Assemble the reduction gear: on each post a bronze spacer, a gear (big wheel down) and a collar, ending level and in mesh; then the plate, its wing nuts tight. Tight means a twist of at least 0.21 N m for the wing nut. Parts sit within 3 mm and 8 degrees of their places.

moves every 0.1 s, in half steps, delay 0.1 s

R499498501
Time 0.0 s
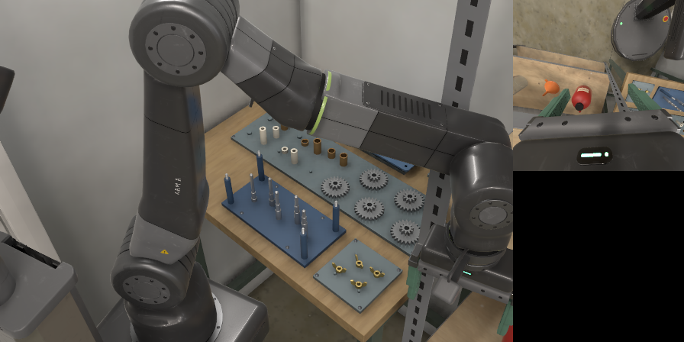C542 R554672367500600500414500552110e476573397

R489498503
R473498504
R455498511
R439498518
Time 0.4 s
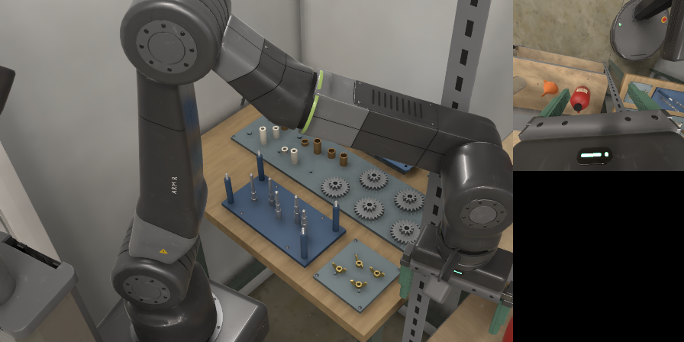C542 R550672368500600500414500552110e474572397

R431498527
R425498532500500500497
R424498539500498500500
R428498546500496500496
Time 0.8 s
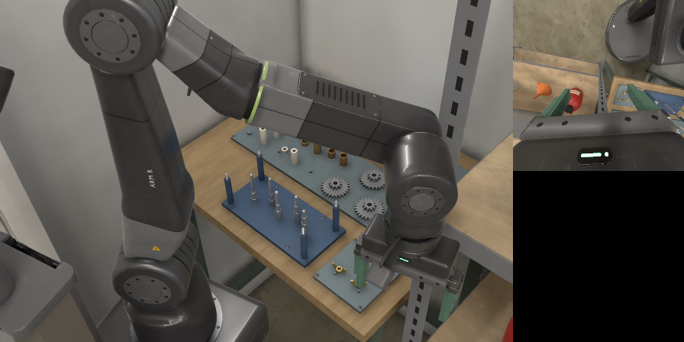C542 R535672374500600500414500552107e460569400

R432498551500494500500
R436500555501492501494
R440504556501488501500
R446510556501484501495
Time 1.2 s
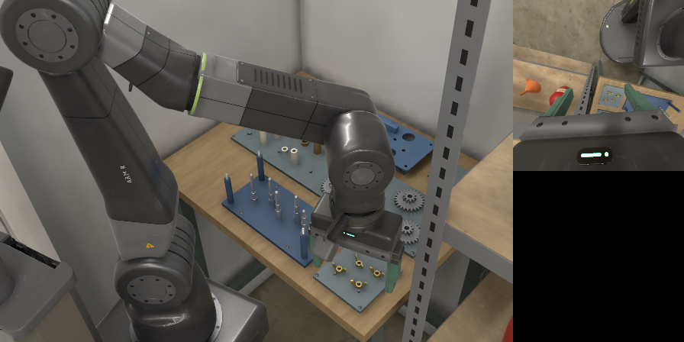C542 R520672386501600500412500547097e443569402

R455514562500480500500
R464516572500476500494
R473514581501470501500
R480512582501466501495
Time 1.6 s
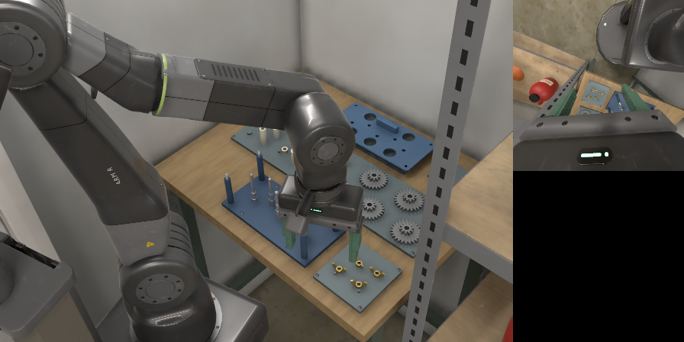C542 R511675401501600499405501531086e432570398

R483514579501466501500
R486514576501466501494
R488516574501466501500
R491518571503466500495
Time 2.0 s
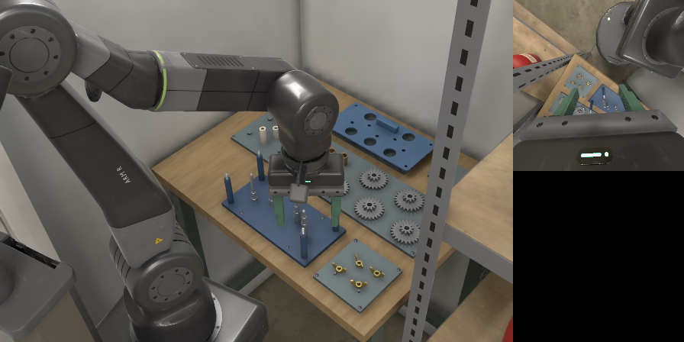C542 R507678418500600499400500505075e433570394

R493520566503466500500
R494522565500466500495
R494526565500468500500
R496528564503468500494
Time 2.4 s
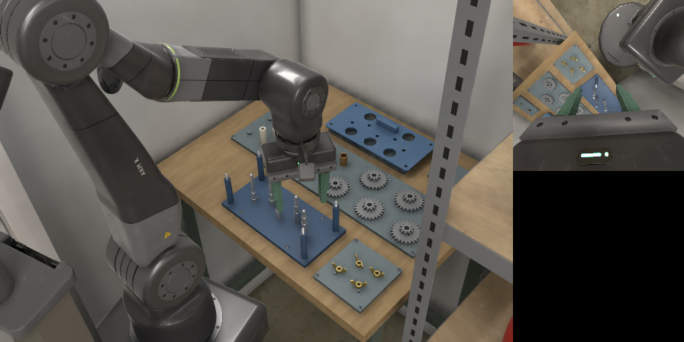C542 R506683432500600499402500480065e441569396

R497530559503466500500
R498530555501466501495
R501528552501466501500
R504528552501466499497
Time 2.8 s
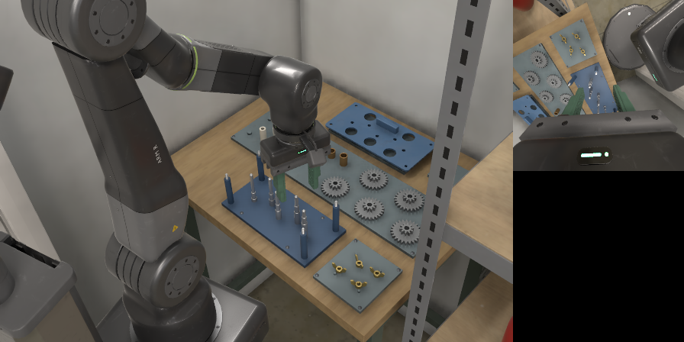C542 R505690445500600499411500455054e449569404

R504528547501470499500
R504524535500474500500
R504518524501480501500
R503514517503486500500
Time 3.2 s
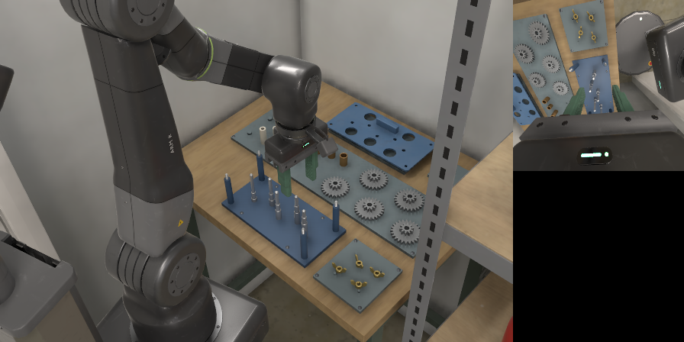C542 R506696454500600499423500437051e456570414

R501508510
R500502503500498500503
hold
hold
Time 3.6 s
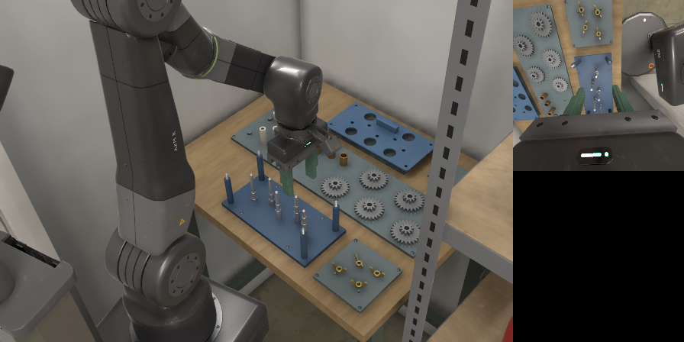C542 R507697456500600500426500433051e458570417

hold
R499500499500500500496
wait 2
R500498500500500500506
hold
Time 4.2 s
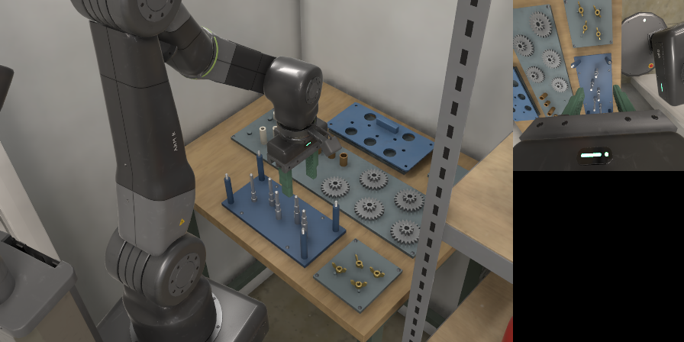C542 R507697456500600500426500433054e458570417

hold
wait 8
R499504516500500500503
R500508531500500500497
R501510550
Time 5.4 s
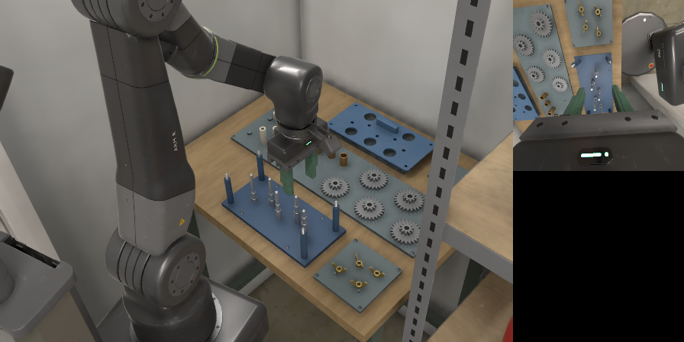C542 R507697457500600500426500433050e459570418

R501512561500500500496
R500516568
R498518572501500499491
R498518572
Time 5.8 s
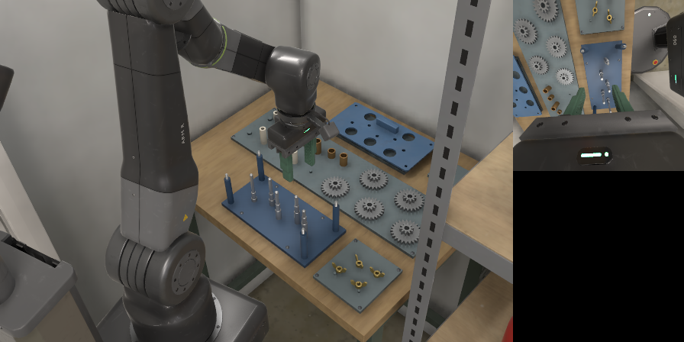C542 R507700470500600499426499433046e463573428

R500516571
R503518571
R503520571501500501496
R501516561
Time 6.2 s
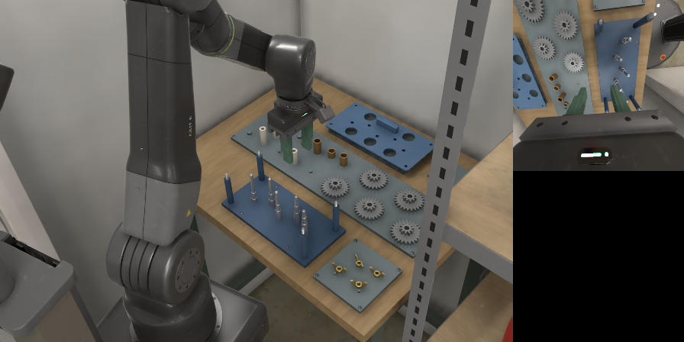C542 R508704484500600500426500433044e466577440

R500510548
R501504533
R501502521
R500502511
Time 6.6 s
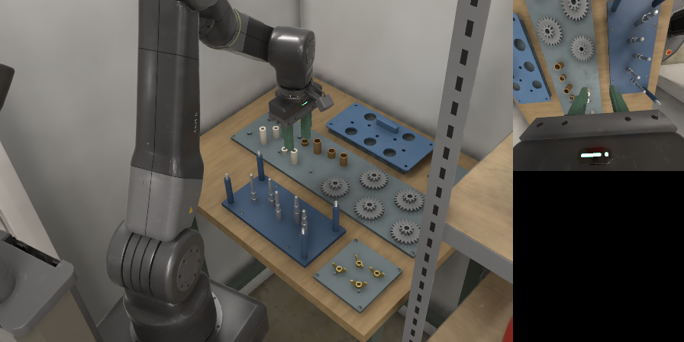C542 R508707498500600500426500433040e468581449

hold
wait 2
R500498497
hold
R499496496
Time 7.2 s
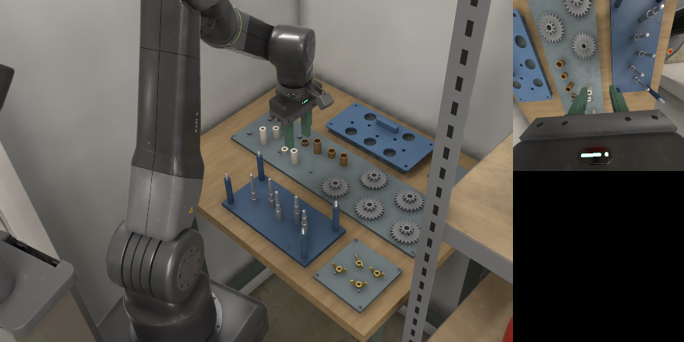C542 R508708500500600500426500433040e468582450

hold
R500498497
hold
hold
hold
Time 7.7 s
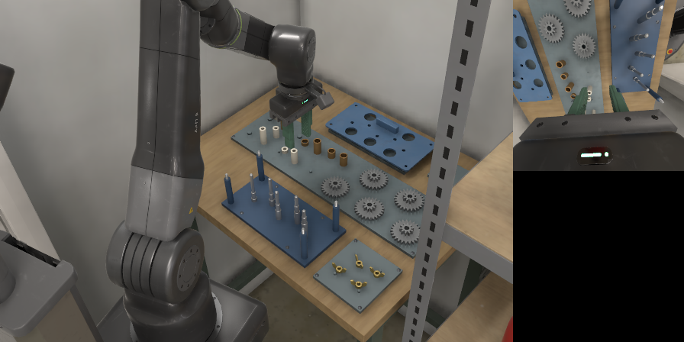C542 R509708499500600500426500433040e468582449

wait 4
R500498511
R503500525500500500503
R506506540
R506510548500500500497
R507516555
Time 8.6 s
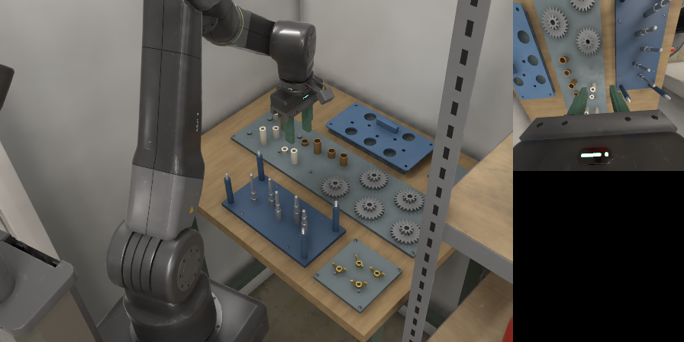C542 R509708505500600500426500433043e469584453

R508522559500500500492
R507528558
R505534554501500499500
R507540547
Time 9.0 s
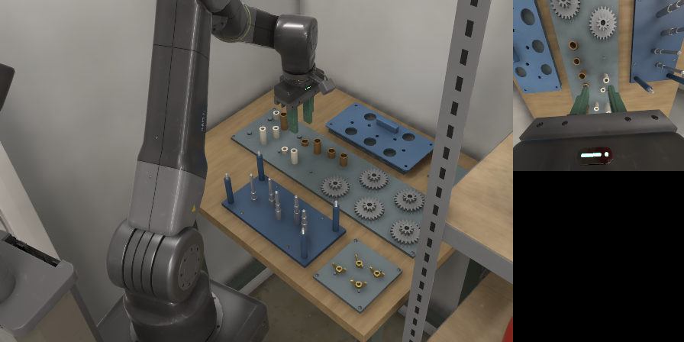C542 R511713518500600499426499433035e472591463

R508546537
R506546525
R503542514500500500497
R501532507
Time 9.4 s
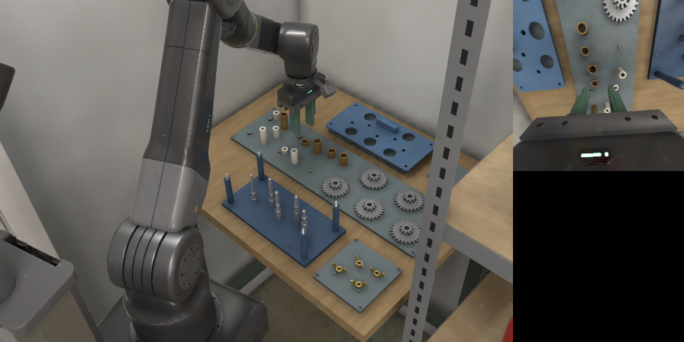C542 R513723527500600500426500433035e474600473

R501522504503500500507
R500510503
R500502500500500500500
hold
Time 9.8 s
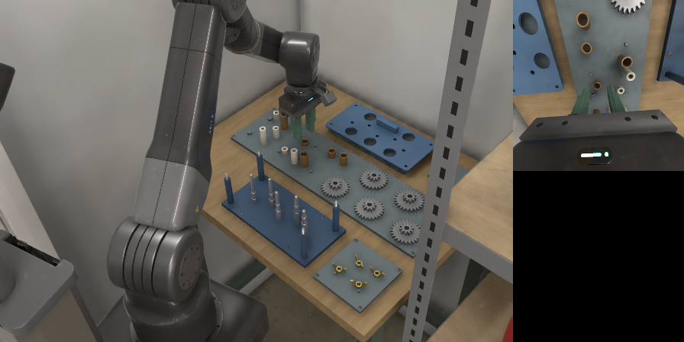C542 R513729528500600500426500433032e476603476

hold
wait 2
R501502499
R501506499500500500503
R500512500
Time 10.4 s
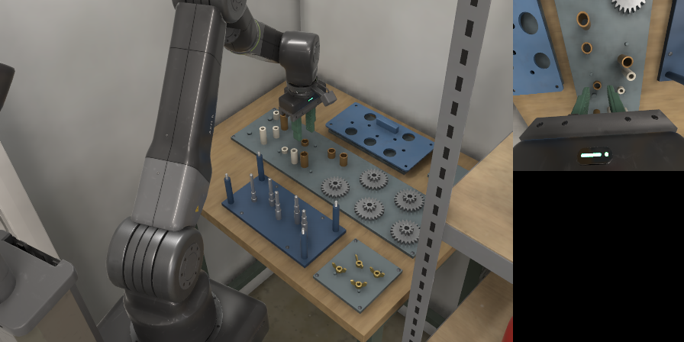C542 R513729528500600500426500433032e476604476

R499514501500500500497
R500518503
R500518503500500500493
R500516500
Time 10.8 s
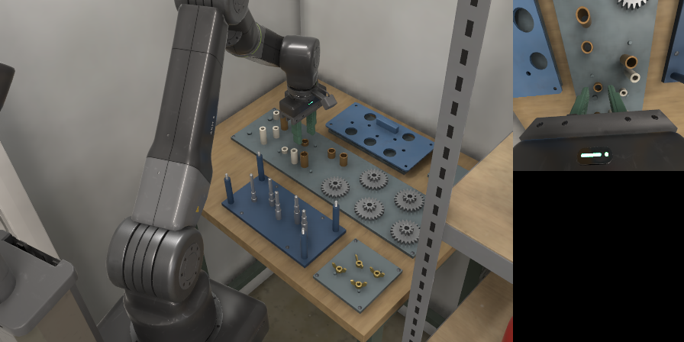C542 R514733529500600500426500433035e476606478

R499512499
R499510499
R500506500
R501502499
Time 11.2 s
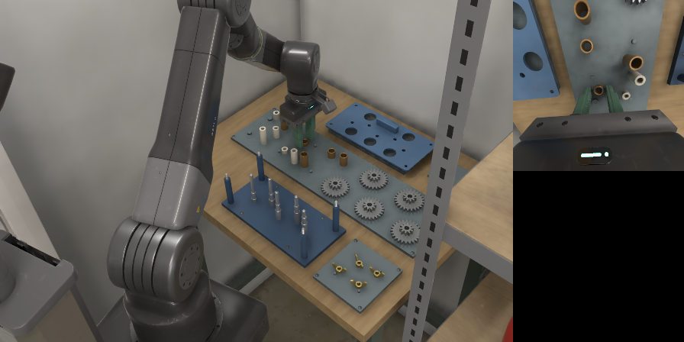C542 R514736529500600500426500433028e477608480

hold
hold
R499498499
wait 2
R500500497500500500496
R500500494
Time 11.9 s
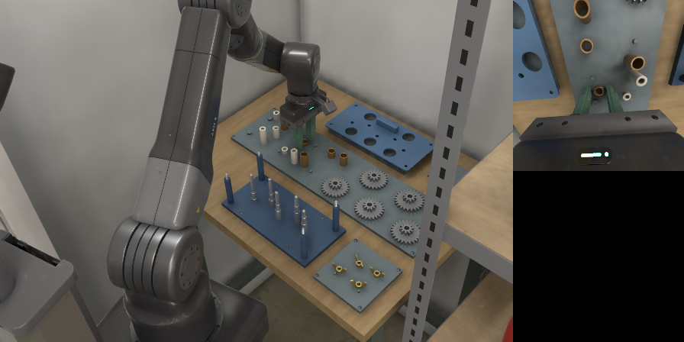C542 R514736529500600500426500433028e477608480

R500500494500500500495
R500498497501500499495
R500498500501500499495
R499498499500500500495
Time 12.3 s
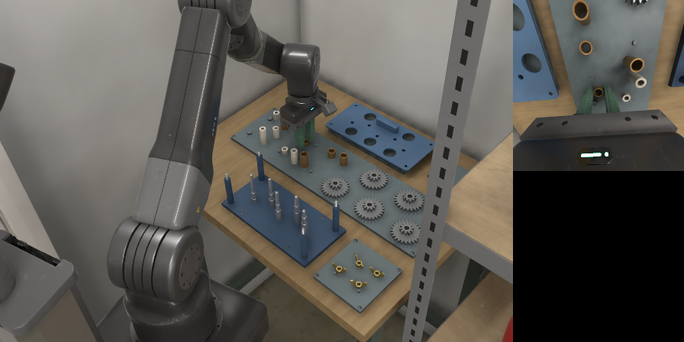C542 R514737529500600500426500433018e477608480

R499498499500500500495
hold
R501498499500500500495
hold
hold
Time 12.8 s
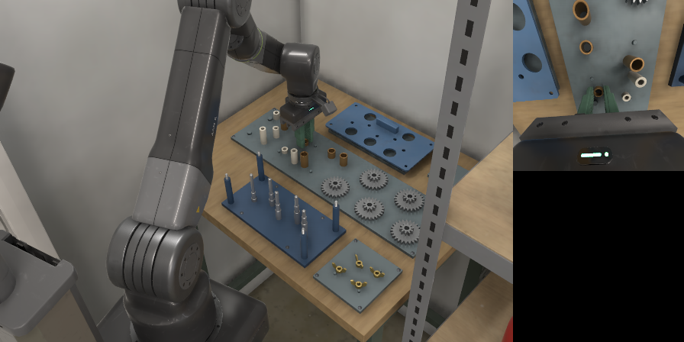C542 R514736529500600500426500433018e477608480

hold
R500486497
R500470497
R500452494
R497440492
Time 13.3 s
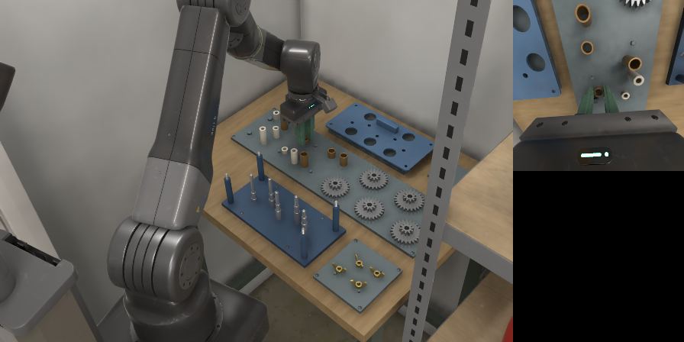C542 R514733529500600500426500433018e477606478

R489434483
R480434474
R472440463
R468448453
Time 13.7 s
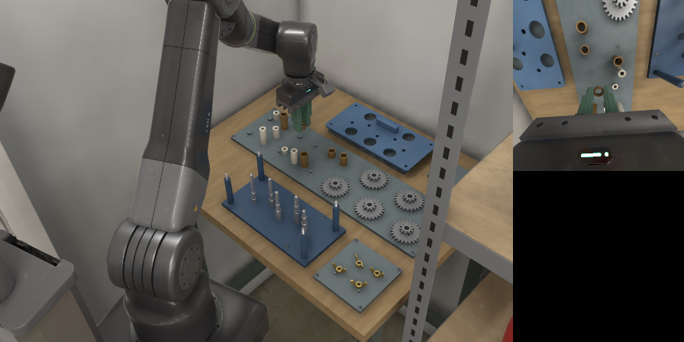C542 R512721526500600500426500433018e473597470

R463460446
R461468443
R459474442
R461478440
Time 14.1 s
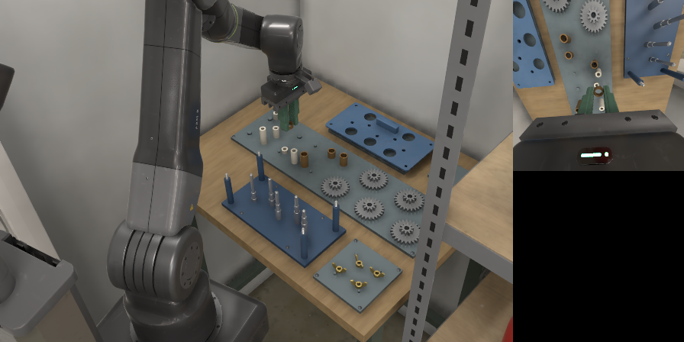C542 R503710514501600500426500433018e467587459

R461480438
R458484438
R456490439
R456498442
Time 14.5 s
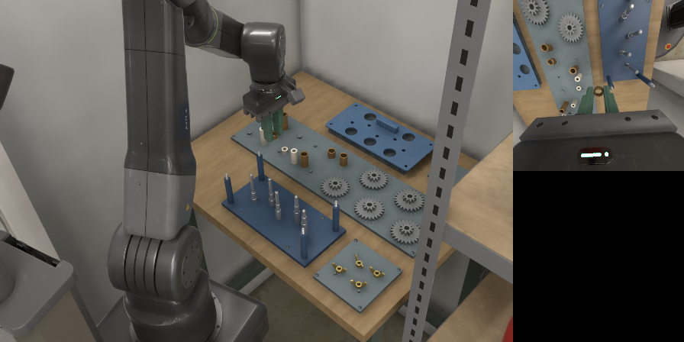C542 R494706501501600500426500433018e461580448

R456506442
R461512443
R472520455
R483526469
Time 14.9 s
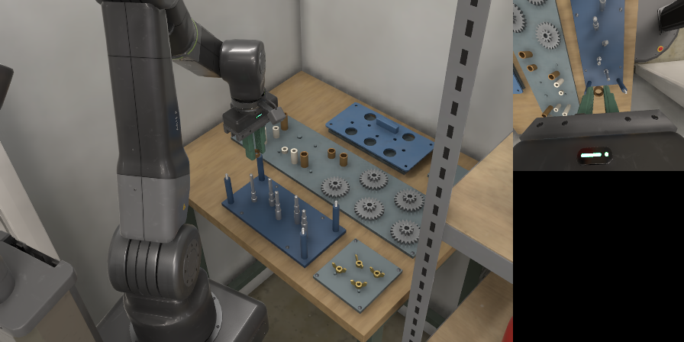C542 R485707489501600500426500433018e456576440

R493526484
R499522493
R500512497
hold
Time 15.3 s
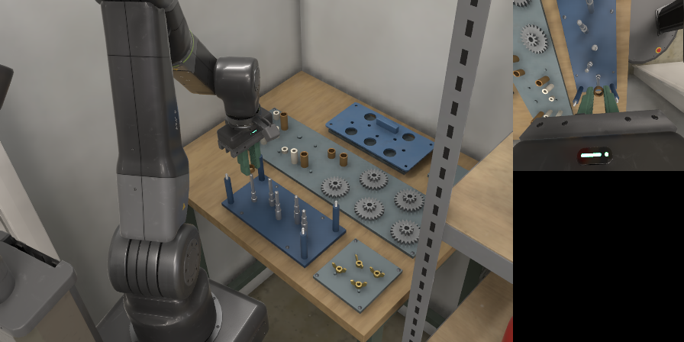C542 R482713485500600500426500433018e456577442

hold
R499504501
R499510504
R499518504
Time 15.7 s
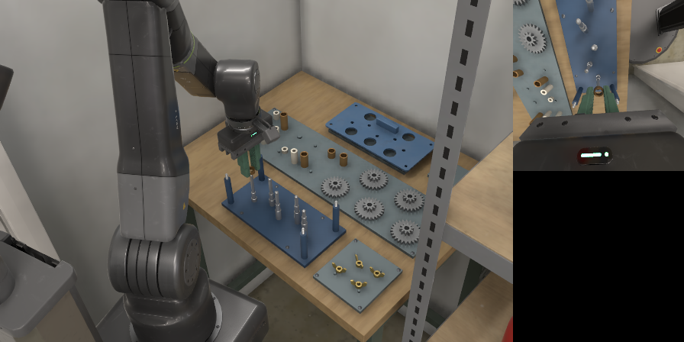C542 R482714485500600500426500433018e456577443

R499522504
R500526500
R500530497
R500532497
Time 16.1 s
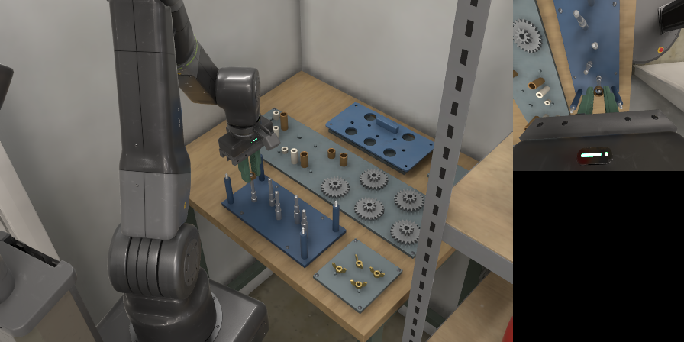C542 R482720485500600500426500433018e457580448

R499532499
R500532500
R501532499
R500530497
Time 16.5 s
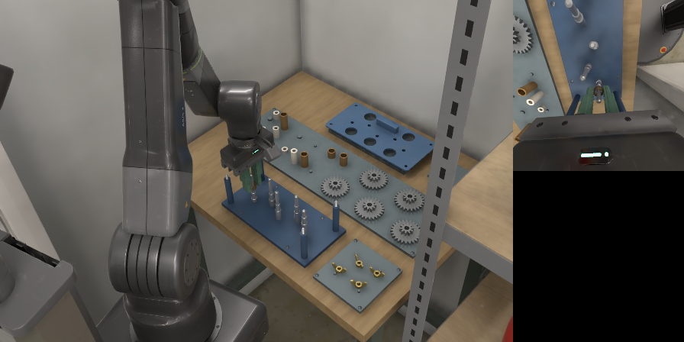C542 R482727486500600500426500433018e459584455

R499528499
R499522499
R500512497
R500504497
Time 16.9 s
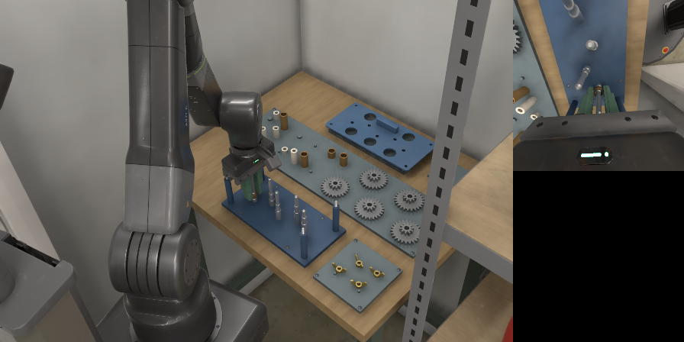C542 R482733485500600500426500433018e460588462

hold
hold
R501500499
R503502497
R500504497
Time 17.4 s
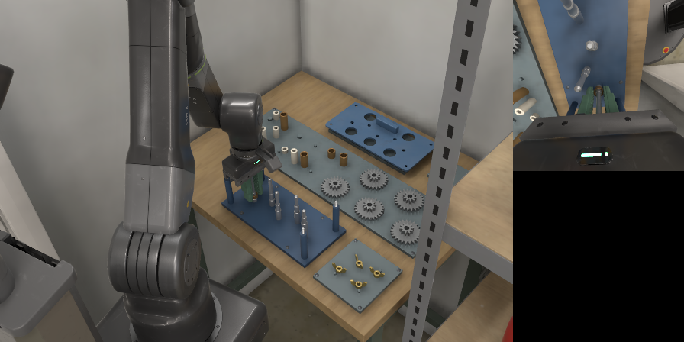C542 R482734485500600500426500433018e460588462

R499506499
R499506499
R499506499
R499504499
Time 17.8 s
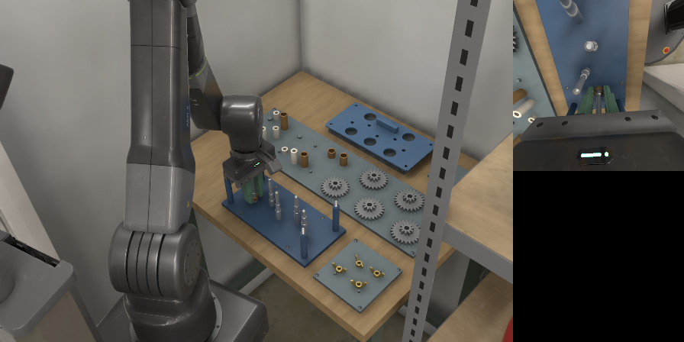C542 R482735485500600500426500433018e461589464

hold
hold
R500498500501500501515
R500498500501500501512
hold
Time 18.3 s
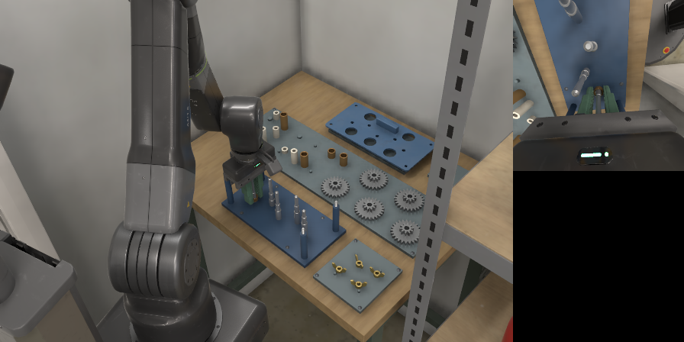C542 R482736485500600500426500433017e461589464

hold
R499500499
R500500497
hold
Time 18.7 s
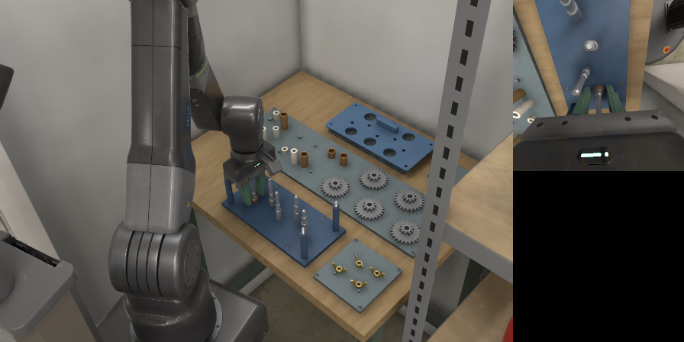C542 R482736485500600500426500433029e461589464

hold
hold
R500482497
R500462497
R499444499
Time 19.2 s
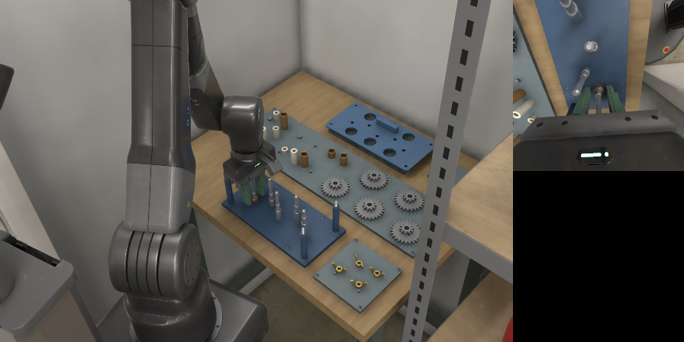C542 R482734485500600500426500433029e461588463

R497434500
R497424500
R504422504
R528442520
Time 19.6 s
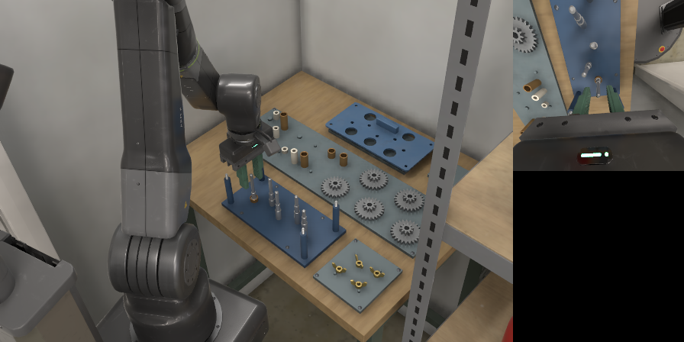C542 R482720485500600500426500433029e457580449

R555466536
R569482544
R572490547
R572496547
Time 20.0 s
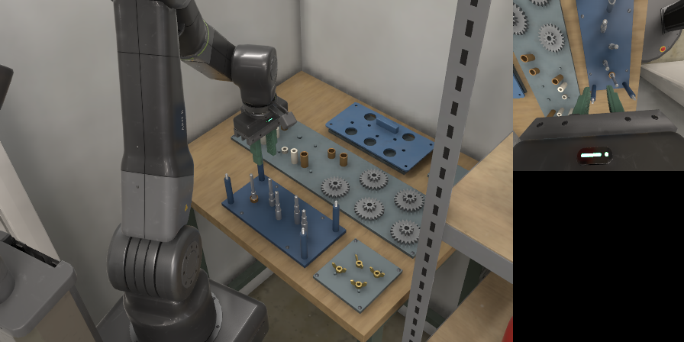C542 R492711492500600500426500433029e461579445

R571498548500500497505
R571504548
R572510547500500500500
R571516543
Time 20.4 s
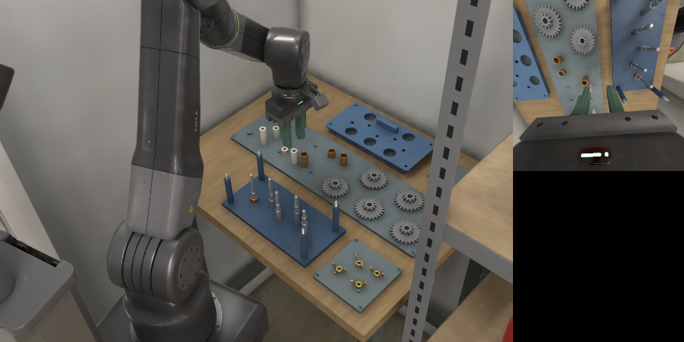C542 R508710503500600500426500433032e469584453

R566524541501500499497
R561536536
R554546531
R534552523
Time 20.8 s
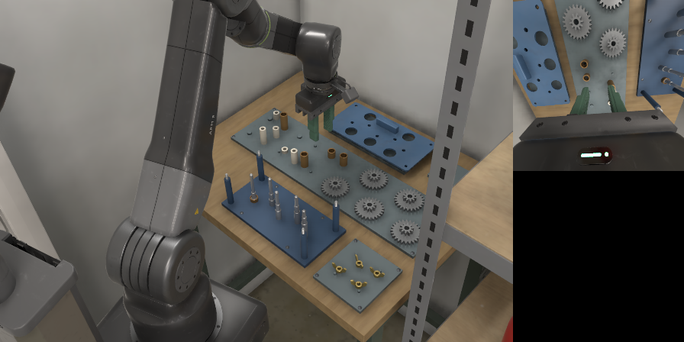C542 R524716512500600500426500433032e479593463

R513552516
R503540506
R500526500
R499512499
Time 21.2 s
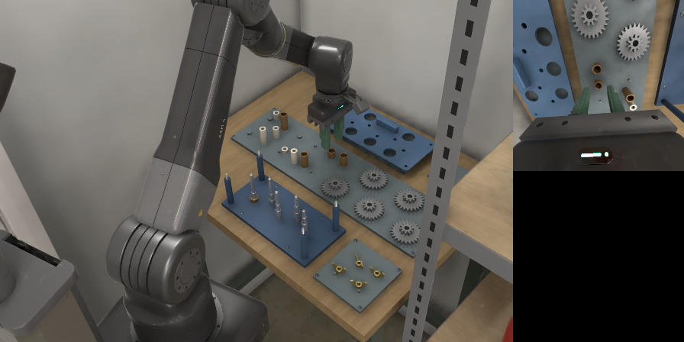C542 R529727516500600500426500433031e484602470

hold
hold
hold
R499506499500500500503
R499512499
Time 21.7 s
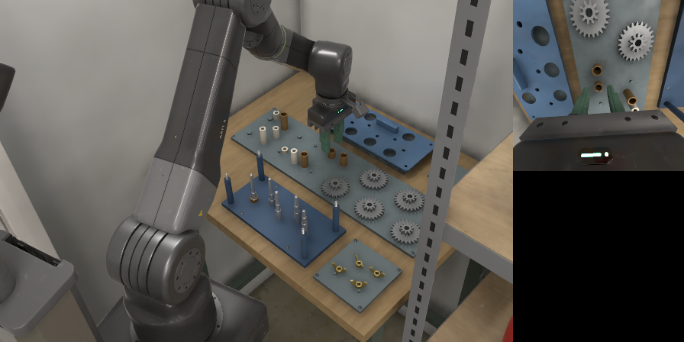C542 R529729516500600500426500433031e485602471

R499514499
R499514499500500500495
R500518500
R501520501
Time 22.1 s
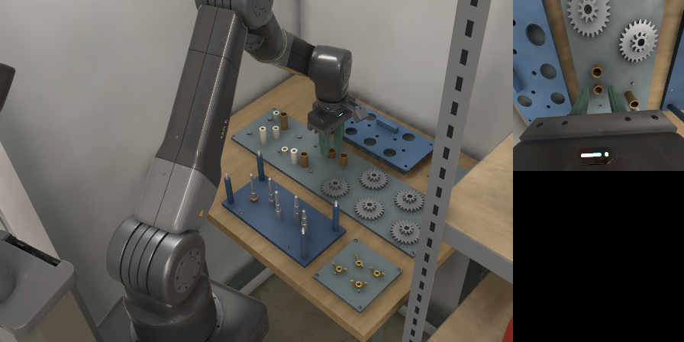C542 R528732516500600500426500433034e486604472

R500516500
R499506499
hold
hold
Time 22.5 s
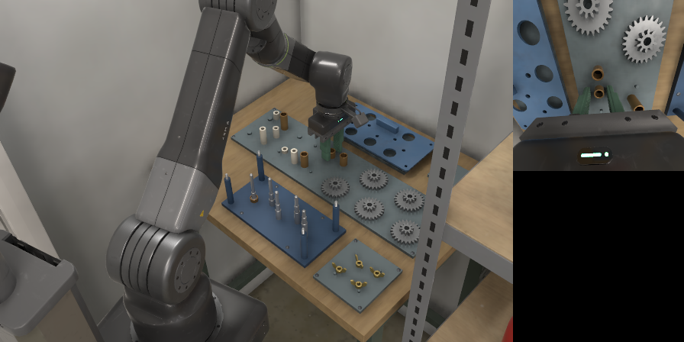C542 R529736517500600500426500433030e486606474

R499500499500500500495
hold
hold
hold
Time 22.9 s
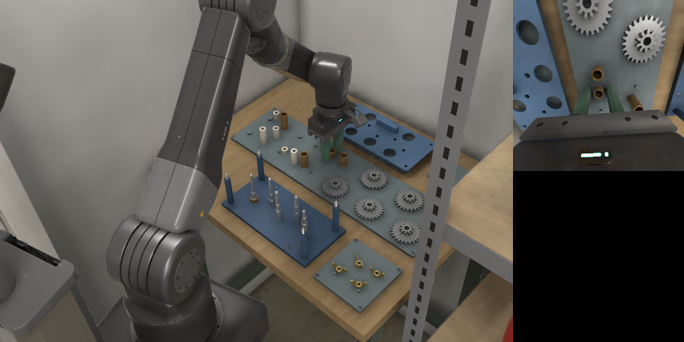C542 R528736517500600500426500433030e486607474

R500498497500500500495
hold
R499498499500500500495
hold
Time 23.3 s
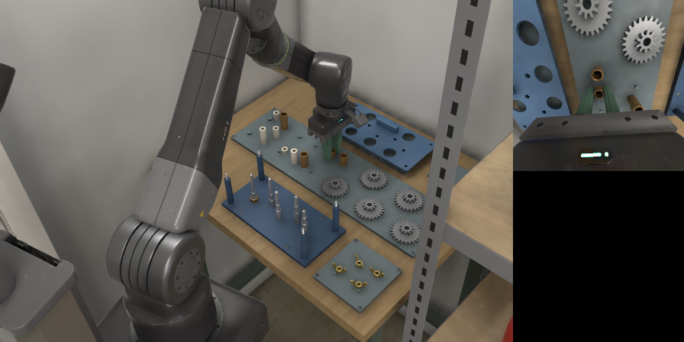C542 R529736516500600500426500433019e487607474

R500498500501500499495
hold
hold
R499498499
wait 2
R499484499
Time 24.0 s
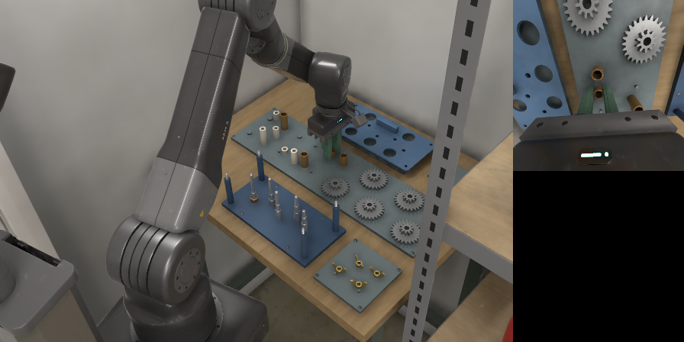C542 R529736517501600500426500433017e486606474

R499466499
R500452500
R501444499
R494438491
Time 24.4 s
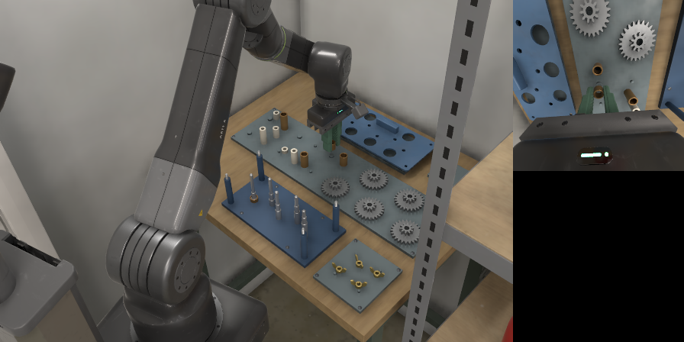C542 R529730517501600500426501433017e485603471

R482438482
R470442473
R465448465499500501500
R459458459
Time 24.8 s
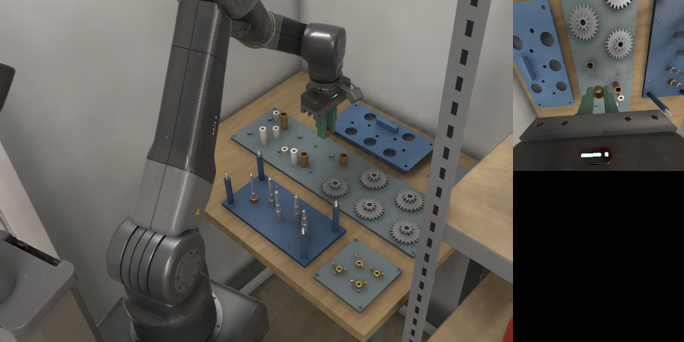C542 R525716513501600500426501433017e480594463

R456470453
R453478450
R451484450
R449492452
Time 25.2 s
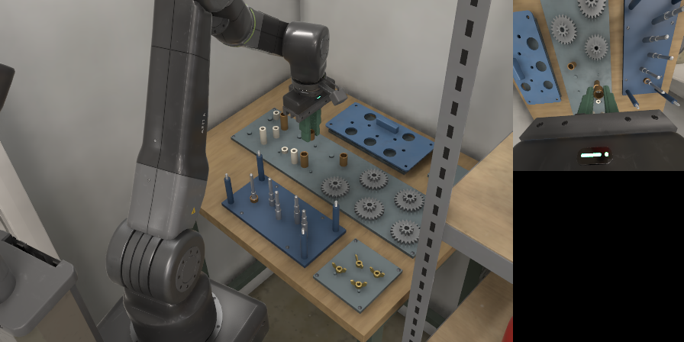C542 R514709502500600500426500433017e473585454

R448498450
R449500449
R451502448
R451504448
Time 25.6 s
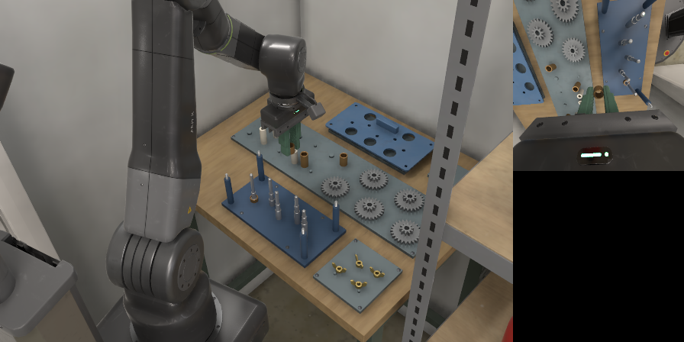C542 R504709493500600500426500433017e466580446

R451506450
R462510459
R473516470
R486518483
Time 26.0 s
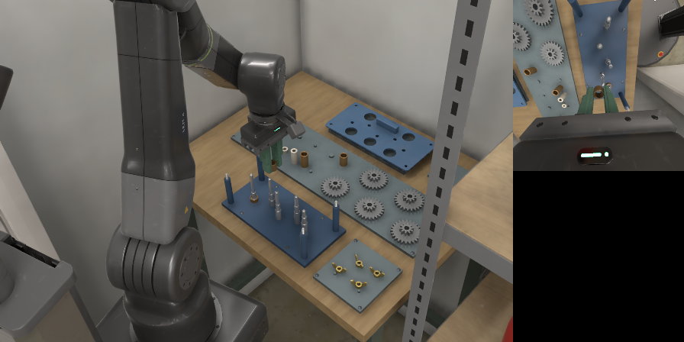C542 R493711482500600500426500433017e461577440

R494516494
R500510500
hold
hold
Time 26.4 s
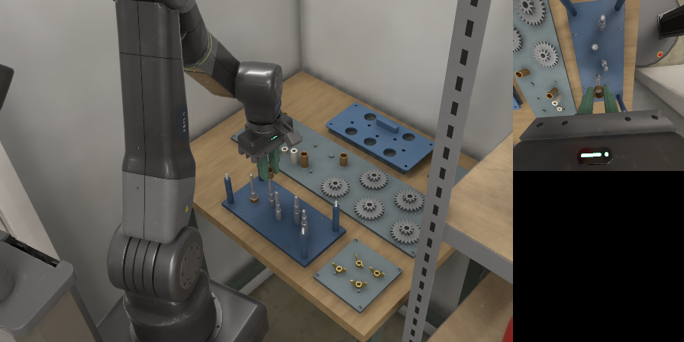C542 R492714481500600500426500433017e461577442

hold
R497500500
R497504500
R500514500
R500522500
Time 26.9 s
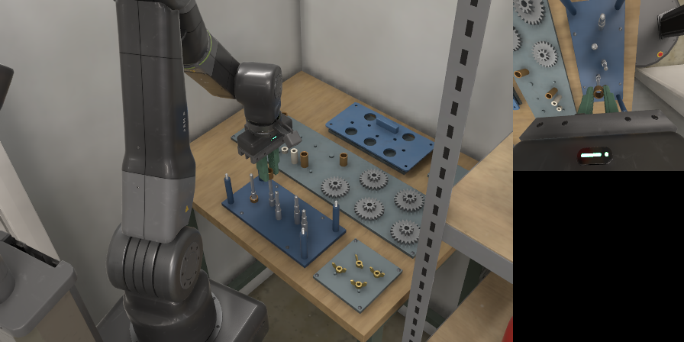C542 R492715481500600500426500433017e461577443

R500526500
R500530497
R501532499
R500534500
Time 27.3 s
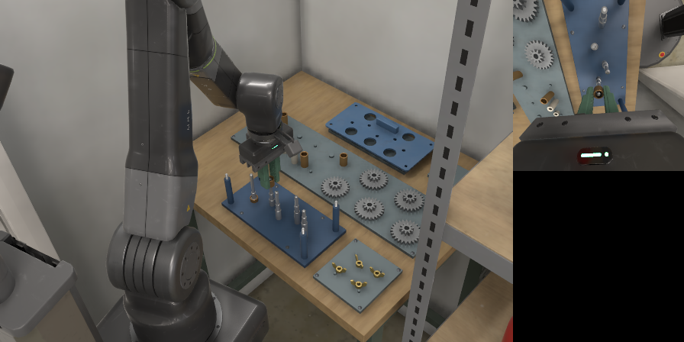C542 R492721481500600500426500433017e463580448

R499532501
R499530501
R499522499
R500512497
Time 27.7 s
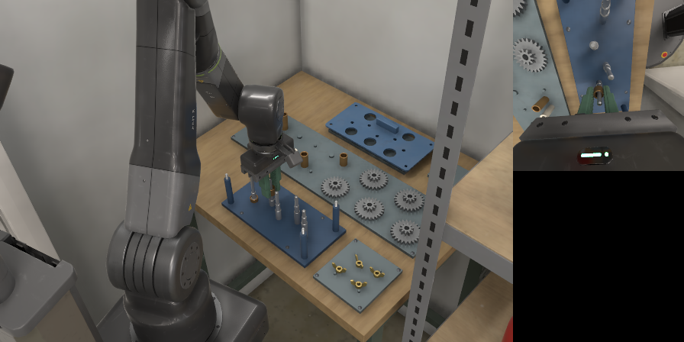C542 R492728482500600499426500433017e466585455

R500504497
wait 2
R500500497
R499504496
R497508497
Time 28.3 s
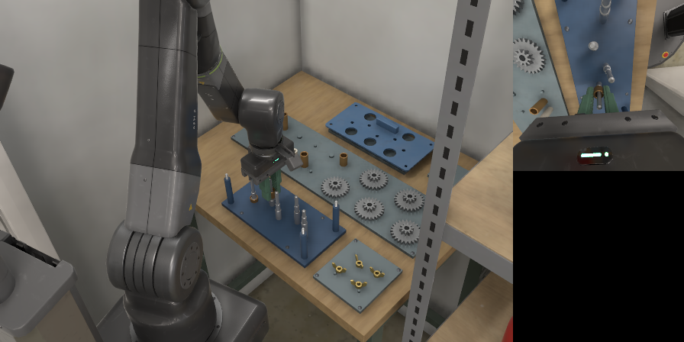C542 R492730481500600500426500433017e466586457

R499510499
R501512499
R501514496
R500514497
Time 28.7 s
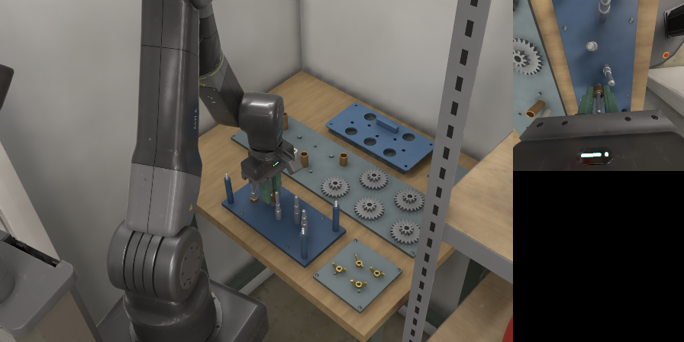C542 R492732481500600500426500433017e467587459

R500514497
R500512497
R499508496
hold
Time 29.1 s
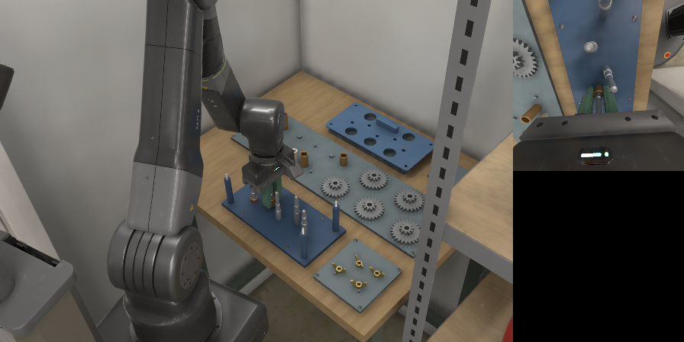C542 R492735481500600500426500433017e468589462

hold
R499500496500500500500
hold
R500498497500500500515
R500498497500500500512
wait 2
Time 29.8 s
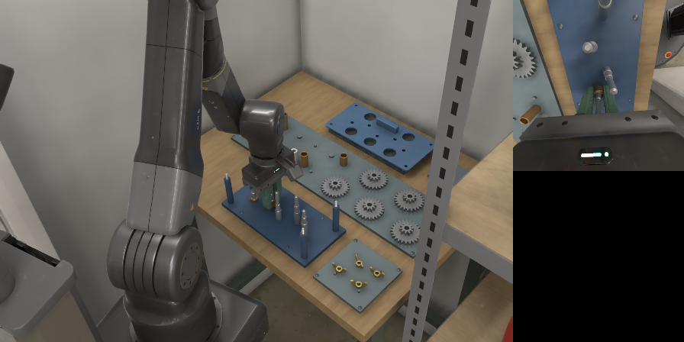C542 R492736481500600500426500433017e468590462

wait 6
R499500499
hold
hold
hold
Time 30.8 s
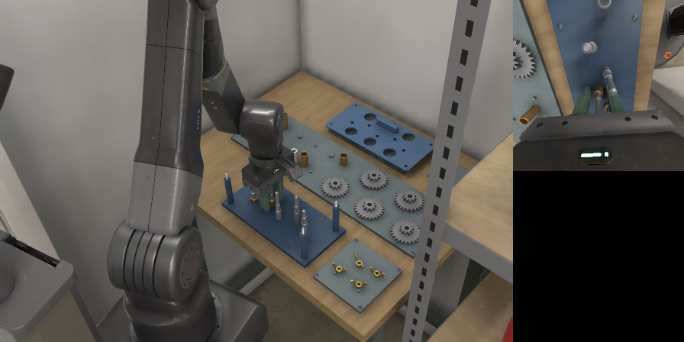C542 R492736481500600500426500433029e468590462

R500484500
R499466501
R497446500
R497432500
R499424499
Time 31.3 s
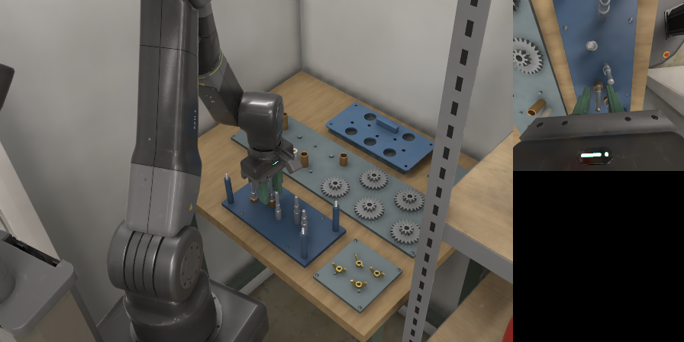C542 R492729481500600500426500433029e466585456

R504424499
R527440513
R549462527499500501504
R562478540
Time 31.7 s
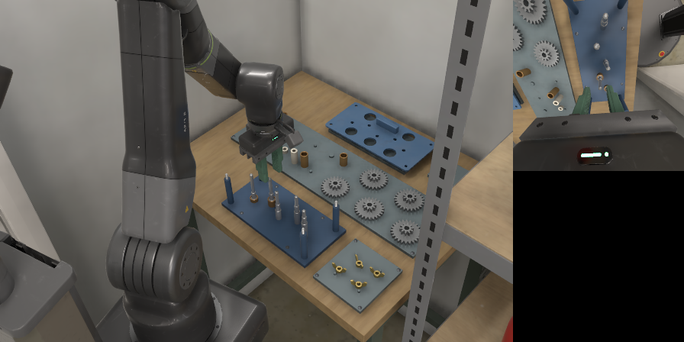C542 R494713482500600501426501433029e462578443

R565488545
R563492547
R563496547
R566502544
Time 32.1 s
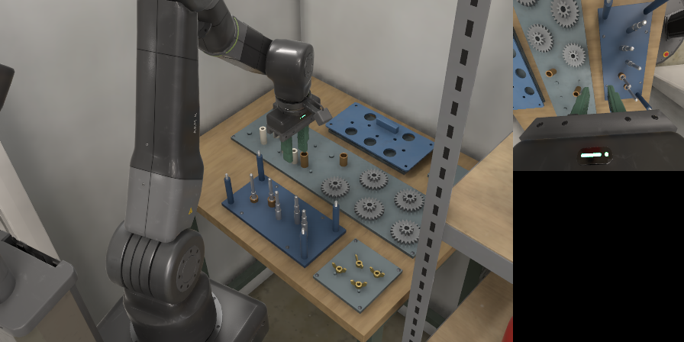C542 R508710492499600500426499433033e469581447

R568510543
R566516541
R561522538501500499503
R555534536
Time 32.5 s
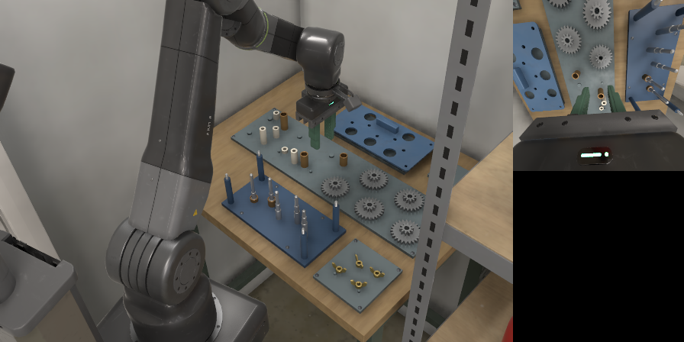C542 R524712502499600500426499433033e478588455

R547544530
R530548521501500499495
R513546513
R504538504
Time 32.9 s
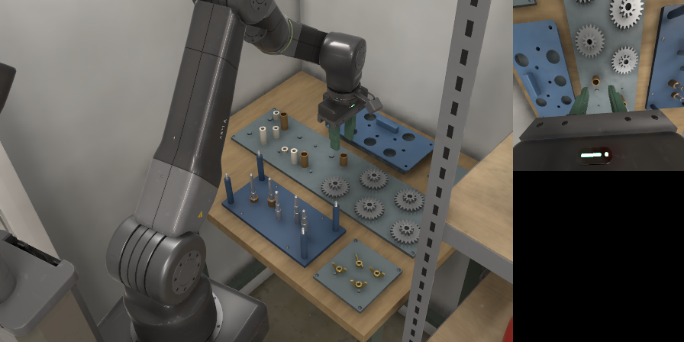C542 R533720508499600500426499433036e486597464

R500526500500500500505
R499512499
hold
hold
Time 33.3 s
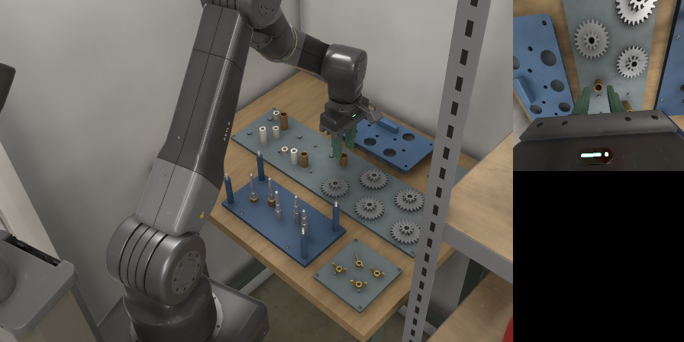C542 R534728509500600500426500433031e488601467

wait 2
R500504497501500499503
R501510496
R500512497
R499514499
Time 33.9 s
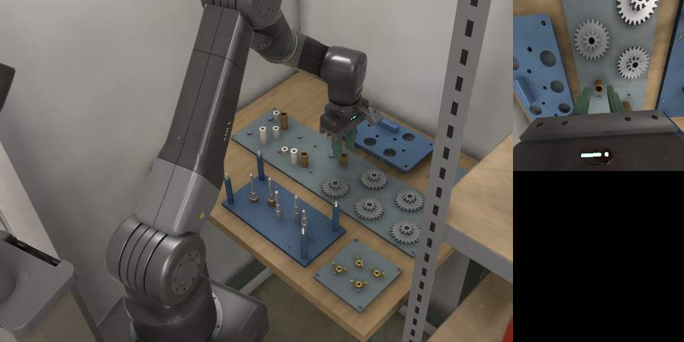C542 R535729509500600500426500433031e489601467

R497516497500500500503
R499518499500500500495
R499514499
R499506499
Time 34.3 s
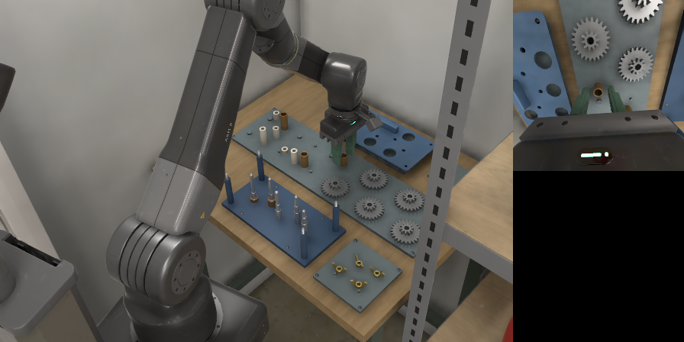C542 R535733509500600500426500433034e490603469

R499500499500500500505
hold
R500500500500500500495
hold
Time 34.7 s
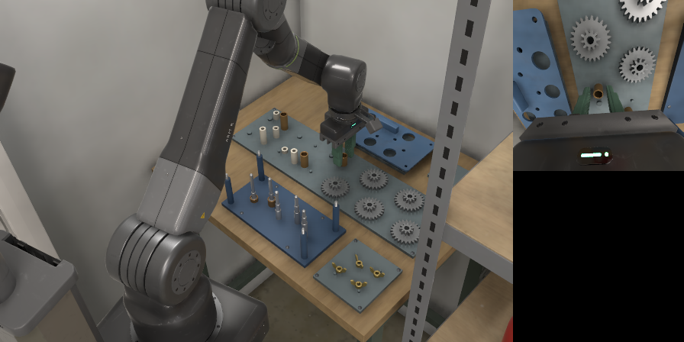C542 R535734509500600500426500433029e490604469

R499498499
R499498499500500500495
R499498499
R499498499500500500495
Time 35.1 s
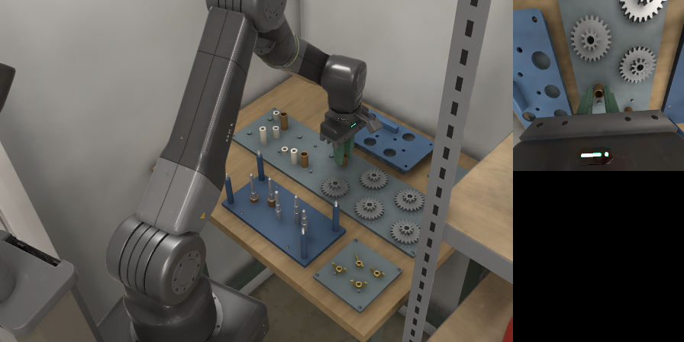C542 R535734509500600500426500433019e490604470

hold
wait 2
R500498497500500500495
hold
hold
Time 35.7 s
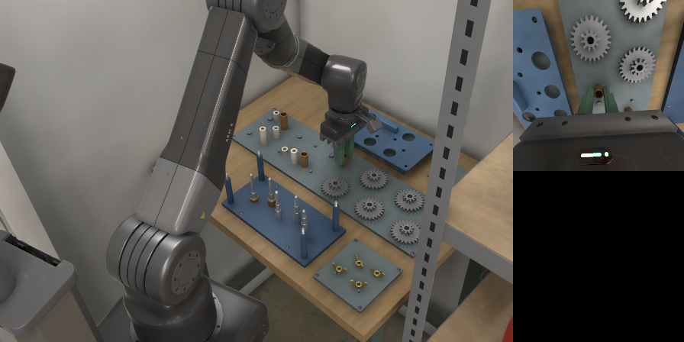C542 R535734509500600500426500433018e490604469

hold
R499484501
R499468501
R497450500
R497440497
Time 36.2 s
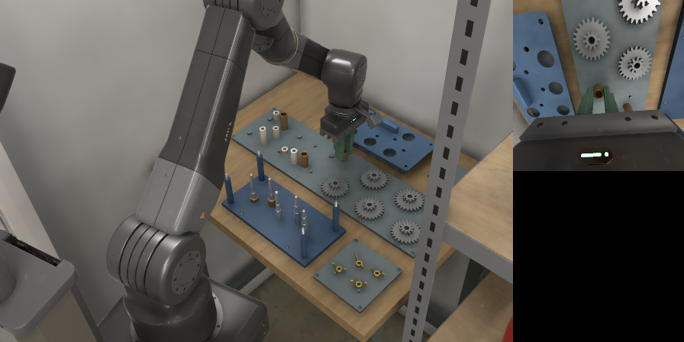C542 R535729509500600500426500433017e489602468

R492434489
R483434477
R470440467
R462450462
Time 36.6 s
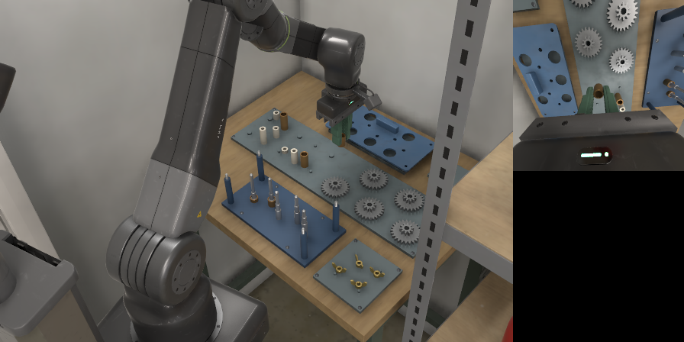C542 R532715506500600500426500433017e484594461

R455462455
R452472452
R449480452
R448486453
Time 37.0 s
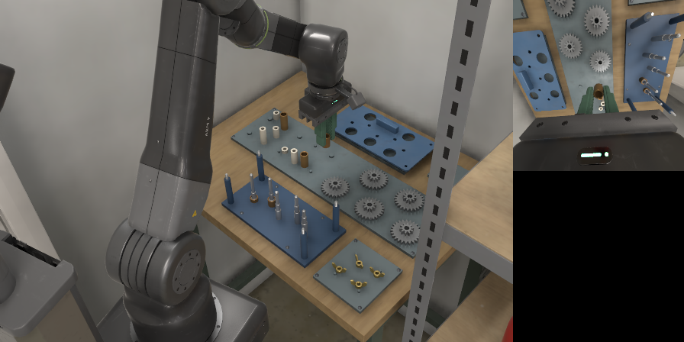C542 R522707496500600500426500433017e476585451

R448492450
R448496448
R448500445
R449502443
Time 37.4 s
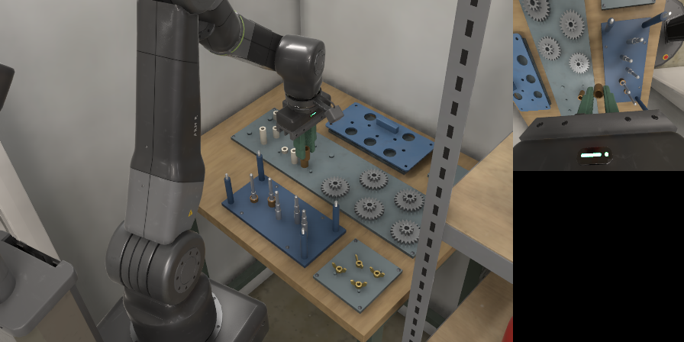C542 R512706487500600500426500433017e469579442

R449504443
R451506448
R458508457
R468512470
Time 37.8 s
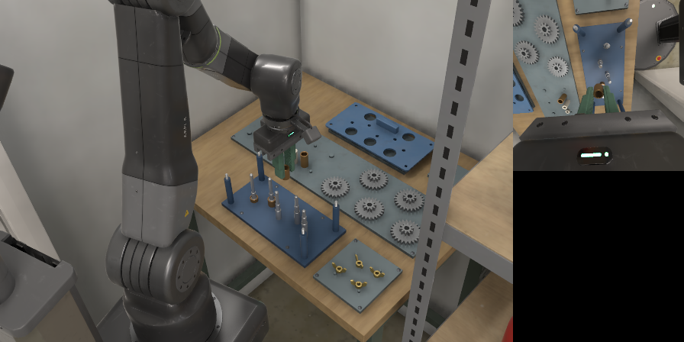C542 R499707474500600500426500433017e463575434

R480516483
R492518494
R497512500
hold
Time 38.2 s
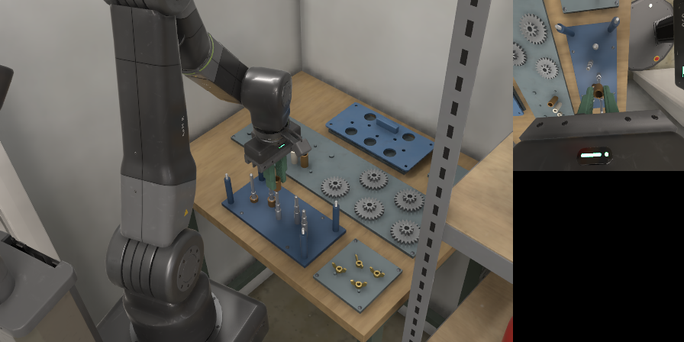C542 R495711471500600500426500433017e461574434

hold
R500502497
R499506499
R497516500
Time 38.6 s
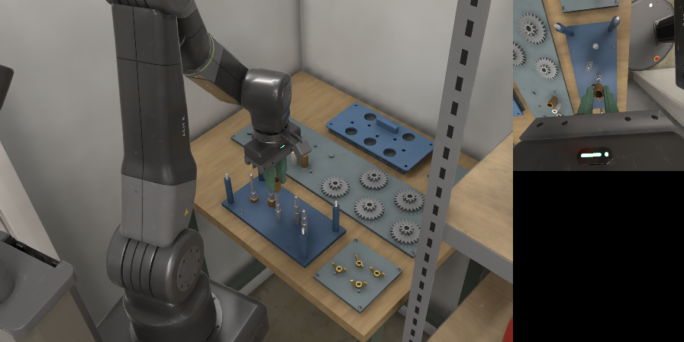C542 R495711471500600500426500433017e462575435

R497526500
R499532499
R499536499
R499538499
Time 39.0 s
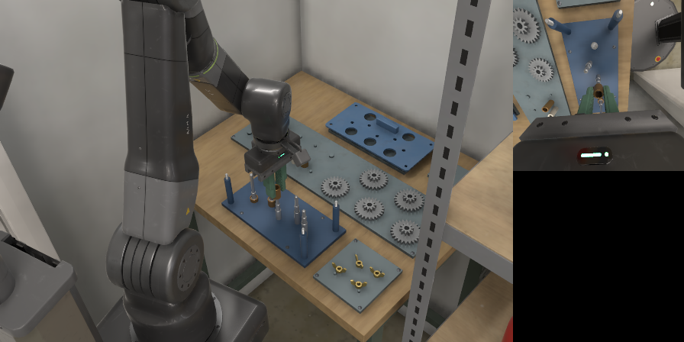C542 R495717471500600500426500433017e464577440

R497536500
R499528499
R499516499
R500506500
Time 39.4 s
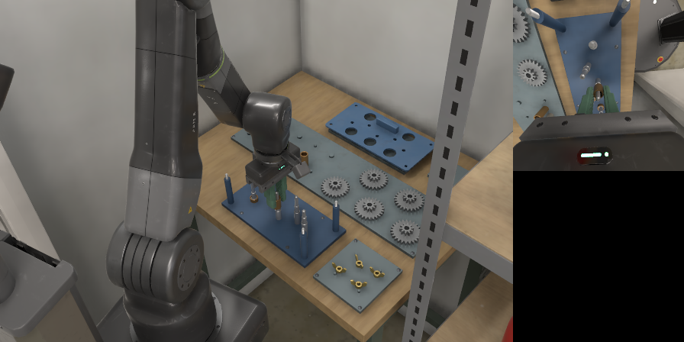C542 R495725471500600500426500433017e467581448

hold
hold
hold
R501500496
R503502494
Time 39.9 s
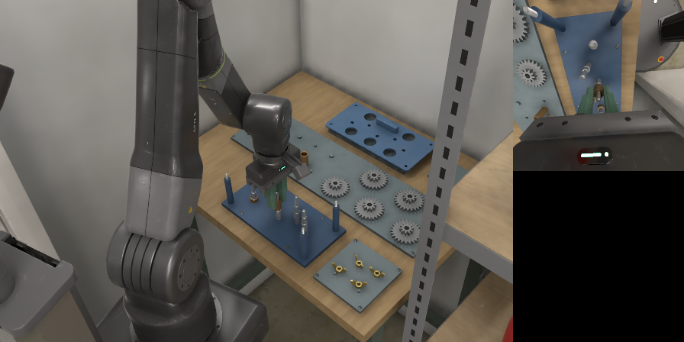C542 R495726471500600500426500433017e467582449

R504506496
R501512499
R500516500
R501520499
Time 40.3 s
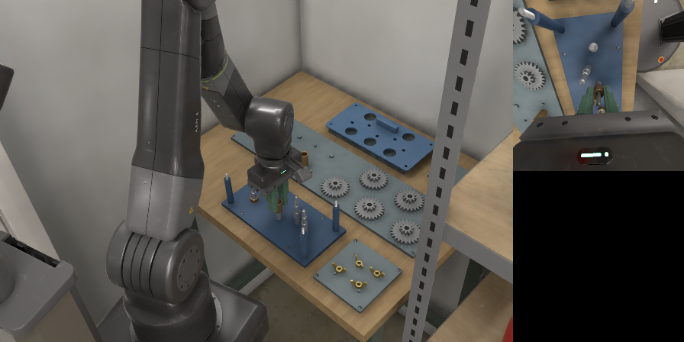C542 R495727471500600500426500433018e469583450

R501522499
R501522499
R501516499
R501508499
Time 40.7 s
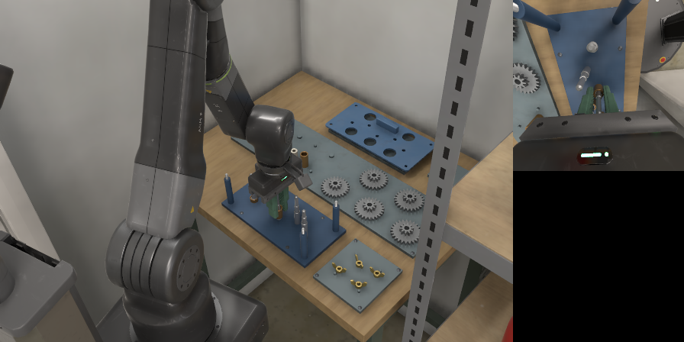C542 R495733471499600500426500433017e471586455

hold
hold
R501500499500500500514
R501500499500500500512
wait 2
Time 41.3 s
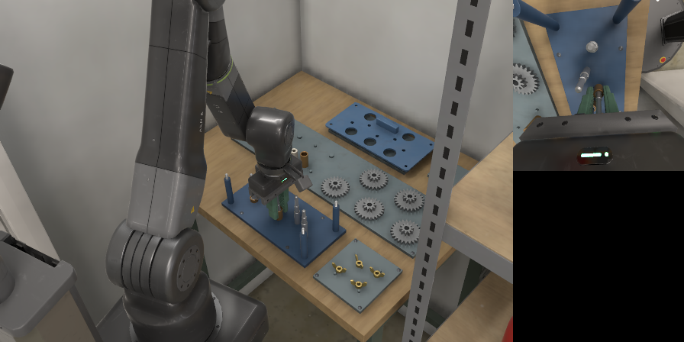C542 R495733471499600500426500433018e471587456

hold
hold
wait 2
R499484499
R499468499
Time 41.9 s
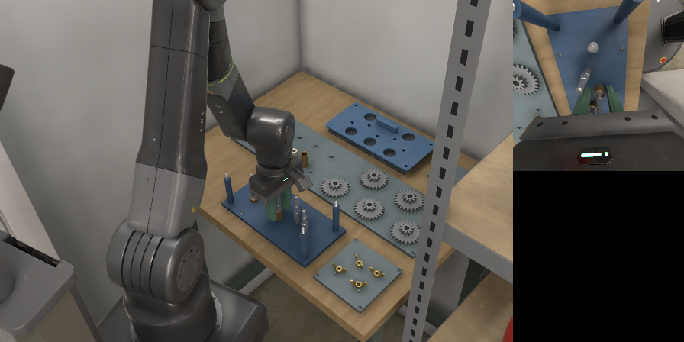C542 R496733471500600500426500433029e471587456

R499448496
R499434496
R499426499
R500428508
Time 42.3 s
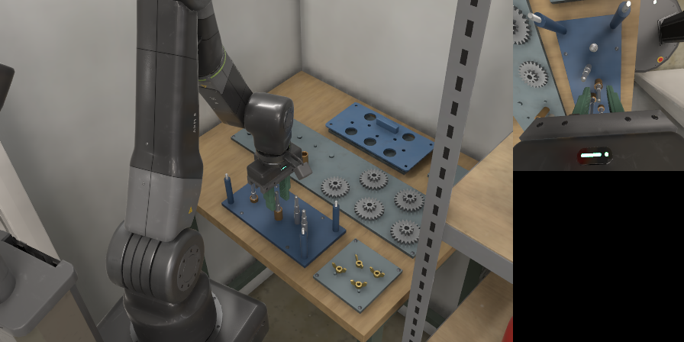C542 R495723471500600500426500433029e467580446

R511446531
R524470552500500500504
R529486567
R528492571
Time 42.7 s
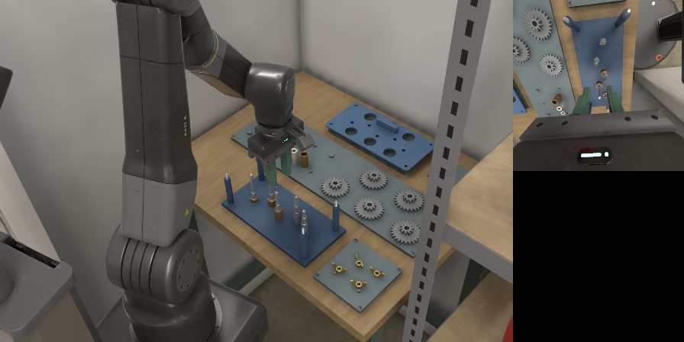C542 R498711477500600500426500433029e463576438

R527496572
R527500572
R528508574
R528516574
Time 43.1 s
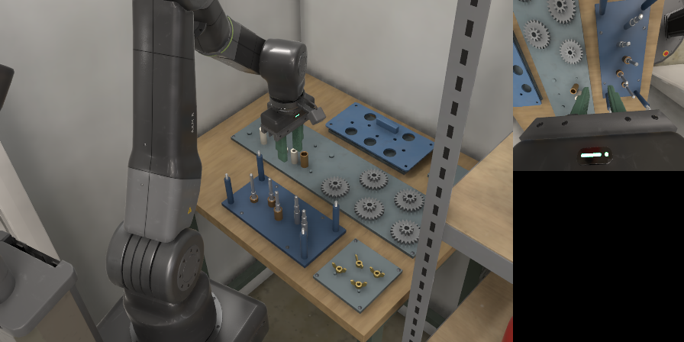C542 R505710493500600500426500433033e467581447

R528528568
R525540557501500499503
R518546535
R507544516
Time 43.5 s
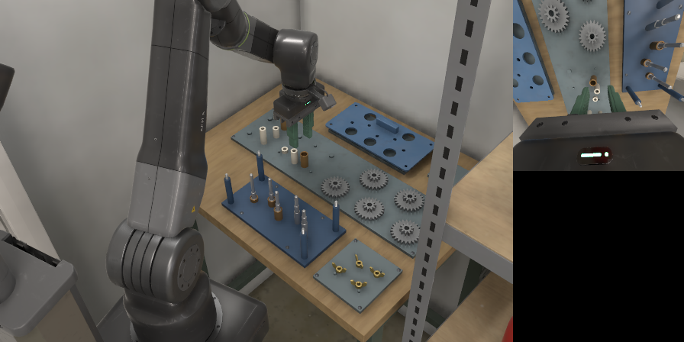C542 R511716509500600500426500433033e472589460

R500534506500500500495
R500524503
R500512500
hold
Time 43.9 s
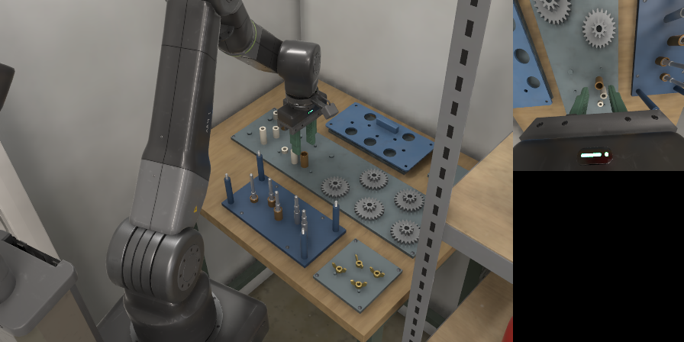C542 R512725511500600499426499433031e475594466

hold
hold
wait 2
R500506494501500499503
R500512492
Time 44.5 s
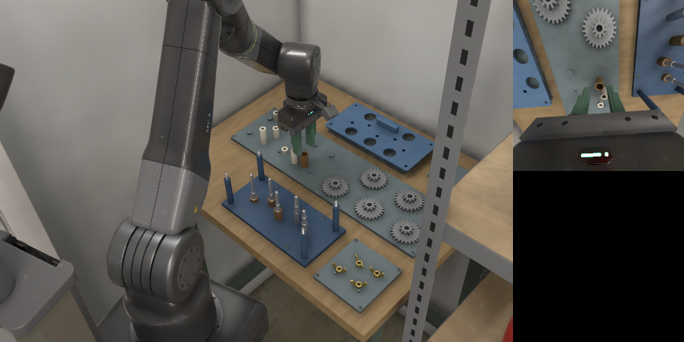C542 R512725511500600500426500433032e475594466

R499512493
R499514496
R499518499500500500503
R499520499500500500503
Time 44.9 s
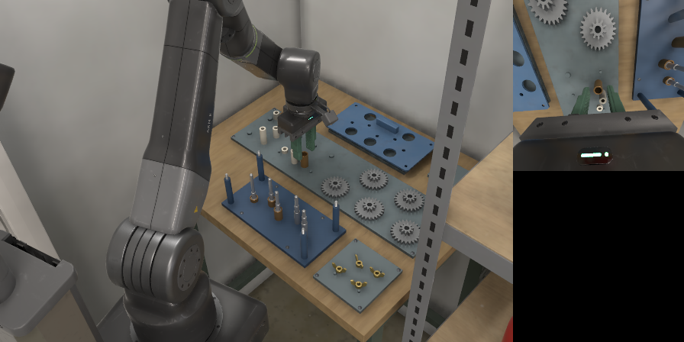C542 R512727510500600500426500433032e475596467

R499516499500500500503
R499510496500500500495
R500504497
hold
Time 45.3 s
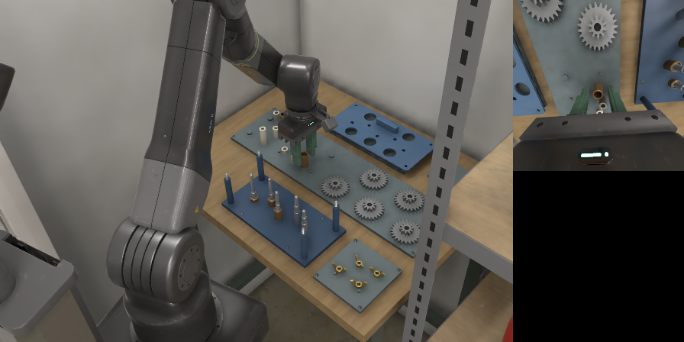C542 R512732510500600500426500433035e476598470

hold
R499498499500500500495
hold
R499500499500500500495
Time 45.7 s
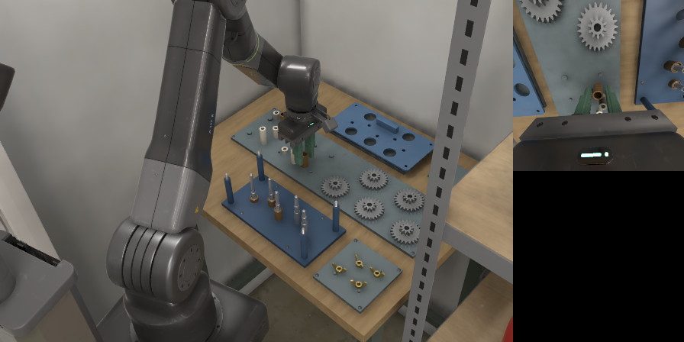C542 R512732510500600500426500433024e476598470

hold
R499498499500500500495
hold
R501498499500500500495
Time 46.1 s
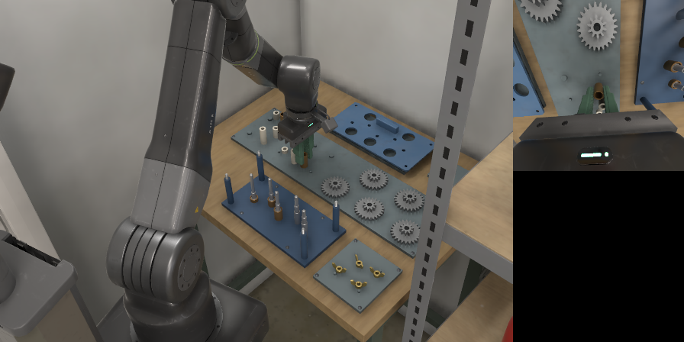C542 R512732510500600500426500433017e476598470

hold
hold
R499498499
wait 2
R499484499
R499468496
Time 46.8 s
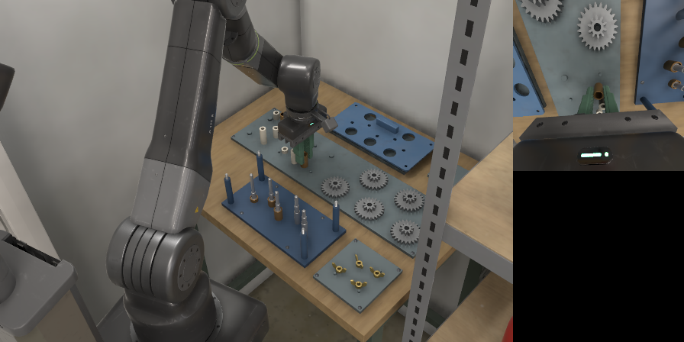C542 R512732510500600499426500433017e476598470

R500452497
R501440499
R501434490
R499432479
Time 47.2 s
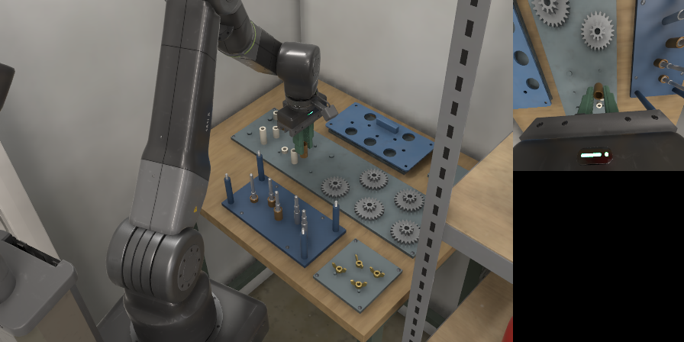C542 R512722510500600500426500433017e474593464

R494438466
R490446453
R489460443
R487472433
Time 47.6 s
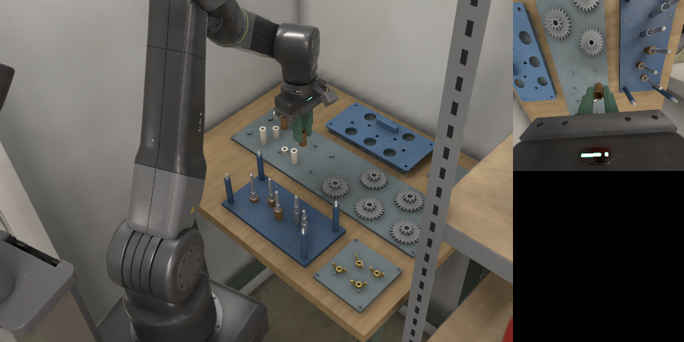C542 R511709503500600500426500433017e470584452

R486482429
R488488428
R489494426
R490498425500500500500
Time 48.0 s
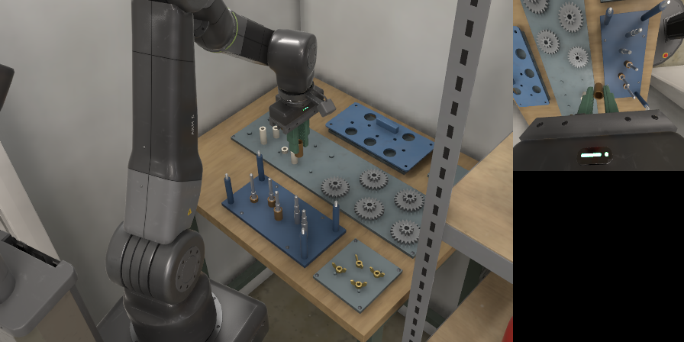C542 R508704488500600500426500433017e466578441

R490500425
R490504428
R490510442
R493516459
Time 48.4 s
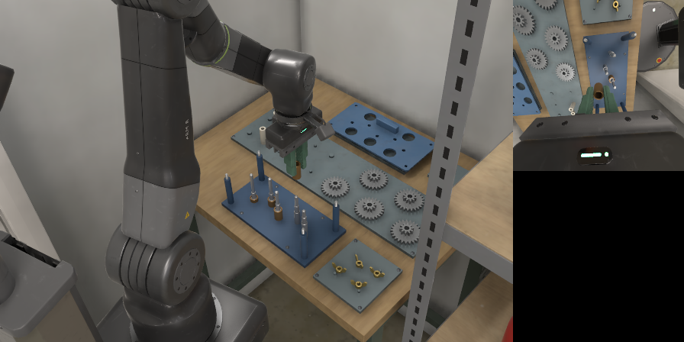C542 R506704474500600500426500433017e464574431

R496522479
R499522493
R500512500
hold
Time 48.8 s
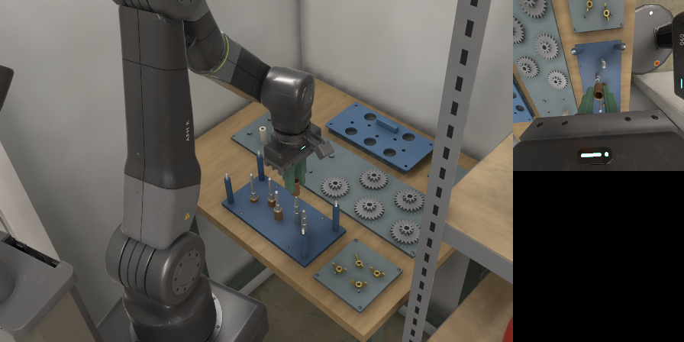C542 R505709466500600500426500433017e465574432

hold
R500502500
R500506503
R500514503
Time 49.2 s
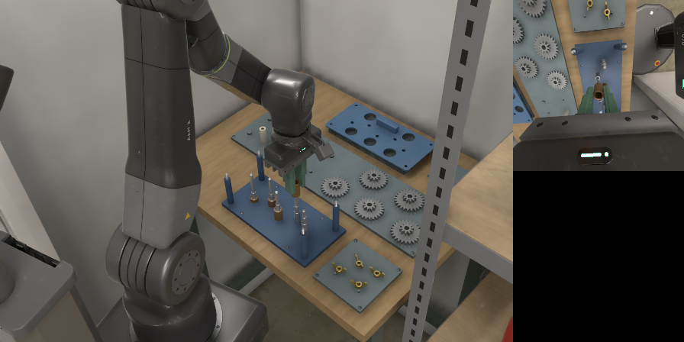C542 R505710466500600500426500433017e466575432

R499522501
R500528500
R499532499
R499532499
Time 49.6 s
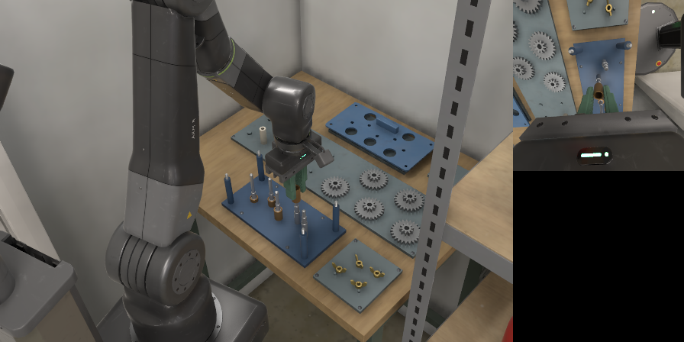C542 R505716467500600500426500433017e468577437

R499528499
R500520500
R501512501
hold
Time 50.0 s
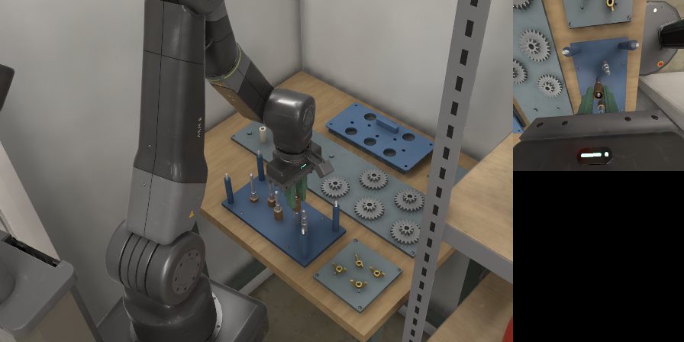C542 R505721467500600500426500433017e471580443

hold
hold
R499500496
R500502494
R500508497
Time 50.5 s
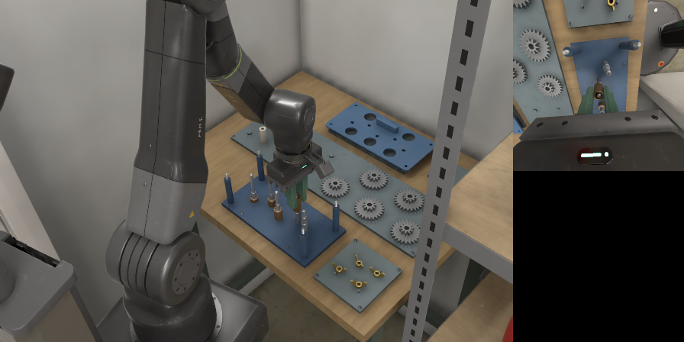C542 R505722467500600500426500433017e472580443

R501514499
R501516499
R501518499
R501520499
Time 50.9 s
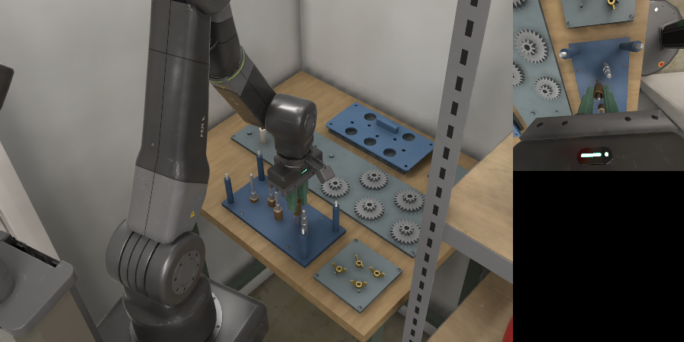C542 R505724467500600500426500433017e474582446

R501520499
R500520500
R500520500
R500514500
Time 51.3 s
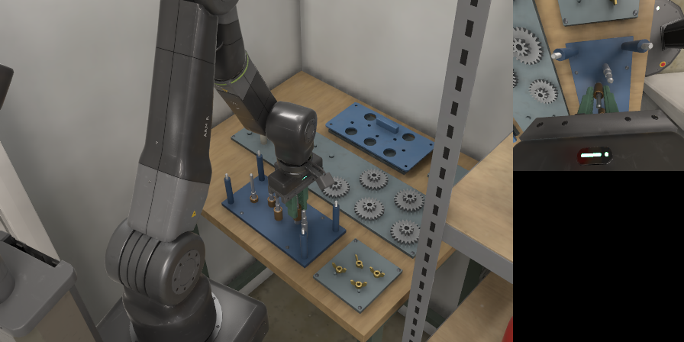C542 R505729467500600500426500433017e476584450

R500510500
hold
hold
hold
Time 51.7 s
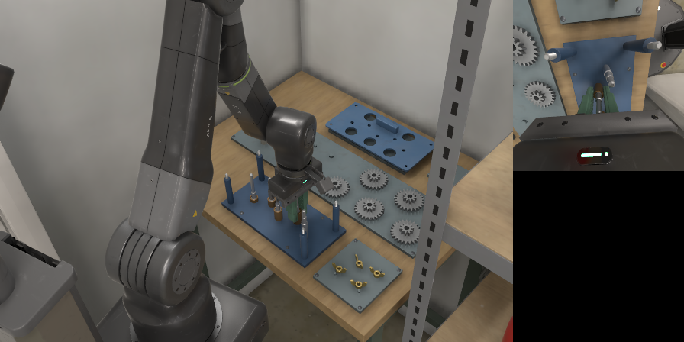C542 R505732467500600500426500433017e477586452

R501498499500500500514
R501498499500500500512
hold
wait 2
R499500499
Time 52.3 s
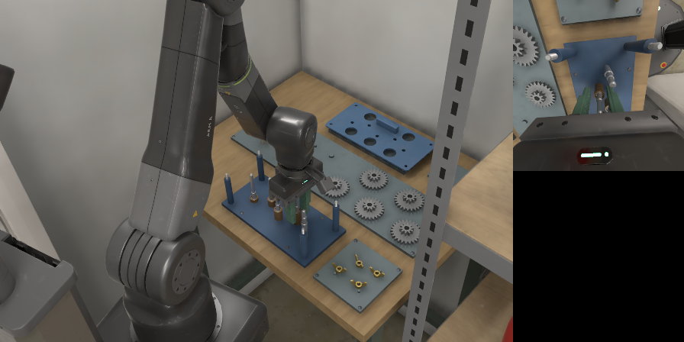C542 R506732467500600499426500433029e477586452

hold
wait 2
R499482499
R499464499
R499446499
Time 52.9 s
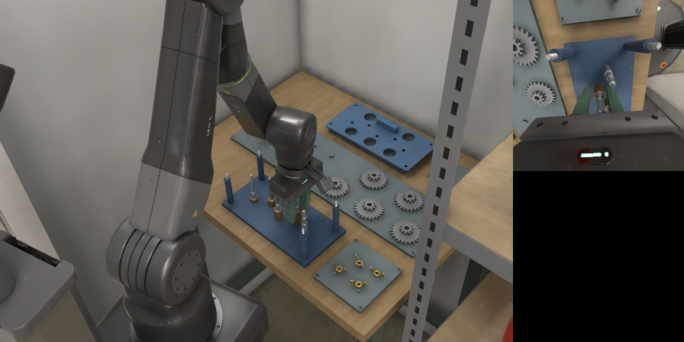C542 R505731467500600499426499433029e477585451

R500436500
R497432506
R491436517
R490456544
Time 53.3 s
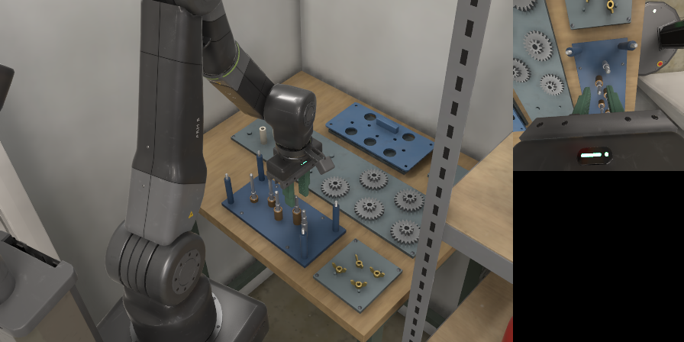C542 R505717467500600500426500433029e469578439

R493478569
R494490579
R495494581
R497496579
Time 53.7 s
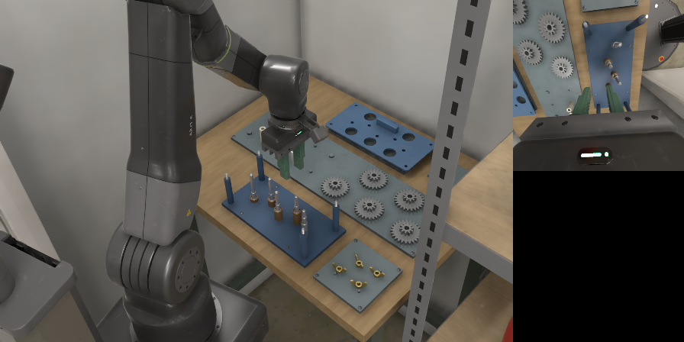C542 R504710481500600499426500433029e466578441

R498496581
R498498583
R497502585503500500500
R497504585
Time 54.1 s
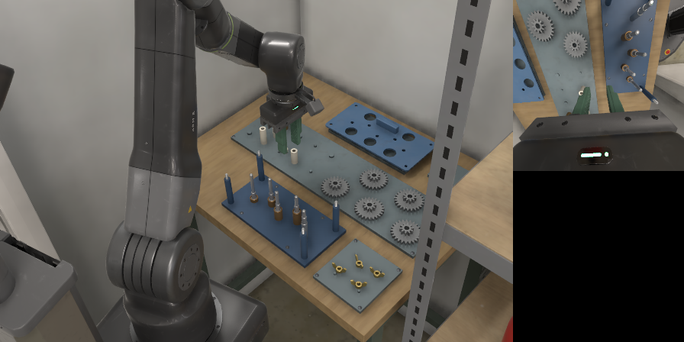C542 R504710497500600499426499433029e466582451

R495504583
R498506583
R500506582
R495506581
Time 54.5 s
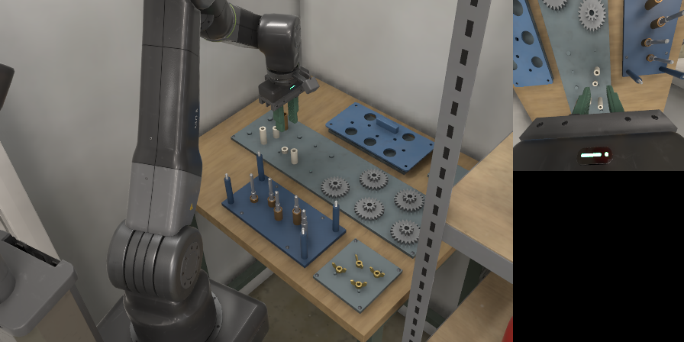C542 R503711519500600500426500433029e467589462

R493508581
R493514581
R496522575
R497532551
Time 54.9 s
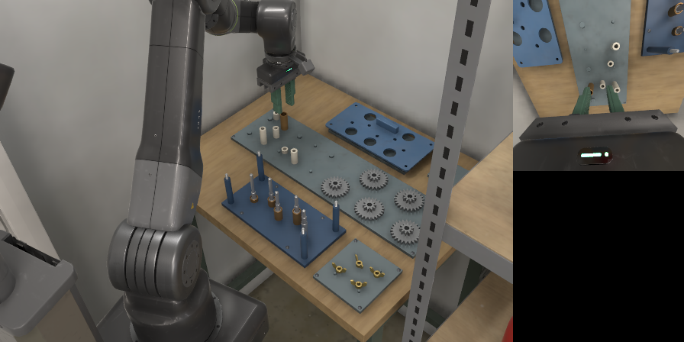C542 R503713535500600500426500433029e467598473

R497536528
R499532510
R500524500
R501512496
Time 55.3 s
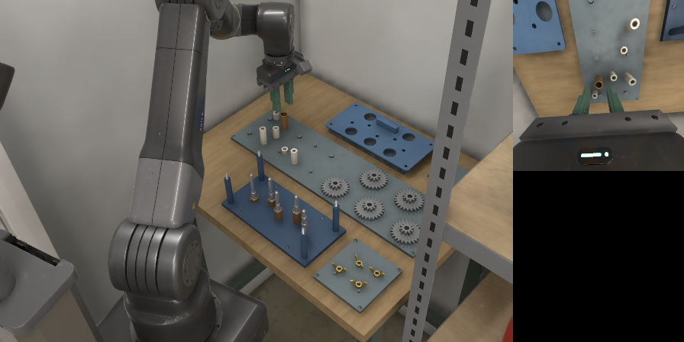C542 R502721546500600500426500433029e468606481

hold
hold
hold
R499504496500500500503
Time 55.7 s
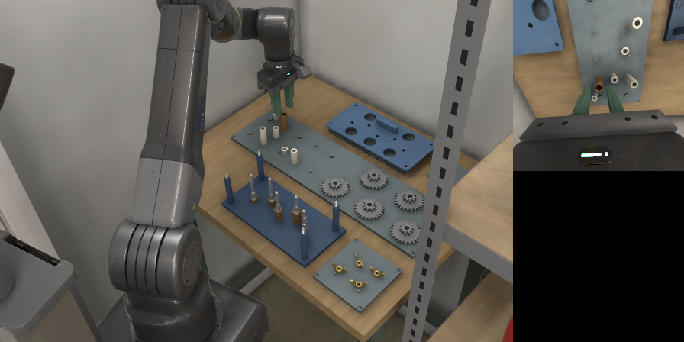C542 R502723545500600500426500433029e468606481

R499510496
R500512497
R503512497
R501516496500500500495
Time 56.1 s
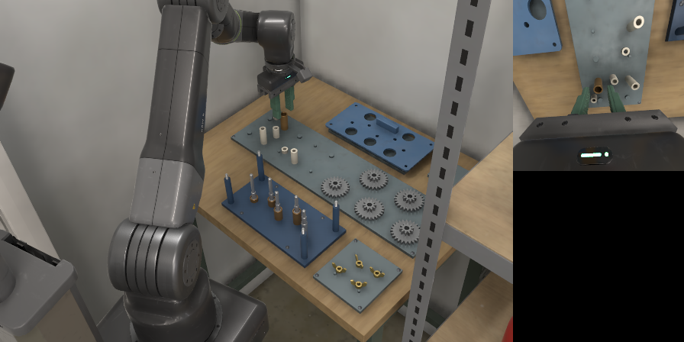C542 R502725545500600500426500433032e468607482

R501518496
R500514497
R499510499500500500505
R499504499500500500515
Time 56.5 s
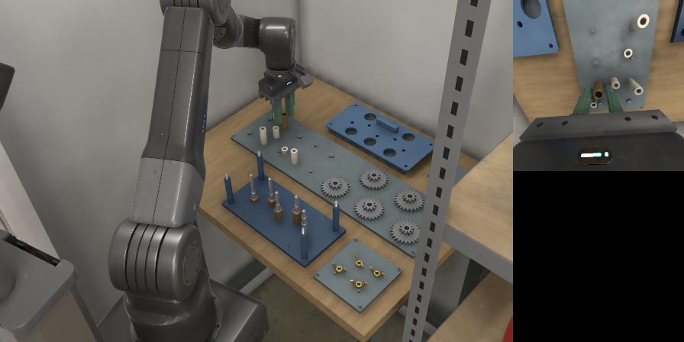C542 R502729545500600500426500433027e469609483

hold
R501498499500500500495
R501498499500500500495
hold
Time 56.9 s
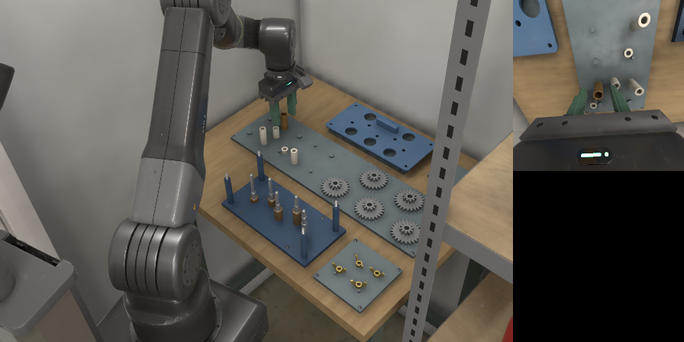C542 R502729545500600500426500433043e469610484

hold
hold
R500498497500500500495
hold
hold
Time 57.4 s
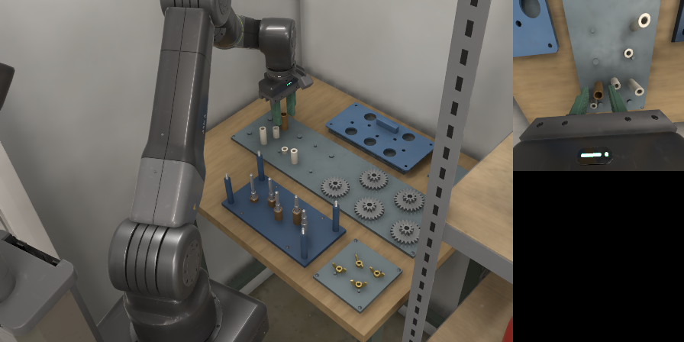C542 R502729545500600499426500433036e469610484

hold
R499498499501500501495
hold
R500498497501500499495
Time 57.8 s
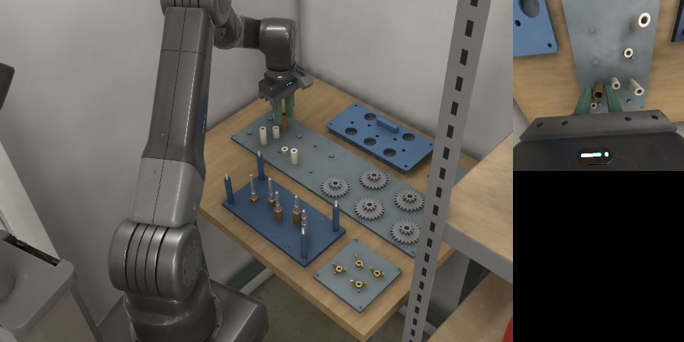C542 R502729545500600500426500433026e469609484

hold
R499498499500500500495
hold
R500500497500500500495
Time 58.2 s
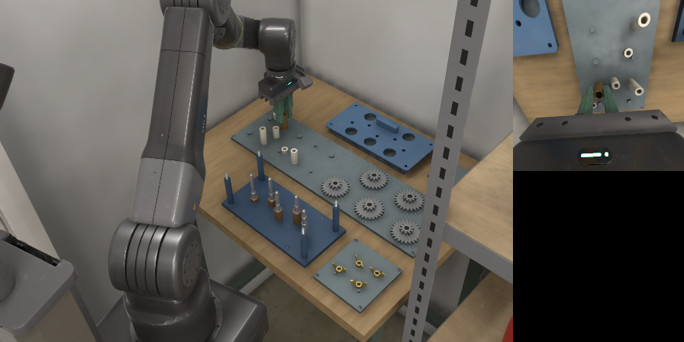C542 R502729545500600500426500433017e469609483

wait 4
R499484499
R499468499
R499450499
R500438497
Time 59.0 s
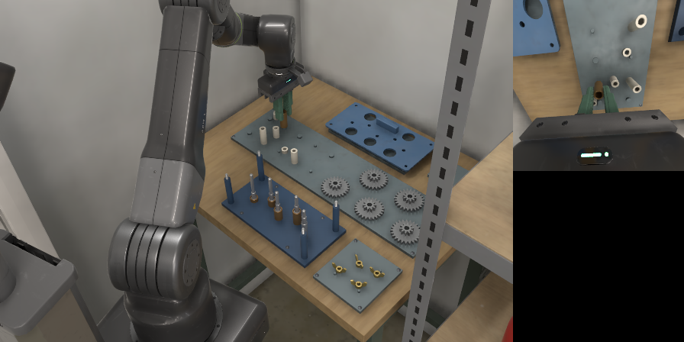C542 R502726545500600500426500433017e468608482

R500434486
R500436472
R502442456
R504452442
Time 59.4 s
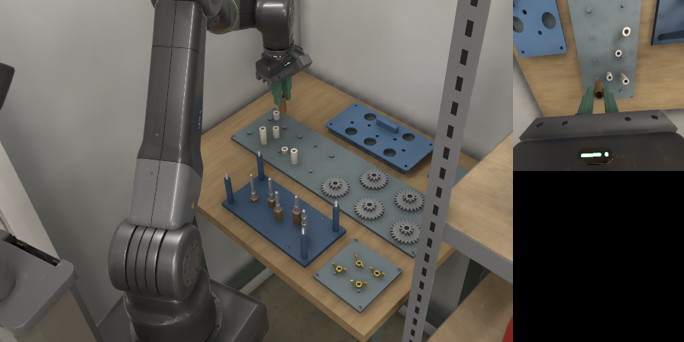C542 R502712542500600500426500433017e467600475

R507464434
R509474429
R507482428
R504486428
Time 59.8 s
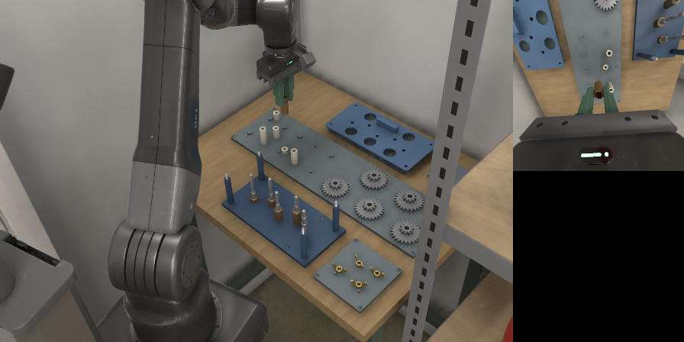C542 R503705530500600501426500433017e466590463

R503488426
R503492424
R503494424
R507494425
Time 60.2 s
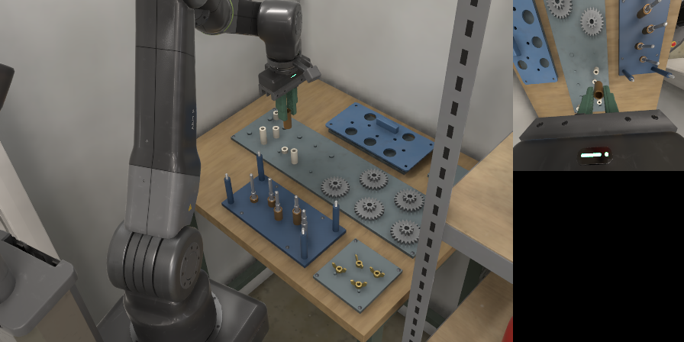C542 R504702512500600500426500433017e465583453

R509494426
R509498426
R506500426
R506500426
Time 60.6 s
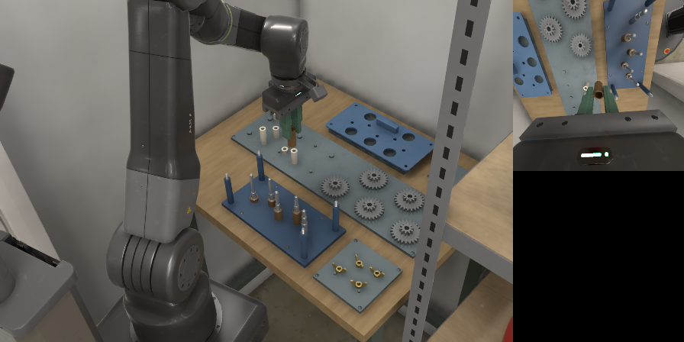C542 R506701496500600500426500433017e465578443

R506498424
R504498422
R504502422
R504504425
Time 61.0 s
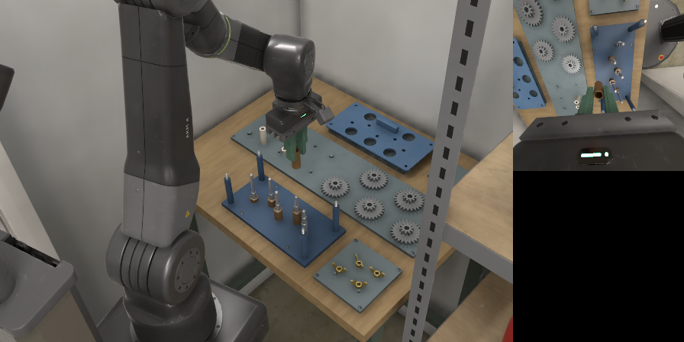C542 R507701479500600501426500433017e464574433

R504502425
R507502428
R507506439
R504514456
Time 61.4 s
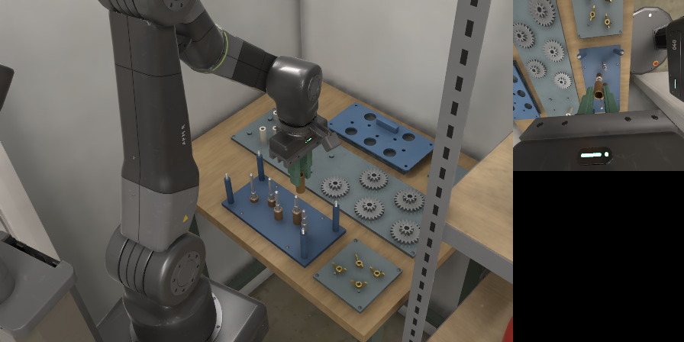C542 R508702462500600501426500433017e463572425

R501520479
R500522494
R499512499
hold
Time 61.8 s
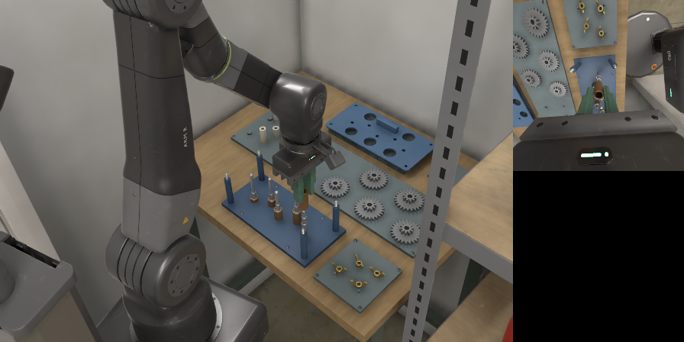C542 R509706456500600500426500433017e465573425

hold
R499504499
R499508499
R499514499
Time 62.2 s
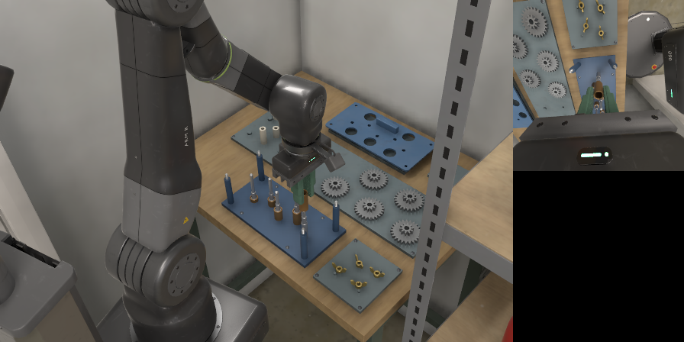C542 R508707456500600500426500433017e465573426

R496522499
R497530500
R501532501
R501526501
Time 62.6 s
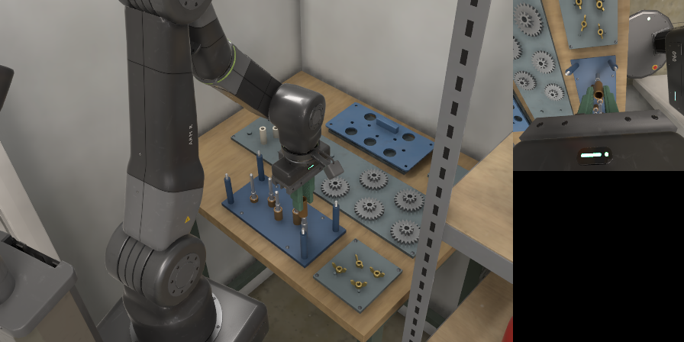C542 R508712456500600500426500433017e468574430

R499516499
R499506499
R499502499
hold
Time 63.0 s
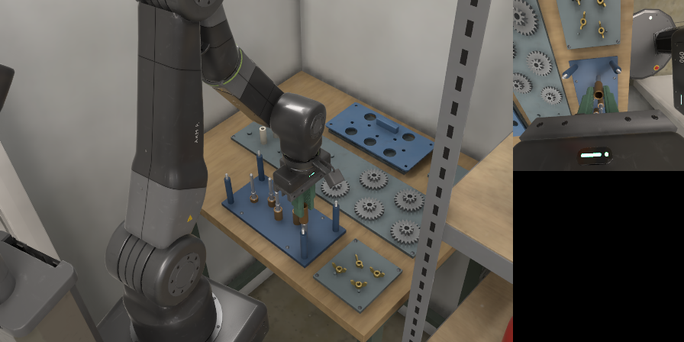C542 R508716456500600500426500433017e471576434

hold
R501498499
R501500499
R501508499
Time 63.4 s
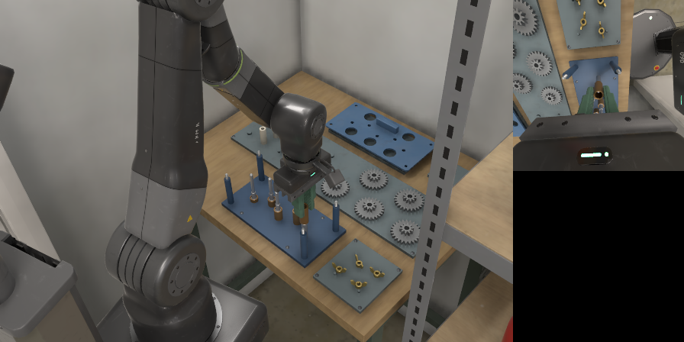C542 R509717456500600500426500433017e471576434

R499518499
R500522500
R500524500
R500526500
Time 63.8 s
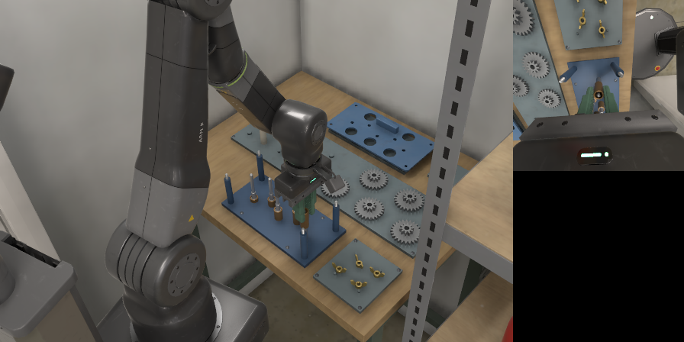C542 R509721456500600500426500433017e474578437

R499526499
R499524499
R500524500
R500518500
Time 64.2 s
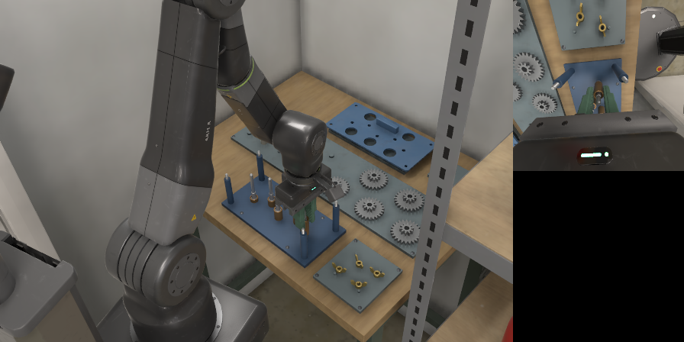C542 R509727456500600500426500433017e478581442

R499510499
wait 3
R500500500500500500515
R500500500500500500512
hold
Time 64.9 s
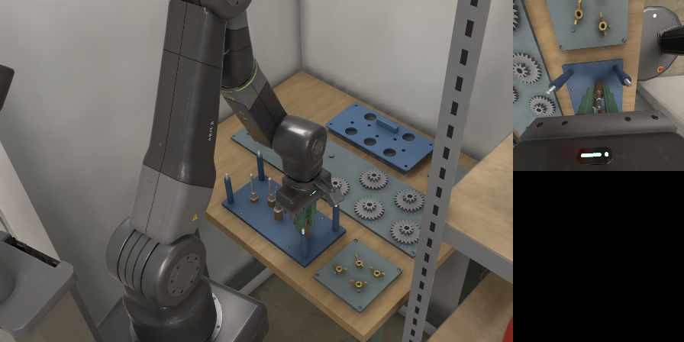C542 R509729456500600500426500433017e480583445

hold
hold
hold
hold
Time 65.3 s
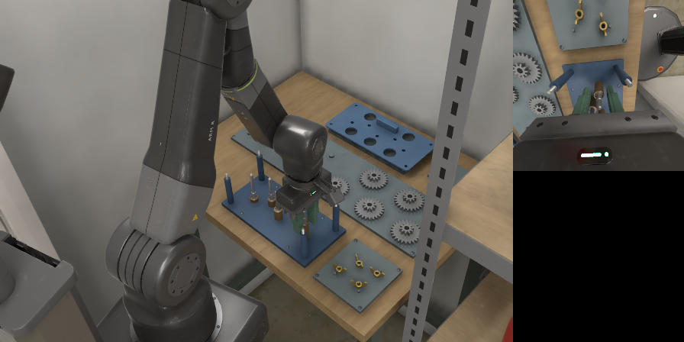C542 R509729457500600500426500433029e480583445

hold
R500484497
R500466497
R499448496
R499436499500500500505
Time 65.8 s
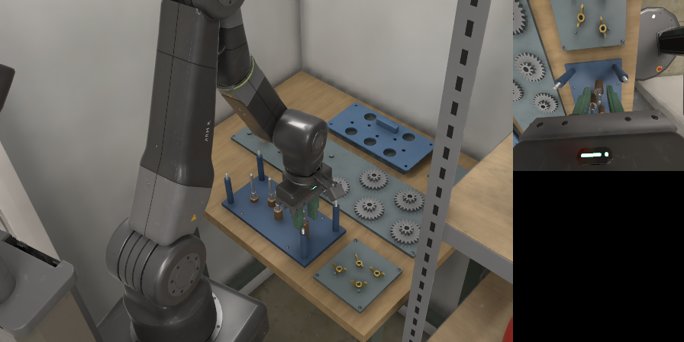C542 R509724456500600500426500433029e477581442

R506436514
R517444534
R528464557
R535484569500500500503
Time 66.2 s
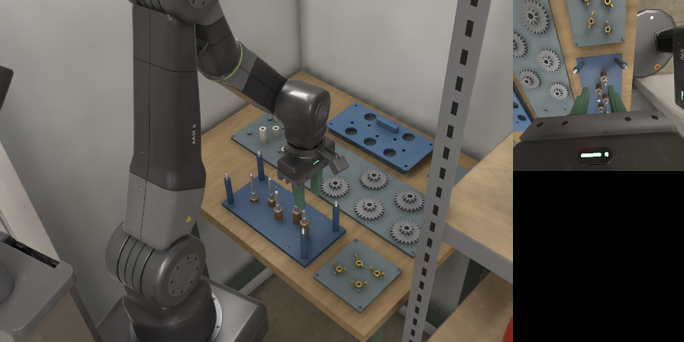C542 R511712460500600500426500433034e469575432

R537498574
R537506571
R537518568
R537530565500498500504
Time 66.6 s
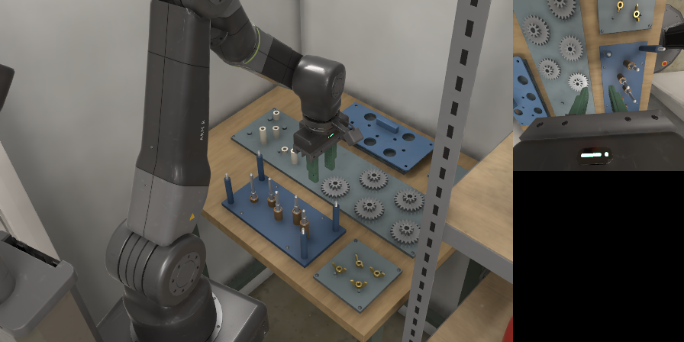C542 R520711477500600500426500433037e474579440

R532544558
R525554545
R514554526
R504548510
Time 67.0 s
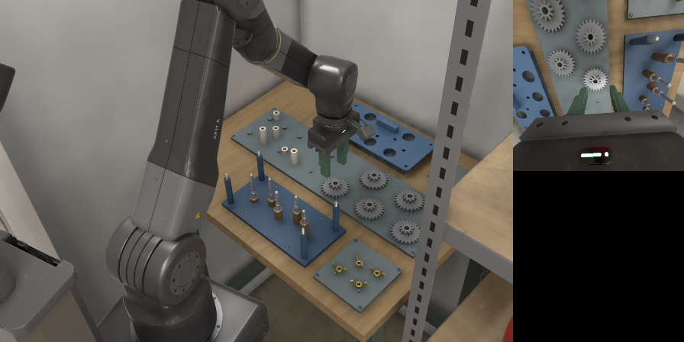C542 R527722489500600499426499432041e482588453

R501536501
R501526499
R500514497
hold
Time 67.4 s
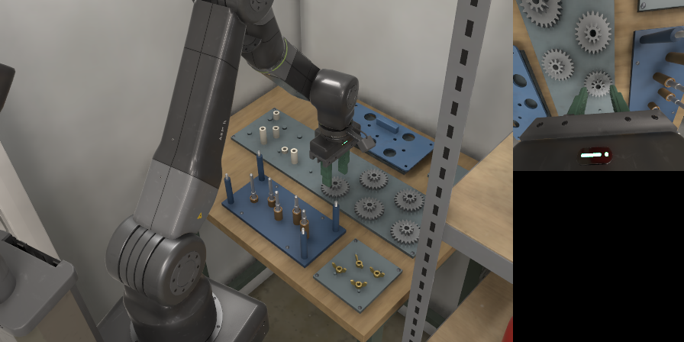C542 R527729490500600500426500432041e486593459

hold
hold
R500504500500500500503
R500512500
R500516500
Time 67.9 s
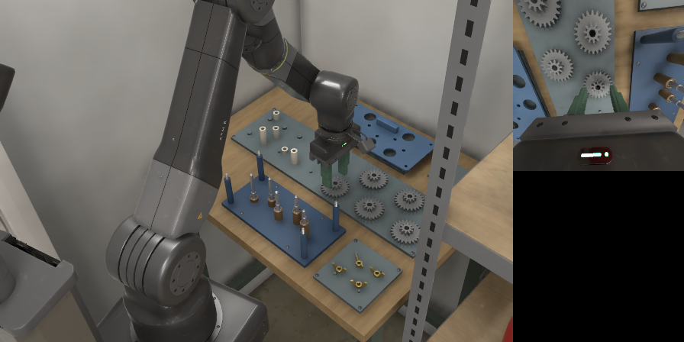C542 R527730490500600500426500432041e487594459

R500518497
R500516497500500500495
R499510499
R499504499
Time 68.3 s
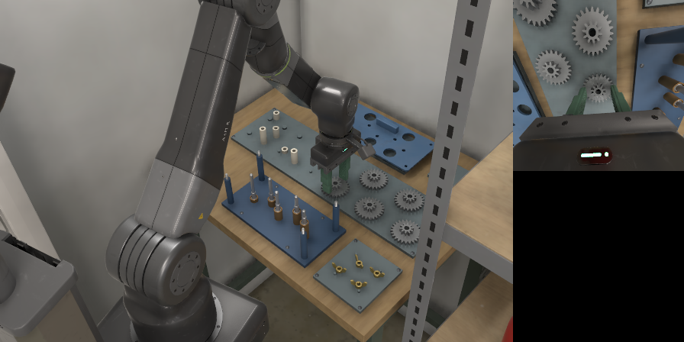C542 R528734490500600500426500432044e488597462

R499500499501500499505
hold
R499498499500500500493
hold
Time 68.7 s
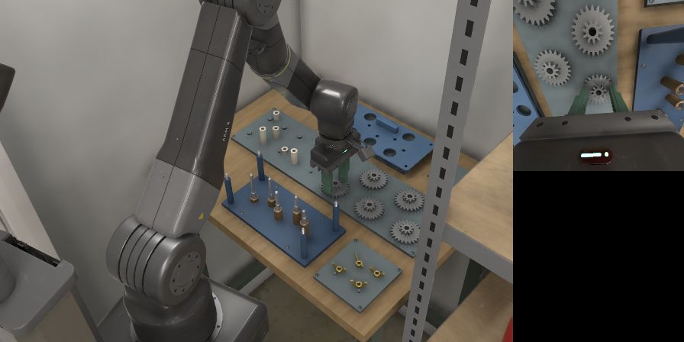C542 R528735490500600500426500432039e488597462

R499500499500500500493
hold
R499500499500500500493
hold
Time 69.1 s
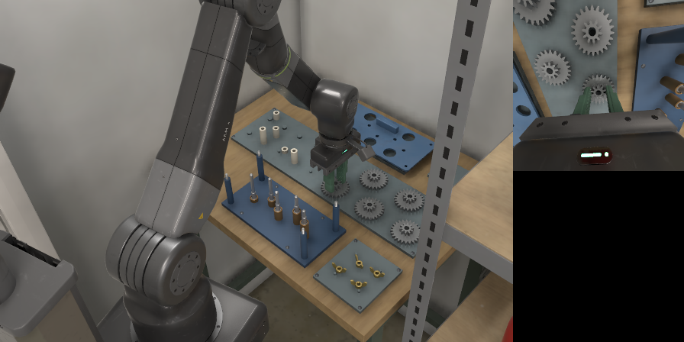C542 R528735490500600500426500432027e488597462

hold
R499500499500500500504
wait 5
R499486499
R500472497
R500456500
R500446500
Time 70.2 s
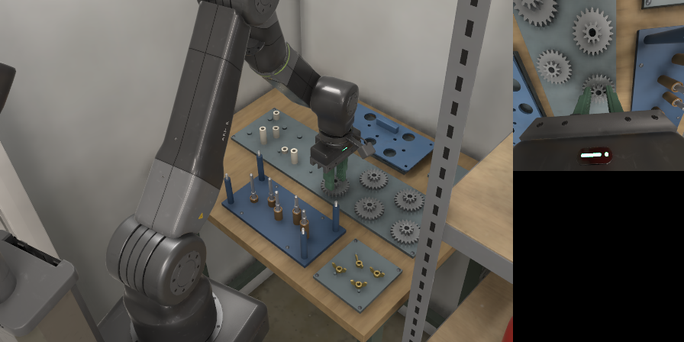C542 R528732490500600500426500432027e487595460

R499440501
R497440500
R486442500
R473446498
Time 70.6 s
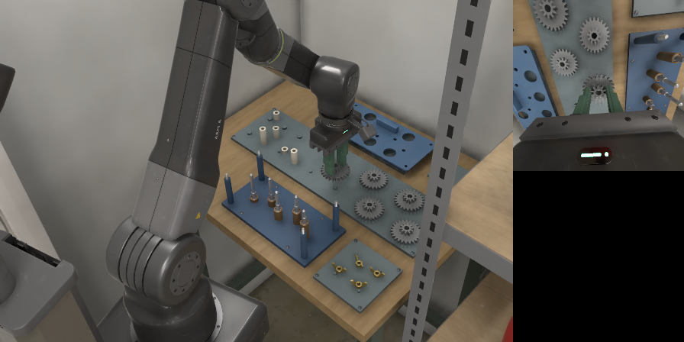C542 R528720490500600500426500432027e483589453

R460456494
R452464491
R445474490
R442480490
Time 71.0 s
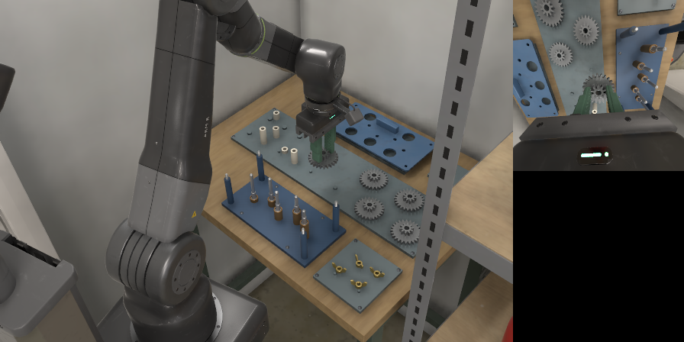C542 R520710489500600500426500432027e474582447

R441486491
R439490493
R438494491
R438498491
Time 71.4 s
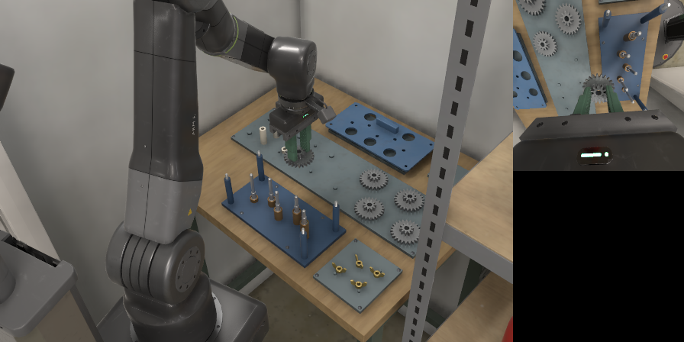C542 R508707488500600500426500432027e466578442

R439500493
R441502494
R442504493
R443504491
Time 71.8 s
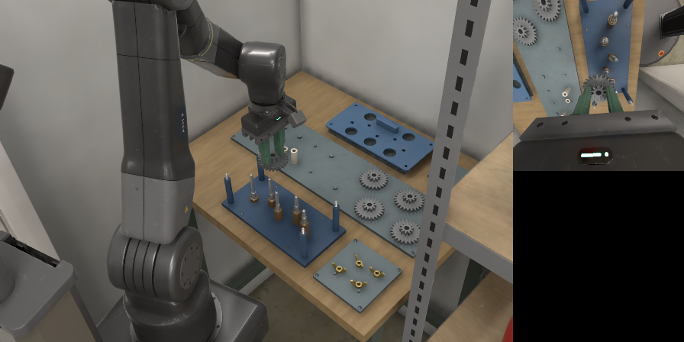C542 R493707487501600500426500432027e460576440

R453508493
R467514493
R484518496
R496516499
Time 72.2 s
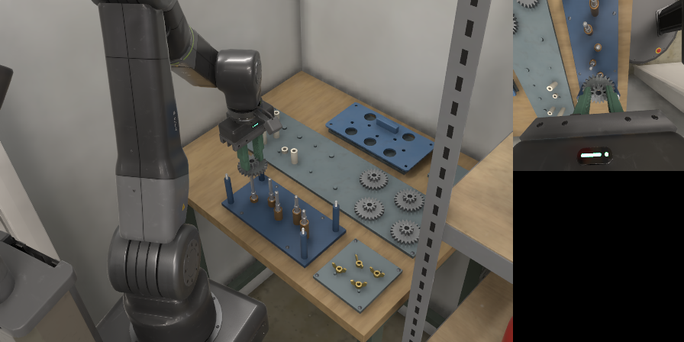C542 R483710485500600500426500432027e456576439

R501508499
hold
hold
hold
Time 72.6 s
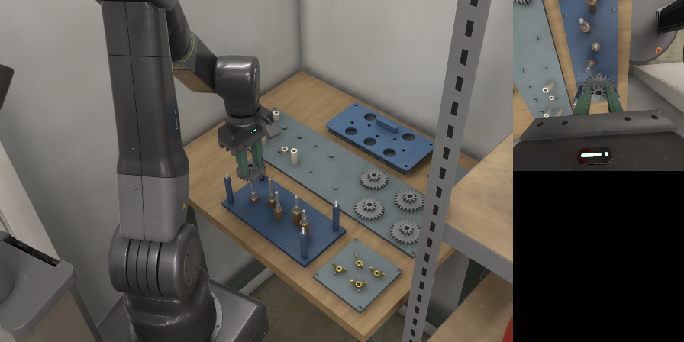C542 R482712485500600500426500432027e456576441

R499500499
R499504496
R499512496
R499520499
R499524499
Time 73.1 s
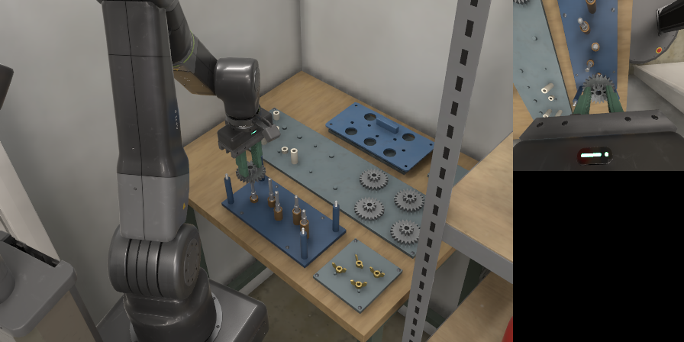C542 R482714485500600500426500432027e456577443

R499526499
R499526499
R499526499
R500528497
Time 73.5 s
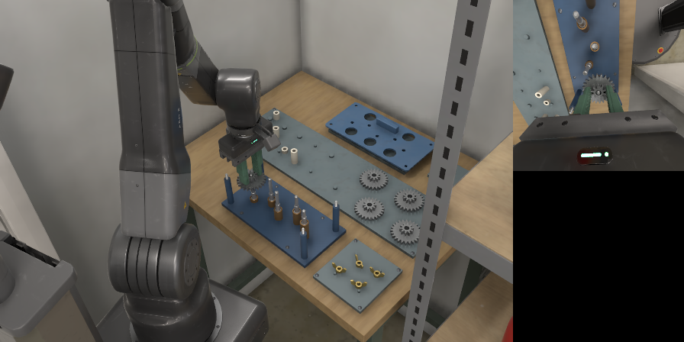C542 R482720485500600500426500432027e457580449

R501528496
R501520499
R500512500
hold
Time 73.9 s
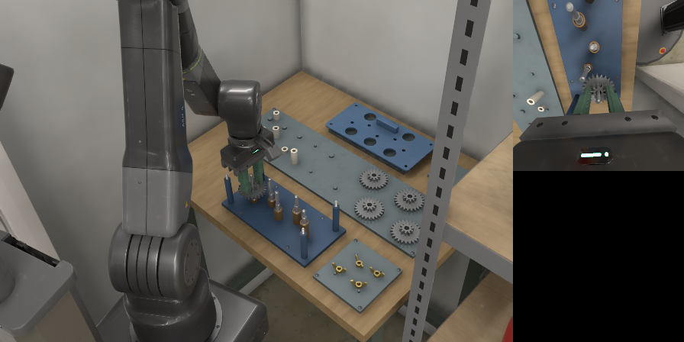C542 R482726485500600500426500432027e459583455

hold
hold
R501500499
R501504499
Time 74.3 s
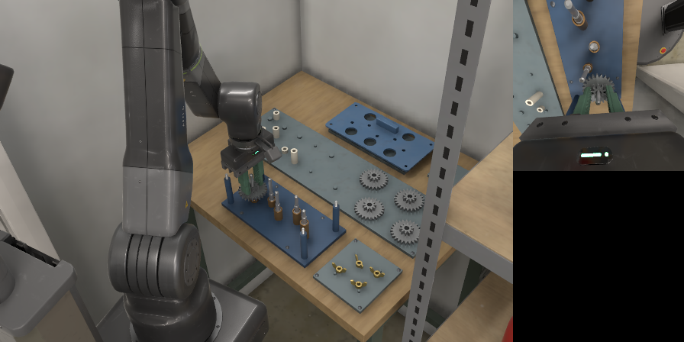C542 R482727485500600500426500432027e459584455

R500506500
R499506499
R499508499
R500512497
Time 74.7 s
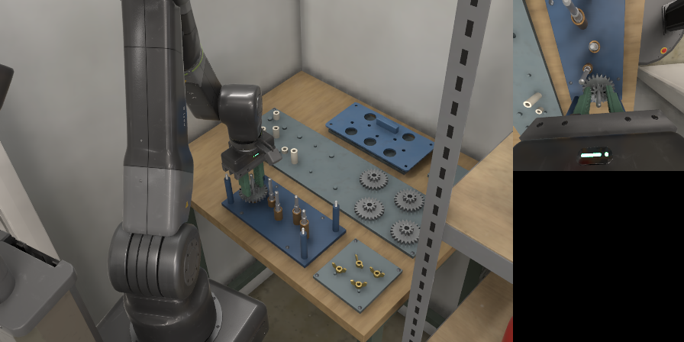C542 R482729485500600500426500432027e459585457

R500512497
R500510497
R500506497
R500504497
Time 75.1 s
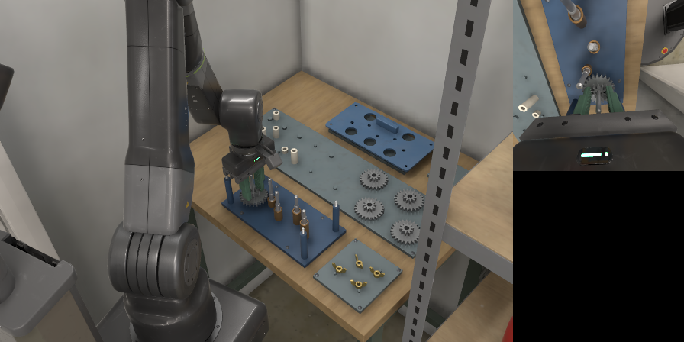C542 R482731485500600500426500432027e460586460

hold
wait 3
R500500497500500500515
R500500497500500500510
hold
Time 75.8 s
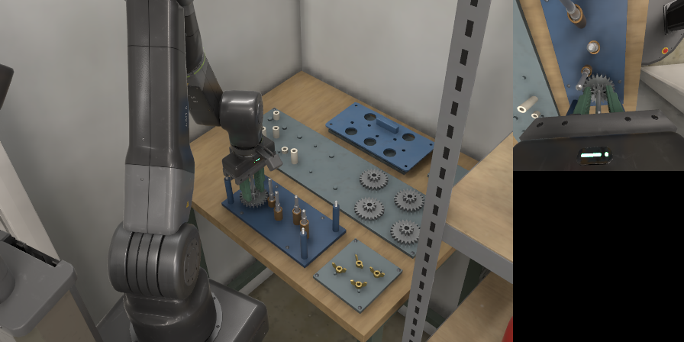C542 R482732485500600500426500432027e460587460

hold
hold
hold
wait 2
R500480500
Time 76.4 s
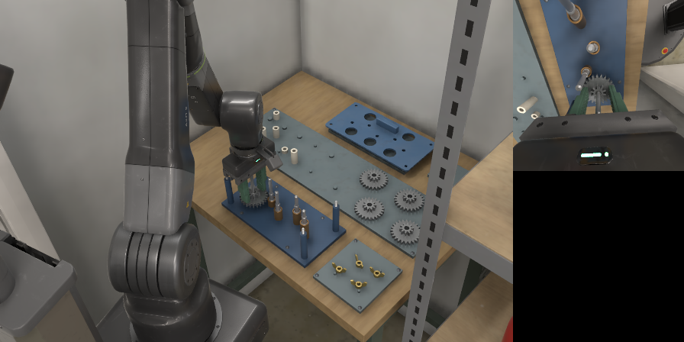C542 R482732485500600500426500432037e460587461

R501460501
R501442501
R501432501
R510428501500502500500
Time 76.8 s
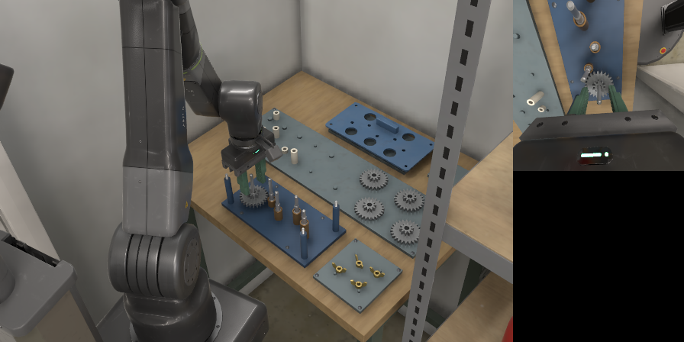C542 R483724485500600500426500432037e459582453

R523436503500504500504
R549458507500506500500
R572478510500508500500
R583490510500510500500
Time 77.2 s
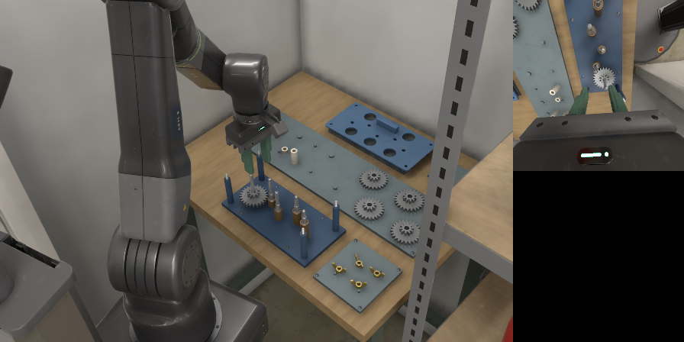C542 R488711486500600500425500434041e459577442

R586494507500510500500
R586496507500510500500
R586498510499510499500
R585500512499510499503
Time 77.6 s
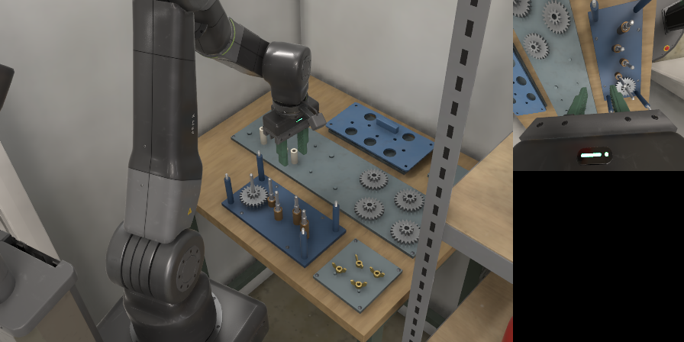C542 R505710488499600500420500440041e468580444

R582502512501510499500
R581506513501510499500
R579512512499510499500
R578518510499510499497
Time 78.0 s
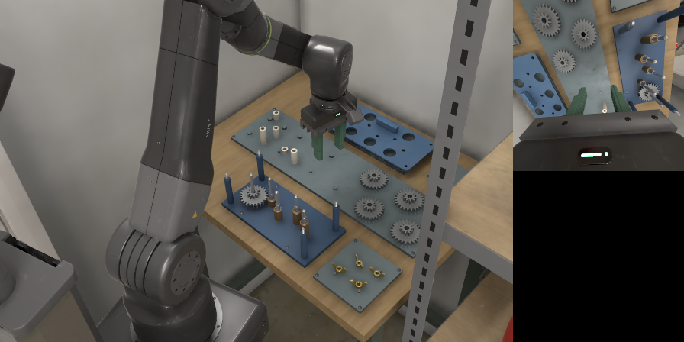C542 R524710491499600500416500446044e479585449

R575526510501510499500
R569538510501510499500
R562546512501508499500
R541550507
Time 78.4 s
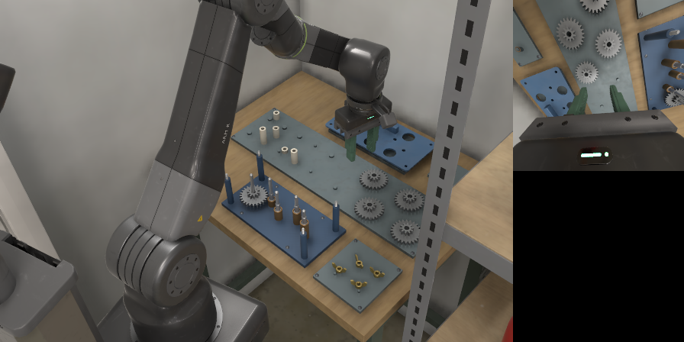C542 R543717493500600500411500454041e490593455

R520548500500502500500
R506538497
R499526499
R496512499
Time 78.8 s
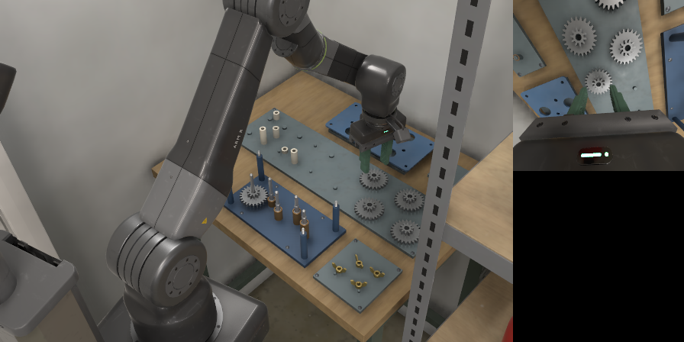C542 R550727494499600500410499456041e498600459

R499502499
hold
hold
R499504499501500499503
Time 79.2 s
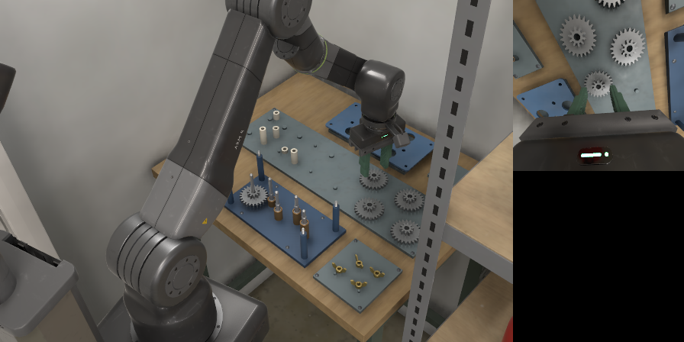C542 R550729494499600500410499456041e498601460

R499510499
R499512496
R499512496500500500496
R500514497
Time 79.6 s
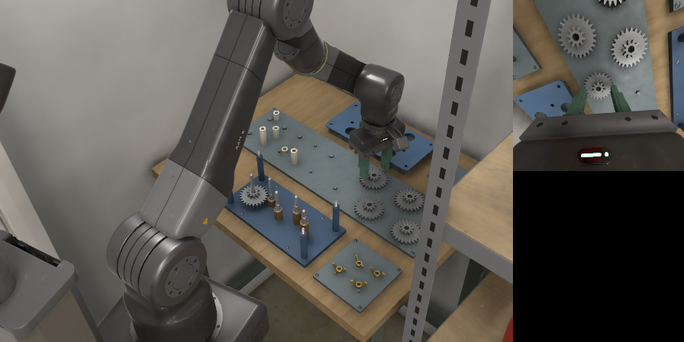C542 R550731494500600500410500456044e499602461

R501516499
R500512500499500499505
R499506501
hold
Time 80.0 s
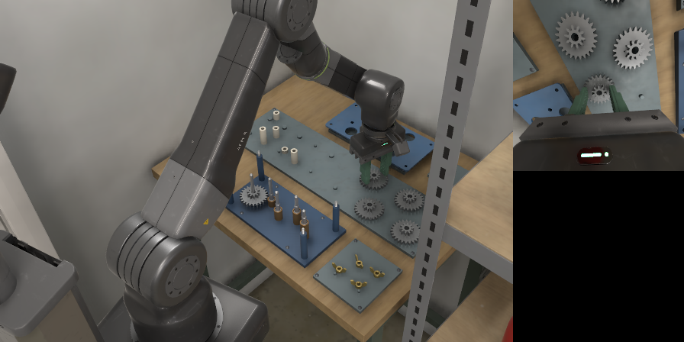C542 R550734494500600500410500456039e500604462

hold
R499498499500500500493
hold
R499498499500500500493
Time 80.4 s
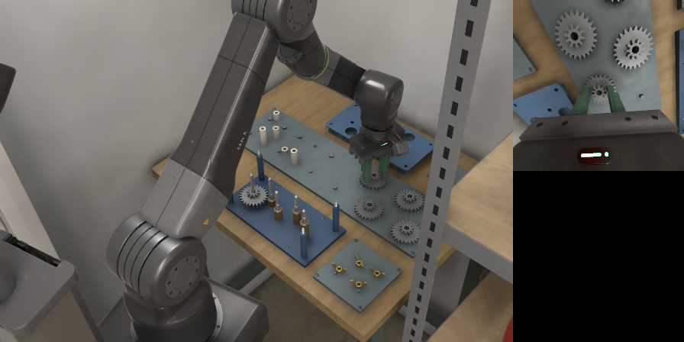C542 R550735494500600500410500455032e500605462

hold
R499500499500500500493
hold
hold
R499498499500500500504
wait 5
R499484499
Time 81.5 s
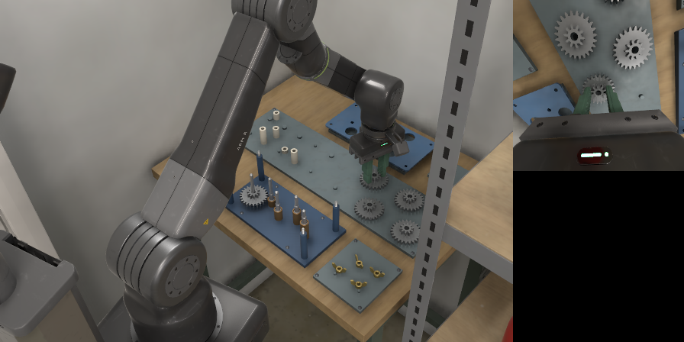C542 R550735494500600500410500455027e500604462

R497468500
R499452501
R500440503
R496432501
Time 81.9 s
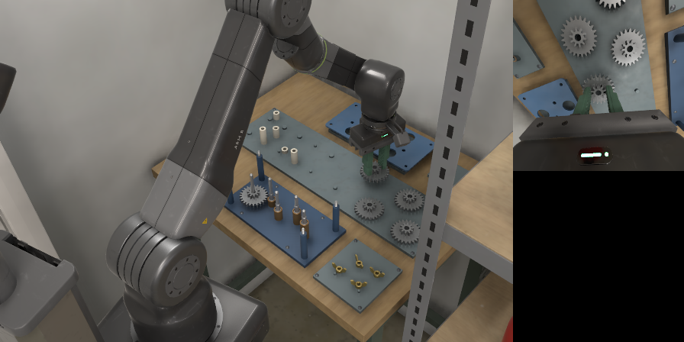C542 R550727494500600499410500455027e498601460

R489430497
R470440490
R452452486500498500500
R439464484500494500500
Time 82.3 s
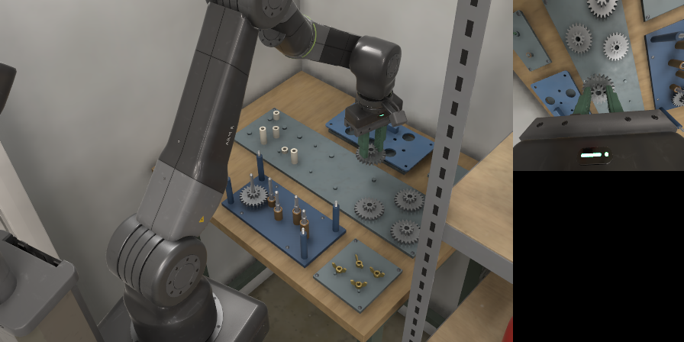C542 R546714493500600500411500455027e492593454

R434474484500494500500
R431482484500496500500
R429486483501496501500
R431490481501494501500
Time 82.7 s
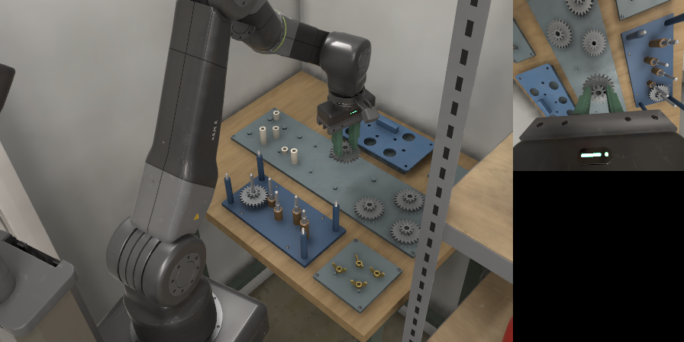C542 R533709490501600500412500452027e481585449

R432492483500494500500
R431496484
R429500483499496501500
R429500483500494500500
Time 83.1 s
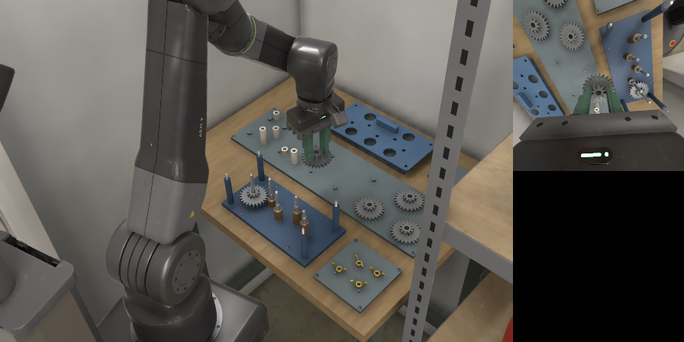C542 R515708487501600500414500449027e472580444

R427500483500494500500
R424500483
R427502483501496501500
R439506484501496501500
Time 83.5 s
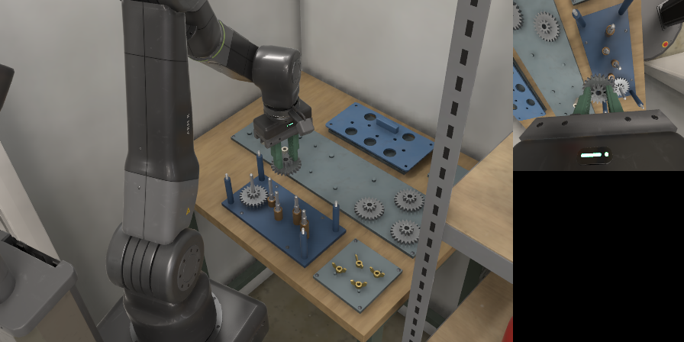C542 R501708484501600500416500446027e464577440

R458510486500496500500
R477514491499498501500
R493516496
R500510497
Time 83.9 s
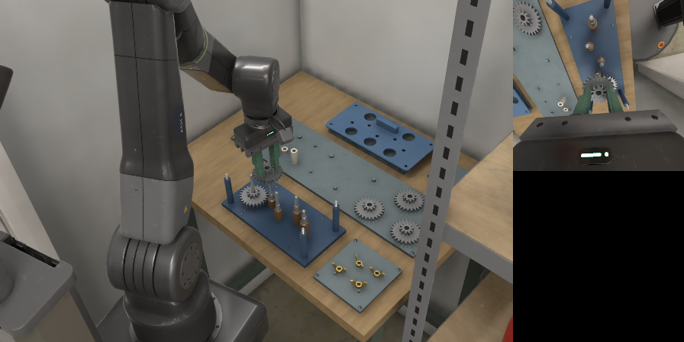C542 R491711481500600500417500444027e460576439

R501502499
hold
hold
R501498499
R504502499
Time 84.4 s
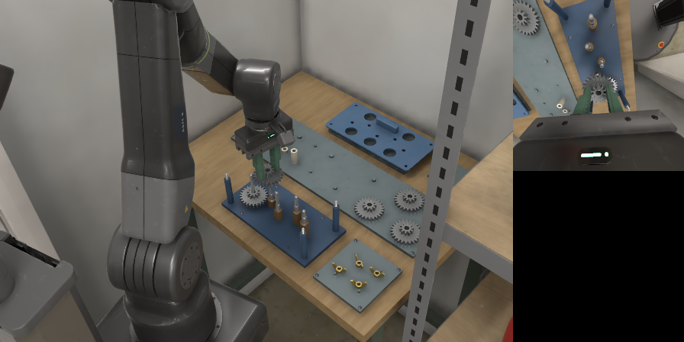C542 R491713481500600500417500444027e460577441

R503510500
R500518500
R500528497
R501532499
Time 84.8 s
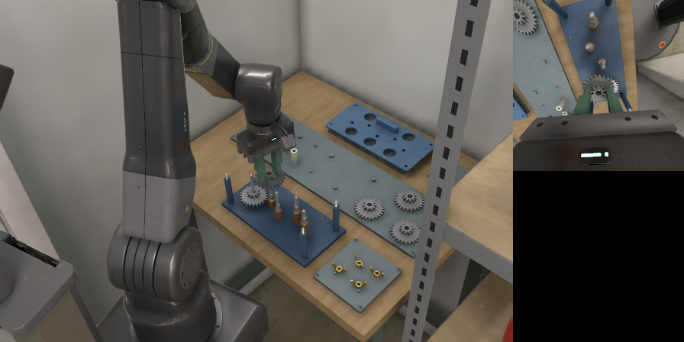C542 R492716481500600500417500444027e461578443

R499534499
R499532499
R500522497
R501512496
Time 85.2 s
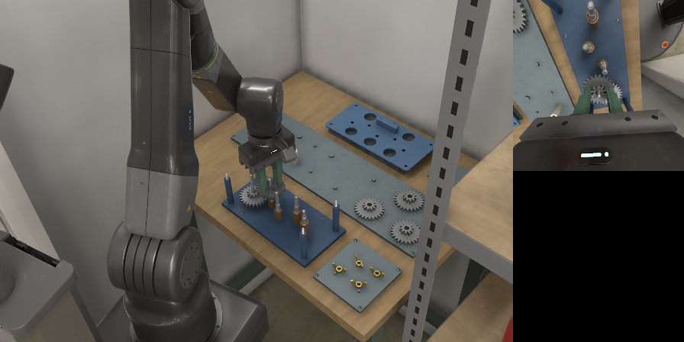C542 R492724481500600500417500444027e464582451

hold
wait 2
R499500499500498500500
hold
R499504499
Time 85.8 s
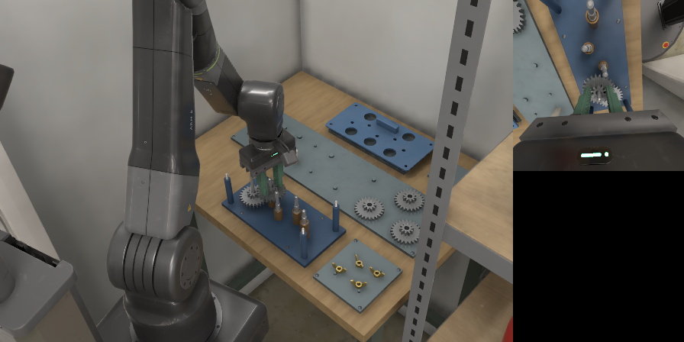C542 R492725481500600500417500444027e465583452

R500506497
R500510497
R499512499
R499512499
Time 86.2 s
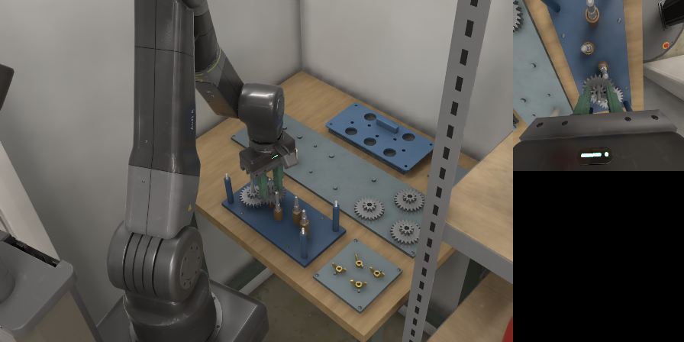C542 R492727481500600500418500443027e465584454

R499510499
R499508499
R499504499
hold
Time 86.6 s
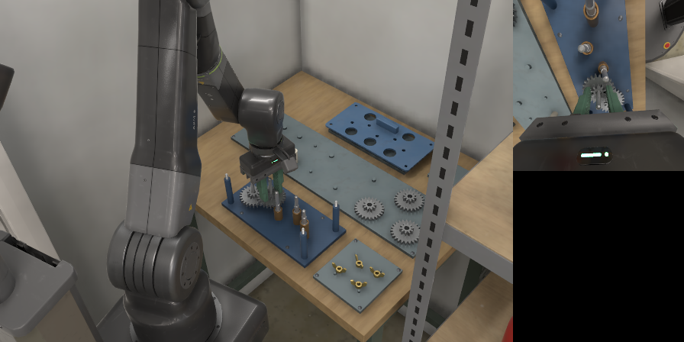C542 R492729481500600500418500443027e466585457

hold
R500500500500500500514
R500500500500500500510
hold
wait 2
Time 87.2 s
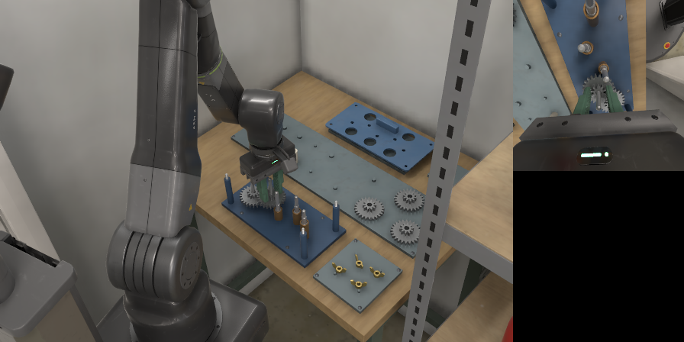C542 R492730481500600499418500443033e466586457

R500500497
hold
hold
hold
R499482499
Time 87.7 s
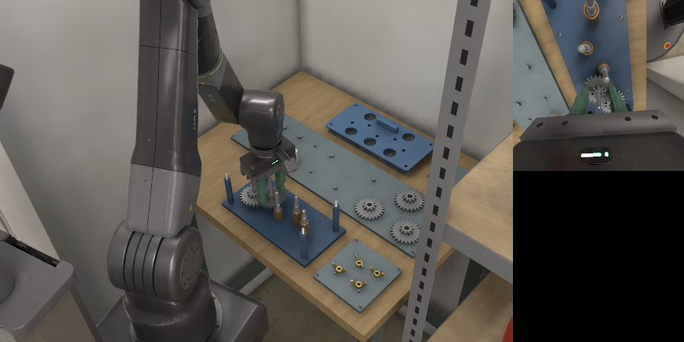C542 R492730481500600500418500443037e466586457

R499464499
R499448499
R501438499
R511436497500498500500
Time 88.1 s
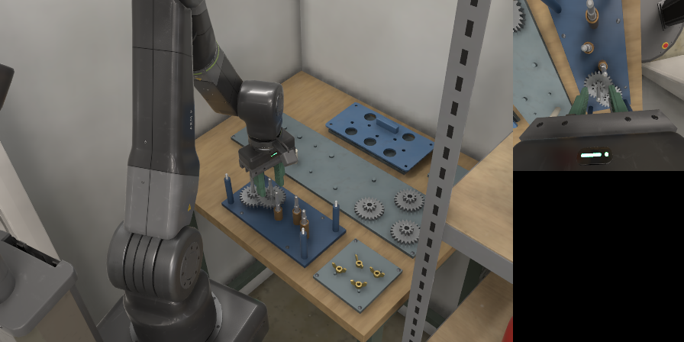C542 R492723481500600500418500443037e464582451

R527442493500496500504
R550460490500496500500
R568480489500494500500
R576492486500492500500
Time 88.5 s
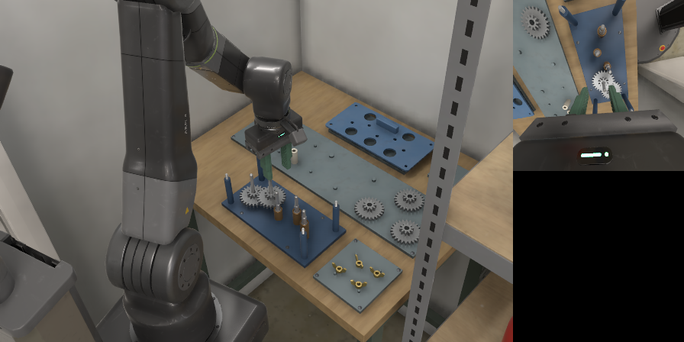C542 R498711480500600500419500441041e463577440

R575496485500490500500
R575498488500490500500
R576500489500492497500
R578506488500492497500
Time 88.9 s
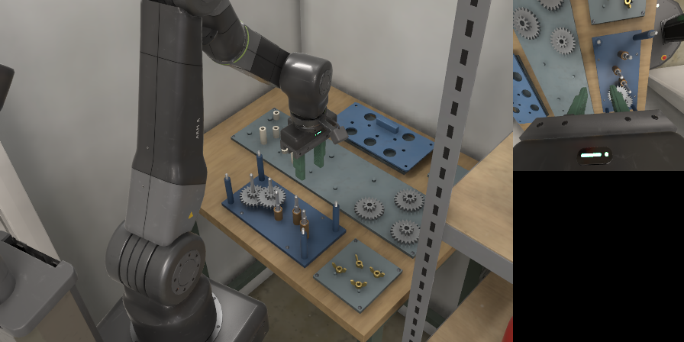C542 R515710477499600500424499436041e472578440

R576512489500490500500
R572522488500492500500
R568528486500492497500
R561538487500492497500
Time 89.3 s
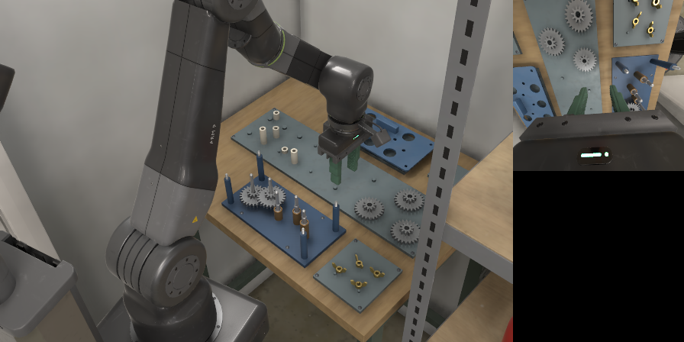C542 R532713474499600500428500431041e483583442

R550548490500494500500
R530550496
R510548499
R501538499
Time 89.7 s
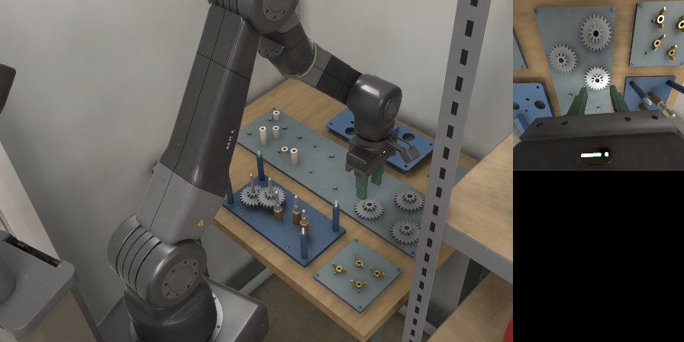C542 R543723472499600500431499428041e494590447

R500526497
R499512499
hold
hold
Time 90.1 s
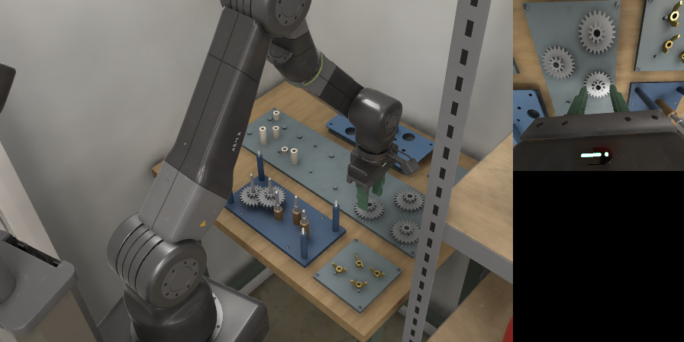C542 R544730472499600500431500428041e497594450

hold
hold
R499504499500500500503
R500510500
R500516500
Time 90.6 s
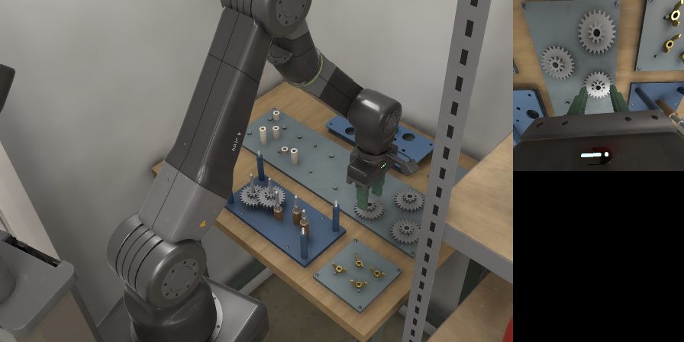C542 R544730472499600500431500428041e498594450

R499518499
R497516497500500500495
R497510497
R499504499
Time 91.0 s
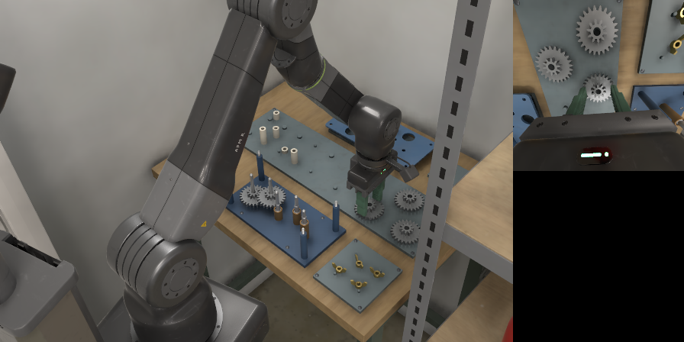C542 R544734472499600500431500428044e499596452

R497500500500500497505
R497498500500500497493
R499498499500500500500
R499498499500498500493
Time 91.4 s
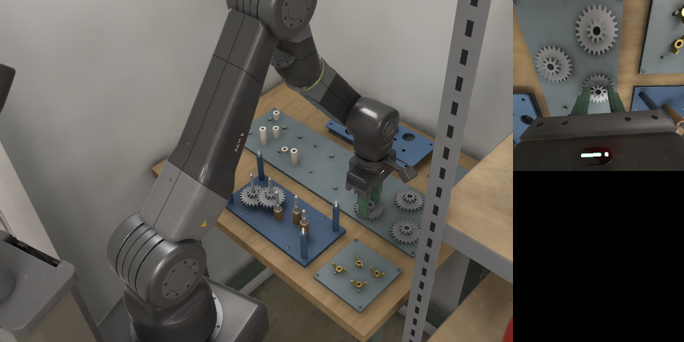C542 R544734472501600500431500428032e499597452

hold
R497500500500500500493
hold
hold
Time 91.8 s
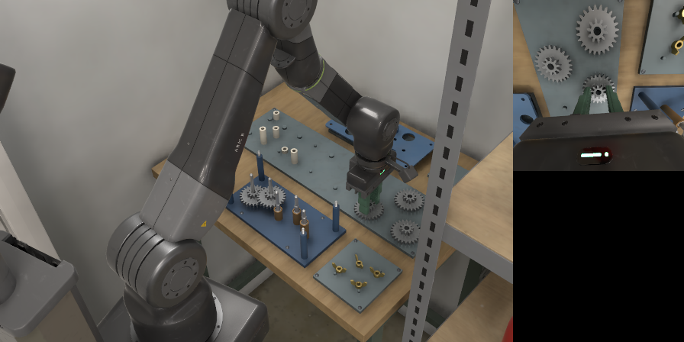C542 R544734472500600500431500427027e499597452

R499500499500500500504
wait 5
R500486500
R500470500
R501452499
R500440497
R499432499
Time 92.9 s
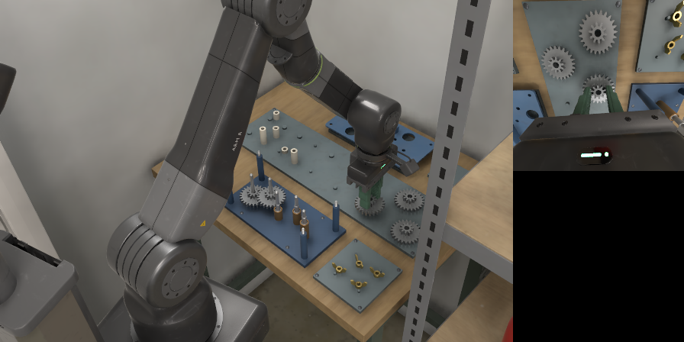C542 R544729472500600500431500427027e497593450

R493430499
R476438499500502500500
R456448498
R442460498500502500500
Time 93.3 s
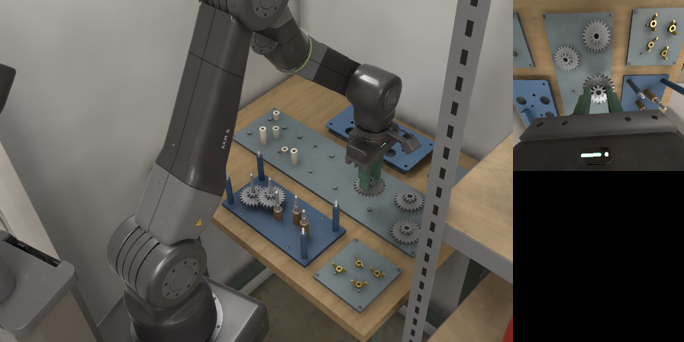C542 R542715472500600500431500428027e489586443

R434470498500504500500
R429480497
R428486496501504501500
R429492494
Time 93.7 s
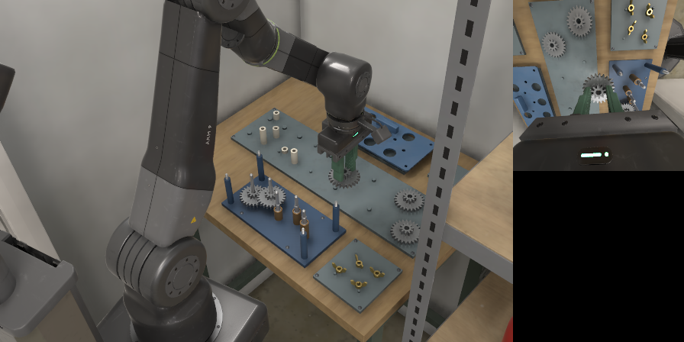C542 R528708472501600500430500429027e477579438

R429496494499504501500
R428498496
R426500497500502500500
R428502496501504501500
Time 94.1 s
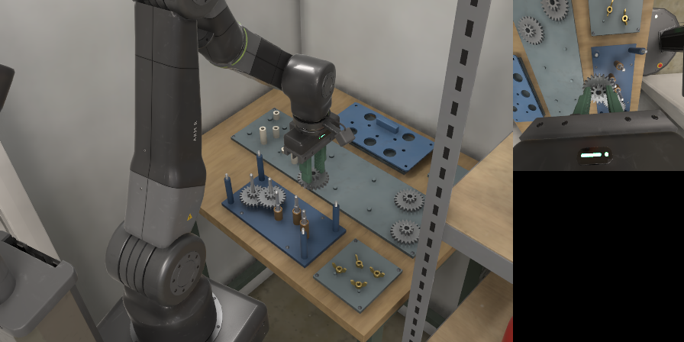C542 R512707471500600500428500431027e468576434

R431502496501504501500
R443508497
R460514497500502500500
R480520497
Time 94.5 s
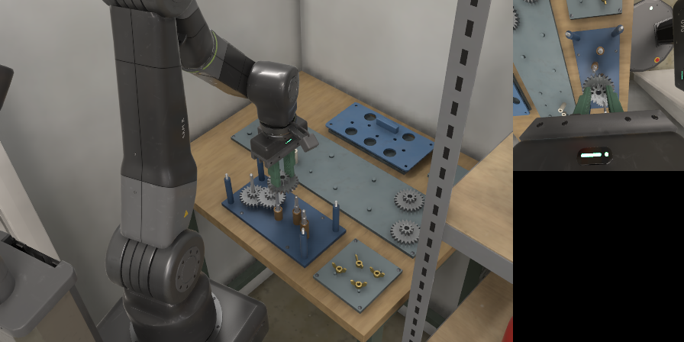C542 R498708471500600500426500433027e461574432

R494520500
hold
hold
R500498497
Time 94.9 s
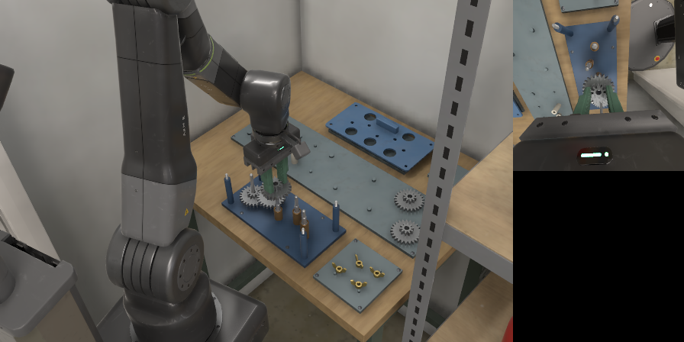C542 R495712471500600500425500433027e462575435

hold
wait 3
R500500500
R500508500
R500516500
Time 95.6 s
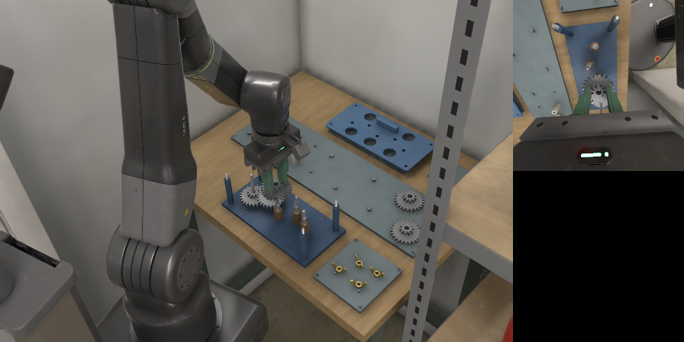C542 R495713471500600500425500433027e462575436

R500522500
R500524500
R499526499
R497524497
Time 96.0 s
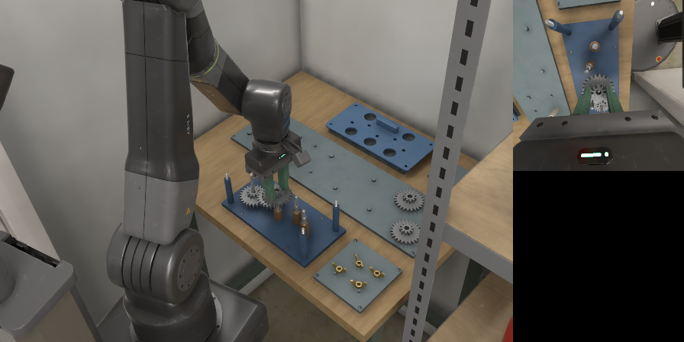C542 R495718471500600500425500433027e464577441

R499518499
R499510499
R499504499
hold
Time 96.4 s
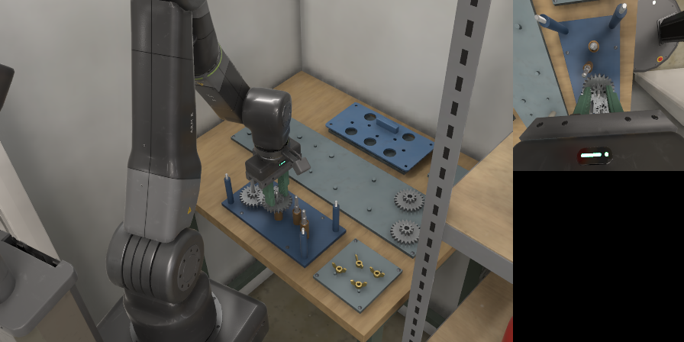C542 R495722471500600500425500433027e466579445

hold
R503498497
R503500497
R501504499
R501508499
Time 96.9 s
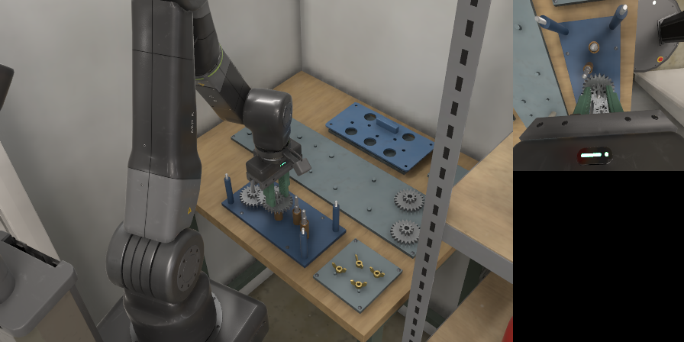C542 R495722471500600500426500433027e466580445

R501510499
R501512499
R501514499
R501512499
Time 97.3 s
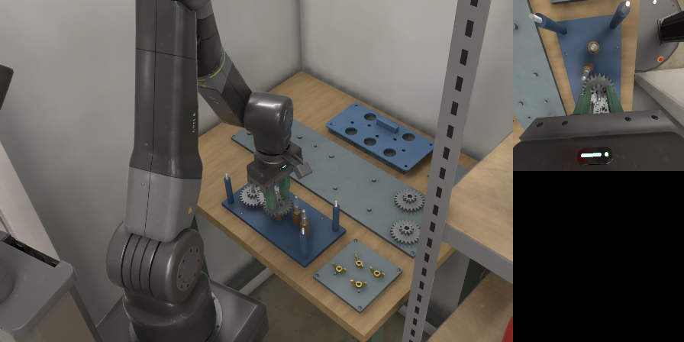C542 R495725471500600500425500433027e468581448

R501508499
R501504499
R501502499
hold
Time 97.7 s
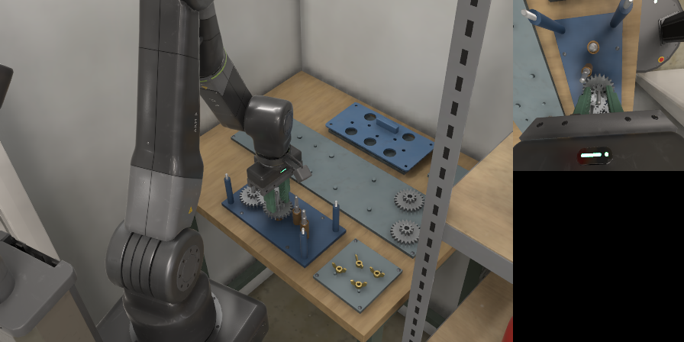C542 R495727471500600500426500433027e468582450

hold
R501502499500500500515
R501502499500500500510
hold
hold
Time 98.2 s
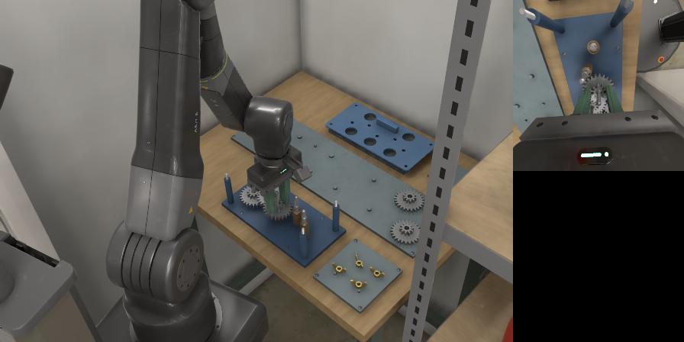C542 R495727471500600500426500433027e468582450

hold
hold
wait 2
R499482499
R499462496
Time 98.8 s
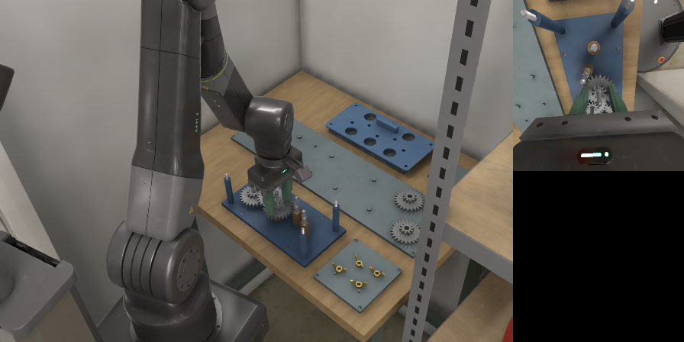C542 R496727471500600500426500433037e469582450

R500444494
R504434496
R528444500500502500500
R554464506500504500504
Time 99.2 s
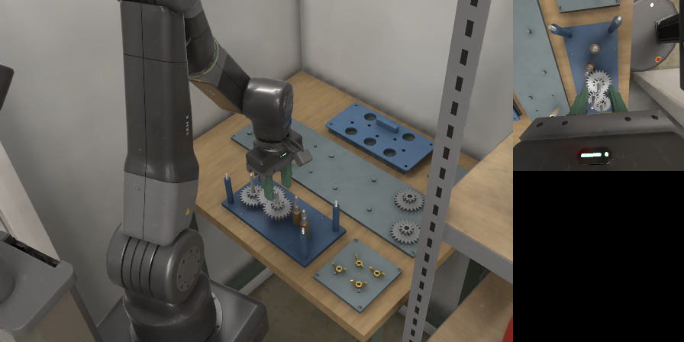C542 R496716470500600500426500433037e464576439

R572482510500506500500
R582492512500506500500
R582494509500506500500
R579494506499506499500
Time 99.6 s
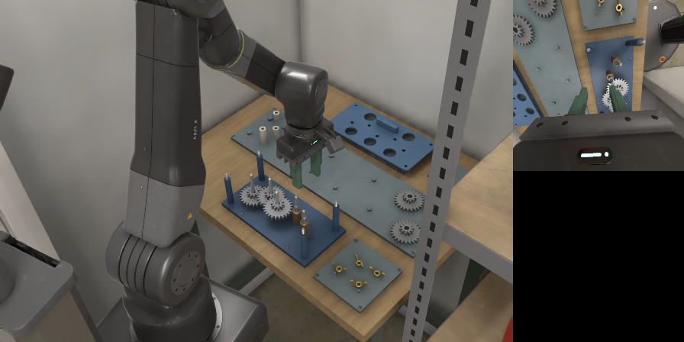C542 R513710472500600500423500437041e470577437

R579496503499506499500
R581498502500508500500
R582500503501508499500
R583504505500506497500
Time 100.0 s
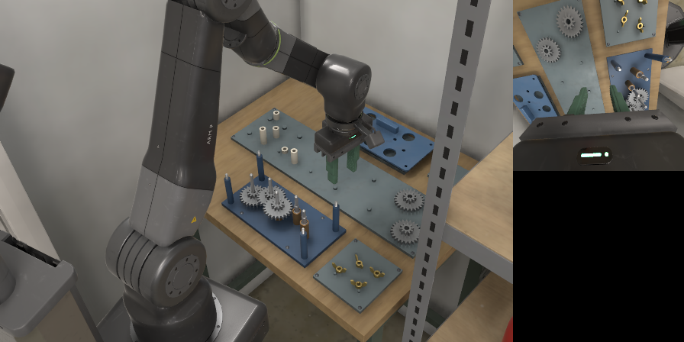C542 R531710473499600500419499441041e479581440

R582510506499506499500
R578516507500506500500
R575522507501506499500
R574526506501506499500
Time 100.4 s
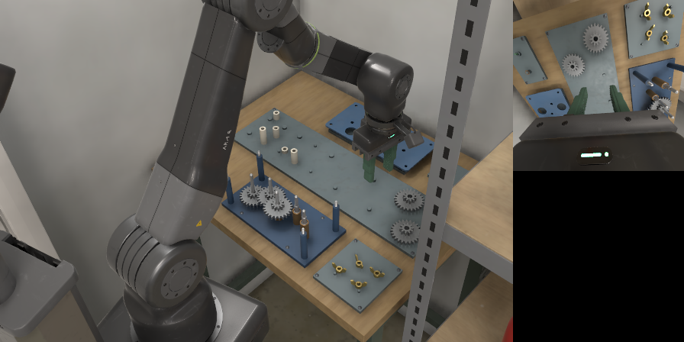C542 R550713474499600500417499445041e491587443

R566536504500506500500
R558546504499506499500
R540548506
R521546501501502499500
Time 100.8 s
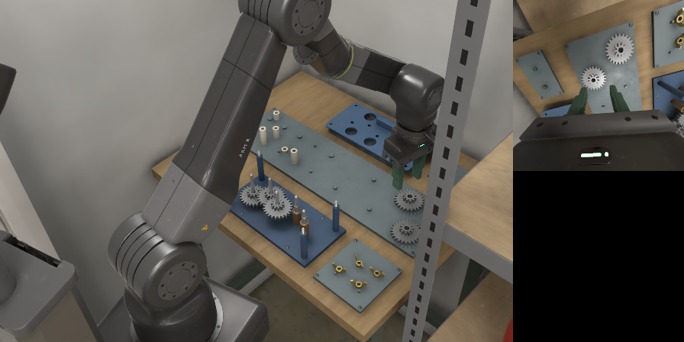C542 R564722476499600499414499448041e503597448

R506536500
R500524500
R497510500
hold
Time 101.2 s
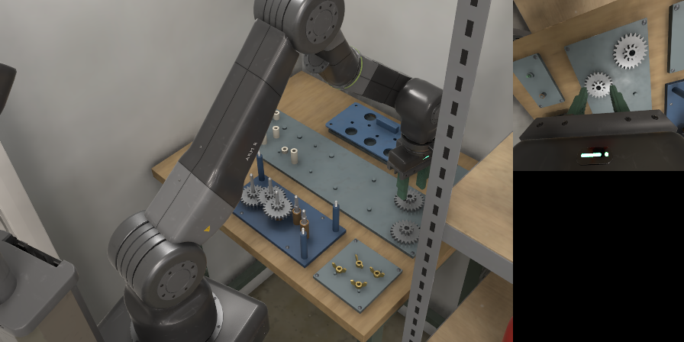C542 R566729476500600500414500449041e509602451

R497500500
hold
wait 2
R497496500
hold
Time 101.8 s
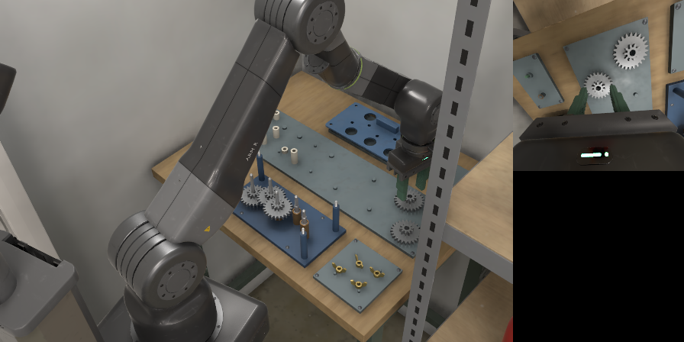C542 R566730476500600500414500449041e509603451

hold
hold
R499504501500500500503
R497510503
R497512503
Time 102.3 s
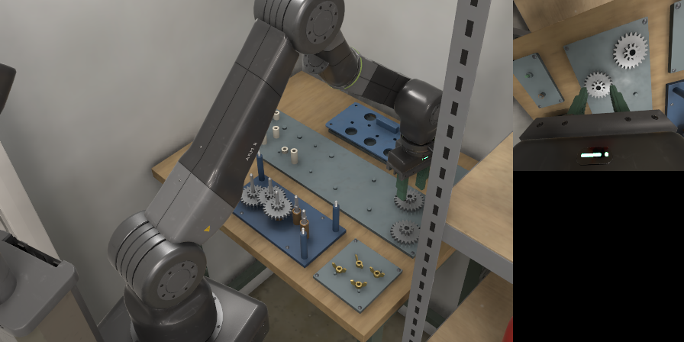C542 R566730476500600500414500449041e509603451

R496510501
R497512500500500500496
R497512500
R499510499
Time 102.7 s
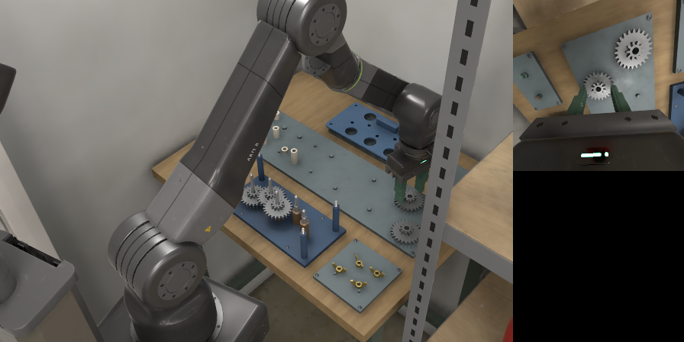C542 R566733477500600500414500449044e510605452

R497506497501500499505
hold
hold
hold
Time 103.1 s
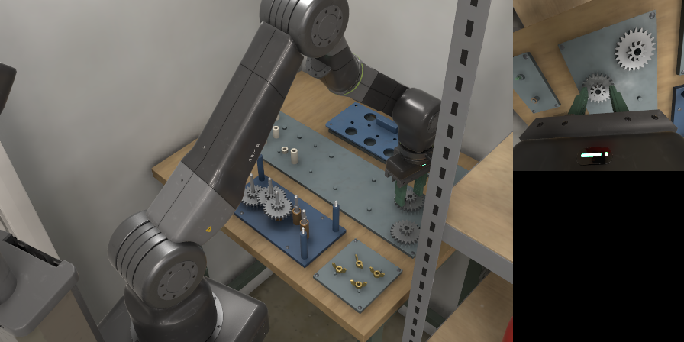C542 R566735476500600500414500449039e510605453

R499498499500500500493
hold
R497498500499500499493
hold
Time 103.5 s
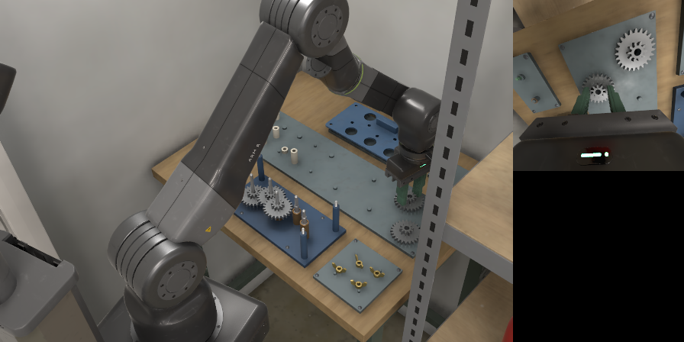C542 R566735476500600501414500449032e510605453

R497498500500500500493
hold
hold
R499498499500500500504
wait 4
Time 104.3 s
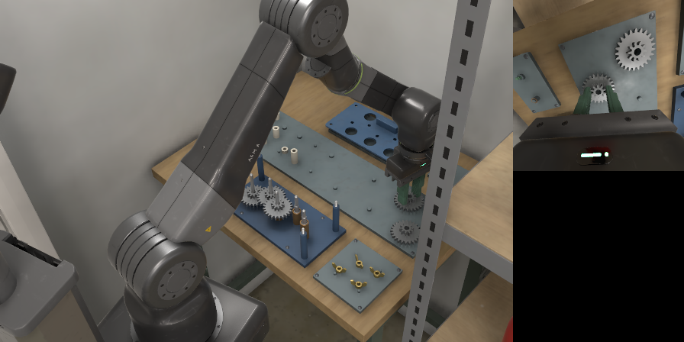C542 R566735476500600500414500449027e510605453

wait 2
R500482500
R500464500
R499450499
R497440497
R493430499
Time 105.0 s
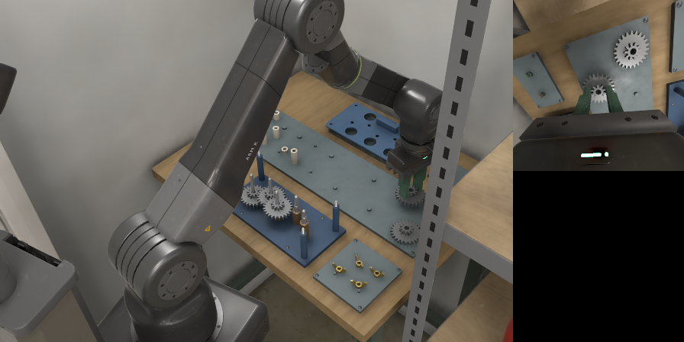C542 R566728476500600500414500449027e508602451

R487426499
R467436496
R448450493
R432462488500502500500
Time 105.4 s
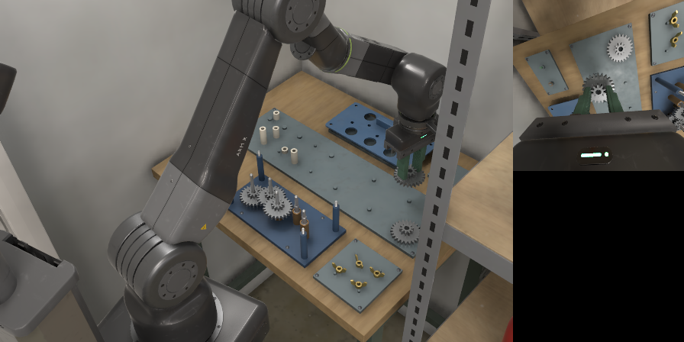C542 R564715476500600500414500449027e500593446

R427474486
R426480488
R429484491
R428490490
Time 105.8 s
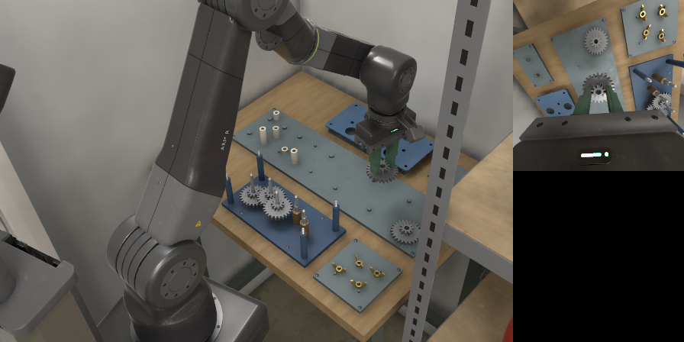C542 R547708474500600500414500450027e489585441

R427496486500502500500
R427496486
R425496487
R425502487
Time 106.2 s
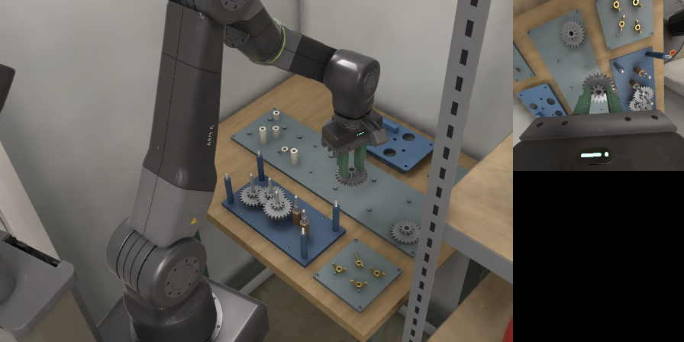C542 R531707471501600500413501451027e479579437

R427504486
R427504486501502501500
R429506486
R441510488
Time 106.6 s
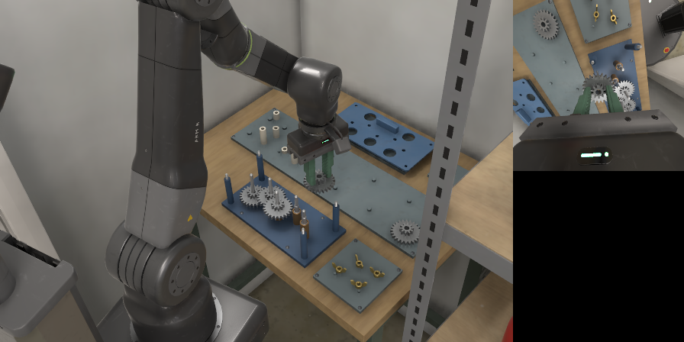C542 R515708469501600500413501451027e470576434

R455514491499500501500
R476516496
R492516497
R499510499
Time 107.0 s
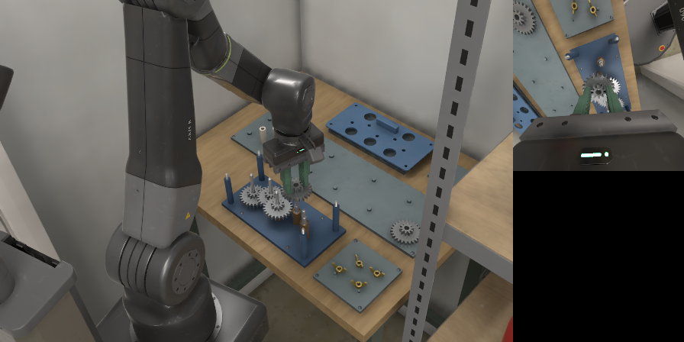C542 R505711467500600500413500451027e466575434

hold
hold
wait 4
R500500497
hold
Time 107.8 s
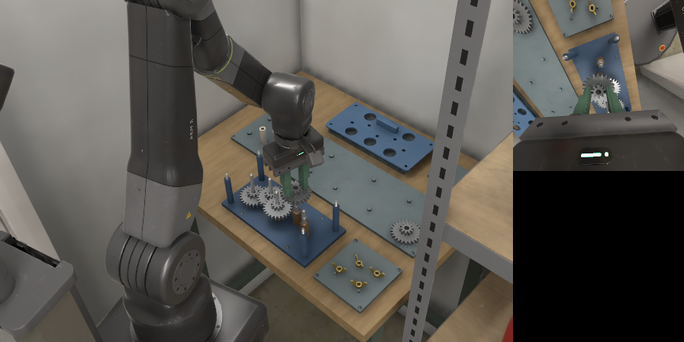C542 R505712467500600500413500451027e467576435

hold
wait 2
R499500501500502500500
R497508500
R499518499
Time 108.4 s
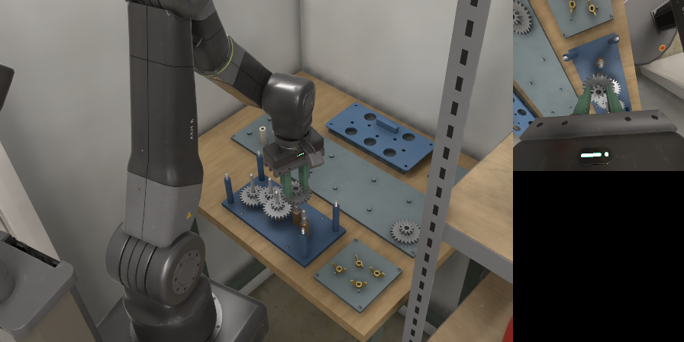C542 R505713467500600500412500452027e467576436

R500526500
R500526500
R499520499
R499512499
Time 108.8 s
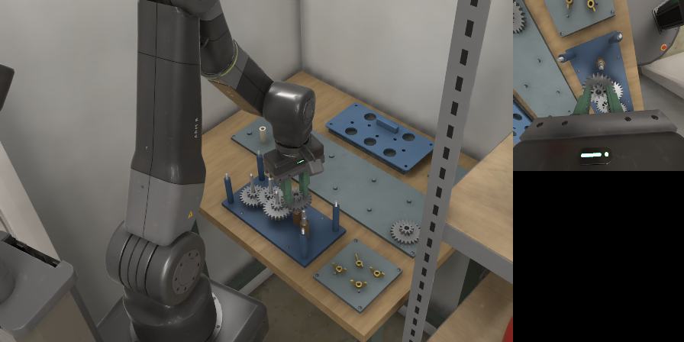C542 R505718467500600500412500452027e470578440

hold
hold
R499498499
hold
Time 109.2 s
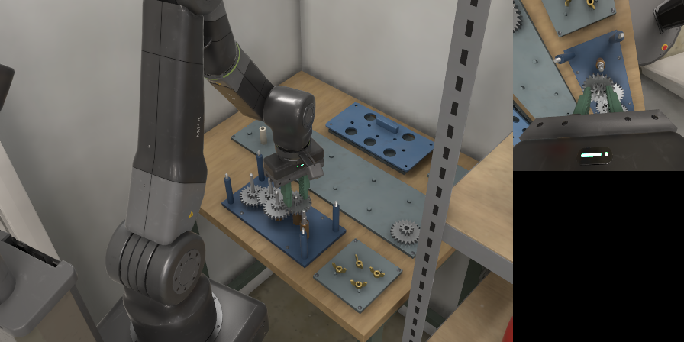C542 R505720467500600500412500452027e471579442

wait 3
R501502499
R501508499
R499512499
R499512499
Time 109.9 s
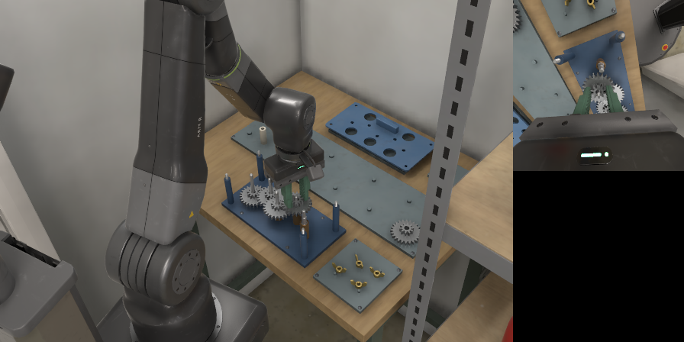C542 R505721467500600500412500452027e472580443

R500512497
R500510497
R499508499
R499506499
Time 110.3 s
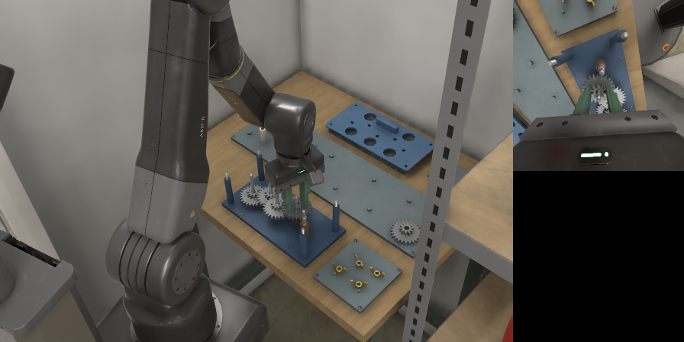C542 R505724467500600500412500452027e473581446

hold
hold
R499500499500500500515
R499498499500500500510
hold
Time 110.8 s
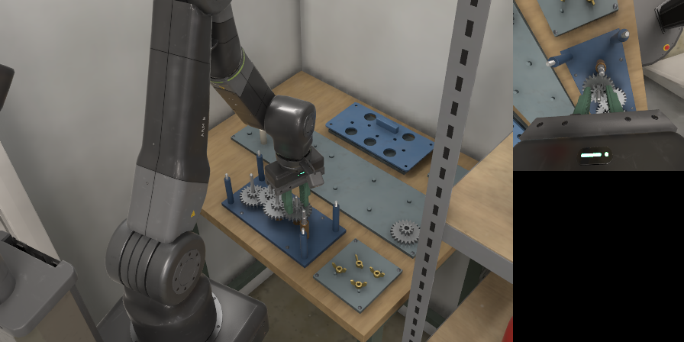C542 R505725467500600500412500452027e474582447

hold
hold
hold
hold
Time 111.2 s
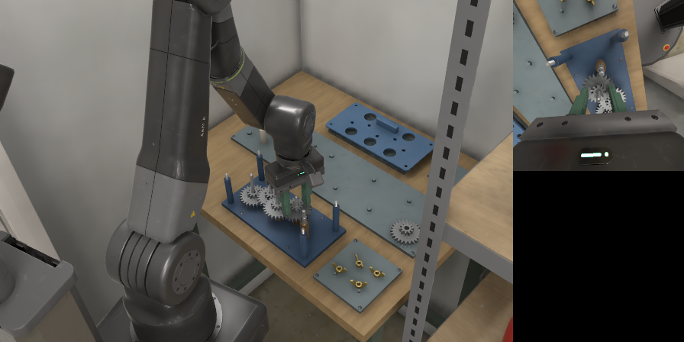C542 R505725467500600500412500452037e474582447

hold
R500484500
R500466500
R499446499
R504434499500502500504
R530448493500512500500
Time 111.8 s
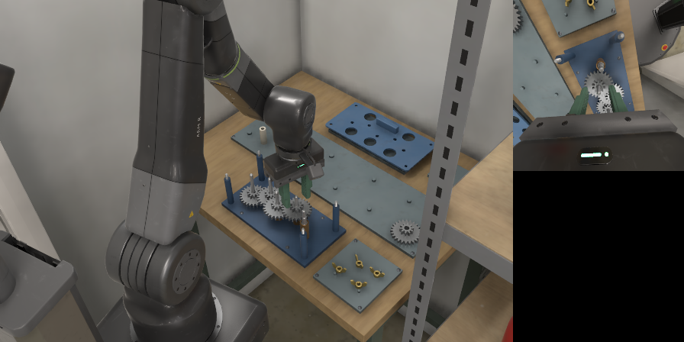C542 R505720467500600500412500452037e470578440

R557470486500526500500
R569484485500532500500
R569490485500532500505
R568494483500532500500
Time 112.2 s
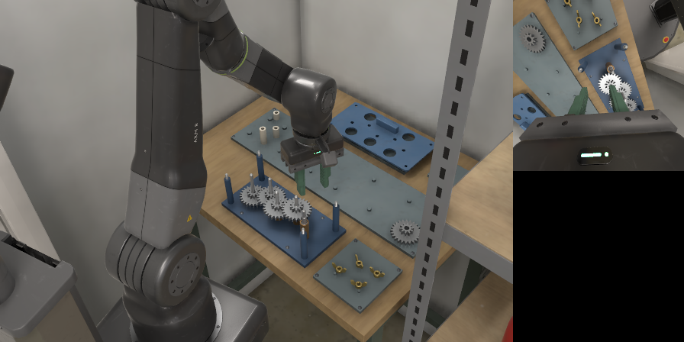C542 R515710465500600500406500467041e471576434

R568498483499532499500
R569500485499532499500
R571502486499532499500
R571508483500534500503
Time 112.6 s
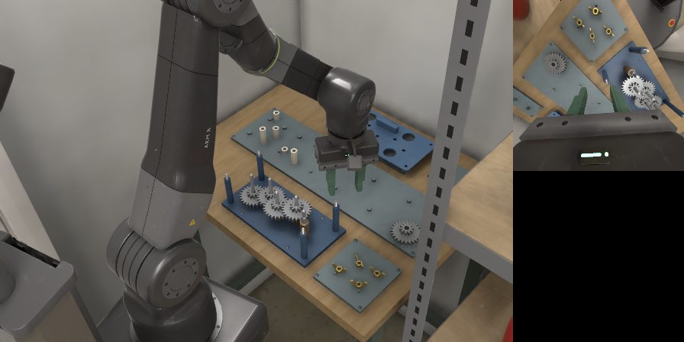C542 R529709462499600500401499489042e480579434

R572512482501534499500
R571520483500532497496
R567528485499530499500
R562540486500528500500
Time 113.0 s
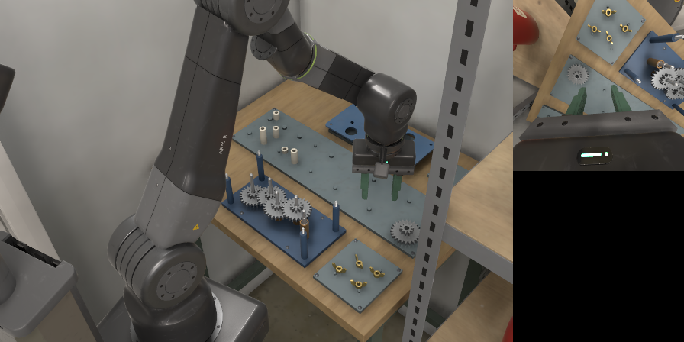C542 R547712458500600500402500517045e491584435

R554550486500526500506
R535552490500516497514
R516546493500508497500
R503534497
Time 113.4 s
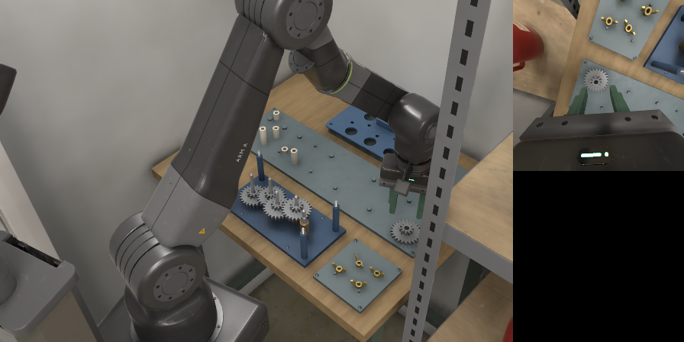C542 R559723455500600500406500535041e504592438

R499526499
R497514500500500500493
hold
hold
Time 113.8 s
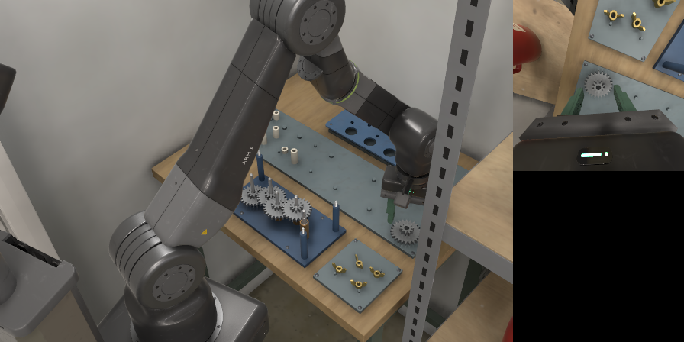C542 R560729454500600500407500537056e508596440

hold
R497498500500500500493
hold
hold
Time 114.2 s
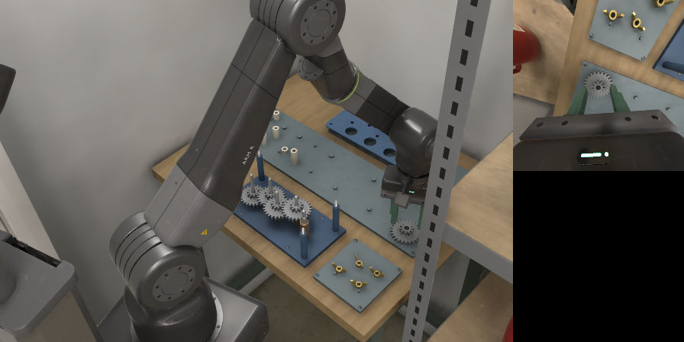C542 R560729454500600500407500537042e507596440

hold
hold
hold
R496496499
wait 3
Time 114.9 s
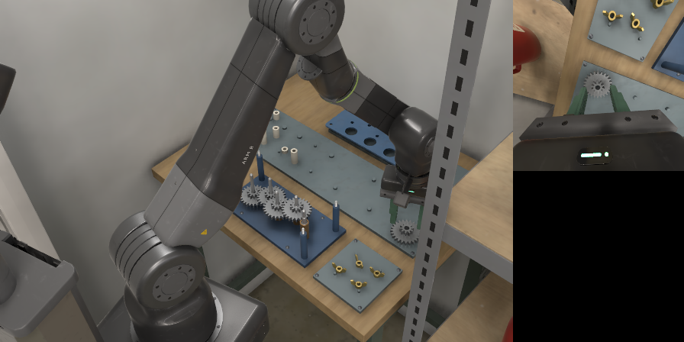C542 R559729454500600500407500537042e507595440

R500504500501500499503
R503510500
R501512499
R500512500
R497514500500500500495
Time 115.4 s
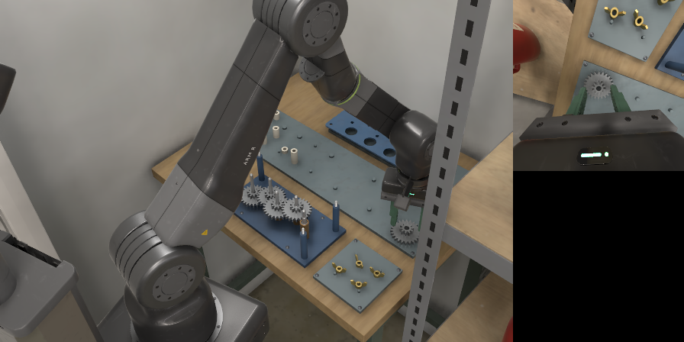C542 R560731455500600500407500537044e509597441

R497514500
R499510499
R497506497500500500505
R497502497
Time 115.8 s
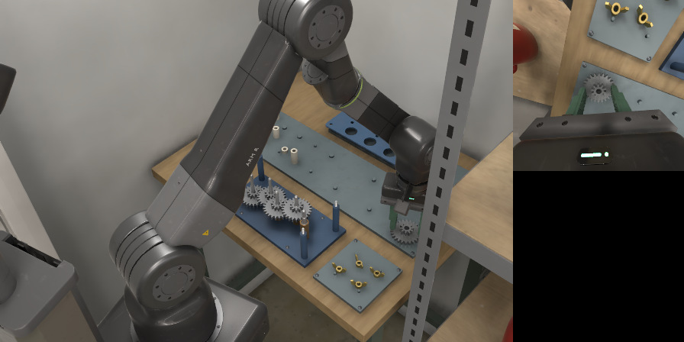C542 R560734455500600500407500536045e510599442

hold
R499498499499500499504
R499498499499500499504
R497498500500500500504
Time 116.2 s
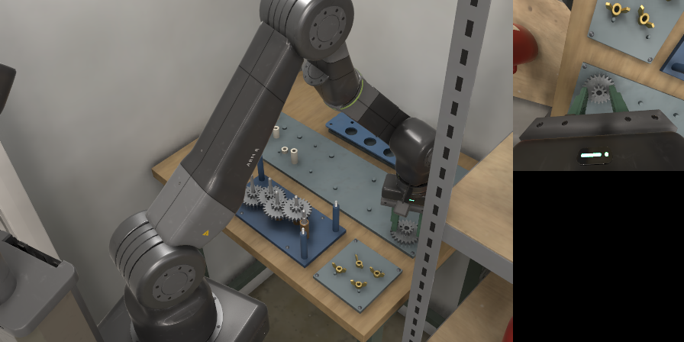C542 R560735454500600500407500537039e511599442

R497498500500500500504
R499498501501500499504
R499498501501500499504
R499498499500500500504
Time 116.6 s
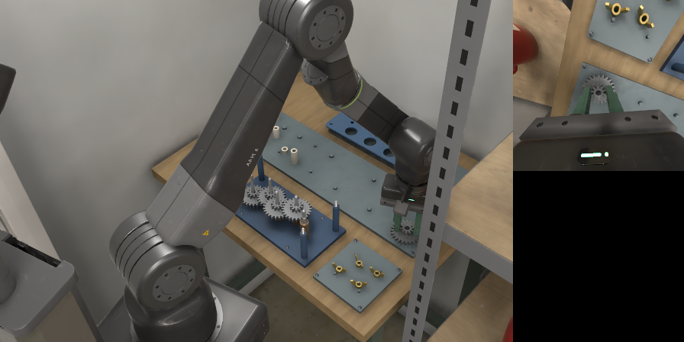C542 R560735454500600500407500537028e510599442

hold
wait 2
R499484499
R499468499
R499452499
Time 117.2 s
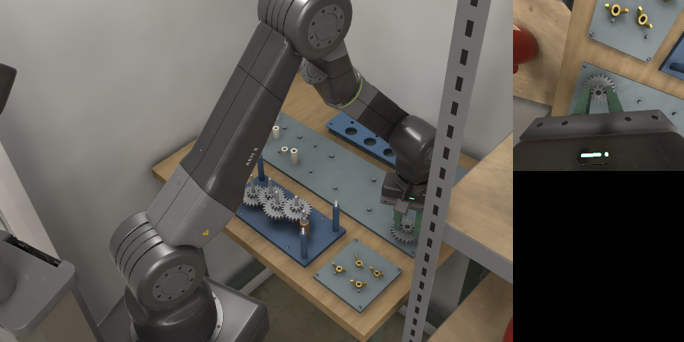C542 R560733454500600500407500537027e510598442

R499440499
R496432499500498500500
R489430500500496500500
R469436503500488500500
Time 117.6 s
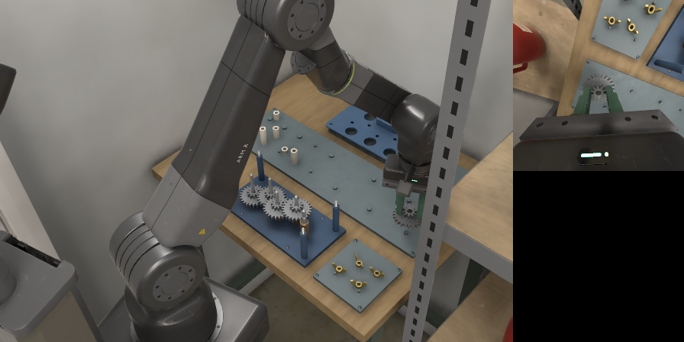C542 R560720454500600500407500536027e503591438

R449444505500478500500
R435458505500472500500
R429472503500468500500
R429480503500466500500
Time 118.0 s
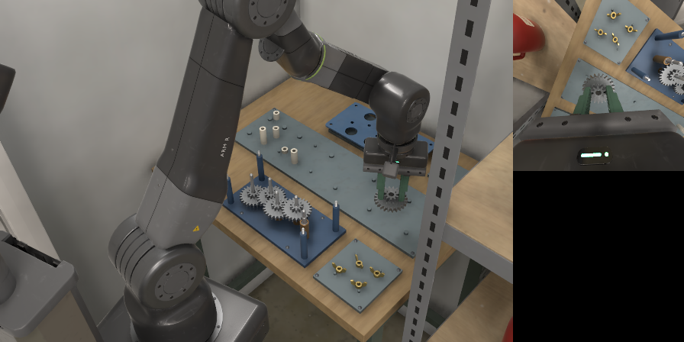C542 R548709455500600500402500519027e491583433

R428484501500468500500
R425490501500468500500
R422496501501466501500
R424500500501466501500
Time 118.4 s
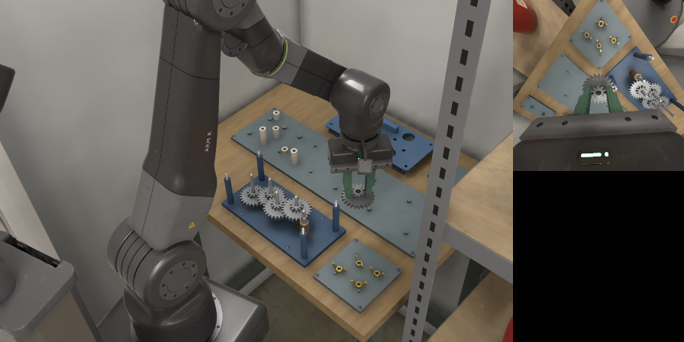C542 R532707456501600500400501493027e480578430

R422500498500466500500
R422502501499466501500
R426506503499468501500
R439512501500474500500
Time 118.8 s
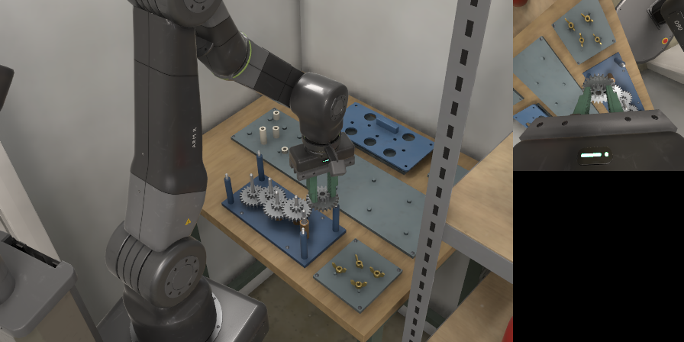C542 R517707456500600500405500470027e470574428

R456516498501480501500
R476518499501490501500
R492520500
R500512500500500500500
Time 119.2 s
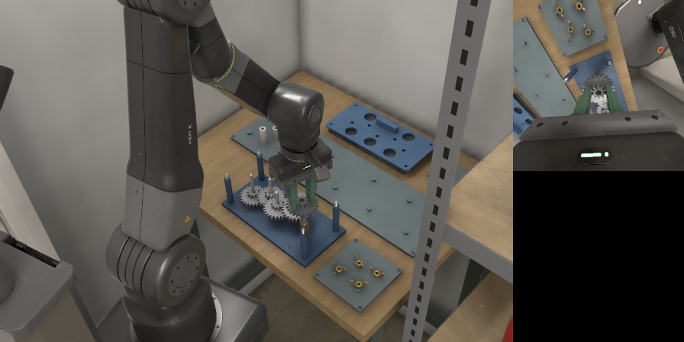C542 R507712457500600500410500456027e467574429

hold
hold
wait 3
R500500500
hold
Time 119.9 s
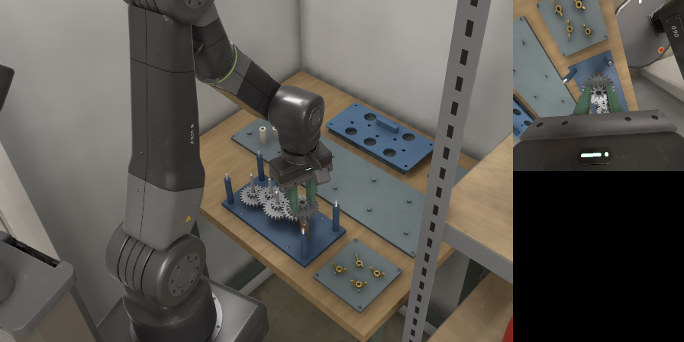C542 R508713457500600500410500456027e468575431

hold
hold
R501498499
R503498497
R503502497
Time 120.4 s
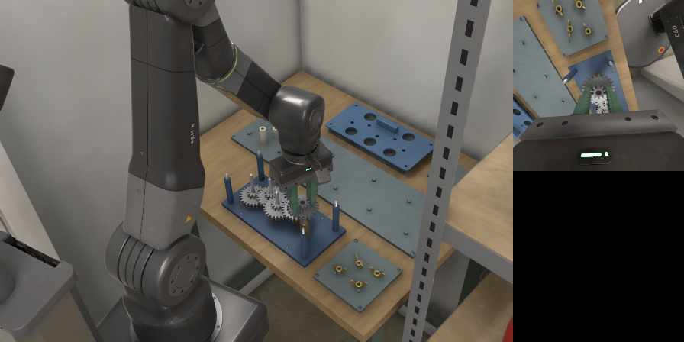C542 R508713457500600500410500456027e468575431

R501508499
R500516500
R499518499
R499514499
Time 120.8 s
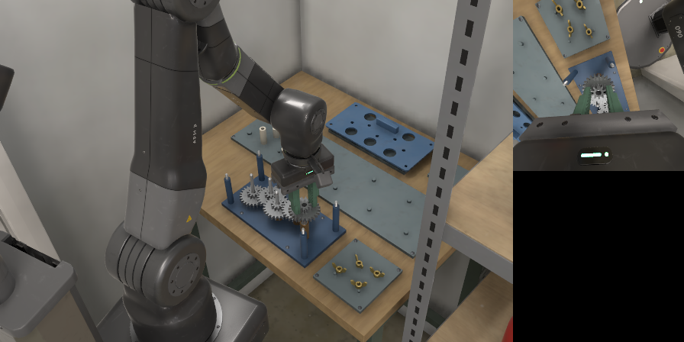C542 R508715457500600500410500456027e470576433

R499508499
hold
hold
hold
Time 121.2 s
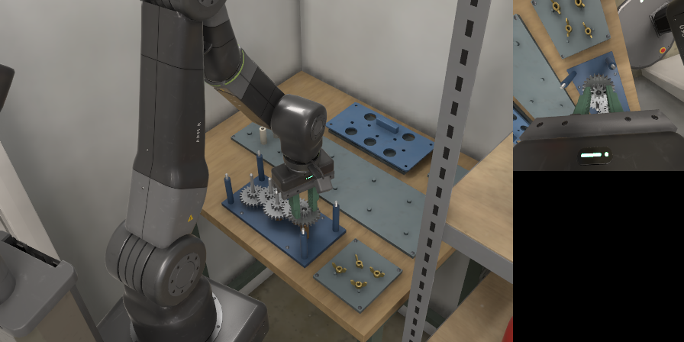C542 R508718457500600500410500456027e472577435

hold
R500500500
R500504500
R500508500
R500512497
R500514497
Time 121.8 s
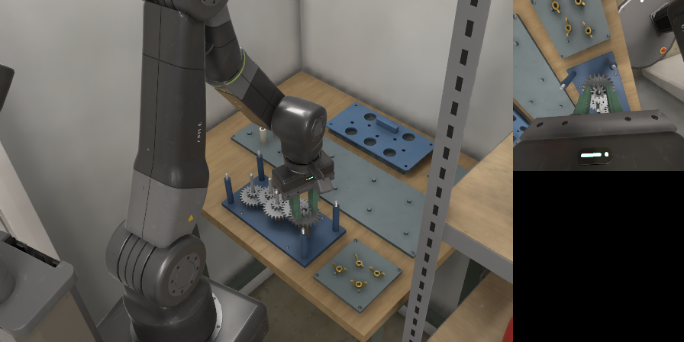C542 R509719457500600500410500456027e473577436

R503516500
R503514500
R501510499
R501506499
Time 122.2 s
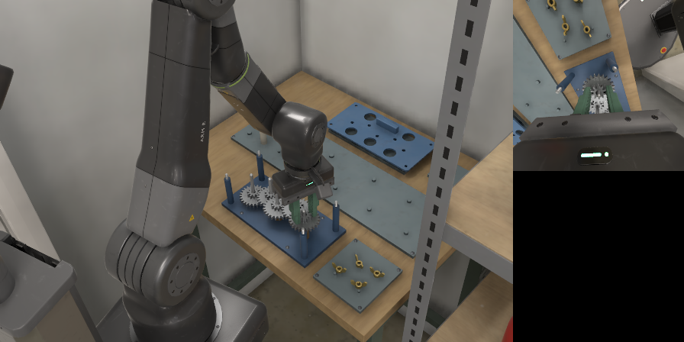C542 R508722457499600500410499456027e475579439

hold
hold
R501500499500500500514
R501500499500500500510
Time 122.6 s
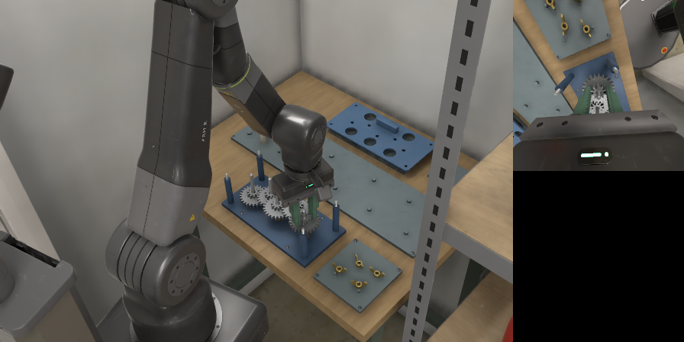C542 R508723457500600500410500456027e476580440

hold
hold
hold
hold
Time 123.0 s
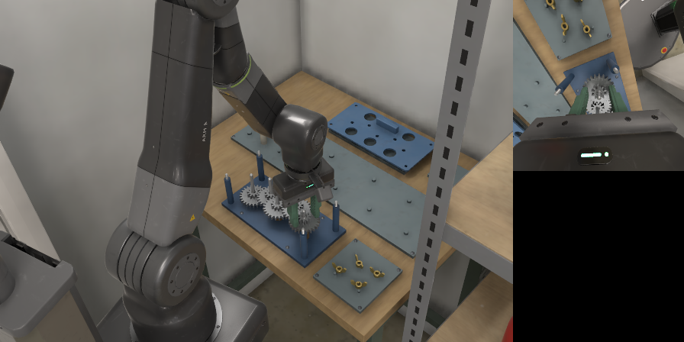C542 R509723457500600500410500456037e476580440

hold
hold
R499482499
R499464501
R494452508
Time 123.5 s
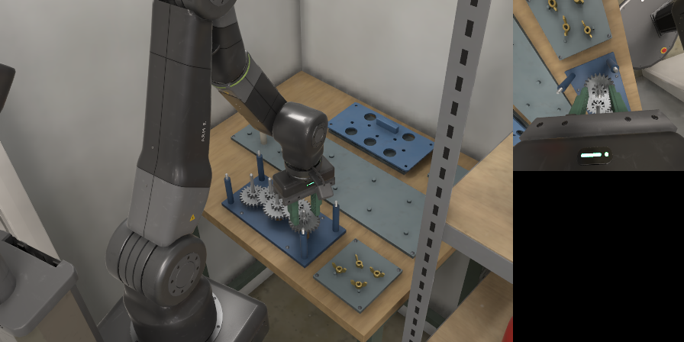C542 R509720457500600500410500456037e475579439

R490450518500498500503
R484460541500494500500
R480476565500492500500
R480490579500492500500
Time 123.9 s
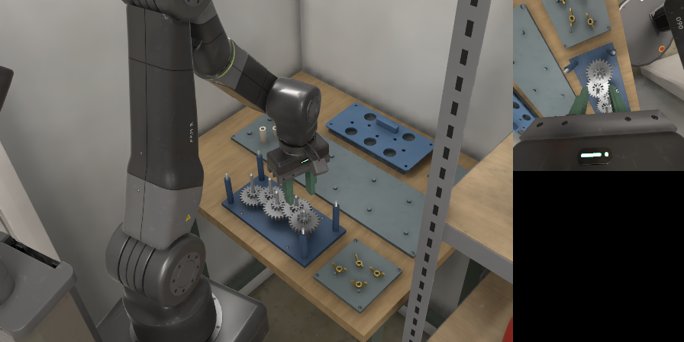C542 R506711464500600500412500453039e467575432

R480496582500492500494
R480496579500492500500
R479496578501490501492
R480498576501490501500
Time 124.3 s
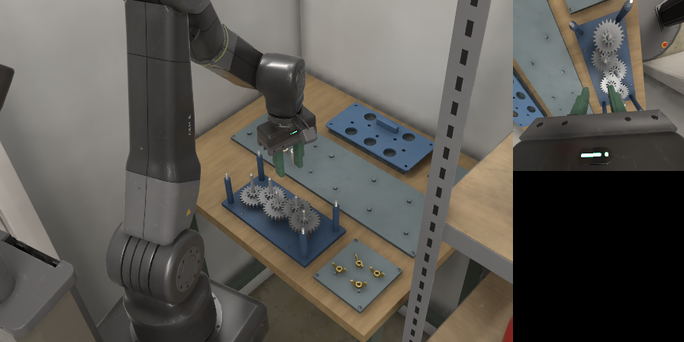C542 R502710482500600499415500447032e465577440

R483500579500492500500
R483500582500492500500
R481500581503492500500
R479502581503492500500
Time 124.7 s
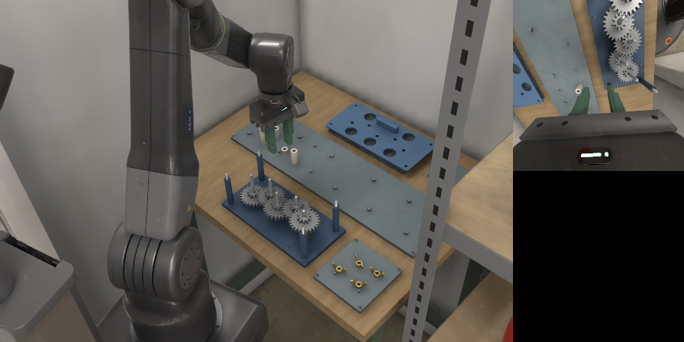C542 R499710498500600499418500442032e464581449

R477506579500492500497
R476510581500492500507
R477514579501492501500
R476518575501492501500
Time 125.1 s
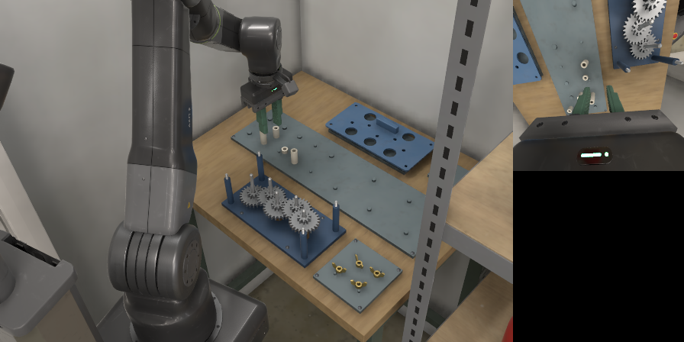C542 R493712519500600499423500437029e462587460

R476524569503492500500
R483534551501494499500
R491540528500496500500
R497534511501498501503
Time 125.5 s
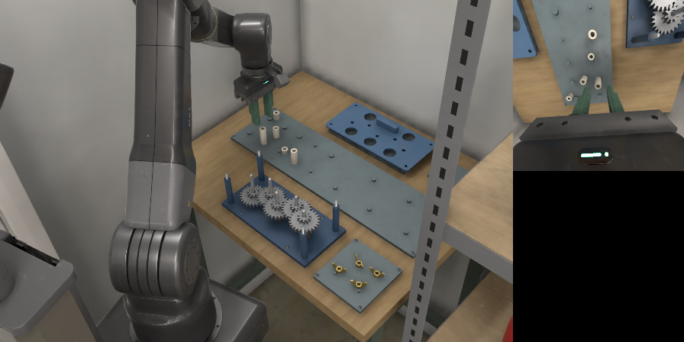C542 R489719532500600499426500433029e461595471

R500522503
R500510497501500499496
R500502497
hold
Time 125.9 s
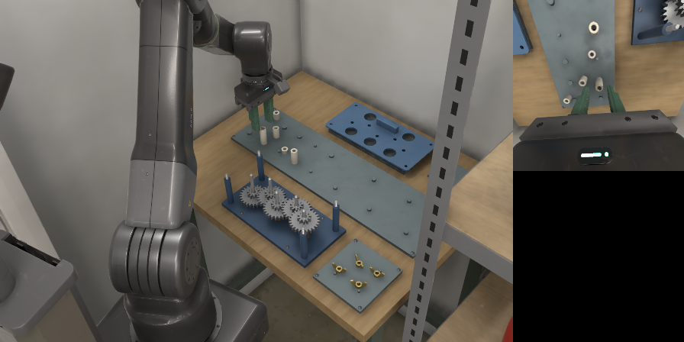C542 R489723533500600500426500432032e461598475

hold
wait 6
R501502496500500500497
R500508494
R499512493501500501507
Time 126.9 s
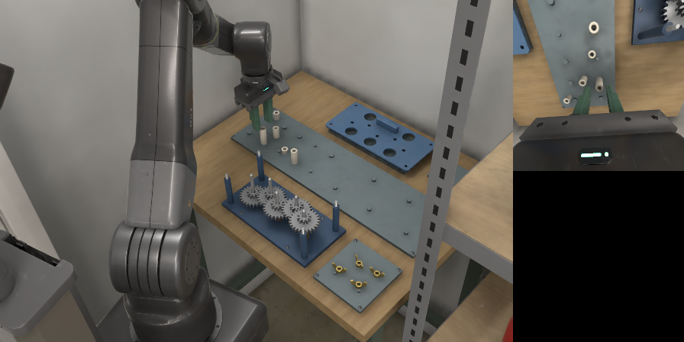C542 R489723533501600500426500432028e461598475

R497512494
R499516496
R499518496
R501514496
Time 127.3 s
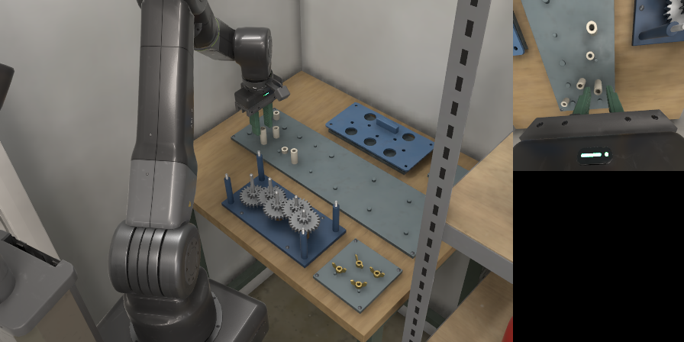C542 R489727533500600500426500432028e461600476

R500508497
hold
hold
R501498499500500500496
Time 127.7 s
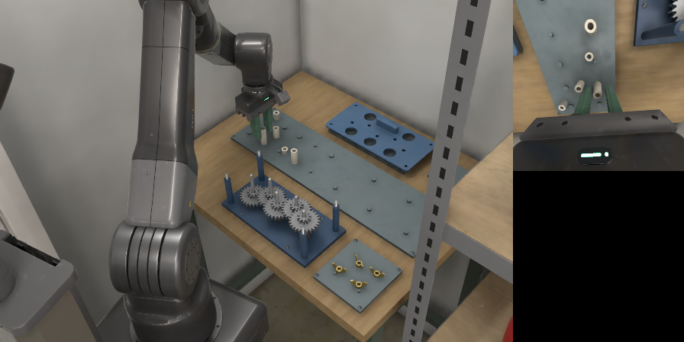C542 R489729532500600500426500432025e462601478

hold
hold
R500498497500500500496
R500498497500500500496
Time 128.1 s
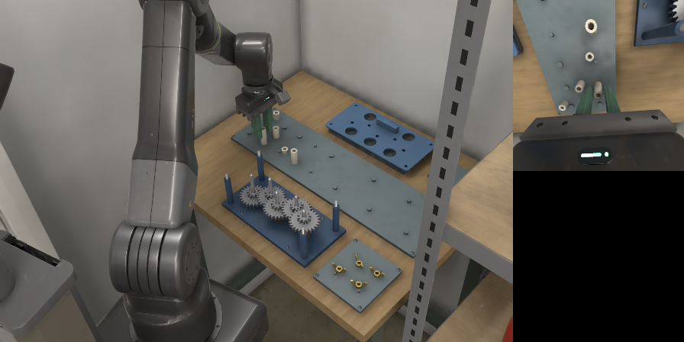C542 R489729532500600500426500432019e462601478

R500498497500500500496
R500498497500500500496
R500498497500500500496
hold
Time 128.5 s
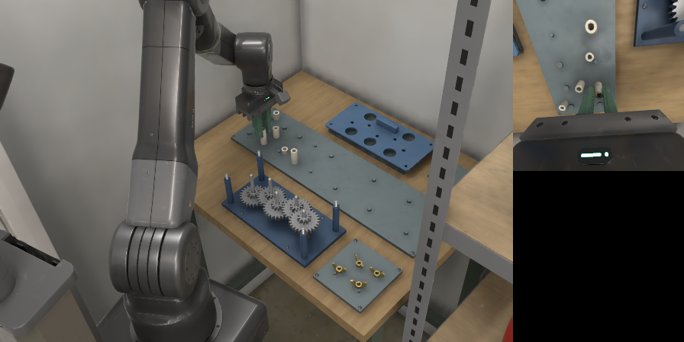C542 R489729532500600500426500432015e462601478

R500498497500500500496
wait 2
R500486497
R500470497
R499454499
R499444499
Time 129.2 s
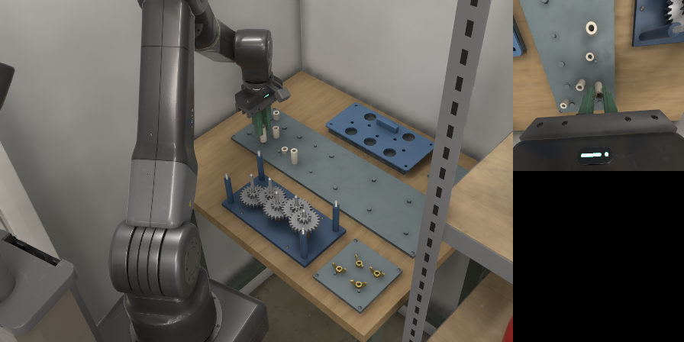C542 R489726532500600500426500432015e461599476

R500436494
R501434484
R499440470
R496446456
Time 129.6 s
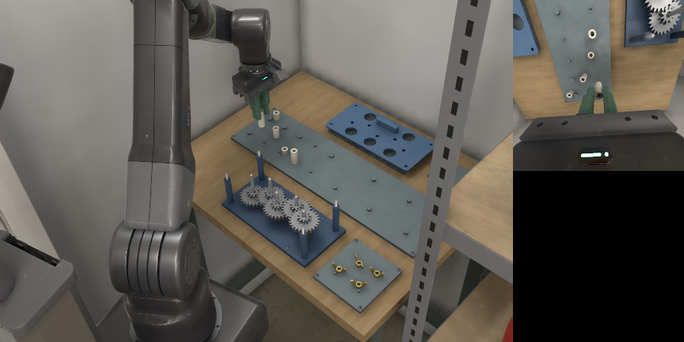C542 R489713531500600500426500432015e460592468

R495456446
R495468438
R493478434
R492486432
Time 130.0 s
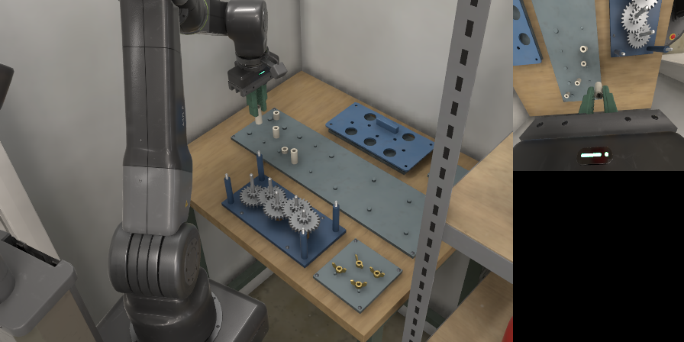C542 R488704522500600500426500432015e458584456

R490492428
R490496425
R493500425
R493502428
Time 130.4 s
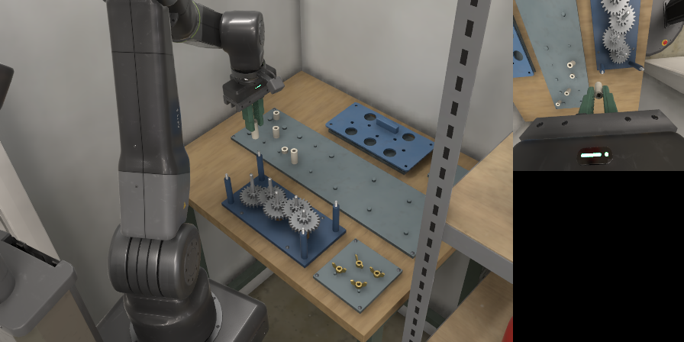C542 R486701506500600500426500432015e456578445

R492504429
R490506431
R493512445
R496518462
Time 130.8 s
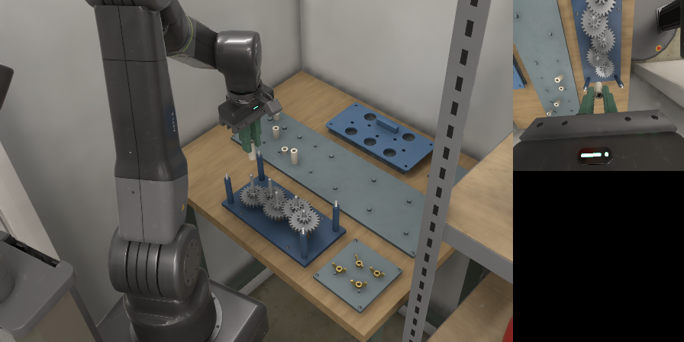C542 R484703489500600500426500432015e455574435

R499522482
R501520496
hold
R500502500
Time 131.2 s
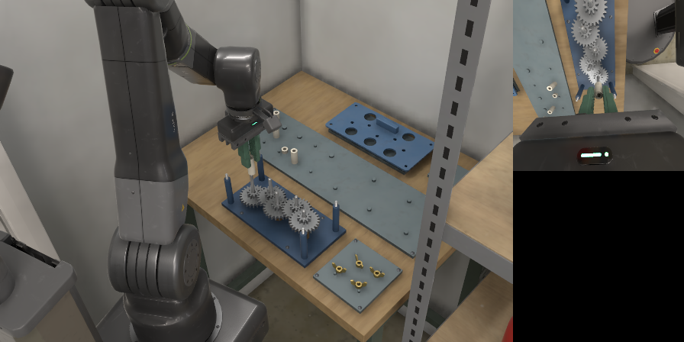C542 R483707484500600500426500432015e455574436

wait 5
R500500500
hold
hold
hold
R497500500
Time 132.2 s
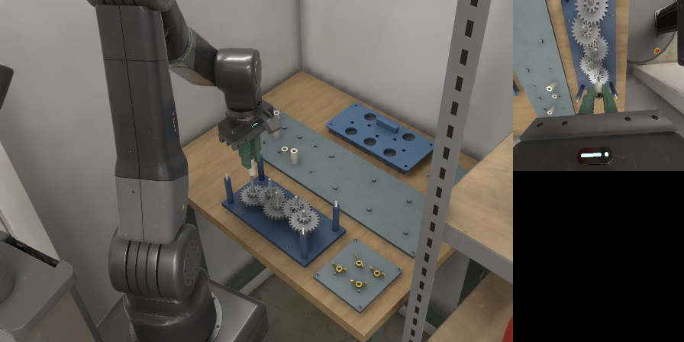C542 R483708484500600500426500432015e455575437

R494500503
R496500504
hold
hold
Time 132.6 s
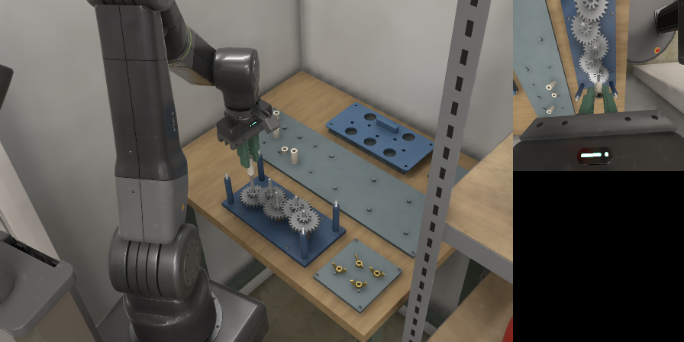C542 R482708485500600500426500432015e455575437

R500500497
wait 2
R500502500
R500504500
R500506500
R499508499
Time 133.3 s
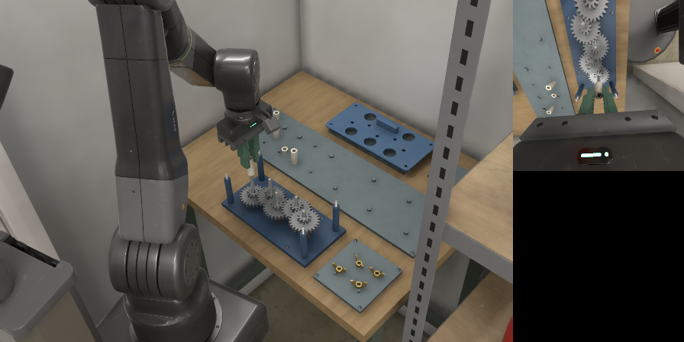C542 R482708485500600500426500432015e455575438

R499512499
R499518499
R500520497
R500518497
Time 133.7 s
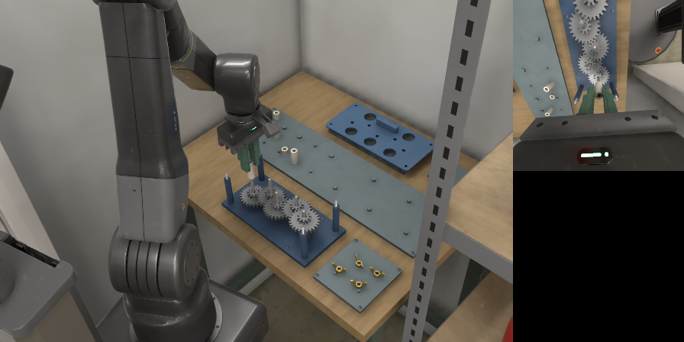C542 R482711485500600500426500432015e456576440

R500510500
R500506500
hold
hold
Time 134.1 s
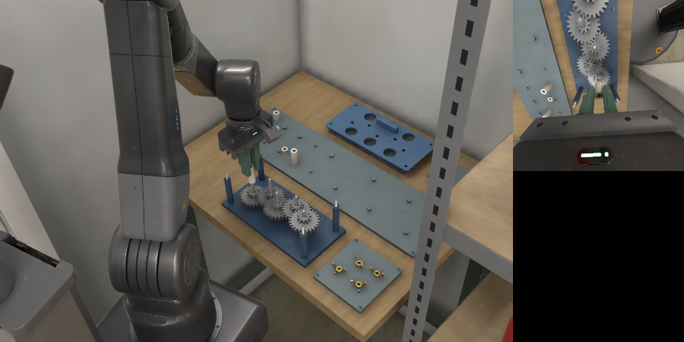C542 R482714485500600500426500432015e456577443

hold
R501502499
R500506497
R500510497
R500514497
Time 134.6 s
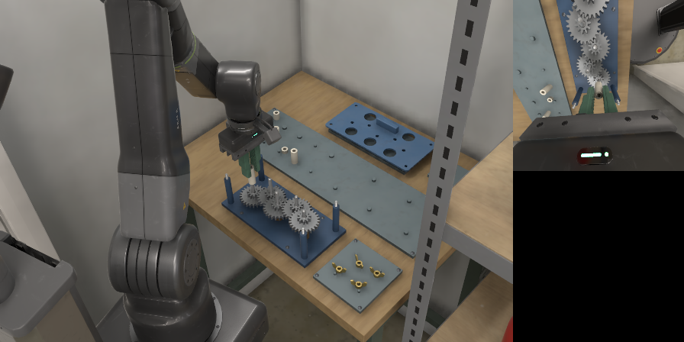C542 R482715485500600500426500432015e457578444

R501518499
R501520499
R501520499
R499518499
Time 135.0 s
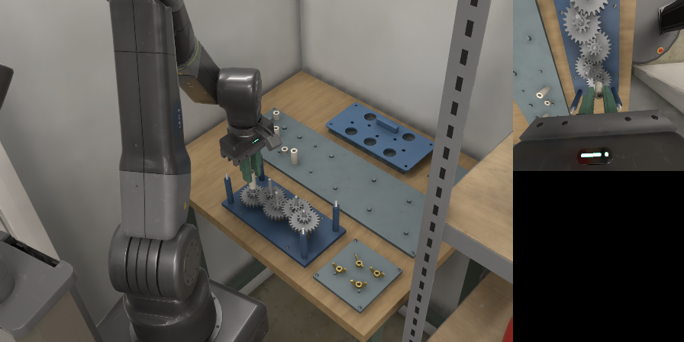C542 R483719485500600500426500432015e458579448

R500514500
R500508500
hold
hold
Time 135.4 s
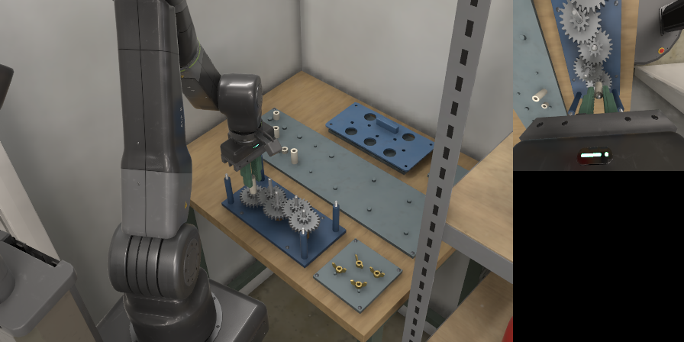C542 R483722485500600500426500432015e458581451

R500502500500500500515
R501502499500500500512
hold
hold
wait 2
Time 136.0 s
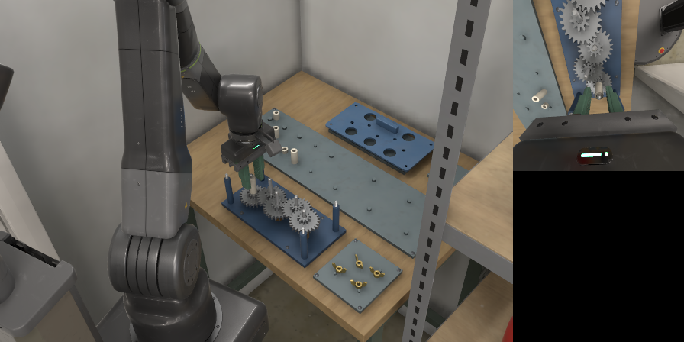C542 R483723485500600500426500432027e458581451

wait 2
R499482499
R499466499
R501450504
R508444514
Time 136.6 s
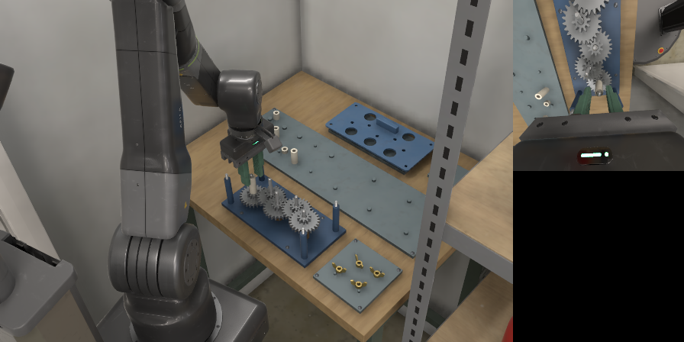C542 R483720485500600500426500432027e457579448

R525460534
R542482554
R551492562
R555494561
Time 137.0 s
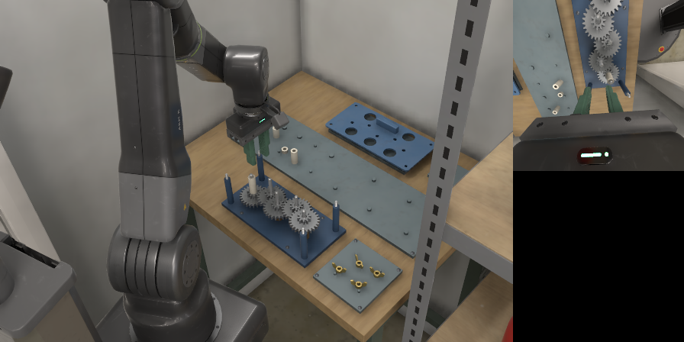C542 R488710492500600500426500432027e459578445

R554502560
R552514558
R544530552
R534542545
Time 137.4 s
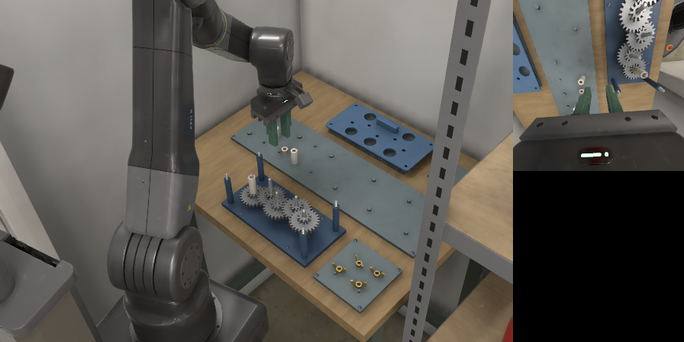C542 R499711504500600500426499432027e465584455

R524548530
R513548513
R504538504
R500526503
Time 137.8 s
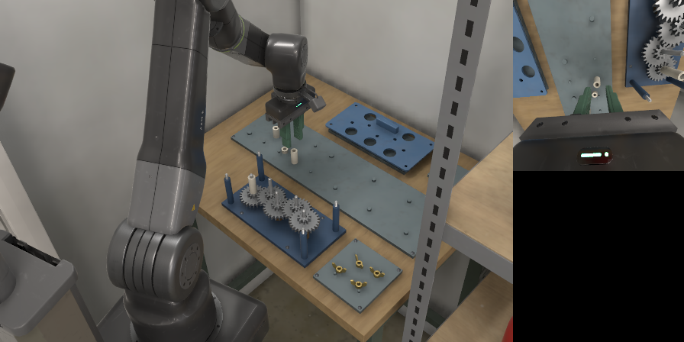C542 R506720513500600499426499432027e471592465

R499514501
hold
hold
hold
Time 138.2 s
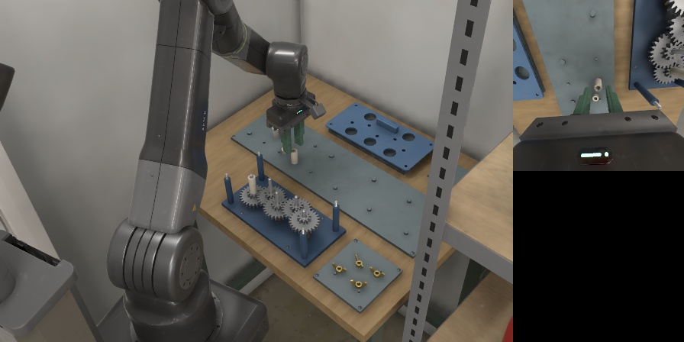C542 R506726514500600500426500432027e472595468

R500502497500500500503
R503508497
R503512497
R501514499
R499516499500500500503
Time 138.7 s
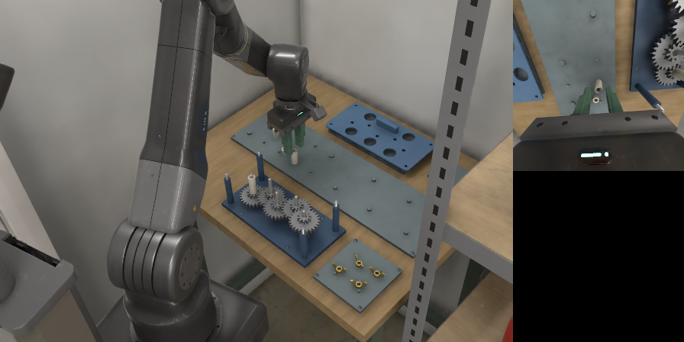C542 R507727514500600500426500432027e472595469

R500516500500500500496
R500514500
R500508497
R500504497501500499506
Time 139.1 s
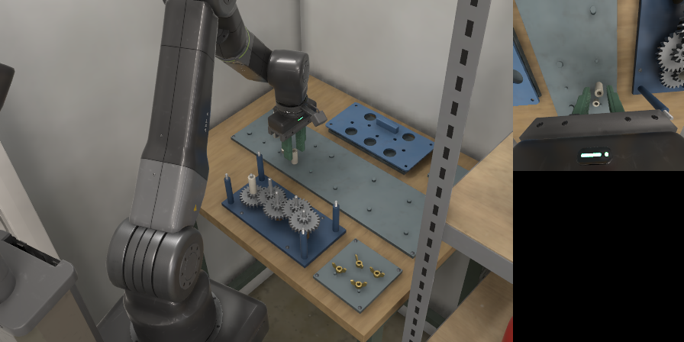C542 R507731514500600499426500432030e473598471

R499500499
hold
R499498499500500500496
hold
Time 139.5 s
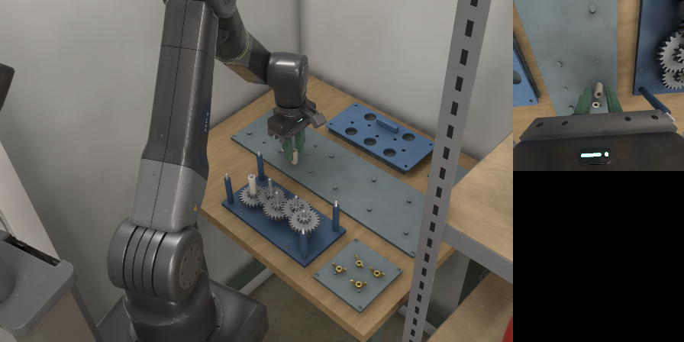C542 R507732514500600500426500432026e473598471

hold
R501498499
hold
R500498497500500500496
hold
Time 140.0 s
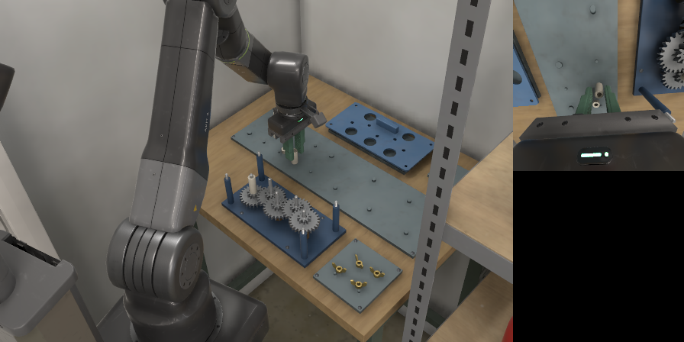C542 R507732514500600500426500432018e473598471

R499500499500500500496
hold
R499500499501500501496
hold
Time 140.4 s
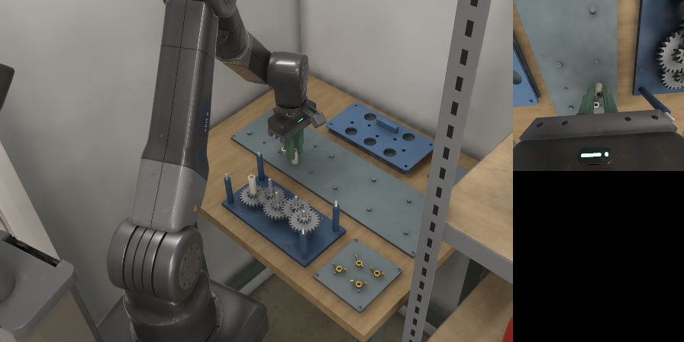C542 R507732514500600500426500432015e473598471

R500500497500500500500
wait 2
R499484499
R499468499
R500452500
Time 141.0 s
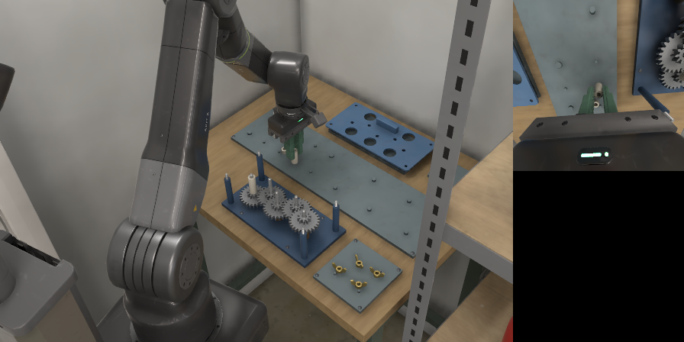C542 R507731514500600500426500432015e473597470

R500442500
R497436492
R494432480
R489434466
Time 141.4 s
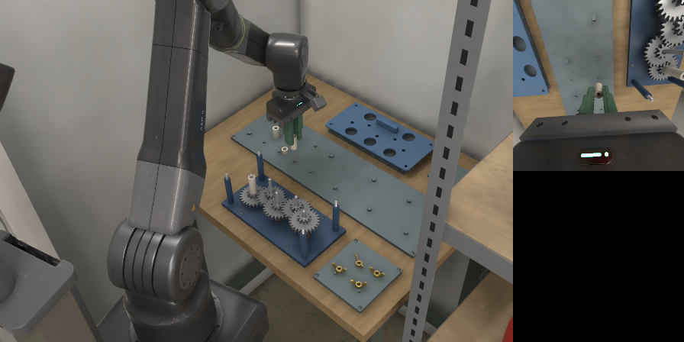C542 R506718513500600500426500432015e470591463

R483440455
R475454446
R470468439
R469484435
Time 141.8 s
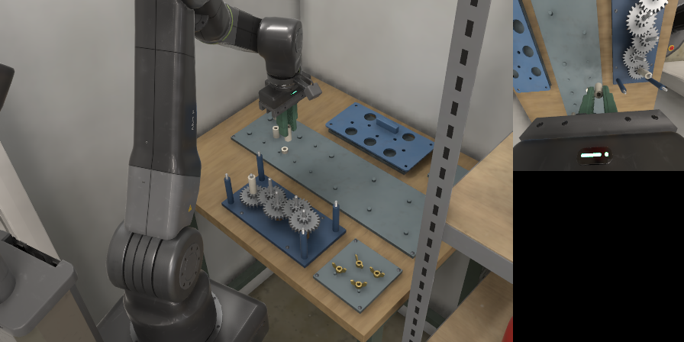C542 R503706504500600500426500432015e465582450

R471496431
R475504432
R478508435
R480512446
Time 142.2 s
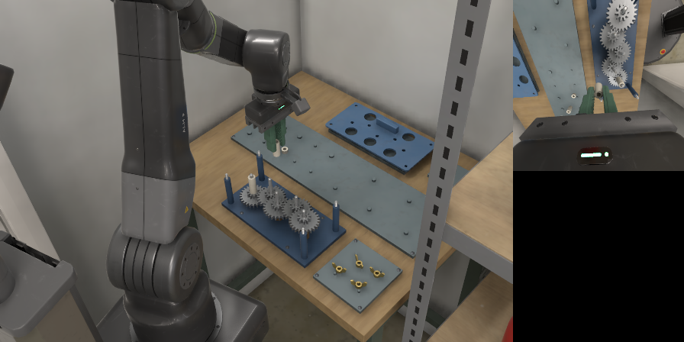C542 R497704491500600500426500432015e461576439

R483518460
R490520479
R497520494
R500512500
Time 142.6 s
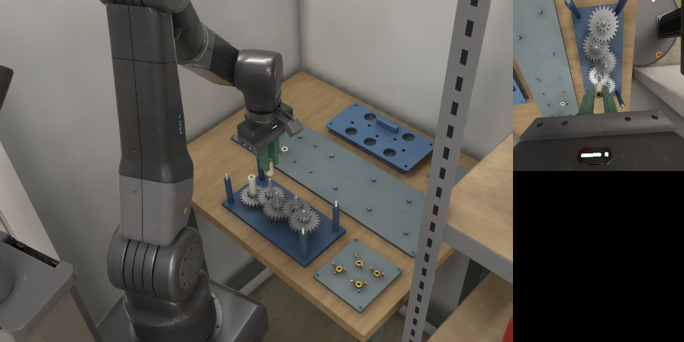C542 R493708481500600500426500432015e459575437

hold
hold
R499500499
R497502497
hold
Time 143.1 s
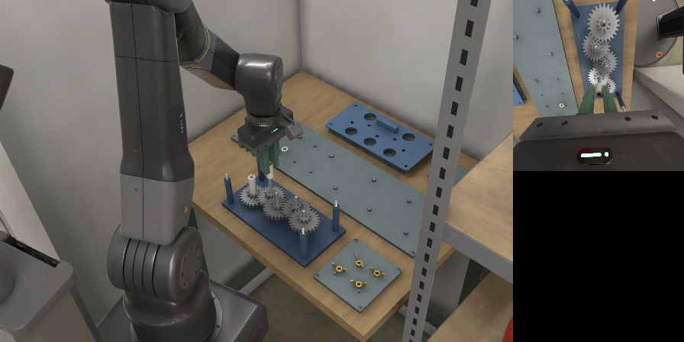C542 R492710481500600500426500432015e460576438

R499504499
R500508500
R499508499
R499510499
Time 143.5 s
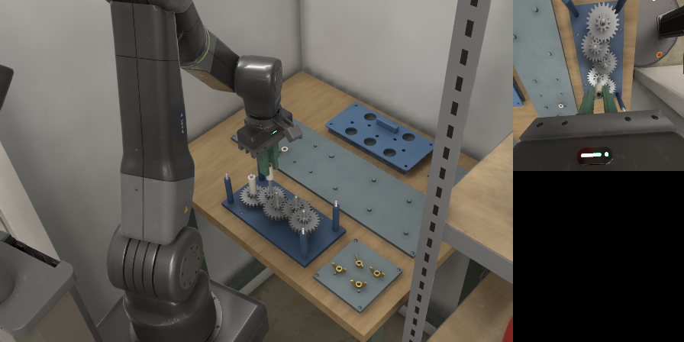C542 R492711481500600500426500432015e460576439

R499514499
R499514499
R500514497
hold
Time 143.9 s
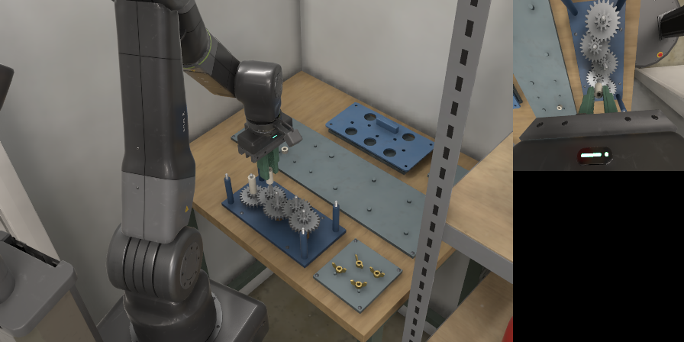C542 R492714481500600500426500432015e461577442

hold
hold
R499502499
R499506499
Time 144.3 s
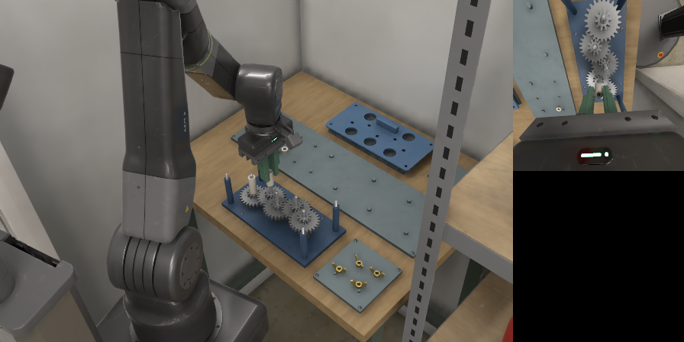C542 R492715481500600500426500432015e461578443

R499510499
R497512500
R499514499
R499516499
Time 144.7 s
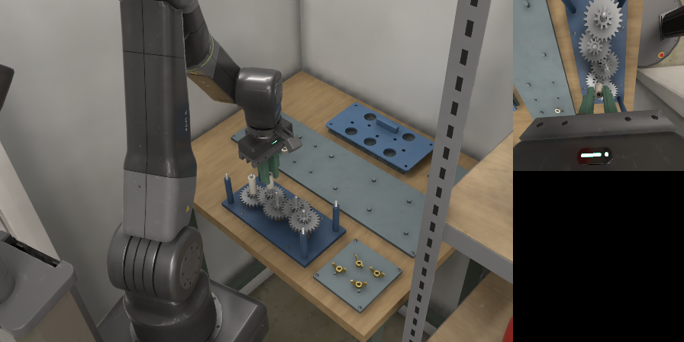C542 R492717481500600500426500432015e462579445

R499516499
R499516496
R500512497
R500508497
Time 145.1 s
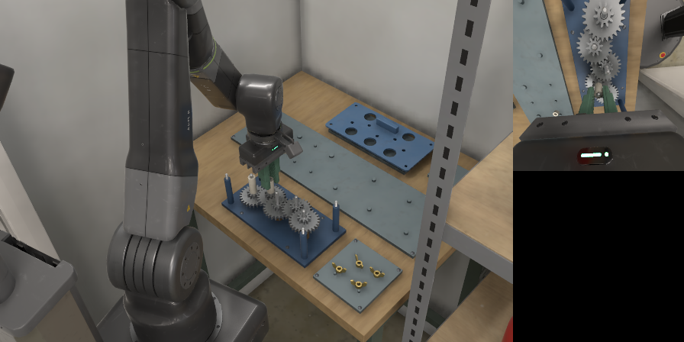C542 R492721481500600500426500432015e463580448

hold
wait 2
R499500499500500500515
R499500499500500500512
hold
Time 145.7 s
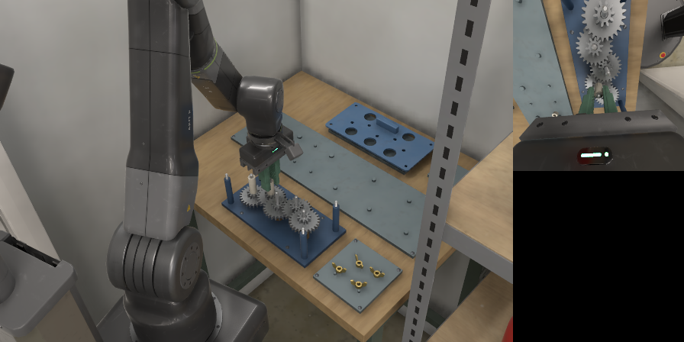C542 R492722481500600500426500432015e464581449

hold
hold
hold
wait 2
R499482499
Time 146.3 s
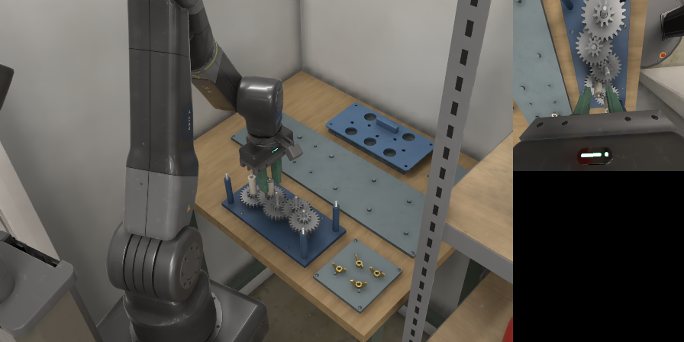C542 R492722481500600500426500432027e464581449

R500464500
R500450506
R500448517
R503464545
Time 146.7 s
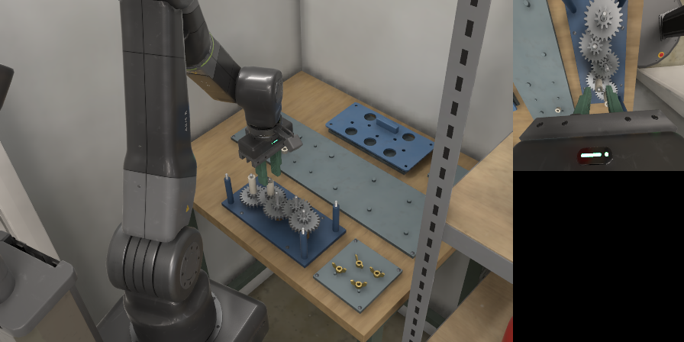C542 R492715482500600500426500432027e462578443

R507482569
R508490582
R510492583
R508496582
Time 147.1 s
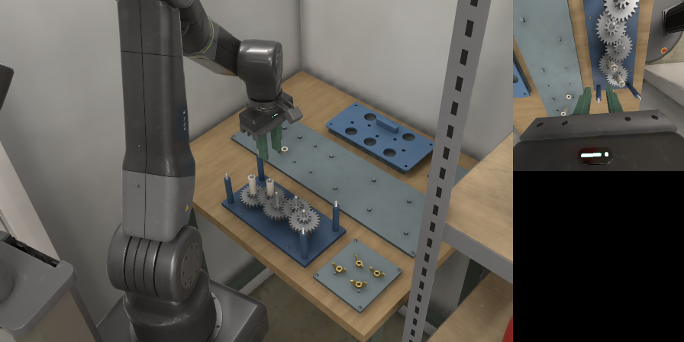C542 R493710495500600500426500432027e461579447

R505500582
R503506582
R500510582
R501516581
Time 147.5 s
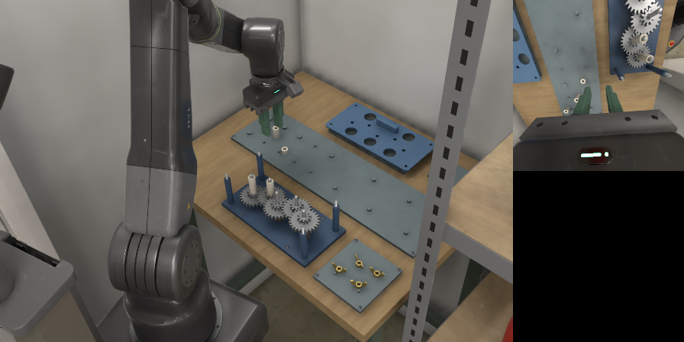C542 R495710514500600500426500432027e463585458

R505524576
R507536569
R505546559501500499504
R506550540
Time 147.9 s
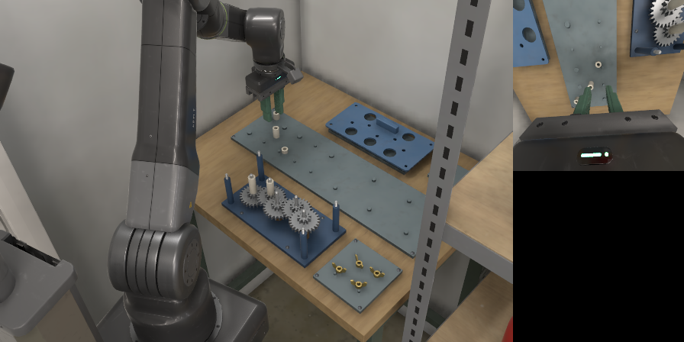C542 R496714530500600500426500432027e464595471

R503546520
R501536507501500501497
R500524500
R501512496
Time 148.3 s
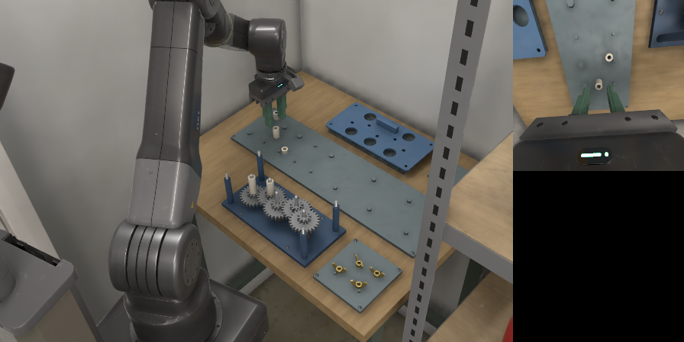C542 R497726538500600500426500432031e466603479

hold
hold
hold
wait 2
R499504501500500500503
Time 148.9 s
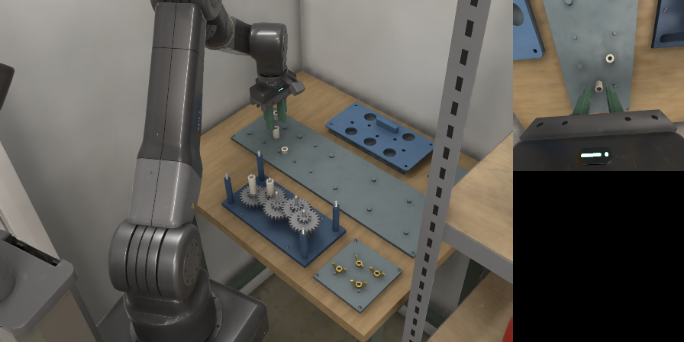C542 R497728538500600500426500432028e466604479

R496510501
R497512500
R500514497500500500496
R500516497
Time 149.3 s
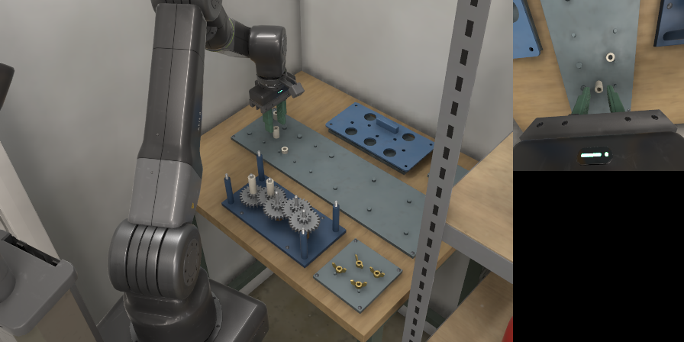C542 R497730538500600500426500432031e466605481

R499518496
R499514496
R497508497
hold
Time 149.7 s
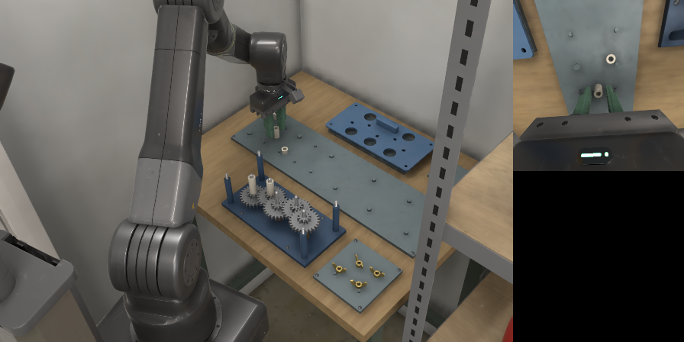C542 R497734538500600500426500432027e466607482

R500500497
R501498499501500499496
hold
R500498497500500500496
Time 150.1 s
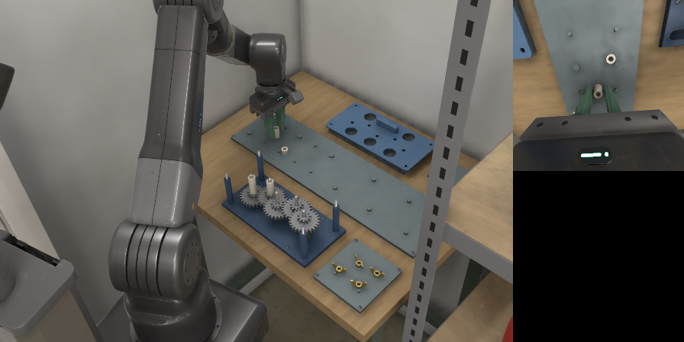C542 R497734538500600500426500432023e466607482

hold
R500500497500500500496
hold
R499498499500500500496
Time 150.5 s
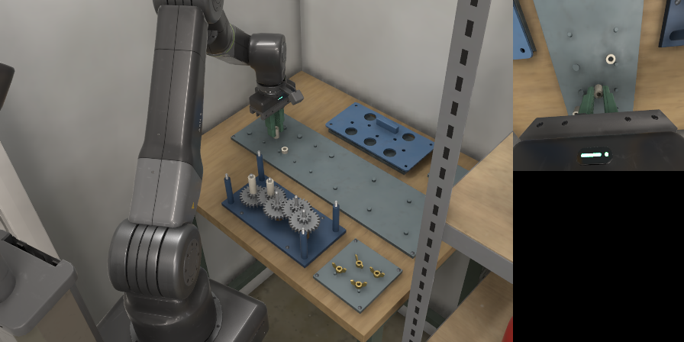C542 R497734538500600500426500432015e466607482

hold
R501498499500500500496
hold
hold
hold
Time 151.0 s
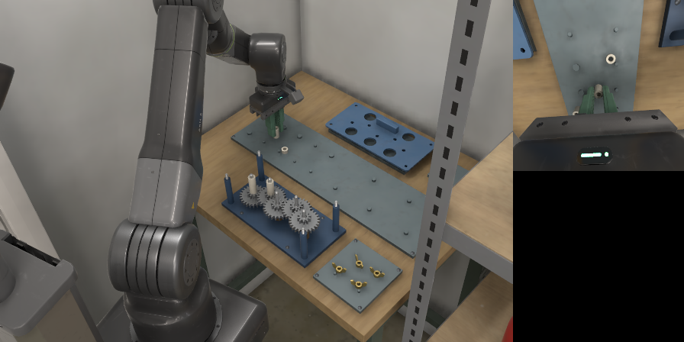C542 R497734538500600500426500432015e466607483

R500484497
R500468497
R499452499
R497444500
R497440486
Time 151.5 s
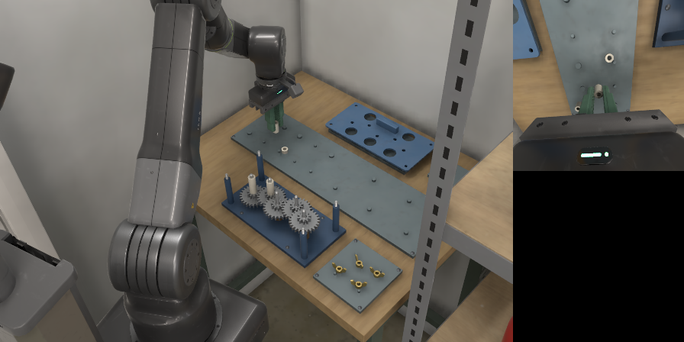C542 R497730538500600500426500432015e466604480

R500438469
R502444456
R500452449
R499462442
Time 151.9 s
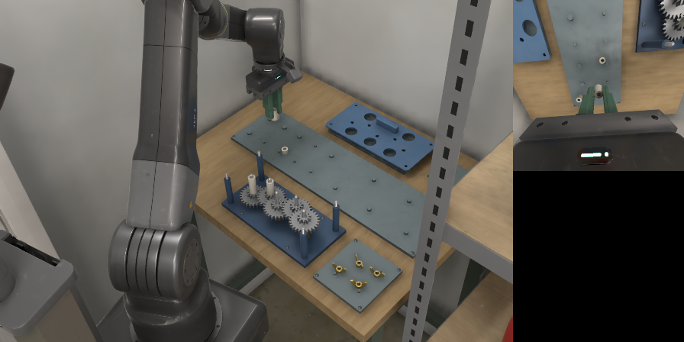C542 R496715532500600500426500432015e464595471

R500468435
R502476431
R502484431
R499488431
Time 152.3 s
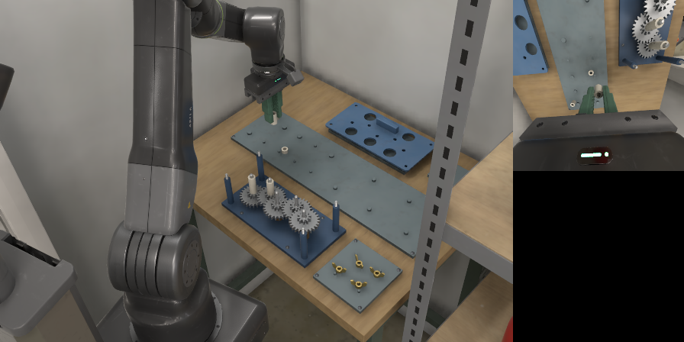C542 R496708521500600500426500432015e463586459

R497490432
R496492434
R497496432
R499500431
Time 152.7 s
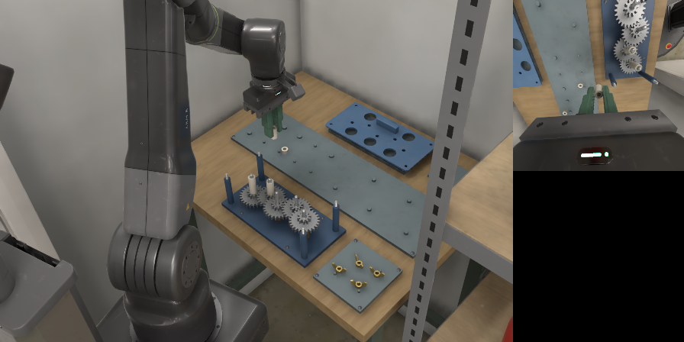C542 R495706504500600500426500432015e462581449

R499504431
R500504429
R500504426
R499504425
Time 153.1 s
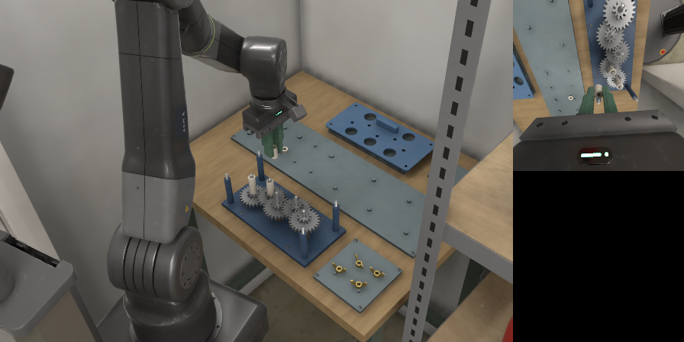C542 R495707490500600500426500432015e461577441

R499506431
R500510443
R500516458
R500518477
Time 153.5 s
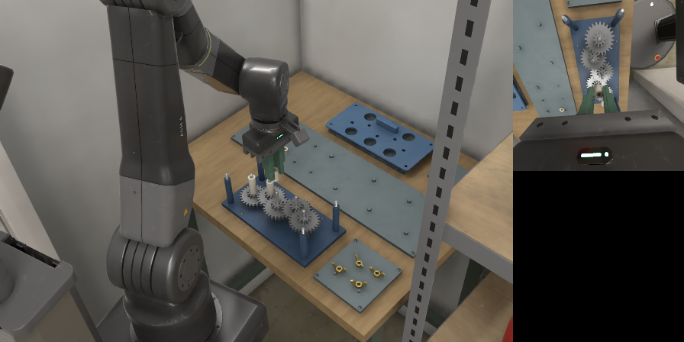C542 R495709474500600500426500432015e460574433

R500518494
R500510500
hold
hold
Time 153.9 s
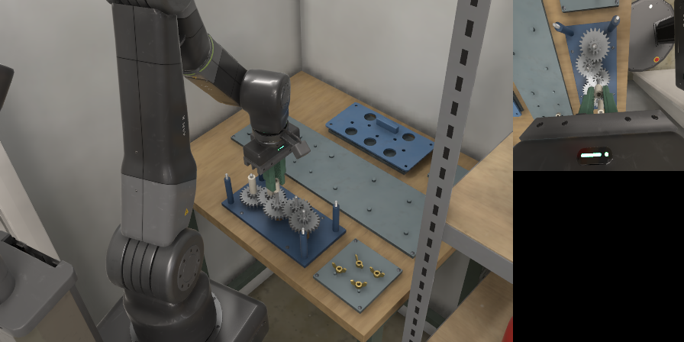C542 R495712471500600500426500432015e462575435

R501500499
hold
R501504501
R500506503
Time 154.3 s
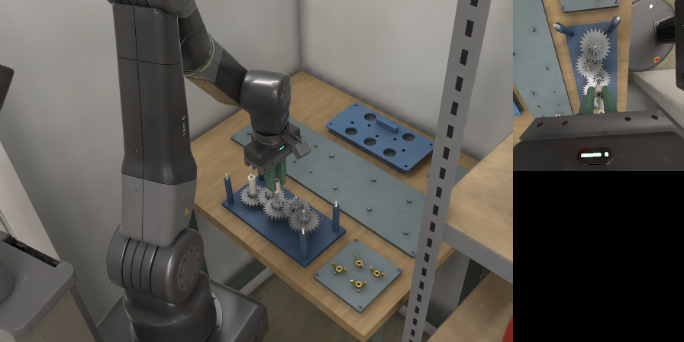C542 R495712471500600500426500432015e462575435

R499506501
R499506499
R499508499
R500512500
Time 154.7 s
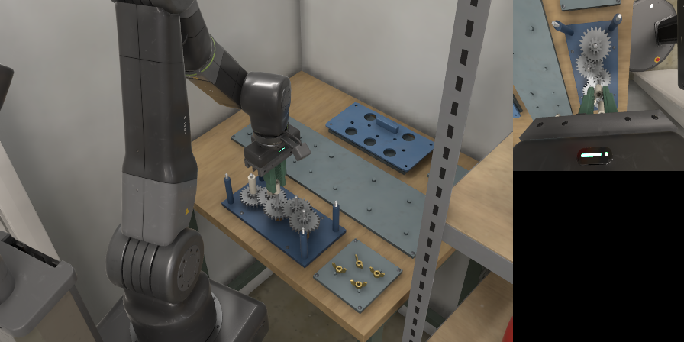C542 R495714471500600500426500432015e462576437

R500514500
R501512499
R501506499
hold
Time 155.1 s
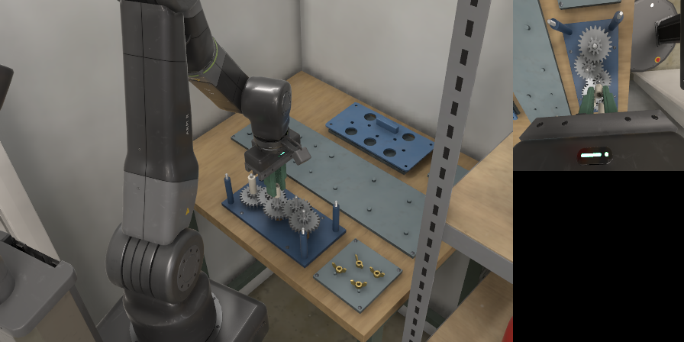C542 R495716471500600500426500432015e464577440

hold
R501504499500500500505
R501506499
R501510499
R500512497
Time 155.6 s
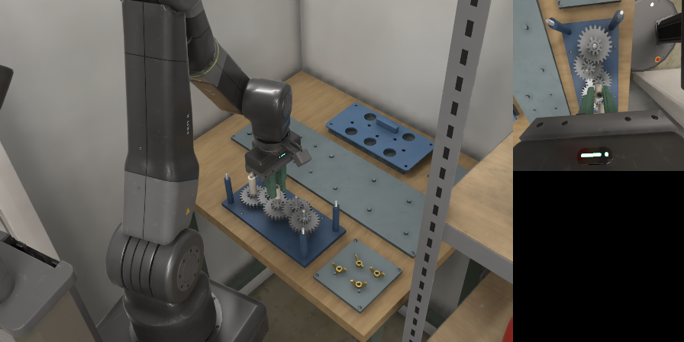C542 R495717471500600500426499432015e464577441

R500516497
R501518499
R501516499
R501510499
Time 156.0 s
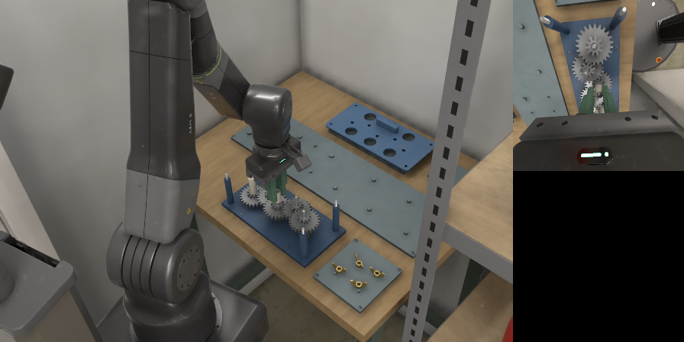C542 R495721471500600500426500432015e466579444

hold
hold
hold
R500500500501500499514
R500500500501500499512
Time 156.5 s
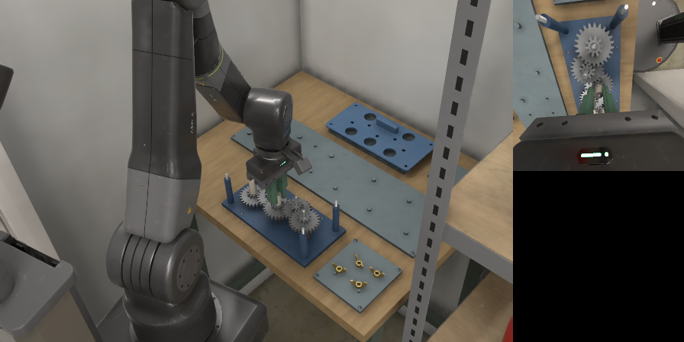C542 R495722471500600500426500432015e466580445

R501500499500500500500
hold
hold
hold
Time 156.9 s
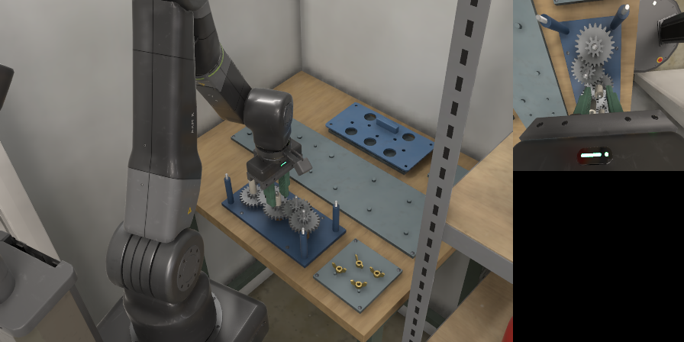C542 R496722471500600500426500432027e466580445

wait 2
R499486499
R497472500
R499456499
R500448503
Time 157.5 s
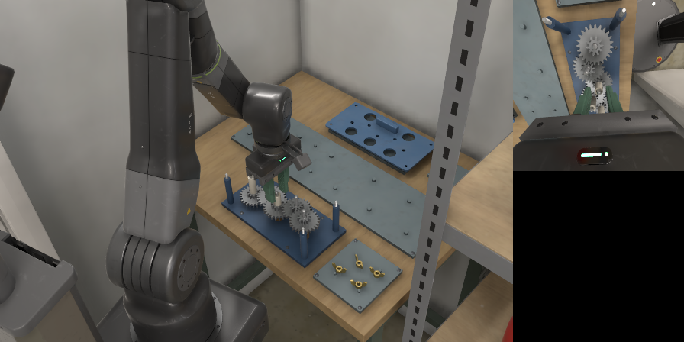C542 R495718471500600500426500432027e465578442

R500458523
R498474547
R498488561
R500496565
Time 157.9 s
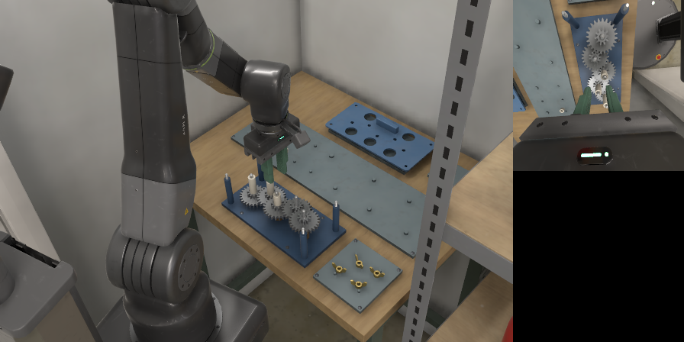C542 R495710476500600500426500433027e462575437

R500498565
R501498564
R501498564
R500498565
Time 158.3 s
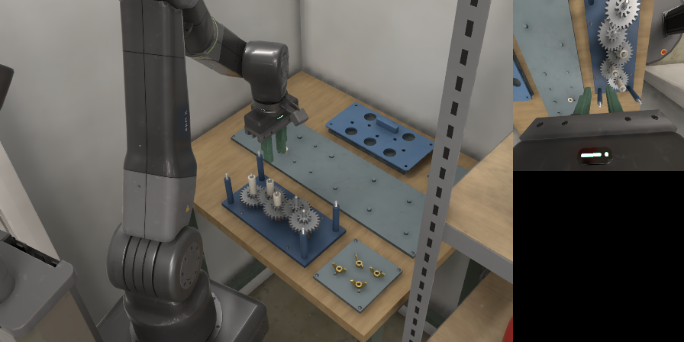C542 R496710493500600500426500433027e462579445

R500496565
R501496564
R500496562
R500498562
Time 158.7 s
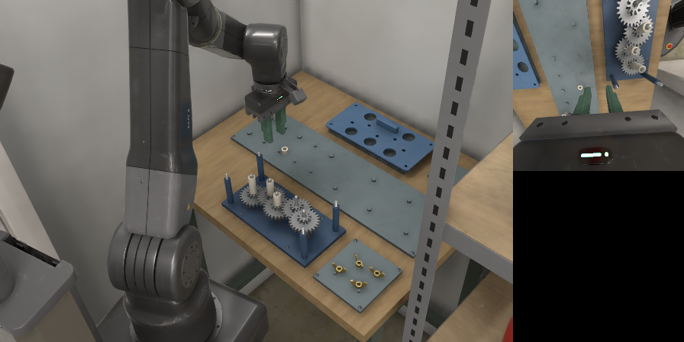C542 R496709506500600500426500433027e463583453

R501500564
R503500565
R503504565
R501508564
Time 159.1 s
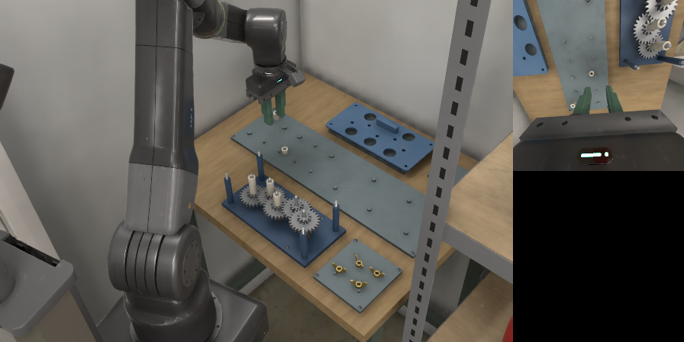C542 R497709521500600500426500433027e463588461

R501510564
R501510564
R501514561
R500518557
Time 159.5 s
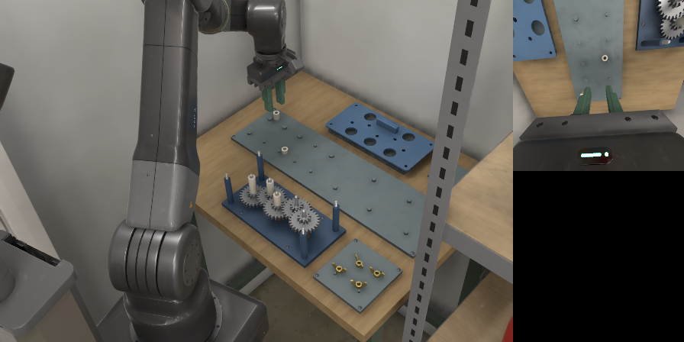C542 R497712537500600500426500432027e464595471

R500522557
R501528552
R501536550
R501542544501500499504
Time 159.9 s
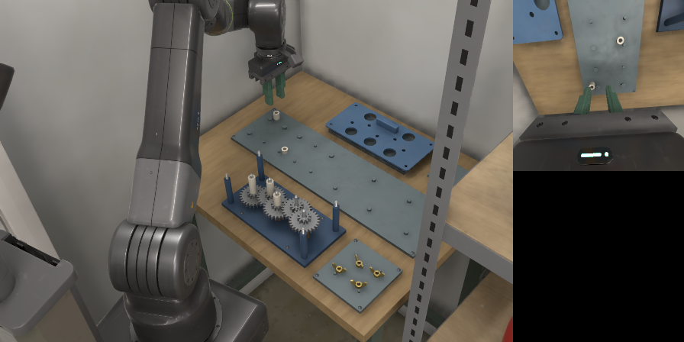C542 R498718550500600500426500432027e465605480

R501542527
R500538511
R499530501501500501500
R500522497501500501497
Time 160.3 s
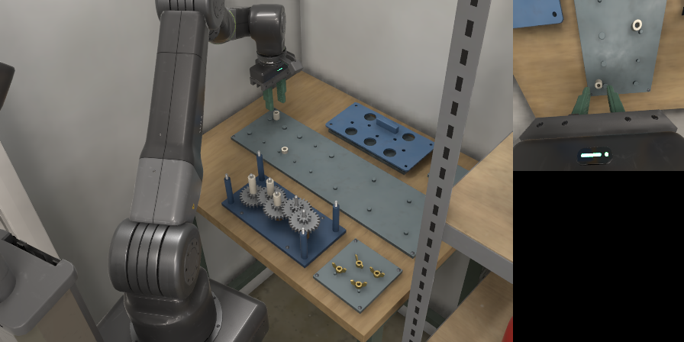C542 R498728556500600500426500432031e466613487

hold
R500500497
R500498497500500500507
hold
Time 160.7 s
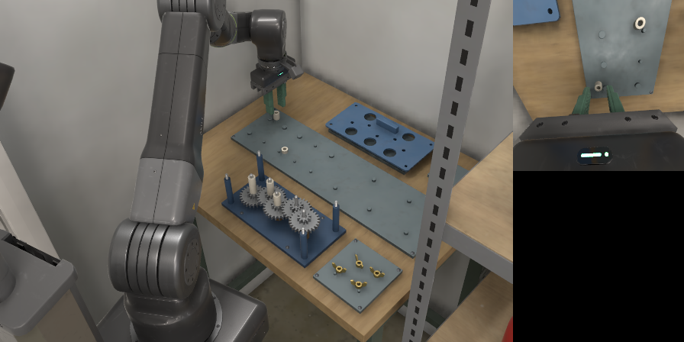C542 R498730555500600500426500432028e466615488

hold
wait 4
R499506499500500500503
R499512499
R499512499500500500496
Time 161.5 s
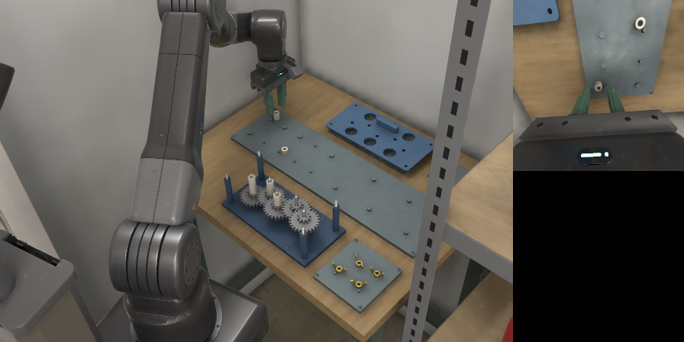C542 R498730555500600500426500432031e466615489

R499510499
R499510499
R501512499
R500510497
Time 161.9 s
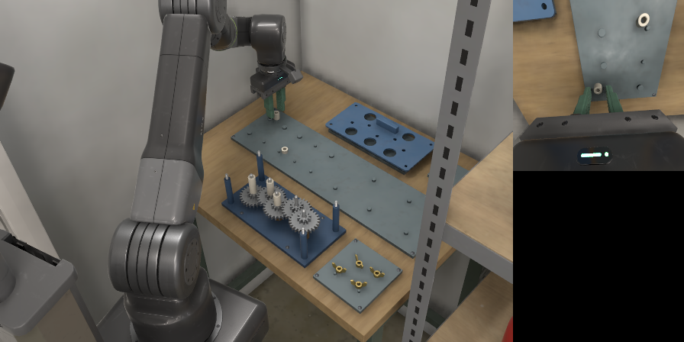C542 R497733556500600500426500432027e466617490

R500506497
hold
R500500497500500500503
R500498497500500500496
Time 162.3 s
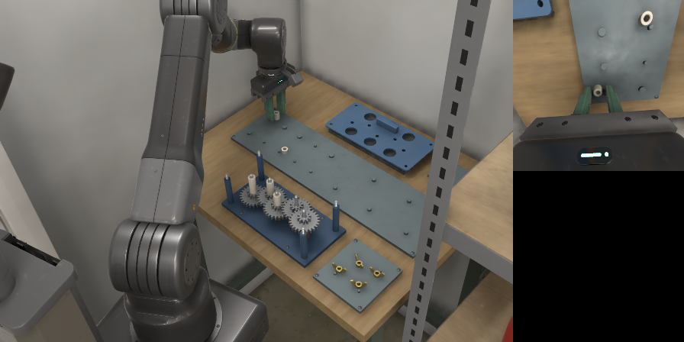C542 R497735556500600500426500432027e466618490

hold
hold
R501498499501500499496
R501500499501500499496
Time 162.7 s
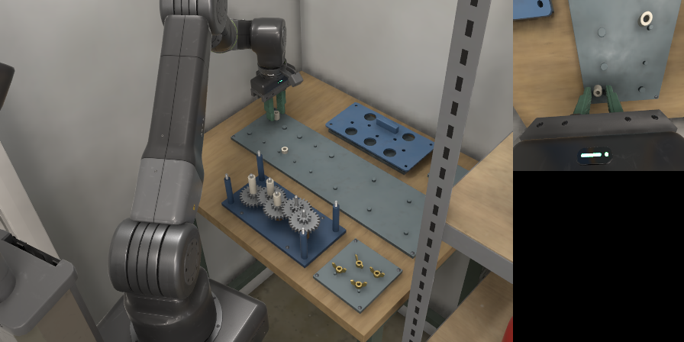C542 R497735555500600500426500432023e466618490

R499498499500500500496
R499498499
R500498497501500501496
hold
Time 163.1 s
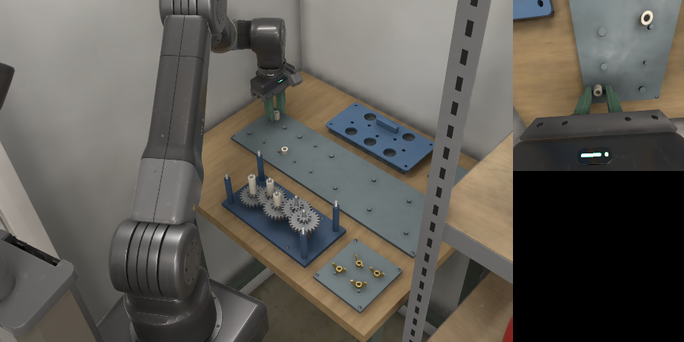C542 R497735556500600500426500432019e466618490

R501498499500500500496
hold
hold
R500498497500500500496
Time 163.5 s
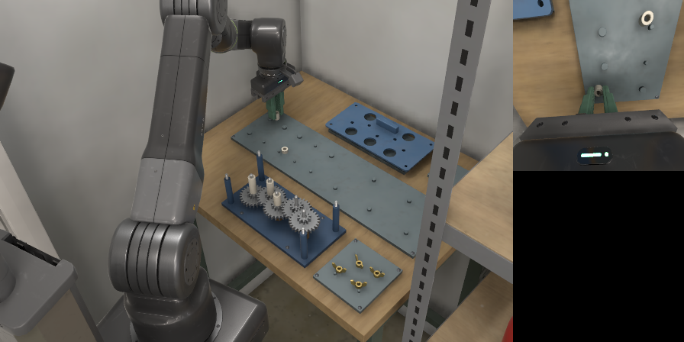C542 R497735556500600500426500432015e466618490

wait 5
R500498497
hold
hold
R500484497
R501468499
R501452499
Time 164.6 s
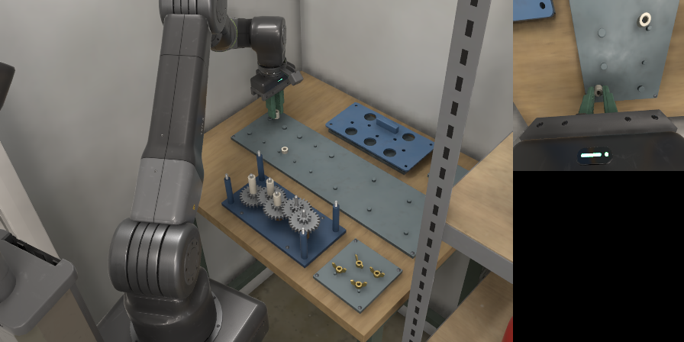C542 R497733555500600500426500432015e466617490

R503442497
R503436483
R502436465
R503444449
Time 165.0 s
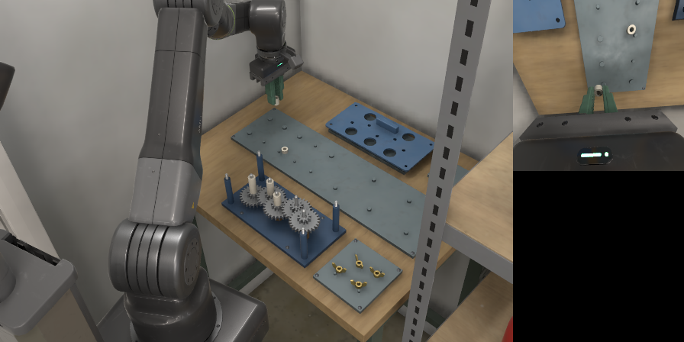C542 R498720553500600500426500432015e466610485

R507456439
R509464432
R507470428
R507476428
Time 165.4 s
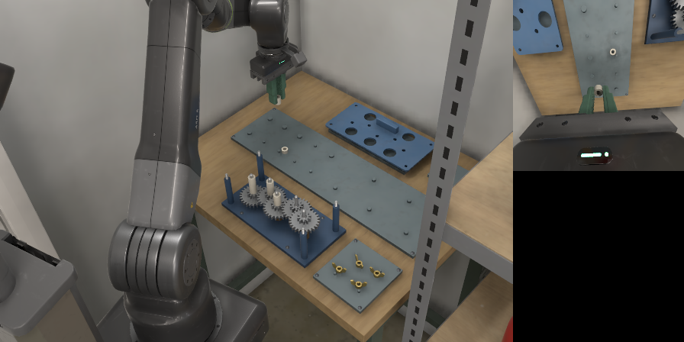C542 R499711540500600500426500432015e465599474

R507482428
R506488426
R504490425
R504490422
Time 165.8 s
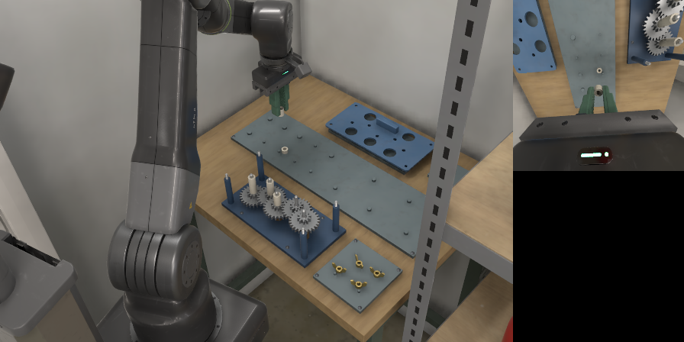C542 R500708524500600500426500432015e465590464

R504492422
R506494424
R509498424
R510502425
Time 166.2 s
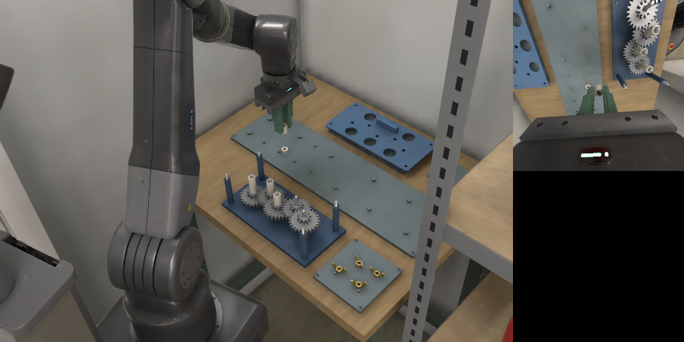C542 R501706507500600500426500432015e465583453

R509504426
R504502428
R504500428
R503498426
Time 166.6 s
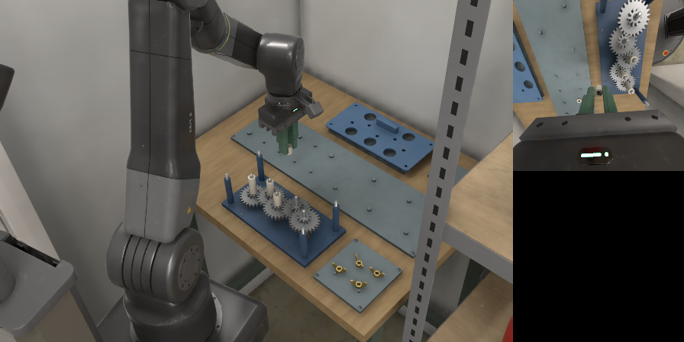C542 R503707491500600500426500432015e465579445

R502500425
R502502425
R504504428
R506508441
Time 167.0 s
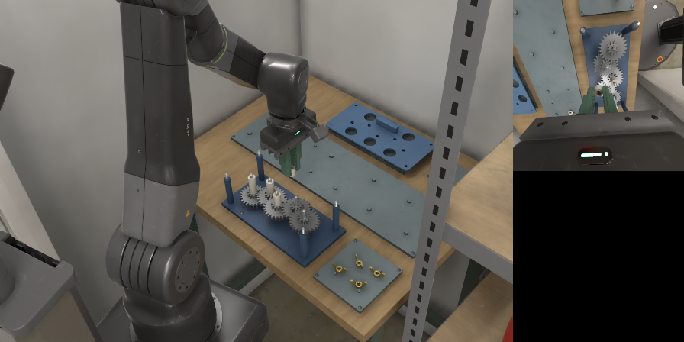C542 R503708474500600500426500432015e464575436

R506514458
R504518479
R503518494
R501512499
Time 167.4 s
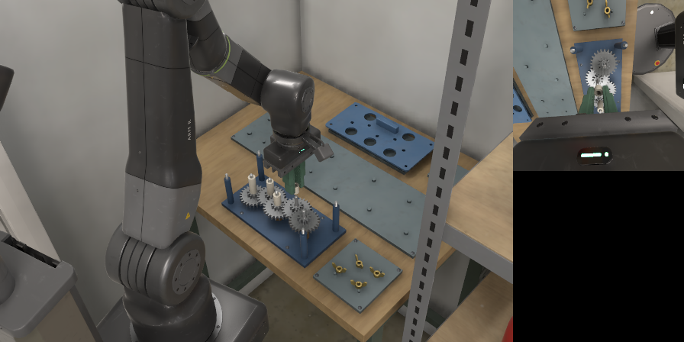C542 R505710467500600500426500432015e466575433

hold
hold
R499500501
hold
R500504503
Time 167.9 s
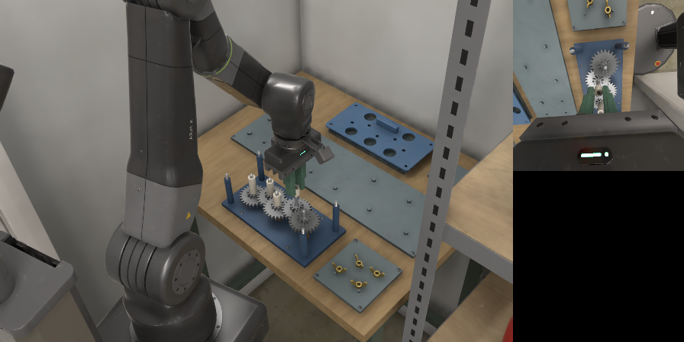C542 R505712467500600500426500432015e467576435

R501506501
R500506500
R501508499
R501510499
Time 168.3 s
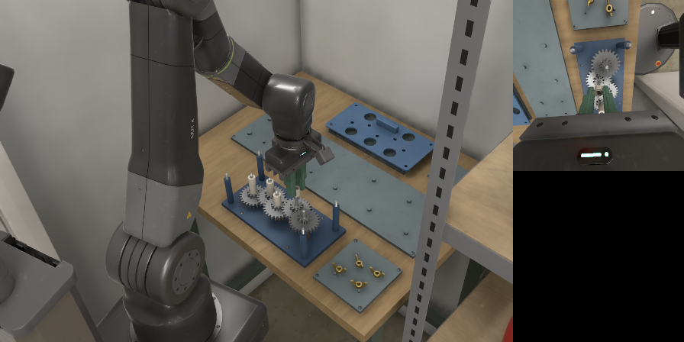C542 R505713467500600500426500432015e467576436

R500512500
R499512499
R500514500
hold
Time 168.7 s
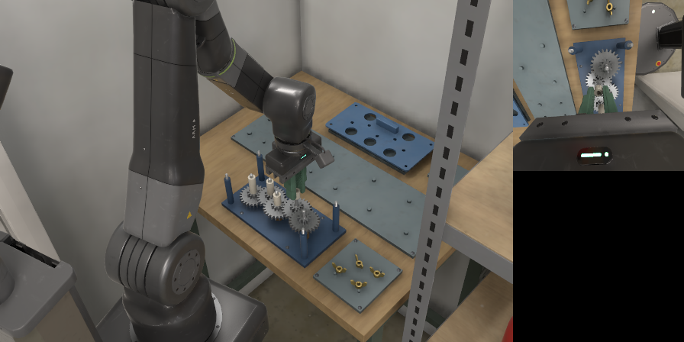C542 R505716467500600500426500432015e469577438

hold
hold
R501502499
R500508497
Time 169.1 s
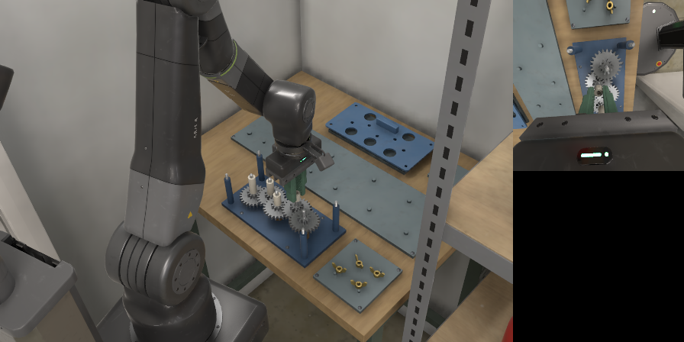C542 R505717467500600500426500432015e469578439

R500510497
R501510499
R500512500
R500512500
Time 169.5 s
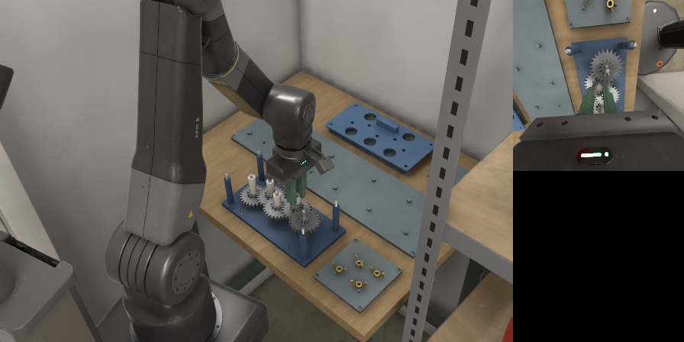C542 R505719467500600500426500432015e470579441

R500508497
R499504499
hold
hold
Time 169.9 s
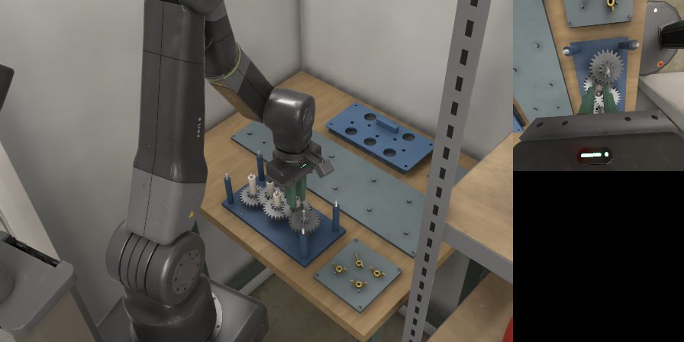C542 R505721467500600500426500432015e471580443

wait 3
R500500500
hold
R499500499
hold
hold
R499500499500500500515
R499500499500500500512
hold
hold
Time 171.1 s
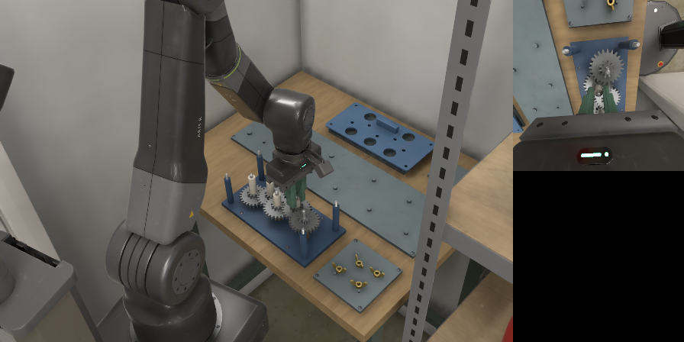C542 R505721467500600500426500432018e471580443

hold
R500498500
hold
hold
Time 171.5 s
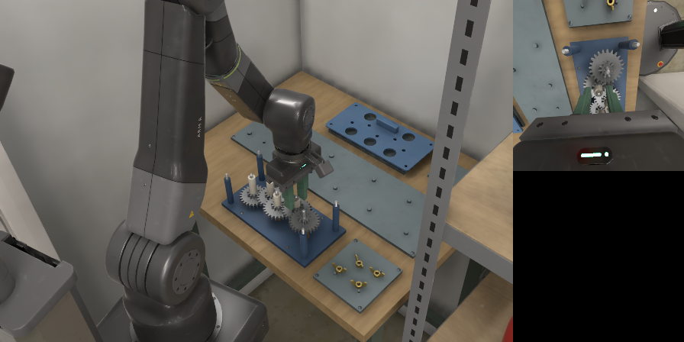C542 R505721467500600500426500432027e471580443

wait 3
R499484499
R499466501
R496454510500496500500
R494452523500490500500
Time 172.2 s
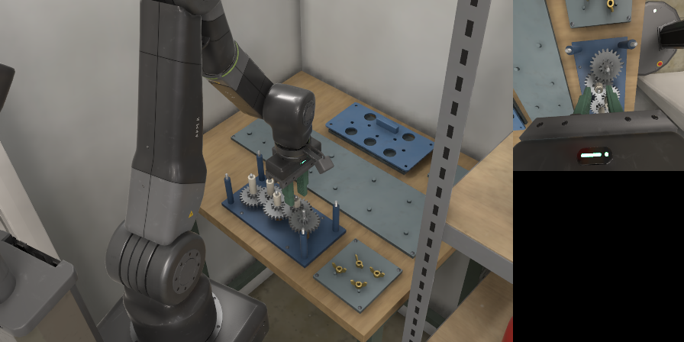C542 R505719467500600500426500432027e470578440

R494466551500482500500
R496482575500474500500
R491492585500470500500
R490494583500470500500
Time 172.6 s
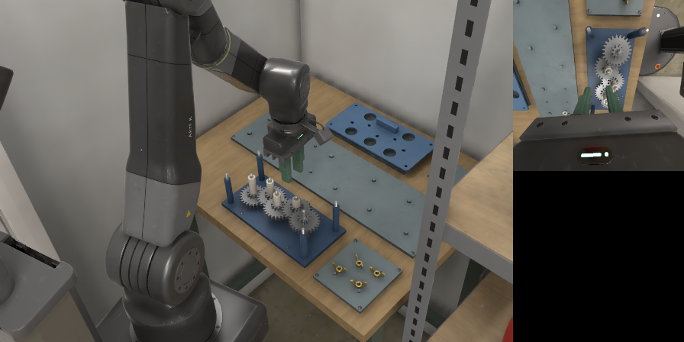C542 R504710478500600500436500423027e466577439

R490496581500470500500
R491498579501470501500
R493506581501470501500
R493516583503470500500
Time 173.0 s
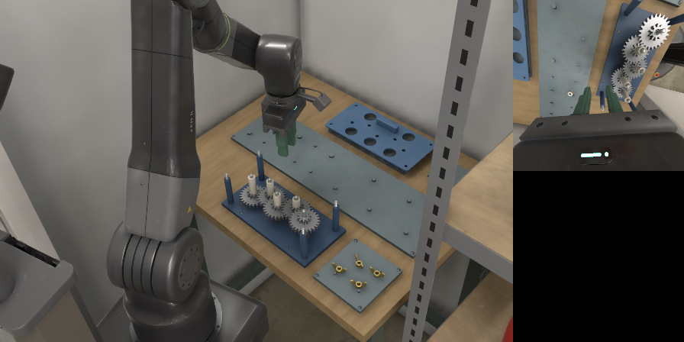C542 R502709497500600499456499410027e465581449

R493526581501472499500
R496534572500474500500
R497548562501476501500
R498558552503480500500
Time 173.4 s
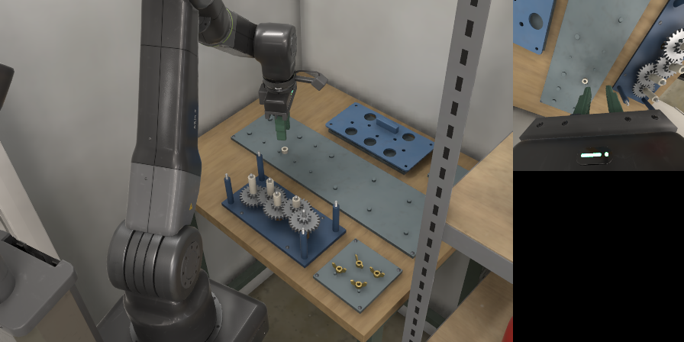C542 R501715515500600499477499403027e467589462

R498558533501488499500
R500552517500494500500
R500540506
R501528499
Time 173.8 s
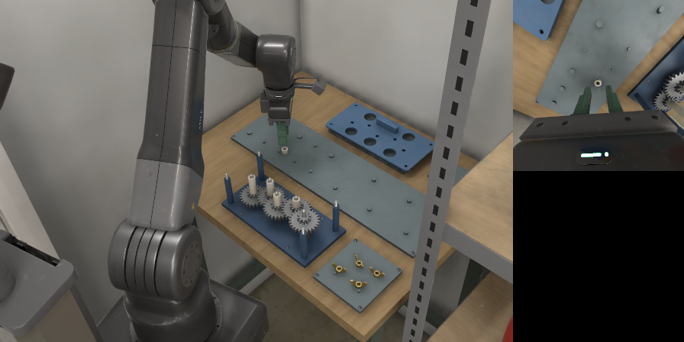C542 R501728524500600499487499401027e469598473

R501514496503500500500
hold
hold
R499498499
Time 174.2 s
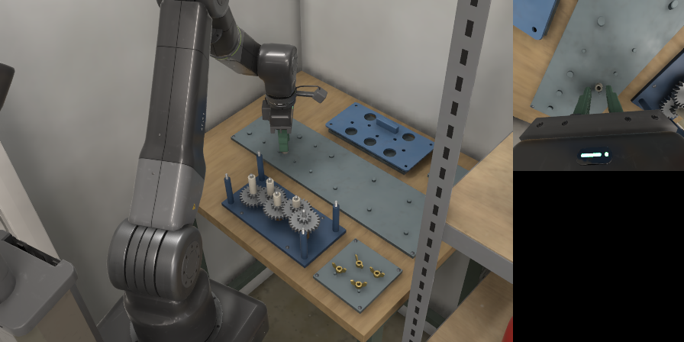C542 R501732524500600500487500401027e470601475

R499500499500500500503
R499504496
R499508496
R500512497500500500496
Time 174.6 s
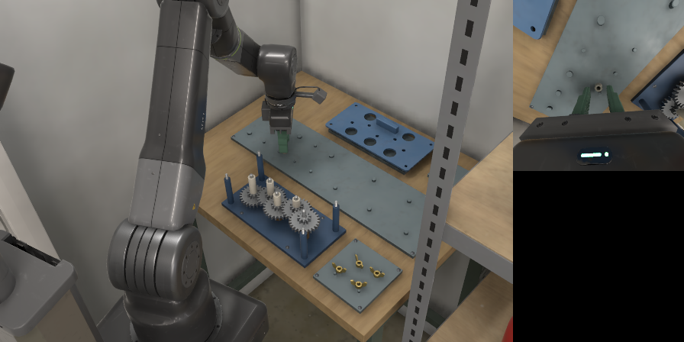C542 R501732523500600500487500401030e470601475

R500516500
R500514500
R500510497500500500506
R500504497
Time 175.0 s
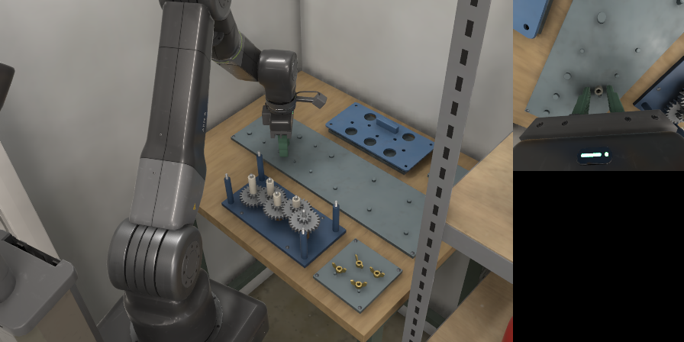C542 R501736524500600500487500401030e470603477

hold
R499498499500500500496
hold
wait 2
R501498499500500500496
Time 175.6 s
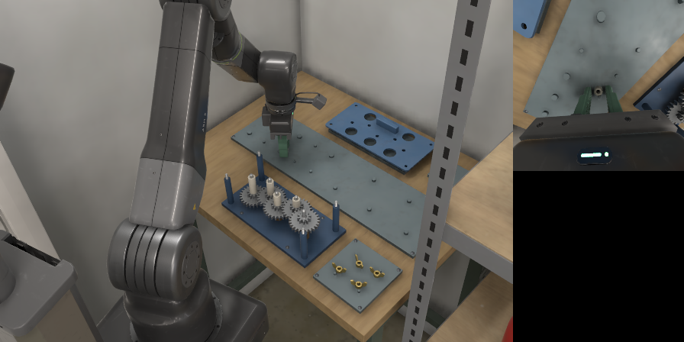C542 R501736523500600500488500401023e470603478

R501498499500500500496
R500500497500500500496
R500500497501500499496
R499498499501500499496
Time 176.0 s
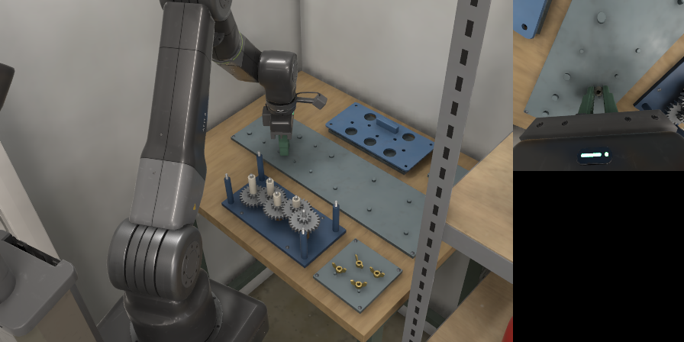C542 R501736523500600500488500401016e470603478

R499498499500500500500
R500498497500500500496
R500500497
hold
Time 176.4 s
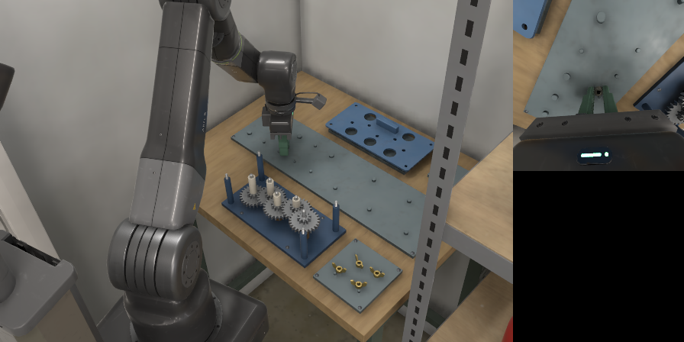C542 R501736523500600500487500401015e470603478

hold
R501484499
R500468497
R500450497
R500440494500502500500
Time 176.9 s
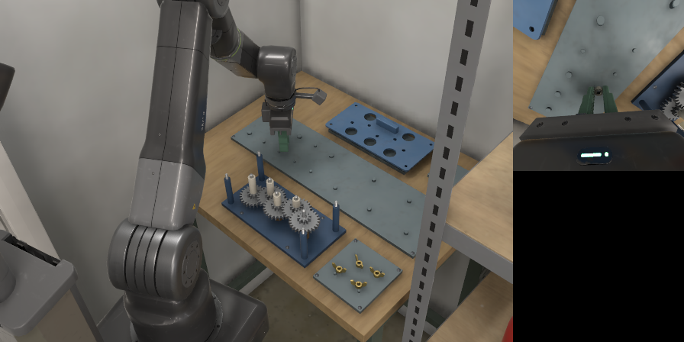C542 R501733523500600500487500401015e470601476

R501434482500506500500
R502434465499510501500
R504442451499514501500
R507452442500518500500
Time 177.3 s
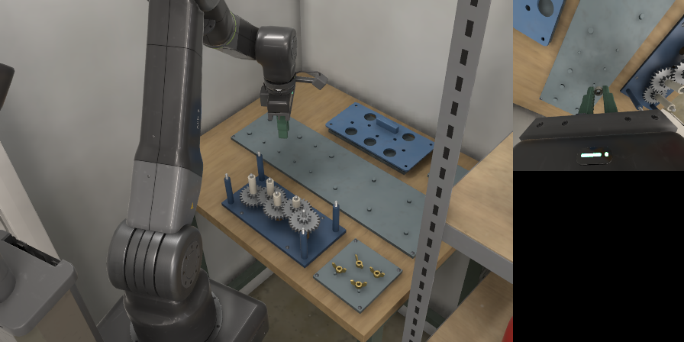C542 R502718518500600500482500402015e467592466

R509464435500520500500
R510472431500522500500
R510478428500522500500
R509484424500522500500
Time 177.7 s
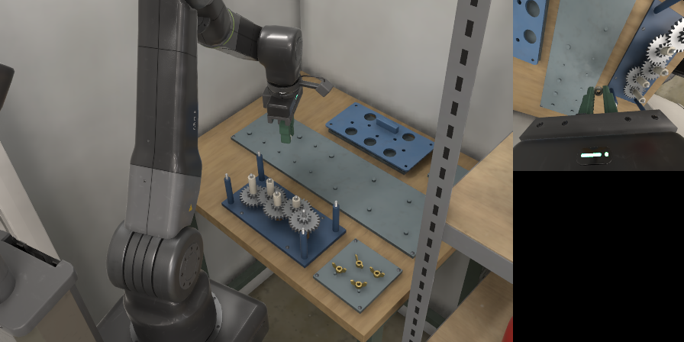C542 R504710504500600501466501406015e467584454

R507490422497522500500
R506496421497522500500
R507500422500524500500
R509500424500524500500
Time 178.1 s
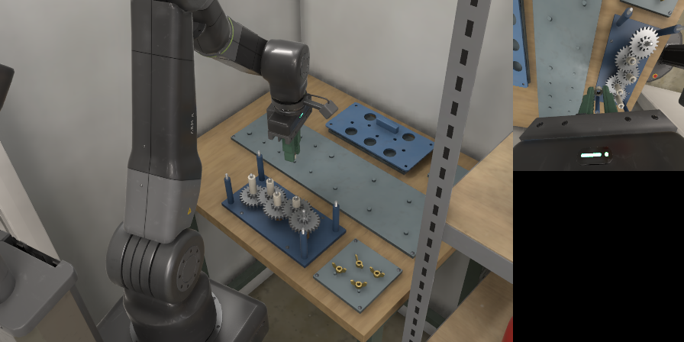C542 R505709486500600500450500413015e466579444

R509500424500522500500
R509500421499522499500
R509500421499522499500
R509502424500522500500
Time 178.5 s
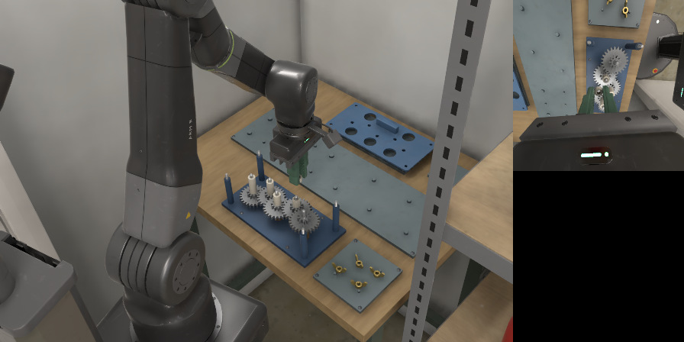C542 R507709471500600500437500422015e466575434

R507510439500518500500
R503518458499514499500
R501520479
R500520492500502500500
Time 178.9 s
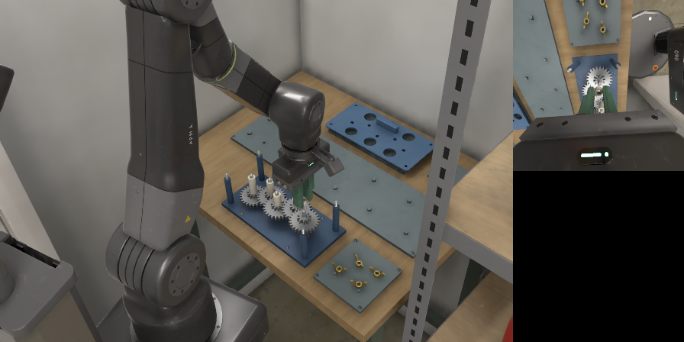C542 R508711458500600500427500432015e467574430

R500514497
hold
hold
hold
hold
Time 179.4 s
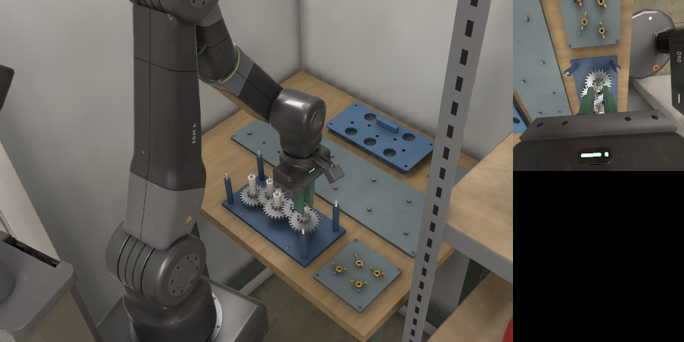C542 R508714457500600500426500432015e469575432

R499500499
R499504499
R499506499
R499506499
R497508500
R499514499
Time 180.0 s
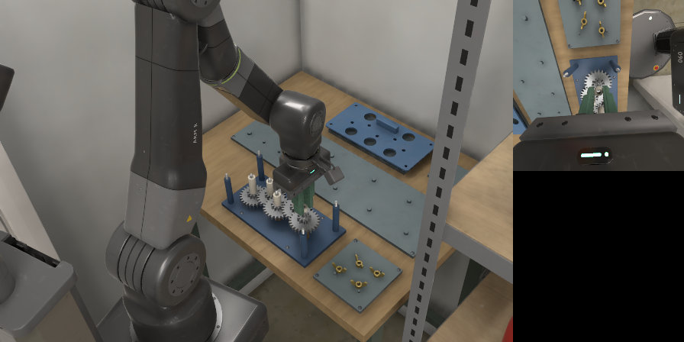C542 R508715457500600500426500432015e470576433

R500516500
R499518499
R499516499
R499510499
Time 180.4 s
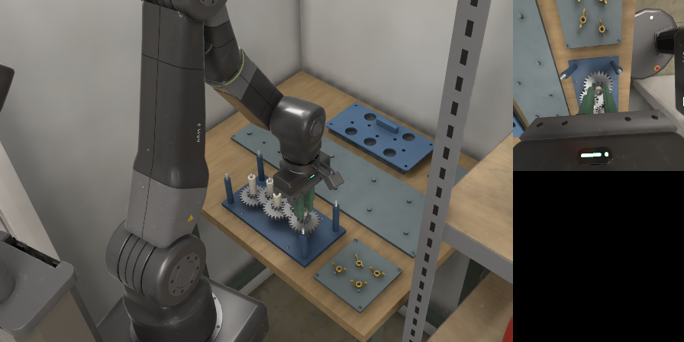C542 R508719457500600500426500432015e472577436

hold
hold
R499498499500500500514
R499498499500500500512
hold
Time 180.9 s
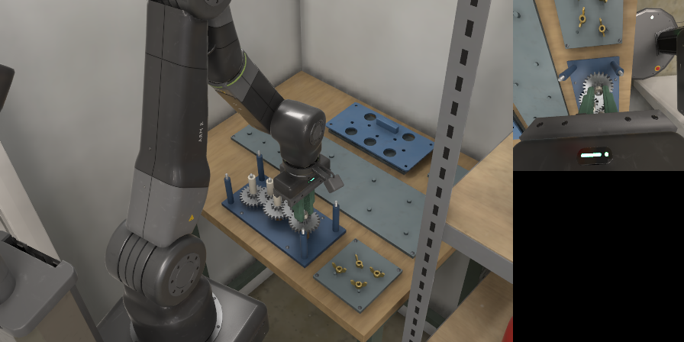C542 R508720457500600500426500432015e473578437

hold
hold
hold
R499484501
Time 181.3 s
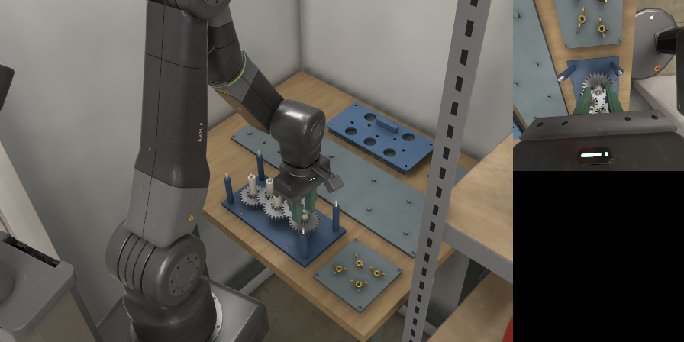C542 R508720457500600500426500432027e473578437

R500468506
R507458513
R517458523
R531472540
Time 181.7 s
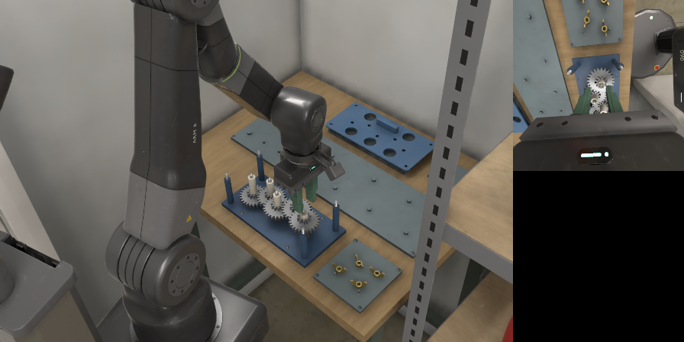C542 R509713459500600500426500432027e470576433

R542488557
R548496565
R548496565
R548494565
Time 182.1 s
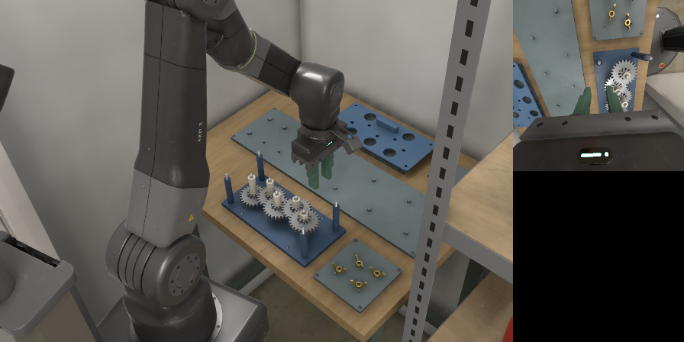C542 R518710470500600500426500432027e473578437

R546492567
R545492565
R545494562
R546496564
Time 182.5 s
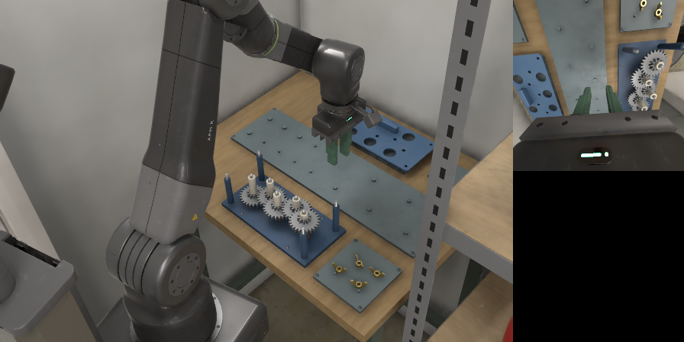C542 R529709485500600500426500432027e479583445

R546500567500500500504
R545502565
R545502565
R545502565
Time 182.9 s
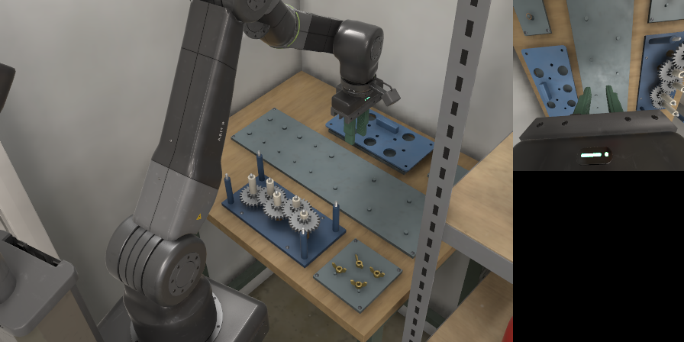C542 R539709499500600499426499432027e486590454

R544504567
R544506564
R545510562
R545514562
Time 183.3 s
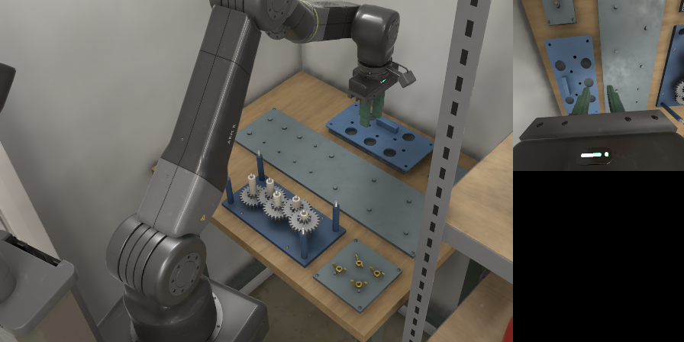C542 R551710516500600499426499432031e492600463

R544520561501500499503
R539528560
R535534555
R524540538
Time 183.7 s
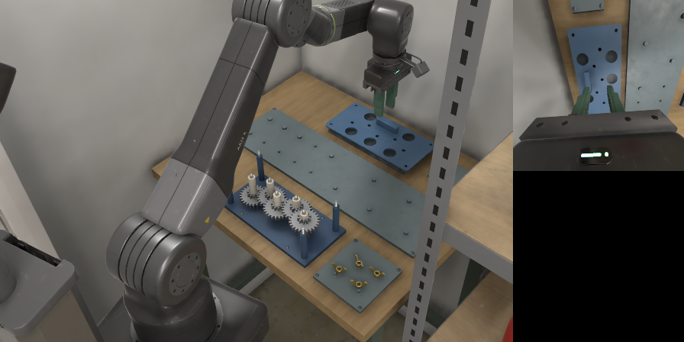C542 R560715528500600499426499432031e499614473

R514542520501500499503
R506534506501500499496
R501524501
R499512499
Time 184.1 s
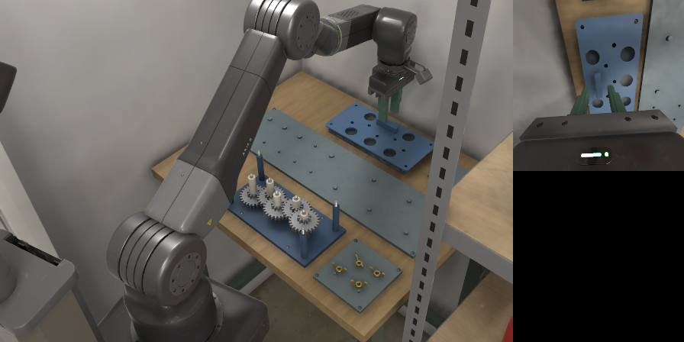C542 R564724534500600500426500432034e503623478

hold
R499498499
hold
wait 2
R499504499500500500496
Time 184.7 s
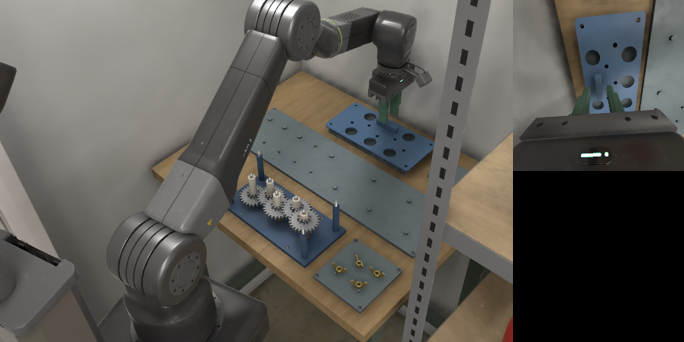C542 R564726534500600500426500432030e503624478

R497510500
R497514500
R497516500500500500506
R497520500
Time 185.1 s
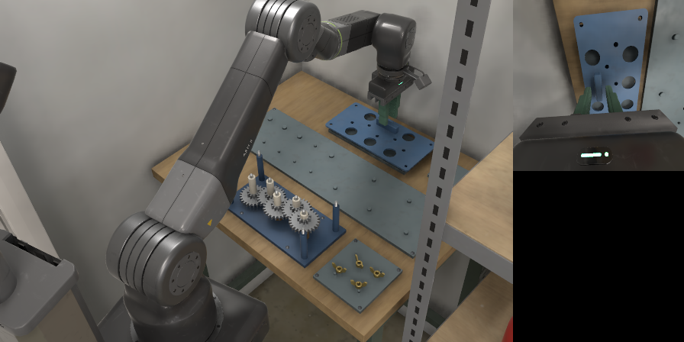C542 R564727534500600500426500432026e503626479

R497522500
R499518499
R499510499
R499502499
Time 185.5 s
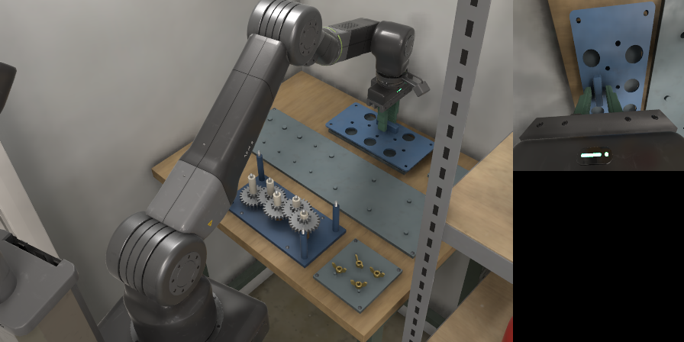C542 R564733534500600500426500432026e504628480

hold
R499498499500500500474
hold
hold
hold
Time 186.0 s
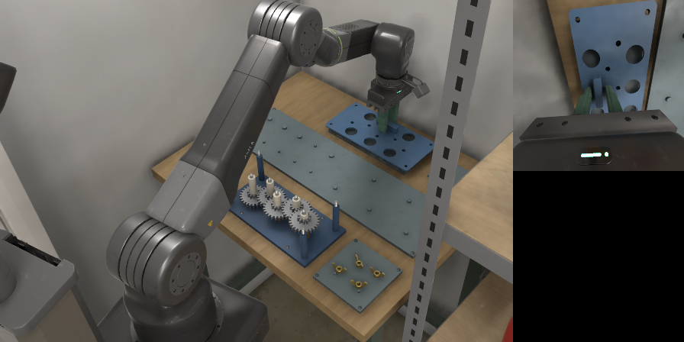C542 R564733534500600500426500432025e504628480

hold
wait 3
R499494499
R497490497
R497482497
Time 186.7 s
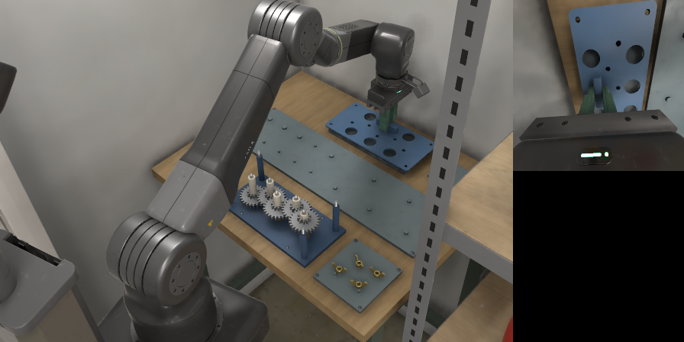C542 R564733534500600500426500432013e504628480

R497474497
R496468496
R493462496
R492460494
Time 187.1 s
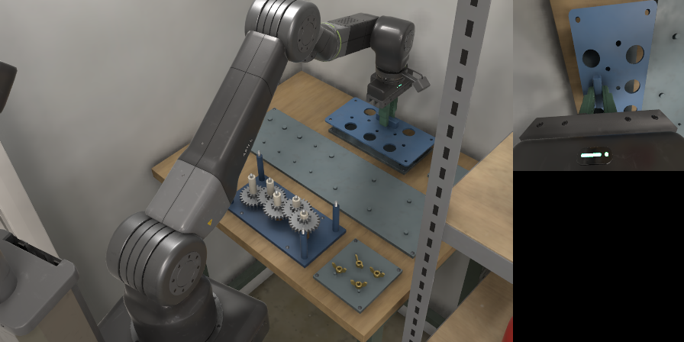C542 R563728534500600500426500432013e503625479

R490464493
R490472493
R492480491
R496488493
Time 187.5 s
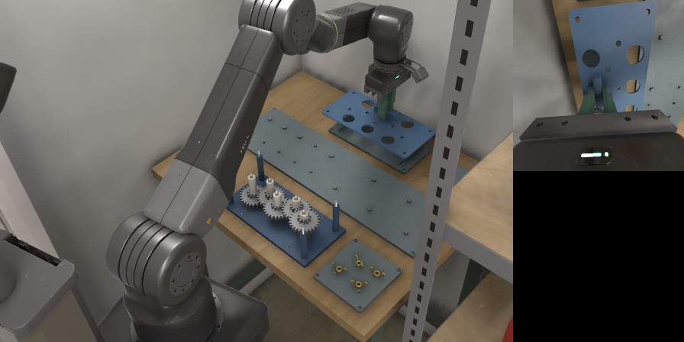C542 R561721532500600500426500432013e501620477

hold
hold
hold
R492490494
R484480487
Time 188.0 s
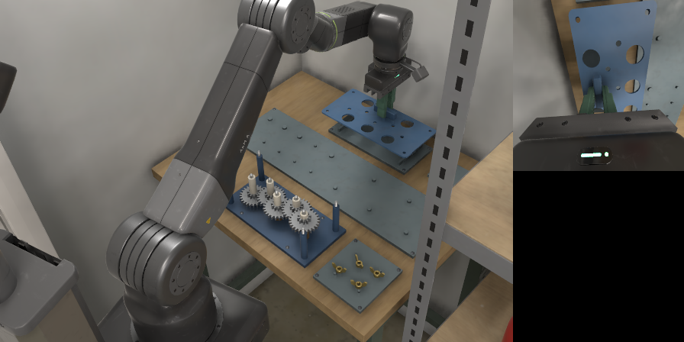C542 R561721532500600500426500432013e501619476

R476472479
R468470473
R463468469
R462468465
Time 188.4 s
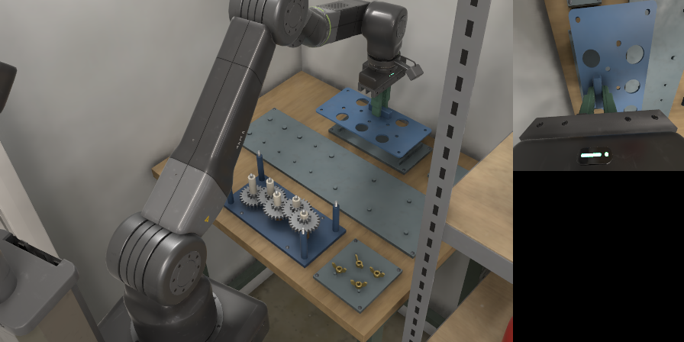C542 R557717529500600500426500432013e497612472

R461472460
R459474459
R459476459
R458478457
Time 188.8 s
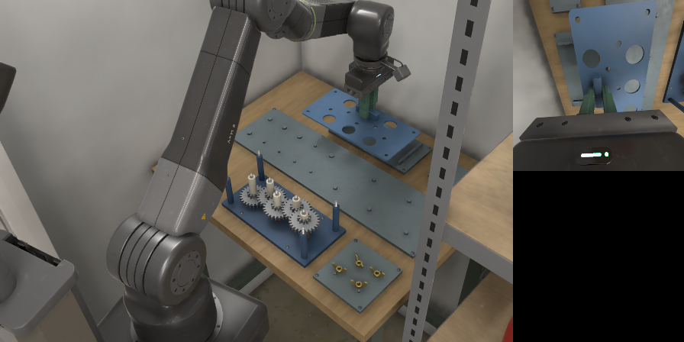C542 R549711521500600500426500432013e491601466

R459482459
R459484462
R458488463
R455490460
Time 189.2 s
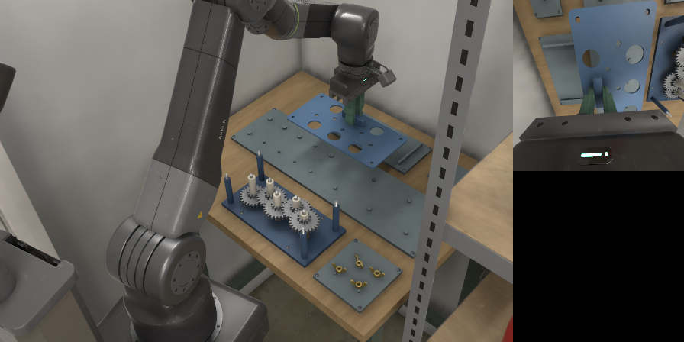C542 R540707512500600500426500432013e485593459

R456492459
R458492457
R456494456
R453494459
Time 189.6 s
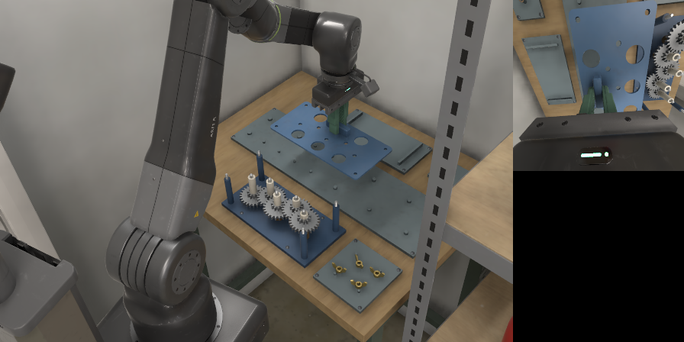C542 R529706503500600500426500432013e479587453

R453496459
R456498456
R456500456
R456500456
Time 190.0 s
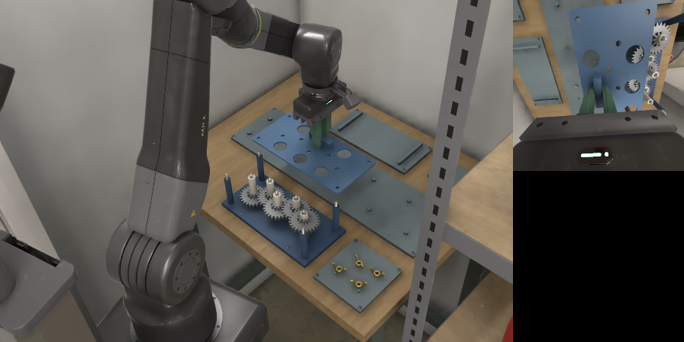C542 R519705493500600500426500432013e473582446

R455502457
R456504459
R458504460
R459504462
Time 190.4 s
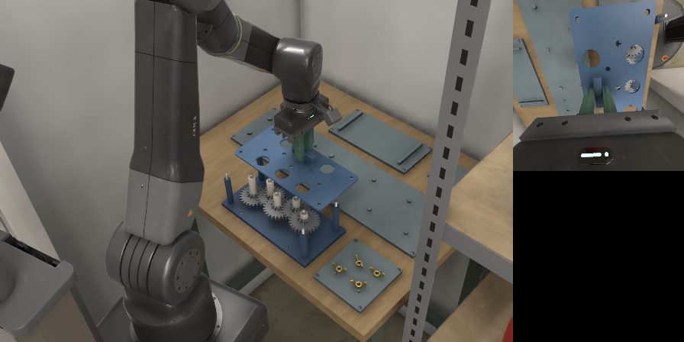C542 R509707484500600500426500432013e468578441

R466510469
R476516479
R489516489
R497512494
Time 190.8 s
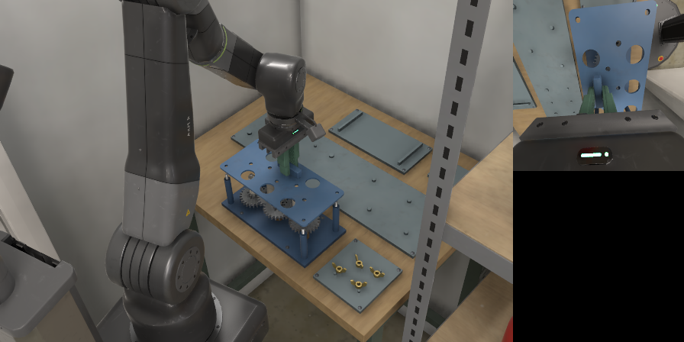C542 R502710478500600500426500432013e465576438

R500506500
hold
R499498499
hold
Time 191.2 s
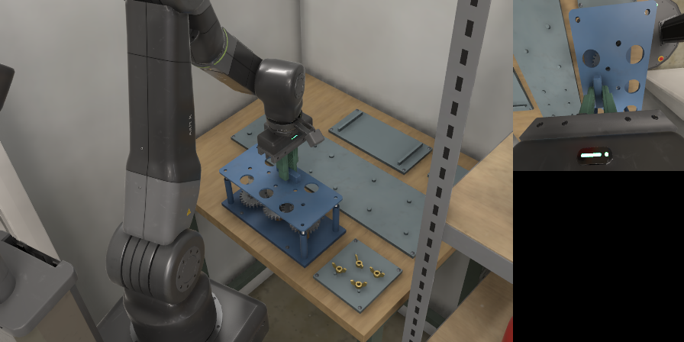C542 R502712478500600500426500432013e465577440

hold
R500498497
R500500497
R500502497
R500502500
hold
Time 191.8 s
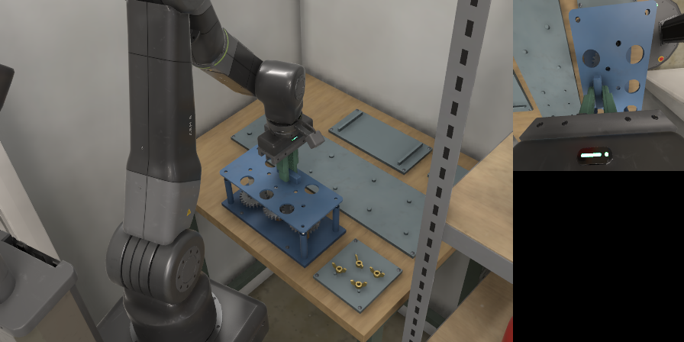C542 R502712477500600500426500432013e466577440

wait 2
R499498499
R497500497
R499502496
R500502497
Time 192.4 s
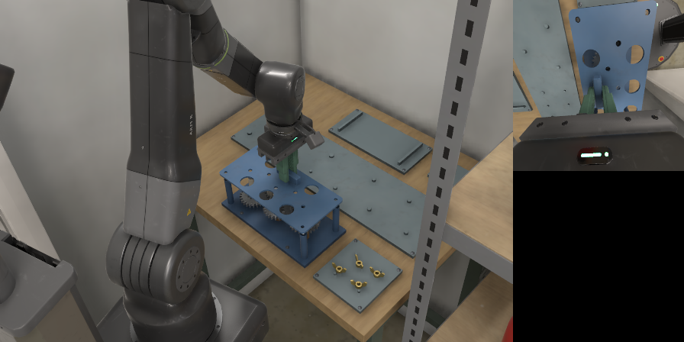C542 R502713478500600500426500432013e466578441

hold
R500500500
hold
R500500497
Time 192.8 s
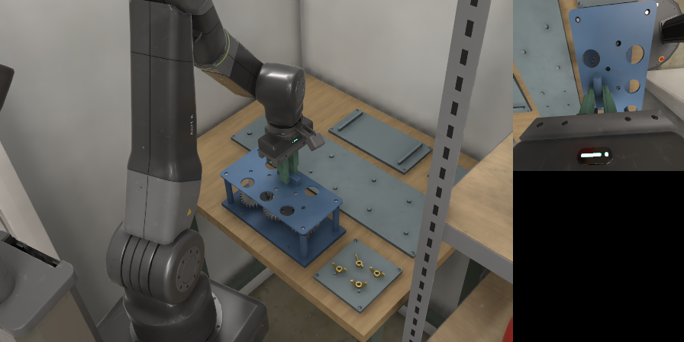C542 R502714478500600500426500432013e466578441

R500500497
hold
hold
R499500499
R499502499
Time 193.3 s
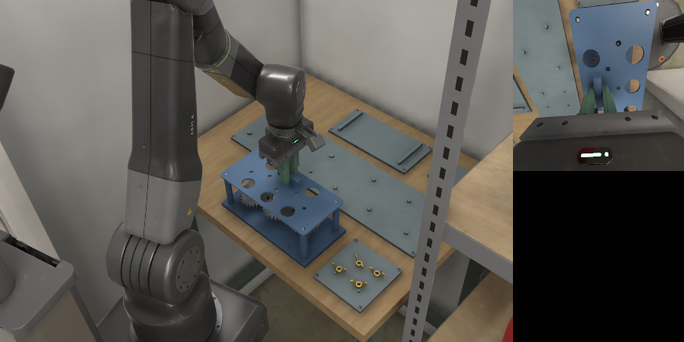C542 R502714478500600500426500432013e467578442

R499502499
R499502499
R499502499
R499502499
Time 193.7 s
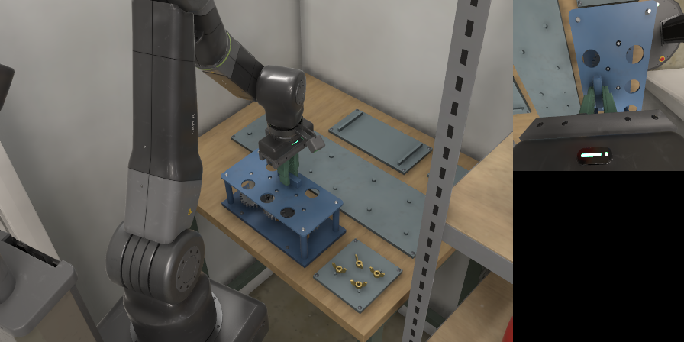C542 R502715478500600500426500432013e467579443

R500502497
R500502497
R500502497
hold
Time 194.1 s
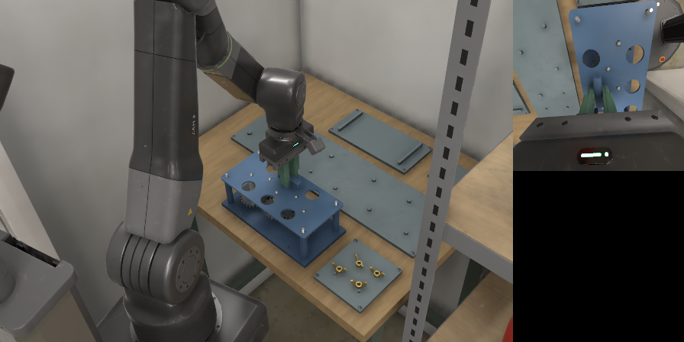C542 R502717478500600500426500432013e467579444

hold
hold
hold
R500500497500500500514
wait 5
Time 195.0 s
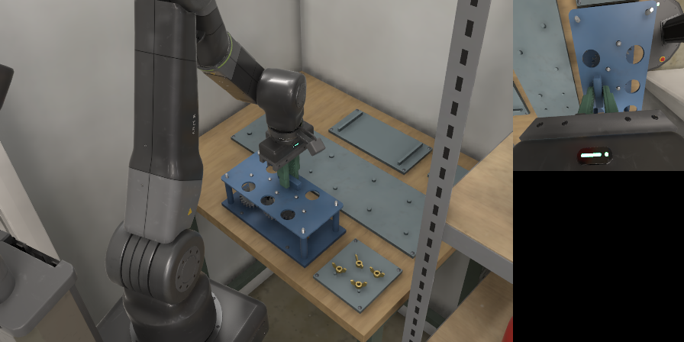C542 R502717477500600500426500432027e468579444

hold
hold
R499484499
R500468497
R509464480500498500500
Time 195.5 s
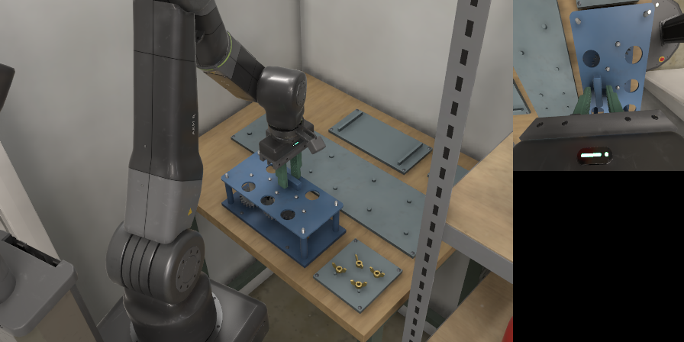C542 R502715477500600500426500432027e467579443

R520472458500494500503
R531484438500492500500
R537492427500490500496
R538496425500490500500
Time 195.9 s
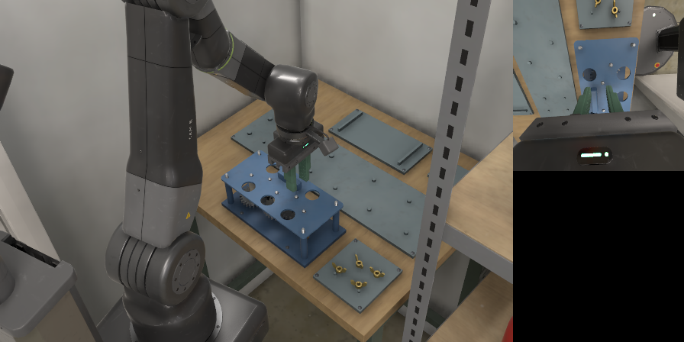C542 R508710467500600500430500429027e467575434

R538500425500490500495
R537506427500490500500
R536512428499492499500
R534522429499492499500
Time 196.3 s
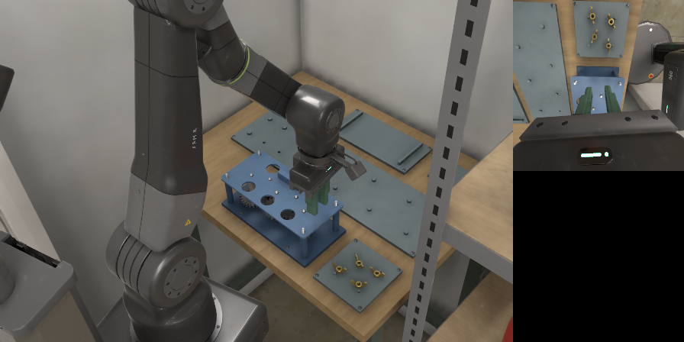C542 R516710450499600501435500424022e470574427

R534532432499490499497
R528546441499492499507
R520556455499494499500
R510558473
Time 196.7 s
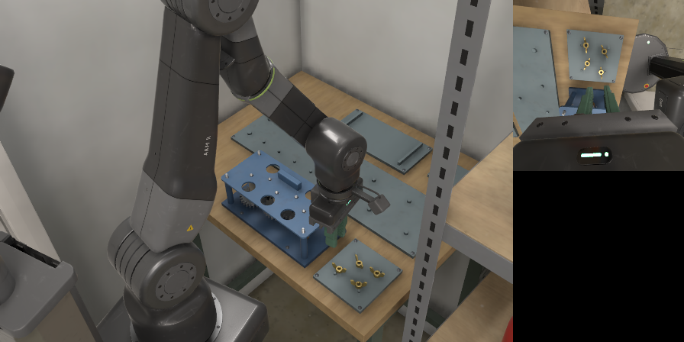C542 R522719436499600500440500420019e480577427

R503554489
R500542497
R499528499
R499512499
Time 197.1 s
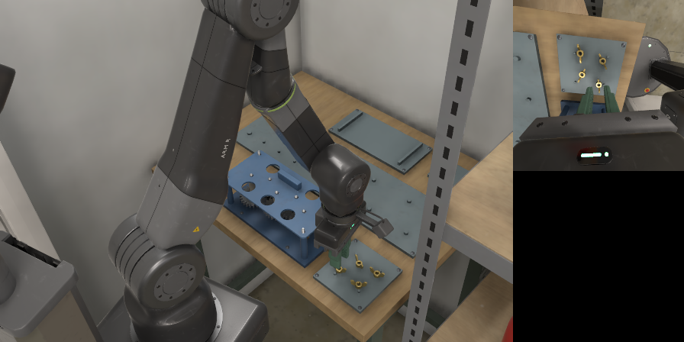C542 R524730434500600500441500419019e492583433

hold
hold
R497502500
R499506499
R499512499
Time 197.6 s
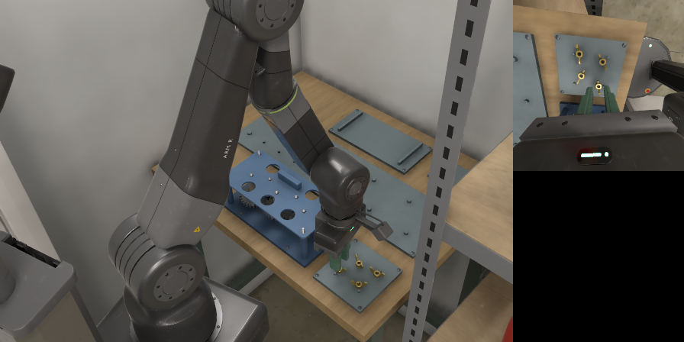C542 R523731434500600500441500420019e494585434

R497516500
R497514500
R499510499
hold
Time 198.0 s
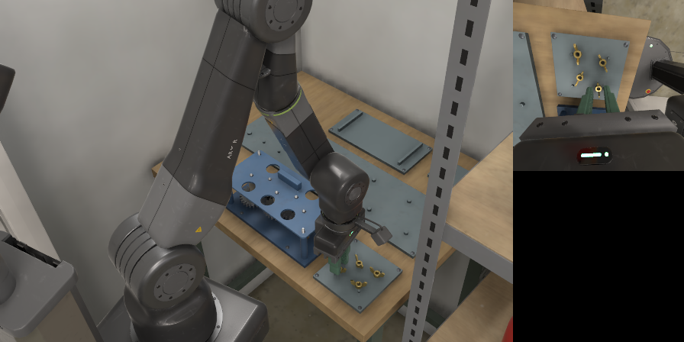C542 R523734434500600500441500420019e497587436

hold
hold
R500500500501500499493
R500502500
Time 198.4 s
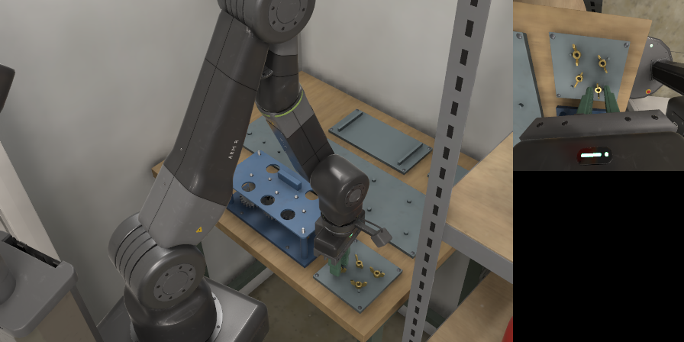C542 R523735434500600500441500420019e497587436

R499502499500500500500
hold
hold
hold
R497498500500500500496
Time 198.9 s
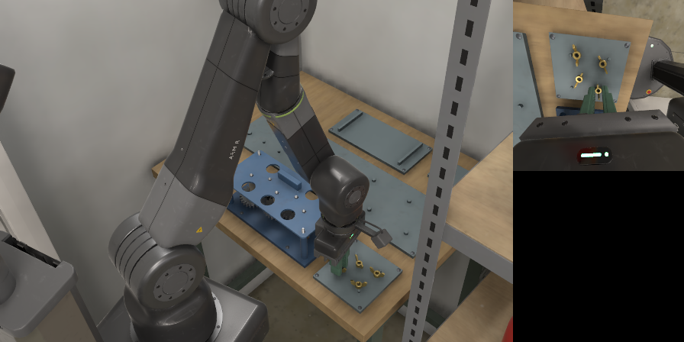C542 R523735434500600500441500420012e498588436

hold
hold
hold
R500500500500500500493
hold
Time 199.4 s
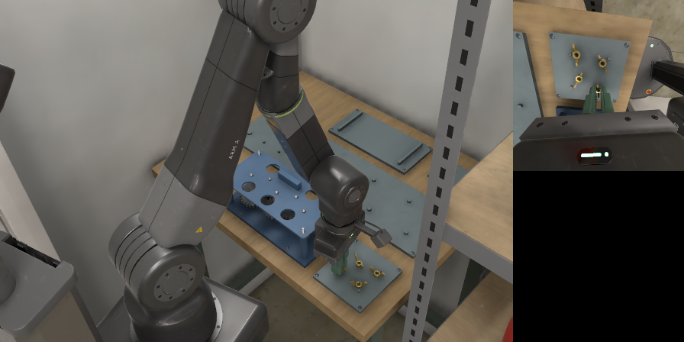C542 R523735434500600500441500420007e498588436

hold
hold
hold
hold
R496482499
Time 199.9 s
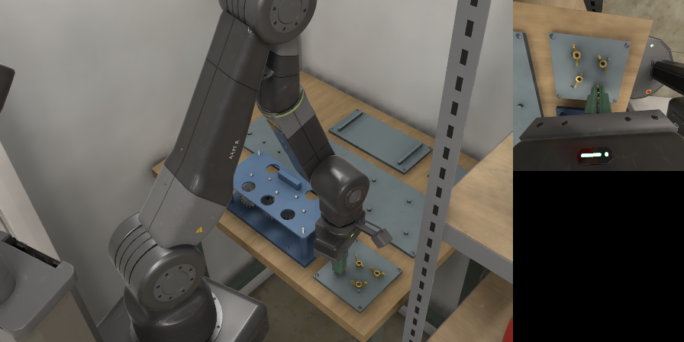C542 R523735434500600500441500420002e498588436

R496462499
R499444499
R500430500
R500422503500496500500
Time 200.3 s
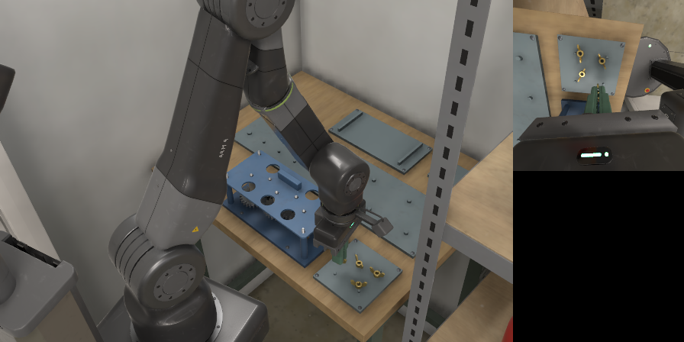C542 R523726434500600500441500420002e491582432

R499424507500490500500
R499442516500480500500
R499464524500472500500
R500478528499468501500
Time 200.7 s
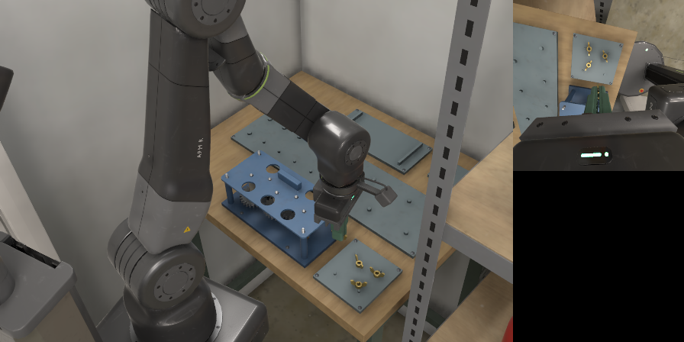C542 R523711436501600500450500413002e476575422

R500486528500466500500
R500490528500464500500
R498494527500466500500
R500496525501466501500
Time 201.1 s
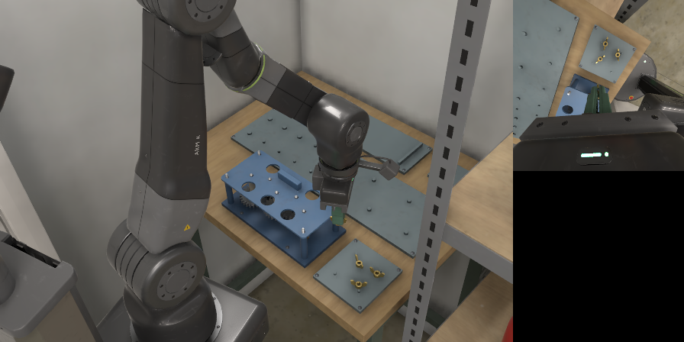C542 R524708443500600499475499403002e474574423

R501496524501466501500
R500498525501466499500
R500500525501466499500
R500500525500466500500
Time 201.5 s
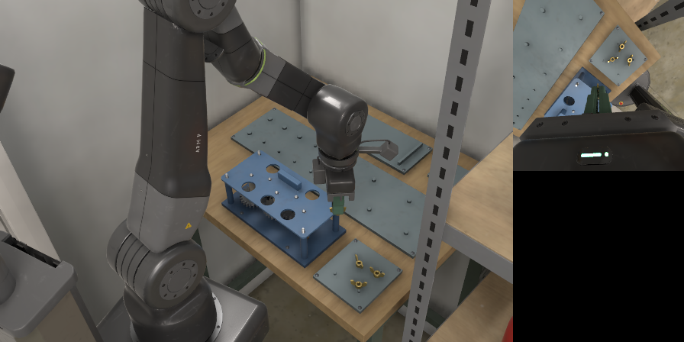C542 R524708449500600500501500400002e474575425

R499500524500466500500
R499502524500466500500
R500502525500466500500
R501502527500466500500
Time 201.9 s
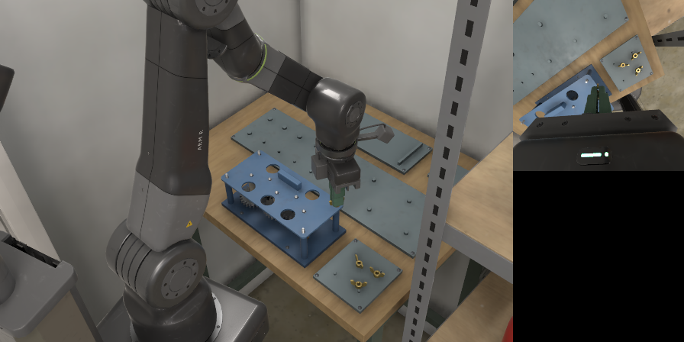C542 R524708454500600500528500404002e475575428

R501502524500468500500
R500502520501472501500
R497504517503476500500
R497512508
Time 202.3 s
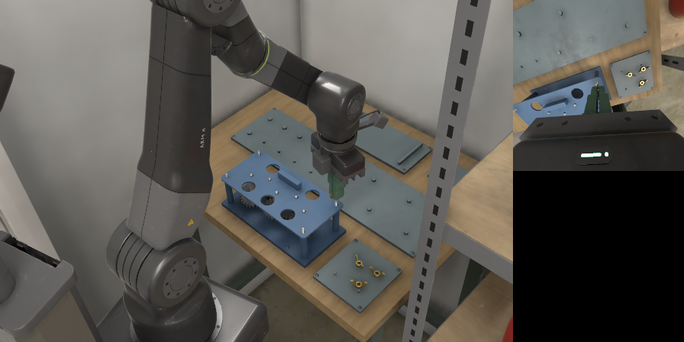C542 R525709460500600500549500413002e476577431

R499518501500496500500
R499512499
R499504499
hold
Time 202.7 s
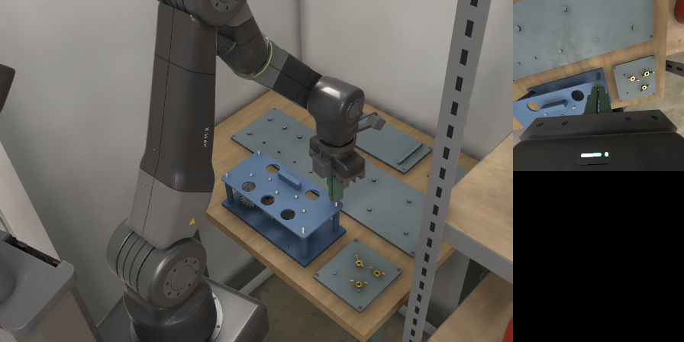C542 R524712460500600500553500415002e477578434

hold
R500500500
R501502499
hold
R499502499
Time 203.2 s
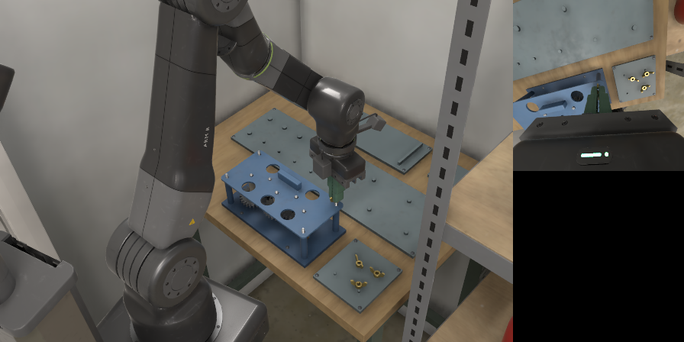C542 R525712460500600500553500415002e478578434

R499504499
hold
hold
R499500499
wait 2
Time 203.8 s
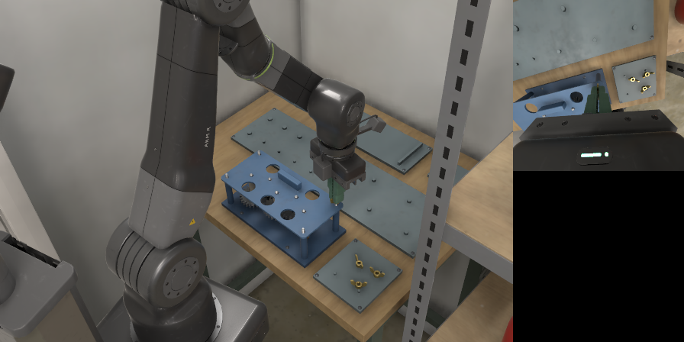C542 R525713460500600500553500415002e478578435

hold
R499500499
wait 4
R499500499499524499500
R499500499499550499500
R499500499500576500500
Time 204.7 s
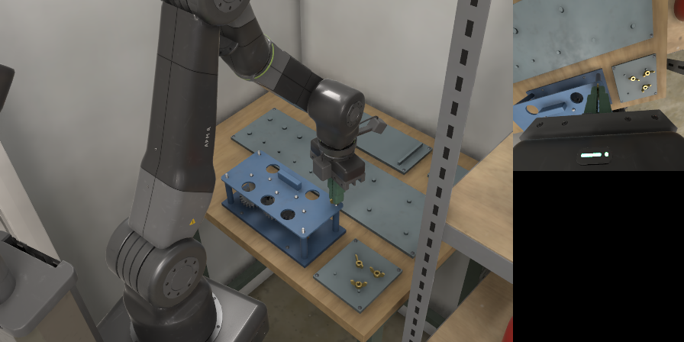C542 R525714460500600500546500411002e478579435

R499498499500596500500
R500498500500604500500
R500500500500606500500
R499500499500606500500
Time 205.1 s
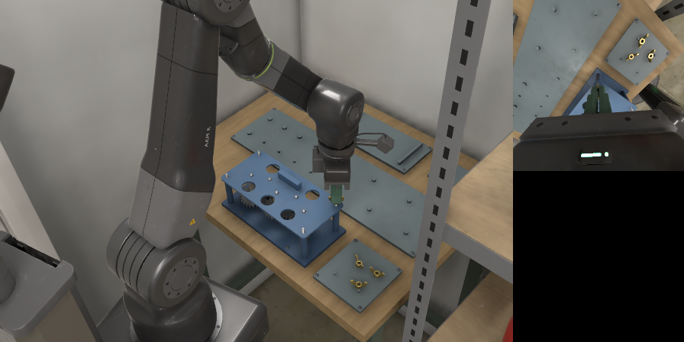C542 R525714460500600500480500402002e478579435

R497498500500606500500
R497498500500606500500
R499498499500606500500
R499498499500608500500
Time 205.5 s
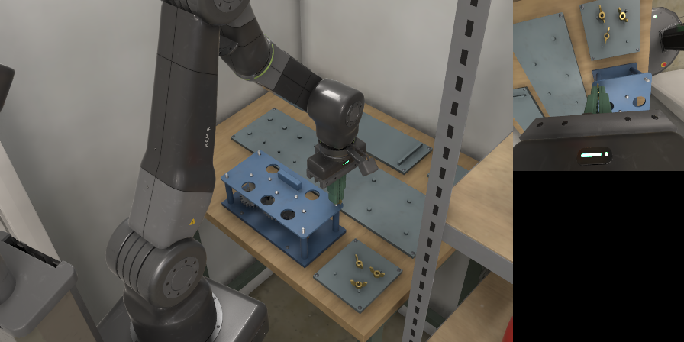C542 R525714460500600500420500440002e478579435

R500498500500608500500
R500498500500606500500
R499500499500606500500
R497500500500606500500
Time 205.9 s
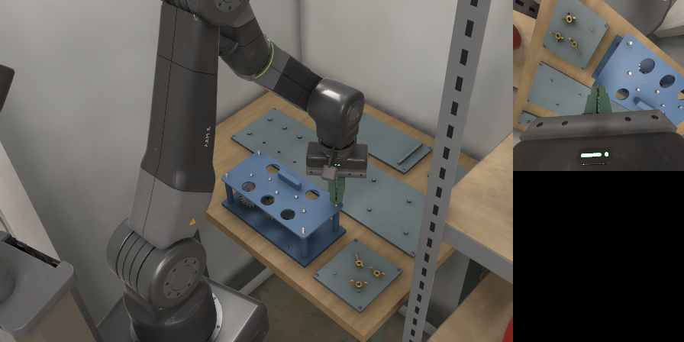C542 R525713460500600500402500518002e478579435

R497500500500606500500
R497500500500608500500
R499500499500608500500
R499498499500606500500
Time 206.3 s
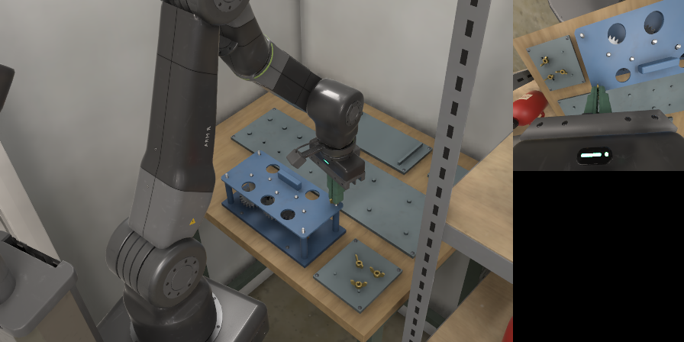C542 R524714460500600500446500584002e478579435

R500498500500606500500
R500498500500608500500
R499498499500608500500
R499500499501606499500
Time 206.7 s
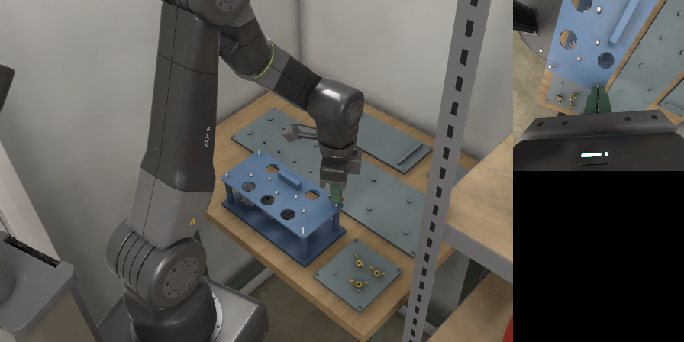C542 R524714460500600499536501593002e479579435

R499500499501606499500
R499500499500606500500
R497498500500606500500
R497498500500608500500
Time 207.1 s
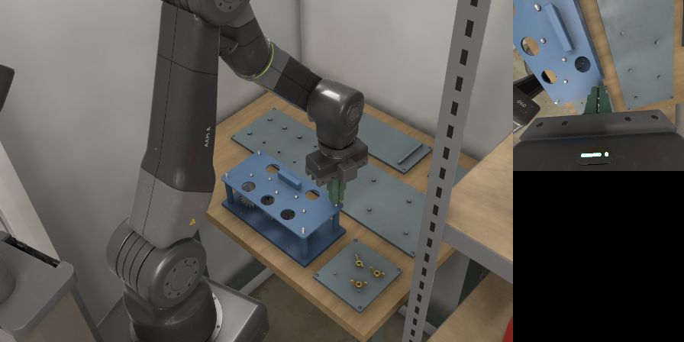C542 R524714460500600500593500537002e479579435

R497500500500604500500
R499500499500582500500
R499500499500556500500
R499498499501528499500
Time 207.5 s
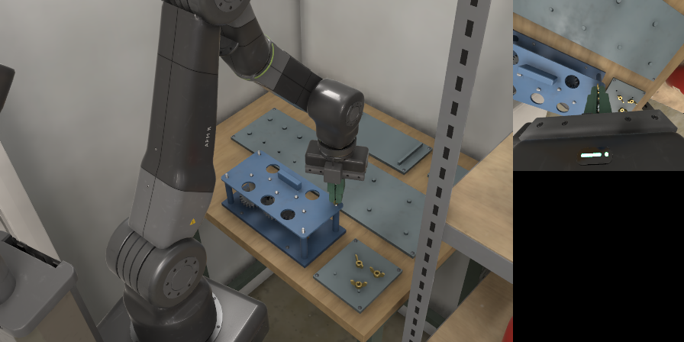C542 R524714461500600500593500465002e479579435

R499498499501508499500
hold
hold
R500500500
R500502500
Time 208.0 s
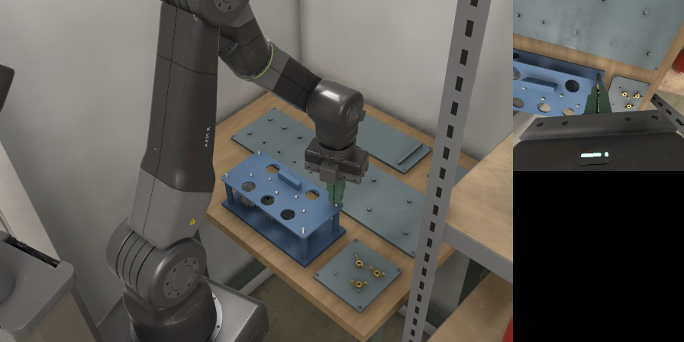C542 R524714460500600500588500453002e478579435

hold
R499502499
hold
hold
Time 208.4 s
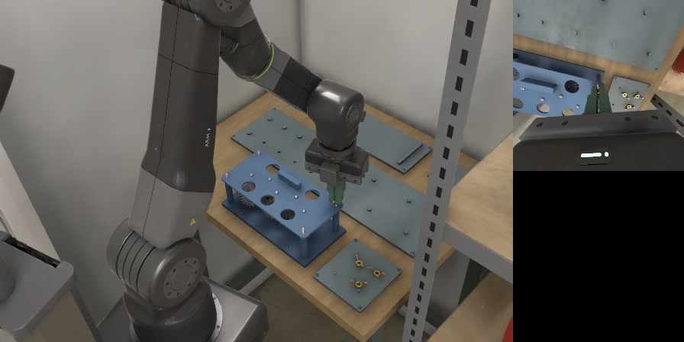C542 R525714460500600500588500453002e479579435

R500498500
hold
hold
hold
R500498500500500500538
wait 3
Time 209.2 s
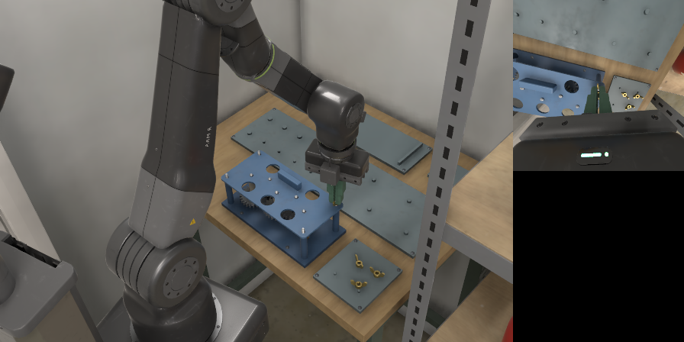C542 R525714460500600500588500453012e479579435

hold
hold
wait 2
R499500499500478500500
R499500499500452500500
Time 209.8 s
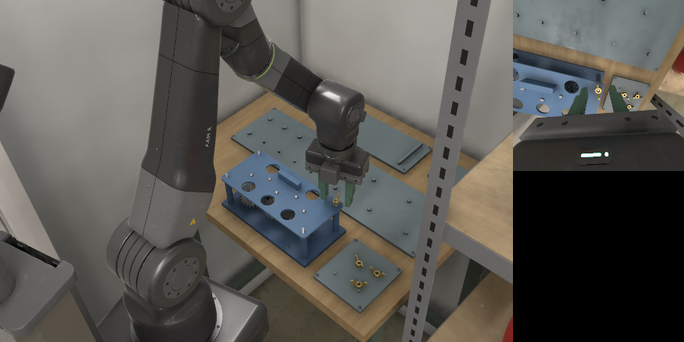C542 R525714461500600500588500453040e479579435

R499498499500424500500
R499498499500404500500
R499498499500396500500
R497498497500394500500
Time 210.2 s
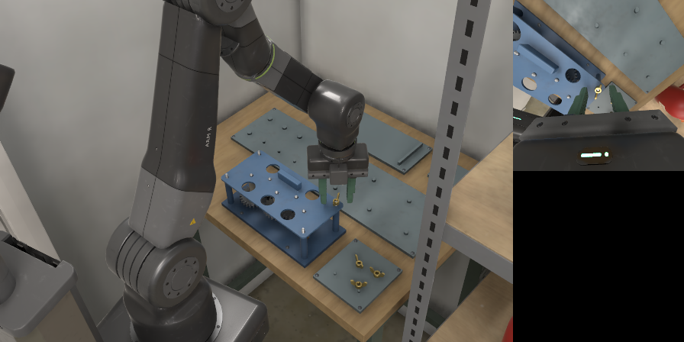C542 R525714460500600500600500496040e479579435

R496498499500392500500
R497500500500392500500
R500500500500394500500
R501498499500394500500
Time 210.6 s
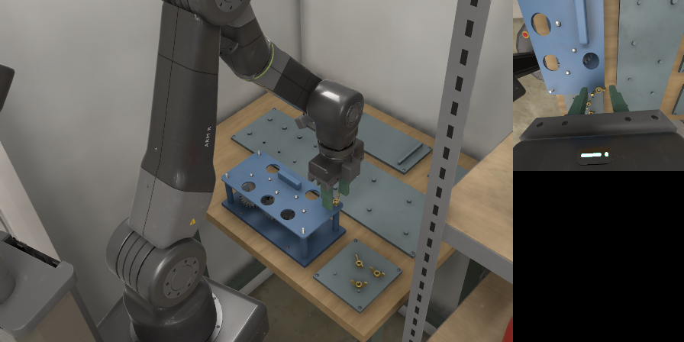C542 R524714460500600500571500571040e479579435

R500498497500394500500
R499500499500392500500
R499500499500392500500
R499500499500394500500
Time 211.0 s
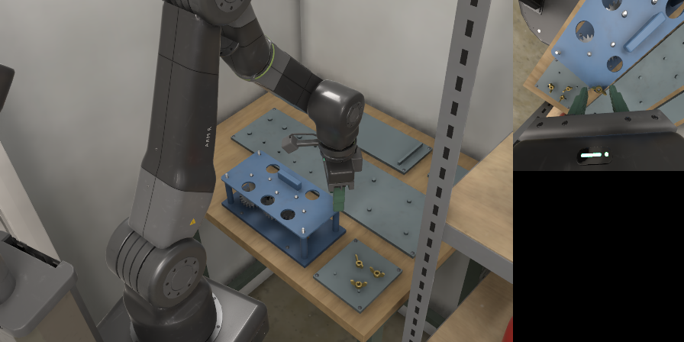C542 R524714460500600500496500600040e479579435

R499500499500394500500
R497498500500394500500
R499498501500394500500
R500498500500392500500
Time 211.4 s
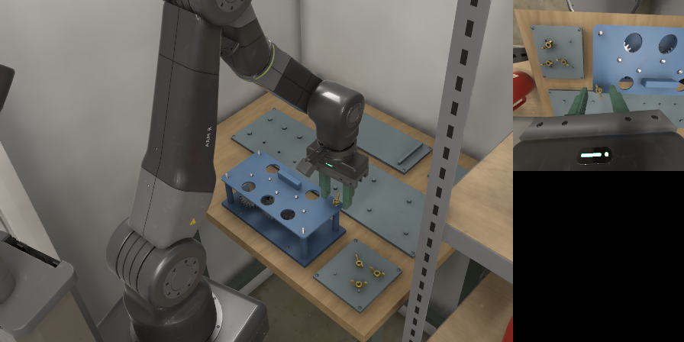C542 R524714460500600500418500557040e479579435

R499500499500392500500
R499500499500394500500
R497500500500394500500
R497498500500394500500
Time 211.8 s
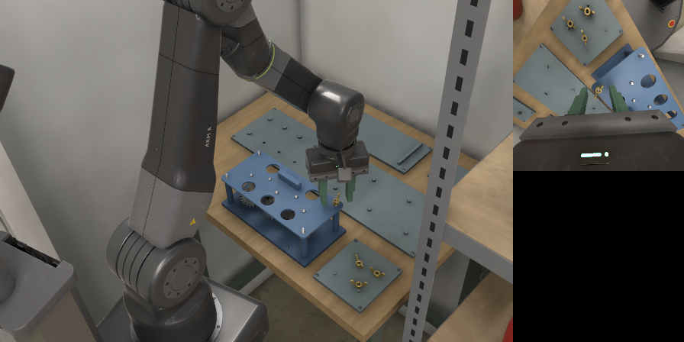C542 R525714460500600500402500478040e479579435

R499498499500394500500
R499498499501392499500
R499498499501392499500
R499498499500394500500
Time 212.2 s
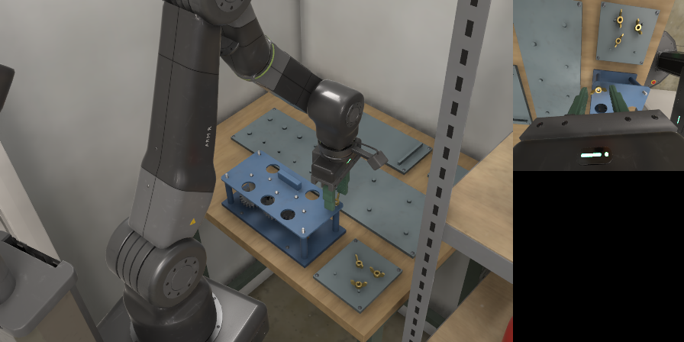C542 R525714460500600500450500413040e479579435

R499500499500394500500
R500500500500398500500
R499498501500418500500
R497498500500444500500
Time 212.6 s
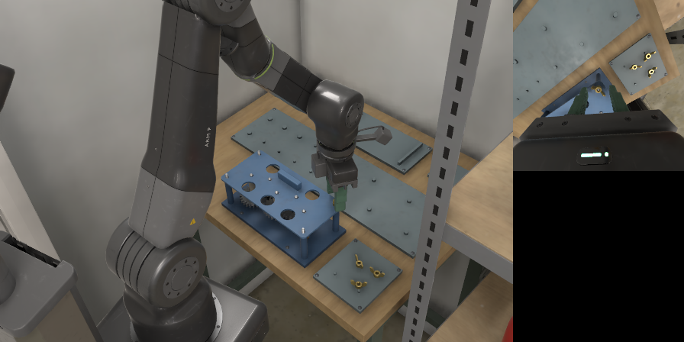C542 R525714460500600500528500404040e479579435

R499498499500472500500
R499500499500492500500
hold
hold
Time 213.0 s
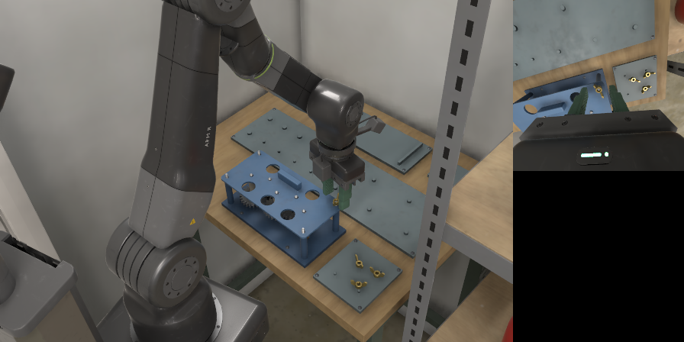C542 R525714460500600500553500415040e479579435

R499498499500500500460
hold
hold
hold
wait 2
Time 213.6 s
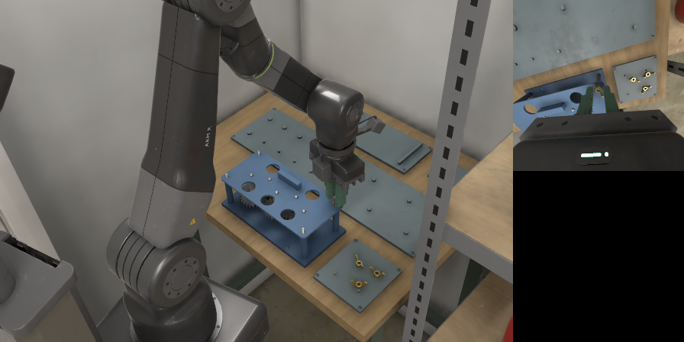C542 R525714460500600500553500415009e479579435

hold
hold
hold
hold
R499500501501520499500
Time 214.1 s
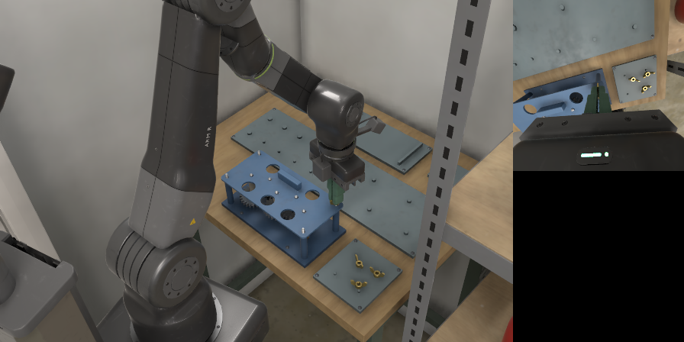C542 R525714460500600500553500415002e479579435

R499500501501544499500
R499500501500570500500
R500500500500590500500
R500500500501596499500
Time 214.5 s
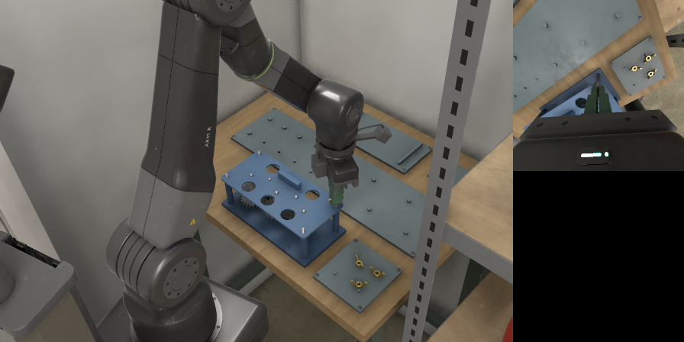C542 R525714460500600500514500401002e479579435

R500500500501598499500
R500500500500598500500
R500500500500598500500
R500500500500598500500
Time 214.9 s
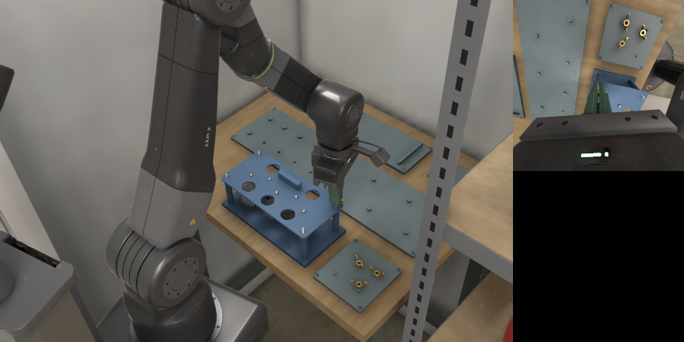C542 R525714460500600500443500418002e479579435

R499500499500596500500
R499500499500596500500
R499500499500598500500
R499500499500598500500
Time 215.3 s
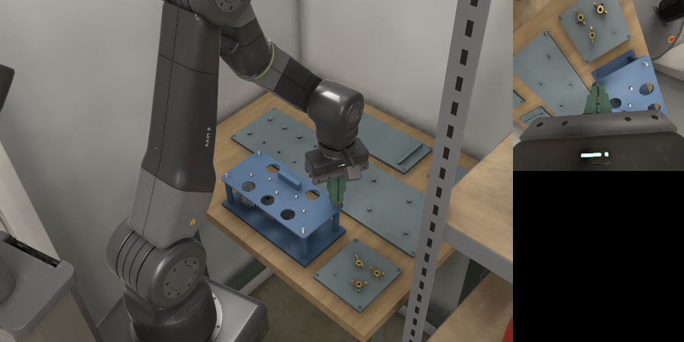C542 R524714460500600500402500479002e479579435

R499500499500594500500
R499500499500574500500
R499500499500552500500
R499500499500528500500
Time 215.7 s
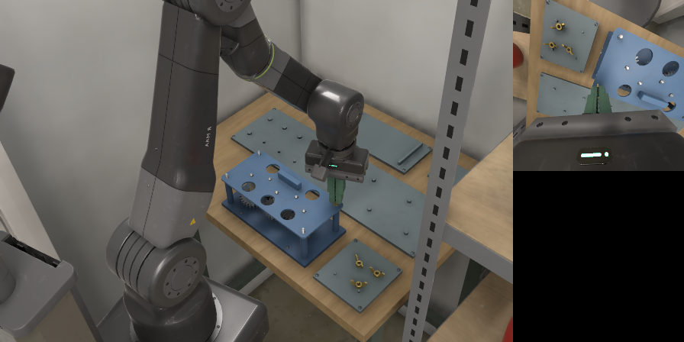C542 R524714460500600500409500540002e479579435

hold
hold
R499498499500522500500
R499498499500546500500
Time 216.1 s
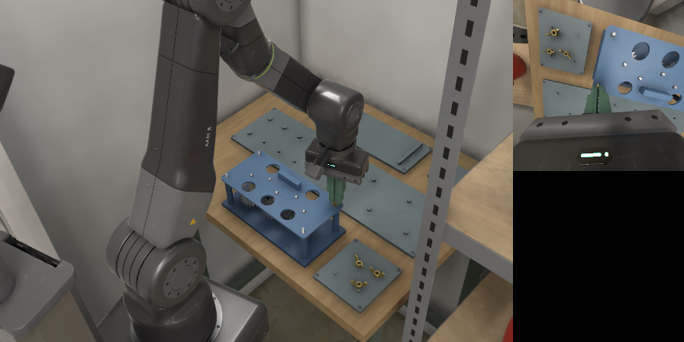C542 R524714460500600500413500550002e479579435

R499498499500572500500
R499498499500592500500
R499498499500600500500
R499498501500602500500
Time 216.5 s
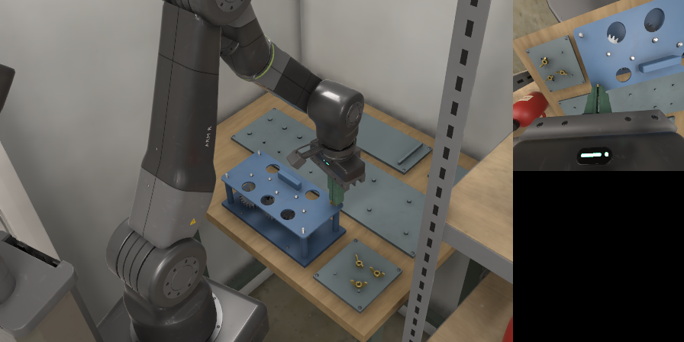C542 R524714460500600500448500585002e479579435

R499498501500602500500
R499498501500602500500
R499496501500602500500
R499496501501602499500
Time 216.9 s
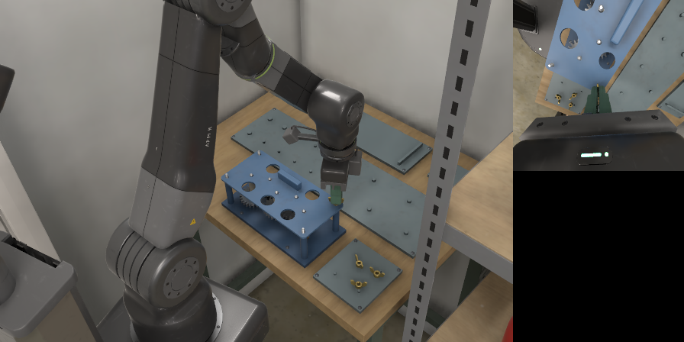C542 R524714460500600499533501594002e479579436

R499498501501602499500
R499498501501604499500
R499498501501604499500
R499498501501602499500
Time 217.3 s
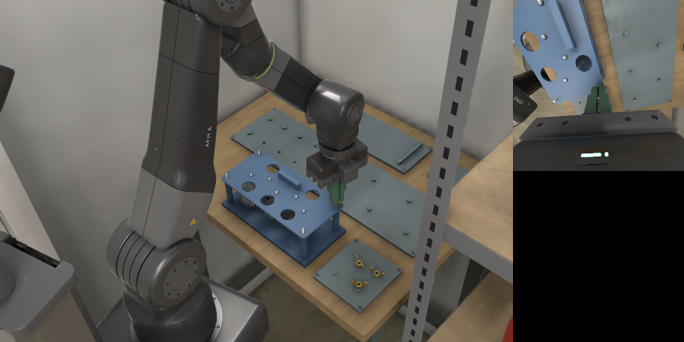C542 R524714460500600499591500542002e479579436

R499498501500602500500
R500498500500598500500
R501498501501578499500
R501498501501554499500
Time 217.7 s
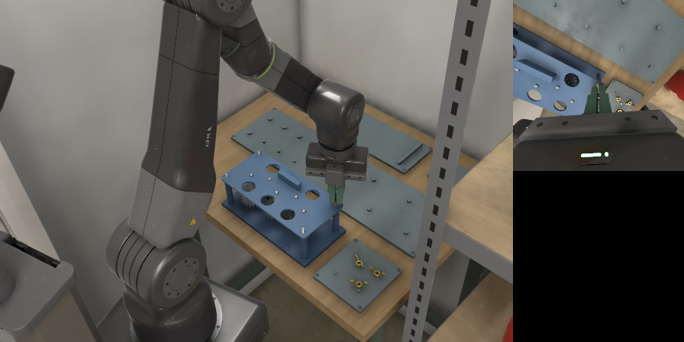C542 R524714460499600500597501476002e479579435

R501498501501528499500
hold
hold
R501498501500500500538
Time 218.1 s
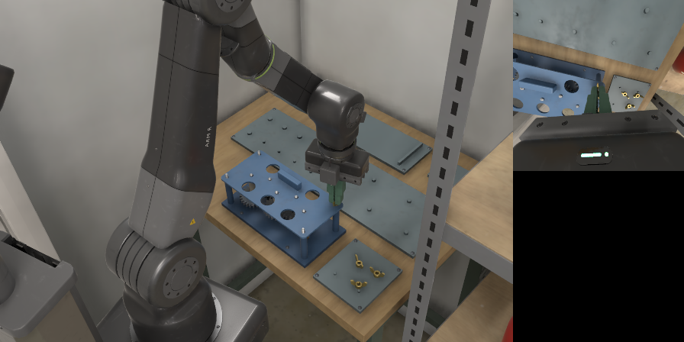C542 R525714460500600500588500453002e479579435

hold
hold
R501498501501498499500
hold
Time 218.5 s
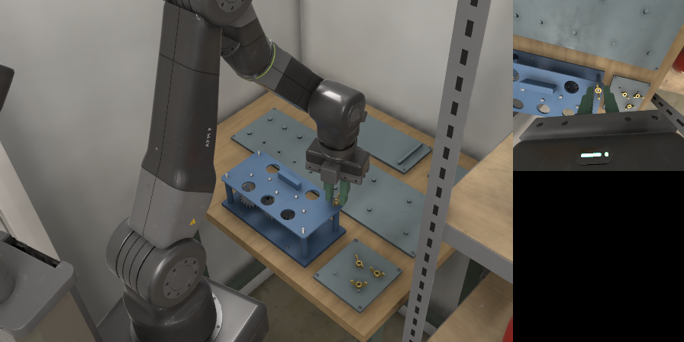C542 R525714461499600500588500452029e479579436

hold
R499500499500498500500
R499500499500484500500
R499502499500466500500
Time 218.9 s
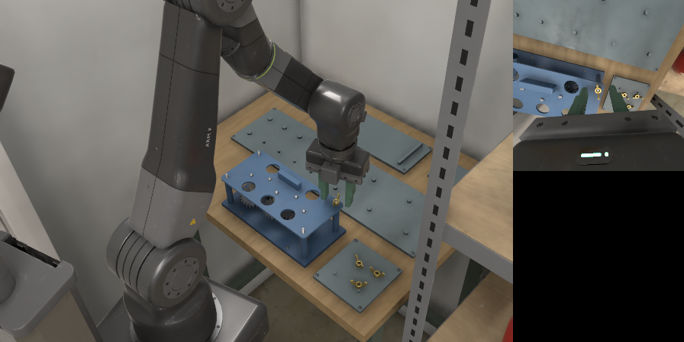C542 R525714461500600500589500455040e479579436

R499500499500446500500
R499498499500426500500
R499498499501410499500
R497498500501402499500
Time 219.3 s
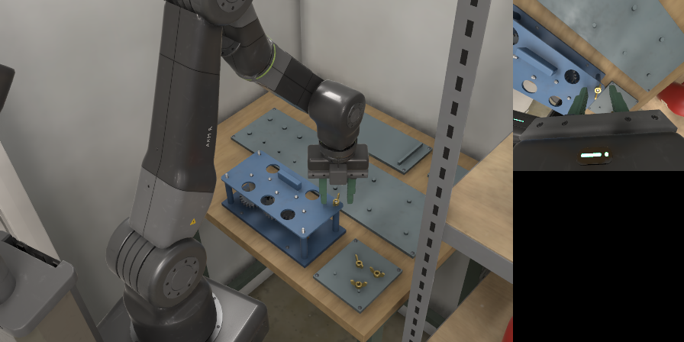C542 R525714460500600500600500501040e479579436

R497498500500400500500
R499500499500398500500
R499500499500398500500
R499500499500398500500
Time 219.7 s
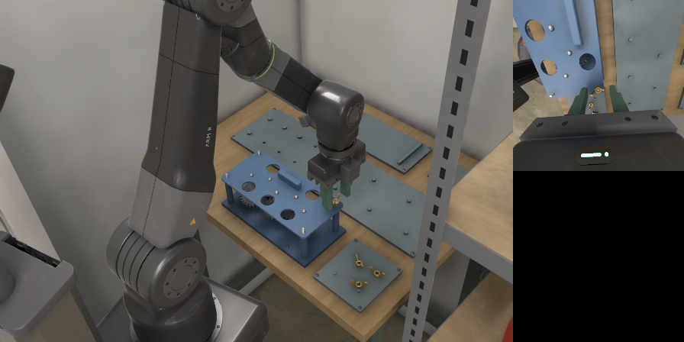C542 R524714460500600500577500564040e479579436

R499500499500398500500
R499498499500398500500
R499498499500398500500
R500498500500398500500
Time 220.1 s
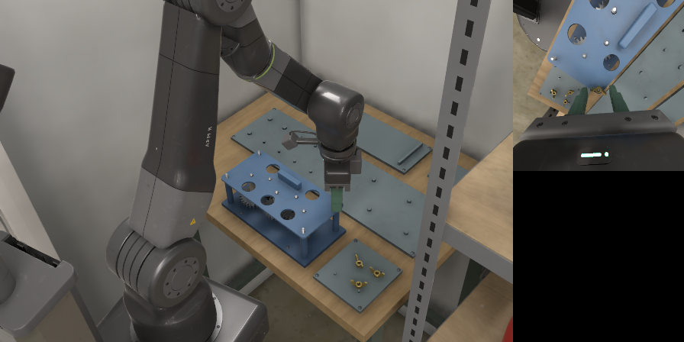C542 R524714460500600500499500600040e479579435

R500498500500398500500
R499498499500398500500
R499498499500398500500
R499498499500398500500
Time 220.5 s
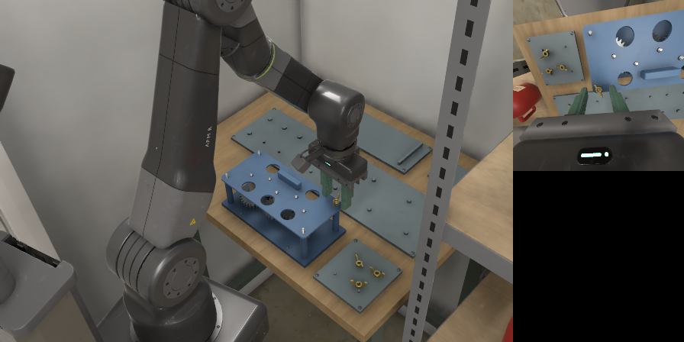C542 R524714460500600500428500570040e479579435

R497500500500400500500
R497500500500400500500
R499500499500398500500
R500498500501398499500
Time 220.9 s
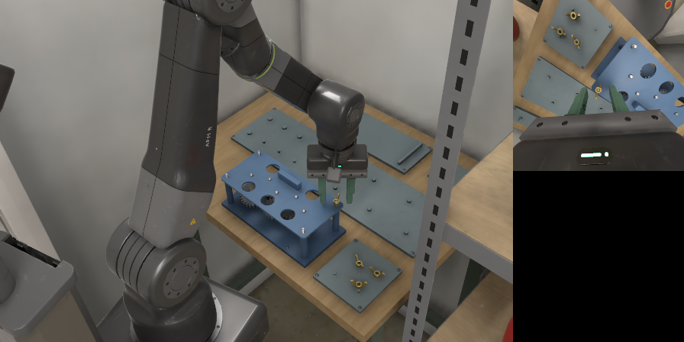C542 R524714460500600500400500509040e479579436

R500500500501398499500
R499500499500398500500
R499500499500398500500
R499498499500398500500
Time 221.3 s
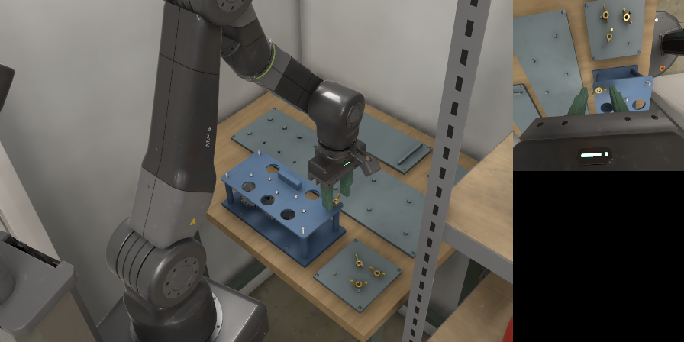C542 R525715460500600500424500436040e479579436

R499498499500398500500
R499500501501398499500
R497500500501398499500
R497500497500402500500
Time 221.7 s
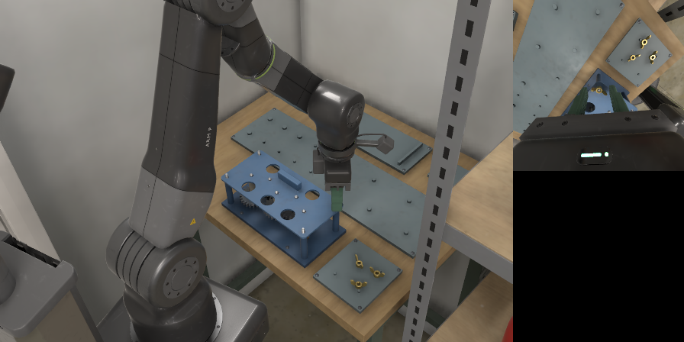C542 R525715460500600500502500400040e479579436

R499498499500422500500
R499500499500446500500
R499500499500472500500
hold
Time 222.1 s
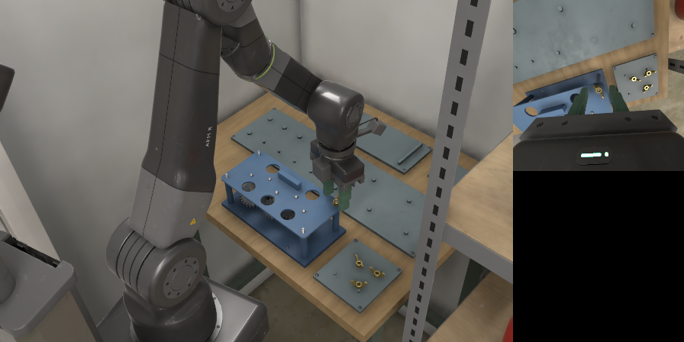C542 R525715460500600500552500415040e479579436

hold
R499498499500500500460
hold
hold
hold
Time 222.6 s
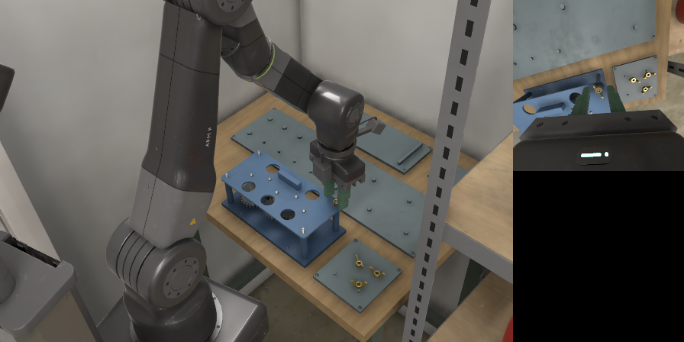C542 R525715460500600500553500415021e479579436

hold
hold
R500500500500504500500
R500500500500524500500
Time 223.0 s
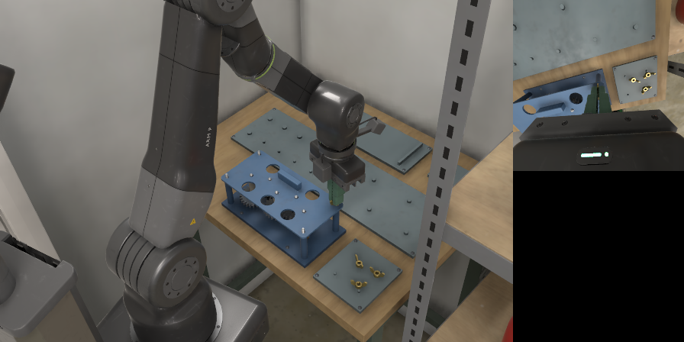C542 R525715460500600500553500415002e479579436

R500500500501548499500
R500500500501574499500
R500498500500596500500
R500498500500606500500
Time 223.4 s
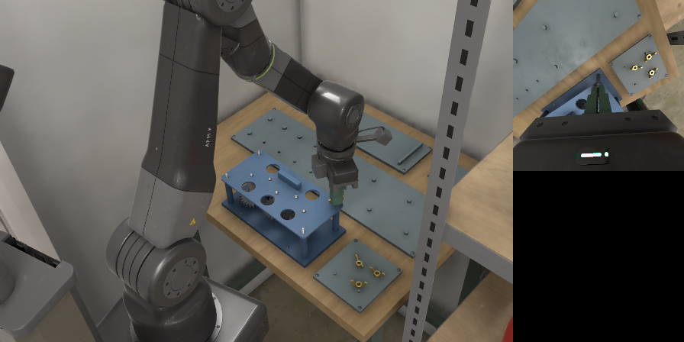C542 R525715460500600500520500402002e479579436

R500498500500608500500
R500498500500606500500
R500498500500606500500
R499498499500608500500
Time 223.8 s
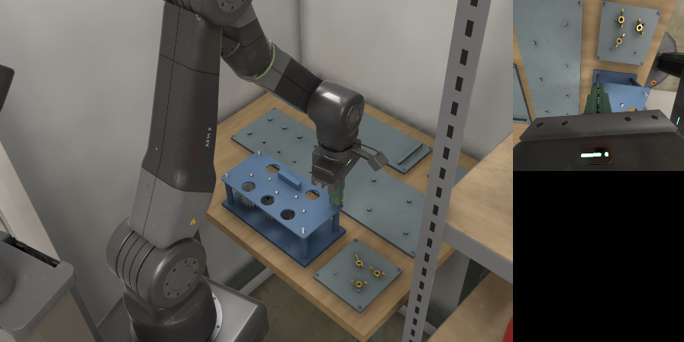C542 R525715460500600500434500425002e479579436

R499498499500608500500
R499496499500606500500
R500496500500606500500
R500496500500606500500
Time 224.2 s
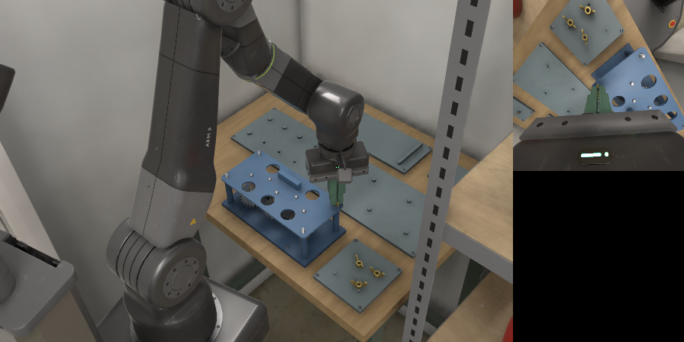C542 R524715460500600500400500497002e479579436

R500496500500608500500
R499496499500608500500
R499496499500606500500
R499496499500606500500
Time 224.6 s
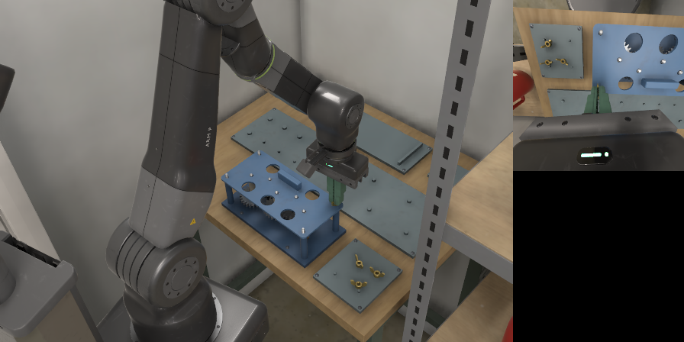C542 R524715460500600500423500564002e479579436

R499496499500608500500
R499496499500608500500
R499496499500606500500
R499496499500606500500
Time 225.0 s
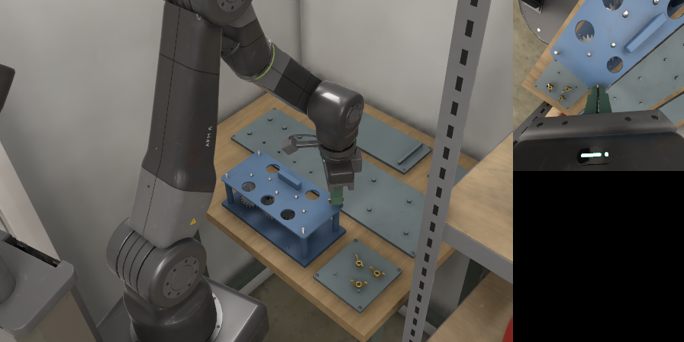C542 R524715460500600500506500600002e479579436

R499496499500608500500
R499496499500608500500
R500496500500606500500
R500496500500606500500
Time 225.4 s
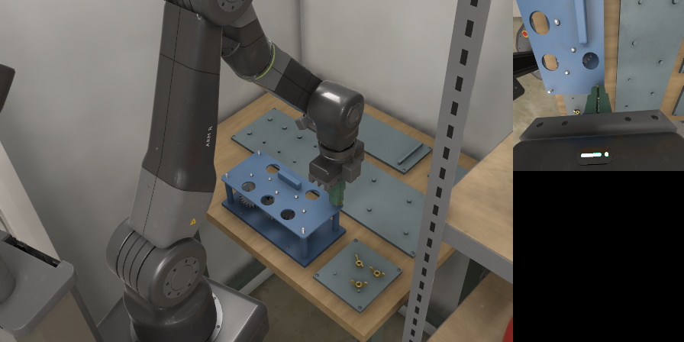C542 R524715460500600500577501564002e479579436

R500496500501608499500
R500496500501608499500
R500496500501602499500
R500496500500582500500
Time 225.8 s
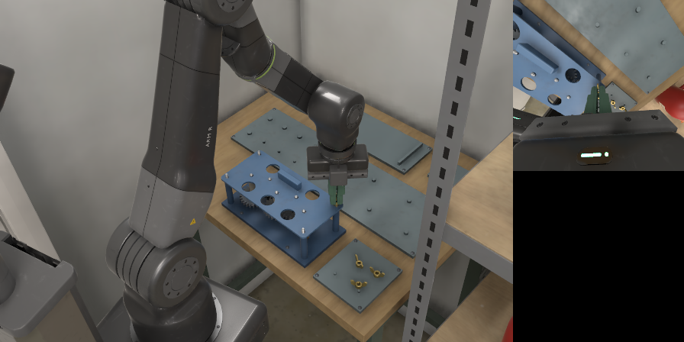C542 R524715460500600500599500487002e479579436

R500496500500556500500
R500496500500530500500
hold
hold
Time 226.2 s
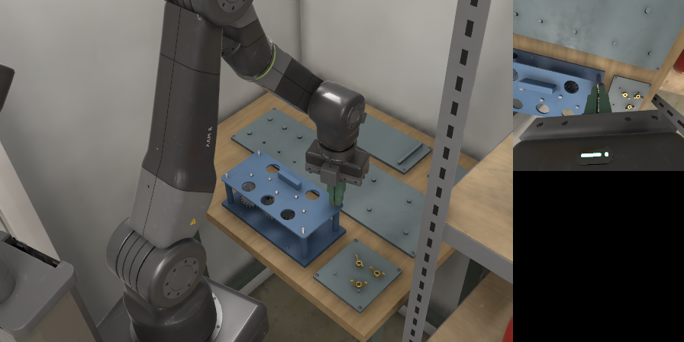C542 R525715460499600500588501452002e479579436

R500496500500498497538
hold
hold
hold
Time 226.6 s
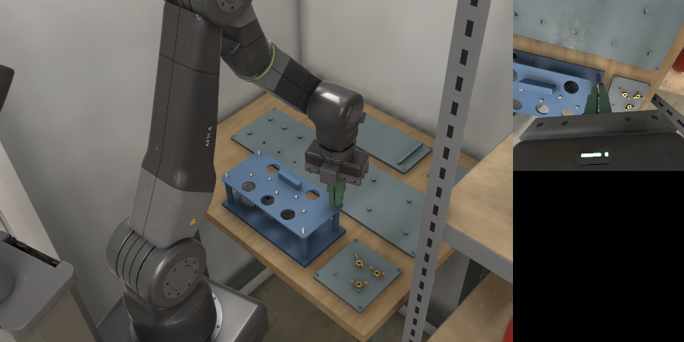C542 R525715460500600500588500453002e479579436

hold
hold
hold
hold
R499500499500498500500
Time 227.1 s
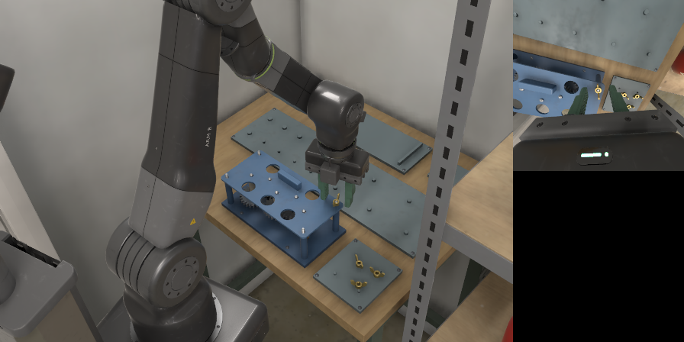C542 R525714461500600500588500453040e479579436

R499498499500484500500
R499498499500468500500
R497498500500446500500
R497500500500426500500
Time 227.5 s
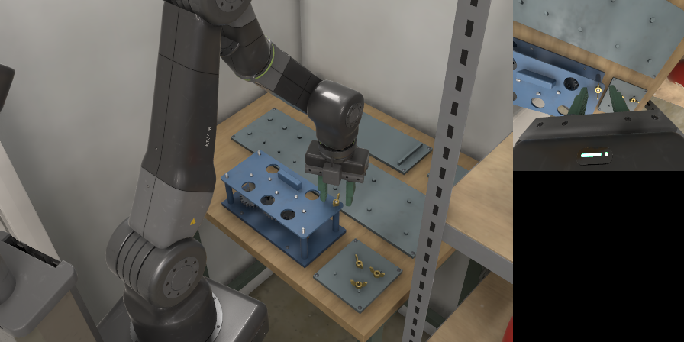C542 R525714460500600500595500470040e479579436

R499500499500412500500
R497500497500402500500
R499498499500398500500
R499498499500398500500
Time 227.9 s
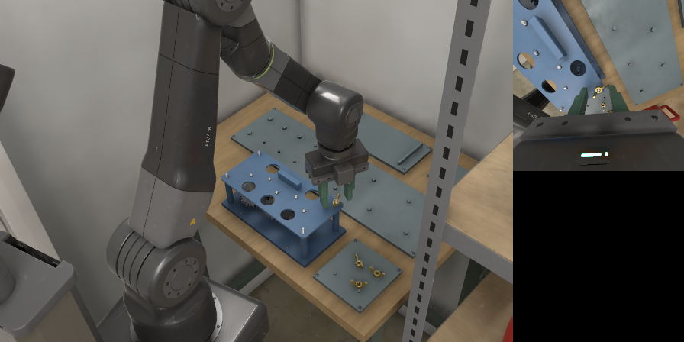C542 R524715460500600500592500538040e479579436

R499500499500398500500
R499500499500398500500
R499498499500398500500
R499498499500398500500
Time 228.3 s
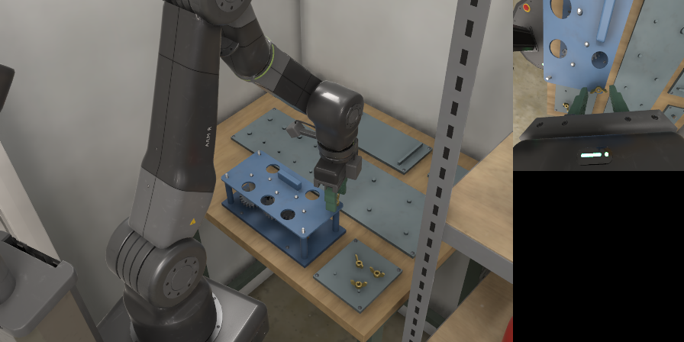C542 R524715460500600500547500588040e479579436

R499498499500398500500
R499500499500398500500
R500498500500398500500
R500498500500398500500
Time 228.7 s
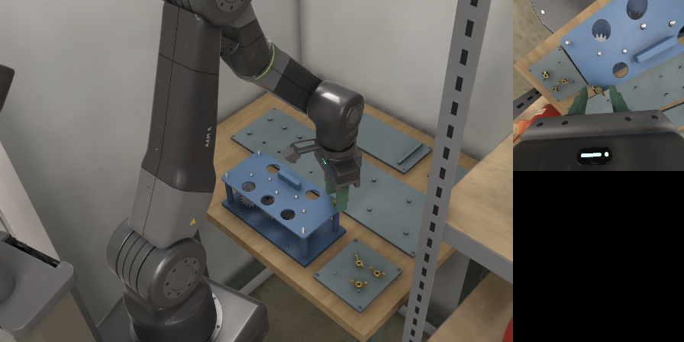C542 R524714460500600500470500595040e479579435

R499498499500398500500
R499500499499398499500
R499500499499398499500
R497500500500398500500
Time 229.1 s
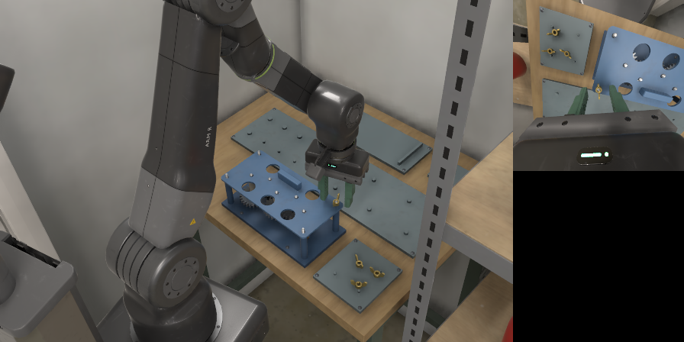C542 R524714460500600500407500537040e479579435

R499498499500398500500
R500498500500398500500
R500500500500400500500
R500500500500400500500
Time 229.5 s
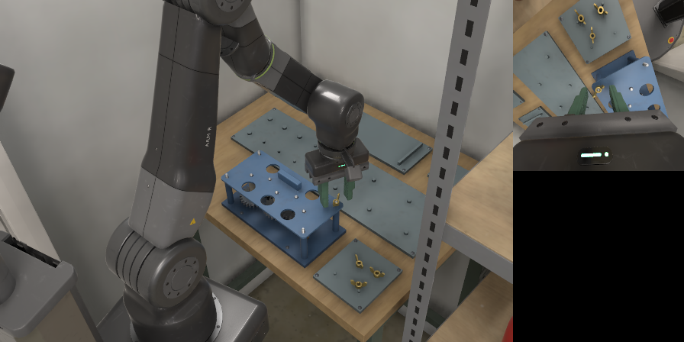C542 R525714460500600500408500460040e479579436

R499498499500398500500
R499498499500398500500
R499498499500398500500
R499500499500398500500
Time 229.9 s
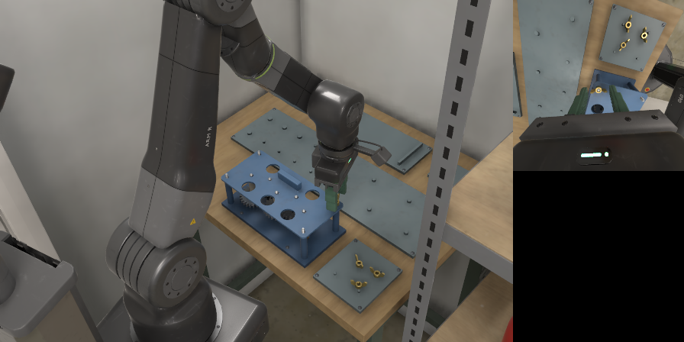C542 R525714460500600500454500411040e479579436

R497500500500398500500
R497498500500402500500
R499498499501422501500
R499498499501446501500
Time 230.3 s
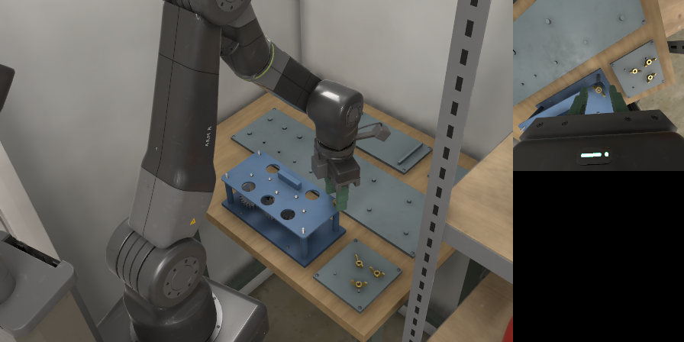C542 R525714460500600500537500407040e479579436

R500498500500472500500
hold
R499500499
R499500499501500499460
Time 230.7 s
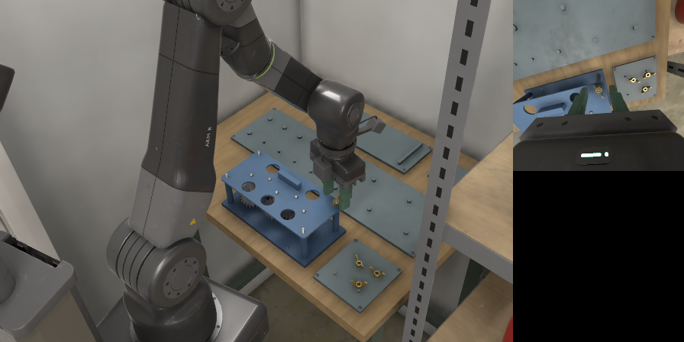C542 R525714460500600500553500415040e479579436

hold
R499498499
hold
hold
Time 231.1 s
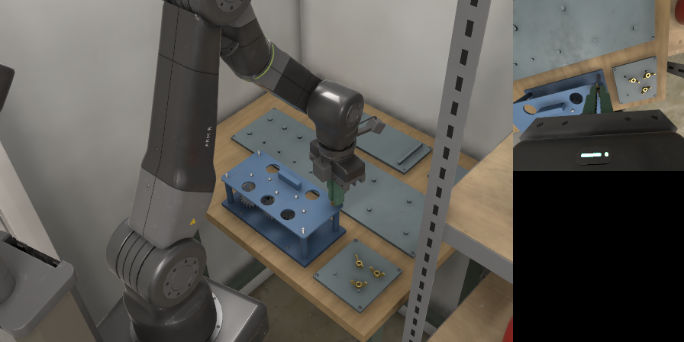C542 R525714460500600500553500415002e479579435

hold
R499498499500504500500
R499500499500524500500
R499500499500548500500
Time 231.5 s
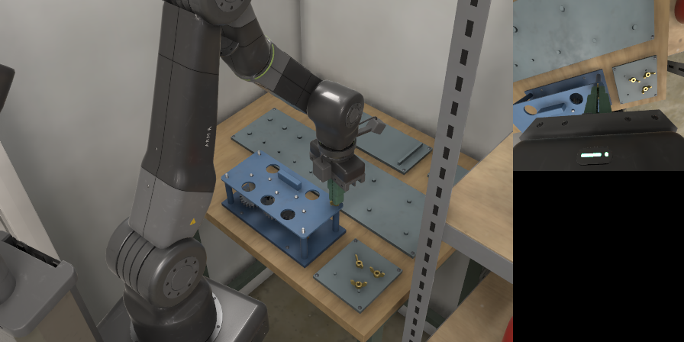C542 R525714460500600500552500415002e479579435

R499500499500574500500
R499500499500596500500
R499500499500606500500
R499498499500608500500
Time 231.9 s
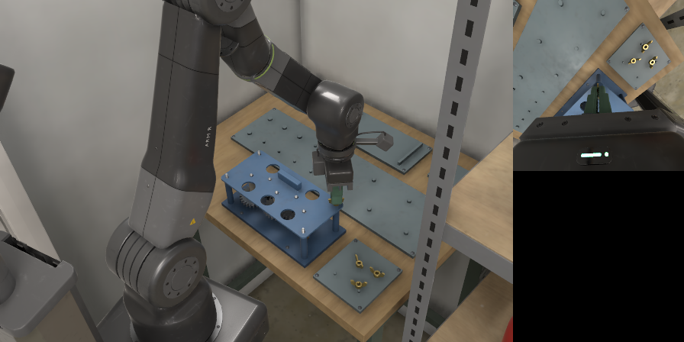C542 R525714460500600500490500400002e479579435

R499500499500606500500
R499500499500606500500
R499498499500608500500
R499498499500608500500
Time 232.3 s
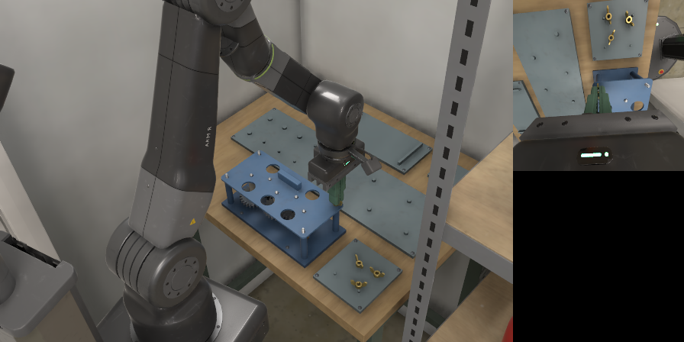C542 R525714460500600500427500432002e479579436

R499498499500606500500
R497498500500606500500
R497498500500606500500
R497498500500608500500
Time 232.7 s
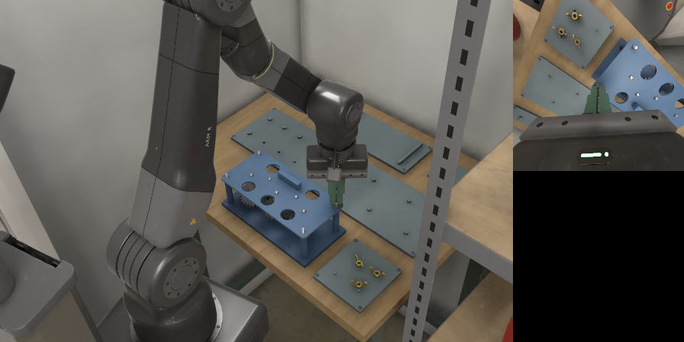C542 R524714460500600500400500508002e479579436

R500498500500608500500
R500498500500606500500
R500498500501606499500
R500498500501608499500
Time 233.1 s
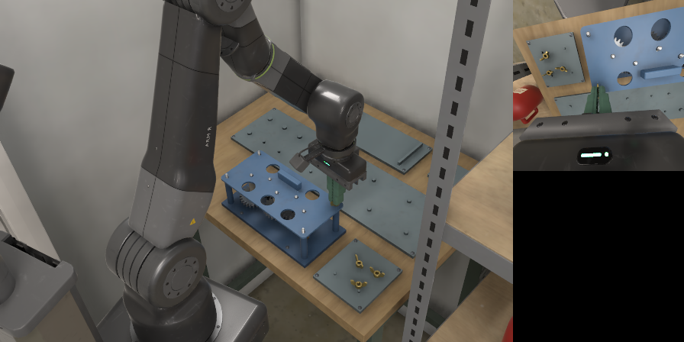C542 R524714460500600499446500584002e479579436

R500498500501608499500
R500498500501606499500
R500498500501606499500
R500498500500608500500
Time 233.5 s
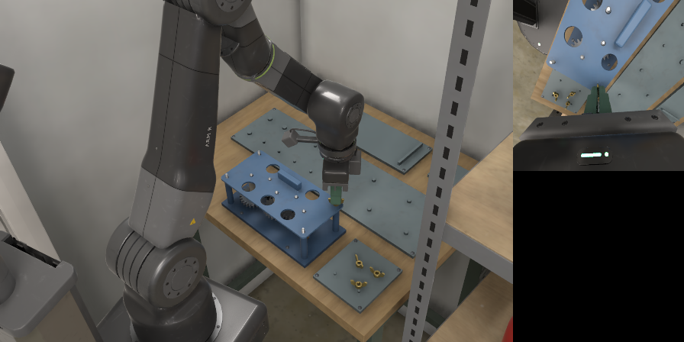C542 R524715460500600500526500597002e479579436

R499498499500608500500
R497498500500606500500
R499498499500606500500
R500498500499608499500
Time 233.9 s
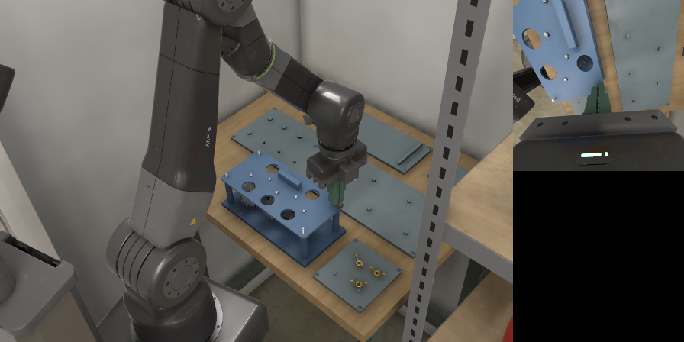C542 R524715460499600500588501547002e479579436

R500498500499608499500
R497498500500602500500
R497498500500582500500
R497498500500556500500
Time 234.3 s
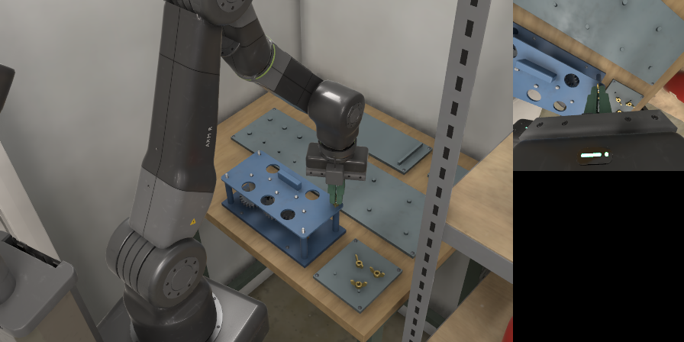C542 R525715461499600500595501470002e479579436

R497498500500528500500
hold
hold
R497498500500500500538
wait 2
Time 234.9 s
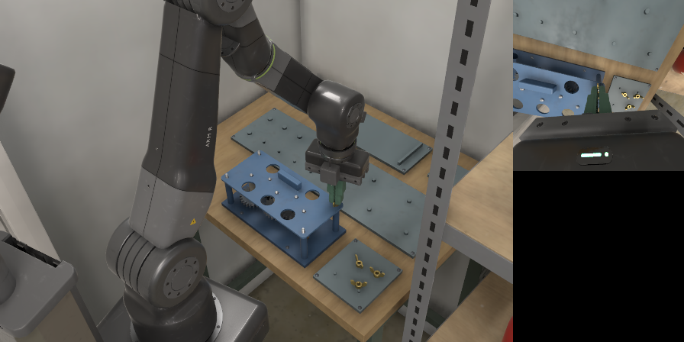C542 R525715460500600500588500453002e479579436

hold
hold
hold
R499498499500498500500
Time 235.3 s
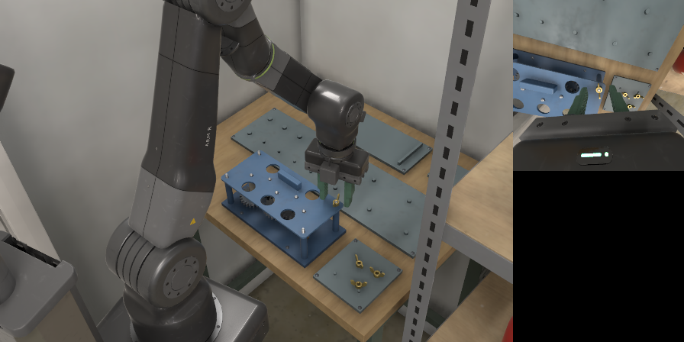C542 R524714461500600500588500453040e479579436

R499498499500484500500
R500498497500468500500
R500500497500446500500
R499500499500426500500
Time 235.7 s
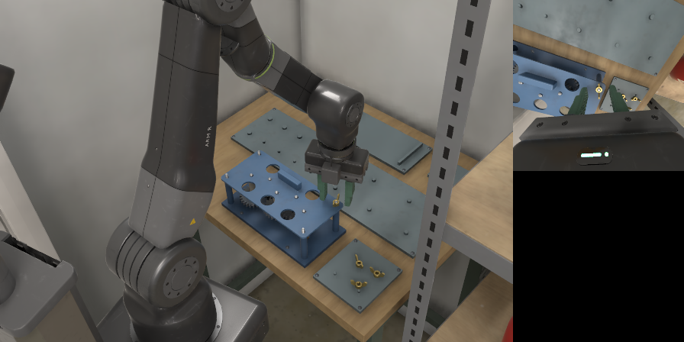C542 R524714461500600500593500464040e479579436

R499498499500410500500
R499498499501402499500
R499500499500400500500
R499500499500398500500
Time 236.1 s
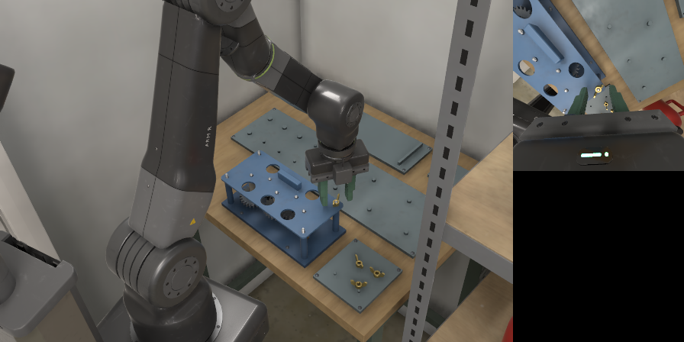C542 R524714460500600500598500520040e479579435

R500500500500398500500
R500500500500398500500
R500500500500398500500
R499498499500398500500
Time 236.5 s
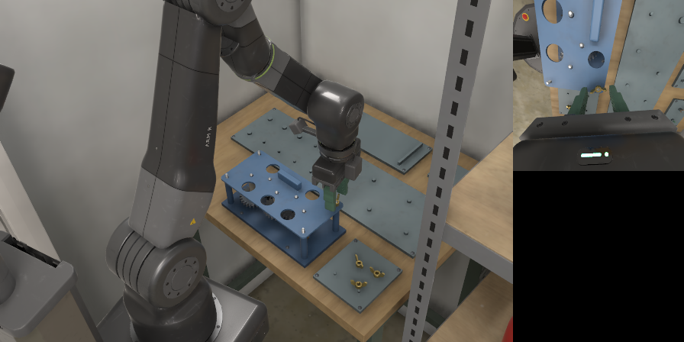C542 R524715460500600500547500588040e479579436

R499498499500398500500
R499498499500398500500
R500498500500398500500
R500498500500398500500
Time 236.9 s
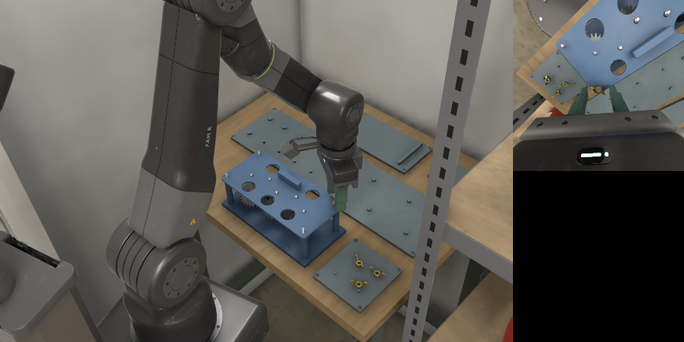C542 R524714460500600500470500596040e479579436

R497500500500398500500
R496500499500398500500
R499500499500398500500
R499498499500398500500
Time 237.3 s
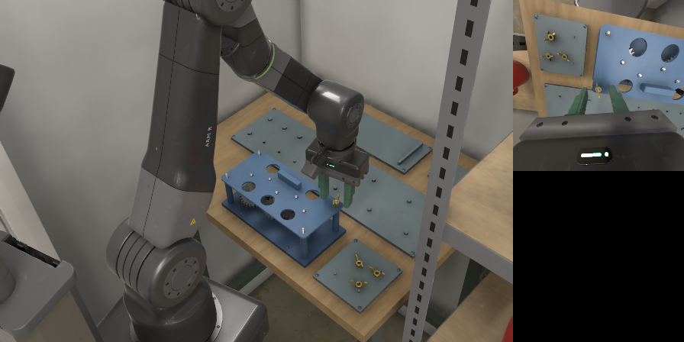C542 R524714460500600500411500546040e479579436

R499500499500398500500
R499500499500398500500
R500498500500398500500
R500498500500398500500
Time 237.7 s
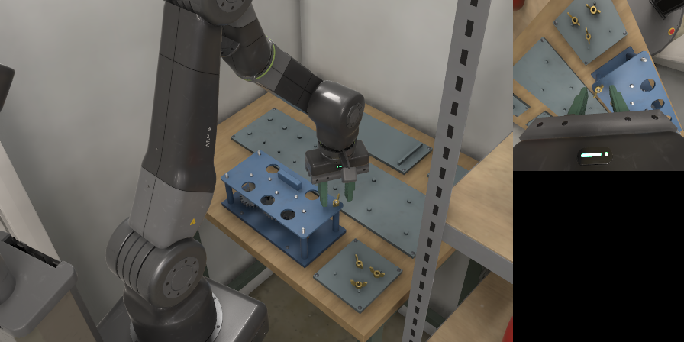C542 R525715460500600500402500479040e479579436

R499498499501398499500
R497498497501398499500
R499500499500398500500
R500500500500398500500
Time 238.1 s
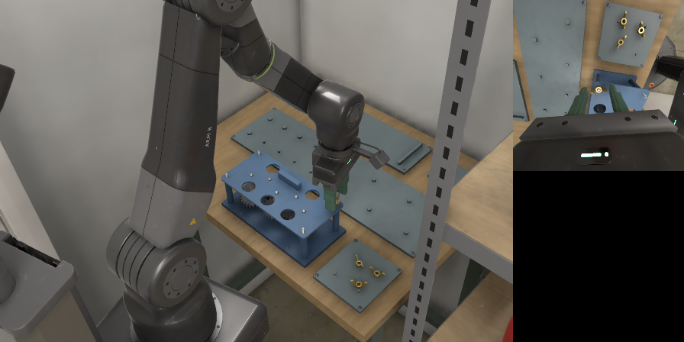C542 R525714460500600500455500411040e479579435

R499500499500398500500
R497498497500402500500
R499498499500424500500
R499500501501448499500
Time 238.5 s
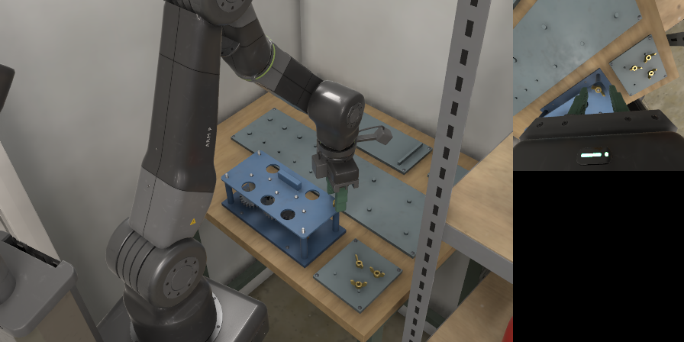C542 R525715460500600500530500405040e479579436

R497500500501472499500
hold
hold
R500498500500500500460
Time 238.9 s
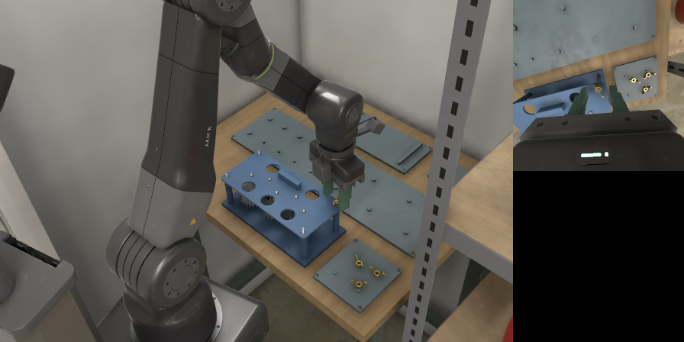C542 R525715460500600500553500415040e479579436

hold
R499500499
hold
hold
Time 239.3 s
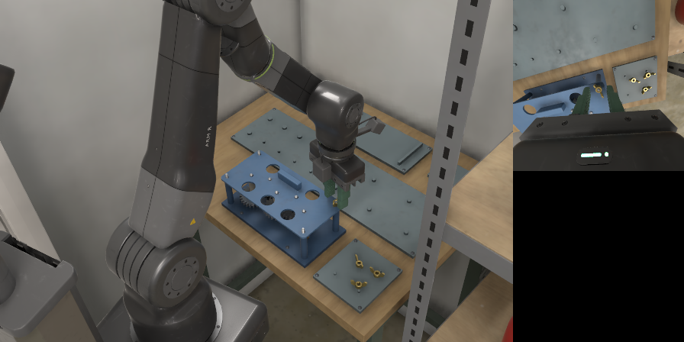C542 R525715460500600500553500415019e479579436

hold
R499498499500504500500
R499498499500522500500
R500498500500544500500
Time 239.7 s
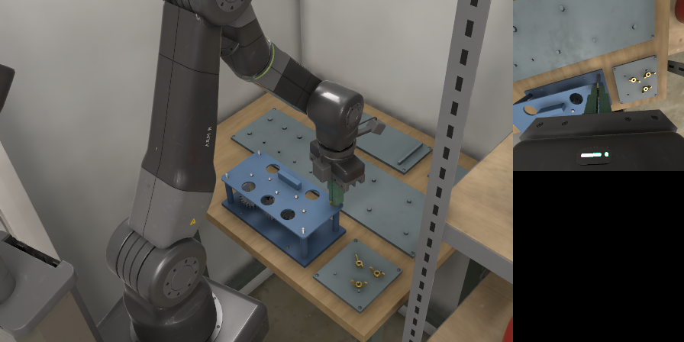C542 R525715460500600500550500413002e479579436

R500498500500570500500
R500498500500590500500
R500498500500596500500
R500498500500598500500
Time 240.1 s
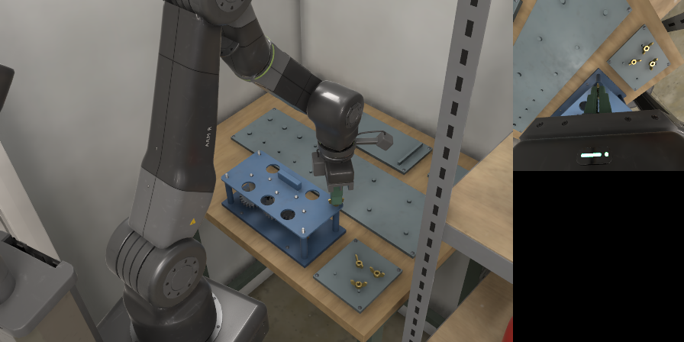C542 R525715460500600500495500400002e479579436

R500498500500598500500
R500498500500598500500
R500498500500600500500
R499498499500600500500
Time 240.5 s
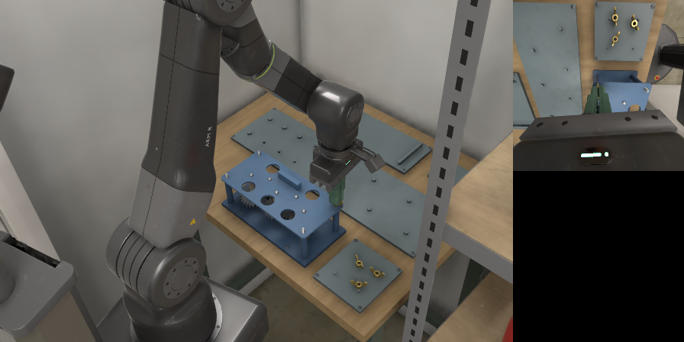C542 R525715460500600500434500425002e479579436

R500498497501600499500
R501498499500600500500
R500498500500598500500
R499498499500598500500
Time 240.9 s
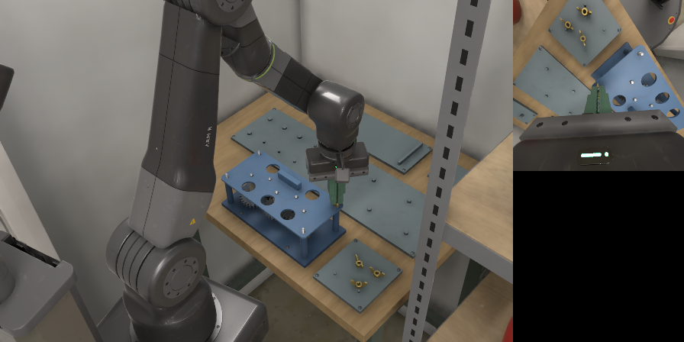C542 R524715460500600500400500501002e479579436

R499498499500598500500
R500496500500600500500
R500496500500600500500
R500496500500598500500
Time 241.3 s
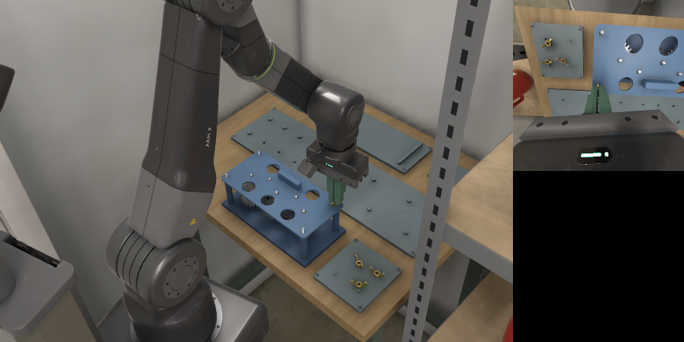C542 R524715460500600500422500563002e479579436

R501498499500598500500
R501498499500600500500
R501498499500600500500
R501496499500594500500
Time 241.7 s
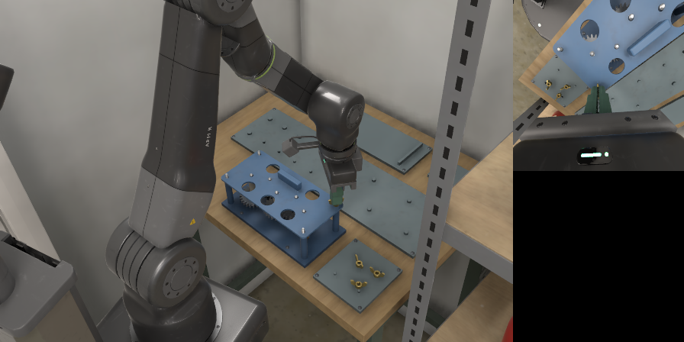C542 R524715460500600500497500600002e479579436

R500496500499576499500
R500496500500552500500
R500496500501526499500
R500496500501508499500
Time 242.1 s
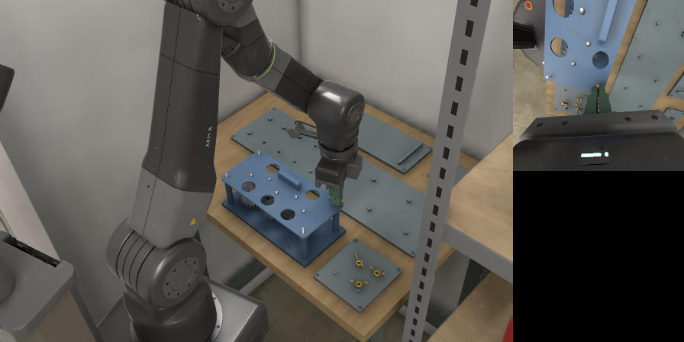C542 R524715460499600500546500589002e479579436

hold
hold
R500496500500512500500
R500496500500526500500
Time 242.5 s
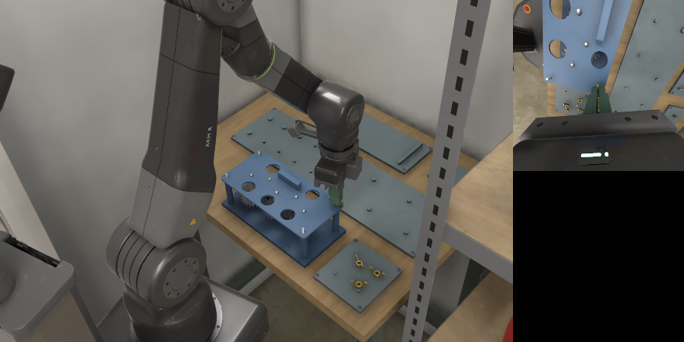C542 R524715460500600500549500587002e479579436

R500496500500538500500
R500496500501548499500
R500496500501554499500
R500496500500554500500
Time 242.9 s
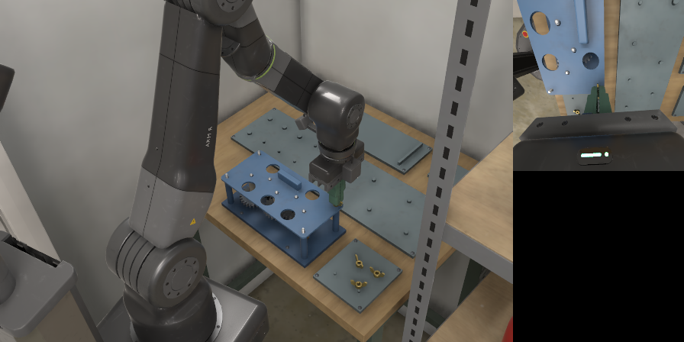C542 R524715460500600500574500567002e479579436

R500496500500554500500
R499496499499554499500
R499496499499554499500
R500496500500552500500
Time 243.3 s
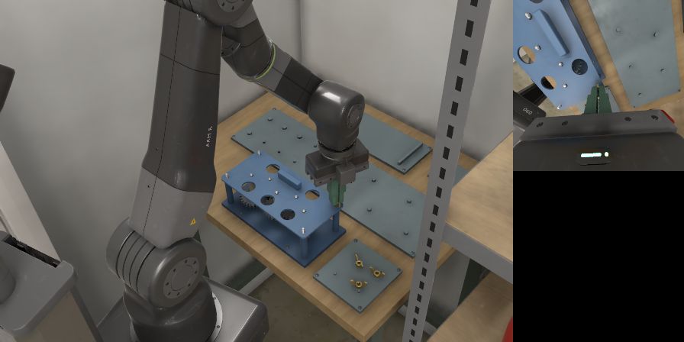C542 R524715460499600500595501531002e479579436

R500496500500542500500
R499496499501528499500
R499496499500514497500
hold
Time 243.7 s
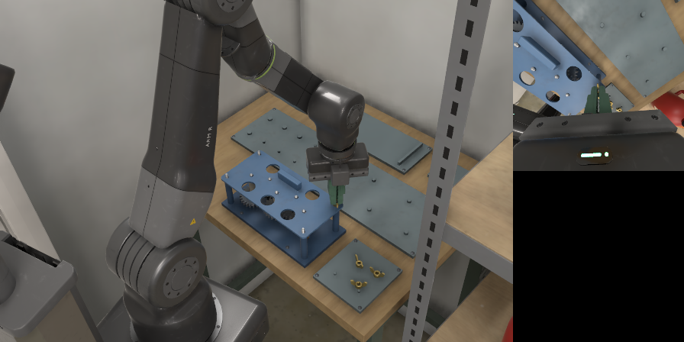C542 R524715460499600500600501505002e479579436

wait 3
R499494499
hold
hold
R499492499500508500500
R497492500500516500500
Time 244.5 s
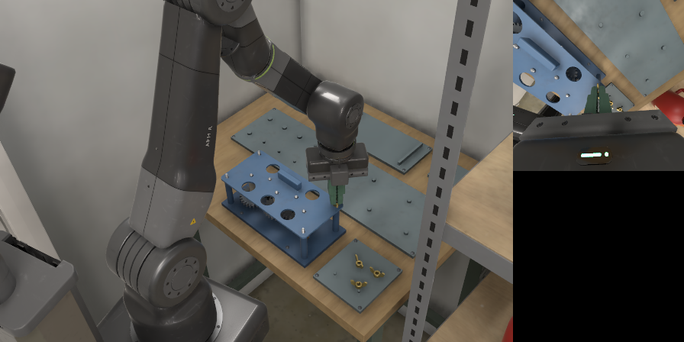C542 R524715460500600500600500503002e479579436

R497492500500524500500
R497492500500532500500
R497492500500534500500
R497492500500534500500
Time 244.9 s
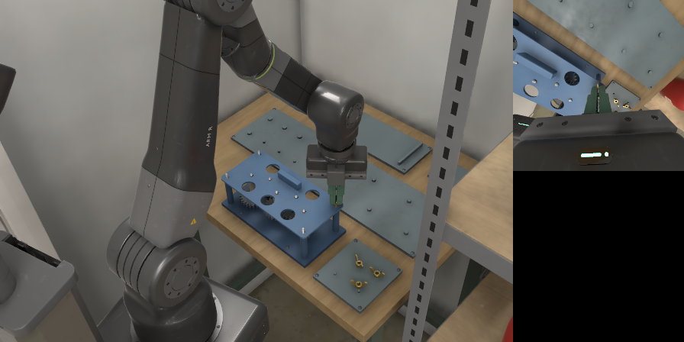C542 R524715460500600500599500486002e479579436

R497492500500534500500
R497492500500534500500
R499492501500528500500
R499492501500518500500
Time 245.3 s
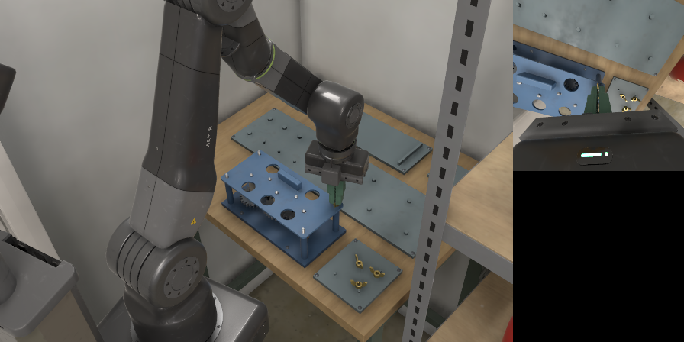C542 R525715460500600500591500458002e479579436

R499492501500510500500
hold
hold
R499492501501500499538
hold
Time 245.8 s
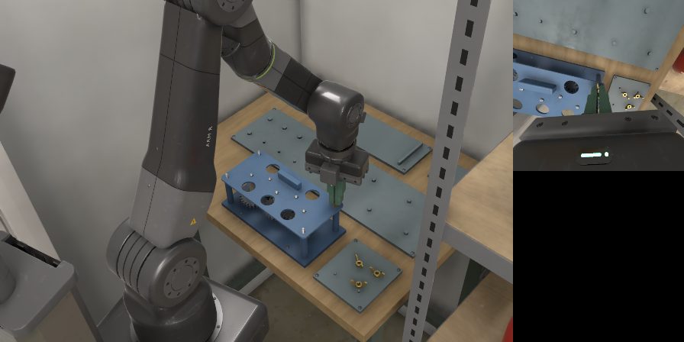C542 R525715460500600500588500453002e479579436

hold
hold
hold
hold
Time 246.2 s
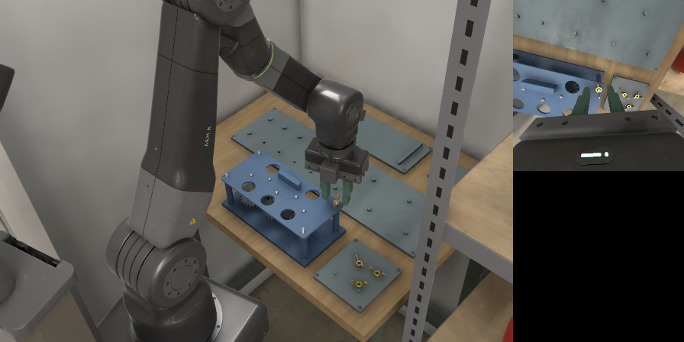C542 R525714461500600500588500453040e478579435

R497500497500498500500
R497500497500484500500
R499500499500466500500
R499500499500444500500
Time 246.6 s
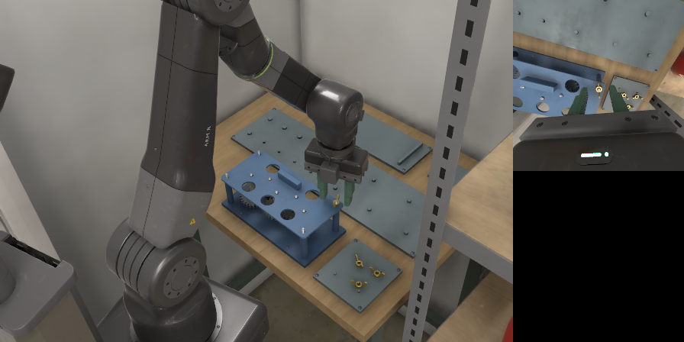C542 R524714461500600500591500458040e478579435

R499498499500424500500
R499498499500408500500
R500498500500396500500
R500500500500392500500
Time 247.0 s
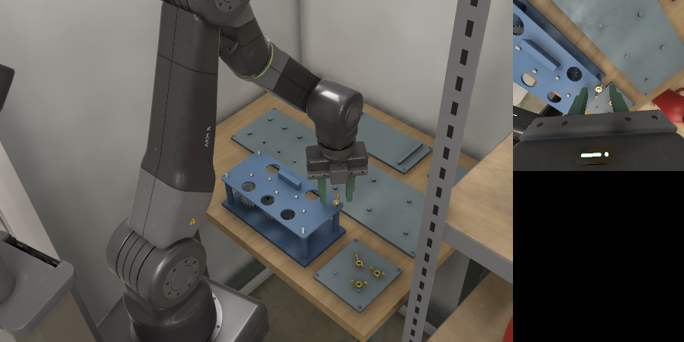C542 R524714461500600500600500502040e478579435

R499500499500394500500
R499500499500394500500
R500498497500392500500
R499498499500392500500
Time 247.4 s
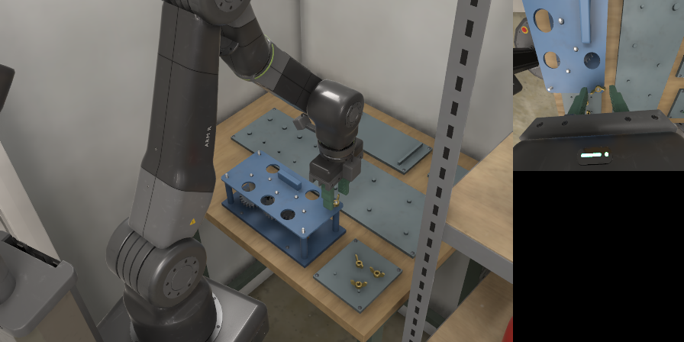C542 R524714460500600500558500581040e479579435

R499500499500394500500
R499500499500394500500
R499500499500394500500
R499498499500392500500
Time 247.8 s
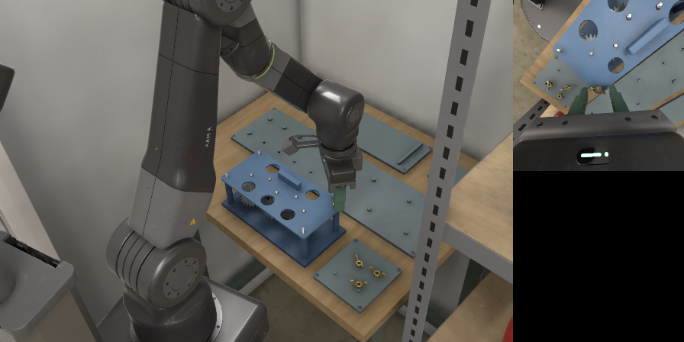C542 R524714460500600500480500598040e479579435

R500498500500396500500
R500498500500418500500
R499500499499444499500
R499500499499472499500
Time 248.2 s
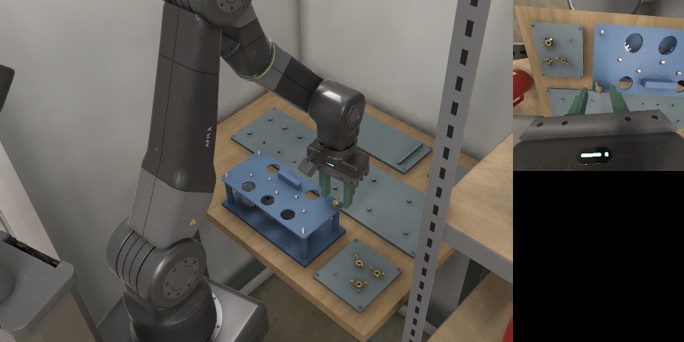C542 R525714460500600500419500558040e479579435

R497498500500492500500
hold
R499498499500500500460
hold
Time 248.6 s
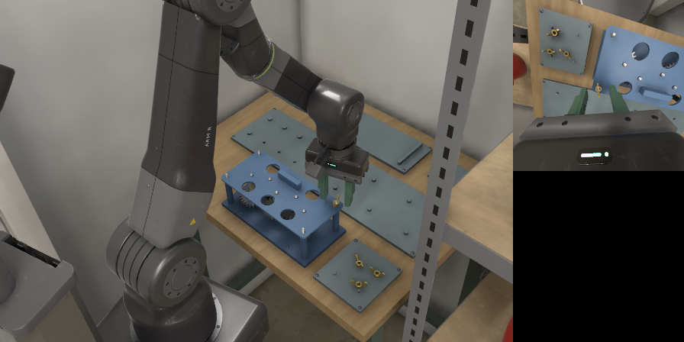C542 R524714460500600500412500547040e479579435

hold
hold
hold
hold
hold
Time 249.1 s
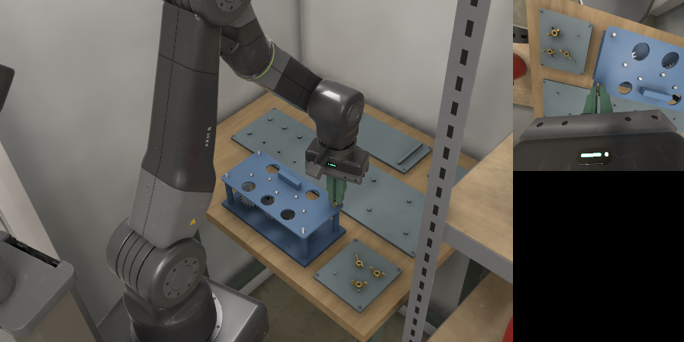C542 R524714460500600500412500547004e479579435

hold
hold
R499500499
R499502499
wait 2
R499502499500516500500
R499502499500532500500
R500502500500536500500
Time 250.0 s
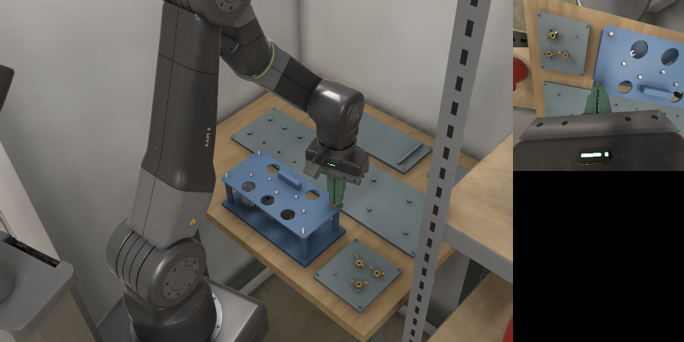C542 R524714460500600500416500554002e479579435

R500502500500532500500
R500502500501518499500
hold
R499502499500502500500
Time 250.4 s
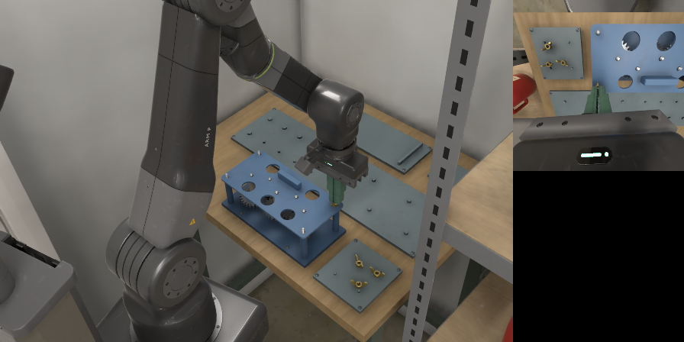C542 R524714460500600500426500568002e479579435

hold
R499502499500504500500
R500502500500514500500
R500502500500522500500
R500502500500524500500
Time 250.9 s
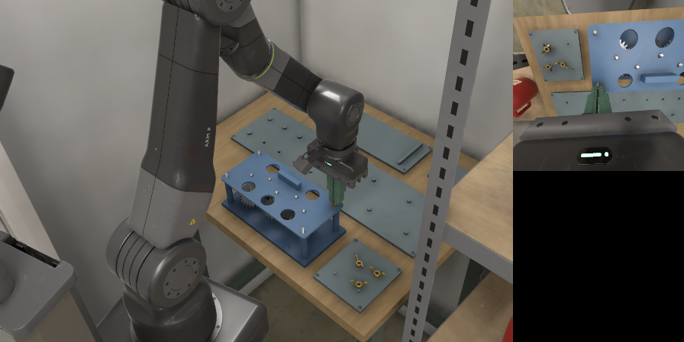C542 R524714460500600500430500571002e479579435

R500502500500520500500
R500502500500512500500
hold
hold
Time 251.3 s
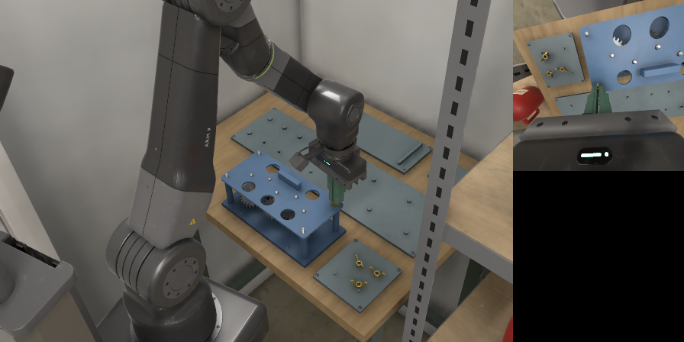C542 R524714460500600500440500580002e479579435

R499502499500512500500
R499502499500524500500
R499502499500524500500
R499502499500520500500
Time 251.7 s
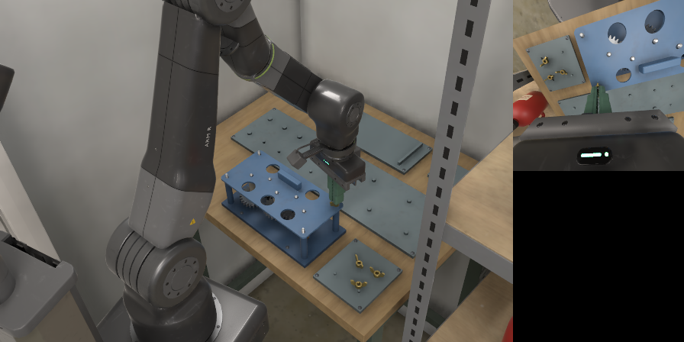C542 R524714460500600500448500586002e479579435

R499502499500512500500
hold
hold
R500502500500514500500
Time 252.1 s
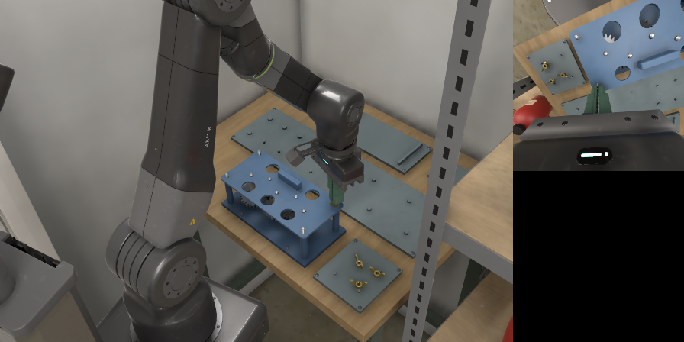C542 R524714460500600500454500589002e479579435

R500502500500524500500
R500502500500524500500
R499502499500520500500
R499502499500512500500
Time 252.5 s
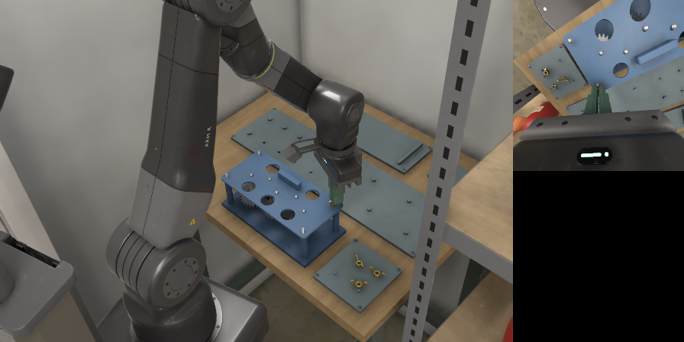C542 R524714460500600500467500595002e479579435

hold
hold
R499502499500514500500
R499502499500524500500
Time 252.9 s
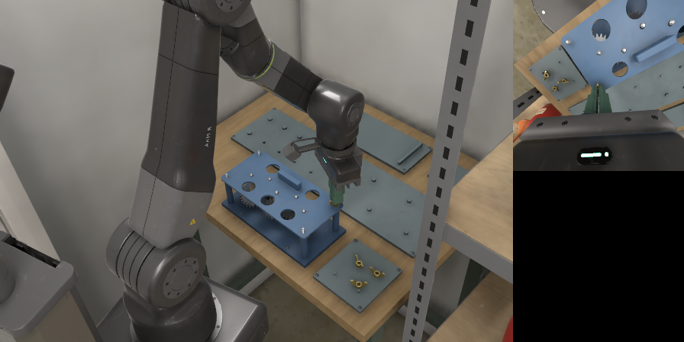C542 R524714460500600500470500595002e479579435

R499502499500524500500
R499502499500522500500
hold
hold
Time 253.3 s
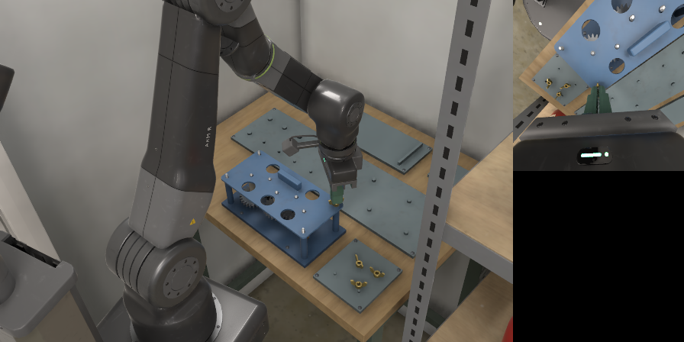C542 R524714460500600500487500599002e479579435

hold
R499502499500514500500
R497502500500524500500
R497502500500524500500
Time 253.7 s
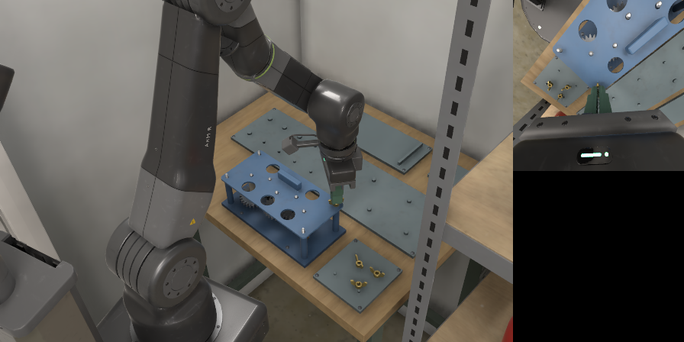C542 R524714460500600500493500600002e479579435

R497502500500520500500
R497502500500514500500
hold
hold
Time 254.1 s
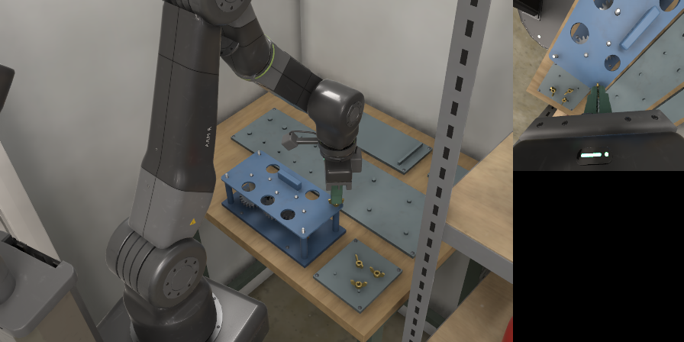C542 R524714460500600499505501600002e479579435

R497502500500514500500
R499502499501524499500
R499502499501524499500
R499502499500520500500
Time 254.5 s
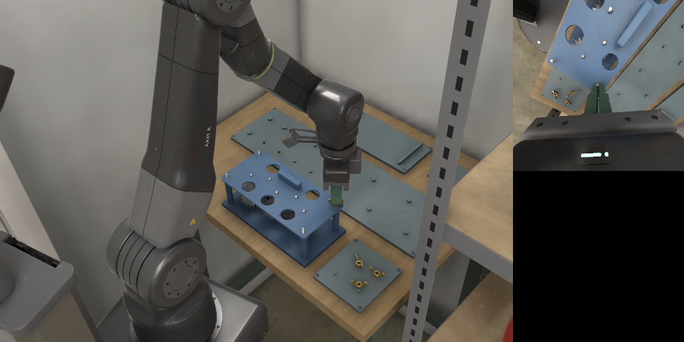C542 R524714460500600500513500599002e479579435

R499502499500514500500
hold
hold
R497502500500512500500
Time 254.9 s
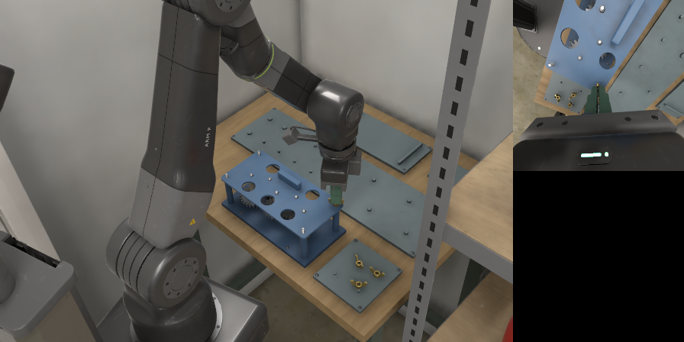C542 R524714460500600500522500597002e479579435

R497502500500524500500
R497502500500526500500
R497502500500520500500
R497502500500512500500
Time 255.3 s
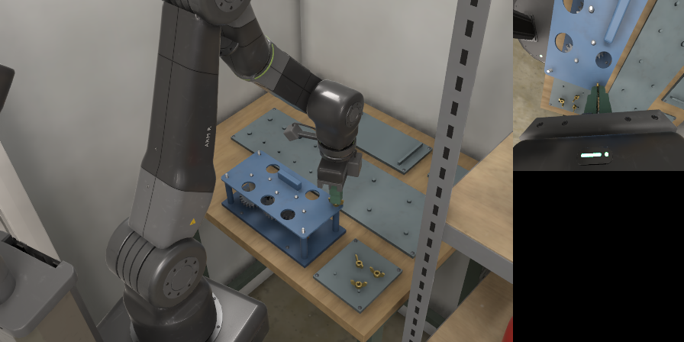C542 R524714460500600500536500593002e479579435

hold
hold
R497502500501514501500
R500502500501524501500
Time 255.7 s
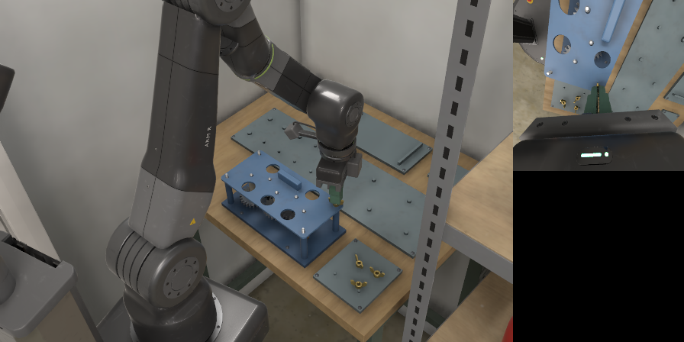C542 R524714460500600500540500592002e479579435

R500502500500526500500
R500502500500522500500
hold
R497502500500506500500
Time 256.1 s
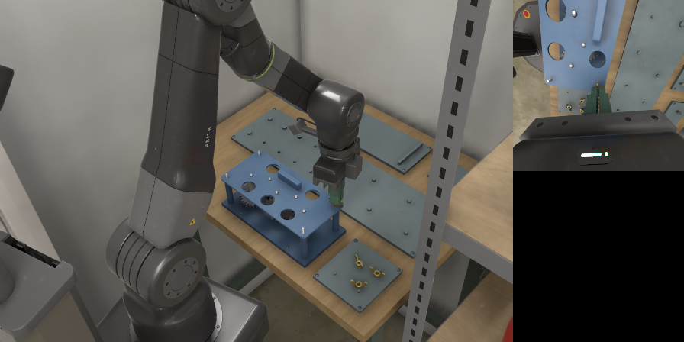C542 R524714460500600500553500585002e479579435

hold
hold
R500502500500514500500
R500502500500524500500
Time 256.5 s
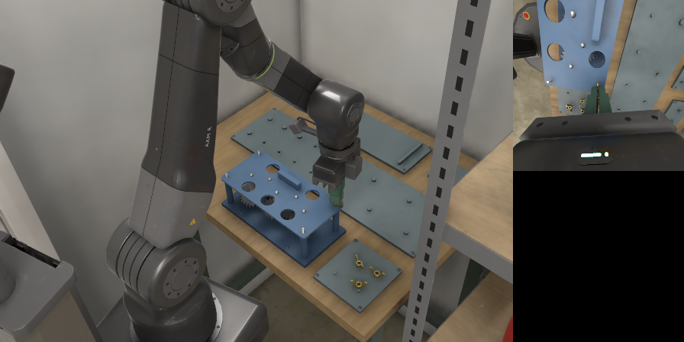C542 R524714460500600500555501583002e479579435

R500502500501524499500
R500502500501522499500
hold
R500502500500506500500
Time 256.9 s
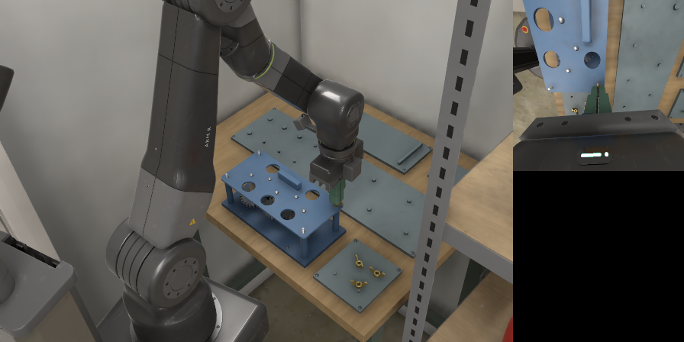C542 R524714460500600500567500574002e479579435

hold
hold
R500502500500514500500
R500504500500526500500
R500502500501526499500
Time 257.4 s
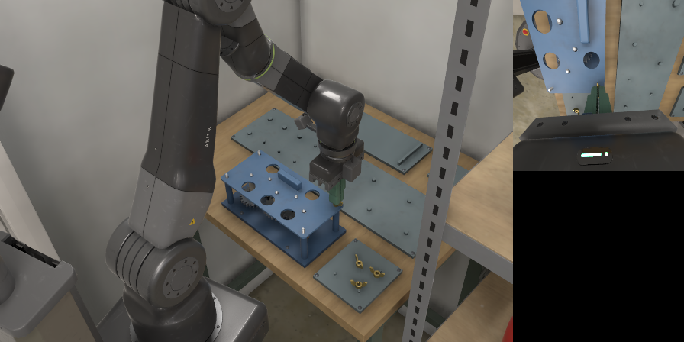C542 R524714460500600500570501571002e479579435

R499502499501520499500
R497502500500514500500
hold
hold
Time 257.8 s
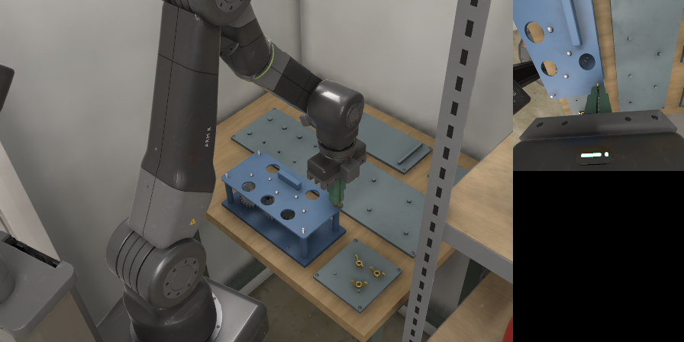C542 R524714460500600500579500561002e479579435

R499500499500514500500
R499500499500524500500
R499500499500526500500
R497500500500522500500
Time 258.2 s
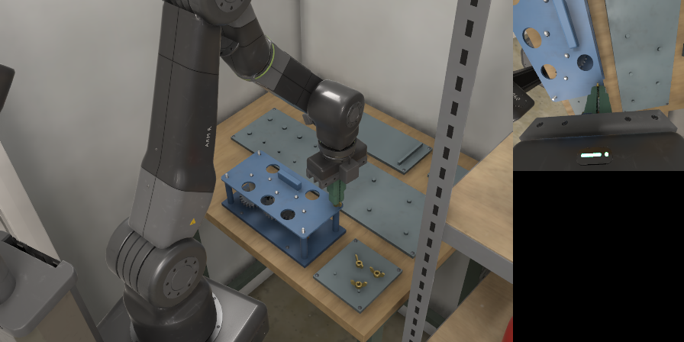C542 R524714460500600500583500556002e479579435

hold
R497500500500506500500
hold
hold
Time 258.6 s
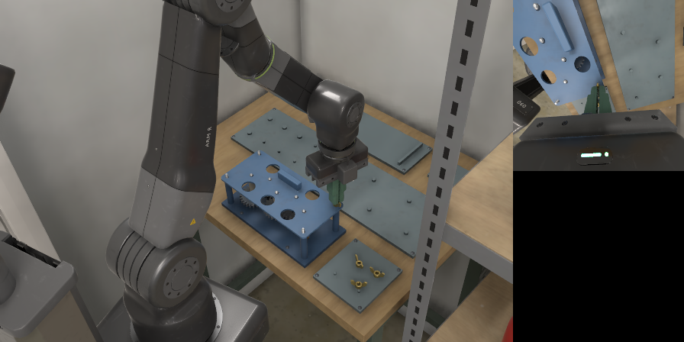C542 R524714460500600500589500546002e479579435

R499500499500514500500
R499502499500524500500
R499502499500524500500
R500502500500520500500
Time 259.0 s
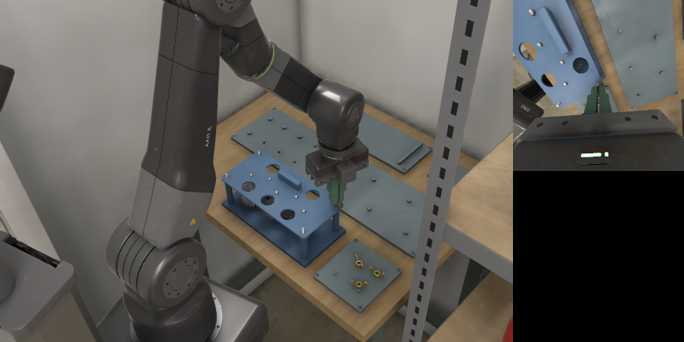C542 R524714460500600500591500540002e479579435

R500502500500514500500
hold
hold
R500502500501514499500
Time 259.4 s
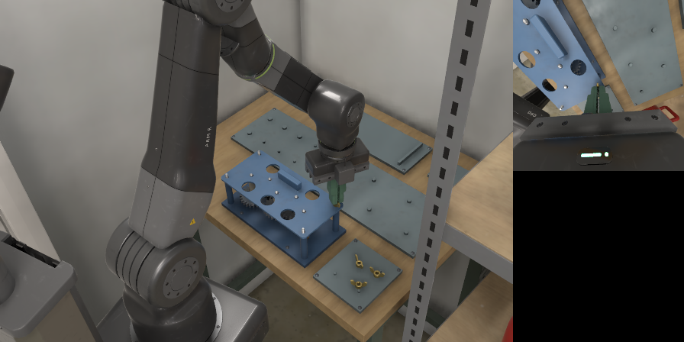C542 R524714460499600500595501530002e479579435

R500502500501524499500
R500502500500526500500
R500502500500522500500
R500502500500514500500
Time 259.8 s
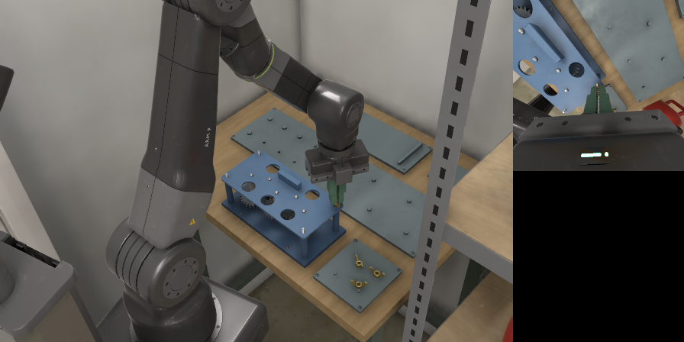C542 R524714460500600500598500518003e479579435

hold
hold
R500502500501514499500
R500502500501524499500
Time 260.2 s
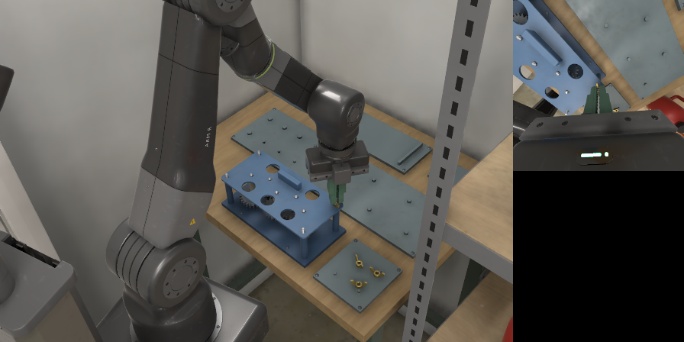C542 R524714460500600500599501513003e479579436

R500500500500526500500
R500500500500522500500
R500500500500514500500
hold
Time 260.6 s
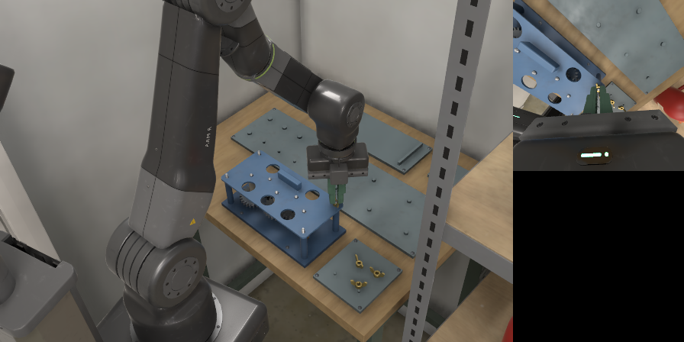C542 R524714460500600500600500497004e479579435

hold
R500500500501502499515
hold
hold
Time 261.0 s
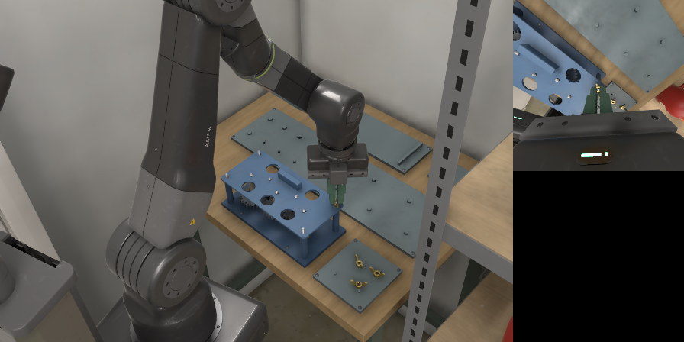C542 R524714460500600500600500496004e479579435

hold
R499500499500502500500
hold
hold
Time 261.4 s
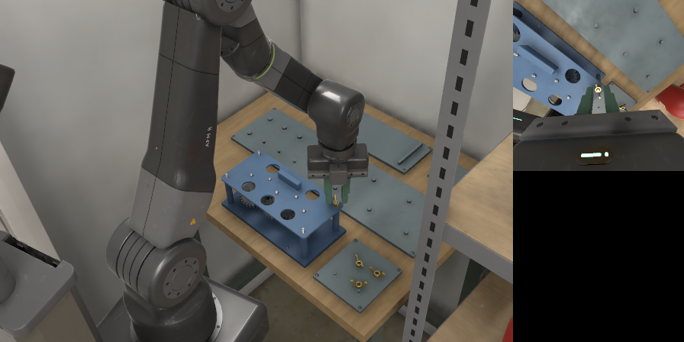C542 R525714460500600500600500495019e479579435

hold
R499484499
R500474494500496500500
R500480486500486500500
R500490477500476500500
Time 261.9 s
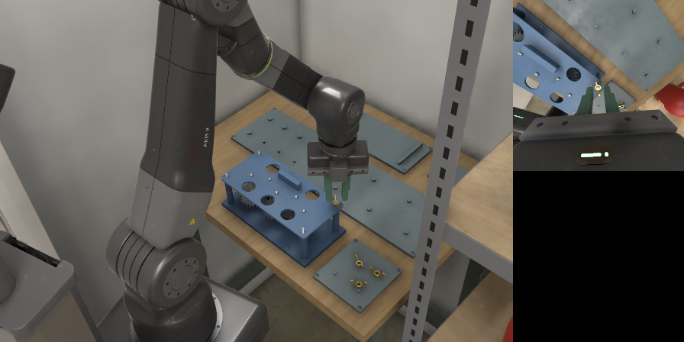C542 R525712460500600500600500495019e477578433

R503496472500470500500
R506498469500468500500
R506498469500468500500
R506498472500468500500
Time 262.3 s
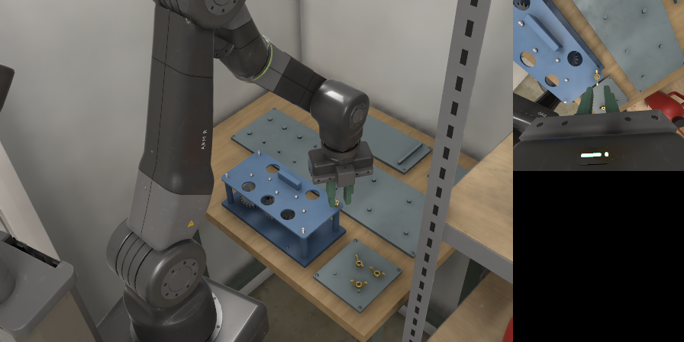C542 R525710455500600500599500514019e477577430

R507498470500468500500
R506498469499468499500
R504498470499468499500
R502500473500468500500
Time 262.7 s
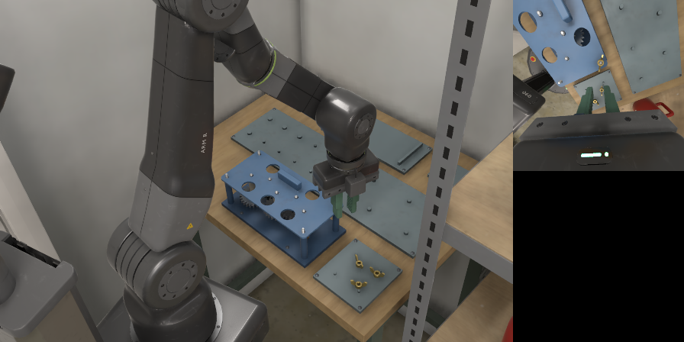C542 R527710448500600500591500541019e477576427

R502500473500468500500
R504500473500468500500
R506502472500468500500
R504504470500468500500
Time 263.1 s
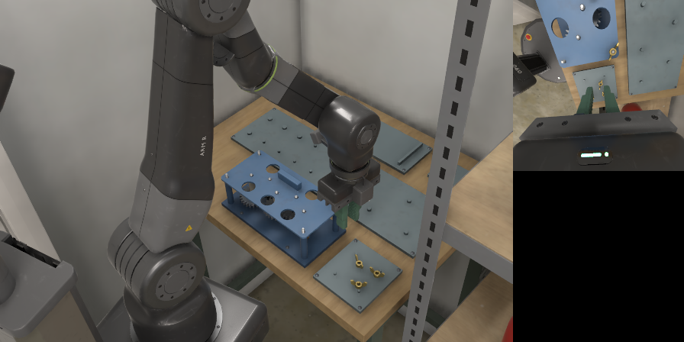C542 R528710442500600500578500563019e478575424

R506506469500468500500
R506508469500468500500
R506510469499468499500
R506512469499470499500
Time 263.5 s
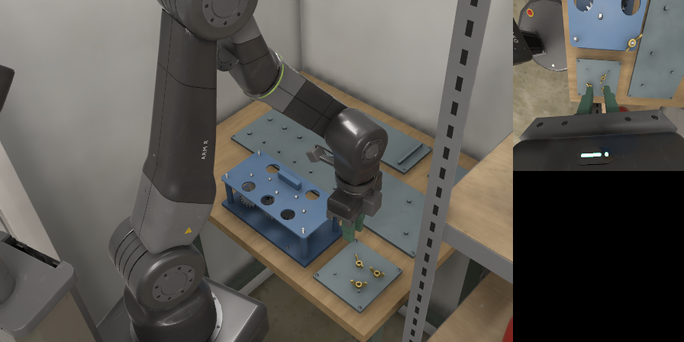C542 R529711436500600500562500578019e480576422

R504518470500468500500
R504526470500468500500
R504540470500470500500
R502552473500472500500
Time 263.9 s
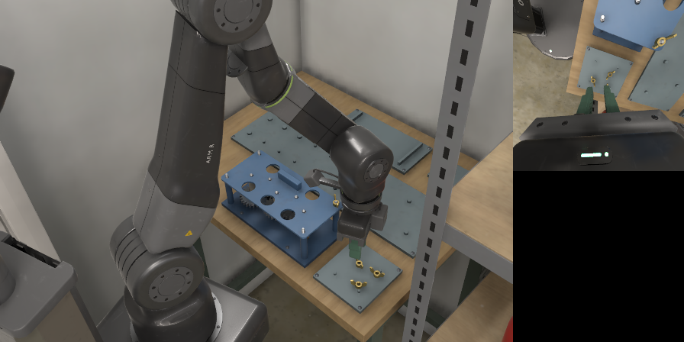C542 R531716428500600500538500592019e485577422

R500554486499484499500
R497550497499494499500
R496538501
R497524500
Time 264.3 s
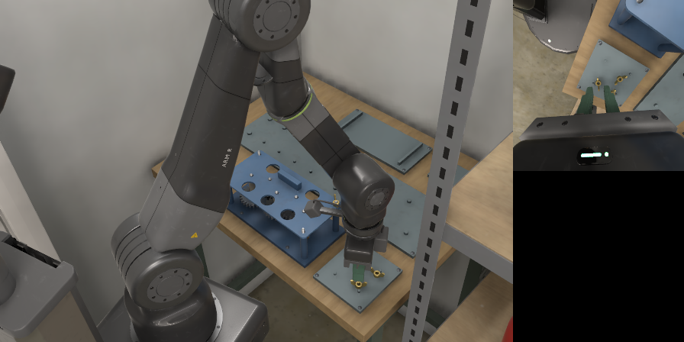C542 R531728424500600500525500597019e496583426

R497512500
hold
hold
hold
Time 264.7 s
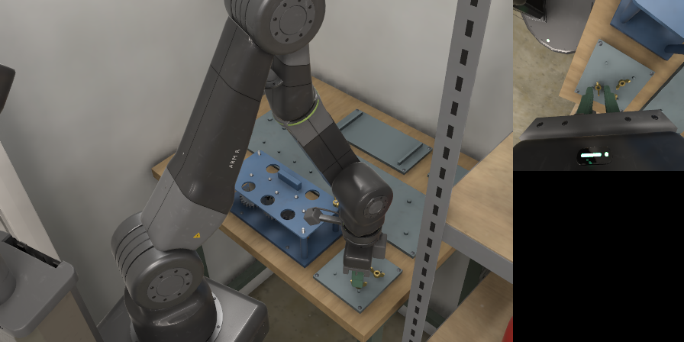C542 R531731425500600500525500597019e500586427

hold
R499502499
R501506499
R501510499
R501512499
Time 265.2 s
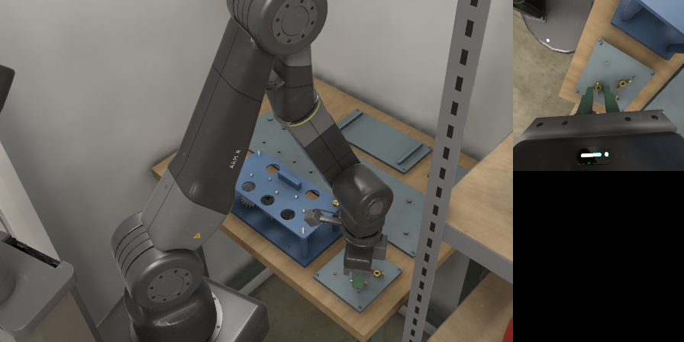C542 R531732424500600500525500597019e500586428

R500512500
R497510500
hold
hold
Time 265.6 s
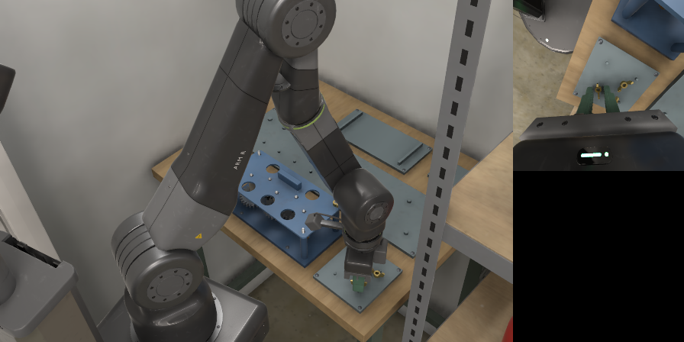C542 R531735424500600500525500597019e503588429

hold
R499500499500500500480
hold
hold
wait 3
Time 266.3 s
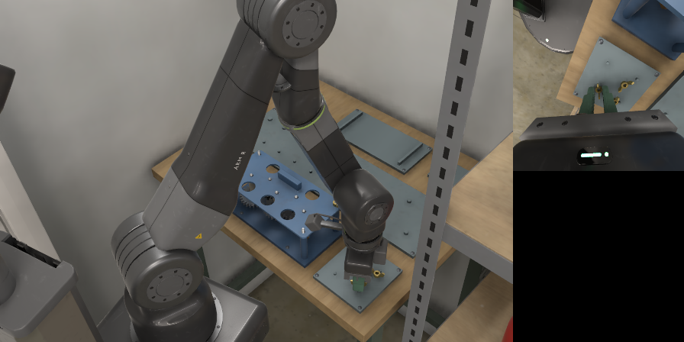C542 R531735424500600500525500597003e503588429

hold
hold
R500480500
R500460500
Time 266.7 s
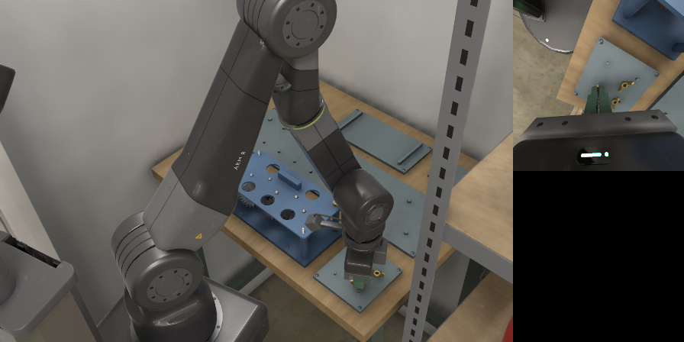C542 R531735424500600500525500597002e503588429

R500444500
R499432501
R497422500
R493422501500496500500
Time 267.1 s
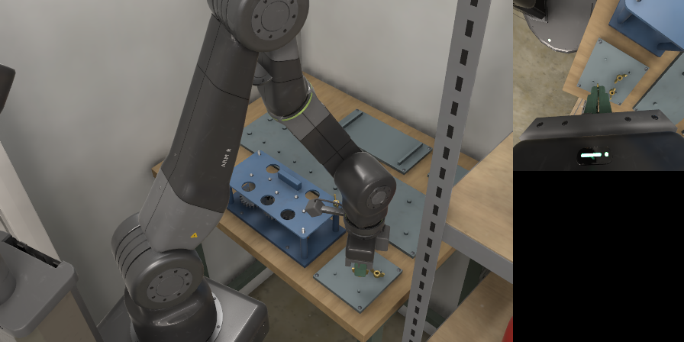C542 R532723424500600500525500597002e492581424

R479442515500484500500
R466468531500472500500
R462484538500466500500
R460488537500466500500
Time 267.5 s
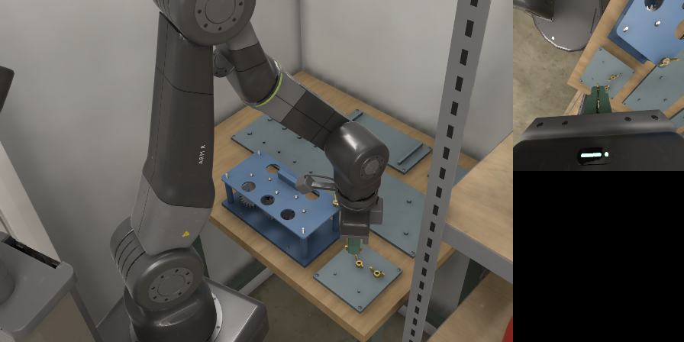C542 R527711428500600500514500599002e478574419

R460490537501466501500
R460492537501464501500
R460494537500466500500
R460496537500466500500
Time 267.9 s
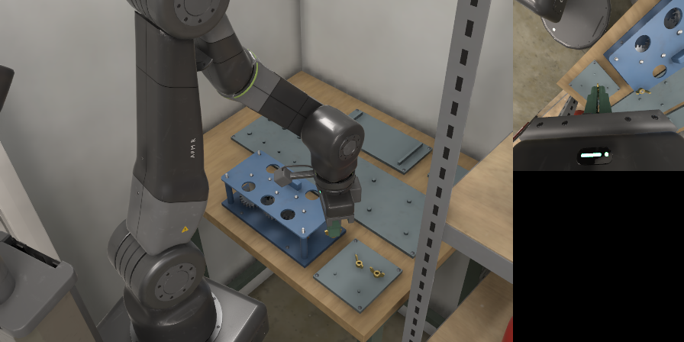C542 R519709436500600500487500599002e471573420

R460498537501466501500
R460498537501466501500
R460498537500466500500
R460500537500466500500
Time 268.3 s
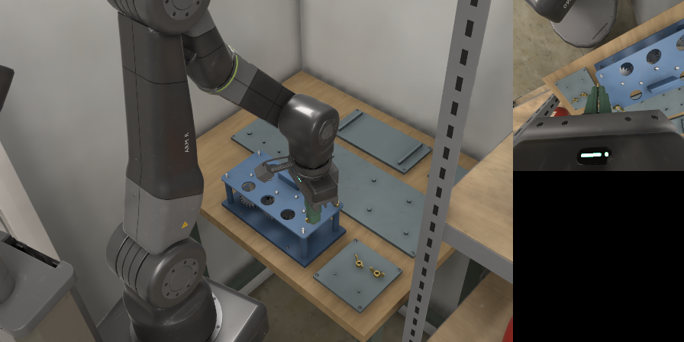C542 R512708443500600500464500593002e466572421

R460500537501466501500
R462498535501464501500
R459498535500464500500
R459498535500466500500
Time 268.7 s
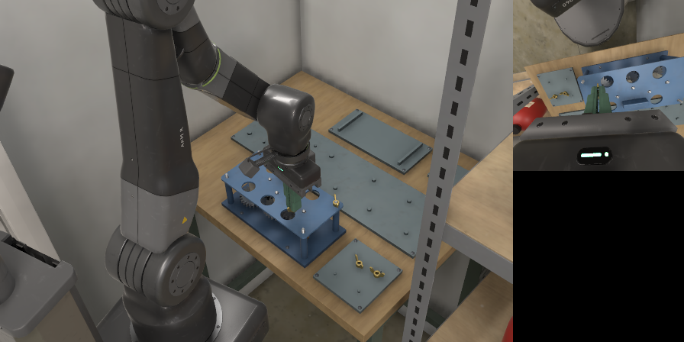C542 R502708453500600500438500578002e462572423

R459498535501466501500
R460498537501466501500
R462498538500466500500
R463500537500466500500
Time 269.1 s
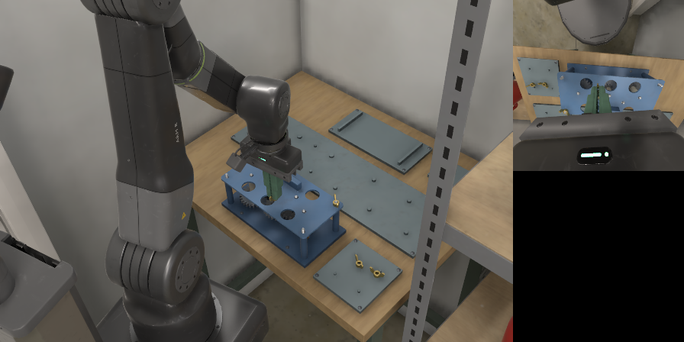C542 R493708461500600500419500559002e458572425

R462500535501466501500
R462500535501466501500
R460500534500466500500
R460500534500466500500
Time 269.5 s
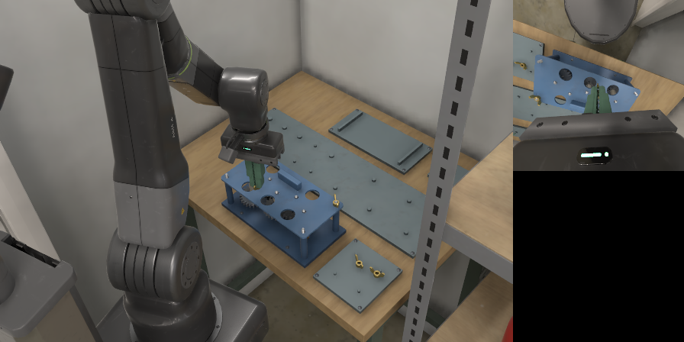C542 R485708469501600500406501535002e455572428

R462498535501466501500
R462498535500466503500
R462500535499466501500
R463500537500466500500
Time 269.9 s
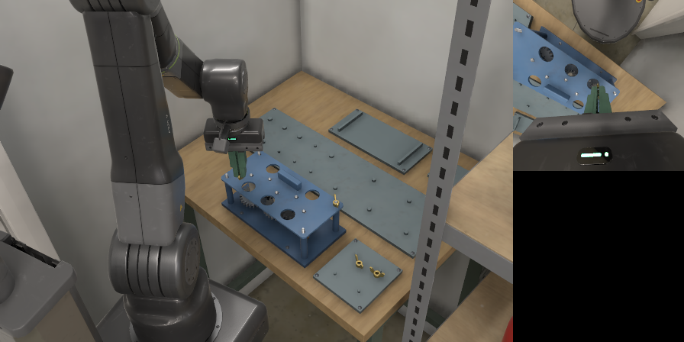C542 R476708477500600500400500509002e452573431

R469504531501470501500
R476508524501478501500
R487516513500488500500
R494520503
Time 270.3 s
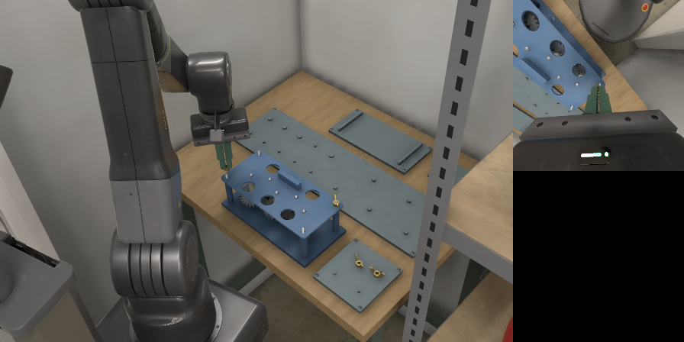C542 R470708484500600500401500488002e450574436

R499512499501498501500
hold
hold
hold
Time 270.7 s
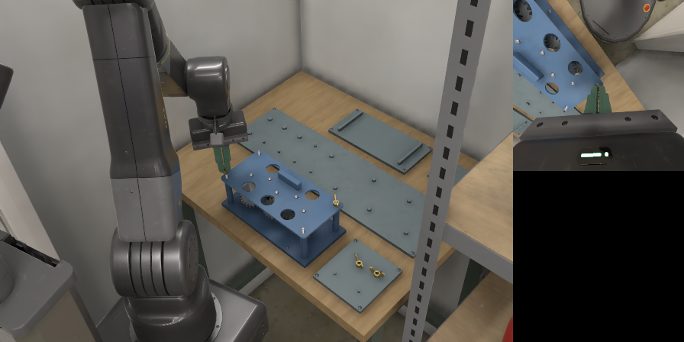C542 R468711485500600500401500484002e449575439

R503502497
R504506496
R503506497
hold
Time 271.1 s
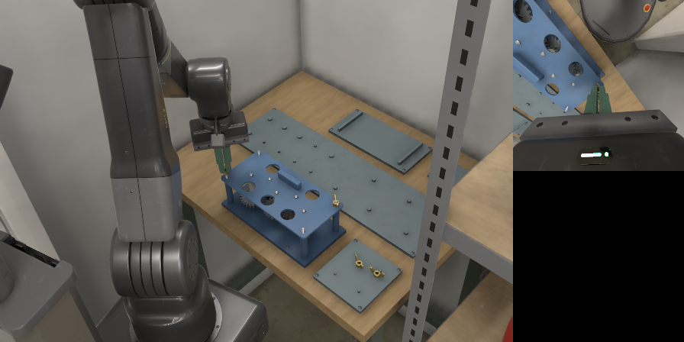C542 R469712485500600500401500484002e450575439

R501500499
R501500499
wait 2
R499500501
R499502501
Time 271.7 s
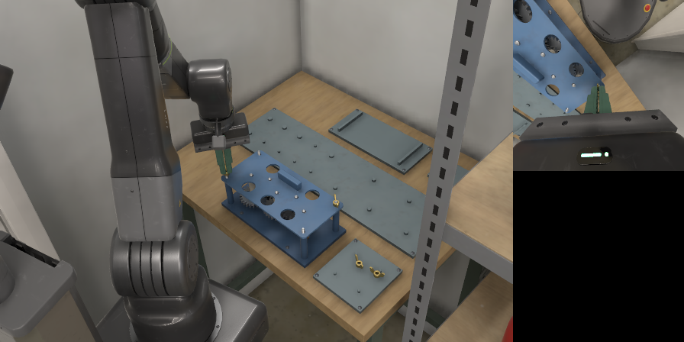C542 R469713485500600500401500484002e450576440

R500502500
R501502499
R501504499
hold
R501506499
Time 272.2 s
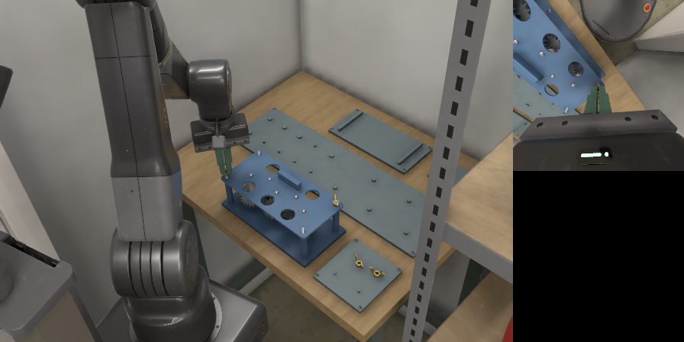C542 R469713485500600500401500484002e450576441

R501508499
hold
R500502500
hold
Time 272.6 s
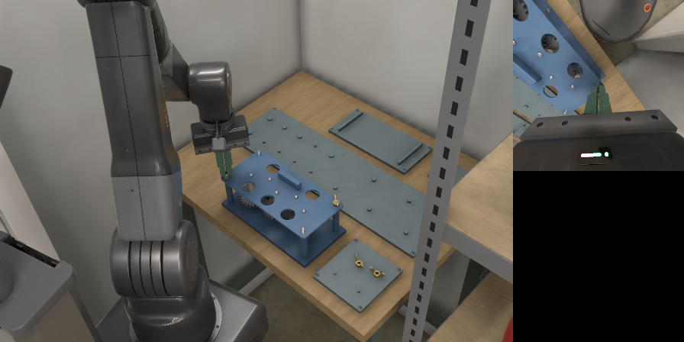C542 R469714485500600500401500484002e450576442

hold
R501502499500522500500
R501502499500548500500
R501502499500572500500
R501502499500590500500
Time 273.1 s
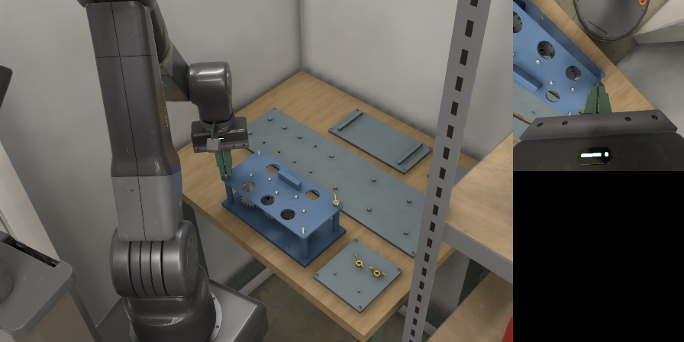C542 R469714485500600500400500502002e450576442

R500502500500600500500
R499502499500602500500
R499502499500602500500
R499502499500602500500
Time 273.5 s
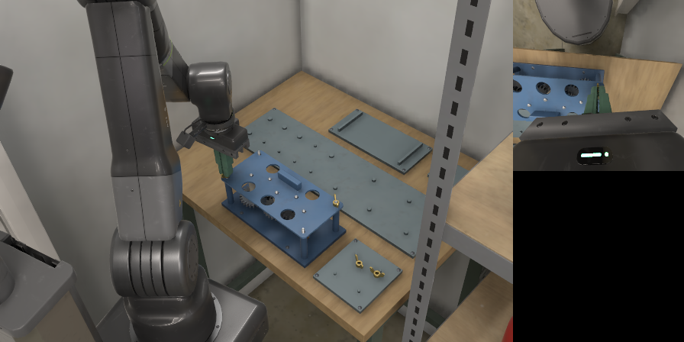C542 R469714485500600500420500561002e450576442

R500502500500602500500
R500502500500602500500
R499502501500602500500
R497502500500602500500
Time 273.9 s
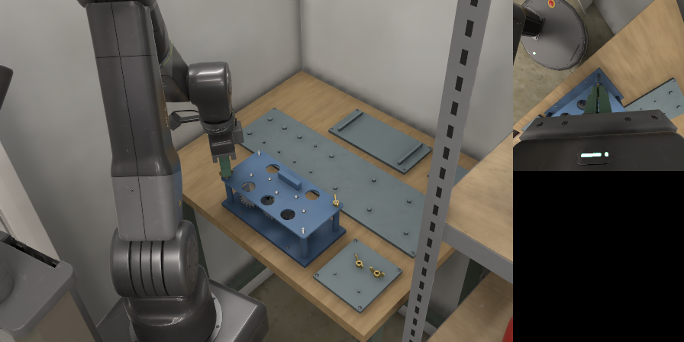C542 R469714485500600500486500599002e450576442

R499502501500602500500
R499502501501602499500
R497502503501602499500
R497502503501598501500
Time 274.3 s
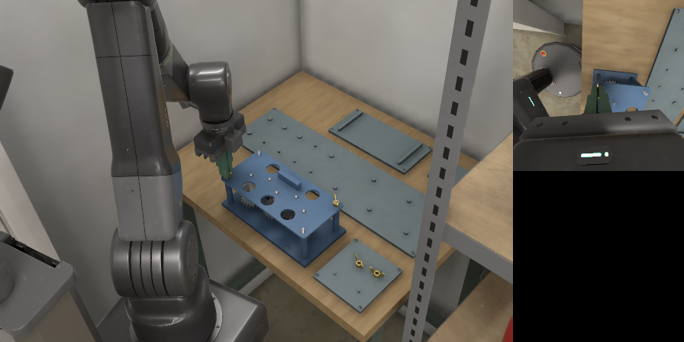C542 R469714485500600499567500574002e450576442

R497502503501578501500
R499500501500554500538
R499500501500528500500
R499500501503510500500
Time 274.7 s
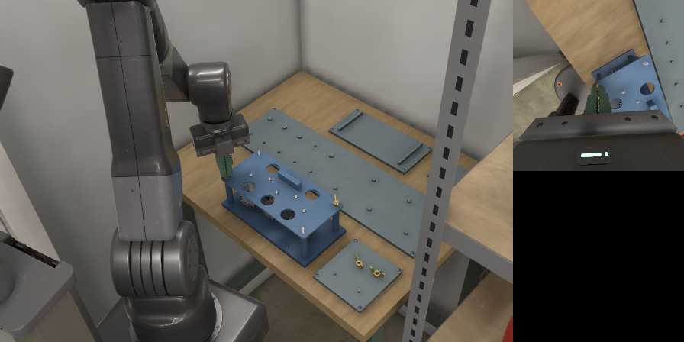C542 R469714485500600499596500529002e450576442

hold
R500500500500500500500
R500500500
R500500500500498500500
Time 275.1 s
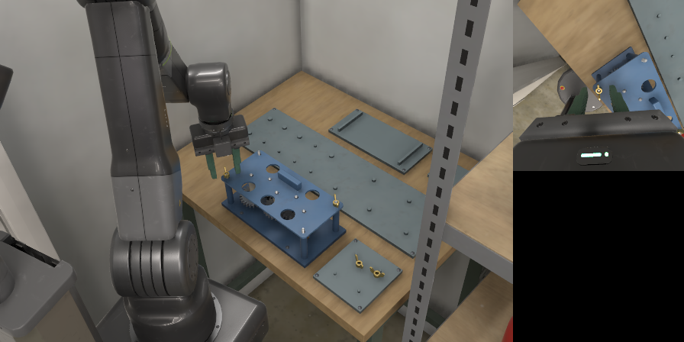C542 R469715486500600500598500521040e450576442

R499500499500484500500
R500498497500468500500
R501500499500446500500
R501500499500426500500
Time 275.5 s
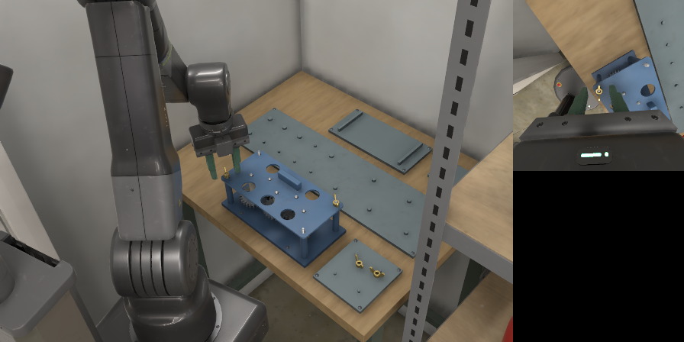C542 R469715486500600500594500533040e450576442

R499500499500412500500
R499498499500402500500
R501498499500398500500
R501500499500398500500
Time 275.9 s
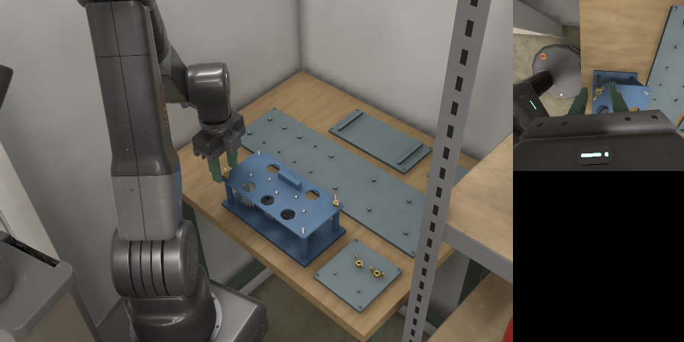C542 R468715486500600500563500578040e450576442

R501500499500398500500
R501500499499398501500
R501500499499398501500
R499500499500398500500
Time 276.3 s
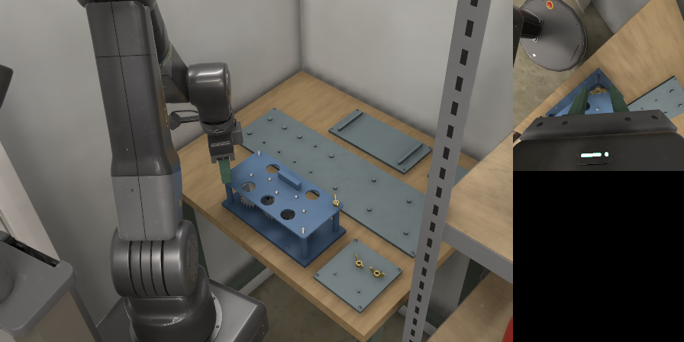C542 R469715485500600500479500598040e450577442

R499498499500398500500
R500498500500398500500
R503498500500398500500
R501498499500398500500
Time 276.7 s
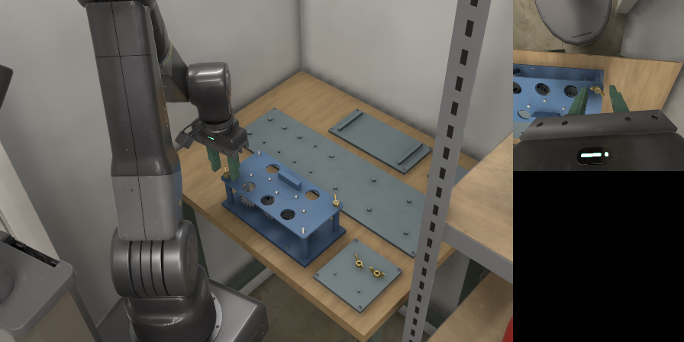C542 R469715485500600500421500562040e450576442

R499498499500398500500
R499500499500398500500
R500500497500398500500
R500500497500398500500
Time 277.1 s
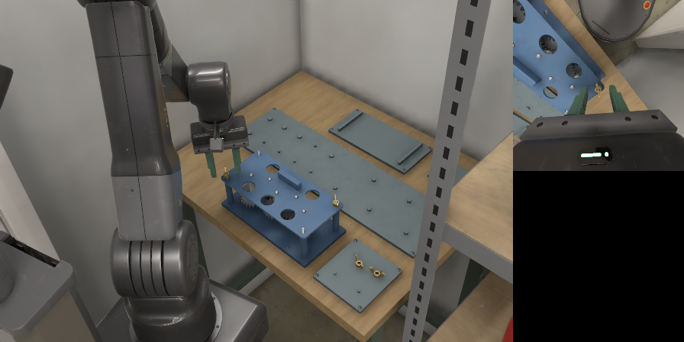C542 R469715485500600500401500488040e450576442

R501500499500398500500
R501500499500398500500
R500498500500400500500
R499498499500400500500
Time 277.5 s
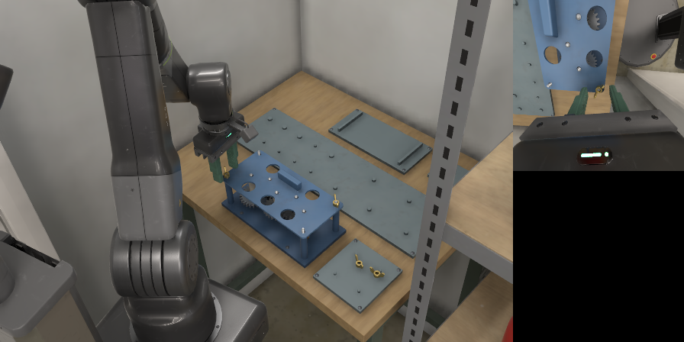C542 R469715485500600500439500421040e450577442

R500500497500398500500
R500500497500398500500
R501500499500398500500
R501500499500398500500
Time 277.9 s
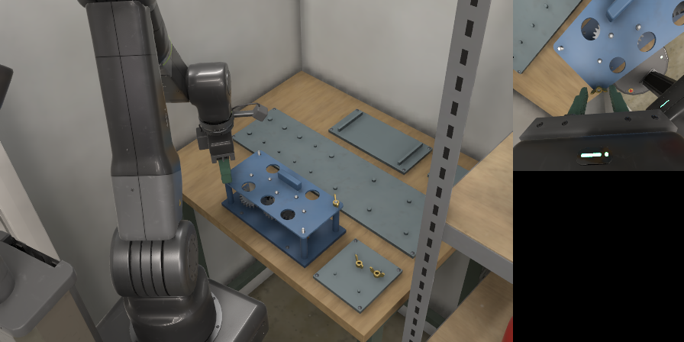C542 R469715485500600500522500402040e450576442

R500500500501398501500
R500500500501402501500
R501498499500422500500
R501498499500446500500
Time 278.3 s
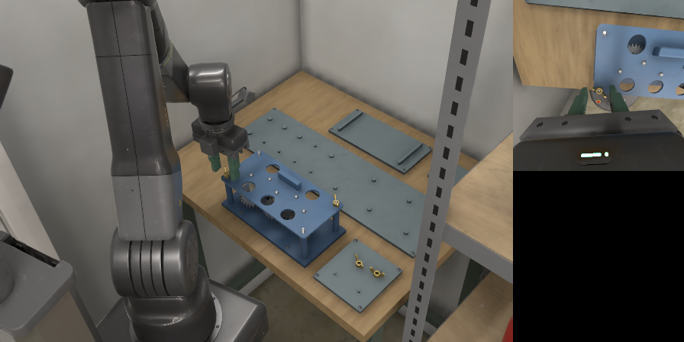C542 R469715486500600500584500446040e450577443

R499500499500472500500
hold
hold
R501498499
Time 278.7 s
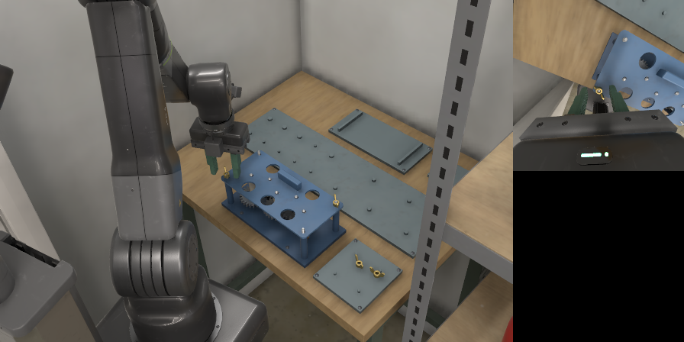C542 R469715486500600500595500469040e450577443

R501498499500500500484
R501496499
R500496497
R500496497
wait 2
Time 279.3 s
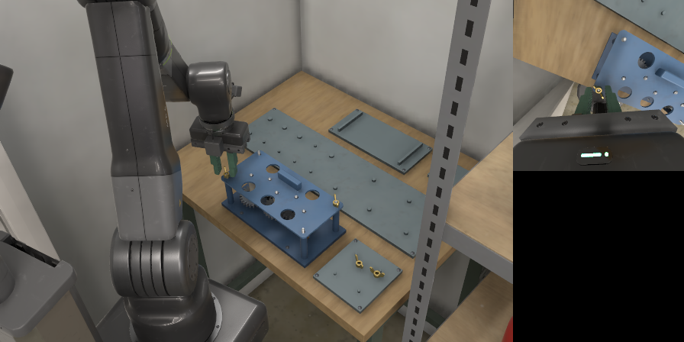C542 R469714486500600500595500469024e450576442

hold
hold
hold
R501500499500500500476
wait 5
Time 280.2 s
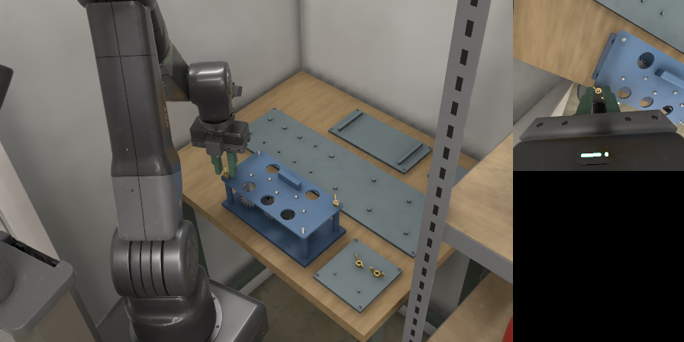C542 R469714486500600500595500469011e450576442

hold
hold
R500498497500512500500
R500498497500534500500
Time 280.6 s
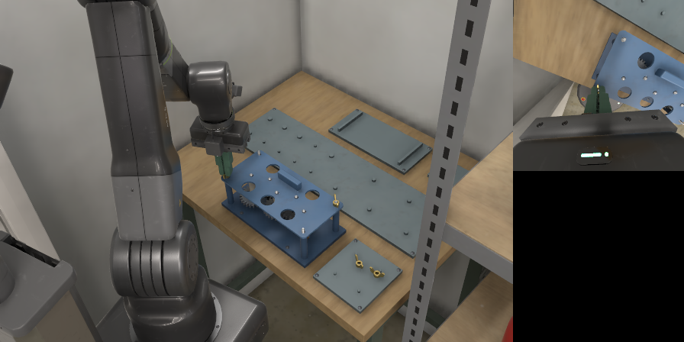C542 R469714486500600500595500469002e450576442

R500498497500562500500
R499498499500588500500
R499498499500602500500
R499498499500606500500
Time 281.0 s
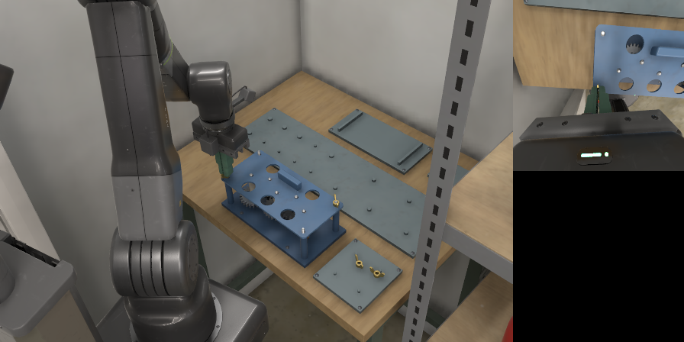C542 R469714486500600500572500430002e450576442

R497498500500606500500
R497498500501606499500
R499498501501608499500
R499498501500608500500
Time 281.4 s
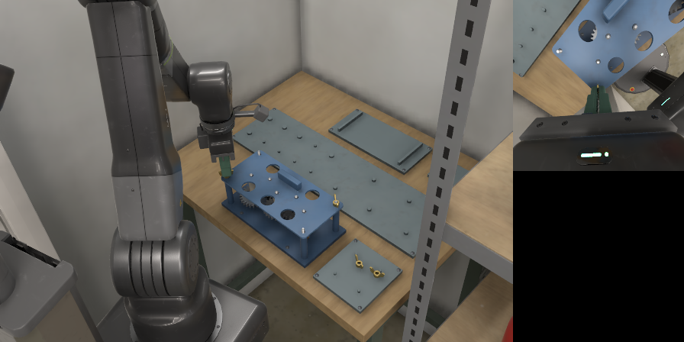C542 R469714485500600500509500400002e450576442

R499498501500606500500
R497498503500606500500
R497498503501608499500
R499498504501608499500
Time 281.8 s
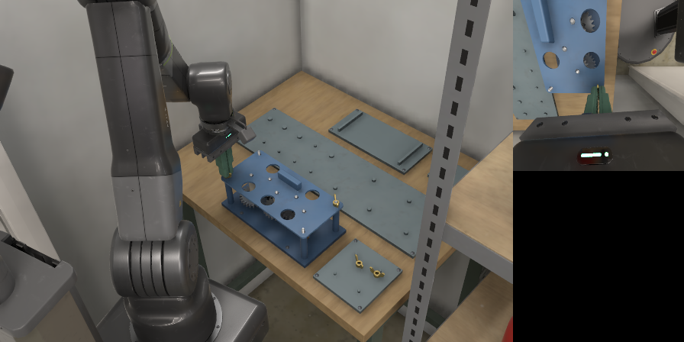C542 R469714485500600499425500434002e450576442

R500498503501606501500
R500498503501606501500
R500498503501606499500
R500496503501606499500
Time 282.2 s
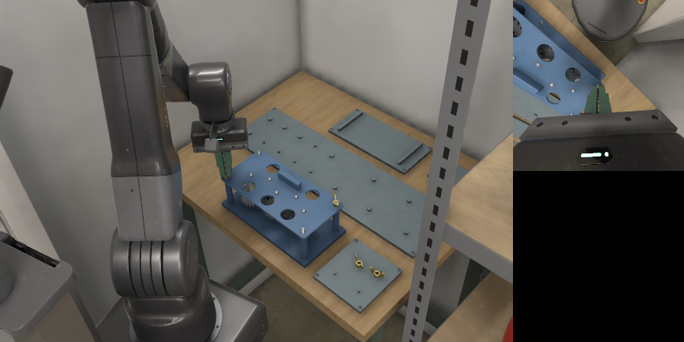C542 R469714485500600499401500510002e450576442

R501496504501608501500
R501498504503608500500
R501498504501606499500
R503498503501606499500
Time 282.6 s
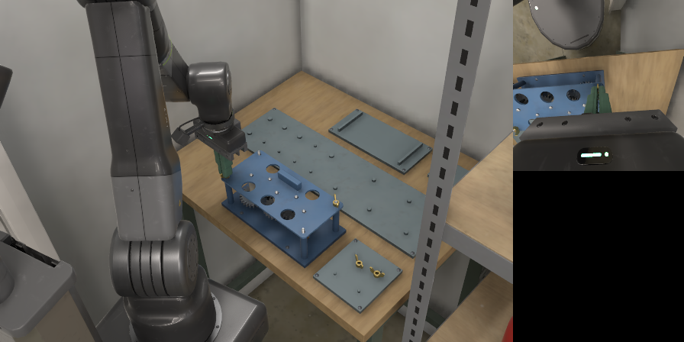C542 R469714485500600499432500574002e450576442

R501496501501608499500
R503496503501608499500
R501498501501606499500
R501498501501606499500
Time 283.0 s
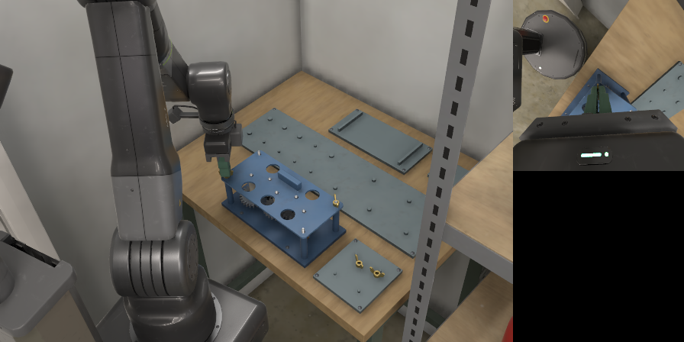C542 R468714485500600499508501600002e450576442

R501498501501606499500
R500498500501608499500
R501498499500594500500
R500498500500570500500
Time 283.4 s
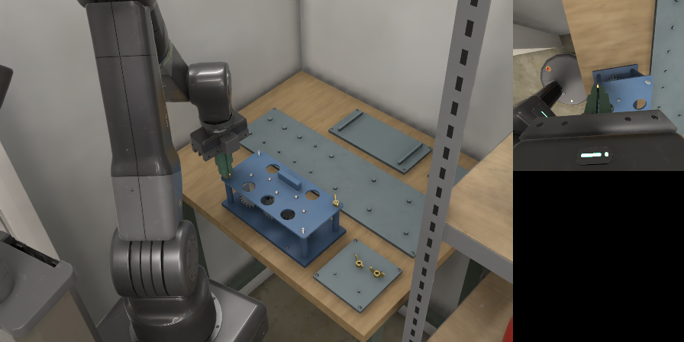C542 R469714486500600500585500553002e450576442

R500498500500542500538
R500498500500516500500
R499498499500504500500
hold
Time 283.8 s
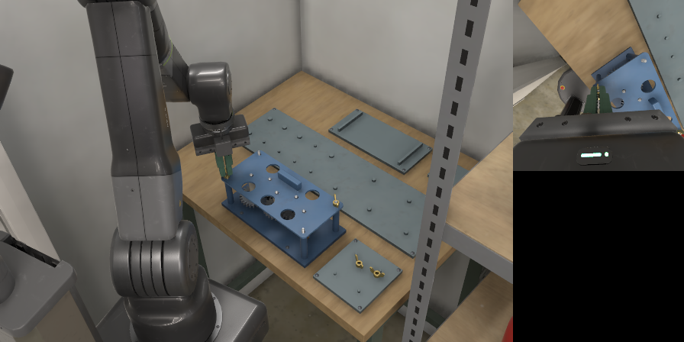C542 R469714486500600500598500521003e450576442

hold
R501500499
R501500499500492500500
R501498499500476500500
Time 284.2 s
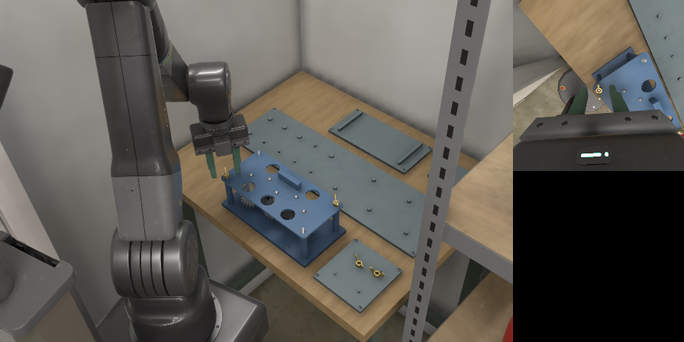C542 R469714486500600500598500520040e450576442

R500498500500456500500
R500498500500436500500
R500500497500418500500
R501500496500406500500
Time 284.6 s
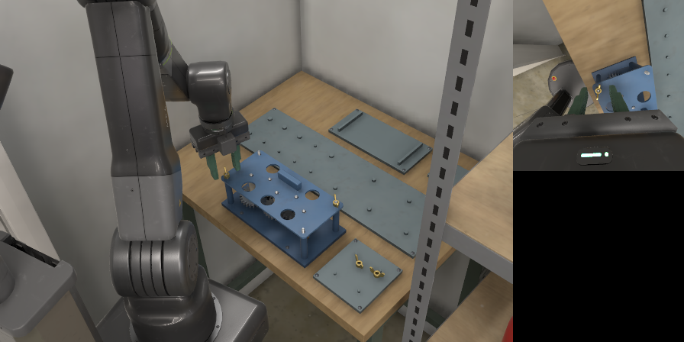C542 R469714486500600500586500551040e450576442

R500500497500400500500
R500500500500398500500
R500500500500398500500
R501498499500398500500
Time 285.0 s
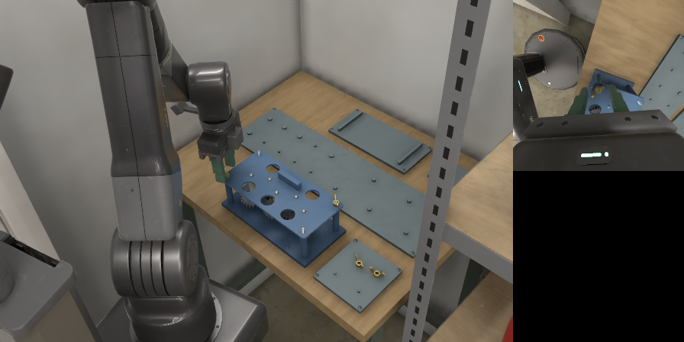C542 R469714486500600500528500596040e450576442

R500498497500398500500
R500500497500398500500
R499500499500398500500
R500498500500398500500
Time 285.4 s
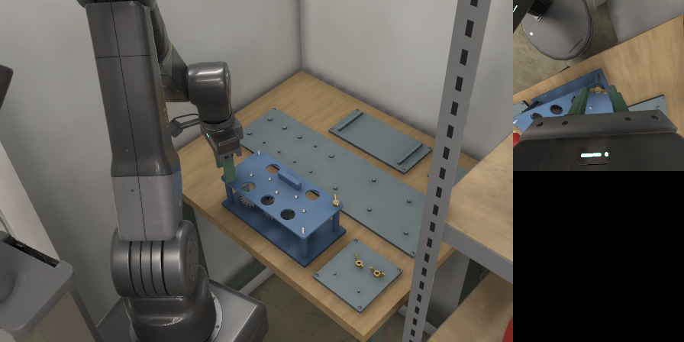C542 R469714485500600500460500592040e450576442

R501498499500398500500
R501498499500398500500
R501498499500398500500
R501498499500398500500
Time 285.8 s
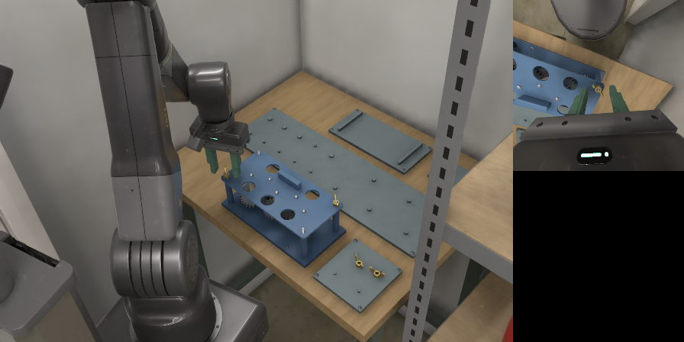C542 R469714485500600500404500527040e450576442

R499500499500398500500
R499500499500398500500
R501500499500398500500
R501498499500398500500
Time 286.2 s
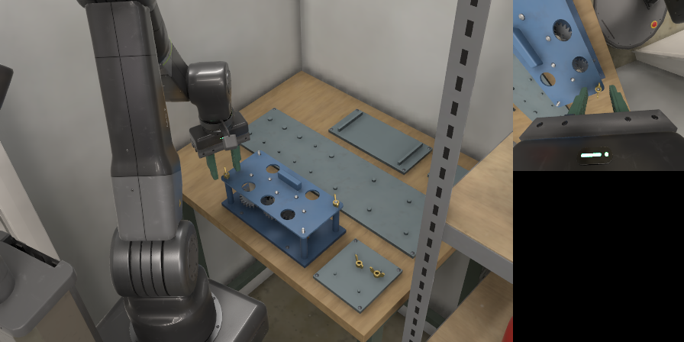C542 R469714485500600500409500459040e450576442

R501498499500398500500
R499498499500398500500
R499500499500398500500
R500500497500398500500
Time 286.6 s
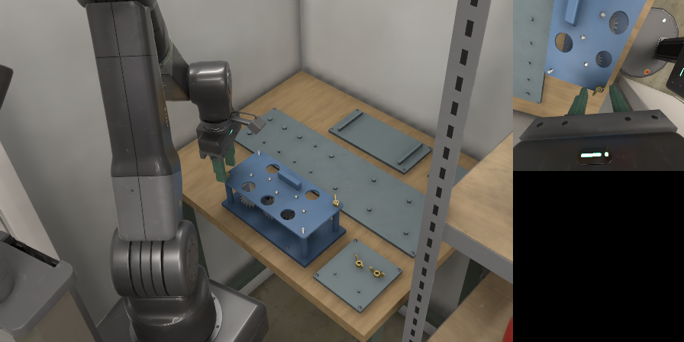C542 R469714485500600500474500403040e450576442

R501500499500400500500
R501498499500400500500
R500498500500398500500
R500500497501398501500
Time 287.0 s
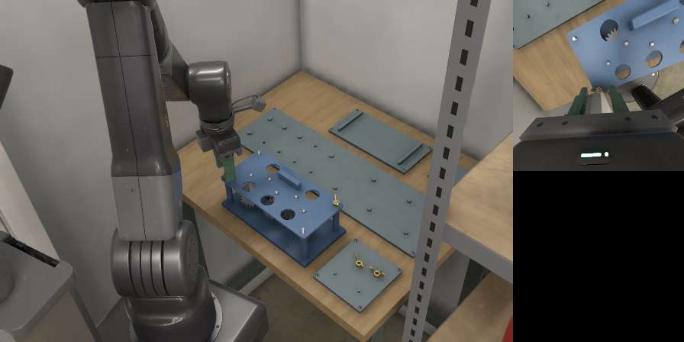C542 R469714486500600499549499413040e450576442

R500500497501410501500
R500498497500434500500
R500498500500460500500
R500498500500484500500
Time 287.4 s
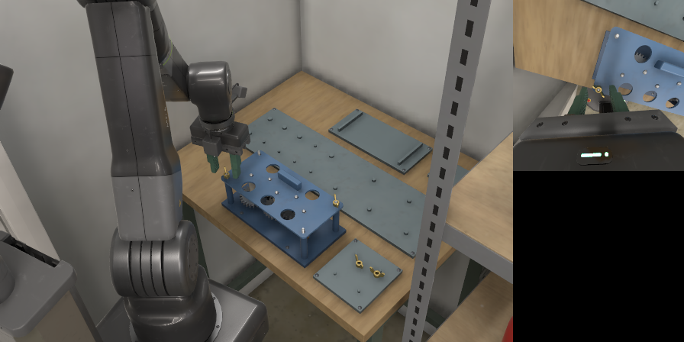C542 R469714485500600500593500462040e450576442

hold
hold
R501502499500500500484
hold
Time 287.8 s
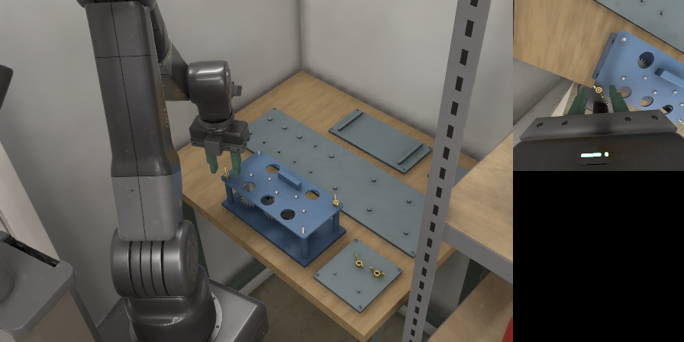C542 R469714486500600500595500469040e450576442

hold
R499500499
hold
hold
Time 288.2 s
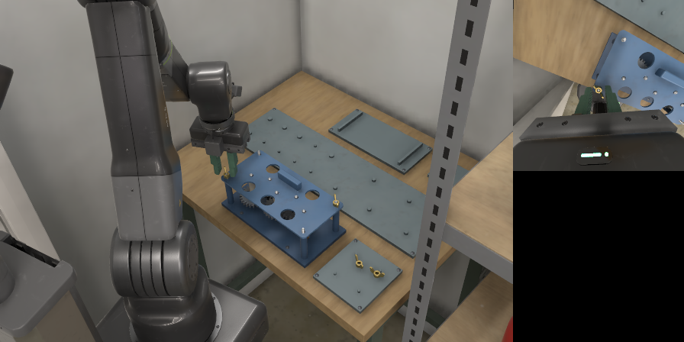C542 R469714486500600499595500469024e450576442

hold
hold
R501500499501500501476
hold
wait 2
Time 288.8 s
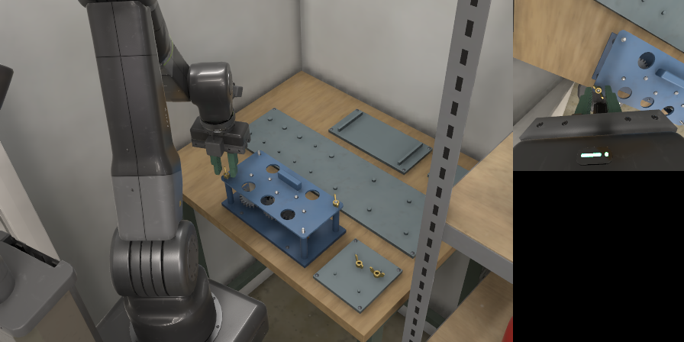C542 R469714486499600500595501469024e450576442

hold
hold
R499498499501512499500
R500498497501534499500
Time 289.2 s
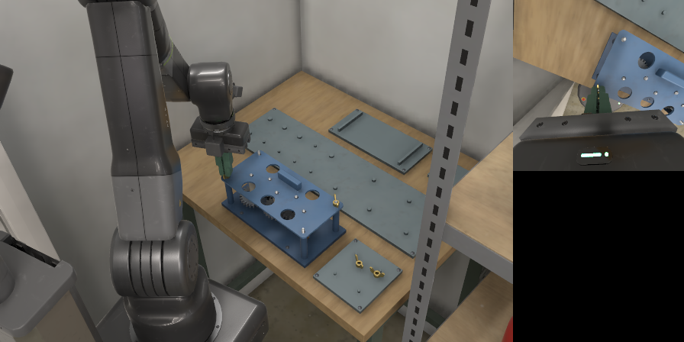C542 R469714486499600500595500468002e450576442

R500500497500562500500
R500500497500588500500
R500500497500602500500
R500500497500606500500
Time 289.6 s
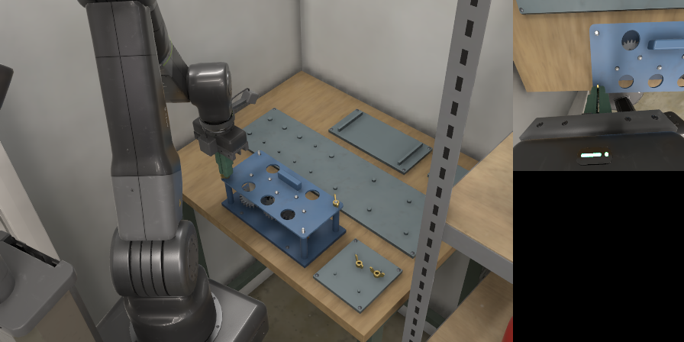C542 R469715485500600500565500424002e450576442

R499500499500606500500
R499500499500606500500
R497500500500608500500
R497500500500608500500
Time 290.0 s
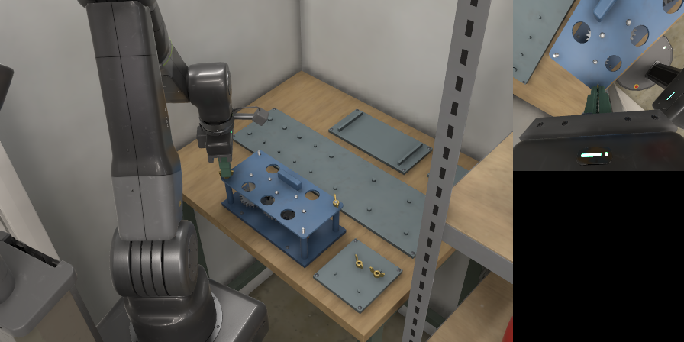C542 R469715485500600500488500401002e450576442

R497498500500606500500
R497498503500606500500
R497498503500608500500
R499498501501608501500
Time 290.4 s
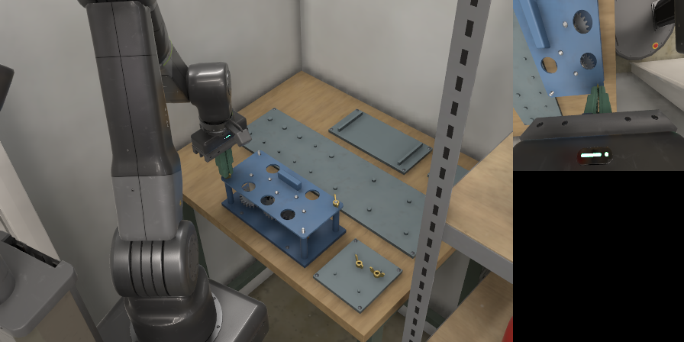C542 R469715485500600500419500442002e450576442

R499500501501606501500
R499498501500606500500
R500498503500608500500
R500498503500608500500
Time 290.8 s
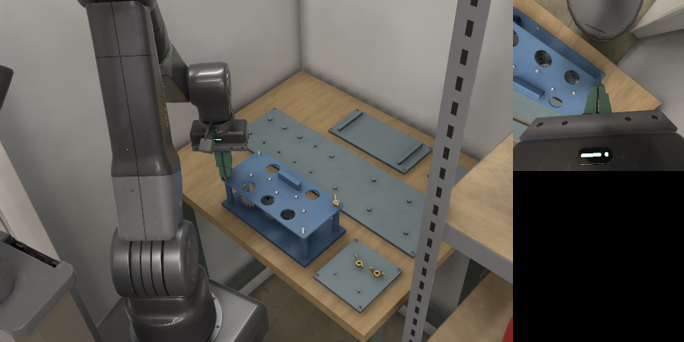C542 R469715485500600499402500520002e450576442

R500498503503606500500
R500498503503606500500
R499498501501608499500
R500498500500608500500
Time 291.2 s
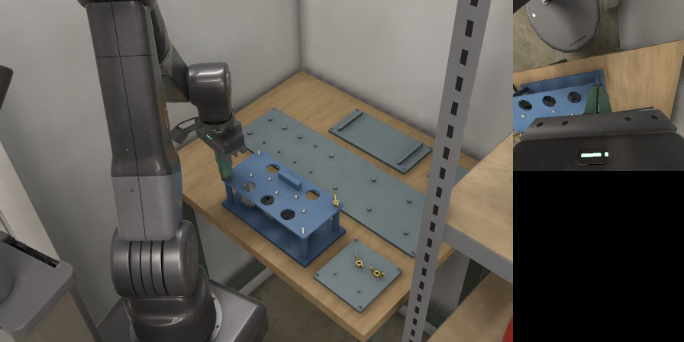C542 R469715485500600499448500586002e450576442

R500498500503606500500
R500498500501606499500
R500498500500608500500
R500496500500608500500
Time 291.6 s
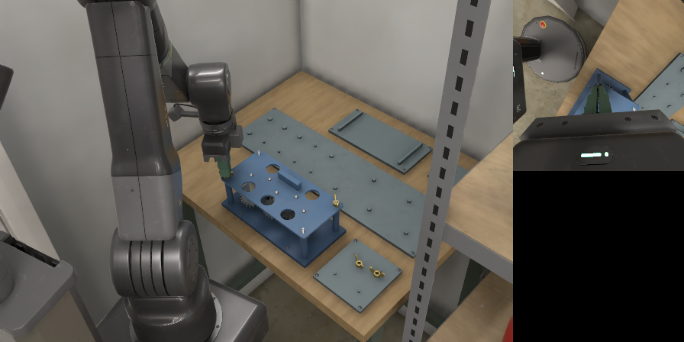C542 R469715485500600499528501596002e450576442

R500496500501606499500
R501496499501606499500
R501496499500594500500
R501496499500570500500
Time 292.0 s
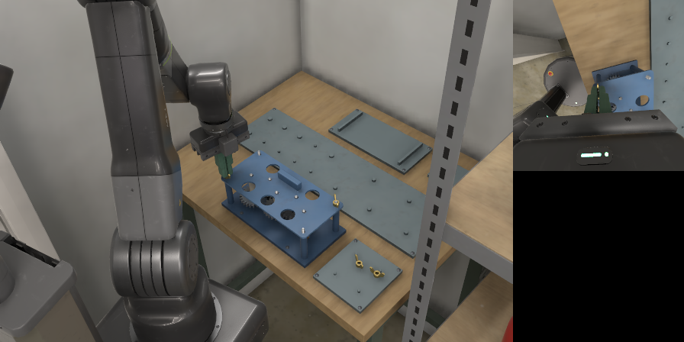C542 R469715486500600500589500546002e450576442

R501496499500542500538
R500496497500518500500
hold
hold
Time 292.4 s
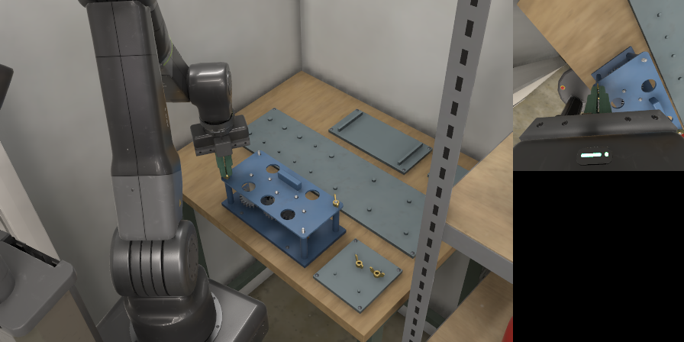C542 R469715486500600500598500520012e450576442

hold
hold
R500500500500490500500
R500500500500476500500
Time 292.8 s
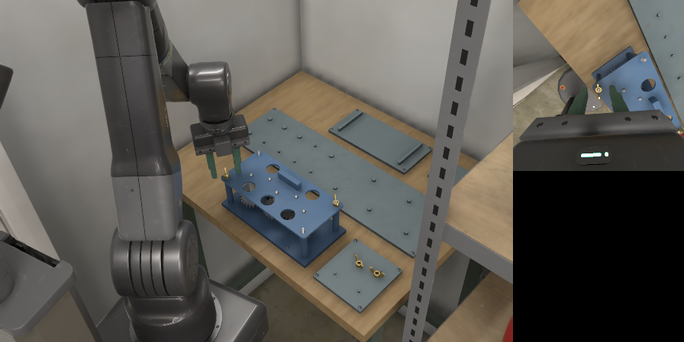C542 R469714485500600500598500521040e450576442

R500500497500458500500
R500500497500436500500
R500500497500418500500
R501500499500406500500
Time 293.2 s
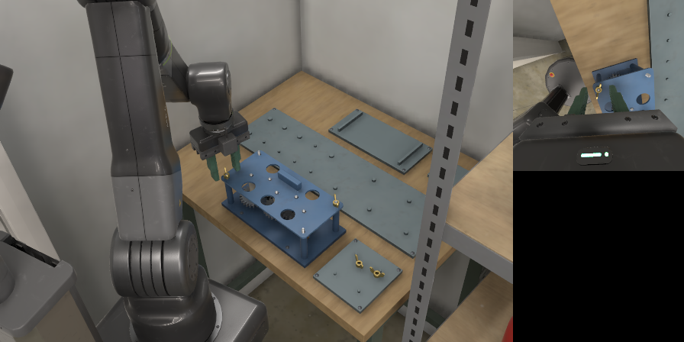C542 R469714485500600500582500558040e450576442

R501500499500400500500
R499500499501398501500
R499500499501398501500
R500500500500398500500
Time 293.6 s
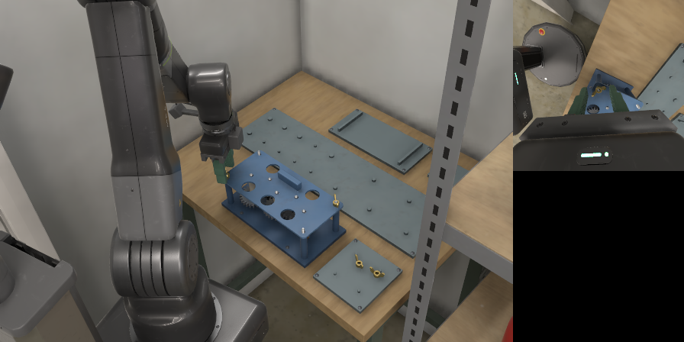C542 R468715485500600500518500598040e450576442

R500500500500398500500
R500498500500398500500
R501498499500398500500
R501498499500398500500
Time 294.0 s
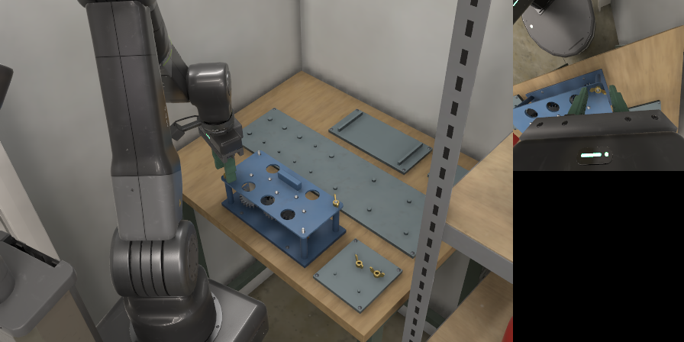C542 R469715485500600500443500582040e450576442

R500500500500398500500
R500500500500398500500
R500500497500398500500
R500498497500398500500
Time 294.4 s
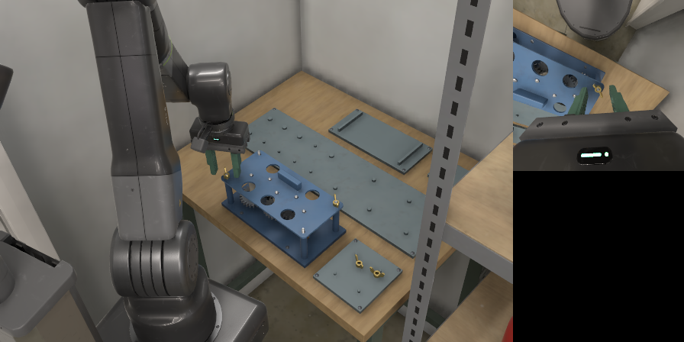C542 R469715485500600500404500527040e450576442

R500498497500398500500
R500500500500398500500
R500500500500398500500
R501500499500398500500
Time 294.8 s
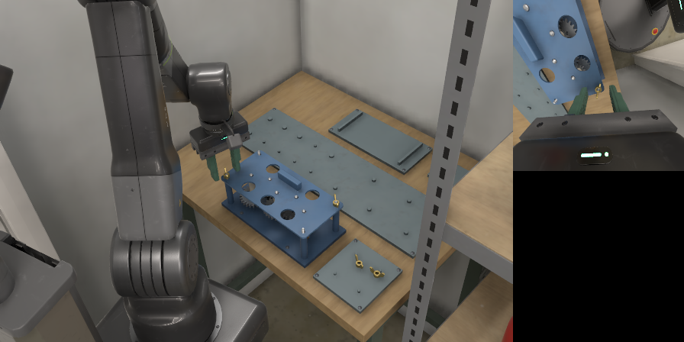C542 R469715485500600500418500442040e450576442

R500500497500398500500
R500498497500398500500
R499498499500398500500
R499498499501398501500
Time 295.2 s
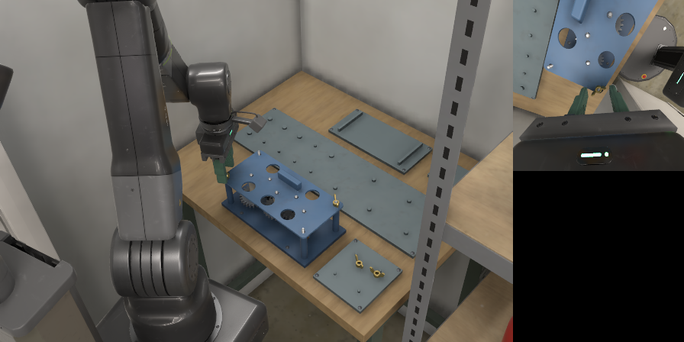C542 R469715485500600500483500401040e450576442

R500498500501398501500
R501498499500398500500
R501500499501398499500
R500500497500398500500
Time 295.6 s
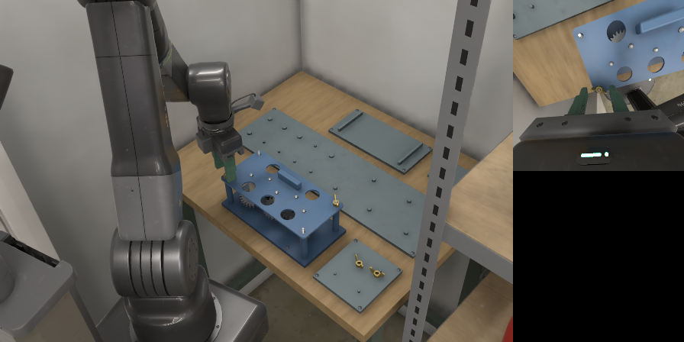C542 R469714486500600500558500419040e450576442

R501500499500412500500
R501500499500436500500
R501498499500460500500
R500498500
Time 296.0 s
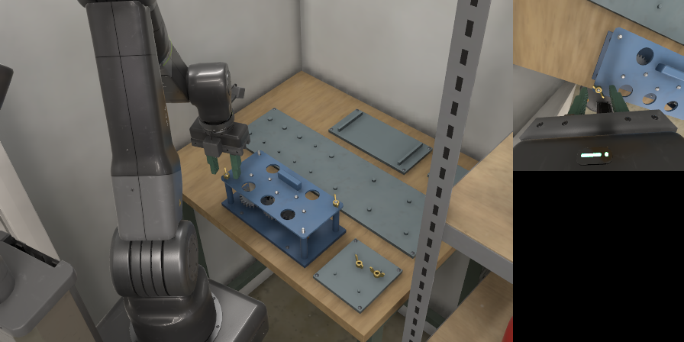C542 R469715485500600500592500462040e450576442

hold
R499500499500500500500
hold
R501498499500500500460
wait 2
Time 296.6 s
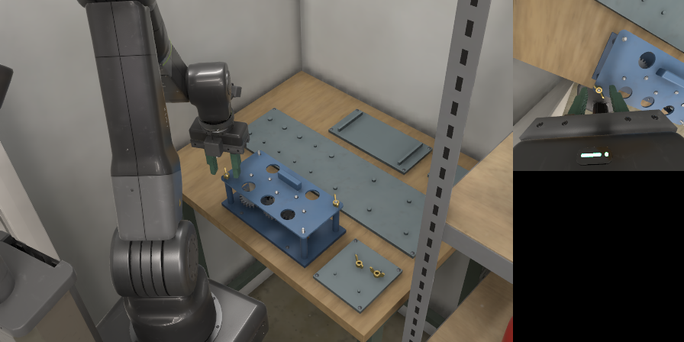C542 R469715486500600500595500469040e450576442

hold
hold
hold
R499500499501512501500
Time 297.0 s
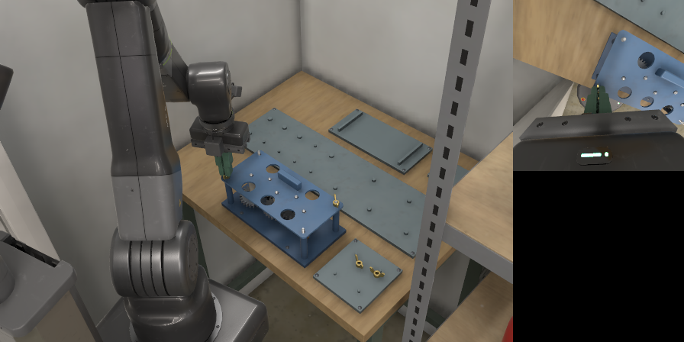C542 R469714486500600500595500469002e450576442

R499500499501534501500
R499500499500562500500
R499500499500588500500
R499500499500602500500
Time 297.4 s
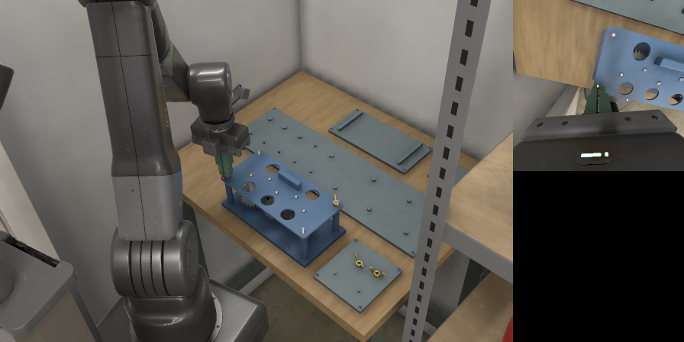C542 R469714486500600500588500452002e450576442

R499500499500606500500
R499500499500608500500
R497500500500608500500
R497500500500608500500
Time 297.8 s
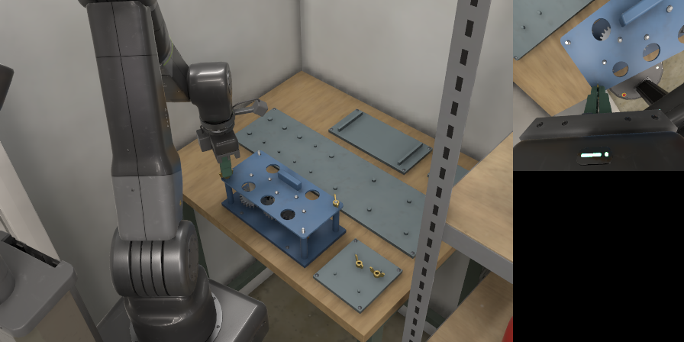C542 R469714485500600500519500402002e450576442

R497500500500608500500
R497500500500608500500
R497500500500608500500
R499500501500608500500
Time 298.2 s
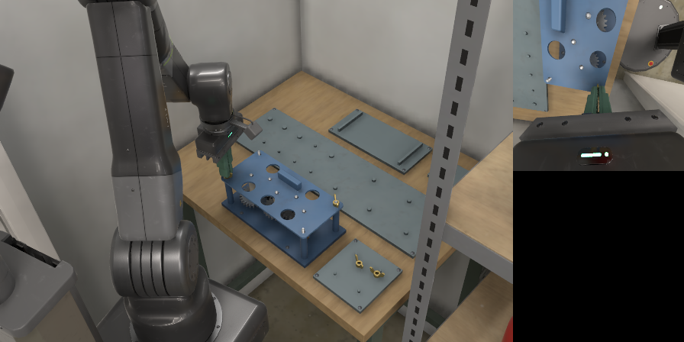C542 R469715485500600500449500414002e450576442

R499498501500608500500
R499498501500608500500
R499498501500608500500
R499498501500608500500
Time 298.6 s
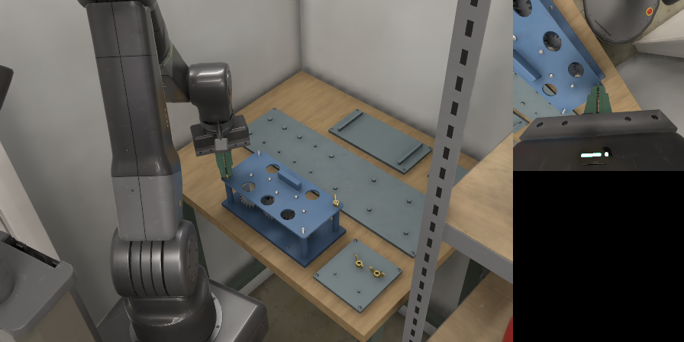C542 R469715485500600500401500489002e450576442

R499498501500608500500
R500500503500608500500
R501500501500608500500
R501500501500608500500
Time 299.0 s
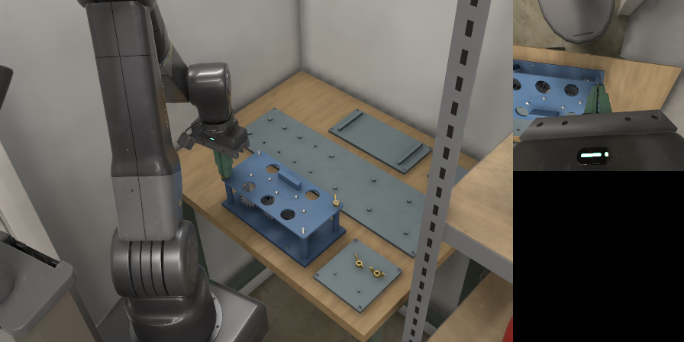C542 R469715485500600500425500566002e450576442

R501500501500608500500
R501500501501608499500
R503500500501608499500
R503500500501608499500
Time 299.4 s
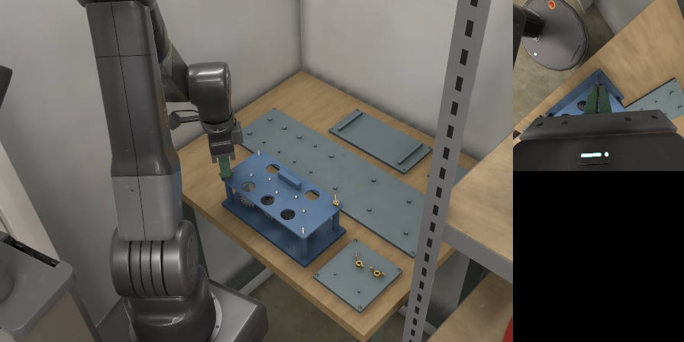C542 R468715485500600499497501600002e450576442

R503500500501608499500
R501500499501608499500
R501500499500608500500
R501500499500594500500
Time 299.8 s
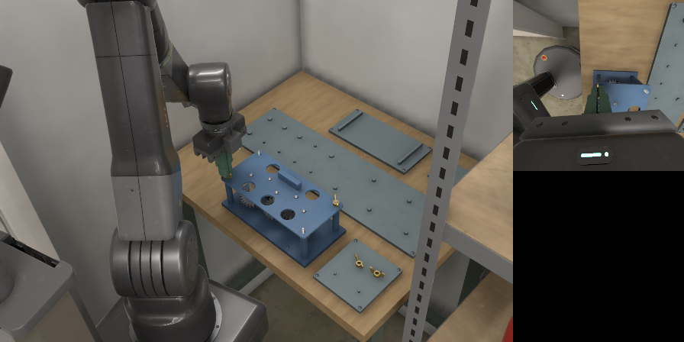C542 R469715486500600500572500569002e450576442

R500500497500568500500
R500500497500542500538
hold
hold
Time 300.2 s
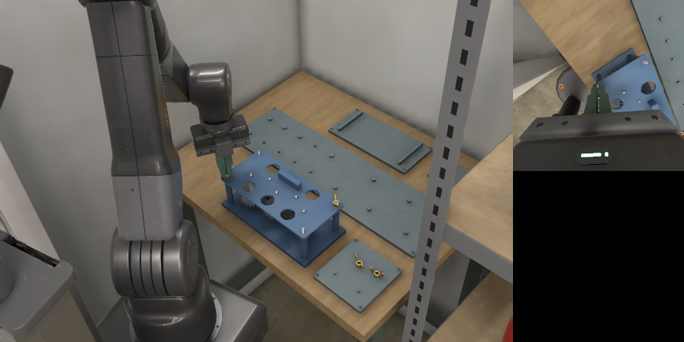C542 R469715486499600500598501522002e450576442

hold
R500498500
hold
R500498500500492500500
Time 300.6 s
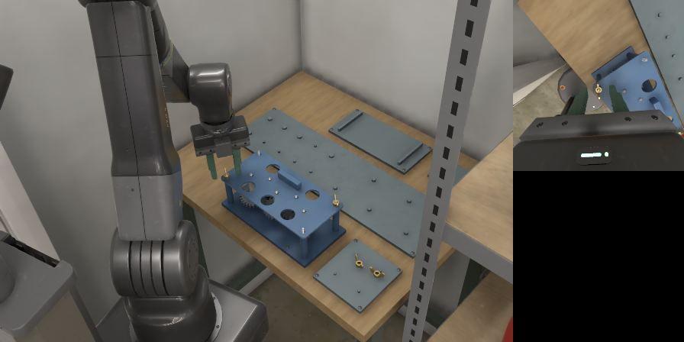C542 R469715485499600500598501521040e450576442

R500500500500478500500
R500500497501456499500
R500500497501434499500
R501498499500418500500
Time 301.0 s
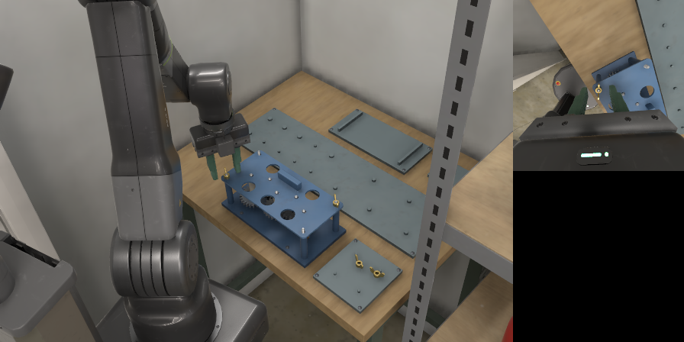C542 R469715485500600500592500538040e450576442

R501500499500406500500
R500500500500400500500
R500498500500400500500
R500498500500398500500
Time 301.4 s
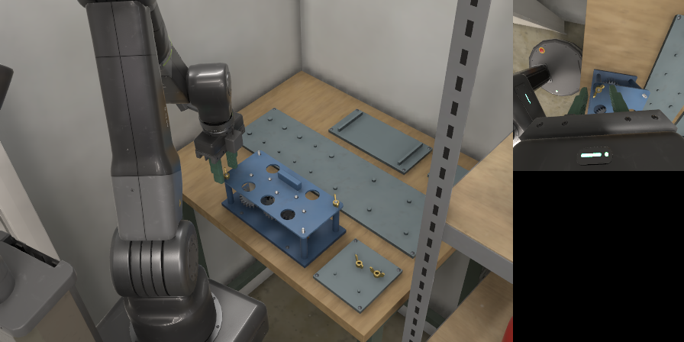C542 R469715485500600500546500589040e450576442

R500500497500398500500
R500500497500398500500
R500500500500398500500
R500500500500398500500
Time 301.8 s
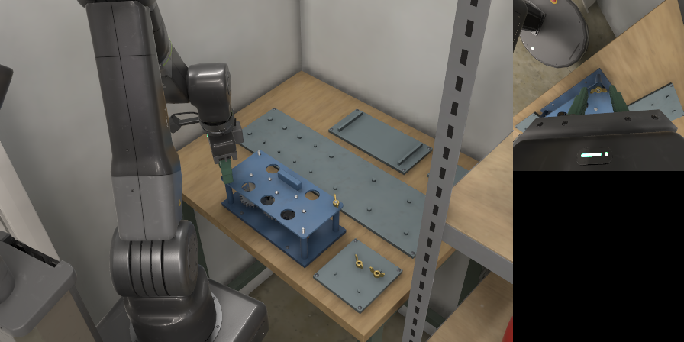C542 R469715485500600500469500595040e450576442

R501498499500398500500
R501498499500398500500
R499498499500398500500
R499498499500398500500
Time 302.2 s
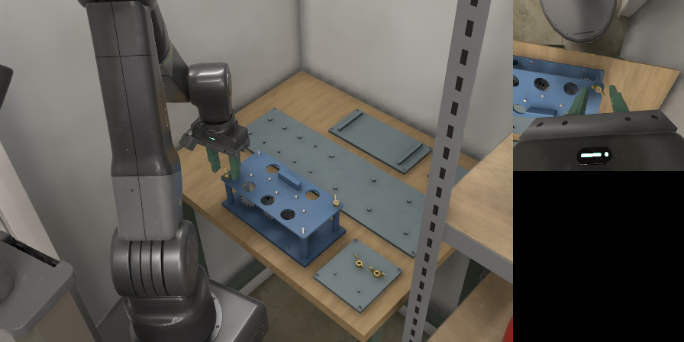C542 R469715485500600500416500554040e450576442

R500498497500398500500
R501500499500398500500
R501500499500398500500
R501500499500398500500
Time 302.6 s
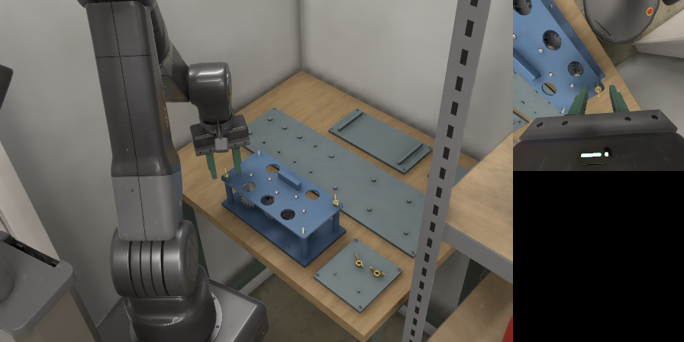C542 R469715485500600500405500469040e450576442

R501500499500398500500
R500500500501398499500
R499498499501398499500
R499498499500400500500
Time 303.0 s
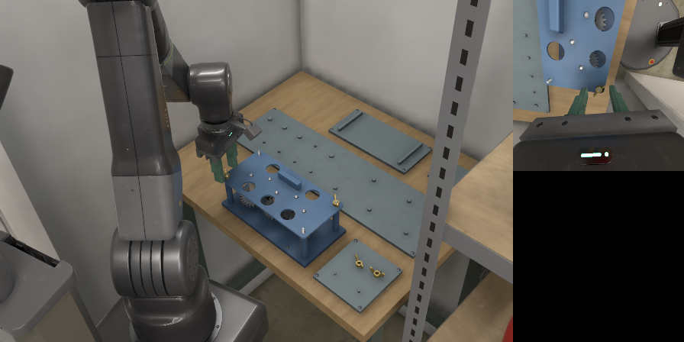C542 R469715485500600500455500410040e450576442

R499500499500400500500
R500500500500398500500
R501500499500398500500
R501500499500398500500
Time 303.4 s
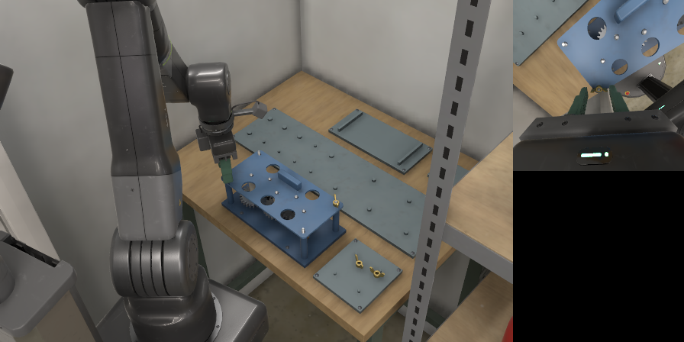C542 R469715485500600500522500402040e450576442

R500500497500398500500
R499498499500410500500
R500498500500434500500
R501500499500460500500
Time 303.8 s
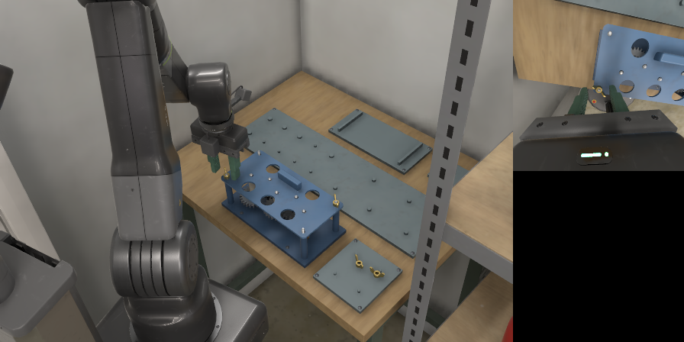C542 R469715486500600500588500452040e450576442

hold
hold
R499498499501500501500
hold
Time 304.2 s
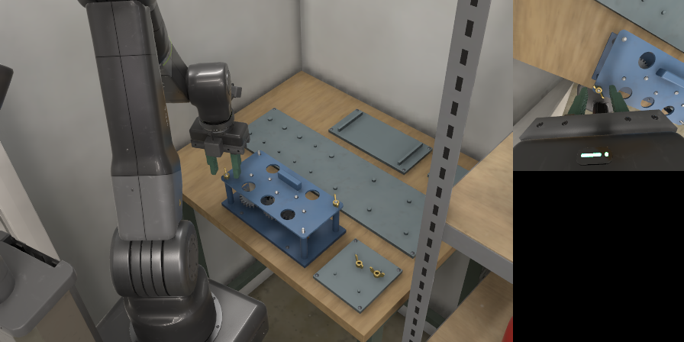C542 R469715486500600500595500469040e450577442

hold
R501500499500500500460
hold
hold
hold
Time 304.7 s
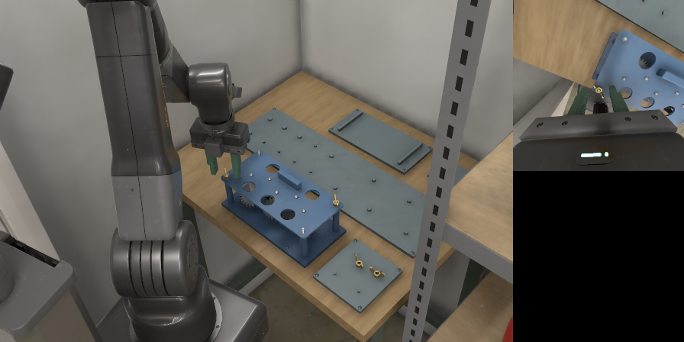C542 R469715486500600500595500469037e450576442

hold
hold
R499498499500512500500
R499498499500534500500
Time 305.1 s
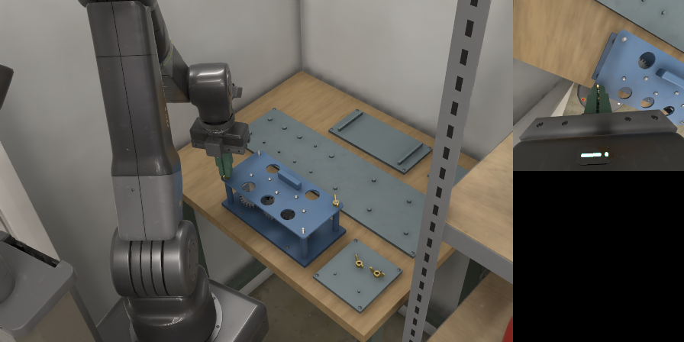C542 R469715486500600500595500468002e450576442

R499498499500560500500
R500498500500586500500
R500498500500602500500
R499496499500606500500
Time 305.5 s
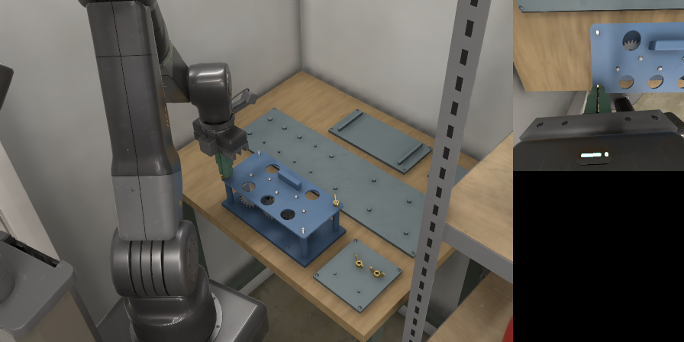C542 R469715485500600500565500424002e450577442

R499496499500604500500
R500496500500604500500
R500496500500606500500
R500496500501606499500
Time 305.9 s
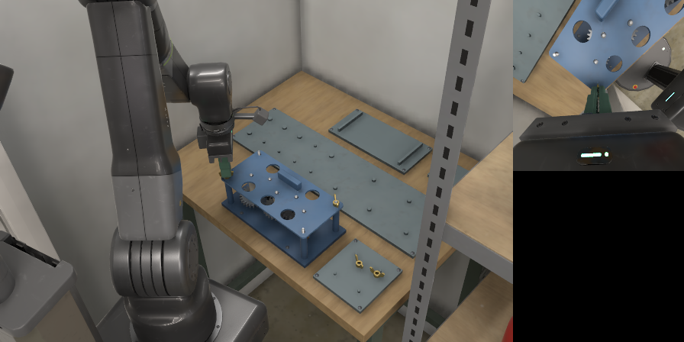C542 R469715485500600500501500400002e450577442

R500496500501604499500
R500496500500604500500
R499496501500606500500
R499496501500606500500
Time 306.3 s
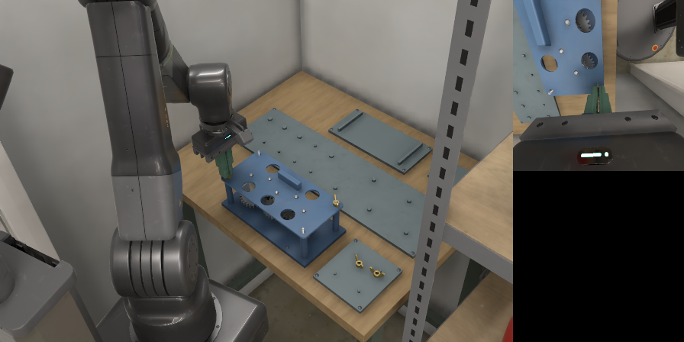C542 R469715485500600500428500431002e450577442

R499496501500604500500
R499496501500604500500
R500496500501606499500
R500496500501606499500
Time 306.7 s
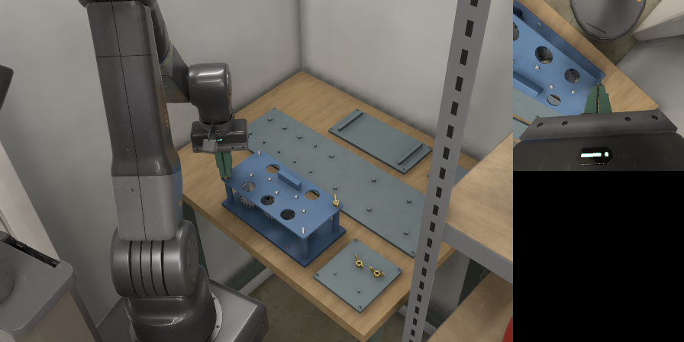C542 R469715485500600500401500514002e450577442

R500496500501606501500
R500496500501606501500
R500496500500606500500
R500496500500608500500
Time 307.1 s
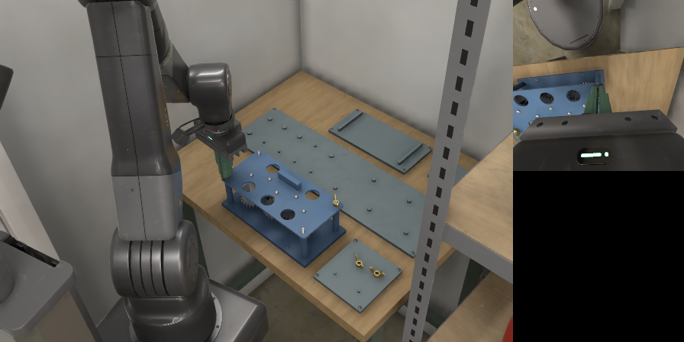C542 R469715485500600499441500581002e450577442

R500496500501594499500
R500496500501566499500
R500496500500540500500
hold
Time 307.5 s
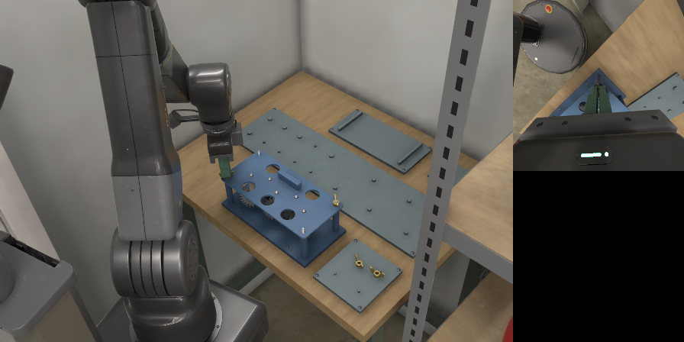C542 R469715485500600499497501600002e450577442

hold
hold
R500496500503516500500
R500496500503528500500
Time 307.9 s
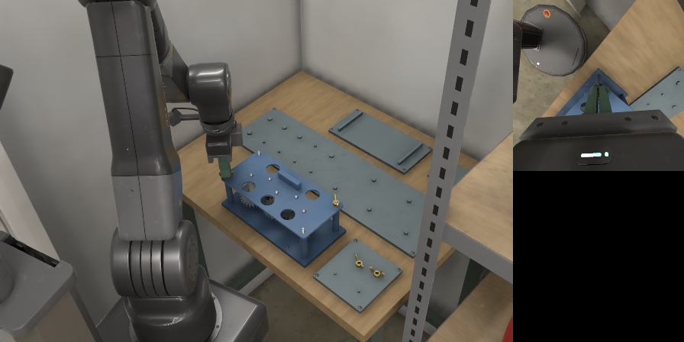C542 R469715485500600499503501600002e450577443

R500498500500528500500
R500498500500524500500
R500498500500516500500
hold
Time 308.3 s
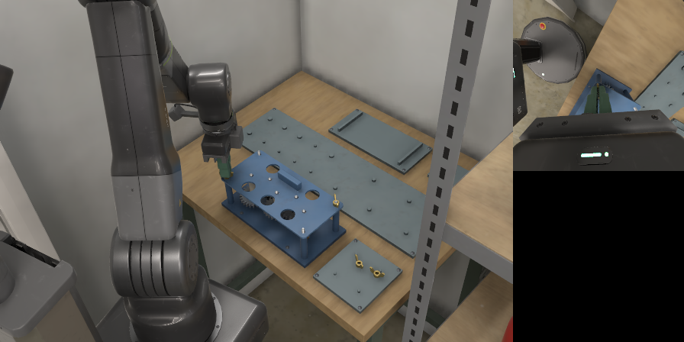C542 R469715485500600500521500598002e450577442

hold
R500498500500516500500
R500498500500528500500
R499498499501530499500
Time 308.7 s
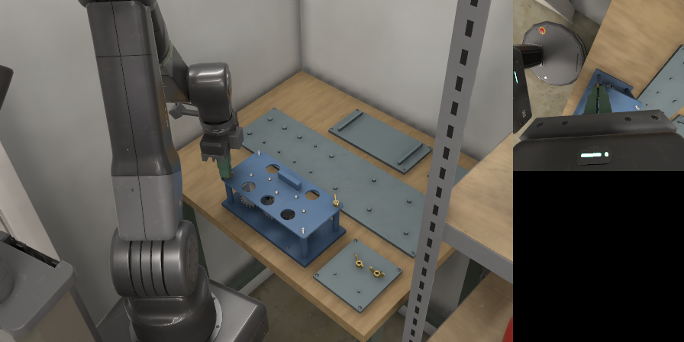C542 R469715485500600499529501596002e450577443

R499498499501524499500
R499498499500514500500
hold
hold
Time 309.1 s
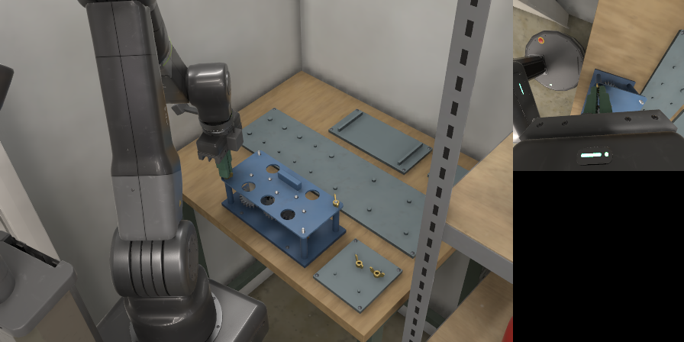C542 R469715485500600500541500591003e450577442

R499498499501512501500
R499498499501520501500
R499498499500522500500
R499498499500518500500
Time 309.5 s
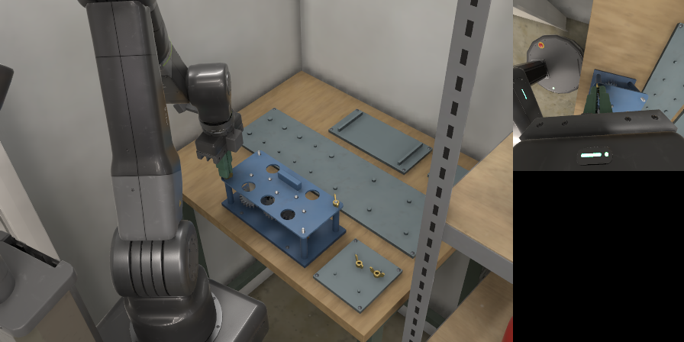C542 R469715485500600500549500587003e450576442

hold
hold
R499498499500504500516
hold
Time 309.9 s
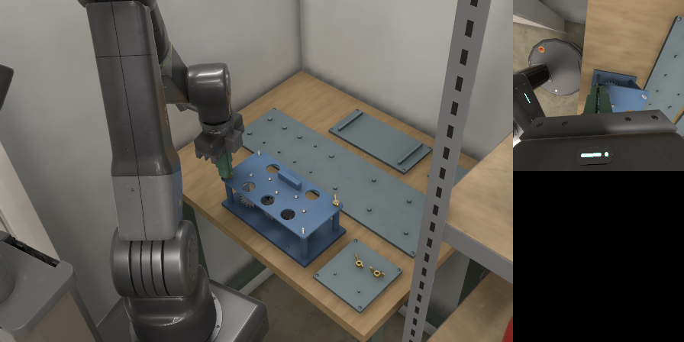C542 R469715485500600500553500584004e450576442

hold
hold
hold
R500498497
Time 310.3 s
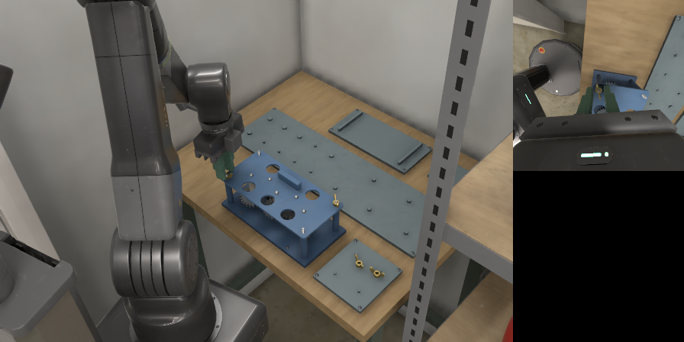C542 R468715485500600500554500584020e450576442

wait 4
R501500499
hold
R501500499
hold
hold
R503484497
R509470494500502500500
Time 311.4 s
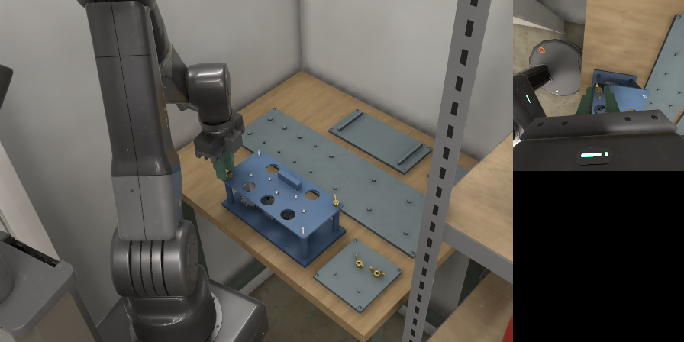C542 R469715485500600500555500584020e450576442

R530474479500508500500
R550484462500516500500
R562492452500520500500
R568494449500520500500
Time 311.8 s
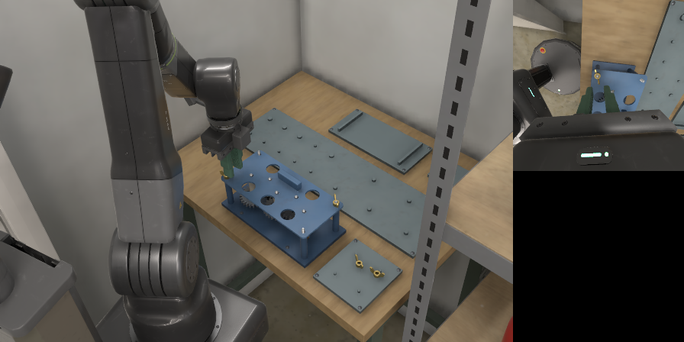C542 R473710482500600500558500581020e452574435

R571496446500520500500
R572498445500520500500
R574498446499522499500
R572498448499522499500
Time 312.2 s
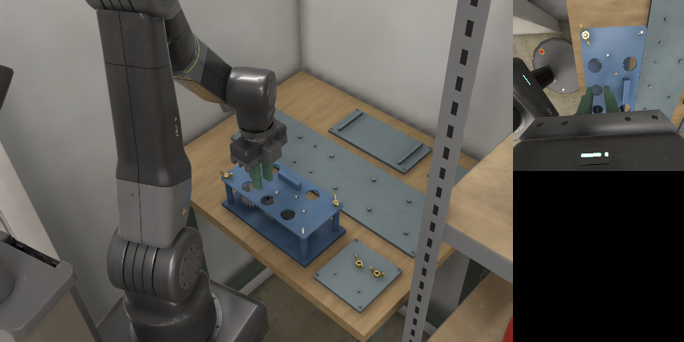C542 R490709469499600501572500570020e458573430

R569500451499520499500
R568502452499520499500
R567504454499522499500
R565506452499522499500
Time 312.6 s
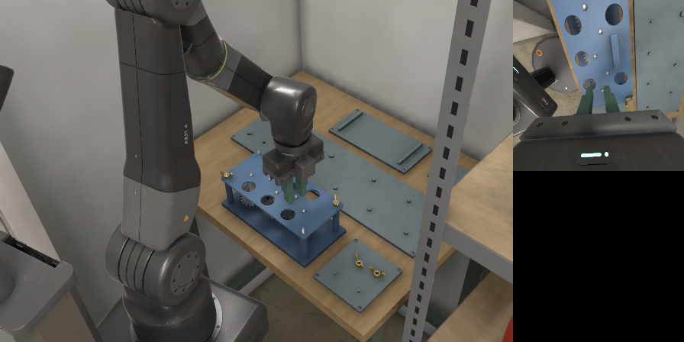C542 R506709458499600500582501557020e465573427

R565510449499520499500
R567516448499520499500
R568524449500520497500
R564532451500518497500
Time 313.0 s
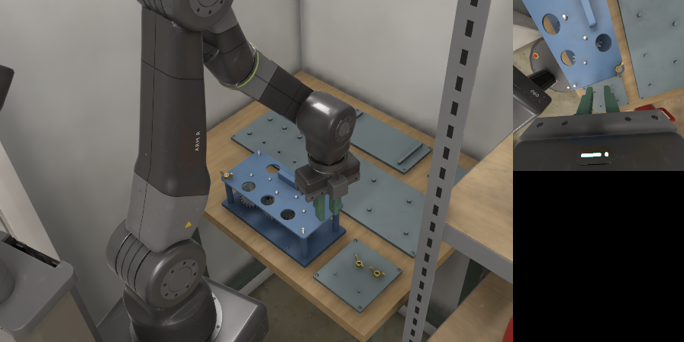C542 R519711448499600500590501544020e475575427

R552546459499516499500
R538558470499512499500
R520560486
R506552497
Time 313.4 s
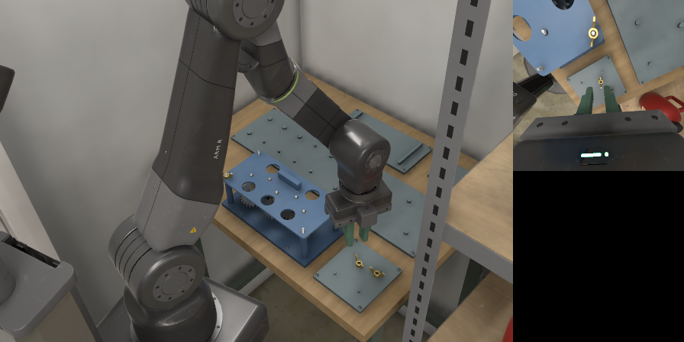C542 R532721438500600500595500531020e490581429

R499540501
R497528500
R499514499
hold
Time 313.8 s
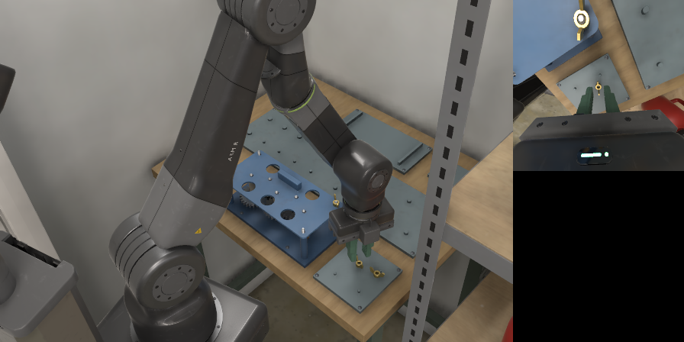C542 R533731437500600500595500531020e498587434

hold
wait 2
R497498500
R496498501
hold
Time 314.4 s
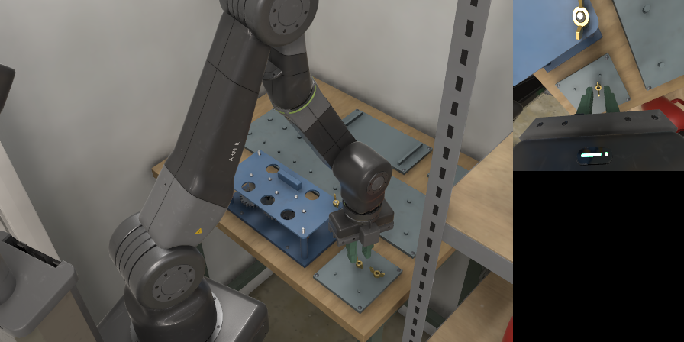C542 R533731437500600500595500531020e498587434

hold
hold
R500502497
R501506496
R500510497
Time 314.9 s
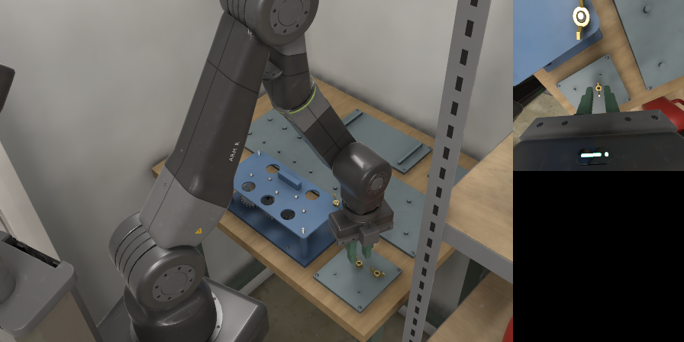C542 R533732437500600500595500531020e498587434

R499512499
R499512499
R499510499
hold
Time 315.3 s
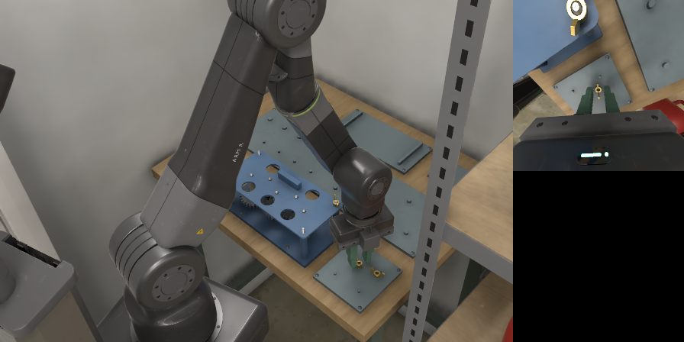C542 R533735437500600500595500531020e501589435

hold
hold
R499500499500502500480
hold
R497498500500500500500
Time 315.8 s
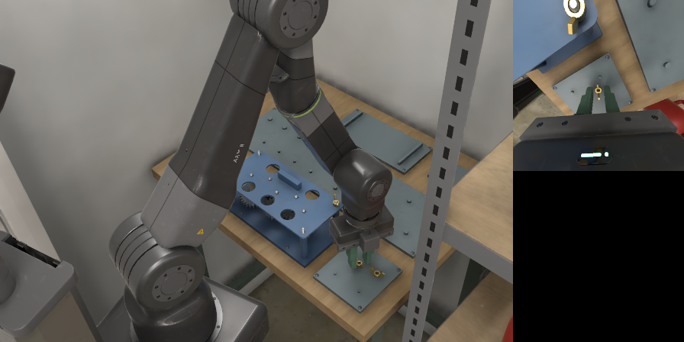C542 R533735437500600500595500530020e501589436

R497498500
hold
hold
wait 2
R499482499
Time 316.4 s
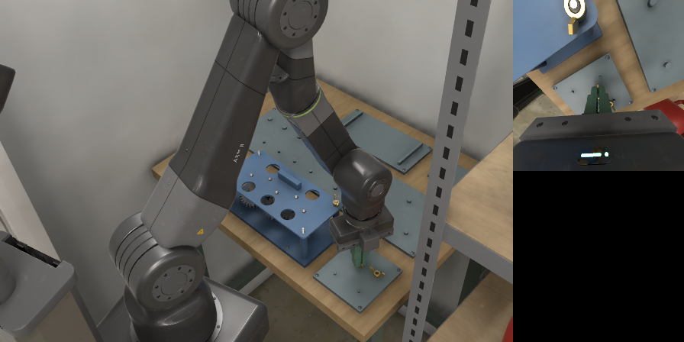C542 R533735437500600500595500530002e501589436

R499464499
R496446499
R496432499
R494426500500496500500
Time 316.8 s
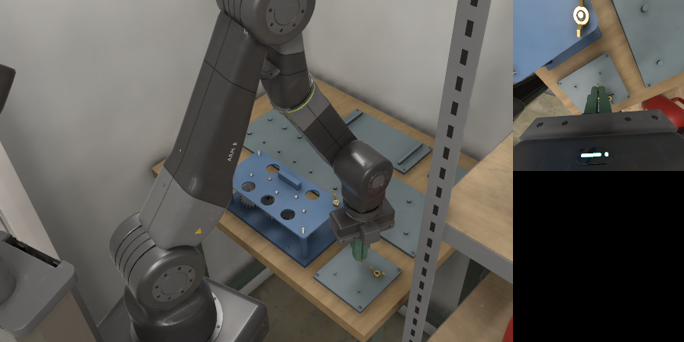C542 R533730437500600500595500530002e495585432

R492428503500492500500
R489448506500482500500
R484470507500470500500
R483482506499466501500
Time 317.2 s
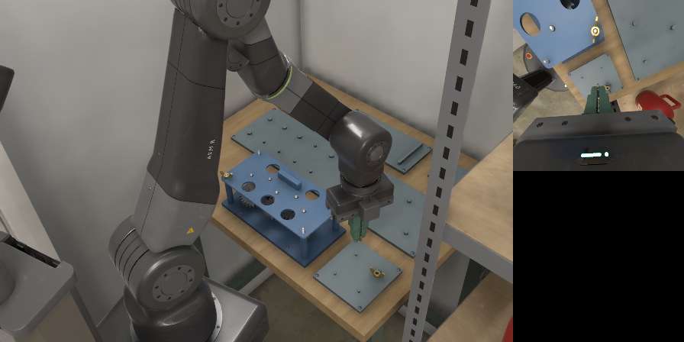C542 R532713437500600500593500537002e483577425

R483486503500464500500
R484490501500464500500
R486492503500466500500
R486492506500466500500
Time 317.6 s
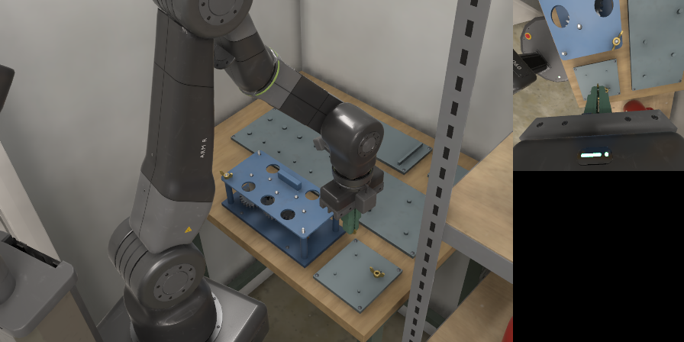C542 R528710438500600500579500561002e478575423

R483492506500466500500
R482494504500466500500
R482494504501464501500
R482494504501464501500
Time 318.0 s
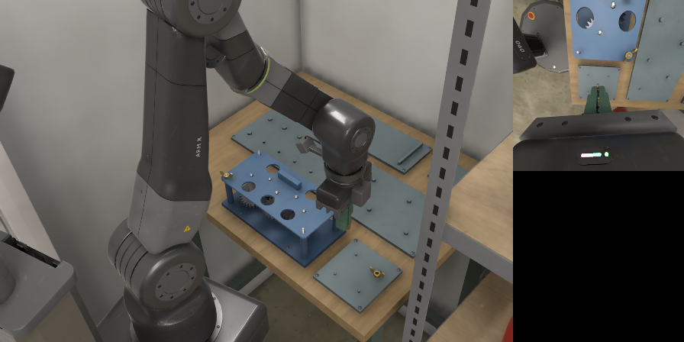C542 R525709439500600500563500578002e475574422

R483496503500466500500
R483498503500466500500
R484498504500466500500
R484498504500466500500
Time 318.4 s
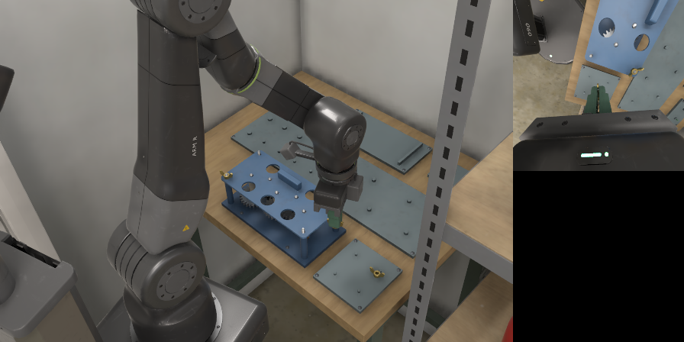C542 R522708440500600500539500592002e472573421

R484498504500466500500
R482498504500466500500
R482498504500464500500
R484498504500464500500
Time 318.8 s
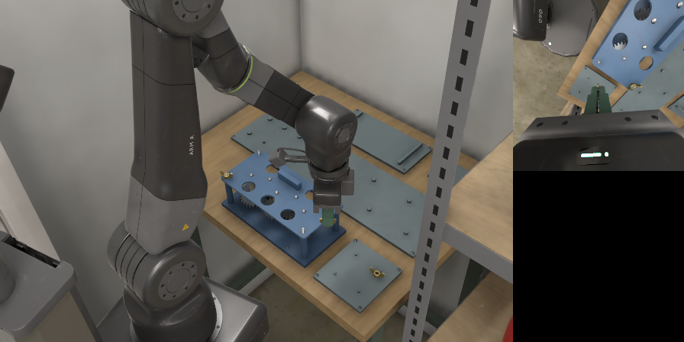C542 R518708441500600500510500599002e470573421

R486500503500466500500
R483502503500466500500
R483502503500466500500
R484500504500466500500
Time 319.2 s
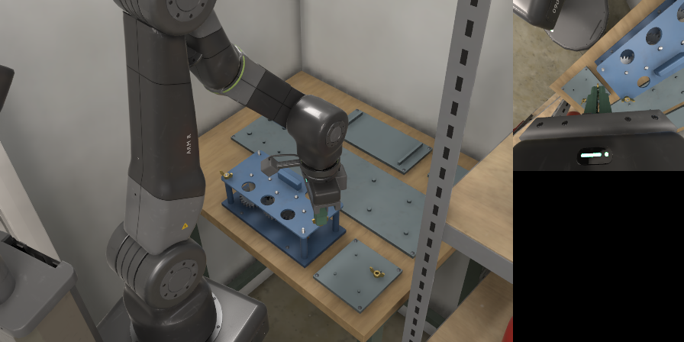C542 R514708442500600500482500598002e468572421

R484500504500464500500
R484500504500464500500
R484500504500466500500
R484500504500466500500
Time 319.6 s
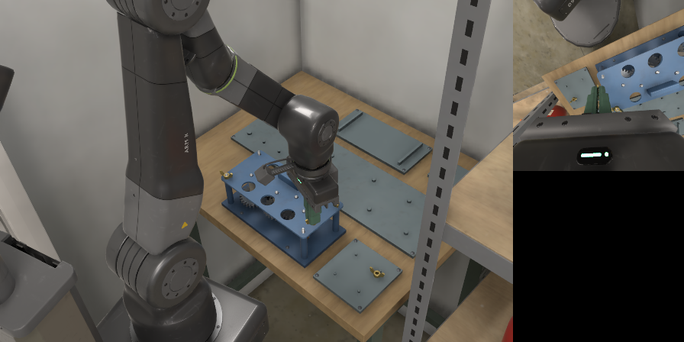C542 R511708443500600500456500590002e466572421

R482502504500466500500
R484502501500470500500
R489504500500478500500
R494512500501488501500
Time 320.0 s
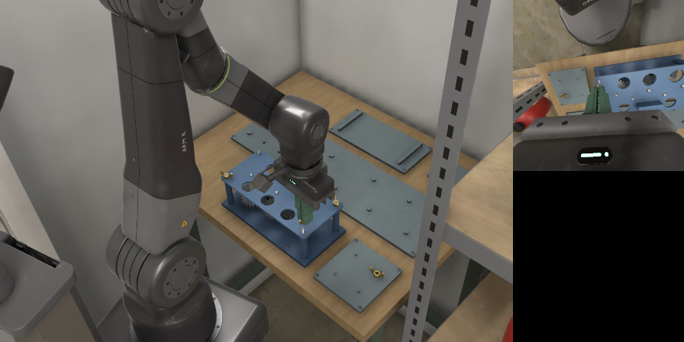C542 R508708444500600500435500576002e464572421

R497520500
R500514500500498500500
hold
hold
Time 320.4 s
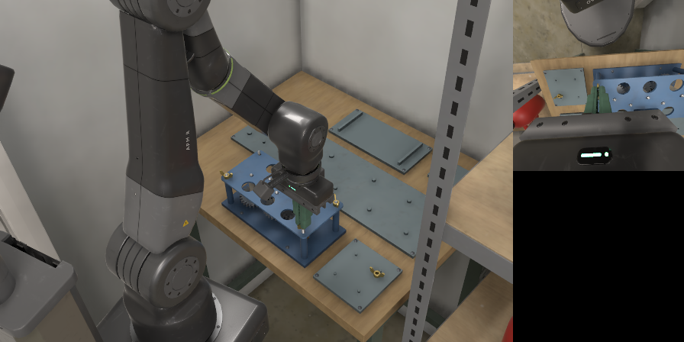C542 R507712444500600500431500572002e467572423

R499502499
R497504500
R497504500
R497504500
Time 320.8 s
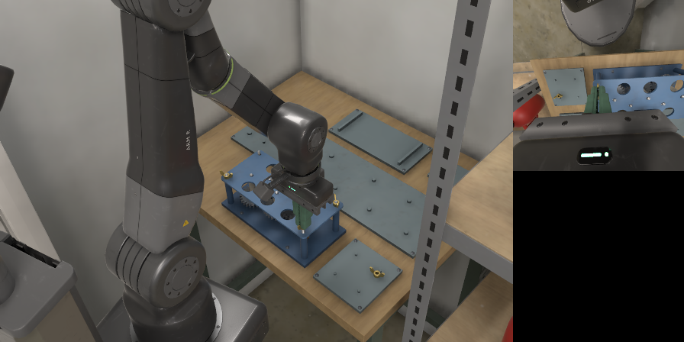C542 R507712444500600500430500572002e467573424

hold
R499502499
R499504499
hold
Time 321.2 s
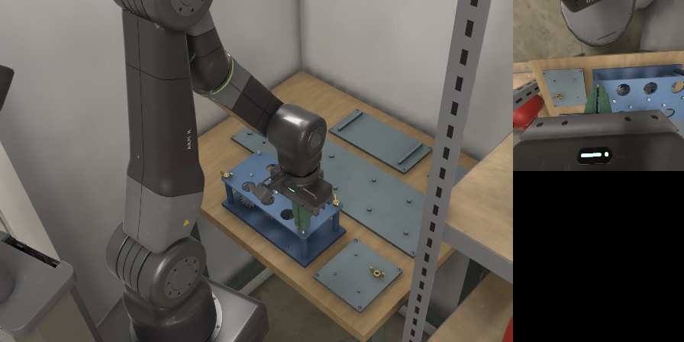C542 R506713444500600500430500572002e467573424

R500502500
R500502500
R499504501
R497504500
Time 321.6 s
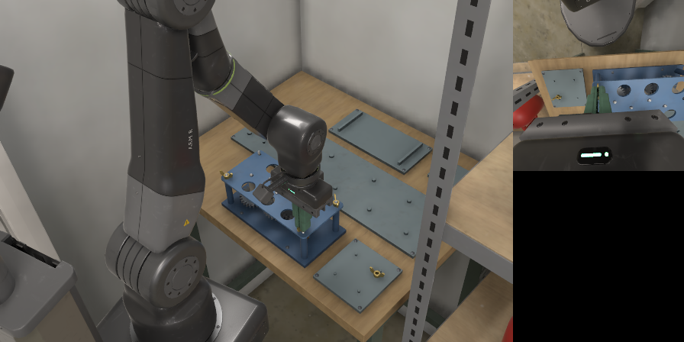C542 R507714444500600500430500572002e468573425

hold
R497502500
hold
hold
R497502500500524500500
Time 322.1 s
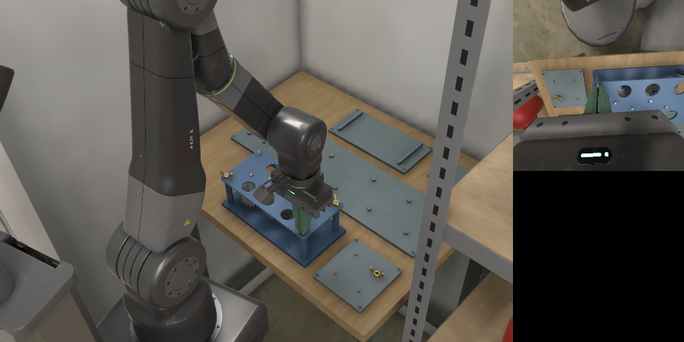C542 R507714444500600500430500572002e469573426

R497502500500550500500
R497502500500574500500
R497502500500594500500
R497502500500604500500
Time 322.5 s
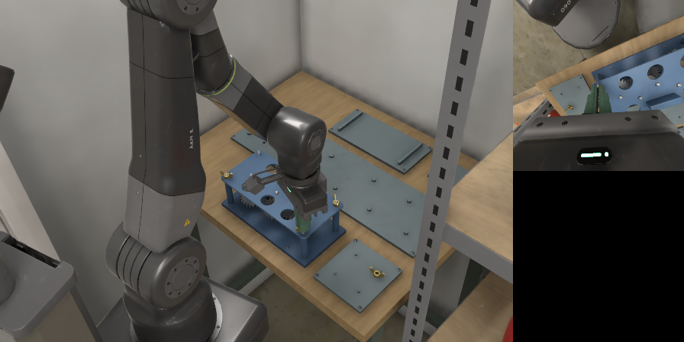C542 R507714444500600500467501595002e469573426

R497502500500606500500
R497502500500604500500
R497500500501604499500
R499500501501606499500
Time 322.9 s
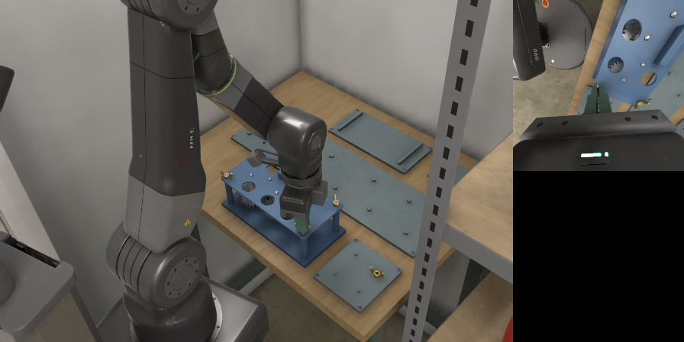C542 R507714444500600499545501589002e469573426

R499500501500606500500
R499500501500606500500
R499500501500606500500
R499500501501606499500
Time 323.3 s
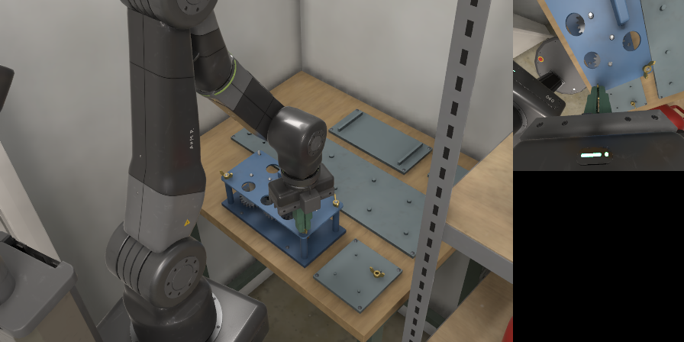C542 R507714444500600500596500529002e469573426

R499500501501602499500
R497500503500580500500
R497500503500556500538
R499500501501530501500
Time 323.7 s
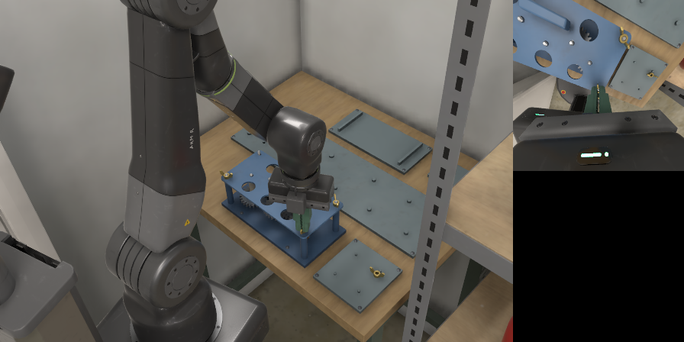C542 R507714444500600500593500464002e469573426

hold
R499500501500502500500
hold
hold
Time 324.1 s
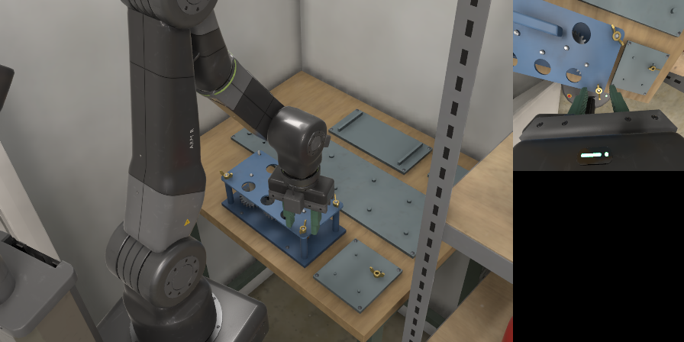C542 R507714444500600500590500456040e469573426

R499500499500498500500
R499500499500484500500
R499500499500468500500
R499498499500446500500
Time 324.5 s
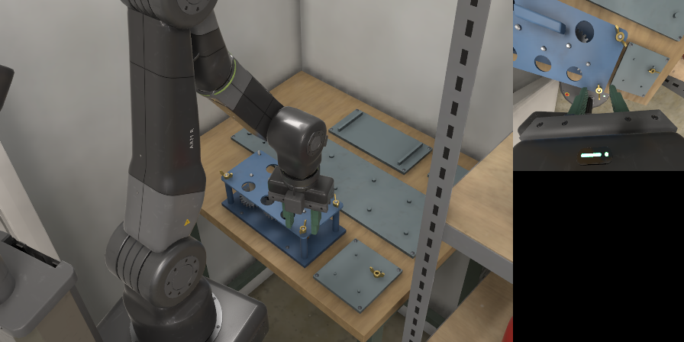C542 R507715444500600500592500461040e469574426

R499498501500426500500
R499498501500410500500
R499498499500402500500
R500498497500400500500
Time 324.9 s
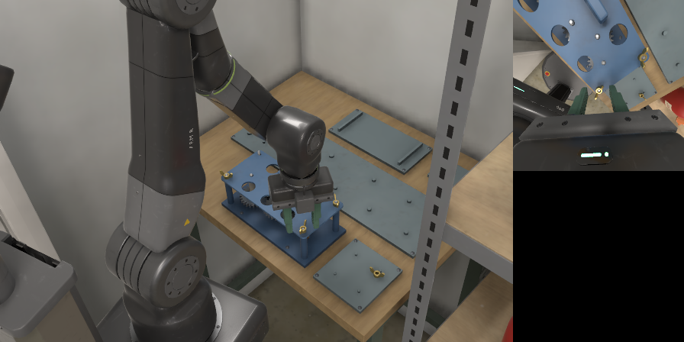C542 R506714445500600500597500523040e468573426

R500500497501398501500
R499500499501398501500
R500500500500398500500
R500500500500398500500
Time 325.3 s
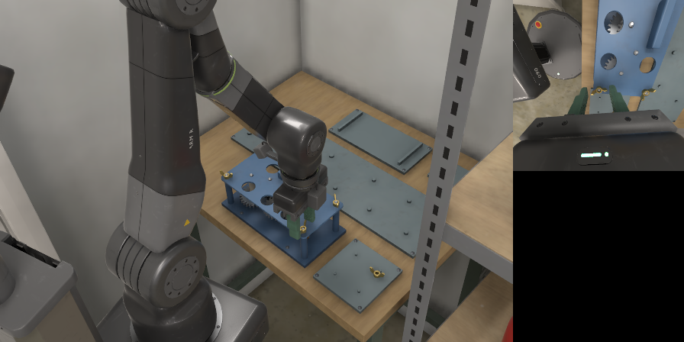C542 R506714444500600500561500580040e468573425

R500500500500398500500
R499500499500398500500
R497498500500398500500
R497498500500398500500
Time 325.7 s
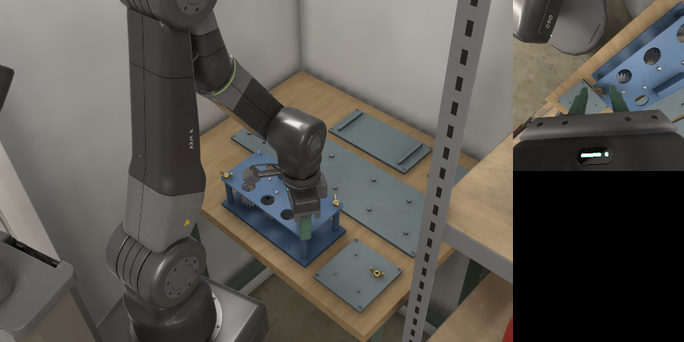C542 R506714444500600500476500597040e469573426

R500498500500398500500
R500500500500398500500
R499500499500398500500
R499500499500398500500
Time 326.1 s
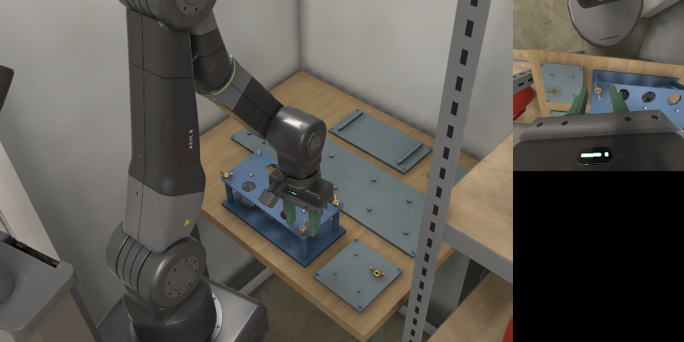C542 R506714444500600500414500552040e468573426

R500500500500398500500
R501500501500398500500
R500500500500398500500
R499500499500398500500
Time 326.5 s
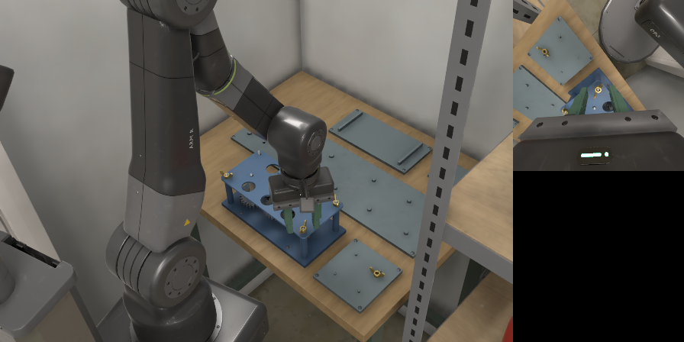C542 R507714444500600500403500475040e469573426

R499500499500398500500
R500500500501398499500
R500500500501398499500
R500500500500398500500
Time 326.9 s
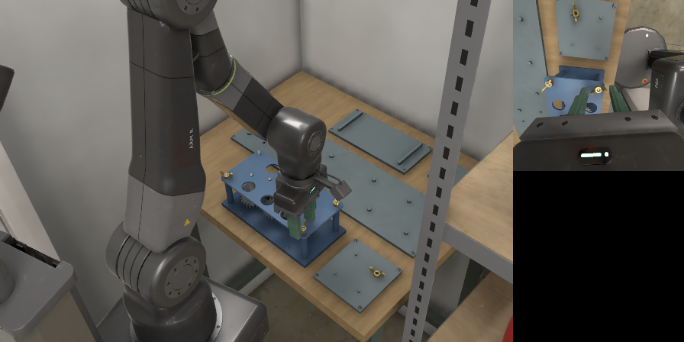C542 R507714444500600500449500414040e469573426

R500498500500398500500
R499498499500400500500
R499500499500404500500
R499500499500422500500
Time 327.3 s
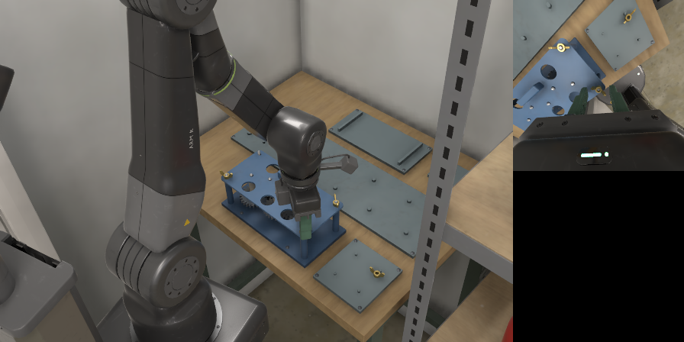C542 R507714444500600500515500401040e469573426

R500498500500446500500
R497498500500472500500
R497500500
hold
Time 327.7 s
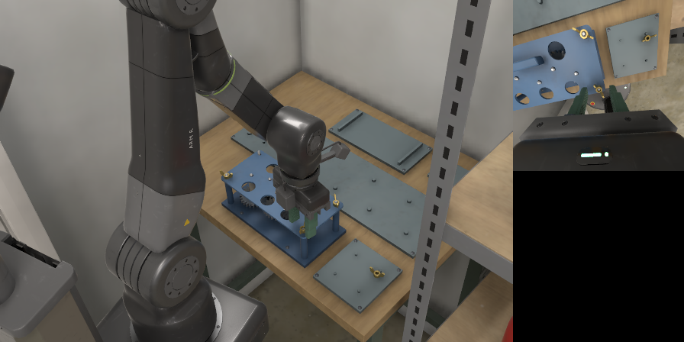C542 R507714444500600500556500417040e468573426

hold
R500500500500500500460
hold
hold
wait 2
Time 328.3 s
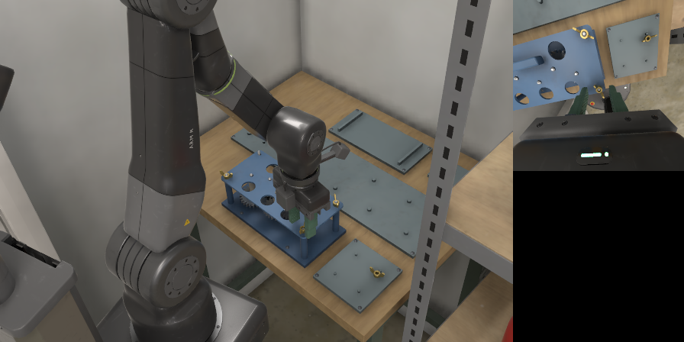C542 R507714444500600500556500417028e469573426

hold
R499498501500504500500
R499498501501522499500
R499498501501548499500
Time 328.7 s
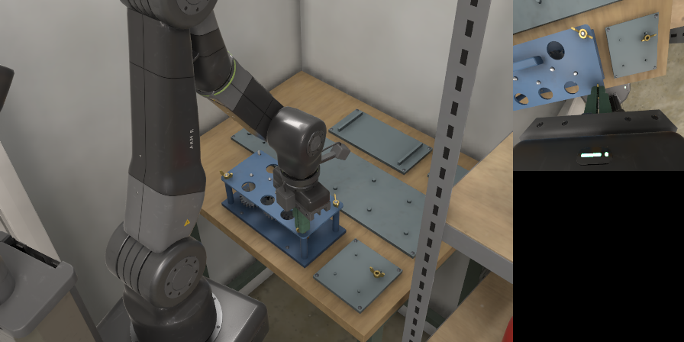C542 R507714444500600499555500416002e469573426

R499498501500576500500
R499498501500596500500
R500498500500604500500
R500498500500608500500
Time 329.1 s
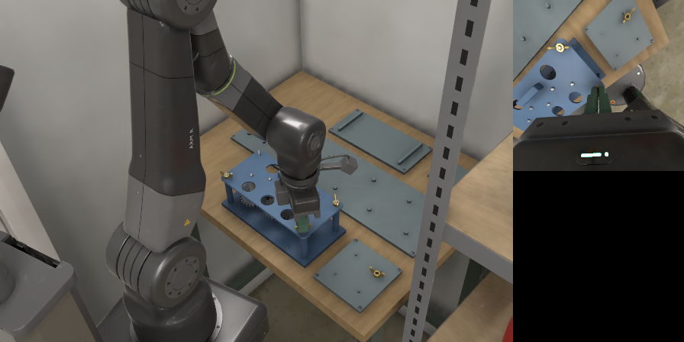C542 R507714444500600500504500400002e468573426

R500496500500608500500
R499498499500606500500
R499498499500606500500
R499498499500608500500
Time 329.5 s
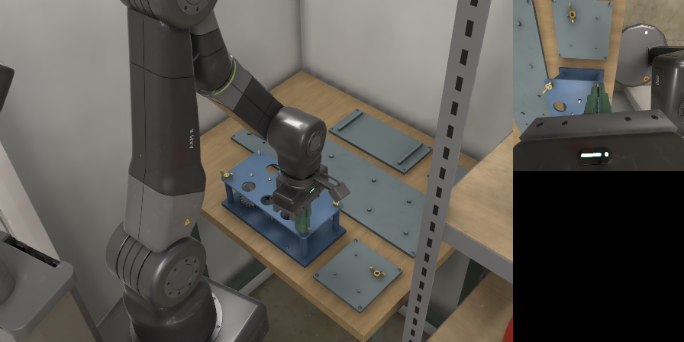C542 R507714444500600500429500429002e469573426

R499498499500608500500
R499498499500606500500
R497498500500606500500
R496498499500608500500
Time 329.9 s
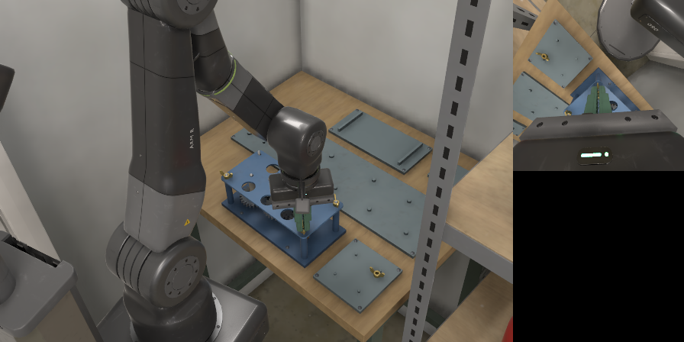C542 R507714444500600500400500504002e469573426

R496498499500608500500
R496498499501606501500
R496498499501606501500
R496498499500608500500
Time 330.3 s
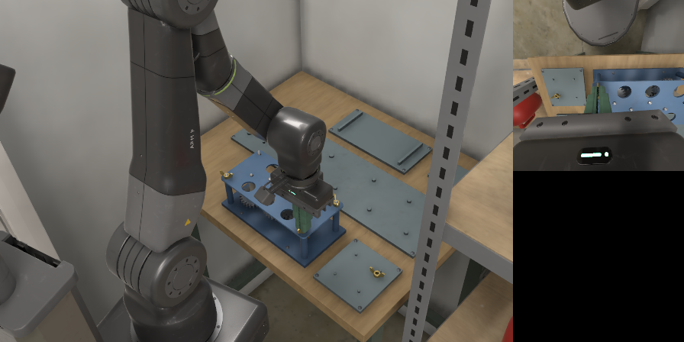C542 R507715444500600500435500576002e469573426

R494498500500608500500
R494498500501606501500
R496498501501606501500
R496498501500608500500
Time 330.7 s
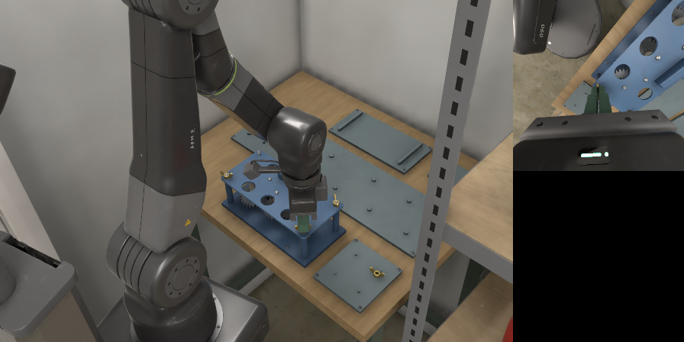C542 R507715444500600500512500599002e469573426

R496498501500608500500
R494498503501606501500
R496498501501606499500
R496498501501608499500
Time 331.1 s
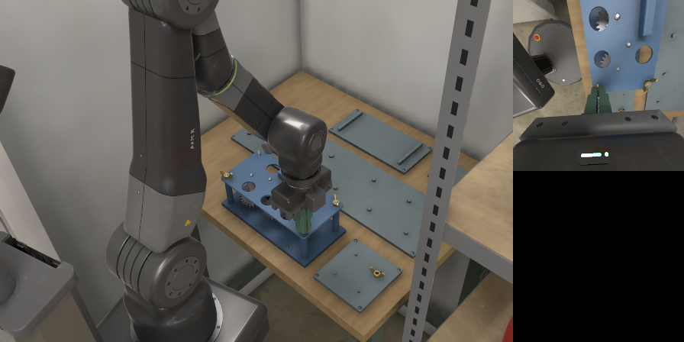C542 R507715444500600499581500559002e469574426

R496498504501608501500
R496498504501602501500
R496498504500582500500
R496498504500556500538
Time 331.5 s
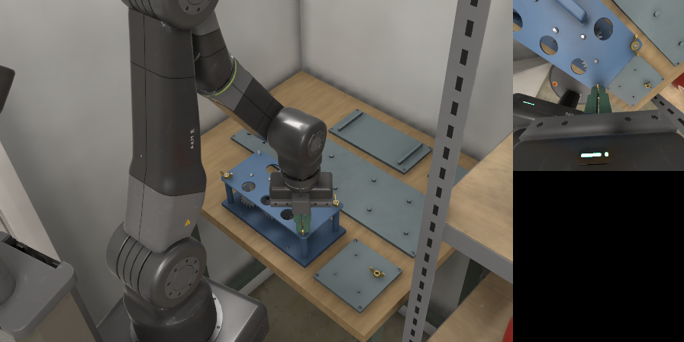C542 R507715444500600500598500481002e469574426

R497498503503528500500
hold
R499498504500502500500
hold
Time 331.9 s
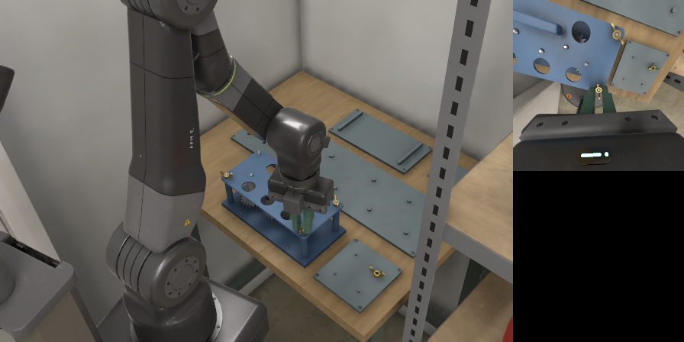C542 R507715444500600500590500456022e469573426

hold
R499500499500496500500
R499500499500484500500
R499500499500468500500
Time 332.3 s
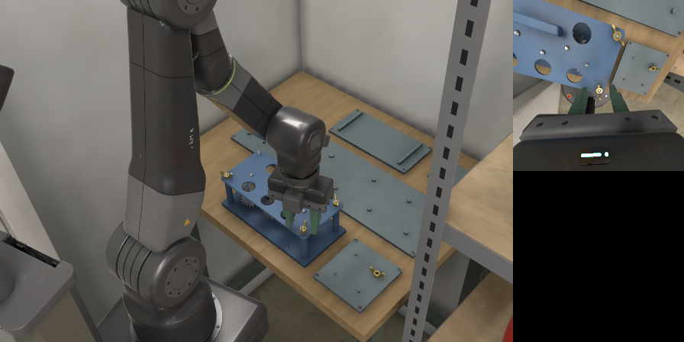C542 R507714445500600500590500457040e469573426

R500498497500446500500
R501498499500426500500
R500500500501410501500
R499500501500402500500
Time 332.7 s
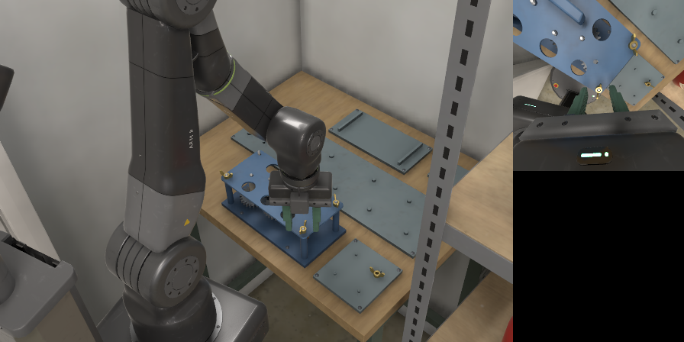C542 R507714444500600500600500495040e469573426

R499500499500398500500
R499500499500398500500
R499498499500398500500
R497498500500398500500
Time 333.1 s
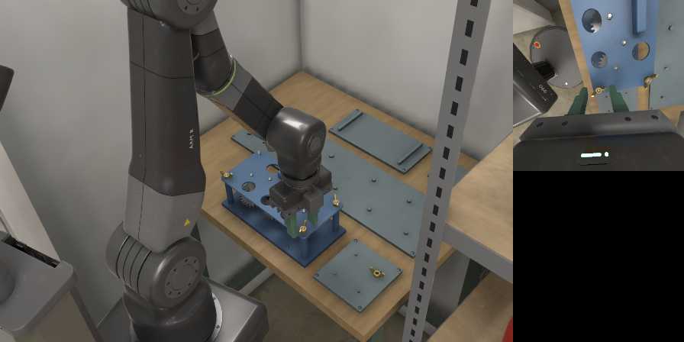C542 R506715444500600500575500566040e469573426

R499500501500398500500
R500500500500398500500
R500498500500398500500
R499498499500398500500
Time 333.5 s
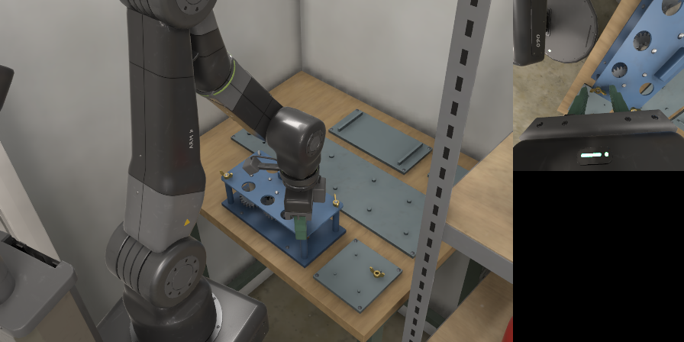C542 R506714444500600500515500599040e469573426

R499500499500398500500
R500500500500398500500
R500500500500398500500
R500500500500398500500
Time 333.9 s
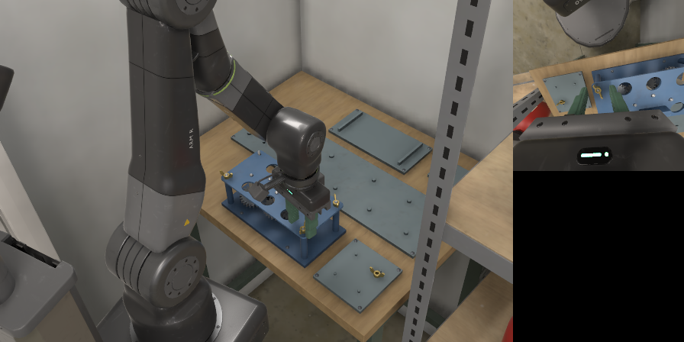C542 R506714444500600500433500574040e469573426

R500500500500398500500
R500500500499398499500
R499500499499398499500
R499500499500398500500
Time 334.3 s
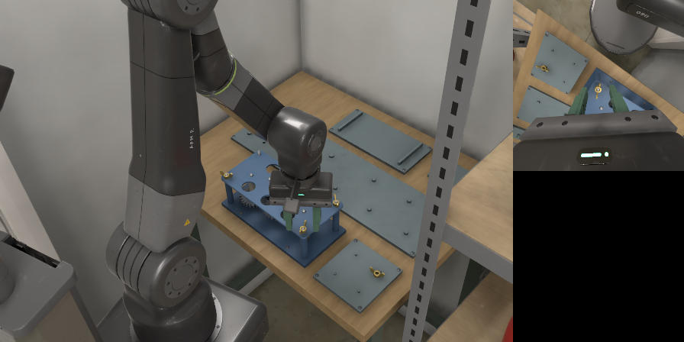C542 R507715444500600500400500505040e469573426

R500500497500400500500
R500500497500400500500
R499498499500398500500
R500498500500398500500
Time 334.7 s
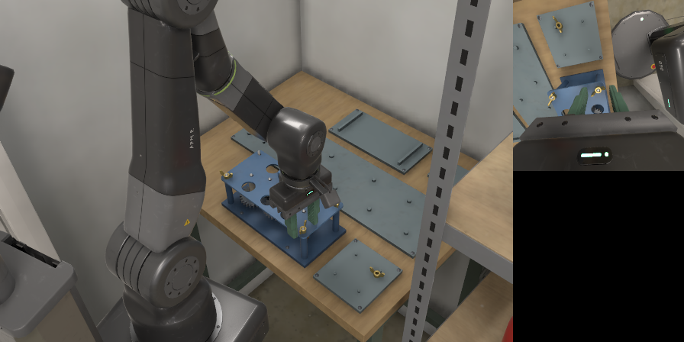C542 R507715444500600500426500433040e469574426

R500498500500398500500
R500498500500398500500
R499500499500398500500
R497500500500402500500
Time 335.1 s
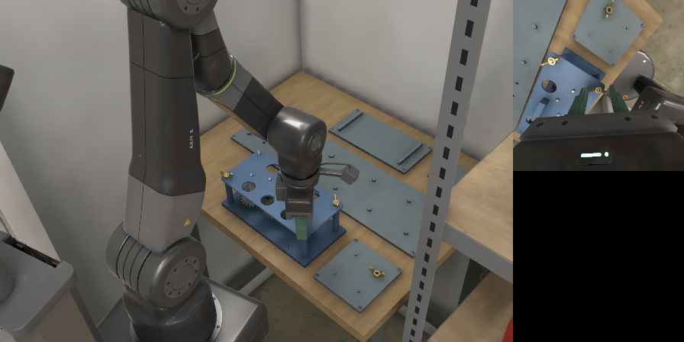C542 R507714444500600500496500400040e469573426

R499500501500422500500
R500500500500446500500
R500500500500472500500
hold
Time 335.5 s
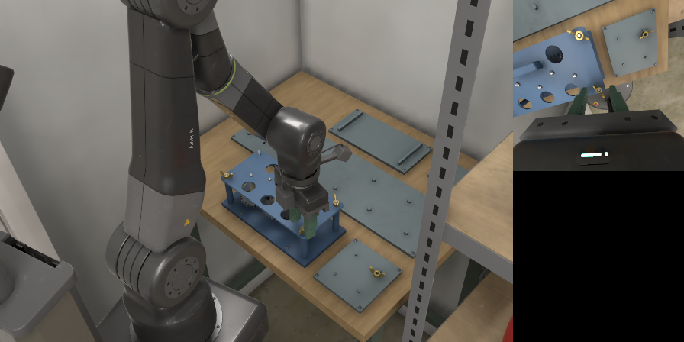C542 R507714444500600500549500413040e469573426

hold
R499498499500500500460
hold
R499500499
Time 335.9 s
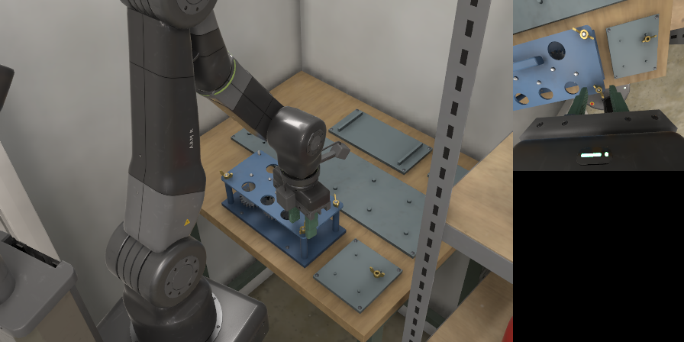C542 R507714444500600500556500417039e469573426

hold
hold
hold
R500500500500504500500
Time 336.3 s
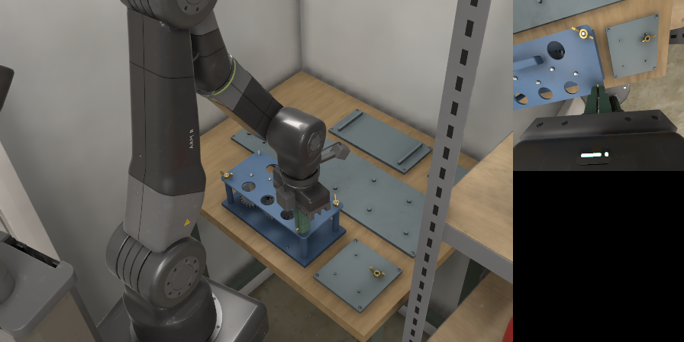C542 R507714444500600500556500417002e469573426

R500500500500524500500
R500498500500548500500
R500498500501574499500
R500498500501596499500
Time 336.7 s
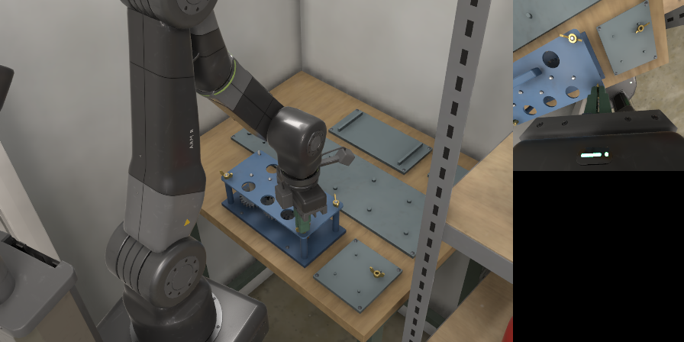C542 R507714444500600500532500405002e469573426

R500498500500606500500
R500498500500606500500
R500498500500606500500
R500496500500608500500
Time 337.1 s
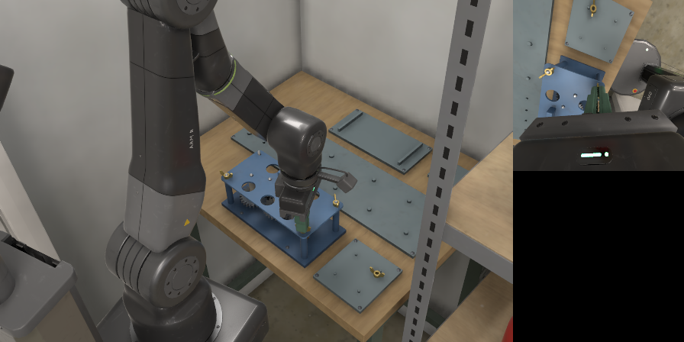C542 R507714444500600500464500407002e469573426

R499496499500608500500
R499498499500606500500
R499498499500606500500
R500498500500608500500
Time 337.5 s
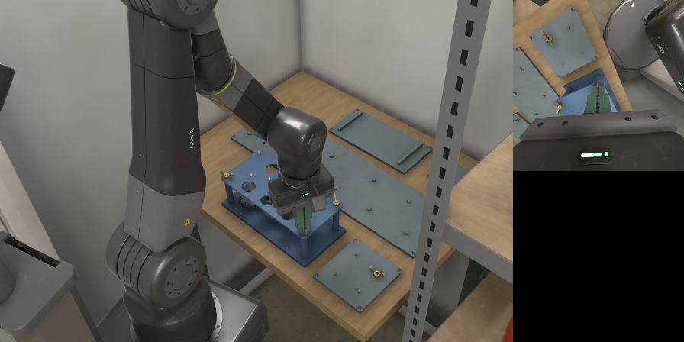C542 R507715444500600500404500473002e469573426

R500498500500608500500
R500498500500606500500
R500498500500606500500
R500498500500608500500
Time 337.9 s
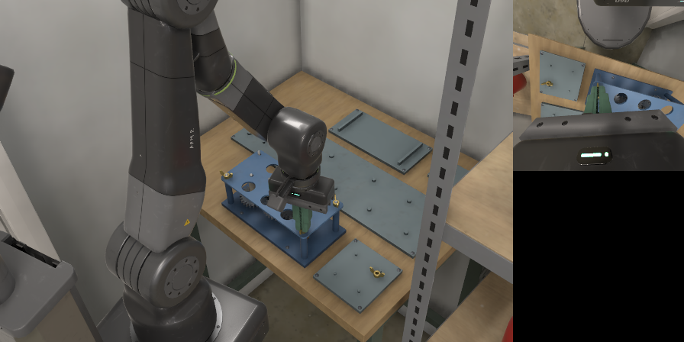C542 R507715444500600500415500553002e469573426

R499498499500608500500
R499498499500606500500
R497498500500606500500
R497498500500608500500
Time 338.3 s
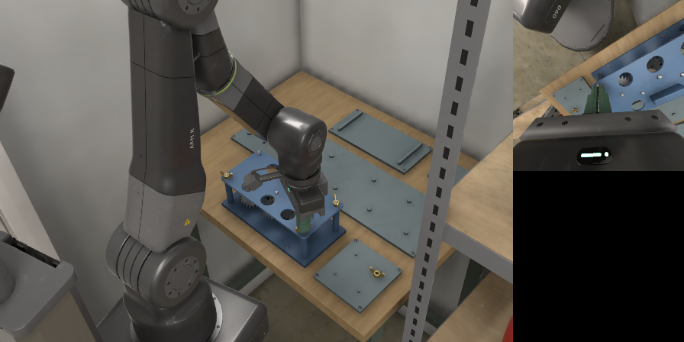C542 R507715444500600500481500598002e469574426

R497498500500608500500
R497498500500606500500
R496498501501606499500
R496498501501608499500
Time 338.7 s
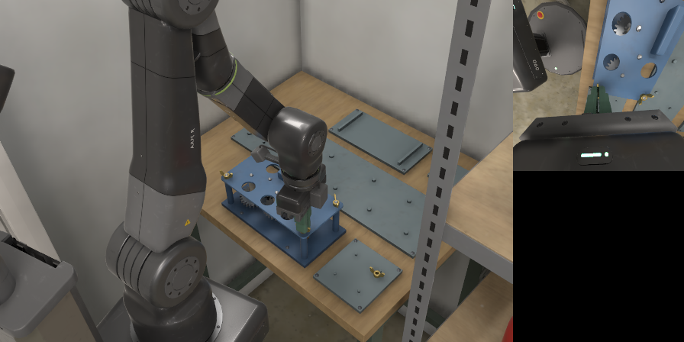C542 R507715444500600499551501586002e469574426

R496498501500608500500
R497498503501606501500
R497498503500606500500
R497498503501604499500
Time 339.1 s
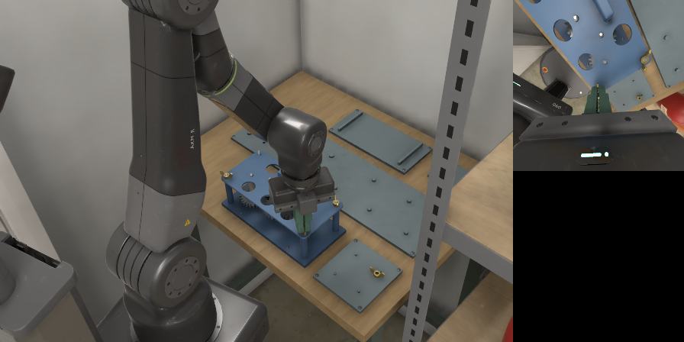C542 R507715444500600499599500511002e469574426

R497498503501582499500
R497498503501556501538
R499498504501530501500
hold
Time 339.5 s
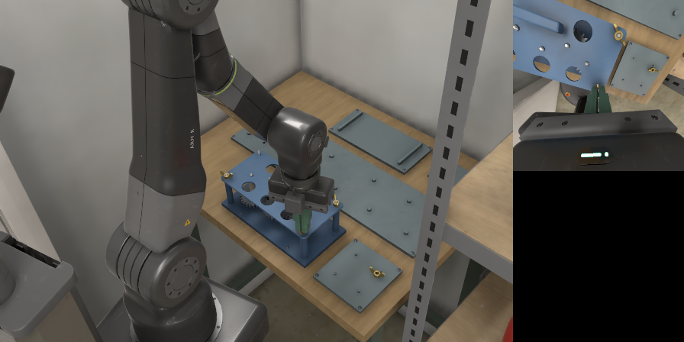C542 R507715444500600499590500457002e469574426

R499498501
hold
R499500499
R499500499500496500500
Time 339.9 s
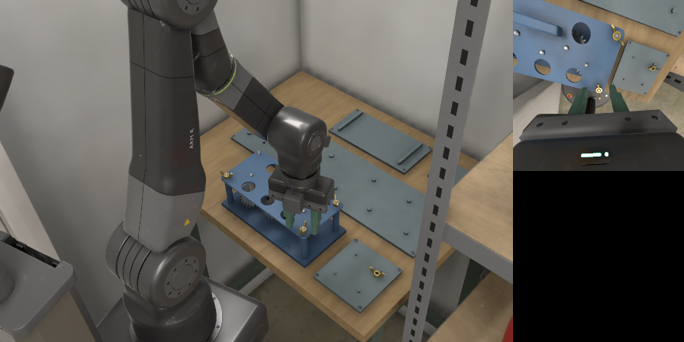C542 R507714444500600500590500456040e469573426

R499500499500484500500
R500500500500468500500
R500498500500446500500
R499498499500426500500
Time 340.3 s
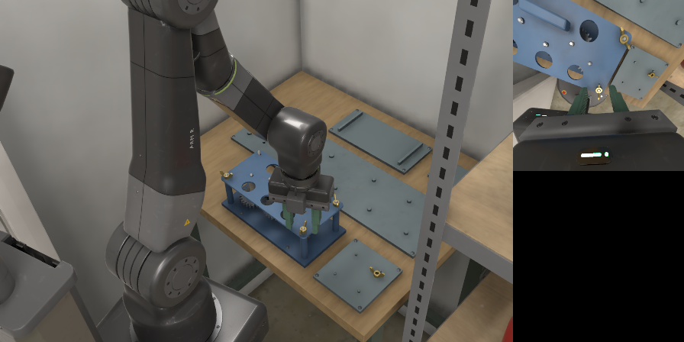C542 R507715444500600500596500473040e469574426

R497498497500410500500
R497498500500402500500
R497498500500400500500
R500500500500398500500
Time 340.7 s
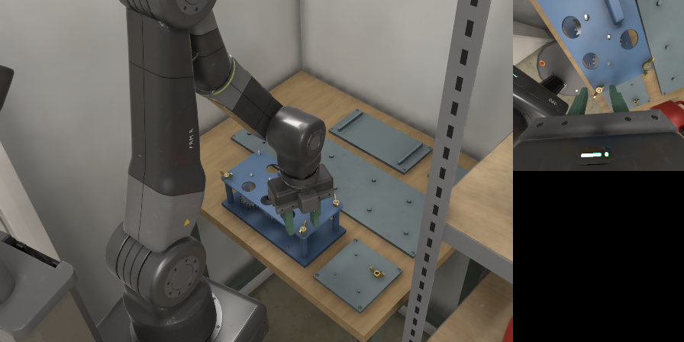C542 R506714444500600500595500533040e468573426

R500500500501398501500
R500500500501398501500
R500500500500398500500
R500500500500398500500
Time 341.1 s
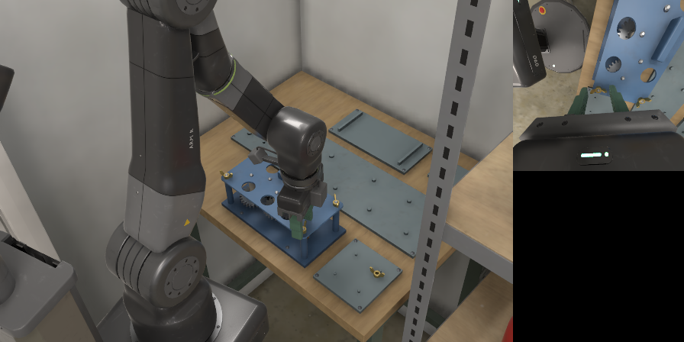C542 R506714444500600500535500594040e469573426

R500500500500398500500
R499498499500398500500
R499498499500398500500
R499498499500398500500
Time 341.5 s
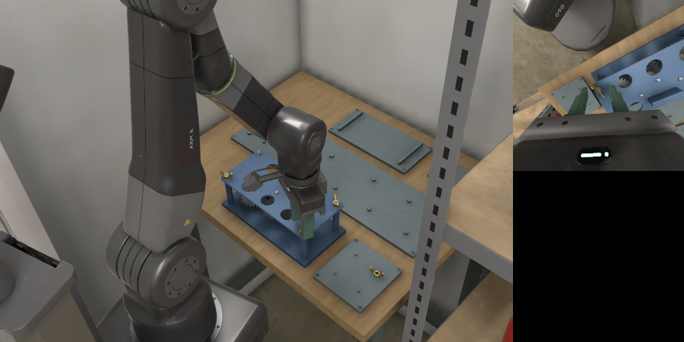C542 R506714444500600500458500591040e469573426

R499500499500398500500
R499500499500398500500
R500500500500398500500
R500500500500398500500
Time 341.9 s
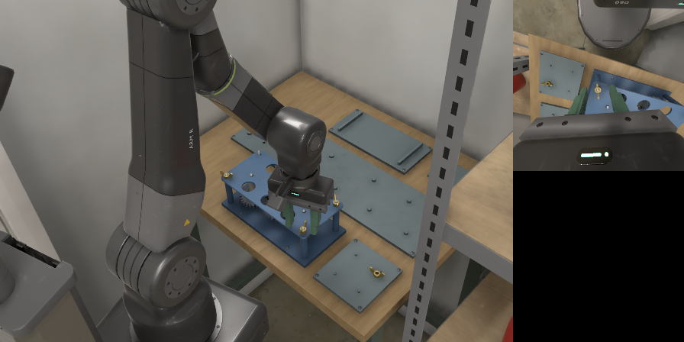C542 R506714444500600500406500534040e469573426

R499500499500398500500
R499498499500398500500
R500498500501398499500
R500500500501398499500
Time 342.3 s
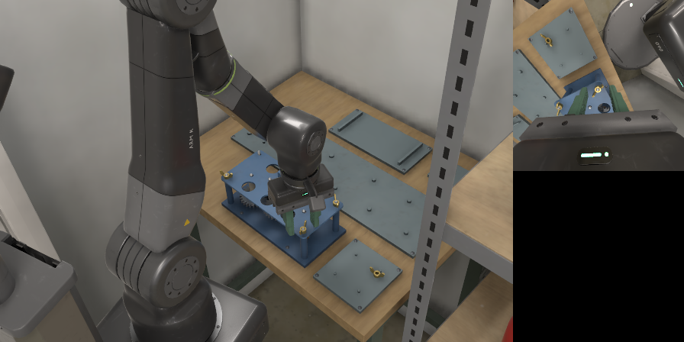C542 R507714444500600500410500457040e469573426

R500500500500398500500
R500500500500398500500
R500500500500400500500
R499500499500400500500
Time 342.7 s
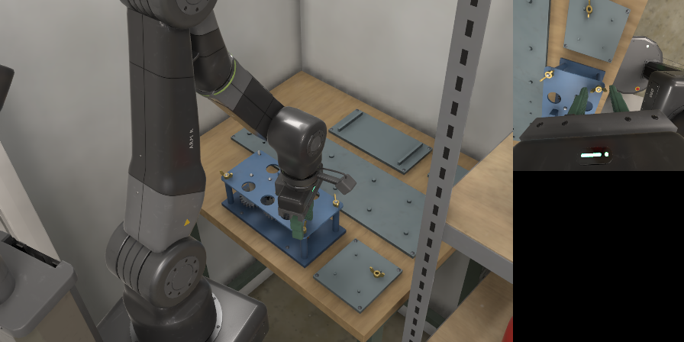C542 R507714444500600500467500406040e469573426

R500500500500398500500
R500498500500402500500
R500498500500422500500
R499498499500446500500
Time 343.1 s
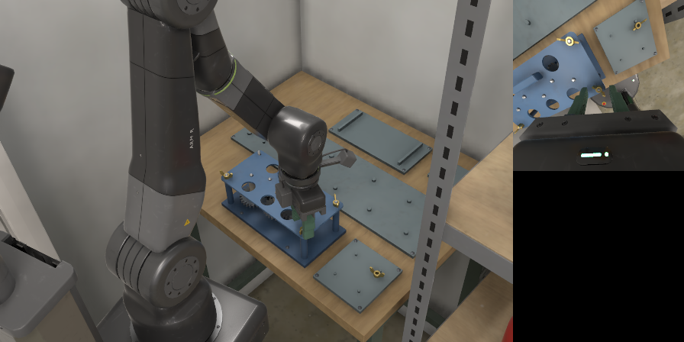C542 R507714444500600500540500408040e469573426

R500500497500472500500
hold
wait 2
R499498501500500500460
hold
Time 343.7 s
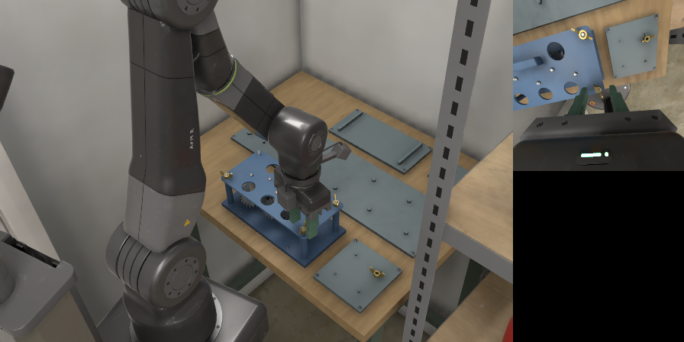C542 R507714444500600500556500417040e469573426

hold
R499500499
hold
hold
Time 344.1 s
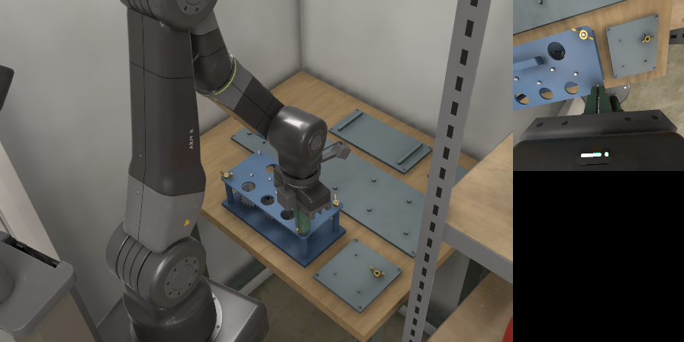C542 R507714444500600500556500417003e469573426

R499500499501512499500
R499500499501534499500
R499500499500562500500
R499500499500588500500
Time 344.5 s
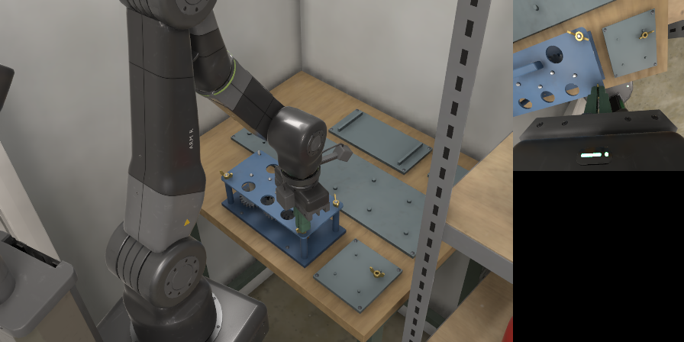C542 R507714444500600500545500411002e468573425

R497500500500602500500
R497500500500606500500
R499500501500606500500
R499500501500606500500
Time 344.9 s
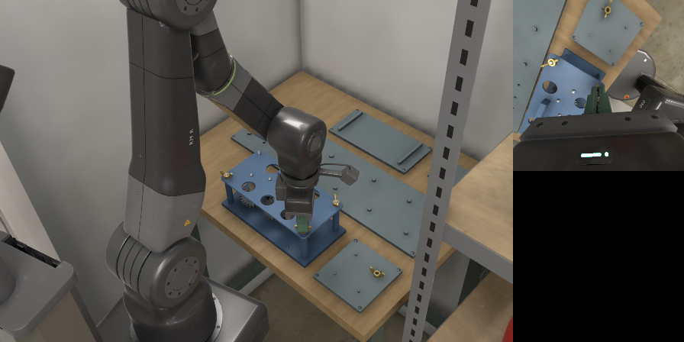C542 R507714444500600500473500404002e468573425

R499500501500608500500
R499500501500608500500
R499500501500606500500
R499500501500606500500
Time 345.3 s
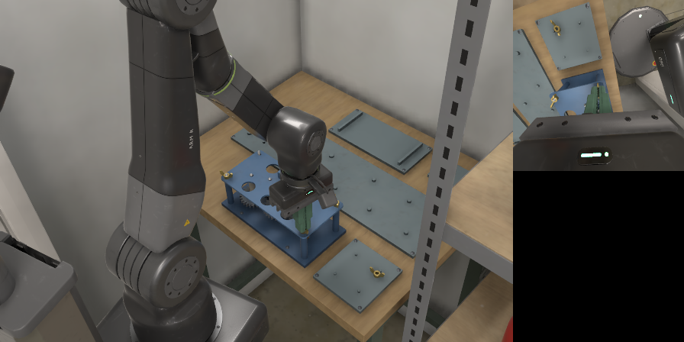C542 R507714444500600500411500454002e468573426

R499500501500608500500
R499500501500608500500
R499500501500606500500
R500498500500606500500
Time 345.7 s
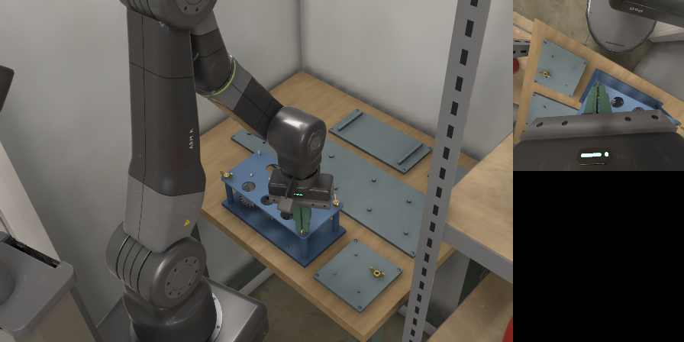C542 R507714444500600500406500535002e468573426

R500500500500606500500
R500500500500608500500
R497500500501608499500
R497500500501606499500
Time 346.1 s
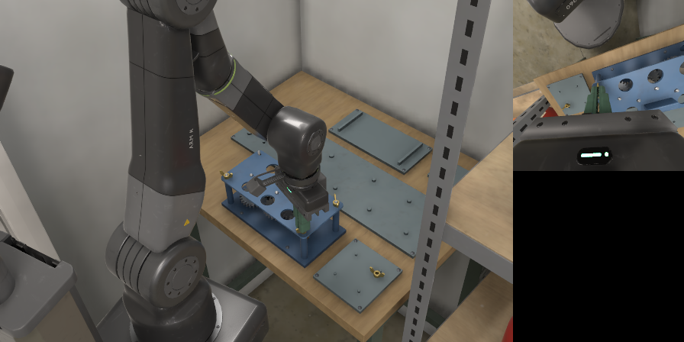C542 R506714444500600499462501592002e469573426

R497500500500606500500
R499500499500608500500
R499500499500608500500
R497500500500606500500
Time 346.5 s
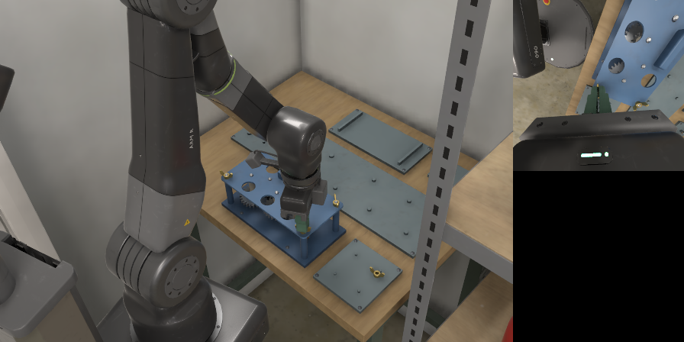C542 R506714444500600499532501595002e469573426

R497500500500606500500
R497500500500608500500
R500500500500608500500
R500500500500606500500
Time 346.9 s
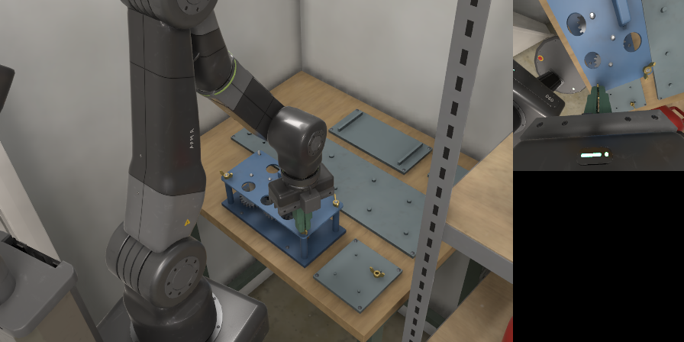C542 R507714444500600500595500531002e469573426

R500500500501592499500
R499500501501570499500
R499500501500542500538
R499500501500518500500
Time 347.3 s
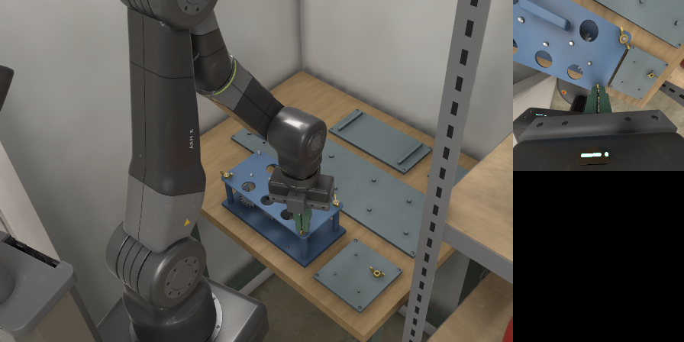C542 R507714444500600500593500463002e469573426

hold
hold
hold
hold
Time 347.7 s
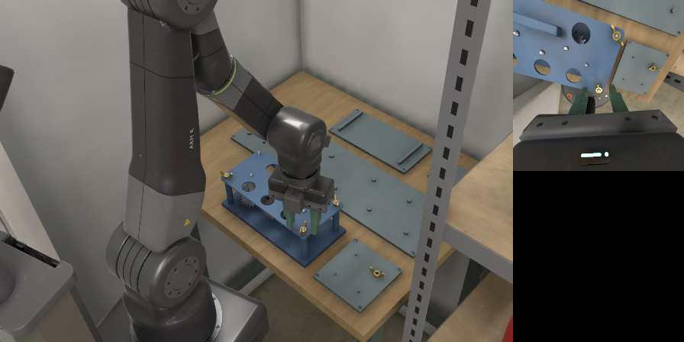C542 R507714444500600500590500456040e469574426

R499500499500492500500
R499500499500476500500
R499500499500456500500
R499500499500434500500
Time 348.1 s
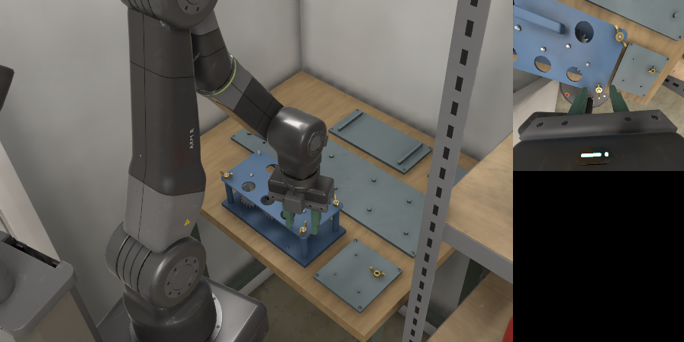C542 R507715444500600500593500464040e469574426

R499498499500418500500
R499498499500406500500
R500500500500400500500
R500500500500398500500
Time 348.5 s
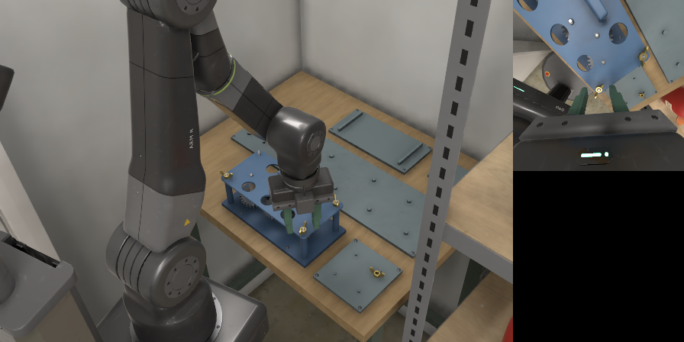C542 R506714444500600500597500523040e469573426

R500500500500398500500
R497500500500398500500
R497500500500398500500
R497498500500398500500
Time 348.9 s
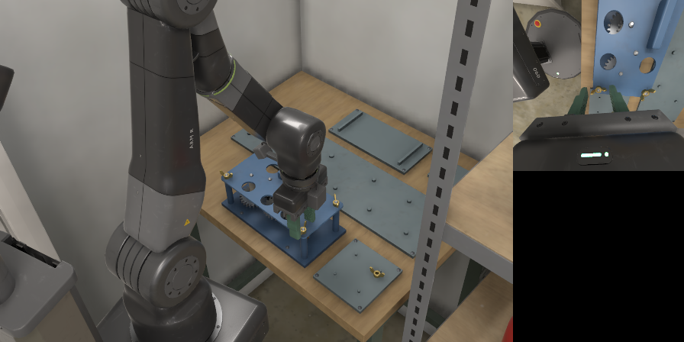C542 R506715444500600500552500585040e469573426

R499498499500398500500
R499500499500398500500
R500500500500398500500
R500498500499398501500
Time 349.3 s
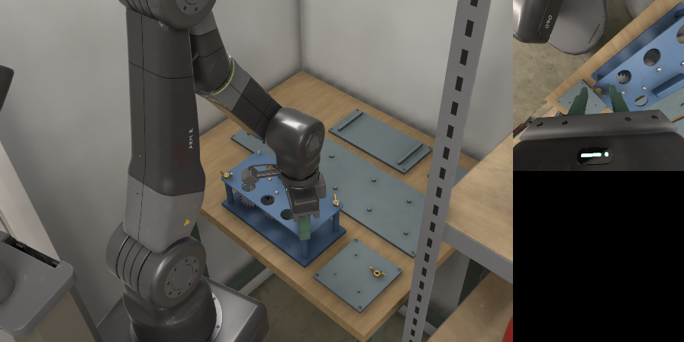C542 R506715444500600500476500597040e468573426

R500498500499398501500
R500500500500398500500
R499500499500400500500
R499500499500398500500
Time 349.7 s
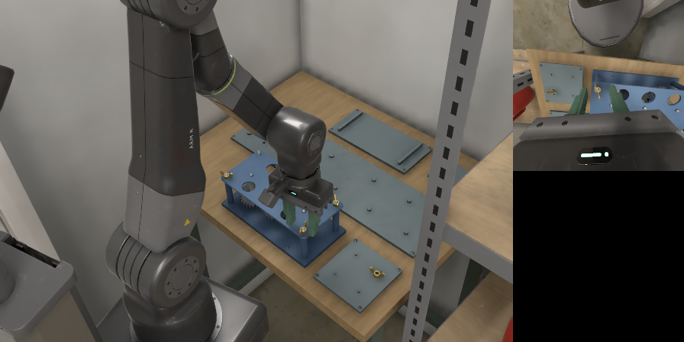C542 R506714444500600500414500551040e469573426

R500500500500398500500
R500500500500398500500
R500498500500398500500
R500498500500398500500
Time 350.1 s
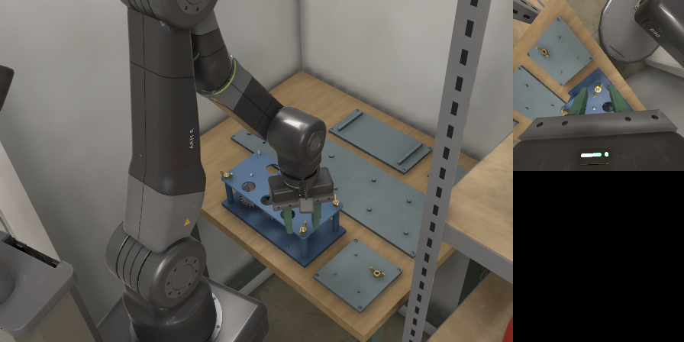C542 R507715444500600500403500475040e469573426

R499500499501398499500
R499502499500398500500
R500500500500398500500
R501498501500398500500
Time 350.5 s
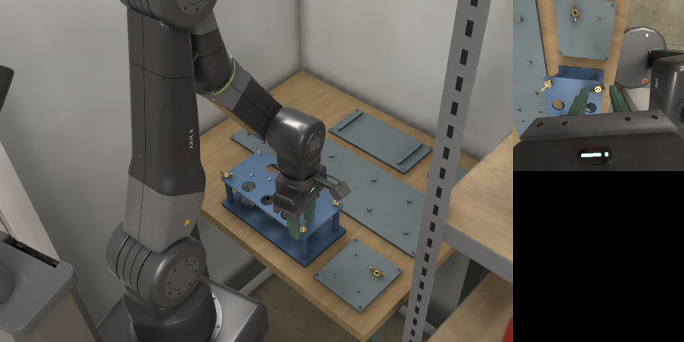C542 R507715444500600500449500414040e469574426

R501498499500398500500
R500500497500398500500
R499500499500412500500
R499498501500434500500
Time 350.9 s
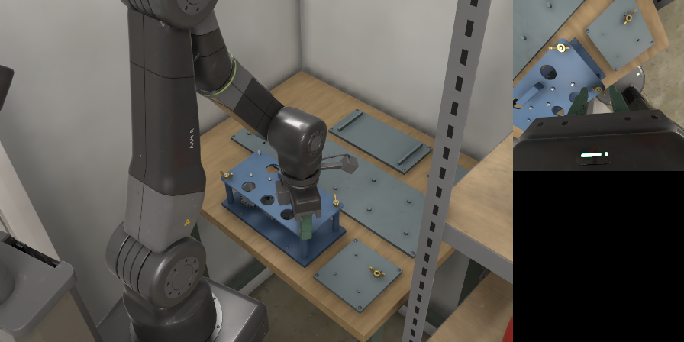C542 R507714444500600500525500403040e469574426

R499498501500460500500
R500500500500484500500
hold
hold
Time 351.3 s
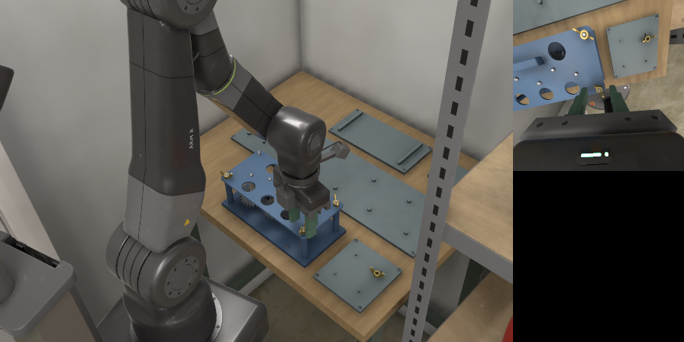C542 R507714444500600500556500417040e469573426

hold
R499498499500500500460
hold
hold
hold
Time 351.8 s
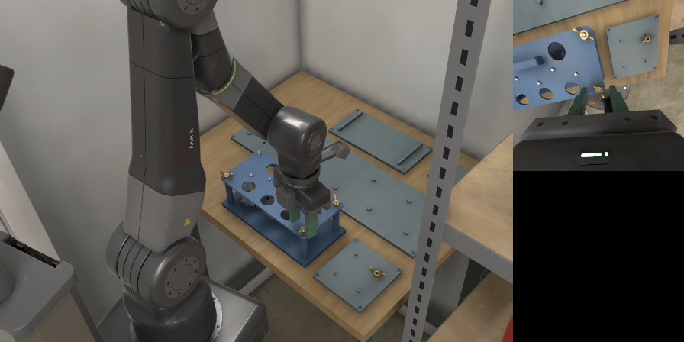C542 R507714444500600500556500417037e469573426

hold
hold
R499500501500512500500
R499500501501534499500
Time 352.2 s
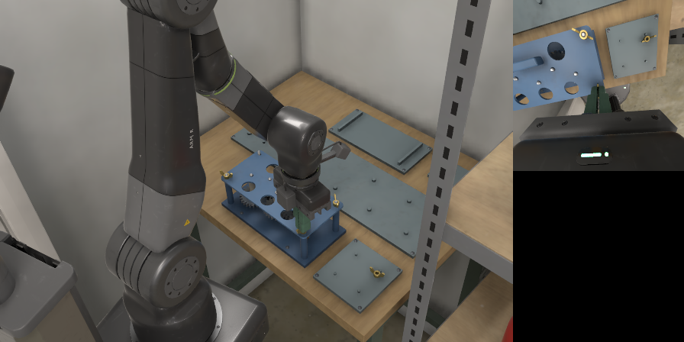C542 R507714444500600499556500417002e469573426

R499500501501562499500
R497500500501588501500
R497500500501602501500
R497500500500606500500
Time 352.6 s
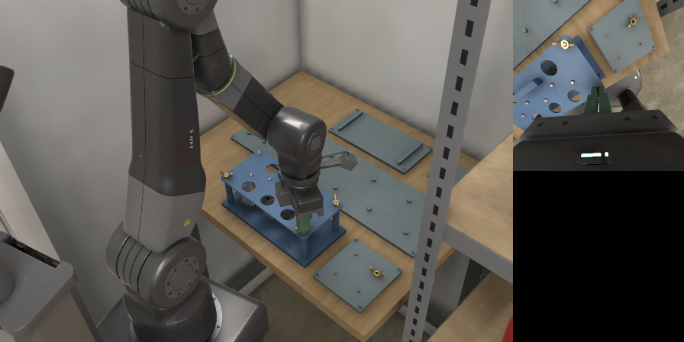C542 R507714444500600500515500401002e469573426

R497500500500606500500
R497500500500608500500
R497500500500608500500
R497498500500606500500
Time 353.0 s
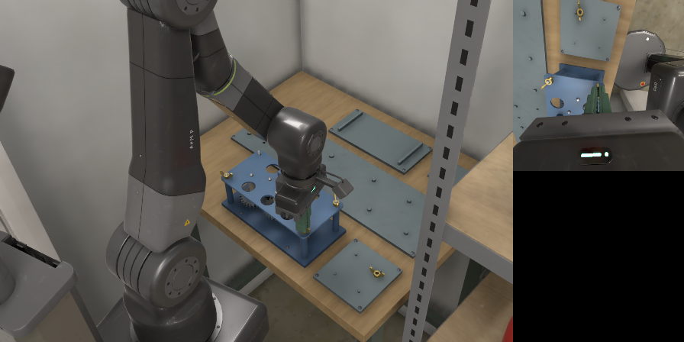C542 R507714444500600500446500416002e469573426

R497498500500606500500
R497498500500608500500
R497498500500608500500
R497498500501606501500
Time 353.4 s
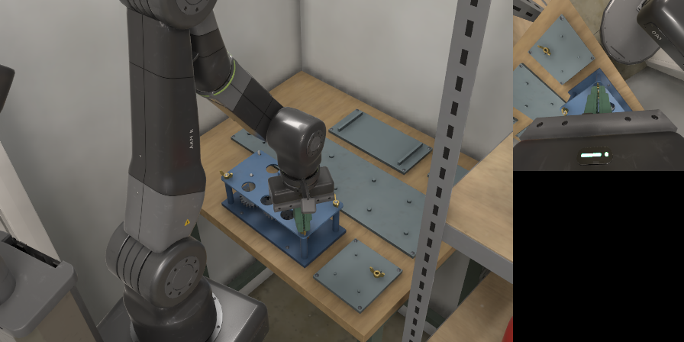C542 R507714444501600500402501482002e468573426

R497498500501606501500
R497498500500606500500
R497498500500606500500
R497498500501608501500
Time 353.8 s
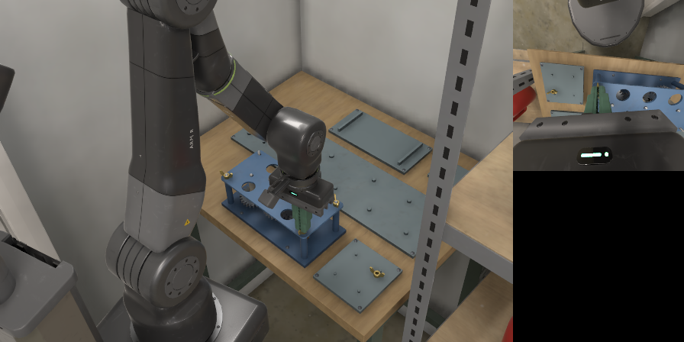C542 R507714444501600500426501568002e468573426

R497498500501608501500
R497498500500606500500
R497498500500606500500
R497498500500608500500
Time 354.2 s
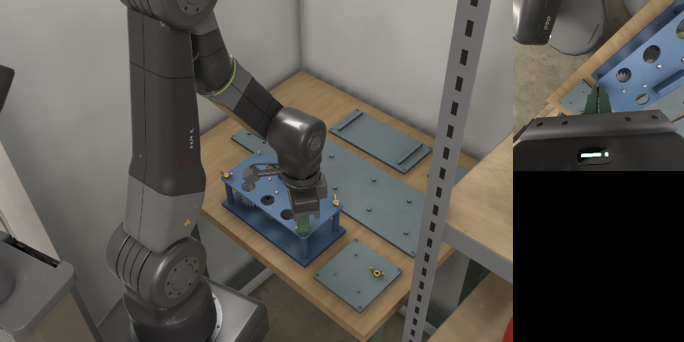C542 R506714444500600500499500600002e469573426

R497498500500608500500
R497498500500608500500
R497498500500594500500
R497498500500568500500
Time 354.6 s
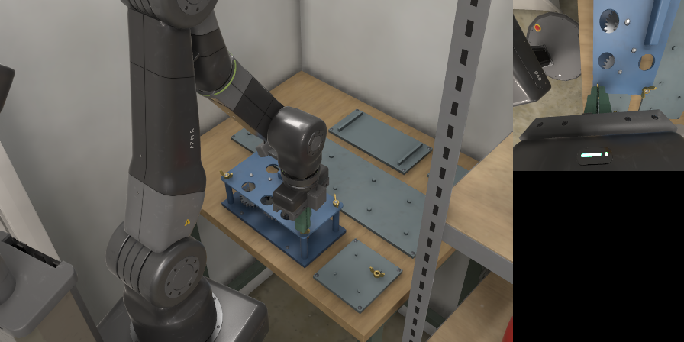C542 R507714444500600499572500569002e469573426

R497498500500540500500
R497498500500518500500
hold
hold
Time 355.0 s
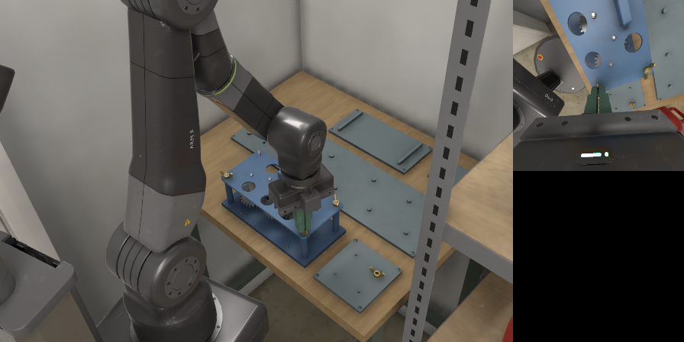C542 R507714444500600500591500541002e469573426

R497498500500524500500
R497498500500546500500
R497498500500548500500
R497500500500540500500
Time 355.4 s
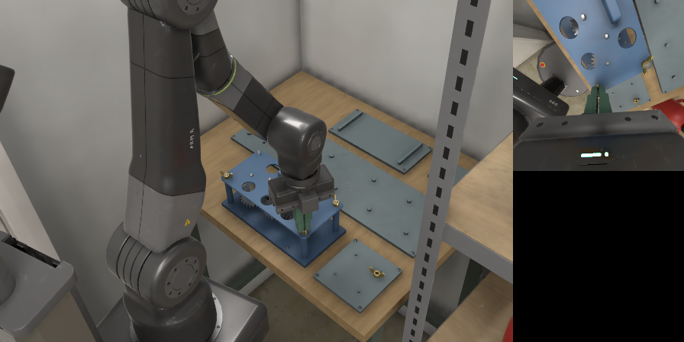C542 R507714444500600500597500525002e469573426

R497500500500524500500
hold
hold
R497500500500524500500
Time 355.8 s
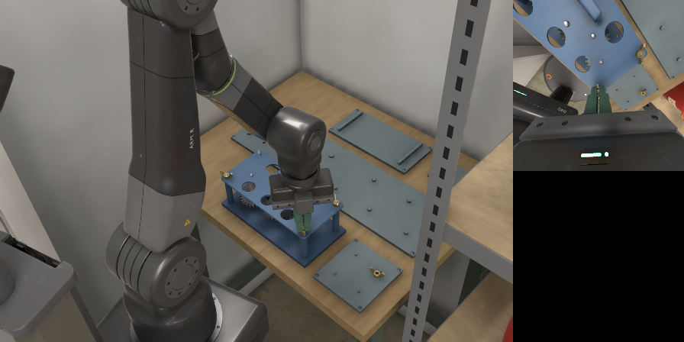C542 R507714444500600500600500508002e469573426

R497500500501546501500
R497500500501548501500
R497500500500540500500
R497500500500524500500
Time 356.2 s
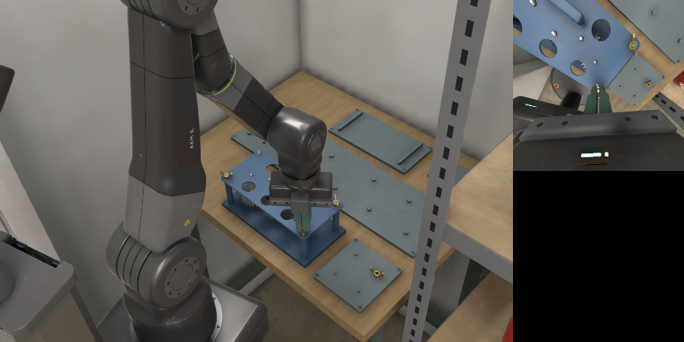C542 R507714444500600500599500483003e469573426

hold
hold
R496500499500512500500
R497500500500520500500
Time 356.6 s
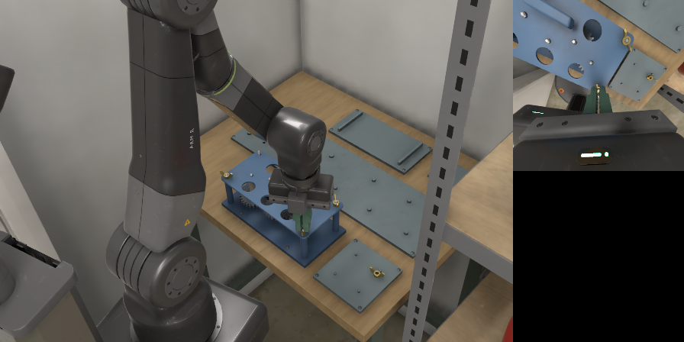C542 R507714444500600500596500473003e469573426

R497500500501520501500
R497500500501518501500
R497500500500512500500
hold
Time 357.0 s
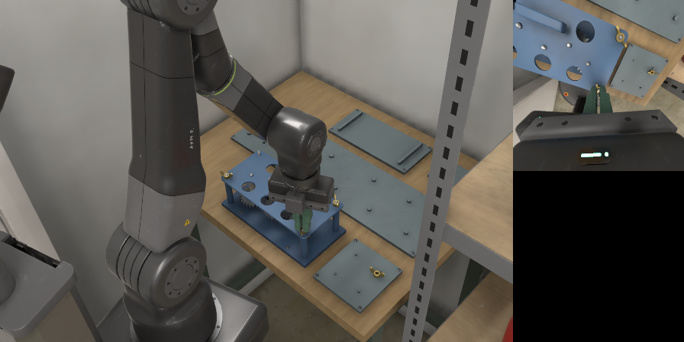C542 R507714444500600500592500461004e469573426

hold
R497500500499502501515
hold
hold
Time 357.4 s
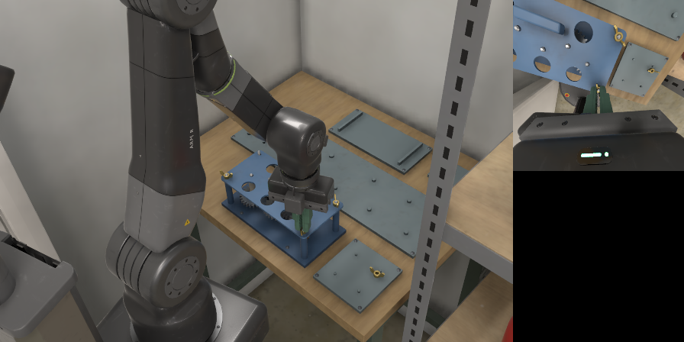C542 R507714444500600500592500460004e469573426

R497500500501502501500
hold
R500500500
hold
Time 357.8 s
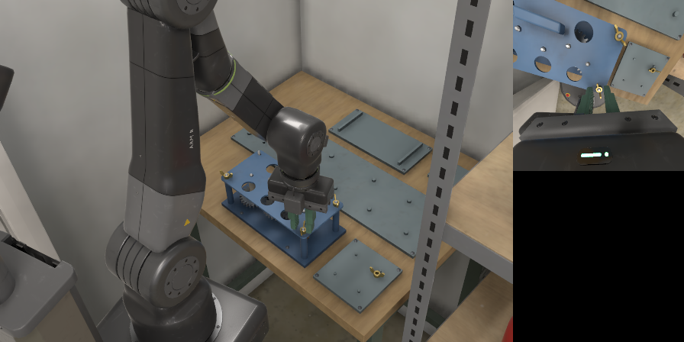C542 R507715444500600500591500460019e469573426

hold
R500486497500498500500
R503474497500494500500
R511478494500486500500
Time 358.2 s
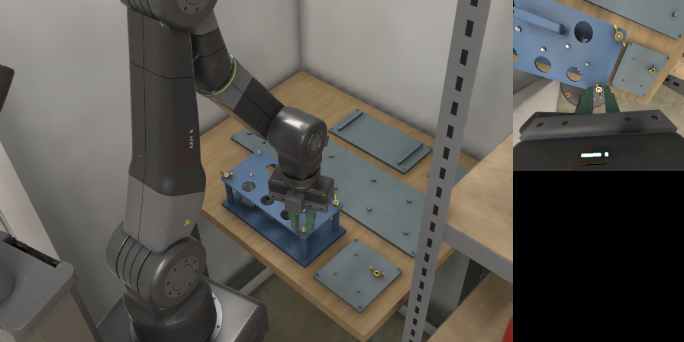C542 R507713444500600500592500460019e468573425

R523490492500476500500
R531496489500468500500
R531496486500466500500
R528496486499466499500
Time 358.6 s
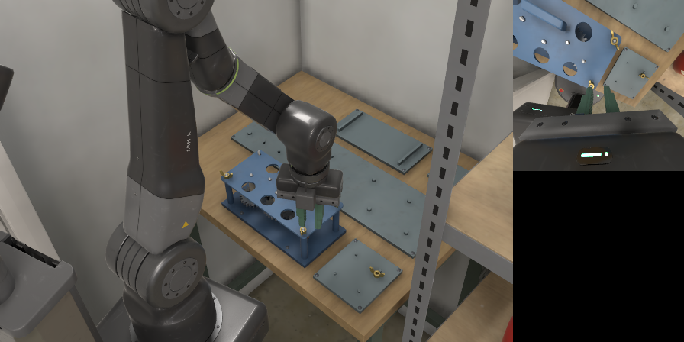C542 R510710443500600500596501473019e468573422

R528496486499466499500
R530498487500464500500
R530500487500466500500
R530500487500466500500
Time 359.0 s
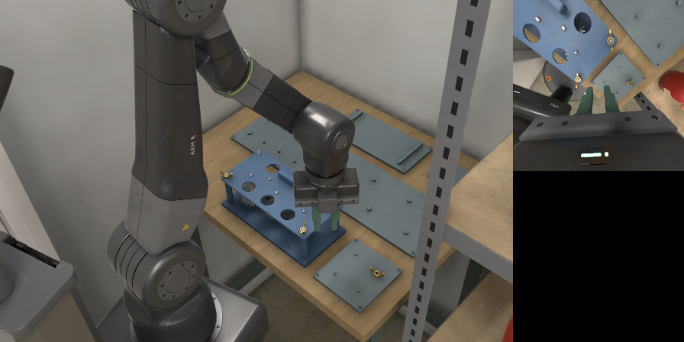C542 R518710439500600500600500503019e472573422

R533498487500466500500
R533500487500466500500
R531502489500466497500
R528504489500464497500
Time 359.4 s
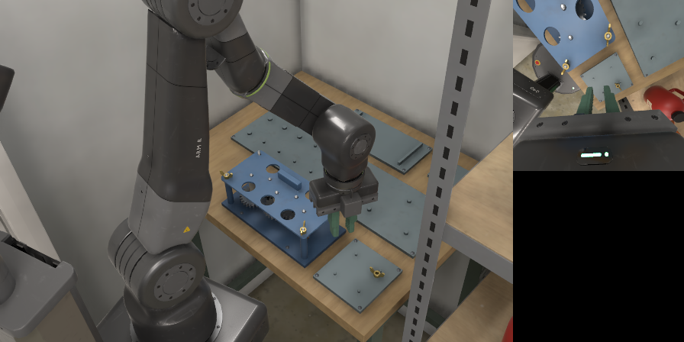C542 R525710436499600500596501529019e476574422

R527506487500464500500
R528508489500466500500
R530512487500466500500
R531518486500466500500
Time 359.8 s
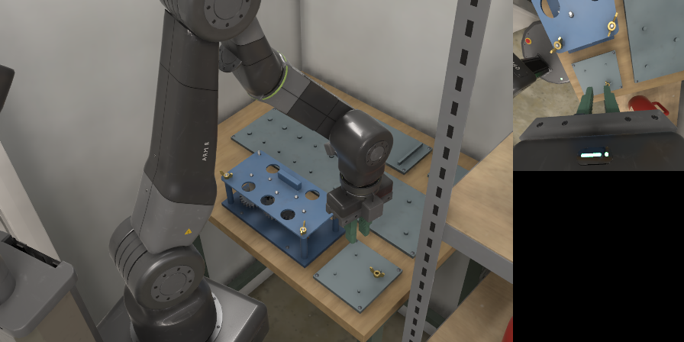C542 R532711434500600500584500554019e481576422

R530524485499466499500
R528538486499468499500
R524550490500470500500
R516556493500482500500
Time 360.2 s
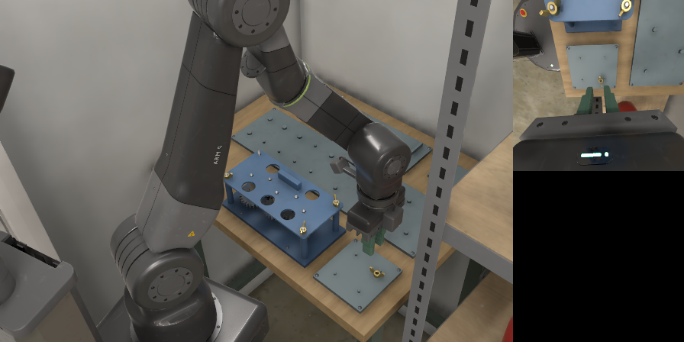C542 R538716431500600500569500572019e491580424

R506554497
R499542501
R496528501
hold
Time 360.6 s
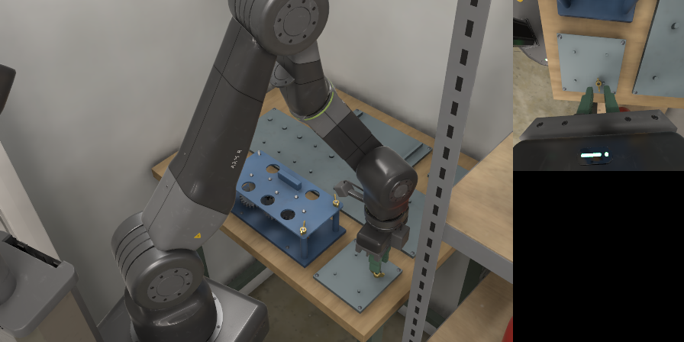C542 R541729430499600500561500579019e501587428

R497502500
hold
hold
R497502500
R497508500
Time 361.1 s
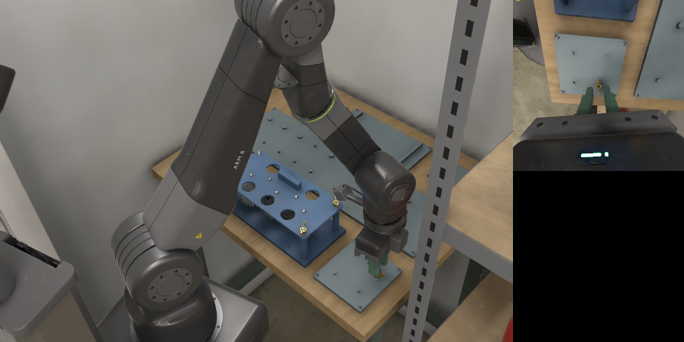C542 R541731430500600500561500579019e503588429

R497512500
R497514500
R499514499
R499510499
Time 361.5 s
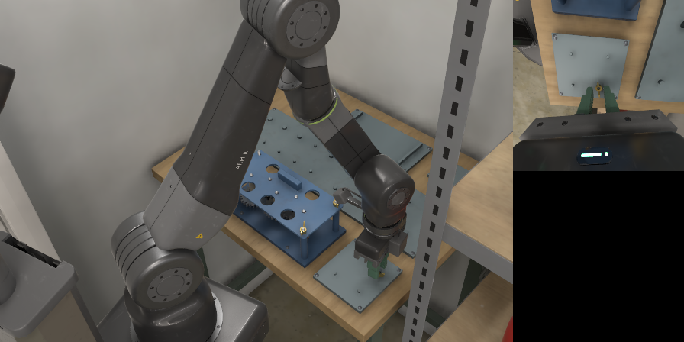C542 R541734430500600500561500579019e505590430

hold
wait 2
R497498500500500500480
hold
hold
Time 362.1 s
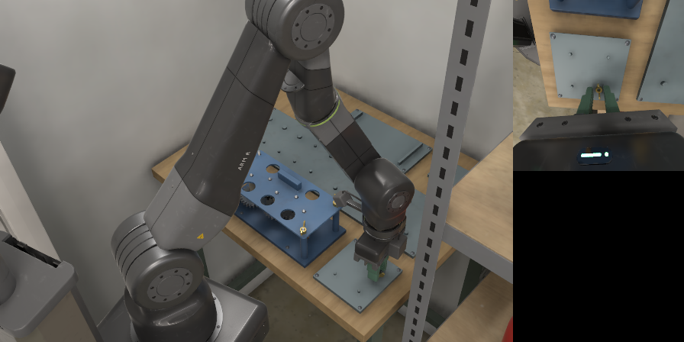C542 R541735430500600500561500579019e506591431

R500500500
hold
hold
hold
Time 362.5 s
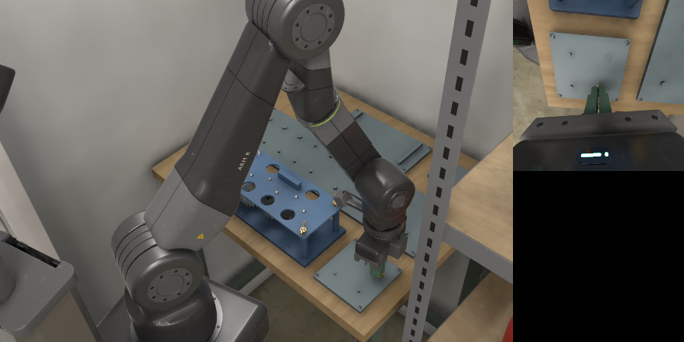C542 R541735430499600500561500579002e506591431

hold
R497482500
R497460500
R496442499
R497430497
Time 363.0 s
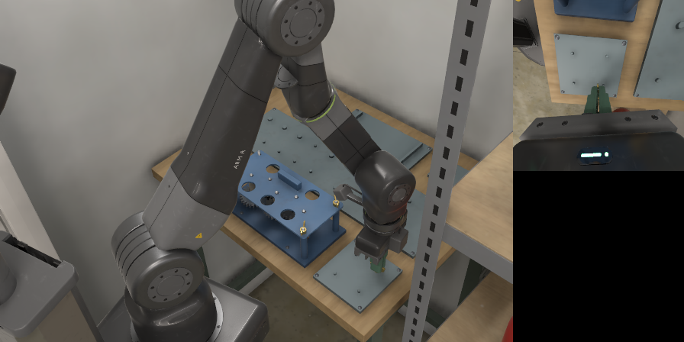C542 R541729430500600500561500579002e503588429

R496422499
R492422503500496500500
R482438518500484500500
R472456534500472500500
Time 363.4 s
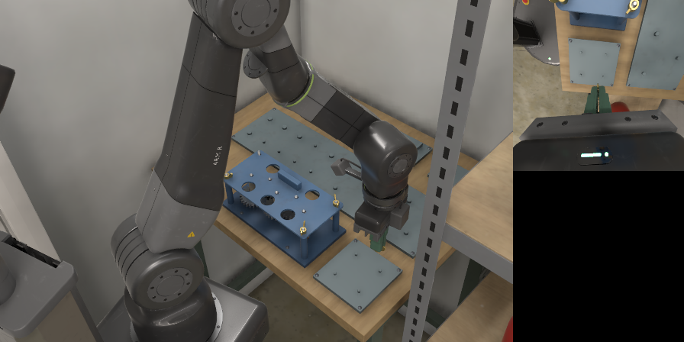C542 R540715430500600500560500580002e489579423

R466472542500466500500
R465482544500464500500
R466488542500464500500
R466492539501466501500
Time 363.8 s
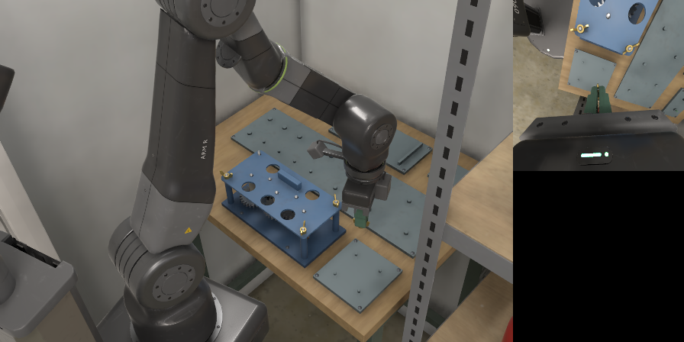C542 R532707440500600499536500593002e479576423

R467494538501466501500
R470494538500466500500
R469494537500466500500
R467496535501466501500
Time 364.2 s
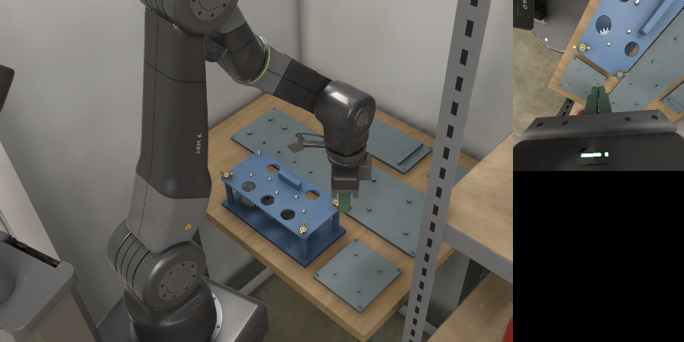C542 R526706449500600499510501600002e474575425

R469496539501466501500
R470494544500464500500
R470494544500464500500
R470496541500466500500
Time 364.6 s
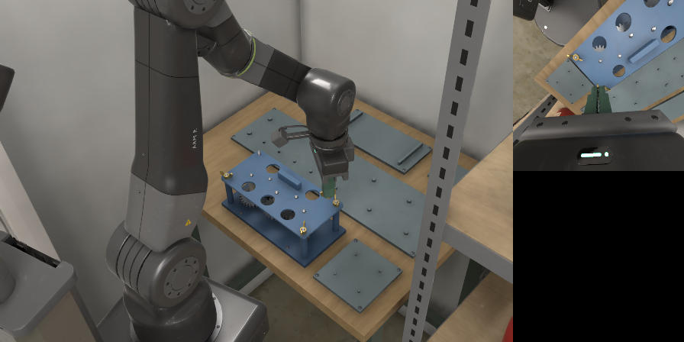C542 R519705458500600499482501598002e471574427

R470500541501466501500
R469502539501466501500
R467502538501466499500
R466502539501466499500
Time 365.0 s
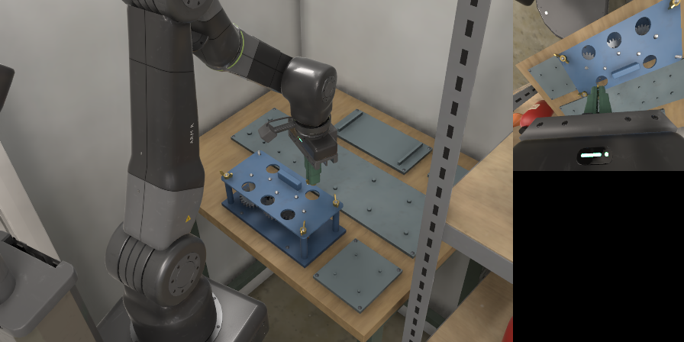C542 R513705467500600500457500590002e468574430

R466502539501466501500
R467500541501466501500
R469500539500466500500
R470500538500464500500
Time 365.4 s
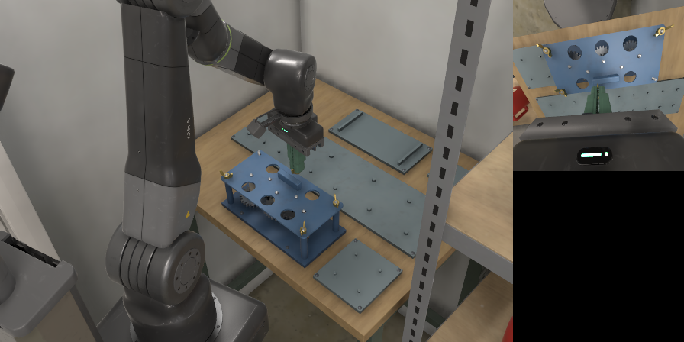C542 R506705475500600500437500578002e465575434

R470502538500464500500
R469502537500466500500
R467502538501466501500
R467502541501466501500
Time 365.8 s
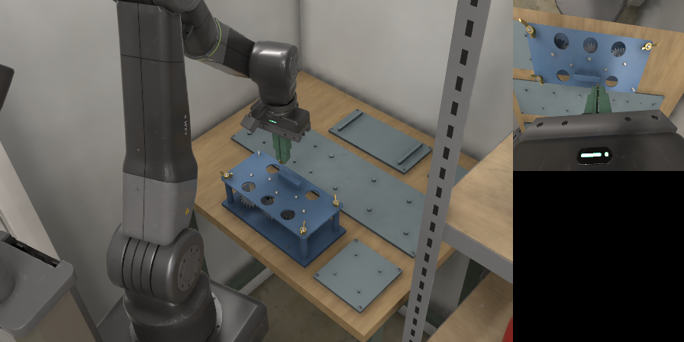C542 R499706485501600500416501555002e462576438

R469500542500466500500
R469498542500466500500
R469500539500466500500
R470504538501466501500
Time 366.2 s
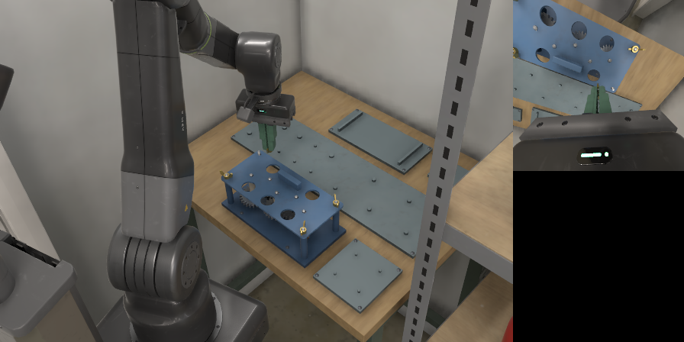C542 R493706494500600500406501534002e460578443

R474510531501470501500
R480516523500478500500
R490520513500488500500
R497522503
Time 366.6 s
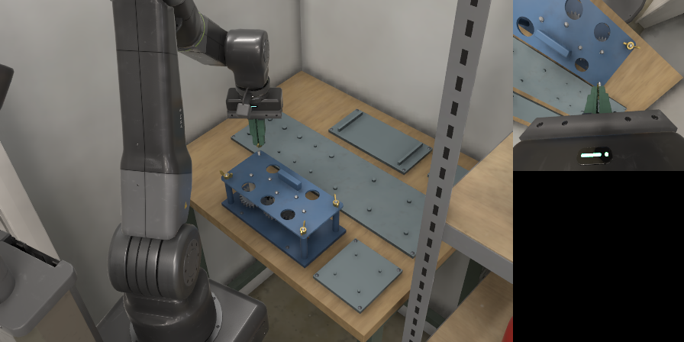C542 R487709502500600500401500511002e458580448

R500514497
hold
hold
hold
hold
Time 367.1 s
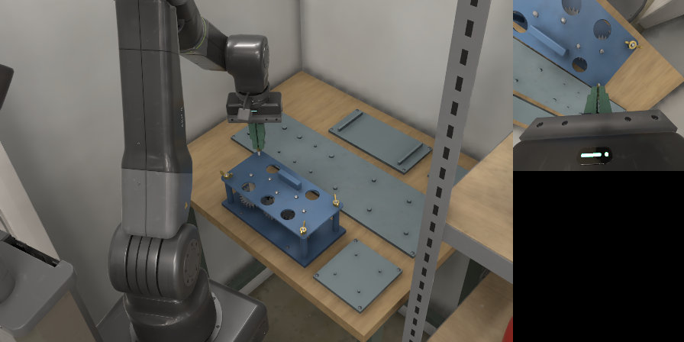C542 R487712502500600500401500510002e459581451

R500500497
R501500496
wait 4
R499500499
R497502500
R499502499
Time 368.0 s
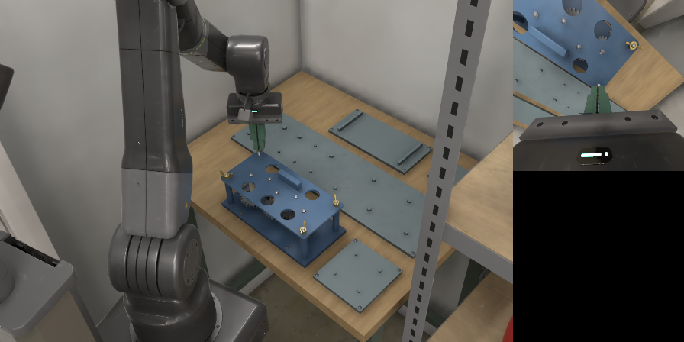C542 R487712501500600500401500511002e459581451

hold
R500500497
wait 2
R499500499
R497500497
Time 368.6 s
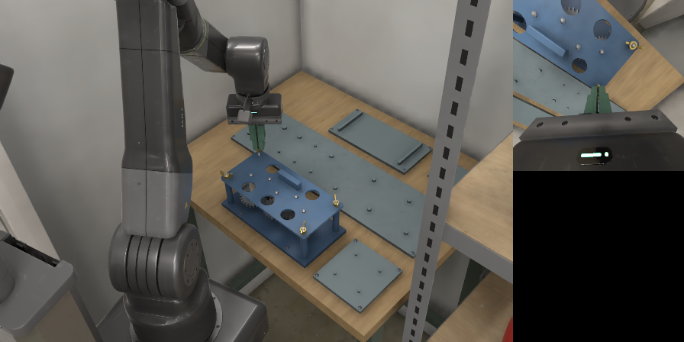C542 R487713501500600500401500511002e459581452

hold
R500500497
R500500497
hold
R499502499
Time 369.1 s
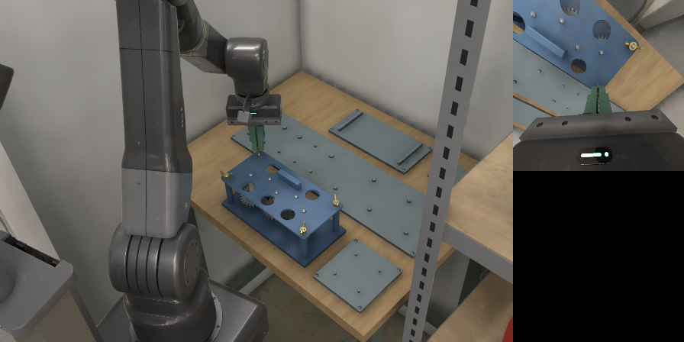C542 R487713501500600500401500511002e459581452

R499504499
R499504496
R499502496
hold
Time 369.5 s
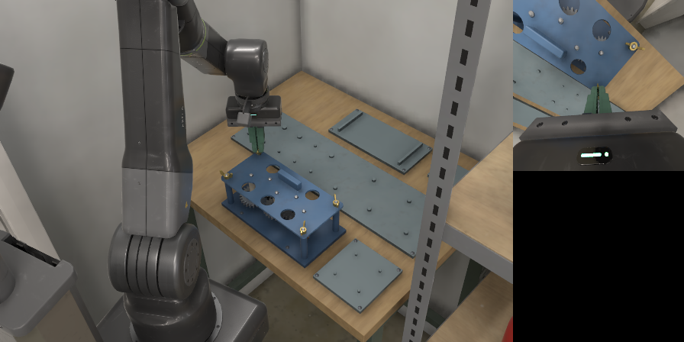C542 R486714501500600500401500511002e459582452

R499502499
hold
R499502496
hold
hold
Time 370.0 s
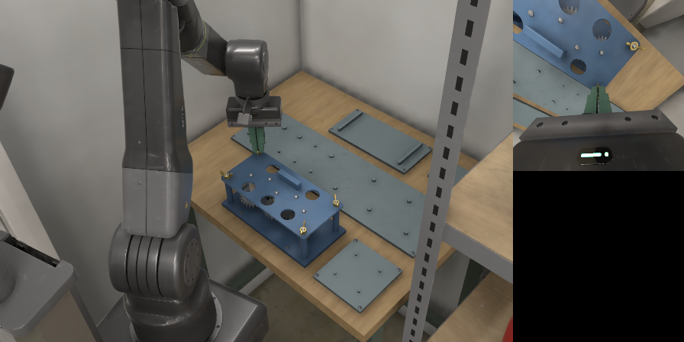C542 R487714501500600500401500510002e459582453

R497502497500522500500
R497502497500546500500
R496502499501568501500
R496502499501588501500
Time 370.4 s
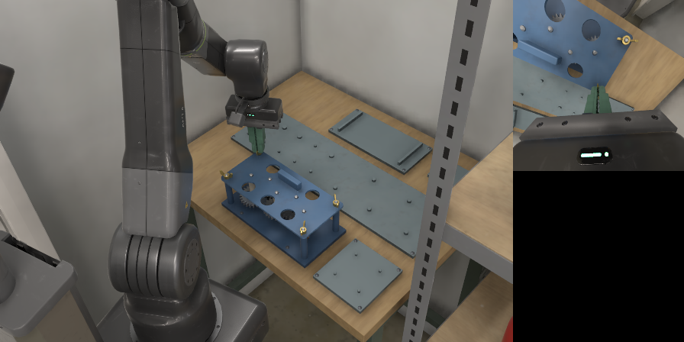C542 R487714501501600500406501533002e459582453

R497502497500596500500
R497502497500598500500
R497502497501600501500
R497502497501600501500
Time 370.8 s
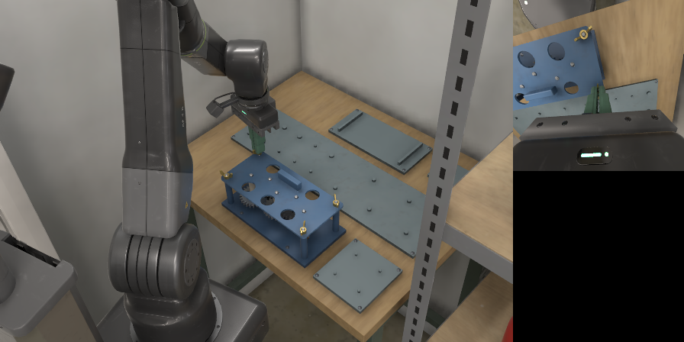C542 R486714501500600499444501583002e459582453

R497502497500598500500
R497502497500598500500
R497500497500598500500
R497500497500598500500
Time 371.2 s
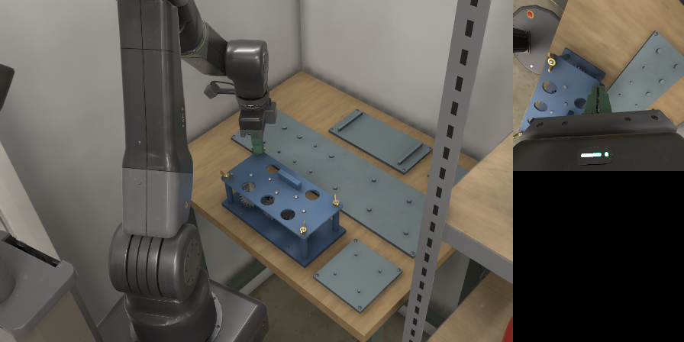C542 R486714501500600500516500599002e459582453

R499500496500598500500
R499500496500600500500
R499500496500600500500
R497500497500594500500
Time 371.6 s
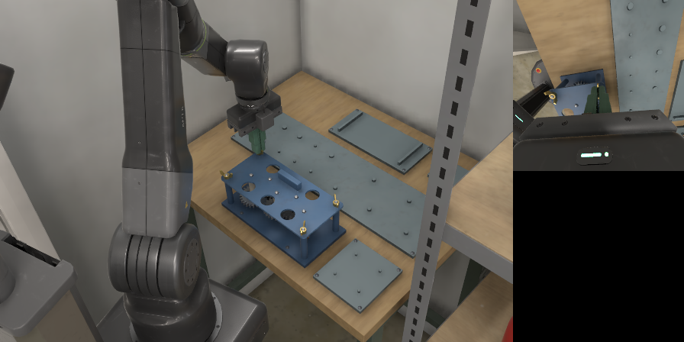C542 R486714502500600500584500554002e459582453

R497500497500576500500
R497500497500552500538
R497500497500528500500
hold
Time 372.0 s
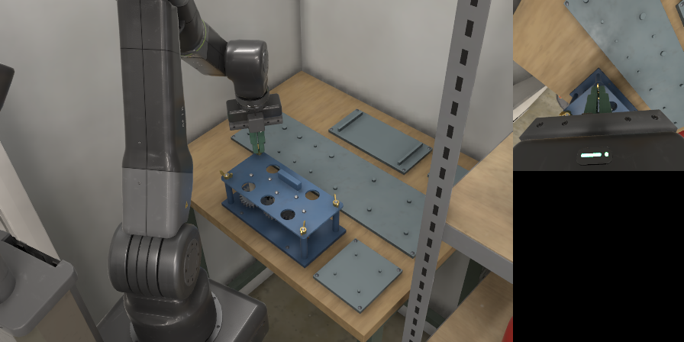C542 R487714502500600500600500507002e459582453

hold
hold
hold
R500498497500498500500
R500498497500484500500
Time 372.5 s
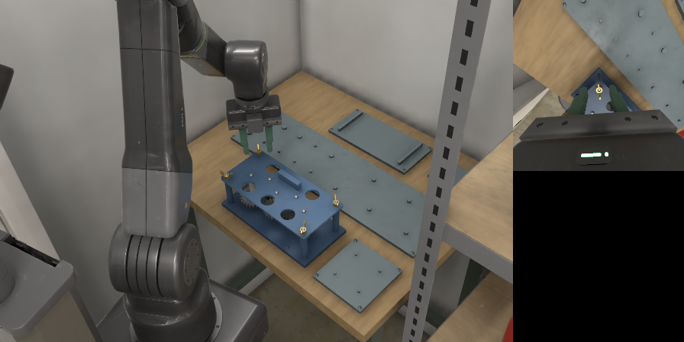C542 R486714502500600500600500505040e459582453

R500498497500468500500
R501498499501446501500
R501498499501426501500
R499500499500412500500
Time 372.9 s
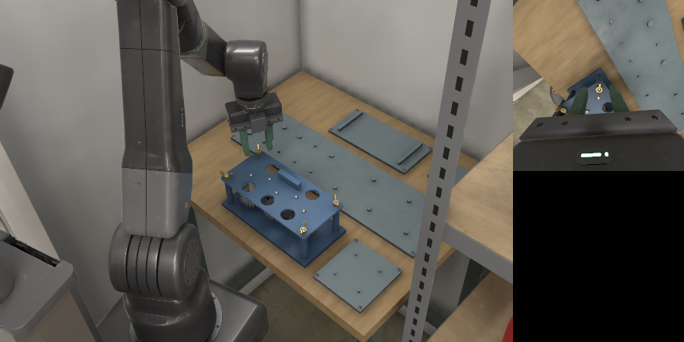C542 R486714501500600500595500530040e459582452

R499500499500402500500
R500498497500398500500
R501498499500398500500
R500500497500398500500
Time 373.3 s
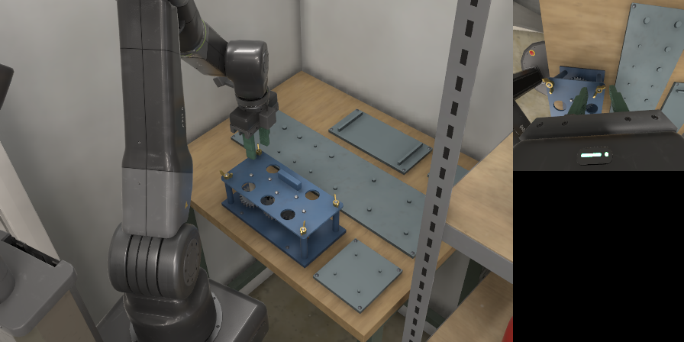C542 R486714501500600500551500586040e459582452

R500502497500398500500
R500500497500398500500
R499500499500398500500
R499498499500398500500
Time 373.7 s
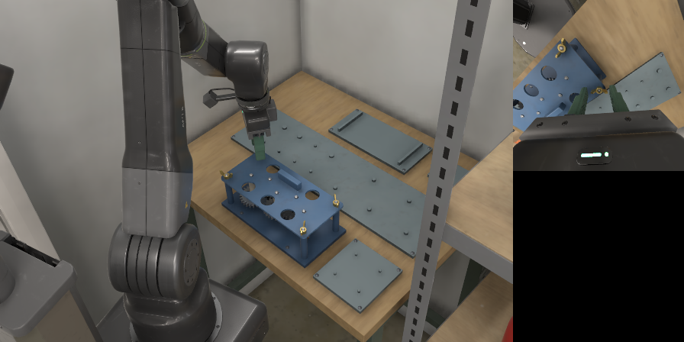C542 R486715501500600500485500599040e459582453

R499498499500398500500
R499498499500398500500
R500500497500398500500
R500498497500398500500
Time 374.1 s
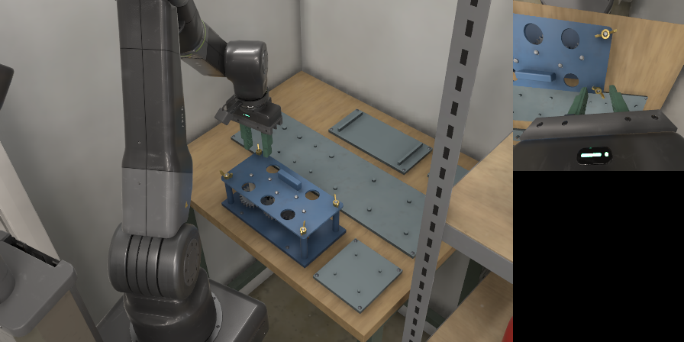C542 R486715501500600500414500550040e459582453

R501498499500398500500
R500498500500398500500
R499500499500398500500
R499500499500398500500
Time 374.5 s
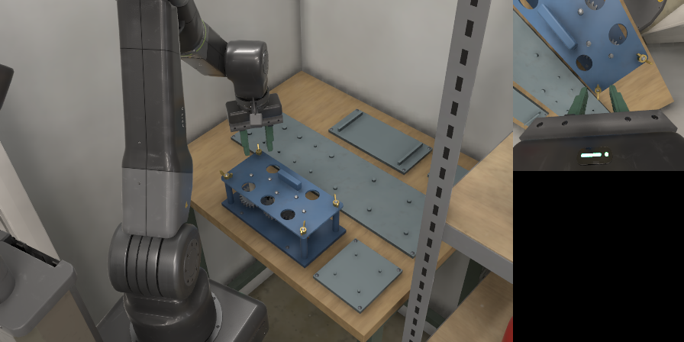C542 R486714501500600500401500484040e459582453

R500498497500398500500
R501498499500398500500
R501498499500400500500
R500500497500400500500
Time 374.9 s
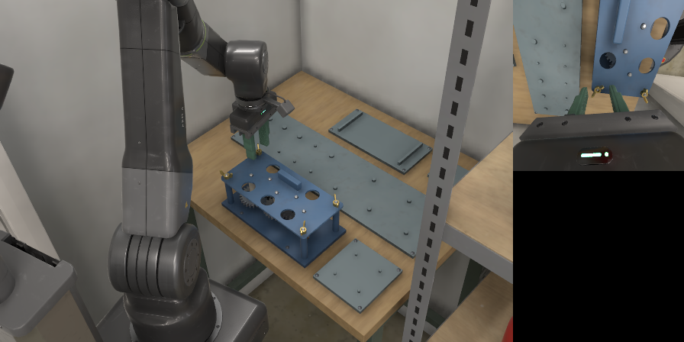C542 R487714501500600500450500413040e459582453

R500498497500398500500
R499498499500398500500
R497498497501398501500
R499500496501398501500
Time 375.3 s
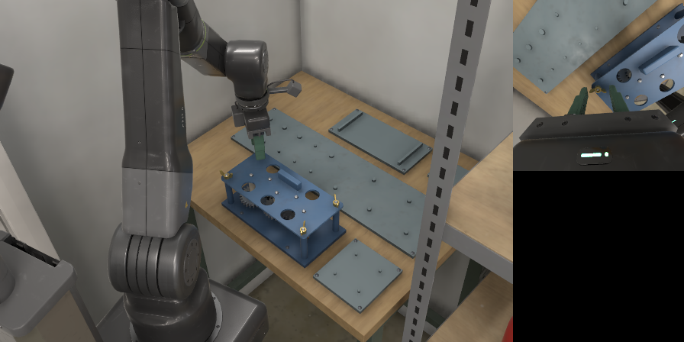C542 R487714501500600500517500401040e459582453

R500500497500402500500
R501500499500422500500
R501500499500446500500
R501498499500472500500
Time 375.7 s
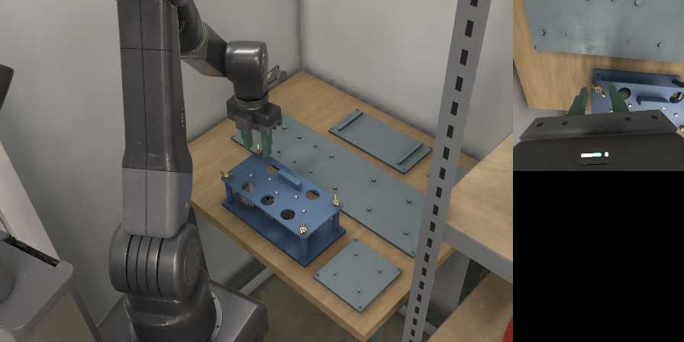C542 R486715501500600500583500444040e459582453

R499498499
hold
hold
R501498499501500499484
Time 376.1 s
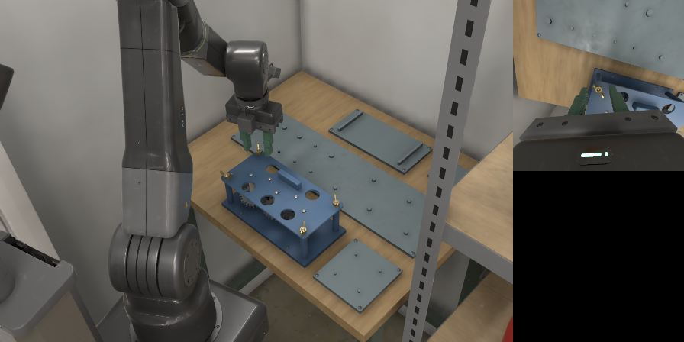C542 R486715501500600499589500455040e459582453

hold
R500496500
hold
hold
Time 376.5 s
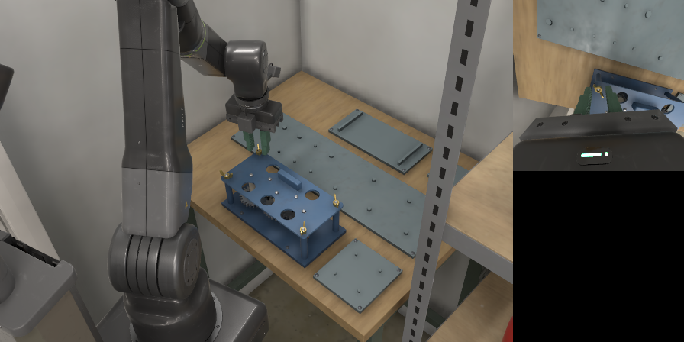C542 R487714502500600500589500455024e459582453

hold
hold
hold
R500500497500500500476
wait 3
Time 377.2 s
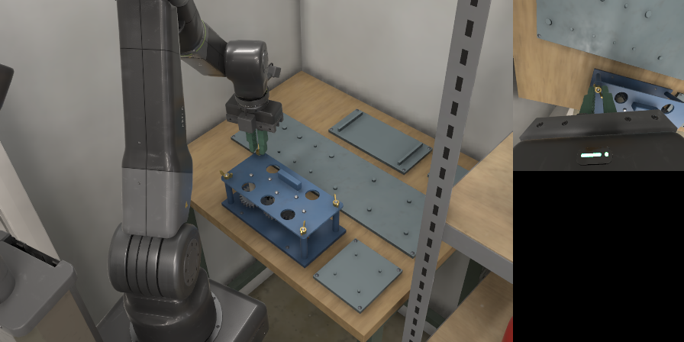C542 R487714501500600500589500455003e459582453

hold
hold
R501498499500512500500
R500498500501534501500
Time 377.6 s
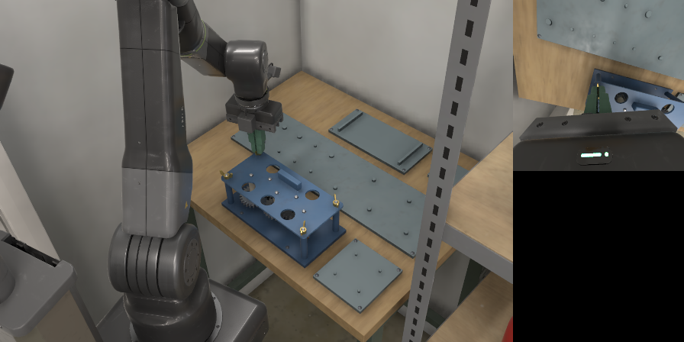C542 R487714501500600500589500454002e459582453

R499498499500562500500
R499498499500588500500
R499498499500602500500
R501498499500606500500
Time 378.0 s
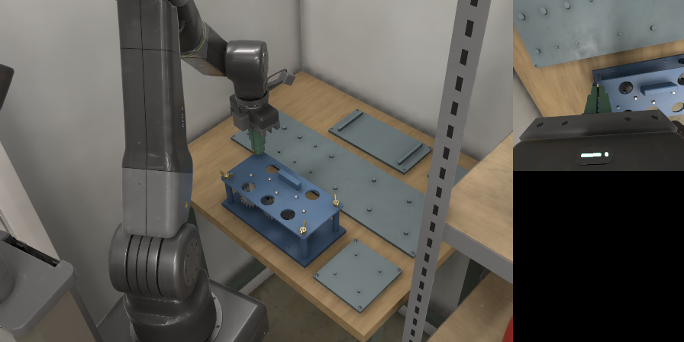C542 R487714501500600500560500420002e459582453

R501498499500606500500
R500498497500608500500
R500498497500608500500
R500498497500606500500
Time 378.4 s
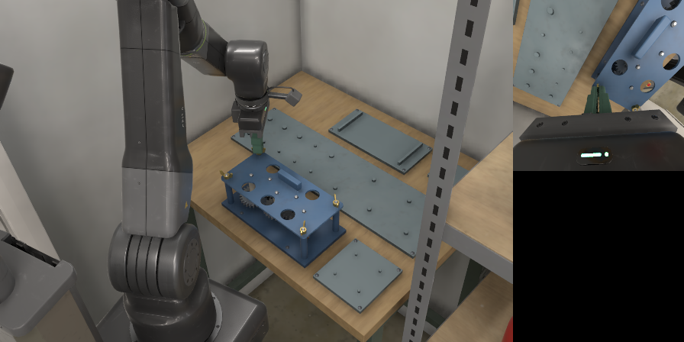C542 R487714501500600500472500404002e459582453

R500498497500606500500
R500498497500608500500
R500498497500608500500
R500498497500606500500
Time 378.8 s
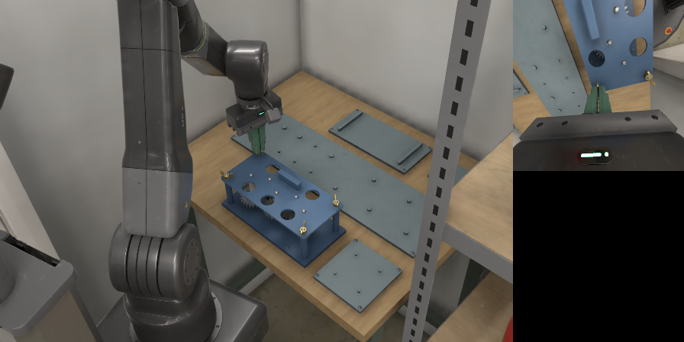C542 R487714501500600500416500446002e459582453

R500498497500606500500
R499498499500608500500
R499498499500608500500
R499498499500606500500
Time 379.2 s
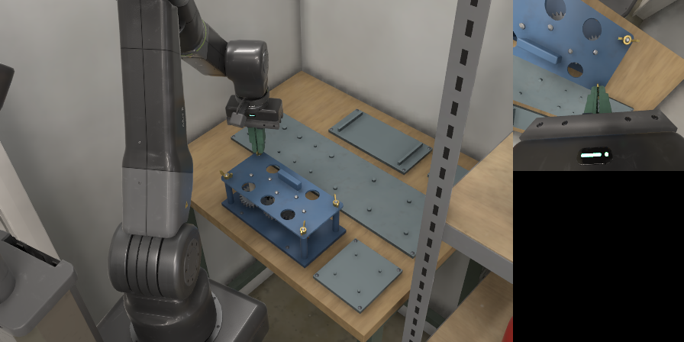C542 R487714501501600500407500536002e459582453

R497498497500606500500
R497498497501608501500
R497498497501608501500
R497498497500606500500
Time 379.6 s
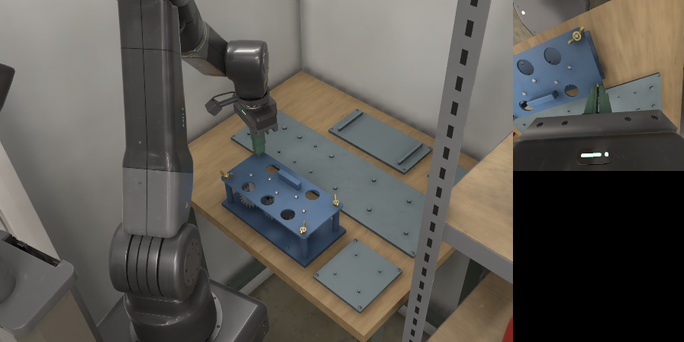C542 R487715501500600500453500588002e459582453

R497496497500606500500
R496496499501608501500
R496496499501608501500
R496496499500606500500
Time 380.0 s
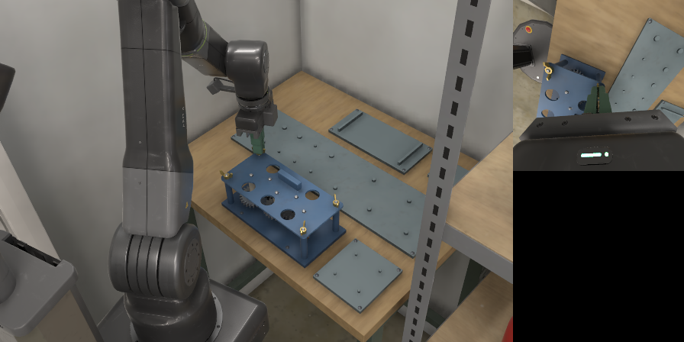C542 R487715501500600500533500594002e459582453

R496496499500606500500
R497496500501608501500
R497496500501594501500
R497496500500568500500
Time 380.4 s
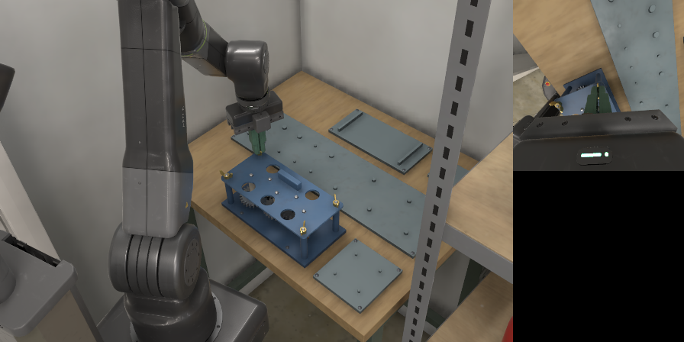C542 R487715501500600500592500539002e459582453

R497496500500542500538
hold
R497496500501504501500
hold
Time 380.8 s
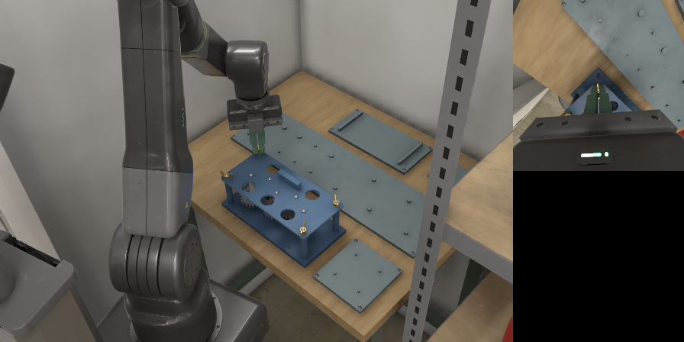C542 R487715501500600499600500505003e459582453

hold
hold
R500500497500492500500
R500500497500476500500
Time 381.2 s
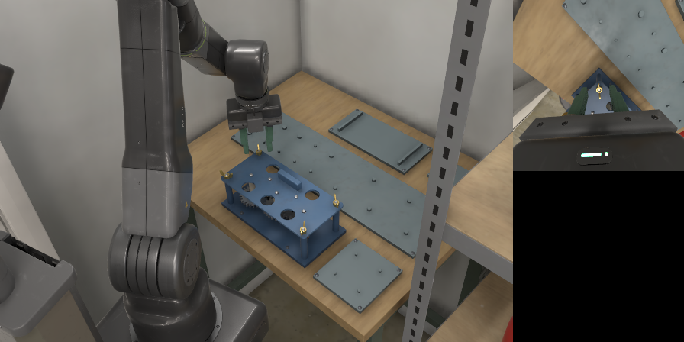C542 R486714502499600500600501506040e459582453

R499500499501456499500
R500500500501434499500
R500500500500418500500
R500498497500406500500
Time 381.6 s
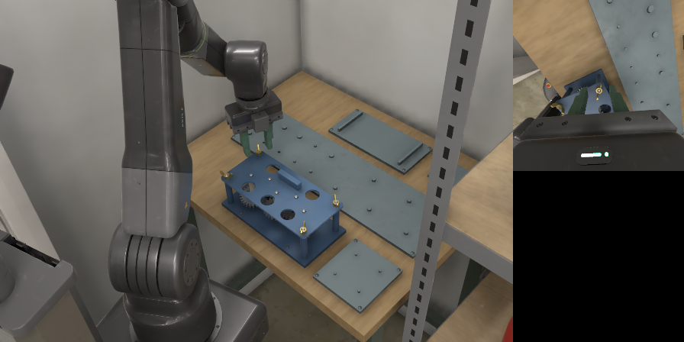C542 R486715502500600500593500537040e459582453

R500498497500400500500
R500498497500398500500
R501498499500398500500
R501498499500398500500
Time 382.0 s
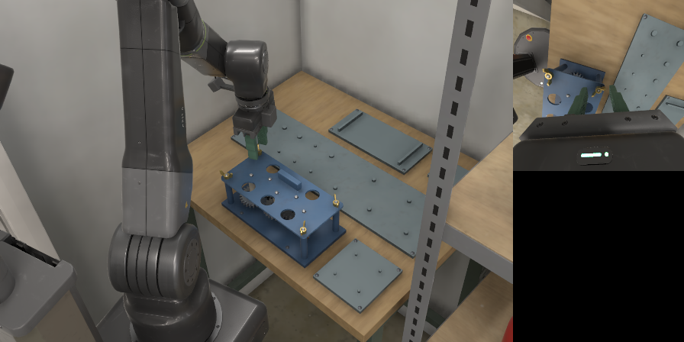C542 R486714502500600500533500594040e459582453

R500498497500398500500
R499500496500398500500
R499500499500398500500
R499500499500398500500
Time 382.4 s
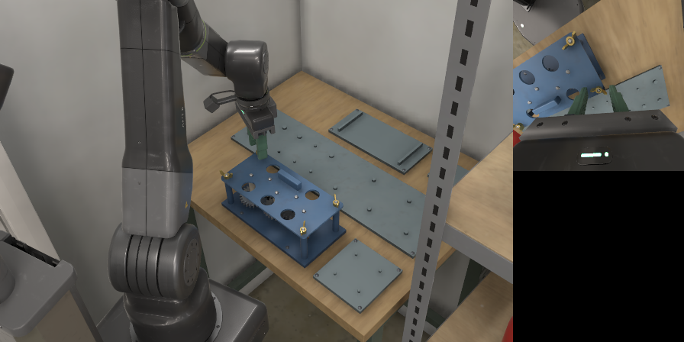C542 R486715501500600500456500590040e459582453

R499498499500398500500
R500498497500398500500
R501498499500398500500
R501500499500400500500
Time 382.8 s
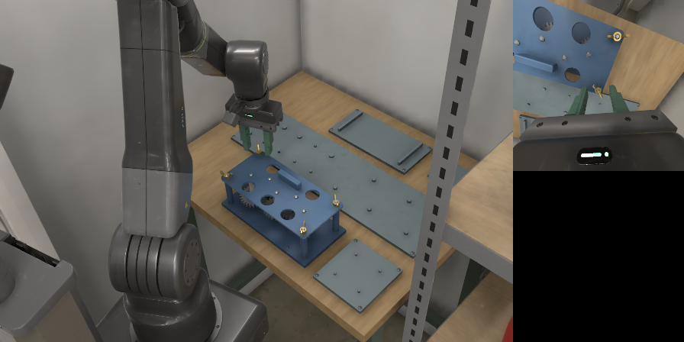C542 R486714501500600500409500541040e459582453

R501500499500400500500
R500498497500398500500
R499496499500398500500
R499496499500398500500
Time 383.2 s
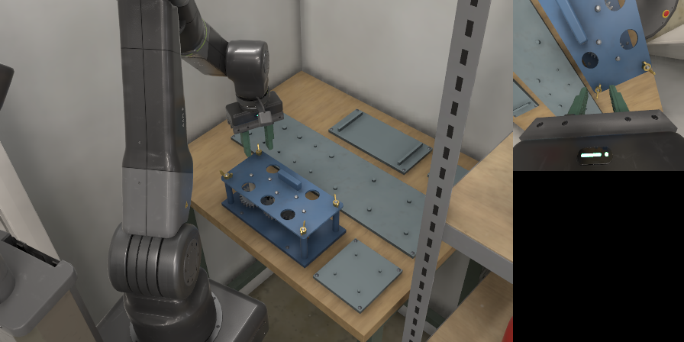C542 R487714501500600500410500456040e459582453

R501498499500398500500
R501500499500398500500
R500500497500398500500
R499498496501398501500
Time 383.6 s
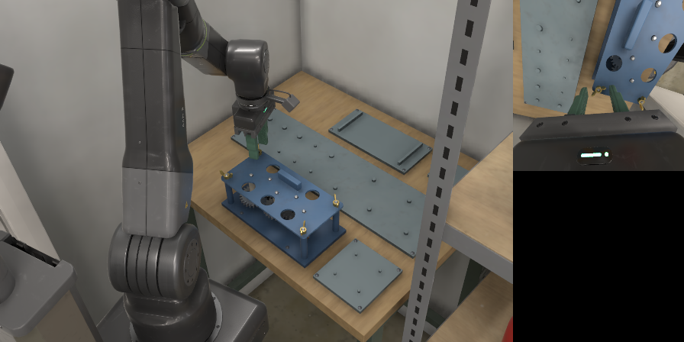C542 R487714501500600499468499405040e459582453

R500498497501398501500
R499498499501398499500
R499498499501398499500
R499498499500398500500
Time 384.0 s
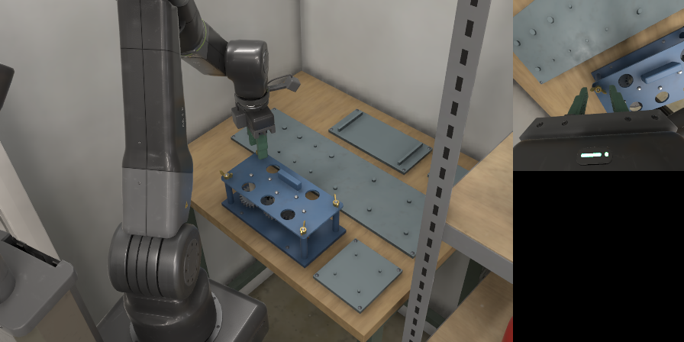C542 R487714501500600500545500411040e459582453

R500500497500412500500
R500500497500434500500
R500500497500460500500
R500500500500484500500
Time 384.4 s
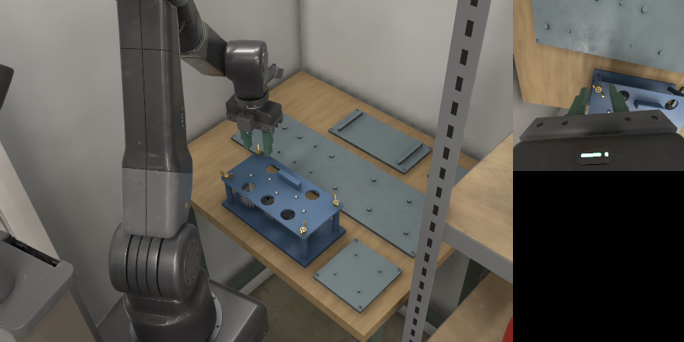C542 R487714501500600500587500451040e459582453

hold
R500498497
hold
R500498497500500500460
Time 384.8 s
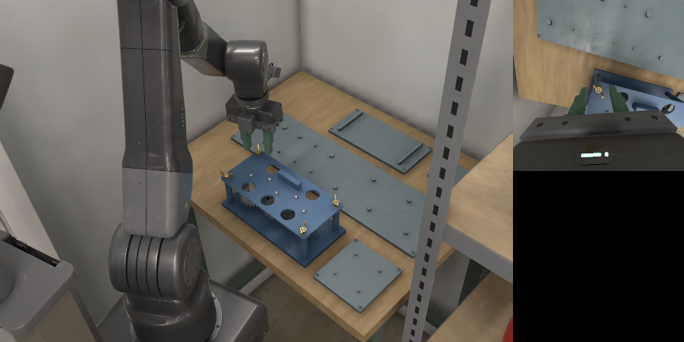C542 R487714501500600500589500454040e459582453

hold
hold
hold
hold
hold
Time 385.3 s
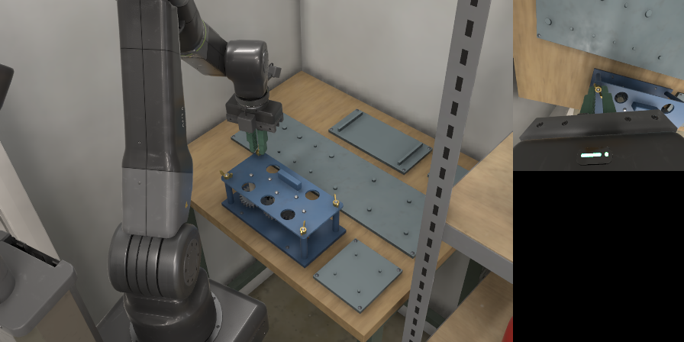C542 R487714501500600499589500455012e459582453

hold
hold
R499498499501512501500
R499498499501534501500
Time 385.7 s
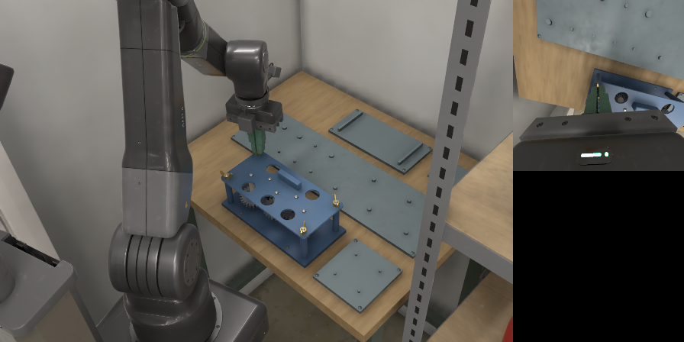C542 R487714501500600500588500453002e459582453

R499498499500562500500
R499498499500588500500
R501498499500602500500
R501498499500606500500
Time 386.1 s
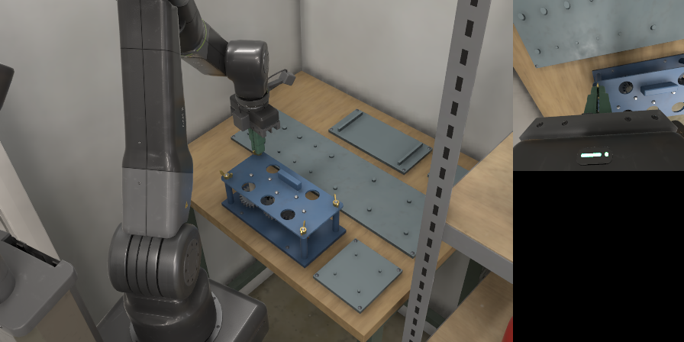C542 R487714501500600500560500420002e459582453

R501498499500606500500
R500498497500606500500
R500498497499606499500
R500498497499608499500
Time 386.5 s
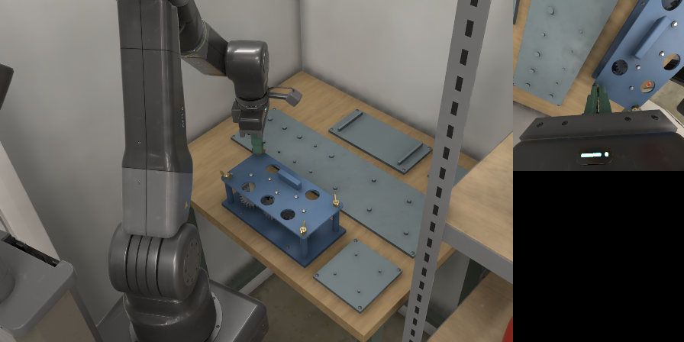C542 R487714501500600500483500402002e459582453

R500498497500608500500
R500498497500606500500
R500498497500606500500
R500498497500608500500
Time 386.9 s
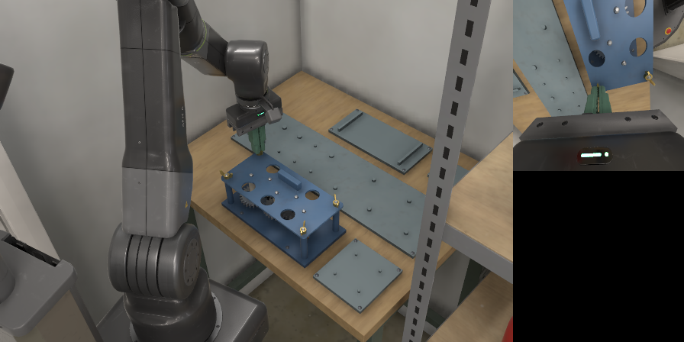C542 R487714501500600500416500446002e459582453

R499498496500608500500
R499496496500606500500
R499496496500606500500
R499496496500608500500
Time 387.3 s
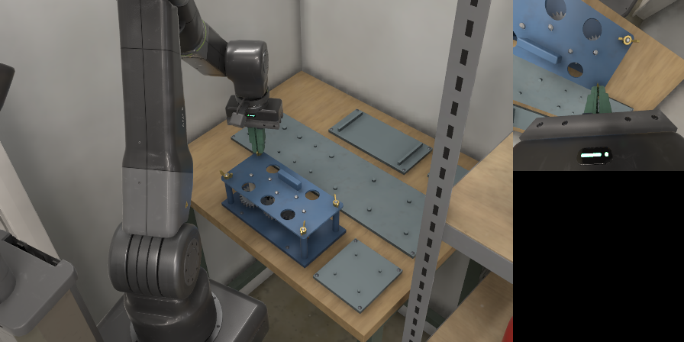C542 R487714501500600500403500525002e459582453

R499496496500608500500
R499496496501606501500
R497496497501606501500
R497496497500608500500
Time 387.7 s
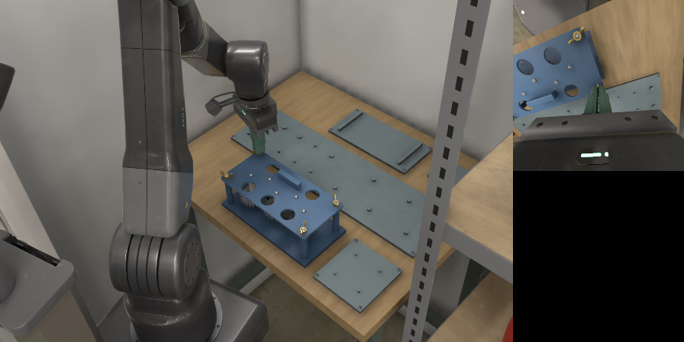C542 R487715501500600500462500593002e459582453

R497496497499608501500
R499496499500606500500
R499496499500606500500
R497496497501608501500
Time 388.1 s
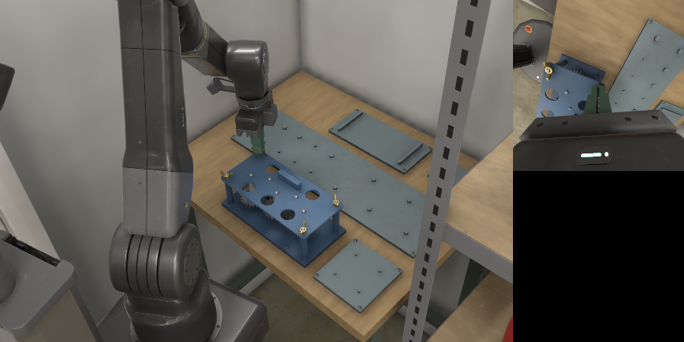C542 R487715501500600500542500591002e459582453

R499496499501608501500
R499496499500606500500
R499498499500594500500
R499498499500570500500
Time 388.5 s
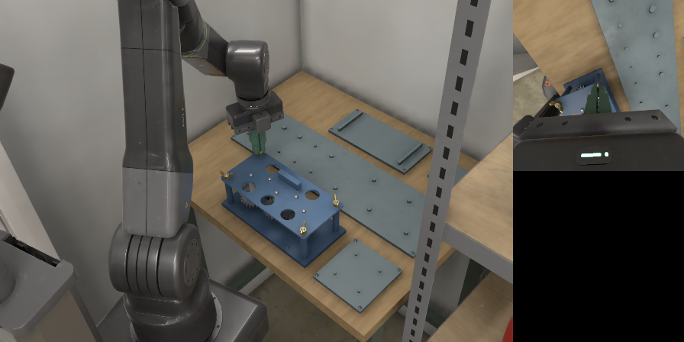C542 R487715502500600500592500540002e459582453

R499498499500542500538
hold
R499498499500504500500
hold
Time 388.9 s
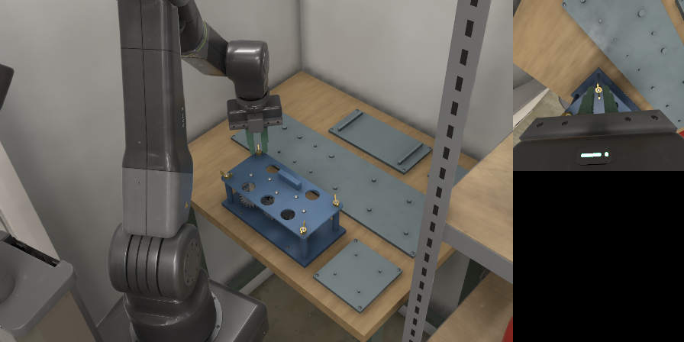C542 R486715502500600500600500505027e459582453

hold
hold
R499498499501490499500
R499498499501476499500
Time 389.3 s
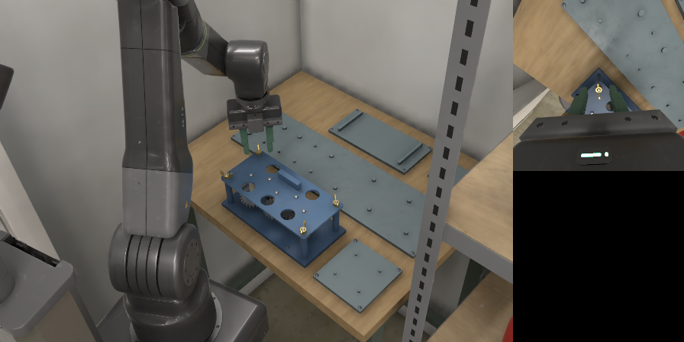C542 R486714502500600500600500506040e459582453

R500498497500456500500
R500498497500436500500
R500498497500418500500
R499500499500406500500
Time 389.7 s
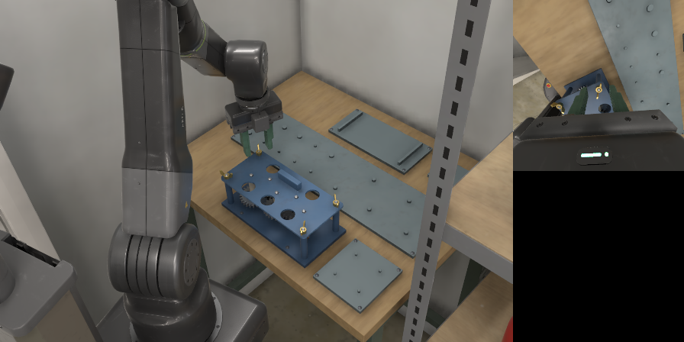C542 R486714502500600500590500544040e459582452

R500500500500400500500
R500498500500398500500
R500498497500398500500
R500498497500398500500
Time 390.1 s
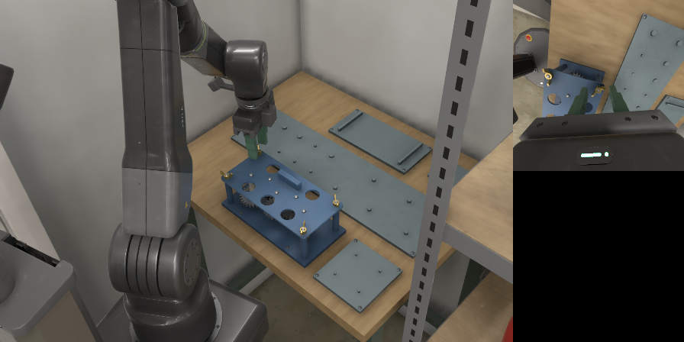C542 R486714502500600500533500594040e459582453

R500498497500398500500
R500498497500398500500
R500498497500398500500
R501498499500398500500
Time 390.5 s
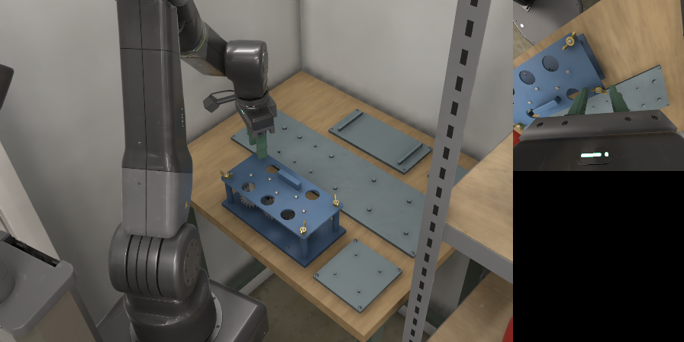C542 R486714501500600500465500594040e459582452

R501498499500398500500
R500498497500398500500
R499498499500398500500
R500500500500398500500
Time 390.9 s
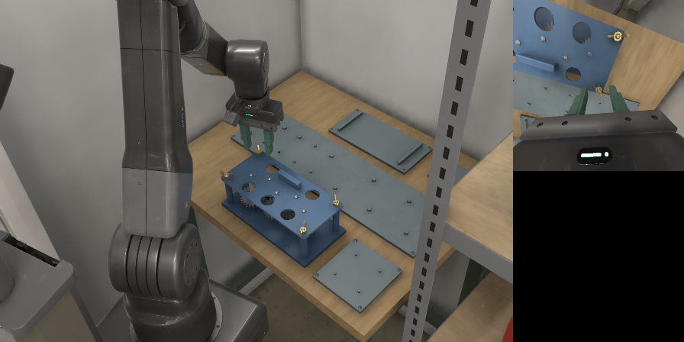C542 R486714501500600500405500532040e459582452

R500500500500398500500
R500498497500398500500
R500498497501398499500
R500500497501398499500
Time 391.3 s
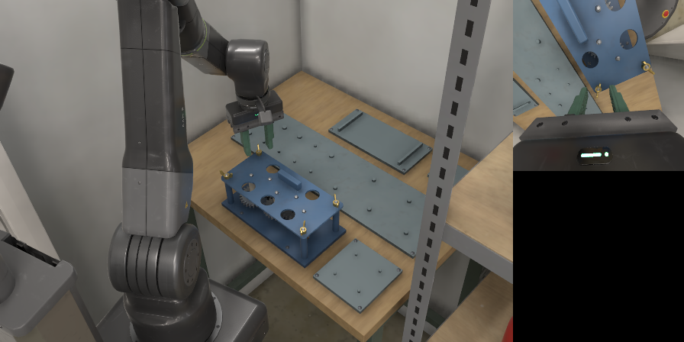C542 R487714501500600500410500456040e459582452

R499500499500398500500
R499500499500398500500
R499500499500400500500
R499500499500400500500
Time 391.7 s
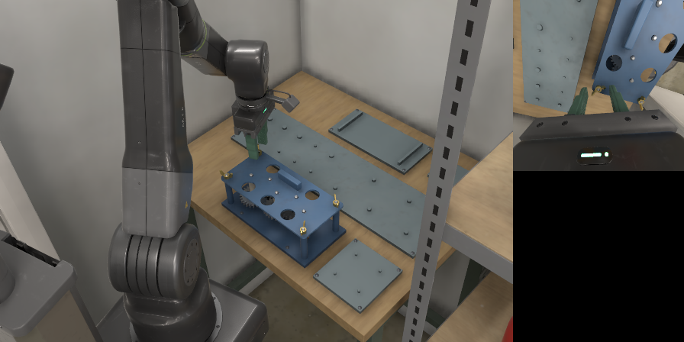C542 R487714501500600500459500409040e459582453

R500498500500398500500
R501498499501398499500
R500498497501398499500
R500498497500398500500
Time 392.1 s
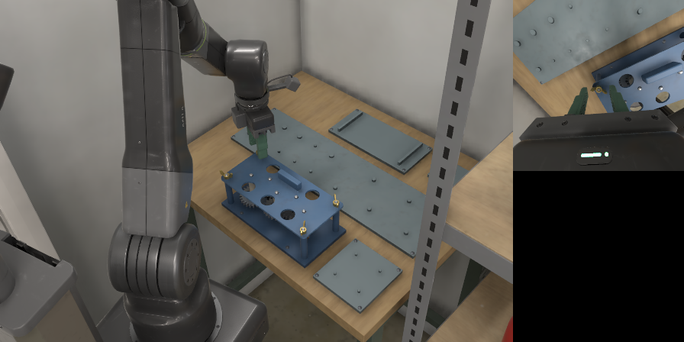C542 R487714502500600500545500410040e459582453

R499498499500410500500
R499500499500434500500
R500500497500460500500
hold
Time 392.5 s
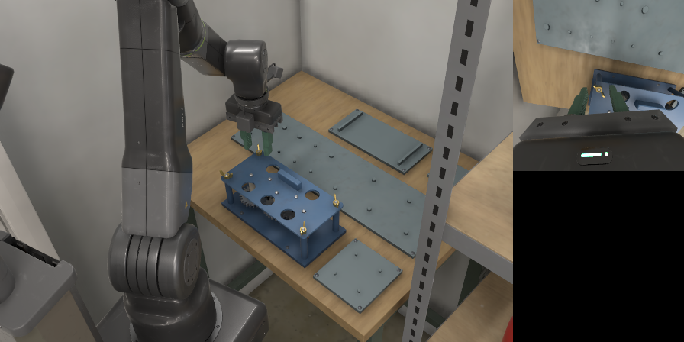C542 R486714502500600500587500451040e459582453

hold
R499498499500500500500
hold
R501498499500500500460
hold
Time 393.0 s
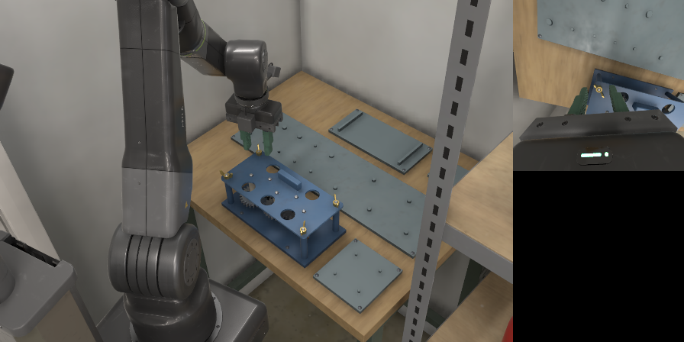C542 R486714502500600500589500455040e459582453

hold
hold
hold
hold
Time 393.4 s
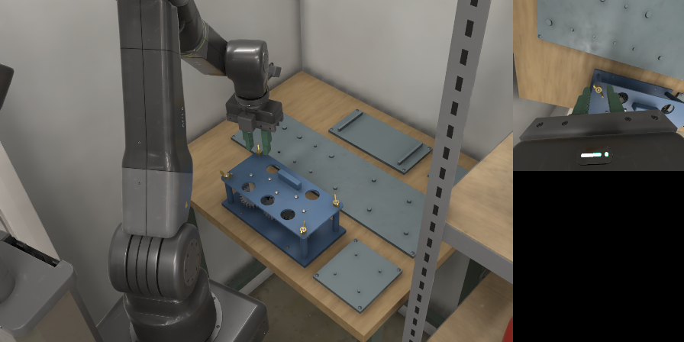C542 R487714502500600500589500455019e459582453

hold
hold
R499500499501512501500
R497500497501534501500
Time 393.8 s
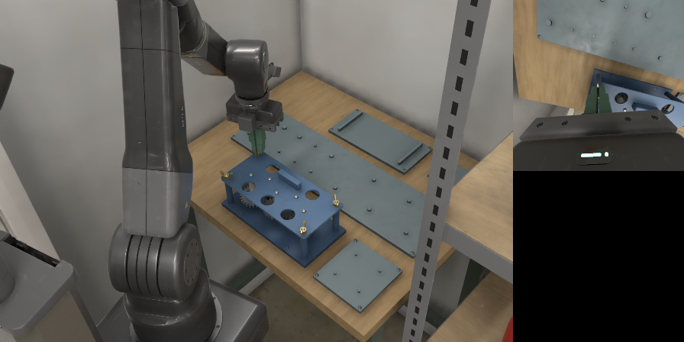C542 R487714502500600500589500454002e459582453

R497500497500562500500
R499500496500588500500
R499500496500602500500
R499500499500606500500
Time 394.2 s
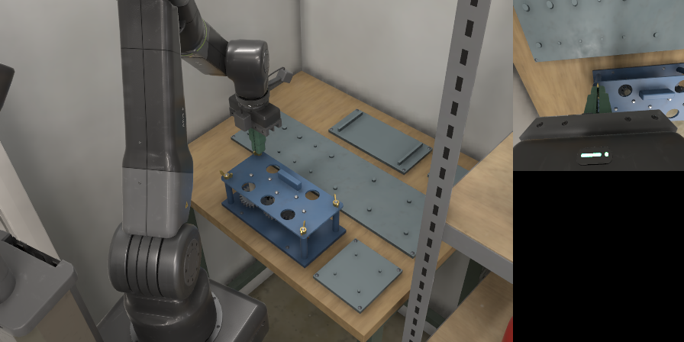C542 R487714502500600500568500427002e459582453

R497500497500608500500
R497500497500608500500
R497500497500608500500
R497500497500608500500
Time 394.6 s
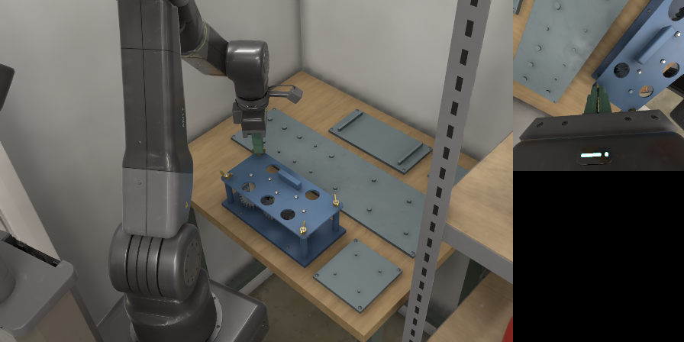C542 R487714501500600500483500402002e459582453

R497500497500606500500
R497500497499606501500
R497498497499608501500
R499498496500608500500
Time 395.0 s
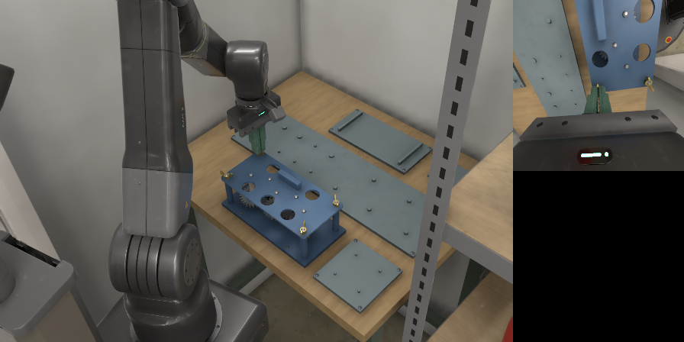C542 R487714501500600500422501437002e459582453

R500498497500608500500
R499498499500606500500
R499498499500606500500
R500498497500608500500
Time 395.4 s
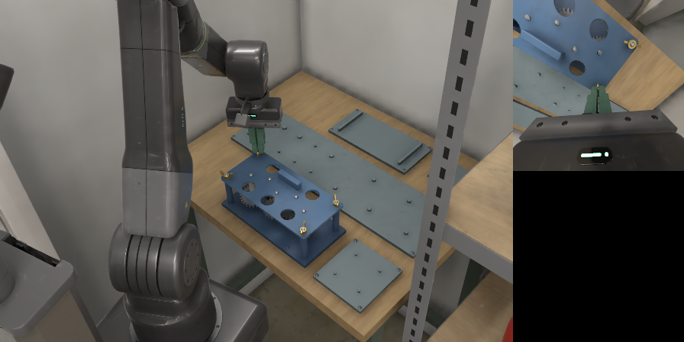C542 R487714501500600500401500515002e459582453

R500498497501608501500
R499498496501606501500
R499498496500606500500
R500498497500608500500
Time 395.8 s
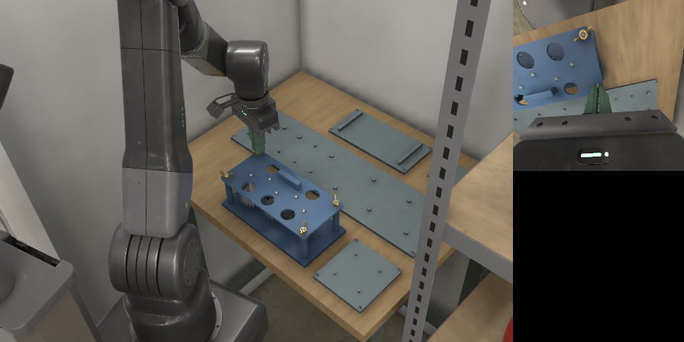C542 R486714501500600500453500588002e459582453

R500498497500608500500
R500498497500606500500
R499498499500606500500
R499498499500608500500
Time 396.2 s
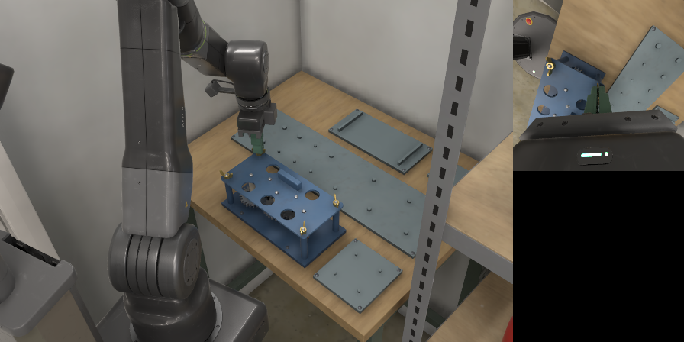C542 R486714502500600500533500594002e459582453

R499498499500608500500
R499498499500606500500
R499498499500592500500
R500498497500570500500
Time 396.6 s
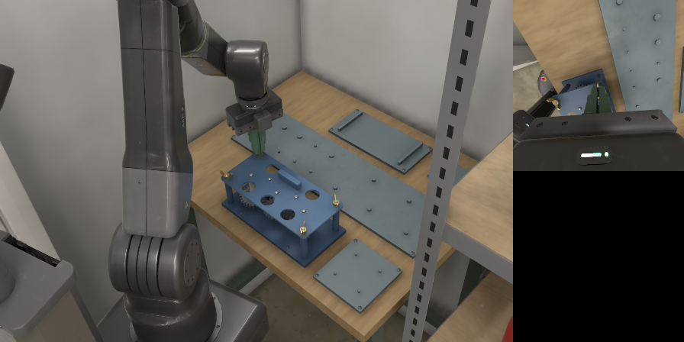C542 R486715502500600500592500540002e459582453

R500498497500542500538
R500498497500518500500
hold
hold
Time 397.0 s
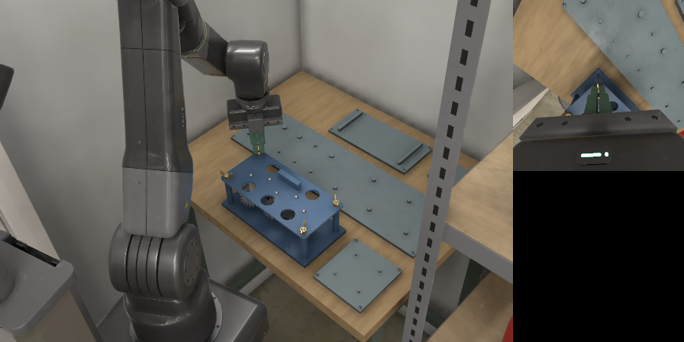C542 R487715502500600500600500506002e459582453

hold
R499498499
R499498499
hold
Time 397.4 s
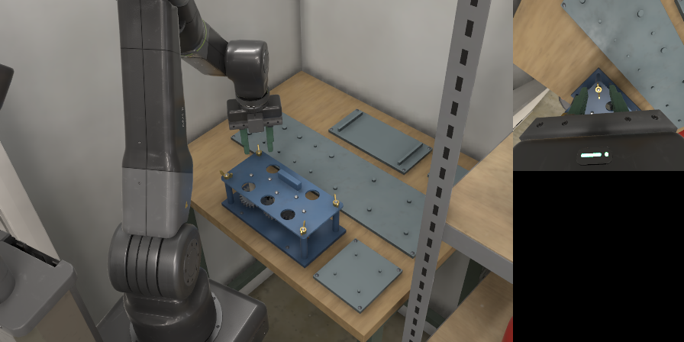C542 R486714502500600500600500505040e459582453

R500498497500492500500
R500498497500476500500
R500498497500456500500
R499498499500436500500
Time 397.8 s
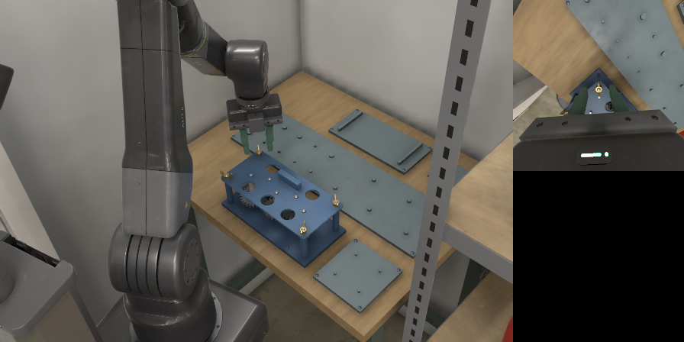C542 R486714502500600500599500513040e459582453

R499500499500418500500
R500500497500406500500
R500500497501400501500
R500498497501398501500
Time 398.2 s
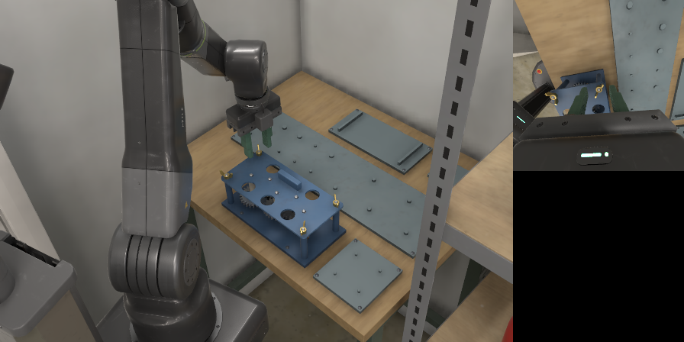C542 R486714501500600499574500567040e459582453

R501498499500398500500
R501500499500398500500
R499500499500398500500
R500498497500398500500
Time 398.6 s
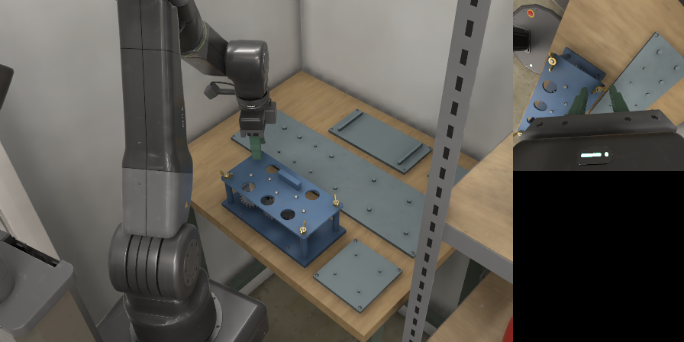C542 R486714501500600500504500600040e459582453

R500498497500398500500
R499498499500398500500
R499498499500398500500
R499498499500398500500
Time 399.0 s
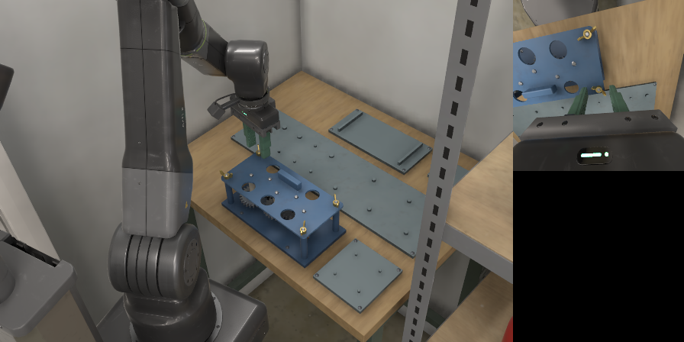C542 R486714501500600500432500573040e459582453

R499498499500398500500
R499500499500398500500
R500500497500398500500
R501500499500398500500
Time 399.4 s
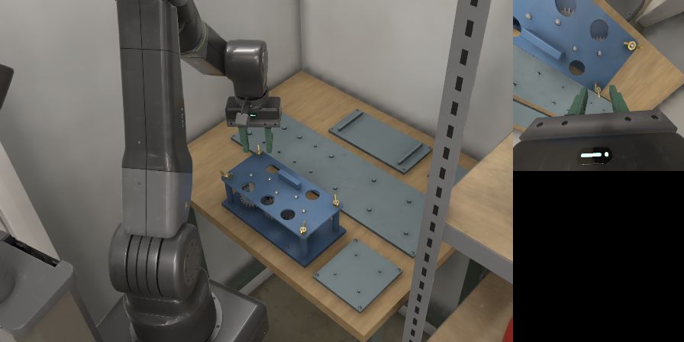C542 R486714501500600500401500513040e459582453

R500498500500398500500
R500498500500398500500
R500498497500398500500
R500498497500398500500
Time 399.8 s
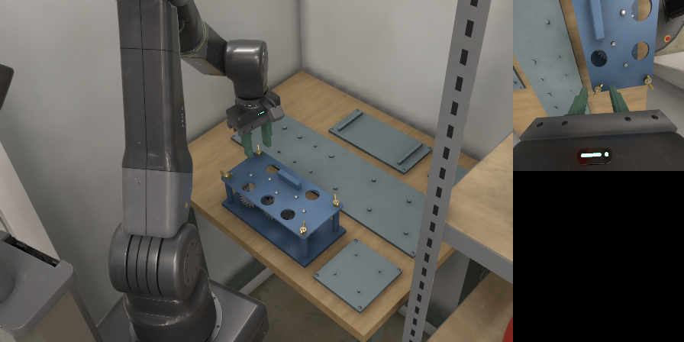C542 R486714501500600500427500431040e459582453

R500498497501398501500
R500498497501400501500
R501498499500400500500
R500500500501398499500
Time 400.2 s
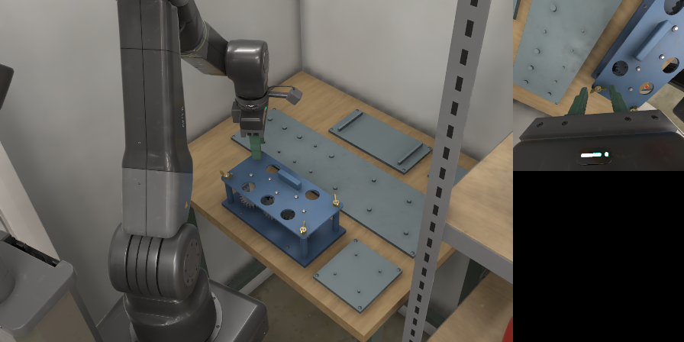C542 R487714501499600500497500400040e459582452

R499500499501398499500
R500498497500398500500
R500498497500410500500
R499500499500434500500
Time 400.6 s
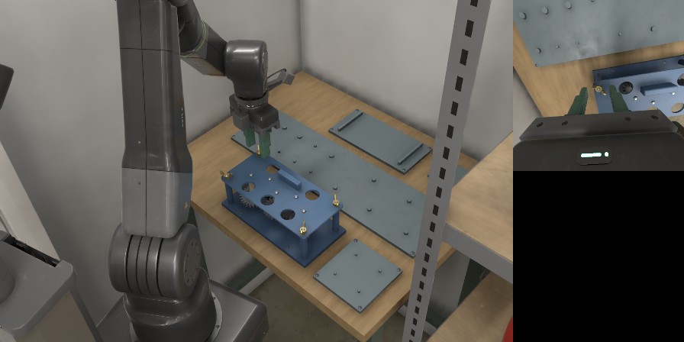C542 R487714502500600500569500427040e459582452

R499498499500460500500
R499498499500484500500
hold
hold
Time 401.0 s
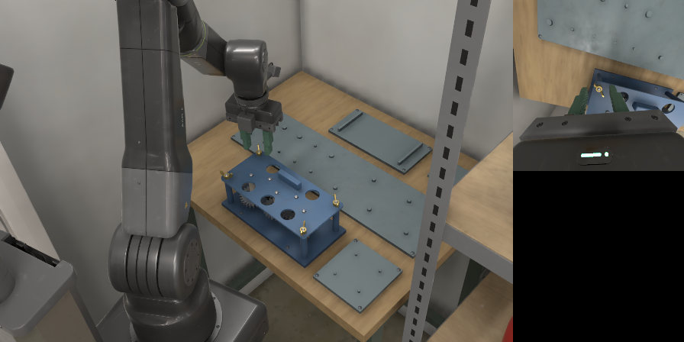C542 R486714502500600500589500454040e459582453

R501500499500500500460
hold
hold
hold
hold
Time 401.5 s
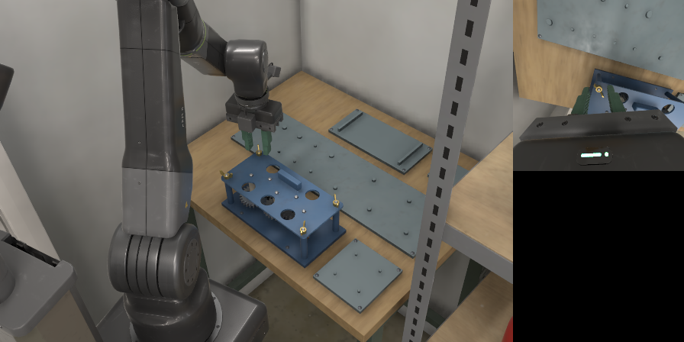C542 R487714502500600500589500455021e459582453

hold
R499498499501504501500
R499498499501522501500
R499498499500546500500
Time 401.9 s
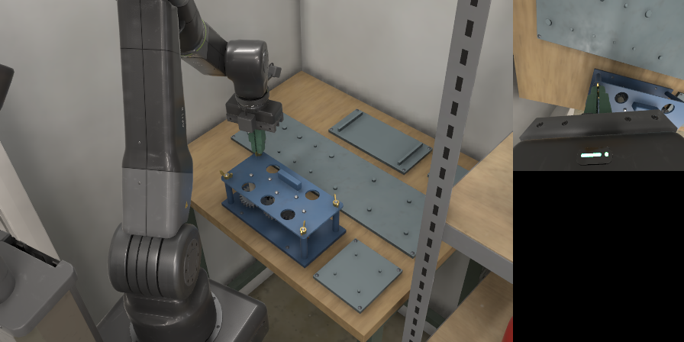C542 R487714502500600500589500453002e459582453

R499498499500574500500
R499498499500596500500
R499498499500604500500
R499498499500606500500
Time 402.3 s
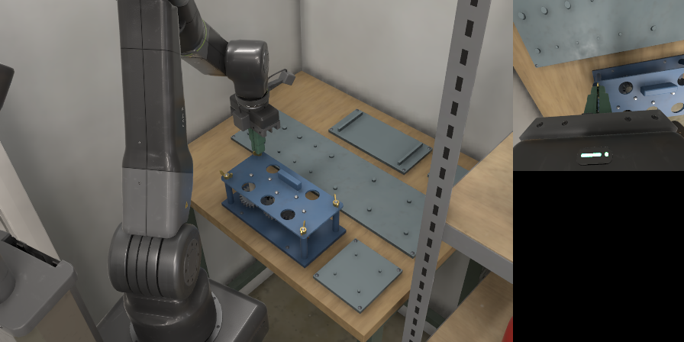C542 R487714502500600500561500421002e459582453

R500498497500606500500
R500498497500606500500
R500498497500606500500
R500496497500606500500
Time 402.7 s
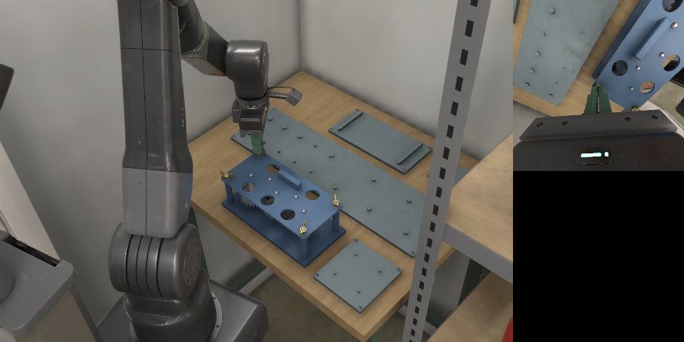C542 R487714501500600500474500403002e459582453

R500496497500606500500
R500496497500606500500
R500496497500606500500
R500496497500606500500
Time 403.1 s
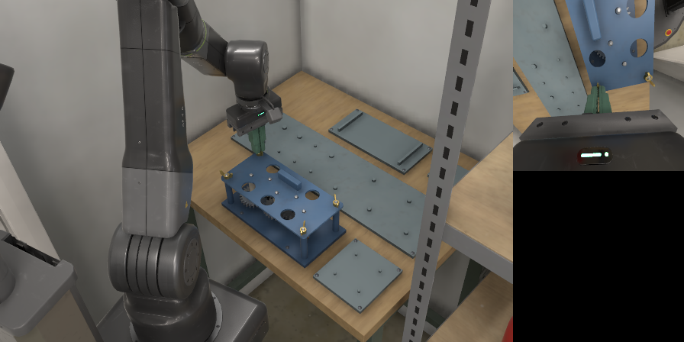C542 R487714501500600500417500444002e459582453

R499496496500606500500
R497496497500606500500
R497496497499608501500
R497496497500608503500
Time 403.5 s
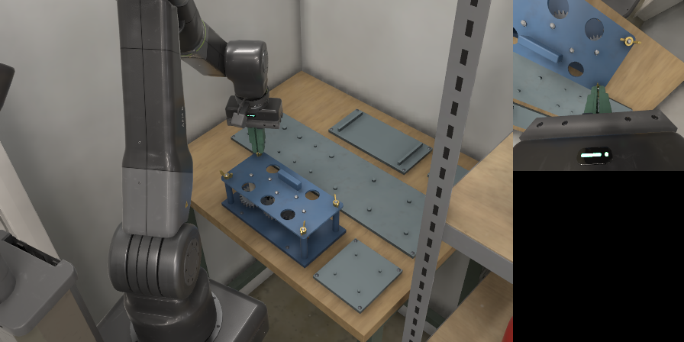C542 R487714501501600500405501532002e459582453

R497496497501606501500
R499496499500606500500
R500496497500608500500
R499496499501608501500
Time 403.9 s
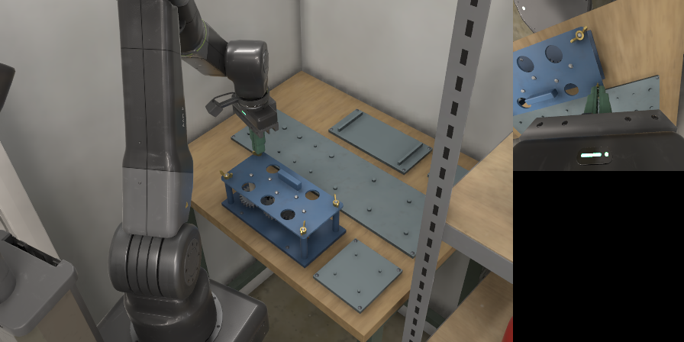C542 R486714501500600500458500591002e459582453

R497498497501608501500
R497498497500604500500
R496498499500582500500
R496498499500554500500
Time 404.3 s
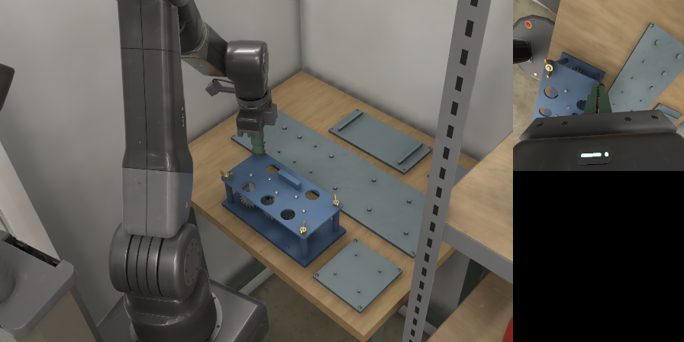C542 R486714501500600500537500593002e459582453

R496498499500528500500
hold
hold
R497498497501516501500
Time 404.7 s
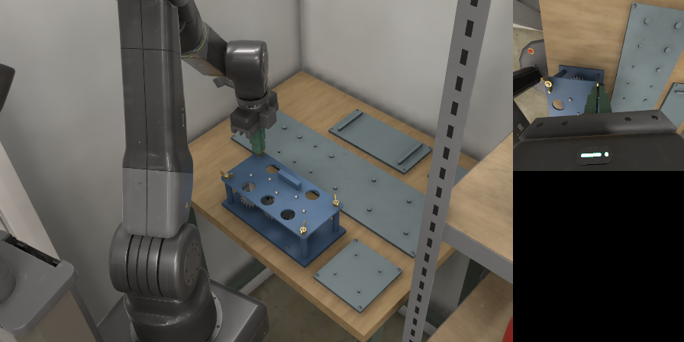C542 R486714502501600500558500581002e459582453

R497498497501530501500
R497498497499530501500
R497498497499524501500
R497498497500514500500
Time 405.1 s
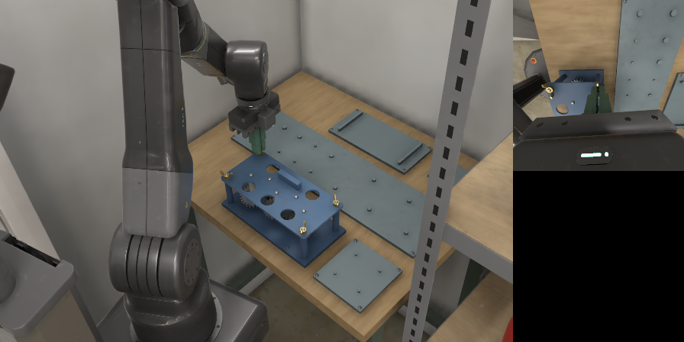C542 R486714502500600500570500572002e459582453

hold
hold
R496498499500516500500
R497498500501530501500
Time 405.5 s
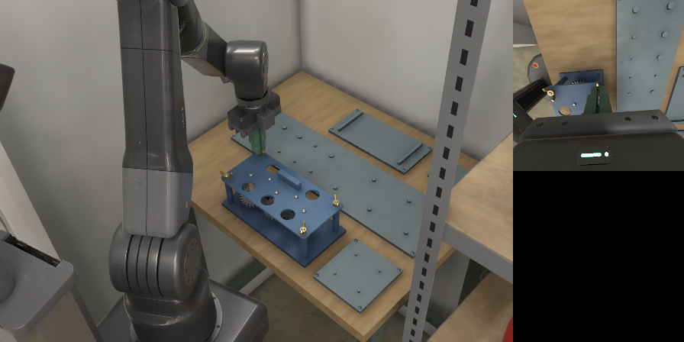C542 R486714502500600500574500568003e459582453

R497498500501530501500
R499498499500524500500
R499498499500516500500
hold
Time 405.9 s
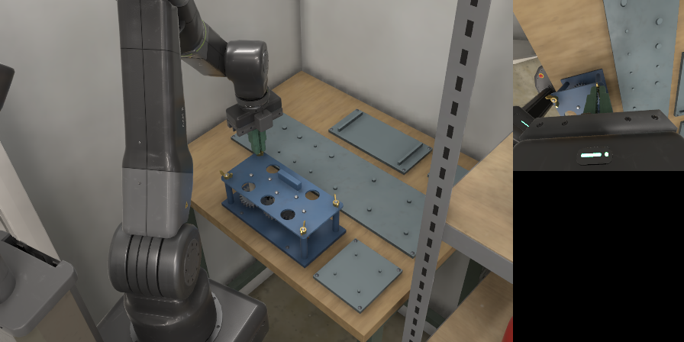C542 R487714502500600500585500553004e459582453

hold
R499498499501512501500
R499498499501520501500
R499498499500520500500
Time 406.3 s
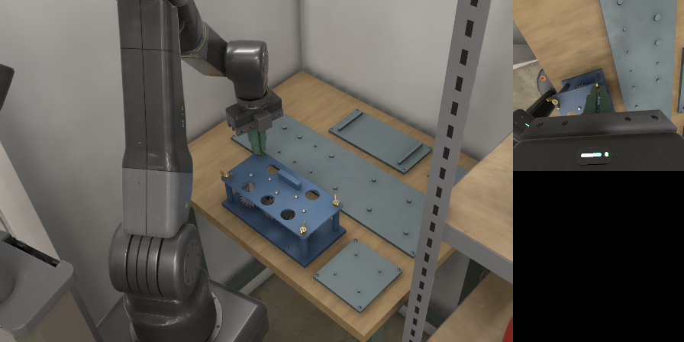C542 R487714502500600500587500550004e459582453

R499498499500518500500
hold
hold
R499498499500504500525
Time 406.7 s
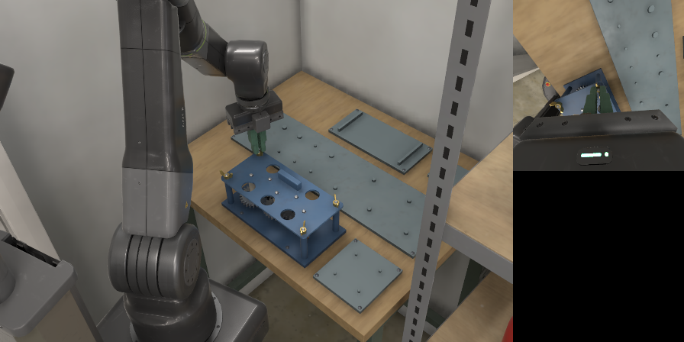C542 R487714502500600500592500539005e459582453

hold
hold
hold
hold
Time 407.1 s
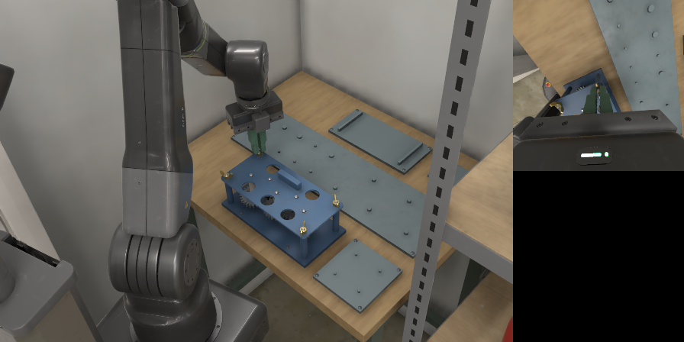C542 R487714502500600500592500538005e459582453

hold
hold
hold
R500484497500500500510
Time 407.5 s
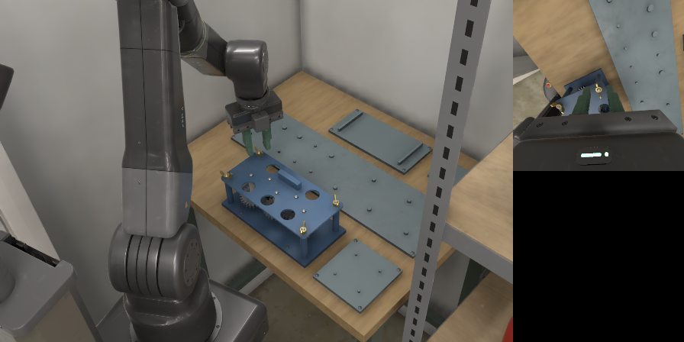C542 R486714502500600500593500537030e459582453

R500468497500500500528
R500454497
R500442500500500500519
R497432500
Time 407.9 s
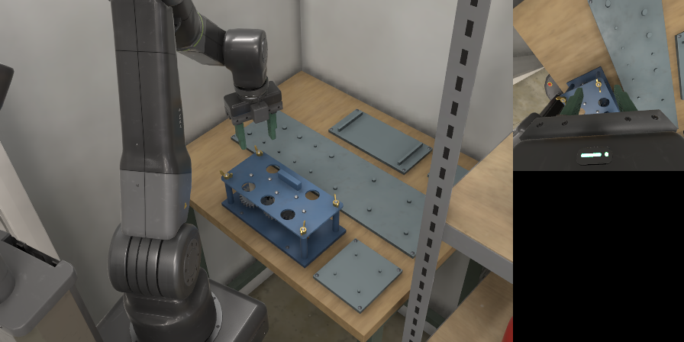C542 R486708502500600500593500537058e458580448

R494428500500500500518
R492426503
R489430506500500500510
R489438508
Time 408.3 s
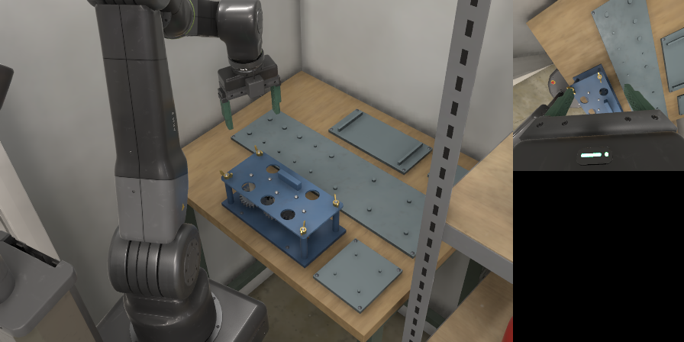C542 R485693502500600500593500537095e455575437

R489450508500500500504
R490464507
R494474506
R499486501
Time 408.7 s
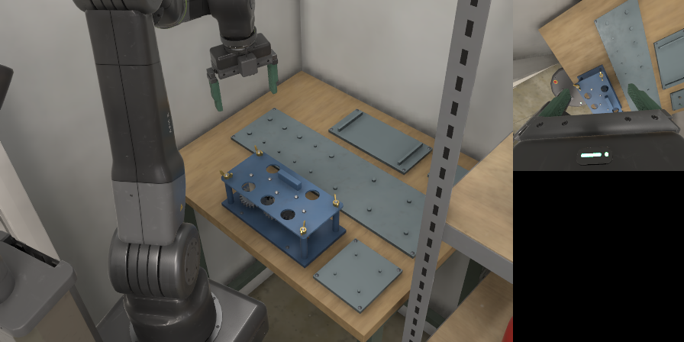C542 R483681505500600500593500537109e453573432

hold
hold
hold
hold
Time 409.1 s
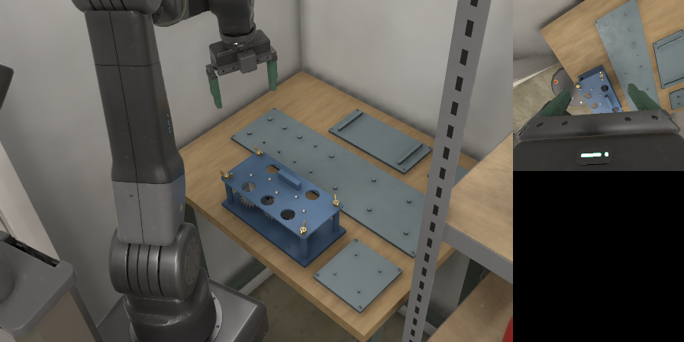C542 R483680505500600500593500537109e453573431

hold
R499498499
hold
hold
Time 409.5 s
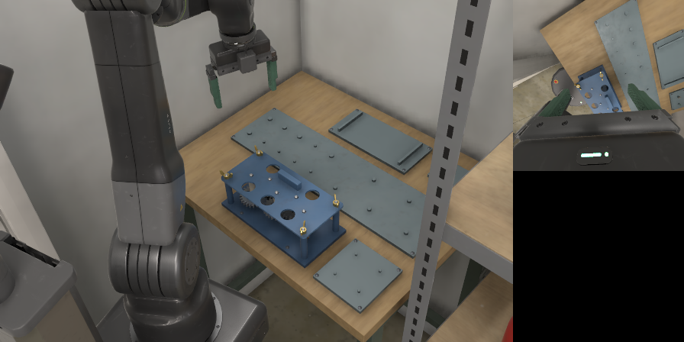C542 R483680505500600500593500537109e453573431

done
